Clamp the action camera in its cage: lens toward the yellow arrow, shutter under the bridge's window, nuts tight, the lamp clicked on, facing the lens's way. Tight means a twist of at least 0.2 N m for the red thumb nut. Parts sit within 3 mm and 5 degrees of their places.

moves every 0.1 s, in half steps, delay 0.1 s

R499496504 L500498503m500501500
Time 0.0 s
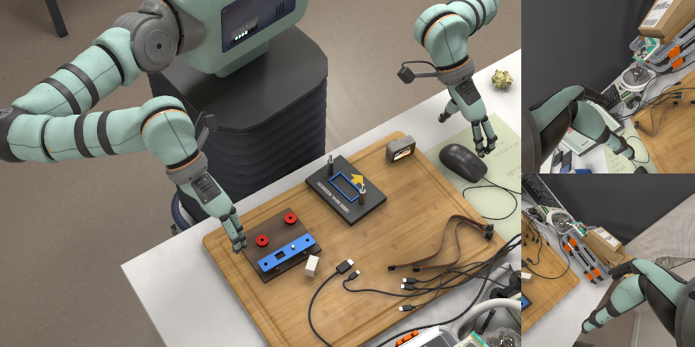C555 R463769414501600499562499421081t513490603i518589604m503590605e379746447 L569780466503600501439501579081t513510603i518411604m503410605e587767544

L497502510t500494501i500506501m500506500
L491512521500502500500t500489501i500511501m500512500
L486518533500506500500t500489501i500512501m500512500
L486522540500506500500t500491500m500507500
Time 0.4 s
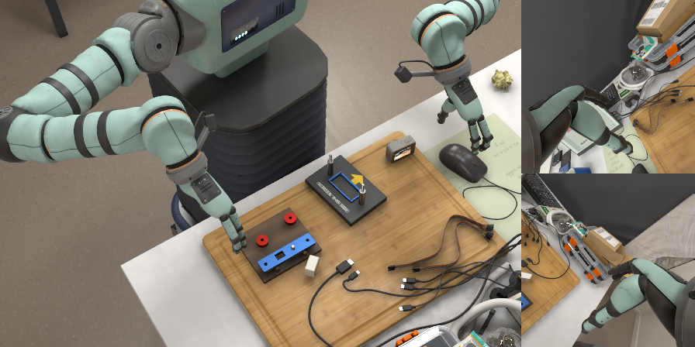C555 R463769414501600499562499421081t513490603i518589604m503590605e379746447 L567782469503600501440501580071t513503605i518419606m504419605e587768546

L485526544500506500500t500490501i500505501
L483532546500506500500t500499500i500501500m500502500
L481534546500506500500t500495500i500501500
R499498502 L479534548502506501500t501484499i500509500m500506500e502530535
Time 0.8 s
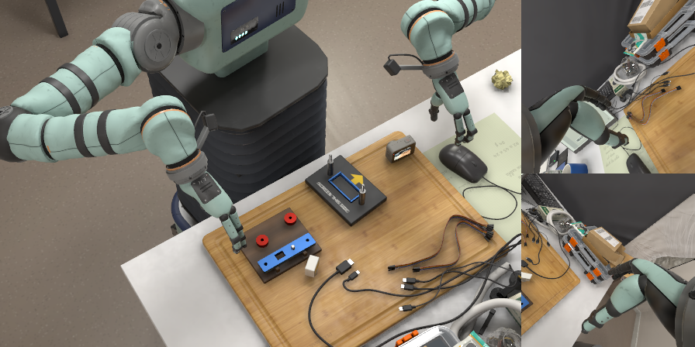C555 R463769414501600499562499421081t513490603i518589604m503590605e379746447 L564789478504600500444502583058t513495605i518425606m504424605e589772554

L478534549502506501500t500500499i500500499m500502500
L480536550502506501500t500497500i500502500m500503500
L481534549502506501500t499508500i500497499m500499500
L481532546500506500500i500499500m499500500
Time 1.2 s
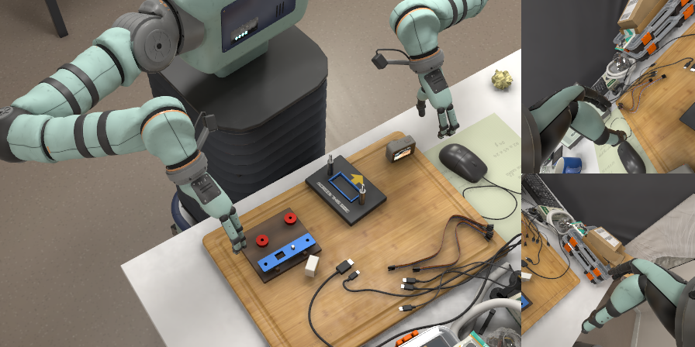C555 R463769414501600499562499421081t513490603i518589604m503590605e379746447 L559797489503600500448502585050t513490605i518428606m504427605e590778563

L482530545500506500500m500499500
L482528542502506501500
L485524537502506501500e494524533
L486522533500506500500
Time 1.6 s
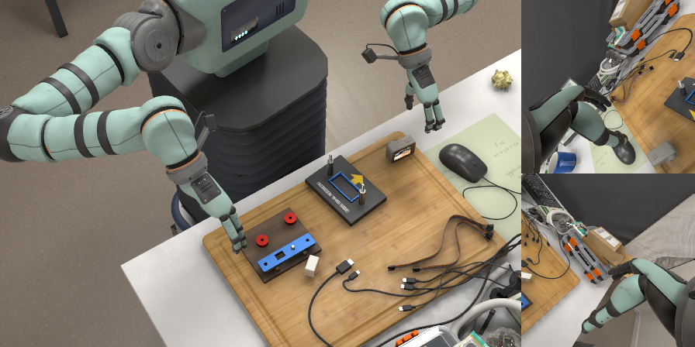C555 R463769414501600499562499421081t513490603i518589604m503590605e379746447 L555804498503600500452502588055t512494605i518427605m503427605e590783572

L490514522
L497504510
hold
hold
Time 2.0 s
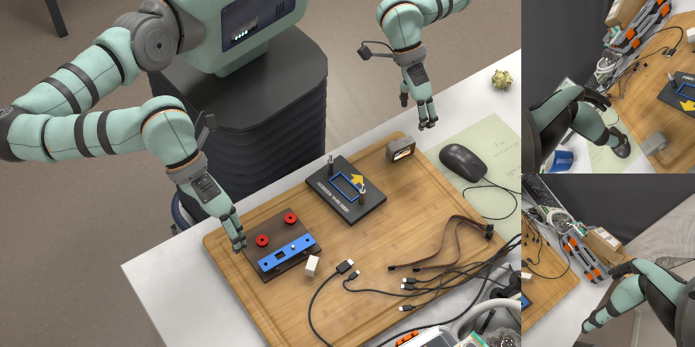C555 R463769414501600499562499421081t513490603i518589604m503590605e379746447 L554807501503600500454502589055t512494605i518427605m504426605e588786576

hold
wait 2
L499496504
L499494504
hold
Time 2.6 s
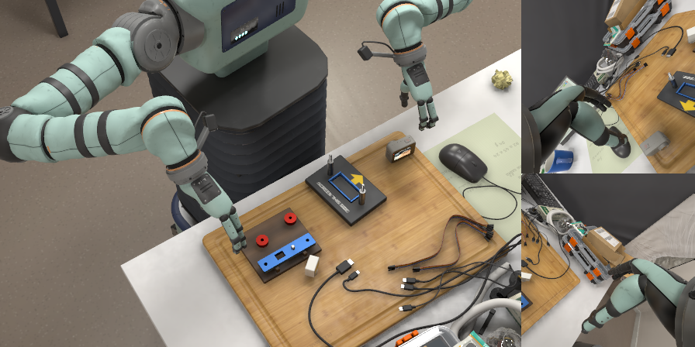C555 R463769414501600499562499421081t513490603i518589604m503590605e379746447 L554807501503600500454502589055t512494605i518427605m504426605e588786577

hold
L499500502m500501500
L498510506t500496500i500504500m500505500
L498522509
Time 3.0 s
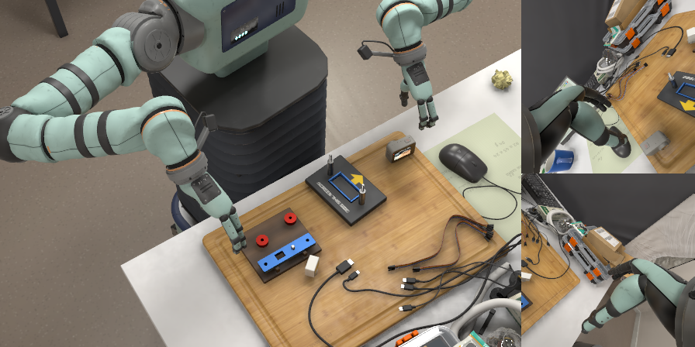C555 R463769414501600499562499421081t513490603i518589604m503590605e379746447 L554807502503600500454502589055t512494605i518427605m504426605e589786577

L497530510t500499500i500500499m500501500
L497534510t501492500i500505500m500503500
L497540513500502500500t500499500i500502500m500501500
L497542513t500493499i500506500m500503499
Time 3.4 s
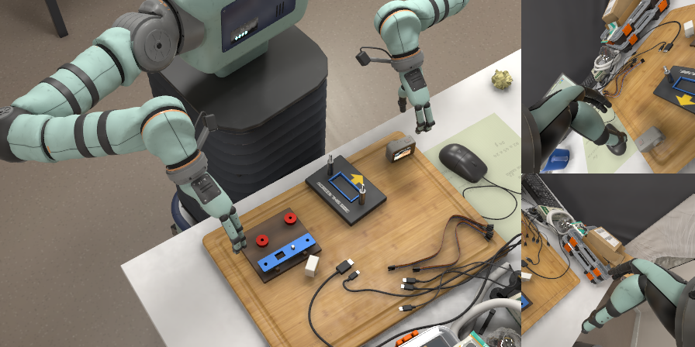C555 R463769414501600499562499421081t513490603i518589604m503590605e379746447 L553813503503600500454502589048t513491605i518430605m504430605e586790580

L497542513t500502500i500499500m499500500
L497542513m500499500
L497538513
L497536510t500502500i500499500
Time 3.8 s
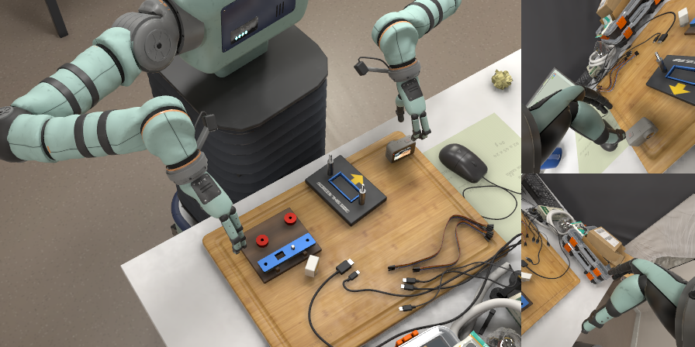C555 R463769414501600499562499421081t513490603i518589604m503590605e379746447 L553823506503600500454501589043t513488605i518432605m503432605e583795586

L498532509
L498526509500502500500
L498514506
hold
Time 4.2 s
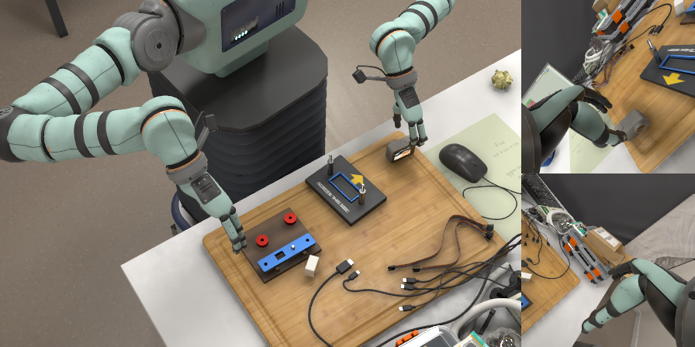C555 R463769414501600499562499421081t513490603i518589604m503590605e379746447 L552831507503600500455501589046t513490605i518431605m504431605e580798590

hold
hold
L500504503
L502512504500498500500
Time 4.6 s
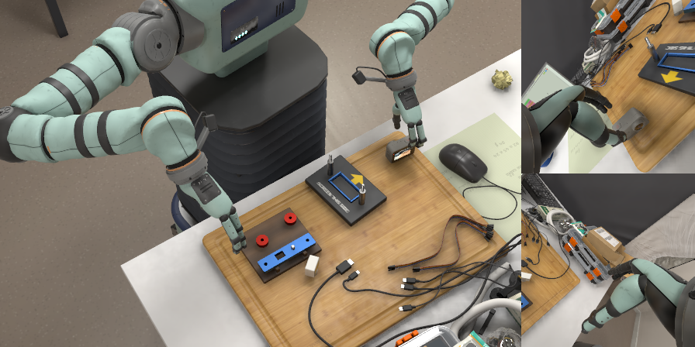C555 R463769414501600499562499421081t513490603i518589604m503590605e379746447 L552832508503600500455501589046t513490605i518431605m504431605e580798591

L503516505
L502518504
L500520503
L500520503
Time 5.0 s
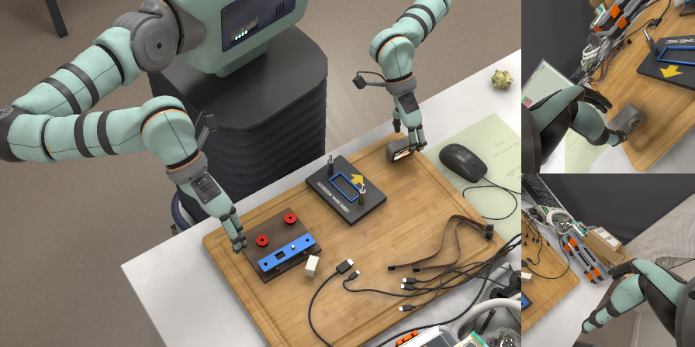C555 R463769414501600499562499421081t513490603i518589604m503590605e379746447 L553836508503600500454501589046t513490605i518431605m504431605e579800592

L500520503
L499520502
L500518503
L500514503
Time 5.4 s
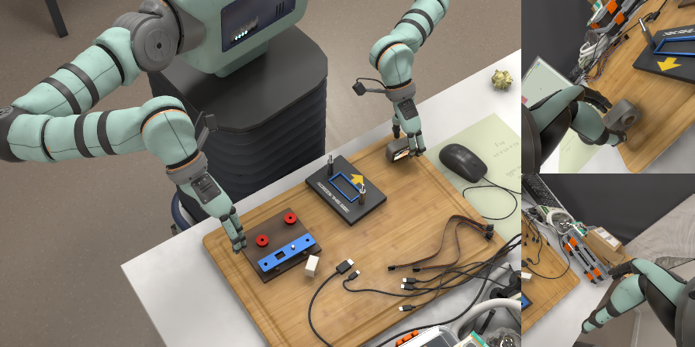C555 R463769414501600499562499421081t513490603i518589604m503590605e379746447 L553841508503600500454501589046t513490605i518431605m504431605e578801594

hold
L499500502
hold
Lt500495500i500505500m500505500
hold
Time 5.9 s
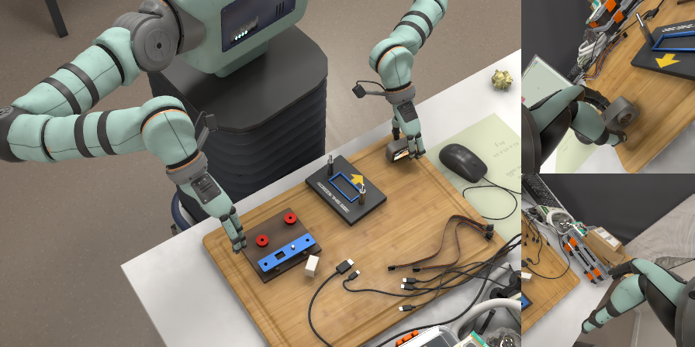C555 R463769414501600499562499421081t513490603i518589604m503590605e379746447 L553843508503600500454501589046t513490605i518431605m504431605e577802594

Lt500495500i500505500m500505500
Lt500496500i500505500m500505500
Lt500496500i500505500m500505500
Lt500496500i500505500m500505500
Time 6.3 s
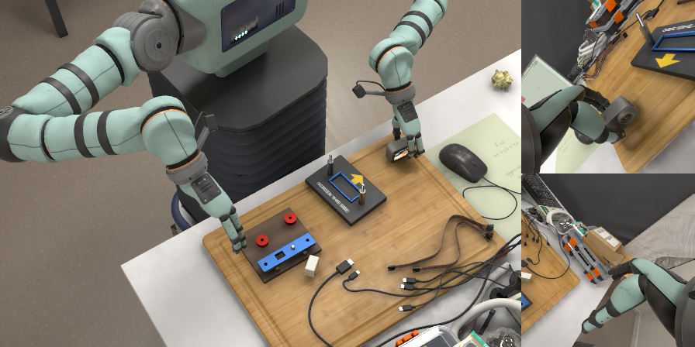C555 R463769414501600499562499421081t513490603i518589604m503590605e379746447 L553843508503600500454501589035t513485605i518437605m504437605e577802594

Lt500495500i500505500m500505500
Lt500495500i500505500m500505500
Lt500495500i500505500m500505500
Lt500495500i500505500m500505500
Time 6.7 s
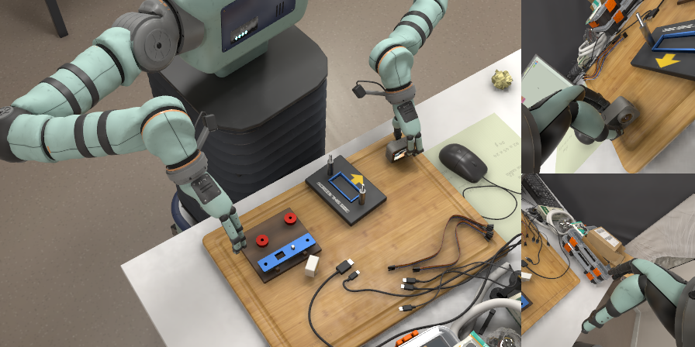C555 R463769414501600499562499421081t513490603i518589604m503590605e379746447 L553843508503600500454501589024t513480605i518443605m504443605e577802594

Lt500499500i500501500m500501500
Lt500493498i500504499m500501499
Lt501486496i500508497m500503498
Lt501482495i499510497m500505498
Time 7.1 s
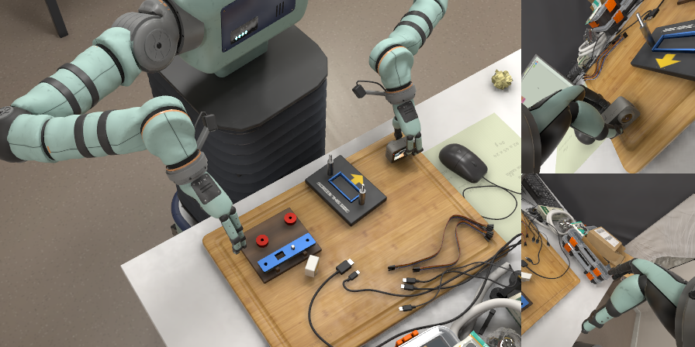C555 R463769414501600499562499421081t513490603i518589604m503590605e379746447 L553843508503600500454501589021t513479605i518445606m504445605e577802594

Lt501484495
Lt501483495i499511497m500506498
hold
Lt501484495i500512496
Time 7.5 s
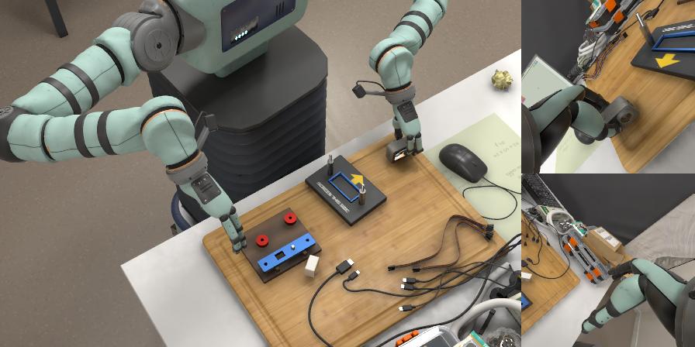C555 R463769414501600499562499421081t513490603i518589604m503590605e379746447 L553843508503600500454501589019t513477604i517445605m503445605e577802594

hold
L499490502
L499478502
L499468502
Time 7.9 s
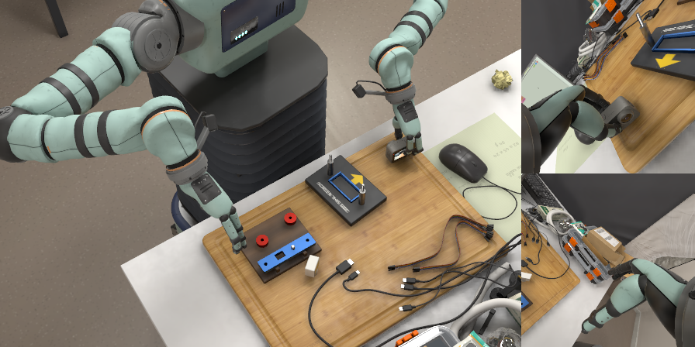C555 R463769414501600499562499421081t513490603i518589604m503590605e379746447 L553842508503600500454501589019t513477604i518446605m503445605e577802594

L499464502500504500500
L499464502500506500500
L497466500500506500500
L497468497500506500500
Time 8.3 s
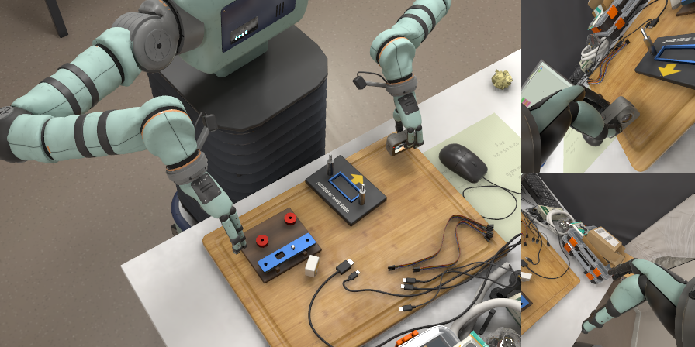C555 R463769414501600499562499421081t513490603i518589604m503590605e379746447 L553836508503600500456501590019t513477604i518446605m503445605e579799593

L493468497499510502500
L488468493499516502500
L483468489500522500500
L480468486498526499500
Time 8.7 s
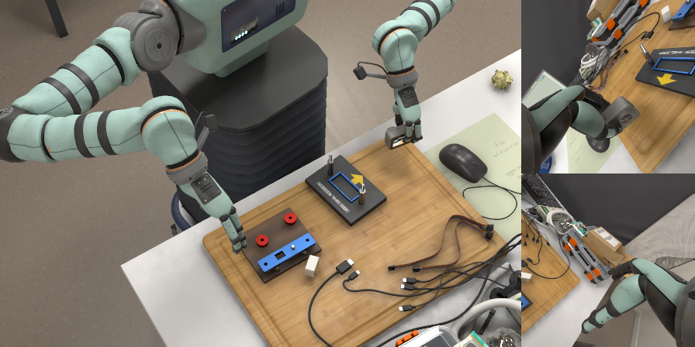C555 R463769414501600499562499421081t513490603i518589604m503590605e379746447 L551829507503600499464501593019t513477604i518446605m503445605e582796591

L478468482500530500500
L474472479500534500500
L472476477500536500500
L472480477500536500500
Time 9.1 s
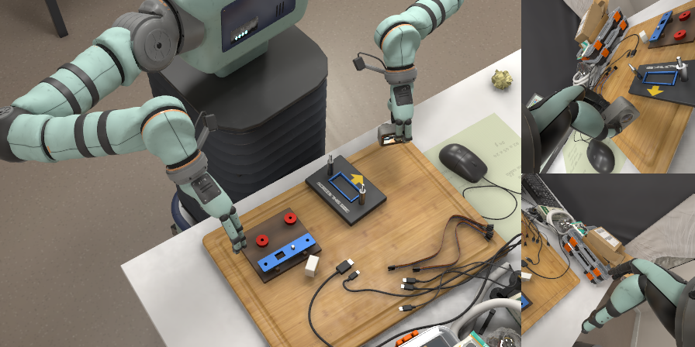C555 R463769414501600499562499421081t513490603i518589604m503590605e379746447 L547823503503600499486502599019t513477604i518446605m503445605e585793585

L474486479499536502500
L474490479499536502500
L474492479500536500500
L474496481500536500500
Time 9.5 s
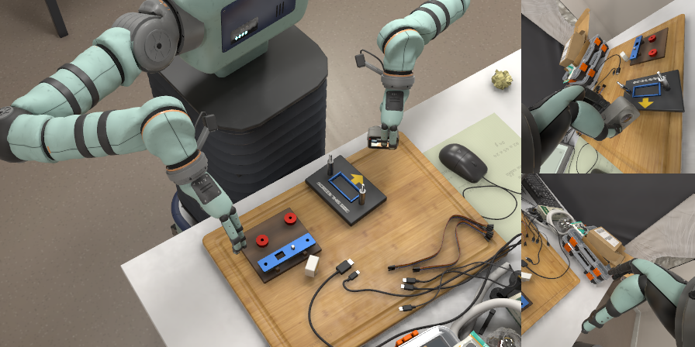C555 R463769414501600499562499421081t513490603i518589604m503590605e379746447 L541820497503600498514502599019t513477604i518446605m503445605e586790578

L474498481499536502500
L474496479499536502500
L474496479500536500500
L471496479500536500500
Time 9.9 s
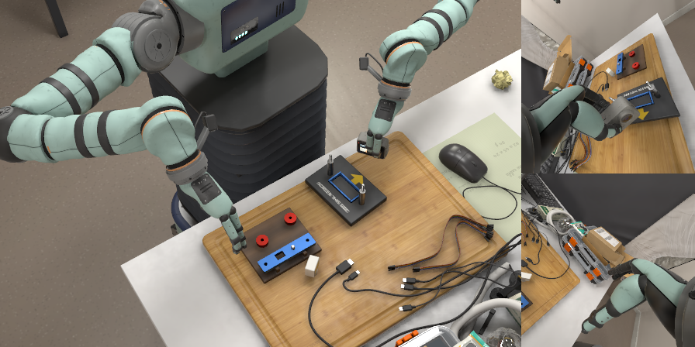C555 R463769414501600499562499421081t513490603i518589604m503590605e379746447 L536820492502600497541502591019t513477604i518446605m503445605e586790571

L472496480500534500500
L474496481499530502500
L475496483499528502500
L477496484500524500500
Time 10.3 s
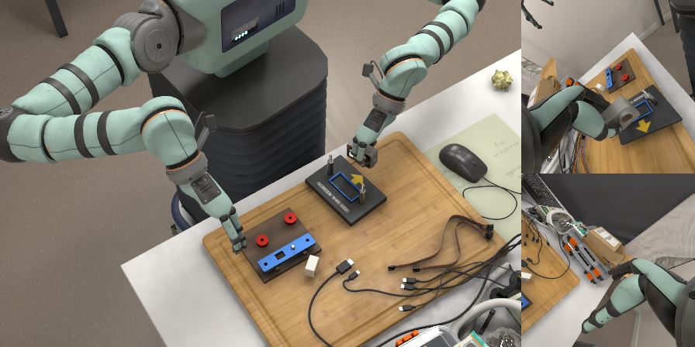C555 R463769414501600499562499421081t513490603i518589604m503590605e379746447 L530820487501600497563502578019t513477604i518446605m503445605e585789563

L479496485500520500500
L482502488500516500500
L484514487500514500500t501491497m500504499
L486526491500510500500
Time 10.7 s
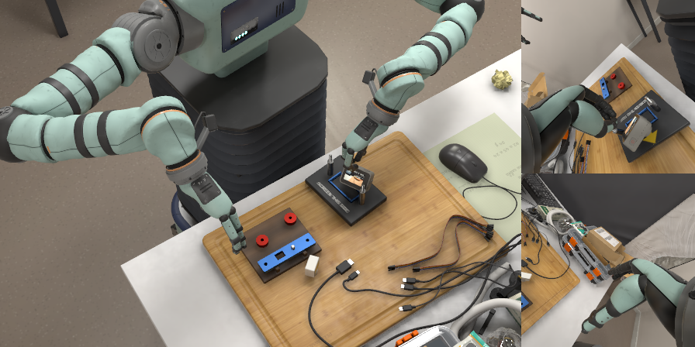C555 R463769414501600499562499421081t513490603i518589604m503590605e379746447 L526821483501600497575501566000t513464601i517455602m504450603e583789555

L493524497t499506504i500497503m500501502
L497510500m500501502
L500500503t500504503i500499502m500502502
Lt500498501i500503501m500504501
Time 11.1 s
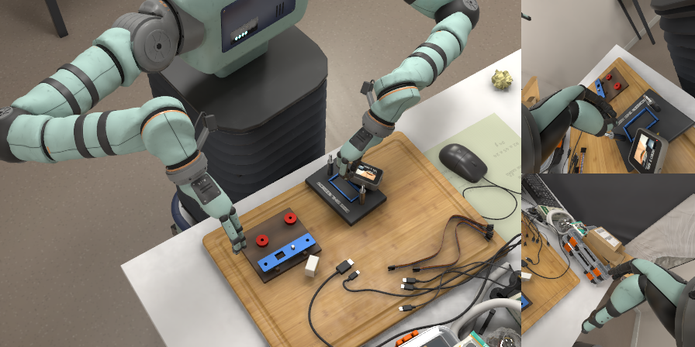C555 R463769414501600499562499421081t513490603i518589604m503590605e379746447 L524825481501600497578501563003t513468603i517453605m503452605e581792554

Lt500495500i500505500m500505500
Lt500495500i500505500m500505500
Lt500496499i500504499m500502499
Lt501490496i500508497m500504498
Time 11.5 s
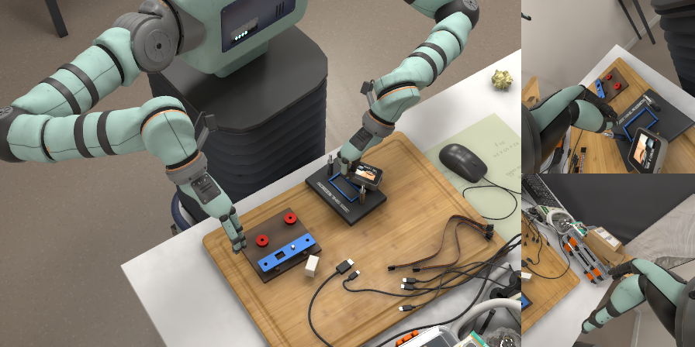C555 R463769414501600499562499421081t513490603i518589604m503590605e379746447 L524825481501600497578501563000t513466605i517456606m503457605e581792554

Lt502484493i499512495m500506497
L503494503t501489496i499508497m500503499
L515482507t501504502i500494502m500490503
L530472511t500530504i501471503m499469504
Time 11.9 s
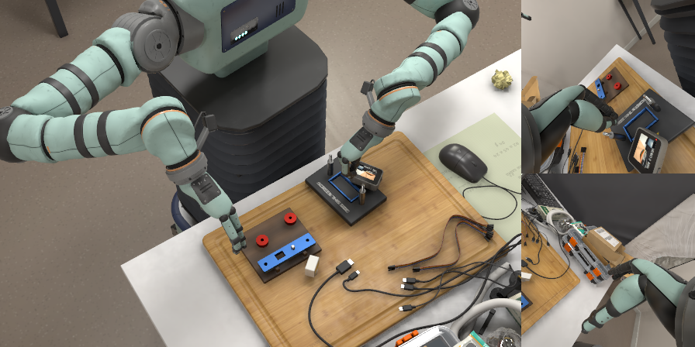C555 R463769414501600499562499421081t513490603i518589604m503590605e379746447 L524825481501600497578501563000t512463603i517457605m503459604e581791554

L540476512500498500500t500542500i502460500m500458500
L545484508t500539498i500467498m501467498
L553492504500498500500i499479496m501482497
L558498501500498500500t501510498m501492498
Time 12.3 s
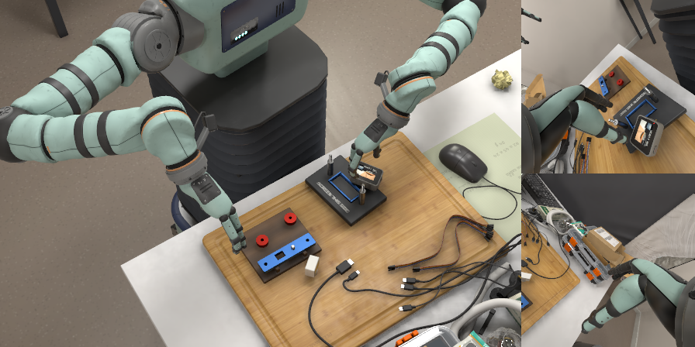C555 R463769414501600499562499421081t513490603i518589604m503590605e379746447 L532821482501600497577501564062t512498606i519424608m503421607e585787558

L562498496500496500500
L563498492
L561500488m500499500
L561502485500498500500
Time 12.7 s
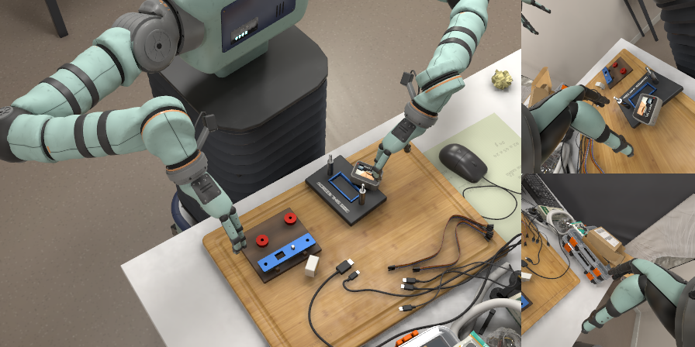C555 R463769414501600499562499421081t513490603i518589604m503590605e379746447 L546821481500600497576502565079t513507604i517417606m504414605e587785562

L554502484
L543500488498498499500
L523498493
hold
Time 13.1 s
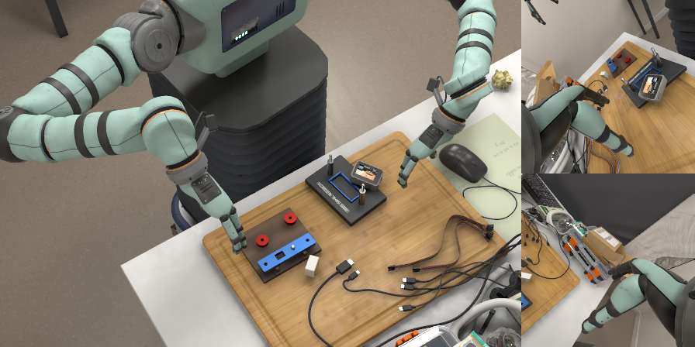C555 R463769414501600499562499421081t513490603i518589604m503590605e379746447 L558822478500600497575502566080t513507604i517417606m504413605e587784562

hold
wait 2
L500498503
hold
hold
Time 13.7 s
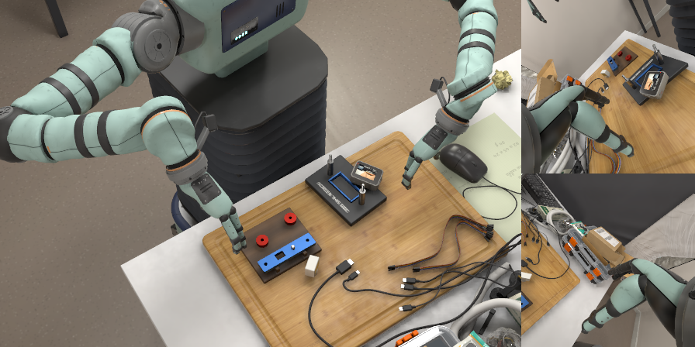C555 R463769414501600499562499421081t513490603i518589604m503590605e379746447 L559822477501600497575502566080t513507604i517417606m504413605e587784562

hold
L496498505500494503500
L495500506501488508500
L497502507501486511500
L495504509501484511500
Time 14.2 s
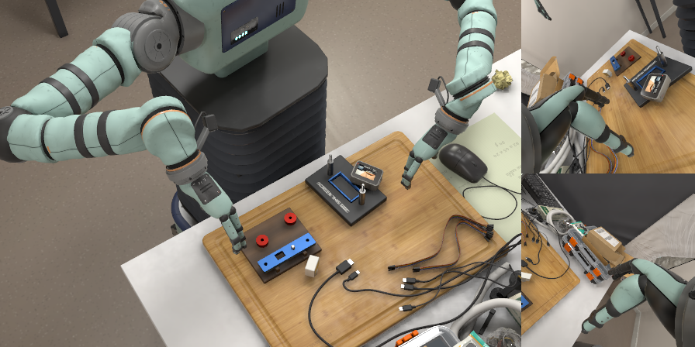C555 R463769414501600499562499421081t513490603i518589604m503590605e379746447 L558822478497600497571504571080t513508604i517417606m504413605e588784563

L494504511500484513500
L495502509500482513500
L495504509500480513500
L492504509501480514500
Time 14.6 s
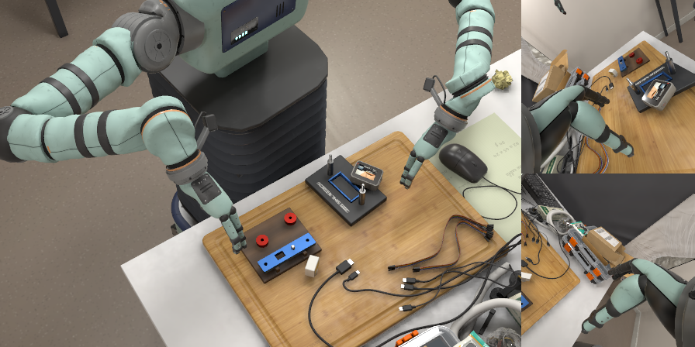C555 R463769414501600499562499421081t513490603i518589604m503590605e379746447 L556824480488599497560510579080t513508604i517417606m504413605e587786567

L491504511500480516500
L493504512500480516500
L493504512500478516500
L491506511502476517500e490522525
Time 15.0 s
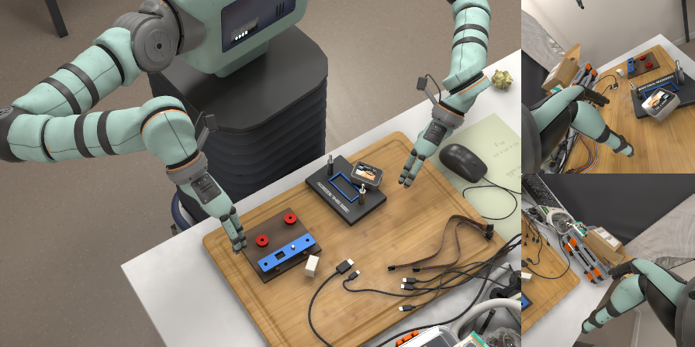C555 R463769414501600499562499421081t513490603i518589604m503590605e379746447 L554825482477597495545516588080t513508604i517417606m504413605e587789573

L491506511502476517500
L493506512500476518500
L491506514500476518500
L490506512500476518500
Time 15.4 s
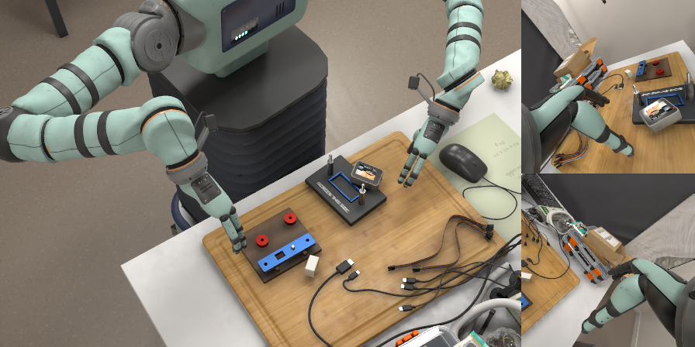C555 R463769414501600499562499421081t513490603i518589604m503590605e379746447 L552827484465593490525519595080t513508604i517417606m504413605e585793579

L490506512500476518500
L490506512500474518500
L489506514500474518500
L490508515500474518500
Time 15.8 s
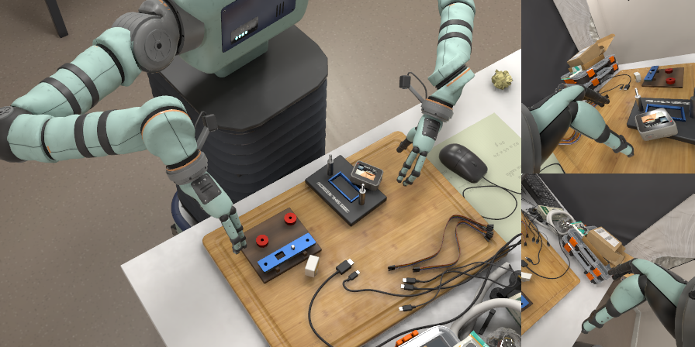C555 R463769414501600499562499421081t513490603i518589604m503590605e379746447 L549829486455588483504521598080t513508604i517417606m504413605e582796585

L489508514500474518500
L489506514500474518500
L490506512502474520500
L490508512500474518500
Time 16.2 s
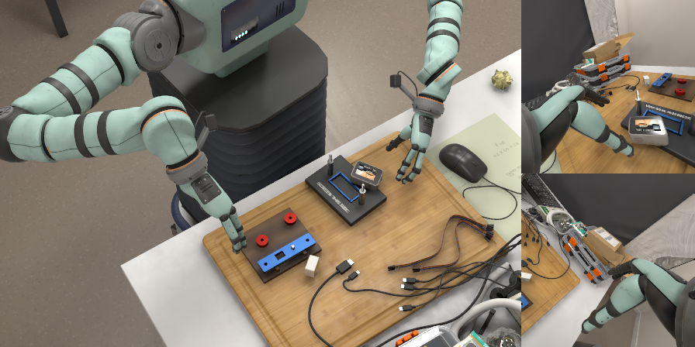C555 R463769414501600499562499421081t513490603i518589604m503590605e379746447 L546831489447581474481519596080t513508604i517417606m504413605e578801592

L489508514500474518500
L489506514500476518500
L490508512502476517500
L490508512502476517500
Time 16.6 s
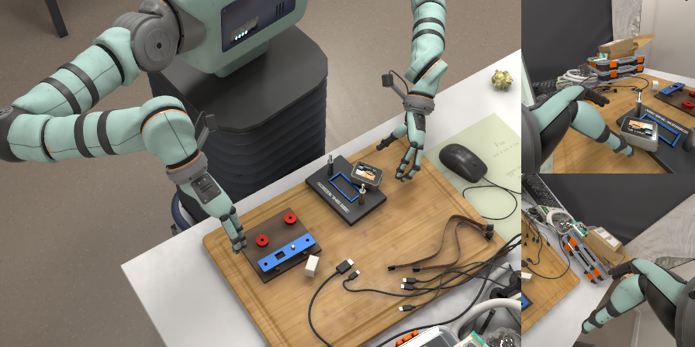C555 R463769414501600499562499421081t513490603i518589604m503590605e379746447 L544833491442573464460514591080t513508604i517417606m504413605e570808599

L490508512502476517500
L487506513500476516500
L490506512500476516500
L491506511500478516500
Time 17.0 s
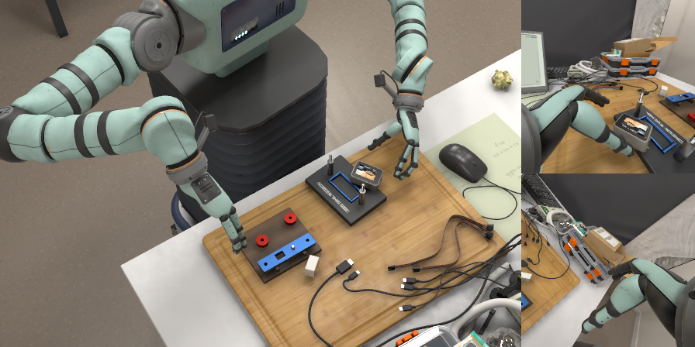C555 R463769414501600499562499421081t513490603i518589604m503590605e379746446 L541834493441566454443506582080t513508604i517417606m504413605e559815604

L490506512500480516500
L491506511501480514500
L490504510500480513500
L490504510500482513500
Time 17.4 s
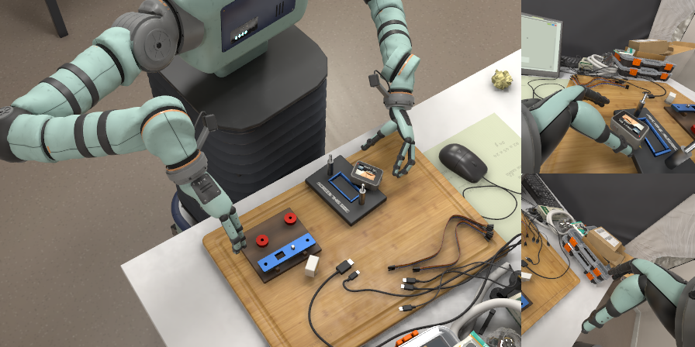C555 R463769414501600499562499421081t513490603i518589604m503590605e379746446 L539836495442559445430498572080t513508604i517417606m504413605e547821607

L491504511501484511500
L492504509501484511500
L494502508501484511500
L494502508501486508500
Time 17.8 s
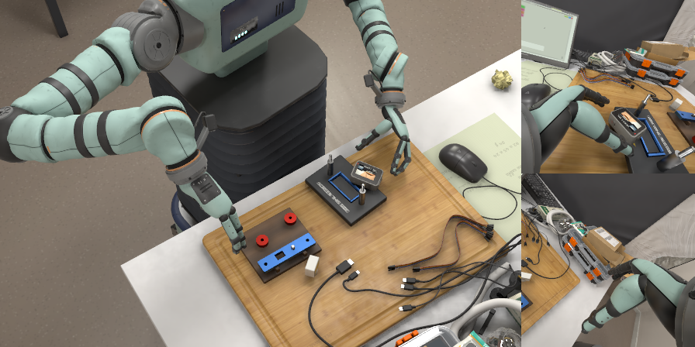C555 R463769414501600499562499421081t513490603i518589604m503590605e379746446 L537837496444554438422491562080t513508604i517417606m504413605e536824609

hold
L499498502499498502500
L500498503
hold
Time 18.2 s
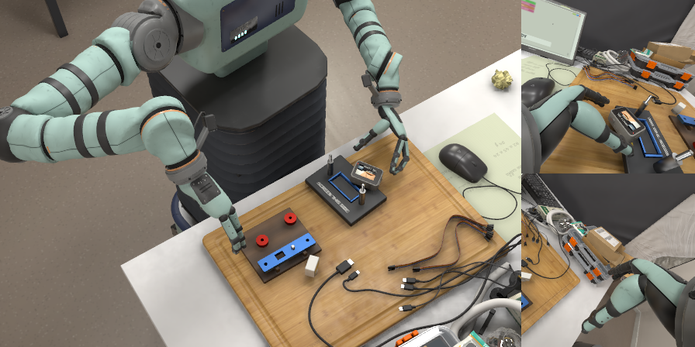C555 R463769414501600499562499421081t513490603i518589604m503590605e379746446 L537837496445553435419489558080t513508604i517417606m504413605e530825609

hold
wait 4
L497500497t500498500i500498499m500502500
L493504492501500498500t500496501
L490506490t500492502i500501500m500503500
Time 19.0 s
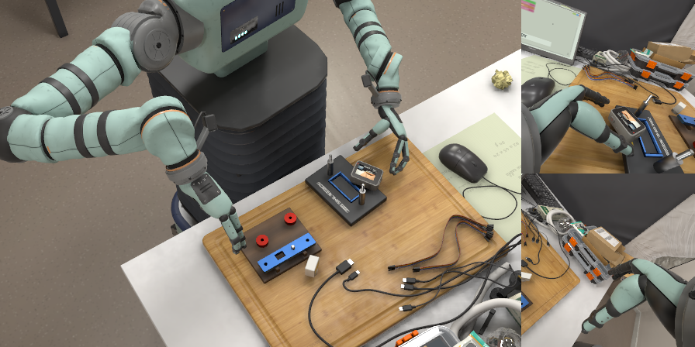C555 R463769414501600499562499421081t513490603i518589604m503590605e379746446 L536838496445553435420489558079t513507604i517417606m504413605e530825609

L489506488501502498500t500499500i500496499m500501500
L489508488t500502499i501497499
L490508490501500498500
L492506491
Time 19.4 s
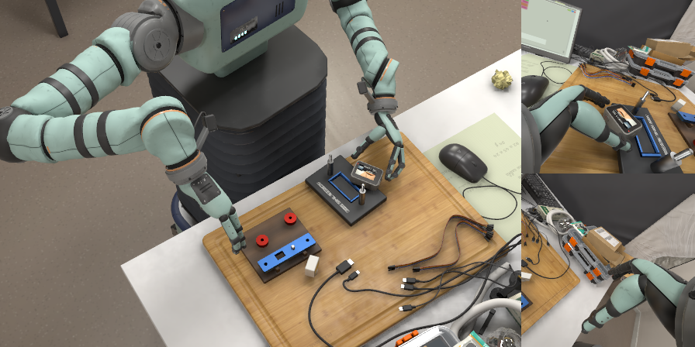C555 R463769414501600499562499421081t513490603i518589604m503590605e379746446 L534840493445554436420489559074t513503605i517417606m504416605e528826606

L493504492501500498500t500501500
L495502496
hold
hold
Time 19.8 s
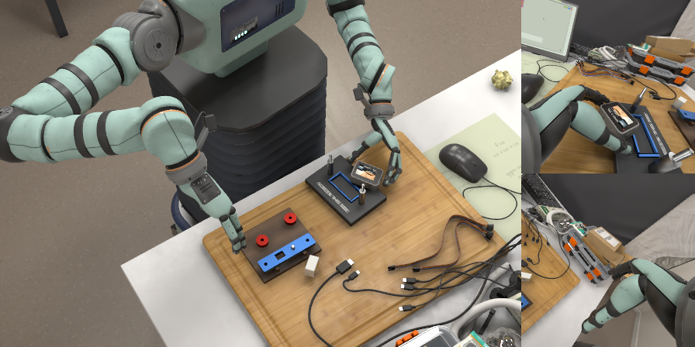C555 R463769414501600499562499421081t513490603i518589604m503590605e379746446 L532842491446555437420489559077t513506604i518416606m504416605e526827604

Lt500497500i500502500m500503500
Lt500495500i500504500m500505500
Lt500495500m500505500
Lt500496500i500503500m500505500
Lt500495500i500503500m500505500
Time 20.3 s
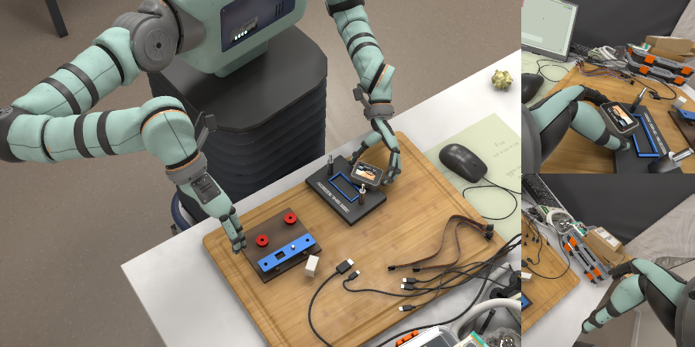C555 R463769414501600499562499421081t513490603i518589604m503590605e379746446 L532842491446555437420489559068t513501605i518420606m504420605e526827604

Li500504500m500505500
Lt500496500m500505500
Lt500498500i500499500m500501500
Lt500494500i500502500m500501500
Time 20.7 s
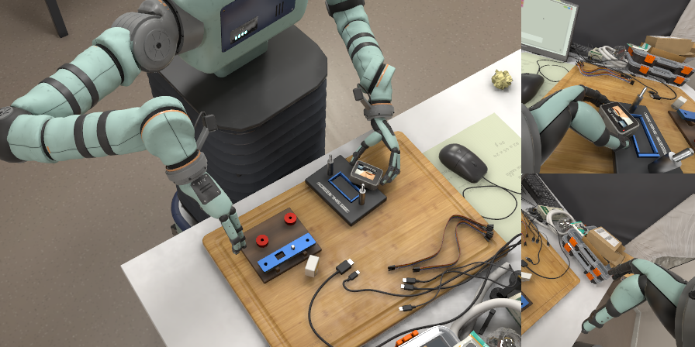C555 R463769414501600499562499421081t513490603i518589604m503590605e379746446 L532842491446555437420489559063t513499604i518423606m504424605e526827604

Lt500489501i500505501m500502500
Lt500488501i499506501m500504500
Lt500488500i499507500m500506499
Lt500489500m500506500
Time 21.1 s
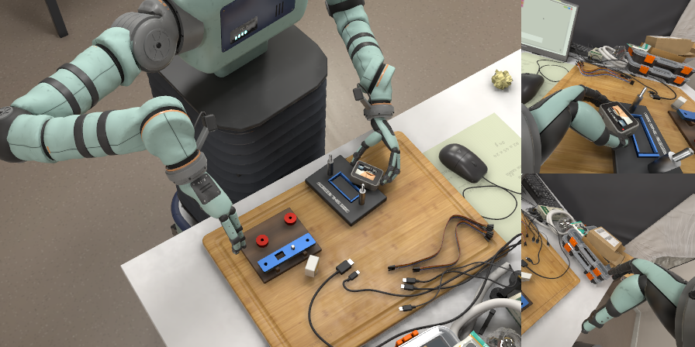C555 R463769414501600499562499421081t513490603i518589604m503590605e379746446 L532841491446555437420489559061t513496605i518422606m504423605e526827604

Li500508500
hold
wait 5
L500496503
L500494503
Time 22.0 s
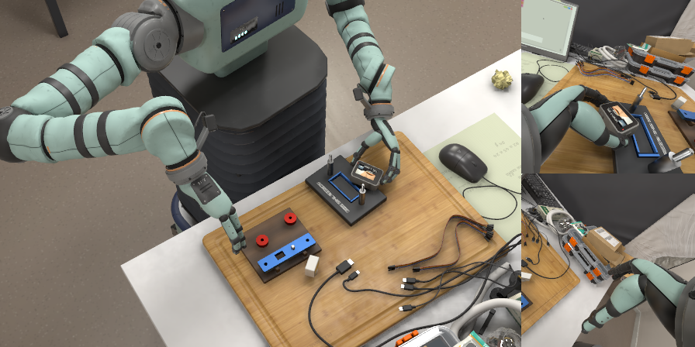C555 R463769414501600499562499421081t513490603i518589604m503590605e379746446 L532842491446555437420489559061t513496605i518423605m504424605e526827604

L500492503
L500490503
L502490501
hold
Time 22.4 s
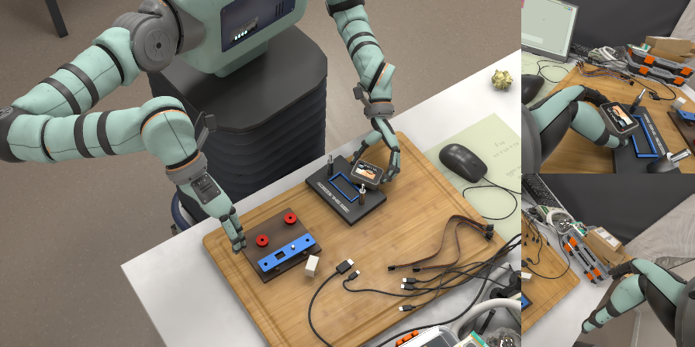C555 R463769414501600499562499421081t513490603i518589604m503590605e379746446 L532840491446555437420489559061t513496605i518423605m504424605e526827604

L499494502
hold
L500496503
hold
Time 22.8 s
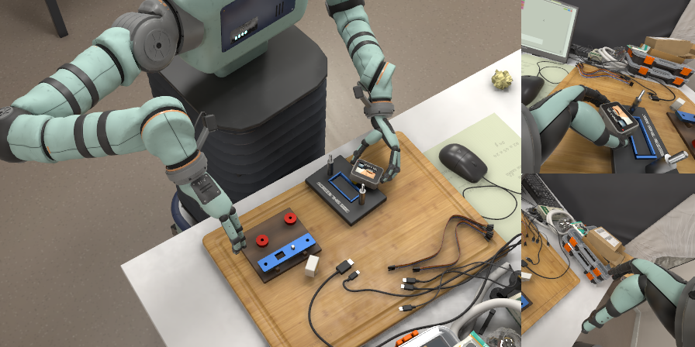C555 R463769414501600499562499421081t513490603i518589604m503590605e379746446 L532840491446555437420489559061t512496605i518423605m504424605e526828604

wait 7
Lt502489500
hold
hold
L502494504504502495500
L502492504509504492500
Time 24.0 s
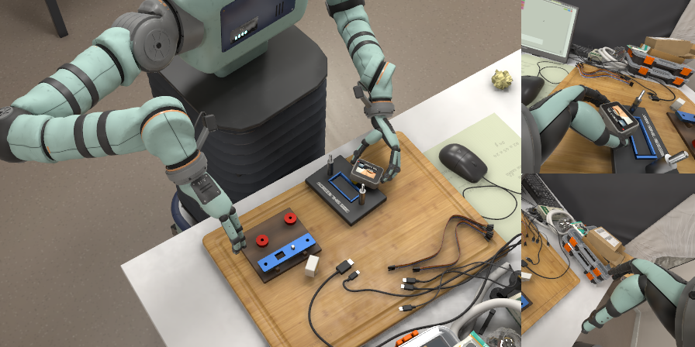C555 R463769414501600499562499421081t513490603i518589604m503590605e379746446 L533840491446555437420489559061t514496605i518423605m504424605e526828604

L503490505512504489500
L503490505513504487500
L503488505513506487500
L503488505516508487500
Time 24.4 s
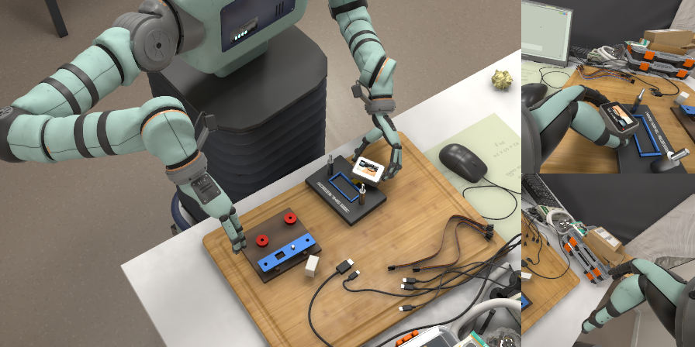C555 R463769414501600499562499421081t513490603i518589604m503590605e379746446 L533839492449565443421491560061t514496605i518423605m504424605e528828602

L502490507517506485500t499489500
L503490505517506485500
L503488505517508485500
L503488505518508484500
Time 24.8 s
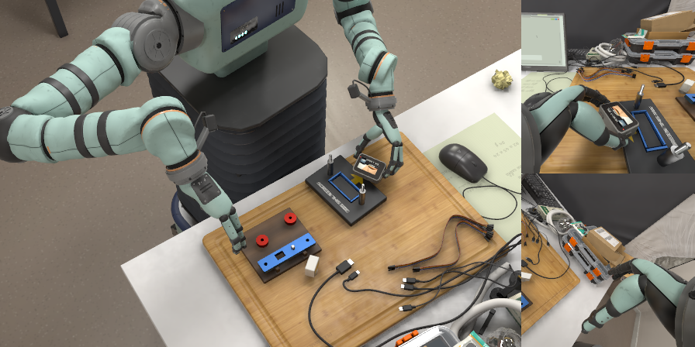C555 R463769414501600499562499421081t513490603i518589604m503590605e379746446 L534837493454576454423491563061t513496605i518423605m504424605e532828597

L502490504519508482500
L500492503519508482500
L502492504519508482500
L502492504519510482500
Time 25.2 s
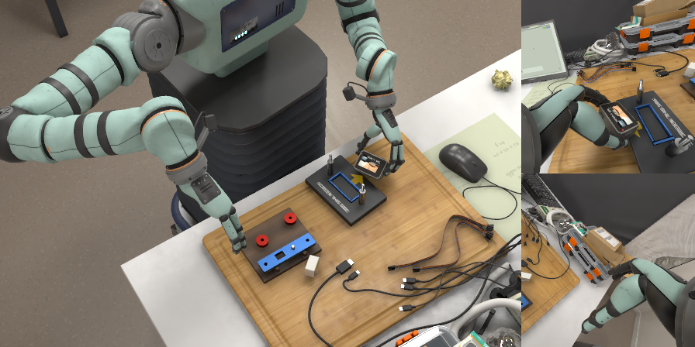C555 R463769414501600499562499421081t513490603i518589604m503590605e379746446 L535836494462587469426492566061t512496605i518423605m504424605e534829590

L500492503521510481500
L502494504522508482500
L500494503522508482500
L500496503521508481500t502489500e510496459
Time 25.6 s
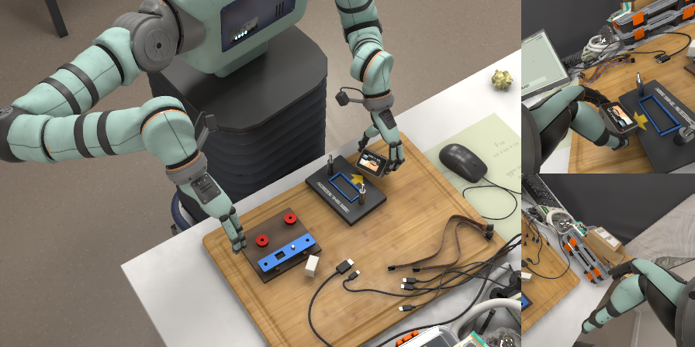C555 R463769414501600499562499421081t513490603i518589604m503590605e379746446 L535835495474595486429491570061t512496605i518423605m504424605e535829582

L502496504521508481500
L503496503521510481500
L500498503521510481500
L499498504522508482500
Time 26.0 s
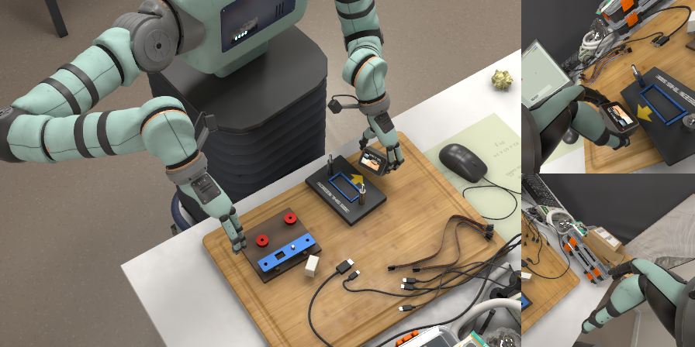C555 R463769414501600499562499421081t513490603i518589604m503590605e379746446 L536835495488599503432490573061t514496605i518423605m504424606e535829574

L500498503519508482500
L500500503519508482500t499489500m500505499e490496474
L500500503519508482500
L500500503518508484500
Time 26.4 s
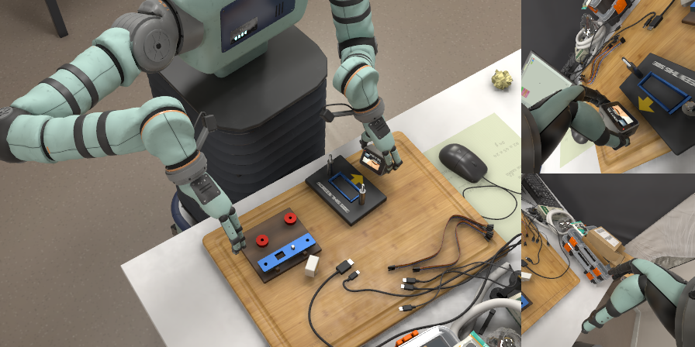C555 R463769414501600499562499421081t513490603i518589604m503590605e379746446 L536836496502598519435487575061t514496605i518423605m504424605e531829567

L499502504518506484500
L499502504517506485500
L499502504517508485500
L499504502514506486500
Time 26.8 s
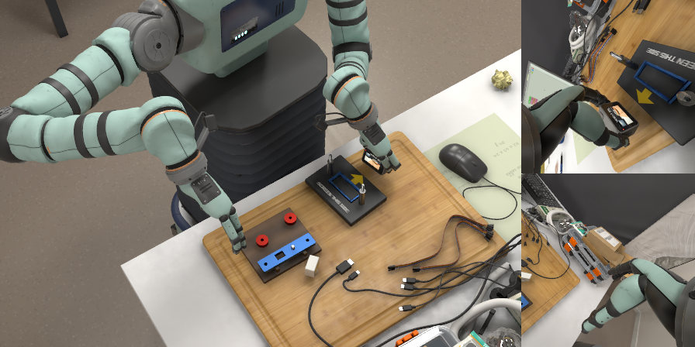C555 R463769414501600499562499421081t513490603i518589604m503590605e379746446 L537836497515593532438484577061t513496605i518423605m504424605e528828563

L499506502513506487500
L499510502513506487500
L499512502512506489500
L499510502510504490500
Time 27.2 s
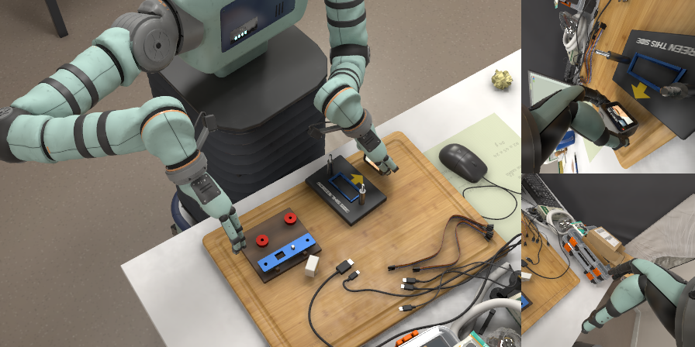C555 R463769414501600499562499421081t513490603i518589604m503590605e379746446 L537838497527587541440481578061t513496605i518423605m504424605e527828561

L500504503
hold
hold
L499498502
hold
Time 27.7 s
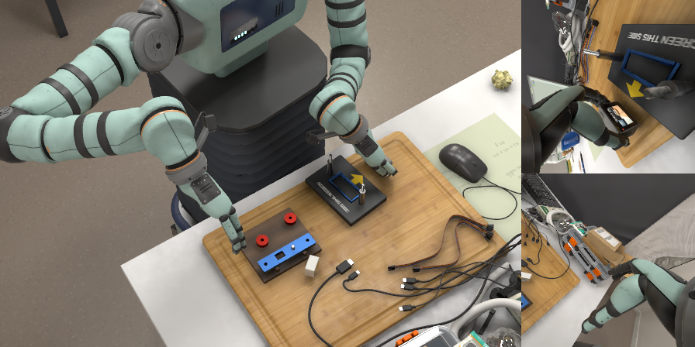C555 R463769414501600499562499421081t513490603i518589604m503590605e379746446 L537840497531584545440480578061t513496605i518423605m504424605e527828561

L500498500
L502500501
hold
L500500503
hold
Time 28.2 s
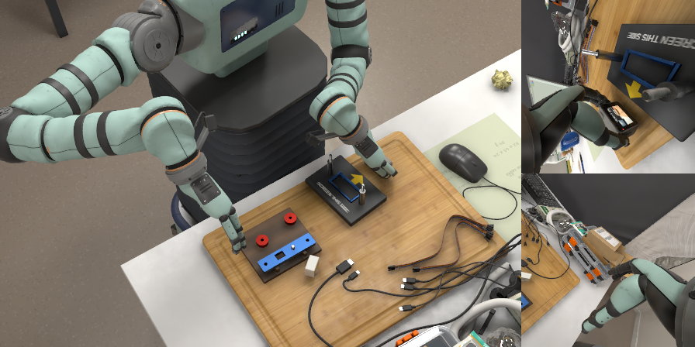C555 R463769414501600499562499421081t513490603i518589604m503590605e379746446 L537841497531584545440480578061t513496605i518423605m504424605e527828561

L500500503
hold
L500500503
L499500502
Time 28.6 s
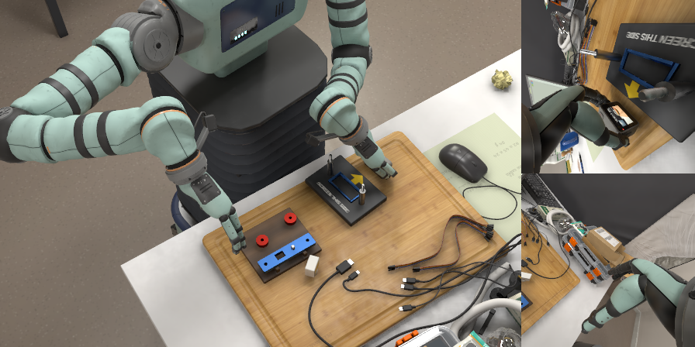C555 R463769414501600499562499421081t513490603i518589604m503590605e379746446 L537841497531584545440480578061t513496605i518423605m504424605e528828561

L499500502
L502500501
hold
L500496503
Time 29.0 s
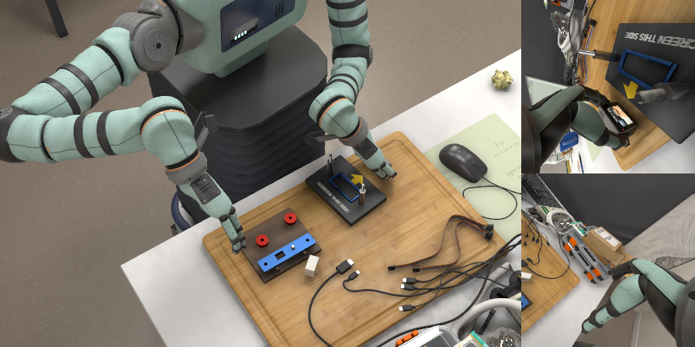C555 R463769414501600499562499421081t513490603i518589604m503590605e379746446 L537842497531584545440481578061t513497605i518423605m504424605e528828561

hold
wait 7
Lt499489500
hold
L500498503t499493500i500505501m500503500
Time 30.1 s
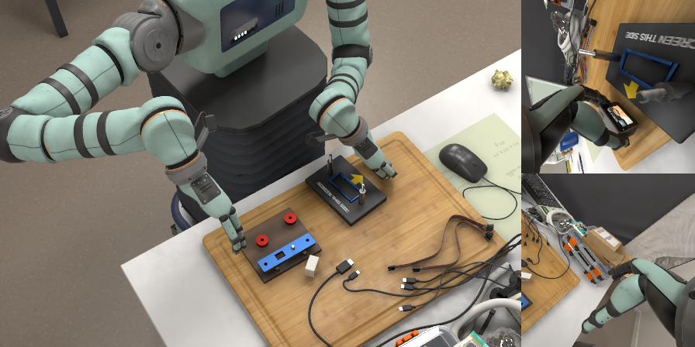C555 R463769414501600499562499421081t513490603i518589604m503590605e379746446 L537842497531584545440480578061t513497605i518423605m504424605e528828561

Lt500498500i500501500m500501500
Lt501501500i500499500m500499500
Lt501501500i500498500m500499500
Lt500502500i500498500m500498500
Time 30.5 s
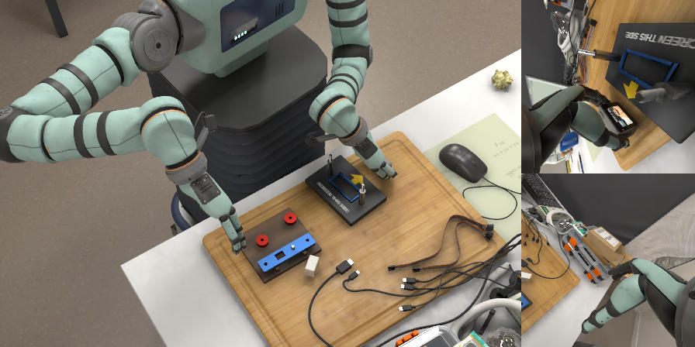C555 R463769414501600499562499421081t513490603i518589604m503590605e379746446 L537842497531584545440480578063t513498604i518422605m504423605e528828561

Lt500502500i500498500m500497500
Lt500507500i500494500m500493500
Lt500507500m500493500
hold
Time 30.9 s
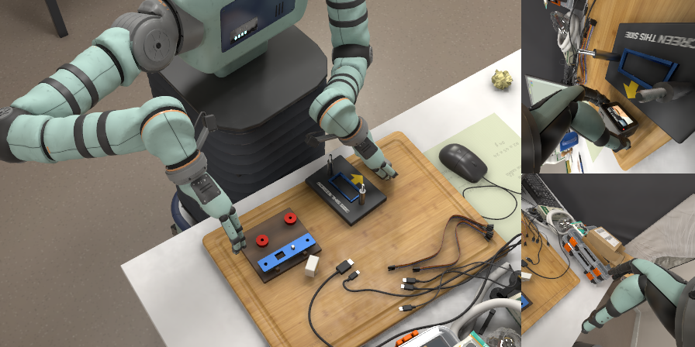C555 R463769414501600499562499421081t513490603i518589604m503590605e379746446 L537842497531584545440480578070t513501605i518418606m504420605e528828561

hold
hold
hold
L499488502
L499480502
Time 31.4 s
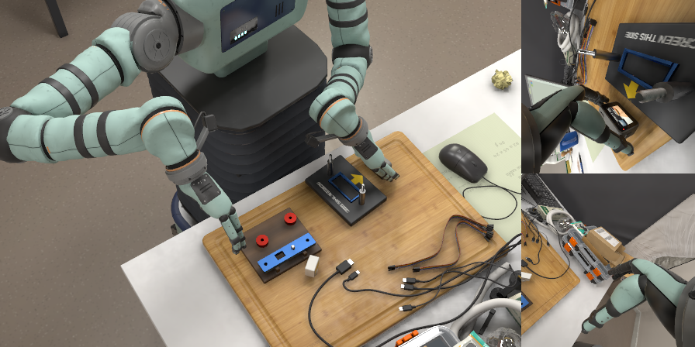C555 R463769414501600499562499421081t513490603i518589604m503590605e379746446 L537842497531584545440480578079t513506604i518414605m504415605e528828561

L499476502t499501500
L497474500
L497476500
L497478500
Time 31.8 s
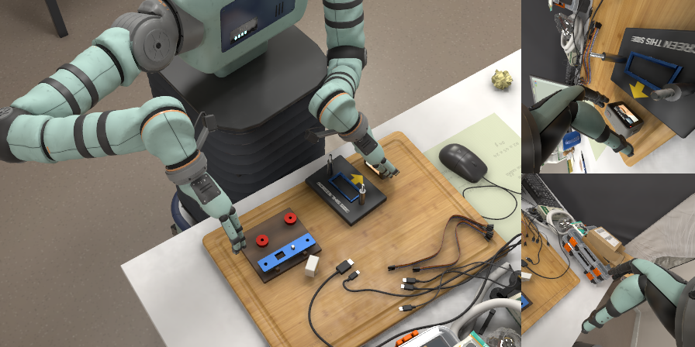C555 R463769414501600499562499421081t513490603i518589604m503590605e379746446 L536837496531584545440480578080t513507604i518414605m504415605e524828559

L500482500
L502486501500502500500
L503490503502504501500
L502492504500506503500t500498500i500501500m500503500e514498499
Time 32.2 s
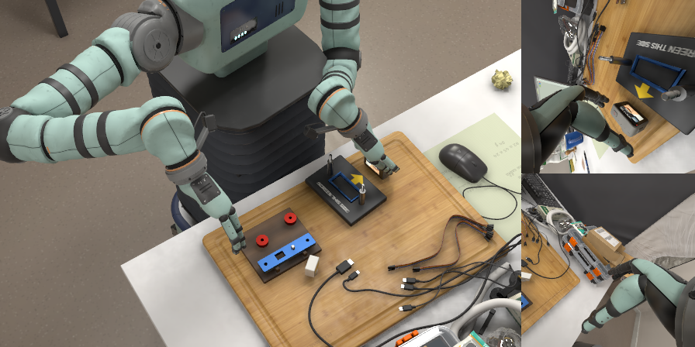C555 R463769414501600499562499421081t513490603i518589604m503590605e379746446 L536834496531584545441480578080t512507604i518414605m504415605e522827558

L502494504497510503500t500492500i500507500m500509500e522500502
L503494503498514506500t500489500i500510500m500513500
L503492503499516507500t500490499i500510499m500513500
L502492504498520509500t500492499i500510499m500507500
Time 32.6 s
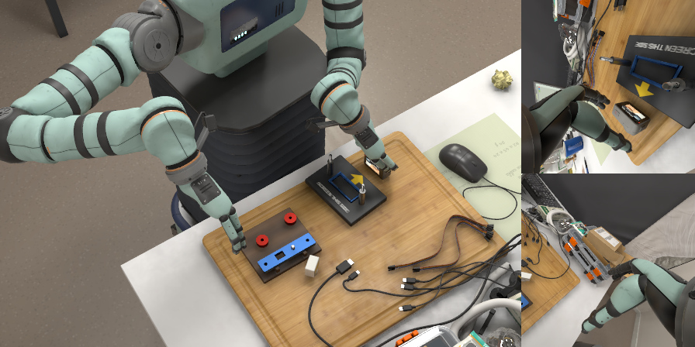C555 R463769414501600499562499421081t513490603i518589604m503590605e379746446 L537833496532585542448479582066t513500605i518421606m504422605e525827558

L502494504497524510500t500496500i500504500m500505500
L502494504497526510500t500494500i500505500m500503500e553494514
L505496504496528512500t500496500i500502500m500501500
L505496504497532513500t500492500i500505500m500502500
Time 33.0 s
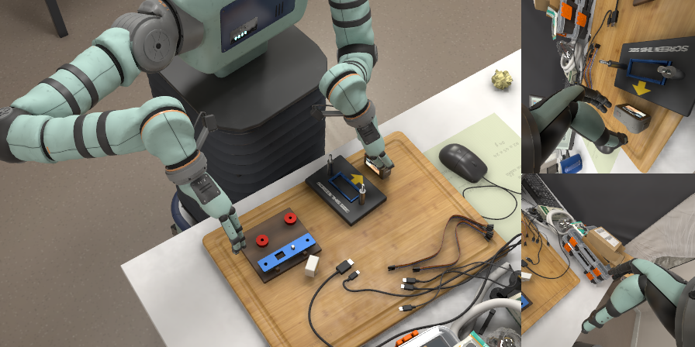C555 R463769414501600499562499421081t513490603i518589604m503590605e379746446 L537832496533588535464477591050t513493604i518429605m504431605e533827561

L505494504497534516500t501500500i500501500m500500501
L502494504496534515500t500496500i500503500m500502500
L502496504496532515500t500501500i500499500m500501500
L503496503496532515500
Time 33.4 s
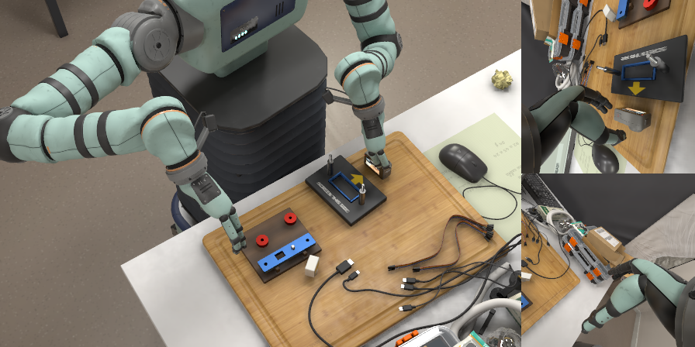C555 R463769414501600499562499421081t513490603i518589604m503590605e379746447 L538831497531592524491478597044t513488604i518433605m504432606e546824565

L503496503496532515500i500499500
L503496503497530513500
L503496503497528513500
L503496503496526512500
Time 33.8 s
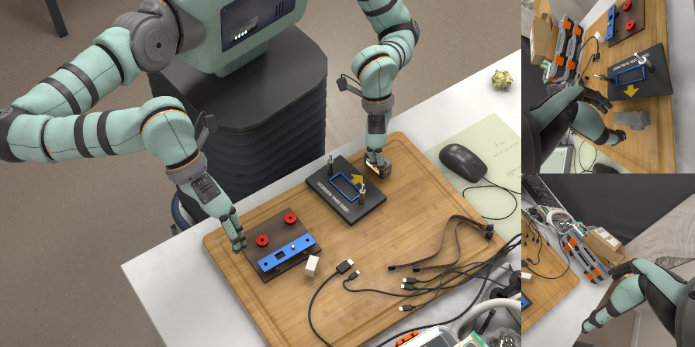C555 R463769414501600499562499421081t513490603i518589604m503590605e379746447 L539831497527595515517480597043t513489604i518432605m504433605e555821570

L502498504497524510500
L502498504498524509500
L502498504497524510500
L503500503498522512500
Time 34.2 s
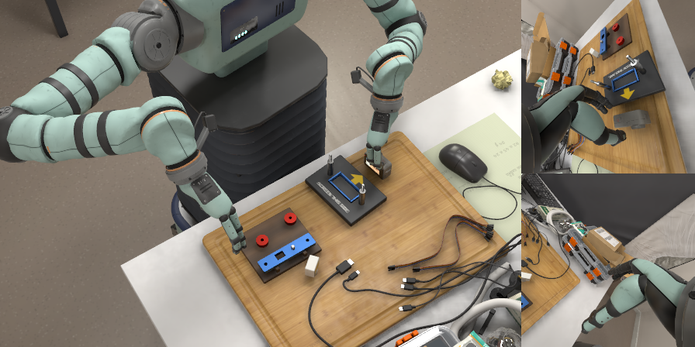C555 R463769414501600499562499421081t513490603i518589604m503590605e379746447 L540831497521597508537484592044t513489604i518432605m504433605e559819573

L503500503498522512500e503500505
L503500503498522509500
L503500503498522509500
L503500503498522509500
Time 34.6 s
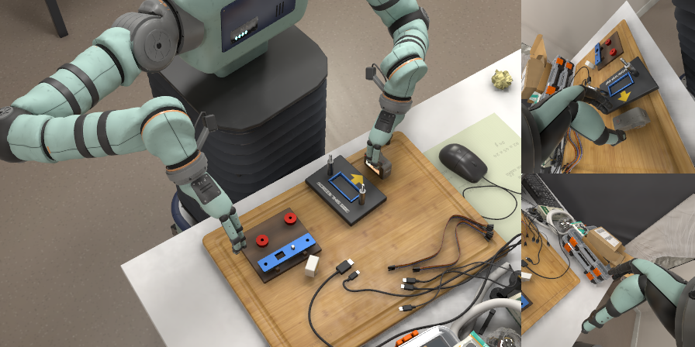C555 R463769414501600499562499421081t513490603i518589604m503590605e379746447 L540832496514599504553489584044t513489604i518432605m504433605e561818575

L502502504497520507500
L500500503497518507500
L500500503498518509500
L502500501499518507500
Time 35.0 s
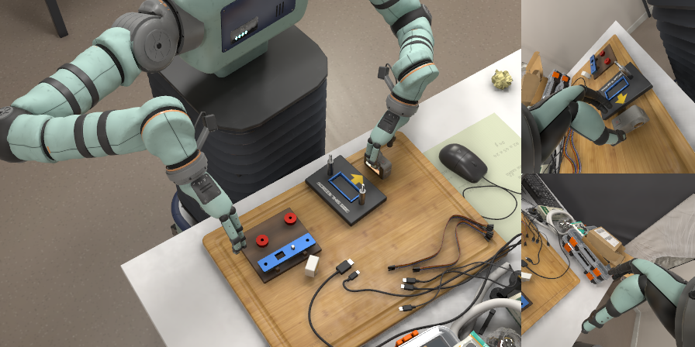C555 R463769414501600499562499421081t513490603i518589604m503590605e379746447 L541832496509600500566494575044t513489604i518432605m504433605e562817576

L502500501498516506500
L502500501498514506500
L500500503498514506500
L500500503498512506500
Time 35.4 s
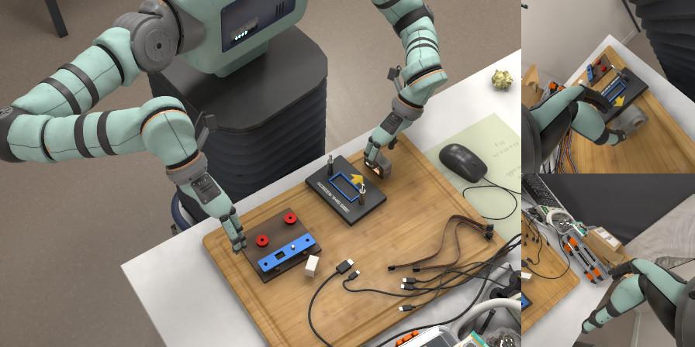C555 R463769414501600499562499421081t513490603i518589604m503590605e379746447 L541833496503600498575499566044t513489604i518432605m504433605e563817575

L502500501500508503500
L500498503e495502496
L500496503500500500500
hold
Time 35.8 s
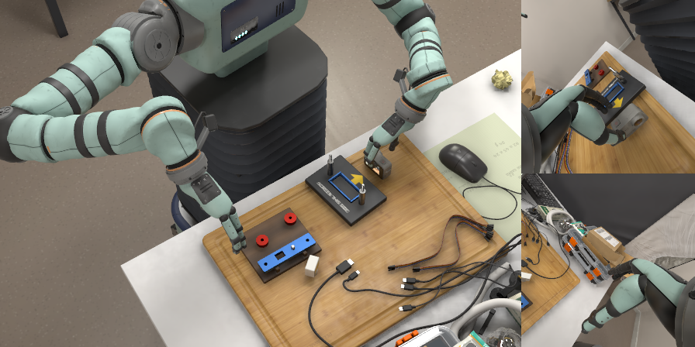C555 R463769414501600499562499421081t513490603i518589604m503590605e379746447 L541834496500600497580501561044t513489604i518432605m504433605e563816575

hold
hold
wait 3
L500504503
L500512503
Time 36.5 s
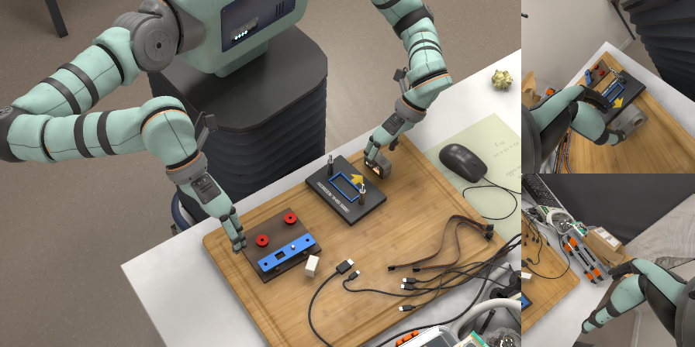C555 R463769414501600499562499421081t513490603i518589604m503590605e379746447 L541834496500600497579501561044t513489604i518432605m504433605e563816575

L499516502
L499518502
L500518503
L500516503498498499500
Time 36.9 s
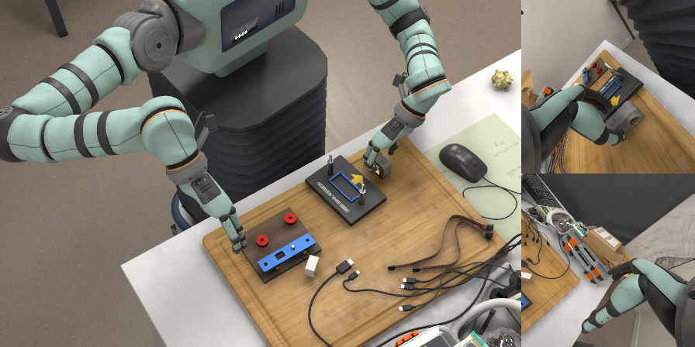C555 R463769414501600499562499421081t513490603i518589604m503590605e379746447 L541838496500600498579501561044t513489604i518432605m504433605e561818575

L500514503
L500512503
hold
L499500502
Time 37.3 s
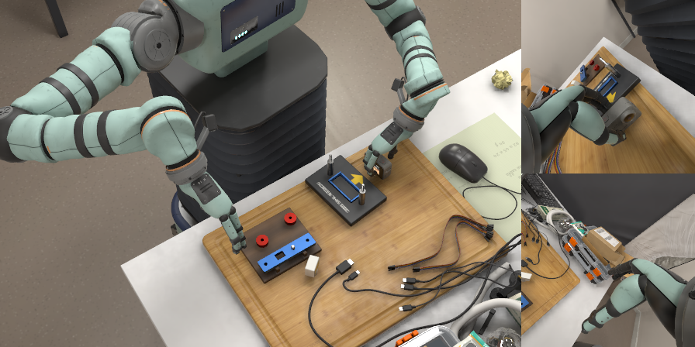C555 R463769414501600499562499421081t513490603i518589604m503590605e379746447 L541841496501600497579501562044t513489604i518432605m504433605e559819577

Lt500497500i500503500m500503500
Lt500495500i500505500m500505500
Lm500505500
Lt500495500i500505500m500505500
Lt500496500i500505500m500505500
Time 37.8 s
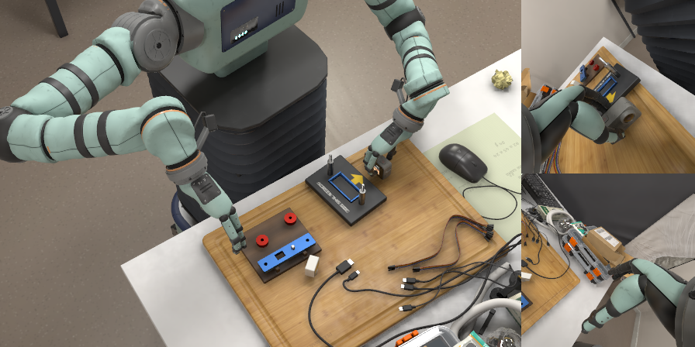C555 R463769414501600499562499421081t513490603i518589604m503590605e379746447 L541841496501600497579501561036t513485605i518436605m504437605e558820577

Lt500496500i500505500m500505500
Lt500496500i500505500m500505500
Lt500496500i500505500m500505500
Lt500496500i500505500m500505500
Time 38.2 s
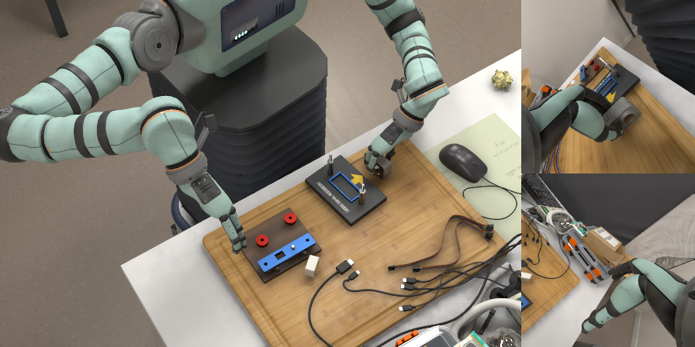C555 R463769414501600499562499421081t513490603i518589604m503590605e379746447 L541841496501600497579501561026t513481605i518442605m504442605e558820577

Lt500495500i500505500m500505500
Lt500499500i500501500m500501500
Lt500494499i500502499m500501499
Lt500492498i500503499m500502499
Lt500491498i500505499m500504499
Lm500504499
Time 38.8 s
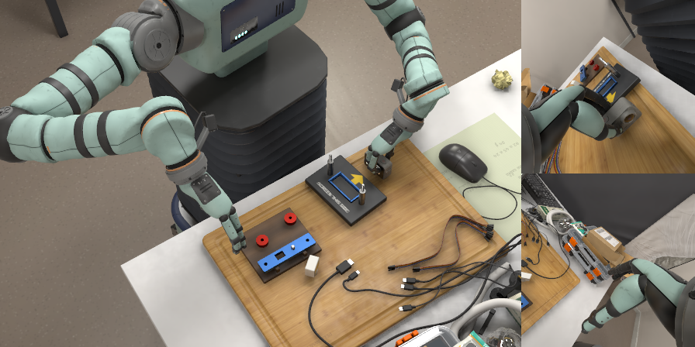C555 R463769414501600499562499421081t513490603i518589604m503590605e379746447 L541841496501600497579501561020t513478605i518445605m504445606e558820577

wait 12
L500496503
L500494503
hold
L499494502
L499492502
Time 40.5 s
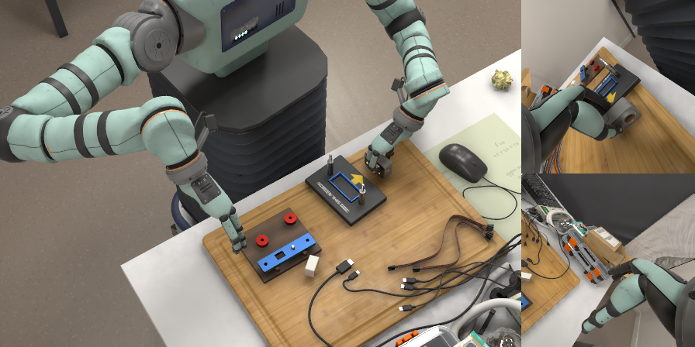C555 R463769414501600499562499421081t513490603i518589604m503590605e379746447 L541841496501600497579501561020t513478605i518445606m504446606e559819577

L500492503
hold
hold
hold
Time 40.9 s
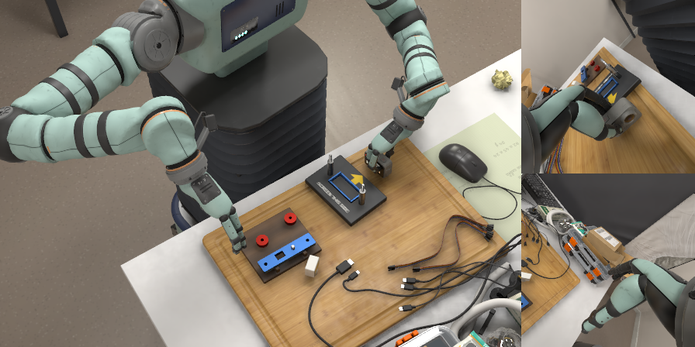C555 R463769414501600499562499421081t513490603i518589604m503590605e379746447 L541840496501600497579501561020t513478605i518445606m504446606e559819577

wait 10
L497488500
L496480499
L496476499e503498490
L494474498e503498487
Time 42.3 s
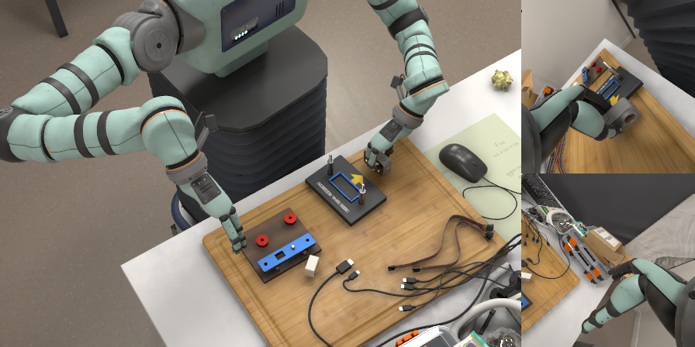C555 R463769414501600499562499421081t513490603i518589604m503590605e379746447 L541838496501600497579501561020t513478605i518445606m504446606e560818576

L491478495e506496487
L489484494
L486488491499500502500
L482490488
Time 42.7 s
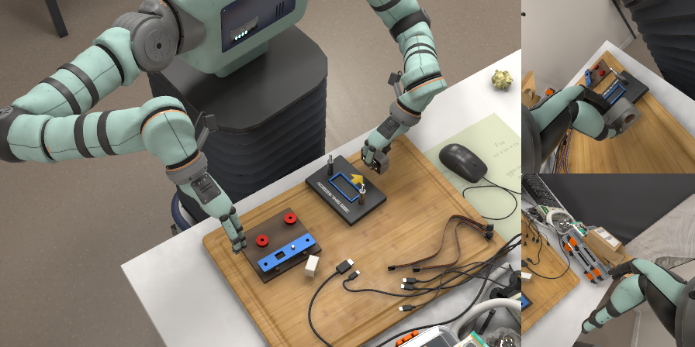C555 R463769414501600499562499421081t513490603i518589604m503590605e379746447 L539834494501600497579501562020t513478605i518445606m504446606e561818573

L479492485
L477494484
L475496483
L474496481
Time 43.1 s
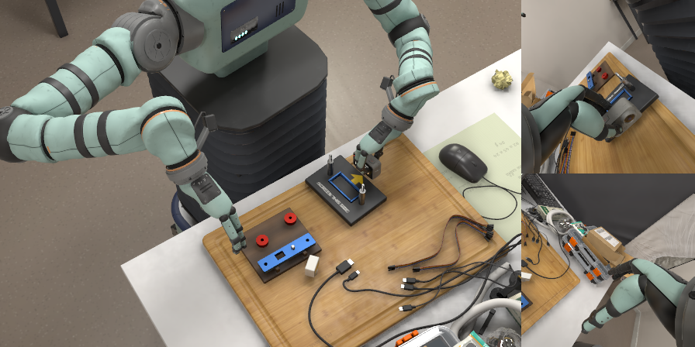C555 R463769414501600499562499421081t513490603i518589604m503590605e379746447 L534833490500600497579502561020t513478605i518445606m504446606e560818569

L475496483
L479496485
L479498488e484504482
L479498488t501492498i499505498e481506482
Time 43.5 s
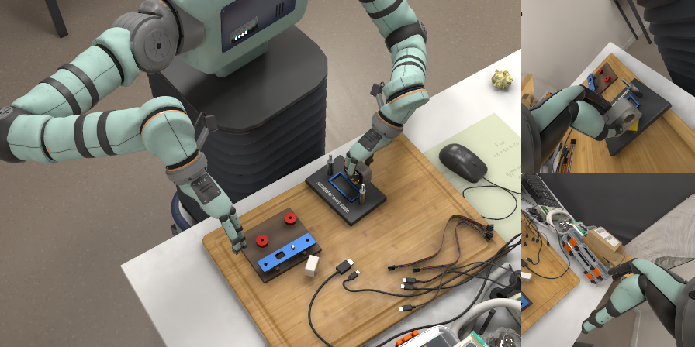C555 R463769414501600499562499421081t513490603i518589604m503590605e379746447 L529833486500600497579502561020t513478605i518445606m504446606e558818564

L480498489
L483500489
L488500490
L488498493
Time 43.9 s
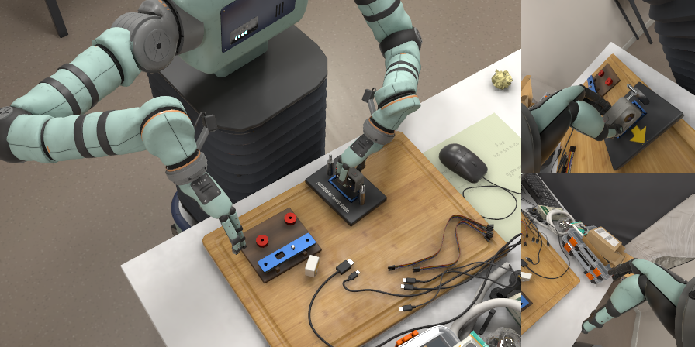C555 R463769414501600499562499421081t513490603i518589604m503590605e379746447 L524834483500600497579502561020t513478605i517446605m504446606e555819561

L493498497
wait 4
L500496503
hold
hold
hold
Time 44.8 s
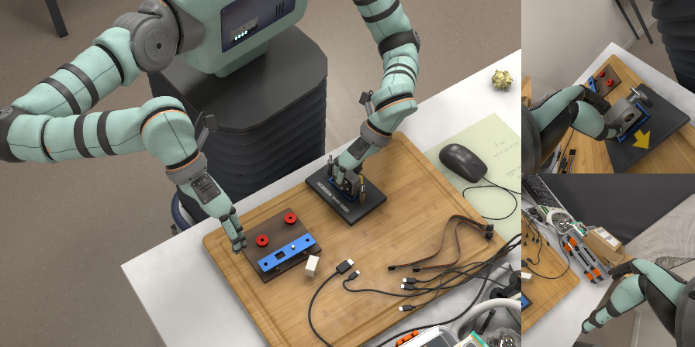C555 R463769414501600499562499421081t513490603i518589604m503590605e379746447 L523834482500600497579502561020t513478605i517446605m504446606e554819559

L500498503
L500500503
L500502503
L500502503
L499500502
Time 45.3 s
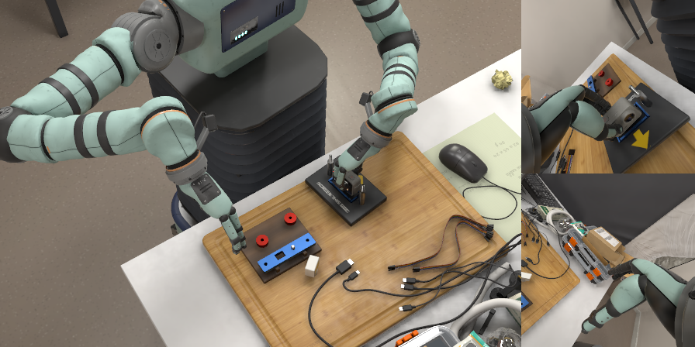C555 R463769414501600499562499421081t513490603i518589604m503590605e379746447 L523835482500600497579502561020t513478605i517446605m504446606e553819560

L499500502
L500502503
L500502503
L500500503501500498500
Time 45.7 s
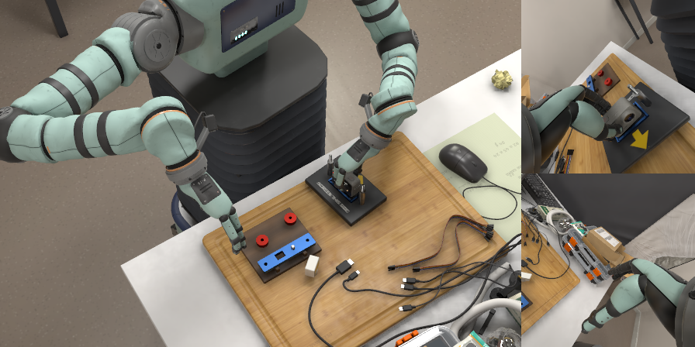C555 R463769414501600499562499421081t513490603i518589604m503590605e379746447 L523836482500600497579502561020t513478605i517446605m504446606e553820560

L500500503
L502502501
hold
L500500503t499492498i500505499m500504498
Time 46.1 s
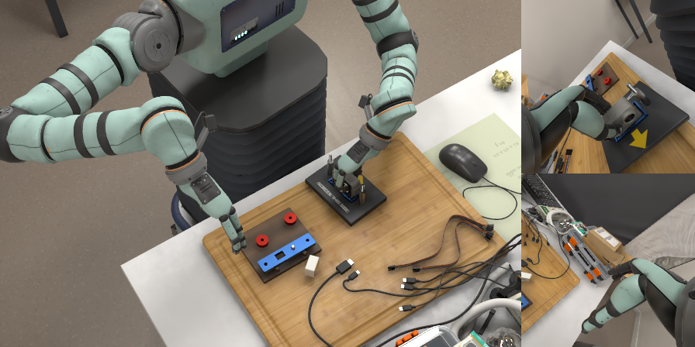C555 R463769414501600499562499421081t513490603i518589604m503590605e379746447 L523837482501600497579501561020t513478605i517446605m504446606e553820560

L500496503
hold
hold
hold
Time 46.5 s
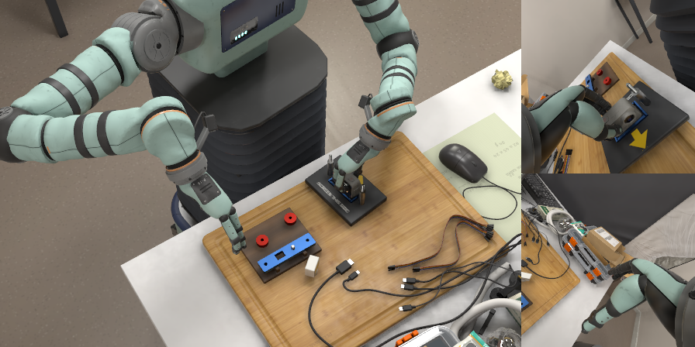C555 R463769414501600499562499421081t513490603i518589604m503590605e379746447 L523837482501600497579501561020t512478605i517446605m503446605e553820560

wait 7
L500498503
L500500503
hold
L500500503t501494499i500503499m500503499
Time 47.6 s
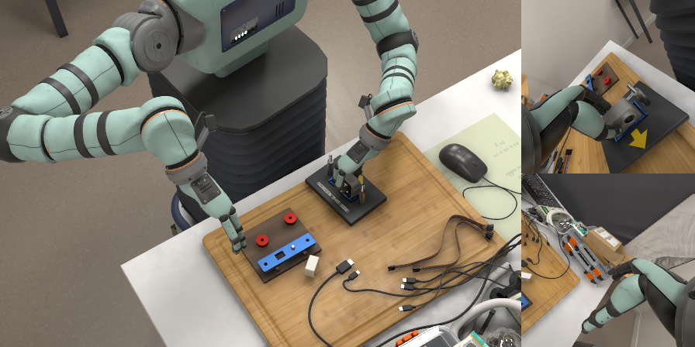C555 R463769414501600499562499421081t513490603i518589604m503590605e379746447 L523837482501600497579501561020t512478605i517446605m503446605e553820560

Lt500498500i500501500m500501500
Lt500501500i500499500m500499500
Lt500501500i500499500m500499500
Lt500502500i500498500m500498500
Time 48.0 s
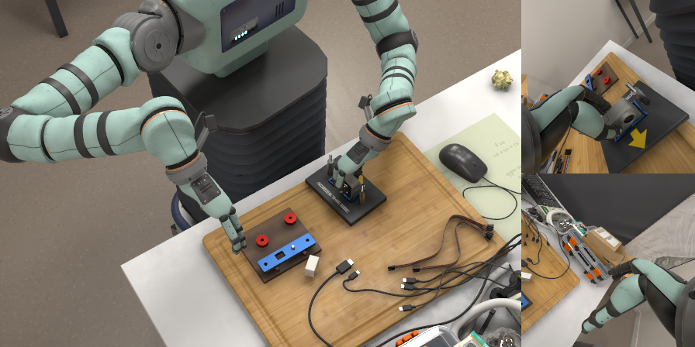C555 R463769414501600499562499421081t513490603i518589604m503590605e379746447 L523837482501600497579501561022t512479605i517445605m503445606e553820560

Lt500503500i500497500m500498500
Lt500505500i500494500m500494500
Lt501508500i500490500m500490500
Lt501506500
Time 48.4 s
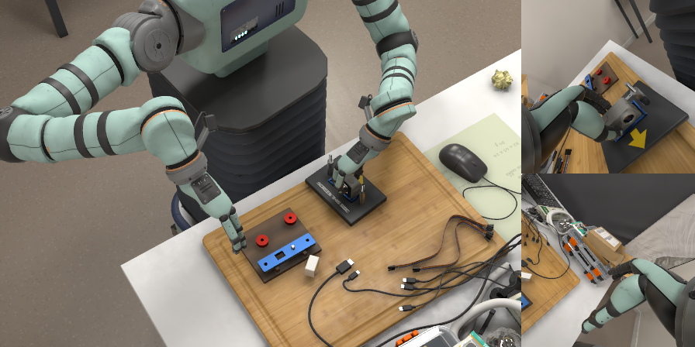C555 R463769414501600499562499421081t513490603i518589604m503590605e379746447 L523837482501600497579501561028t512482605i517442605m503442606e553820560

hold
hold
hold
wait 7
R507506513t500505501i500495501m500495500 L500486503
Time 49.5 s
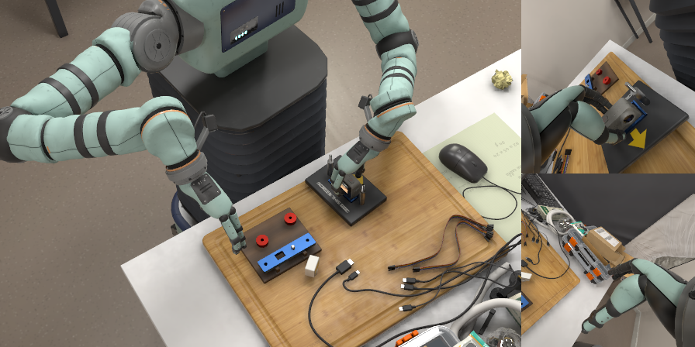C555 R463769414501600499562499421081t513490603i518589604m503590605e379746447 L523837482501600497579501561042t513488605i517433605m503433606e553820560

R514514521500502500500t500510501i500490501m500489500 L500474503
R518520525500504500500t500511501i500488501m500488500 L502470501
R521524528500504500500t500513500i500488500m500488500 L502468501
R522528530500504500500t500511500i500489500m500488500 L500466503
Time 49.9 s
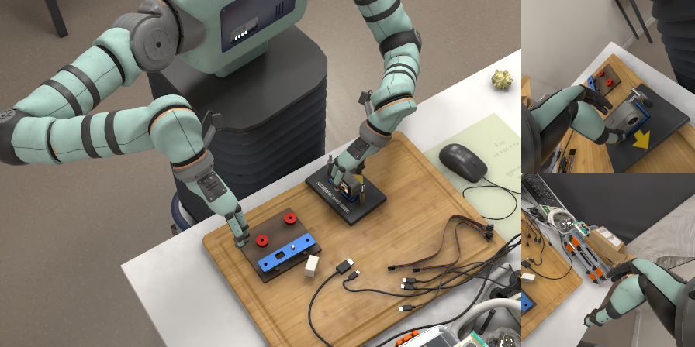C555 R465773417501600499561499420069t513498605i518579606m503580605e380747445 L523833482501600497579501561042t513488605i517433605m503433606e555818559

R522530530500504500500t500504500i500498500m500498500 L500466503
R522532530500504500500t501516499i500490499m500494499 L505468507
R523534532500504500500t500503500i500498500m500497500 L511468509e514490496
R524538530500504500500t500512499i500492499m500494499 L518466512
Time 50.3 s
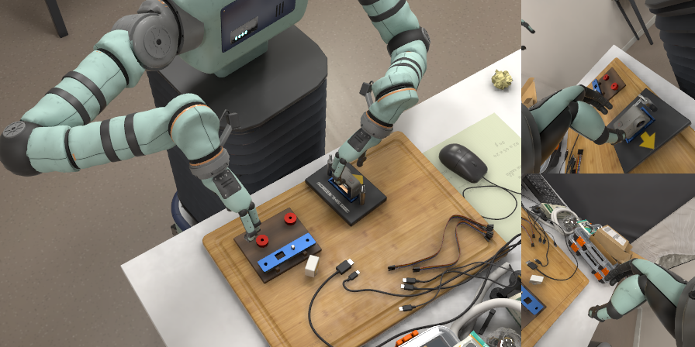C555 R470780423501600499558499419050t513509605i518571606m503572605e384751442 L523827482501600497579501561042t513488605i517433605m503433606e559815557

R523540529t500496500i500502500m500499500 L526464516
R523542529500504500500t500496500 L533468519
R522544530 L538474523
R520544529500502500500e529548490 L539482522
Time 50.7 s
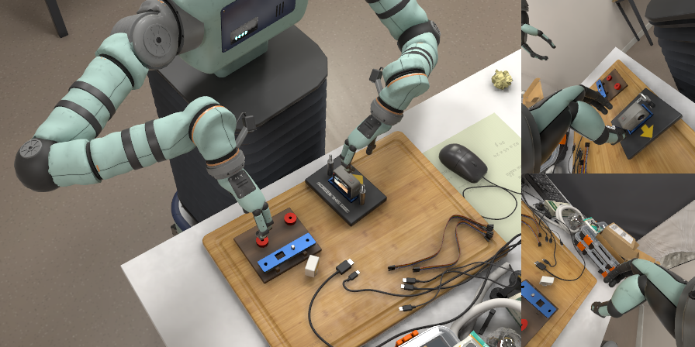C555 R475790429501600499556499417042t513513604i518567605m503568605e390758439 L529820485501600497579501562042t513488605i517433605m503433606e564812558

R520546526498504499500 L538490520
R518548525 L536494519
R518548525500502500500 L537494517e509496520
R516546521 L537496517
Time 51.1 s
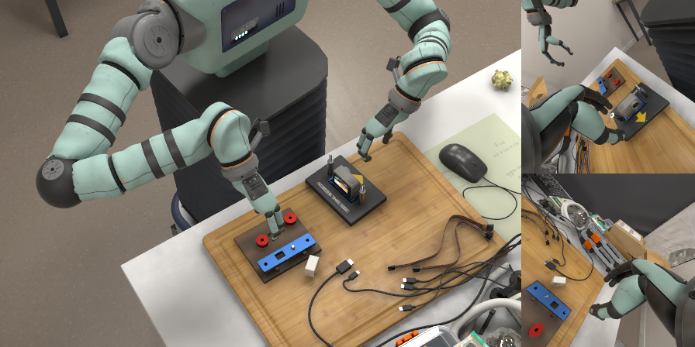C555 R480801434501600499554498416046t513510604i518568605m503569605e396768437 L537817489501600497579501561042t513488605i517433605m503433606e570809563

R516546518500502500500 L537498517
R515546517 L537496517
R513546516 L537496517
R511546514 L536498516
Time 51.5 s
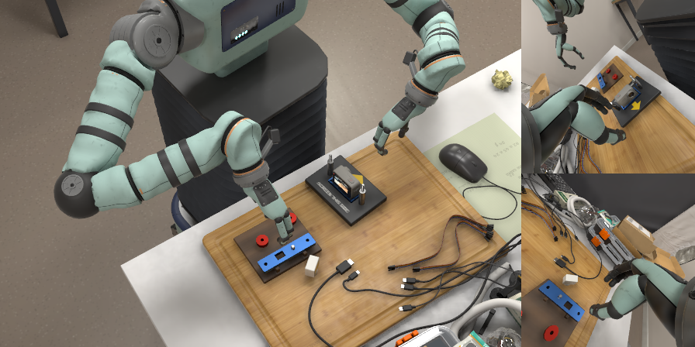C555 R483812438501600499552499415046t513510604i518569605m503569605e401778438 L546817493501600497579501561042t513488605i517433605m503433606e572808568

R510544513 L536496513
R508542509 L536496513e506498512
R507540508 L534498512
R505538507 L531498512
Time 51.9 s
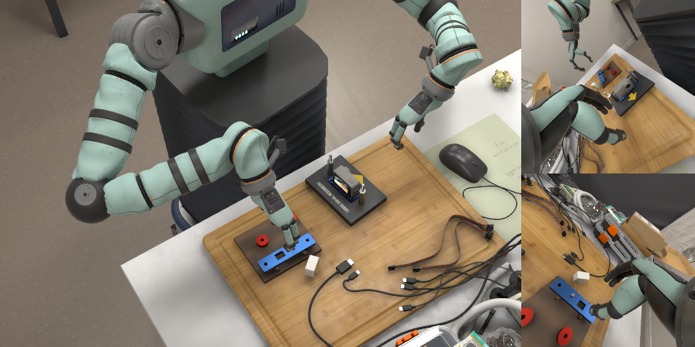C555 R486823441500600499552499415046t513510604i518569605m503569605e403786440 L554817496501600497579501561042t513488605i517433605m503433606e574806572

R503536505 L530496514498500499500
R503532505 L527496511
R502526504 L524496509
R500514503 L513496506
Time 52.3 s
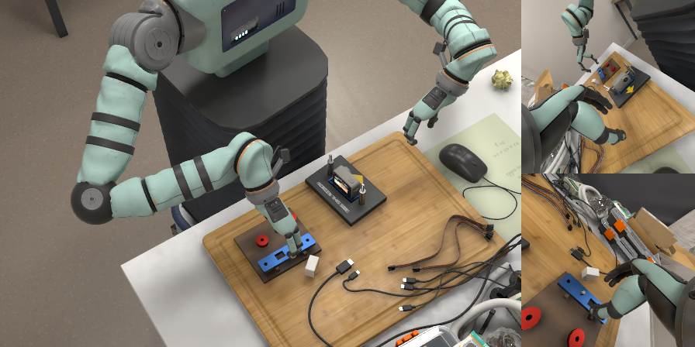C555 R487831442500600499552499415046t513510604i518569605m503569605e403791443 L561817498501600496579502561042t513488605i517433605m503433606e576805575

hold
hold
hold
hold
hold
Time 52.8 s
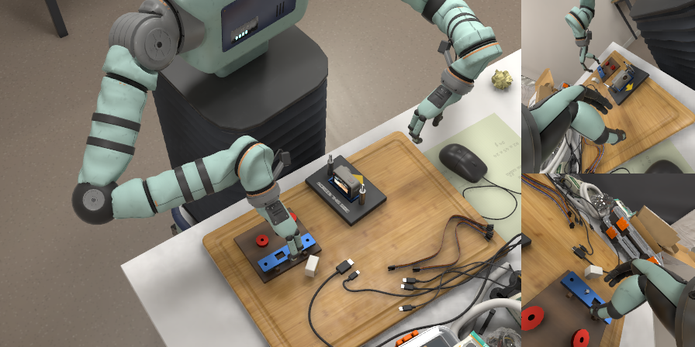C555 R487833442501600499552499415046t513510604i518569605m503569605e403792444 L563817498501600496579501561042t513488605i517433605m503433606e576804575

R497494503 L497498500
hold
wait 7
R499502502
R500510500
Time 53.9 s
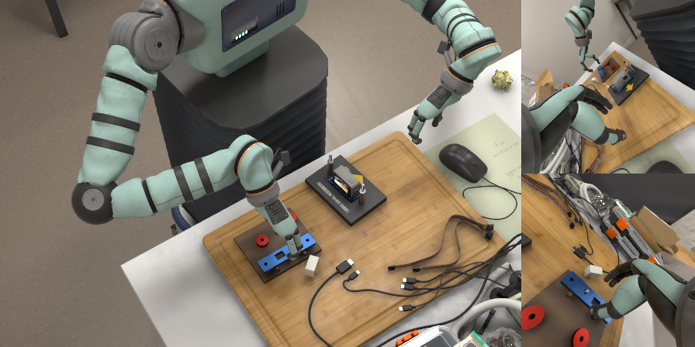C555 R487833442501600499552499415046t513510604i518569605m503569605e403792444 L563817498501600496579501561042t513488605i517433605m503433606e576804575

R500514500
R500516500
R497518500
R497518500
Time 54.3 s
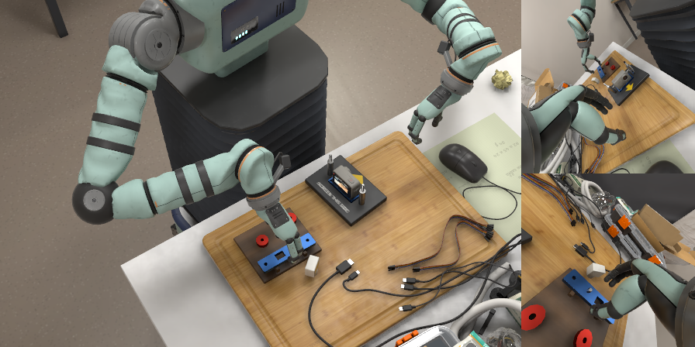C555 R487836442501600499553499415046t513510604i518569605m503569605e403794444 L563817498501600496579501561042t513488605i517433605m503433606e576804575

R499518502
R500516503
R500514503
R499510502
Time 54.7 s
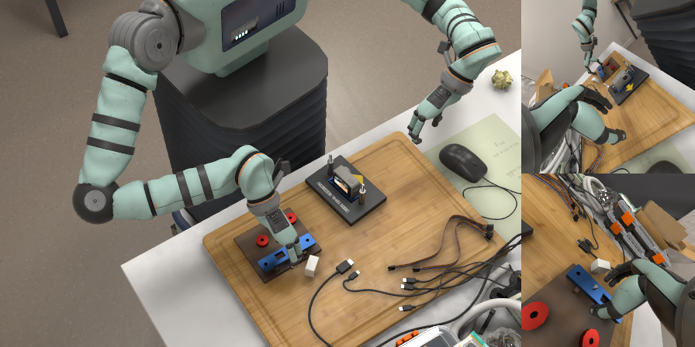C555 R487841442501600499553499415046t513510604i518569605m503569605e403795446 L563817498501600496579501561042t513488605i517433605m503433606e576804575

R499504502
R500500500
hold
Rt500503500i500497500m500498500
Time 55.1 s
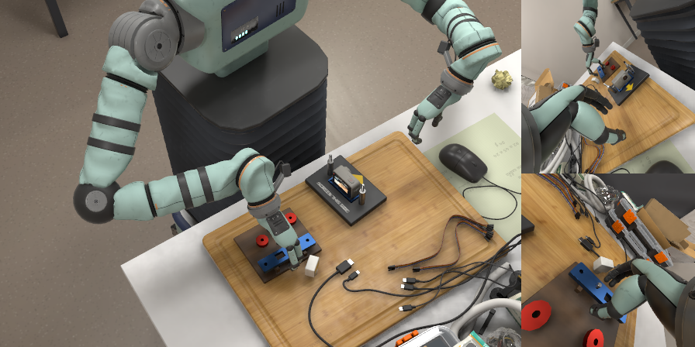C555 R487843442501600499552499415046t513510604i518569605m503569605e403796446 L563817498501600496579501561042t513488605i517433605m503433606e576804575

Rt500506500i500495500m500496500
Ri500495500m500496500
Rt500505500i500495500m500496500
Rt500504500i500495500m500496500
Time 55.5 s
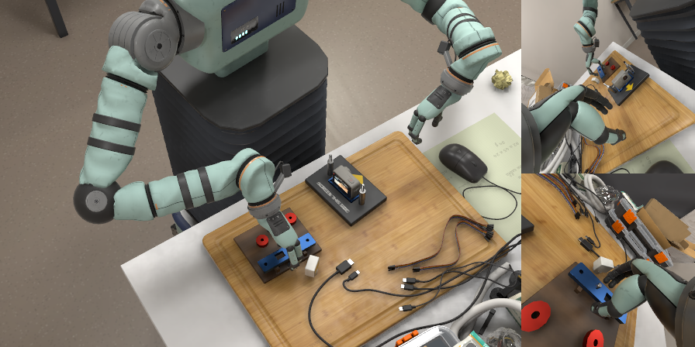C555 R487843441501600499552499415038t513514604i518565605m504565605e403796446 L563817498501600496579501561042t513488605i517433605m503433606e576804575

Rt500504500i500495500m500496500
Rt500504500i500495500m500496500
Rt500504500i500495500m500496500
Rt500504500i500495500m500496500
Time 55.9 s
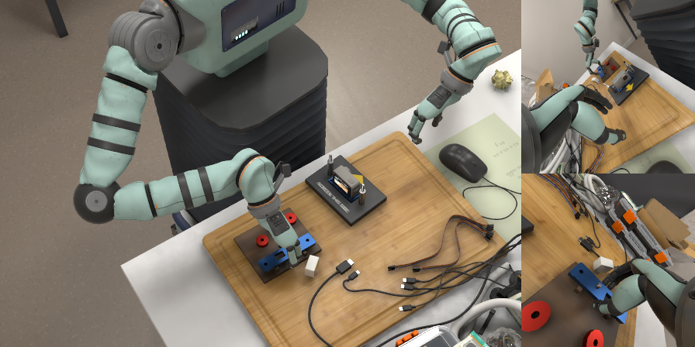C555 R487843441501600499552499415029t513519605i518559605m504561605e403796446 L563817498501600496579501561042t513488605i517433605m503433606e576804575

Rt500499500i500501500m500496500
Ri500501500m500496501
Rt500503499i500497499m500501500
Rt500509499i500494499m500500499
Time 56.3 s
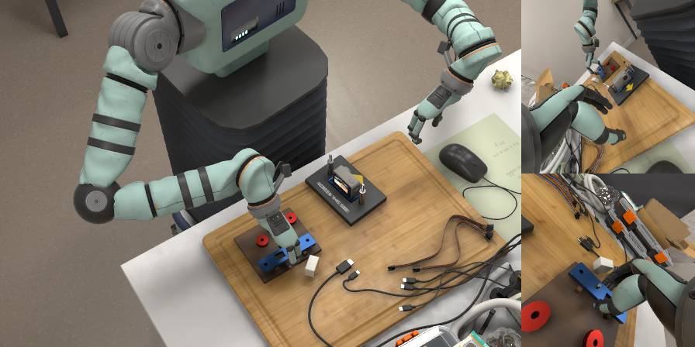C555 R487843441501600499552499415027t513518605i518558606m504557605e403796446 L563817498501600496579501561042t513488605i517433605m503433606e576804575

Rt500510498i500493499
Ri500495499m500499499
Rt501507499m500498500
hold
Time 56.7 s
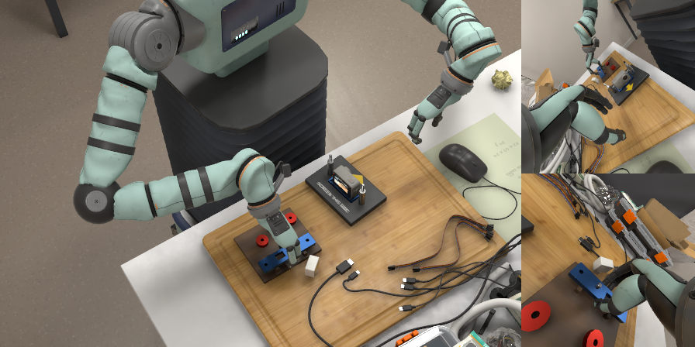C555 R487843441501600499552499415024t513521604i518557606m504558605e403796446 L563817498501600496579501561042t513488605i517433605m503433606e576804575

Ri499494499
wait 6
R499496502
R499492502
R499490502
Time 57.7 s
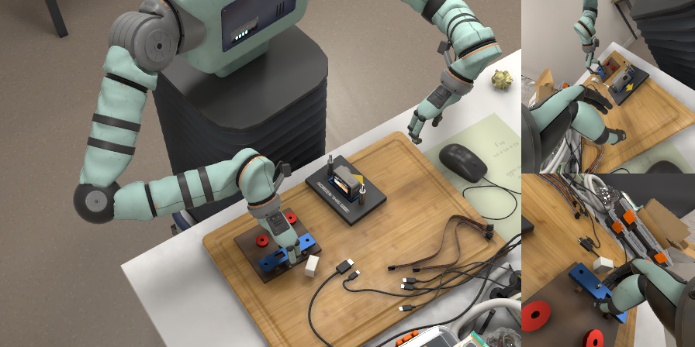C555 R487843441501600499553499415025t513520605i517557606m503558605e403796446 L563817498501600496579501561042t513488605i517433605m503433606e576804575

R499490502
R499490502
R499490502
hold
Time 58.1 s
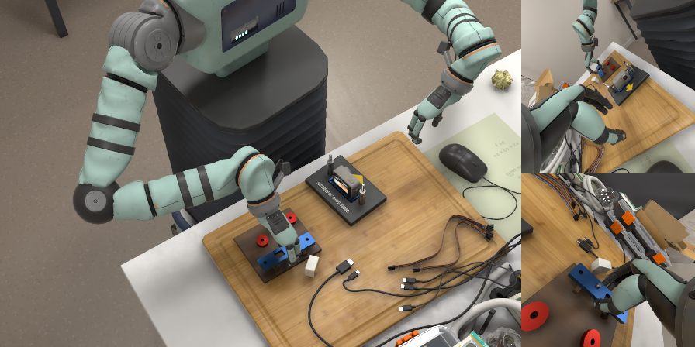C555 R487841441501600499552499415025t513520605i517557606m503558605e402796446 L563817498501600496579501561042t513488605i517433605m503433606e576804575

hold
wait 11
R499486507498498499500
R500474510498494499500
R502470510500492500500
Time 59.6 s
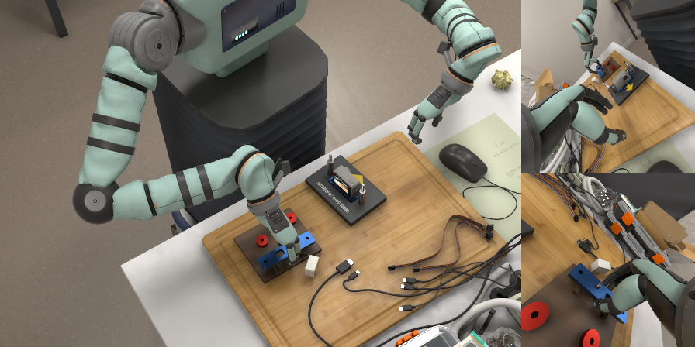C555 R487840442501600499553498415025t513520605i517557606m503558605e402795446 L563817498501600496579501561042t513488605i517433605m503433606e576804575

R504470511501490498500
R504472511500488500500
R504476514500486500500
R504482514500486500500
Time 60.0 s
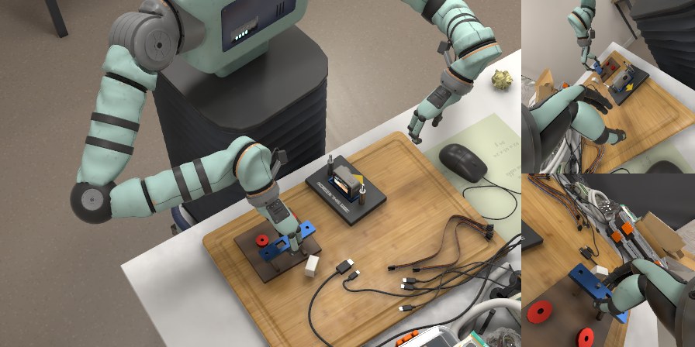C555 R488834444501600499559498420025t513520605i517557606m503558605e402793444 L563817498501600496579501561042t513488605i517433605m503433606e576804575

R506484515500484500500
R509484515500482500500
R509484515500482500500
R509484515500480500500
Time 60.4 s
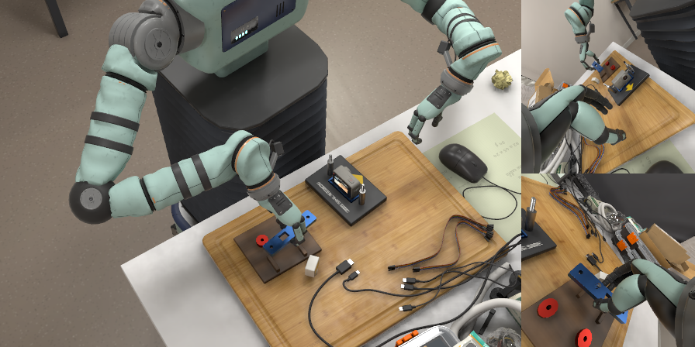C555 R490831447501600499569498428025t513520605i517557606m503558605e403791443 L563817498501600496579501561042t513488605i517433605m503433606e576804575

R509486518500478500500
R510486519501478498500e503484490
R510484519501476498500
R510486519500474500500
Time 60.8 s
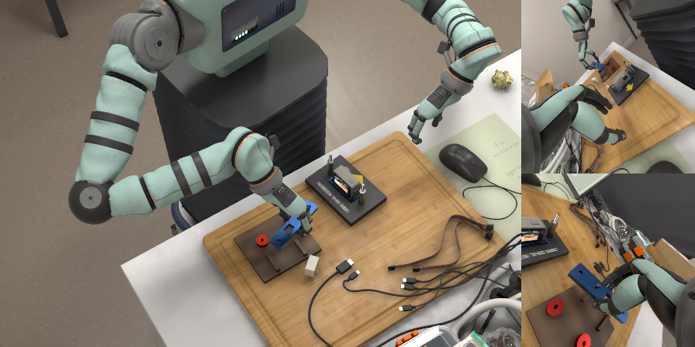C555 R492828450502600499580498439025t513520605i517557606m503558605e403788441 L563817498501600496579501561042t513488605i517433605m503433606e576804575

R513488519500474500500
R515488520500472500500
R515488520500472500500
R515488520500472500500
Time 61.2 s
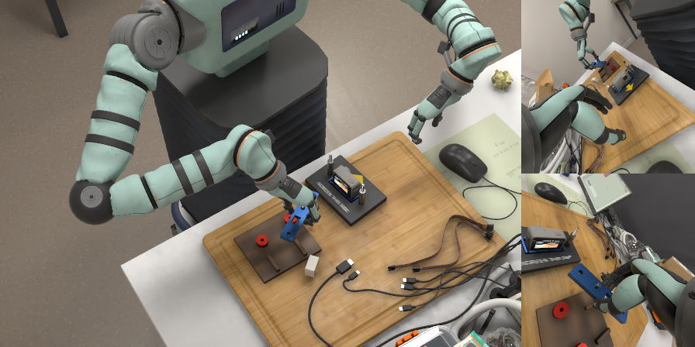C555 R495826454502600499590498457025t513520605i517557606m503558605e405785439 L563817498501600496579501561042t513488605i517433605m503433606e576804575

R516490521500472500500
R517490524501472498500
R515492523501472498500
R516492521500472500500
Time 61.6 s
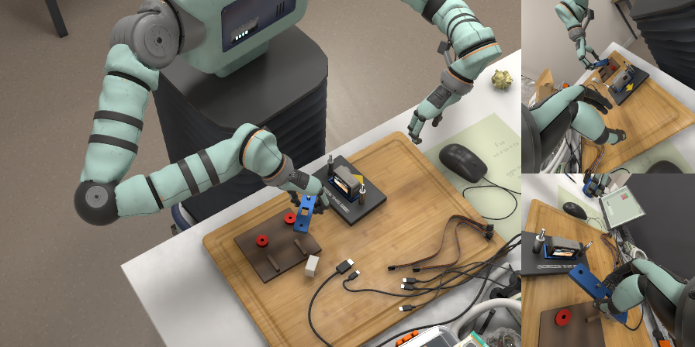C555 R499825458502600500597498478025t513520605i517557606m503558605e408784438 L563817498501600496579501561042t513488605i517433605m503433606e576804575

R518494522500472500500
R517494524500472500500
R517496524500472500500
R518496522500474500500
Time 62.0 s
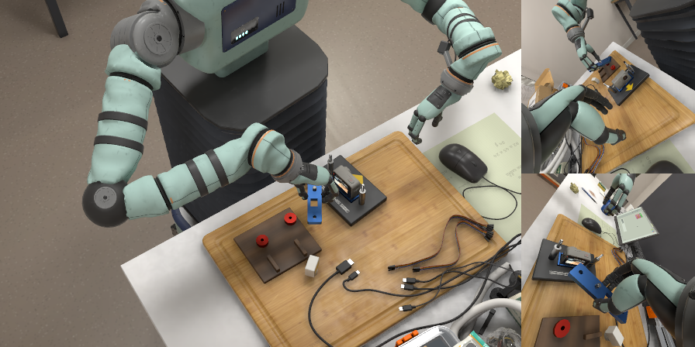C555 R504824463502600500600498499025t513520605i517557606m503558605e412783436 L563817498501600496579501561042t513488605i517433605m503433606e576804575

R517496524500474500500
R517496524501474498500
R518496525501474498500
R518496525500474500500
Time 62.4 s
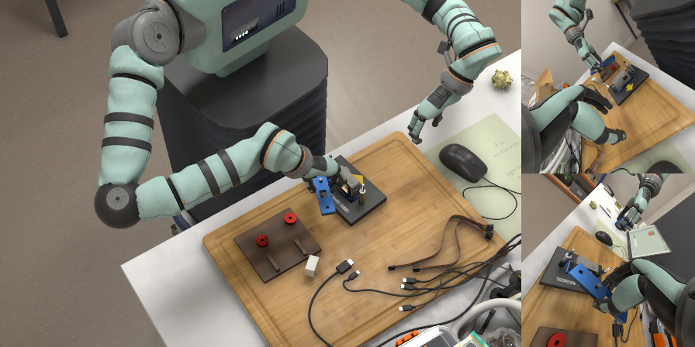C555 R508824468502600500598498520025t513520605i517557606m503558605e417783435 L563817498501600496579501561042t513488605i517433605m503433606e576804575

R517496524500474500500
R517496524500476500500
R517496524500478500500
R517496524500480500500
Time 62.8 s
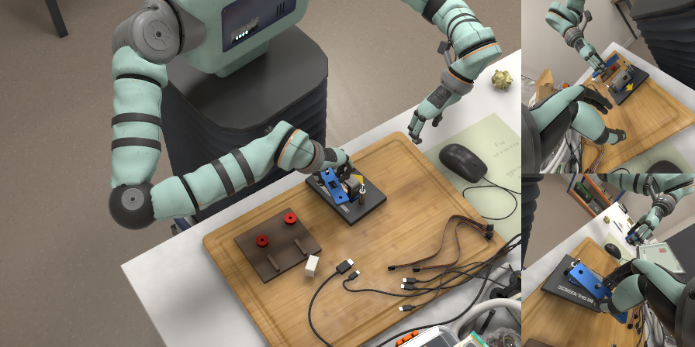C555 R513824473502600501592498538025t513520605i517557606m503558605e424783435 L563817498501600496579501561042t513488605i517433605m503433606e576804575

R516496521500480500500
R516498518500482500500
R515496517500484500500
R513496516500486500500
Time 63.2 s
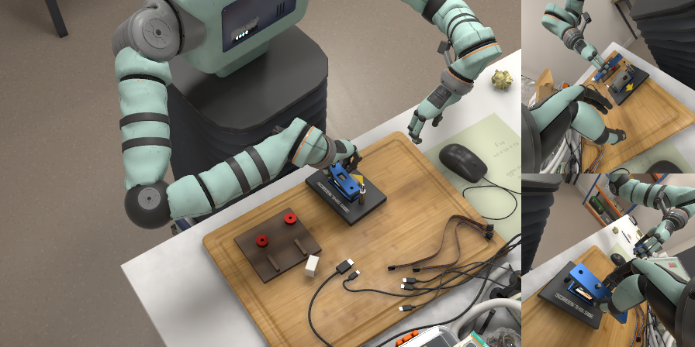C555 R517824477501600501585498552025t513520605i517557606m503558605e431783435 L563817498501600496579501561042t513488605i517433605m503433606e576804575

R513498516500488500500
R511504514498490499500
R510510510498492499500
R505508507
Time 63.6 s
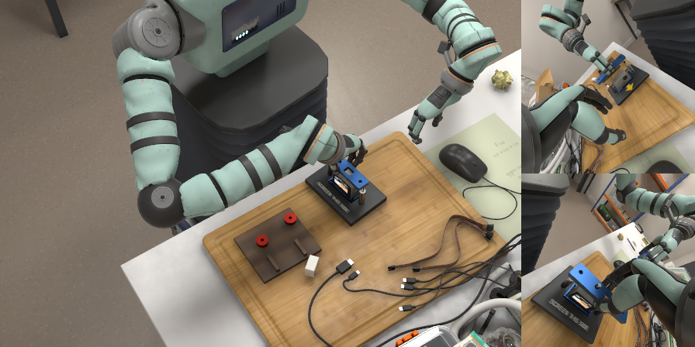C555 R520824480501600500580499560025t513520605i517557606m503558605e436783435 L563817498501600496579501561042t513488605i517433605m503433606e576804575

R500500503500498500500
hold
hold
hold
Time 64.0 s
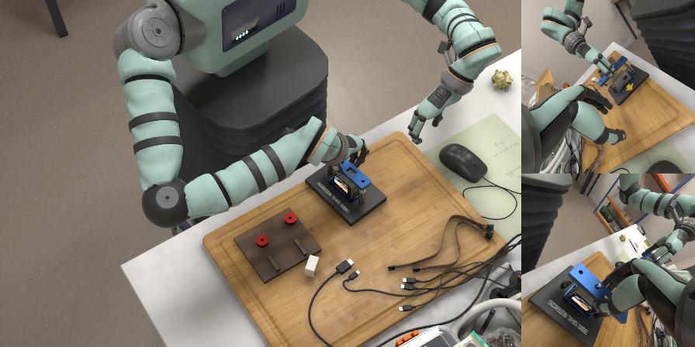C555 R521826481501600500578499562025t513520605i517557606m503558605e437784436 L563817498501600496579501561042t513488605i517433605m503433606e576804575

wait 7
R499498502503498500500
R499498502506498499500
R499498502
R497498503503498500500
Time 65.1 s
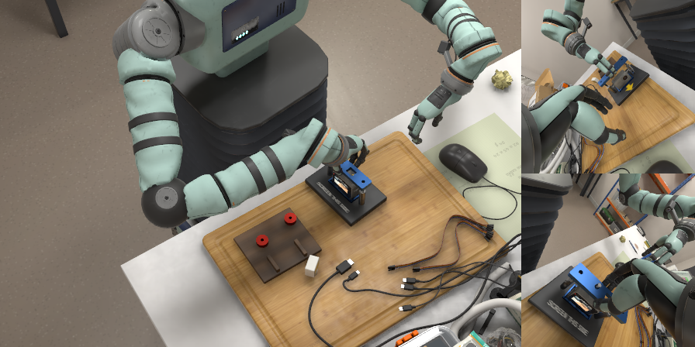C555 R521826481501600502578497563025t513520605i517557606m503558605e437784436 L563817498501600496579501561042t513488605i517433605m503433606e576804575

R499498504504498501500
R499498502
R500500500
hold
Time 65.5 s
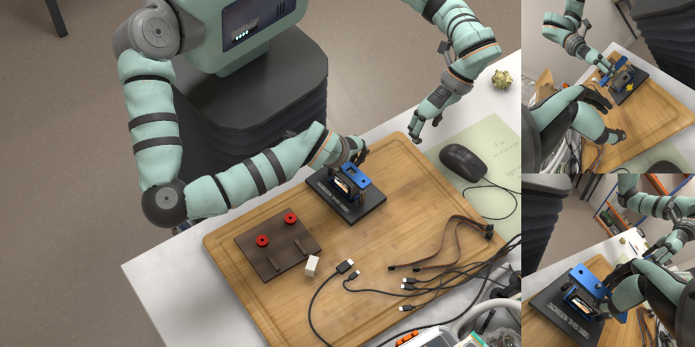C555 R521826481501600505577496563025t513520605i517557606m503558605e437785436 L563817498501600496579501561042t513488605i517433605m503433606e576804575

R497500500
hold
R499500502
R499500502
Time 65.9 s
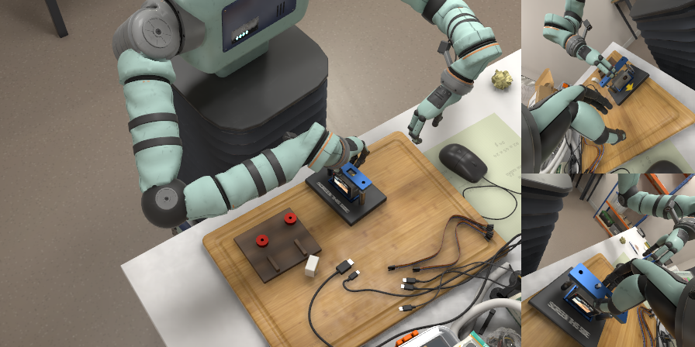C555 R521827481501600505577496563025t513520605i517557606m503558605e437785436 L563817498501600496579501561042t513488605i517433605m503433606e576804575

R499500502
hold
R497498503
hold
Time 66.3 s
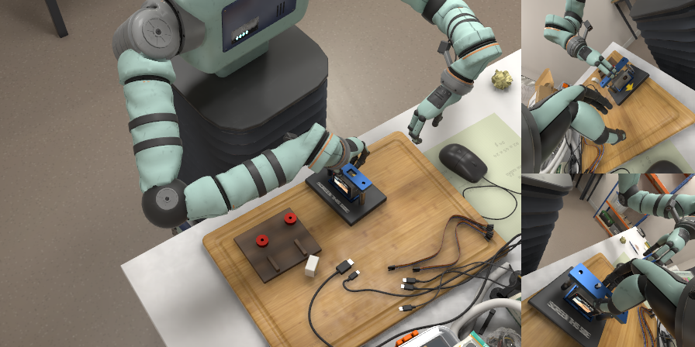C555 R521828481501600505577496563025t513520605i517557606m503558605e437785437 L563817498501600496579501561042t513488605i517433605m503433606e576804575

hold
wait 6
R497498500
R498500499501500498500
R498502499
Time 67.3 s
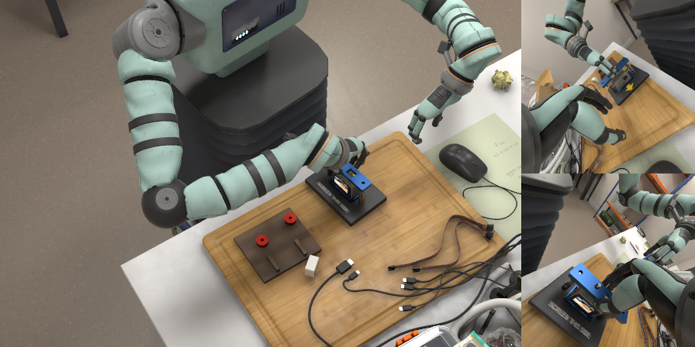C555 R521828481501600505577496563024t513520605i517557606m503558605e437786437 L563817498501600496579501561042t513488605i517433605m503433606e576804575

R497502500
R499502502
R499502502
hold
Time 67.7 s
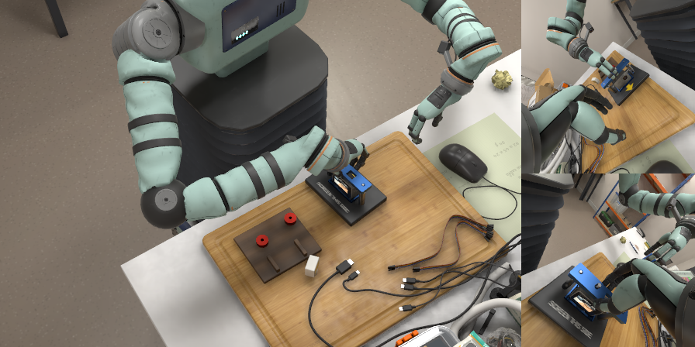C555 R521829481501600506577495563024t513520605i517557606m503558605e436786437 L563817498501600496579501561042t513488605i517433605m503433606e576804575

R497500500
R497502500
R499502502
R499502502
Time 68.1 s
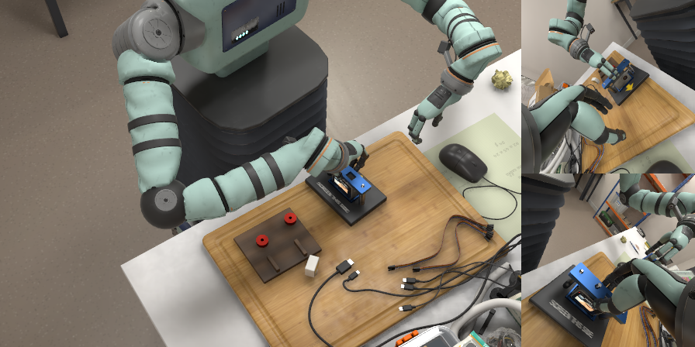C555 R521830481502600506577495563024t513520605i517557606m503558605e436787437 L563817498501600496579501561042t513488605i517433605m503433606e576804575

R499502502
R499502502
hold
R497500500
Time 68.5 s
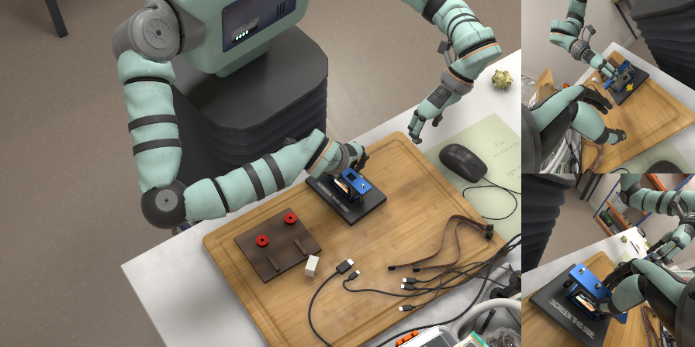C555 R521831481502600505577495563024t513520605i517557606m503558605e436788437 L563817498501600496579501561042t513488605i517433605m503433606e576804575

R497502500
R499502502
R499502502
R497502503
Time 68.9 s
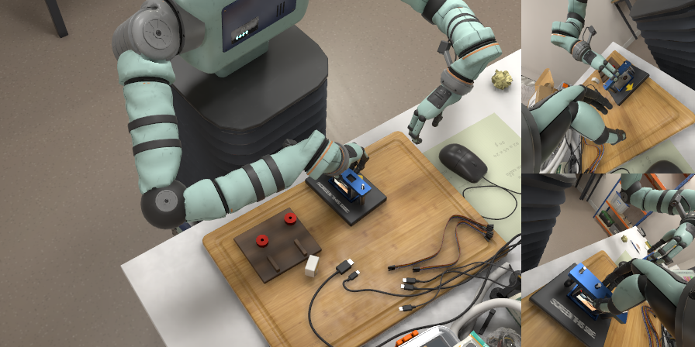C555 R521832481501600506578495563024t513520605i517557606m503558605e436788438 L563817498501600496579501561042t513488605i517433605m503433606e576804575

R497502503
R499502502
R499496502
hold
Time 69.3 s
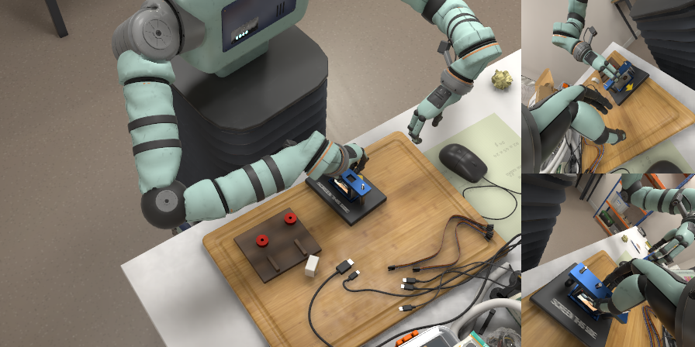C555 R521833481501600506578495563024t513520605i517557606m503557605e436789438 L563817498501600496579501561042t513488605i517433605m503433606e576804575

hold
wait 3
R497498500
hold
hold
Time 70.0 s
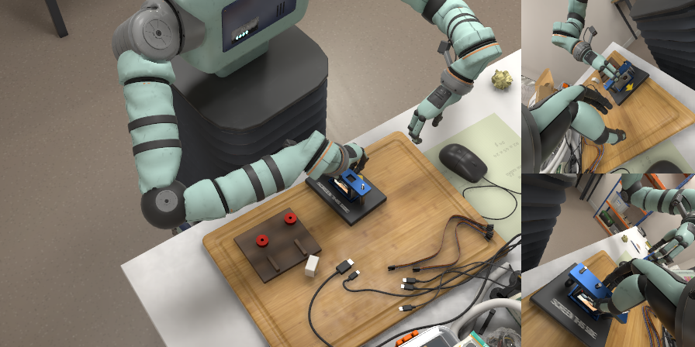C555 R521833481501600506577495563024t513520605i517557606m503558605e436788438 L563817498501600496579501561042t513488605i517433605m503433606e576804575

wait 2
Rt500506499i500495499m499500500
Rt500502500i500498500m500499500
Rt500499500i500501500m500501500
Rt500499500i500501500
Rt500498500i500502500m500502500
Rt500498500i500502500m500503500
Rt500496500i500505500m500505500
Rt500491500i500510500m500510500
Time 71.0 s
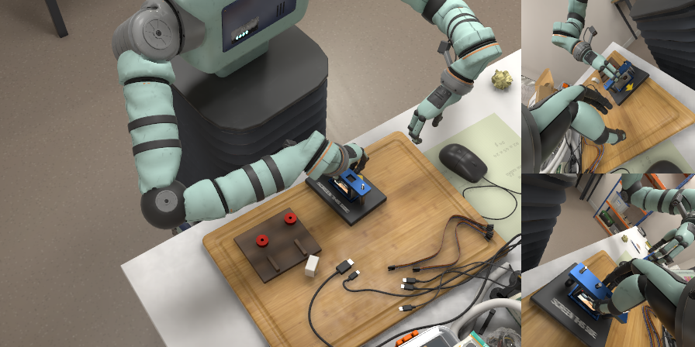C555 R521833481501600505577495563029t513518605i517559606m503560605e436789438 L563817498501600496579501561042t513488605i517433605m503433606e576804575

Rm500507500
Rt500495500m500505500
Ri500502499
hold
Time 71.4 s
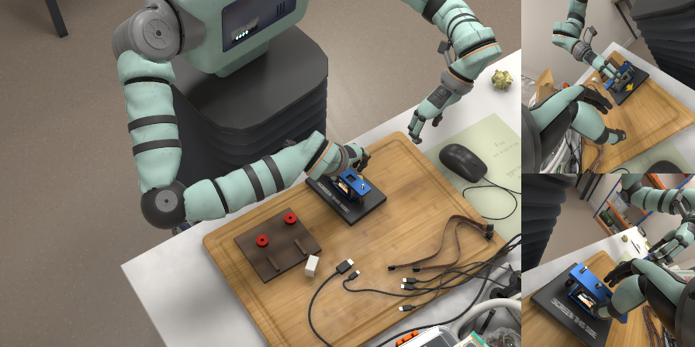C555 R521833481501600506577495563046t513510605i517569606m503568605e436789438 L563817498501600496579501561042t513488605i517433605m503433606e576804575

hold
hold
R499482502497500500500t500496500i500504500m500504500
R499466502494502501500t500490500i500510500m500510500
R497464500493502499500t500489500i500511500m500511500
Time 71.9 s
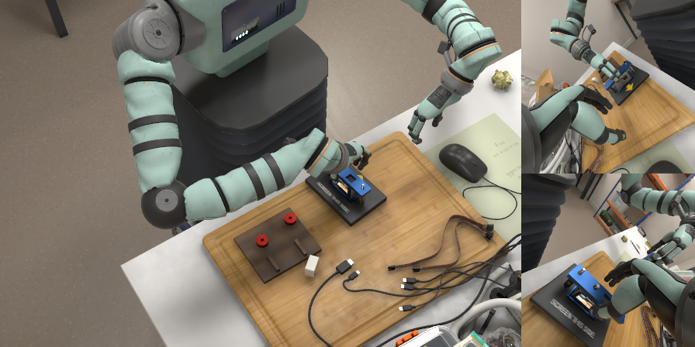C555 R521830481501600504578496563050t513508605i517571605m503571605e436788437 L563817498501600496579501561042t513488605i517433605m503433606e576804575

R496468502494502501500
R491478498497502500500
R487488494
R473496486
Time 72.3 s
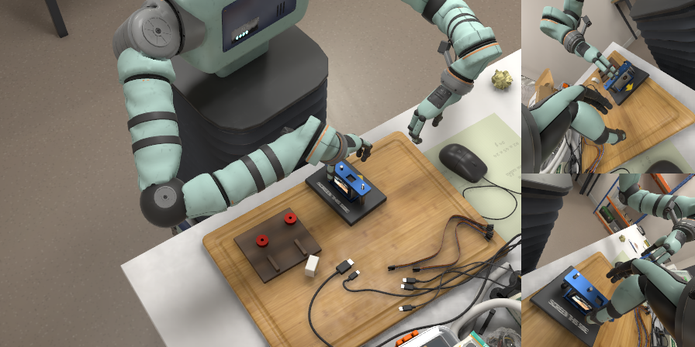C555 R520825481501600501579498562069t513498605i518580605m503580605e437783435 L563817498501600496579501561042t513488605i517433605m503433606e576804575

R461498478
R453498472
R448498468
R448498468
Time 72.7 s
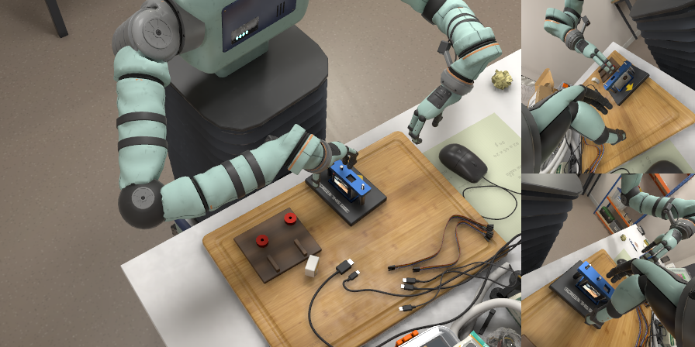C555 R512825475502600501579498562069t513498605i518580605m503580605e428781434 L563817498501600496579501561042t513488605i517433605m503433606e576804575

R451500471
R452506474
R453512475
R456516478
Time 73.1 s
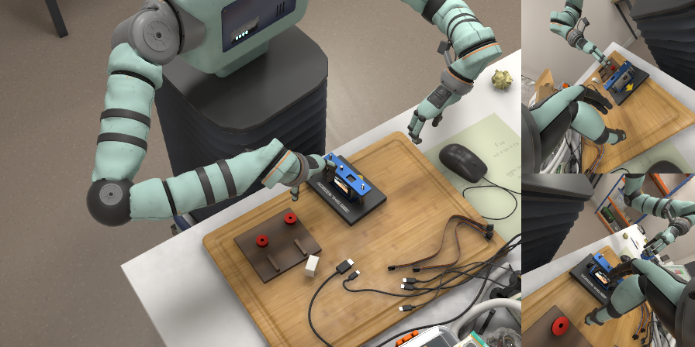C555 R501826469502600501579498562069t513498605i518580605m503580605e415778434 L563817498501600496579501561042t513488605i517433605m503433606e576804575

R461520478
R468522482
R476522485
R485522490
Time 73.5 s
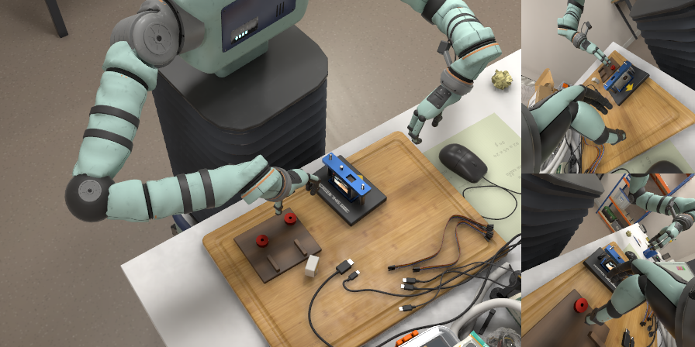C555 R493831464502600501579498562069t513498605i518580605m503580605e405777436 L562817498501600496579501561042t513488605i517433605m503433606e576804575

R491524495
R494526498
R496526499
R497516500
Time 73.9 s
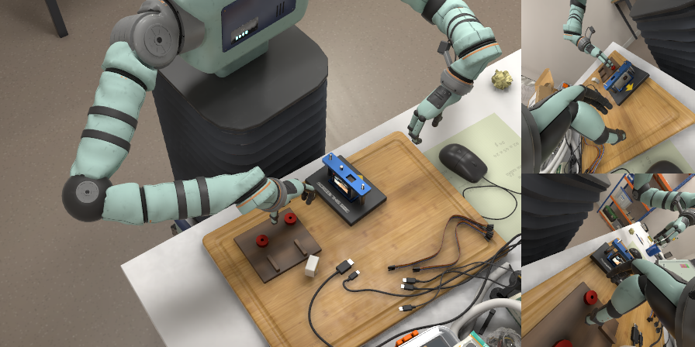C555 R491837462501600501579498562069t513498605i518580605m503580605e403779437 L563817498501600496579501561042t513488605i517433605m503433606e576804575

hold
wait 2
Ri500501500
Rt500498499i499503500m500489498
Rt500495499i497506499m501469486
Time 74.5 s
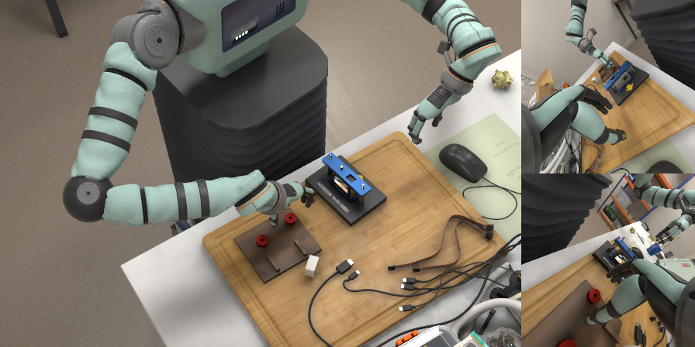C555 R491839462501600501579498562070t513498605i518581605m503580605e403781438 L563817498501600496579501561042t513488605i517433605m503433606e576804575

Rt500492499i496507499m502459467
Rt500493499m502469462
Ri498503499m501486474
hold
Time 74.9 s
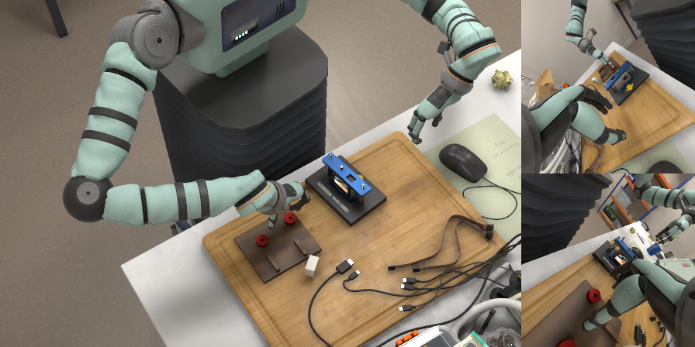C555 R491839462501600501579498562060t512490604i514589604m505538571e403781438 L563817498501600496579501561042t513488605i517433605m503433606e576804575

Rm500499495
Rm500500496
hold
hold
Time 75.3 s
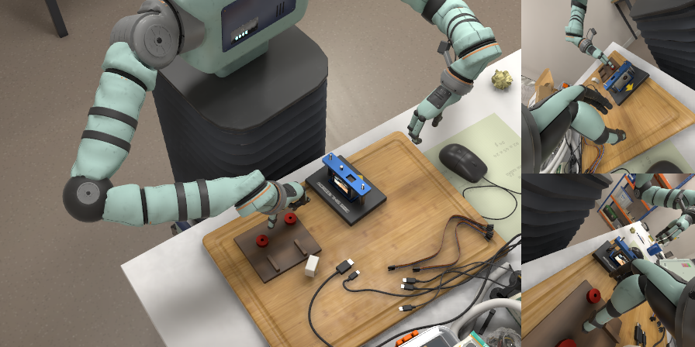C555 R491839462501600501579498562059t512490603i513586605m505537563e403781438 L563817498501600496579501561042t513488605i517433605m503433606e576804575

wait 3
R502500501500498500500t500504501i499495500
R502502501500496500500t500510501i499489500
R499504502500494500500t500512501i500489500
R499506502500494500500t500513500i500493499
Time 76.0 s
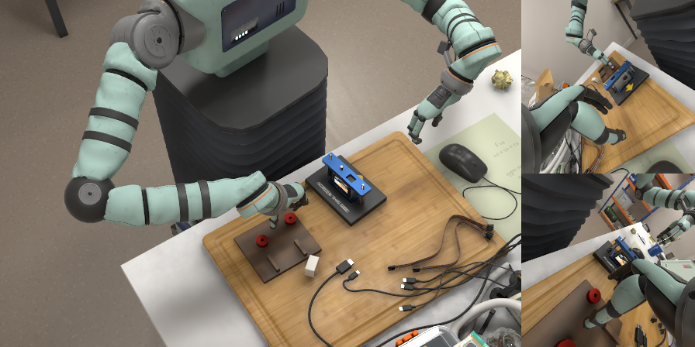C555 R491839462501600501577498564049t513496605i512578606m505537563e404781438 L563817498501600496579501561042t513488605i517433605m503433606e576804575

R499506502500494500500t500511500i500492500
R499506504500494500500t500510500i500495500
R499508504500494500500t500505500i500495500
R499508502500494500500t500503500i500497500
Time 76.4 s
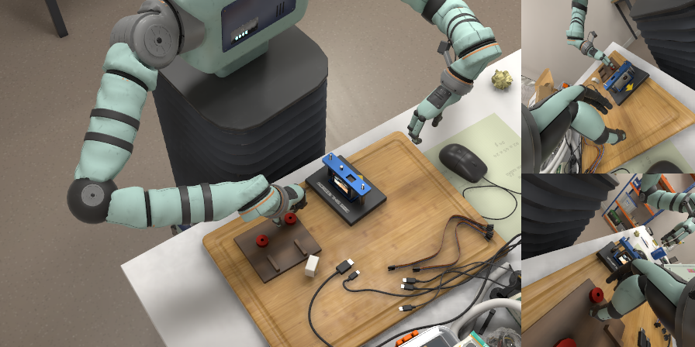C555 R491841463501600501574498567031t513509605i512569606m505537563e405782438 L563817498501600496579501561042t513488605i517433605m503433606e576804575

R499508502500492500500t500498500i500499500
R499508502499492502500t500503500i500495500m500500499
R499506502499494502500t500501500i500499500m500499500
R502504501500494500500t500503500i500497500
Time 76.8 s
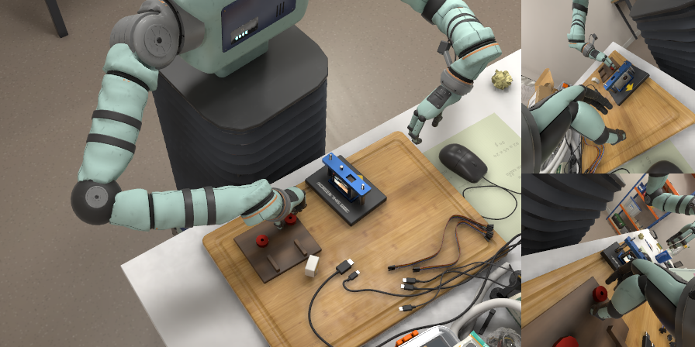C555 R491844463500600501570499571028t513511605i513566606m505537562e406784438 L563817498501600496579501561042t513488605i517433605m503433606e576804575

R502504501t500501500i500501500m500500501
R499504502500496500500
Rm500501500
hold
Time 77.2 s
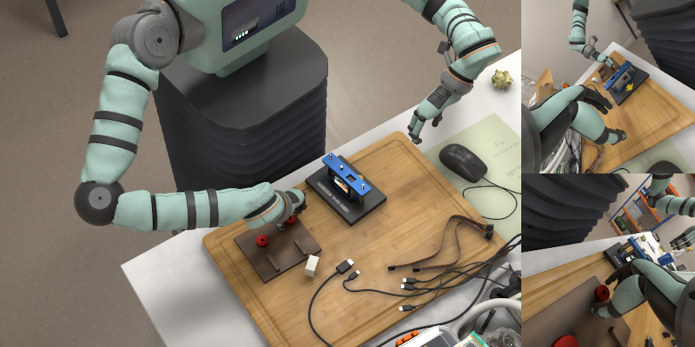C555 R492845463501600501568499574027t513512605i513566606m505536563e407785438 L563817498501600496579501561042t513488605i517433605m503433606e576804575

hold
Rt500505500i500495500
hold
Rt500505500i500494500
Rt500505500i500494500
Rt500504500i500494500
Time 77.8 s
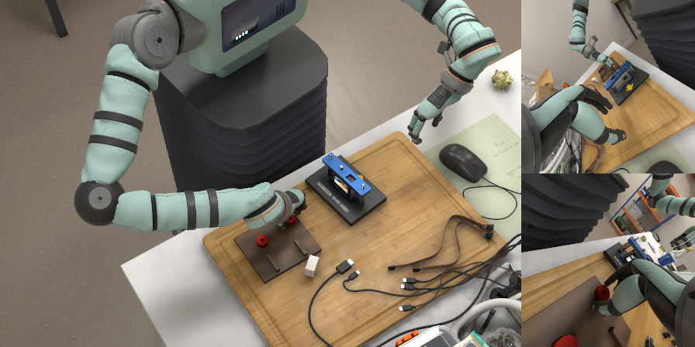C555 R492845463501600501568499574020t513516605i513562606m505537563e407785438 L563817498501600496579501561042t513488605i517433605m503433606e576804575

Rt500505500i500494500
Rt500505500i500494500
Rt500505500i500494500
Rt500502499i500496499
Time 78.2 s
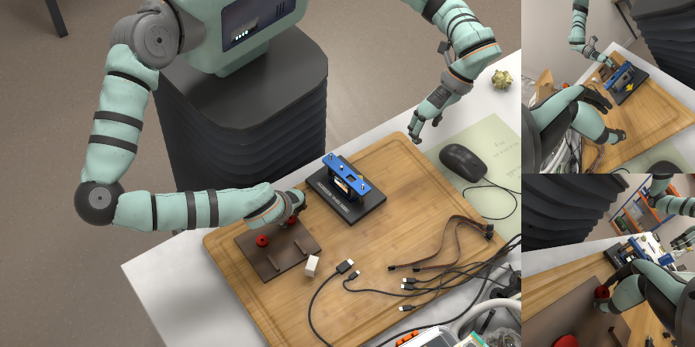C555 R492845463501600501568499574013t513521605i513556606m505537563e407785438 L563817498501600496579501561042t513488605i517433605m503433606e576804575

Rt500506498i501493498m500500498
Rm500500497
Rt500508498i501493498
Rt500507499m500500497
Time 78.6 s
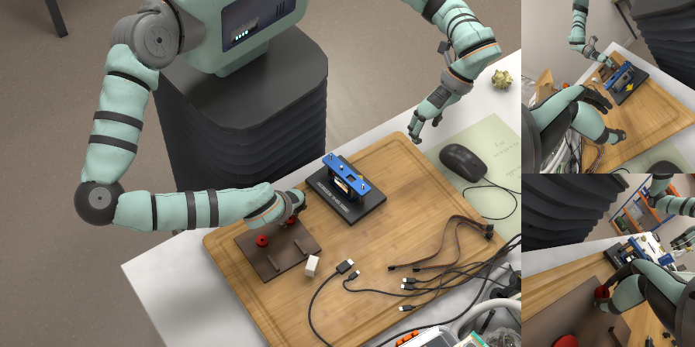C555 R492845463501600501568499574012t513521604i513554606m505537561e407785438 L563817498501600496579501561042t513488605i517433605m503433606e576804575

hold
hold
Rm500500497
hold
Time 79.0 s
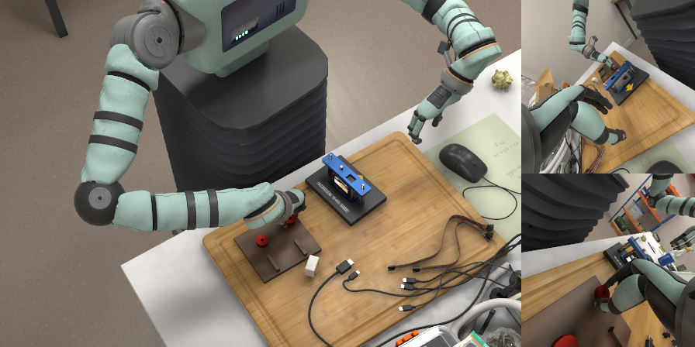C555 R492845463501600501568499574012t513521605i513554605m505537558e407785438 L563817498501600496579501561042t513488605i517433605m503433606e576804575

hold
hold
hold
R499486502
R499476502
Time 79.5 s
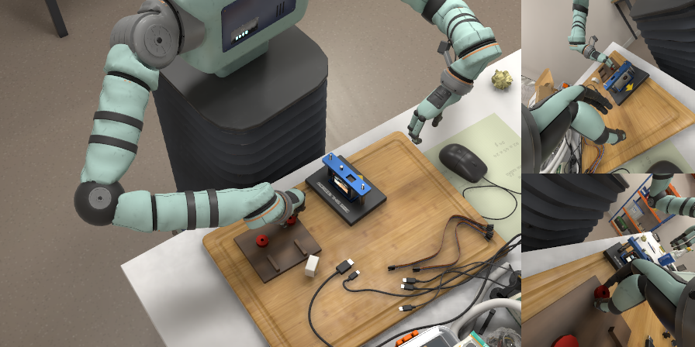C555 R492845463501600501568499574012t513521605i513554605m505537556e407785438 L563817498501600496579501561042t513488605i517433605m503433606e576804575

R499472502
R499472502
R503470503
R507470503500502500500
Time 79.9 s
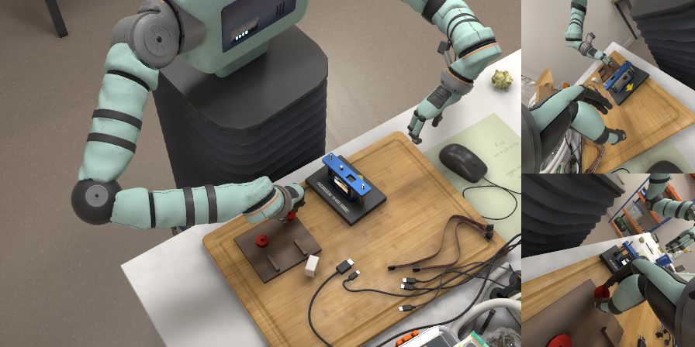C555 R492840463501600501568499574012t513521605i513554605m505537556e406782437 L563817498501600496579501561042t513488605i517433605m503433606e576804575

R515470504
R522468505500504500500
R528468507500506500500
R532468508500506497500
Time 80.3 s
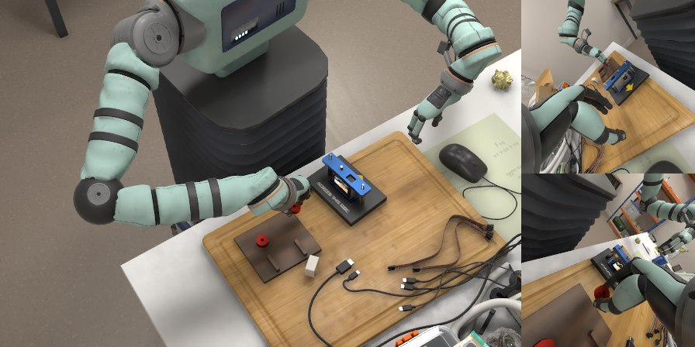C555 R495834463501600501569499572012t513521605i513554605m505537556e409779435 L563817498501600496579501561042t513488605i517433605m503433606e576804575

R536470509500506497500
R541474510500506500500
R541478510500506500500
R538480510500506500500
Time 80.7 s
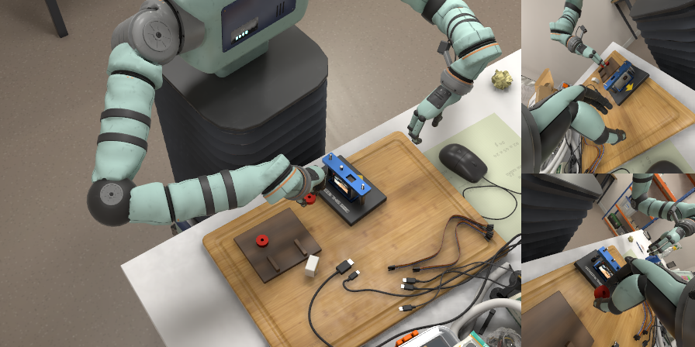C555 R503828465501600501572498569012t513521605i513554605m505537556e416778434 L563817498501600496579501561042t513488605i517433605m503433606e576804575

R538484510498506499500
R538486510500506497500
R538488510501504498500
R540490512500504500500
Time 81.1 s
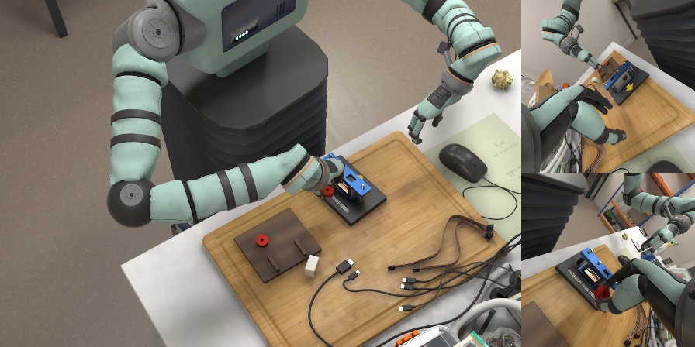C555 R512825467501600501575498566012t513521605i513554605m505537556e425778433 L563817498501600496579501561042t513488605i517433605m503433606e576804575

R540490512498506499500
R537490512
R532492511500504500500
R528494513
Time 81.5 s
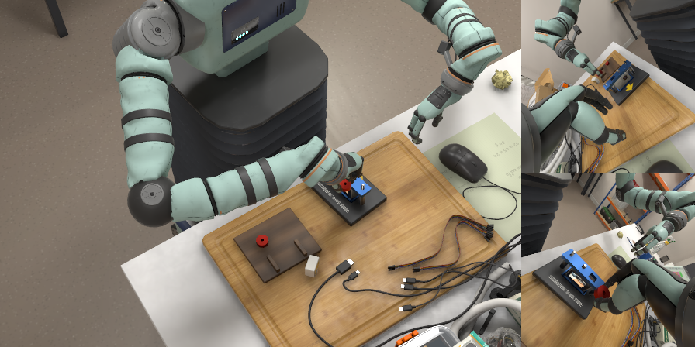C555 R521823469501600501577498563012t513521605i513554605m505537556e434778433 L563817498501600496579501561042t513488605i517433605m503433606e576804575

R527496511
R522498508
R518504507
R513510506
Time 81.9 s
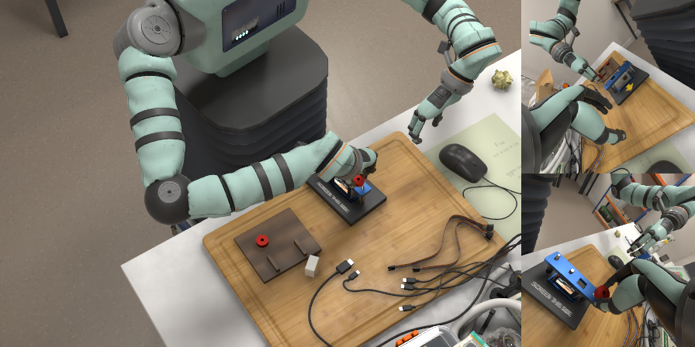C555 R527823471501600501578499562012t513521605i513554605m505537556e440778434 L563817498501600496579501561042t513488605i517433605m503433606e576804575

R505506504
R500500503
Rt501508499
hold
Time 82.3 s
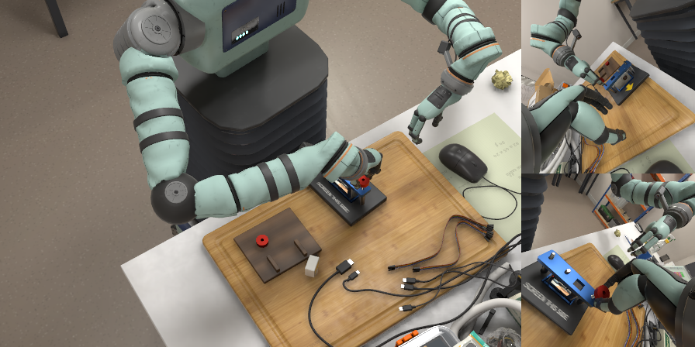C555 R529825472501600501578499562012t513521605i513554605m505537556e442780435 L563817498501600496579501561042t513488605i517433605m503433606e576804575

hold
hold
hold
hold
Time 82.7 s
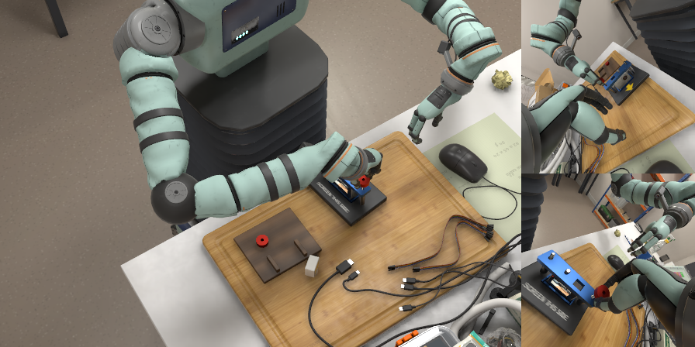C555 R529825472501600501578499562011t513522605i513554606m505537556e442780435 L563817498501600496579501561042t513488605i517433605m503433606e576804575

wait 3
R499500502
R499502502500502500500
hold
R499500502
R499502502
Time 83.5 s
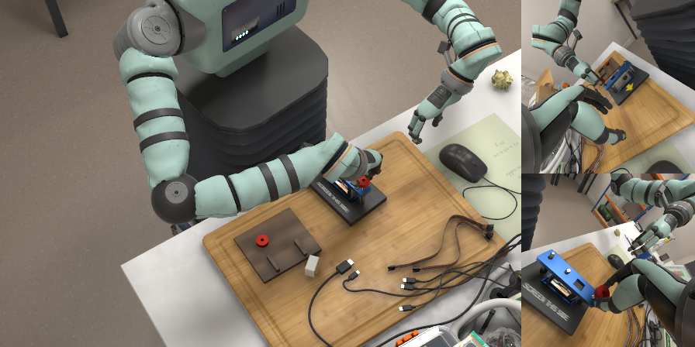C555 R529825472501600501579499561011t513522605i513554606m505537556e442780435 L563817498501600496579501561042t513488605i517433605m503433606e576804575

R499502502
hold
R497500500
R497502500
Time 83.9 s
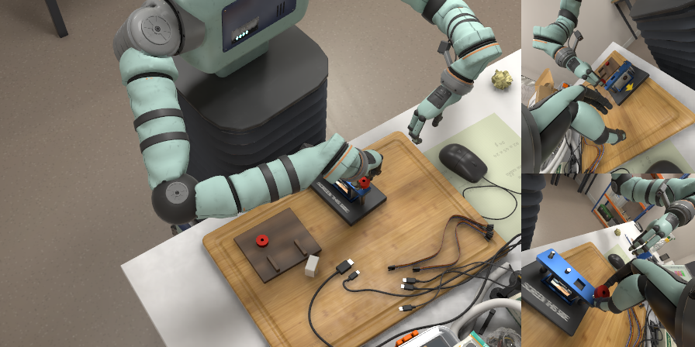C555 R529826472501600501579499562011t513522605i513554606m505537556e442781435 L563817498501600496579501561042t513488605i517433605m503433606e576804575

R499502502
R499500502
R499500502
R499502502
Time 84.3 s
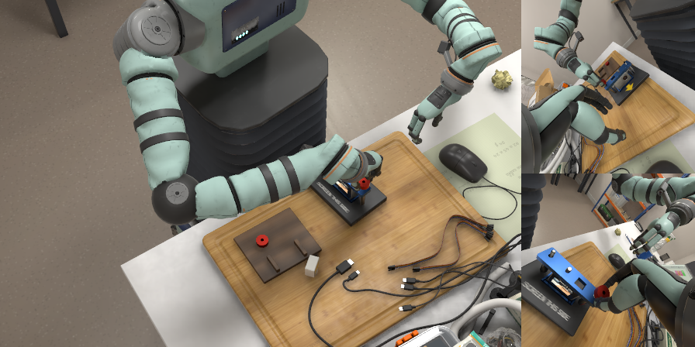C555 R529827472501600501579499562012t513522605i513554605m505537556e442781436 L563817498501600496579501561042t513488605i517433605m503433606e576804575

hold
R499500502
R499502502
hold
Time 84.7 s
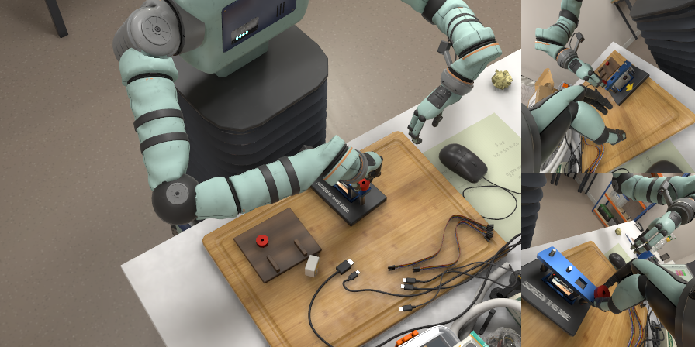C555 R529828472501600501579499562012t513521605i513554605m505537556e442781436 L563817498501600496579501561042t513488605i517433605m503433606e576804575

R499502502
hold
R499496502
R499496502
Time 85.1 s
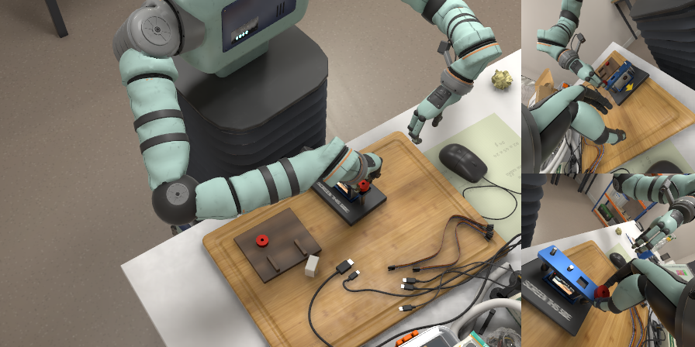C555 R529829472501600501579499561012t513521605i513554605m505537556e442782436 L563817498501600496579501561042t513488605i517433605m503433606e576804575

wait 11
R497498500
hold
hold
R497498500
hold
R497500500
hold
R497500500
R497502500
hold
R497496500
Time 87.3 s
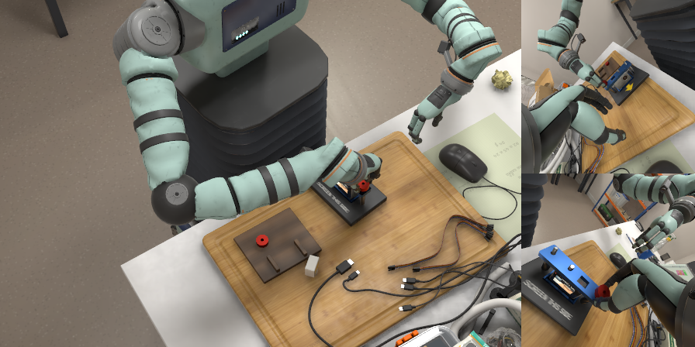C555 R529829472501600501579498562011t513522605i513554605m505537556e442782436 L563817498501600496579501561042t513488605i517433605m503433606e576804575

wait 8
Rt499507498
hold
Rt500503499i500497499m500500501
Rt501496500i500504500m500500502
Rt499495500i501504500m500500503
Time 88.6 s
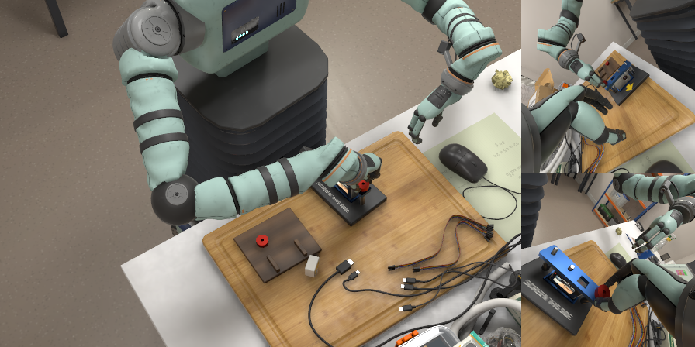C555 R529829471501600501579499562012t513522605i512555606m505537556e442782436 L563817498501600496579501561042t513488605i517433605m503433606e576804575

R499498502t494497500i506503500
Rt489501500i511499500m500500502
Rt486505500i513495500m500500502
Rt490507500i510493500
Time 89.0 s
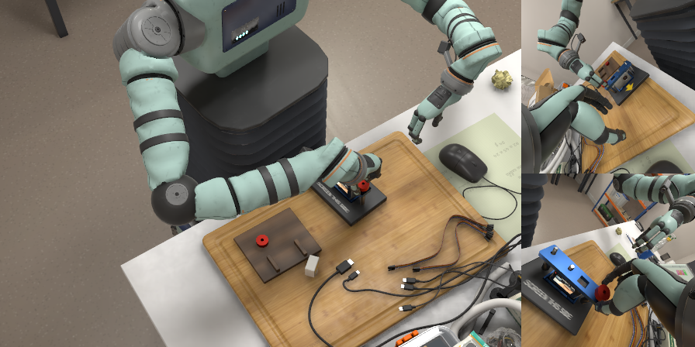C555 R529829471501600501579499561016t505519605i520558606m505537559e442782436 L563817498501600496579501561042t513488605i517433605m503433606e576804575

Rt496508500i503493499
Rt503509500i498492499m500500501
Rt506509500i495492499
Rt507505500
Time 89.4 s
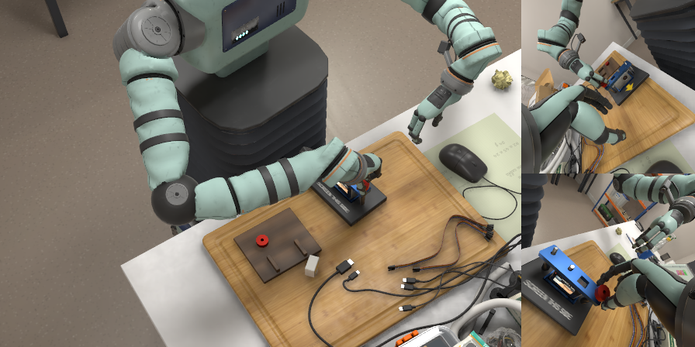C555 R529829472501600501579499562003t500527605i526550605m505537561e442782436 L563817498501600496579501561042t513488605i517433605m503433606e576804575

Ri496496499
Rt507503500i496496498m500500501
Rt508503499i495497498
Rt509503499i494497498
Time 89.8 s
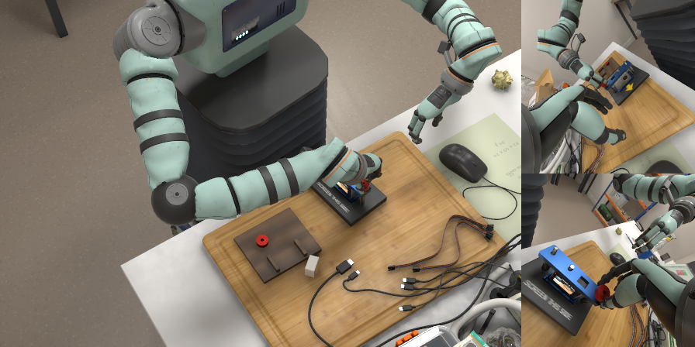C555 R529829472501600501579498562005t502527605i523551606m505537561e442782436 L563817498501600496579501561042t513488605i517433605m503433606e576804575

Rt510503499i493496498
Rt510504499i493496498
Rt509506499
Rt508507499i497494499
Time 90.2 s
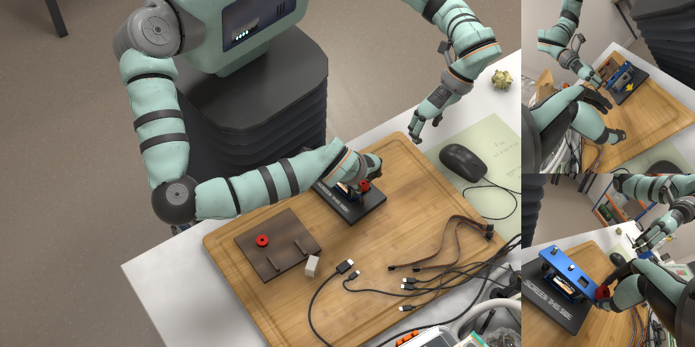C555 R529829472501600501579499562011t509523605i515554606m505537562e442782436 L563817498501600496579501561042t513488605i517433605m503433606e576804575

Rt505500499i498501500
Rt503497499i498504500
Rt502496500i499504500
Rt497497500i502503500
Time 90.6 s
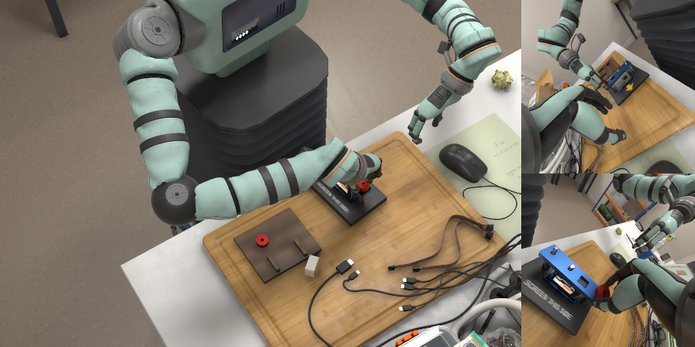C555 R529829471501600501579499562014t514520605i512557606m505537562e442782436 L563817498501600496579501561042t513488605i517433605m503433606e576804575

Rt491499500i509500500
Rt485504500i513496500
Rt486506500i513494500
Rt493508500i507493500
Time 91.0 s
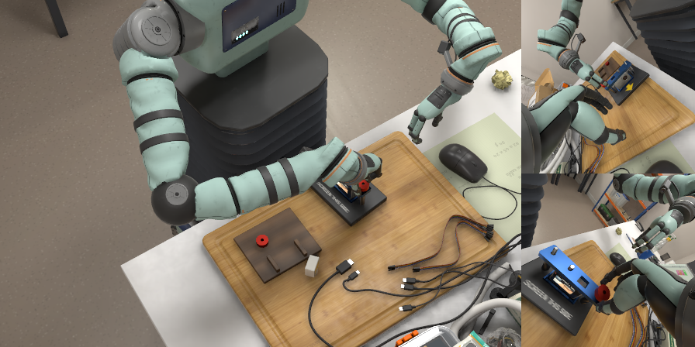C555 R529829472501600501579499562015t503520605i523557606m505537562e442782436 L563817498501600496579501561042t513488605i517433605m503433606e576804575

Rt500509500i500492499
Rt506509499i496491498
Rt507506500i495493498
Ri496495499
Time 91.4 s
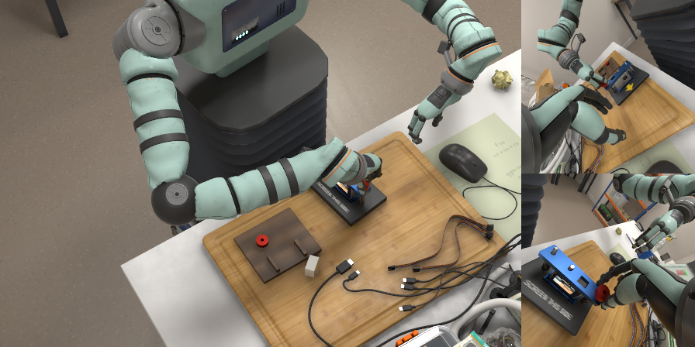C555 R529829472501600501579499562003t500528605i526549605m505537562e442782436 L563817498501600496579501561042t513488605i517433605m503433606e576804575

Rt506503500i495496499
Rt507503499i495497498
Rt509503499i494497498
Rt510503499i494496498
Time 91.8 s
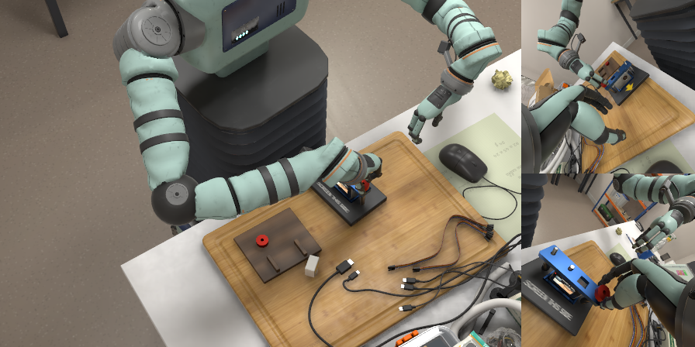C555 R529829472501600501579499562006t502526605i522551606m505537562e442782436 L563817498501600496579501561042t513488605i517433605m503433606e576804575

Rt510504499i493496498
Rt510505499i494495498
hold
Rt505500500i497500500
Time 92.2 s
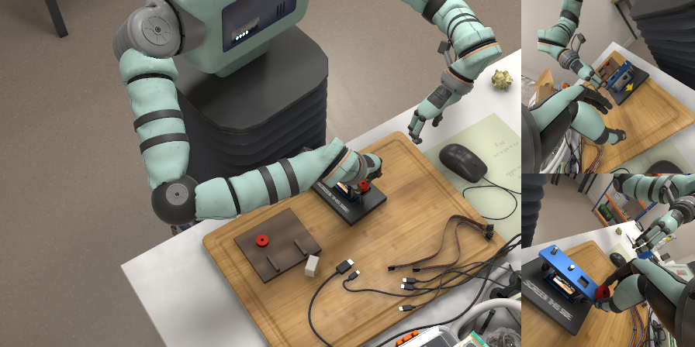C555 R529829472501600501579499562011t510522605i514554606m505537562e442782436 L563817498501600496579501561042t513488605i517433605m503433606e576804575

Rt504498499i499502500
Rt503496499i499505500
Rt500497500i501504500
Rt493498500i506502500
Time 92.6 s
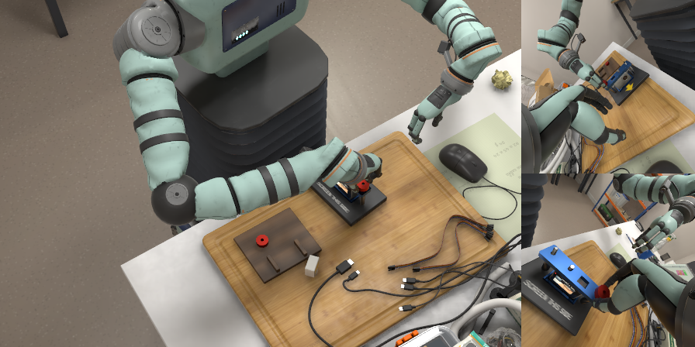C555 R529829472501600501579499562016t514519605i512558606m505537562e442782436 L563817498501600496579501561042t513488605i517433605m503433606e576804575

Rt487502500i512498500
Rt485506500i514494500
Rt489508500i509493500
Rt497509500i502492499
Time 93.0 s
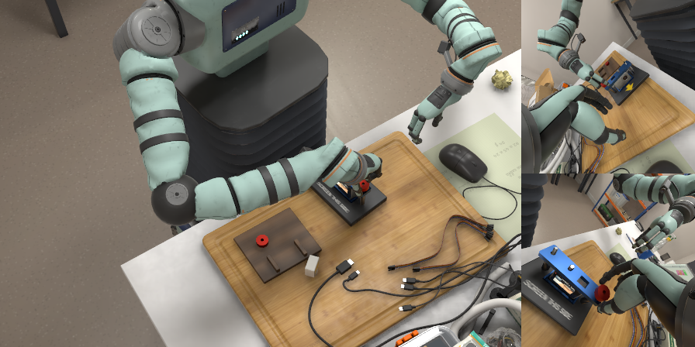C555 R529829472501600501579499562013t501520605i526556606m505537562e442782436 L563817498501600496579501561042t513488605i517433605m503433606e576804575

Rt504509500i497491499
Rt507509500i495492499
Rt507505500i496495499
Rt506504500i496496498
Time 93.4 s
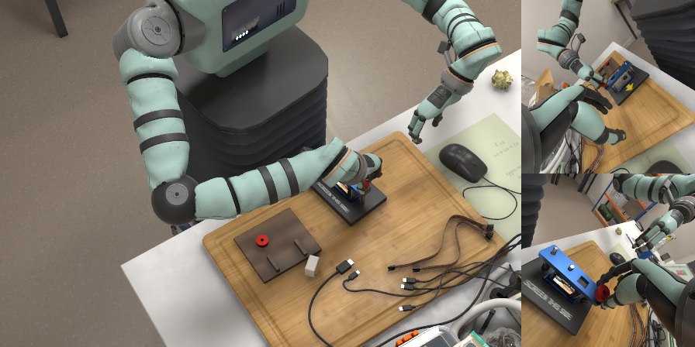C555 R529829472501600501579499561003t500527605i525550606m505537562e442782436 L563817498501600496579501561042t513488605i517433605m503433606e576804575

Rt507503500i495496498
Rt508503499i494496498
Rt510503499i494496498
R497498500t510504499i494496498
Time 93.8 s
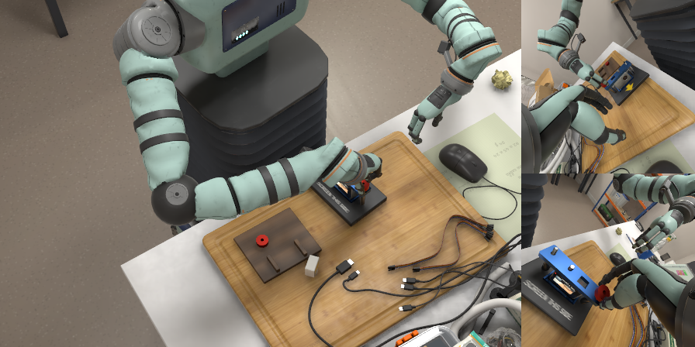C555 R529829472501600501579499562007t503525605i521552606m505537562e442782436 L563817498501600496579501561042t513488605i517433605m503433606e576804575

Rt510505498i494495498
Rt510506498i495494498
hold
Rt504499500i498501500
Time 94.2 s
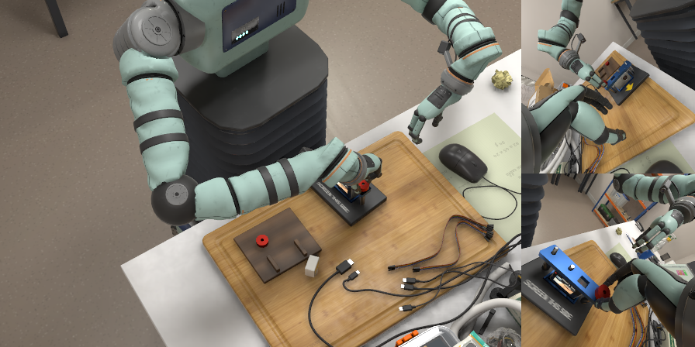C555 R529829472501600501579498562011t511522605i514555606m505537562e442782436 L563817498501600496579501561042t513488605i517433605m503433606e576804575

Rt503496500i499504500
Rt501496500i499504500
R499498502t496497500i504503500
Rt489501500i510500500
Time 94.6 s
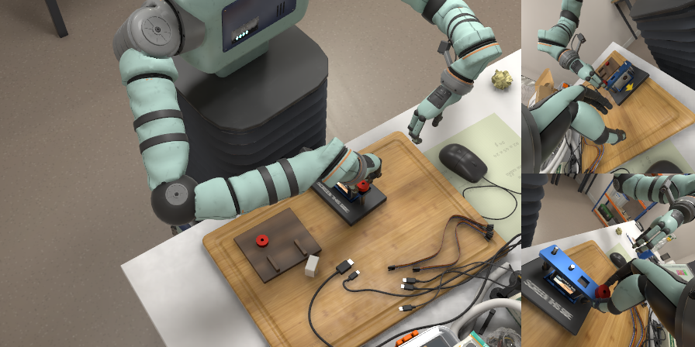C555 R529829471501600501579499562017t514519605i512558606m505537562e442782436 L563817498501600496579501561042t513488605i517433605m503433606e576804575

Rt485505500i514495500
Rt486507500i512493500
Rt494508500i505492500
Rt502509500i499492499
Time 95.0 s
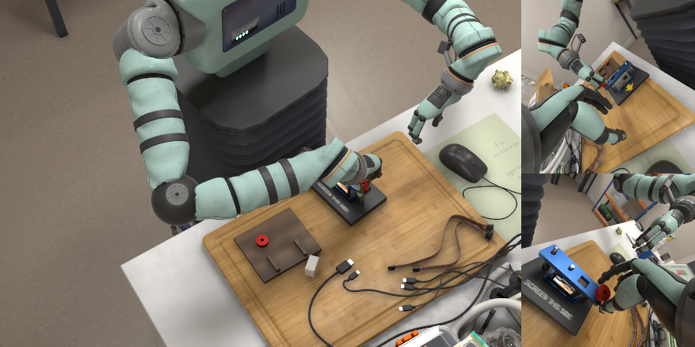C555 R529829472501600501579499562011t498522605i527554606m505537562e442782436 L563817498501600496579501561042t513488605i517433605m503433606e576804575

Rt507509500i495492498
Rt507506500i495494498
Rt506504500
Rt507503500i496496499
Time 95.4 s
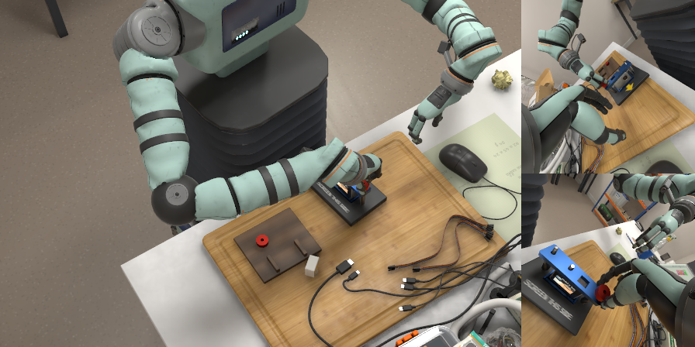C555 R529829472501600501579499562004t501527605i525550606m505537562e442782436 L563817498501600496579501561042t513488605i517433605m503433606e576804575

Rt508503499i495496498
Rt509503499i494497498
Rt510504499i493496498
Rt510505499i493496498
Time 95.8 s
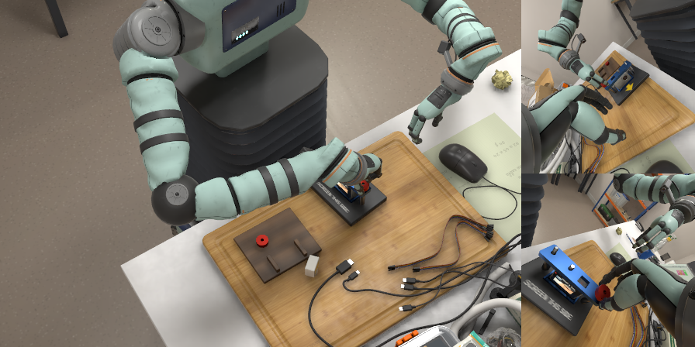C555 R529829472501600501579499562008t504524605i521553606m505537562e442782436 L563817498501600496579501561042t513488605i517433605m503433606e576804575

Rt510506498i494495498
hold
Rt505500500i497500500
Rt504498500i499503500
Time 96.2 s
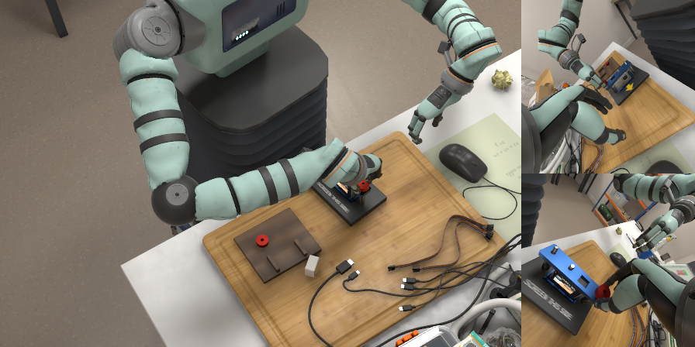C555 R529829471501600501579499562012t511521605i513555605m505537562e442782436 L563817498501600496579501561042t513488605i517433605m503433606e576804575

Rt503496500i499504500
Rt499497500i501503500
Rt492499500i507501500
Rt486503500i513497500
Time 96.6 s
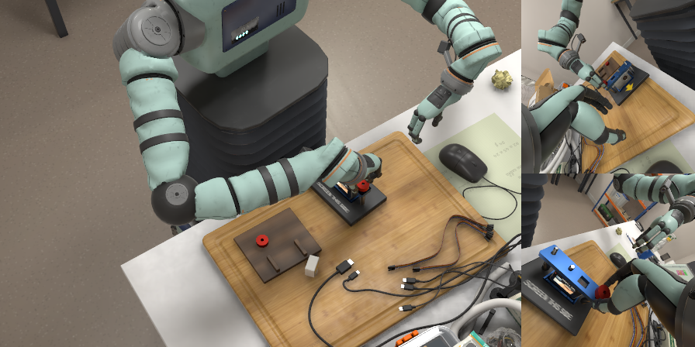C555 R529829472501600501579499562017t513518605i513559606m505537562e442782436 L563817498501600496579501561042t513488605i517433605m503433606e576804575

Rt485507500i514494500
Rt491508500i509493500
Rt499509499i501492499
Rt505509500i496492499
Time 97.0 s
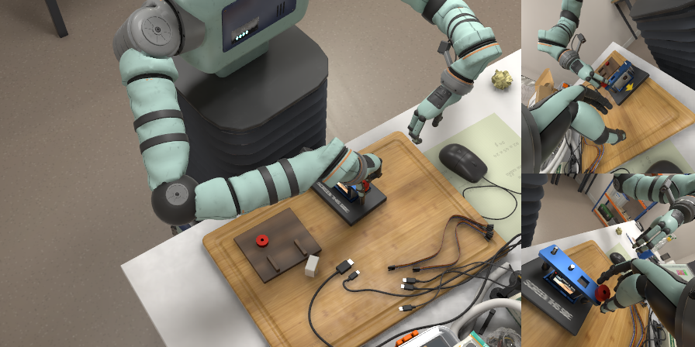C555 R529829472501600501579499562009t498524605i528553606m505537562e442782436 L563817498501600496579501561042t513488605i517433605m503433606e576804575

Rt506508499i494492498
Rt507505500i496495499
Rt507504500i496495498
Rt507503500i495496498
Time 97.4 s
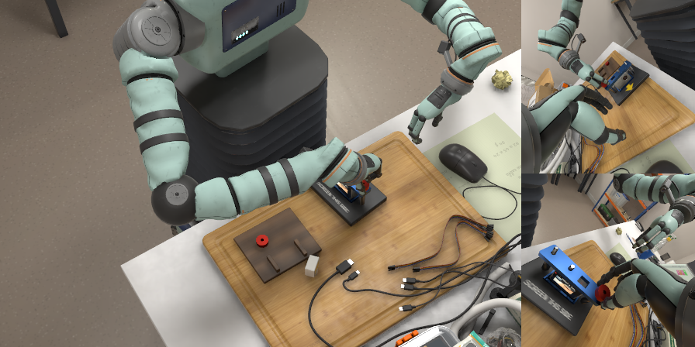C555 R529829472501600501579499562004t501527605i524550606m505537562e442782436 L563817498501600496579501561042t513488605i517433605m503433606e576804575

Rt508503499i494496498
Rt510503499i494496498
Rt511504499i494496498
Rt510506499i494495498
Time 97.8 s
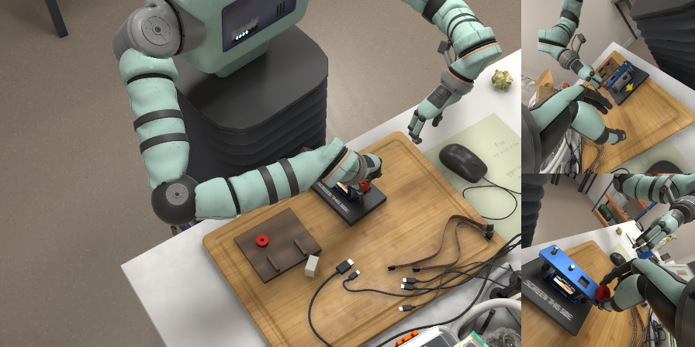C555 R529829472501600501579499562009t505523605i519553606m505537562e442782436 L563817498501600496579501561042t513488605i517433605m503433606e576804575

Rt509507498
hold
Rt504499499i498502500
Rt503496500i498505500
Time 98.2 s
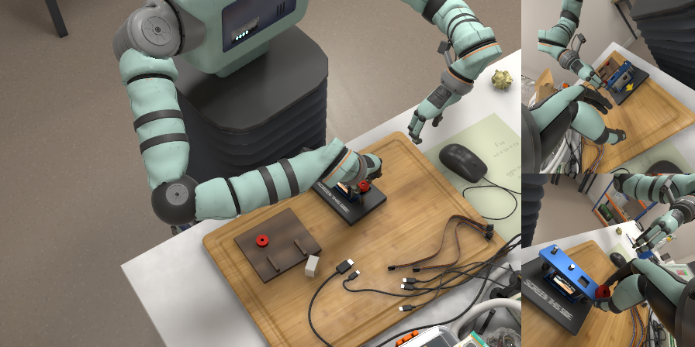C555 R529829471501600501579499562012t512522605i514555606m505537562e442782436 L563817498501600496579501561042t513488605i517433605m503433606e576804575

Rt501496500
Rt495498500i505502500
Rt488501500i511498500
Rt484505500i514494500
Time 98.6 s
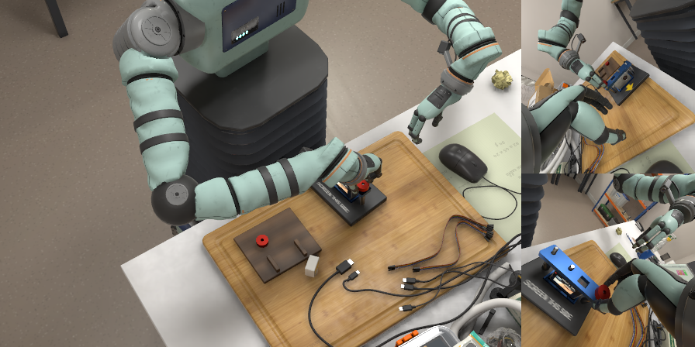C555 R529829472501600501579499562017t511518605i515559606m505537562e442782436 L563817498501600496579501561042t513488605i517433605m503433606e576804575

Rt488508500i510493500
Rt496508500i504493500
Rt503509500i498492499
Rt506509500i495492498
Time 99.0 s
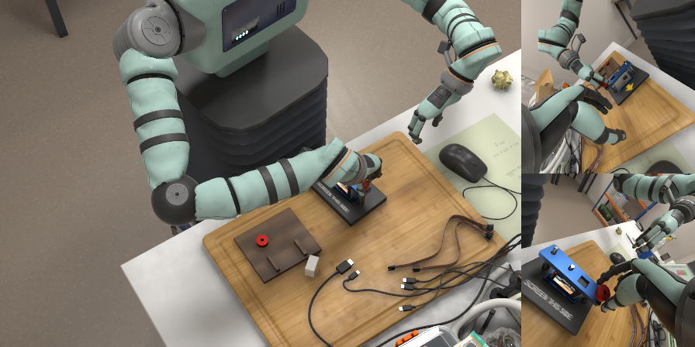C555 R529829472501600501579499562007t498525605i527551606m505537562e442782436 L563817498501600496579501561042t513488605i517433605m503433606e576804575

Rt507505500
Ri496495499
Rt507503499i496496498
R497498500t508503499i495496498
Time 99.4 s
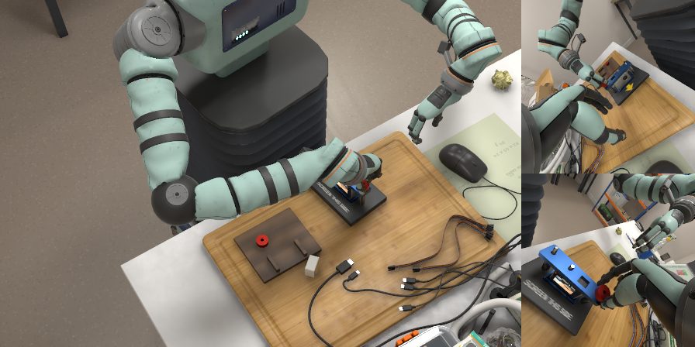C555 R529829472501600501579499562004t501527605i524550606m505537562e442782436 L563817498501600496579501561042t513488605i517433605m503433606e576804575

Rt509503499i494497498
Rt510504499i493496498
Rt510505499i493495498
Rt510506499
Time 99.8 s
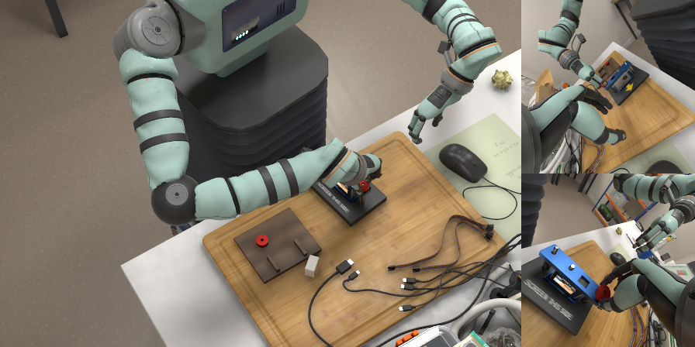C555 R529829472501600501579498562010t506523605i518554606m505537562e442782436 L563817498501600496579501561042t513488605i517433605m503433606e576804575

Ri497493498
Rt505500500i498500500
Rt504497500i499503500
Rt503496500i499504500
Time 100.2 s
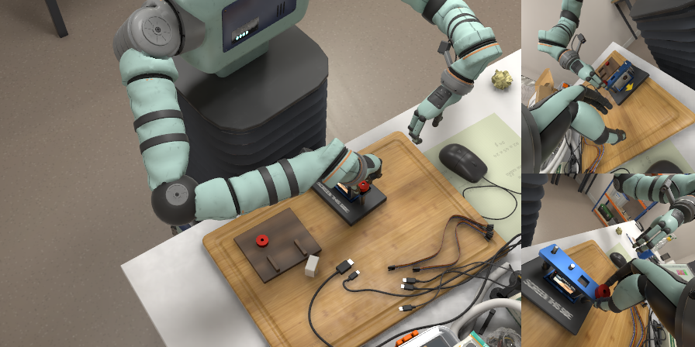C555 R529829471501600501579499562013t512521606i513556606m505537562e442782436 L563817498501600496579501561042t513488605i517433605m503433606e576804575

Rt497497500i502503500
R499498502t490500500i508500500
Rt485504500i513496500
Rt486507499i513493500
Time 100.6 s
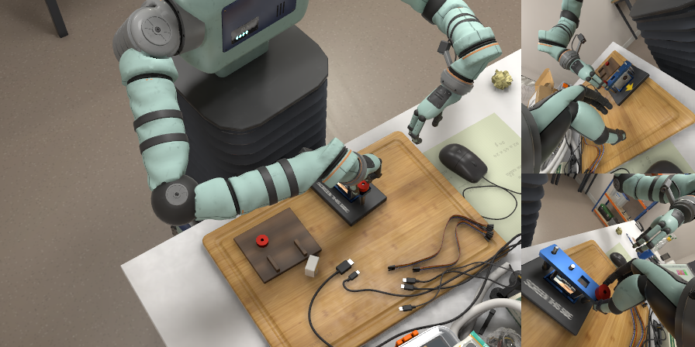C555 R529829471501600501579499562017t508518606i517558606m505537562e442782436 L563817498501600496579501561042t513488605i517433605m503433606e576804575

Rt493508499i507493499
Rt500509499i500492499
Rt506509500i496492499
Rt507506500i495493499
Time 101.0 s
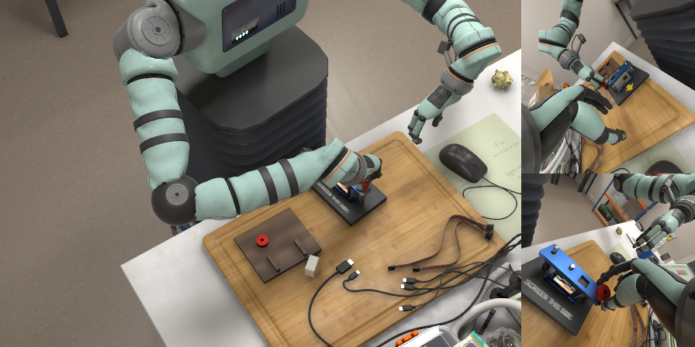C555 R529829472501600501579499562005t499527605i526551605m505537562e442782436 L563817498501600496579501561042t513488605i517433605m503433606e576804575

hold
Rt507504500i496495498
Rt508503500i495496498
Rt509503499i494496498
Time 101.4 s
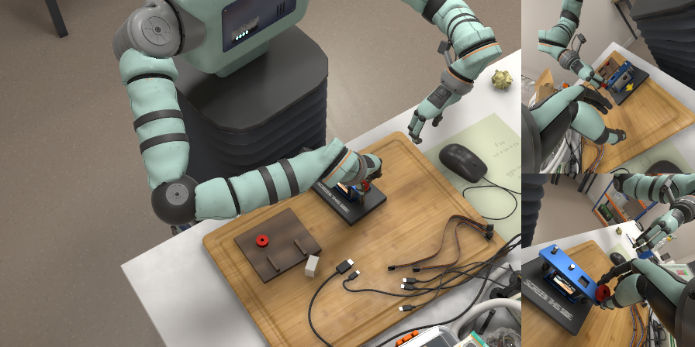C555 R529829472501600501579499562005t501527605i524551606m505537562e442782436 L563817498501600496579501561042t513488605i517433605m503433606e576804575

Rt510503499i493496498
Rt510504499i493495498
Rt510506499i494494498
Rt509507498
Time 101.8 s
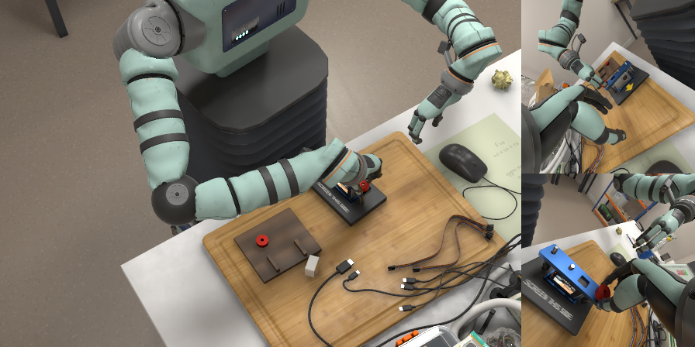C555 R529829472501600501579499562011t507522605i516555606m505537562e442782436 L563817498501600496579501561042t513488605i517433605m503433606e576804575

Rt506500500i497500500
Rt504498500i498502500
Rt503496500i499504500
Rt501497499i501503499
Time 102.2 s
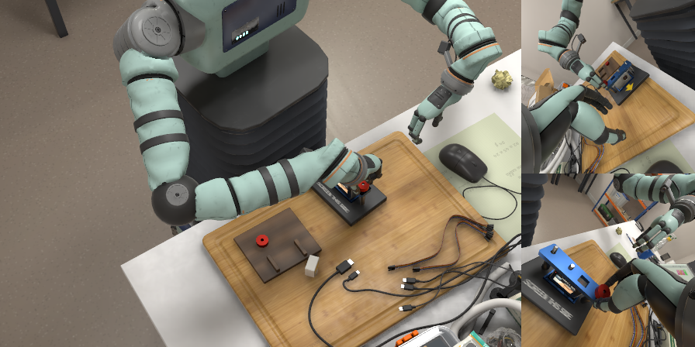C555 R529829471501600501579498562014t513520606i512557606m505537562e442782436 L563817498501600496579501561042t513488605i517433605m503433606e576804575

Rt493499499i506502499
Rt487503500i512498500
Rt485506500i514494500
Rt490507500i510493500
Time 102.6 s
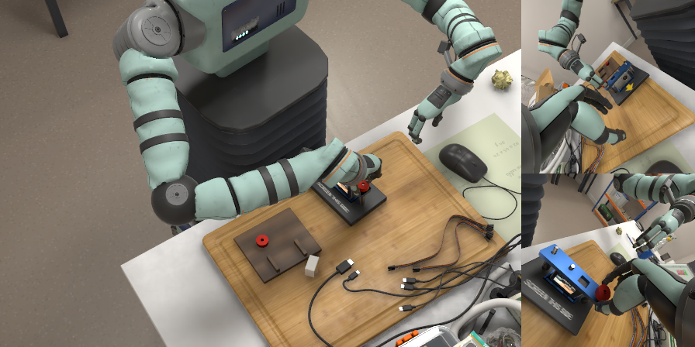C555 R529829471501600501579499562016t505519605i521558606m505537562e442782436 L563817498501600496579501561042t513488605i517433605m503433606e576804575

Rt497508500i502492500
Rt504509500i497492499
Rt507509499i495492498
Rt507505500i496494498
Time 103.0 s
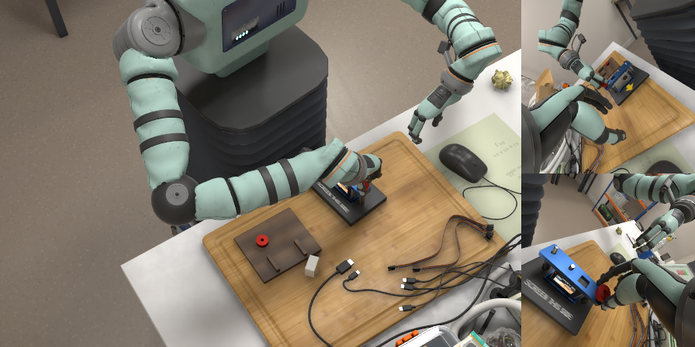C555 R529829472501600501579499562004t500527605i526550606m505537562e442782436 L563817498501600496579501561042t513488605i517433605m503433606e576804575

Ri495495499
Rt507503500i495496498
Rt509503499i494496498
Rt510503499i494496498
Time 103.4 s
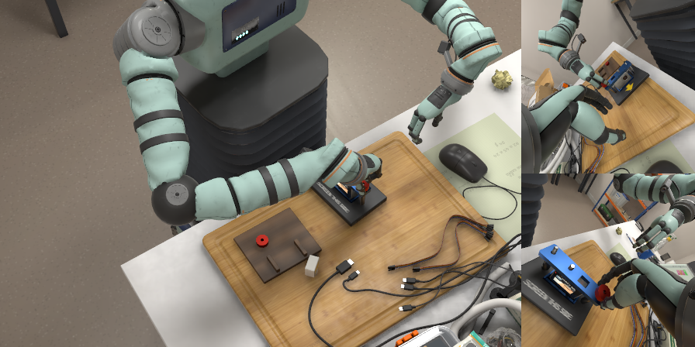C555 R529829472501600501579499562006t501526605i523552606m505537562e442782436 L563817498501600496579501561042t513488605i517433605m503433606e576804575

Rt510504499i493495498
Rt510505499i493494498
Rt510506499
hold
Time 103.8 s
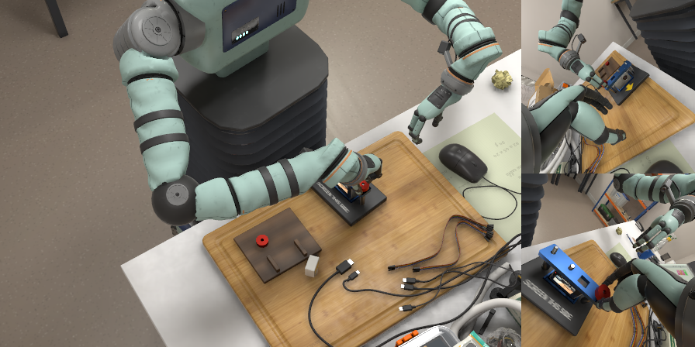C555 R529829472501600501579499562011t509523605i515555606m505537562e442782436 L563817498501600496579501561042t513488605i517433605m503433606e576804575

Rt505499500i499501500
Rt503496500i499504500
Rt501496500
Rt496497500i503503500
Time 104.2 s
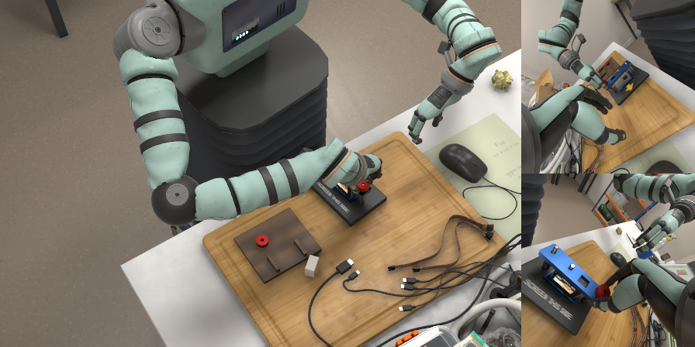C555 R529829471501600501579499562015t514520606i513557606m505537562e442782436 L563817498501600496579501561042t513488605i517433605m503433606e576804575

Rt489501500i510499500
Rt485505500i514495500
Rt487507499i513493500
Rt494508499i505493499
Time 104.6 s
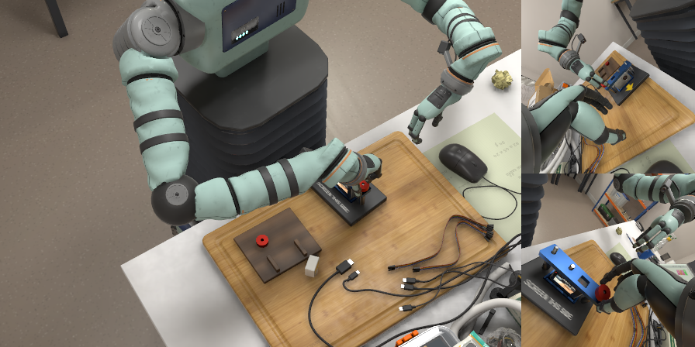C555 R529829471501600501579499562014t502520606i524556606m505537562e442782436 L563817498501600496579501561042t513488605i517433605m503433606e576804575

Rt502509500i499492499
Rt506509500i495492498
Rt507505500i495494499
hold
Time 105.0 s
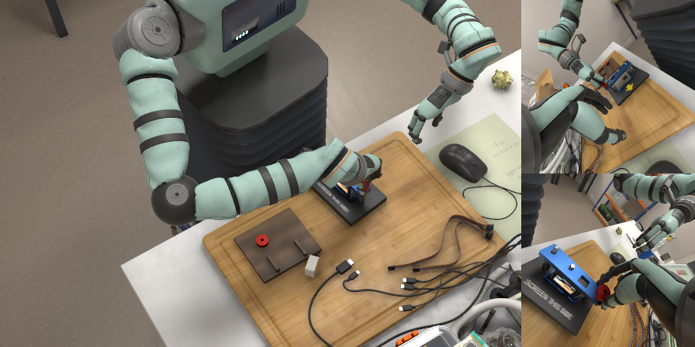C555 R529829471501600501579499562003t500528605i526550606m505537562e442782436 L563817498501600496579501561042t513488605i517433605m503433606e576804575

R499498502t507503500i496496499
Ri496496498
Rt508503499i495496498
Rt508504499i494496498
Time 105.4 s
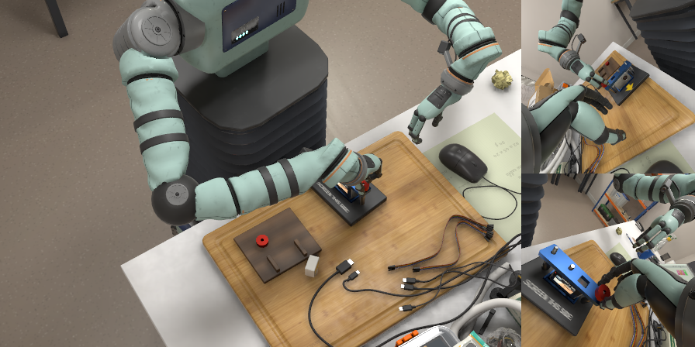C555 R529829472501600501579498562006t502526605i523551606m505537562e442782436 L563817498501600496579501561042t513488605i517433605m503433606e576804575

Rt508504499i494496498
Rt508505499i495495498
Rt507506499
Rt503499500i498501500
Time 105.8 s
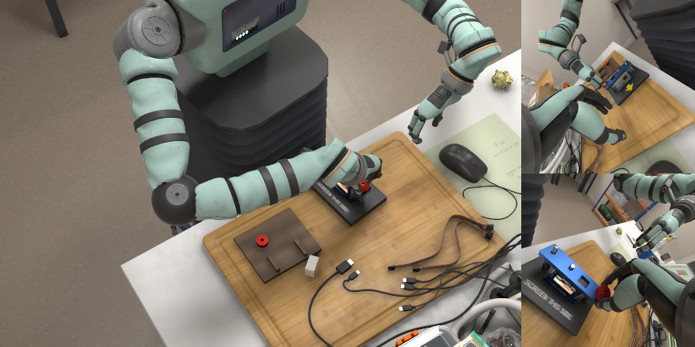C555 R529829472501600501579499562010t508523605i517554606m505537562e442782436 L563817498501600496579501561042t513488605i517433605m503433606e576804575

Rt501497500i499503500
Rt501495500i500505500
Rt499497500i503503500
Rt494500500i507500500
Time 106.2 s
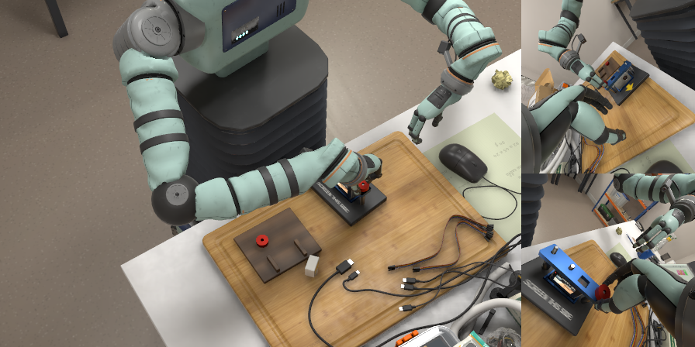C555 R529829472501600501579499562016t509519606i516558606m505537562e442782436 L563817498501600496579501561042t513488605i517433605m503433606e576804575

Rt490504500i510496500
Rt489506499i510494500
Rt494507499i506494499
Rt500508499i500493499
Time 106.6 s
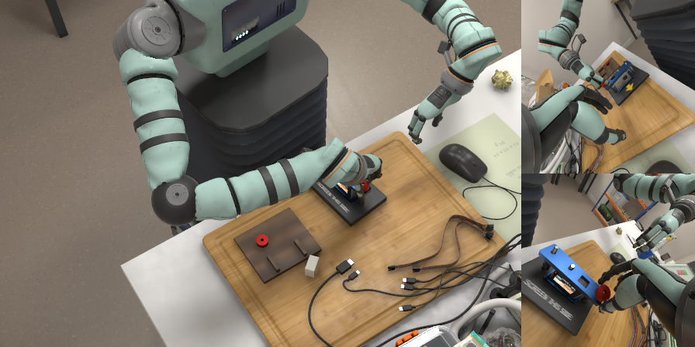C555 R529829471501600501579499562011t499522605i527554606m505537562e442782436 L563817498501600496579501561042t513488605i517433605m503433606e576804575

Rt505508500i495492499
Rt506508500i494492499
Rt506504500i496495499
hold
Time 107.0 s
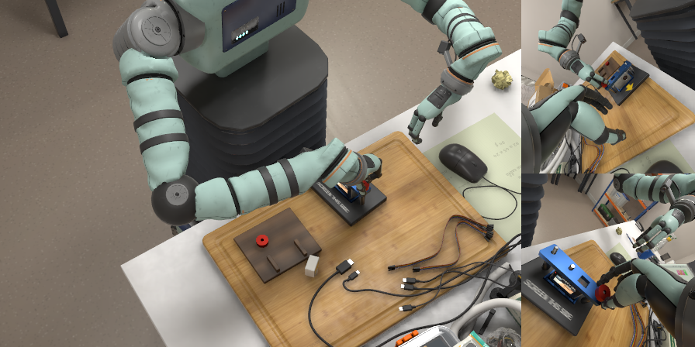C555 R529829472501600501579498562003t500528605i525550606m505537562e442782436 L563817498501600496579501561042t513488605i517433605m503433606e576804575

Rt506504500
Rt506504500i497495498
hold
Rt506504500i496496498
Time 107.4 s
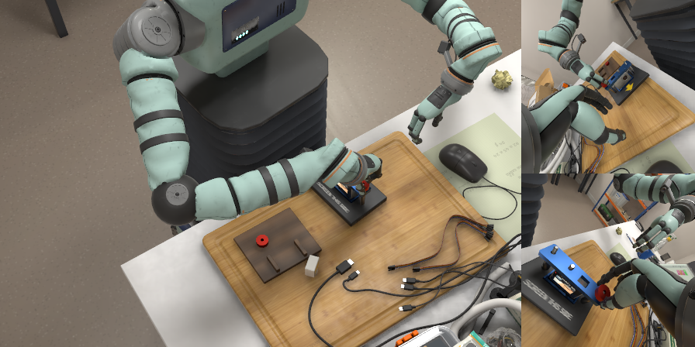C555 R529829472501600501579498562005t501527605i524550606m505537562e442782436 L563817498501600496579501561042t513488605i517433605m503433606e576804575

hold
hold
hold
Rt503504500i499496499
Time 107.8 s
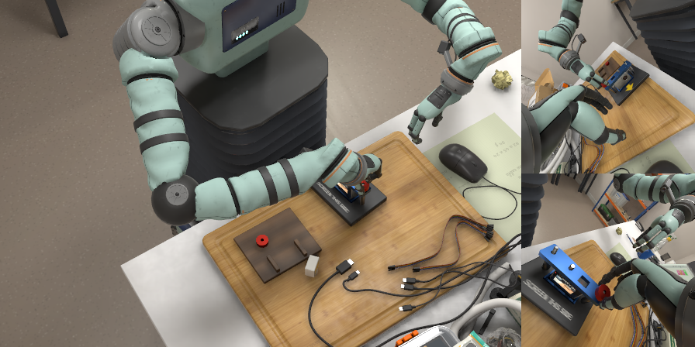C555 R529829472501600501579499562006t503526605i522552606m505537562e442782436 L563817498501600496579501561042t513488605i517433605m503433606e576804575

Rt499499500i501500500
Rt497496500i503503500
Rt499496500i502504500
Rt503495500i497505500
Rt508495500i492505500
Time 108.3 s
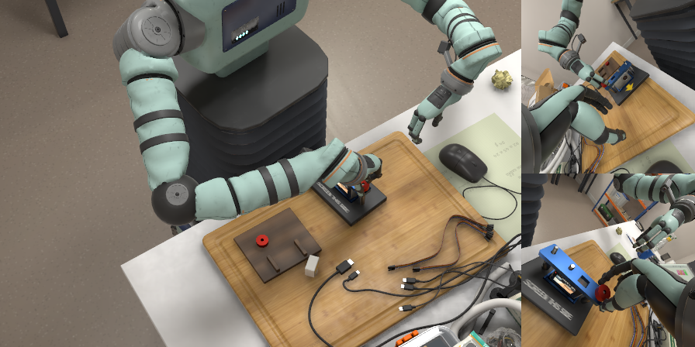C555 R529829471501600501579499562011t501522605i525555606m505537562e442782436 L563817498501600496579501561042t513488605i517433605m503433606e576804575

Rt511496500i489504500
Rt499500500i501500500
Rt501500500i498501500
R497498500t503500499i497501500
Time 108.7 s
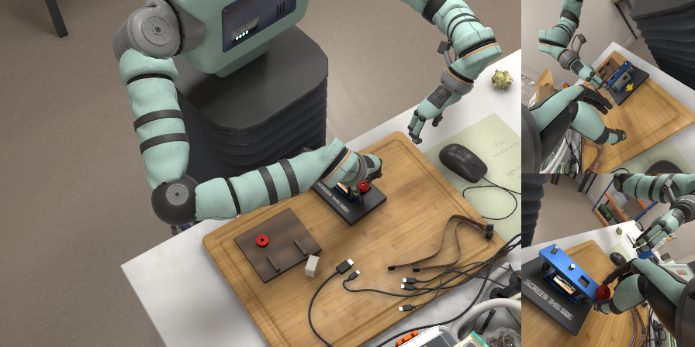C555 R529829472501600501579499562017t507519606i518559606m505537562e442782436 L563817498501600496579501561042t513488605i517433605m503433606e576804575

Rt506499499i494502499
hold
hold
hold
hold
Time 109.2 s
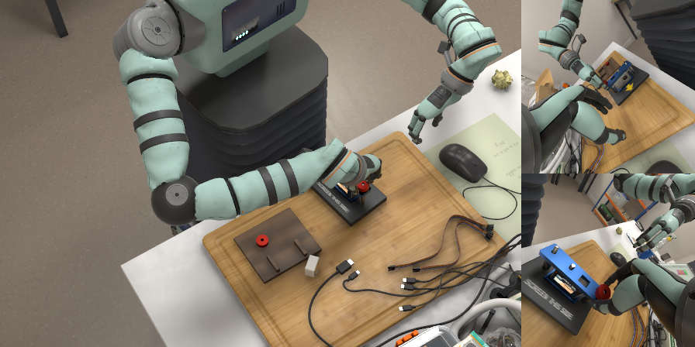C555 R529830471501600501579499562018t512518605i513561605m505537562e442782436 L563817498501600496579501561042t513488605i517433605m503433606e576804575

hold
Rt501503500i500499500
Rt501506500i500496500
Rt500506500
Rt500505500i500496500
Rt500500499i500496500
Ri500496500
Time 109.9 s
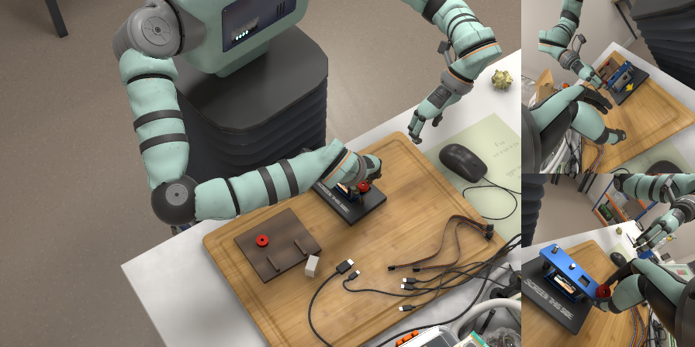C555 R529830471501600501579499562012t513522605i513557605m505537562e442782436 L563817498501600496579501561042t513488605i517433605m503433606e576804575

Rt500504499i500499500
Rt500508499i500496499m500500498
Rm500500497
hold
Rm500500497
Ri501496499
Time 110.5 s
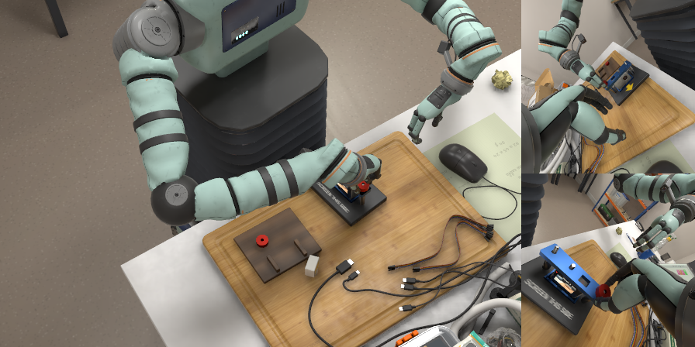C555 R529830471501600501579499562011t513523605i513556605m505537559e442782436 L563817498501600496579501561042t513488605i517433605m503433606e576804575

Rm500500497
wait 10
Rt500504499m500500501
Rt500496500i500504500m500500502
Rt499495500i501505500m500500503
Rt494497500i505504500
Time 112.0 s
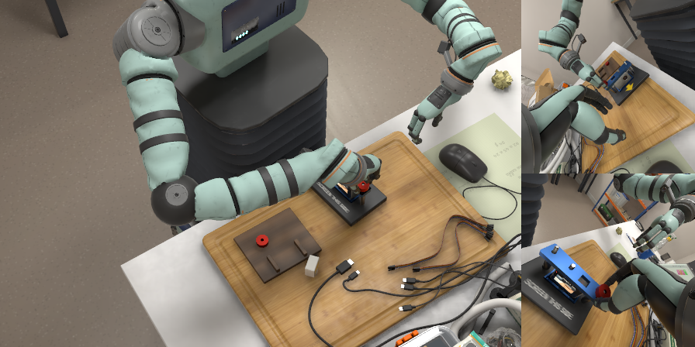C555 R529830471501600501579499561013t513521605i513557605m505537557e442782436 L563817498501600496579501561042t513488605i517433605m503433606e576804575

Rt489501500i510499500m500500502
Rt486506500i513494500m500500502
Rt489508500i510492500
Rt496508500i505493500
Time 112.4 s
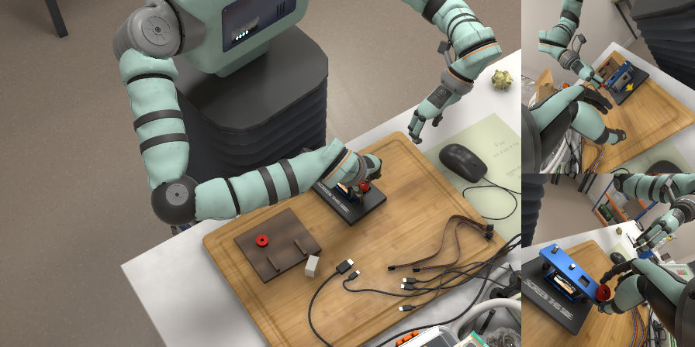C555 R529830471501600501579499562013t500522605i525557605m505537560e442782436 L563817498501600496579501561042t513488605i517433605m503433606e576804575

Rt503509500i498492499m500500501
Rt507509500i495492499
Rt507505500
Ri496496499
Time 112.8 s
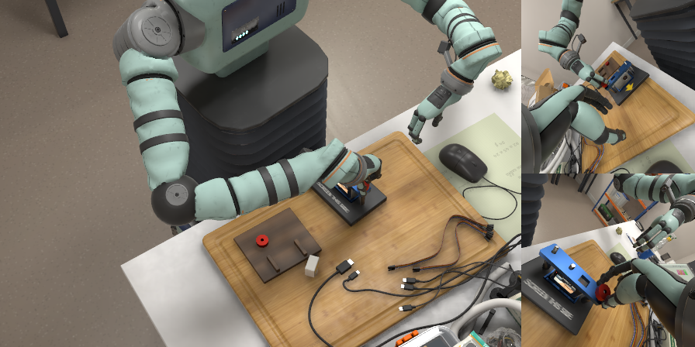C555 R529830471501600501579499562002t500529605i526550605m505537561e442782436 L563817498501600496579501561042t513488605i517433605m503433606e576804575

Rt507503499i496497498m500500501
Rt508502499i495497498
Rt509502499i494497498
Rt510503499i493497498
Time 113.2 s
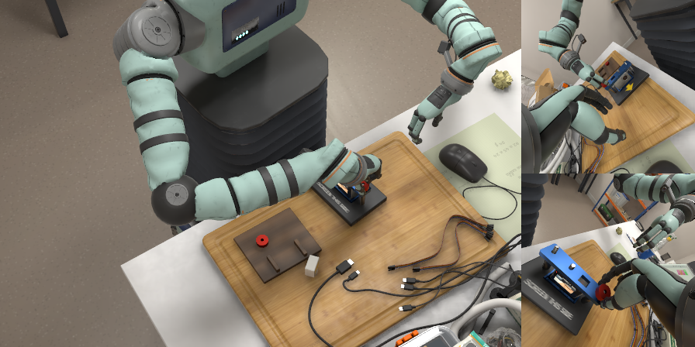C555 R529830471501600501579499562005t502527605i523552605m505537562e442783436 L563817498501600496579501561042t513488605i517433605m503433606e576804575

Rt510504499i493496498
Rt510506499i494495499
Ri496495499
Rt505500500i497501500
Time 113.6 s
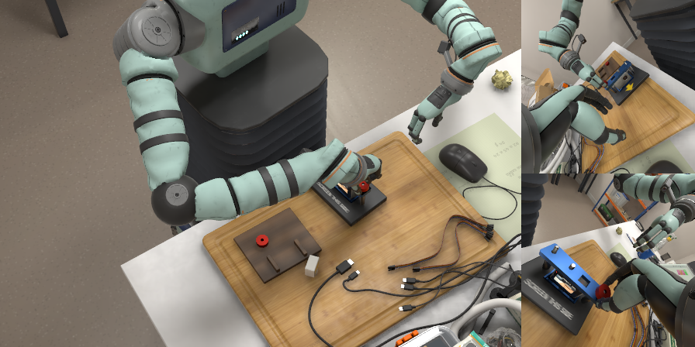C555 R529830471501600501579499562011t510523605i514555606m505537562e442783436 L563817498501600496579501561042t513488605i517433605m503433606e576804575

Rt504497500i499504500
Rt503496499i499505499
Rt498497499i503504499
Rt491500500i509501500
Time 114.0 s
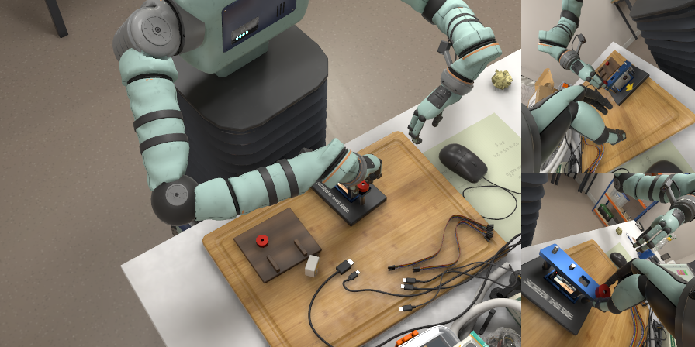C555 R529830471501600501579499562016t514520605i512559605m505537562e442782436 L563817498501600496579501561042t513488605i517433605m503433606e576804575

Rt485504500i513496500
Rt485507500i513493500
Rt492508500i508492500
Rt500509500i501492500
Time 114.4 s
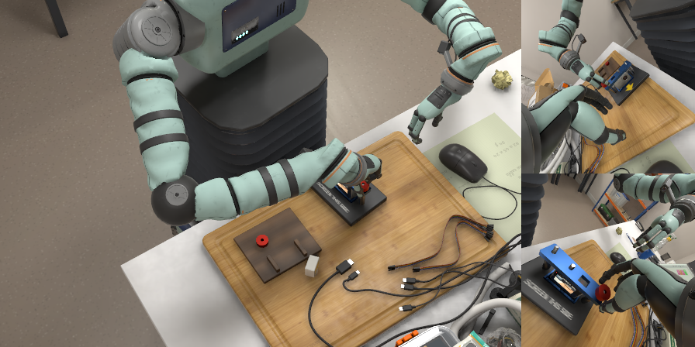C555 R529830471501600501579499562011t498523605i527555605m505537562e442782436 L563817498501600496579501561042t513488605i517433605m503433606e576804575

Rt506509500i496492499
Rt506508499i494492498
Rt507504500i496496499
Ri496496499
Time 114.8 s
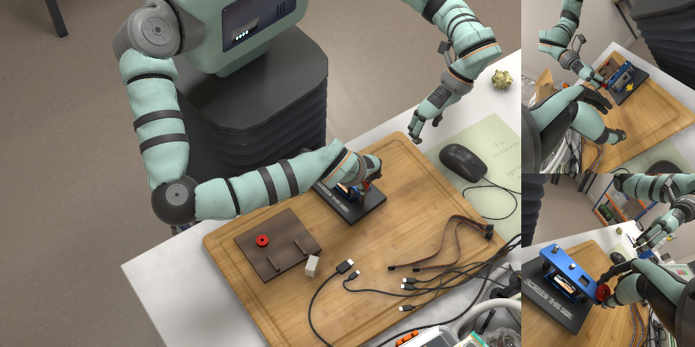C555 R529830471501600501579499562002t500529605i525550605m505537562e442782436 L563817498501600496579501561042t513488605i517433605m503433606e576804575

Rt507503499i495497498
Rt508503499i494497498
Rt510503499i494497498
Rt511504499i494497499
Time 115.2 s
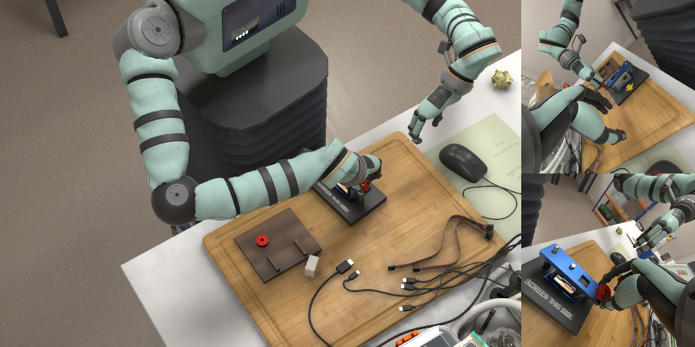C555 R529830471501600501579499562007t503526605i521553605m505537562e442783436 L563817498501600496579501561042t513488605i517433605m503433606e576804575

R499496502t511505499i494496499
Ri494495498
Rt508507498
Rt504499500i498503500
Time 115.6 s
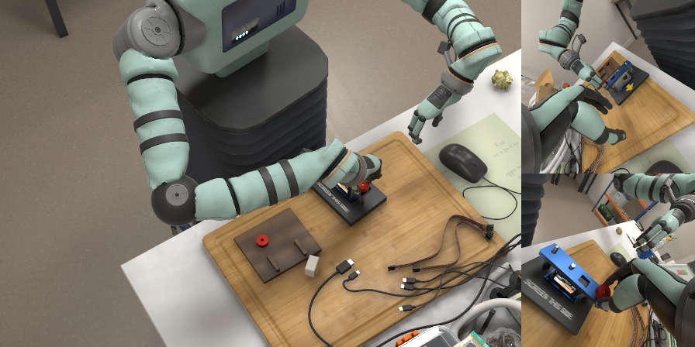C555 R529830471501600501579499562011t511522605i514555605m505537562e442783436 L563817498501600496579501561042t513488605i517433605m503433606e576804575

Rt503496499i499505500
Rt500496499i501505500
Rt494498500i506503500
Rt487502500i512498500
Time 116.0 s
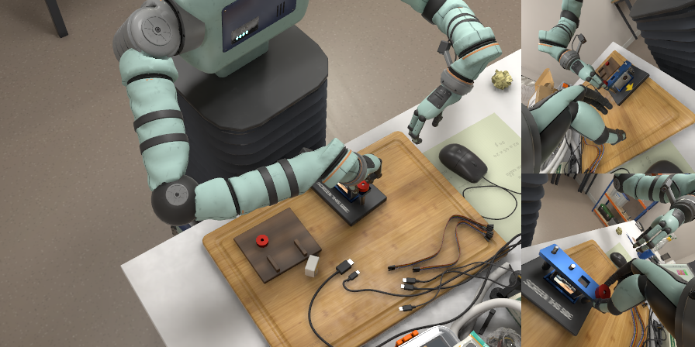C555 R529830472501600501579499562017t514519605i513560605m505537562e442782436 L563817498501600496579501561042t513488605i517433605m503433606e576804575

Rt484507500i514494500
Rt489509500i510492500
Rt496509500i503492500
Rt504509500i497492499
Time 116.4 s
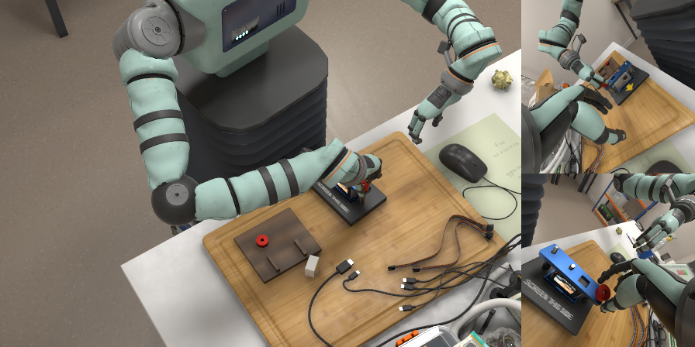C555 R529830471501600501579499562009t498524605i528554605m505537562e442782436 L563817498501600496579501561042t513488605i517433605m503433606e576804575

Rt507508499i495492498
Rt507505500i496495499
Ri496496499
Rt507503500i495497499
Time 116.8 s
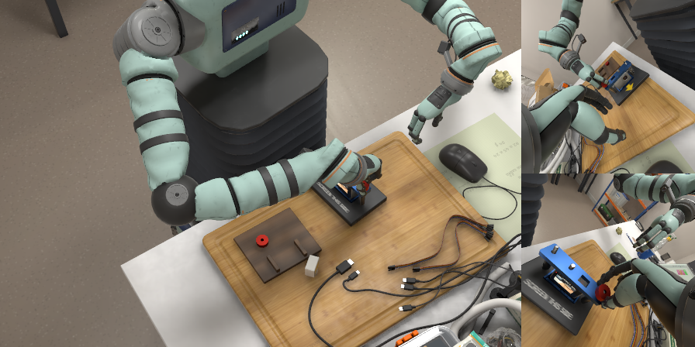C555 R529830471501600501579499561003t500528605i525550605m505537562e442783436 L563817498501600496579501561042t513488605i517433605m503433606e576804575

Rt509503499i495497498
Rt510503499i494497498
Rt511504499i494497498
Rt511505498i494496498
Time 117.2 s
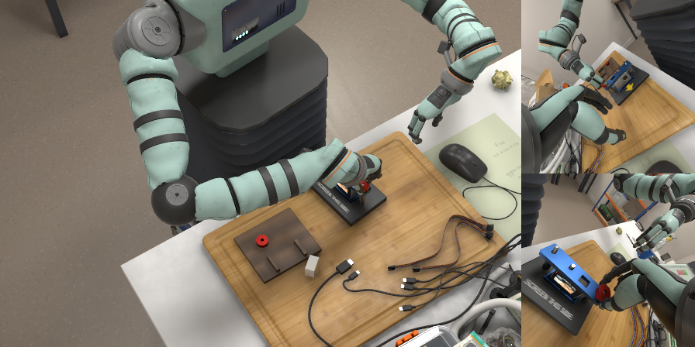C555 R529830471501600501579499562008t504525605i520554605m505537562e442783436 L563817498501600496579501561042t513488605i517433605m503433606e576804575

Rt510506498i494495498
Rt509507498
Rt505500500i497501500
Rt504497500i499505500
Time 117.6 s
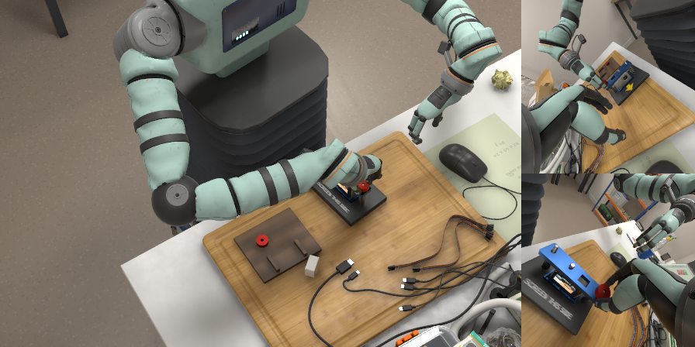C555 R529830471501600501579499562011t511522605i513555605m505537562e442783436 L563817498501600496579501561042t513488605i517433605m503433606e576804575

Rt502496500
Rt498498500i504503500
Rt490501500i510500500
Rt485505500i514495500
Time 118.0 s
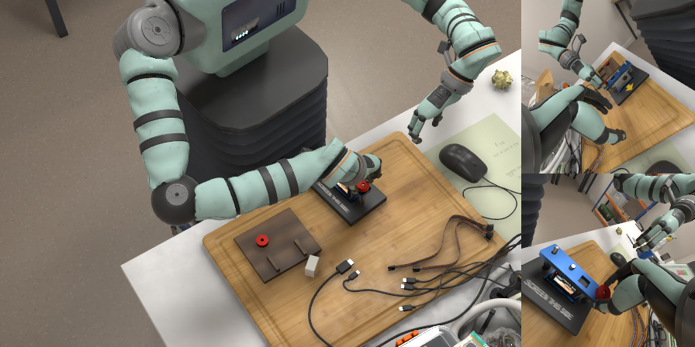C555 R529829472501600501579499562017t512519605i514560605m505537562e442782436 L563817498501600496579501561042t513488605i517433605m503433606e576804575

Rt486507499i513493500
Rt493508500i506493500
Rt501509500i499492499
Rt506509500i495492499
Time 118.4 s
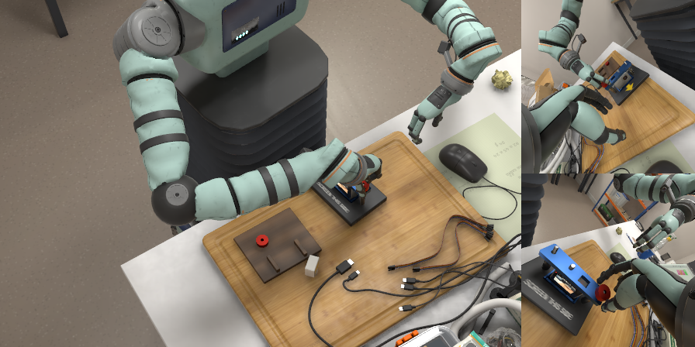C555 R529830471501600501579499562007t497525605i528553605m505537562e442782436 L563817498501600496579501561042t513488605i517433605m503433606e576804575

Rt507506500i495494499
Rt507505500
Rt507504499i496496498
Rt508503499i495496498
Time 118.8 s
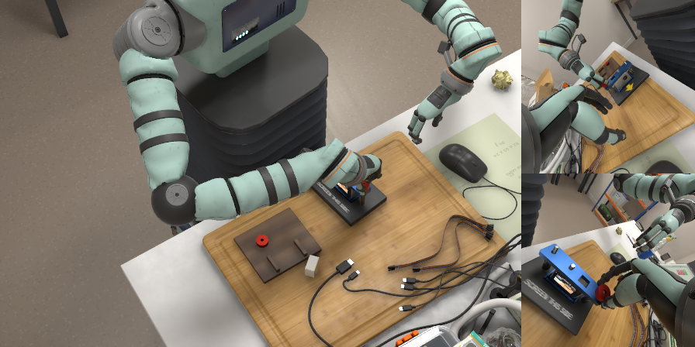C555 R529830471501600501579498562004t500528605i525551606m505537562e442782436 L563817498501600496579501561042t513488605i517433605m503433606e576804575

Rt509503499i494497498
Rt510503499i493497498
Rt510504499i493496498
Rt510505499i494495499
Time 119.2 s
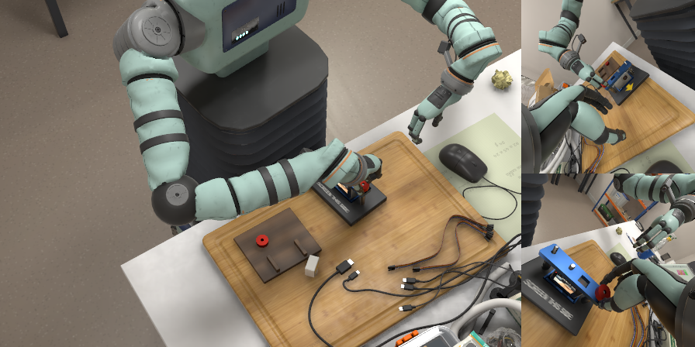C555 R529830471501600501579499562009t505524605i519554605m505537562e442783436 L563817498501600496579501561042t513488605i517433605m503433606e576804575

Rt509507499i496494499
Rt505500500i497501500
Rt503498500i498503500
Rt503496500i499505500
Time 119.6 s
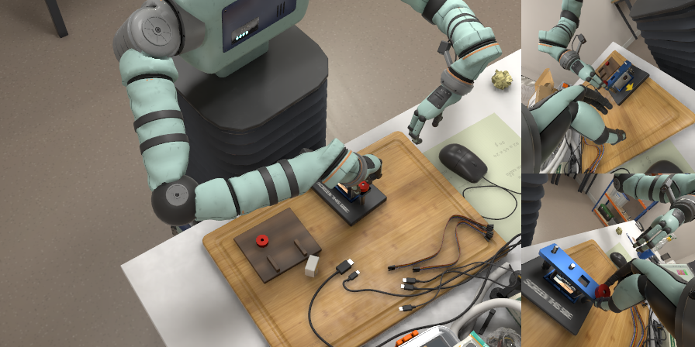C555 R529830471501600501579499562012t512522605i513556606m505537562e442782436 L563817498501600496579501561042t513488605i517433605m503433606e576804575

Rt500497500i502504500
Rt493499500i508501500
Rt487503499i513497499
Rt485507499i514493499
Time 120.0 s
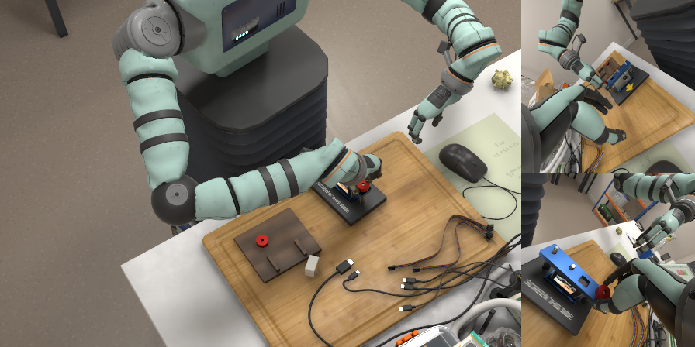C555 R529830472501600501579499562017t510519605i517560606m505537562e442782436 L563817498501600496579501561042t513488605i517433605m503433606e576804575

Rt490508499i508493499
Rt498508500i502493500
Rt504509500i496492499
Rt507508500i495492499
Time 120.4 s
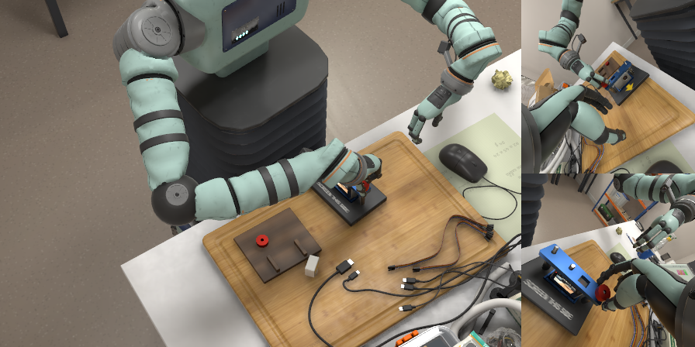C555 R529830472501600501579499562005t498527605i527552605m505537562e442782436 L563817498501600496579501561042t513488605i517433605m503433606e576804575

Rt507505500i496495499
Rt506503500i496497499
Rt507503500i495497499
Rt508503499i494497498
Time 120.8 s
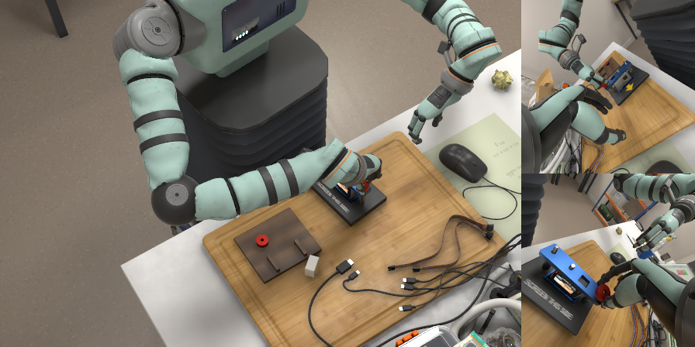C555 R529830471501600501579498562003t501528605i524551605m505537562e442782436 L563817498501600496579501561042t513488605i517433605m503433606e576804575

Rt510503499i494497498
Rt510504498i493497498
Rt510505499i494496499
Rt509506499i495495499
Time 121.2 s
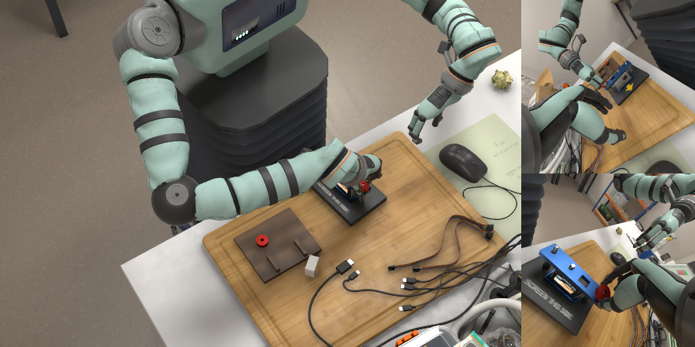C555 R529830471501600501579499562009t507524605i517554605m505537562e442783436 L563817498501600496579501561042t513488605i517433605m503433606e576804575

hold
Rt504499500i498502500
Rt503496500i498505500
Ri500505500
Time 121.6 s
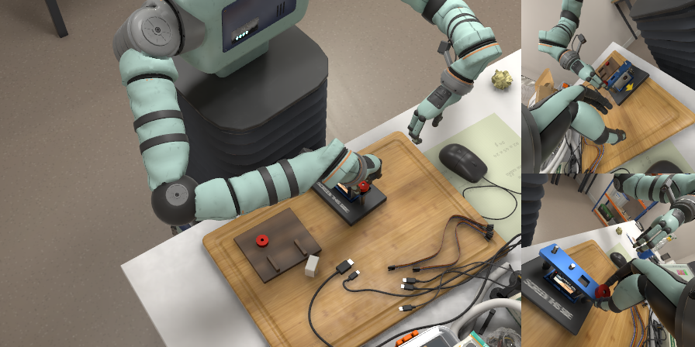C555 R529830471501600501579499562012t512522605i513556606m505537562e442782436 L563817498501600496579501561042t513488605i517433605m503433606e576804575

Rt496498500i505503500
Rt488501500i511499500
Rt484506499i514495499
Rt488508499i511493499
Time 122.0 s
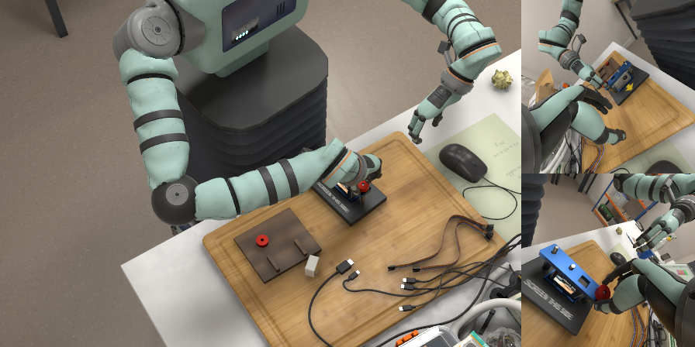C555 R529830472501600501579499562016t506519606i520559606m505537562e442782436 L563817498501600496579501561042t513488605i517433605m503433606e576804575

Rt495508499i505493499
Rt502508500i498492500
Rt506508500i495492499
Rt507505500
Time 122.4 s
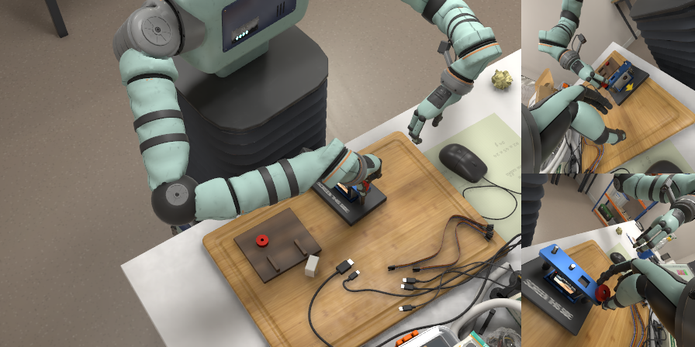C555 R529830471501600501579499562003t499528605i526550605m505537562e442782436 L563817498501600496579501561042t513488605i517433605m503433606e576804575

Ri497496499
Rt507503500i496497499
Rt508502499i495497498
Rt509502499i494498498
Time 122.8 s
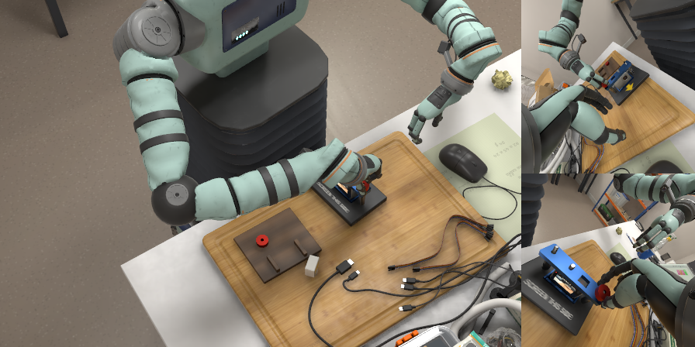C555 R529830471501600501579499562004t501528605i524551605m505537562e442782436 L563817498501600496579501561042t513488605i517433605m503433606e576804575

Rt510503499i493497498
Rt510504499i493497499
Rt510505499i494496499
Rt509507499
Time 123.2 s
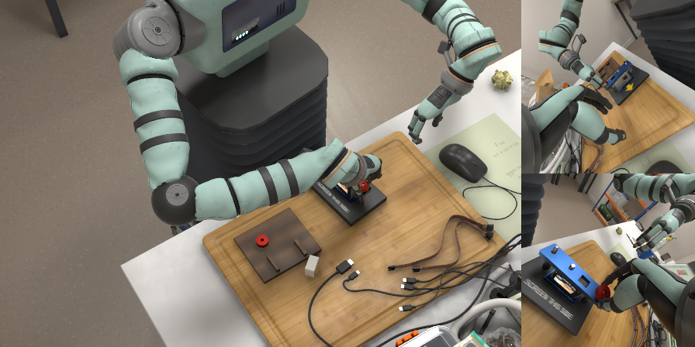C555 R529830471501600501579499562010t507523605i516555605m505537562e442783436 L563817498501600496579501561042t513488605i517433605m503433606e576804575

Rt505500500i497501500
Rt504497500i498504500
Rt503496499i499505500
Rt498497500i503504500
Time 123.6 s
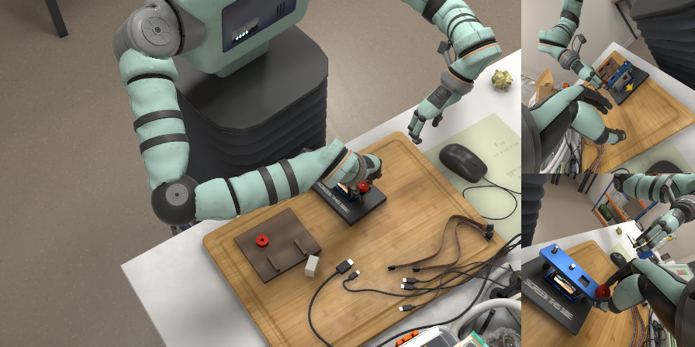C555 R529830471501600501579499562014t513521605i512557605m505537562e442782436 L563817498501600496579501561042t513488605i517433605m503433606e576804575

Rt491500500i509501500
Rt485504500i513496500
Rt485508500i513493500
Rt492508499i508493499
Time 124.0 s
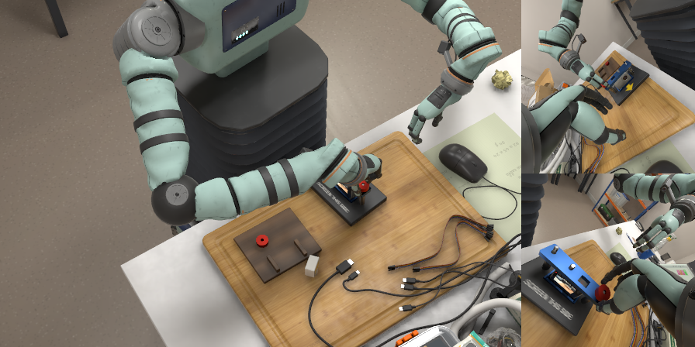C555 R529830471501600501579499562015t503520605i523558606m505537562e442782436 L563817498501600496579501561042t513488605i517433605m503433606e576804575

Rt500509499i501492499
Rt506509500i496492499
Rt507508500i495492499
Rt507504500i496496499
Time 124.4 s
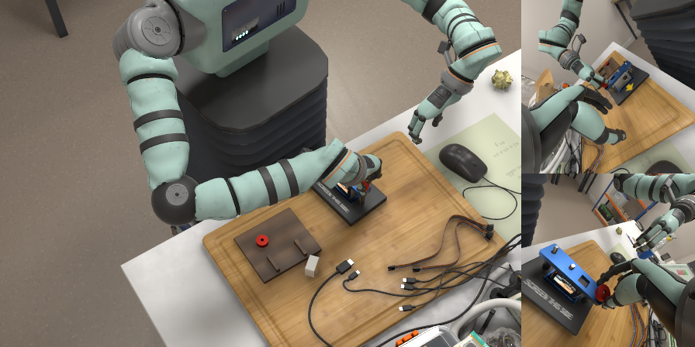C555 R529830471501600501579499562002t499529605i526550605m505537562e442782436 L563817498501600496579501561042t513488605i517433605m503433606e576804575

Ri496497499
Rt508503499i495497498
Rt509502499i494498498
Rt510503499i494497498
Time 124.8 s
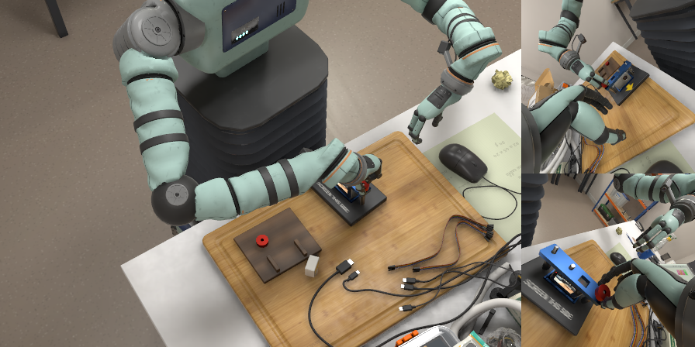C555 R529830471501600501579499562005t501527605i523552605m505537562e442782436 L563817498501600496579501561042t513488605i517433605m503433606e576804575

Rt511504499i494497499
Rt510505499i494496499
Rt510507499i495495499
hold
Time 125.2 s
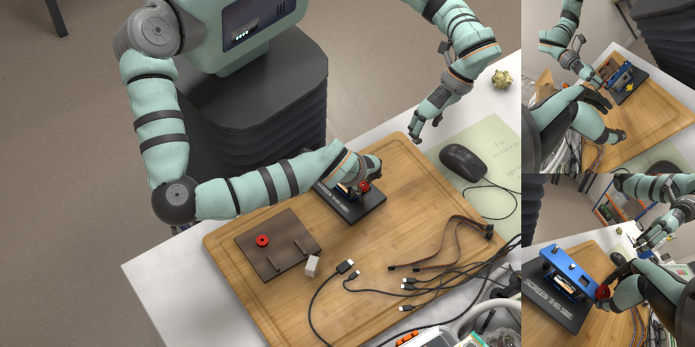C555 R529830471501600501579499562011t509523605i516555605m505537562e442783436 L563817498501600496579501561042t513488605i517433605m503433606e576804575

Rt504499500i497503500
Rt503496499i499505499
Rt500496499
Rt494498500i506503500
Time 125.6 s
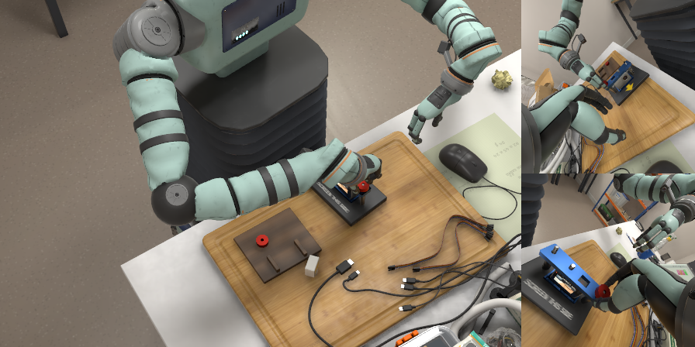C555 R529830471501600501579499562015t514520605i512558605m505537562e442782436 L563817498501600496579501561042t513488605i517433605m503433606e576804575

Rt487502500i512498500
Rt485507500i515494500
Rt489508500i510492500
Rt497509500i503493500
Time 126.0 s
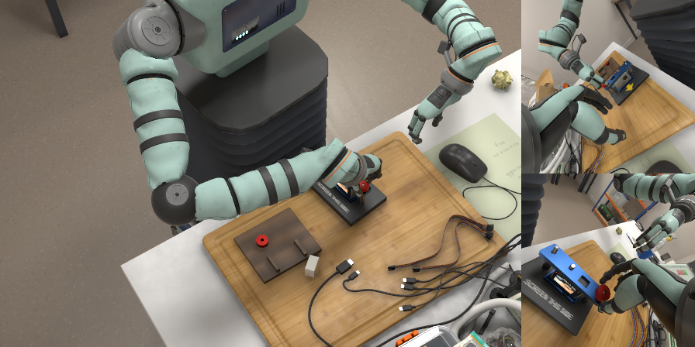C555 R529830472501600501579499562012t500522605i526556605m505537562e442782436 L563817498501600496579501561042t513488605i517433605m503433606e576804575

Rt504509499i497492499
Rt507509500i495492499
Rt507505500i496495499
Rt506504500i496496499
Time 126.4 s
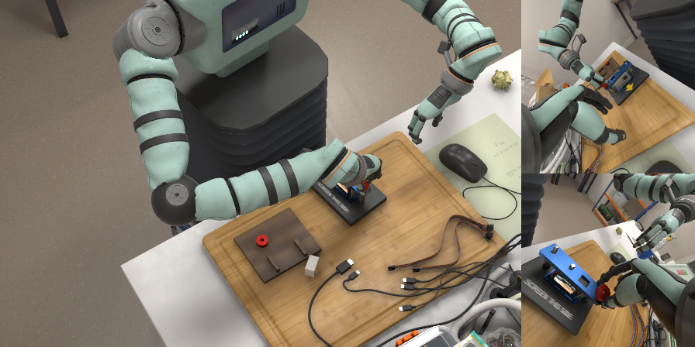C555 R529830471501600501579499561003t500528605i526550605m505537562e442783436 L563817498501600496579501561042t513488605i517433605m503433606e576804575

Rt507503499i496497498
Rt508503499i495497498
Rt510503499i494497498
Rt510504499i493497499
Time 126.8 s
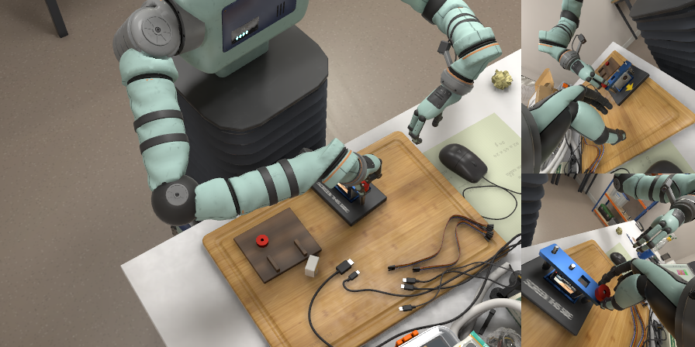C555 R529830471501600501579499562006t502526605i522552605m505537562e442783436 L563817498501600496579501561042t513488605i517433605m503433606e576804575

Rt510505499i493496499
Rt510506498i494495498
Rt509507498
Rt506500500i498502500
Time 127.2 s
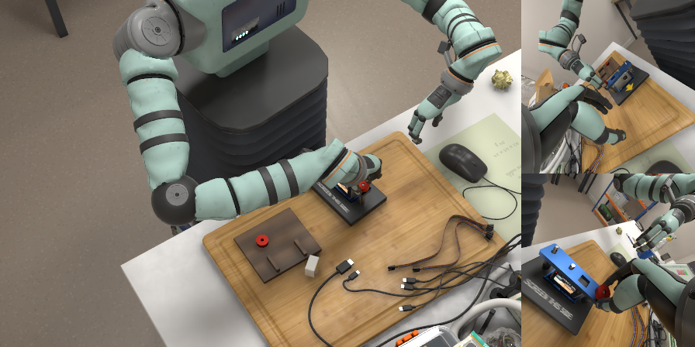C555 R529830471501600501579499562011t509522605i514555605m505537562e442783436 L563817498501600496579501561042t513488605i517433605m503433606e576804575

Rt504497500i499505500
Rt502497500
Rt497498500i503503500
Rt490501500i510500500
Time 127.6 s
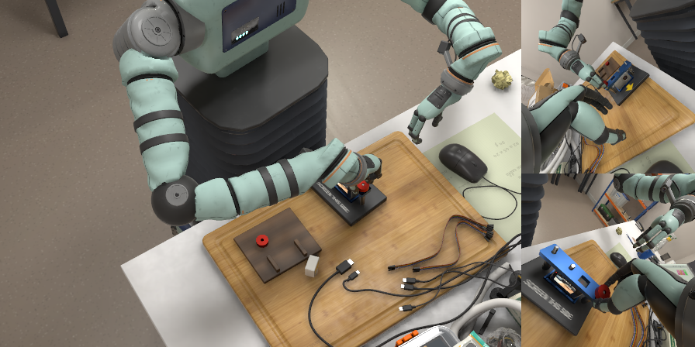C555 R529830472501600501579498562016t513519605i512559605m505537562e442783436 L563817498501600496579501561042t513488605i517433605m503433606e576804575

Rt485505500i514495500
Rt486507499i513493500
Rt493508499i506493499
Rt501509499i499492499
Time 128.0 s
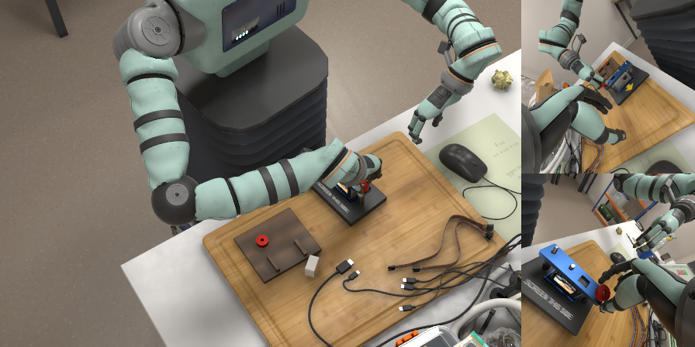C555 R529830471501600501579499562010t498523605i527555605m505537562e442782436 L563817498501600496579501561042t513488605i517433605m503433606e576804575

Rt506509500i495492499
Rt507506500
Rt507504500
Rt507504500i496496498
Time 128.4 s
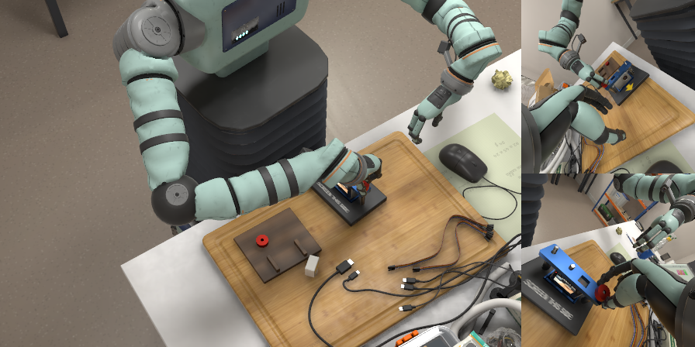C555 R529829471501600501579498562003t500528605i525551606m505537562e442782436 L563817498501600496579501561042t513488605i517433605m503433606e576804575

Rt508503500i495496498
Rt510503499i494497498
Rt510503499i493497498
Rt511504499i493496499
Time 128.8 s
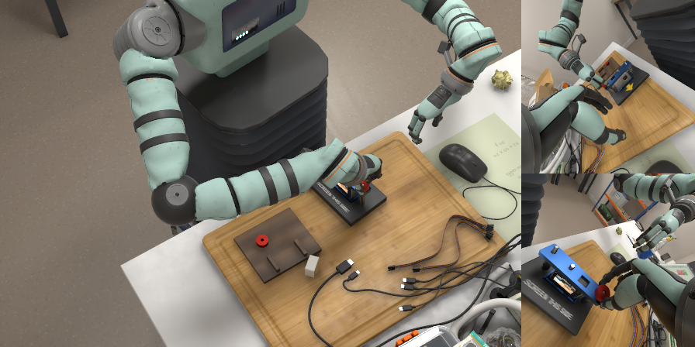C555 R529830471501600501579499562007t503526605i521553605m505537562e442782436 L563817498501600496579501561042t513488605i517433605m503433606e576804575

Rt511505499i494495499
Rt510506499i496494499
Rt507500500i497501500
Rt505497500i498503500
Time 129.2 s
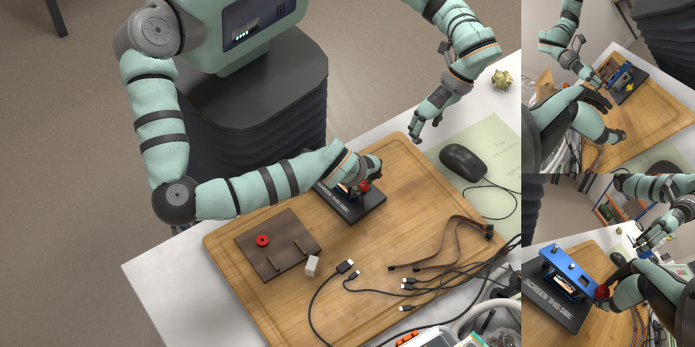C555 R529830471501600501579498562011t510523605i513556606m505537562e442782436 L563817498501600496579501561042t513488605i517433605m503433606e576804575

Rt504496499i499505499
Rt500497499i502504499
Rt493499500i508501500
Rt486503500i512497500
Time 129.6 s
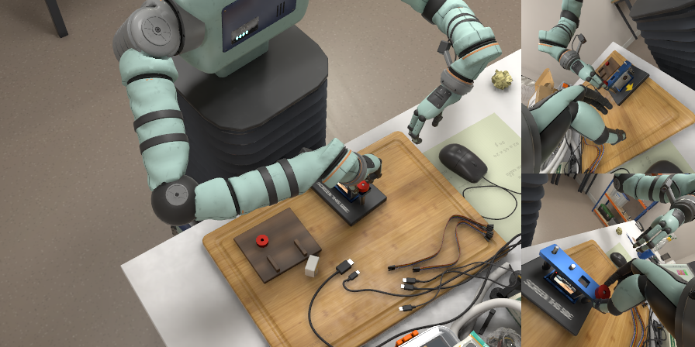C555 R529830472501600501579499562017t513519604i514560605m505537562e442782436 L563817498501600496579501561042t513488605i517433605m503433606e576804575

Rt485507500i514493500
Rt491508500i509493500
Rt498509500i502492500
Rt504509500i496492499
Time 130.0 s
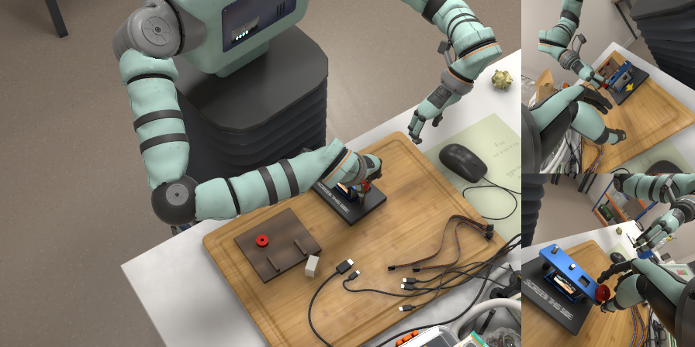C555 R529830471501600501579499562008t498525605i528554605m505537562e442783436 L563817498501600496579501561042t513488605i517433605m503433606e576804575

Rt506509499i494492498
Rt507505500i496495499
Rt507504500i496496499
Rt508503499i496497498
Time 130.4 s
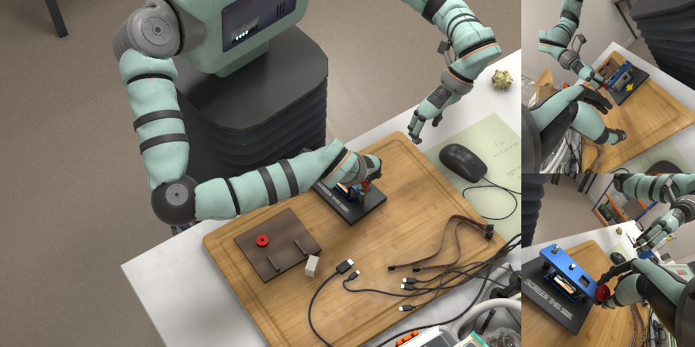C555 R529830471501600501579498562003t500528605i525551606m505537562e442783436 L563817498501600496579501561042t513488605i517433605m503433606e576804575

Rt508503499i494497498
Rt509503499i493497498
Rt510504499i493496499
Rt510505498i494496498
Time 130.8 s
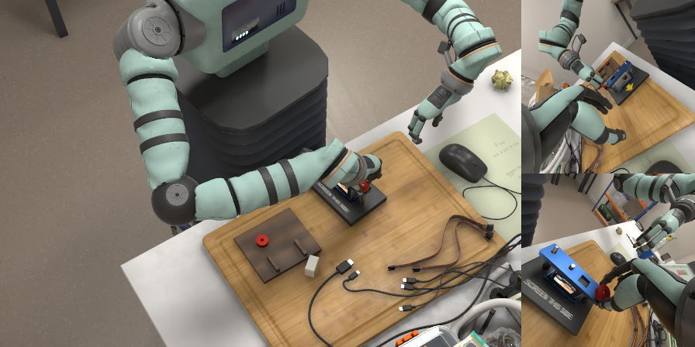C555 R529830471501600501579499562008t505525605i519554605m505537562e442783436 L563817498501600496579501561042t513488605i517433605m503433606e576804575

Rt509506498i495495498
Rt508507498
Rt504499500i498502500
Rt503496500i499505500
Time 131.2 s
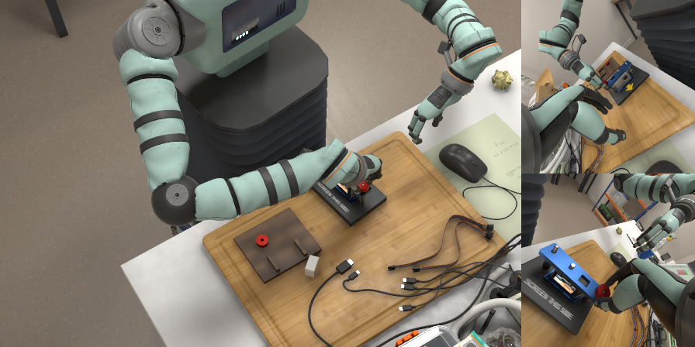C555 R529830471501600501579499562011t512523605i513555605m505537562e442783436 L563817498501600496579501561042t513488605i517433605m503433606e576804575

Rt501496500i500505500
Rt495498500i505503500
Rt488501500i511499500
Rt485506500i514495500
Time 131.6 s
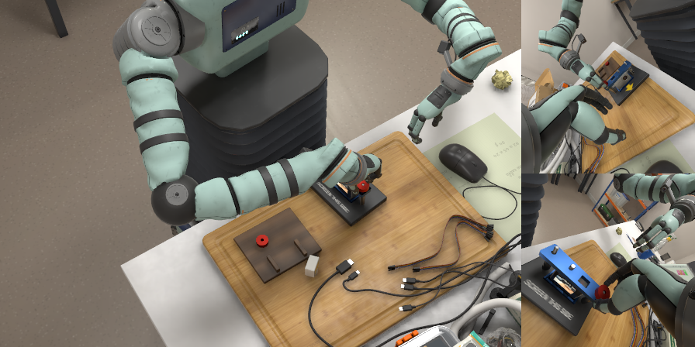C555 R529829472501600501579499562017t511519605i515560605m505537562e442782436 L563817498501600496579501561042t513488605i517433605m503433606e576804575

Rt488508500i511493500
Rt495508500i505492500
Rt502509499i498492499
Rt506509499i495492498
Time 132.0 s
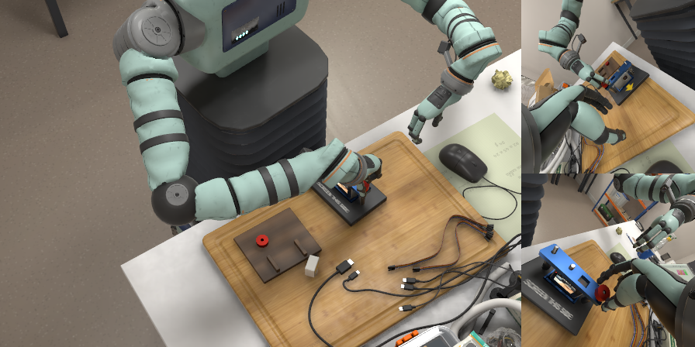C555 R529830471501600501579499562006t498526605i528552605m505537562e442782436 L563817498501600496579501561042t513488605i517433605m503433606e576804575

Rt507505500
Ri496496499
Rt507503500i496497499
Rt508502500i495497499
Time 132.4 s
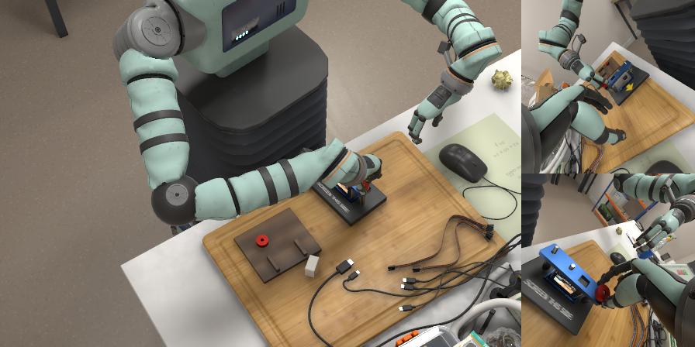C555 R529830471501600501579499562003t500529605i524551605m505537562e442783436 L563817498501600496579501561042t513488605i517433605m503433606e576804575

Rt509502499i494497498
Rt510503499i494497499
Rt511504498i494497498
Rt510506498i494496498
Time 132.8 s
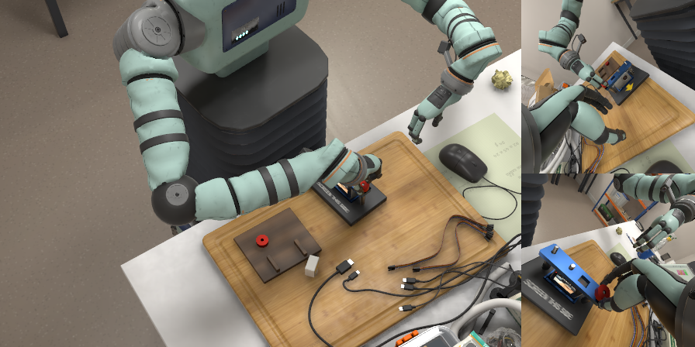C555 R529830471501600501579499562009t506524605i518554605m505537562e442783436 L563817498501600496579501561042t513488605i517433605m503433606e576804575

Rt509507498
Rt505500500i497501500
Rt503497500i498504500
Rt502496500i499505500
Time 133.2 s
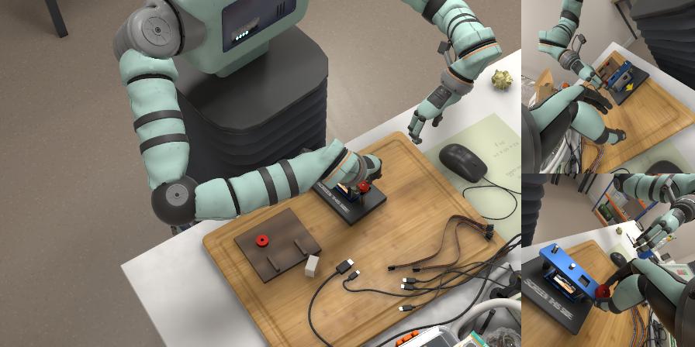C555 R529830471501600501579498562012t512522605i513556605m505537562e442783436 L563817498501600496579501561042t513488605i517433605m503433606e576804575

Rt498497500i503504500
Rt491500500i509501500
Rt486504500i514496500
Rt485507499i513493500
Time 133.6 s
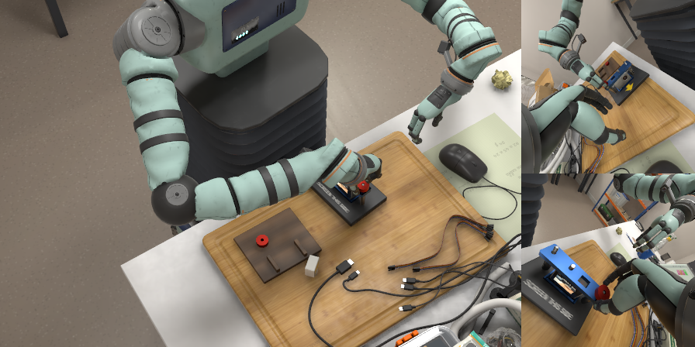C555 R529830472501600501579499562017t508519605i518560605m505537562e442782436 L563817498501600496579501561042t513488605i517433605m503433606e576804575

Rt492508500i507493500
Rt499509500i500492500
Rt506509500i496492499
Rt507508499i495492498
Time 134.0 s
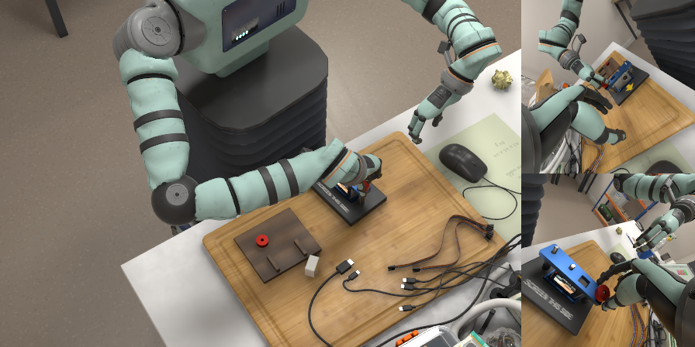C555 R529830472501600501579499562004t498528605i527551605m505537562e442782436 L563817498501600496579501561042t513488605i517433605m503433606e576804575

Rt507504500i496496499
hold
Rt507503500i495497499
Rt509503499i495498498
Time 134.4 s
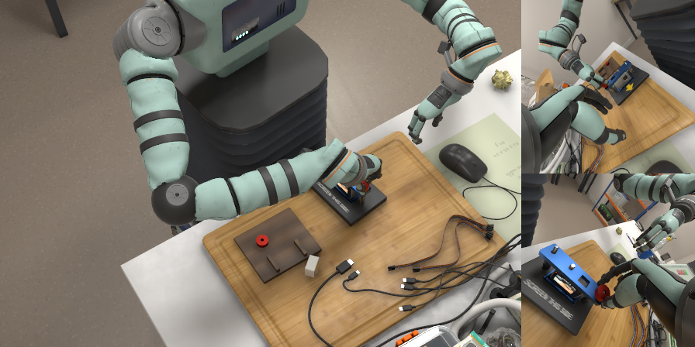C555 R529830471501600501579499562003t501528605i524551605m505537562e442783436 L563817498501600496579501561042t513488605i517433605m503433606e576804575

Rt510503499i493498498
Rt511504498i493497498
Rt511505499i494496499
Ri495495499
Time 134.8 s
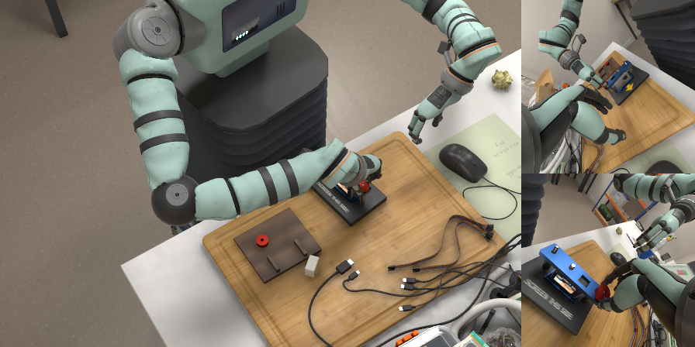C555 R529830471501600501579499562010t507523605i517555605m505537562e442783436 L563817498501600496579501561042t513488605i517433605m503433606e576804575

Rt508507499
Rt504499500i498503500
Rt503496500i499505500
Rt500496499i501505499
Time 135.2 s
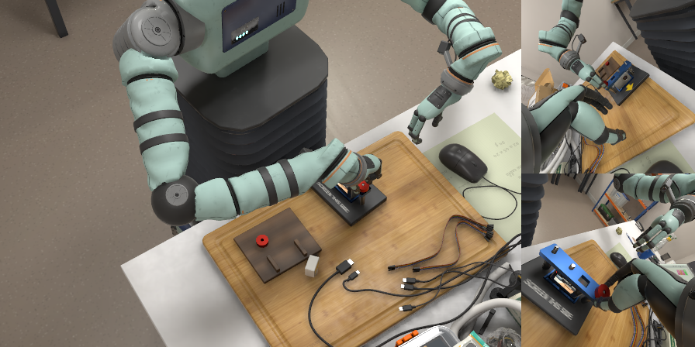C555 R529830471501600501579499562013t513521605i513556606m505537562e442783436 L563817498501600496579501561042t513488605i517433605m503433606e576804575

Rt494498500i506503500
Rt487502500i512498500
Rt485507500i514494500
Rt489508499i510492499
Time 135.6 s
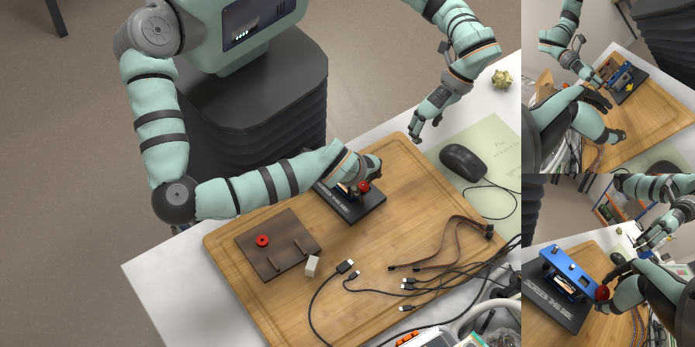C555 R529830472501600501579499562016t505519605i521559606m505537562e442782436 L563817498501600496579501561042t513488605i517433605m503433606e576804575

Rt497509499i503492499
Rt503509499i497492499
Rt506508500i495492499
Rt507505500i496495499
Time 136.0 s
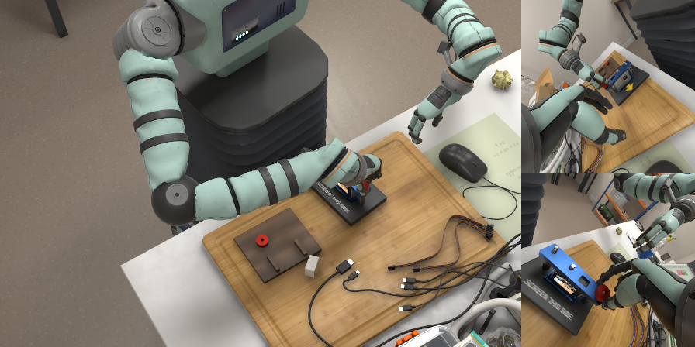C555 R529830471501600501579499562003t499528605i526550605m505537562e442782436 L563817498501600496579501561042t513488605i517433605m503433606e576804575

Ri496496499
Rt507503500i496497499
Rt508503499i495497498
Rt510503499i494498498
Rt511504499i493497499
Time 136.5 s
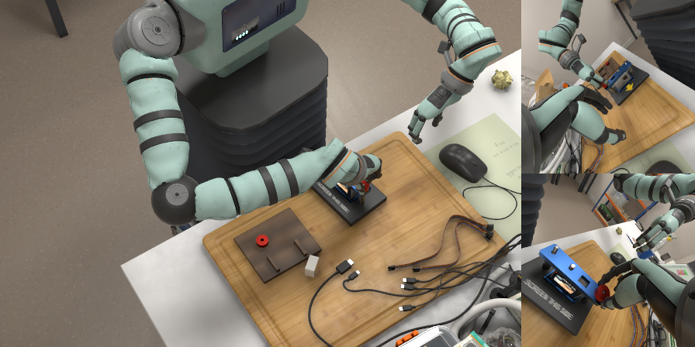C555 R529829472501600501579499562005t501527605i523552605m505537562e442782436 L563817498501600496579501561042t513488605i517433605m503433606e576804575

Rt511505499i493496499
Rt510506499i494495499
Rt509507498
Rt505500500i498501500
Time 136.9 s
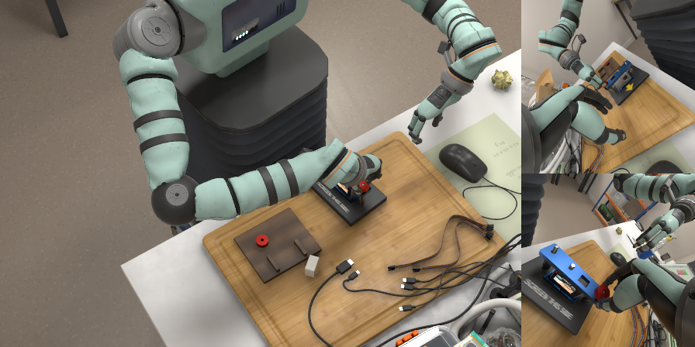C555 R529830471501600501579498562011t509523605i515555606m505537562e442782436 L563817498501600496579501561042t513488605i517433605m503433606e576804575

Rt504497500i499504500
Rt502496500i499505500
Rt498498499i504504499
Rt490501499i510500499
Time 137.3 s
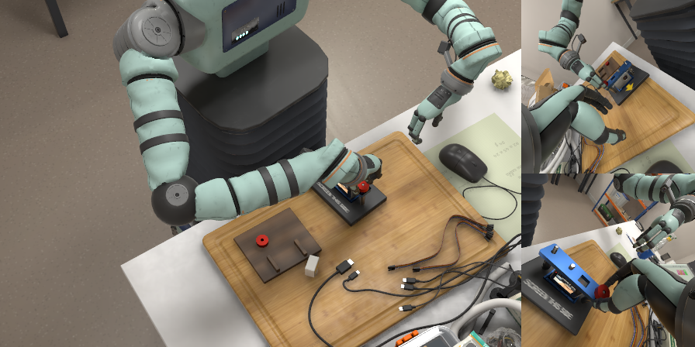C555 R529830471501600501579498562016t513520605i512558606m505537562e442782436 L563817498501600496579501561042t513488605i517433605m503433606e576804575

Rt485505500i514495500
Rt486507500i513493500
Rt493508500i506493500
Rt501509499i499492499
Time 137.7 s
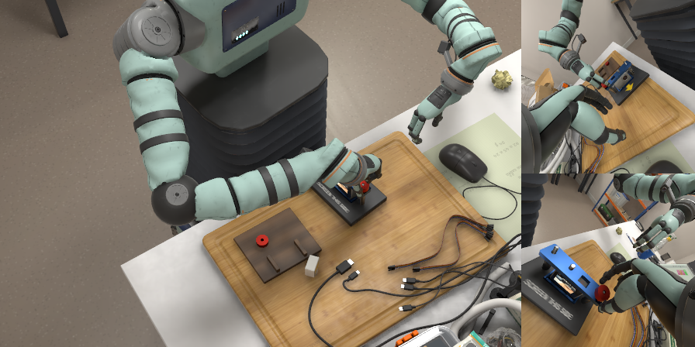C555 R529830471501600501579499562012t499522605i526556605m505537562e442783436 L563817498501600496579501561042t513488605i517433605m503433606e576804575

Rt506509500i495492499
Rt507506500i495494499
Rt507504500
Rt508504500i496496499
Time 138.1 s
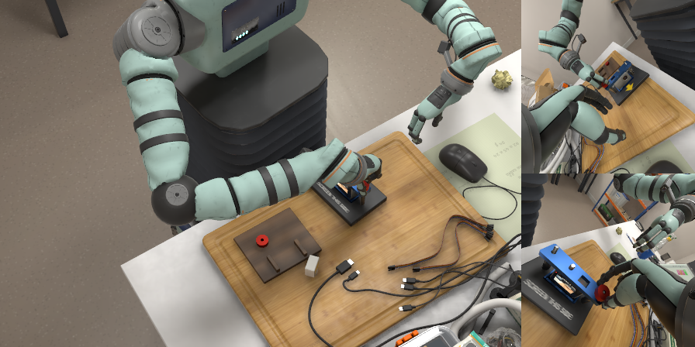C555 R529830471501600501579499562003t499528605i525551605m505537562e442782436 L563817498501600496579501561042t513488605i517433605m503433606e576804575

Rt508503499i495496498
Rt509503499i494497498
Rt510503499i493497498
Rt511504499i494496498
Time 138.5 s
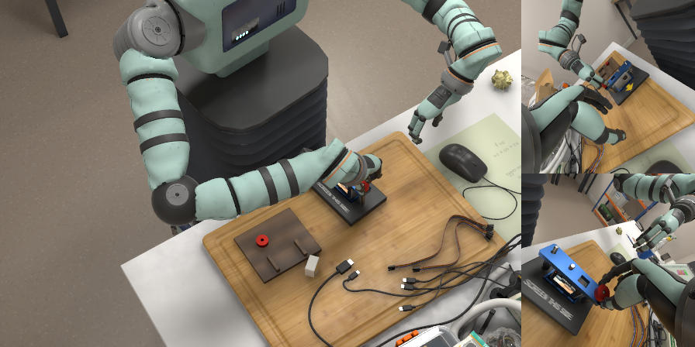C555 R529830471501600501579499562006t502526605i522553605m505537562e442783436 L563817498501600496579501561042t513488605i517433605m503433606e576804575

Rt511505499i494495499
hold
Rt506500500i496501500
Rt504498500i498503500
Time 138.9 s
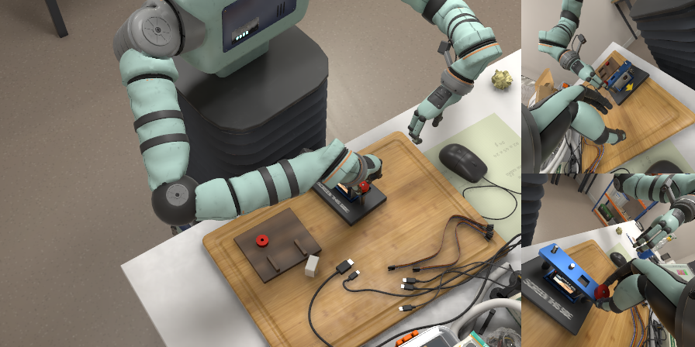C555 R529830471501600501579499562011t510523605i514556606m505537562e442782436 L563817498501600496579501561042t513488605i517433605m503433606e576804575

Rt504496500i499505500
Rt501497500i502504500
Rt493499499i507501499
Rt487503499i513497499
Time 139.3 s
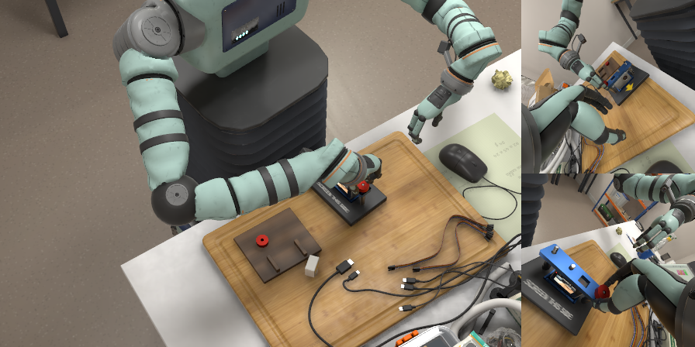C555 R529830472501600501579499562017t513519605i513560606m505537562e442782436 L563817498501600496579501561042t513488605i517433605m503433606e576804575

Rt485507500i514493500
Rt490508500i509493500
Rt498509500i502492500
Rt504509500i496492499
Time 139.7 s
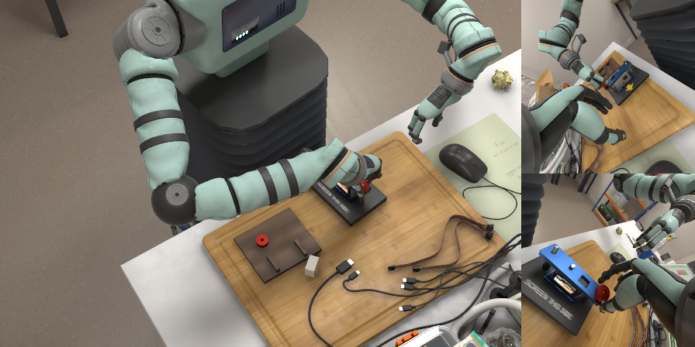C555 R529830471501600501579499562010t498523605i528555605m505537562e442782436 L563817498501600496579501561042t513488605i517433605m503433606e576804575

Rt507508499i495492498
Rt507505500i496495499
Rt507503500i496496499
Rt508502500i495497499
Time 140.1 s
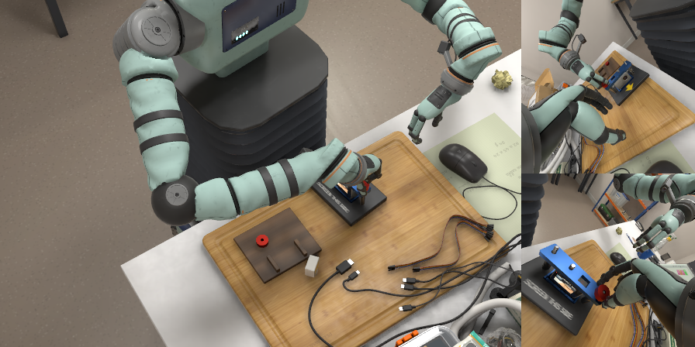C555 R529830471501600501579499562002t500529605i525550605m505537562e442783436 L563817498501600496579501561042t513488605i517433605m503433606e576804575

Rt508502499i494497498
Rt510503499i494497498
Rt510504499i494497498
Rt510505498i494496498
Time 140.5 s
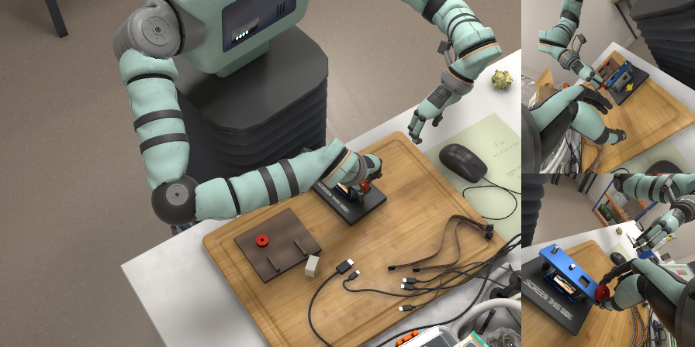C555 R529830472501600501579499562007t504525605i521553605m505537562e442783436 L563817498501600496579501561042t513488605i517433605m503433606e576804575

Rt509506498i494495498
Rt508507498
Rt505499500i498502500
Rt503496500i499505500
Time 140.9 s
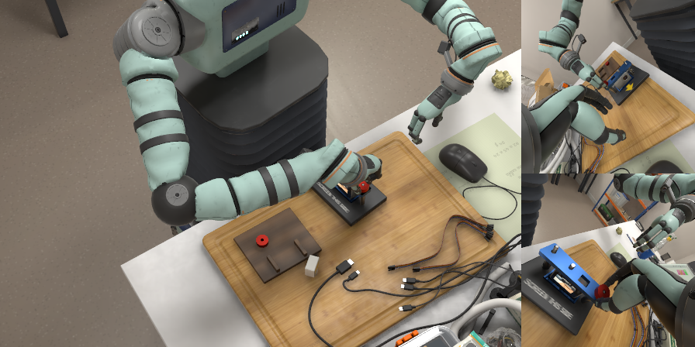C555 R529830471501600501579499562011t511523605i513555605m505537562e442783436 L563817498501600496579501561042t513488605i517433605m503433606e576804575

Rt501496500i500505500
Rt495498500i505503500
Rt488501500i511499500
Rt485506500i515495500
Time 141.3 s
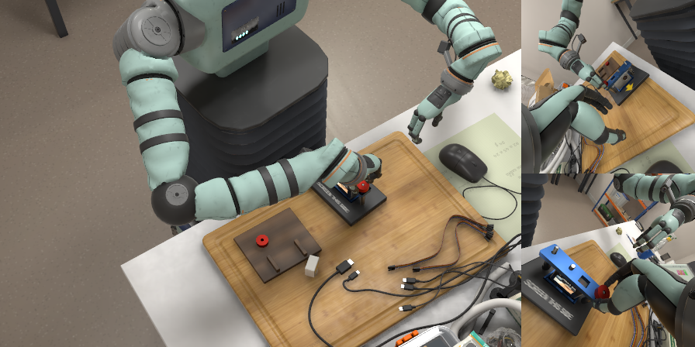C555 R529829472501600501579499562017t513519605i513560605m505537562e442782436 L563817498501600496579501561042t513488605i517433605m503433606e576804575

Rt488508500i511493500
Rt495508500i505492500
Rt502509499i498492499
Rt506509500i495492499
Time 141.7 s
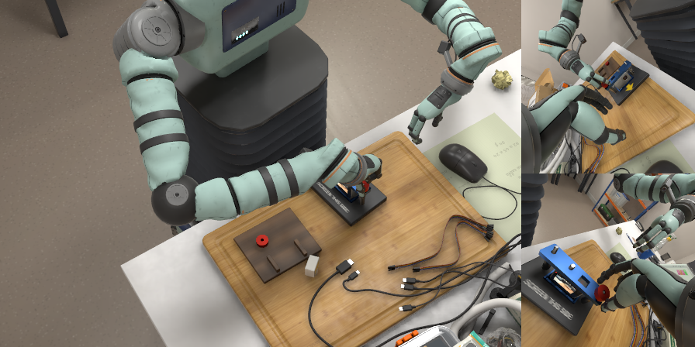C555 R529830471501600501579499562008t498525605i528554605m505537562e442782436 L563817498501600496579501561042t513488605i517433605m503433606e576804575

Rt507505500
Ri496496499
Rt507503500i496497499
Rt508502499i495497498
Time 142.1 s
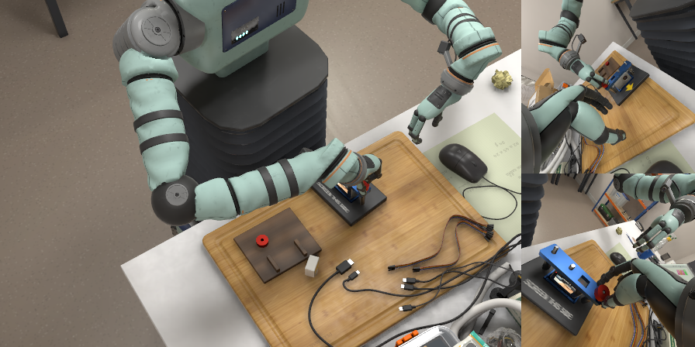C555 R529830471501600501579499562002t500529605i525550605m505537562e442782436 L563817498501600496579501561042t513488605i517433605m503433606e576804575

Rt509502499i494498498
Rt510503498i493497498
Rt510504499i493497499
Rt510506499i494496499
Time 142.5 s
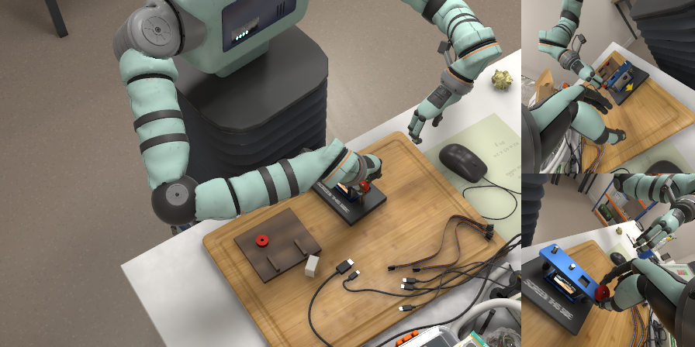C555 R529830471501600501579499562008t505525605i519553605m505537562e442783436 L563817498501600496579501561042t513488605i517433605m503433606e576804575

hold
Rt505500500i497501500
Rt504497500i499504500
Rt503496500i499505500
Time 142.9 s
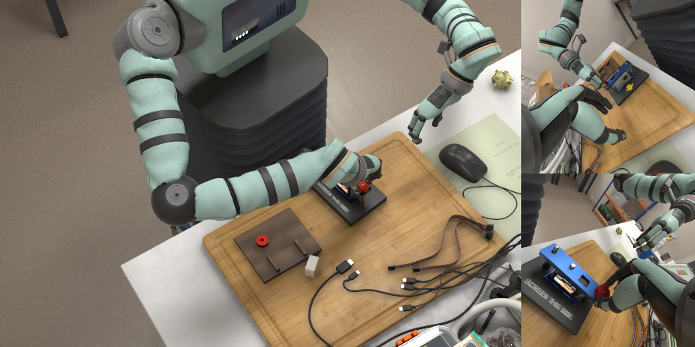C555 R529830471501600501579498562011t511522605i513556605m505537562e442783436 L563817498501600496579501561042t513488605i517433605m503433606e576804575

Rt498497500i503504500
Rt491500500i509501500
Rt485504500i513496500
Rt485507499i513493500
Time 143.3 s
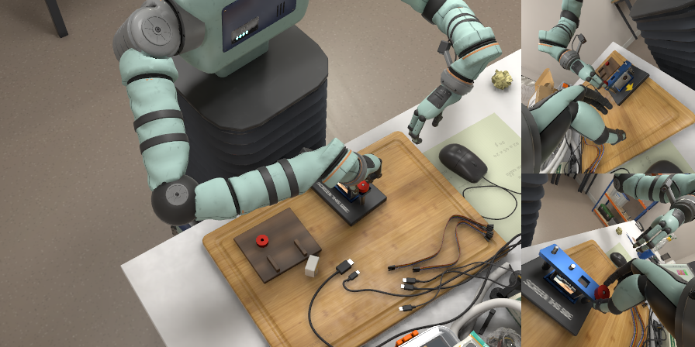C555 R529830472501600501579499562017t511519605i516560606m505537562e442782436 L563817498501600496579501561042t513488605i517433605m503433606e576804575

Rt492508499i508493499
Rt500509499i501492499
Rt506509500i496492499
Rt506508500i494492499
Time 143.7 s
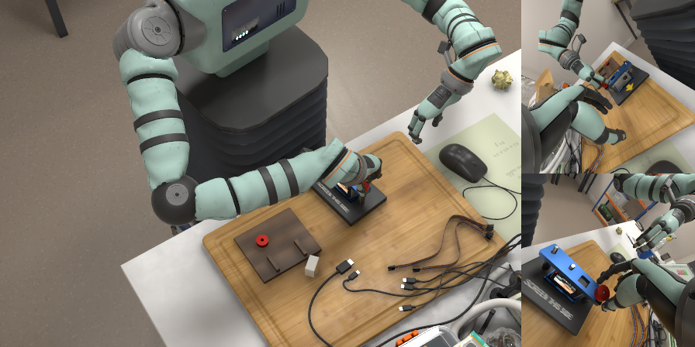C555 R529830471501600501579499562006t498527605i528552605m505537562e442782436 L563817498501600496579501561042t513488605i517433605m503433606e576804575

Rt506504500i496496499
Rt507503500i496497499
Rt508503499i496497498
Rt509503499i495498498
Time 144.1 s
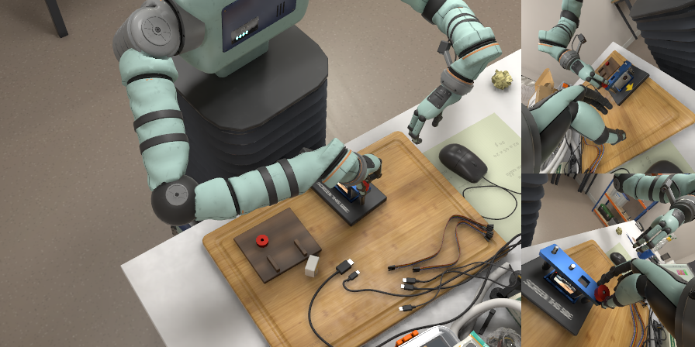C555 R529829471501600501579499562003t500528605i524550605m505537562e442782436 L563817498501600496579501561042t513488605i517433605m503433606e576804575

Rt510503499i494497498
Rt510504499i493497499
Rt510505499i493496499
Rt510506498
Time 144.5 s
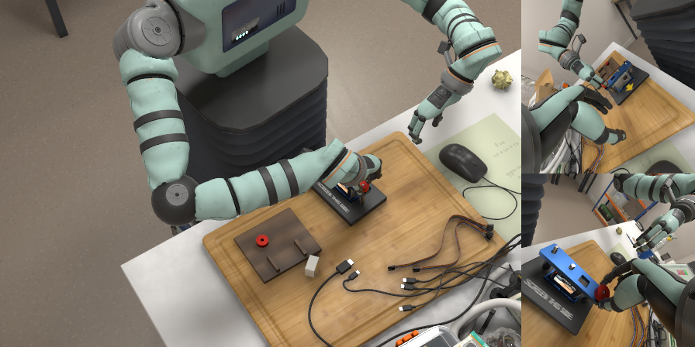C555 R529830471501600501579499562009t506524605i519554605m505537562e442783436 L563817498501600496579501561042t513488605i517433605m503433606e576804575

hold
Rt505499500i498503500
Rt502496500i498505500
Rt500496500i500505500
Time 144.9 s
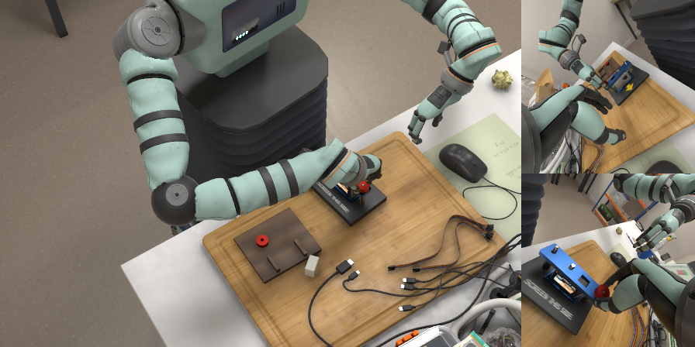C555 R529830471501600501579499562012t513522605i513556606m505537562e442783436 L563817498501600496579501561042t513488605i517433605m503433606e576804575

Rt494498500i506503500
Rt487502500i512498500
Rt484507500i514494500
Rt489508499i510492499
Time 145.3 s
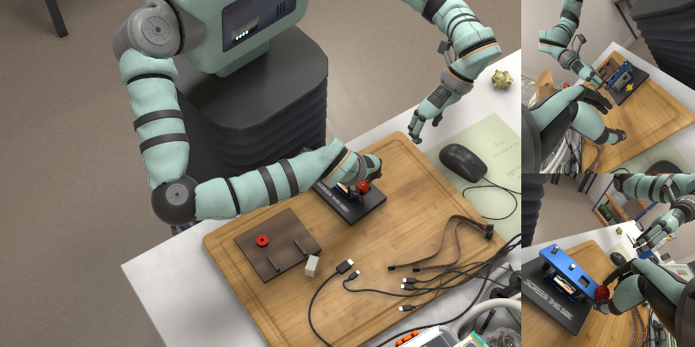C555 R529830472501600501579499562017t508519605i518560606m505537562e442782436 L563817498501600496579501561042t513488605i517433605m503433606e576804575

Rt497509499i503492499
Rt504509500i498492499
Rt506508500i495492499
Rt507505500i496495499
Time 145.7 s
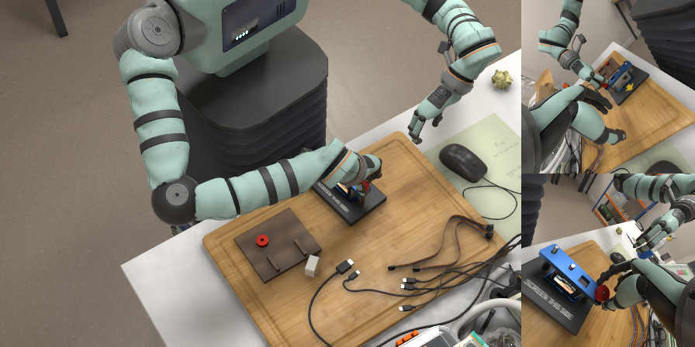C555 R529830471501600501579499562003t499528605i527551605m505537562e442782436 L563817498501600496579501561042t513488605i517433605m503433606e576804575

Ri496496499
Rt507503499i495497498
Rt508503499i494497498
Rt510503499i494498498
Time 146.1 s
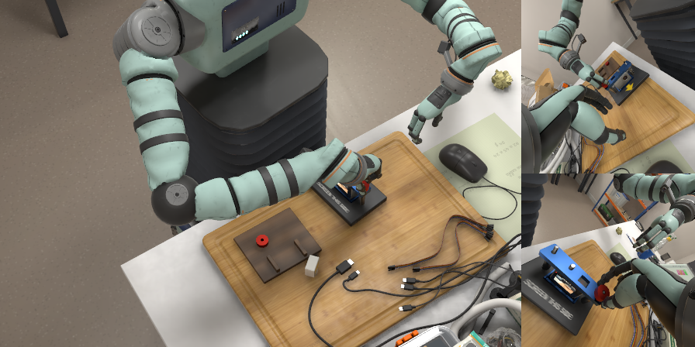C555 R529830471501600501579499562003t501528605i524551605m505537562e442782436 L563817498501600496579501561042t513488605i517433605m503433606e576804575

Rt511504499i494497498
Rt511505499i494496499
Rt510506499i494495499
hold
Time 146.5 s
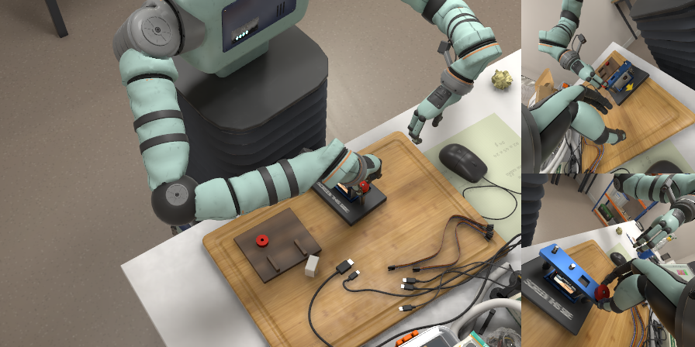C555 R529830471501600501579499562010t507523605i517555605m505537562e442783436 L563817498501600496579501561042t513488605i517433605m503433606e576804575

Rt505500500i497501500
Rt504497500i499504500
Rt503496500i500505500
Rt498498499i504504499
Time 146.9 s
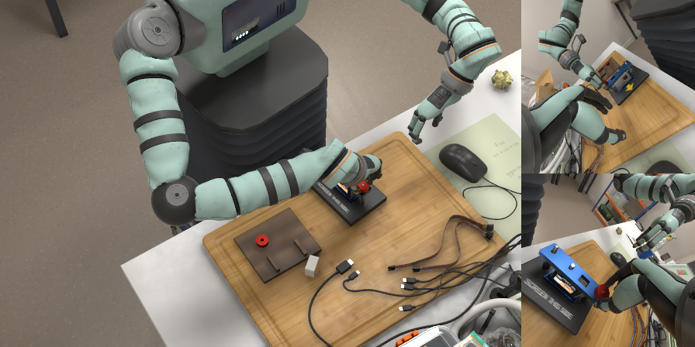C555 R529830471501600501579499562014t512521605i512557606m505537562e442782436 L563817498501600496579501561042t513488605i517433605m503433606e576804575

Rt490501499i510500499
Rt485505500i514495500
Rt486507500i513493501
Rt493508500i506493500
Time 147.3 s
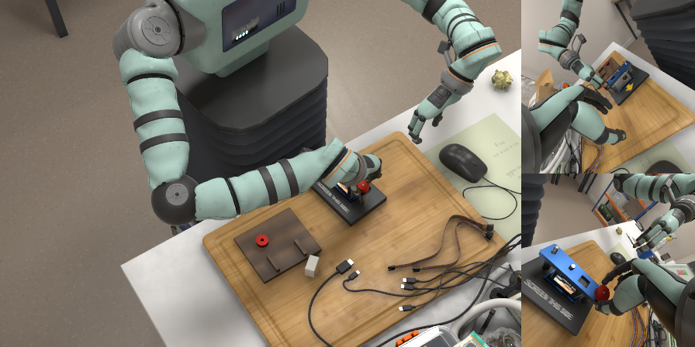C555 R529830472501600501579499562015t505520605i522559605m505537562e442782436 L563817498501600496579501561042t513488605i517433605m503433606e576804575

Rt501509499i499492499
Rt506509499i495491498
Rt507506500i495494499
hold
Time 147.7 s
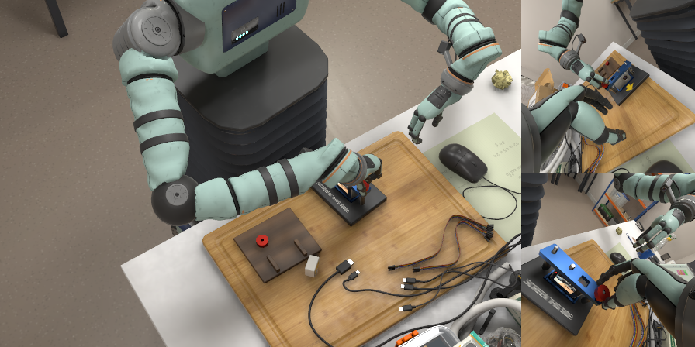C555 R529830471501600501579499562003t499528605i526550605m505537562e442782436 L563817498501600496579501561042t513488605i517433605m503433606e576804575

Rt507503500i495496499
Rt508503499i495497498
Rt510503499i494497498
Rt511503499i494497498
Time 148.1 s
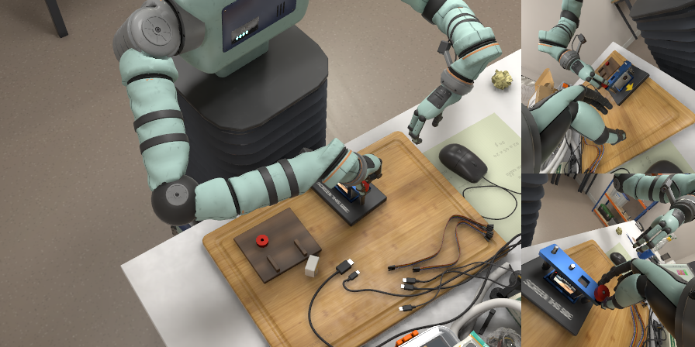C555 R529830471501600501579498562005t501527605i523552606m505537562e442782436 L563817498501600496579501561042t513488605i517433605m503433606e576804575

Rt511504499i494496498
Rt510505499i494495499
Rt509506499
Rt507500500i497501500
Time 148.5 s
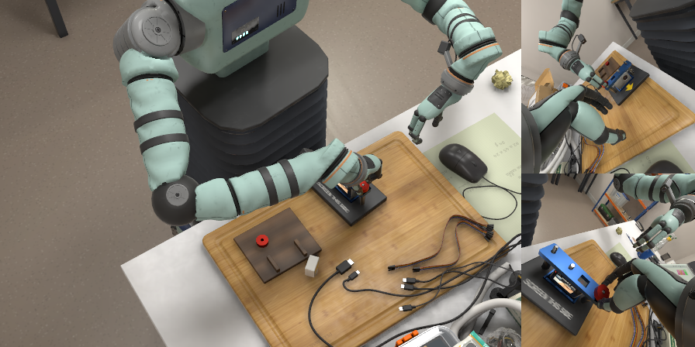C555 R529830471501600501579499562010t507523605i516555605m505537562e442783436 L563817498501600496579501561042t513488605i517433605m503433606e576804575

Rt506497500i498503500
Rt505496500i498505500
Rt501497500i501504500
Rt493500500i507502500
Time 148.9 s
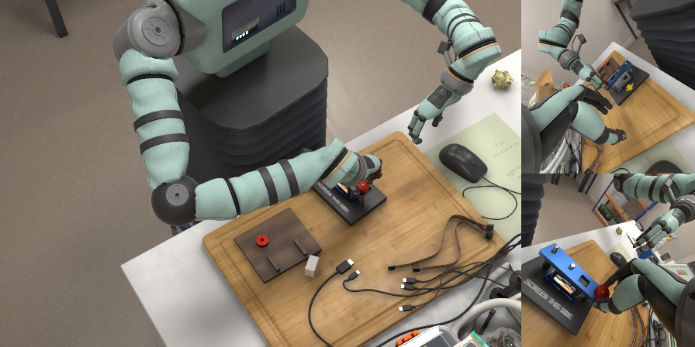C555 R529830471501600501579498562015t513520605i512558606m505537562e442782436 L563817498501600496579501561042t513488605i517433605m503433606e576804575

Rt486503500i513497500
Rt485507500i514493500
Rt490508499i509492499
Rt498509500i502492499
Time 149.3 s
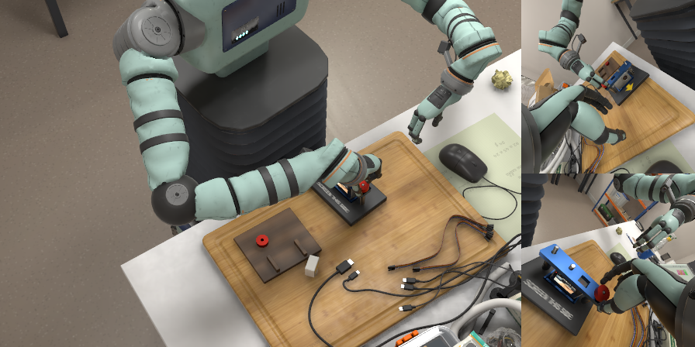C555 R529830471501600501579499562014t501521605i524557606m505537562e442783436 L563817498501600496579501561042t513488605i517433605m503433606e576804575

Rt504509500i496492499
Rt507508500i495492499
Rt507505500i496495499
Ri496496498
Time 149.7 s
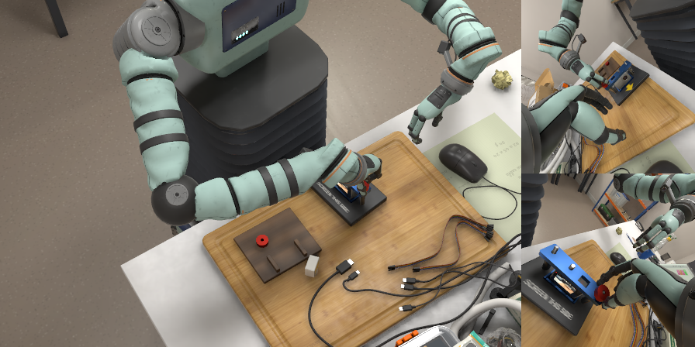C555 R529830471501600501579499561003t499528605i526550606m505537562e442782436 L563817498501600496579501561042t513488605i517433605m503433606e576804575

Rt508503499i495497498
Rt509503499i494497498
Rt511503499i494497498
Rt511503499i493497498
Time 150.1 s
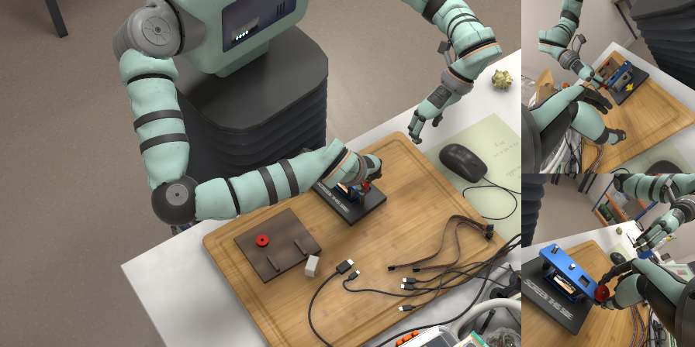C555 R529830471501600501579499562005t501527604i522552605m505537562e442783436 L563817498501600496579501561042t513488605i517433605m503433606e576804575

Rt511504499i494496499
Rt511505499i495495499
Ri497495499
Rt506499500i497502500
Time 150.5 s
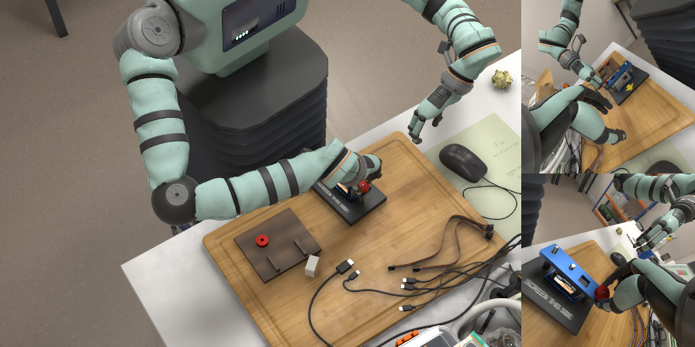C555 R529830472501600501579499562010t508523605i515555605m505537562e442783436 L563817498501600496579501561042t513488605i517433605m503433606e576804575

Rt505496500i498505500
Rt503496500i499505500
Rt496498500i505503500
Rt489501500i511499500
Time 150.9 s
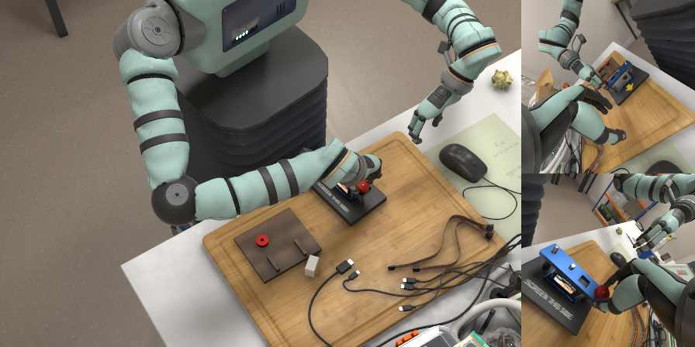C555 R529830471501600501579499562016t513520605i512559606m505537562e442782436 L563817498501600496579501561042t513488605i517433605m503433606e576804575

Rt485506500i514495500
Rt488508499i511493499
Rt495508499i505493499
Rt502509500i498492499
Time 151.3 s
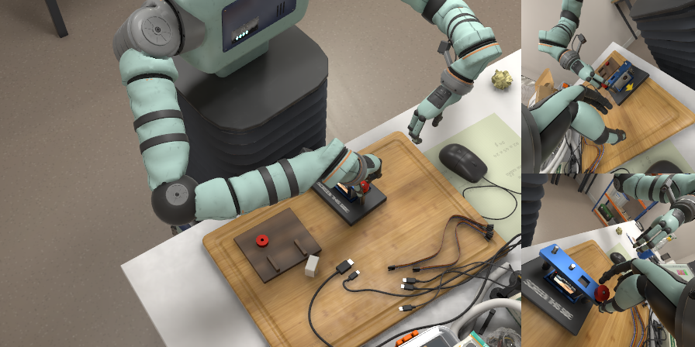C555 R529830472501600501579499562011t499523605i526556606m505537562e442782436 L563817498501600496579501561042t513488605i517433605m503433606e576804575

Rt506508500i495492499
Rt507505500
Ri496496499
Rt507503500i496497499
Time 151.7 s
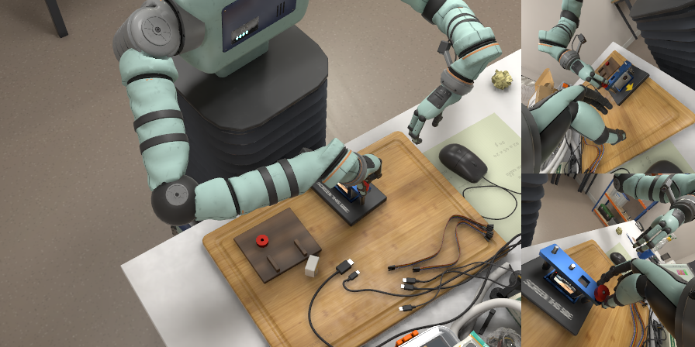C555 R529830471501600501579499562002t500529605i525550605m505537562e442782436 L563817498501600496579501561042t513488605i517433605m503433606e576804575

Rt508503499i495497498
Rt509502499i494497498
Rt511502499i493497498
Rt512503499i493497498
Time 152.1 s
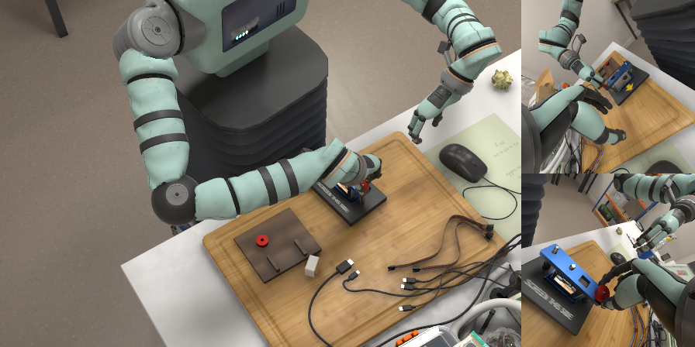C555 R529830472501600501579499562005t501527604i522552605m505537562e442783436 L563817498501600496579501561042t513488605i517433605m503433606e576804575

Rt512504499i494496498
Rt512505499i496495499
Rt508504499
Rt508500500i499500500
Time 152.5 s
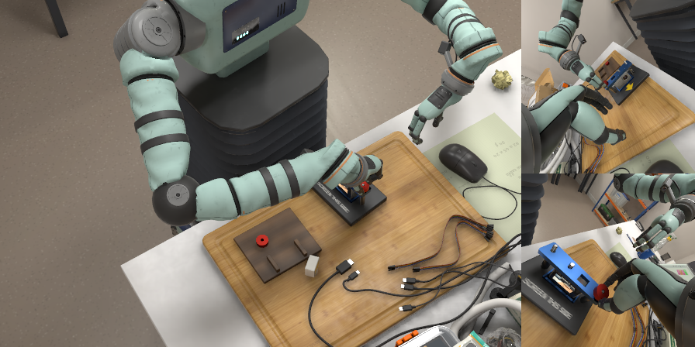C555 R530830471501600501579499562008t507525604i514554605m505537562e442783436 L563817498501600496579501561042t513488605i517433605m503433606e576804575

Rt508495501i499505500
Rt507494501i499506500
hold
Rt500498500
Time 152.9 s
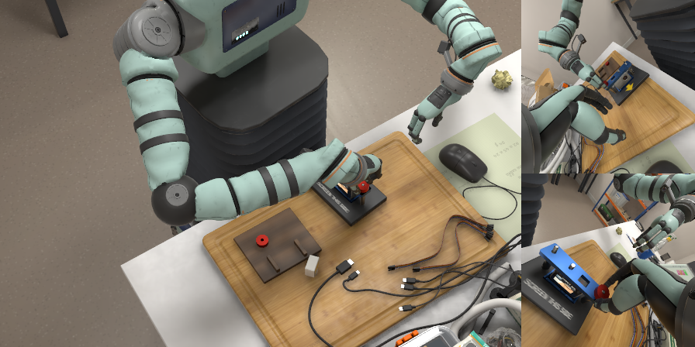C555 R529829471501600501579498562015t513520605i513558605m505537562e442782436 L563817498501600496579501561042t513488605i517433605m503433606e576804575

Ri501501500
hold
Ri500499500
Ri499500500
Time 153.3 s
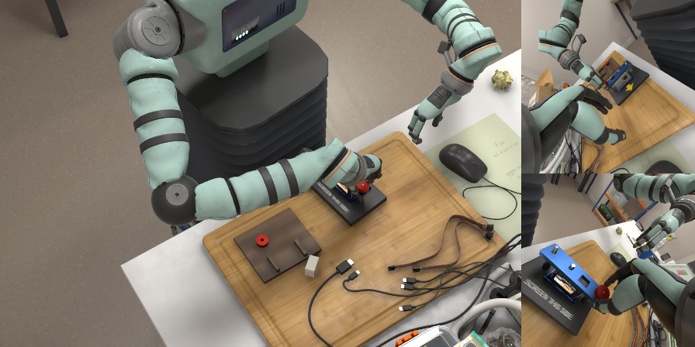C555 R529830472501600501579499562018t513519605i512560605m505537562e442783436 L563817498501600496579501561042t513488605i517433605m503433606e576804575

hold
Rt500503500i500498500
Rt499506500i500495500
hold
Rt499505500i500495500m500500501
R499498502t500500499i500495500
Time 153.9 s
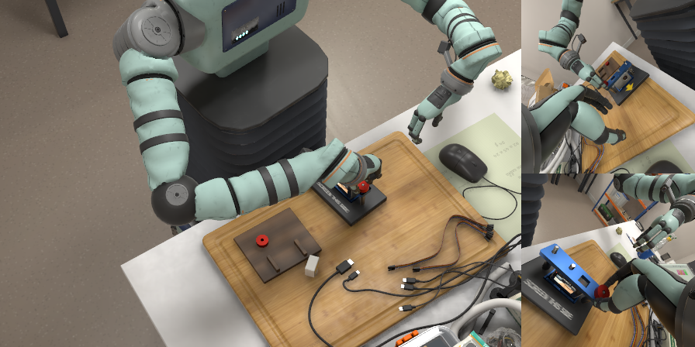C555 R529830471501600501579499562012t513522605i512557605m505537562e442782436 L563817498501600496579501561042t513488605i517433605m503433606e576804575

Rt501506498i501496499
Rt502518494i503484494m500500498
Rt503530488i505474488m500500497
Rt504534485i506470485
Rm500500497
hold
Rm500500497
hold
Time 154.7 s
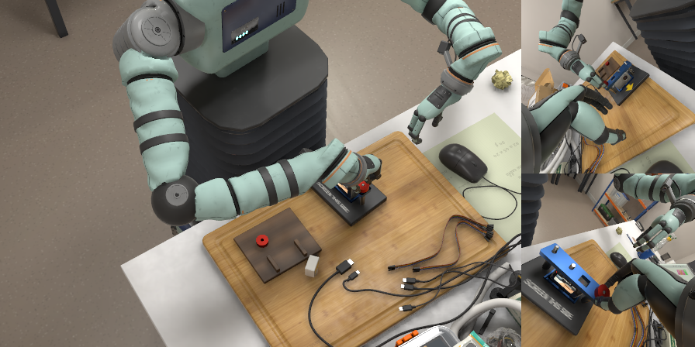C555 R529830471501600501579499562009t513524604i513554605m506537558e442783436 L563817498501600496579501561042t513488605i517433605m503433606e576804575

hold
Rm500500498
hold
hold
Rm500500498
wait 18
R499496502500504500500
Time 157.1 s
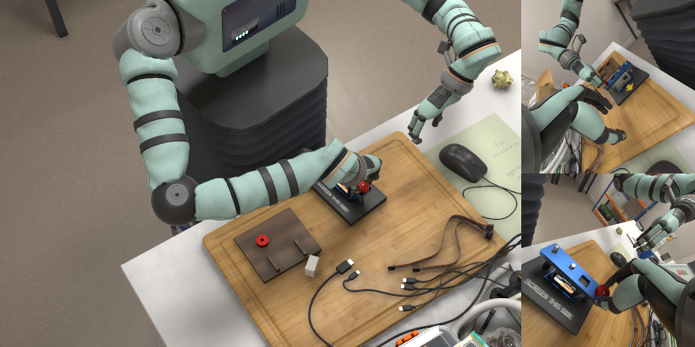C555 R529830471501600501579499562009t513524604i513554605m506537554e442783436 L563817498501600496579501561042t513488605i517433605m503433606e576804575

R499496502500506500500
R499496502498508499500
R499496502500508497500
R499496502501508498500
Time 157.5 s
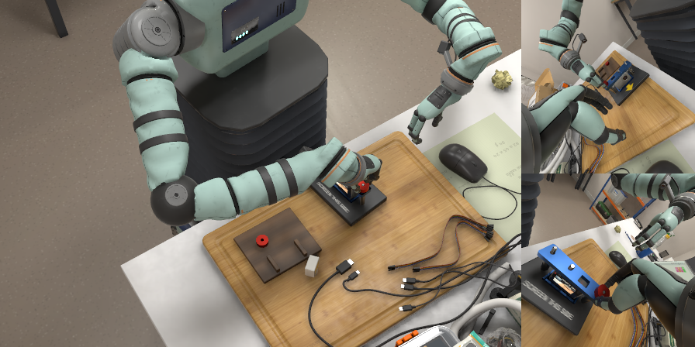C555 R529830471501600501581499558009t513524604i513554605m506537554e441783436 L563817498501600496579501561042t513488605i517433605m503433606e576804575

R499498502500508500500
R499498502500508500500
R499496502500508500500
R499496502500508500500
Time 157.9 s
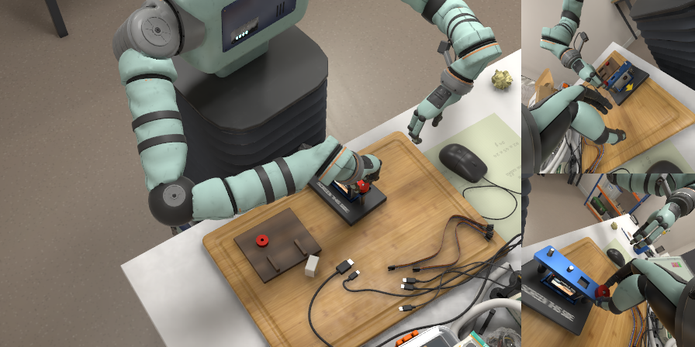C555 R529830471502600501585498553009t511524604i513554605m506537554e440783436 L563817498501600496579501561042t513488605i517433605m503433606e576804575

R500496500500508500500
R500496500500508500500
R499496502500508500500
R500496500500508500500
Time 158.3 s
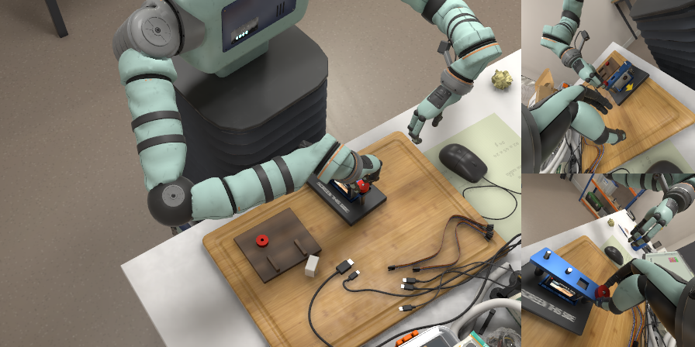C555 R529830471501600501587498548009t510524604i513554605m506537554e440783436 L563817498501600496579501561042t513488605i517433605m503433606e576804575

R500496500500508500500t508533485m500501499
R500496500498508499500
R500496500498508499500
R500496500500508500500
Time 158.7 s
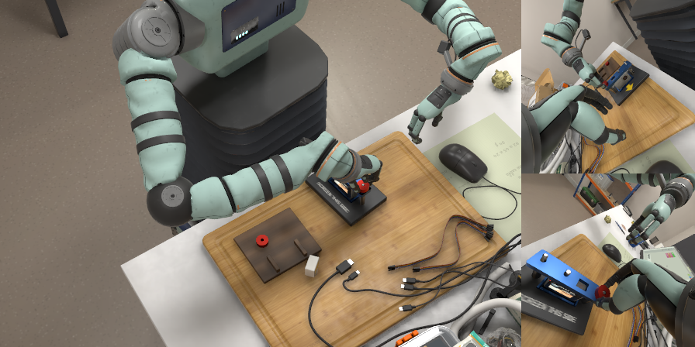C555 R529830472502600501590498543009t510524604i513554605m506538553e440784436 L563817498501600496579501561042t513488605i517433605m503433606e576804575

R500496500500508500500
R498496499500508500500t510533485i506472486
R498496499500508500500
R500496500500508500500
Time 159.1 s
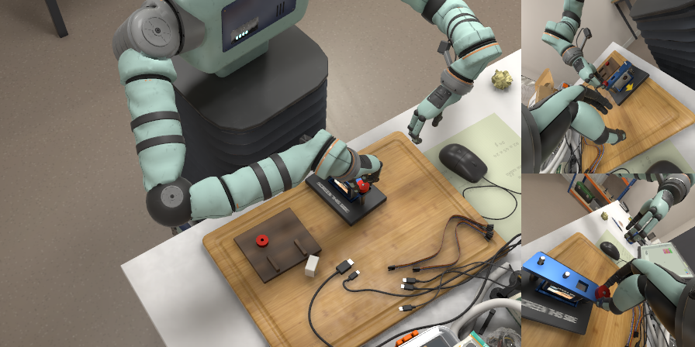C555 R529830472501600501592498538009t509524604i513554605m506538553e439784436 L563817498501600496579501561042t513488605i517433605m503433606e576804575

hold
R497496500498504499500
hold
R500498500500504500500t511533484
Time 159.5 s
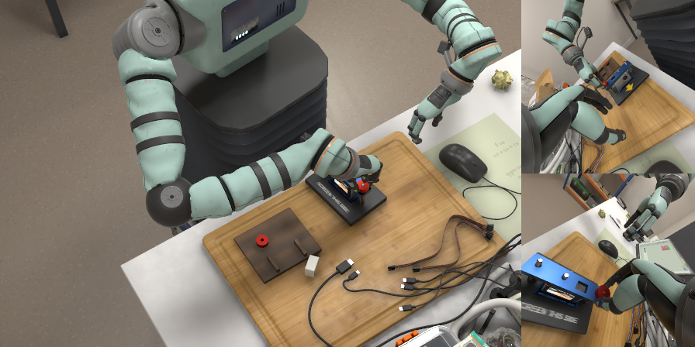C555 R529830472502600500594498535009t510524604i513554605m506538553e439784436 L563817498501600496579501561042t513488605i517433605m503433606e576804575

hold
hold
R500496500500504500500
hold
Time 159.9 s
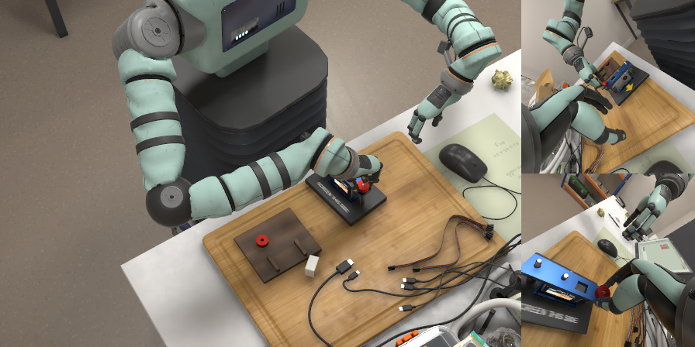C555 R529830471501600500594498534010t511524604i513554605m506538553e439784436 L563817498501600496579501561042t513488605i517433605m503433606e576804575

R499496502500504500500
hold
R499498502501504498500
hold
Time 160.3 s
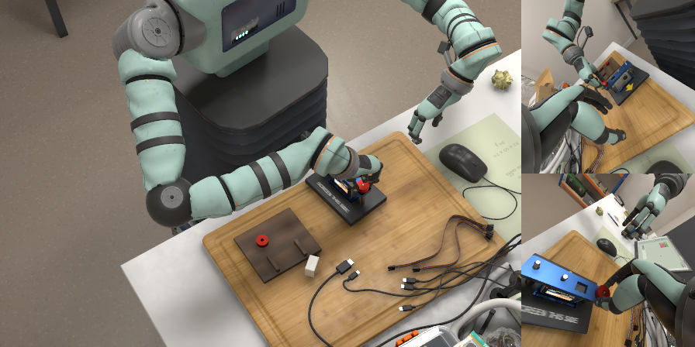C555 R529830471501600501595499532010t511524604i513554605m506538553e439784436 L563817498501600496579501561042t513488605i517433605m503433606e576804575

R499496502498504499500
hold
R499496502500504500500
R499496502500504500500
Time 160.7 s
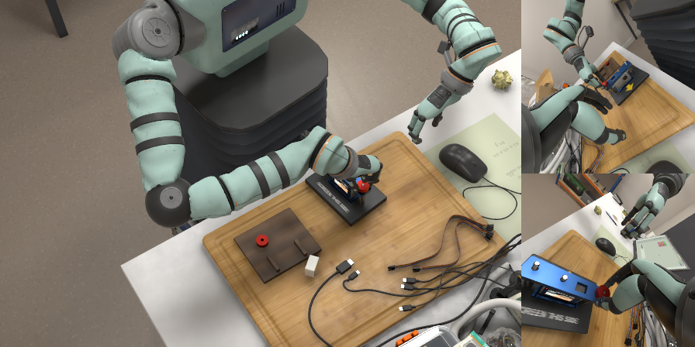C555 R529830471502600500595498530010t511524604i513554605m506538553e439785437 L563817498501600496579501561042t513488605i517433605m503433606e576804575

R499496502500504500500t512534484i506472487
hold
hold
Rt507520493i503484494
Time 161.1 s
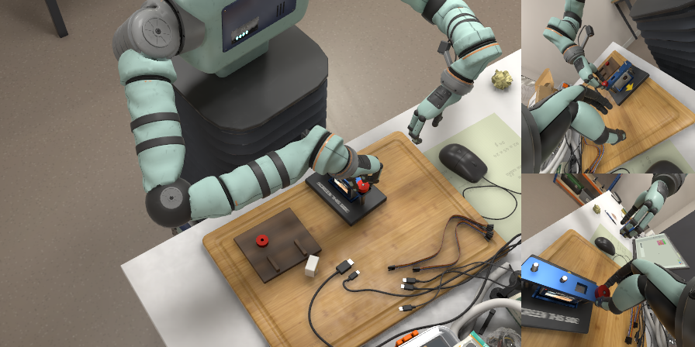C555 R528830471502600501596498528010t511524604i513554605m506538553e439785437 L563817498501600496579501561042t513488605i517433605m503433606e576804575

Rt500502500i500498500
Rt500499500i500501500
R499498502t500499500i499501500
Rt501499500i500502500
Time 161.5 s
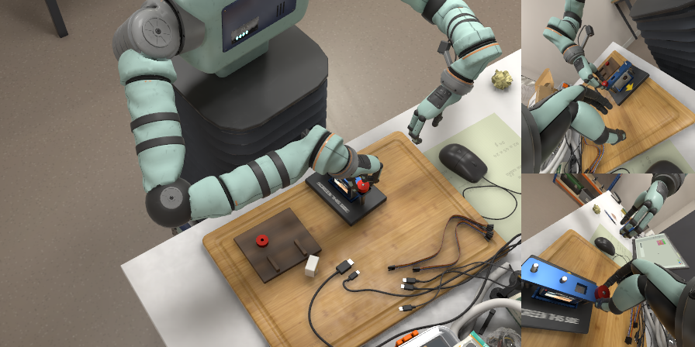C555 R529830471502600501596498528013t510522605i513556605m506538553e439785437 L563817498501600496579501561042t513488605i517433605m503433606e576804575

Rt501498500i500502500
Rt502491500i500509500m500499503
Rt502488499i500511500m500500505
Rt502492500i500508500m500500505
Rt501497500i500503500m500500505
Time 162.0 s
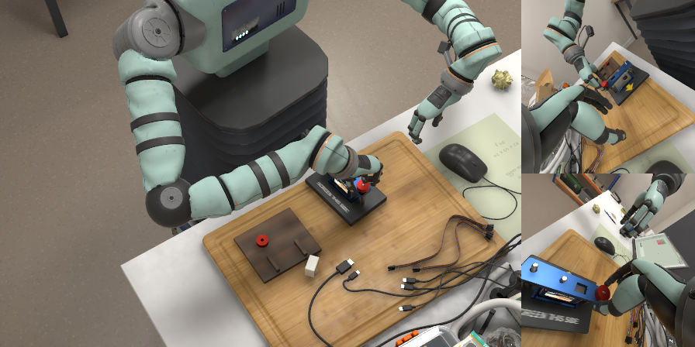C555 R529830471502600501596498528023t512515605i513563605m506537555e439785437 L563817498501600496579501561042t513488605i517433605m503433606e576804575

Rm500499504
Rt500501500m500499504
hold
hold
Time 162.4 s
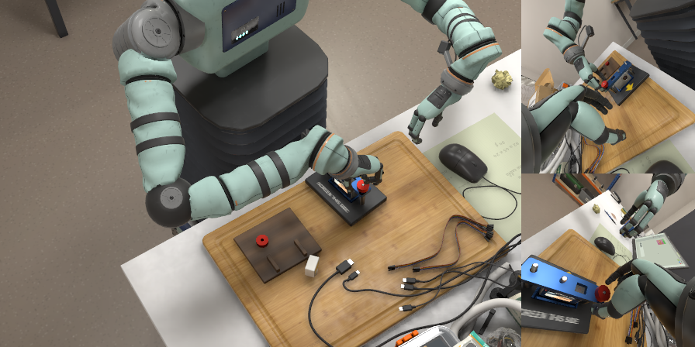C555 R529830471502600501596498528028t513511605i513566605m506537561e439785437 L563817498501600496579501561042t513488605i517433605m503433606e576804575

hold
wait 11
R497496500500488500500
R499496502500474500500
R499498502500468500500
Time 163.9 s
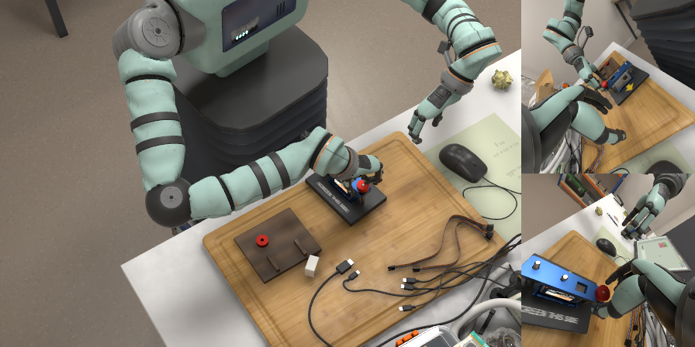C555 R529830471502600501594498534027t513512605i513566605m506537562e439785436 L563817498501600496579501561042t513488605i517433605m503433606e576804575

R499496502500468500500
R498496499500468500500
R499496502500468500500
R499496502500468500500
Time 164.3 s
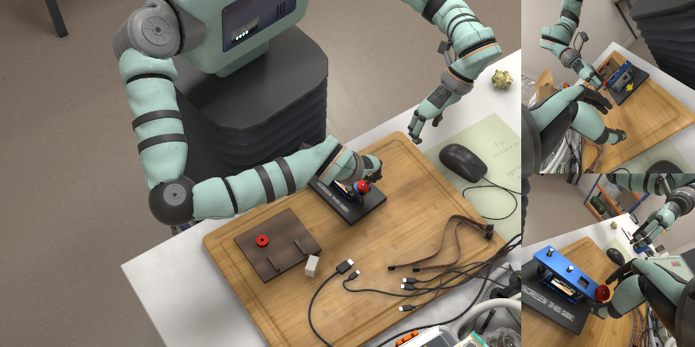C555 R529830471501600501583498556027t513512605i513566605m506537562e441782436 L563817498501600496579501561042t513488605i517433605m503433606e576804575

R499498502500468500500
R497498500500468500500
R497498500500468500500
R499496502500468500500
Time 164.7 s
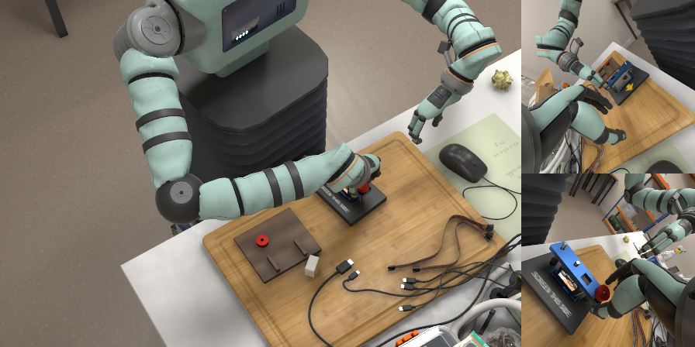C555 R529830472501600501566498575027t513512605i513566605m506537562e444781436 L563817498501600496579501561042t513488605i517433605m503433606e576804575

R499496502500470500500
R499498502500482500500
hold
hold
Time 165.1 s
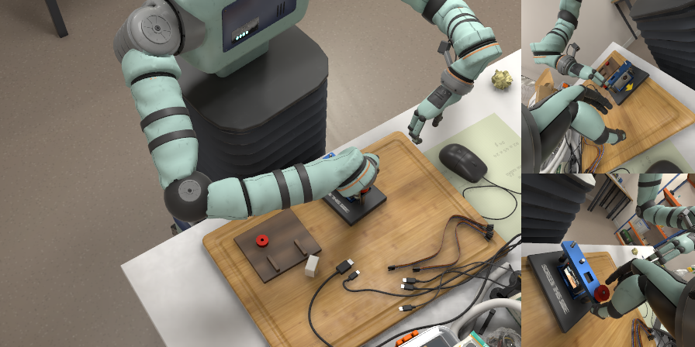C555 R530830472501600502552498585027t513512605i513566605m506537562e447781437 L563817498501600496579501561042t513488605i517433605m503433606e576804575

R497496500
hold
R497498500
R496498499
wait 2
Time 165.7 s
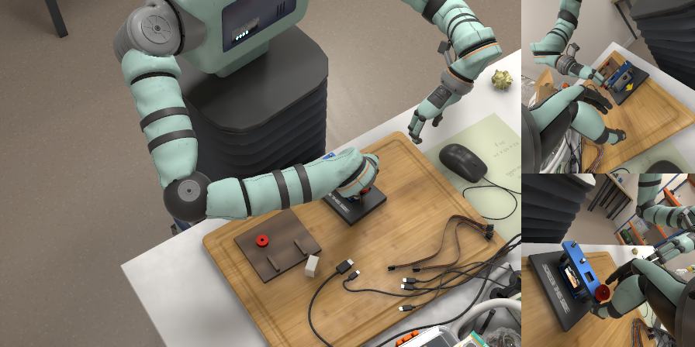C555 R529830472501600502553498585027t513512605i513566605m506537562e447781437 L563817498501600496579501561042t513488605i517433605m503433606e576804575

hold
Rt500505500i500495500
hold
Rt500505500i500495500
Rt500504500i500495500
Rt500504500i500495500
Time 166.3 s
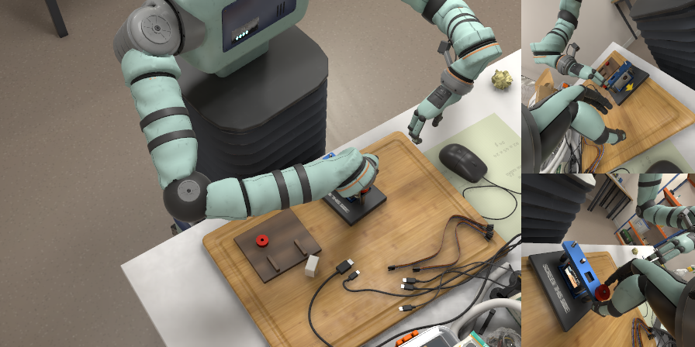C555 R529830472501600502553498585021t513516605i513562605m506537562e447781437 L563817498501600496579501561042t513488605i517433605m503433606e576804575

Rt500504500i500495500
Rt500504500i500495500
Rt500505500i500499500
Rt500505500
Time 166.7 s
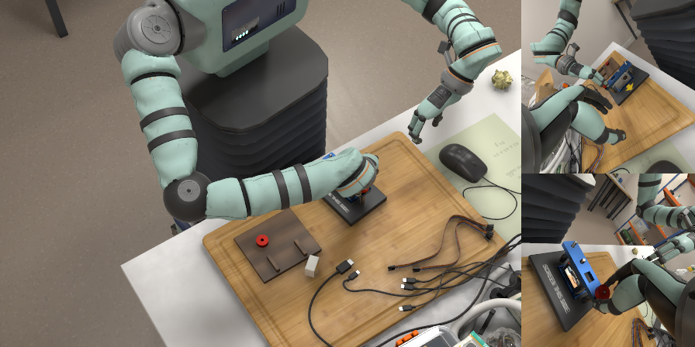C555 R529830472501600502553498585014t513520605i513557606m506537562e447781437 L563817498501600496579501561042t513488605i517433605m503433606e576804575

Rt500502500
Rt501511497i502486496m500500499
Rt502523491i504474490m500500497
Rt504531485i506467484
Rm500500497
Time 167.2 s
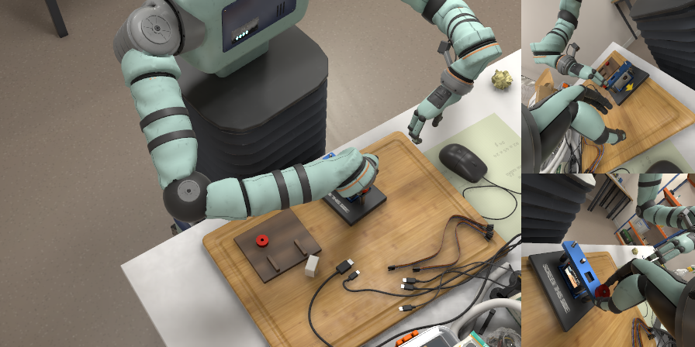C555 R529830472501600502553498585010t513524604i514556605m506537561e447781437 L563817498501600496579501561042t513488605i517433605m503433606e576804575

Rm500500497
hold
Rm500500497
hold
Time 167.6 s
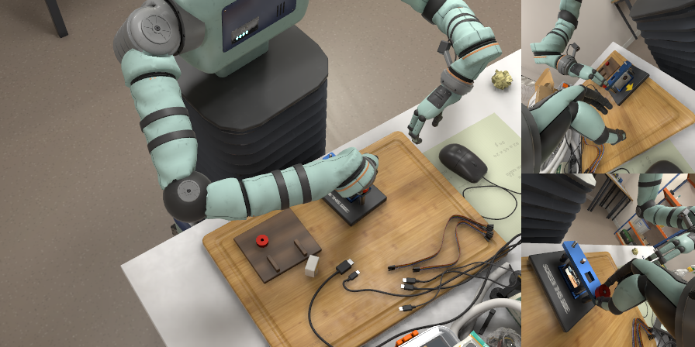C555 R529830472501600502553498585009t512524604i513555605m506537557e447781437 L563817498501600496579501561042t513488605i517433605m503433606e576804575

hold
Rm500500498
hold
hold
Rm500501498
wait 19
R499496502500504500500
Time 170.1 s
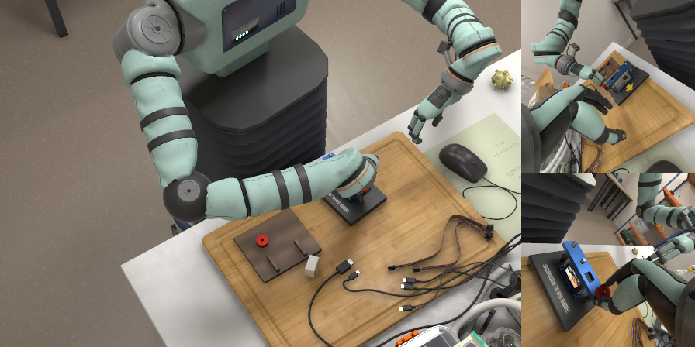C555 R529830472501600502553498585009t512525604i513555605m506538552e447782437 L563817498501600496579501561042t513488605i517433605m503433606e576804575

R499496502500508500500
R499496502498508499500
R499496502498508499500
R500496500500508500500
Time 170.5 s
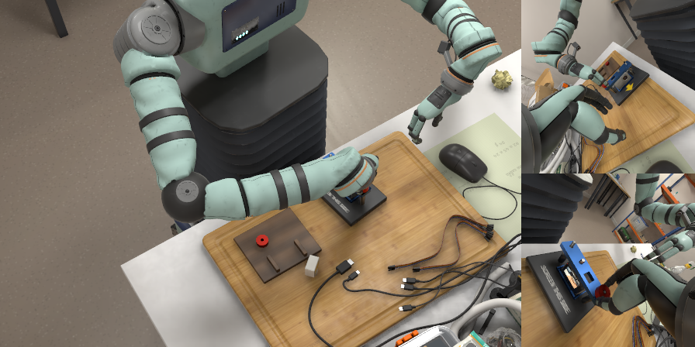C555 R529830472501600501556498583009t511524604i513555605m506538552e446782437 L563817498501600496579501561042t513488605i517433605m503433606e576804575

R500496500500508500500
R498496499500508500500
R498496499500508500500
R500496500500508500500
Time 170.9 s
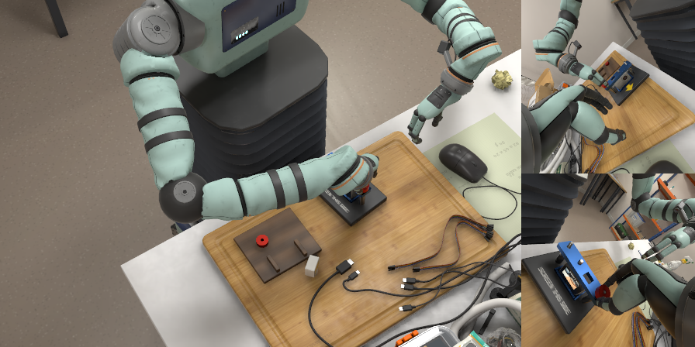C555 R529830472501600502561498579009t510524604i514555605m506538552e445782437 L563817498501600496579501561042t513488605i517433605m503433606e576804575

R500496500500510500500
R498496499498510499500
R498496499497508500500
R498496499499508502500
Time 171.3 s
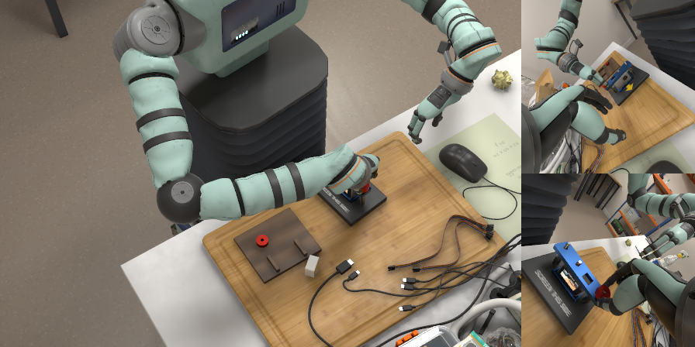C555 R529830472502600501566498576009t509524603i514554605m506538552e444782436 L563817498501600496579501561042t513488605i517433605m503433606e576804575

R498496499500508500500t509531487
R500496497500508500500
R500496497500508500500
R498496499498510499500
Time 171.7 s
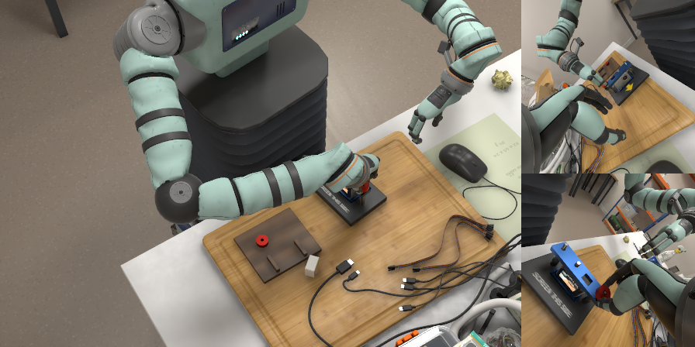C555 R529830472501600501569498572009t508524604i514554605m506538552e444781436 L563817498501600496579501561042t513488605i517433605m503433606e576804575

R498496499498510499500t511531486
R500496497500508500500
R500496497500508500500
R500496497500510500500
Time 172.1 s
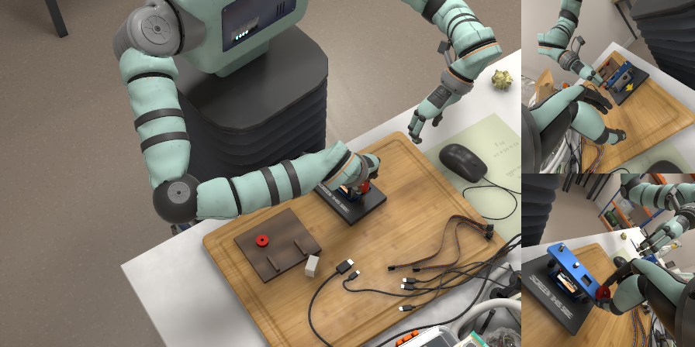C555 R529830472501600501573498568009t508524604i514554605m506538552e443781436 L563817498501600496579501561042t513488605i517433605m503433606e576804575

R498496499500510500500
R498496499498510499500
R500496497498508499500t513532485i505470485
R500496497500506500500
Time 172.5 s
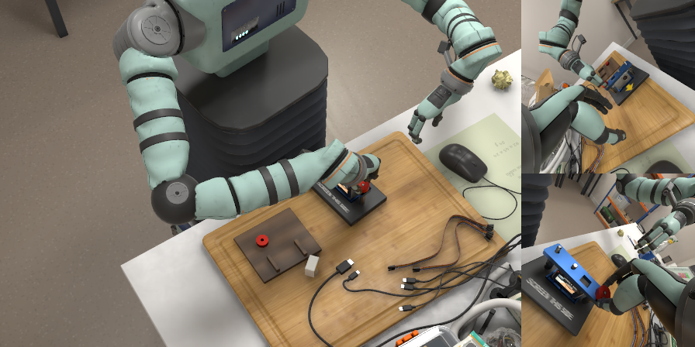C555 R529830472502600501577498563009t508524604i514554605m506538552e442781436 L563817498501600496579501561042t513488605i517433605m503433606e576804575

hold
R498496499500504500500
hold
R500496497500504500500
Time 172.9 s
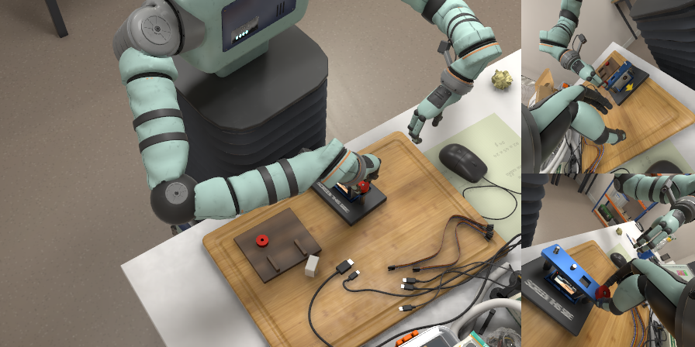C555 R529830472501600501579498561010t509524604i513554605m506538552e442781436 L563817498501600496579501561042t513488605i517433605m503433606e576804575

R500496497500506500500
hold
R498496499498504499500t513532485i506471486
hold
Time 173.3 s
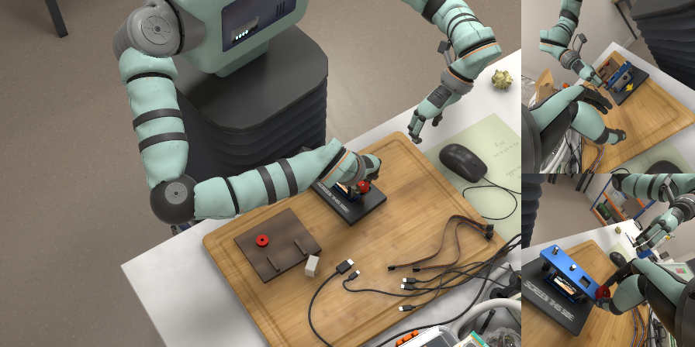C555 R529830472501600502580498560010t509524604i513554605m506538552e441781436 L563817498501600496579501561042t513488605i517433605m503433606e576804575

hold
Rt510525491i504477491
Rt503509498i501492498
Rt499500500i500501500
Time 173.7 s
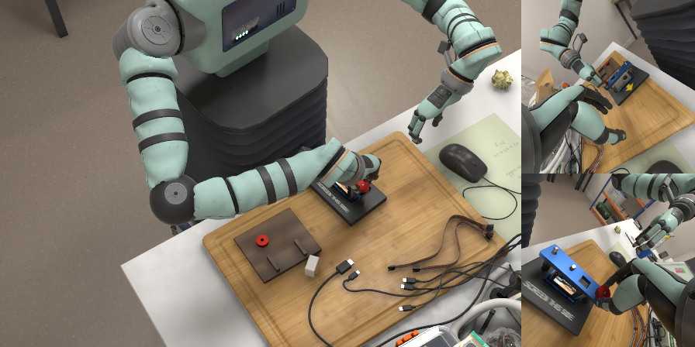C555 R529830472502600501580498559010t510524604i514554605m506538552e441781436 L563817498501600496579501561042t513488605i517433605m503433606e576804575

Rt499499500
R498498499500502500500t500498500i499501500
Rt501498500i500501500
Rt501493500i500505500m500500502
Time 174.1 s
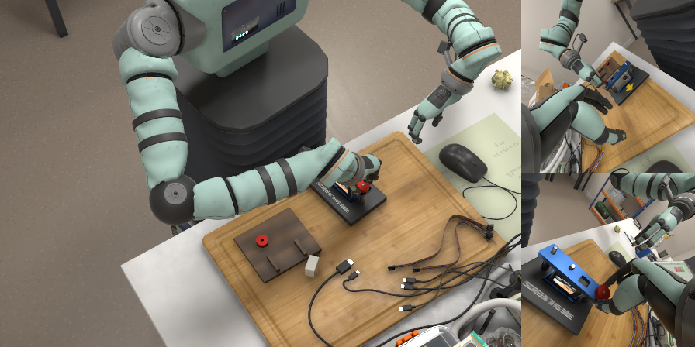C555 R529830471502600501581498559014t509521604i513557606m506538552e441781435 L563817498501600496579501561042t513488605i517433605m503433606e576804575

Rt502490500i500512500m500499505
Rt502492500i500510500m500500506
Rt502495500i500505500
Rm499500505
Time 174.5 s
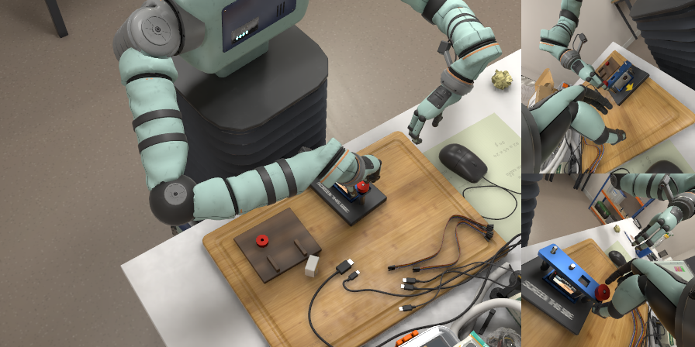C555 R529830471502600501581498558027t511513604i513567606m506537557e441781435 L563817498501600496579501561042t513488605i517433605m503433606e576804575

Ri500499500
Rt501500500m500499503
hold
Rm500500501
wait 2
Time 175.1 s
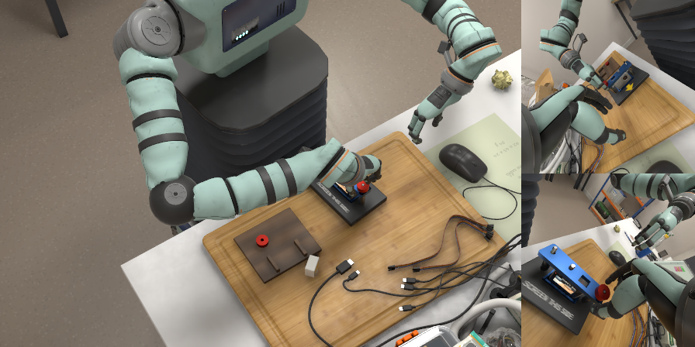C555 R529830471502600501581498558028t513512604i513567606m505537562e441781435 L563817498501600496579501561042t513488605i517433605m503433606e576804575

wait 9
R499496502500486500500
R499496502500472500500
R499498502500468500500
R497498500500468500500
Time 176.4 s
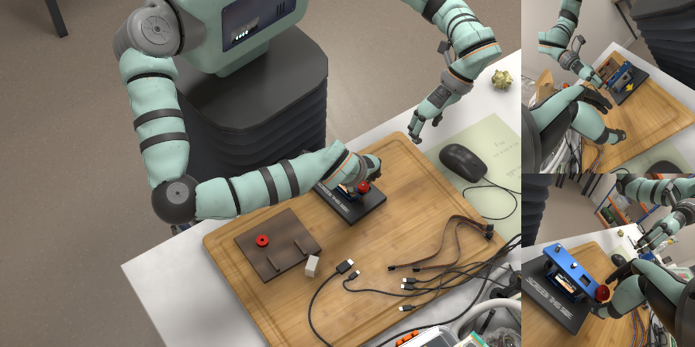C555 R529830471501600501575498567028t513512604i513567606m505537562e443781436 L563817498501600496579501561042t513488605i517433605m503433606e576804575

R497496500500468500500
R499496502500468500500
R499496502498468499500
R499498502498468499500
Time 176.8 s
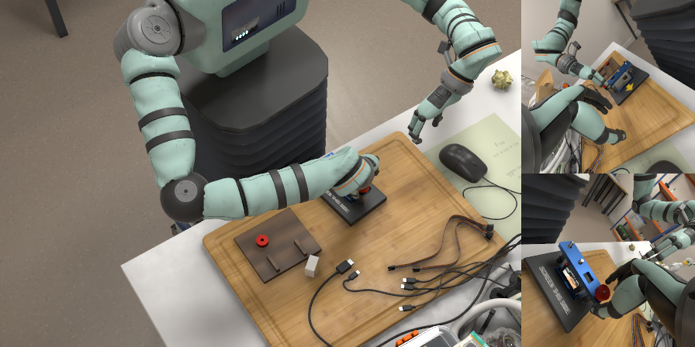C555 R529830472501600502556498583028t513512604i513567606m505537562e446781437 L563817498501600496579501561042t513488605i517433605m503433606e576804575

R497498500499470502500
R499496502499470502500
R499496502500468500500
R497498500500470500500
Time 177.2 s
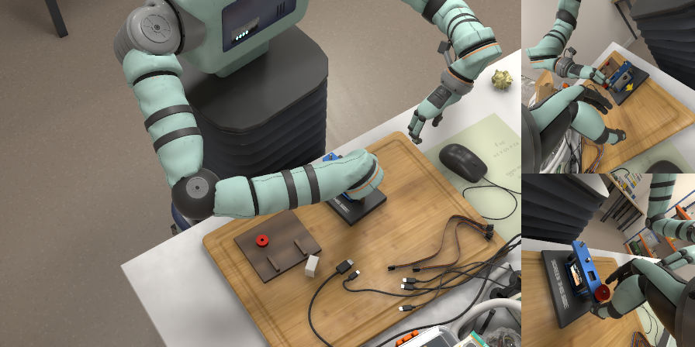C555 R529830472501600501534499594028t513512604i513567606m505537562e451781438 L563817498501600496579501561042t513488605i517433605m503433606e576804575

R497498500500482500500
hold
hold
Rt500503500i500497500
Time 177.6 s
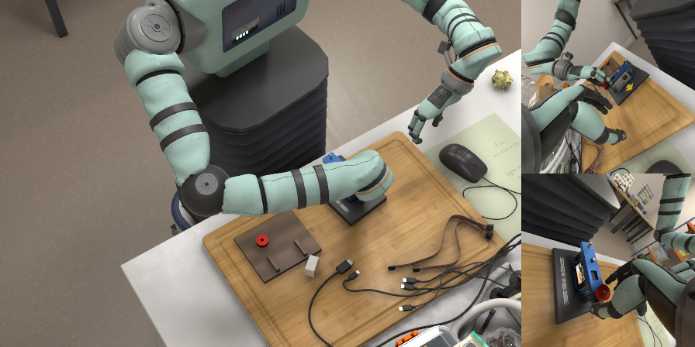C555 R529830472501600502520498598028t513512604i513567606m505537562e455780439 L563817498501600496579501561042t513488605i517433605m503433606e576804575

Rt500505500i500495500
Ri500495500
Rt500504500i500494500
Rt500504500i500494500
Rt500504500i500494500
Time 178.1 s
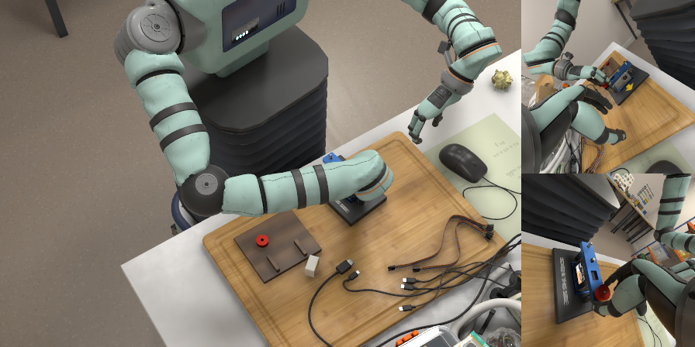C555 R529830472501600502520498598020t513516604i513562606m505537562e455780439 L563817498501600496579501561042t513488605i517433605m503433606e576804575

Rt500504500i500494500
Rt500504500
Rt500504500i500499499
Rt500504500
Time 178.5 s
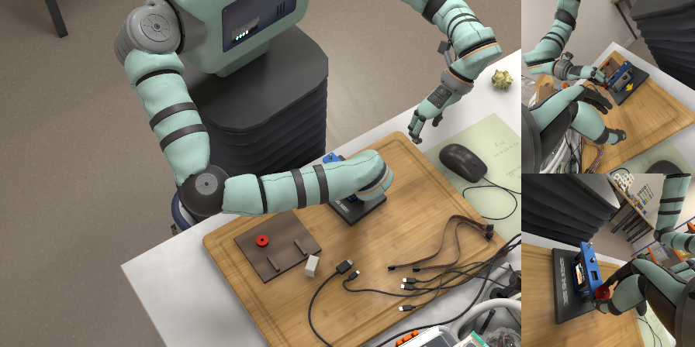C555 R529830472501600502520498598014t513521605i513557606m505537562e455780439 L563817498501600496579501561042t513488605i517433605m503433606e576804575

Rt501511497i502485496m500500499
Rt502522492i504473490m500500497
R499496502t503531486i506465483
Rm500500497
Rm500500497
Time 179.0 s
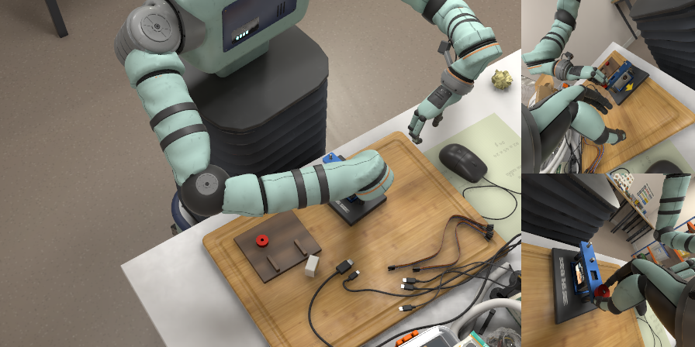C555 R530830472500600502521498598010t515523604i513554605m505537559e455780439 L563817498501600496579501561042t513488605i517433605m503433606e576804575

hold
Rm500500497
hold
hold
Rt502530486m500500498
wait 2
Rm500501498
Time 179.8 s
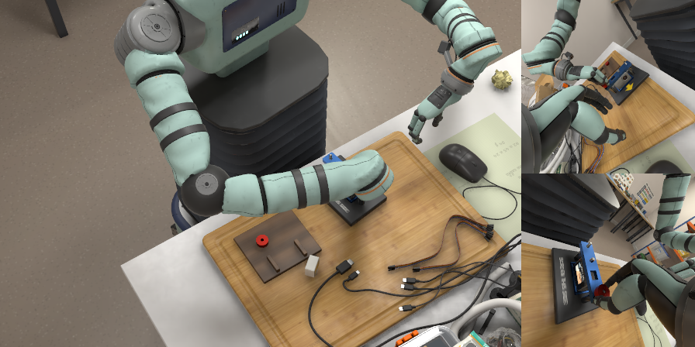C555 R530830472501600502521498598009t515524604i513554605m505537554e455780439 L563817498501600496579501561042t513488605i517433605m503433606e576804575

hold
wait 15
R497496500500504500500
R497496500500508500500
R497496500500508500500
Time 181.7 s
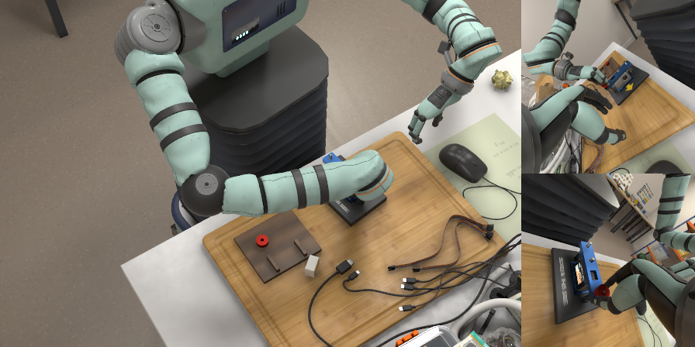C555 R530830472501600502522498598010t515524604i513554605m505538552e454780439 L563817498501600496579501561042t513488605i517433605m503433606e576804575

R497496500500506500500t501523491i505473488
R497496500500508500500t500516495i503480493m500500499
R497496500498508499500t500513496i502483494
R497496500498508499500i503483495
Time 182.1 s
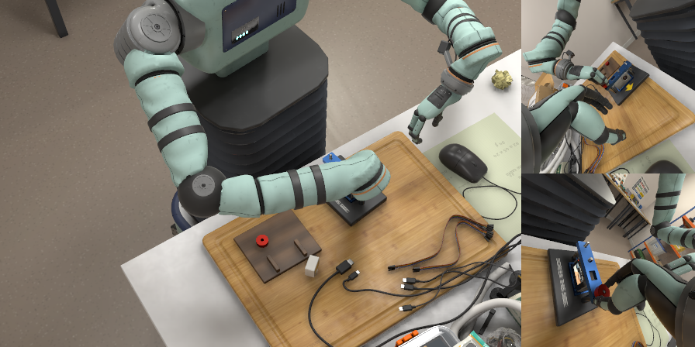C555 R530830472500600502528498596010t514523604i513554605m505538552e453781439 L563817498501600496579501561042t513488605i517433605m503433606e576804575

R497496500500508500500t502515495i503482494m500500501
R498496499500506500500t503519494i504479492
R498498499500508500500t503522492i504475490
R497496500500508500500t504525491i505472488
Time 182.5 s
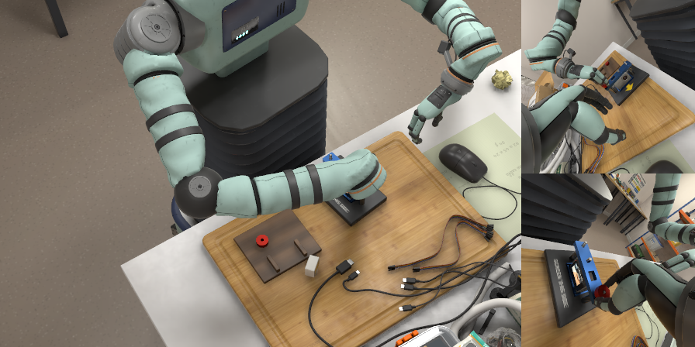C555 R530830472501600501533498594011t513523604i513555606m505538552e452781438 L563817498501600496579501561042t513488605i517433605m503433606e576804575

R497496500500508500500t504528488i504470485
R497498500500508500500t505531486i505468483
R497496500500508500500
R497496500500506500500
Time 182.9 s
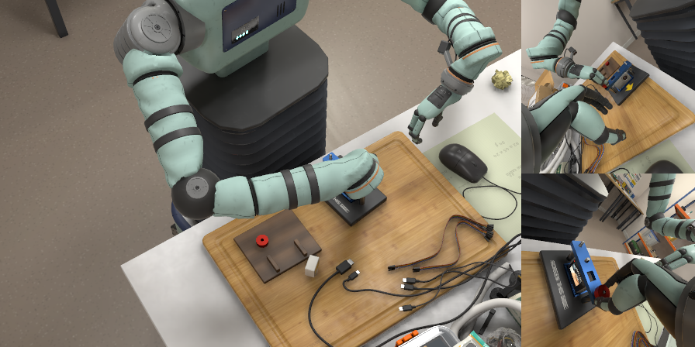C555 R530830472501600502539498592010t513523604i513554605m505538553e451781438 L563817498501600496579501561042t513488605i517433605m503433606e576804575

R498496499500508500500
R498496499500508500500
R497496500498508499500
R497496500498508499500
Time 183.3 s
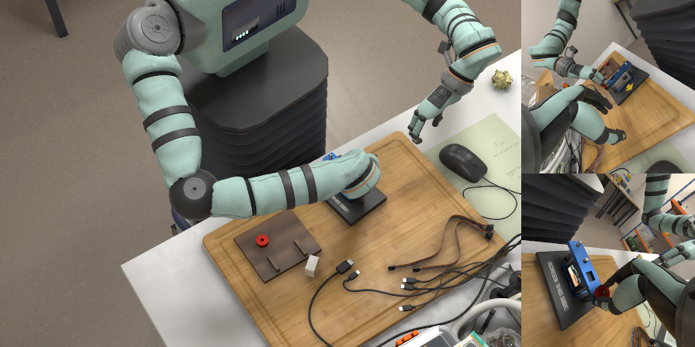C555 R529830472501600502544498590010t512524604i513554605m505538553e449781438 L563817498501600496579501561042t513488605i517433605m503433606e576804575

R497496500500508500500
R498496499500508500500t508531486i506469484
R498496499500508500500
R497496500500508500500
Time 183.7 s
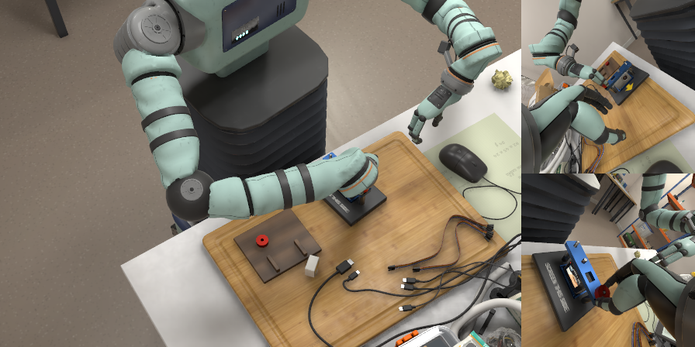C555 R529830472501600501549498587010t511524604i513554605m505538553e448781437 L563817498501600496579501561042t513488605i517433605m503433606e576804575

R497496500500508500500
R497496500500508500500
R497496500500508500500
R497496500500508500500t510531486
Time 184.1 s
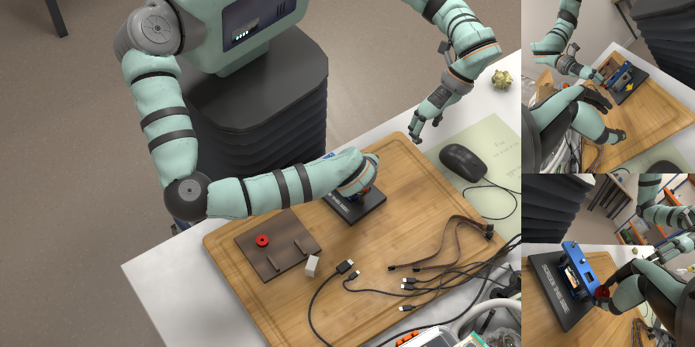C555 R529830472501600501554498584010t511524604i513554605m505538553e447781437 L563817498501600496579501561042t513488605i517433605m503433606e576804575

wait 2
Rt509524491i504476489
Rt503509498i501491498
Rt500499500i500501500
Rt500499500i501501500
Rt500498500i500502500
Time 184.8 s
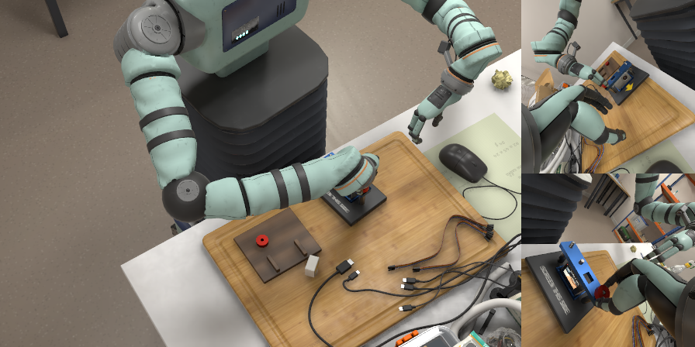C555 R529830472501600502556498583011t510523604i513555606m505538553e447781437 L563817498501600496579501561042t513488605i517433605m503433606e576804575

Rt500498500i500501500
Rt501495500i500505500m500500501
Rt502491500i500511499m500499505
Rm500500505
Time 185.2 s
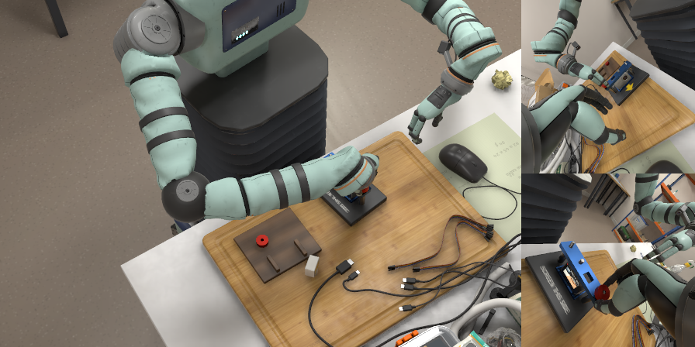C555 R529830472501600501556498583017t511519604i513559606m505538553e446781437 L563817498501600496579501561042t513488605i517433605m503433606e576804575

Ri499506499m500500505
Rm500500505
Ri499500500
Rm500499503
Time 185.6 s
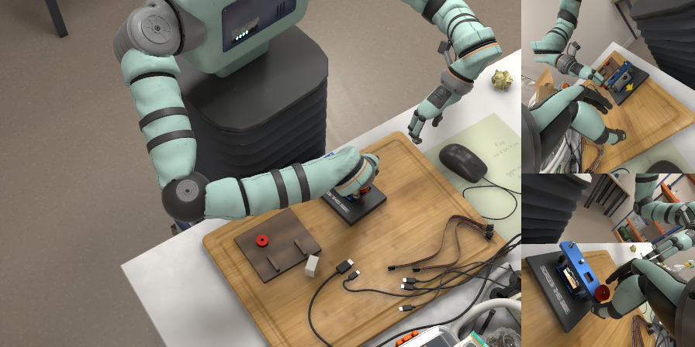C555 R529830472501600501556498583027t512512604i513567605m505537560e446781437 L563817498501600496579501561042t513488605i517433605m503433606e576804575

hold
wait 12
R497498500500504500500
R497498500500510500500
R499498502498514499500
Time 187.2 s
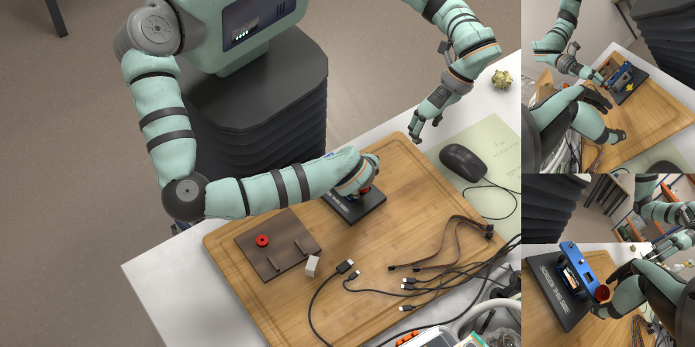C555 R529830472501600501557498582027t512512604i512567605m505537562e446781437 L563817498501600496579501561042t513488605i517433605m503433606e576804575

R499496502498514499500
R497496500500514500500
R498498499500514500500
R499498502501512498500
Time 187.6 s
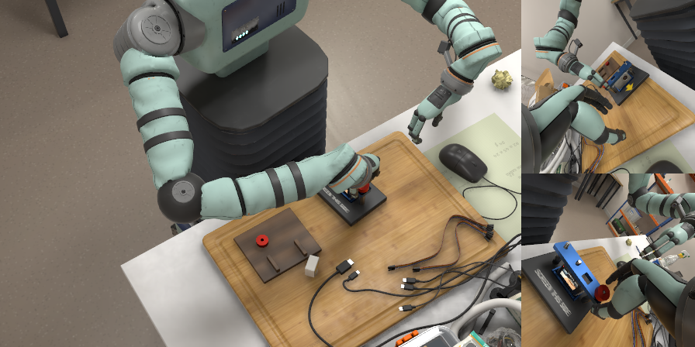C555 R529830472501600501566499575027t512512604i512567605m505537562e444781436 L563817498501600496579501561042t513488605i517433605m503433606e576804575

R497496500501512498500
R497496500500514500500
R499498502500514500500
R499498502500512500500
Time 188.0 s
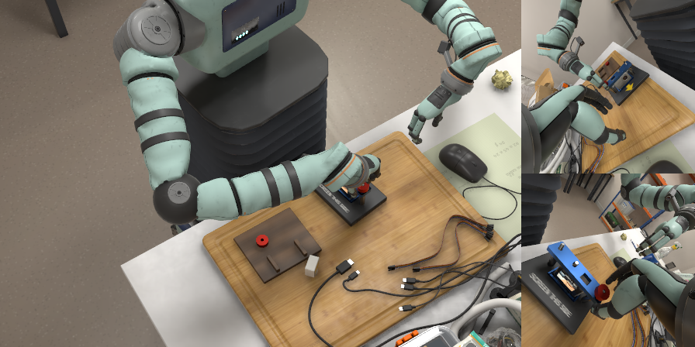C555 R529830471501600501573498568027t512512604i512567605m505537562e443781436 L563817498501600496579501561042t513488605i517433605m503433606e576804575

R499498502500512500500
hold
hold
R496496502
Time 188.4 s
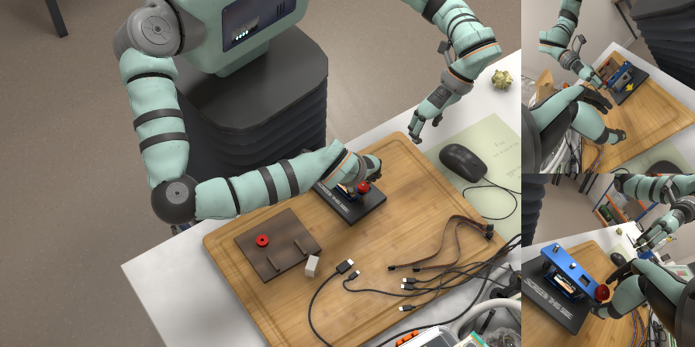C555 R529830471502600501578498562027t512512604i512567605m505537562e442781435 L563817498501600496579501561042t513488605i517433605m503433606e576804575

hold
Rt500503500i500497500
R499498502t500505500i500495500
hold
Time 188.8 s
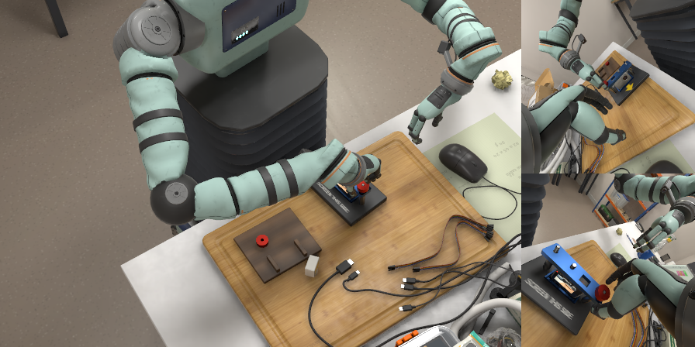C555 R529830471502600501578498562027t512512604i512566605m505537562e442781435 L563817498501600496579501561042t513488605i517433605m503433606e576804575

Rt500504500i500496500
Rt500504500i500496500
Ri500496500
Rt500503500i500496500
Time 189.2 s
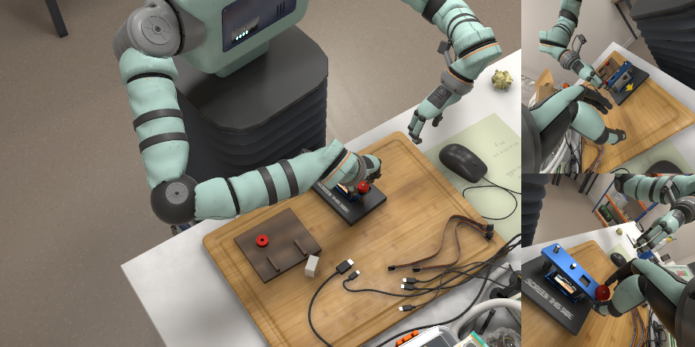C555 R529830471502600501578498562019t512517604i512561605m505536562e442781435 L563817498501600496579501561042t513488605i517433605m503433606e576804575

Rt500503500i500496500
Rt500504500i500496500
Rt500504500i500496500
Rt500499500i501500500
Rt501511497i502489497m500500499
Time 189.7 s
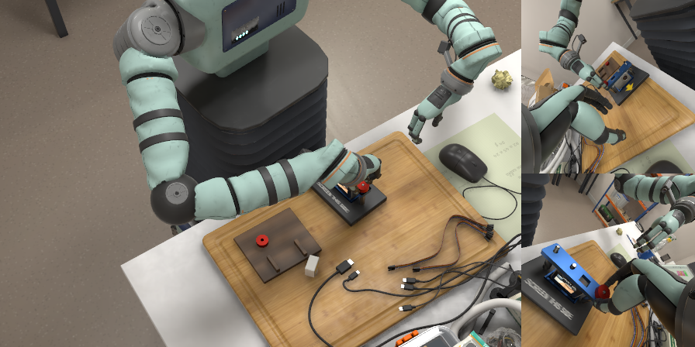C555 R529830471502600501578498562014t512521604i513557605m505536562e442781435 L563817498501600496579501561042t513488605i517433605m503433606e576804575

Rt503523492i504477491m500500497
Rt504532486i505469485
Rt504530487i504471486m500500497
Rt505530487i504471486m500500497
Rt505530487
Rm500500497
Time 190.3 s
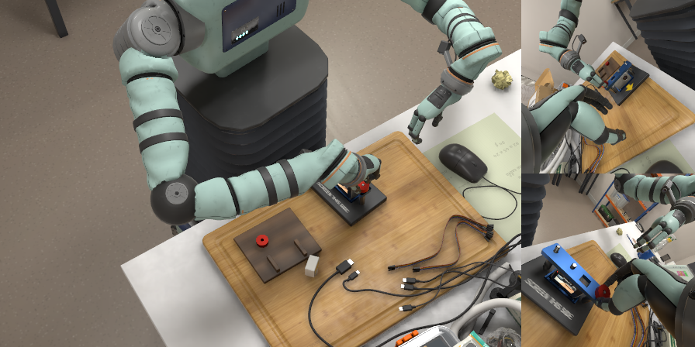C555 R529830472502600501578498562009t511524604i514555605m505537557e442781435 L563817498501600496579501561042t513488605i517433605m503433606e576804575

hold
hold
Rm500500498
hold
hold
hold
Rm500501499
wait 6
R499496502
hold
hold
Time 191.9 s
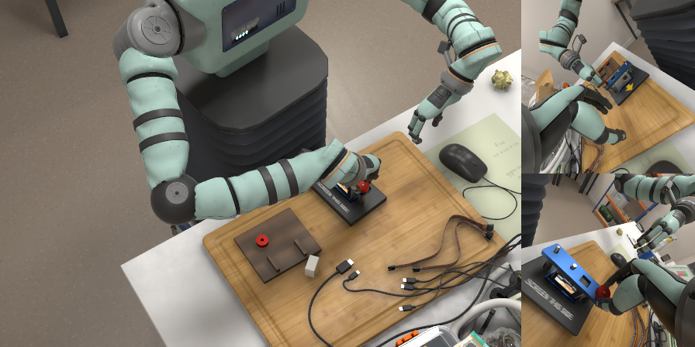C555 R529830472501600501578498562010t510524604i513554605m505538553e442781435 L563817498501600496579501561042t513488605i517433605m503433606e576804575

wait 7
R497496500500504500500
R497496500500506500500
R499496502500508500500
R499496502500508500500
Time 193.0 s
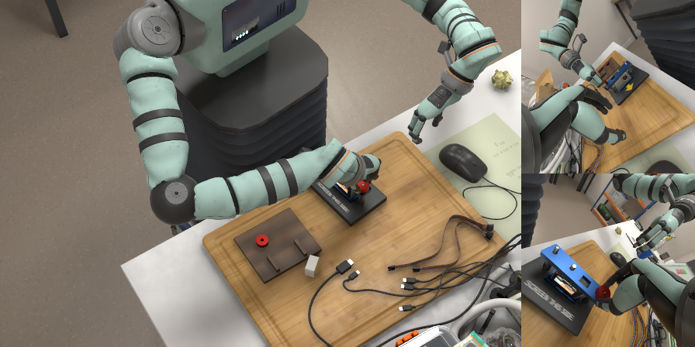C555 R529830472501600501580498560010t510524604i513554605m505538553e441781435 L563817498501600496579501561042t513488605i517433605m503433606e576804575

R497496500500508500500
R498496499498508499500
R498496499498508499500
R498496499500508500500
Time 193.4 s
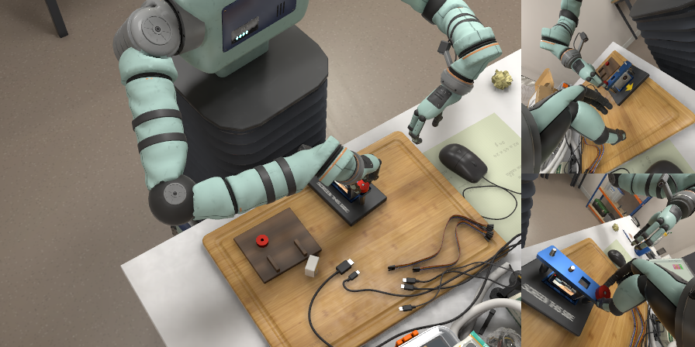C555 R529830472502600501583498555010t509524604i513554605m505538553e441781435 L563817498501600496579501561042t513488605i517433605m503433606e576804575

R498496499500508500500
R498496499500508500500
R498496499500508500500
R498496499500508500500
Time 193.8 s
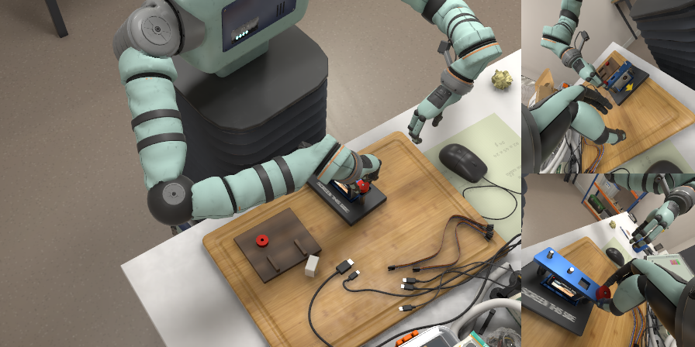C555 R529830472502600501586498551010t507524603i514554605m505538553e440781435 L563817498501600496579501561042t513488605i517433605m503433606e576804575

R498496499500510500500t510530487
R498496499498510499500
R498496499498508499500
R497496500500508500500
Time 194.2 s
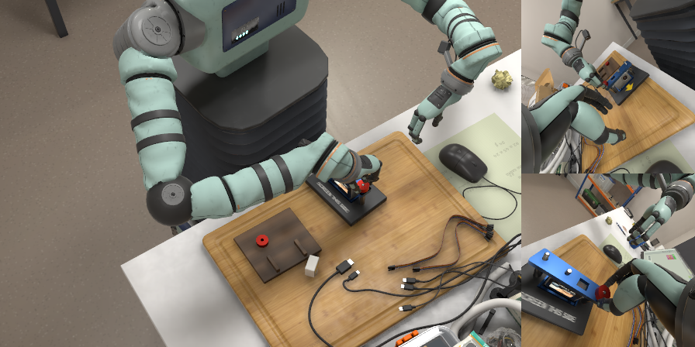C555 R529830471502600501589498545009t508524604i513554605m505538553e440782435 L563817498501600496579501561042t513488605i517433605m503433606e576804575

R496496502500508500500
R496496505500508500500
R496496505500508500500
R497496503500508500500
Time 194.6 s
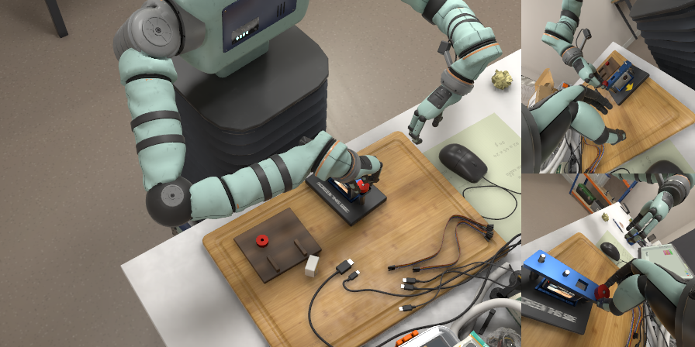C555 R529830471502600501592498540009t508524603i513554604m505538553e439782435 L563817498501600496579501561042t513488605i517433605m503433606e576804575

R497496503500508500500
R496496505500508500500t510530487
R496496505500508500500
R496496505500508500500
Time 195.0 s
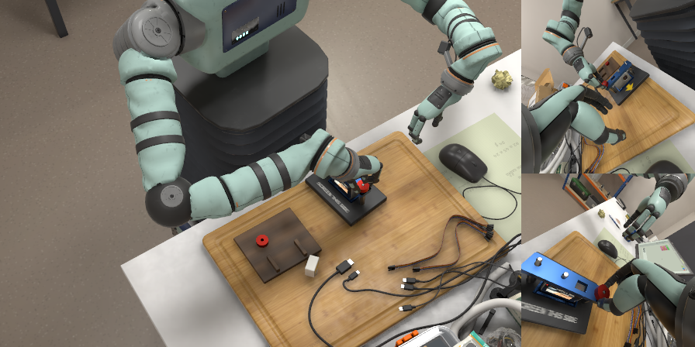C555 R529830471502600501594498535009t508524603i513554604m505538553e439783436 L563817498501600496579501561042t513488605i517433605m503433606e576804575

R496496505500508500500
R496496505500508500500t512530487
R496496505500508500500
hold
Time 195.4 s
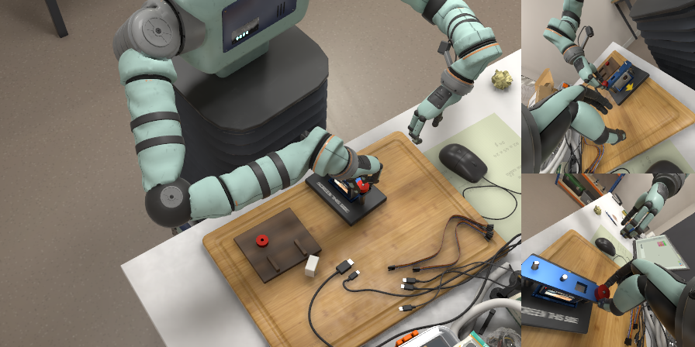C555 R529830471502600501596498529009t507525603i513554604m505538553e439783436 L563817498501600496579501561042t513488605i517433605m503433606e576804575

hold
Rt510523492i503479491
Rt504508498i501492498
Rt500499500i501500500
Rt500499500i500501500
R497498500500502500500t500499500i500501500
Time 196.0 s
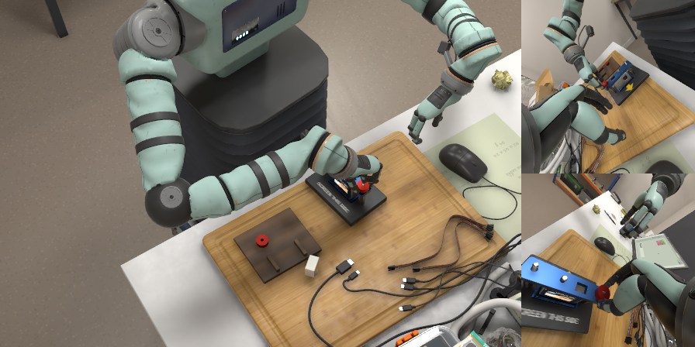C555 R528830471502600501596498528011t506523604i513555605m505538553e439783436 L563817498501600496579501561042t513488605i517433605m503433606e576804575

R497498500t501499500i500502500
Rt502494500i500505500m500500501
Rt505488500i500512500m500499505
Rt505491500i500510500m500500505
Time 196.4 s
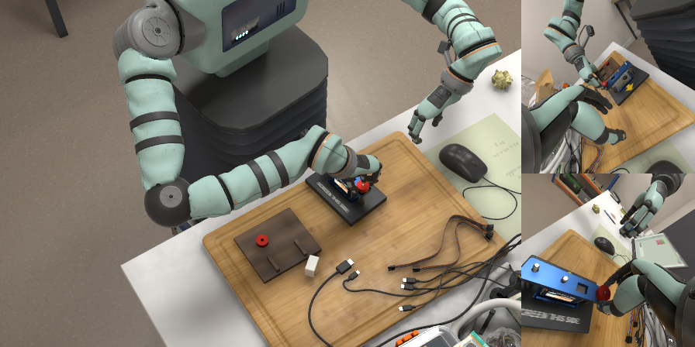C555 R528830472502600501596498527015t507521604i513558605m505538553e439784436 L563817498501600496579501561042t513488605i517433605m503433606e576804575

Ri500505500m500500505
Rt502499500m500500505
Rt501500501
Rt501500501m500500503
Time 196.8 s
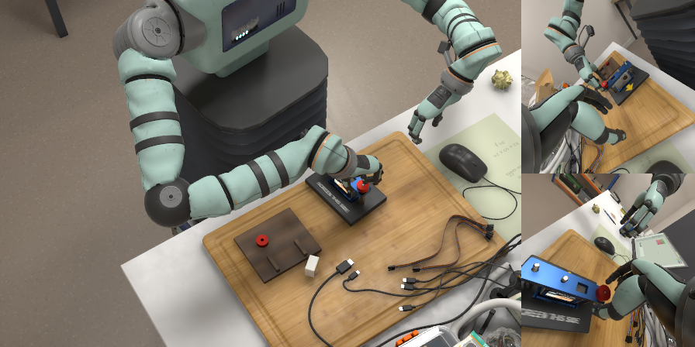C555 R528830471502600501596498527028t511512604i513567605m505537559e439784436 L563817498501600496579501561042t513488605i517433605m503433606e576804575

hold
hold
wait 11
R499496502500486500500
R499496502500472500500
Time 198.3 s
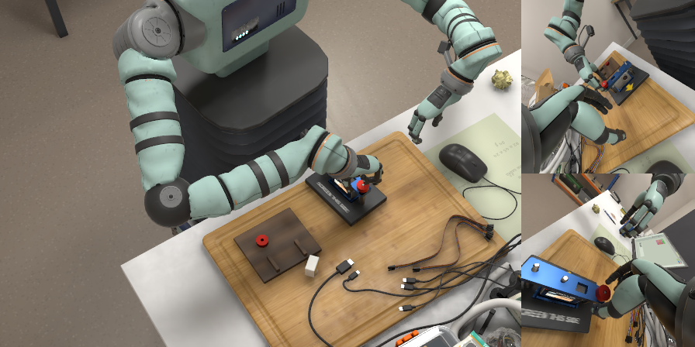C555 R528830471502600501596498527027t512512605i513567605m505537562e439784436 L563817498501600496579501561042t513488605i517433605m503433606e576804575

R499496502500468500500
R497498500500468500500
R497498500500468500500
R499496502500468500500
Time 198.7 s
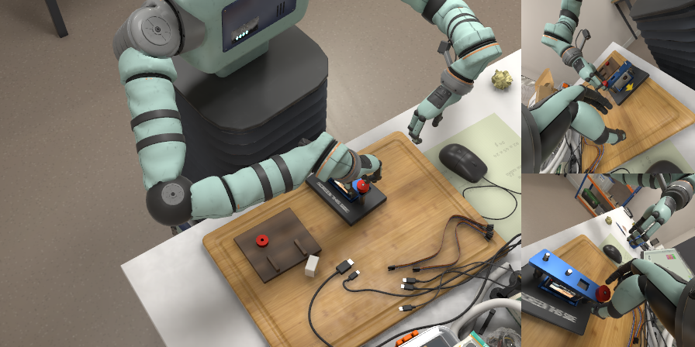C555 R528830472502600501588498548027t512512605i513567605m505537562e440781435 L563817498501600496579501561042t513488605i517433605m503433606e576804575

R499496502500468500500
R499496502500468500500
R499498502500468500500
R499498502500468500500
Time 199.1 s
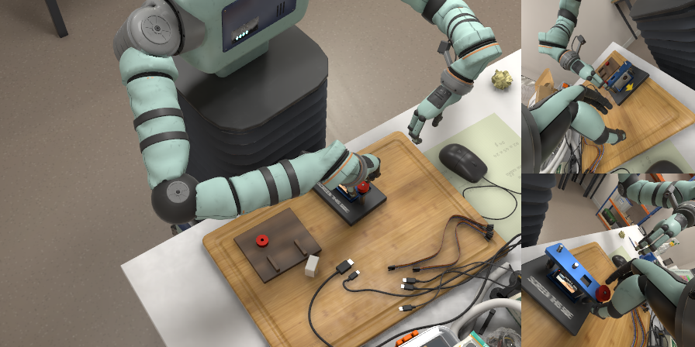C555 R529830472502600501573498568027t512512605i513567605m505537562e443780435 L563817498501600496579501561042t513488605i517433605m503433606e576804575

R499496502500468500500
R499496502500470500500
R497498500500482500500
hold
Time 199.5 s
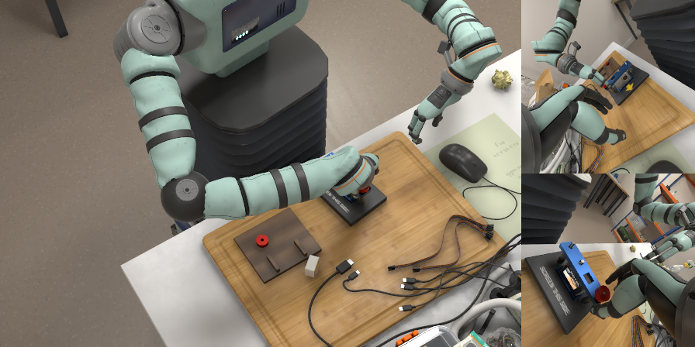C555 R529830472501600502555498584027t512512605i513567605m505537562e447780436 L563817498501600496579501561042t513488605i517433605m503433606e576804575

hold
hold
R499496502
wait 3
R497482500497502500500
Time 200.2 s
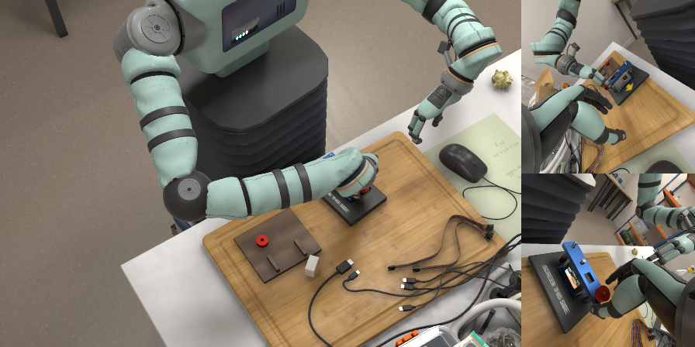C555 R529830472501600502553498585027t512512605i513567605m505537562e447780436 L563817498501600496579501561042t513488605i517433605m503433606e576804575

R497466500497504500500
R496466499499506502500
R493476497500506500500
R484486495500508500500
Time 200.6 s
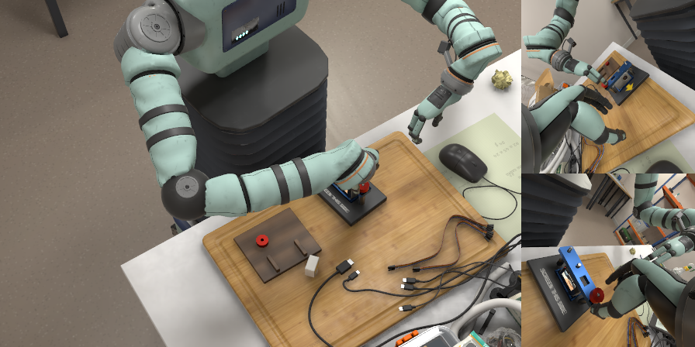C555 R529825472501600500555499584027t512512605i513567605m505537562e447777435 L563817498501600496579501561042t513488605i517433605m503433606e576804575

R474494491500510500500
R463498485500512500500
R451500481500512500500
R441502478502512501500
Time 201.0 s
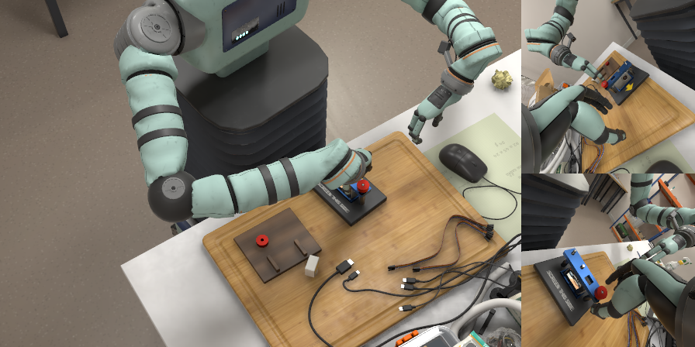C555 R524823469501600500561499579027t512512605i513567605m505537562e440775433 L563817498501600496579501561042t513488605i517433605m503433606e576804575

R436504474502512501500
R438504475500510500500
R439504476500510500500
R441504478500510500500
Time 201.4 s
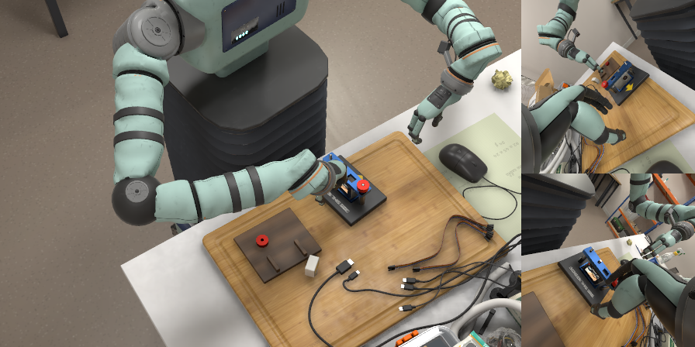C555 R510824464501600500568499573027t512512605i513567605m505537562e425774432 L563817498501600496579501561042t513488605i517433605m503433606e576804575

R441506478500508500500
R441506478502506501500
R440508479500506503500
R443512482499506502500
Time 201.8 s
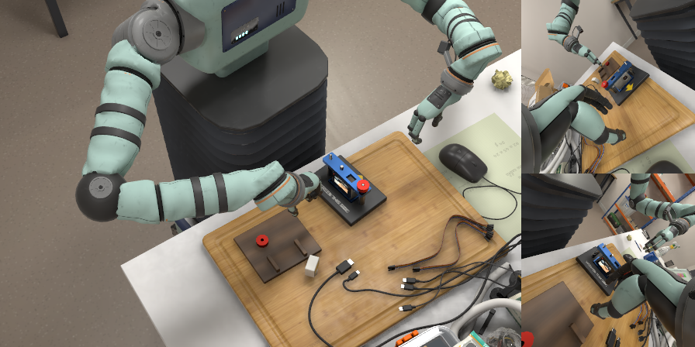C555 R497826458502600501573498569027t512512605i513567605m505537562e410772433 L563817498501600496579501561042t513488605i517433605m503433606e576804575

R445512481500506500500
R451512481
R457516483500504500500
R464516487
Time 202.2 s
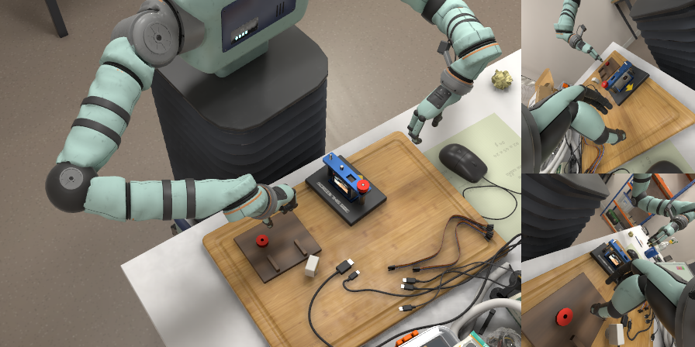C555 R485829454501600500575499566027t512512605i513567605m505537562e398769436 L562817498501600496579501561042t513488605i517433605m503433606e576804575

R470516489500504503500
R476520491500504503500
R482524493500504500500
R485528496
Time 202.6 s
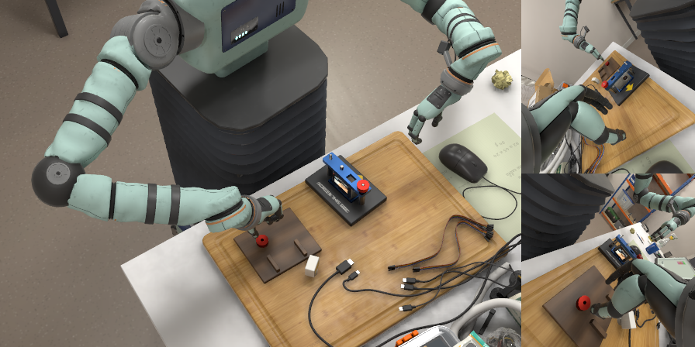C555 R479834451501600501577499563027t512512605i513567605m505537562e393768439 L562817498501600496579501561042t513488605i517433605m503433606e576804575

R490526497
R494516498499502502500
hold
hold
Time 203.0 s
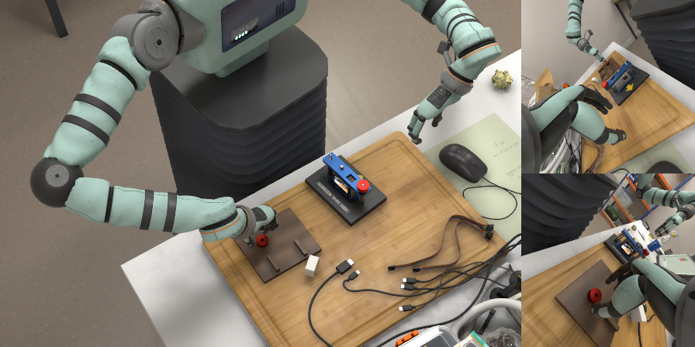C555 R476839449501600501579499562027t512512605i513567605m505537562e391771440 L562817498501600496579501561042t513488605i517433605m503433606e576804575

hold
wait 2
R502498504
hold
hold
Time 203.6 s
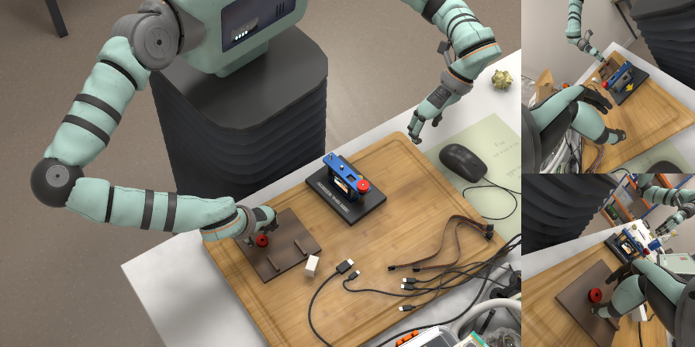C555 R477840450501600500579499562027t512512605i513567605m505537562e392771440 L562817498501600496579501561042t513488605i517433605m503433606e576804575

hold
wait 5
R499500502500496500500
R499502502501490498500
R500506503501488498500
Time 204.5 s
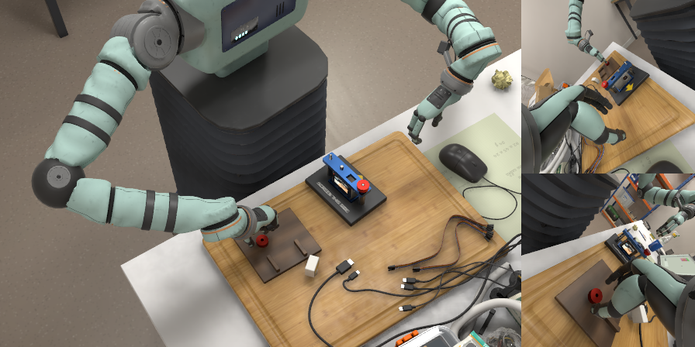C555 R477840450501600501577499564027t512512605i513567605m505537562e392771440 L562817498501600496579501561042t513488605i517433605m503433606e576804575

R500508503500486500500
R499508502500486500500
R499508502498486499500
R499508502498486499500
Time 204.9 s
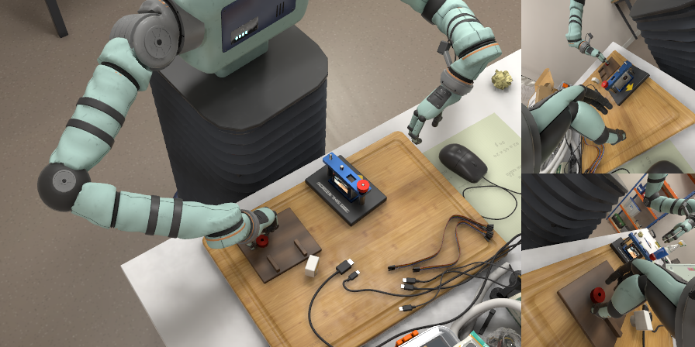C555 R477842450501600501570498571027t512512605i513567605m505537562e394774439 L563817498501600496579501561042t513488605i517433605m503433606e576804575

R499508502500486500500
R499506502500488500500
R500504503500490500500
R500502503500494500500
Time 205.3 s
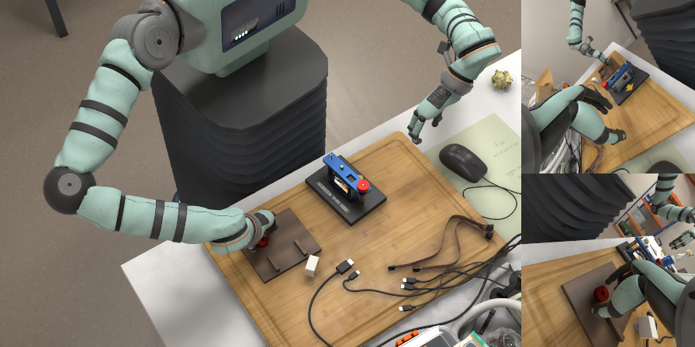C555 R477845450502600501563498578027t512512605i513567605m505537562e396776439 L562817498501600496579501561042t513488605i517433605m503433606e576804575

R499500502
hold
Rt501503500i500498500
Rt501505500i500495500
hold
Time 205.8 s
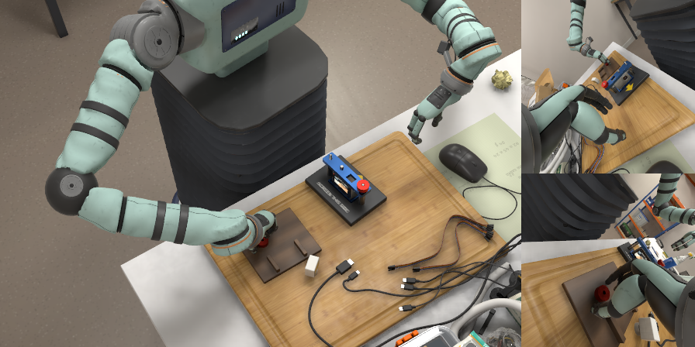C555 R477845450501600502561498579026t512513605i513566605m505537562e396776439 L562817498501600496579501561042t513488605i517433605m503433606e576804575

Rt500505500i500496500
Rt500504500i500496500
Rt500504500i500496500
Rt500504500i500496500
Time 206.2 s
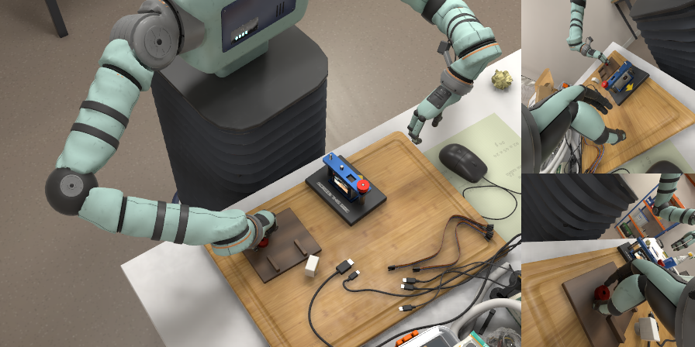C555 R477845450501600502561498579018t513518605i513560605m505537562e396776439 L563817498501600496579501561042t513488605i517433605m503433606e576804575

Rt500505500i500496500
Rt500505500i500496500
Rt500505500i500496500
Rt500502499i500498499
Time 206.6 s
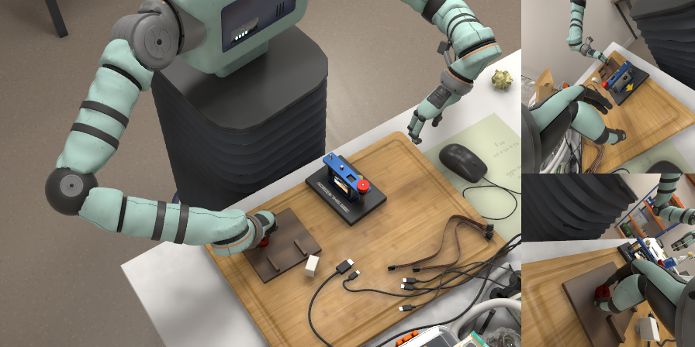C555 R477845450501600502561498579012t513522605i513557605m505537562e396776439 L562817498501600496579501561042t513488605i517433605m503433606e576804575

Rt500505499i501495499m500500498
Rm500500497
Rt500506499i501494499
Rm500500497
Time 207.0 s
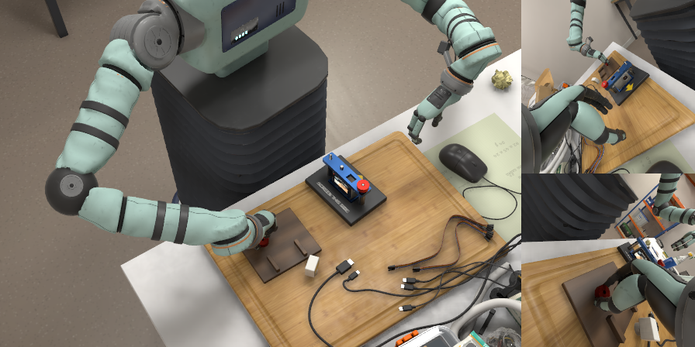C555 R477845450501600502561498579011t513523605i513556605m506537560e396776439 L563817498501600496579501561042t513488605i517433605m503433606e576804575

hold
Rm500500497
hold
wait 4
R500484503
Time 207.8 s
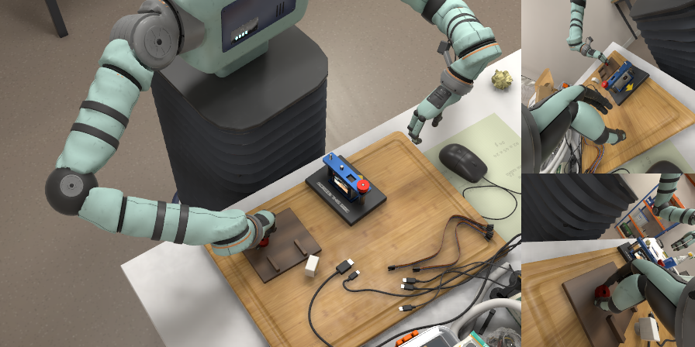C555 R477845450501600502561498579011t513523605i513556605m506537556e396776439 L562817498501600496579501561042t513488605i517433605m503433606e576804575

R500472503
R502470504
R503470505
R507472508
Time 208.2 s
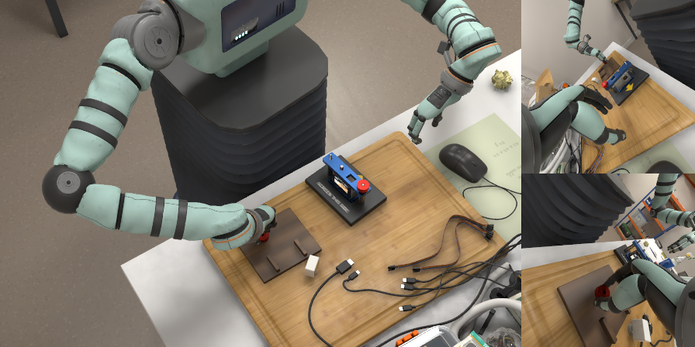C555 R477840450502600501561498579011t513523605i513556605m506537556e396774438 L562817498501600496579501561042t513488605i517433605m503433606e576804575

R508474512
R513476519500502500500
R518476522500504500500
R524476527500506500500
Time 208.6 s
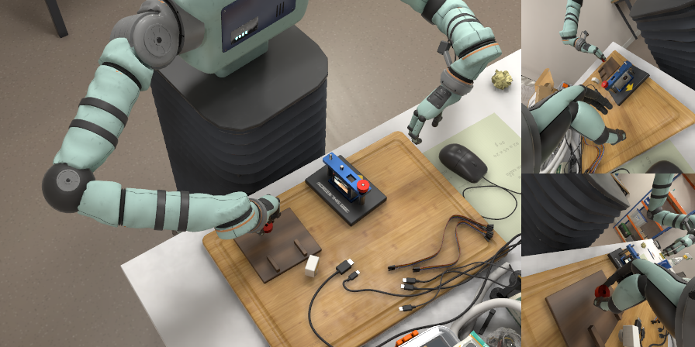C555 R480835453501600501562498578011t513523605i513556605m506537556e397772437 L562817498501600496579501561042t513488605i517433605m503433606e576804575

R529476534500508500500
R534476538500508500500
R536478542500508500500
R536480545500508500500
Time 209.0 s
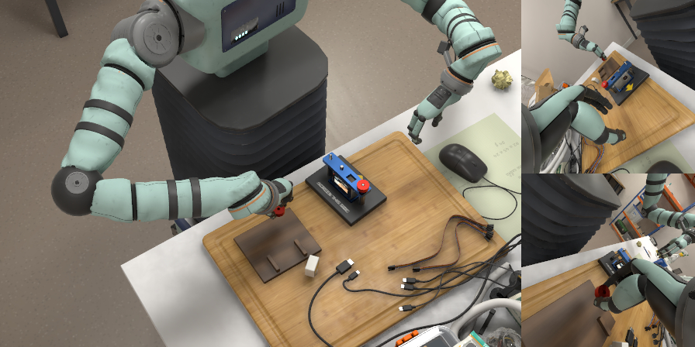C555 R487830460501600501567499575011t513523605i513556605m506537556e401772436 L562817498501600496579501561042t513488605i517433605m503433606e576804575

R537480546500508500500
R536482545500508500500
R534486543501508498500
R534486541501506498500
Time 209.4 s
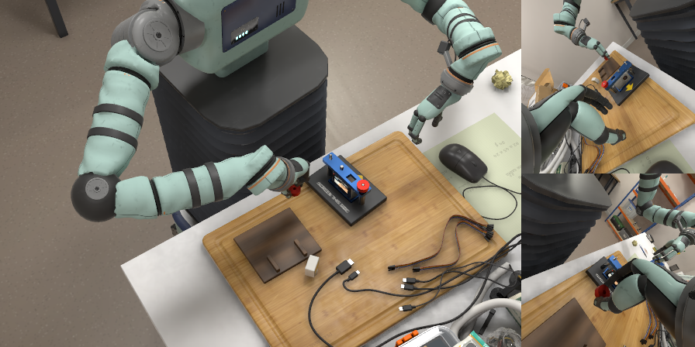C555 R495827470501600501571499570011t513523605i513556605m506537556e409774434 L563817498501600496579501561042t513488605i517433605m503433606e576804575

R533486539500506500500
R531488538500508500500
R531488538501508498500
R529488537501506498500
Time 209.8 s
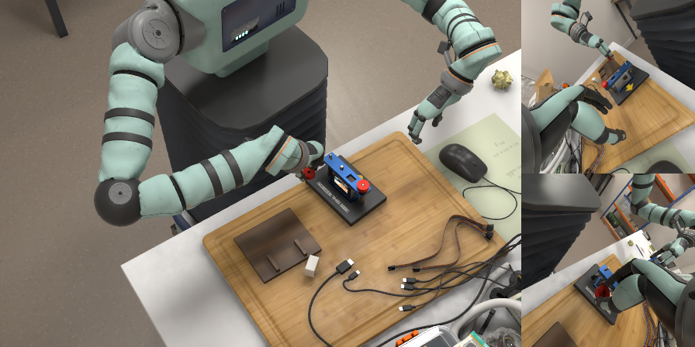C555 R502825478501600501575499566011t513523605i513556605m506537556e419776433 L563817498501600496579501561042t513488605i517433605m503433606e576804575

R528490535500506500500
R525492533500506500500
R522492530
R521494528498502499500
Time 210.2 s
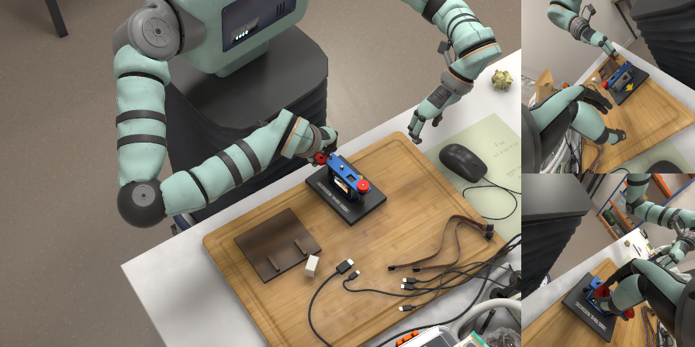C555 R509823486501600502578499563011t513523605i513556605m506537556e428779433 L563817498501600496579501561042t513488605i517433605m503433606e576804575

R518498525
R515504520
R513510516t501506499i500495499
R505506509
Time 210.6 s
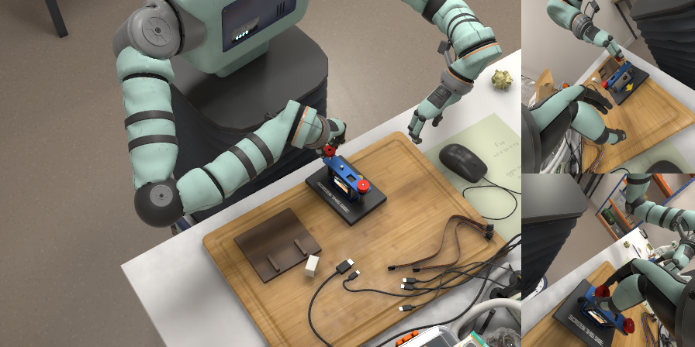C555 R513824490501600501578499562011t513523605i513556605m506537556e435781434 L563817498501600496579501561042t513488605i517433605m503433606e576804575

R499500504
hold
hold
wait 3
R497498500500502500500
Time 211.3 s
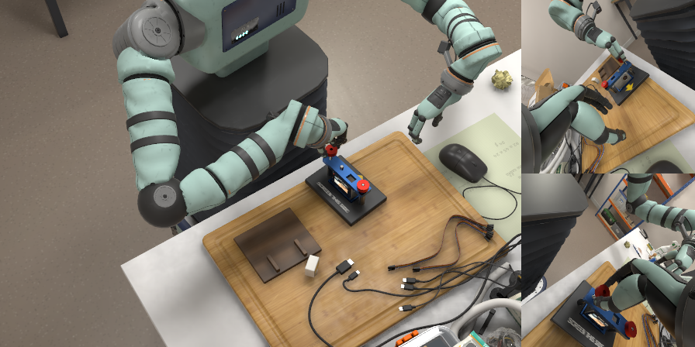C555 R513825491501600501578499562011t514523605i513556605m506537556e436782435 L563817498501600496579501561042t513488605i517433605m503433606e576804575

hold
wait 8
R499498502
R500500500
R498502499
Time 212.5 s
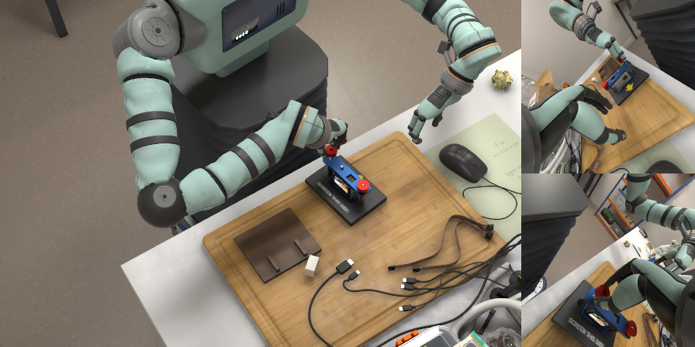C555 R513825491501600501579499562011t514523605i513556605m506537556e436782435 L563817498501600496579501561042t513488605i517433605m503433606e576804575

R497502500
hold
R499500502t499505499i501494499
R499502502
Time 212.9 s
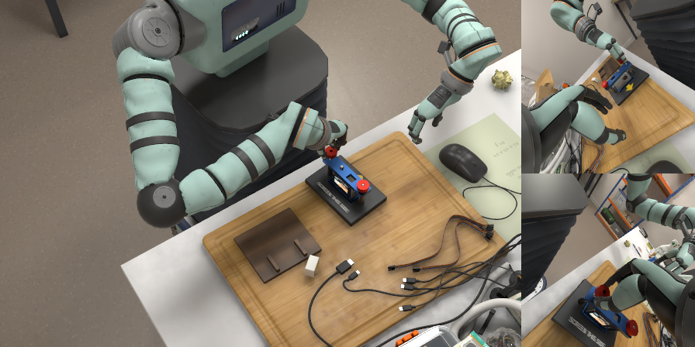C555 R513826491501600501579499562011t514523605i513556605m506537556e436783435 L563817498501600496579501561042t513488605i517433605m503433606e576804575

hold
R497500500
R497502500
hold
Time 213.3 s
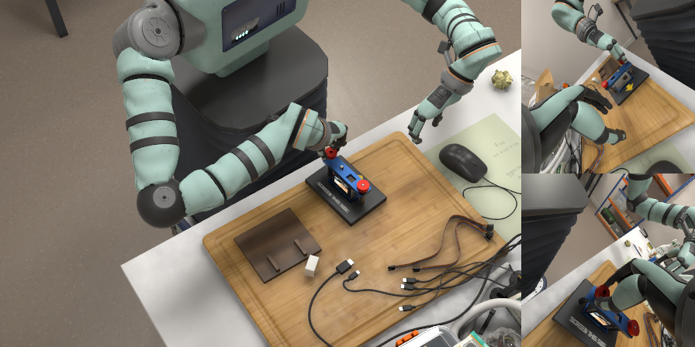C555 R513827491501600501579499562011t513523605i513556605m506537556e435783435 L563817498501600496579501561042t513488605i517433605m503433606e576804575

R499500502
R499502502
hold
R500500500
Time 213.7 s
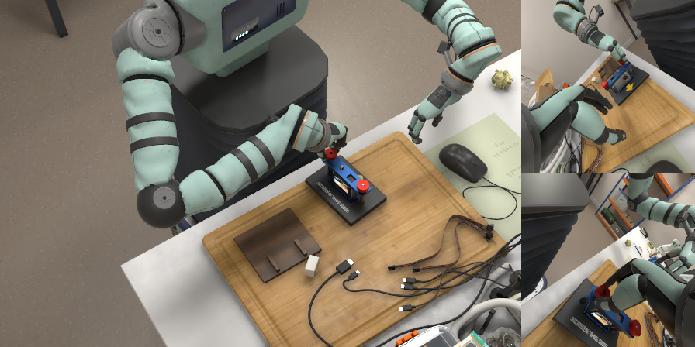C555 R513828491501600501579499562011t513523605i513556605m506537556e435784436 L563817498501600496579501561042t513488605i517433605m503433606e576804575

R500500500
R499500502
R499502502
hold
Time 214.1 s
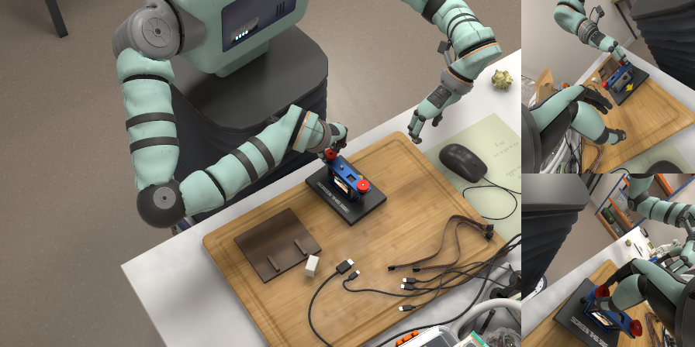C555 R513828491501600501579499562011t513523605i513556605m506537556e435784436 L563817498501600496579501561042t513488605i517433605m503433606e576804575

R499500502
R499500502500498500500
hold
R499498502500500500500
hold
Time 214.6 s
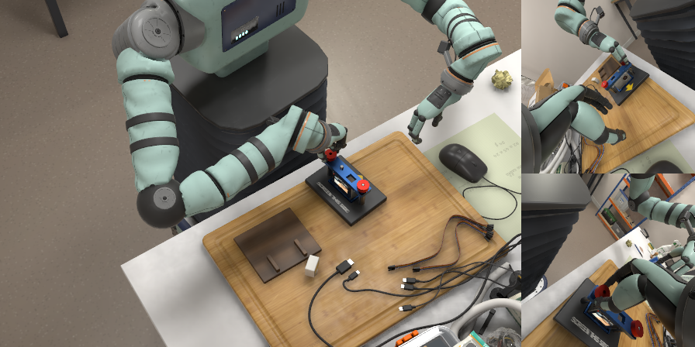C555 R513829491501600501578499562011t513523605i513556605m506537556e435784436 L563817498501600496579501561042t513488605i517433605m503433606e576804575

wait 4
R500498500
hold
hold
hold
Rt501506498
Rt500504499i500496499m500500501
Rt500497500i500503500m500500502
Rt499495500i501505500
Rt495497500i505504500m500500503
Rt489500500i510500500
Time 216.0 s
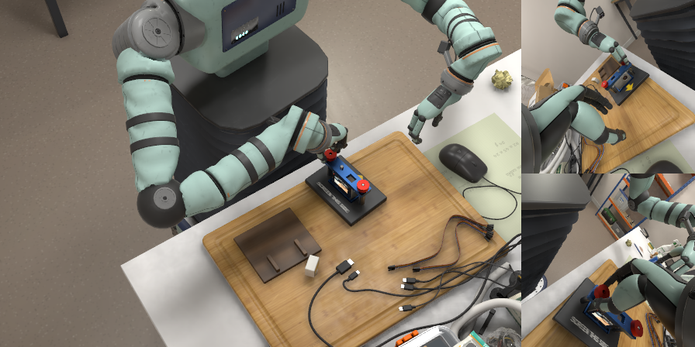C555 R513829491501600501578499562016t513520605i514559605m506537558e435784436 L563817498501600496579501561042t513488605i517433605m503433606e576804575

Rt486505500i513495500m500500502
Rt488507500i511493500
Rt495508500i505493500m500500501
Rt502509500i499492499m500500501
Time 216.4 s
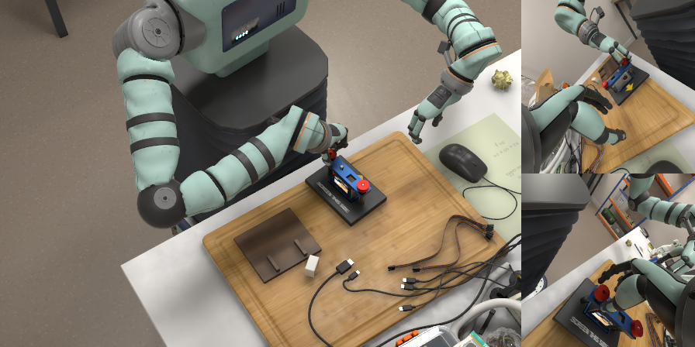C555 R513829491501600501578499562010t498523605i527555606m506537560e435784436 L563817498501600496579501561042t513488605i517433605m503433606e576804575

Rt506509500i495492499
Rt507505500i495494499m500500501
hold
Rt507503500i496496499
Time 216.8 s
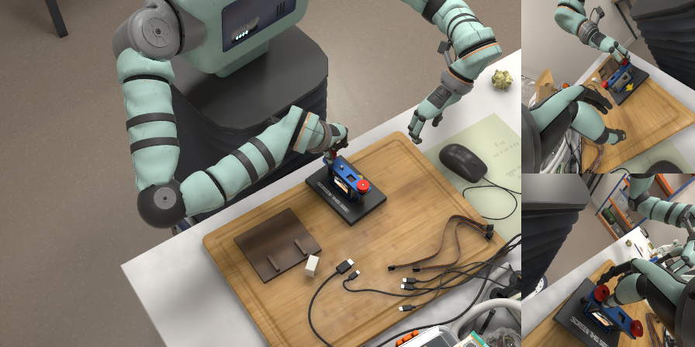C555 R513829491501600501578499562002t501529605i525550606m506537561e435784436 L563817498501600496579501561042t513488605i517433605m503433606e576804575

Rt508502499i495497498
Rt509502499i494497498
Rt509503499i493497498m500500501
Rt510504499i493496498
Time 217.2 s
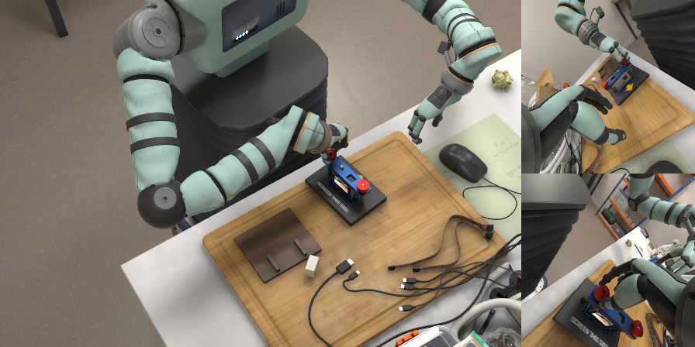C555 R514829491501600501578499562007t505525605i521553606m506537561e435784436 L563817498501600496579501561042t513488605i517433605m503433606e576804575

Rt510505498i494495498
hold
Rt505500500i497501500
Rt503497500i498504500
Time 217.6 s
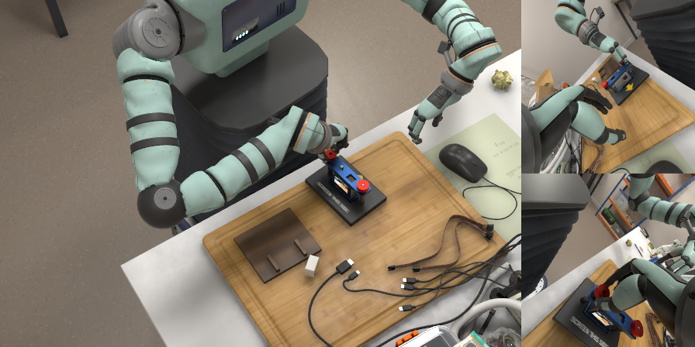C555 R514829491501600501578499562011t512522605i513555605m506537562e435784436 L563817498501600496579501561042t513488605i517433605m503433606e576804575

Rt502496500i498505500
Rt498497500i502504500
Rt491499500i508501500
R497498500t486503500i514497500
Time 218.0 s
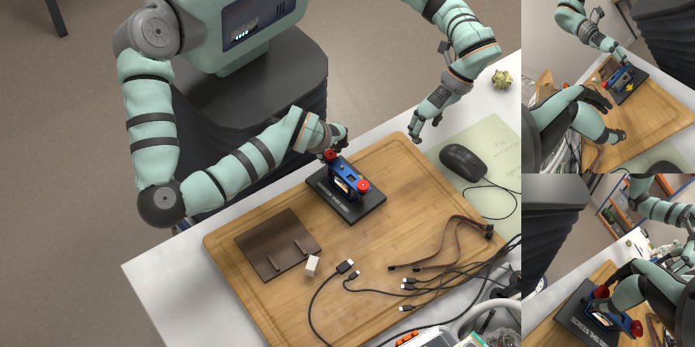C555 R513829491501600501578499562017t513519605i513560605m506537562e435784436 L563817498501600496579501561042t513488605i517433605m503433606e576804575

Rt485507500i514493500
Rt491508500i508493500
Rt499509499i501492499
Rt505509500i496492499
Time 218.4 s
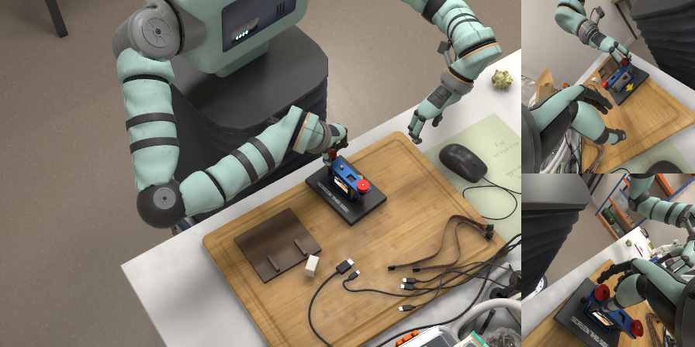C555 R513829491501600501578499562008t498525605i528554606m506537562e435784436 L563817498501600496579501561042t513488605i517433605m503433606e576804575

Rt507508500i495492499
Rt506504500i496495499
Rt506503500i496496499
Rt507502500i495497498
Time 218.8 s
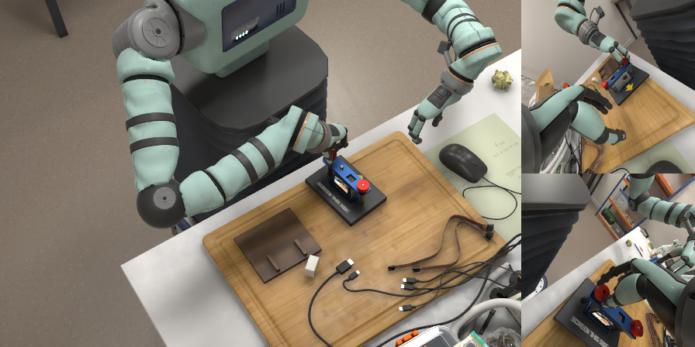C555 R513829491501600501578499562002t501529605i525551606m506537562e435784436 L563817498501600496579501561042t513488605i517433605m503433606e576804575

Rt508502499i494497498
Rt509502499i493497498
Rt510503499i493496498
Rt510504499i494495498
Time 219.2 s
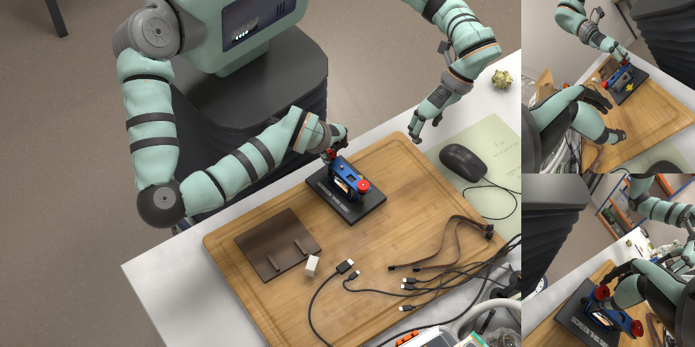C555 R513829491501600501578499562008t505525605i519554606m506537562e435784436 L563817498501600496579501561042t513488605i517433605m503433606e576804575

Rt509506498i495494498
Rt507507498
Rt504498500i498502500
Rt502496500i499505500
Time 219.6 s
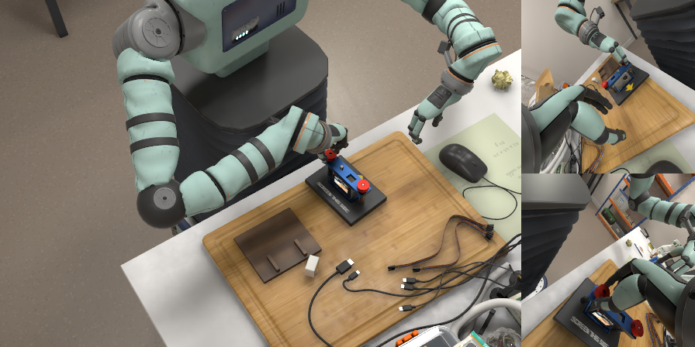C555 R513829491501600501578499562011t513523605i513556605m506537562e435784436 L563817498501600496579501561042t513488605i517433605m503433606e576804575

Rt500496500i500504500
Rt494497500i505502500
Rt488501500i512498500
Rt485506500i515494500
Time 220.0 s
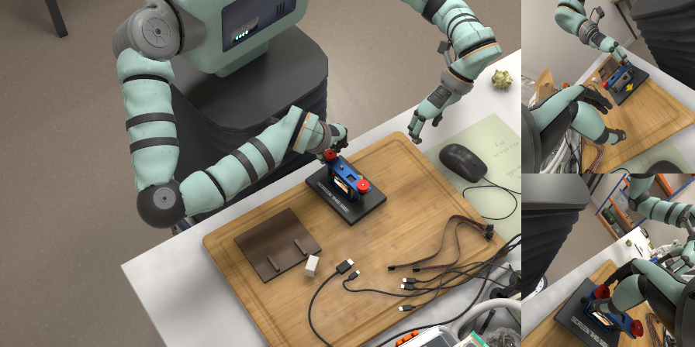C555 R513829491501600501578499562017t511519605i515560605m506537562e435784436 L563817498501600496579501561042t513488605i517433605m503433606e576804575

Rt488508500i511493500
Rt496509499i504493499
Rt503509500i498492499
Rt506508500i495492499
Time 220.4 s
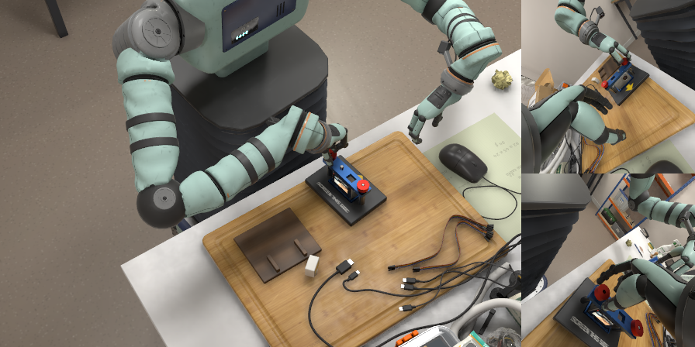C555 R513829491501600501578499562005t498527605i528552605m506537562e435784436 L563817498501600496579501561042t513488605i517433605m503433606e576804575

Rt506505500
Rt506504500i495495499
Rt507503500i495496498
Rt508502499i494496498
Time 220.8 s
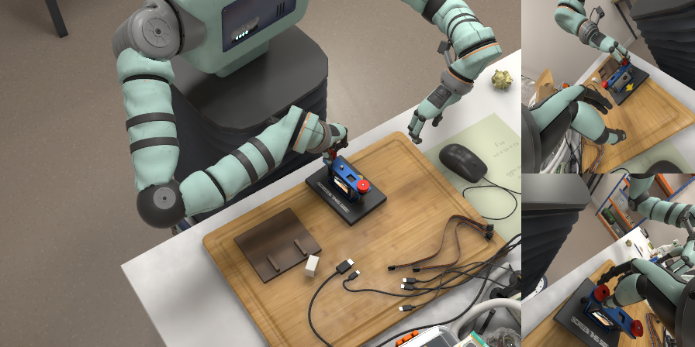C555 R513829491501600501578499562003t501528605i525551606m506537562e435784436 L563817498501600496579501561042t513488605i517433605m503433606e576804575

Rt509502499i494497498
Rt510503499i493496498
Rt510505499i493495498
Rt509506498i494494498
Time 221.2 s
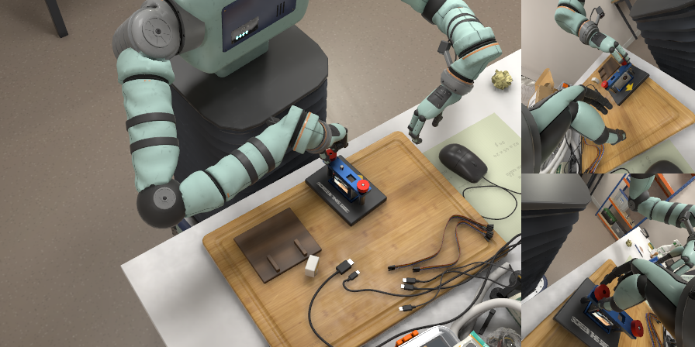C555 R513829491501600501578499562010t507524605i518555606m506537562e435784436 L563817498501600496579501561042t513488605i517433605m503433606e576804575

Rt508507498
Rt505500500i498501500
Rt504497500i499503500
Rt502496500i499504500
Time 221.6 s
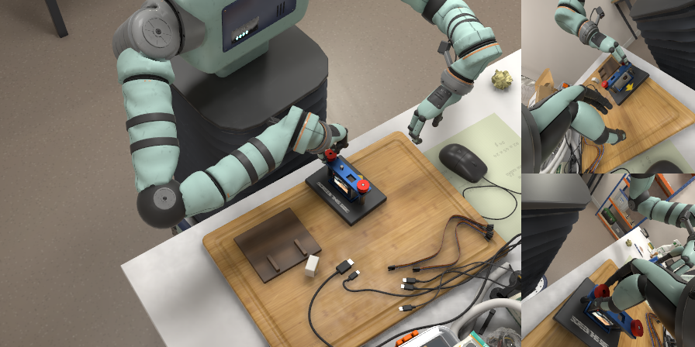C555 R513829491501600501578499562013t513522605i513557606m506537562e435784436 L563817498501600496579501561042t513488605i517433605m503433606e576804575

Rt497497500i503503500
Rt490500500i509500500
Rt485504500i514496500
Rt486507499i513493499
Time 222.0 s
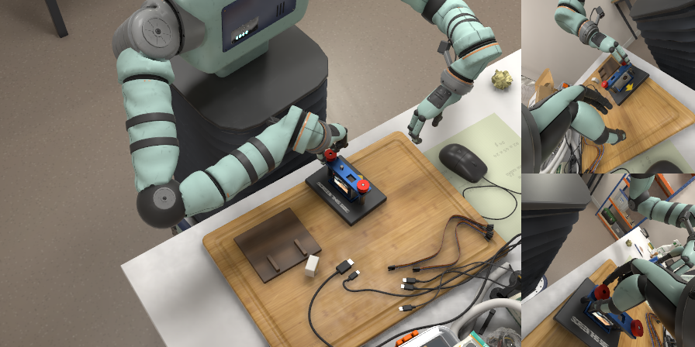C555 R513829491501600501578499562017t508519605i518559606m506537562e435784436 L563817498501600496579501561042t513488605i517433605m503433606e576804575

Rt493508499i507493499
Rt500509500i500492499
Rt505509500i495492499
Rt507506500
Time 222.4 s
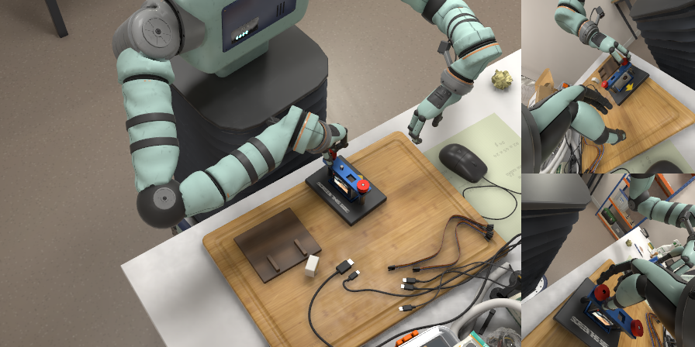C555 R513829491501600501578499562004t499527605i527551605m506537562e435784436 L563817498501600496579501561042t513488605i517433605m503433606e576804575

hold
Rt507503500i496495499
Rt507503499i495496498
Rt509503499i494496498
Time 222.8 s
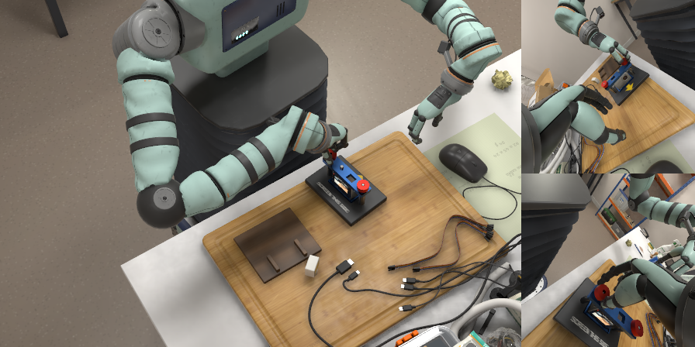C555 R513829491501600501578499562004t501527605i525552606m506537562e435784436 L563817498501600496579501561042t513488605i517433605m503433606e576804575

Rt510503499i493496498
Rt510504499i493496498
Rt510505499i493495499
Rt509506498
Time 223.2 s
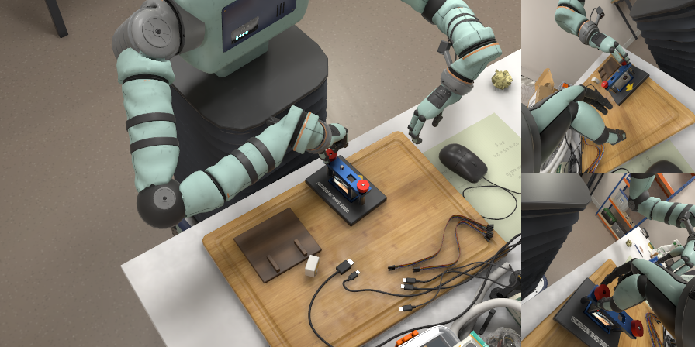C555 R513829491501600501578499562010t508523605i517555606m506537562e435784436 L563817498501600496579501561042t513488605i517433605m503433606e576804575

Rt505500500i496500500
Rt503498500i498502500
Rt502496500i499504500
Rt499496500i501504500
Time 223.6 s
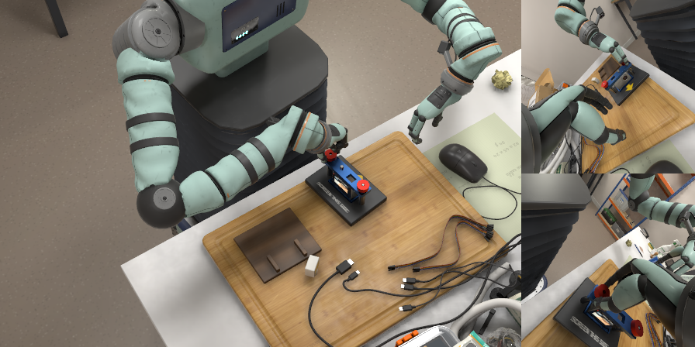C555 R513829491501600501578499562013t513521605i512557606m506537562e435784436 L563817498501600496579501561042t513488605i517433605m503433606e576804575

R499498502t493498500i507502500
Rt487502500i513498500
Rt485506499i514494499
Rt490508499i510492499
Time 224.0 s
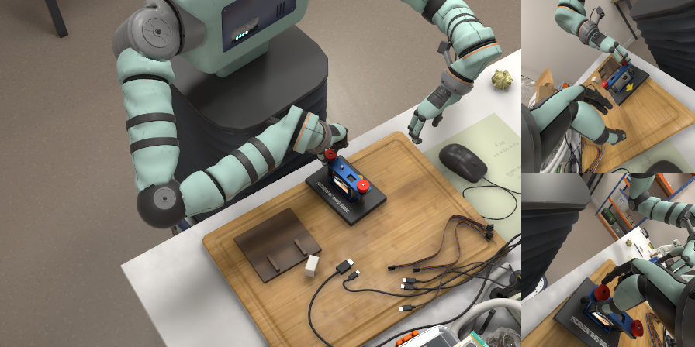C555 R513829491501600501578499562016t505520605i522559606m506537562e435784436 L563817498501600496579501561042t513488605i517433605m503433606e576804575

Rt497508500i502492499
Rt504509500i497492499
Rt506509500i494492499
Rt506505500i495495499
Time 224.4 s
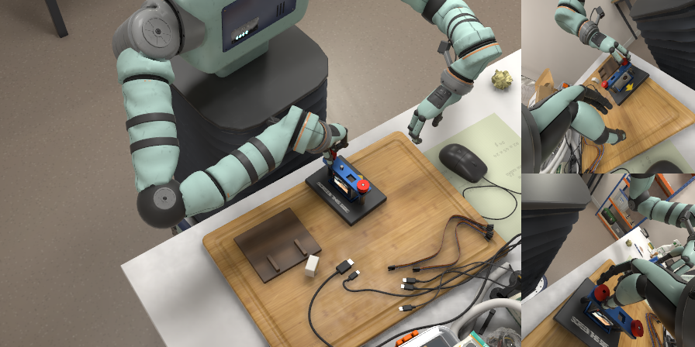C555 R513829491501600501578499562003t500528605i526551605m506537562e435784436 L563817498501600496579501561042t513488605i517433605m503433606e576804575

Rt506503500
Rt507503499i496496498
Rt508503499i495497498
Rt510503499i494497498
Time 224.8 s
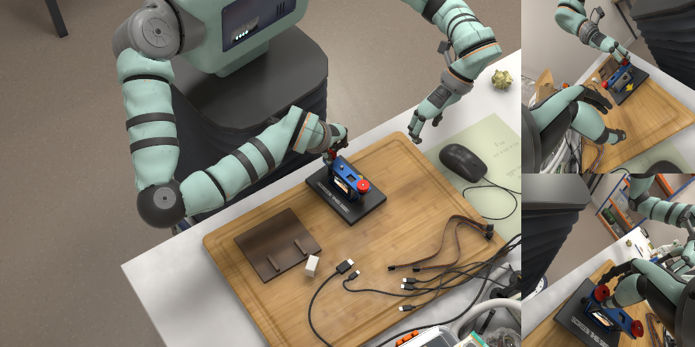C555 R513829491501600501578499562005t502527605i523552606m506537562e435784436 L563817498501600496579501561042t513488605i517433605m503433606e576804575

Rt510503499i493496498
Rt510505499i493495499
Rt509506499
Rt508507498i497494498
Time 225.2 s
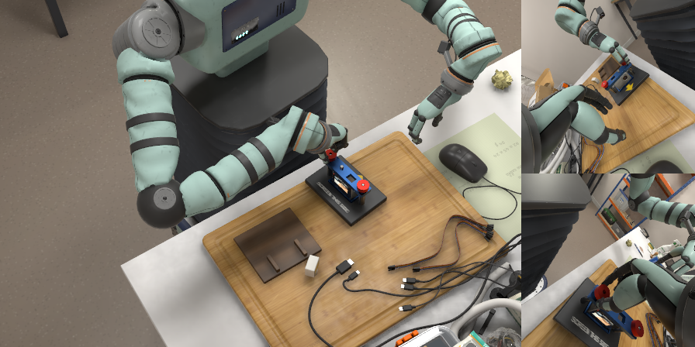C555 R513829491501600501578499562011t509523605i515555606m506537562e435784436 L563817498501600496579501561042t513488605i517433605m503433606e576804575

Rt505499500i498501500
Rt503496500i498504500
Rt501496500i499504500
Rt495497500i504503500
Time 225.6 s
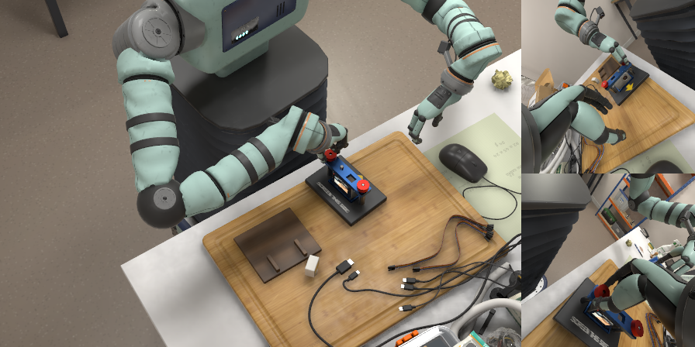C555 R513829491501600501578499562014t514521605i512558606m506537562e435784436 L563817498501600496579501561042t513488605i517433605m503433606e576804575

Rt488501500i510500500
Rt484505500i514495500
Rt487507499i513493499
Rt495508499i506492499
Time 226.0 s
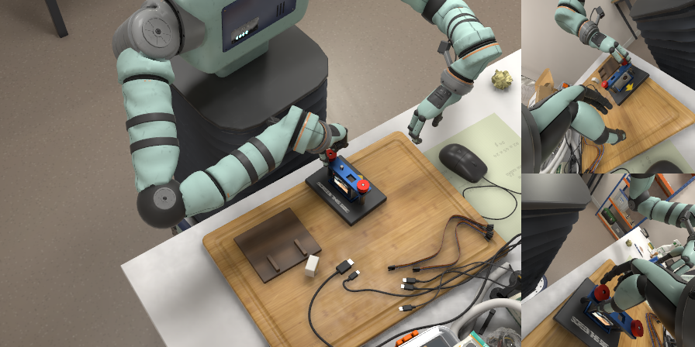C555 R513829491501600501578499562014t501521606i524557606m506537562e435784436 L563817498501600496579501561042t513488605i517433605m503433606e576804575

Rt502509500i499492499
Rt506509500i495492499
Rt507506500i495494499
Rt506504500
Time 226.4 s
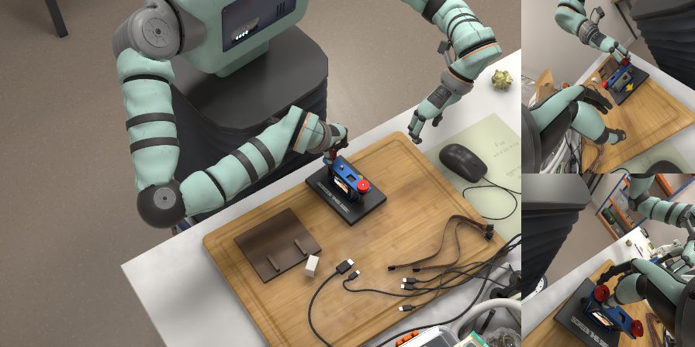C555 R513829491501600501578499562003t500528605i526550606m506537562e435784436 L563817498501600496579501561042t513488605i517433605m503433606e576804575

Rt506503500i495496499
Rt508503499i495497498
Rt509502499i494497498
Rt510503499i493497498
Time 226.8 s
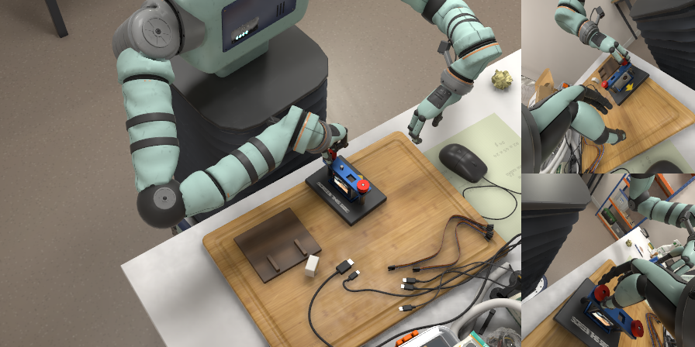C555 R513829491501600501578499562006t502526605i523552606m506537562e435784436 L563817498501600496579501561042t513488605i517433605m503433606e576804575

Rt510504498i493496498
Rt510506498i494495498
Ri496494498
Rt505500500i497500500
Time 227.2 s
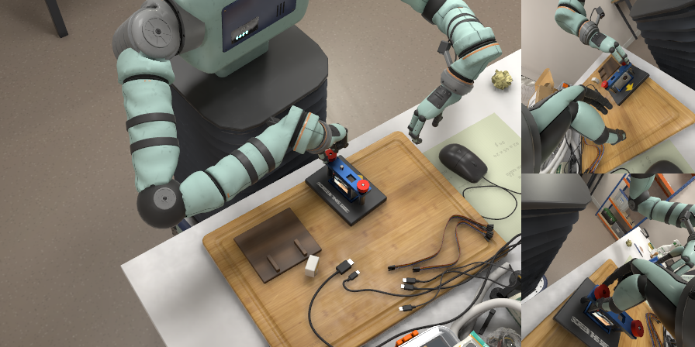C555 R513829491501600501578499562011t510523605i515556605m506537562e435784436 L563817498501600496579501561042t513488605i517433605m503433606e576804575

Rt503497500i498503500
Rt503496500i499505500
Rt499497500i502504500
Rt492499500i508501500
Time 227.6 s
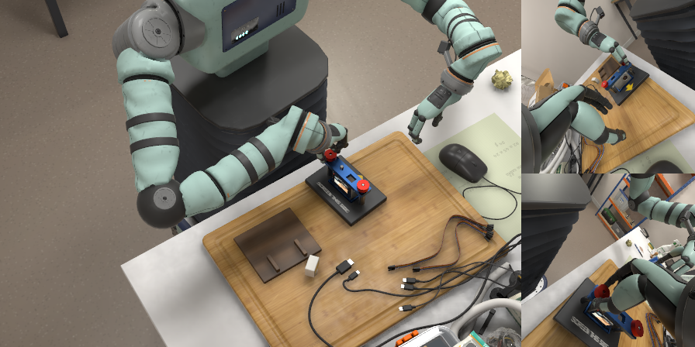C555 R513829491501600501578499562016t514520605i512559605m506537562e435784436 L563817498501600496579501561042t513488605i517433605m503433606e576804575

Rt485503500i513496500
Rt485507500i514493500
Rt491508500i508493500
Rt499509499i501492499
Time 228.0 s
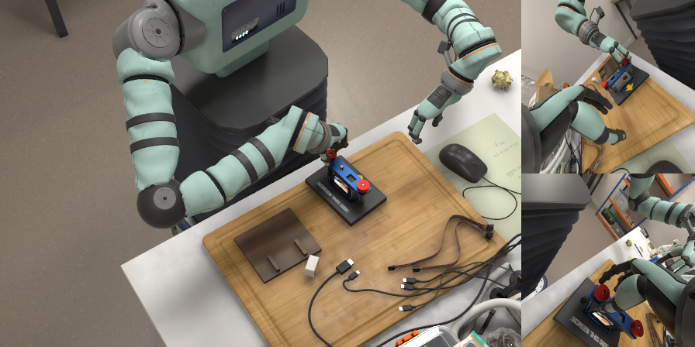C555 R513829491501600501578499562012t499522605i527556606m506537562e435784436 L563817498501600496579501561042t513488605i517433605m503433606e576804575

Rt505509500i496492499
Rt506508500i495492499
Rt506504500i496495499
Rt507503500i496496499
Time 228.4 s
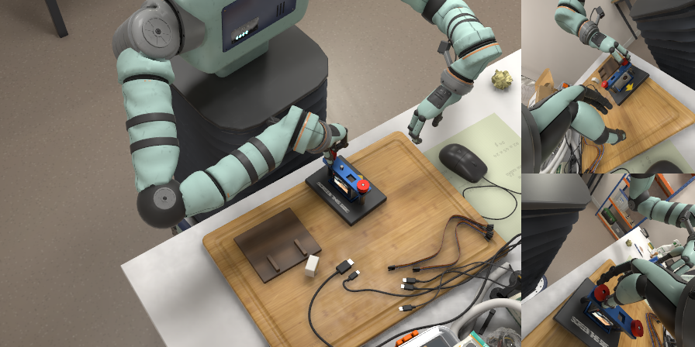C555 R513829491501600501578499562003t500528605i526550606m506537562e435784436 L563817498501600496579501561042t513488605i517433605m503433606e576804575

Rt507503499i495496498
Rt508502499i494497498
Rt509503499i493497498
Rt510504499i493496498
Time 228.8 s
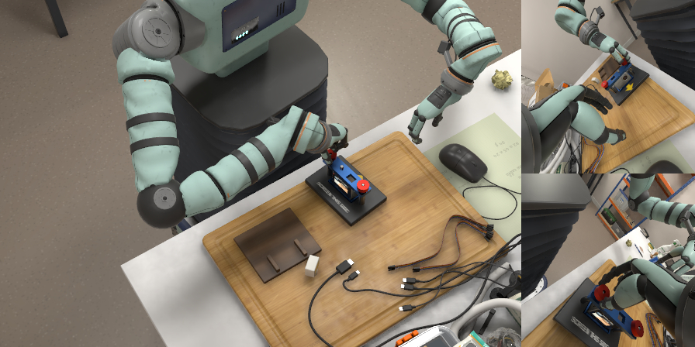C555 R513829491501600501578499562007t503526605i522553606m506537562e435784436 L563817498501600496579501561042t513488605i517433605m503433606e576804575

Rt510505499i493495498
Rt509506498
Rt508507498
Rt504499500i498502500
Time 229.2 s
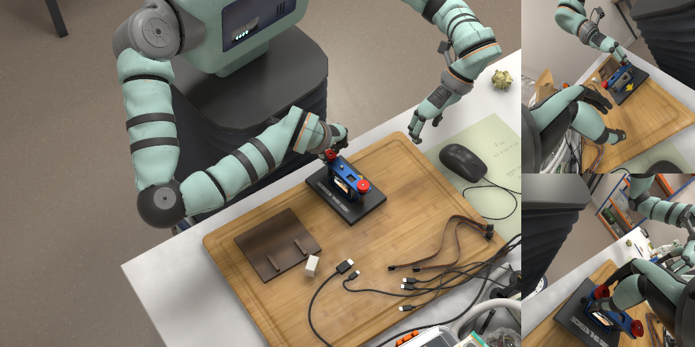C555 R513829491501600501578499562011t511522605i513556605m506537562e435784436 L563817498501600496579501561042t513488605i517433605m503433606e576804575

Rt503496500i499505500
Rt501496500
Rt495498500i505502500
Rt488502500i511498500
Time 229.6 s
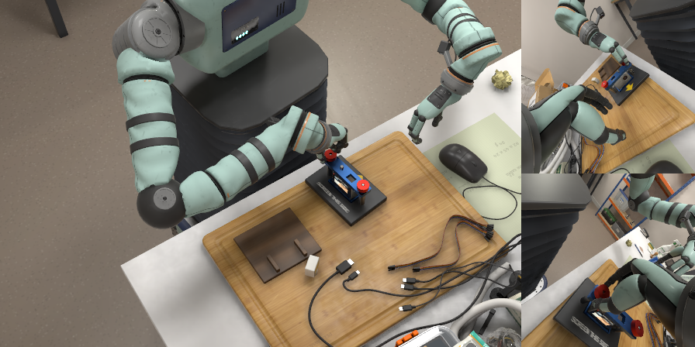C555 R513829491501600501578499562017t514519605i512560605m506537562e435784436 L563817498501600496579501561042t513488605i517433605m503433606e576804575

Rt485506500i515494500
Rt489508500i512493500
Rt496508499i505493499
Rt503509500i498492499
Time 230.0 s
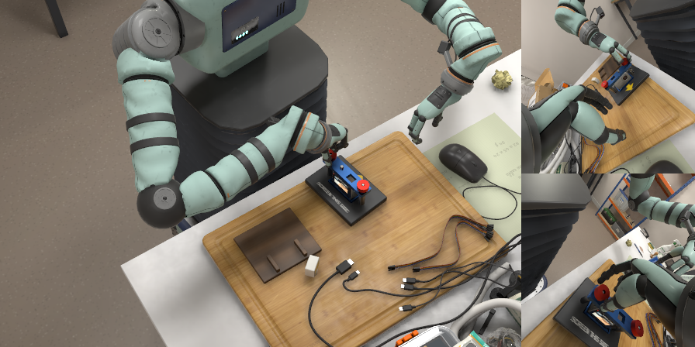C555 R513829491501600501578499562009t498524605i528554606m506537562e435784436 L563817498501600496579501561042t513488605i517433605m503433606e576804575

Rt506509500i494492499
Rt506505500i495494499
Rt506504500
Rt507504499i496496498
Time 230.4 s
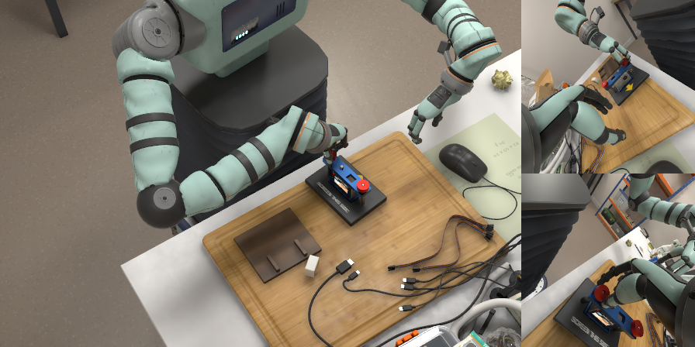C555 R513829491501600501578499562004t500528605i525551606m506537562e435784436 L563817498501600496579501561042t513488605i517433605m503433606e576804575

Rt508503499i494496498
Rt509503499i493497498
Rt510503499i493496498
Rt510505499i493495498
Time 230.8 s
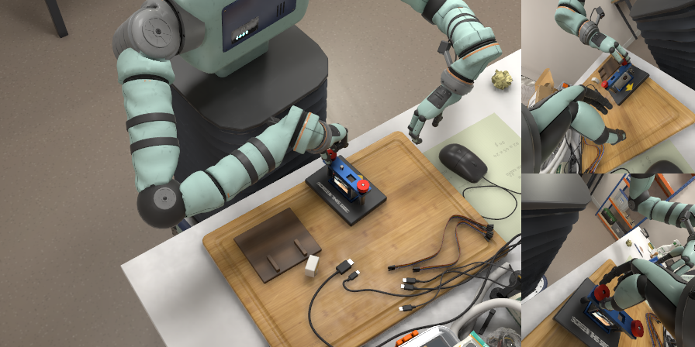C555 R513829491501600501578499562008t504525605i520554606m506537562e435784436 L563817498501600496579501561042t513488605i517433605m503433606e576804575

Rt510505498i494494498
Rt509506499
Rt505499500i498501500
Rt503497500i499504500
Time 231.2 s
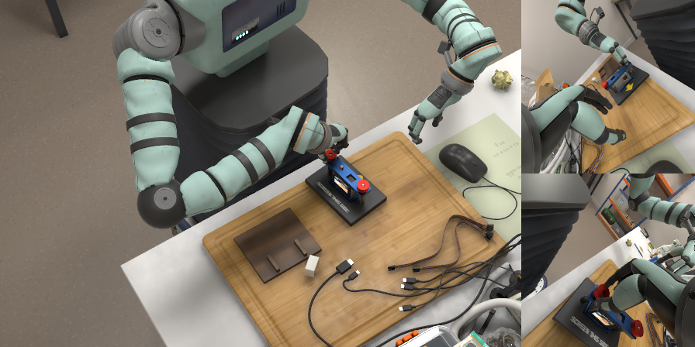C555 R514829491501600501578499562011t512523605i513556605m506537562e435784436 L563817498501600496579501561042t513488605i517433605m503433606e576804575

Rt502496500i499504500
Rt498497500i503503500
Rt491500500i509500500
Rt485504500i514496500
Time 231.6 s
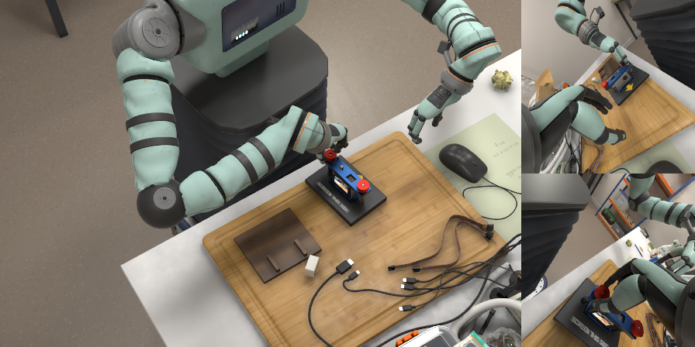C555 R513829491501600501578499562017t512519605i514560606m506537562e435784436 L563817498501600496579501561042t513488605i517433605m503433606e576804575

Rt486507499i514493500
Rt492508499i507493499
Rt501509500i500492499
Rt506509500i495491499
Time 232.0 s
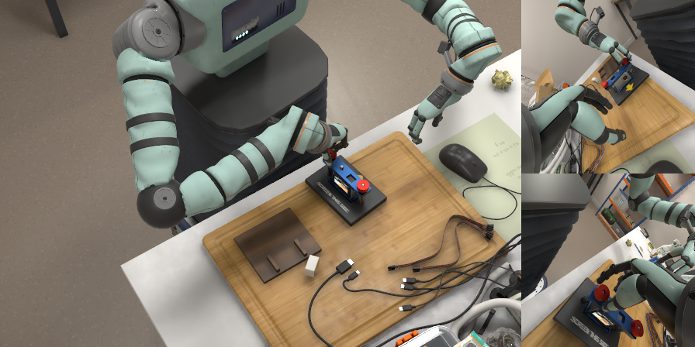C555 R513829491501600501578499562007t498525605i528553605m506537562e435784436 L563817498501600496579501561042t513488605i517433605m503433606e576804575

Rt507506500
Rt507504500i496495499
Ri496496498
Rt508503500i495496498
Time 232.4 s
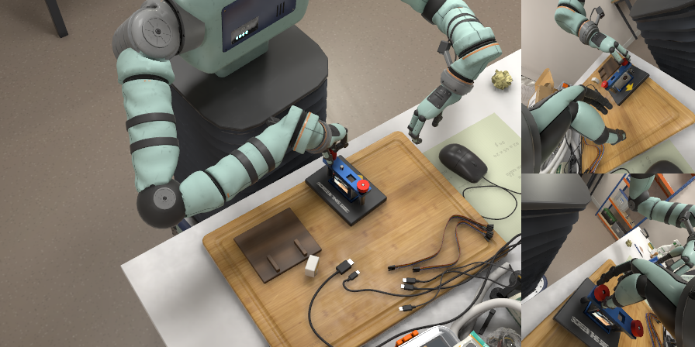C555 R513829491501600501578499562004t501528605i525551606m506537562e435784436 L563817498501600496579501561042t513488605i517433605m503433606e576804575

Rt508503499i493497498
Rt510503499i493497498
Rt510504498i493496498
Rt509505498i494495498
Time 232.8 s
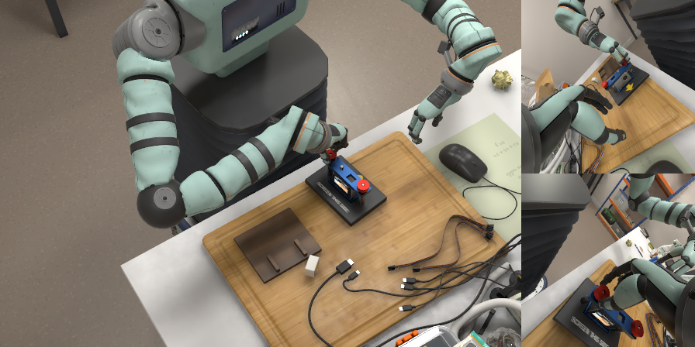C555 R513829491501600501578499562009t506524605i519555606m506537562e435784436 L563817498501600496579501561042t513488605i517433605m503433606e576804575

Rt508506498
Rt505500500i497500500
Rt503497500i498502500
Rt502495500i498505500
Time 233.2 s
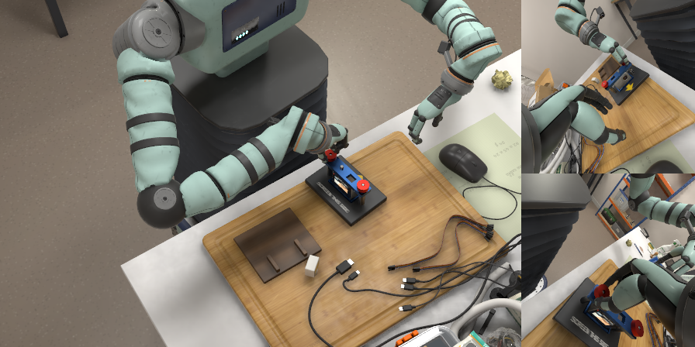C555 R513829491501600501578499562012t513522605i513556605m506537562e435784436 L563817498501600496579501561042t513488605i517433605m503433606e576804575

Rt500496500i501504500
Rt493498500i506502500
Rt487503500i512497500
Rt485507500i514493500
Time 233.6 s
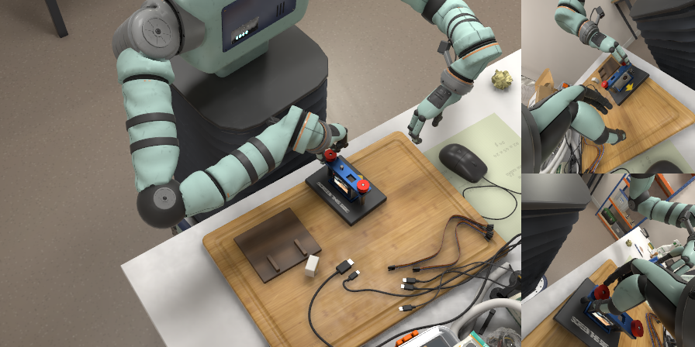C555 R513829491501600501578499562018t510518605i516560606m506537562e435784436 L563817498501600496579501561042t513488605i517433605m503433606e576804575

Rt490508500i510492500
Rt497508499i503492499
Rt504509500i497492499
Rt506509500i494492499
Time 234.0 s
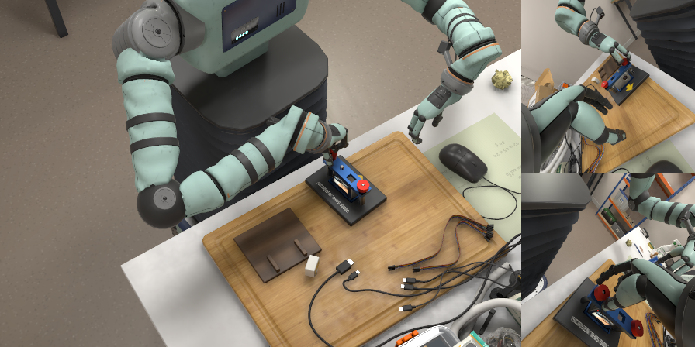C555 R513829491501600501578499562005t499527605i527551605m506537562e435784436 L563817498501600496579501561042t513488605i517433605m503433606e576804575

Rt506504500i495495499
Rt506503500i496496499
Rt507503500i496497498
Rt508503499i495497498
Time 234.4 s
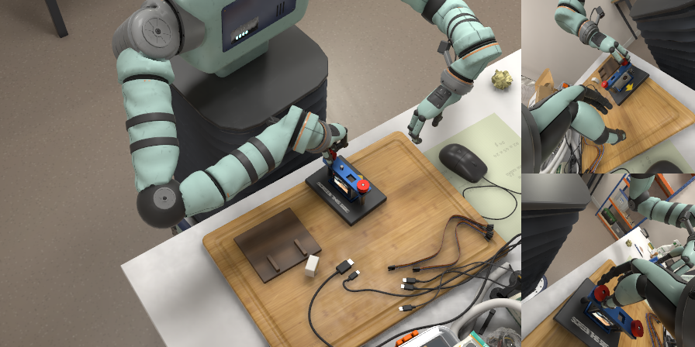C555 R513829491501600501578499562004t501528605i524551606m506537562e435784436 L563817498501600496579501561042t513488605i517433605m503433606e576804575

Rt509503499i494497498
Rt510503498i493496498
Rt510504498i494495498
Rt509505498i494495498
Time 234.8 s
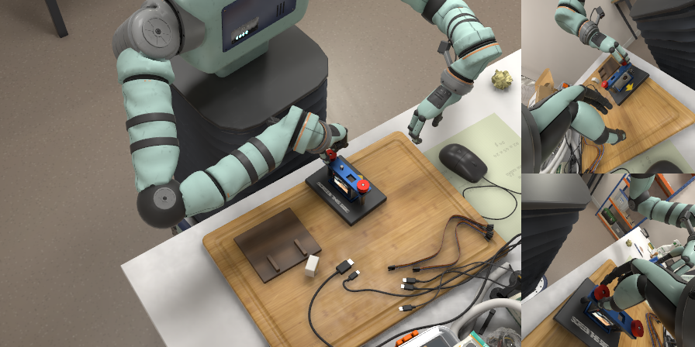C555 R513829491501600501578499562009t507524605i518555606m506537562e435784436 L563817498501600496579501561042t513488605i517433605m503433606e576804575

hold
Rt504499500i498502500
Rt502496500i499505500
Rt501496500
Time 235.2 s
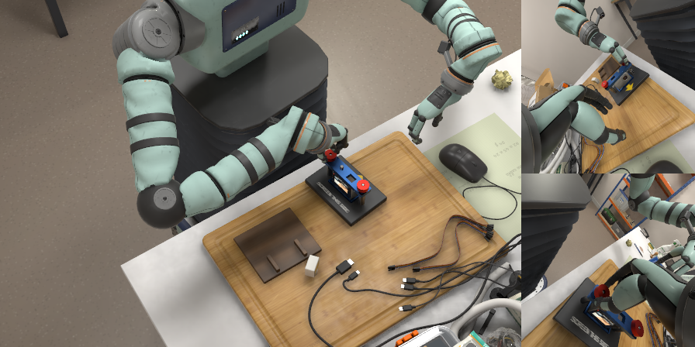C555 R513829491501600501578499562012t513522605i513556605m506537562e435784436 L563817498501600496579501561042t513488605i517433605m503433606e576804575

R499498502t496497500i504503500
Rt489500500i510499500
Rt484505500i514495500
Rt486507500i512493500
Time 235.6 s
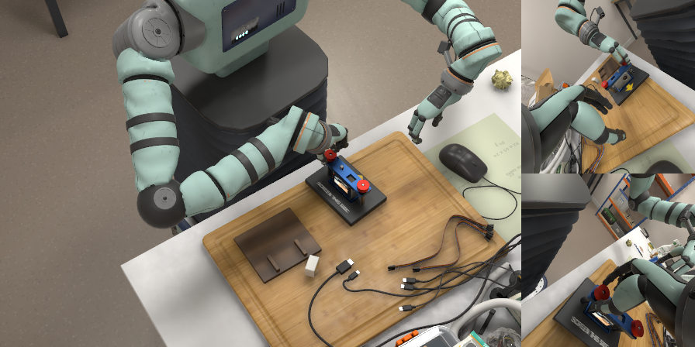C555 R513829491501600501578499562017t507519605i519559606m506537562e435785436 L563817498501600496579501561042t513488605i517433605m503433606e576804575

Rt494508500i506493500
Rt502509500i499492499
Rt507509500i495491499
Rt507506500i495494499
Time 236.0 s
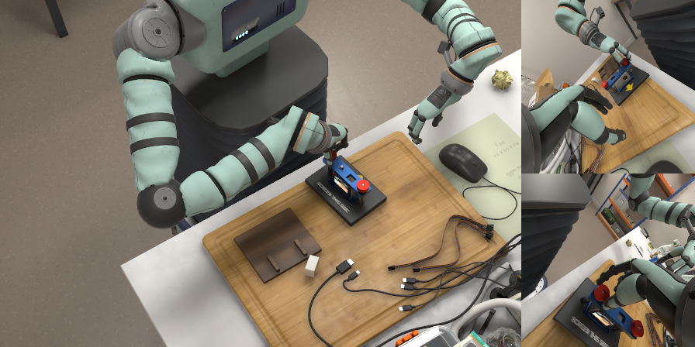C555 R513829491501600501578499562003t499528605i527551605m506537562e435785436 L563817498501600496579501561042t513488605i517433605m503433606e576804575

Rt506504500
Rt507503500i496496498
Rt508502499i495497498
Rt509502499i494497498
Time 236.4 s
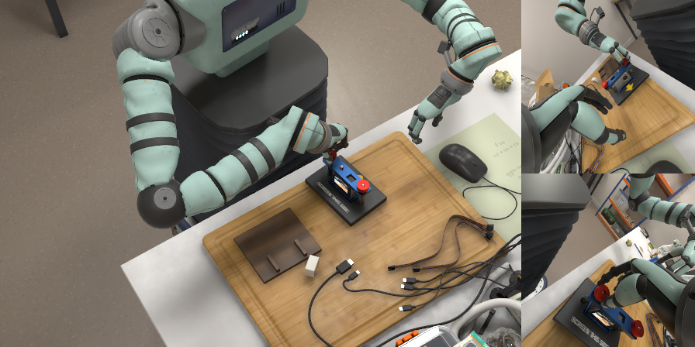C555 R513829491501600501578499562004t501528605i524551606m506537562e435785436 L563817498501600496579501561042t513488605i517433605m503433606e576804575

Rt509503499i493497498
Rt510504499i493496498
Rt510505499i494495499
hold
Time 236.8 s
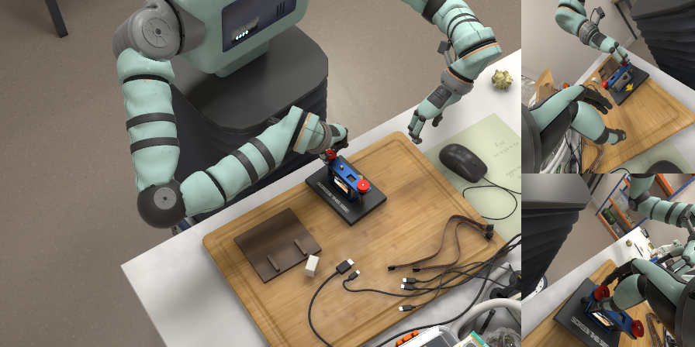C555 R513829491501600501578499562010t508523605i516555605m506537562e435785436 L563817498501600496579501561042t513488605i517433605m503433606e576804575

Rt505500500i497501500
Rt503497500i498503500
Rt503496500i499505500
Rt499497500i502504500
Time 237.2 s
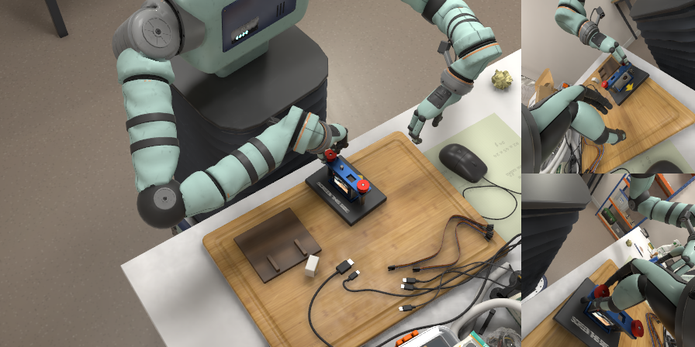C555 R513829491501600501578499562014t514521606i512557606m506537562e435785436 L563817498501600496579501561042t513488605i517433605m503433606e576804575

Rt491499500i508501500
Rt485504499i513497499
Rt485507499i514493499
Rt491508499i508493499
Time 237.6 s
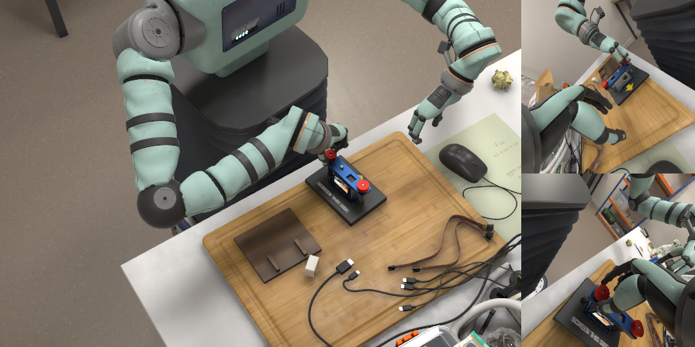C555 R513829491501600501578499562015t504520605i522558606m506537562e435785436 L563817498501600496579501561042t513488605i517433605m503433606e576804575

Rt499508500i501492500
Rt505509500i496492499
Rt507508500i495492499
Rt506504500i496495499
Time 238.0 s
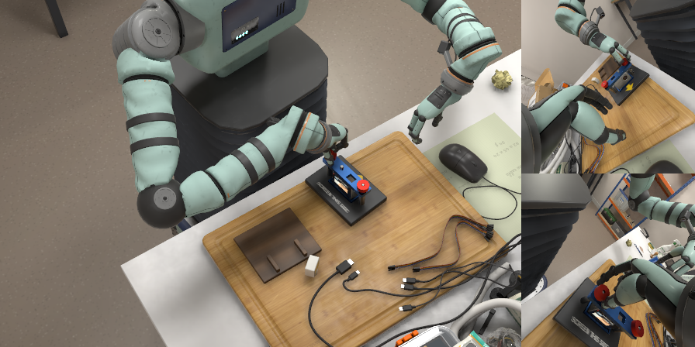C555 R513829491501600501578499562003t500528605i526550605m506537562e435785436 L563817498501600496579501561042t513488605i517433605m503433606e576804575

Rt506503500i496496499
Rt507503499i495497498
Rt508502499i494497498
R497498500t510503499i494497498
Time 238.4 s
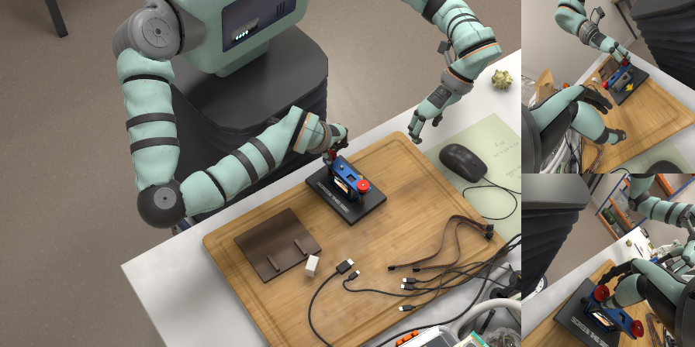C555 R513829491501600501578499562005t502527605i523552606m506537562e435785436 L563817498501600496579501561042t513488605i517433605m503433606e576804575

Rt510504499i493496498
Rt510505499i494495499
Rt509506499i495494499
Rt508507498
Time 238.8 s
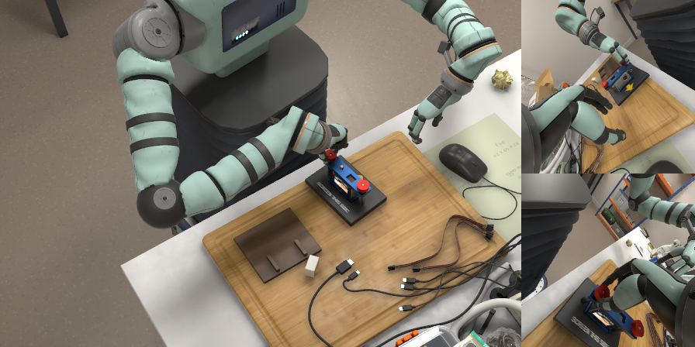C555 R513829491501600501578499562011t509523605i515556606m506537562e435785436 L563817498501600496579501561042t513488605i517433605m503433606e576804575

Rt505498500i498501500
Rt504496500i499504500
Rt501496500
Rt494498499i505502499
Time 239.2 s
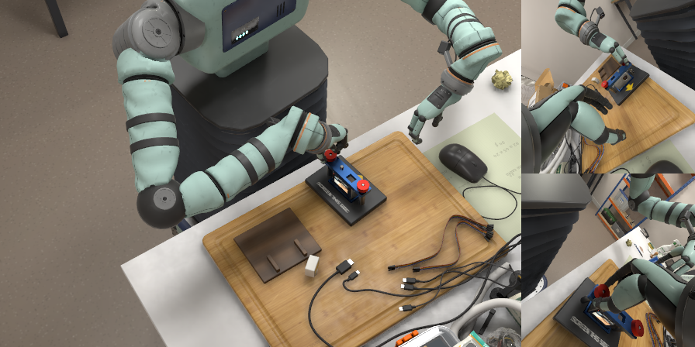C555 R513829491501600501578499562015t514520605i512558606m506537562e435785436 L563817498501600496579501561042t513488605i517433605m503433606e576804575

Rt487502500i511499500
Rt485506500i515495500
Rt488508500i511493500
Rt496508499i505492499
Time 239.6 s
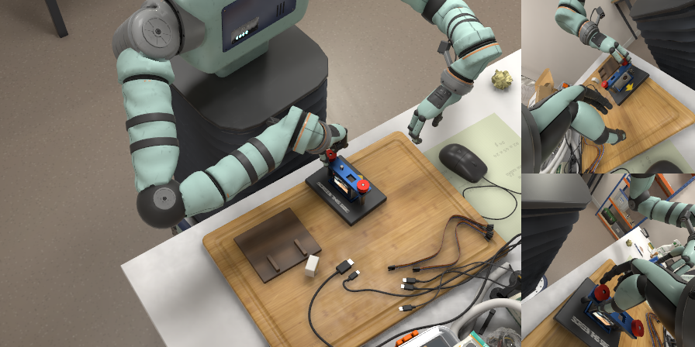C555 R513829491501600501578499562013t501521606i525557606m506537562e435785436 L563817498501600496579501561042t513488605i517433605m503433606e576804575

Rt503509500i498492499
Rt506508500i495492498
Rt507505500
Rt506504500i495495499
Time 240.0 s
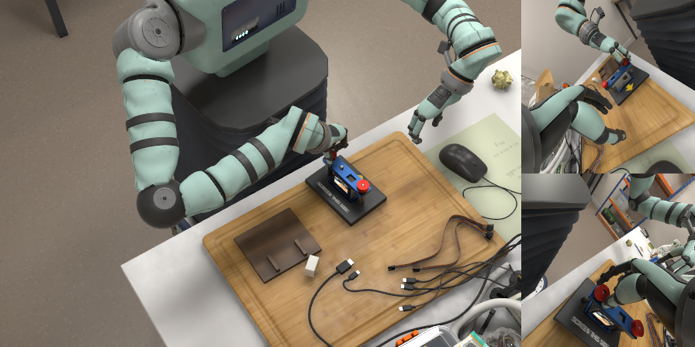C555 R513829491501600501578499562003t500528605i526551606m506537562e435785436 L563817498501600496579501561042t513488605i517433605m503433606e576804575

Rt507503500i495496499
Rt508503499i494496498
Rt510503499i494496498
Rt510503499i493496498
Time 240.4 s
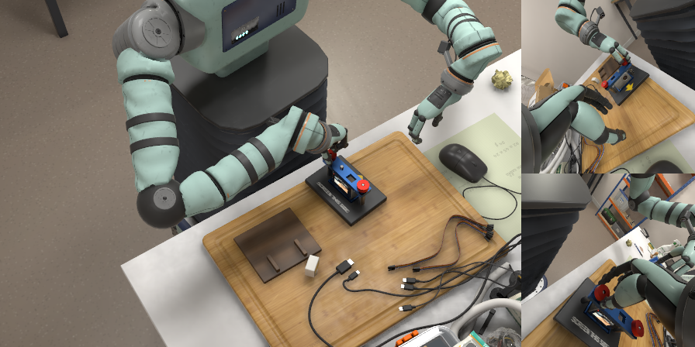C555 R513829491501600501578499562006t502526605i522553606m506537562e435785436 L563817498501600496579501561042t513488605i517433605m503433606e576804575

Rt510504499i493495498
Rt510505499i494494498
hold
Rt505499500i498500500
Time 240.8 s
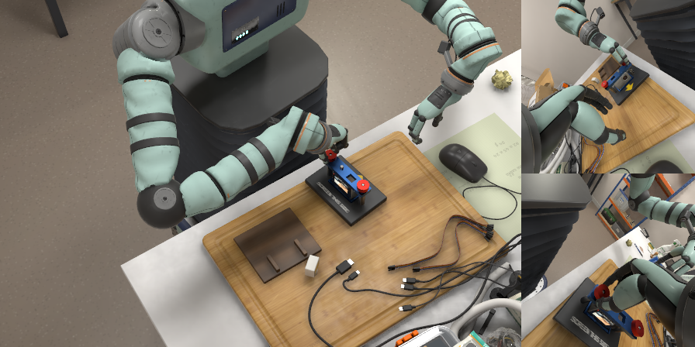C555 R513829491501600501578499562011t510523605i514556606m506537562e435785436 L563817498501600496579501561042t513488605i517433605m503433606e576804575

Rt504496500i499503500
Rt503496500i499504500
Rt498497499i503503499
Rt490500500i509500500
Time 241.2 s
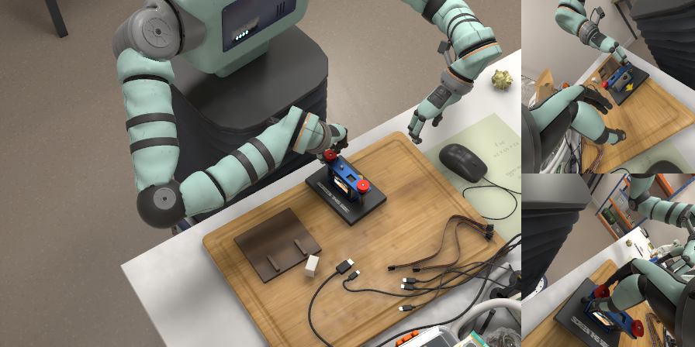C555 R513829491501600501578499562016t514519605i512559606m506537562e435785436 L563817498501600496579501561042t513488605i517433605m503433606e576804575

Rt485504500i514496500
Rt485507499i513493500
Rt493508499i507493499
Rt500509500i500492499
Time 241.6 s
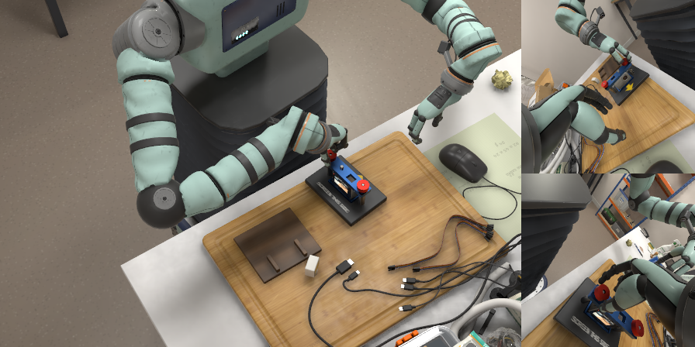C555 R513829491501600501578499562011t499523605i527555606m506537562e435785436 L563817498501600496579501561042t513488605i517433605m503433606e576804575

Rt506509500i496492499
R499498502t507506500i495493499
hold
Rt506503500i495496499
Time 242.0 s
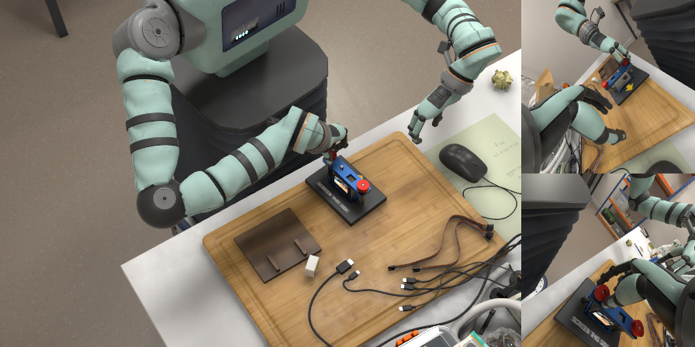C555 R513829491501600501578499562003t500528605i526551606m506537562e435785436 L563817498501600496579501561042t513488605i517433605m503433606e576804575

Rt508503499i495496498
Rt509503499i494497498
Rt509503499i493496498
Rt509504499i493496498
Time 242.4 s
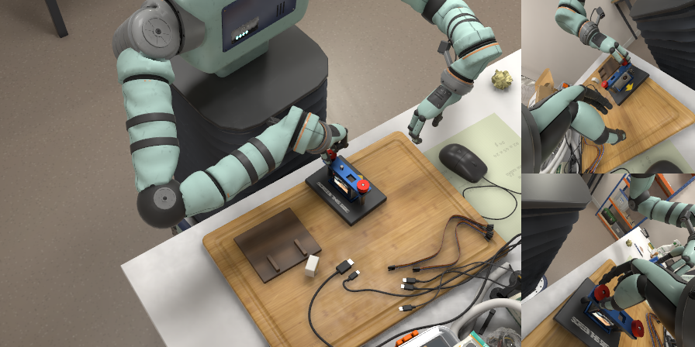C555 R513829491501600501578499562008t505525605i521553606m506537562e435785436 L563817498501600496579501561042t513488605i517433605m503433606e576804575

Rt509505498i494495498
Rt508506498i495494498
Rt505500500i497500500
Rt503498500i498502500
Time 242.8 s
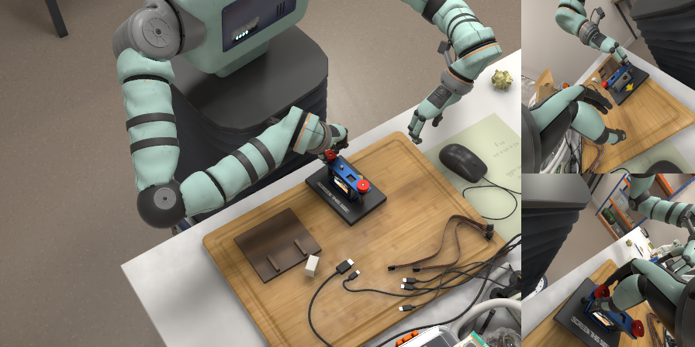C555 R513829491501600501578499562011t512523605i513556605m506537562e435785436 L563817498501600496579501561042t513488605i517433605m503433606e576804575

Rt502496500i499505500
Rt500496500i501504500
Rt493498500i507502500
Rt487502500i513497500
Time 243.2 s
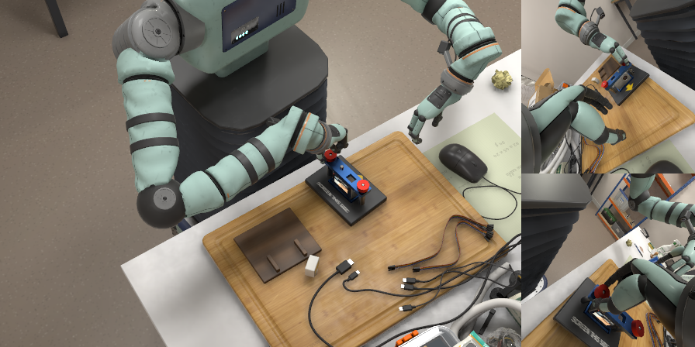C555 R513829491501600501578499562017t514519605i513560605m506537562e435785436 L563817498501600496579501561042t513488605i517433605m503433606e576804575

Rt484506500i514494500
Rt489508500i509492500
Rt497509499i502492499
Rt505510500i497492499
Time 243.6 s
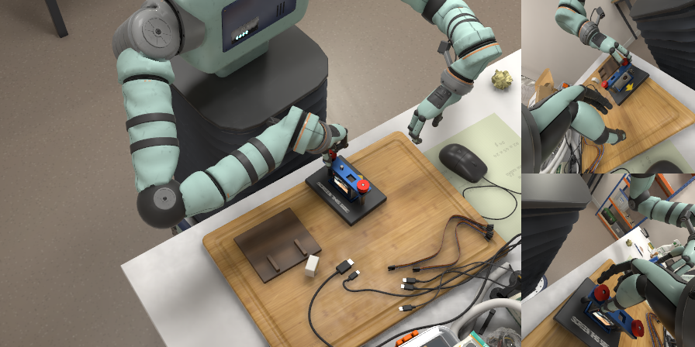C555 R513829491501600501578499562009t498524605i528554606m506537562e435785436 L563817498501600496579501561042t513488605i517433605m503433606e576804575

Rt507509500i495492499
Rt507504500i496495499
Rt506503500i496496499
Rt507502500i495497498
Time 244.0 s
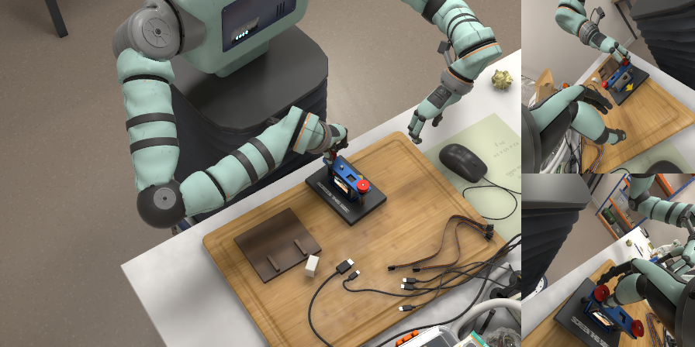C555 R513829491501600501578499562002t501529605i525550606m506537562e435785436 L563817498501600496579501561042t513488605i517433605m503433606e576804575

Rt508502499i494497498
Rt509502499i494497498
Rt510503498i494496498
Rt510504499i494495499
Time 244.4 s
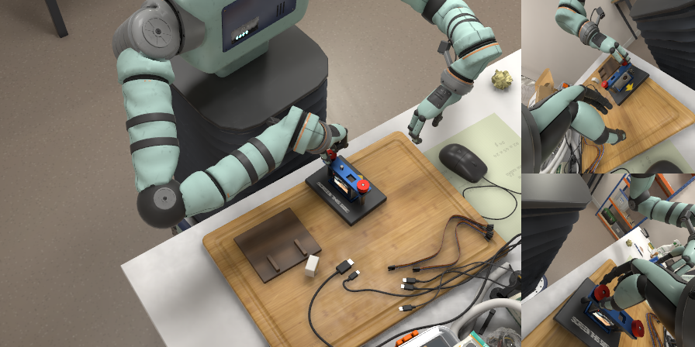C555 R513829491501600501578499562008t505525605i520554606m506537562e435785436 L563817498501600496579501561042t513488605i517433605m503433606e576804575

Rt509505499i494495499
Rt507506499
Rt504499500i497501500
Rt503496500i499504500
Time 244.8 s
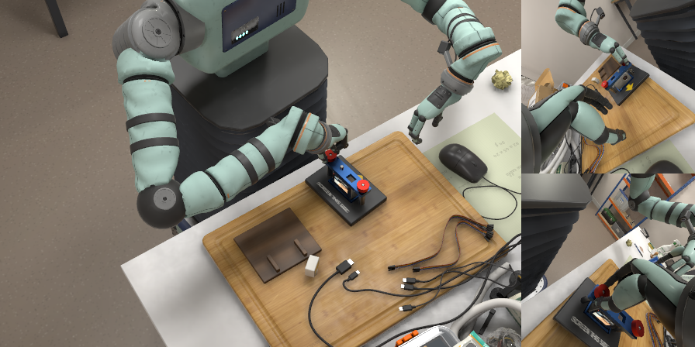C555 R513829491501600501578499562011t512523605i513556606m506537562e435785436 L563817498501600496579501561042t513488605i517433605m503433606e576804575

Rt501495500i499505500
Rt496497500i505503500
Rt489501500i511500500
Rt485505500i515495500
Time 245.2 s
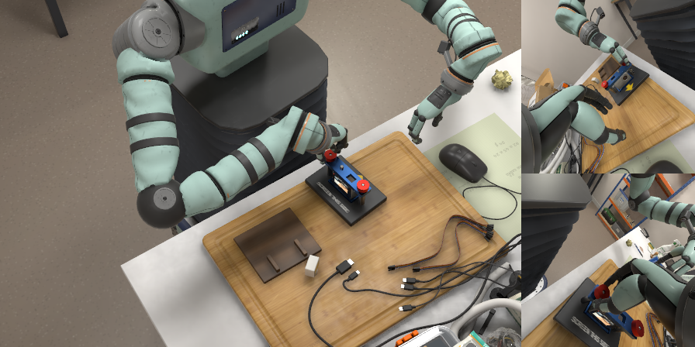C555 R513829491501600501578499562017t512519605i514560606m506537562e435785436 L563817498501600496579501561042t513488605i517433605m503433606e576804575

Rt486507499i512493499
Rt494508499i505492499
Rt502509500i499492499
Rt506509500i495492499
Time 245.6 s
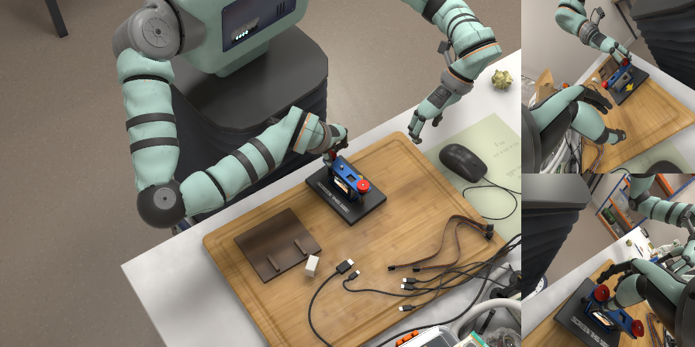C555 R513829491501600501578499562006t498526605i528552605m506537562e435785436 L563817498501600496579501561042t513488605i517433605m503433606e576804575

Rt507506500i495494499
Rt506504500i496496499
Rt507503499i496496498
Rt508502499i495497498
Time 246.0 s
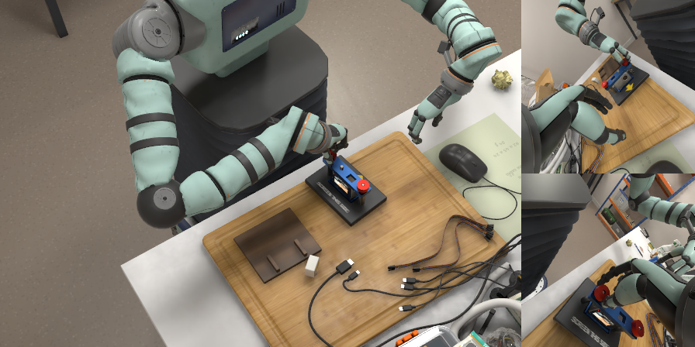C555 R513829491501600501578499562003t501528605i525551606m506537562e435785436 L563817498501600496579501561042t513488605i517433605m503433606e576804575

Rt509502499i494497498
Rt509503499i493497498
Rt510504499i493496498
Rt510505499i494495499
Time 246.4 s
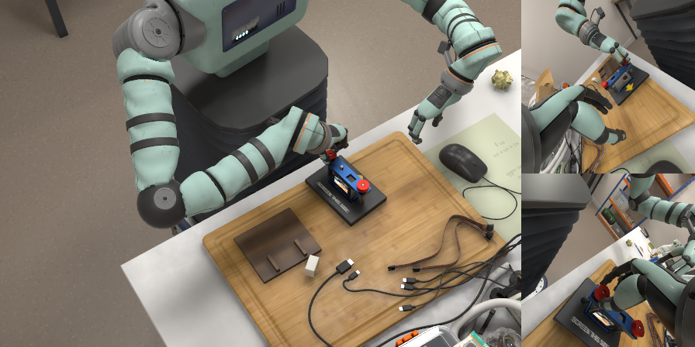C555 R513829491501600501578499562009t506524605i519554605m506537562e435785436 L563817498501600496579501561042t513488605i517433605m503433606e576804575

Ri496494499
Rt505500500i497500500
Rt503497500i498503500
Rt502496500i499505500
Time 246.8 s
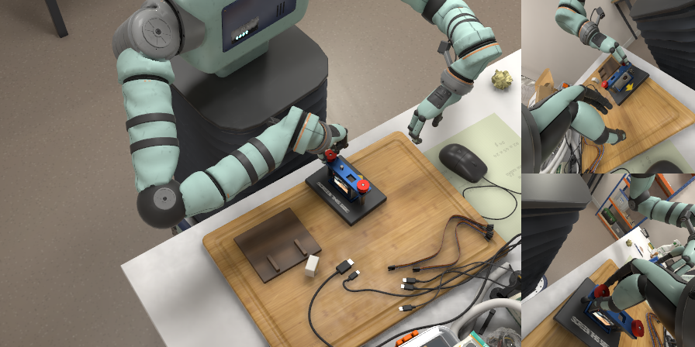C555 R513829491501600501578499562012t513522605i513556606m506537562e435785436 L563817498501600496579501561042t513488605i517433605m503433606e576804575

Rt498497500i502504500
Rt491499500i508501500
Rt486503500i513496500
Rt485507499i514493499
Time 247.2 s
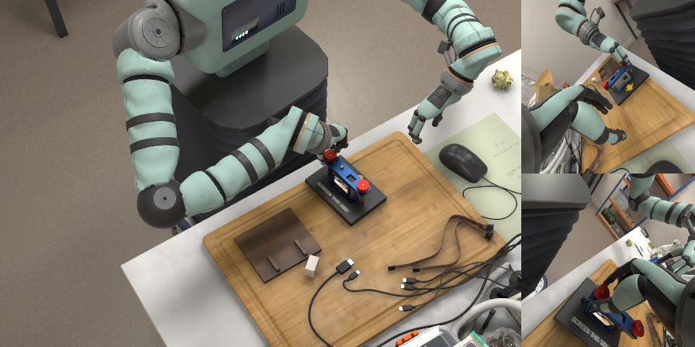C555 R513829491501600501578499562017t509519606i517560606m506537562e435785436 L563817498501600496579501561042t513488605i517433605m503433606e576804575

Rt491508499i508493499
Rt499509499i501493499
Rt505509500i496492499
Rt506508500i495492499
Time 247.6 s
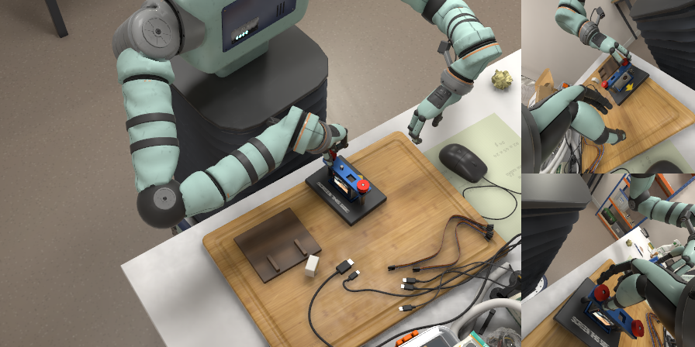C555 R513829491501600501578499562004t499527605i527552605m506537562e435785436 L563817498501600496579501561042t513488605i517433605m503433606e576804575

Rt506504500i496495499
Rt506503500i496496499
Rt507503499i495496498
Rt508502499i494497498
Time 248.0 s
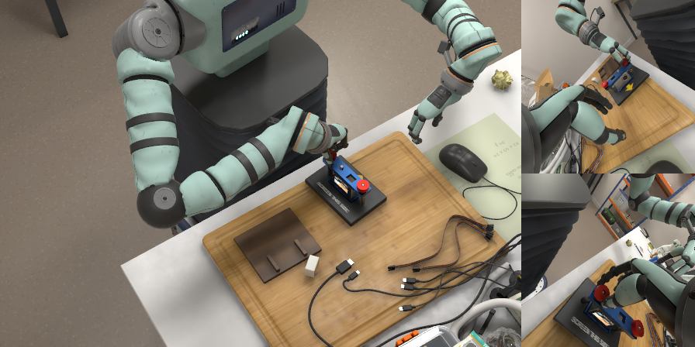C555 R513829491501600501578499562004t501528605i524551606m506537562e435785436 L563817498501600496579501561042t513488605i517433605m503433606e576804575

Rt510503499i494497498
Rt510503499i493496498
Rt511505499i494495499
Ri495494499
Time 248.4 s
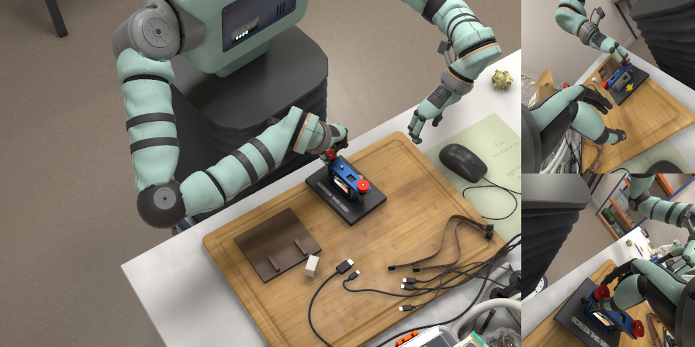C555 R513829491501600501578499562010t507523605i517555605m506537562e435785436 L563817498501600496579501561042t513488605i517433605m503433606e576804575

Rt508507499
Rt504499500i498502500
Rt503496500i498504500
Rt501496499i500504499
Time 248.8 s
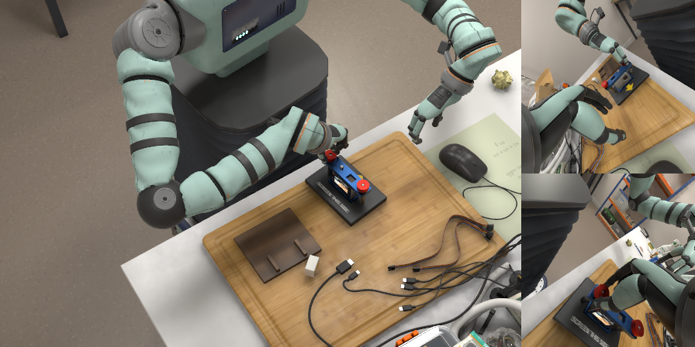C555 R513829491501600501578499562013t513521605i513557606m506537562e435785436 L563817498501600496579501561042t513488605i517433605m503433606e576804575

Rt495498499i505502499
Rt488502500i512499500
Rt485506500i515495500
Rt488508500i511493500
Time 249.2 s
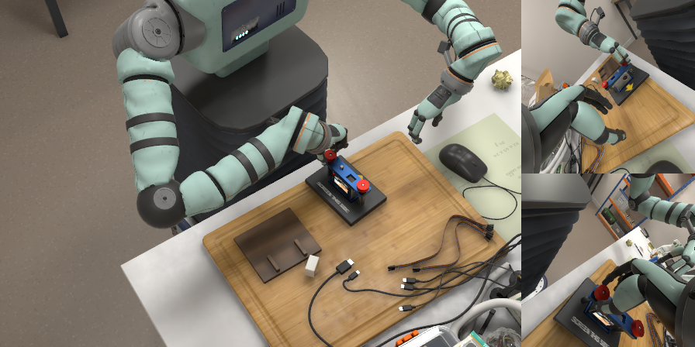C555 R513829491501600501578499562016t506519605i520559606m506537562e435785436 L563817498501600496579501561042t513488605i517433605m503433606e576804575

Rt496508499i504492499
Rt503509500i498492499
Rt507509500i495492499
Rt506505500i495494499
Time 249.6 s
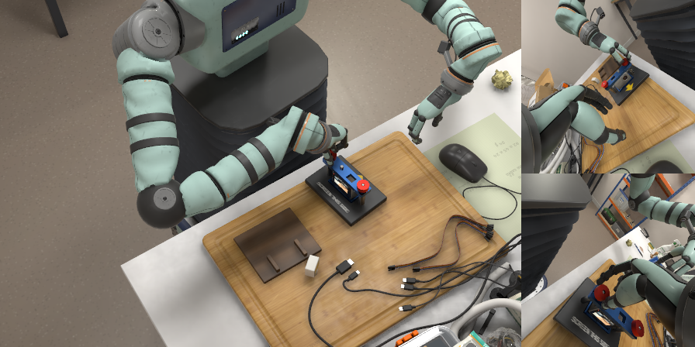C555 R513829491501600501578499562003t499528605i527551605m506537562e435785436 L563817498501600496579501561042t513488605i517433605m503433606e576804575

Rt506504500i495495499
Rt507503499i495496498
Rt508503499i494496498
Rt510503499i494496498
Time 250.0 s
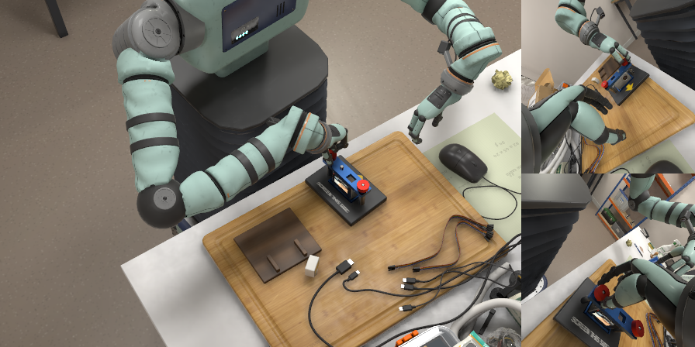C555 R513829491501600501578499562005t501527605i524552606m506537562e435785436 L563817498501600496579501561042t513488605i517433605m503433606e576804575

Rt510504499i493496498
Rt511505499i494495498
Rt510506499i494494498
hold
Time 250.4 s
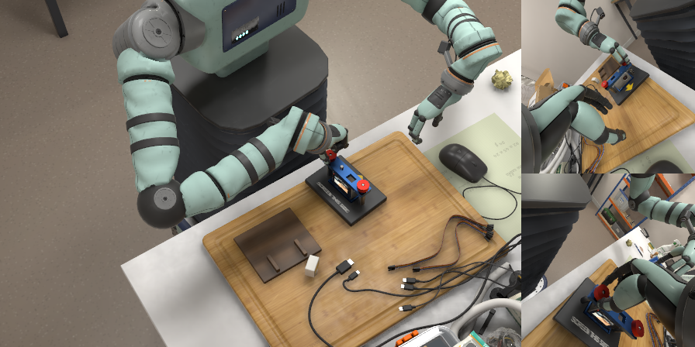C555 R514829491501600501578499562010t508523605i516556606m506537562e435785436 L563817498501600496579501561042t513488605i517433605m503433606e576804575

Rt505499500i497500500
Rt504496500i499503500
Rt503495500i499504500
Rt498497500i503503500
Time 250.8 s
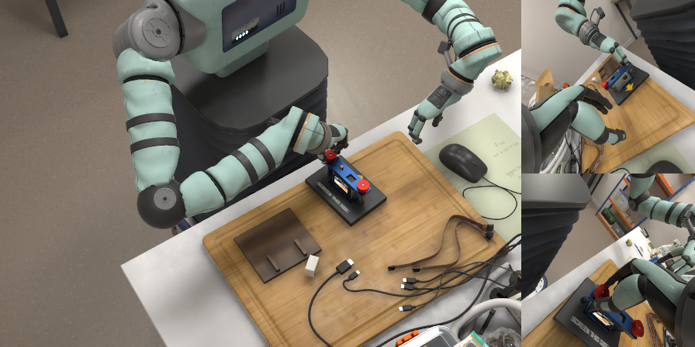C555 R513829491501600501578499562014t513520605i512558606m506537562e435785436 L563817498501600496579501561042t513488605i517433605m503433606e576804575

Rt490500500i509500500
Rt485505500i514496500
Rt486507499i514493500
Rt493508499i507493499
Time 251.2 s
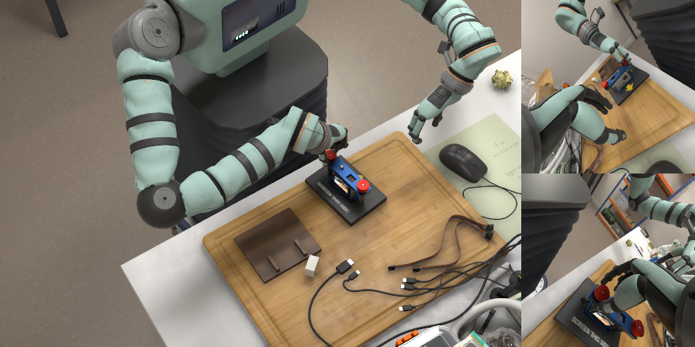C555 R513829491501600501578499562015t502520606i523558606m506537562e435785436 L563817498501600496579501561042t513488605i517433605m503433606e576804575

Rt501509499i500492499
Rt505509500i495492499
Rt507506500
Ri496495499
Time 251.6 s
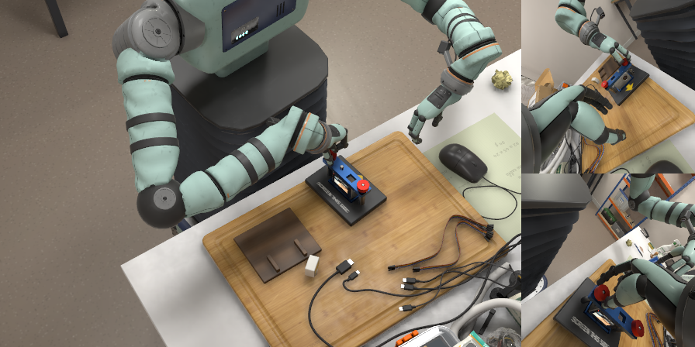C555 R513829491501600501578499562003t500528605i526551606m506537562e435785436 L563817498501600496579501561042t513488605i517433605m503433606e576804575

Rt507504500i496496498
Rt508503500i495496498
Rt509503499i494496498
Rt509503499i493496498
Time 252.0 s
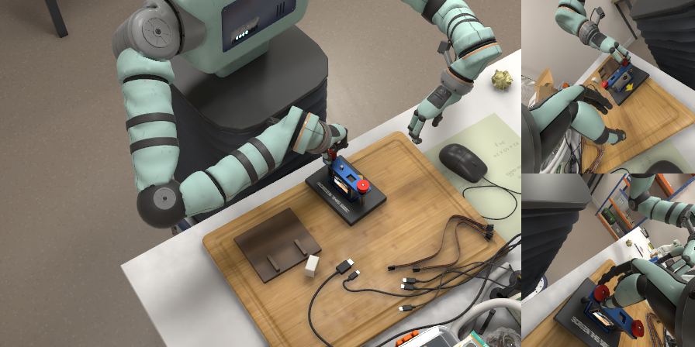C555 R513829491501600501578499562006t503527605i523553606m506537562e435785436 L563817498501600496579501561042t513488605i517433605m503433606e576804575

Rt510504498i493496498
Rt509505498i493495498
Rt508506498
Rt505500500i497500500
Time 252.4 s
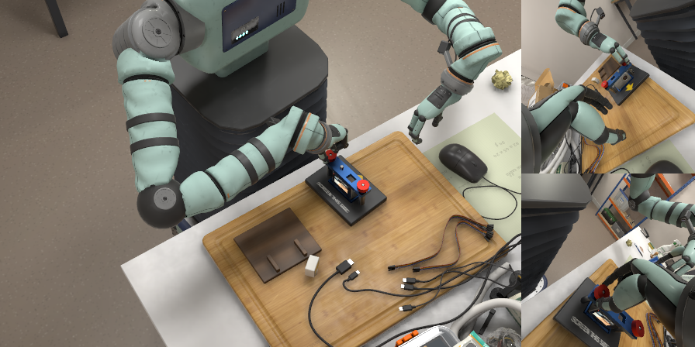C555 R513829491501600501578499562011t510523605i515556605m506537562e435785436 L563817498501600496579501561042t513488605i517433605m503433606e576804575

Rt503498500i498502500
Rt502495500i499505500
Rt500496500i501504500
Rt493498500i507502500
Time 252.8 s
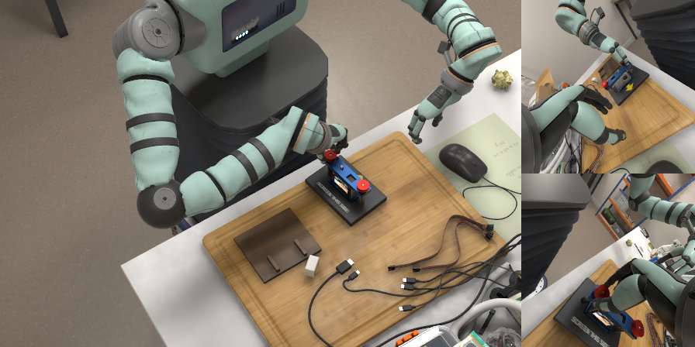C555 R513829491501600501578499562015t514520605i512559606m506537562e435785436 L563817498501600496579501561042t513488605i517433605m503433606e576804575

Rt487503500i512497500
Rt485507500i514493500
Rt490508500i510492500
Rt497508499i503492499
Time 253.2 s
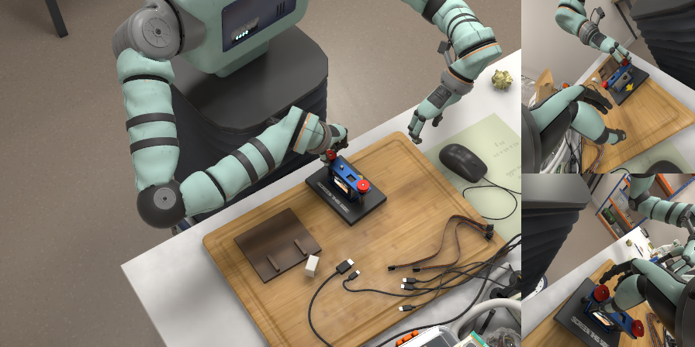C555 R513829491501600501578499562012t500522605i526556606m506537562e435785436 L563817498501600496579501561042t513488605i517433605m503433606e576804575

R499498502t504509500i497492499
Rt506509499i494492498
Rt506504500i495495499
Rt506503500i496496499
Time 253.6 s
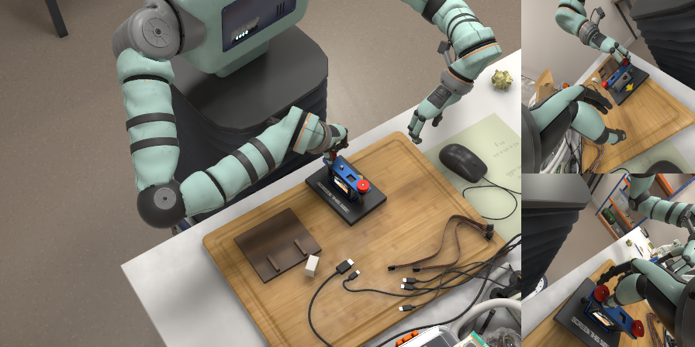C555 R513829491501600501578499562002t500529605i525550605m506537562e435785436 L563817498501600496579501561042t513488605i517433605m503433606e576804575

Rt507502500i495497499
Rt508502499i495497498
Rt509503499i494497498
R497498500t510503499i494497498
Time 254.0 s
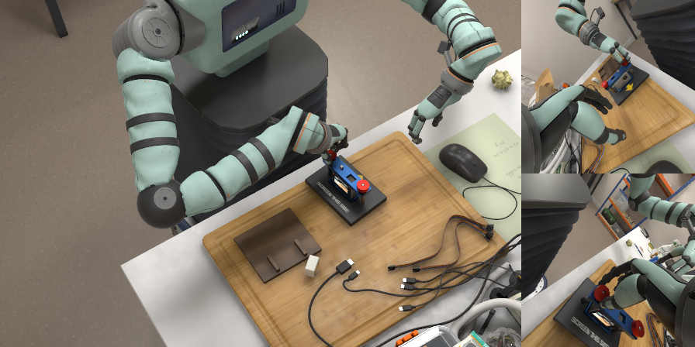C555 R513829491501600501578499562006t503526605i522553606m506537562e435785436 L563817498501600496579501561042t513488605i517433605m503433606e576804575

Rt510504499i494496499
Rt509505499i494495499
hold
Rt504499500i497501500
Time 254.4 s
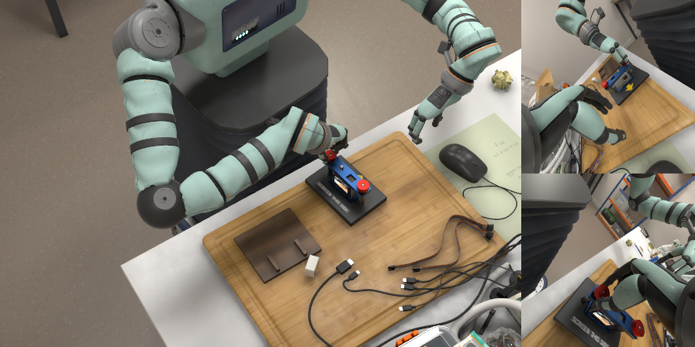C555 R513829491501600501578499562011t511523605i514556606m506537562e435785436 L563817498501600496579501561042t513488605i517433605m503433606e576804575

Rt503496500i499504500
Rt501495500i499505500
Rt496497499i504503499
Rt489500500i510499500
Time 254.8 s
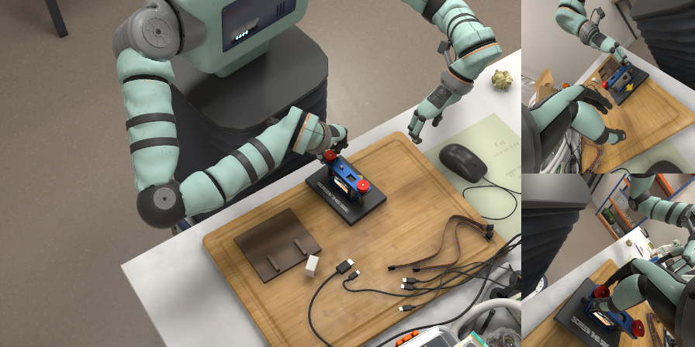C555 R513829491501600501578499562016t514519605i512559606m506537562e435785436 L563817498501600496579501561042t513488605i517433605m503433606e576804575

Rt485505500i515495500
Rt487507500i513493500
Rt494508499i506493499
Rt502509500i499492499
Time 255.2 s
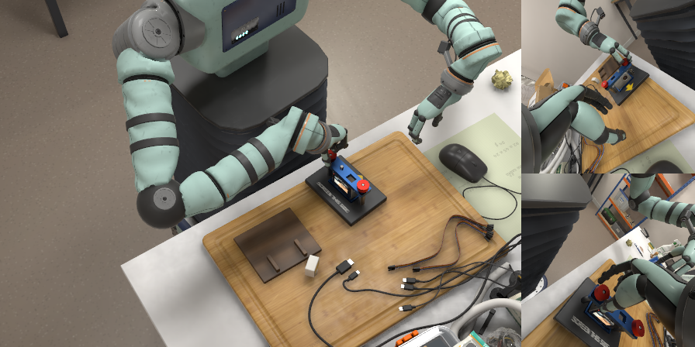C555 R513829491501600501578499562010t498523605i528555606m506537562e435785436 L563817498501600496579501561042t513488605i517433605m503433606e576804575

Rt506509500i495492499
Rt507506500i495494499
Rt506504500
Rt506503499i495496498
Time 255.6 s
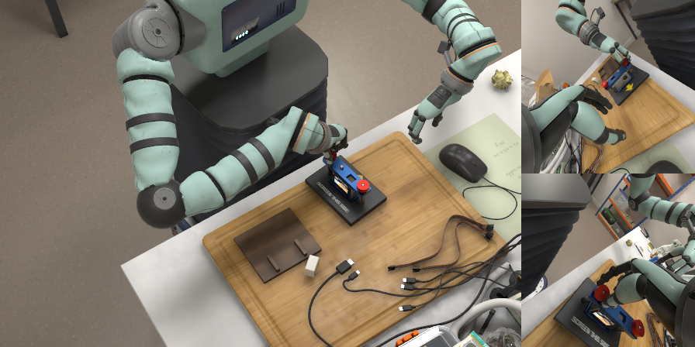C555 R513829491501600501578499562003t501529605i525550606m506537562e435785436 L563817498501600496579501561042t513488605i517433605m503433606e576804575

Rt508502499i495497498
Rt509502499i494497498
Rt509503499i493497498
Rt510504499i493496498
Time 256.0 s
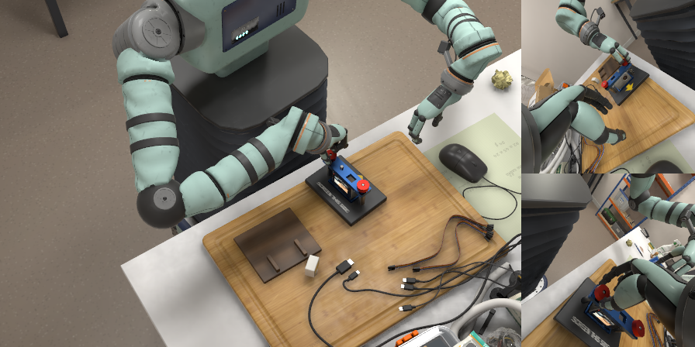C555 R513829491501600501578499562007t505525605i521553606m506537562e435785436 L563817498501600496579501561042t513488605i517433605m503433606e576804575

Rt510505499i494495499
Ri496494499
Rt505500500i497500500
Rt503497500i498503500
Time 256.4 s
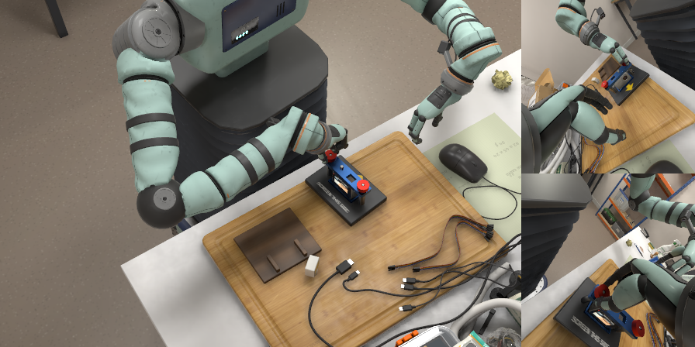C555 R513829491501600501578499562011t512523605i513556606m506537562e435785436 L563817498501600496579501561042t513488605i517433605m503433606e576804575

Rt502496500i499504500
Rt498496500i502503500
Rt491499500i508501500
Rt485503500i513497500
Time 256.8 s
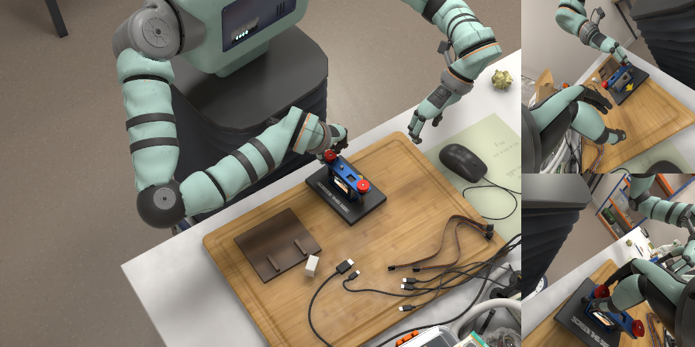C555 R513829491501600501578499562017t513519605i513559606m506537562e435785436 L563817498501600496579501561042t513488605i517433605m503433606e576804575

R499498502t485507499i514494499
Rt491508499i508493499
Rt499509499i501492499
Rt505509500i496492499
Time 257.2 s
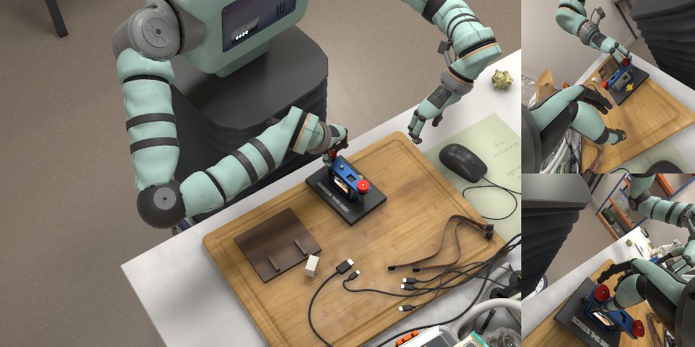C555 R513829491501600501578499562008t498525605i528553605m506537562e435785436 L563817498501600496579501561042t513488605i517433605m503433606e576804575

Rt506508500i495492499
Rt506504500i496495499
Rt506503500i496496499
Rt507503499i495496498
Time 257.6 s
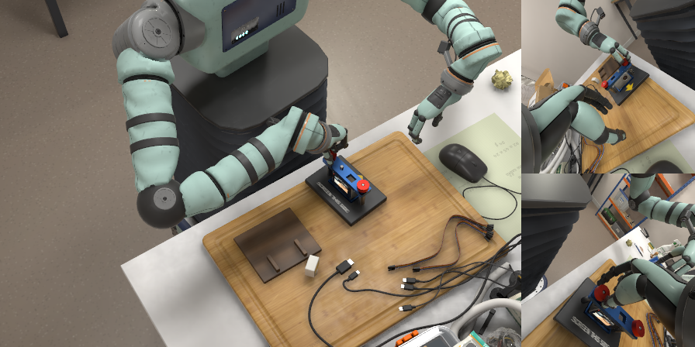C555 R513829491501600501578499562003t500528605i525551606m506537562e435785436 L563817498501600496579501561042t513488605i517433605m503433606e576804575

Rt509502499i495497498
Rt510503499i494497498
Rt510504499i493496498
Rt510505499i493495499
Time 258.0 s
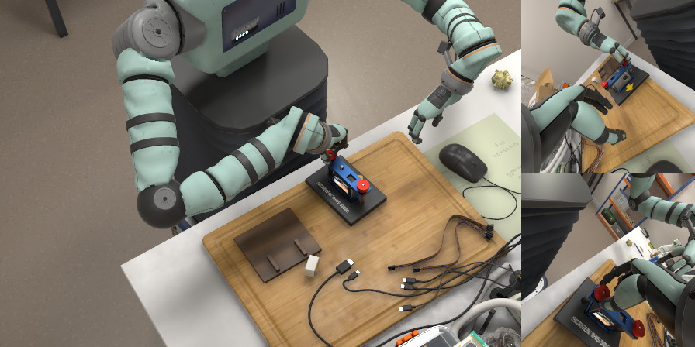C555 R513829491501600501578499562008t505525605i520554606m506537562e435785436 L563817498501600496579501561042t513488605i517433605m503433606e576804575

Rt509506499
Rt508507498
Rt505499500i498502500
Rt503496500i498505500
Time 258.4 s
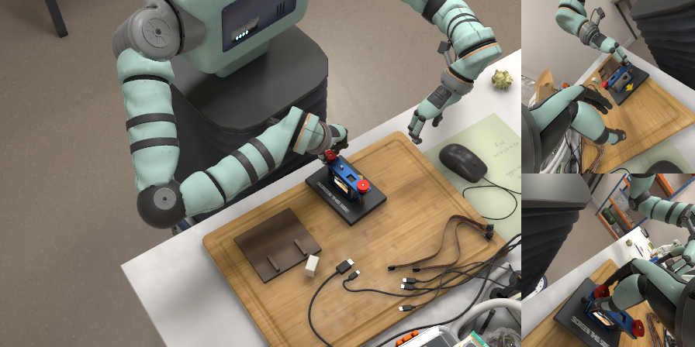C555 R513829491501600501578499562012t512522605i513556606m506537562e435785436 L563817498501600496579501561042t513488605i517433605m503433606e576804575

Rt501496500i499504500
Rt494498499i505502499
Rt488502499i512498499
Rt485506500i515495500
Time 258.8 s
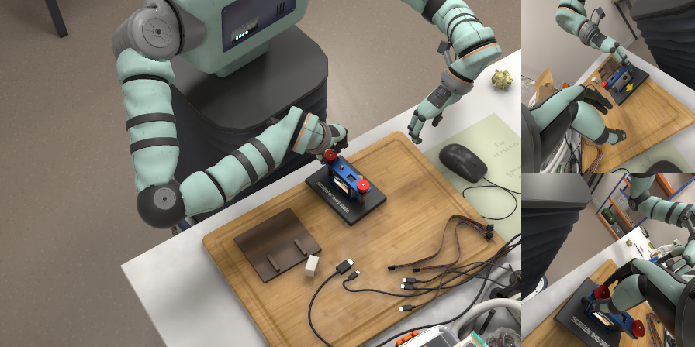C555 R513829491501600501578499562017t511519605i515559606m506537562e435785436 L563817498501600496579501561042t513488605i517433605m503433606e576804575

Rt489508500i511493500
Rt496508500i504493500
Rt503509500i498492499
Rt506509500i495492499
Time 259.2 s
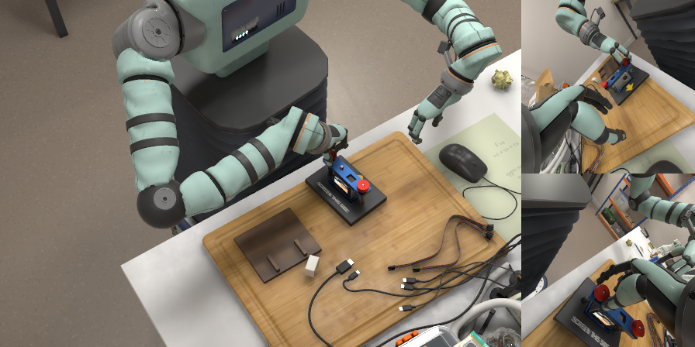C555 R513829491501600501578499562006t498526605i528552606m506537562e435785436 L563817498501600496579501561042t513488605i517433605m503433606e576804575

Rt506505500
Rt506504500i495495499
Rt507503500i495496498
Rt508503499i494496498
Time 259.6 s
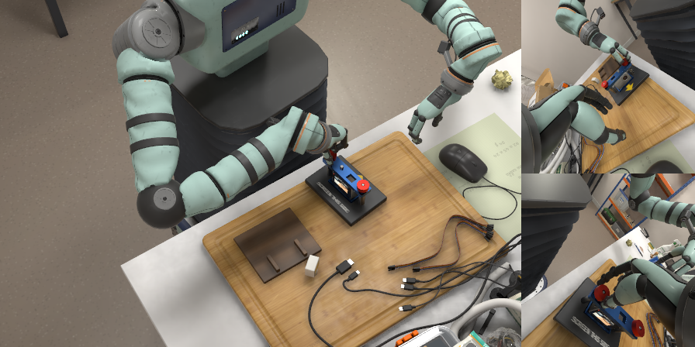C555 R513829491501600501578499562004t501528605i525551606m506537562e435785436 L563817498501600496579501561042t513488605i517433605m503433606e576804575

Rt509503499i494497498
Rt510504499i493496498
Rt510505499i493495498
Rt510506498i494494498
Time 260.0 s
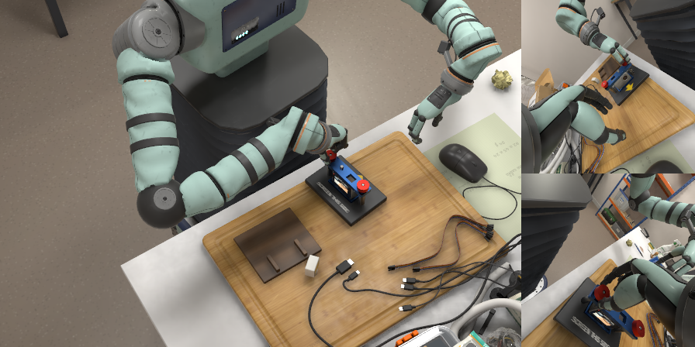C555 R513829491501600501578499562010t506524605i518555606m506537562e435785436 L563817498501600496579501561042t513488605i517433605m503433606e576804575

Rt509507498
Rt505500500i498501500
Rt503497500i499504500
Rt502496500i499504500
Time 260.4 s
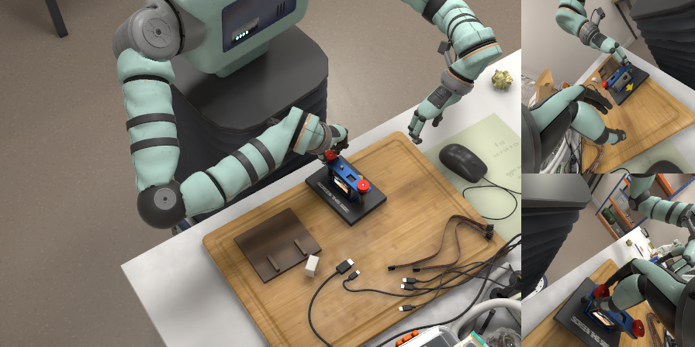C555 R513829491501600501578499562013t512521605i512557606m506537562e435785436 L563817498501600496579501561042t513488605i517433605m503433606e576804575

Rt498497500i503503500
Rt490500500i509500500
Rt485504500i514496500
Rt486507499i514493499
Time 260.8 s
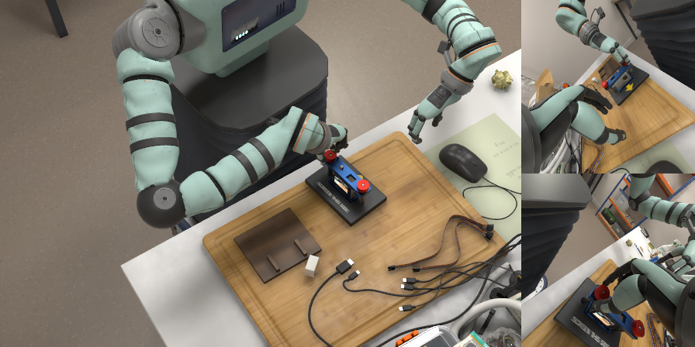C555 R513829491501600501578499562017t508519606i518559606m506537562e435785436 L563817498501600496579501561042t513488605i517433605m503433606e576804575

Rt493508499i507493499
Rt500509499i500492499
Rt505509500i495492499
Rt507506500
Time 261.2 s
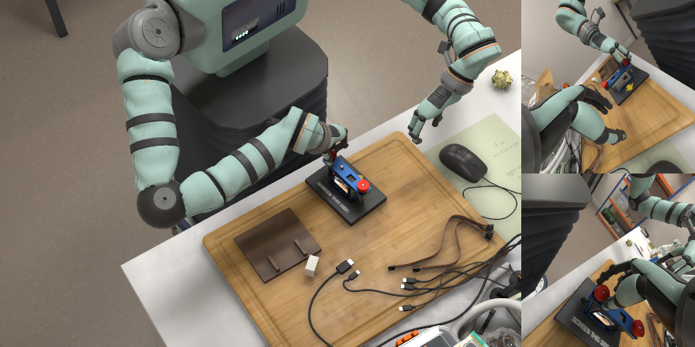C555 R513829491501600501578499562004t499527605i527551605m506537562e435785436 L563817498501600496579501561042t513488605i517433605m503433606e576804575

Ri496495499
Rt507504500i496496499
Rt508503499i495496498
Rt509503499i494496498
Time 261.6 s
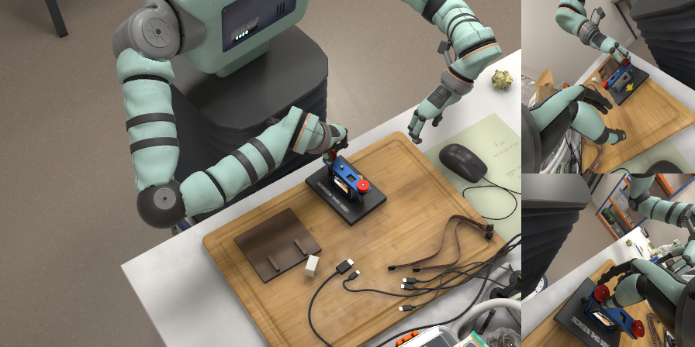C555 R513829491501600501578499562004t501527605i525552606m506537562e435785436 L563817498501600496579501561042t513488605i517433605m503433606e576804575

Rt510503499i493496498
Rt511504499i493495498
Rt510505499i493495498
Rt508506498
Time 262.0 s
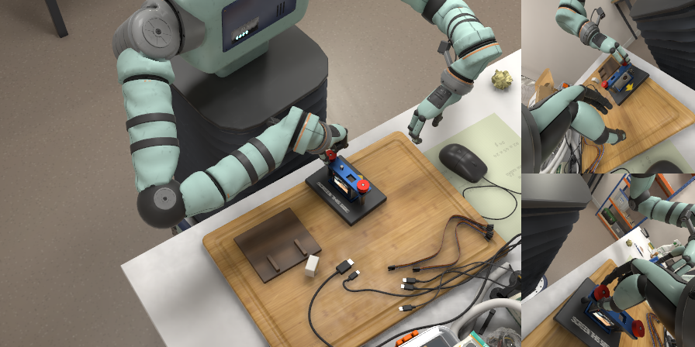C555 R513829491501600501578499562010t508523605i517555606m506537562e435785436 L563817498501600496579501561042t513488605i517433605m503433606e576804575

Rt505500500i497500500
Rt503498500i498502500
Rt502496500i499504500
Rt500496500i501504500
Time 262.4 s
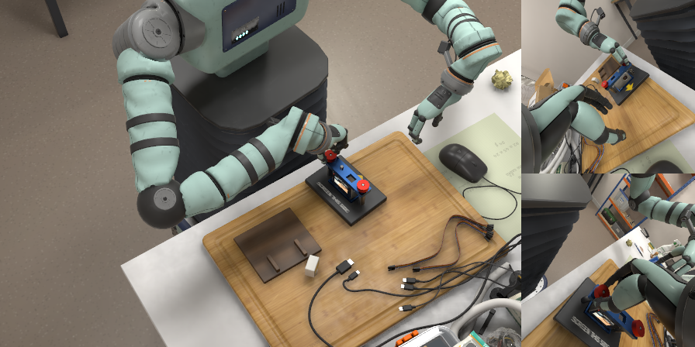C555 R513829491501600501578499562013t513521605i512557606m506537562e435785436 L563817498501600496579501561042t513488605i517433605m503433606e576804575

Rt493498500i507502500
Rt487502500i512498500
Rt485507500i514494500
Rt490508499i510492499
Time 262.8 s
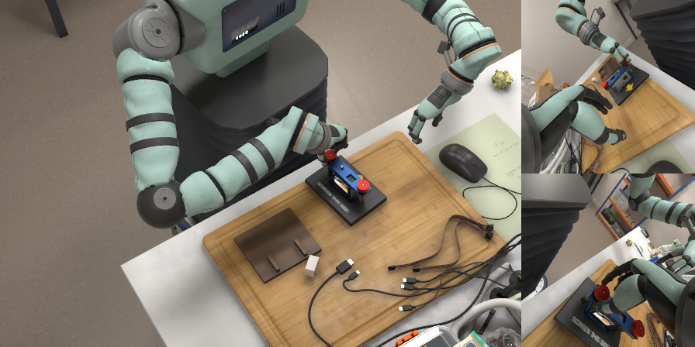C555 R513829491501600501578499562016t505519605i521559606m506537562e435785436 L563817498501600496579501561042t513488605i517433605m503433606e576804575

Rt497509499i503492499
Rt504509500i497492499
Rt506508500i494492499
Rt506504500i495495499
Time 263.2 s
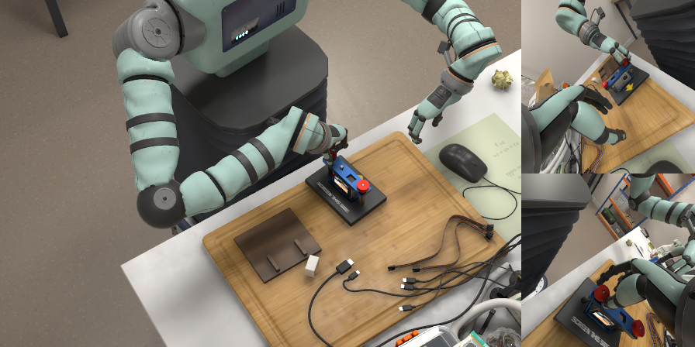C555 R513829491501600501578499562003t500528605i526550605m506537562e435785436 L563817498501600496579501561042t513488605i517433605m503433606e576804575

Rt506503500i496496499
Rt507503500i496497499
Rt508503499i495497498
Rt509503499i494497498
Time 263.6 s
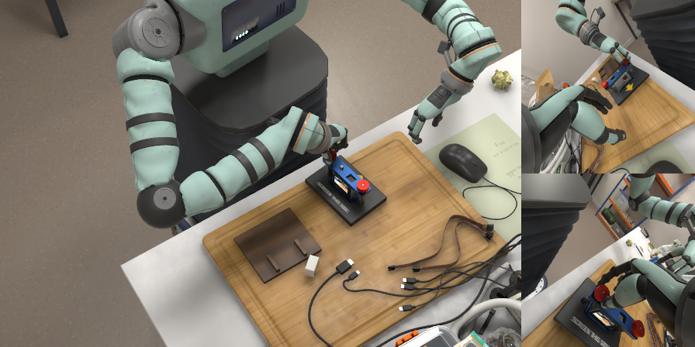C555 R513829491501600501578499562005t502527605i523552606m506537562e435785436 L563817498501600496579501561042t513488605i517433605m503433606e576804575

Rt510503499i493497498
Rt510504499i493496499
Rt509505498i494495498
hold
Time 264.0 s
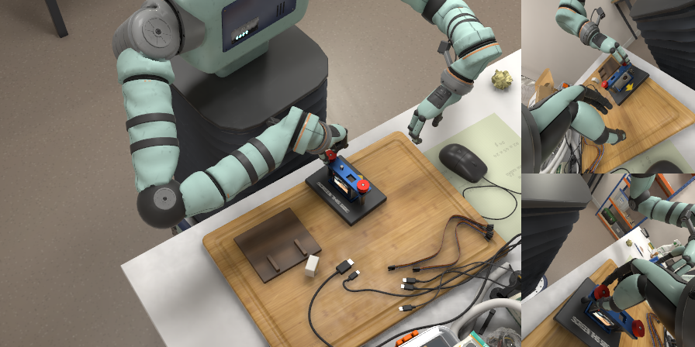C555 R513829491501600501578499562010t510523605i515555606m506537562e435785436 L563817498501600496579501561042t513488605i517433605m503433606e576804575

Rt504499500i498501500
Rt502496500i499504500
Rt501495500i500505500
Rt496497500i504503500
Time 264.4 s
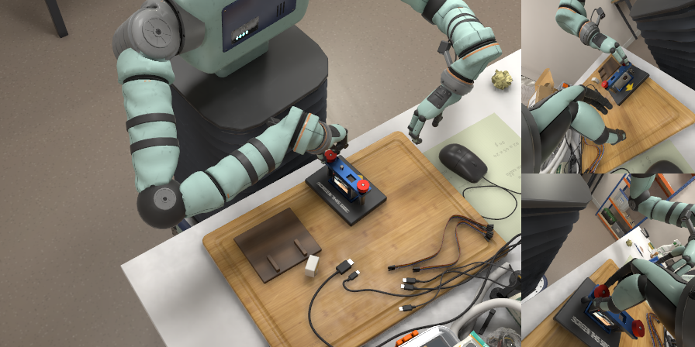C555 R513829491501600501578499562014t514521605i512558605m506537562e435785436 L563817498501600496579501561042t513488605i517433605m503433606e576804575

Rt489501500i510500500
Rt485505500i514495500
Rt487507500i513493500
Rt494508500i506493500
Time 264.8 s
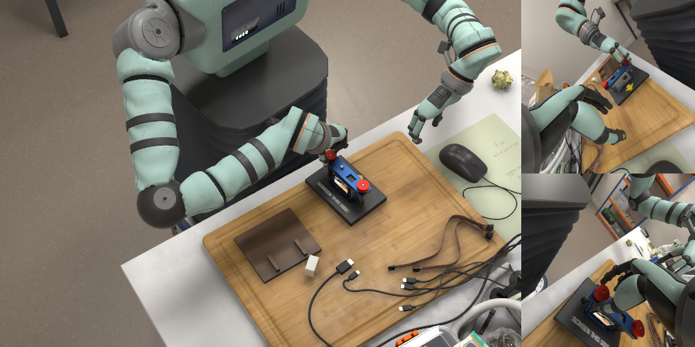C555 R513829491501600501578499562014t502521605i524557606m506537562e435785436 L563817498501600496579501561042t513488605i517433605m503433606e576804575

Rt502509500i499492499
Rt506509500i495491499
Rt507506500i495494499
Rt506504500
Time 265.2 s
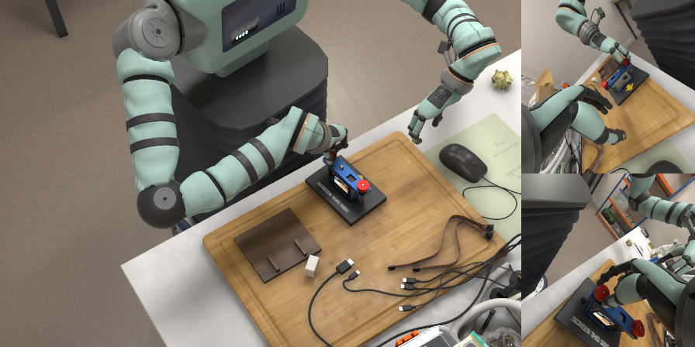C555 R513829491501600501578499562002t500528605i526550606m506537562e435785436 L563817498501600496579501561042t513488605i517433605m503433606e576804575

Rt506503499i495497498
Rt508502499i495497498
Rt509502499i494497498
Rt510503499i494497498
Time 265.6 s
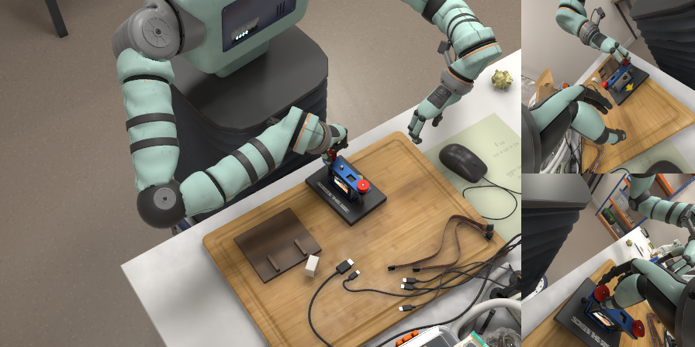C555 R513829491501600501578499562006t503526605i522552606m506537562e435785436 L563817498501600496579501561042t513488605i517433605m503433606e576804575

Rt510504499i494496498
R497498500t509505499i494495499
Rt508506499
Rt505500500i497500500
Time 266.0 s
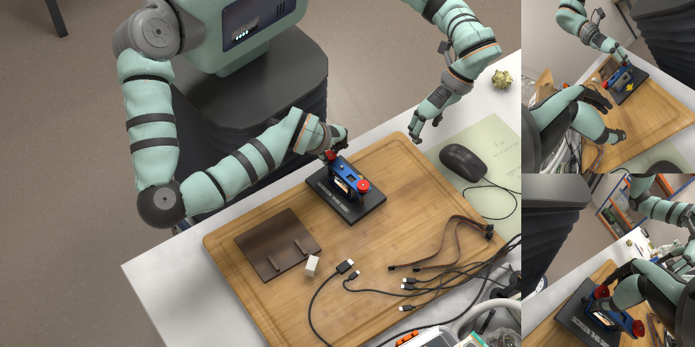C555 R513829491501600501578499562011t510523605i515556606m506537562e435785436 L563817498501600496579501561042t513488605i517433605m503433606e576804575

Rt503497500i498503500
Rt502495500i498504500
Rt498496500i501503500
Rt492499500i508501500
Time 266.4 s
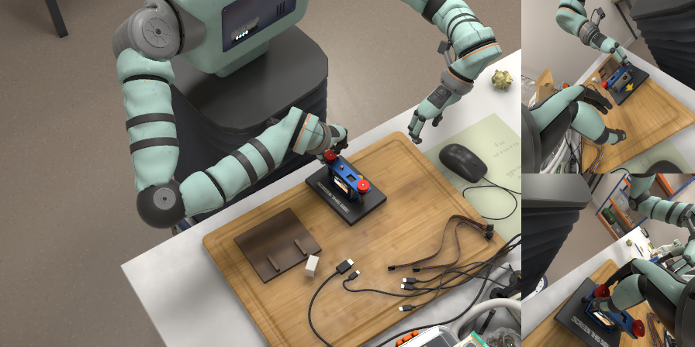C555 R513829491501600501578499562016t514520605i512559606m506537562e435785436 L563817498501600496579501561042t513488605i517433605m503433606e576804575

Rt486504500i514497500
Rt485507499i514494499
Rt491508499i508493499
Rt499508499i501492499
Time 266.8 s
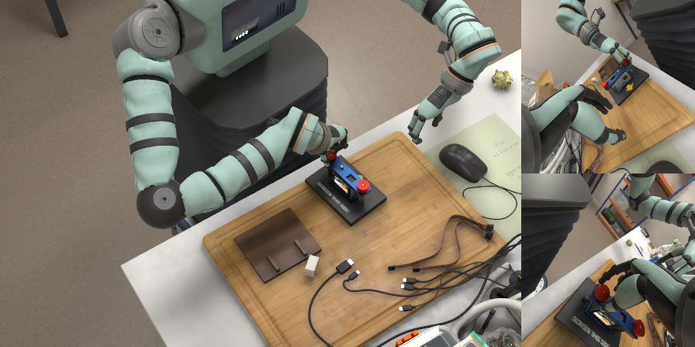C555 R513830491501600501578499562011t499523605i526556606m506537562e435785436 L563817498501600496579501561042t513488605i517433605m503433606e576804575

Rt505509500i496492499
Rt506508500i495492499
Rt506504500i496495499
Rt506503500i496496499
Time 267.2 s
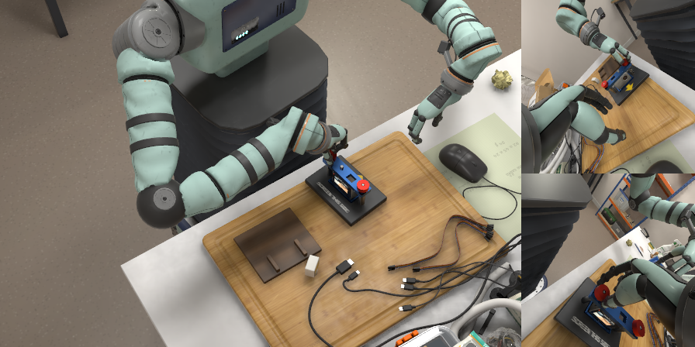C555 R513829491501600501578499562003t500529605i525551606m506537562e435785436 L563817498501600496579501561042t513488605i517433605m503433606e576804575

Rt507502499i495496498
Rt508502499i494497498
Rt509503499i493497498
Rt510504499i493496498
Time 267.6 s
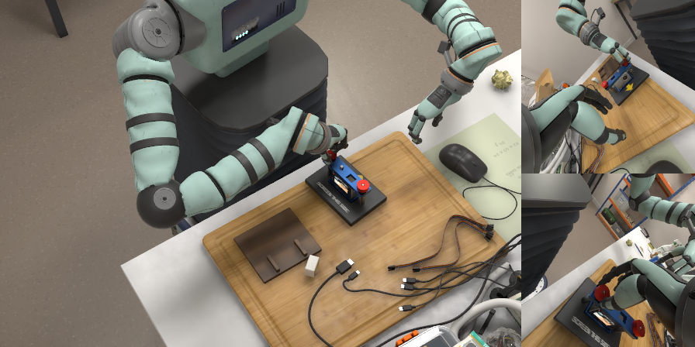C555 R513830491501600501578499562007t504526605i521553606m506537562e435785436 L563817498501600496579501561042t513488605i517433605m503433606e576804575

Rt510505499i494495498
Rt509506498i495494498
hold
Rt504498500i498501500
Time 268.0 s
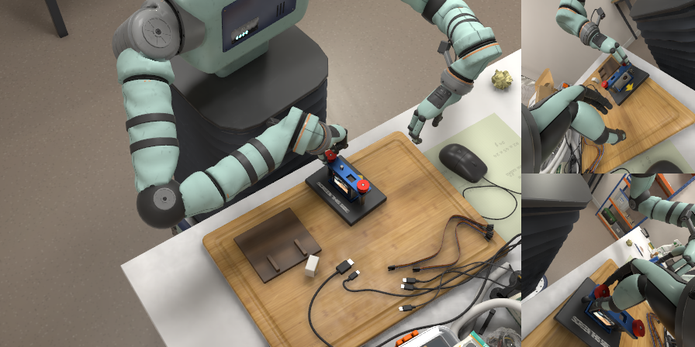C555 R513830491501600501578499562011t512523605i513556605m506537562e435785436 L563817498501600496579501561042t513488605i517433605m503433606e576804575

Rt502496500i499504500
Rt500496500i500504500
Rt494497500i505503500
Rt488501500i512499500
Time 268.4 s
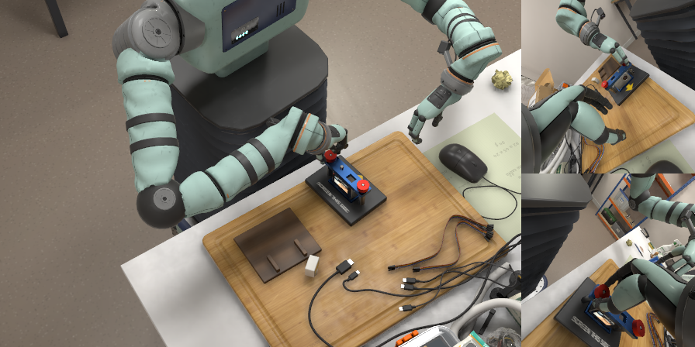C555 R513829491501600501578499562016t514519605i512559605m506537562e435785436 L563817498501600496579501561042t513488605i517433605m503433606e576804575

Rt485506500i515495500
Rt488508500i511492500
Rt496508499i504492499
Rt503509500i498492499
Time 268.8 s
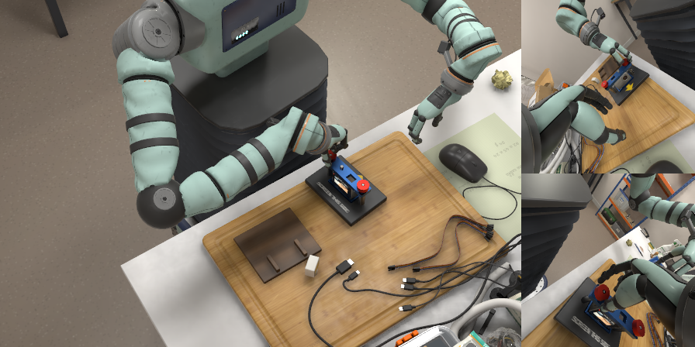C555 R513830491501600501578499562009t498524605i528554606m506537562e435785436 L563817498501600496579501561042t513488605i517433605m503433606e576804575

Rt507509500i495492499
Rt506505500i495494499
Rt506504500
R499498502t506503499i495496498
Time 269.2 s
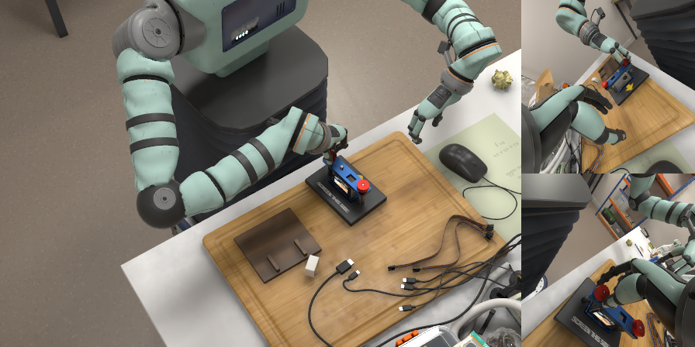C555 R513829491501600501578499562003t501528605i525551606m506537562e435785436 L563817498501600496579501561042t513488605i517433605m503433606e576804575

Rt508503499i495496498
Rt509503499i493497498
Rt510503499i493496498
Rt510504499i493496498
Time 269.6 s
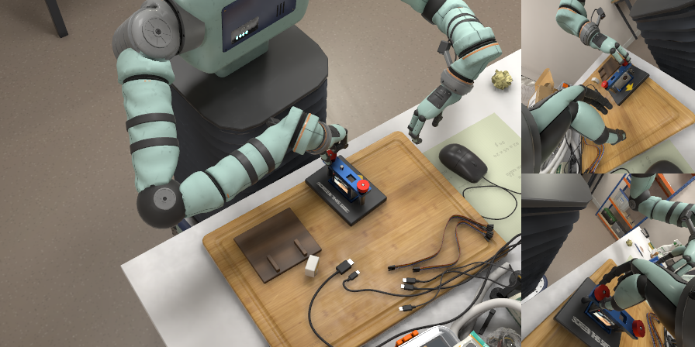C555 R513830491501600501578499562008t504525605i520554606m506537562e435785436 L563817498501600496579501561042t513488605i517433605m503433606e576804575

Rt510506498i494494498
hold
Rt505500500i497501500
Rt504497500i499504500
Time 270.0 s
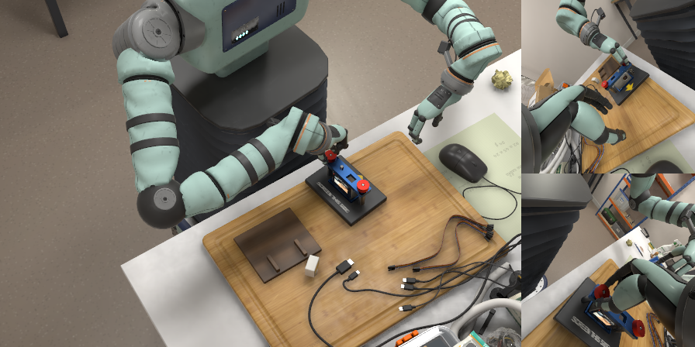C555 R513830491501600501578499562011t511522605i513556605m506537562e435785436 L563817498501600496579501561042t513488605i517433605m503433606e576804575

Rt503496500i499505500
Rt498497500i503503500
Rt490500500i509500500
Rt485504500i514496500
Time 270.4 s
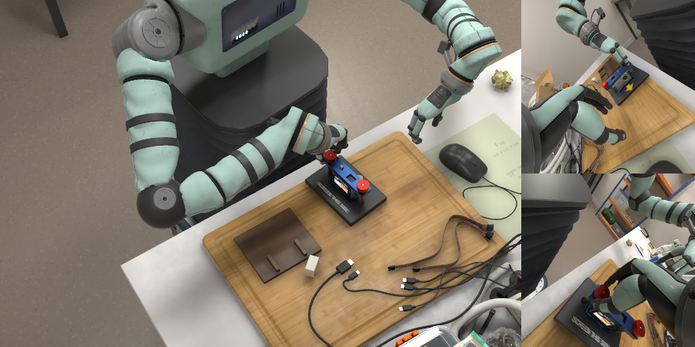C555 R513830491501600501578499562017t513519605i514560605m506537562e435785436 L563817498501600496579501561042t513488605i517433605m503433606e576804575

Rt486507500i514493500
Rt493508500i508493500
Rt500509499i500492499
Rt506509500i495491499
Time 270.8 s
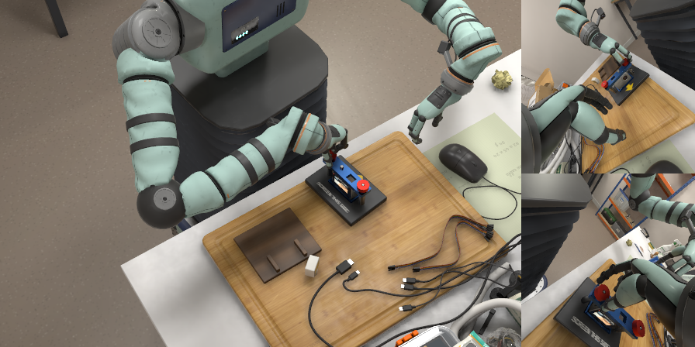C555 R513830491501600501578499562007t498525605i528553606m506537562e435785436 L563817498501600496579501561042t513488605i517433605m503433606e576804575

Rt507506500
Ri495495499
Rt506503500i495496498
Rt507503500
Rt509503499i495497498
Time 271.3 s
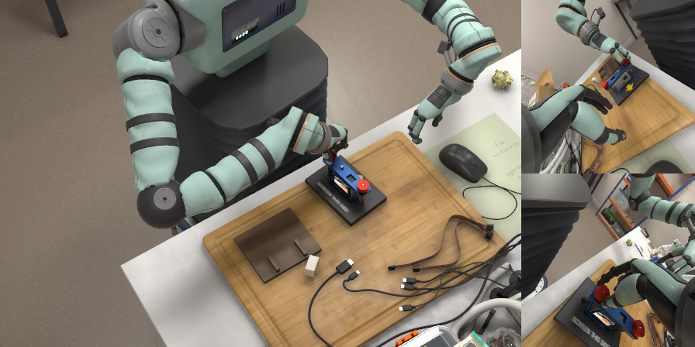C555 R513829491501600501578499562004t501528605i524551606m506537562e435785436 L563817498501600496579501561042t513488605i517433605m503433606e576804575

Rt510503499i493497498
Rt511503499i493497498
Rt511504499i493495499
Rt510505499
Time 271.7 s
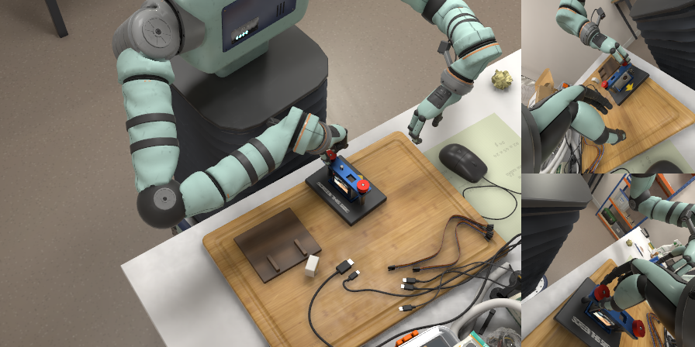C555 R513830491501600501578499562008t505525605i518554606m506537562e435785436 L563817498501600496579501561042t513488605i517433605m503433606e576804575

Rt507499500i496501500
Rt506497500i498503500
Rt504495500i498505500
Rt500496500i501504500
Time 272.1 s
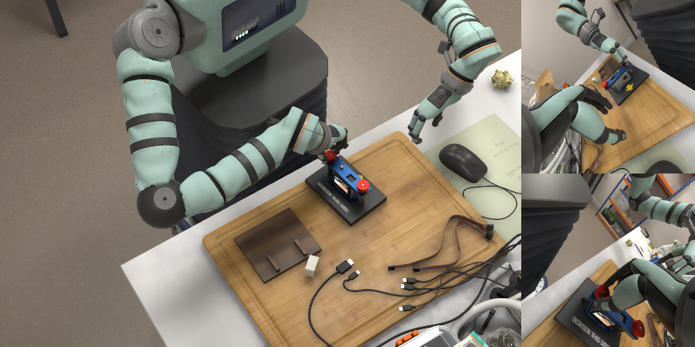C555 R513830491501600501578499562013t512522605i513557606m506537562e435785436 L563817498501600496579501561042t513488605i517433605m503433606e576804575

Rt493498500i507501500
Rt487503500i513497500
Rt485507499i514494499
Rt489508499i509493499
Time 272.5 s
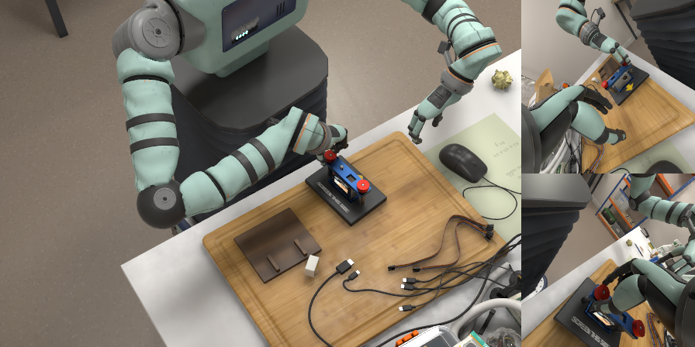C555 R513830491501600501578499562017t508519605i519559606m506537562e435785436 L563817498501600496579501561042t513488605i517433605m503433606e576804575

Rt497508500i502492499
Rt504509500i497492499
Rt507509500i495492499
Rt507505500i496495499
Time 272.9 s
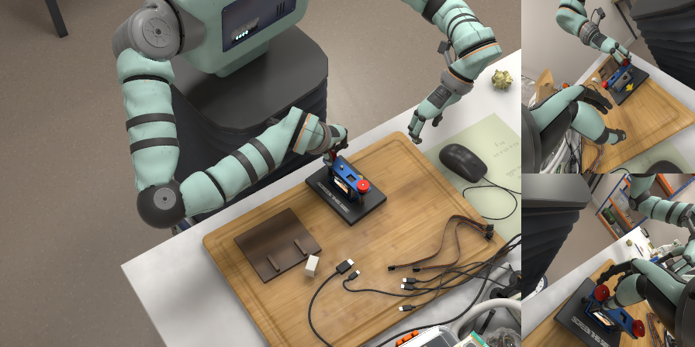C555 R513830491501600501578499562004t499527605i527551605m506537562e435785436 L563817498501600496579501561042t513488605i517433605m503433606e576804575

Rt506503500i496496499
Rt507502500i495497499
Rt508502499i494497498
Rt510502499i494497498
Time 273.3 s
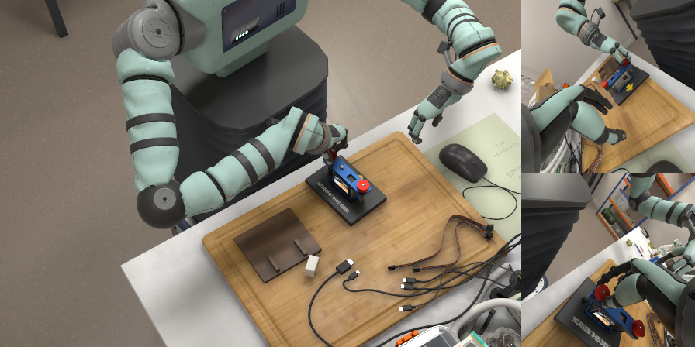C555 R513830491501600501578499562003t501528605i524551606m506537562e435785436 L563817498501600496579501561042t513488605i517433605m503433606e576804575

Rt511503499i493497498
Rt511503499i493496498
Rt512504499i494495498
hold
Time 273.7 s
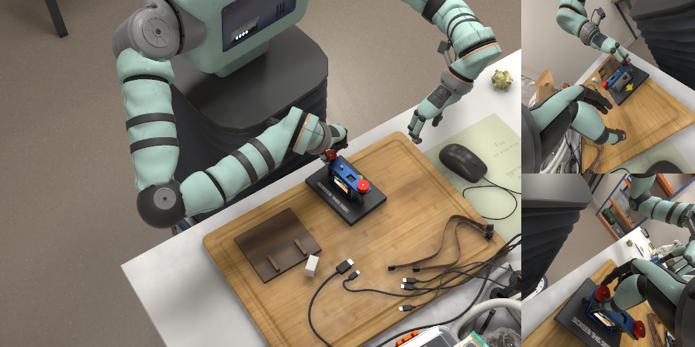C555 R513830491501600501578499563009t505525604i517555605m506537562e435785436 L563817498501600496579501561042t513488605i517433605m503433606e576804575

Rt508504500i499495499
Rt507499500i499501500
Rt507494500i499505500
Rt506495500i499505500
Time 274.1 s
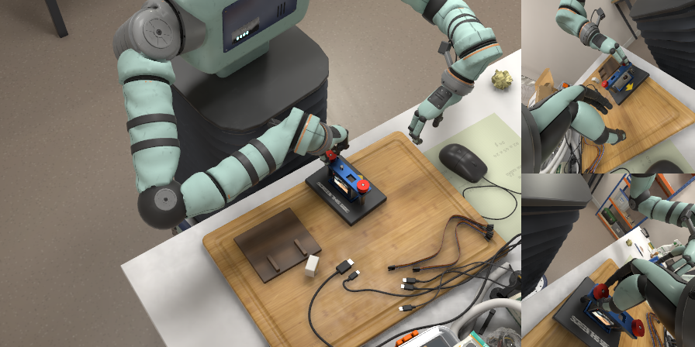C555 R514830491501600501578499562010t509524605i513555605m506537562e435785436 L563817498501600496579501561042t513488605i517433605m503433606e576804575

hold
Rt499498500
Ri501501500
Rt500501500i500499500
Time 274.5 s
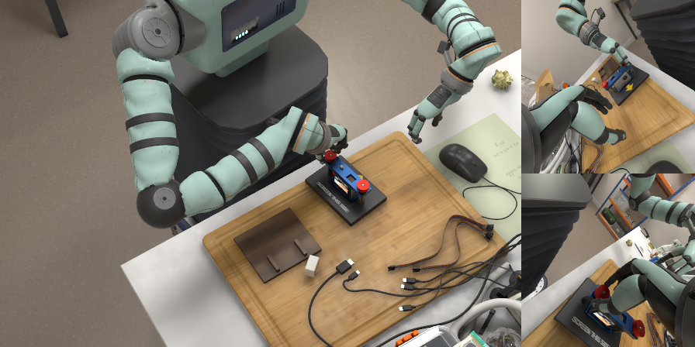C555 R513830491501600501578499562017t514519605i512560605m506537562e435785436 L563817498501600496579501561042t513488605i517433605m503433606e576804575

Rt500501500i501500500
Rt499500500
Ri500501500
Rt499504500i500496500
Rt499505500
Rt500505500i500495500
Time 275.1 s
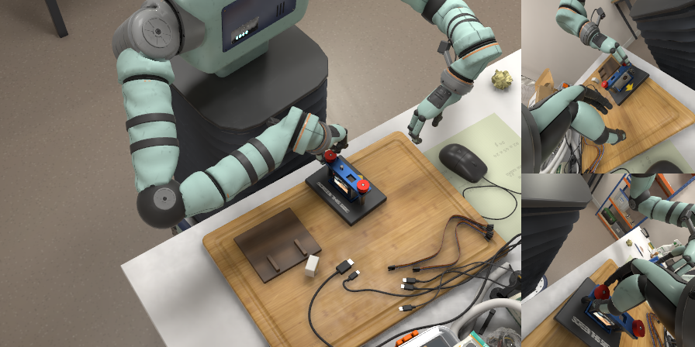C555 R513830491501600501578499562017t513519605i513560605m506537562e435785436 L563817498501600496579501561042t513488605i517433605m503433606e576804575

Rt500505500i500495500
Rt500502499i500498499
Rt501515495i502486495m500500499
Rt503526489i504475489m500500497
Rt503532485i505470485
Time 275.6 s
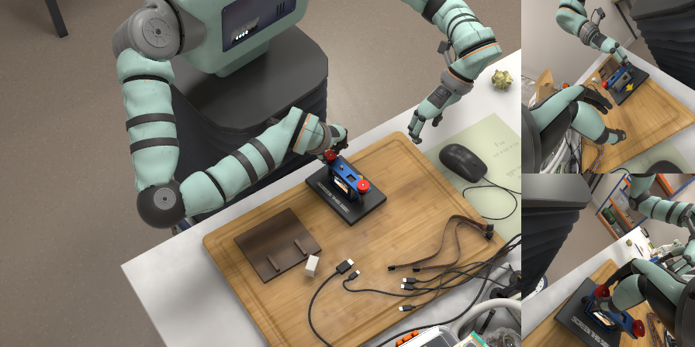C555 R513830491501600501578499562010t513524604i513555605m506537562e435785436 L563817498501600496579501561042t513488605i517433605m503433606e576804575

Rt503531486m500500497
Rm500500497
hold
Rm500500497
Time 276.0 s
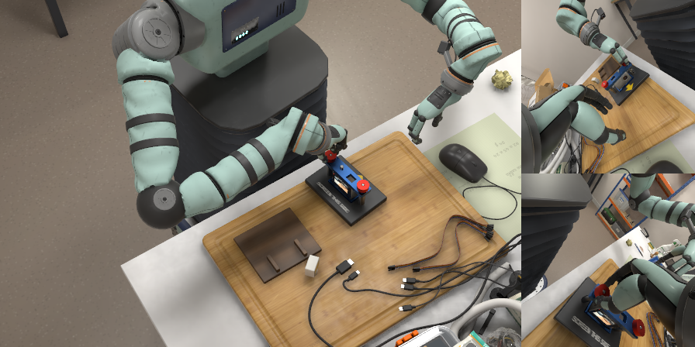C555 R513830491501600501578499562009t513525604i513555605m506537558e435785436 L563817498501600496579501561042t513488605i517433605m503433606e576804575

hold
hold
Rm500500498
hold
hold
Rm500501498
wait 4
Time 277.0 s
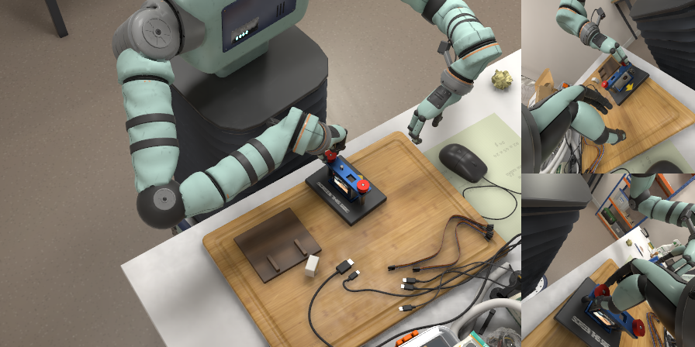C555 R513830491501600501578499562009t513525604i513555605m506538553e435785436 L563817498501600496579501561042t513488605i517433605m503433606e576804575

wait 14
R499498502500504500500
R499498502500506500500
R499496502500508500500
R499496502500508500500
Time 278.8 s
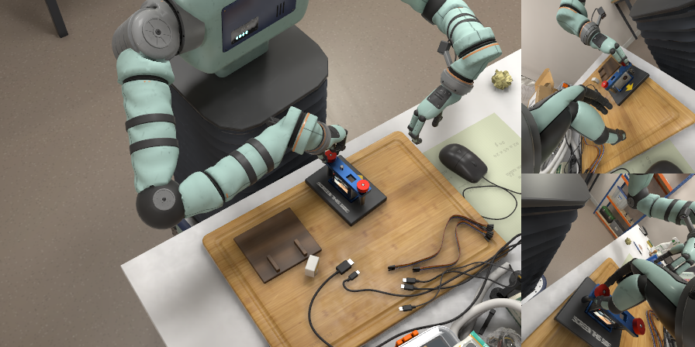C555 R513830491501600501580499560009t513525604i514555605m506538553e435785436 L563817498501600496579501561042t513488605i517433605m503433606e576804575

R499498502500508500500
R499498502498508499500
R499496502498506499500
R499496502500506500500
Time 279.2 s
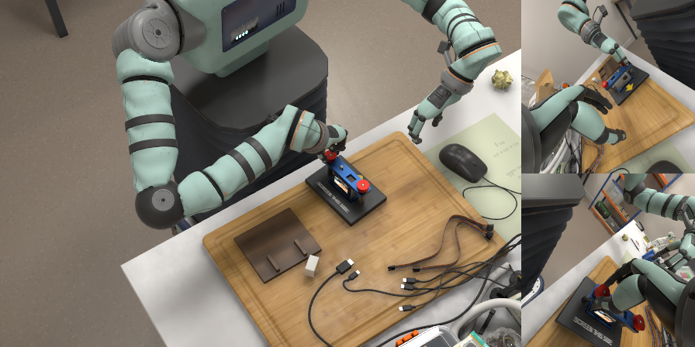C555 R513830491501600501584499555009t512525604i514555605m506538553e434786437 L563817498501600496579501561042t513488605i517433605m503433606e576804575

R499498502500508500500
R499496502500508500500
R499496502500508500500t506530486i504471486
R500498500500508500500
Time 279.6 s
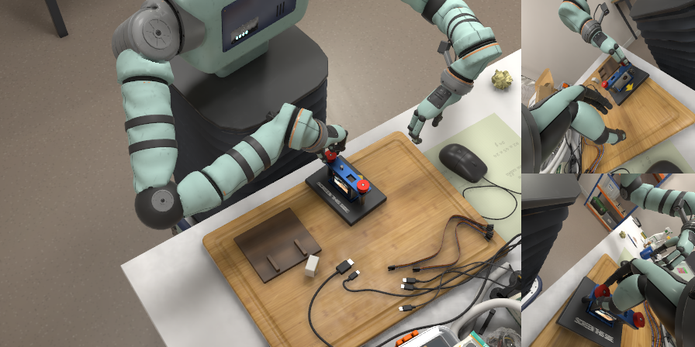C555 R513830491501600501587499550009t511525604i514555605m506538553e434787437 L563817498501600496579501561042t513488605i517433605m503433606e576804575

R500498500500508500500
R499496502500508500500
R499496502500506500500
R499498502500504500500
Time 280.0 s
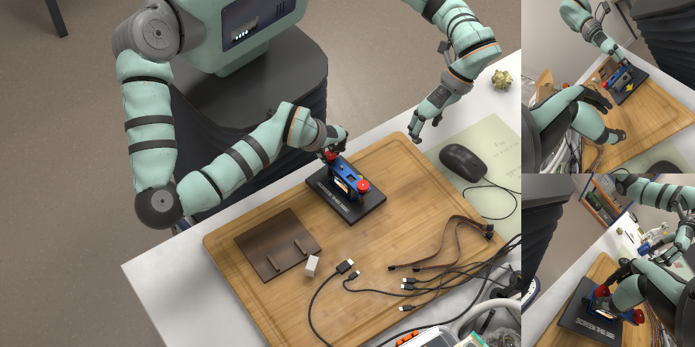C555 R513830491501600501590499544009t511525604i514555605m506538553e433788437 L563817498501600496579501561042t513488605i517433605m503433606e576804575

Rt508531485
R499496502498504499500
hold
R500498500500502500500
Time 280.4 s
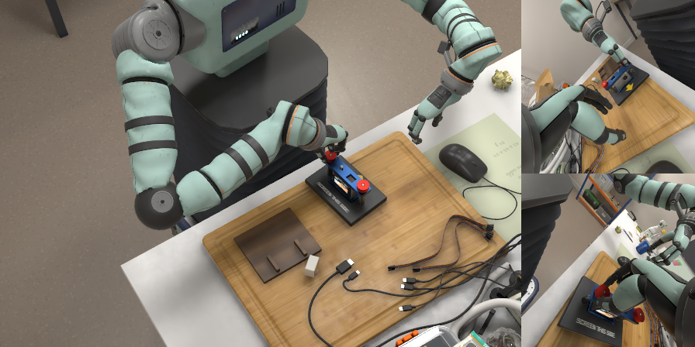C555 R513830491501600500591498542009t510525604i514554605m506538553e433789438 L563817498501600496579501561042t513488605i517433605m503433606e576804575

hold
R499498502500500500500t510531485
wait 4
Rt507524491i502477491
Rt502509498i500492498
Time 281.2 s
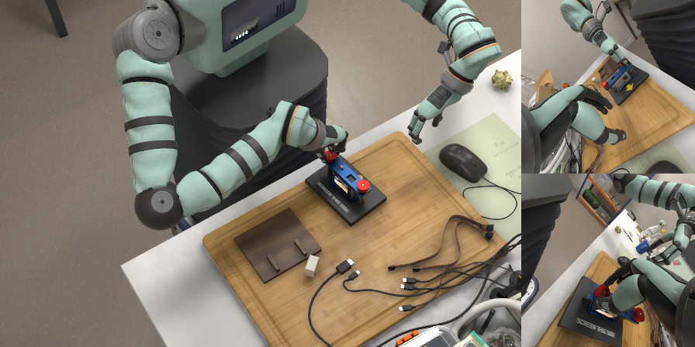C555 R513830491501600501591498542009t511525604i515555605m506538552e433789438 L563817498501600496579501561042t513488605i517433605m503433606e576804575

Rt500499500i499500500
Rt500499500i497501500
Rt500499500i499502500
Rt501498500i500502500
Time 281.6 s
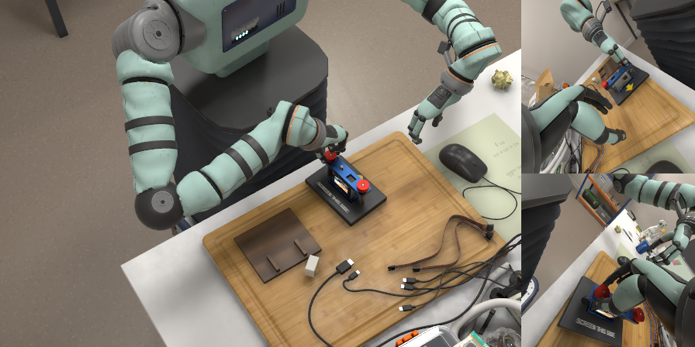C555 R513830491501600501591498542012t510523604i515556605m506538553e433789438 L563817498501600496579501561042t513488605i517433605m503433606e576804575

Rt501494500i499506500m500500501
Rt502487500i499511500m500499505
Rt501490500i498509500
Rt501495500i498504500m500500505
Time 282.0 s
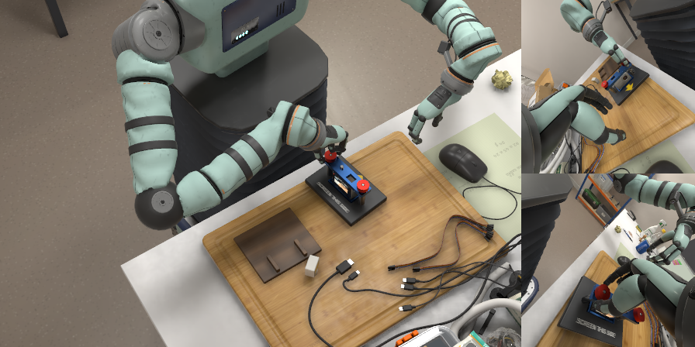C555 R513830491501600501591499542020t511517604i514562605m506538554e433789438 L563817498501600496579501561042t513488605i517433605m503433606e576804575

Rm500500505
hold
Rm500499503
hold
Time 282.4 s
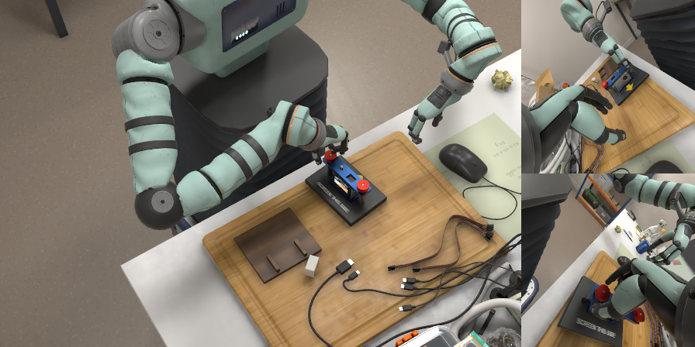C555 R513830491501600501591499542027t512512604i512566605m506537560e433789438 L563817498501600496579501561042t513488605i517433605m503433606e576804575

hold
Rm499500501
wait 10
R499496502500496500500
R499496502500492500500
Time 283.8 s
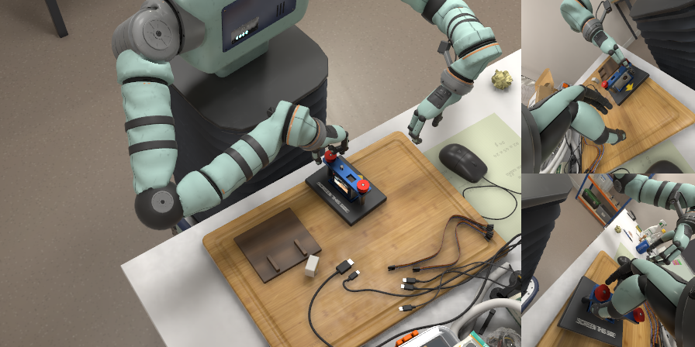C555 R513830491501600501591499543027t512512604i512566605m505536562e433789438 L563817498501600496579501561042t513488605i517433605m503433606e576804575

R497496500498490499500
R497498500498490499500
R499498502500490500500
R499496502500492500500
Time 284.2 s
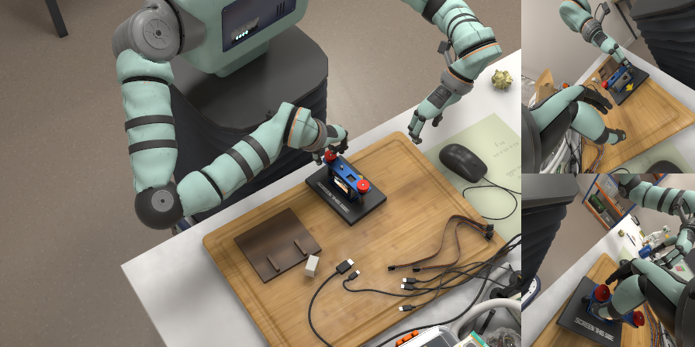C555 R513830491502600500587498549027t512512604i512566605m505536562e433787437 L563817498501600496579501561042t513488605i517433605m503433606e576804575

R499496502500492500500
R499498502500490500500
R497498500500490500500
R498496499500490500500
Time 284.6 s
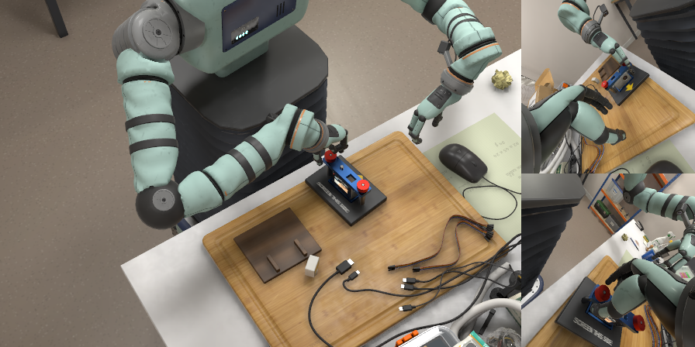C555 R513830491501600500583499555027t512512604i512566605m505536562e434786437 L563817498501600496579501561042t513488605i517433605m503433606e576804575

R499496502500490500500
R499498502500492500500
hold
hold
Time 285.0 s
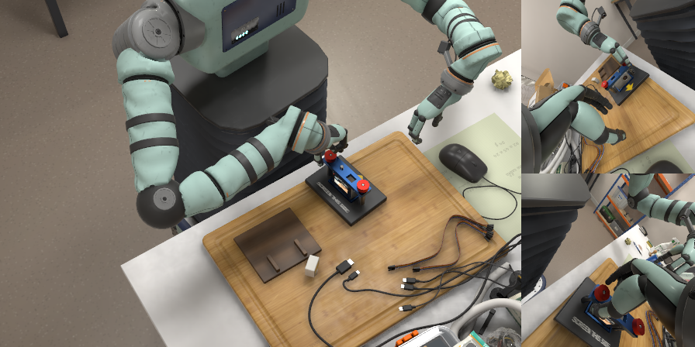C555 R513830491501600501580499560027t512512604i512566605m505536562e435785436 L563817498501600496579501561042t513488605i517433605m503433606e576804575

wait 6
R499496502500490500500t500495500i500505500
R499494502500482500500t500494500i500507500
R499492502500478500500
R499492502500476500500
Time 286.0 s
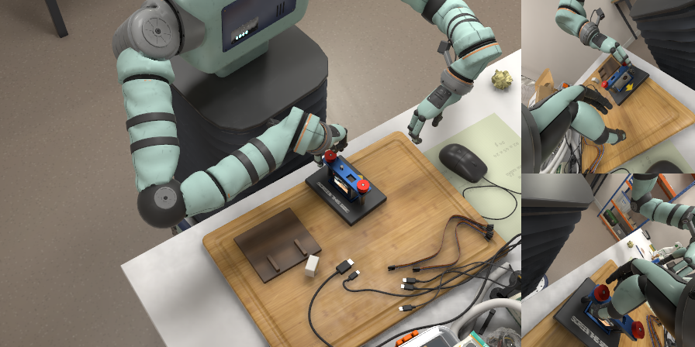C555 R513829491501600501575499566032t512509604i512570605m505536562e436784436 L563817498501600496579501561042t513488605i517433605m503433606e576804575

R499492502500474500500
R499492502500472500500
R499492502500472500500
R499492502500474500500
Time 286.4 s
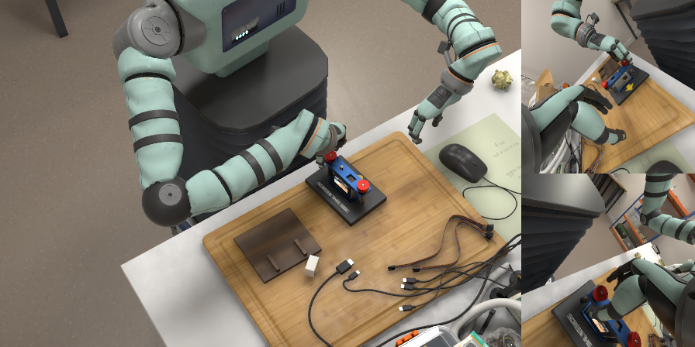C555 R514828491501600501561499579036t512506604i512573605m505536562e438781435 L563817498501600496579501561042t513488605i517433605m503433606e576804575

R499494502500478500500
R499494502502482501500
R497494500500488500500
hold
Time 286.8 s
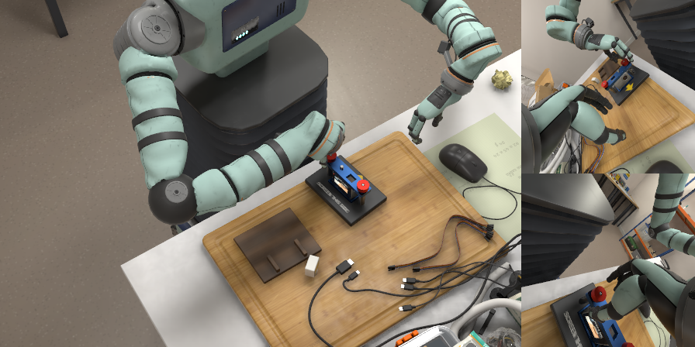C555 R514827491500600502546498589036t512506604i512573605m505536562e441779435 L563817498501600496579501561042t513488605i517433605m503433606e576804575

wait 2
Rt501499500i501501500
Rt501495501i502505501m500501510
Rt500490500i504509500m499512529
R499498502t500486499i505513499m500531539
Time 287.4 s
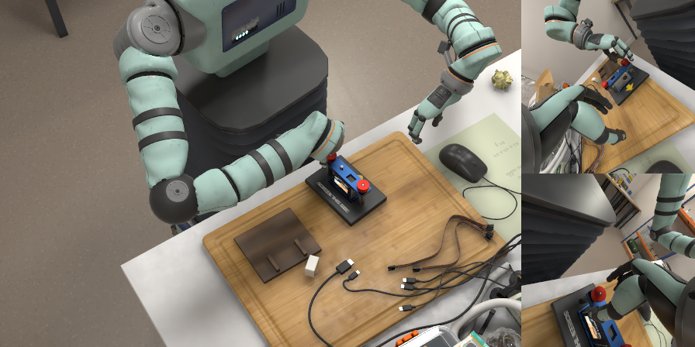C555 R514827491501600501544499590038t513505605i513575606m505536564e442779435 L563817498501600496579501561042t513488605i517433605m503433606e576804575

Rt500488498i505509499m501549532
Ri504507499m501538516
Ri502503499m501524502
Rm500512500
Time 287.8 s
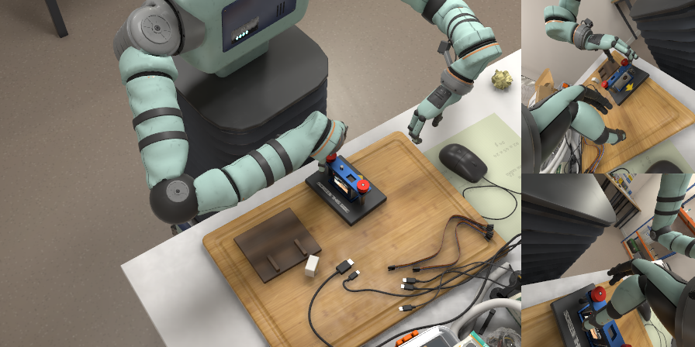C555 R514827491501600501544499590079t513491603i519587605m505578606e442779435 L563817498501600496579501561042t513488605i517433605m503433606e576804575

Rm500507500
Rt500508501i500498500m500496500
R499500502t500513501i501493500m500489499
R499502502t500516501i501491500m500489500
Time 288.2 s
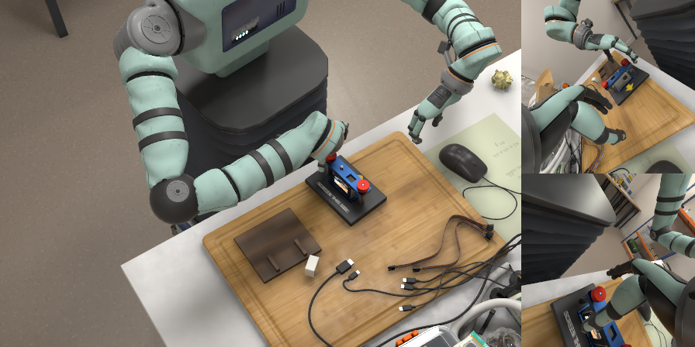C555 R514827491501600501544499590081t513491603i519585606m505588606e442779435 L563817498501600496579501561042t513488605i517433605m503433606e576804575

R496506502t500514500m500489500
R496506502t500506500i500492499m500488500
R497504503t500507500i500490499m500490500
R497504503t500506500i500499500m500499500
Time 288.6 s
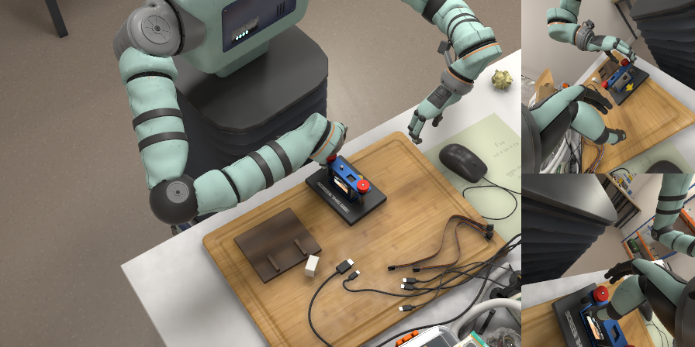C555 R514829491501600501544499590054t513508604i520575606m505573605e441780435 L563817498501600496579501561042t513488605i517433605m503433606e576804575

R499502502t501514499i500498500m500498499
Rt500499500m500499500
Rt500505499i499493499m500494499
Rt499498501i500498500m500499501
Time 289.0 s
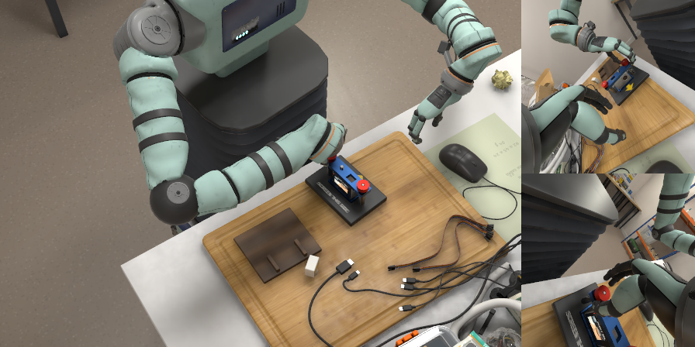C555 R514830492501600501544499590040t513517604i520570605m505569605e441781435 L563817498501600496579501561042t513488605i517433605m503433606e576804575

Ri500495500m500496500
Rt500504500i500498500
Rt500499500i500498500m500498500
Rt500504499i500498500m500499500
Rt501509498i500495499m500495499
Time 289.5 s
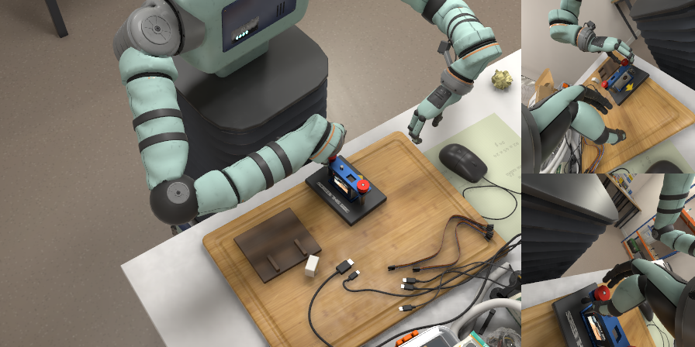C555 R514830492501600501544499590035t513517604i520565605m505564605e441781435 L563817498501600496579501561042t513488605i517433605m503433606e576804575

Rt500504500i500496500m500495500
Rt500503500i500496500
Rt500496501i500497501m501496501
Ri500496500m501496500
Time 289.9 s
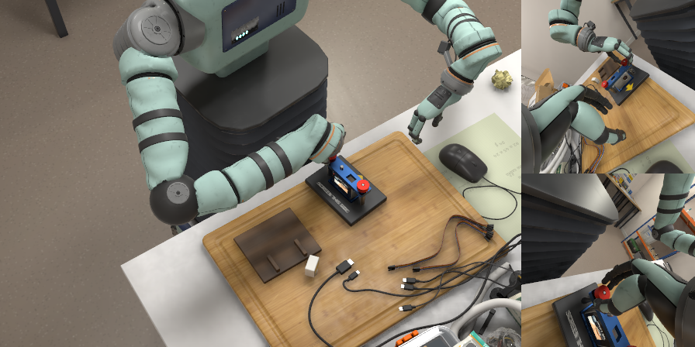C555 R514830492501600501544499590027t513521604i520560605m505559605e441781435 L563817498501600496579501561042t513488605i517433605m503433606e576804575

Ri500495500m500495500
Ri500495500m500495500
Ri500495500m500495500
Ri500495500m500495500
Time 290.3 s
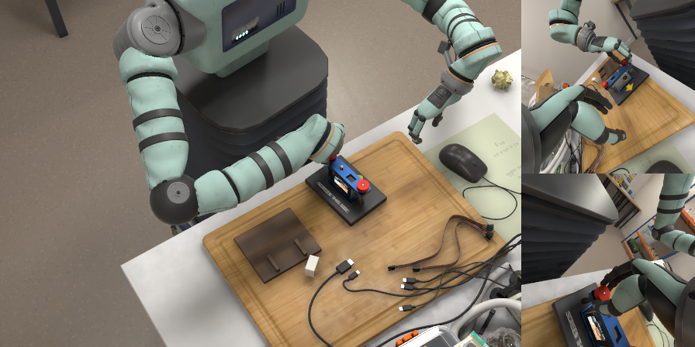C555 R514830492501600501544499590025t513517605i520555605m505554606e441781435 L563817498501600496579501561042t513488605i517433605m503433606e576804575

Ri500497500m500500499
Rt500510498i499496499m500496498
Rt501518496i499493497m499492496
Rt502523493i498490496m499489495
Rt502520494
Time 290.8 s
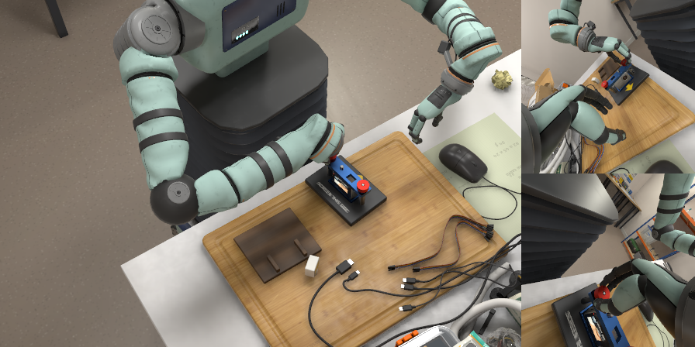C555 R514830492501600501544499590018t513521604i520552605m505552605e442781435 L563817498501600496579501561042t513488605i517433605m503433606e576804575

Rt502520494i498488496m500489496
hold
hold
Rm499489495
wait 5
R497498500500506500500
R497498500500512500500t504526491i498486495m499486494
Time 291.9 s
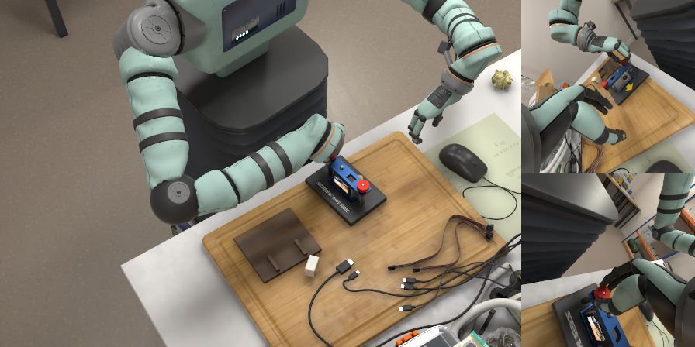C555 R514830492501600501545499589017t512522604i520552605m505551605e442781435 L563817498501600496579501561042t513488605i517433605m503433606e576804575

R497496500500514500500t504527489m499486493
R497496500500514500500
R497498500500512500500i498486494
R497496500500512500500
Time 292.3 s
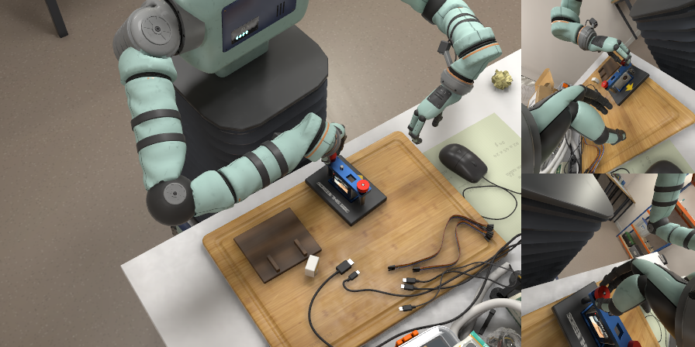C555 R514830492501600501554499584016t510523604i520552605m504551605e440781435 L563817498501600496579501561042t513488605i517433605m503433606e576804575

R497496500500514500500
R497496500500514500500
R497496500500514500500t508527490m500485493
R500496500500514500500
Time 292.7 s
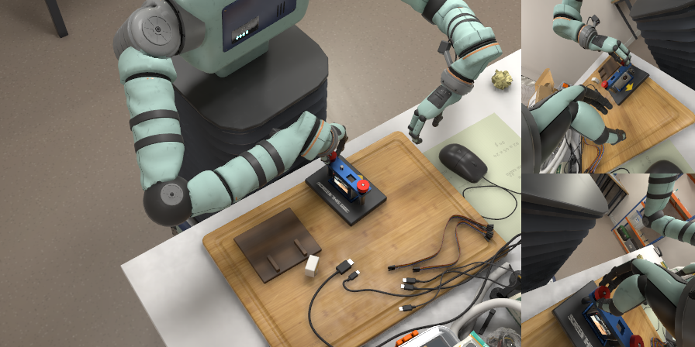C555 R513830492500600501562499579016t509523604i521551605m504552605e438781435 L563817498501600496579501561042t513488605i517433605m503433606e576804575

R500496500500514500500
R497496500500514500500
R497496500500514500500t510527489m500485492
R498496499500512500500
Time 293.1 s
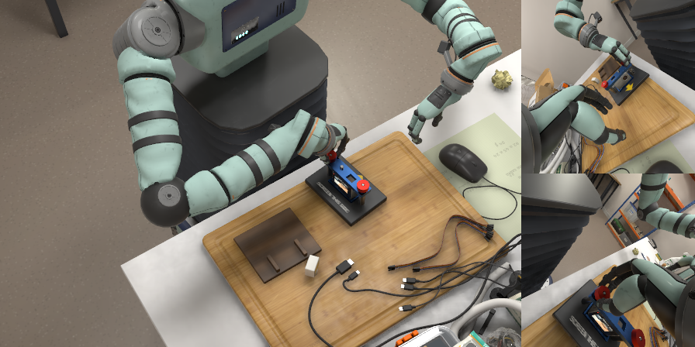C555 R513830491501600501569499572016t508523604i521551605m504552605e437782435 L563817498501600496579501561042t513488605i517433605m503433606e576804575

R497496500498510499500
R497496500498508499500
hold
R497496500500504500500t511527489i496486494
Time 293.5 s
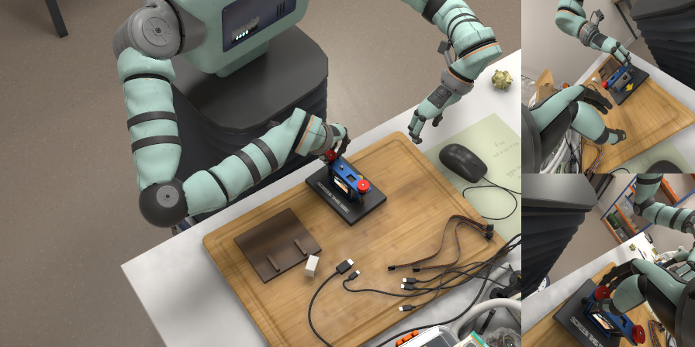C555 R513830491501600501574499568016t509523604i521551605m503552605e436783435 L563817498501600496579501561042t513488605i517433605m503433606e576804575

R497496500500506500500
R498496499500506500500
R498496499500506500500
R497496500500506500500t512527489i497485494
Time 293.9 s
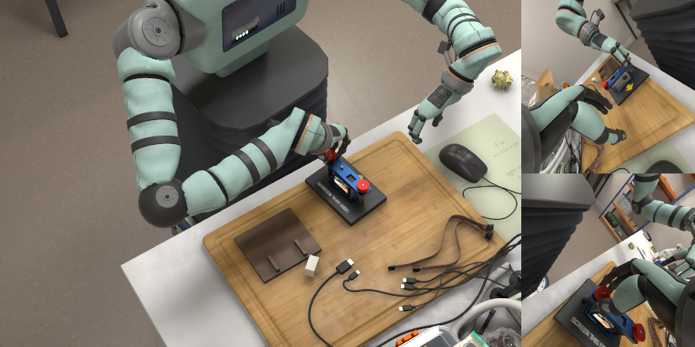C555 R513830491501600501575499566016t510523604i520551605m503551605e436783435 L563817498501600496579501561042t513488605i517433605m503433606e576804575

R497496500500506500500
R498496499500506500500
R497496500500506500500
R497496500500506500500
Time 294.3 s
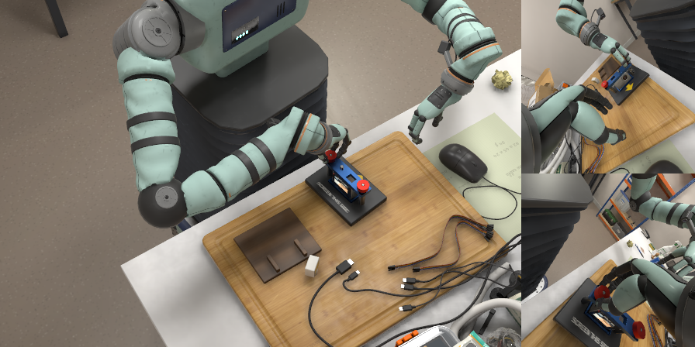C555 R513830491501600501578499563016t510523604i521551605m503551605e436783435 L563817498501600496579501561042t513488605i517433605m503433606e576804575

R499496502500506500500
R499496502498506499500
R497496500500506497500
R497496500501506498500
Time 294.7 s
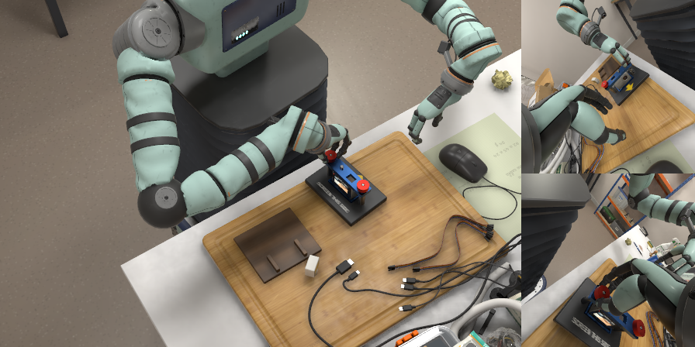C555 R513830491501600501580498560016t510522604i521551605m503551605e436784436 L563817498501600496579501561042t513488605i517433605m503433606e576804575

R499496502500506500500
R499496502500506500500t512528488m501485492
R497496500500506500500
R497496500500506500500
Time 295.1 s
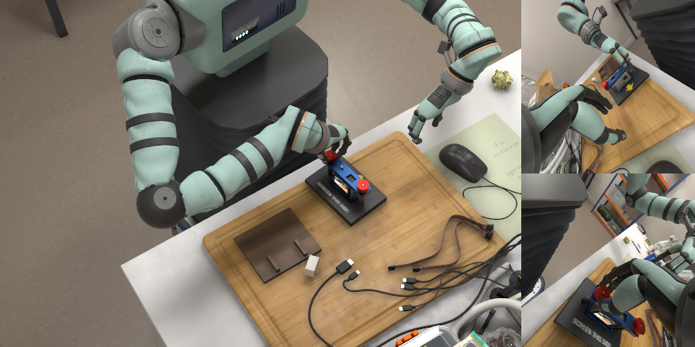C555 R513830491501600501582498558016t510522604i521551605m504551605e435784436 L563817498501600496579501561042t513488605i517433605m503433606e576804575

R499496502500506500500
R497496500500506500500
R497496500500506500500
R499496502500506500500t513528488i496484493
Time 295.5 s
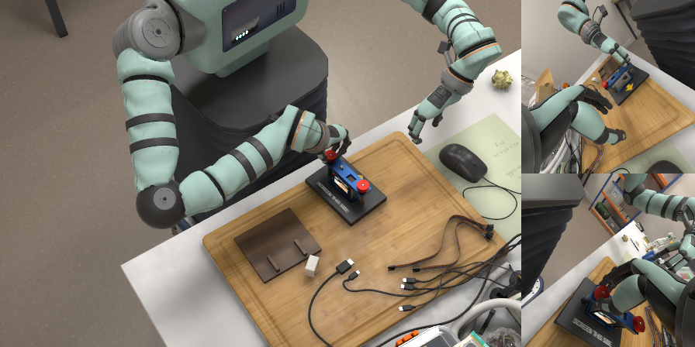C555 R513830491501600501583498555016t510523604i521551605m505552605e435785436 L563817498501600496579501561042t513488605i517433605m503433606e576804575

R497496500500510500500
R497496500500514500500
R497496500498514499500
R498498499498514499500t508527489i498485494
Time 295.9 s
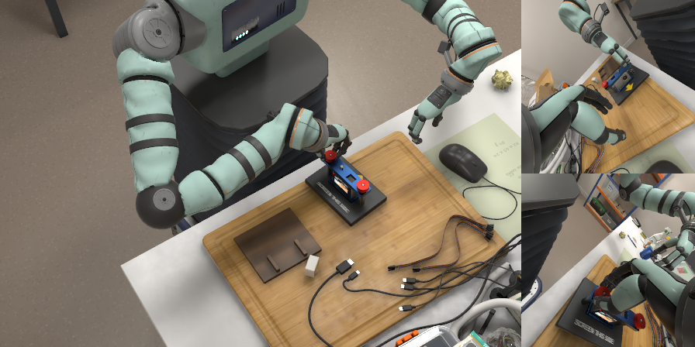C555 R513830491501600502587498549015t518523604i519551605m505552605e434786436 L563817498501600496579501561042t513488605i517433605m503433606e576804575

R498496499500516500500t502525490m499484492
R498496499500516500500
R498496496500514500500
R498496496500514500500t501525490i499487495
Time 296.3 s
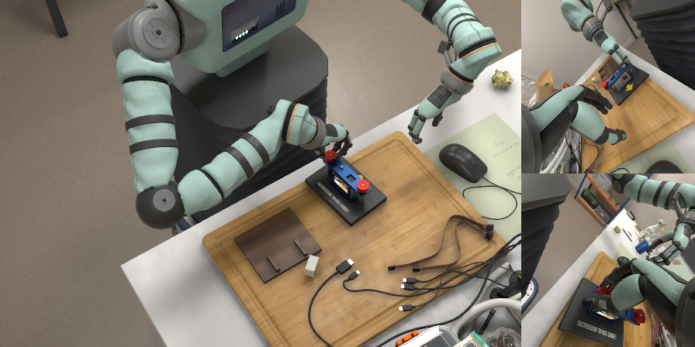C555 R513830492501600502592498540011t522526603i518549604m504551605e434788437 L563817498501600496579501561042t513488605i517433605m503433606e576804575

R499496494498512499500t495521492i499489496m500483491
R498496496498508499500t493511496m501490496
R496496499t493510496i499491497
R494496501500504500500t494511495i499489496m498491496
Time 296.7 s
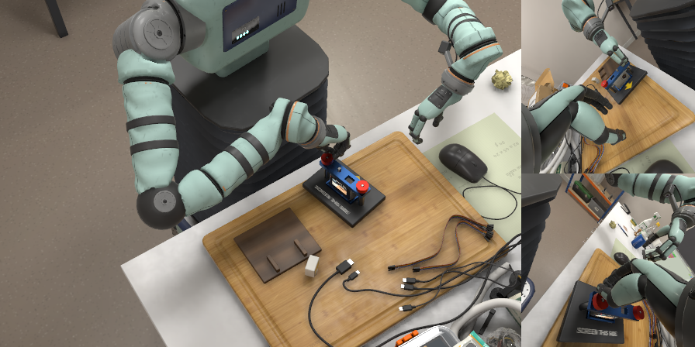C555 R514830491502600501594498533000t523541599i518544603m507543602e434789438 L563817498501600496579502561042t513488605i517433605m503433606e576804575

R494496501500506500500t494512494i499488495m497490495
R496496499500506500500t494513494m497489495
R494498498500508500500i499487495
R493498499500510500500t494514493m497489494
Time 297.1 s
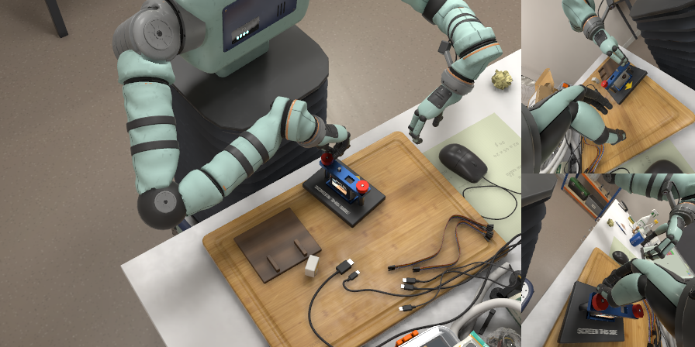C555 R514829491502600501596498529000t522541600i519544604m507542604e434790438 L563817498501600496579501561042t513488605i517433605m503433606e576804575

R493498499500510500500t494515493i496485494m497488494
Rt495515492i492486494m497487493
Ri493486494
R497498500t502512493i495486494m498487493
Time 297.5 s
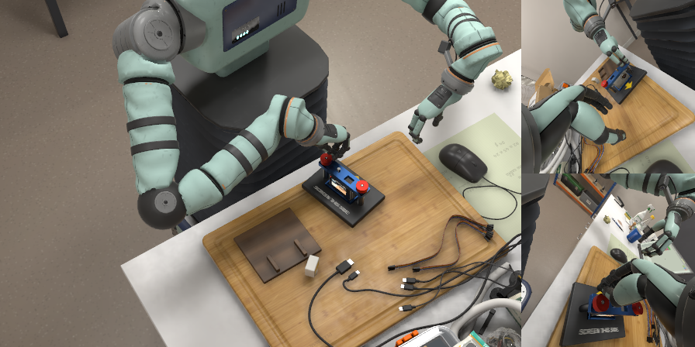C555 R514829491502600501597498524000t514544599i521544605m505541604e434791439 L563817499501600496579501561042t513488605i517433605m503433606e576804575

Ri496484493
Rt502513493
Rt502514493i495483493
Ri494486494m498488493
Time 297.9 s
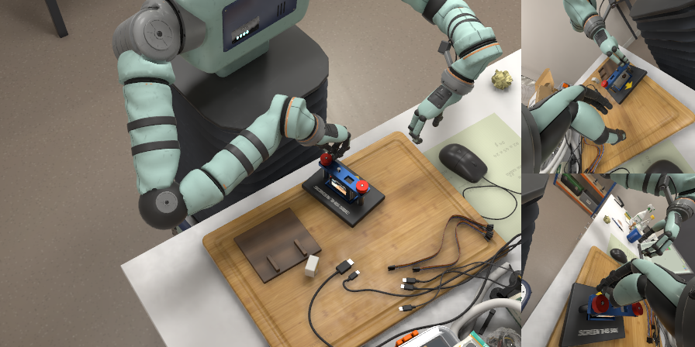C555 R514829491502600501597498524000t514544599i522541605m506540604e434791439 L563817498501600496579501561042t513488605i517433605m503433606e576804575

Ri494487494
Rt501508496i495489495m498490495
Rt500501499i497493497m499493497
Rt498493502i499497499m499497500
Rt498492502i499499499m499498500
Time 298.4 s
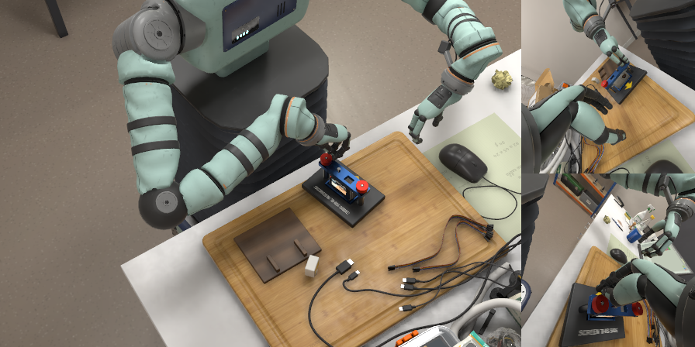C555 R514829491502600501597498524000t514543600i522541605m505540605e434791439 L563817498501600496579501561042t513488605i517433605m503433606e576804575

Rt499498501i498495498m500495498
Rt500509496i496489496m499490494
Rt502517491i494485494m498486491
Rt502517491m498486491
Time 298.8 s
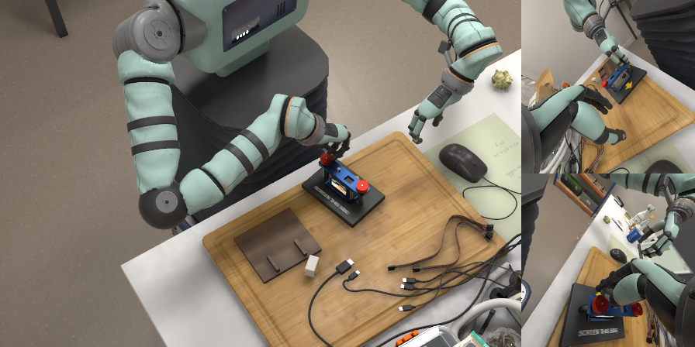C555 R514829491502600501597498524000t514543600i523540605m506539605e434791439 L563817498501600496579501561042t513488605i517433605m503433606e576804575

hold
Ri495486493
R496498499t503514493i496487494m498488493
R499496502t501504498i499495497m499496496
R502492501t500492503i500504500m500505499
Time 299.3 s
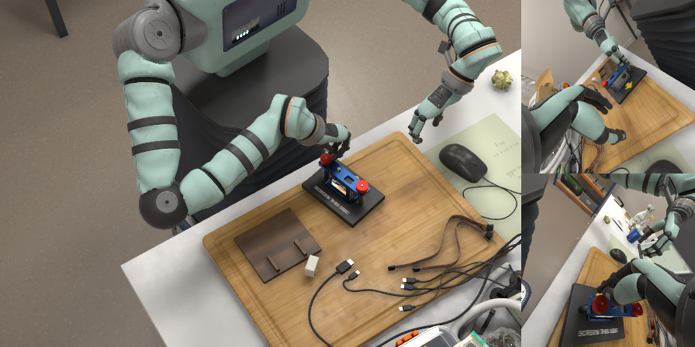C555 R514829491502600501597498524000t513544600i520540605m505539605e434791439 L563817498501600496579501561042t513488605i517433605m503433606e576804575

R503490503t499488504i499506500m500508500
R503486503500498500500i500506500
R500482503500494500500i500504501m501506502
R499480502500490500500t499488503
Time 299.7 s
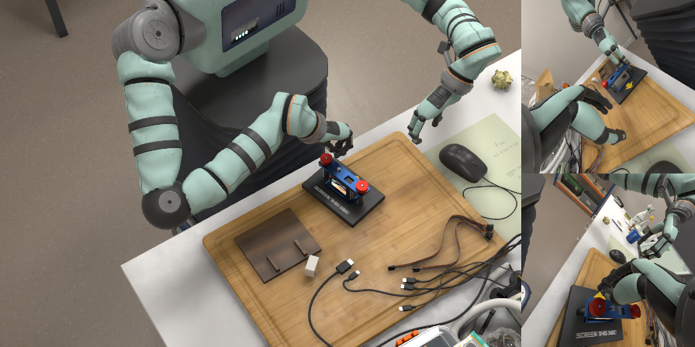C555 R515828492502600501597498525000t514542601i520545605m505543604e436790439 L563817498501600496579501561042t513488605i517433605m503433606e576804575

R497480500500486500500t499494501
R496484499500484500500t500493501i499505500m500506500
R496490499500484500500t500489501i499511500m500511500
R496494499500482500500t500484501i500516500m500516500
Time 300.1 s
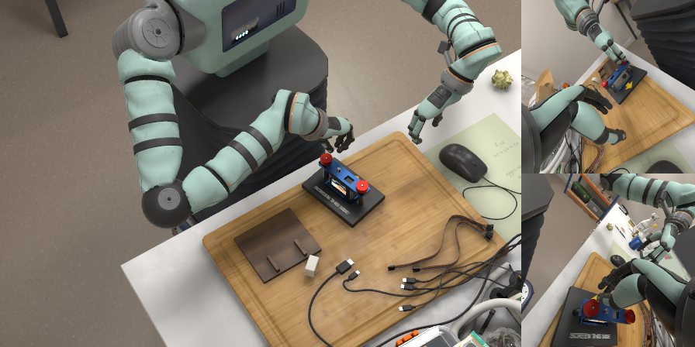C555 R515824492502600501594498534005t512530604i521548606m505548605e437786437 L563817498501600496579501561042t513488605i517433605m503433606e576804575

R494496498500480500500t500484500i500516499m500516500
R493496497500478500500
R491496498500476500500
R490498497500476500500i500502500
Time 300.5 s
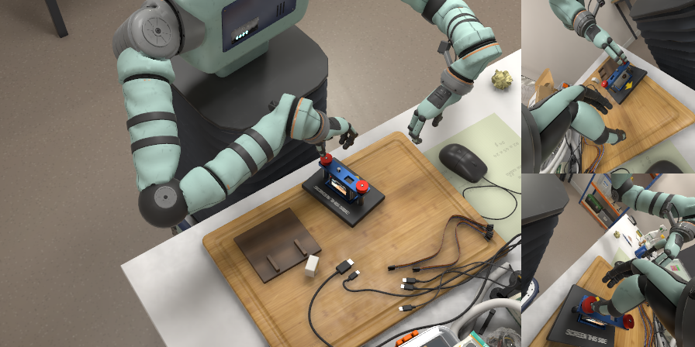C555 R514823491501600501588498548039t512514605i520566605m505566605e436783435 L563817498501600496579501561042t513488605i517433605m503433606e576804575

R490498497500476500500
R491498495500476500500
R489498494500476500500
R488498496500478500500
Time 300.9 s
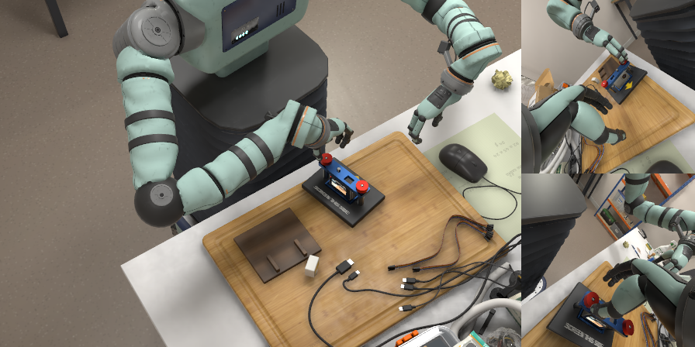C555 R513824490501600502577498564044t512512604i520568605m505568605e435780434 L563817498501600496579501561042t513488605i517433605m503433606e576804575

R490496497500480500500
R494496498500486500500
hold
hold
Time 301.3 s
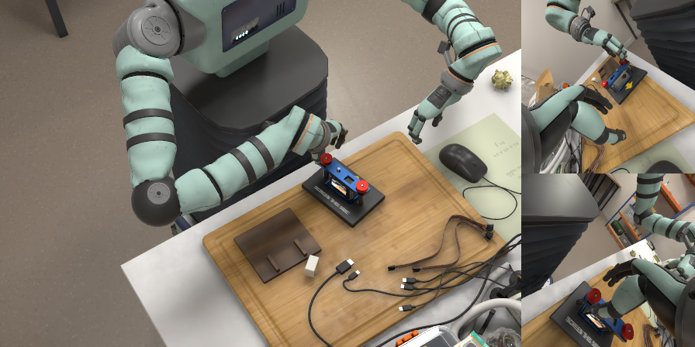C555 R511823489501600502567498574044t512511604i520568605m505568605e434778433 L563817498501600496579501561042t513488605i517433605m503433606e576804575

hold
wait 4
R497502500500494500500t500501500i500498500m500498500
R499506502500490500500t500505500
R499508504500488500500t500501500
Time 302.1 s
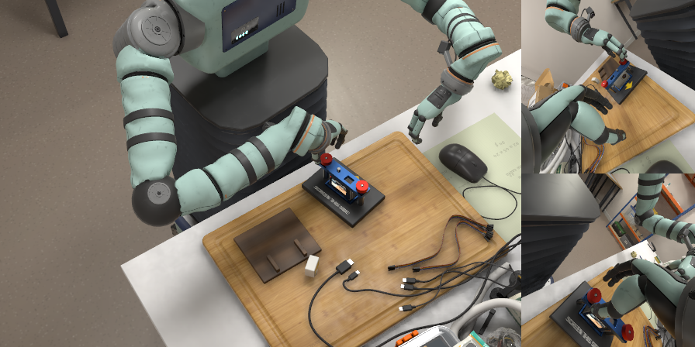C555 R511824489501600502565498576043t512512604i520568605m505567605e434778433 L563817498501600496579501561042t513488605i517433605m503433606e576804575

R499508504500486500500
R497510503500484500500t500499500
R499512502498484499500
R499512502498484499500
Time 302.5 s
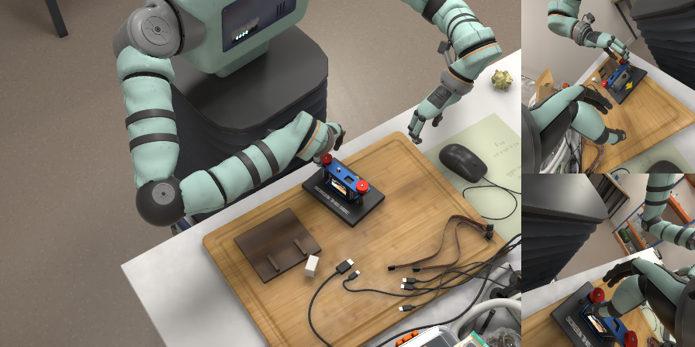C555 R511826489501600502557498582040t512513604i520566605m505566605e436779434 L563817498501600496579501561042t513488605i517433605m503433606e576804575

R497510503500484500500
R499508504499488502500
R499506502499490502500
R499502502500494500500
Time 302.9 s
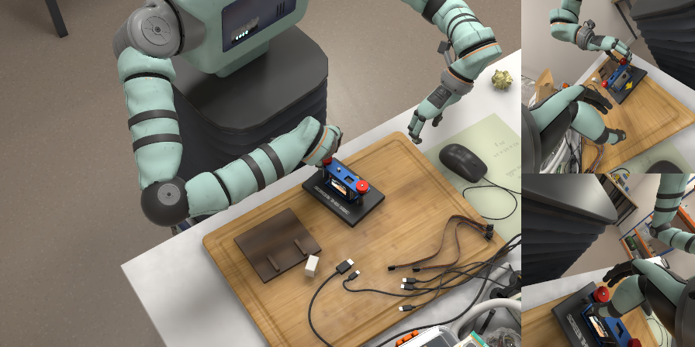C555 R511829490500600501547499588040t512513604i520566605m505566605e438781435 L563817498501600496579501561042t513488605i517433605m503433606e576804575

hold
hold
Rt500503500i500497500m500497500
Rt500505500i500495500m500495500
Ri500495500m500495500
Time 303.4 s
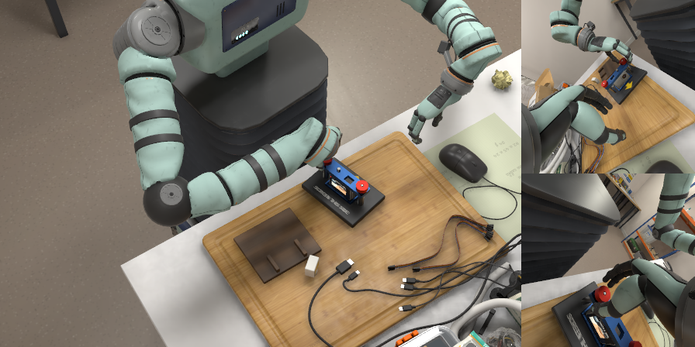C555 R511830490500600501545499589038t512514604i520565605m505564605e439781435 L563817498501600496579501561042t513488605i517433605m503433606e576804575

Rt500504500i500495500m500495500
Rt500504500i500495500m500495500
Rt500504500i500495500m500495500
Rt500504500i500495500m500495500
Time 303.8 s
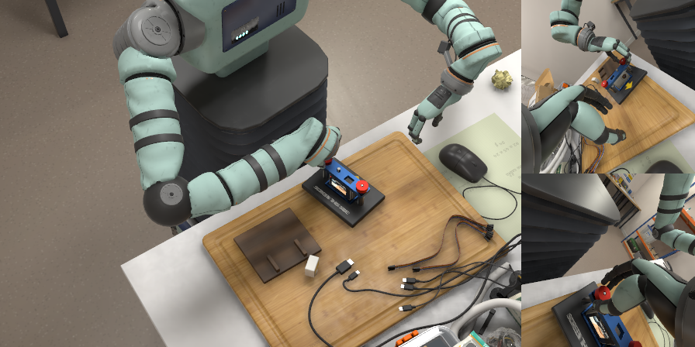C555 R511830490500600501545499589027t513519605i520558605m505558605e439781435 L563817498501600496579501561042t513488605i517433605m503433606e576804575

Rt500500499i500495500m500495500
Rt500499500i500495500m500495500
Ri500495500m500499500
Rt500503500i500498500m500498499
Rt501512497i499496498m500495497
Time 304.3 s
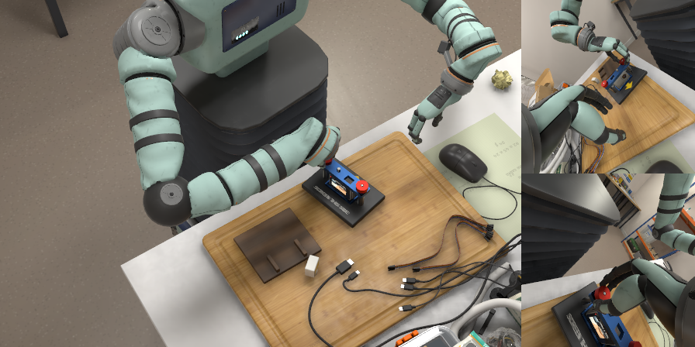C555 R512830490500600501545499589022t512519605i520552606m505554606e439781435 L563817498501600496579501561042t513488605i517433605m503433606e576804575

Rt501516496i498494497m500493497
Rt501514496
Rt501514497i499492498m499492498
Rm499492497
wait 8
R497498500500504500500
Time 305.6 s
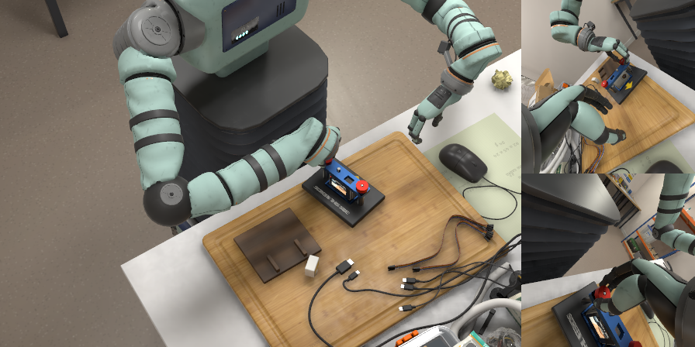C555 R511830490500600501545499589018t512521604i521551605m505552605e439781435 L563817498501600496579501561042t513488605i517433605m503433606e576804575

R499498502500508500500
R500496500500510500500
R498496499500510500500
R498498499498510499500
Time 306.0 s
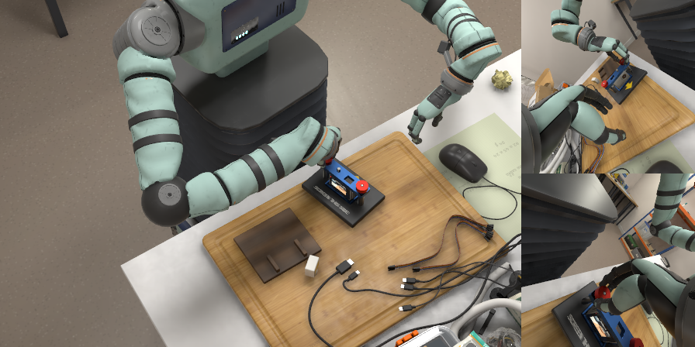C555 R511830490500600502550499587018t512521604i521552605m505552605e438781435 L563817498501600496579501561042t513488605i517433605m503433606e576804575

R500498500500512500500t502516495i498492497
R499498502500512500500t503518495i498491497m500492497
R499498502500510500500t503520493i497490496m500491496
hold
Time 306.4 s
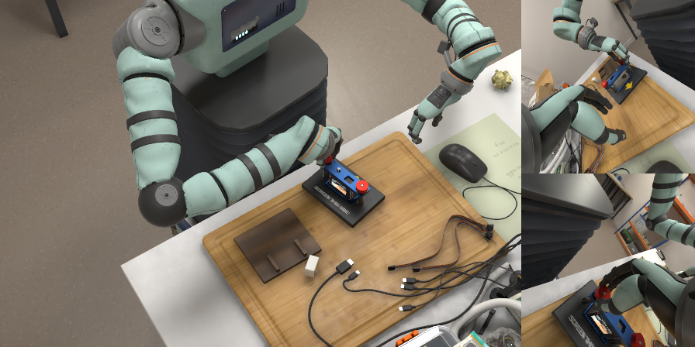C555 R511830490500600501557499582017t511522604i521552605m505552605e437781435 L563817498501600496579501561042t513488605i517433605m503433606e576804575

Rt504520494
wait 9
Rt505520494
hold
hold
R499496502500506500500
R499496502500512500500
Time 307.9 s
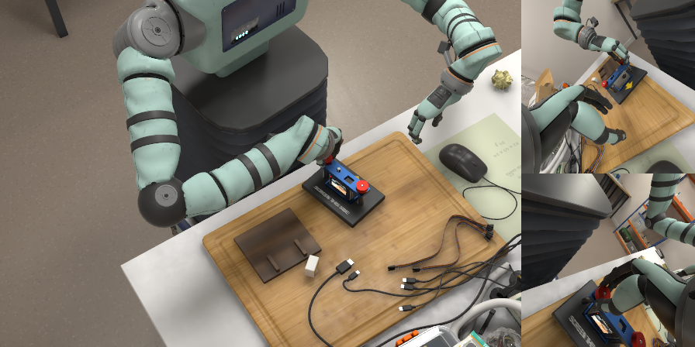C555 R511830490500600501559499581017t511522604i519552605m505552605e436781435 L563817498501600496579501561042t513488605i517433605m503433606e576804575

R499498502498514499500
R499496502498514499500
R500496500500514500500t507520494m500492497
R500498500500514500500
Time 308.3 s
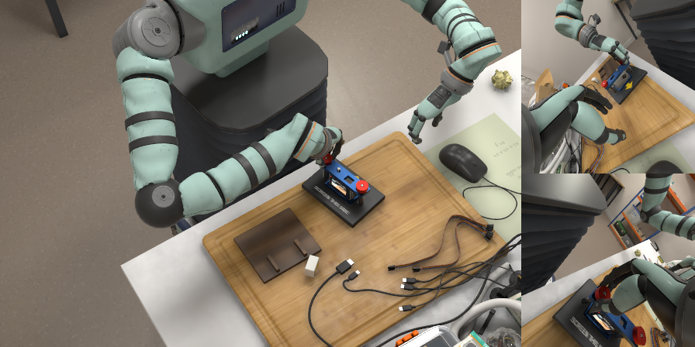C555 R511830490501600501567499575017t510522604i519551605m505552605e435782435 L563817498501600496579501561042t513488605i517433605m503433606e576804575

R497496500500512500500
R497496500500512500500
hold
hold
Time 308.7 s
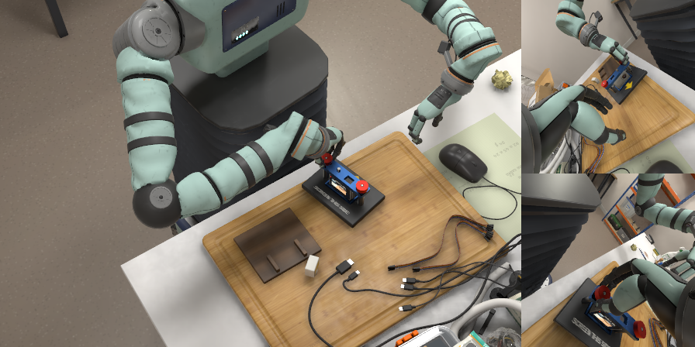C555 R511830490501600501573499569017t509522604i520551605m506552605e434782435 L563817498501600496579501561042t513488605i517433605m503433606e576804575

Rt509520494m499490496
R499496502500502500500
hold
hold
Rt510520493
hold
hold
hold
hold
Rt511520494
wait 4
Rt511521493
Rt512526491i498488496m499488495
R499496502500506500500t512527489i498487495m499488494
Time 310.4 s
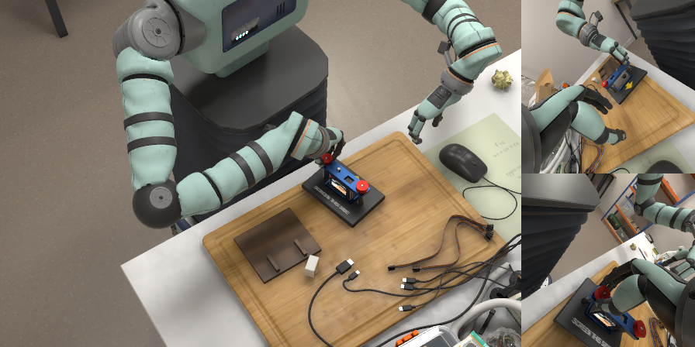C555 R511830490501600501573499568017t510522604i520551605m506552605e434783435 L563817498501600496579501561042t513488605i517433605m503433606e576804575

R499496502500512500500
R497496500498514499500
R499496502498516499500
R499496502500516500500
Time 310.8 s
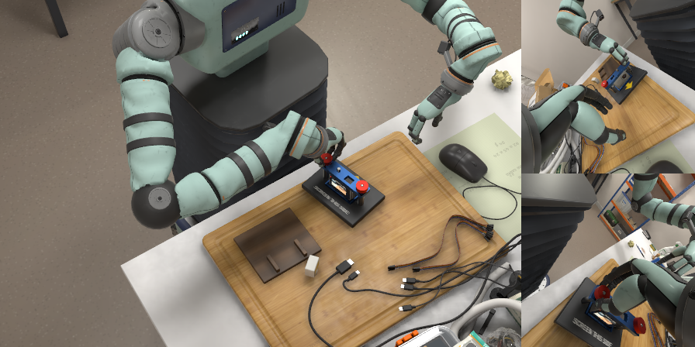C555 R511830489501600501577499564017t510522604i520551605m505552605e433783435 L563817498501600496579501561042t513488605i517433605m503433606e576804575

R499496502500514500500
hold
hold
Rt514527489
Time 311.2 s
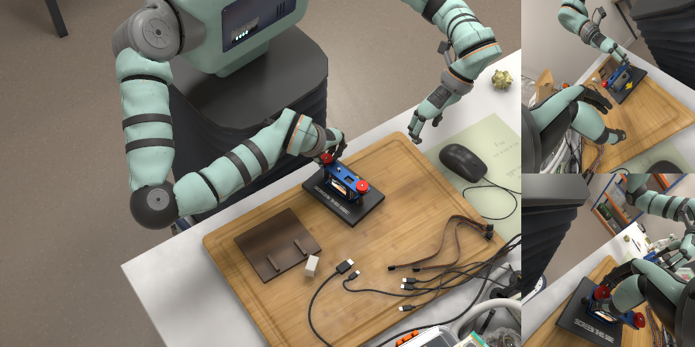C555 R511830489501600501582499557016t509523604i520551605m506552605e432784435 L563817498501600496579501561042t513488605i517433605m503433606e576804575

hold
hold
hold
hold
hold
Rt515527489m499487494
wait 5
Rt511524491i498489496m499489495
Rt506510498i499495499m499495499
Rt500499500i500501500m500501500
hold
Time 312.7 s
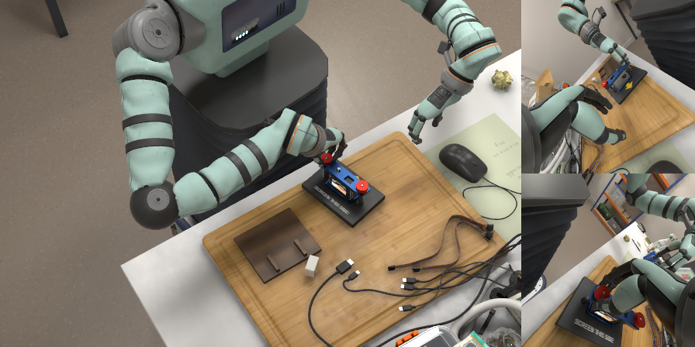C555 R511830489501600501582499557017t509522604i521552605m505552605e432784435 L563817498501600496579501561042t513488605i517433605m503433606e576804575

Rt501498500i500502500m501502500
R497498500500502500500t502498500i500502500m500502500
Rt502496500i500505500m500505500
Rt503491500i500510500m500510500
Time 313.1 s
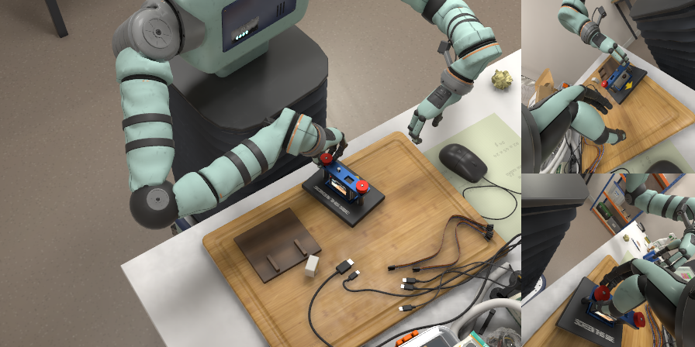C555 R511830489501600501583499556023t509519604i521554605m506554605e432784435 L563817498501600496579501561042t513488605i517433605m503433606e576804575

Ri500512500m500511500
Rt502495500
Rt501499500
Rm500502500
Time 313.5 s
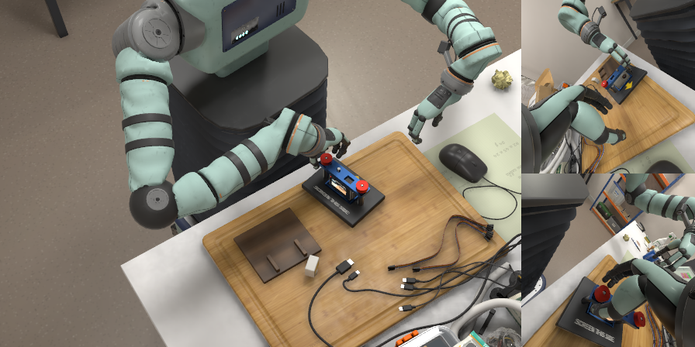C555 R511830489501600501583499556042t512511604i521566605m506565605e432784435 L563817498501600496579501561042t513488605i517433605m503433606e576804575

hold
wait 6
R497486503500498500500
R497476503
R498474499500496500500
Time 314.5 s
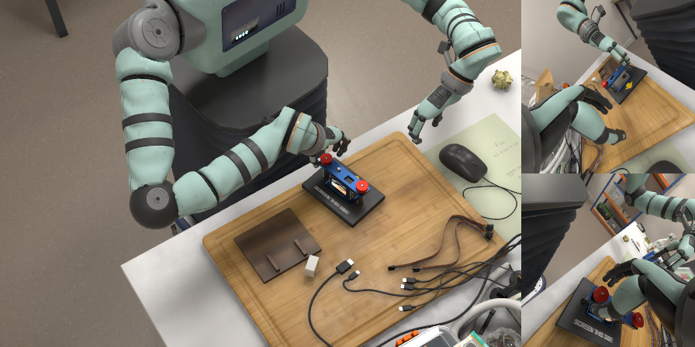C555 R511828489501600501582499557042t512512604i521567605m506567605e432784435 L563817498501600496579501561042t513488605i517433605m503433606e576804575

R500474497498494499500
R503480497500494500500
R507486495500492500500
R513490487500488500500
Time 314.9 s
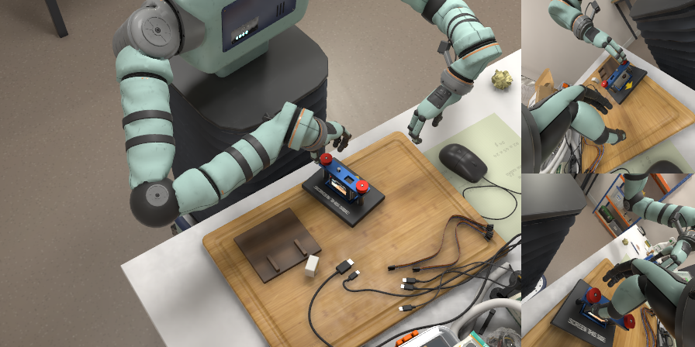C555 R512824488501600501580499560042t512512604i521567605m506567605e433780434 L563817498501600496579501561042t513488605i517433605m503433606e576804575

R519492480500488500500
R526492475500486500500
R528492471500484500500
R528494471500484500500
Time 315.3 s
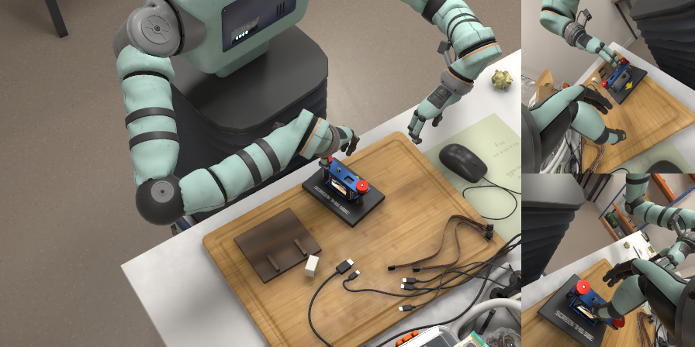C555 R517823484501600501573499568042t512512604i521567605m506567605e436777433 L563817498501600496579501561042t513488605i517433605m503433606e576804575

R527498473500484500500
R527500473498482499500
R527500473498482499500
R524502473500482500500
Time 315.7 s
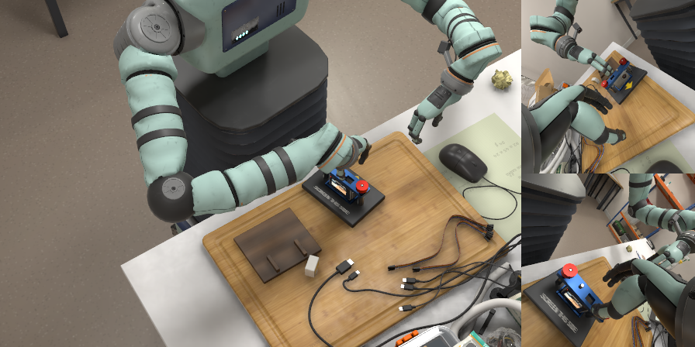C555 R524823477501600501563499578042t512512604i521567605m506567605e441776433 L563817498501600496579501561042t513488605i517433605m503433606e576804575

R522504476500484500500
R515504484498488499500
R508506491498492499500
R504512495
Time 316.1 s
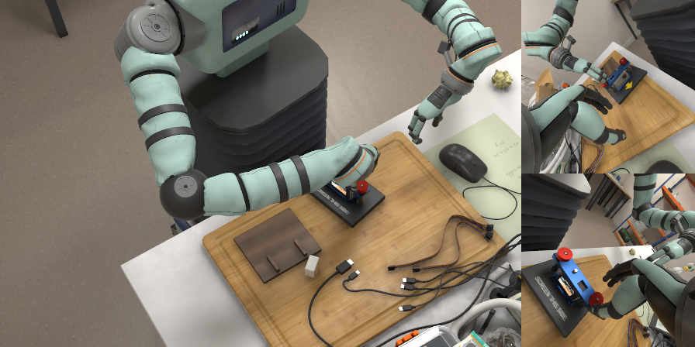C555 R528824473500600501554499584042t512512604i521567605m506567605e446776435 L563817498501600496579501561042t513488605i517433605m503433606e576804575

R501518498500498500500
R498520499
R498520499
R499512502
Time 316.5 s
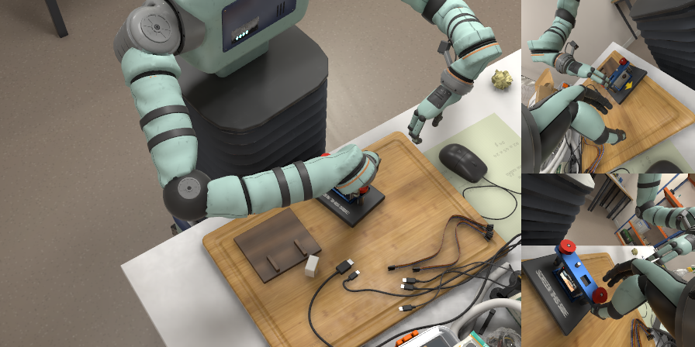C555 R529829472500600501553499585042t512512604i521567605m506567605e447779436 L563817498501600496579501561042t513488605i517433605m503433606e576804575

hold
hold
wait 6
R498498499
Rt501503500i499497500m500497500
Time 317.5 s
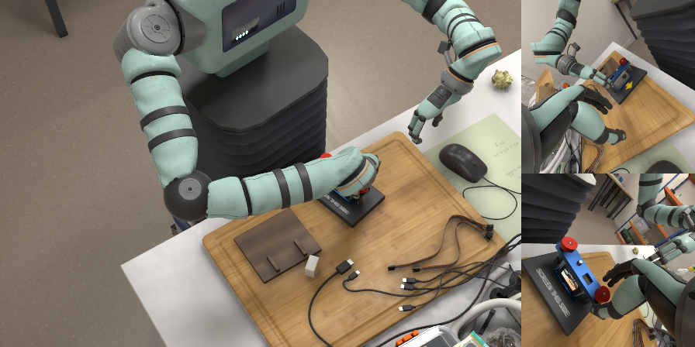C555 R529830472500600501553499585042t512512604i521567605m506567605e448780436 L563817498501600496579501561042t513488605i517433605m503433606e576804575

R498496499t501505500i499495500m500495500
Rm500495500
Rt500504500i500495500m500495500
Rt500504500i500495500m500494500
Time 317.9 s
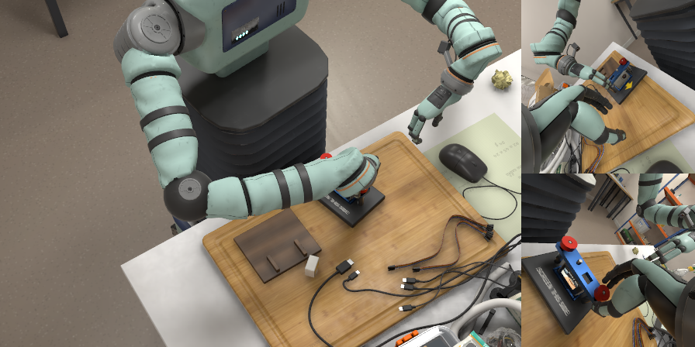C555 R529830472500600501553499585034t513516604i520562605m506562605e448780436 L563817498501600496579501561042t513488605i517433605m503433606e576804575

Ri500495500m500494500
Rt500503500i500495500m500494500
Rt500504500i500495500m500494500
Ri500495500m500494500
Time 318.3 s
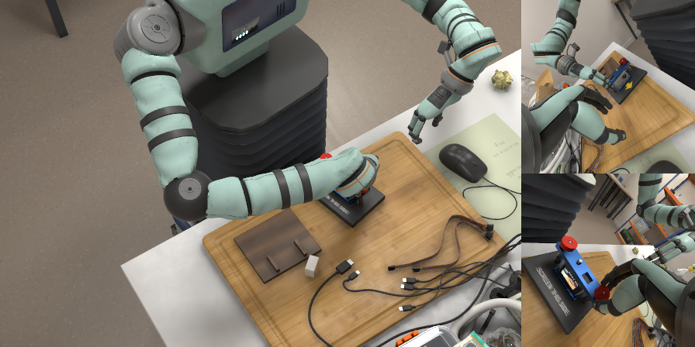C555 R529830472500600501553499585024t513519604i520556605m506555606e448780436 L563817498501600496579501561042t513488605i517433605m503433606e576804575

Rt500504500i500495500m500494500
Rt500501500i500499500m500498499
Rt501510498i499495498m499495497
Rt502520494i499491497m499491495
Rt502526491i498488496m499488494
hold
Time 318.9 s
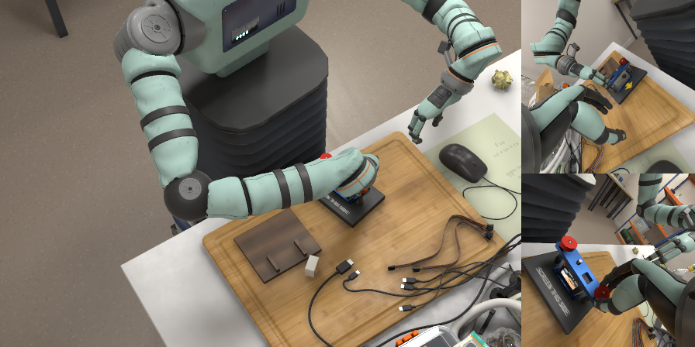C555 R529830472500600501553499585017t513522604i520553605m505551605e448780436 L563817498501600496579501561042t513488605i517433605m503433606e576804575

Rt502525491i498486495m500488495
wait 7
R496498502500498500500
hold
R496498502500504500500
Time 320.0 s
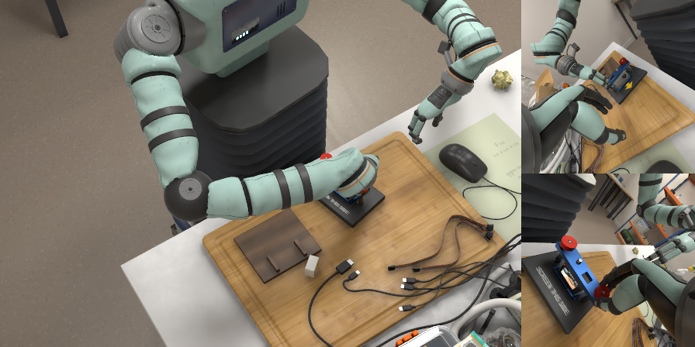C555 R529830472500600501553499585017t513522604i520553605m506550605e448780436 L563817498501600496579501561042t513488605i517433605m503433606e576804575

R496496502500510500500
R496496502500512500500
R496498502500512500500
R497498503500514500500t504525490
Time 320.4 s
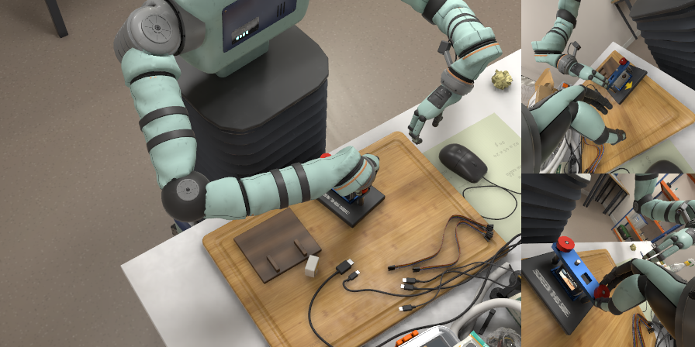C555 R529830472500600501559499581017t512522604i520552605m506551605e446780436 L563817498501600496579501561042t513488605i517433605m503433606e576804575

R499498502500514500500
R497496500501512498500
R496496502501512498500
R497498503498508499500t507525491
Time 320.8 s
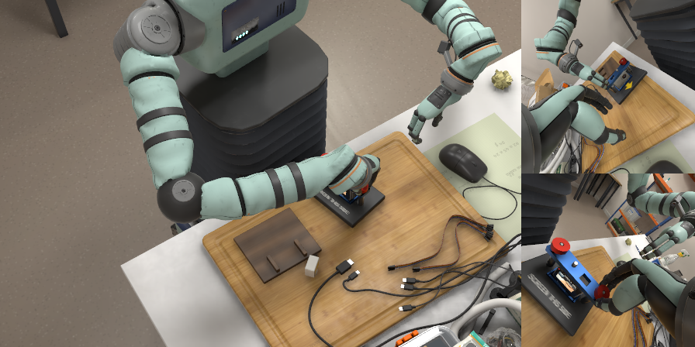C555 R529830471501600502566498575016t511523604i521552605m506551606e445780436 L563817498501600496579501561042t513488605i517433605m503433606e576804575

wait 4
Rt508526491i497488496m498487494
hold
hold
Rt509526490
R499498502500502500500
hold
hold
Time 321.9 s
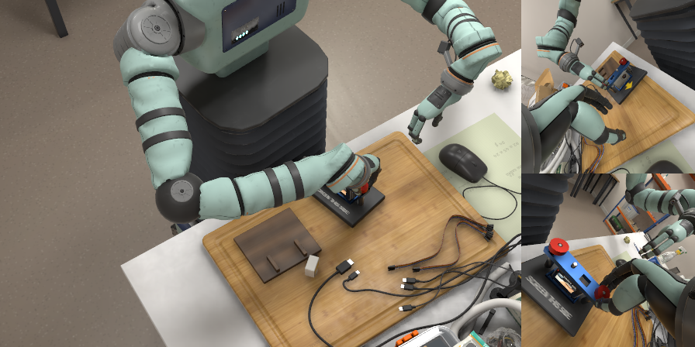C555 R529830472501600501568498573016t510522604i519552605m505551605e444780435 L563817498501600496579501561042t513488605i517433605m503433606e576804575

hold
R499498502500506500500
R499496502500514500500t510526490
R499496502500516500500
R499498502500514500500
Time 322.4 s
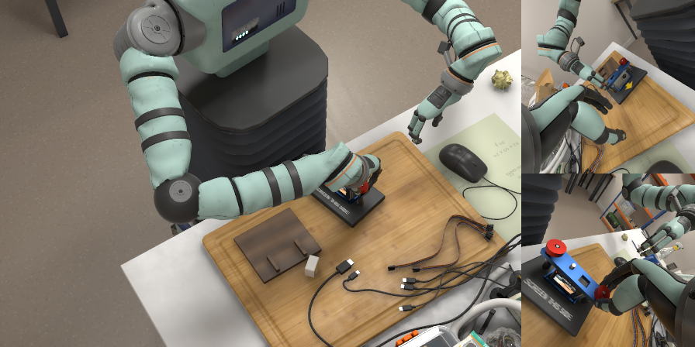C555 R529830471501600501572498569016t510522604i519551605m505551605e443780435 L563817498501600496579501561042t513488605i517433605m503433606e576804575

R499498502500516500500
R499496502500516500500t512526490i498488495
hold
hold
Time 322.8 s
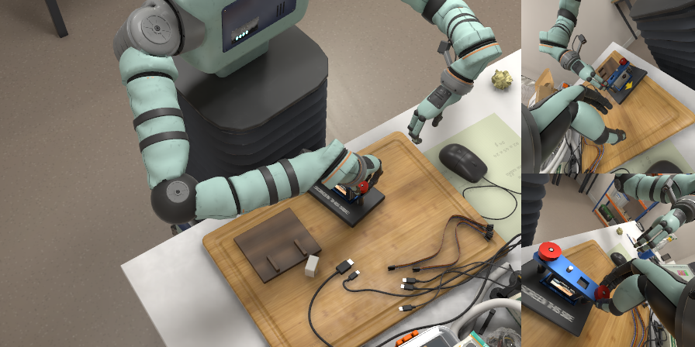C555 R529830471501600501579498562016t509522604i520551605m505551606e442780435 L563817498501600496579501561042t513488605i517433605m503433606e576804575

hold
hold
Rt514527490
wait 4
Rt515527489
hold
hold
hold
Rt510517495i499492497m500492496
Rt502503500i500499500m500499500
Rt500499500i500501500m500501500
Rt500499500i499502500m499501500
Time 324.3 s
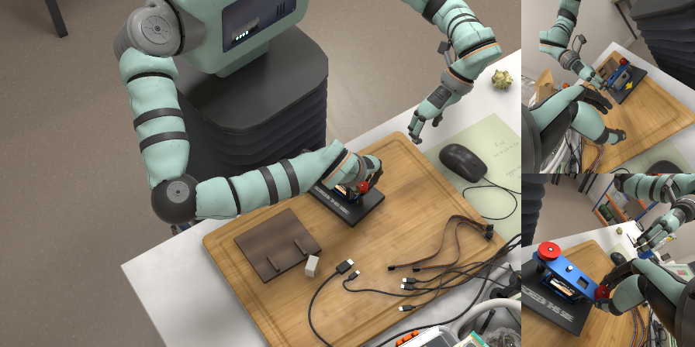C555 R529830471501600501579498562017t510521604i520552605m506551606e442779435 L563817498501600496579501561042t513488605i517433605m503433606e576804575

Rt501498500i499502500m500502500
Rt502498500i500503500m500503500
Rt503494500i500507500m500509500
Rt503490499i500511500m500512499
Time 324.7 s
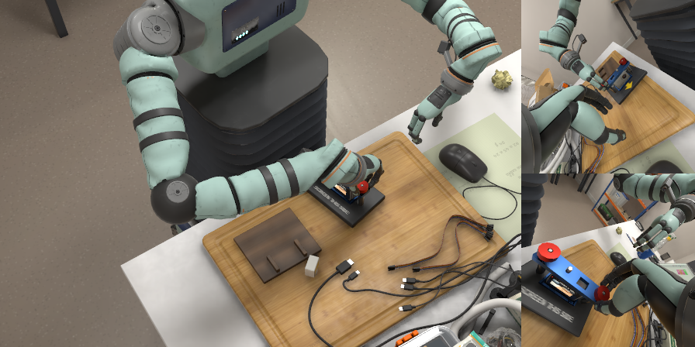C555 R529830471501600501579498561024t510518604i520555605m505554606e442779435 L563817498501600496579501561042t513488605i517433605m503433606e576804575

Rt502493500
Rt501498500i500506500
hold
hold
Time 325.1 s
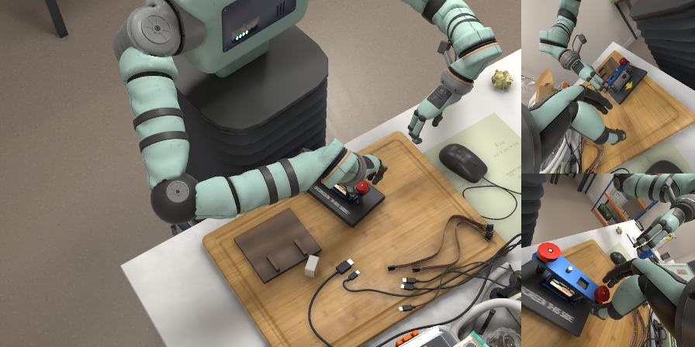C555 R529830471501600501579498561041t512512604i520565605m505565605e442779435 L563817498501600496579501561042t513488605i517433605m503433606e576804575

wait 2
R497482500
R497468500500502500500
R497468500
R496474499500504500500
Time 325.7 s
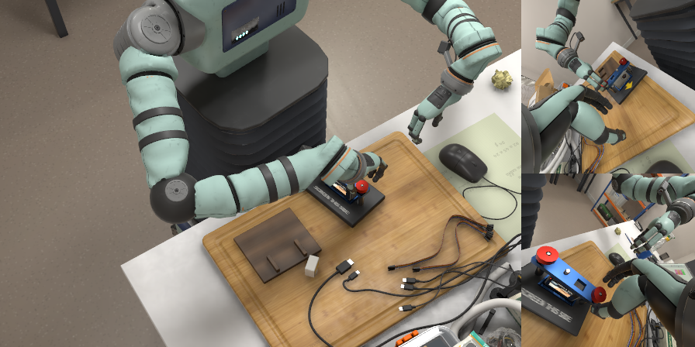C555 R529827471501600501580498561040t512512604i520565605m505565605e442778434 L563817498501600496579501561042t513488605i517433605m503433606e576804575

R492484494500506500500
R489492488500510500500
R481496479500518500500
R474498469500524500500
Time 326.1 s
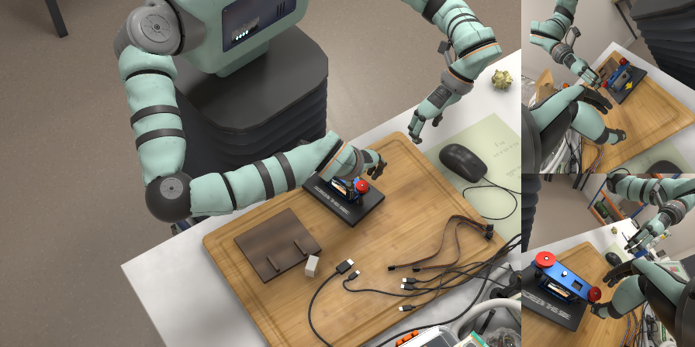C555 R528823470501600501582499557040t512512604i520565605m505565605e440775433 L563817498501600496579501561042t513488605i517433605m503433606e576804575

R467498461500528500500
R463498457500532500500
R461498456500534500500
R463498454500534500500
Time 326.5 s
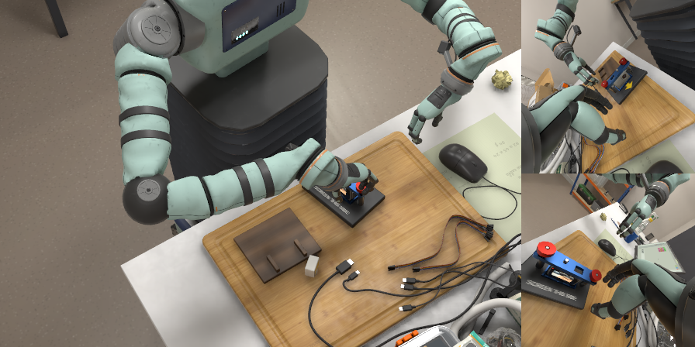C555 R521824461501600501593498538040t512512604i520565605m505565605e430774431 L563817498501600496579501561042t513488605i517433605m503433606e576804575

R466500457500532500500
R467502458500532500500
R467504458500532500500
R469506459499532502500
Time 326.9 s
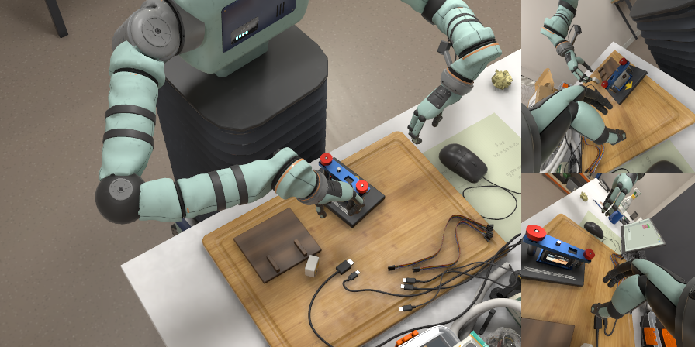C555 R513824451502600501599498513040t512512604i520565605m505565605e419772431 L563817498501600496579501561042t513488605i517433605m503433606e576804575

R470508458499532502500
R472510459500532500500
R473512463500530500500
R475512467497526500500
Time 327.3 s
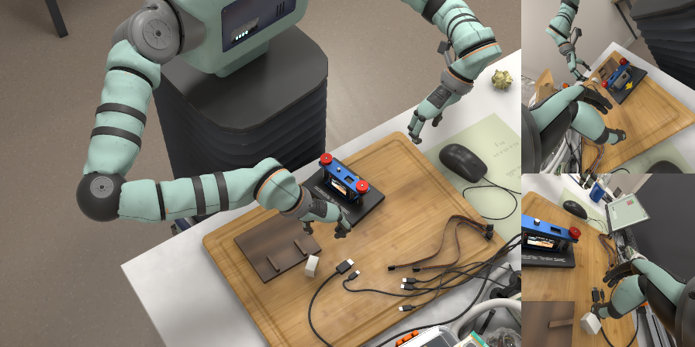C555 R506826441501600501599499488040t512512604i520565605m505565605e411772433 L563817498501600496579501561042t513488605i517433605m503433606e576804575

R479514475497520500500
R484516482500516500500
R489518486500512500500
R492520491500510500500
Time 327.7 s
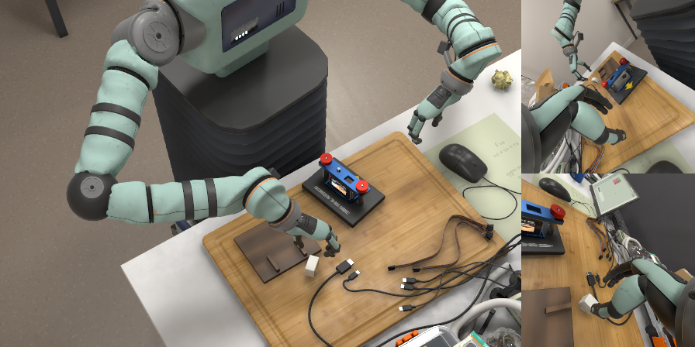C555 R501830435501600500596499472040t512512604i520565605m505565605e407773434 L563817498501600496579501561042t513488605i517433605m503433606e576804575

R494522495500508500500
R494524498
R497514500
R499502502
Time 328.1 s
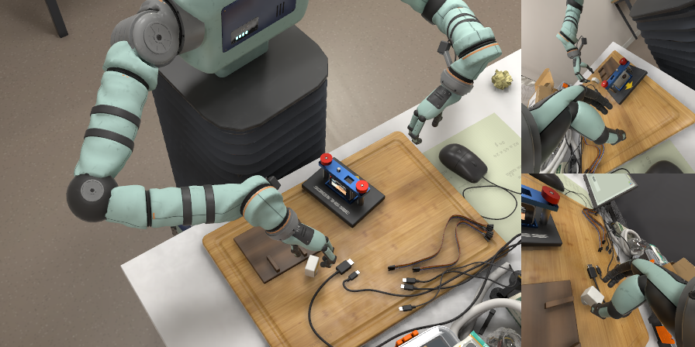C555 R500836433501600500594499467040t512512604i520565605m505565605e406777435 L563817498501600496579501561042t513488605i517433605m503433606e576804575

hold
hold
hold
hold
hold
R500496503
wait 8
R499502502t501502500i500499500
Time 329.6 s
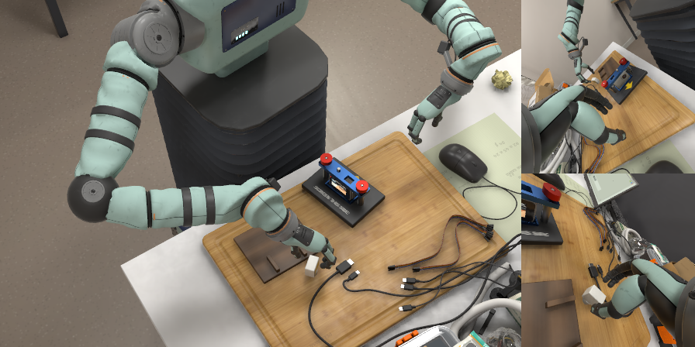C555 R500836434501600500594499467040t512512604i520565605m505565605e406777435 L563817498501600496579501561042t513488605i517433605m503433606e576804575

R500506500t501507500i500497500m500498500
R500508500t501502500i500499500m500499500
R499510502t500505500i500497500m500497500
R500512500t500499500i501500500m500499500
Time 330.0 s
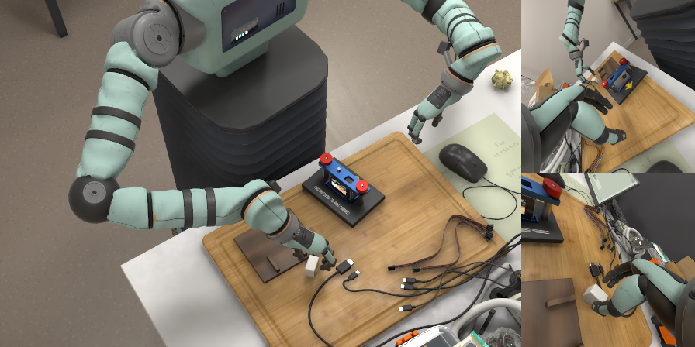C555 R500838433501600500594499467035t513516604i520564605m505564605e407778436 L563817498501600496579501561042t513488605i517433605m503433606e576804575

R500512500
R502510501498500499500i500501500
R502510501
R500508500
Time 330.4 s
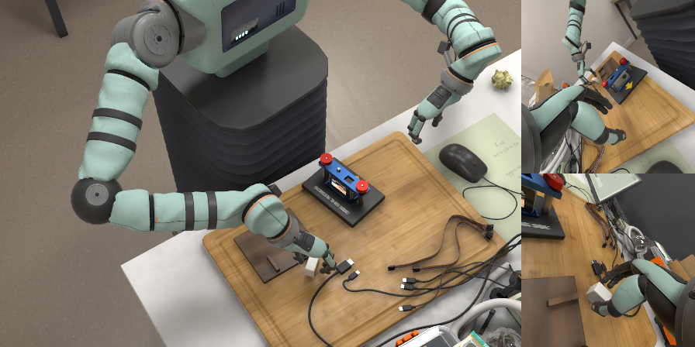C555 R501841433502600500594498467035t513516604i520563605m505563605e407780436 L563817498501600496579501561042t513488605i517433605m503433606e576804575

R499506502
R499502502
hold
hold
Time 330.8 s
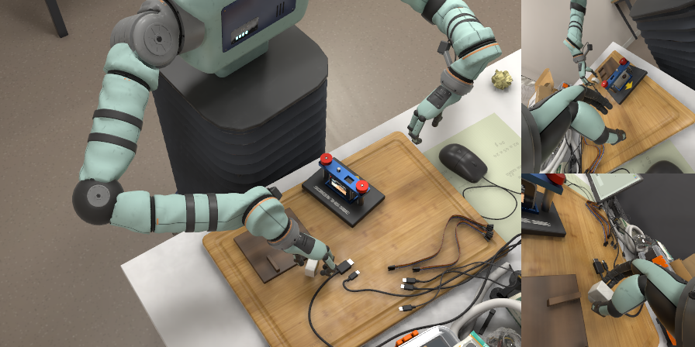C555 R501843433502600500594498467035t513515604i520564605m505563605e407781437 L563817498501600496579501561042t513488605i517433605m503433606e576804575

Rt500503500i500497500m500498500
Rt500505500i500495500m500496500
Rm500496500
Rt500504500i500495500m500496500
Rt500504500i500495500m500496500
Rt500504500i500495500m500496500
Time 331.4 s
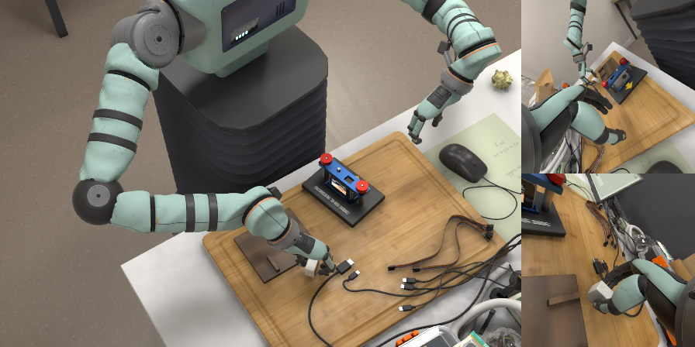C555 R501843433502600500594498467025t513520604i520558605m505559605e407781437 L563817498501600496579501561042t513488605i517433605m503433606e576804575

Rt500504500i500495500m500496500
Rt500504500i500495500m500496500
Rt500502500m500496500
Rt500499500i500500499m500495500
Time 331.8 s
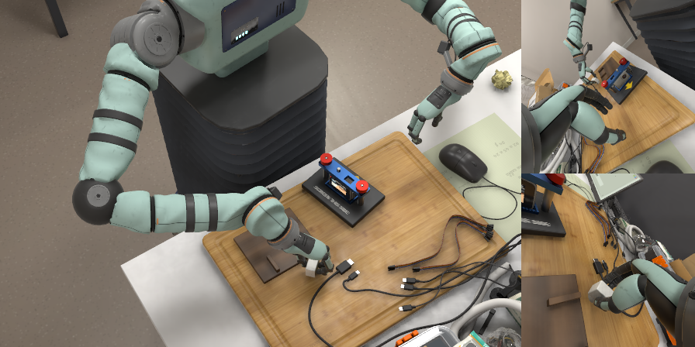C555 R501843433502600500594498467018t513523605i520553606m505554605e407781437 L563817498501600496579501561042t513488605i517433605m503433606e576804575

Rt500504499i500497499m500499500
Rt501509498i500496499m500499499
hold
Ri499496499m500498499
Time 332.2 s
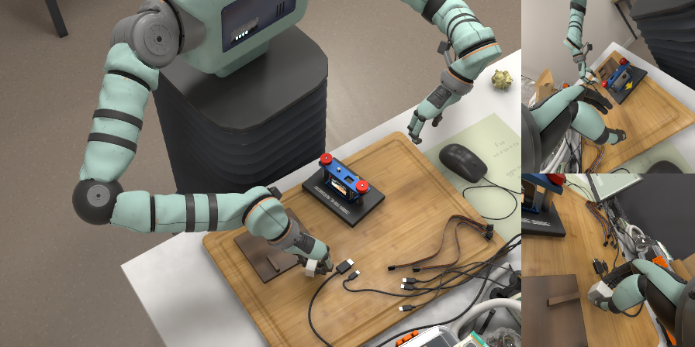C555 R501843433502600500594498467017t513524605i520552605m505553605e407781437 L563817498501600496579501561042t513488605i517433605m503433606e576804575

Rm500497499
hold
hold
hold
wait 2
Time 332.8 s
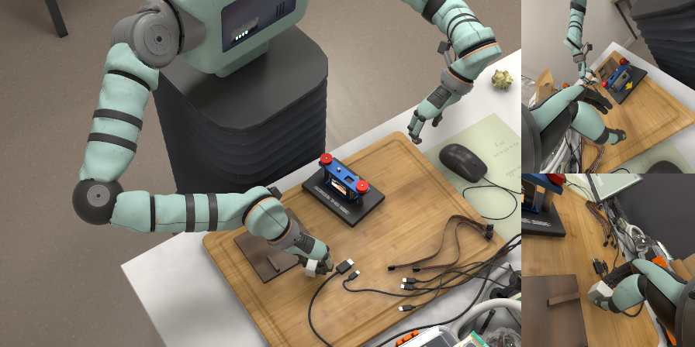C555 R501843433502600500594498467016t513524605i520552606m505553605e407781437 L563817498501600496579501561042t513488605i517433605m503433606e576804575

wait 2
R499486502500498500500
R499474504500496500500
R501470506500496500500
R502468507500494500500
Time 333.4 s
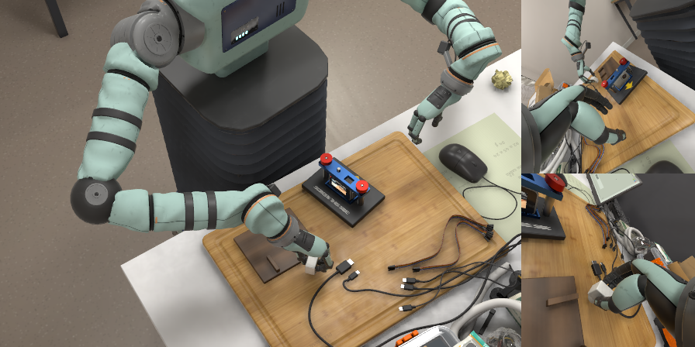C555 R501840433502600500595498469016t513524605i520552606m505553605e407780436 L563817498501600496579501561042t513488605i517433605m503433606e576804575

R502470510500492500500
R501474514500490500500
R505474519500486500500
R505474525500484500500
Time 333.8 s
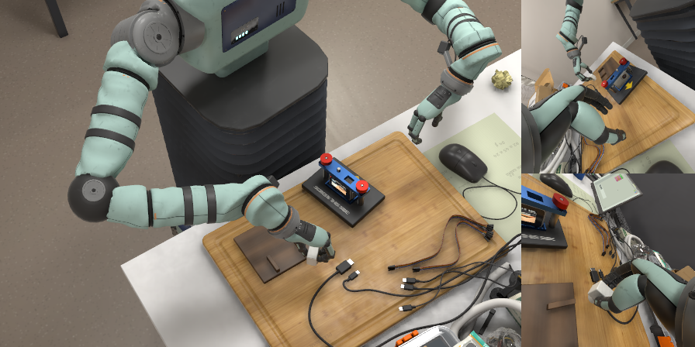C555 R501834436502600500597498475016t513524605i520552606m505553605e407776435 L563817498501600496579501561042t513488605i517433605m503433606e576804575

R506474531500482500500
R507474536500478500500
R510474542500476500500
R512476546500474500500
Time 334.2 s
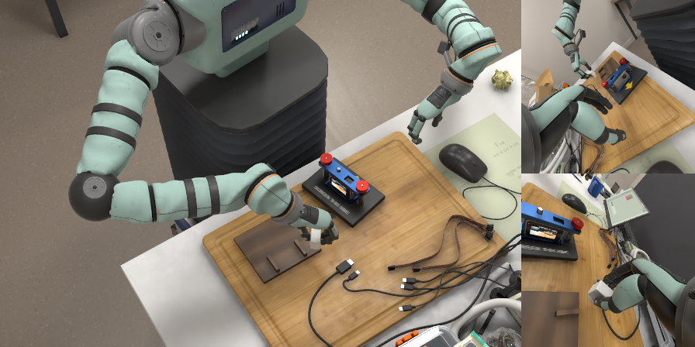C555 R503829442502600500600498490016t513524605i520552606m505553605e408773434 L563817498501600496579501561042t513488605i517433605m503433606e576804575

R512478549500472500500
R512480551502470501500
R512482551502470501500
R514484550500472500500
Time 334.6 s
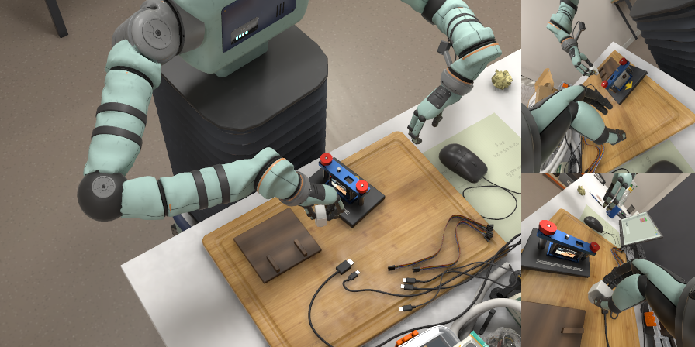C555 R506825453501600500599499512016t513524605i520552606m505553605e413771432 L563817498501600496579501561042t513488605i517433605m503433606e576804575

R515484548500472500500
R515484545500472500500
R515488545501472498500
R514490543501472498500
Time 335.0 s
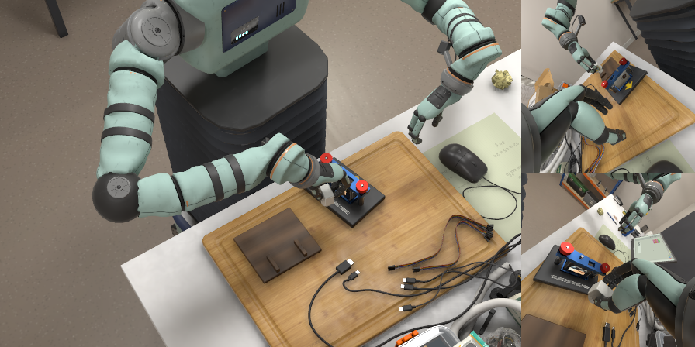C555 R510822463501600500594499533016t513524605i520552606m505553605e419771431 L563817498501600496579501561042t513488605i517433605m503433606e576804575

R513490541502470501500
R511490540500470500500
R511492540500472500500
R511492537500474500500
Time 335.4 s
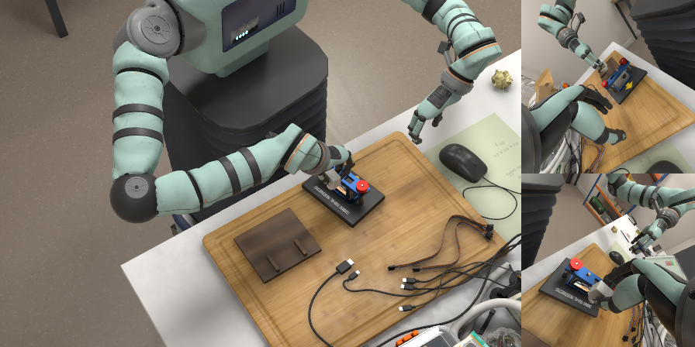C555 R514821472501600501584499553016t513524605i520552606m505553605e427771431 L563817498501600496579501561042t513488605i517433605m503433606e576804575

R509494533500478500500
R509494530500482500500
R506494528500488500500
R507498523500492500500
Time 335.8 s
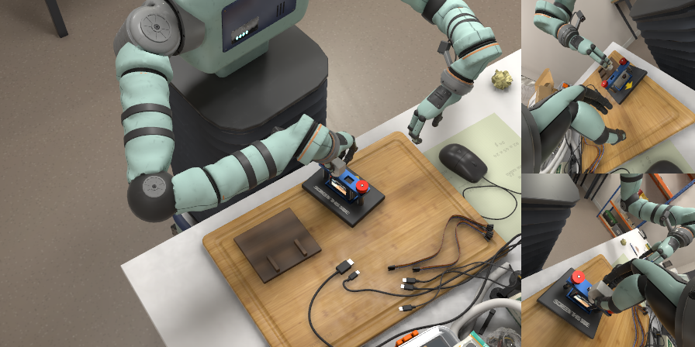C555 R516820479501600501575499566016t513524605i520552606m505553605e434771431 L563817498501600496579501561042t513488605i517433605m503433606e576804575

R506506518501494498500
R506514515
R502510510
R499502504500500500500
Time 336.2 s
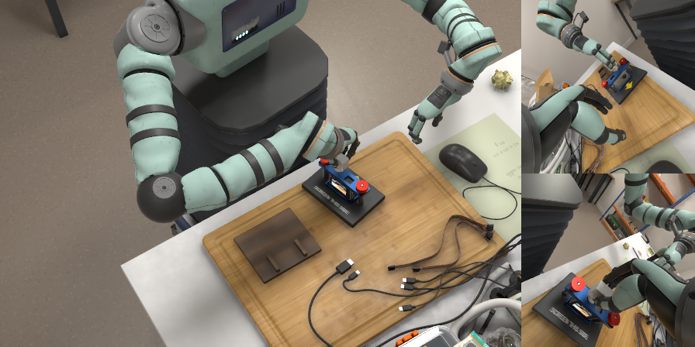C555 R518822483501600501573498569016t513524605i520552606m505553605e437773432 L563817498501600496579501561042t513488605i517433605m503433606e576804575

hold
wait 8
R496500502
hold
R497500500
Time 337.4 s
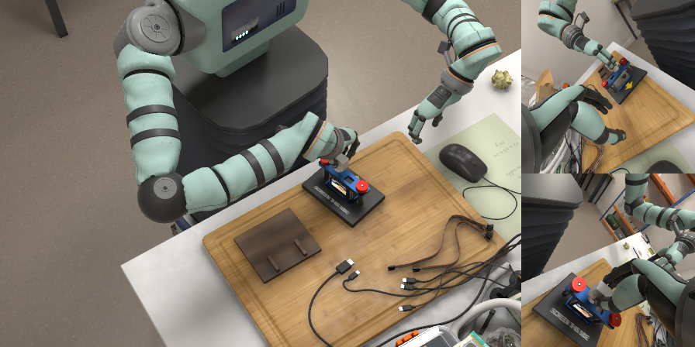C555 R518823483501600501573498569016t513524605i520552606m505553605e438774432 L563817498501600496579501561042t513488605i517433605m503433606e576804575

hold
R499500502
R499500502
R499500502
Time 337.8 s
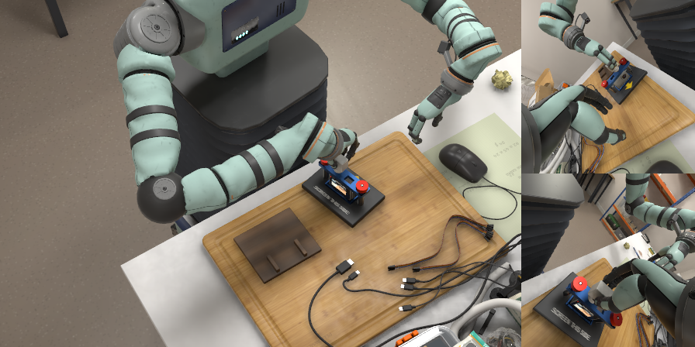C555 R518823483501600501573498569016t513524605i520552606m505553605e437774432 L563817498501600496579501561042t513488605i517433605m503433606e576804575

R499500502
R499500502
R497500500
R497500500
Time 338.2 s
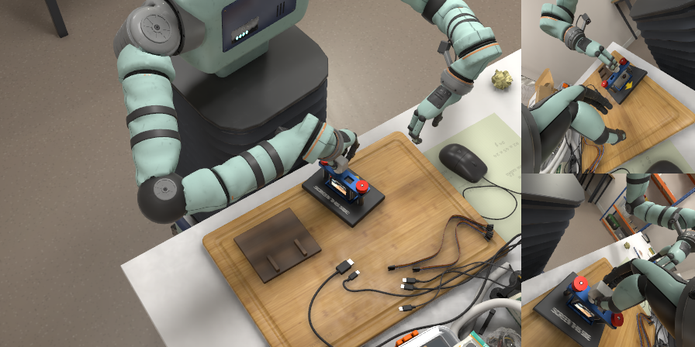C555 R518824483501600501573498569016t513524605i520552606m505553605e437775433 L563817498501600496579501561042t513488605i517433605m503433606e576804575

R499500502
R499500502
R499500502
R499500502
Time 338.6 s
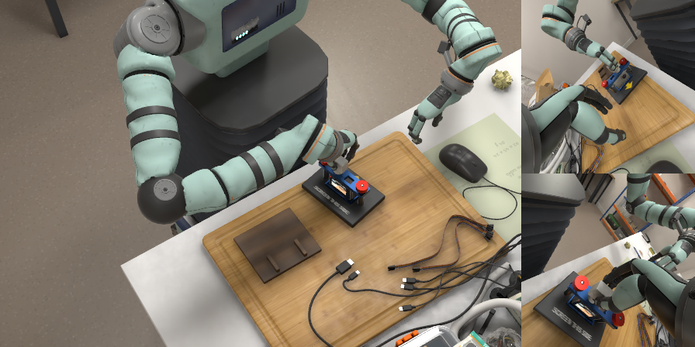C555 R518825483501600501573498569016t513524605i520552606m505553605e437775433 L563817498501600496579501561042t513488605i517433605m503433606e576804575

R499502502
hold
R497500500
hold
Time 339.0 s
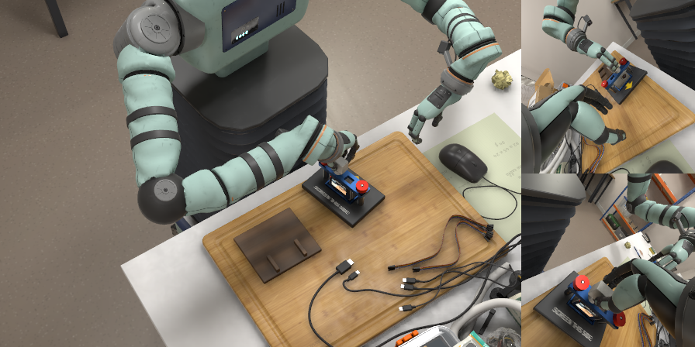C555 R518825483501600501573498569016t513524605i520552605m505553605e437776433 L563817498501600496579501561042t513488605i517433605m503433606e576804575

hold
hold
hold
hold
hold
hold
hold
R499498502
hold
R499496502
hold
R499494502
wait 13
R499496502
R499498502t501506499i500498500
Rt500502500i500499500m500499500
Rt500499500i500501500m500501500
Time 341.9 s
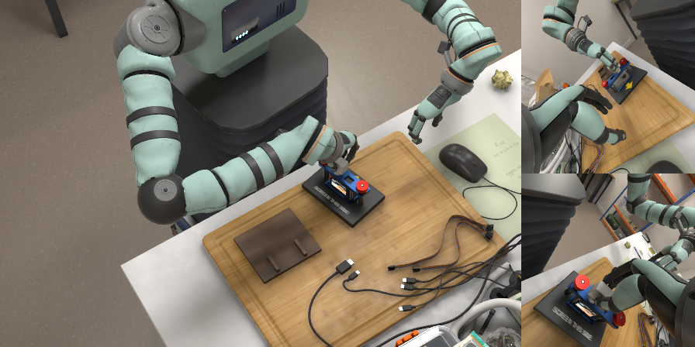C555 R518825483501600501573498569017t513523605i520553606m505553605e437776433 L563817498501600496579501561042t513488605i517433605m503433606e576804575

Rt500499500i500501500m500502500
Rt500498500i500502500m500502500
Rt500498500i500503500m500503500
Rt500495500i500507500m500506500
Rt500490500i500512500m500511500
Ri500511500m500511500
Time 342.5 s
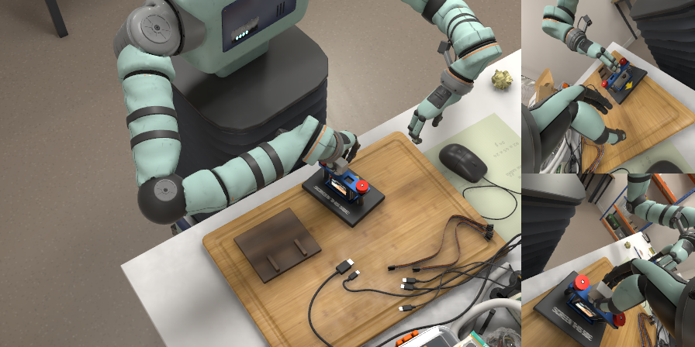C555 R518825483501600501573498569027t513519605i520558606m505558605e437776433 L563817498501600496579501561042t513488605i517433605m503433606e576804575

hold
Rm500503500
hold
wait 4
R497482500
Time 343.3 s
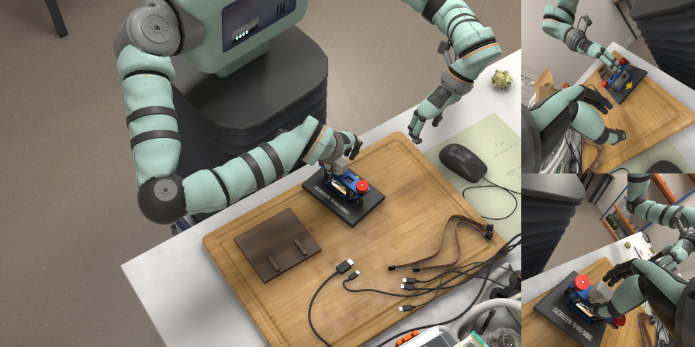C555 R518825483501600501573498569043t513511605i520567606m506568605e437776433 L563817498501600496579501561042t513488605i517433605m503433606e576804575

R497468500
R497462503
R497462503
R493464492
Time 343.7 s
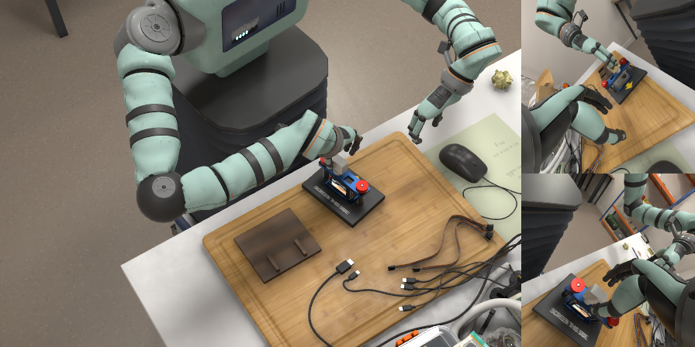C555 R518820483501600501573498569043t513511605i520567606m506568605e438772432 L563817498501600496579501561042t513488605i517433605m503433606e576804575

R488466483
R478466470500502500500
R470472458499504502500
R468480454499506502500
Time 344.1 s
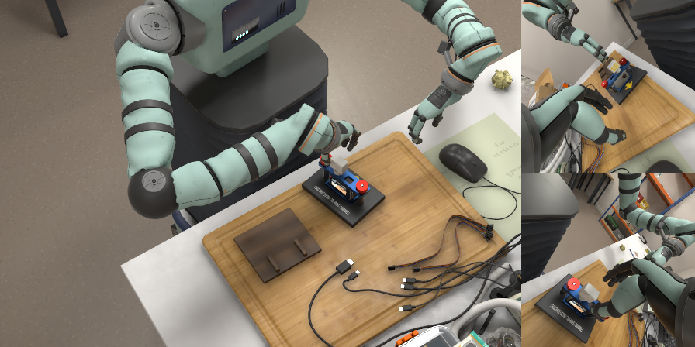C555 R515813479501600501573498568044t513511605i520567606m506568605e434766430 L563817498501600496579501561042t513488605i517433605m503433606e576804575

R468488454
R470494455500504500500
R471496456
R470496458502504501500
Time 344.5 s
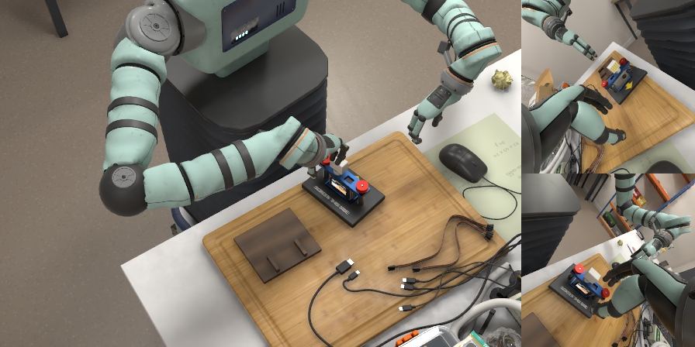C555 R509810468501600501576499566044t513511605i520567606m506568605e423763429 L563817498501600496579501561042t513488605i517433605m503433606e576804575

R470496458
R472496459499502502500
R473496460499502502500
R476498463500502500500
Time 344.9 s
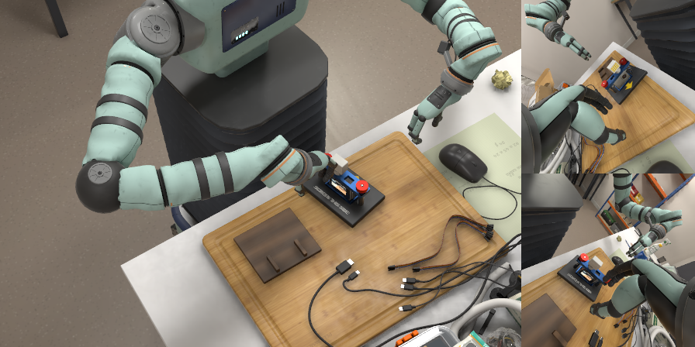C555 R502810459501600501577499564044t513511605i520567606m506568605e414761430 L563817498501600496579501561042t513488605i517433605m503433606e576804575

R477498465500502500500
R478498470
R483498473500502500500
R490496484
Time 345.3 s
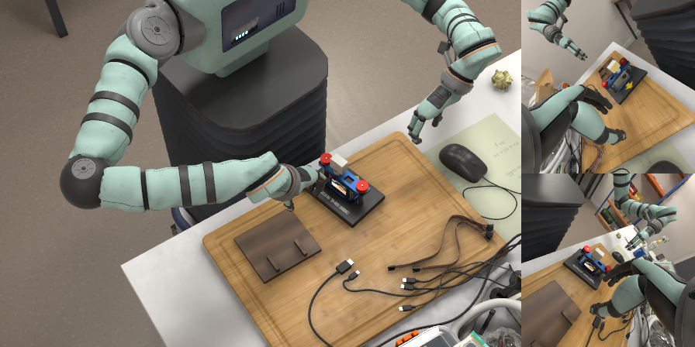C555 R497810451501600501578499563044t513511605i520567606m506568605e408759431 L563817498501600496579501561042t513488605i517433605m503433606e576804575

hold
hold
hold
hold
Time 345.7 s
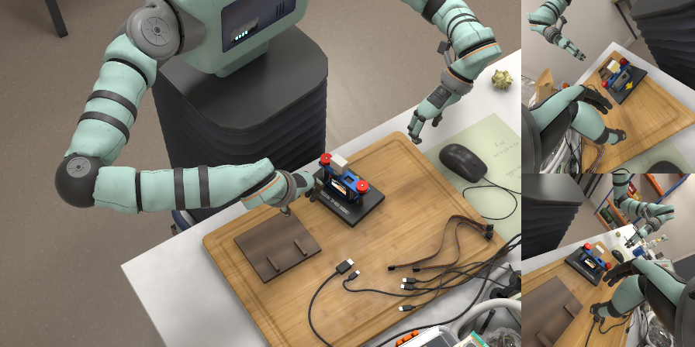C555 R496810448501600502578498562044t513511605i520567606m506568605e407759432 L563817498501600496579501561042t513488605i517433605m503433606e576804575

hold
hold
hold
hold
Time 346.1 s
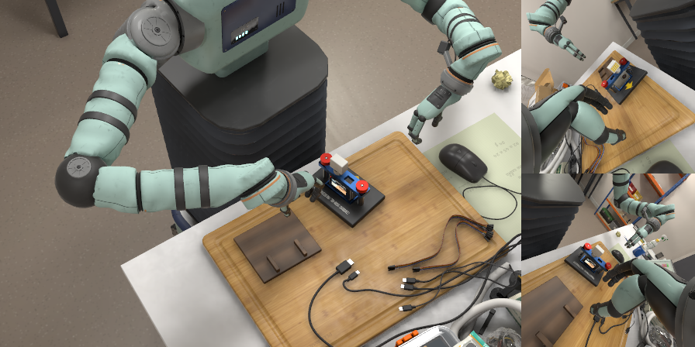C555 R496810448501600501578498562044t513511605i520567606m506568605e407759432 L563817498501600496579501561042t513488605i517433605m503433606e576804575

hold
hold
hold
hold
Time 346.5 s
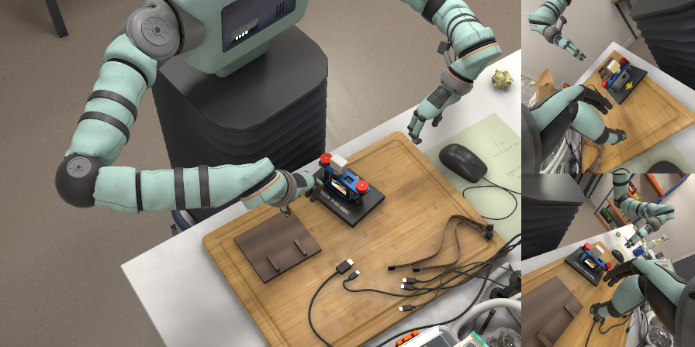C555 R496810448501600501578498562044t513511605i520567606m506568605e407759432 L563817498501600496579501561042t513488605i517433605m503433606e576804575

done
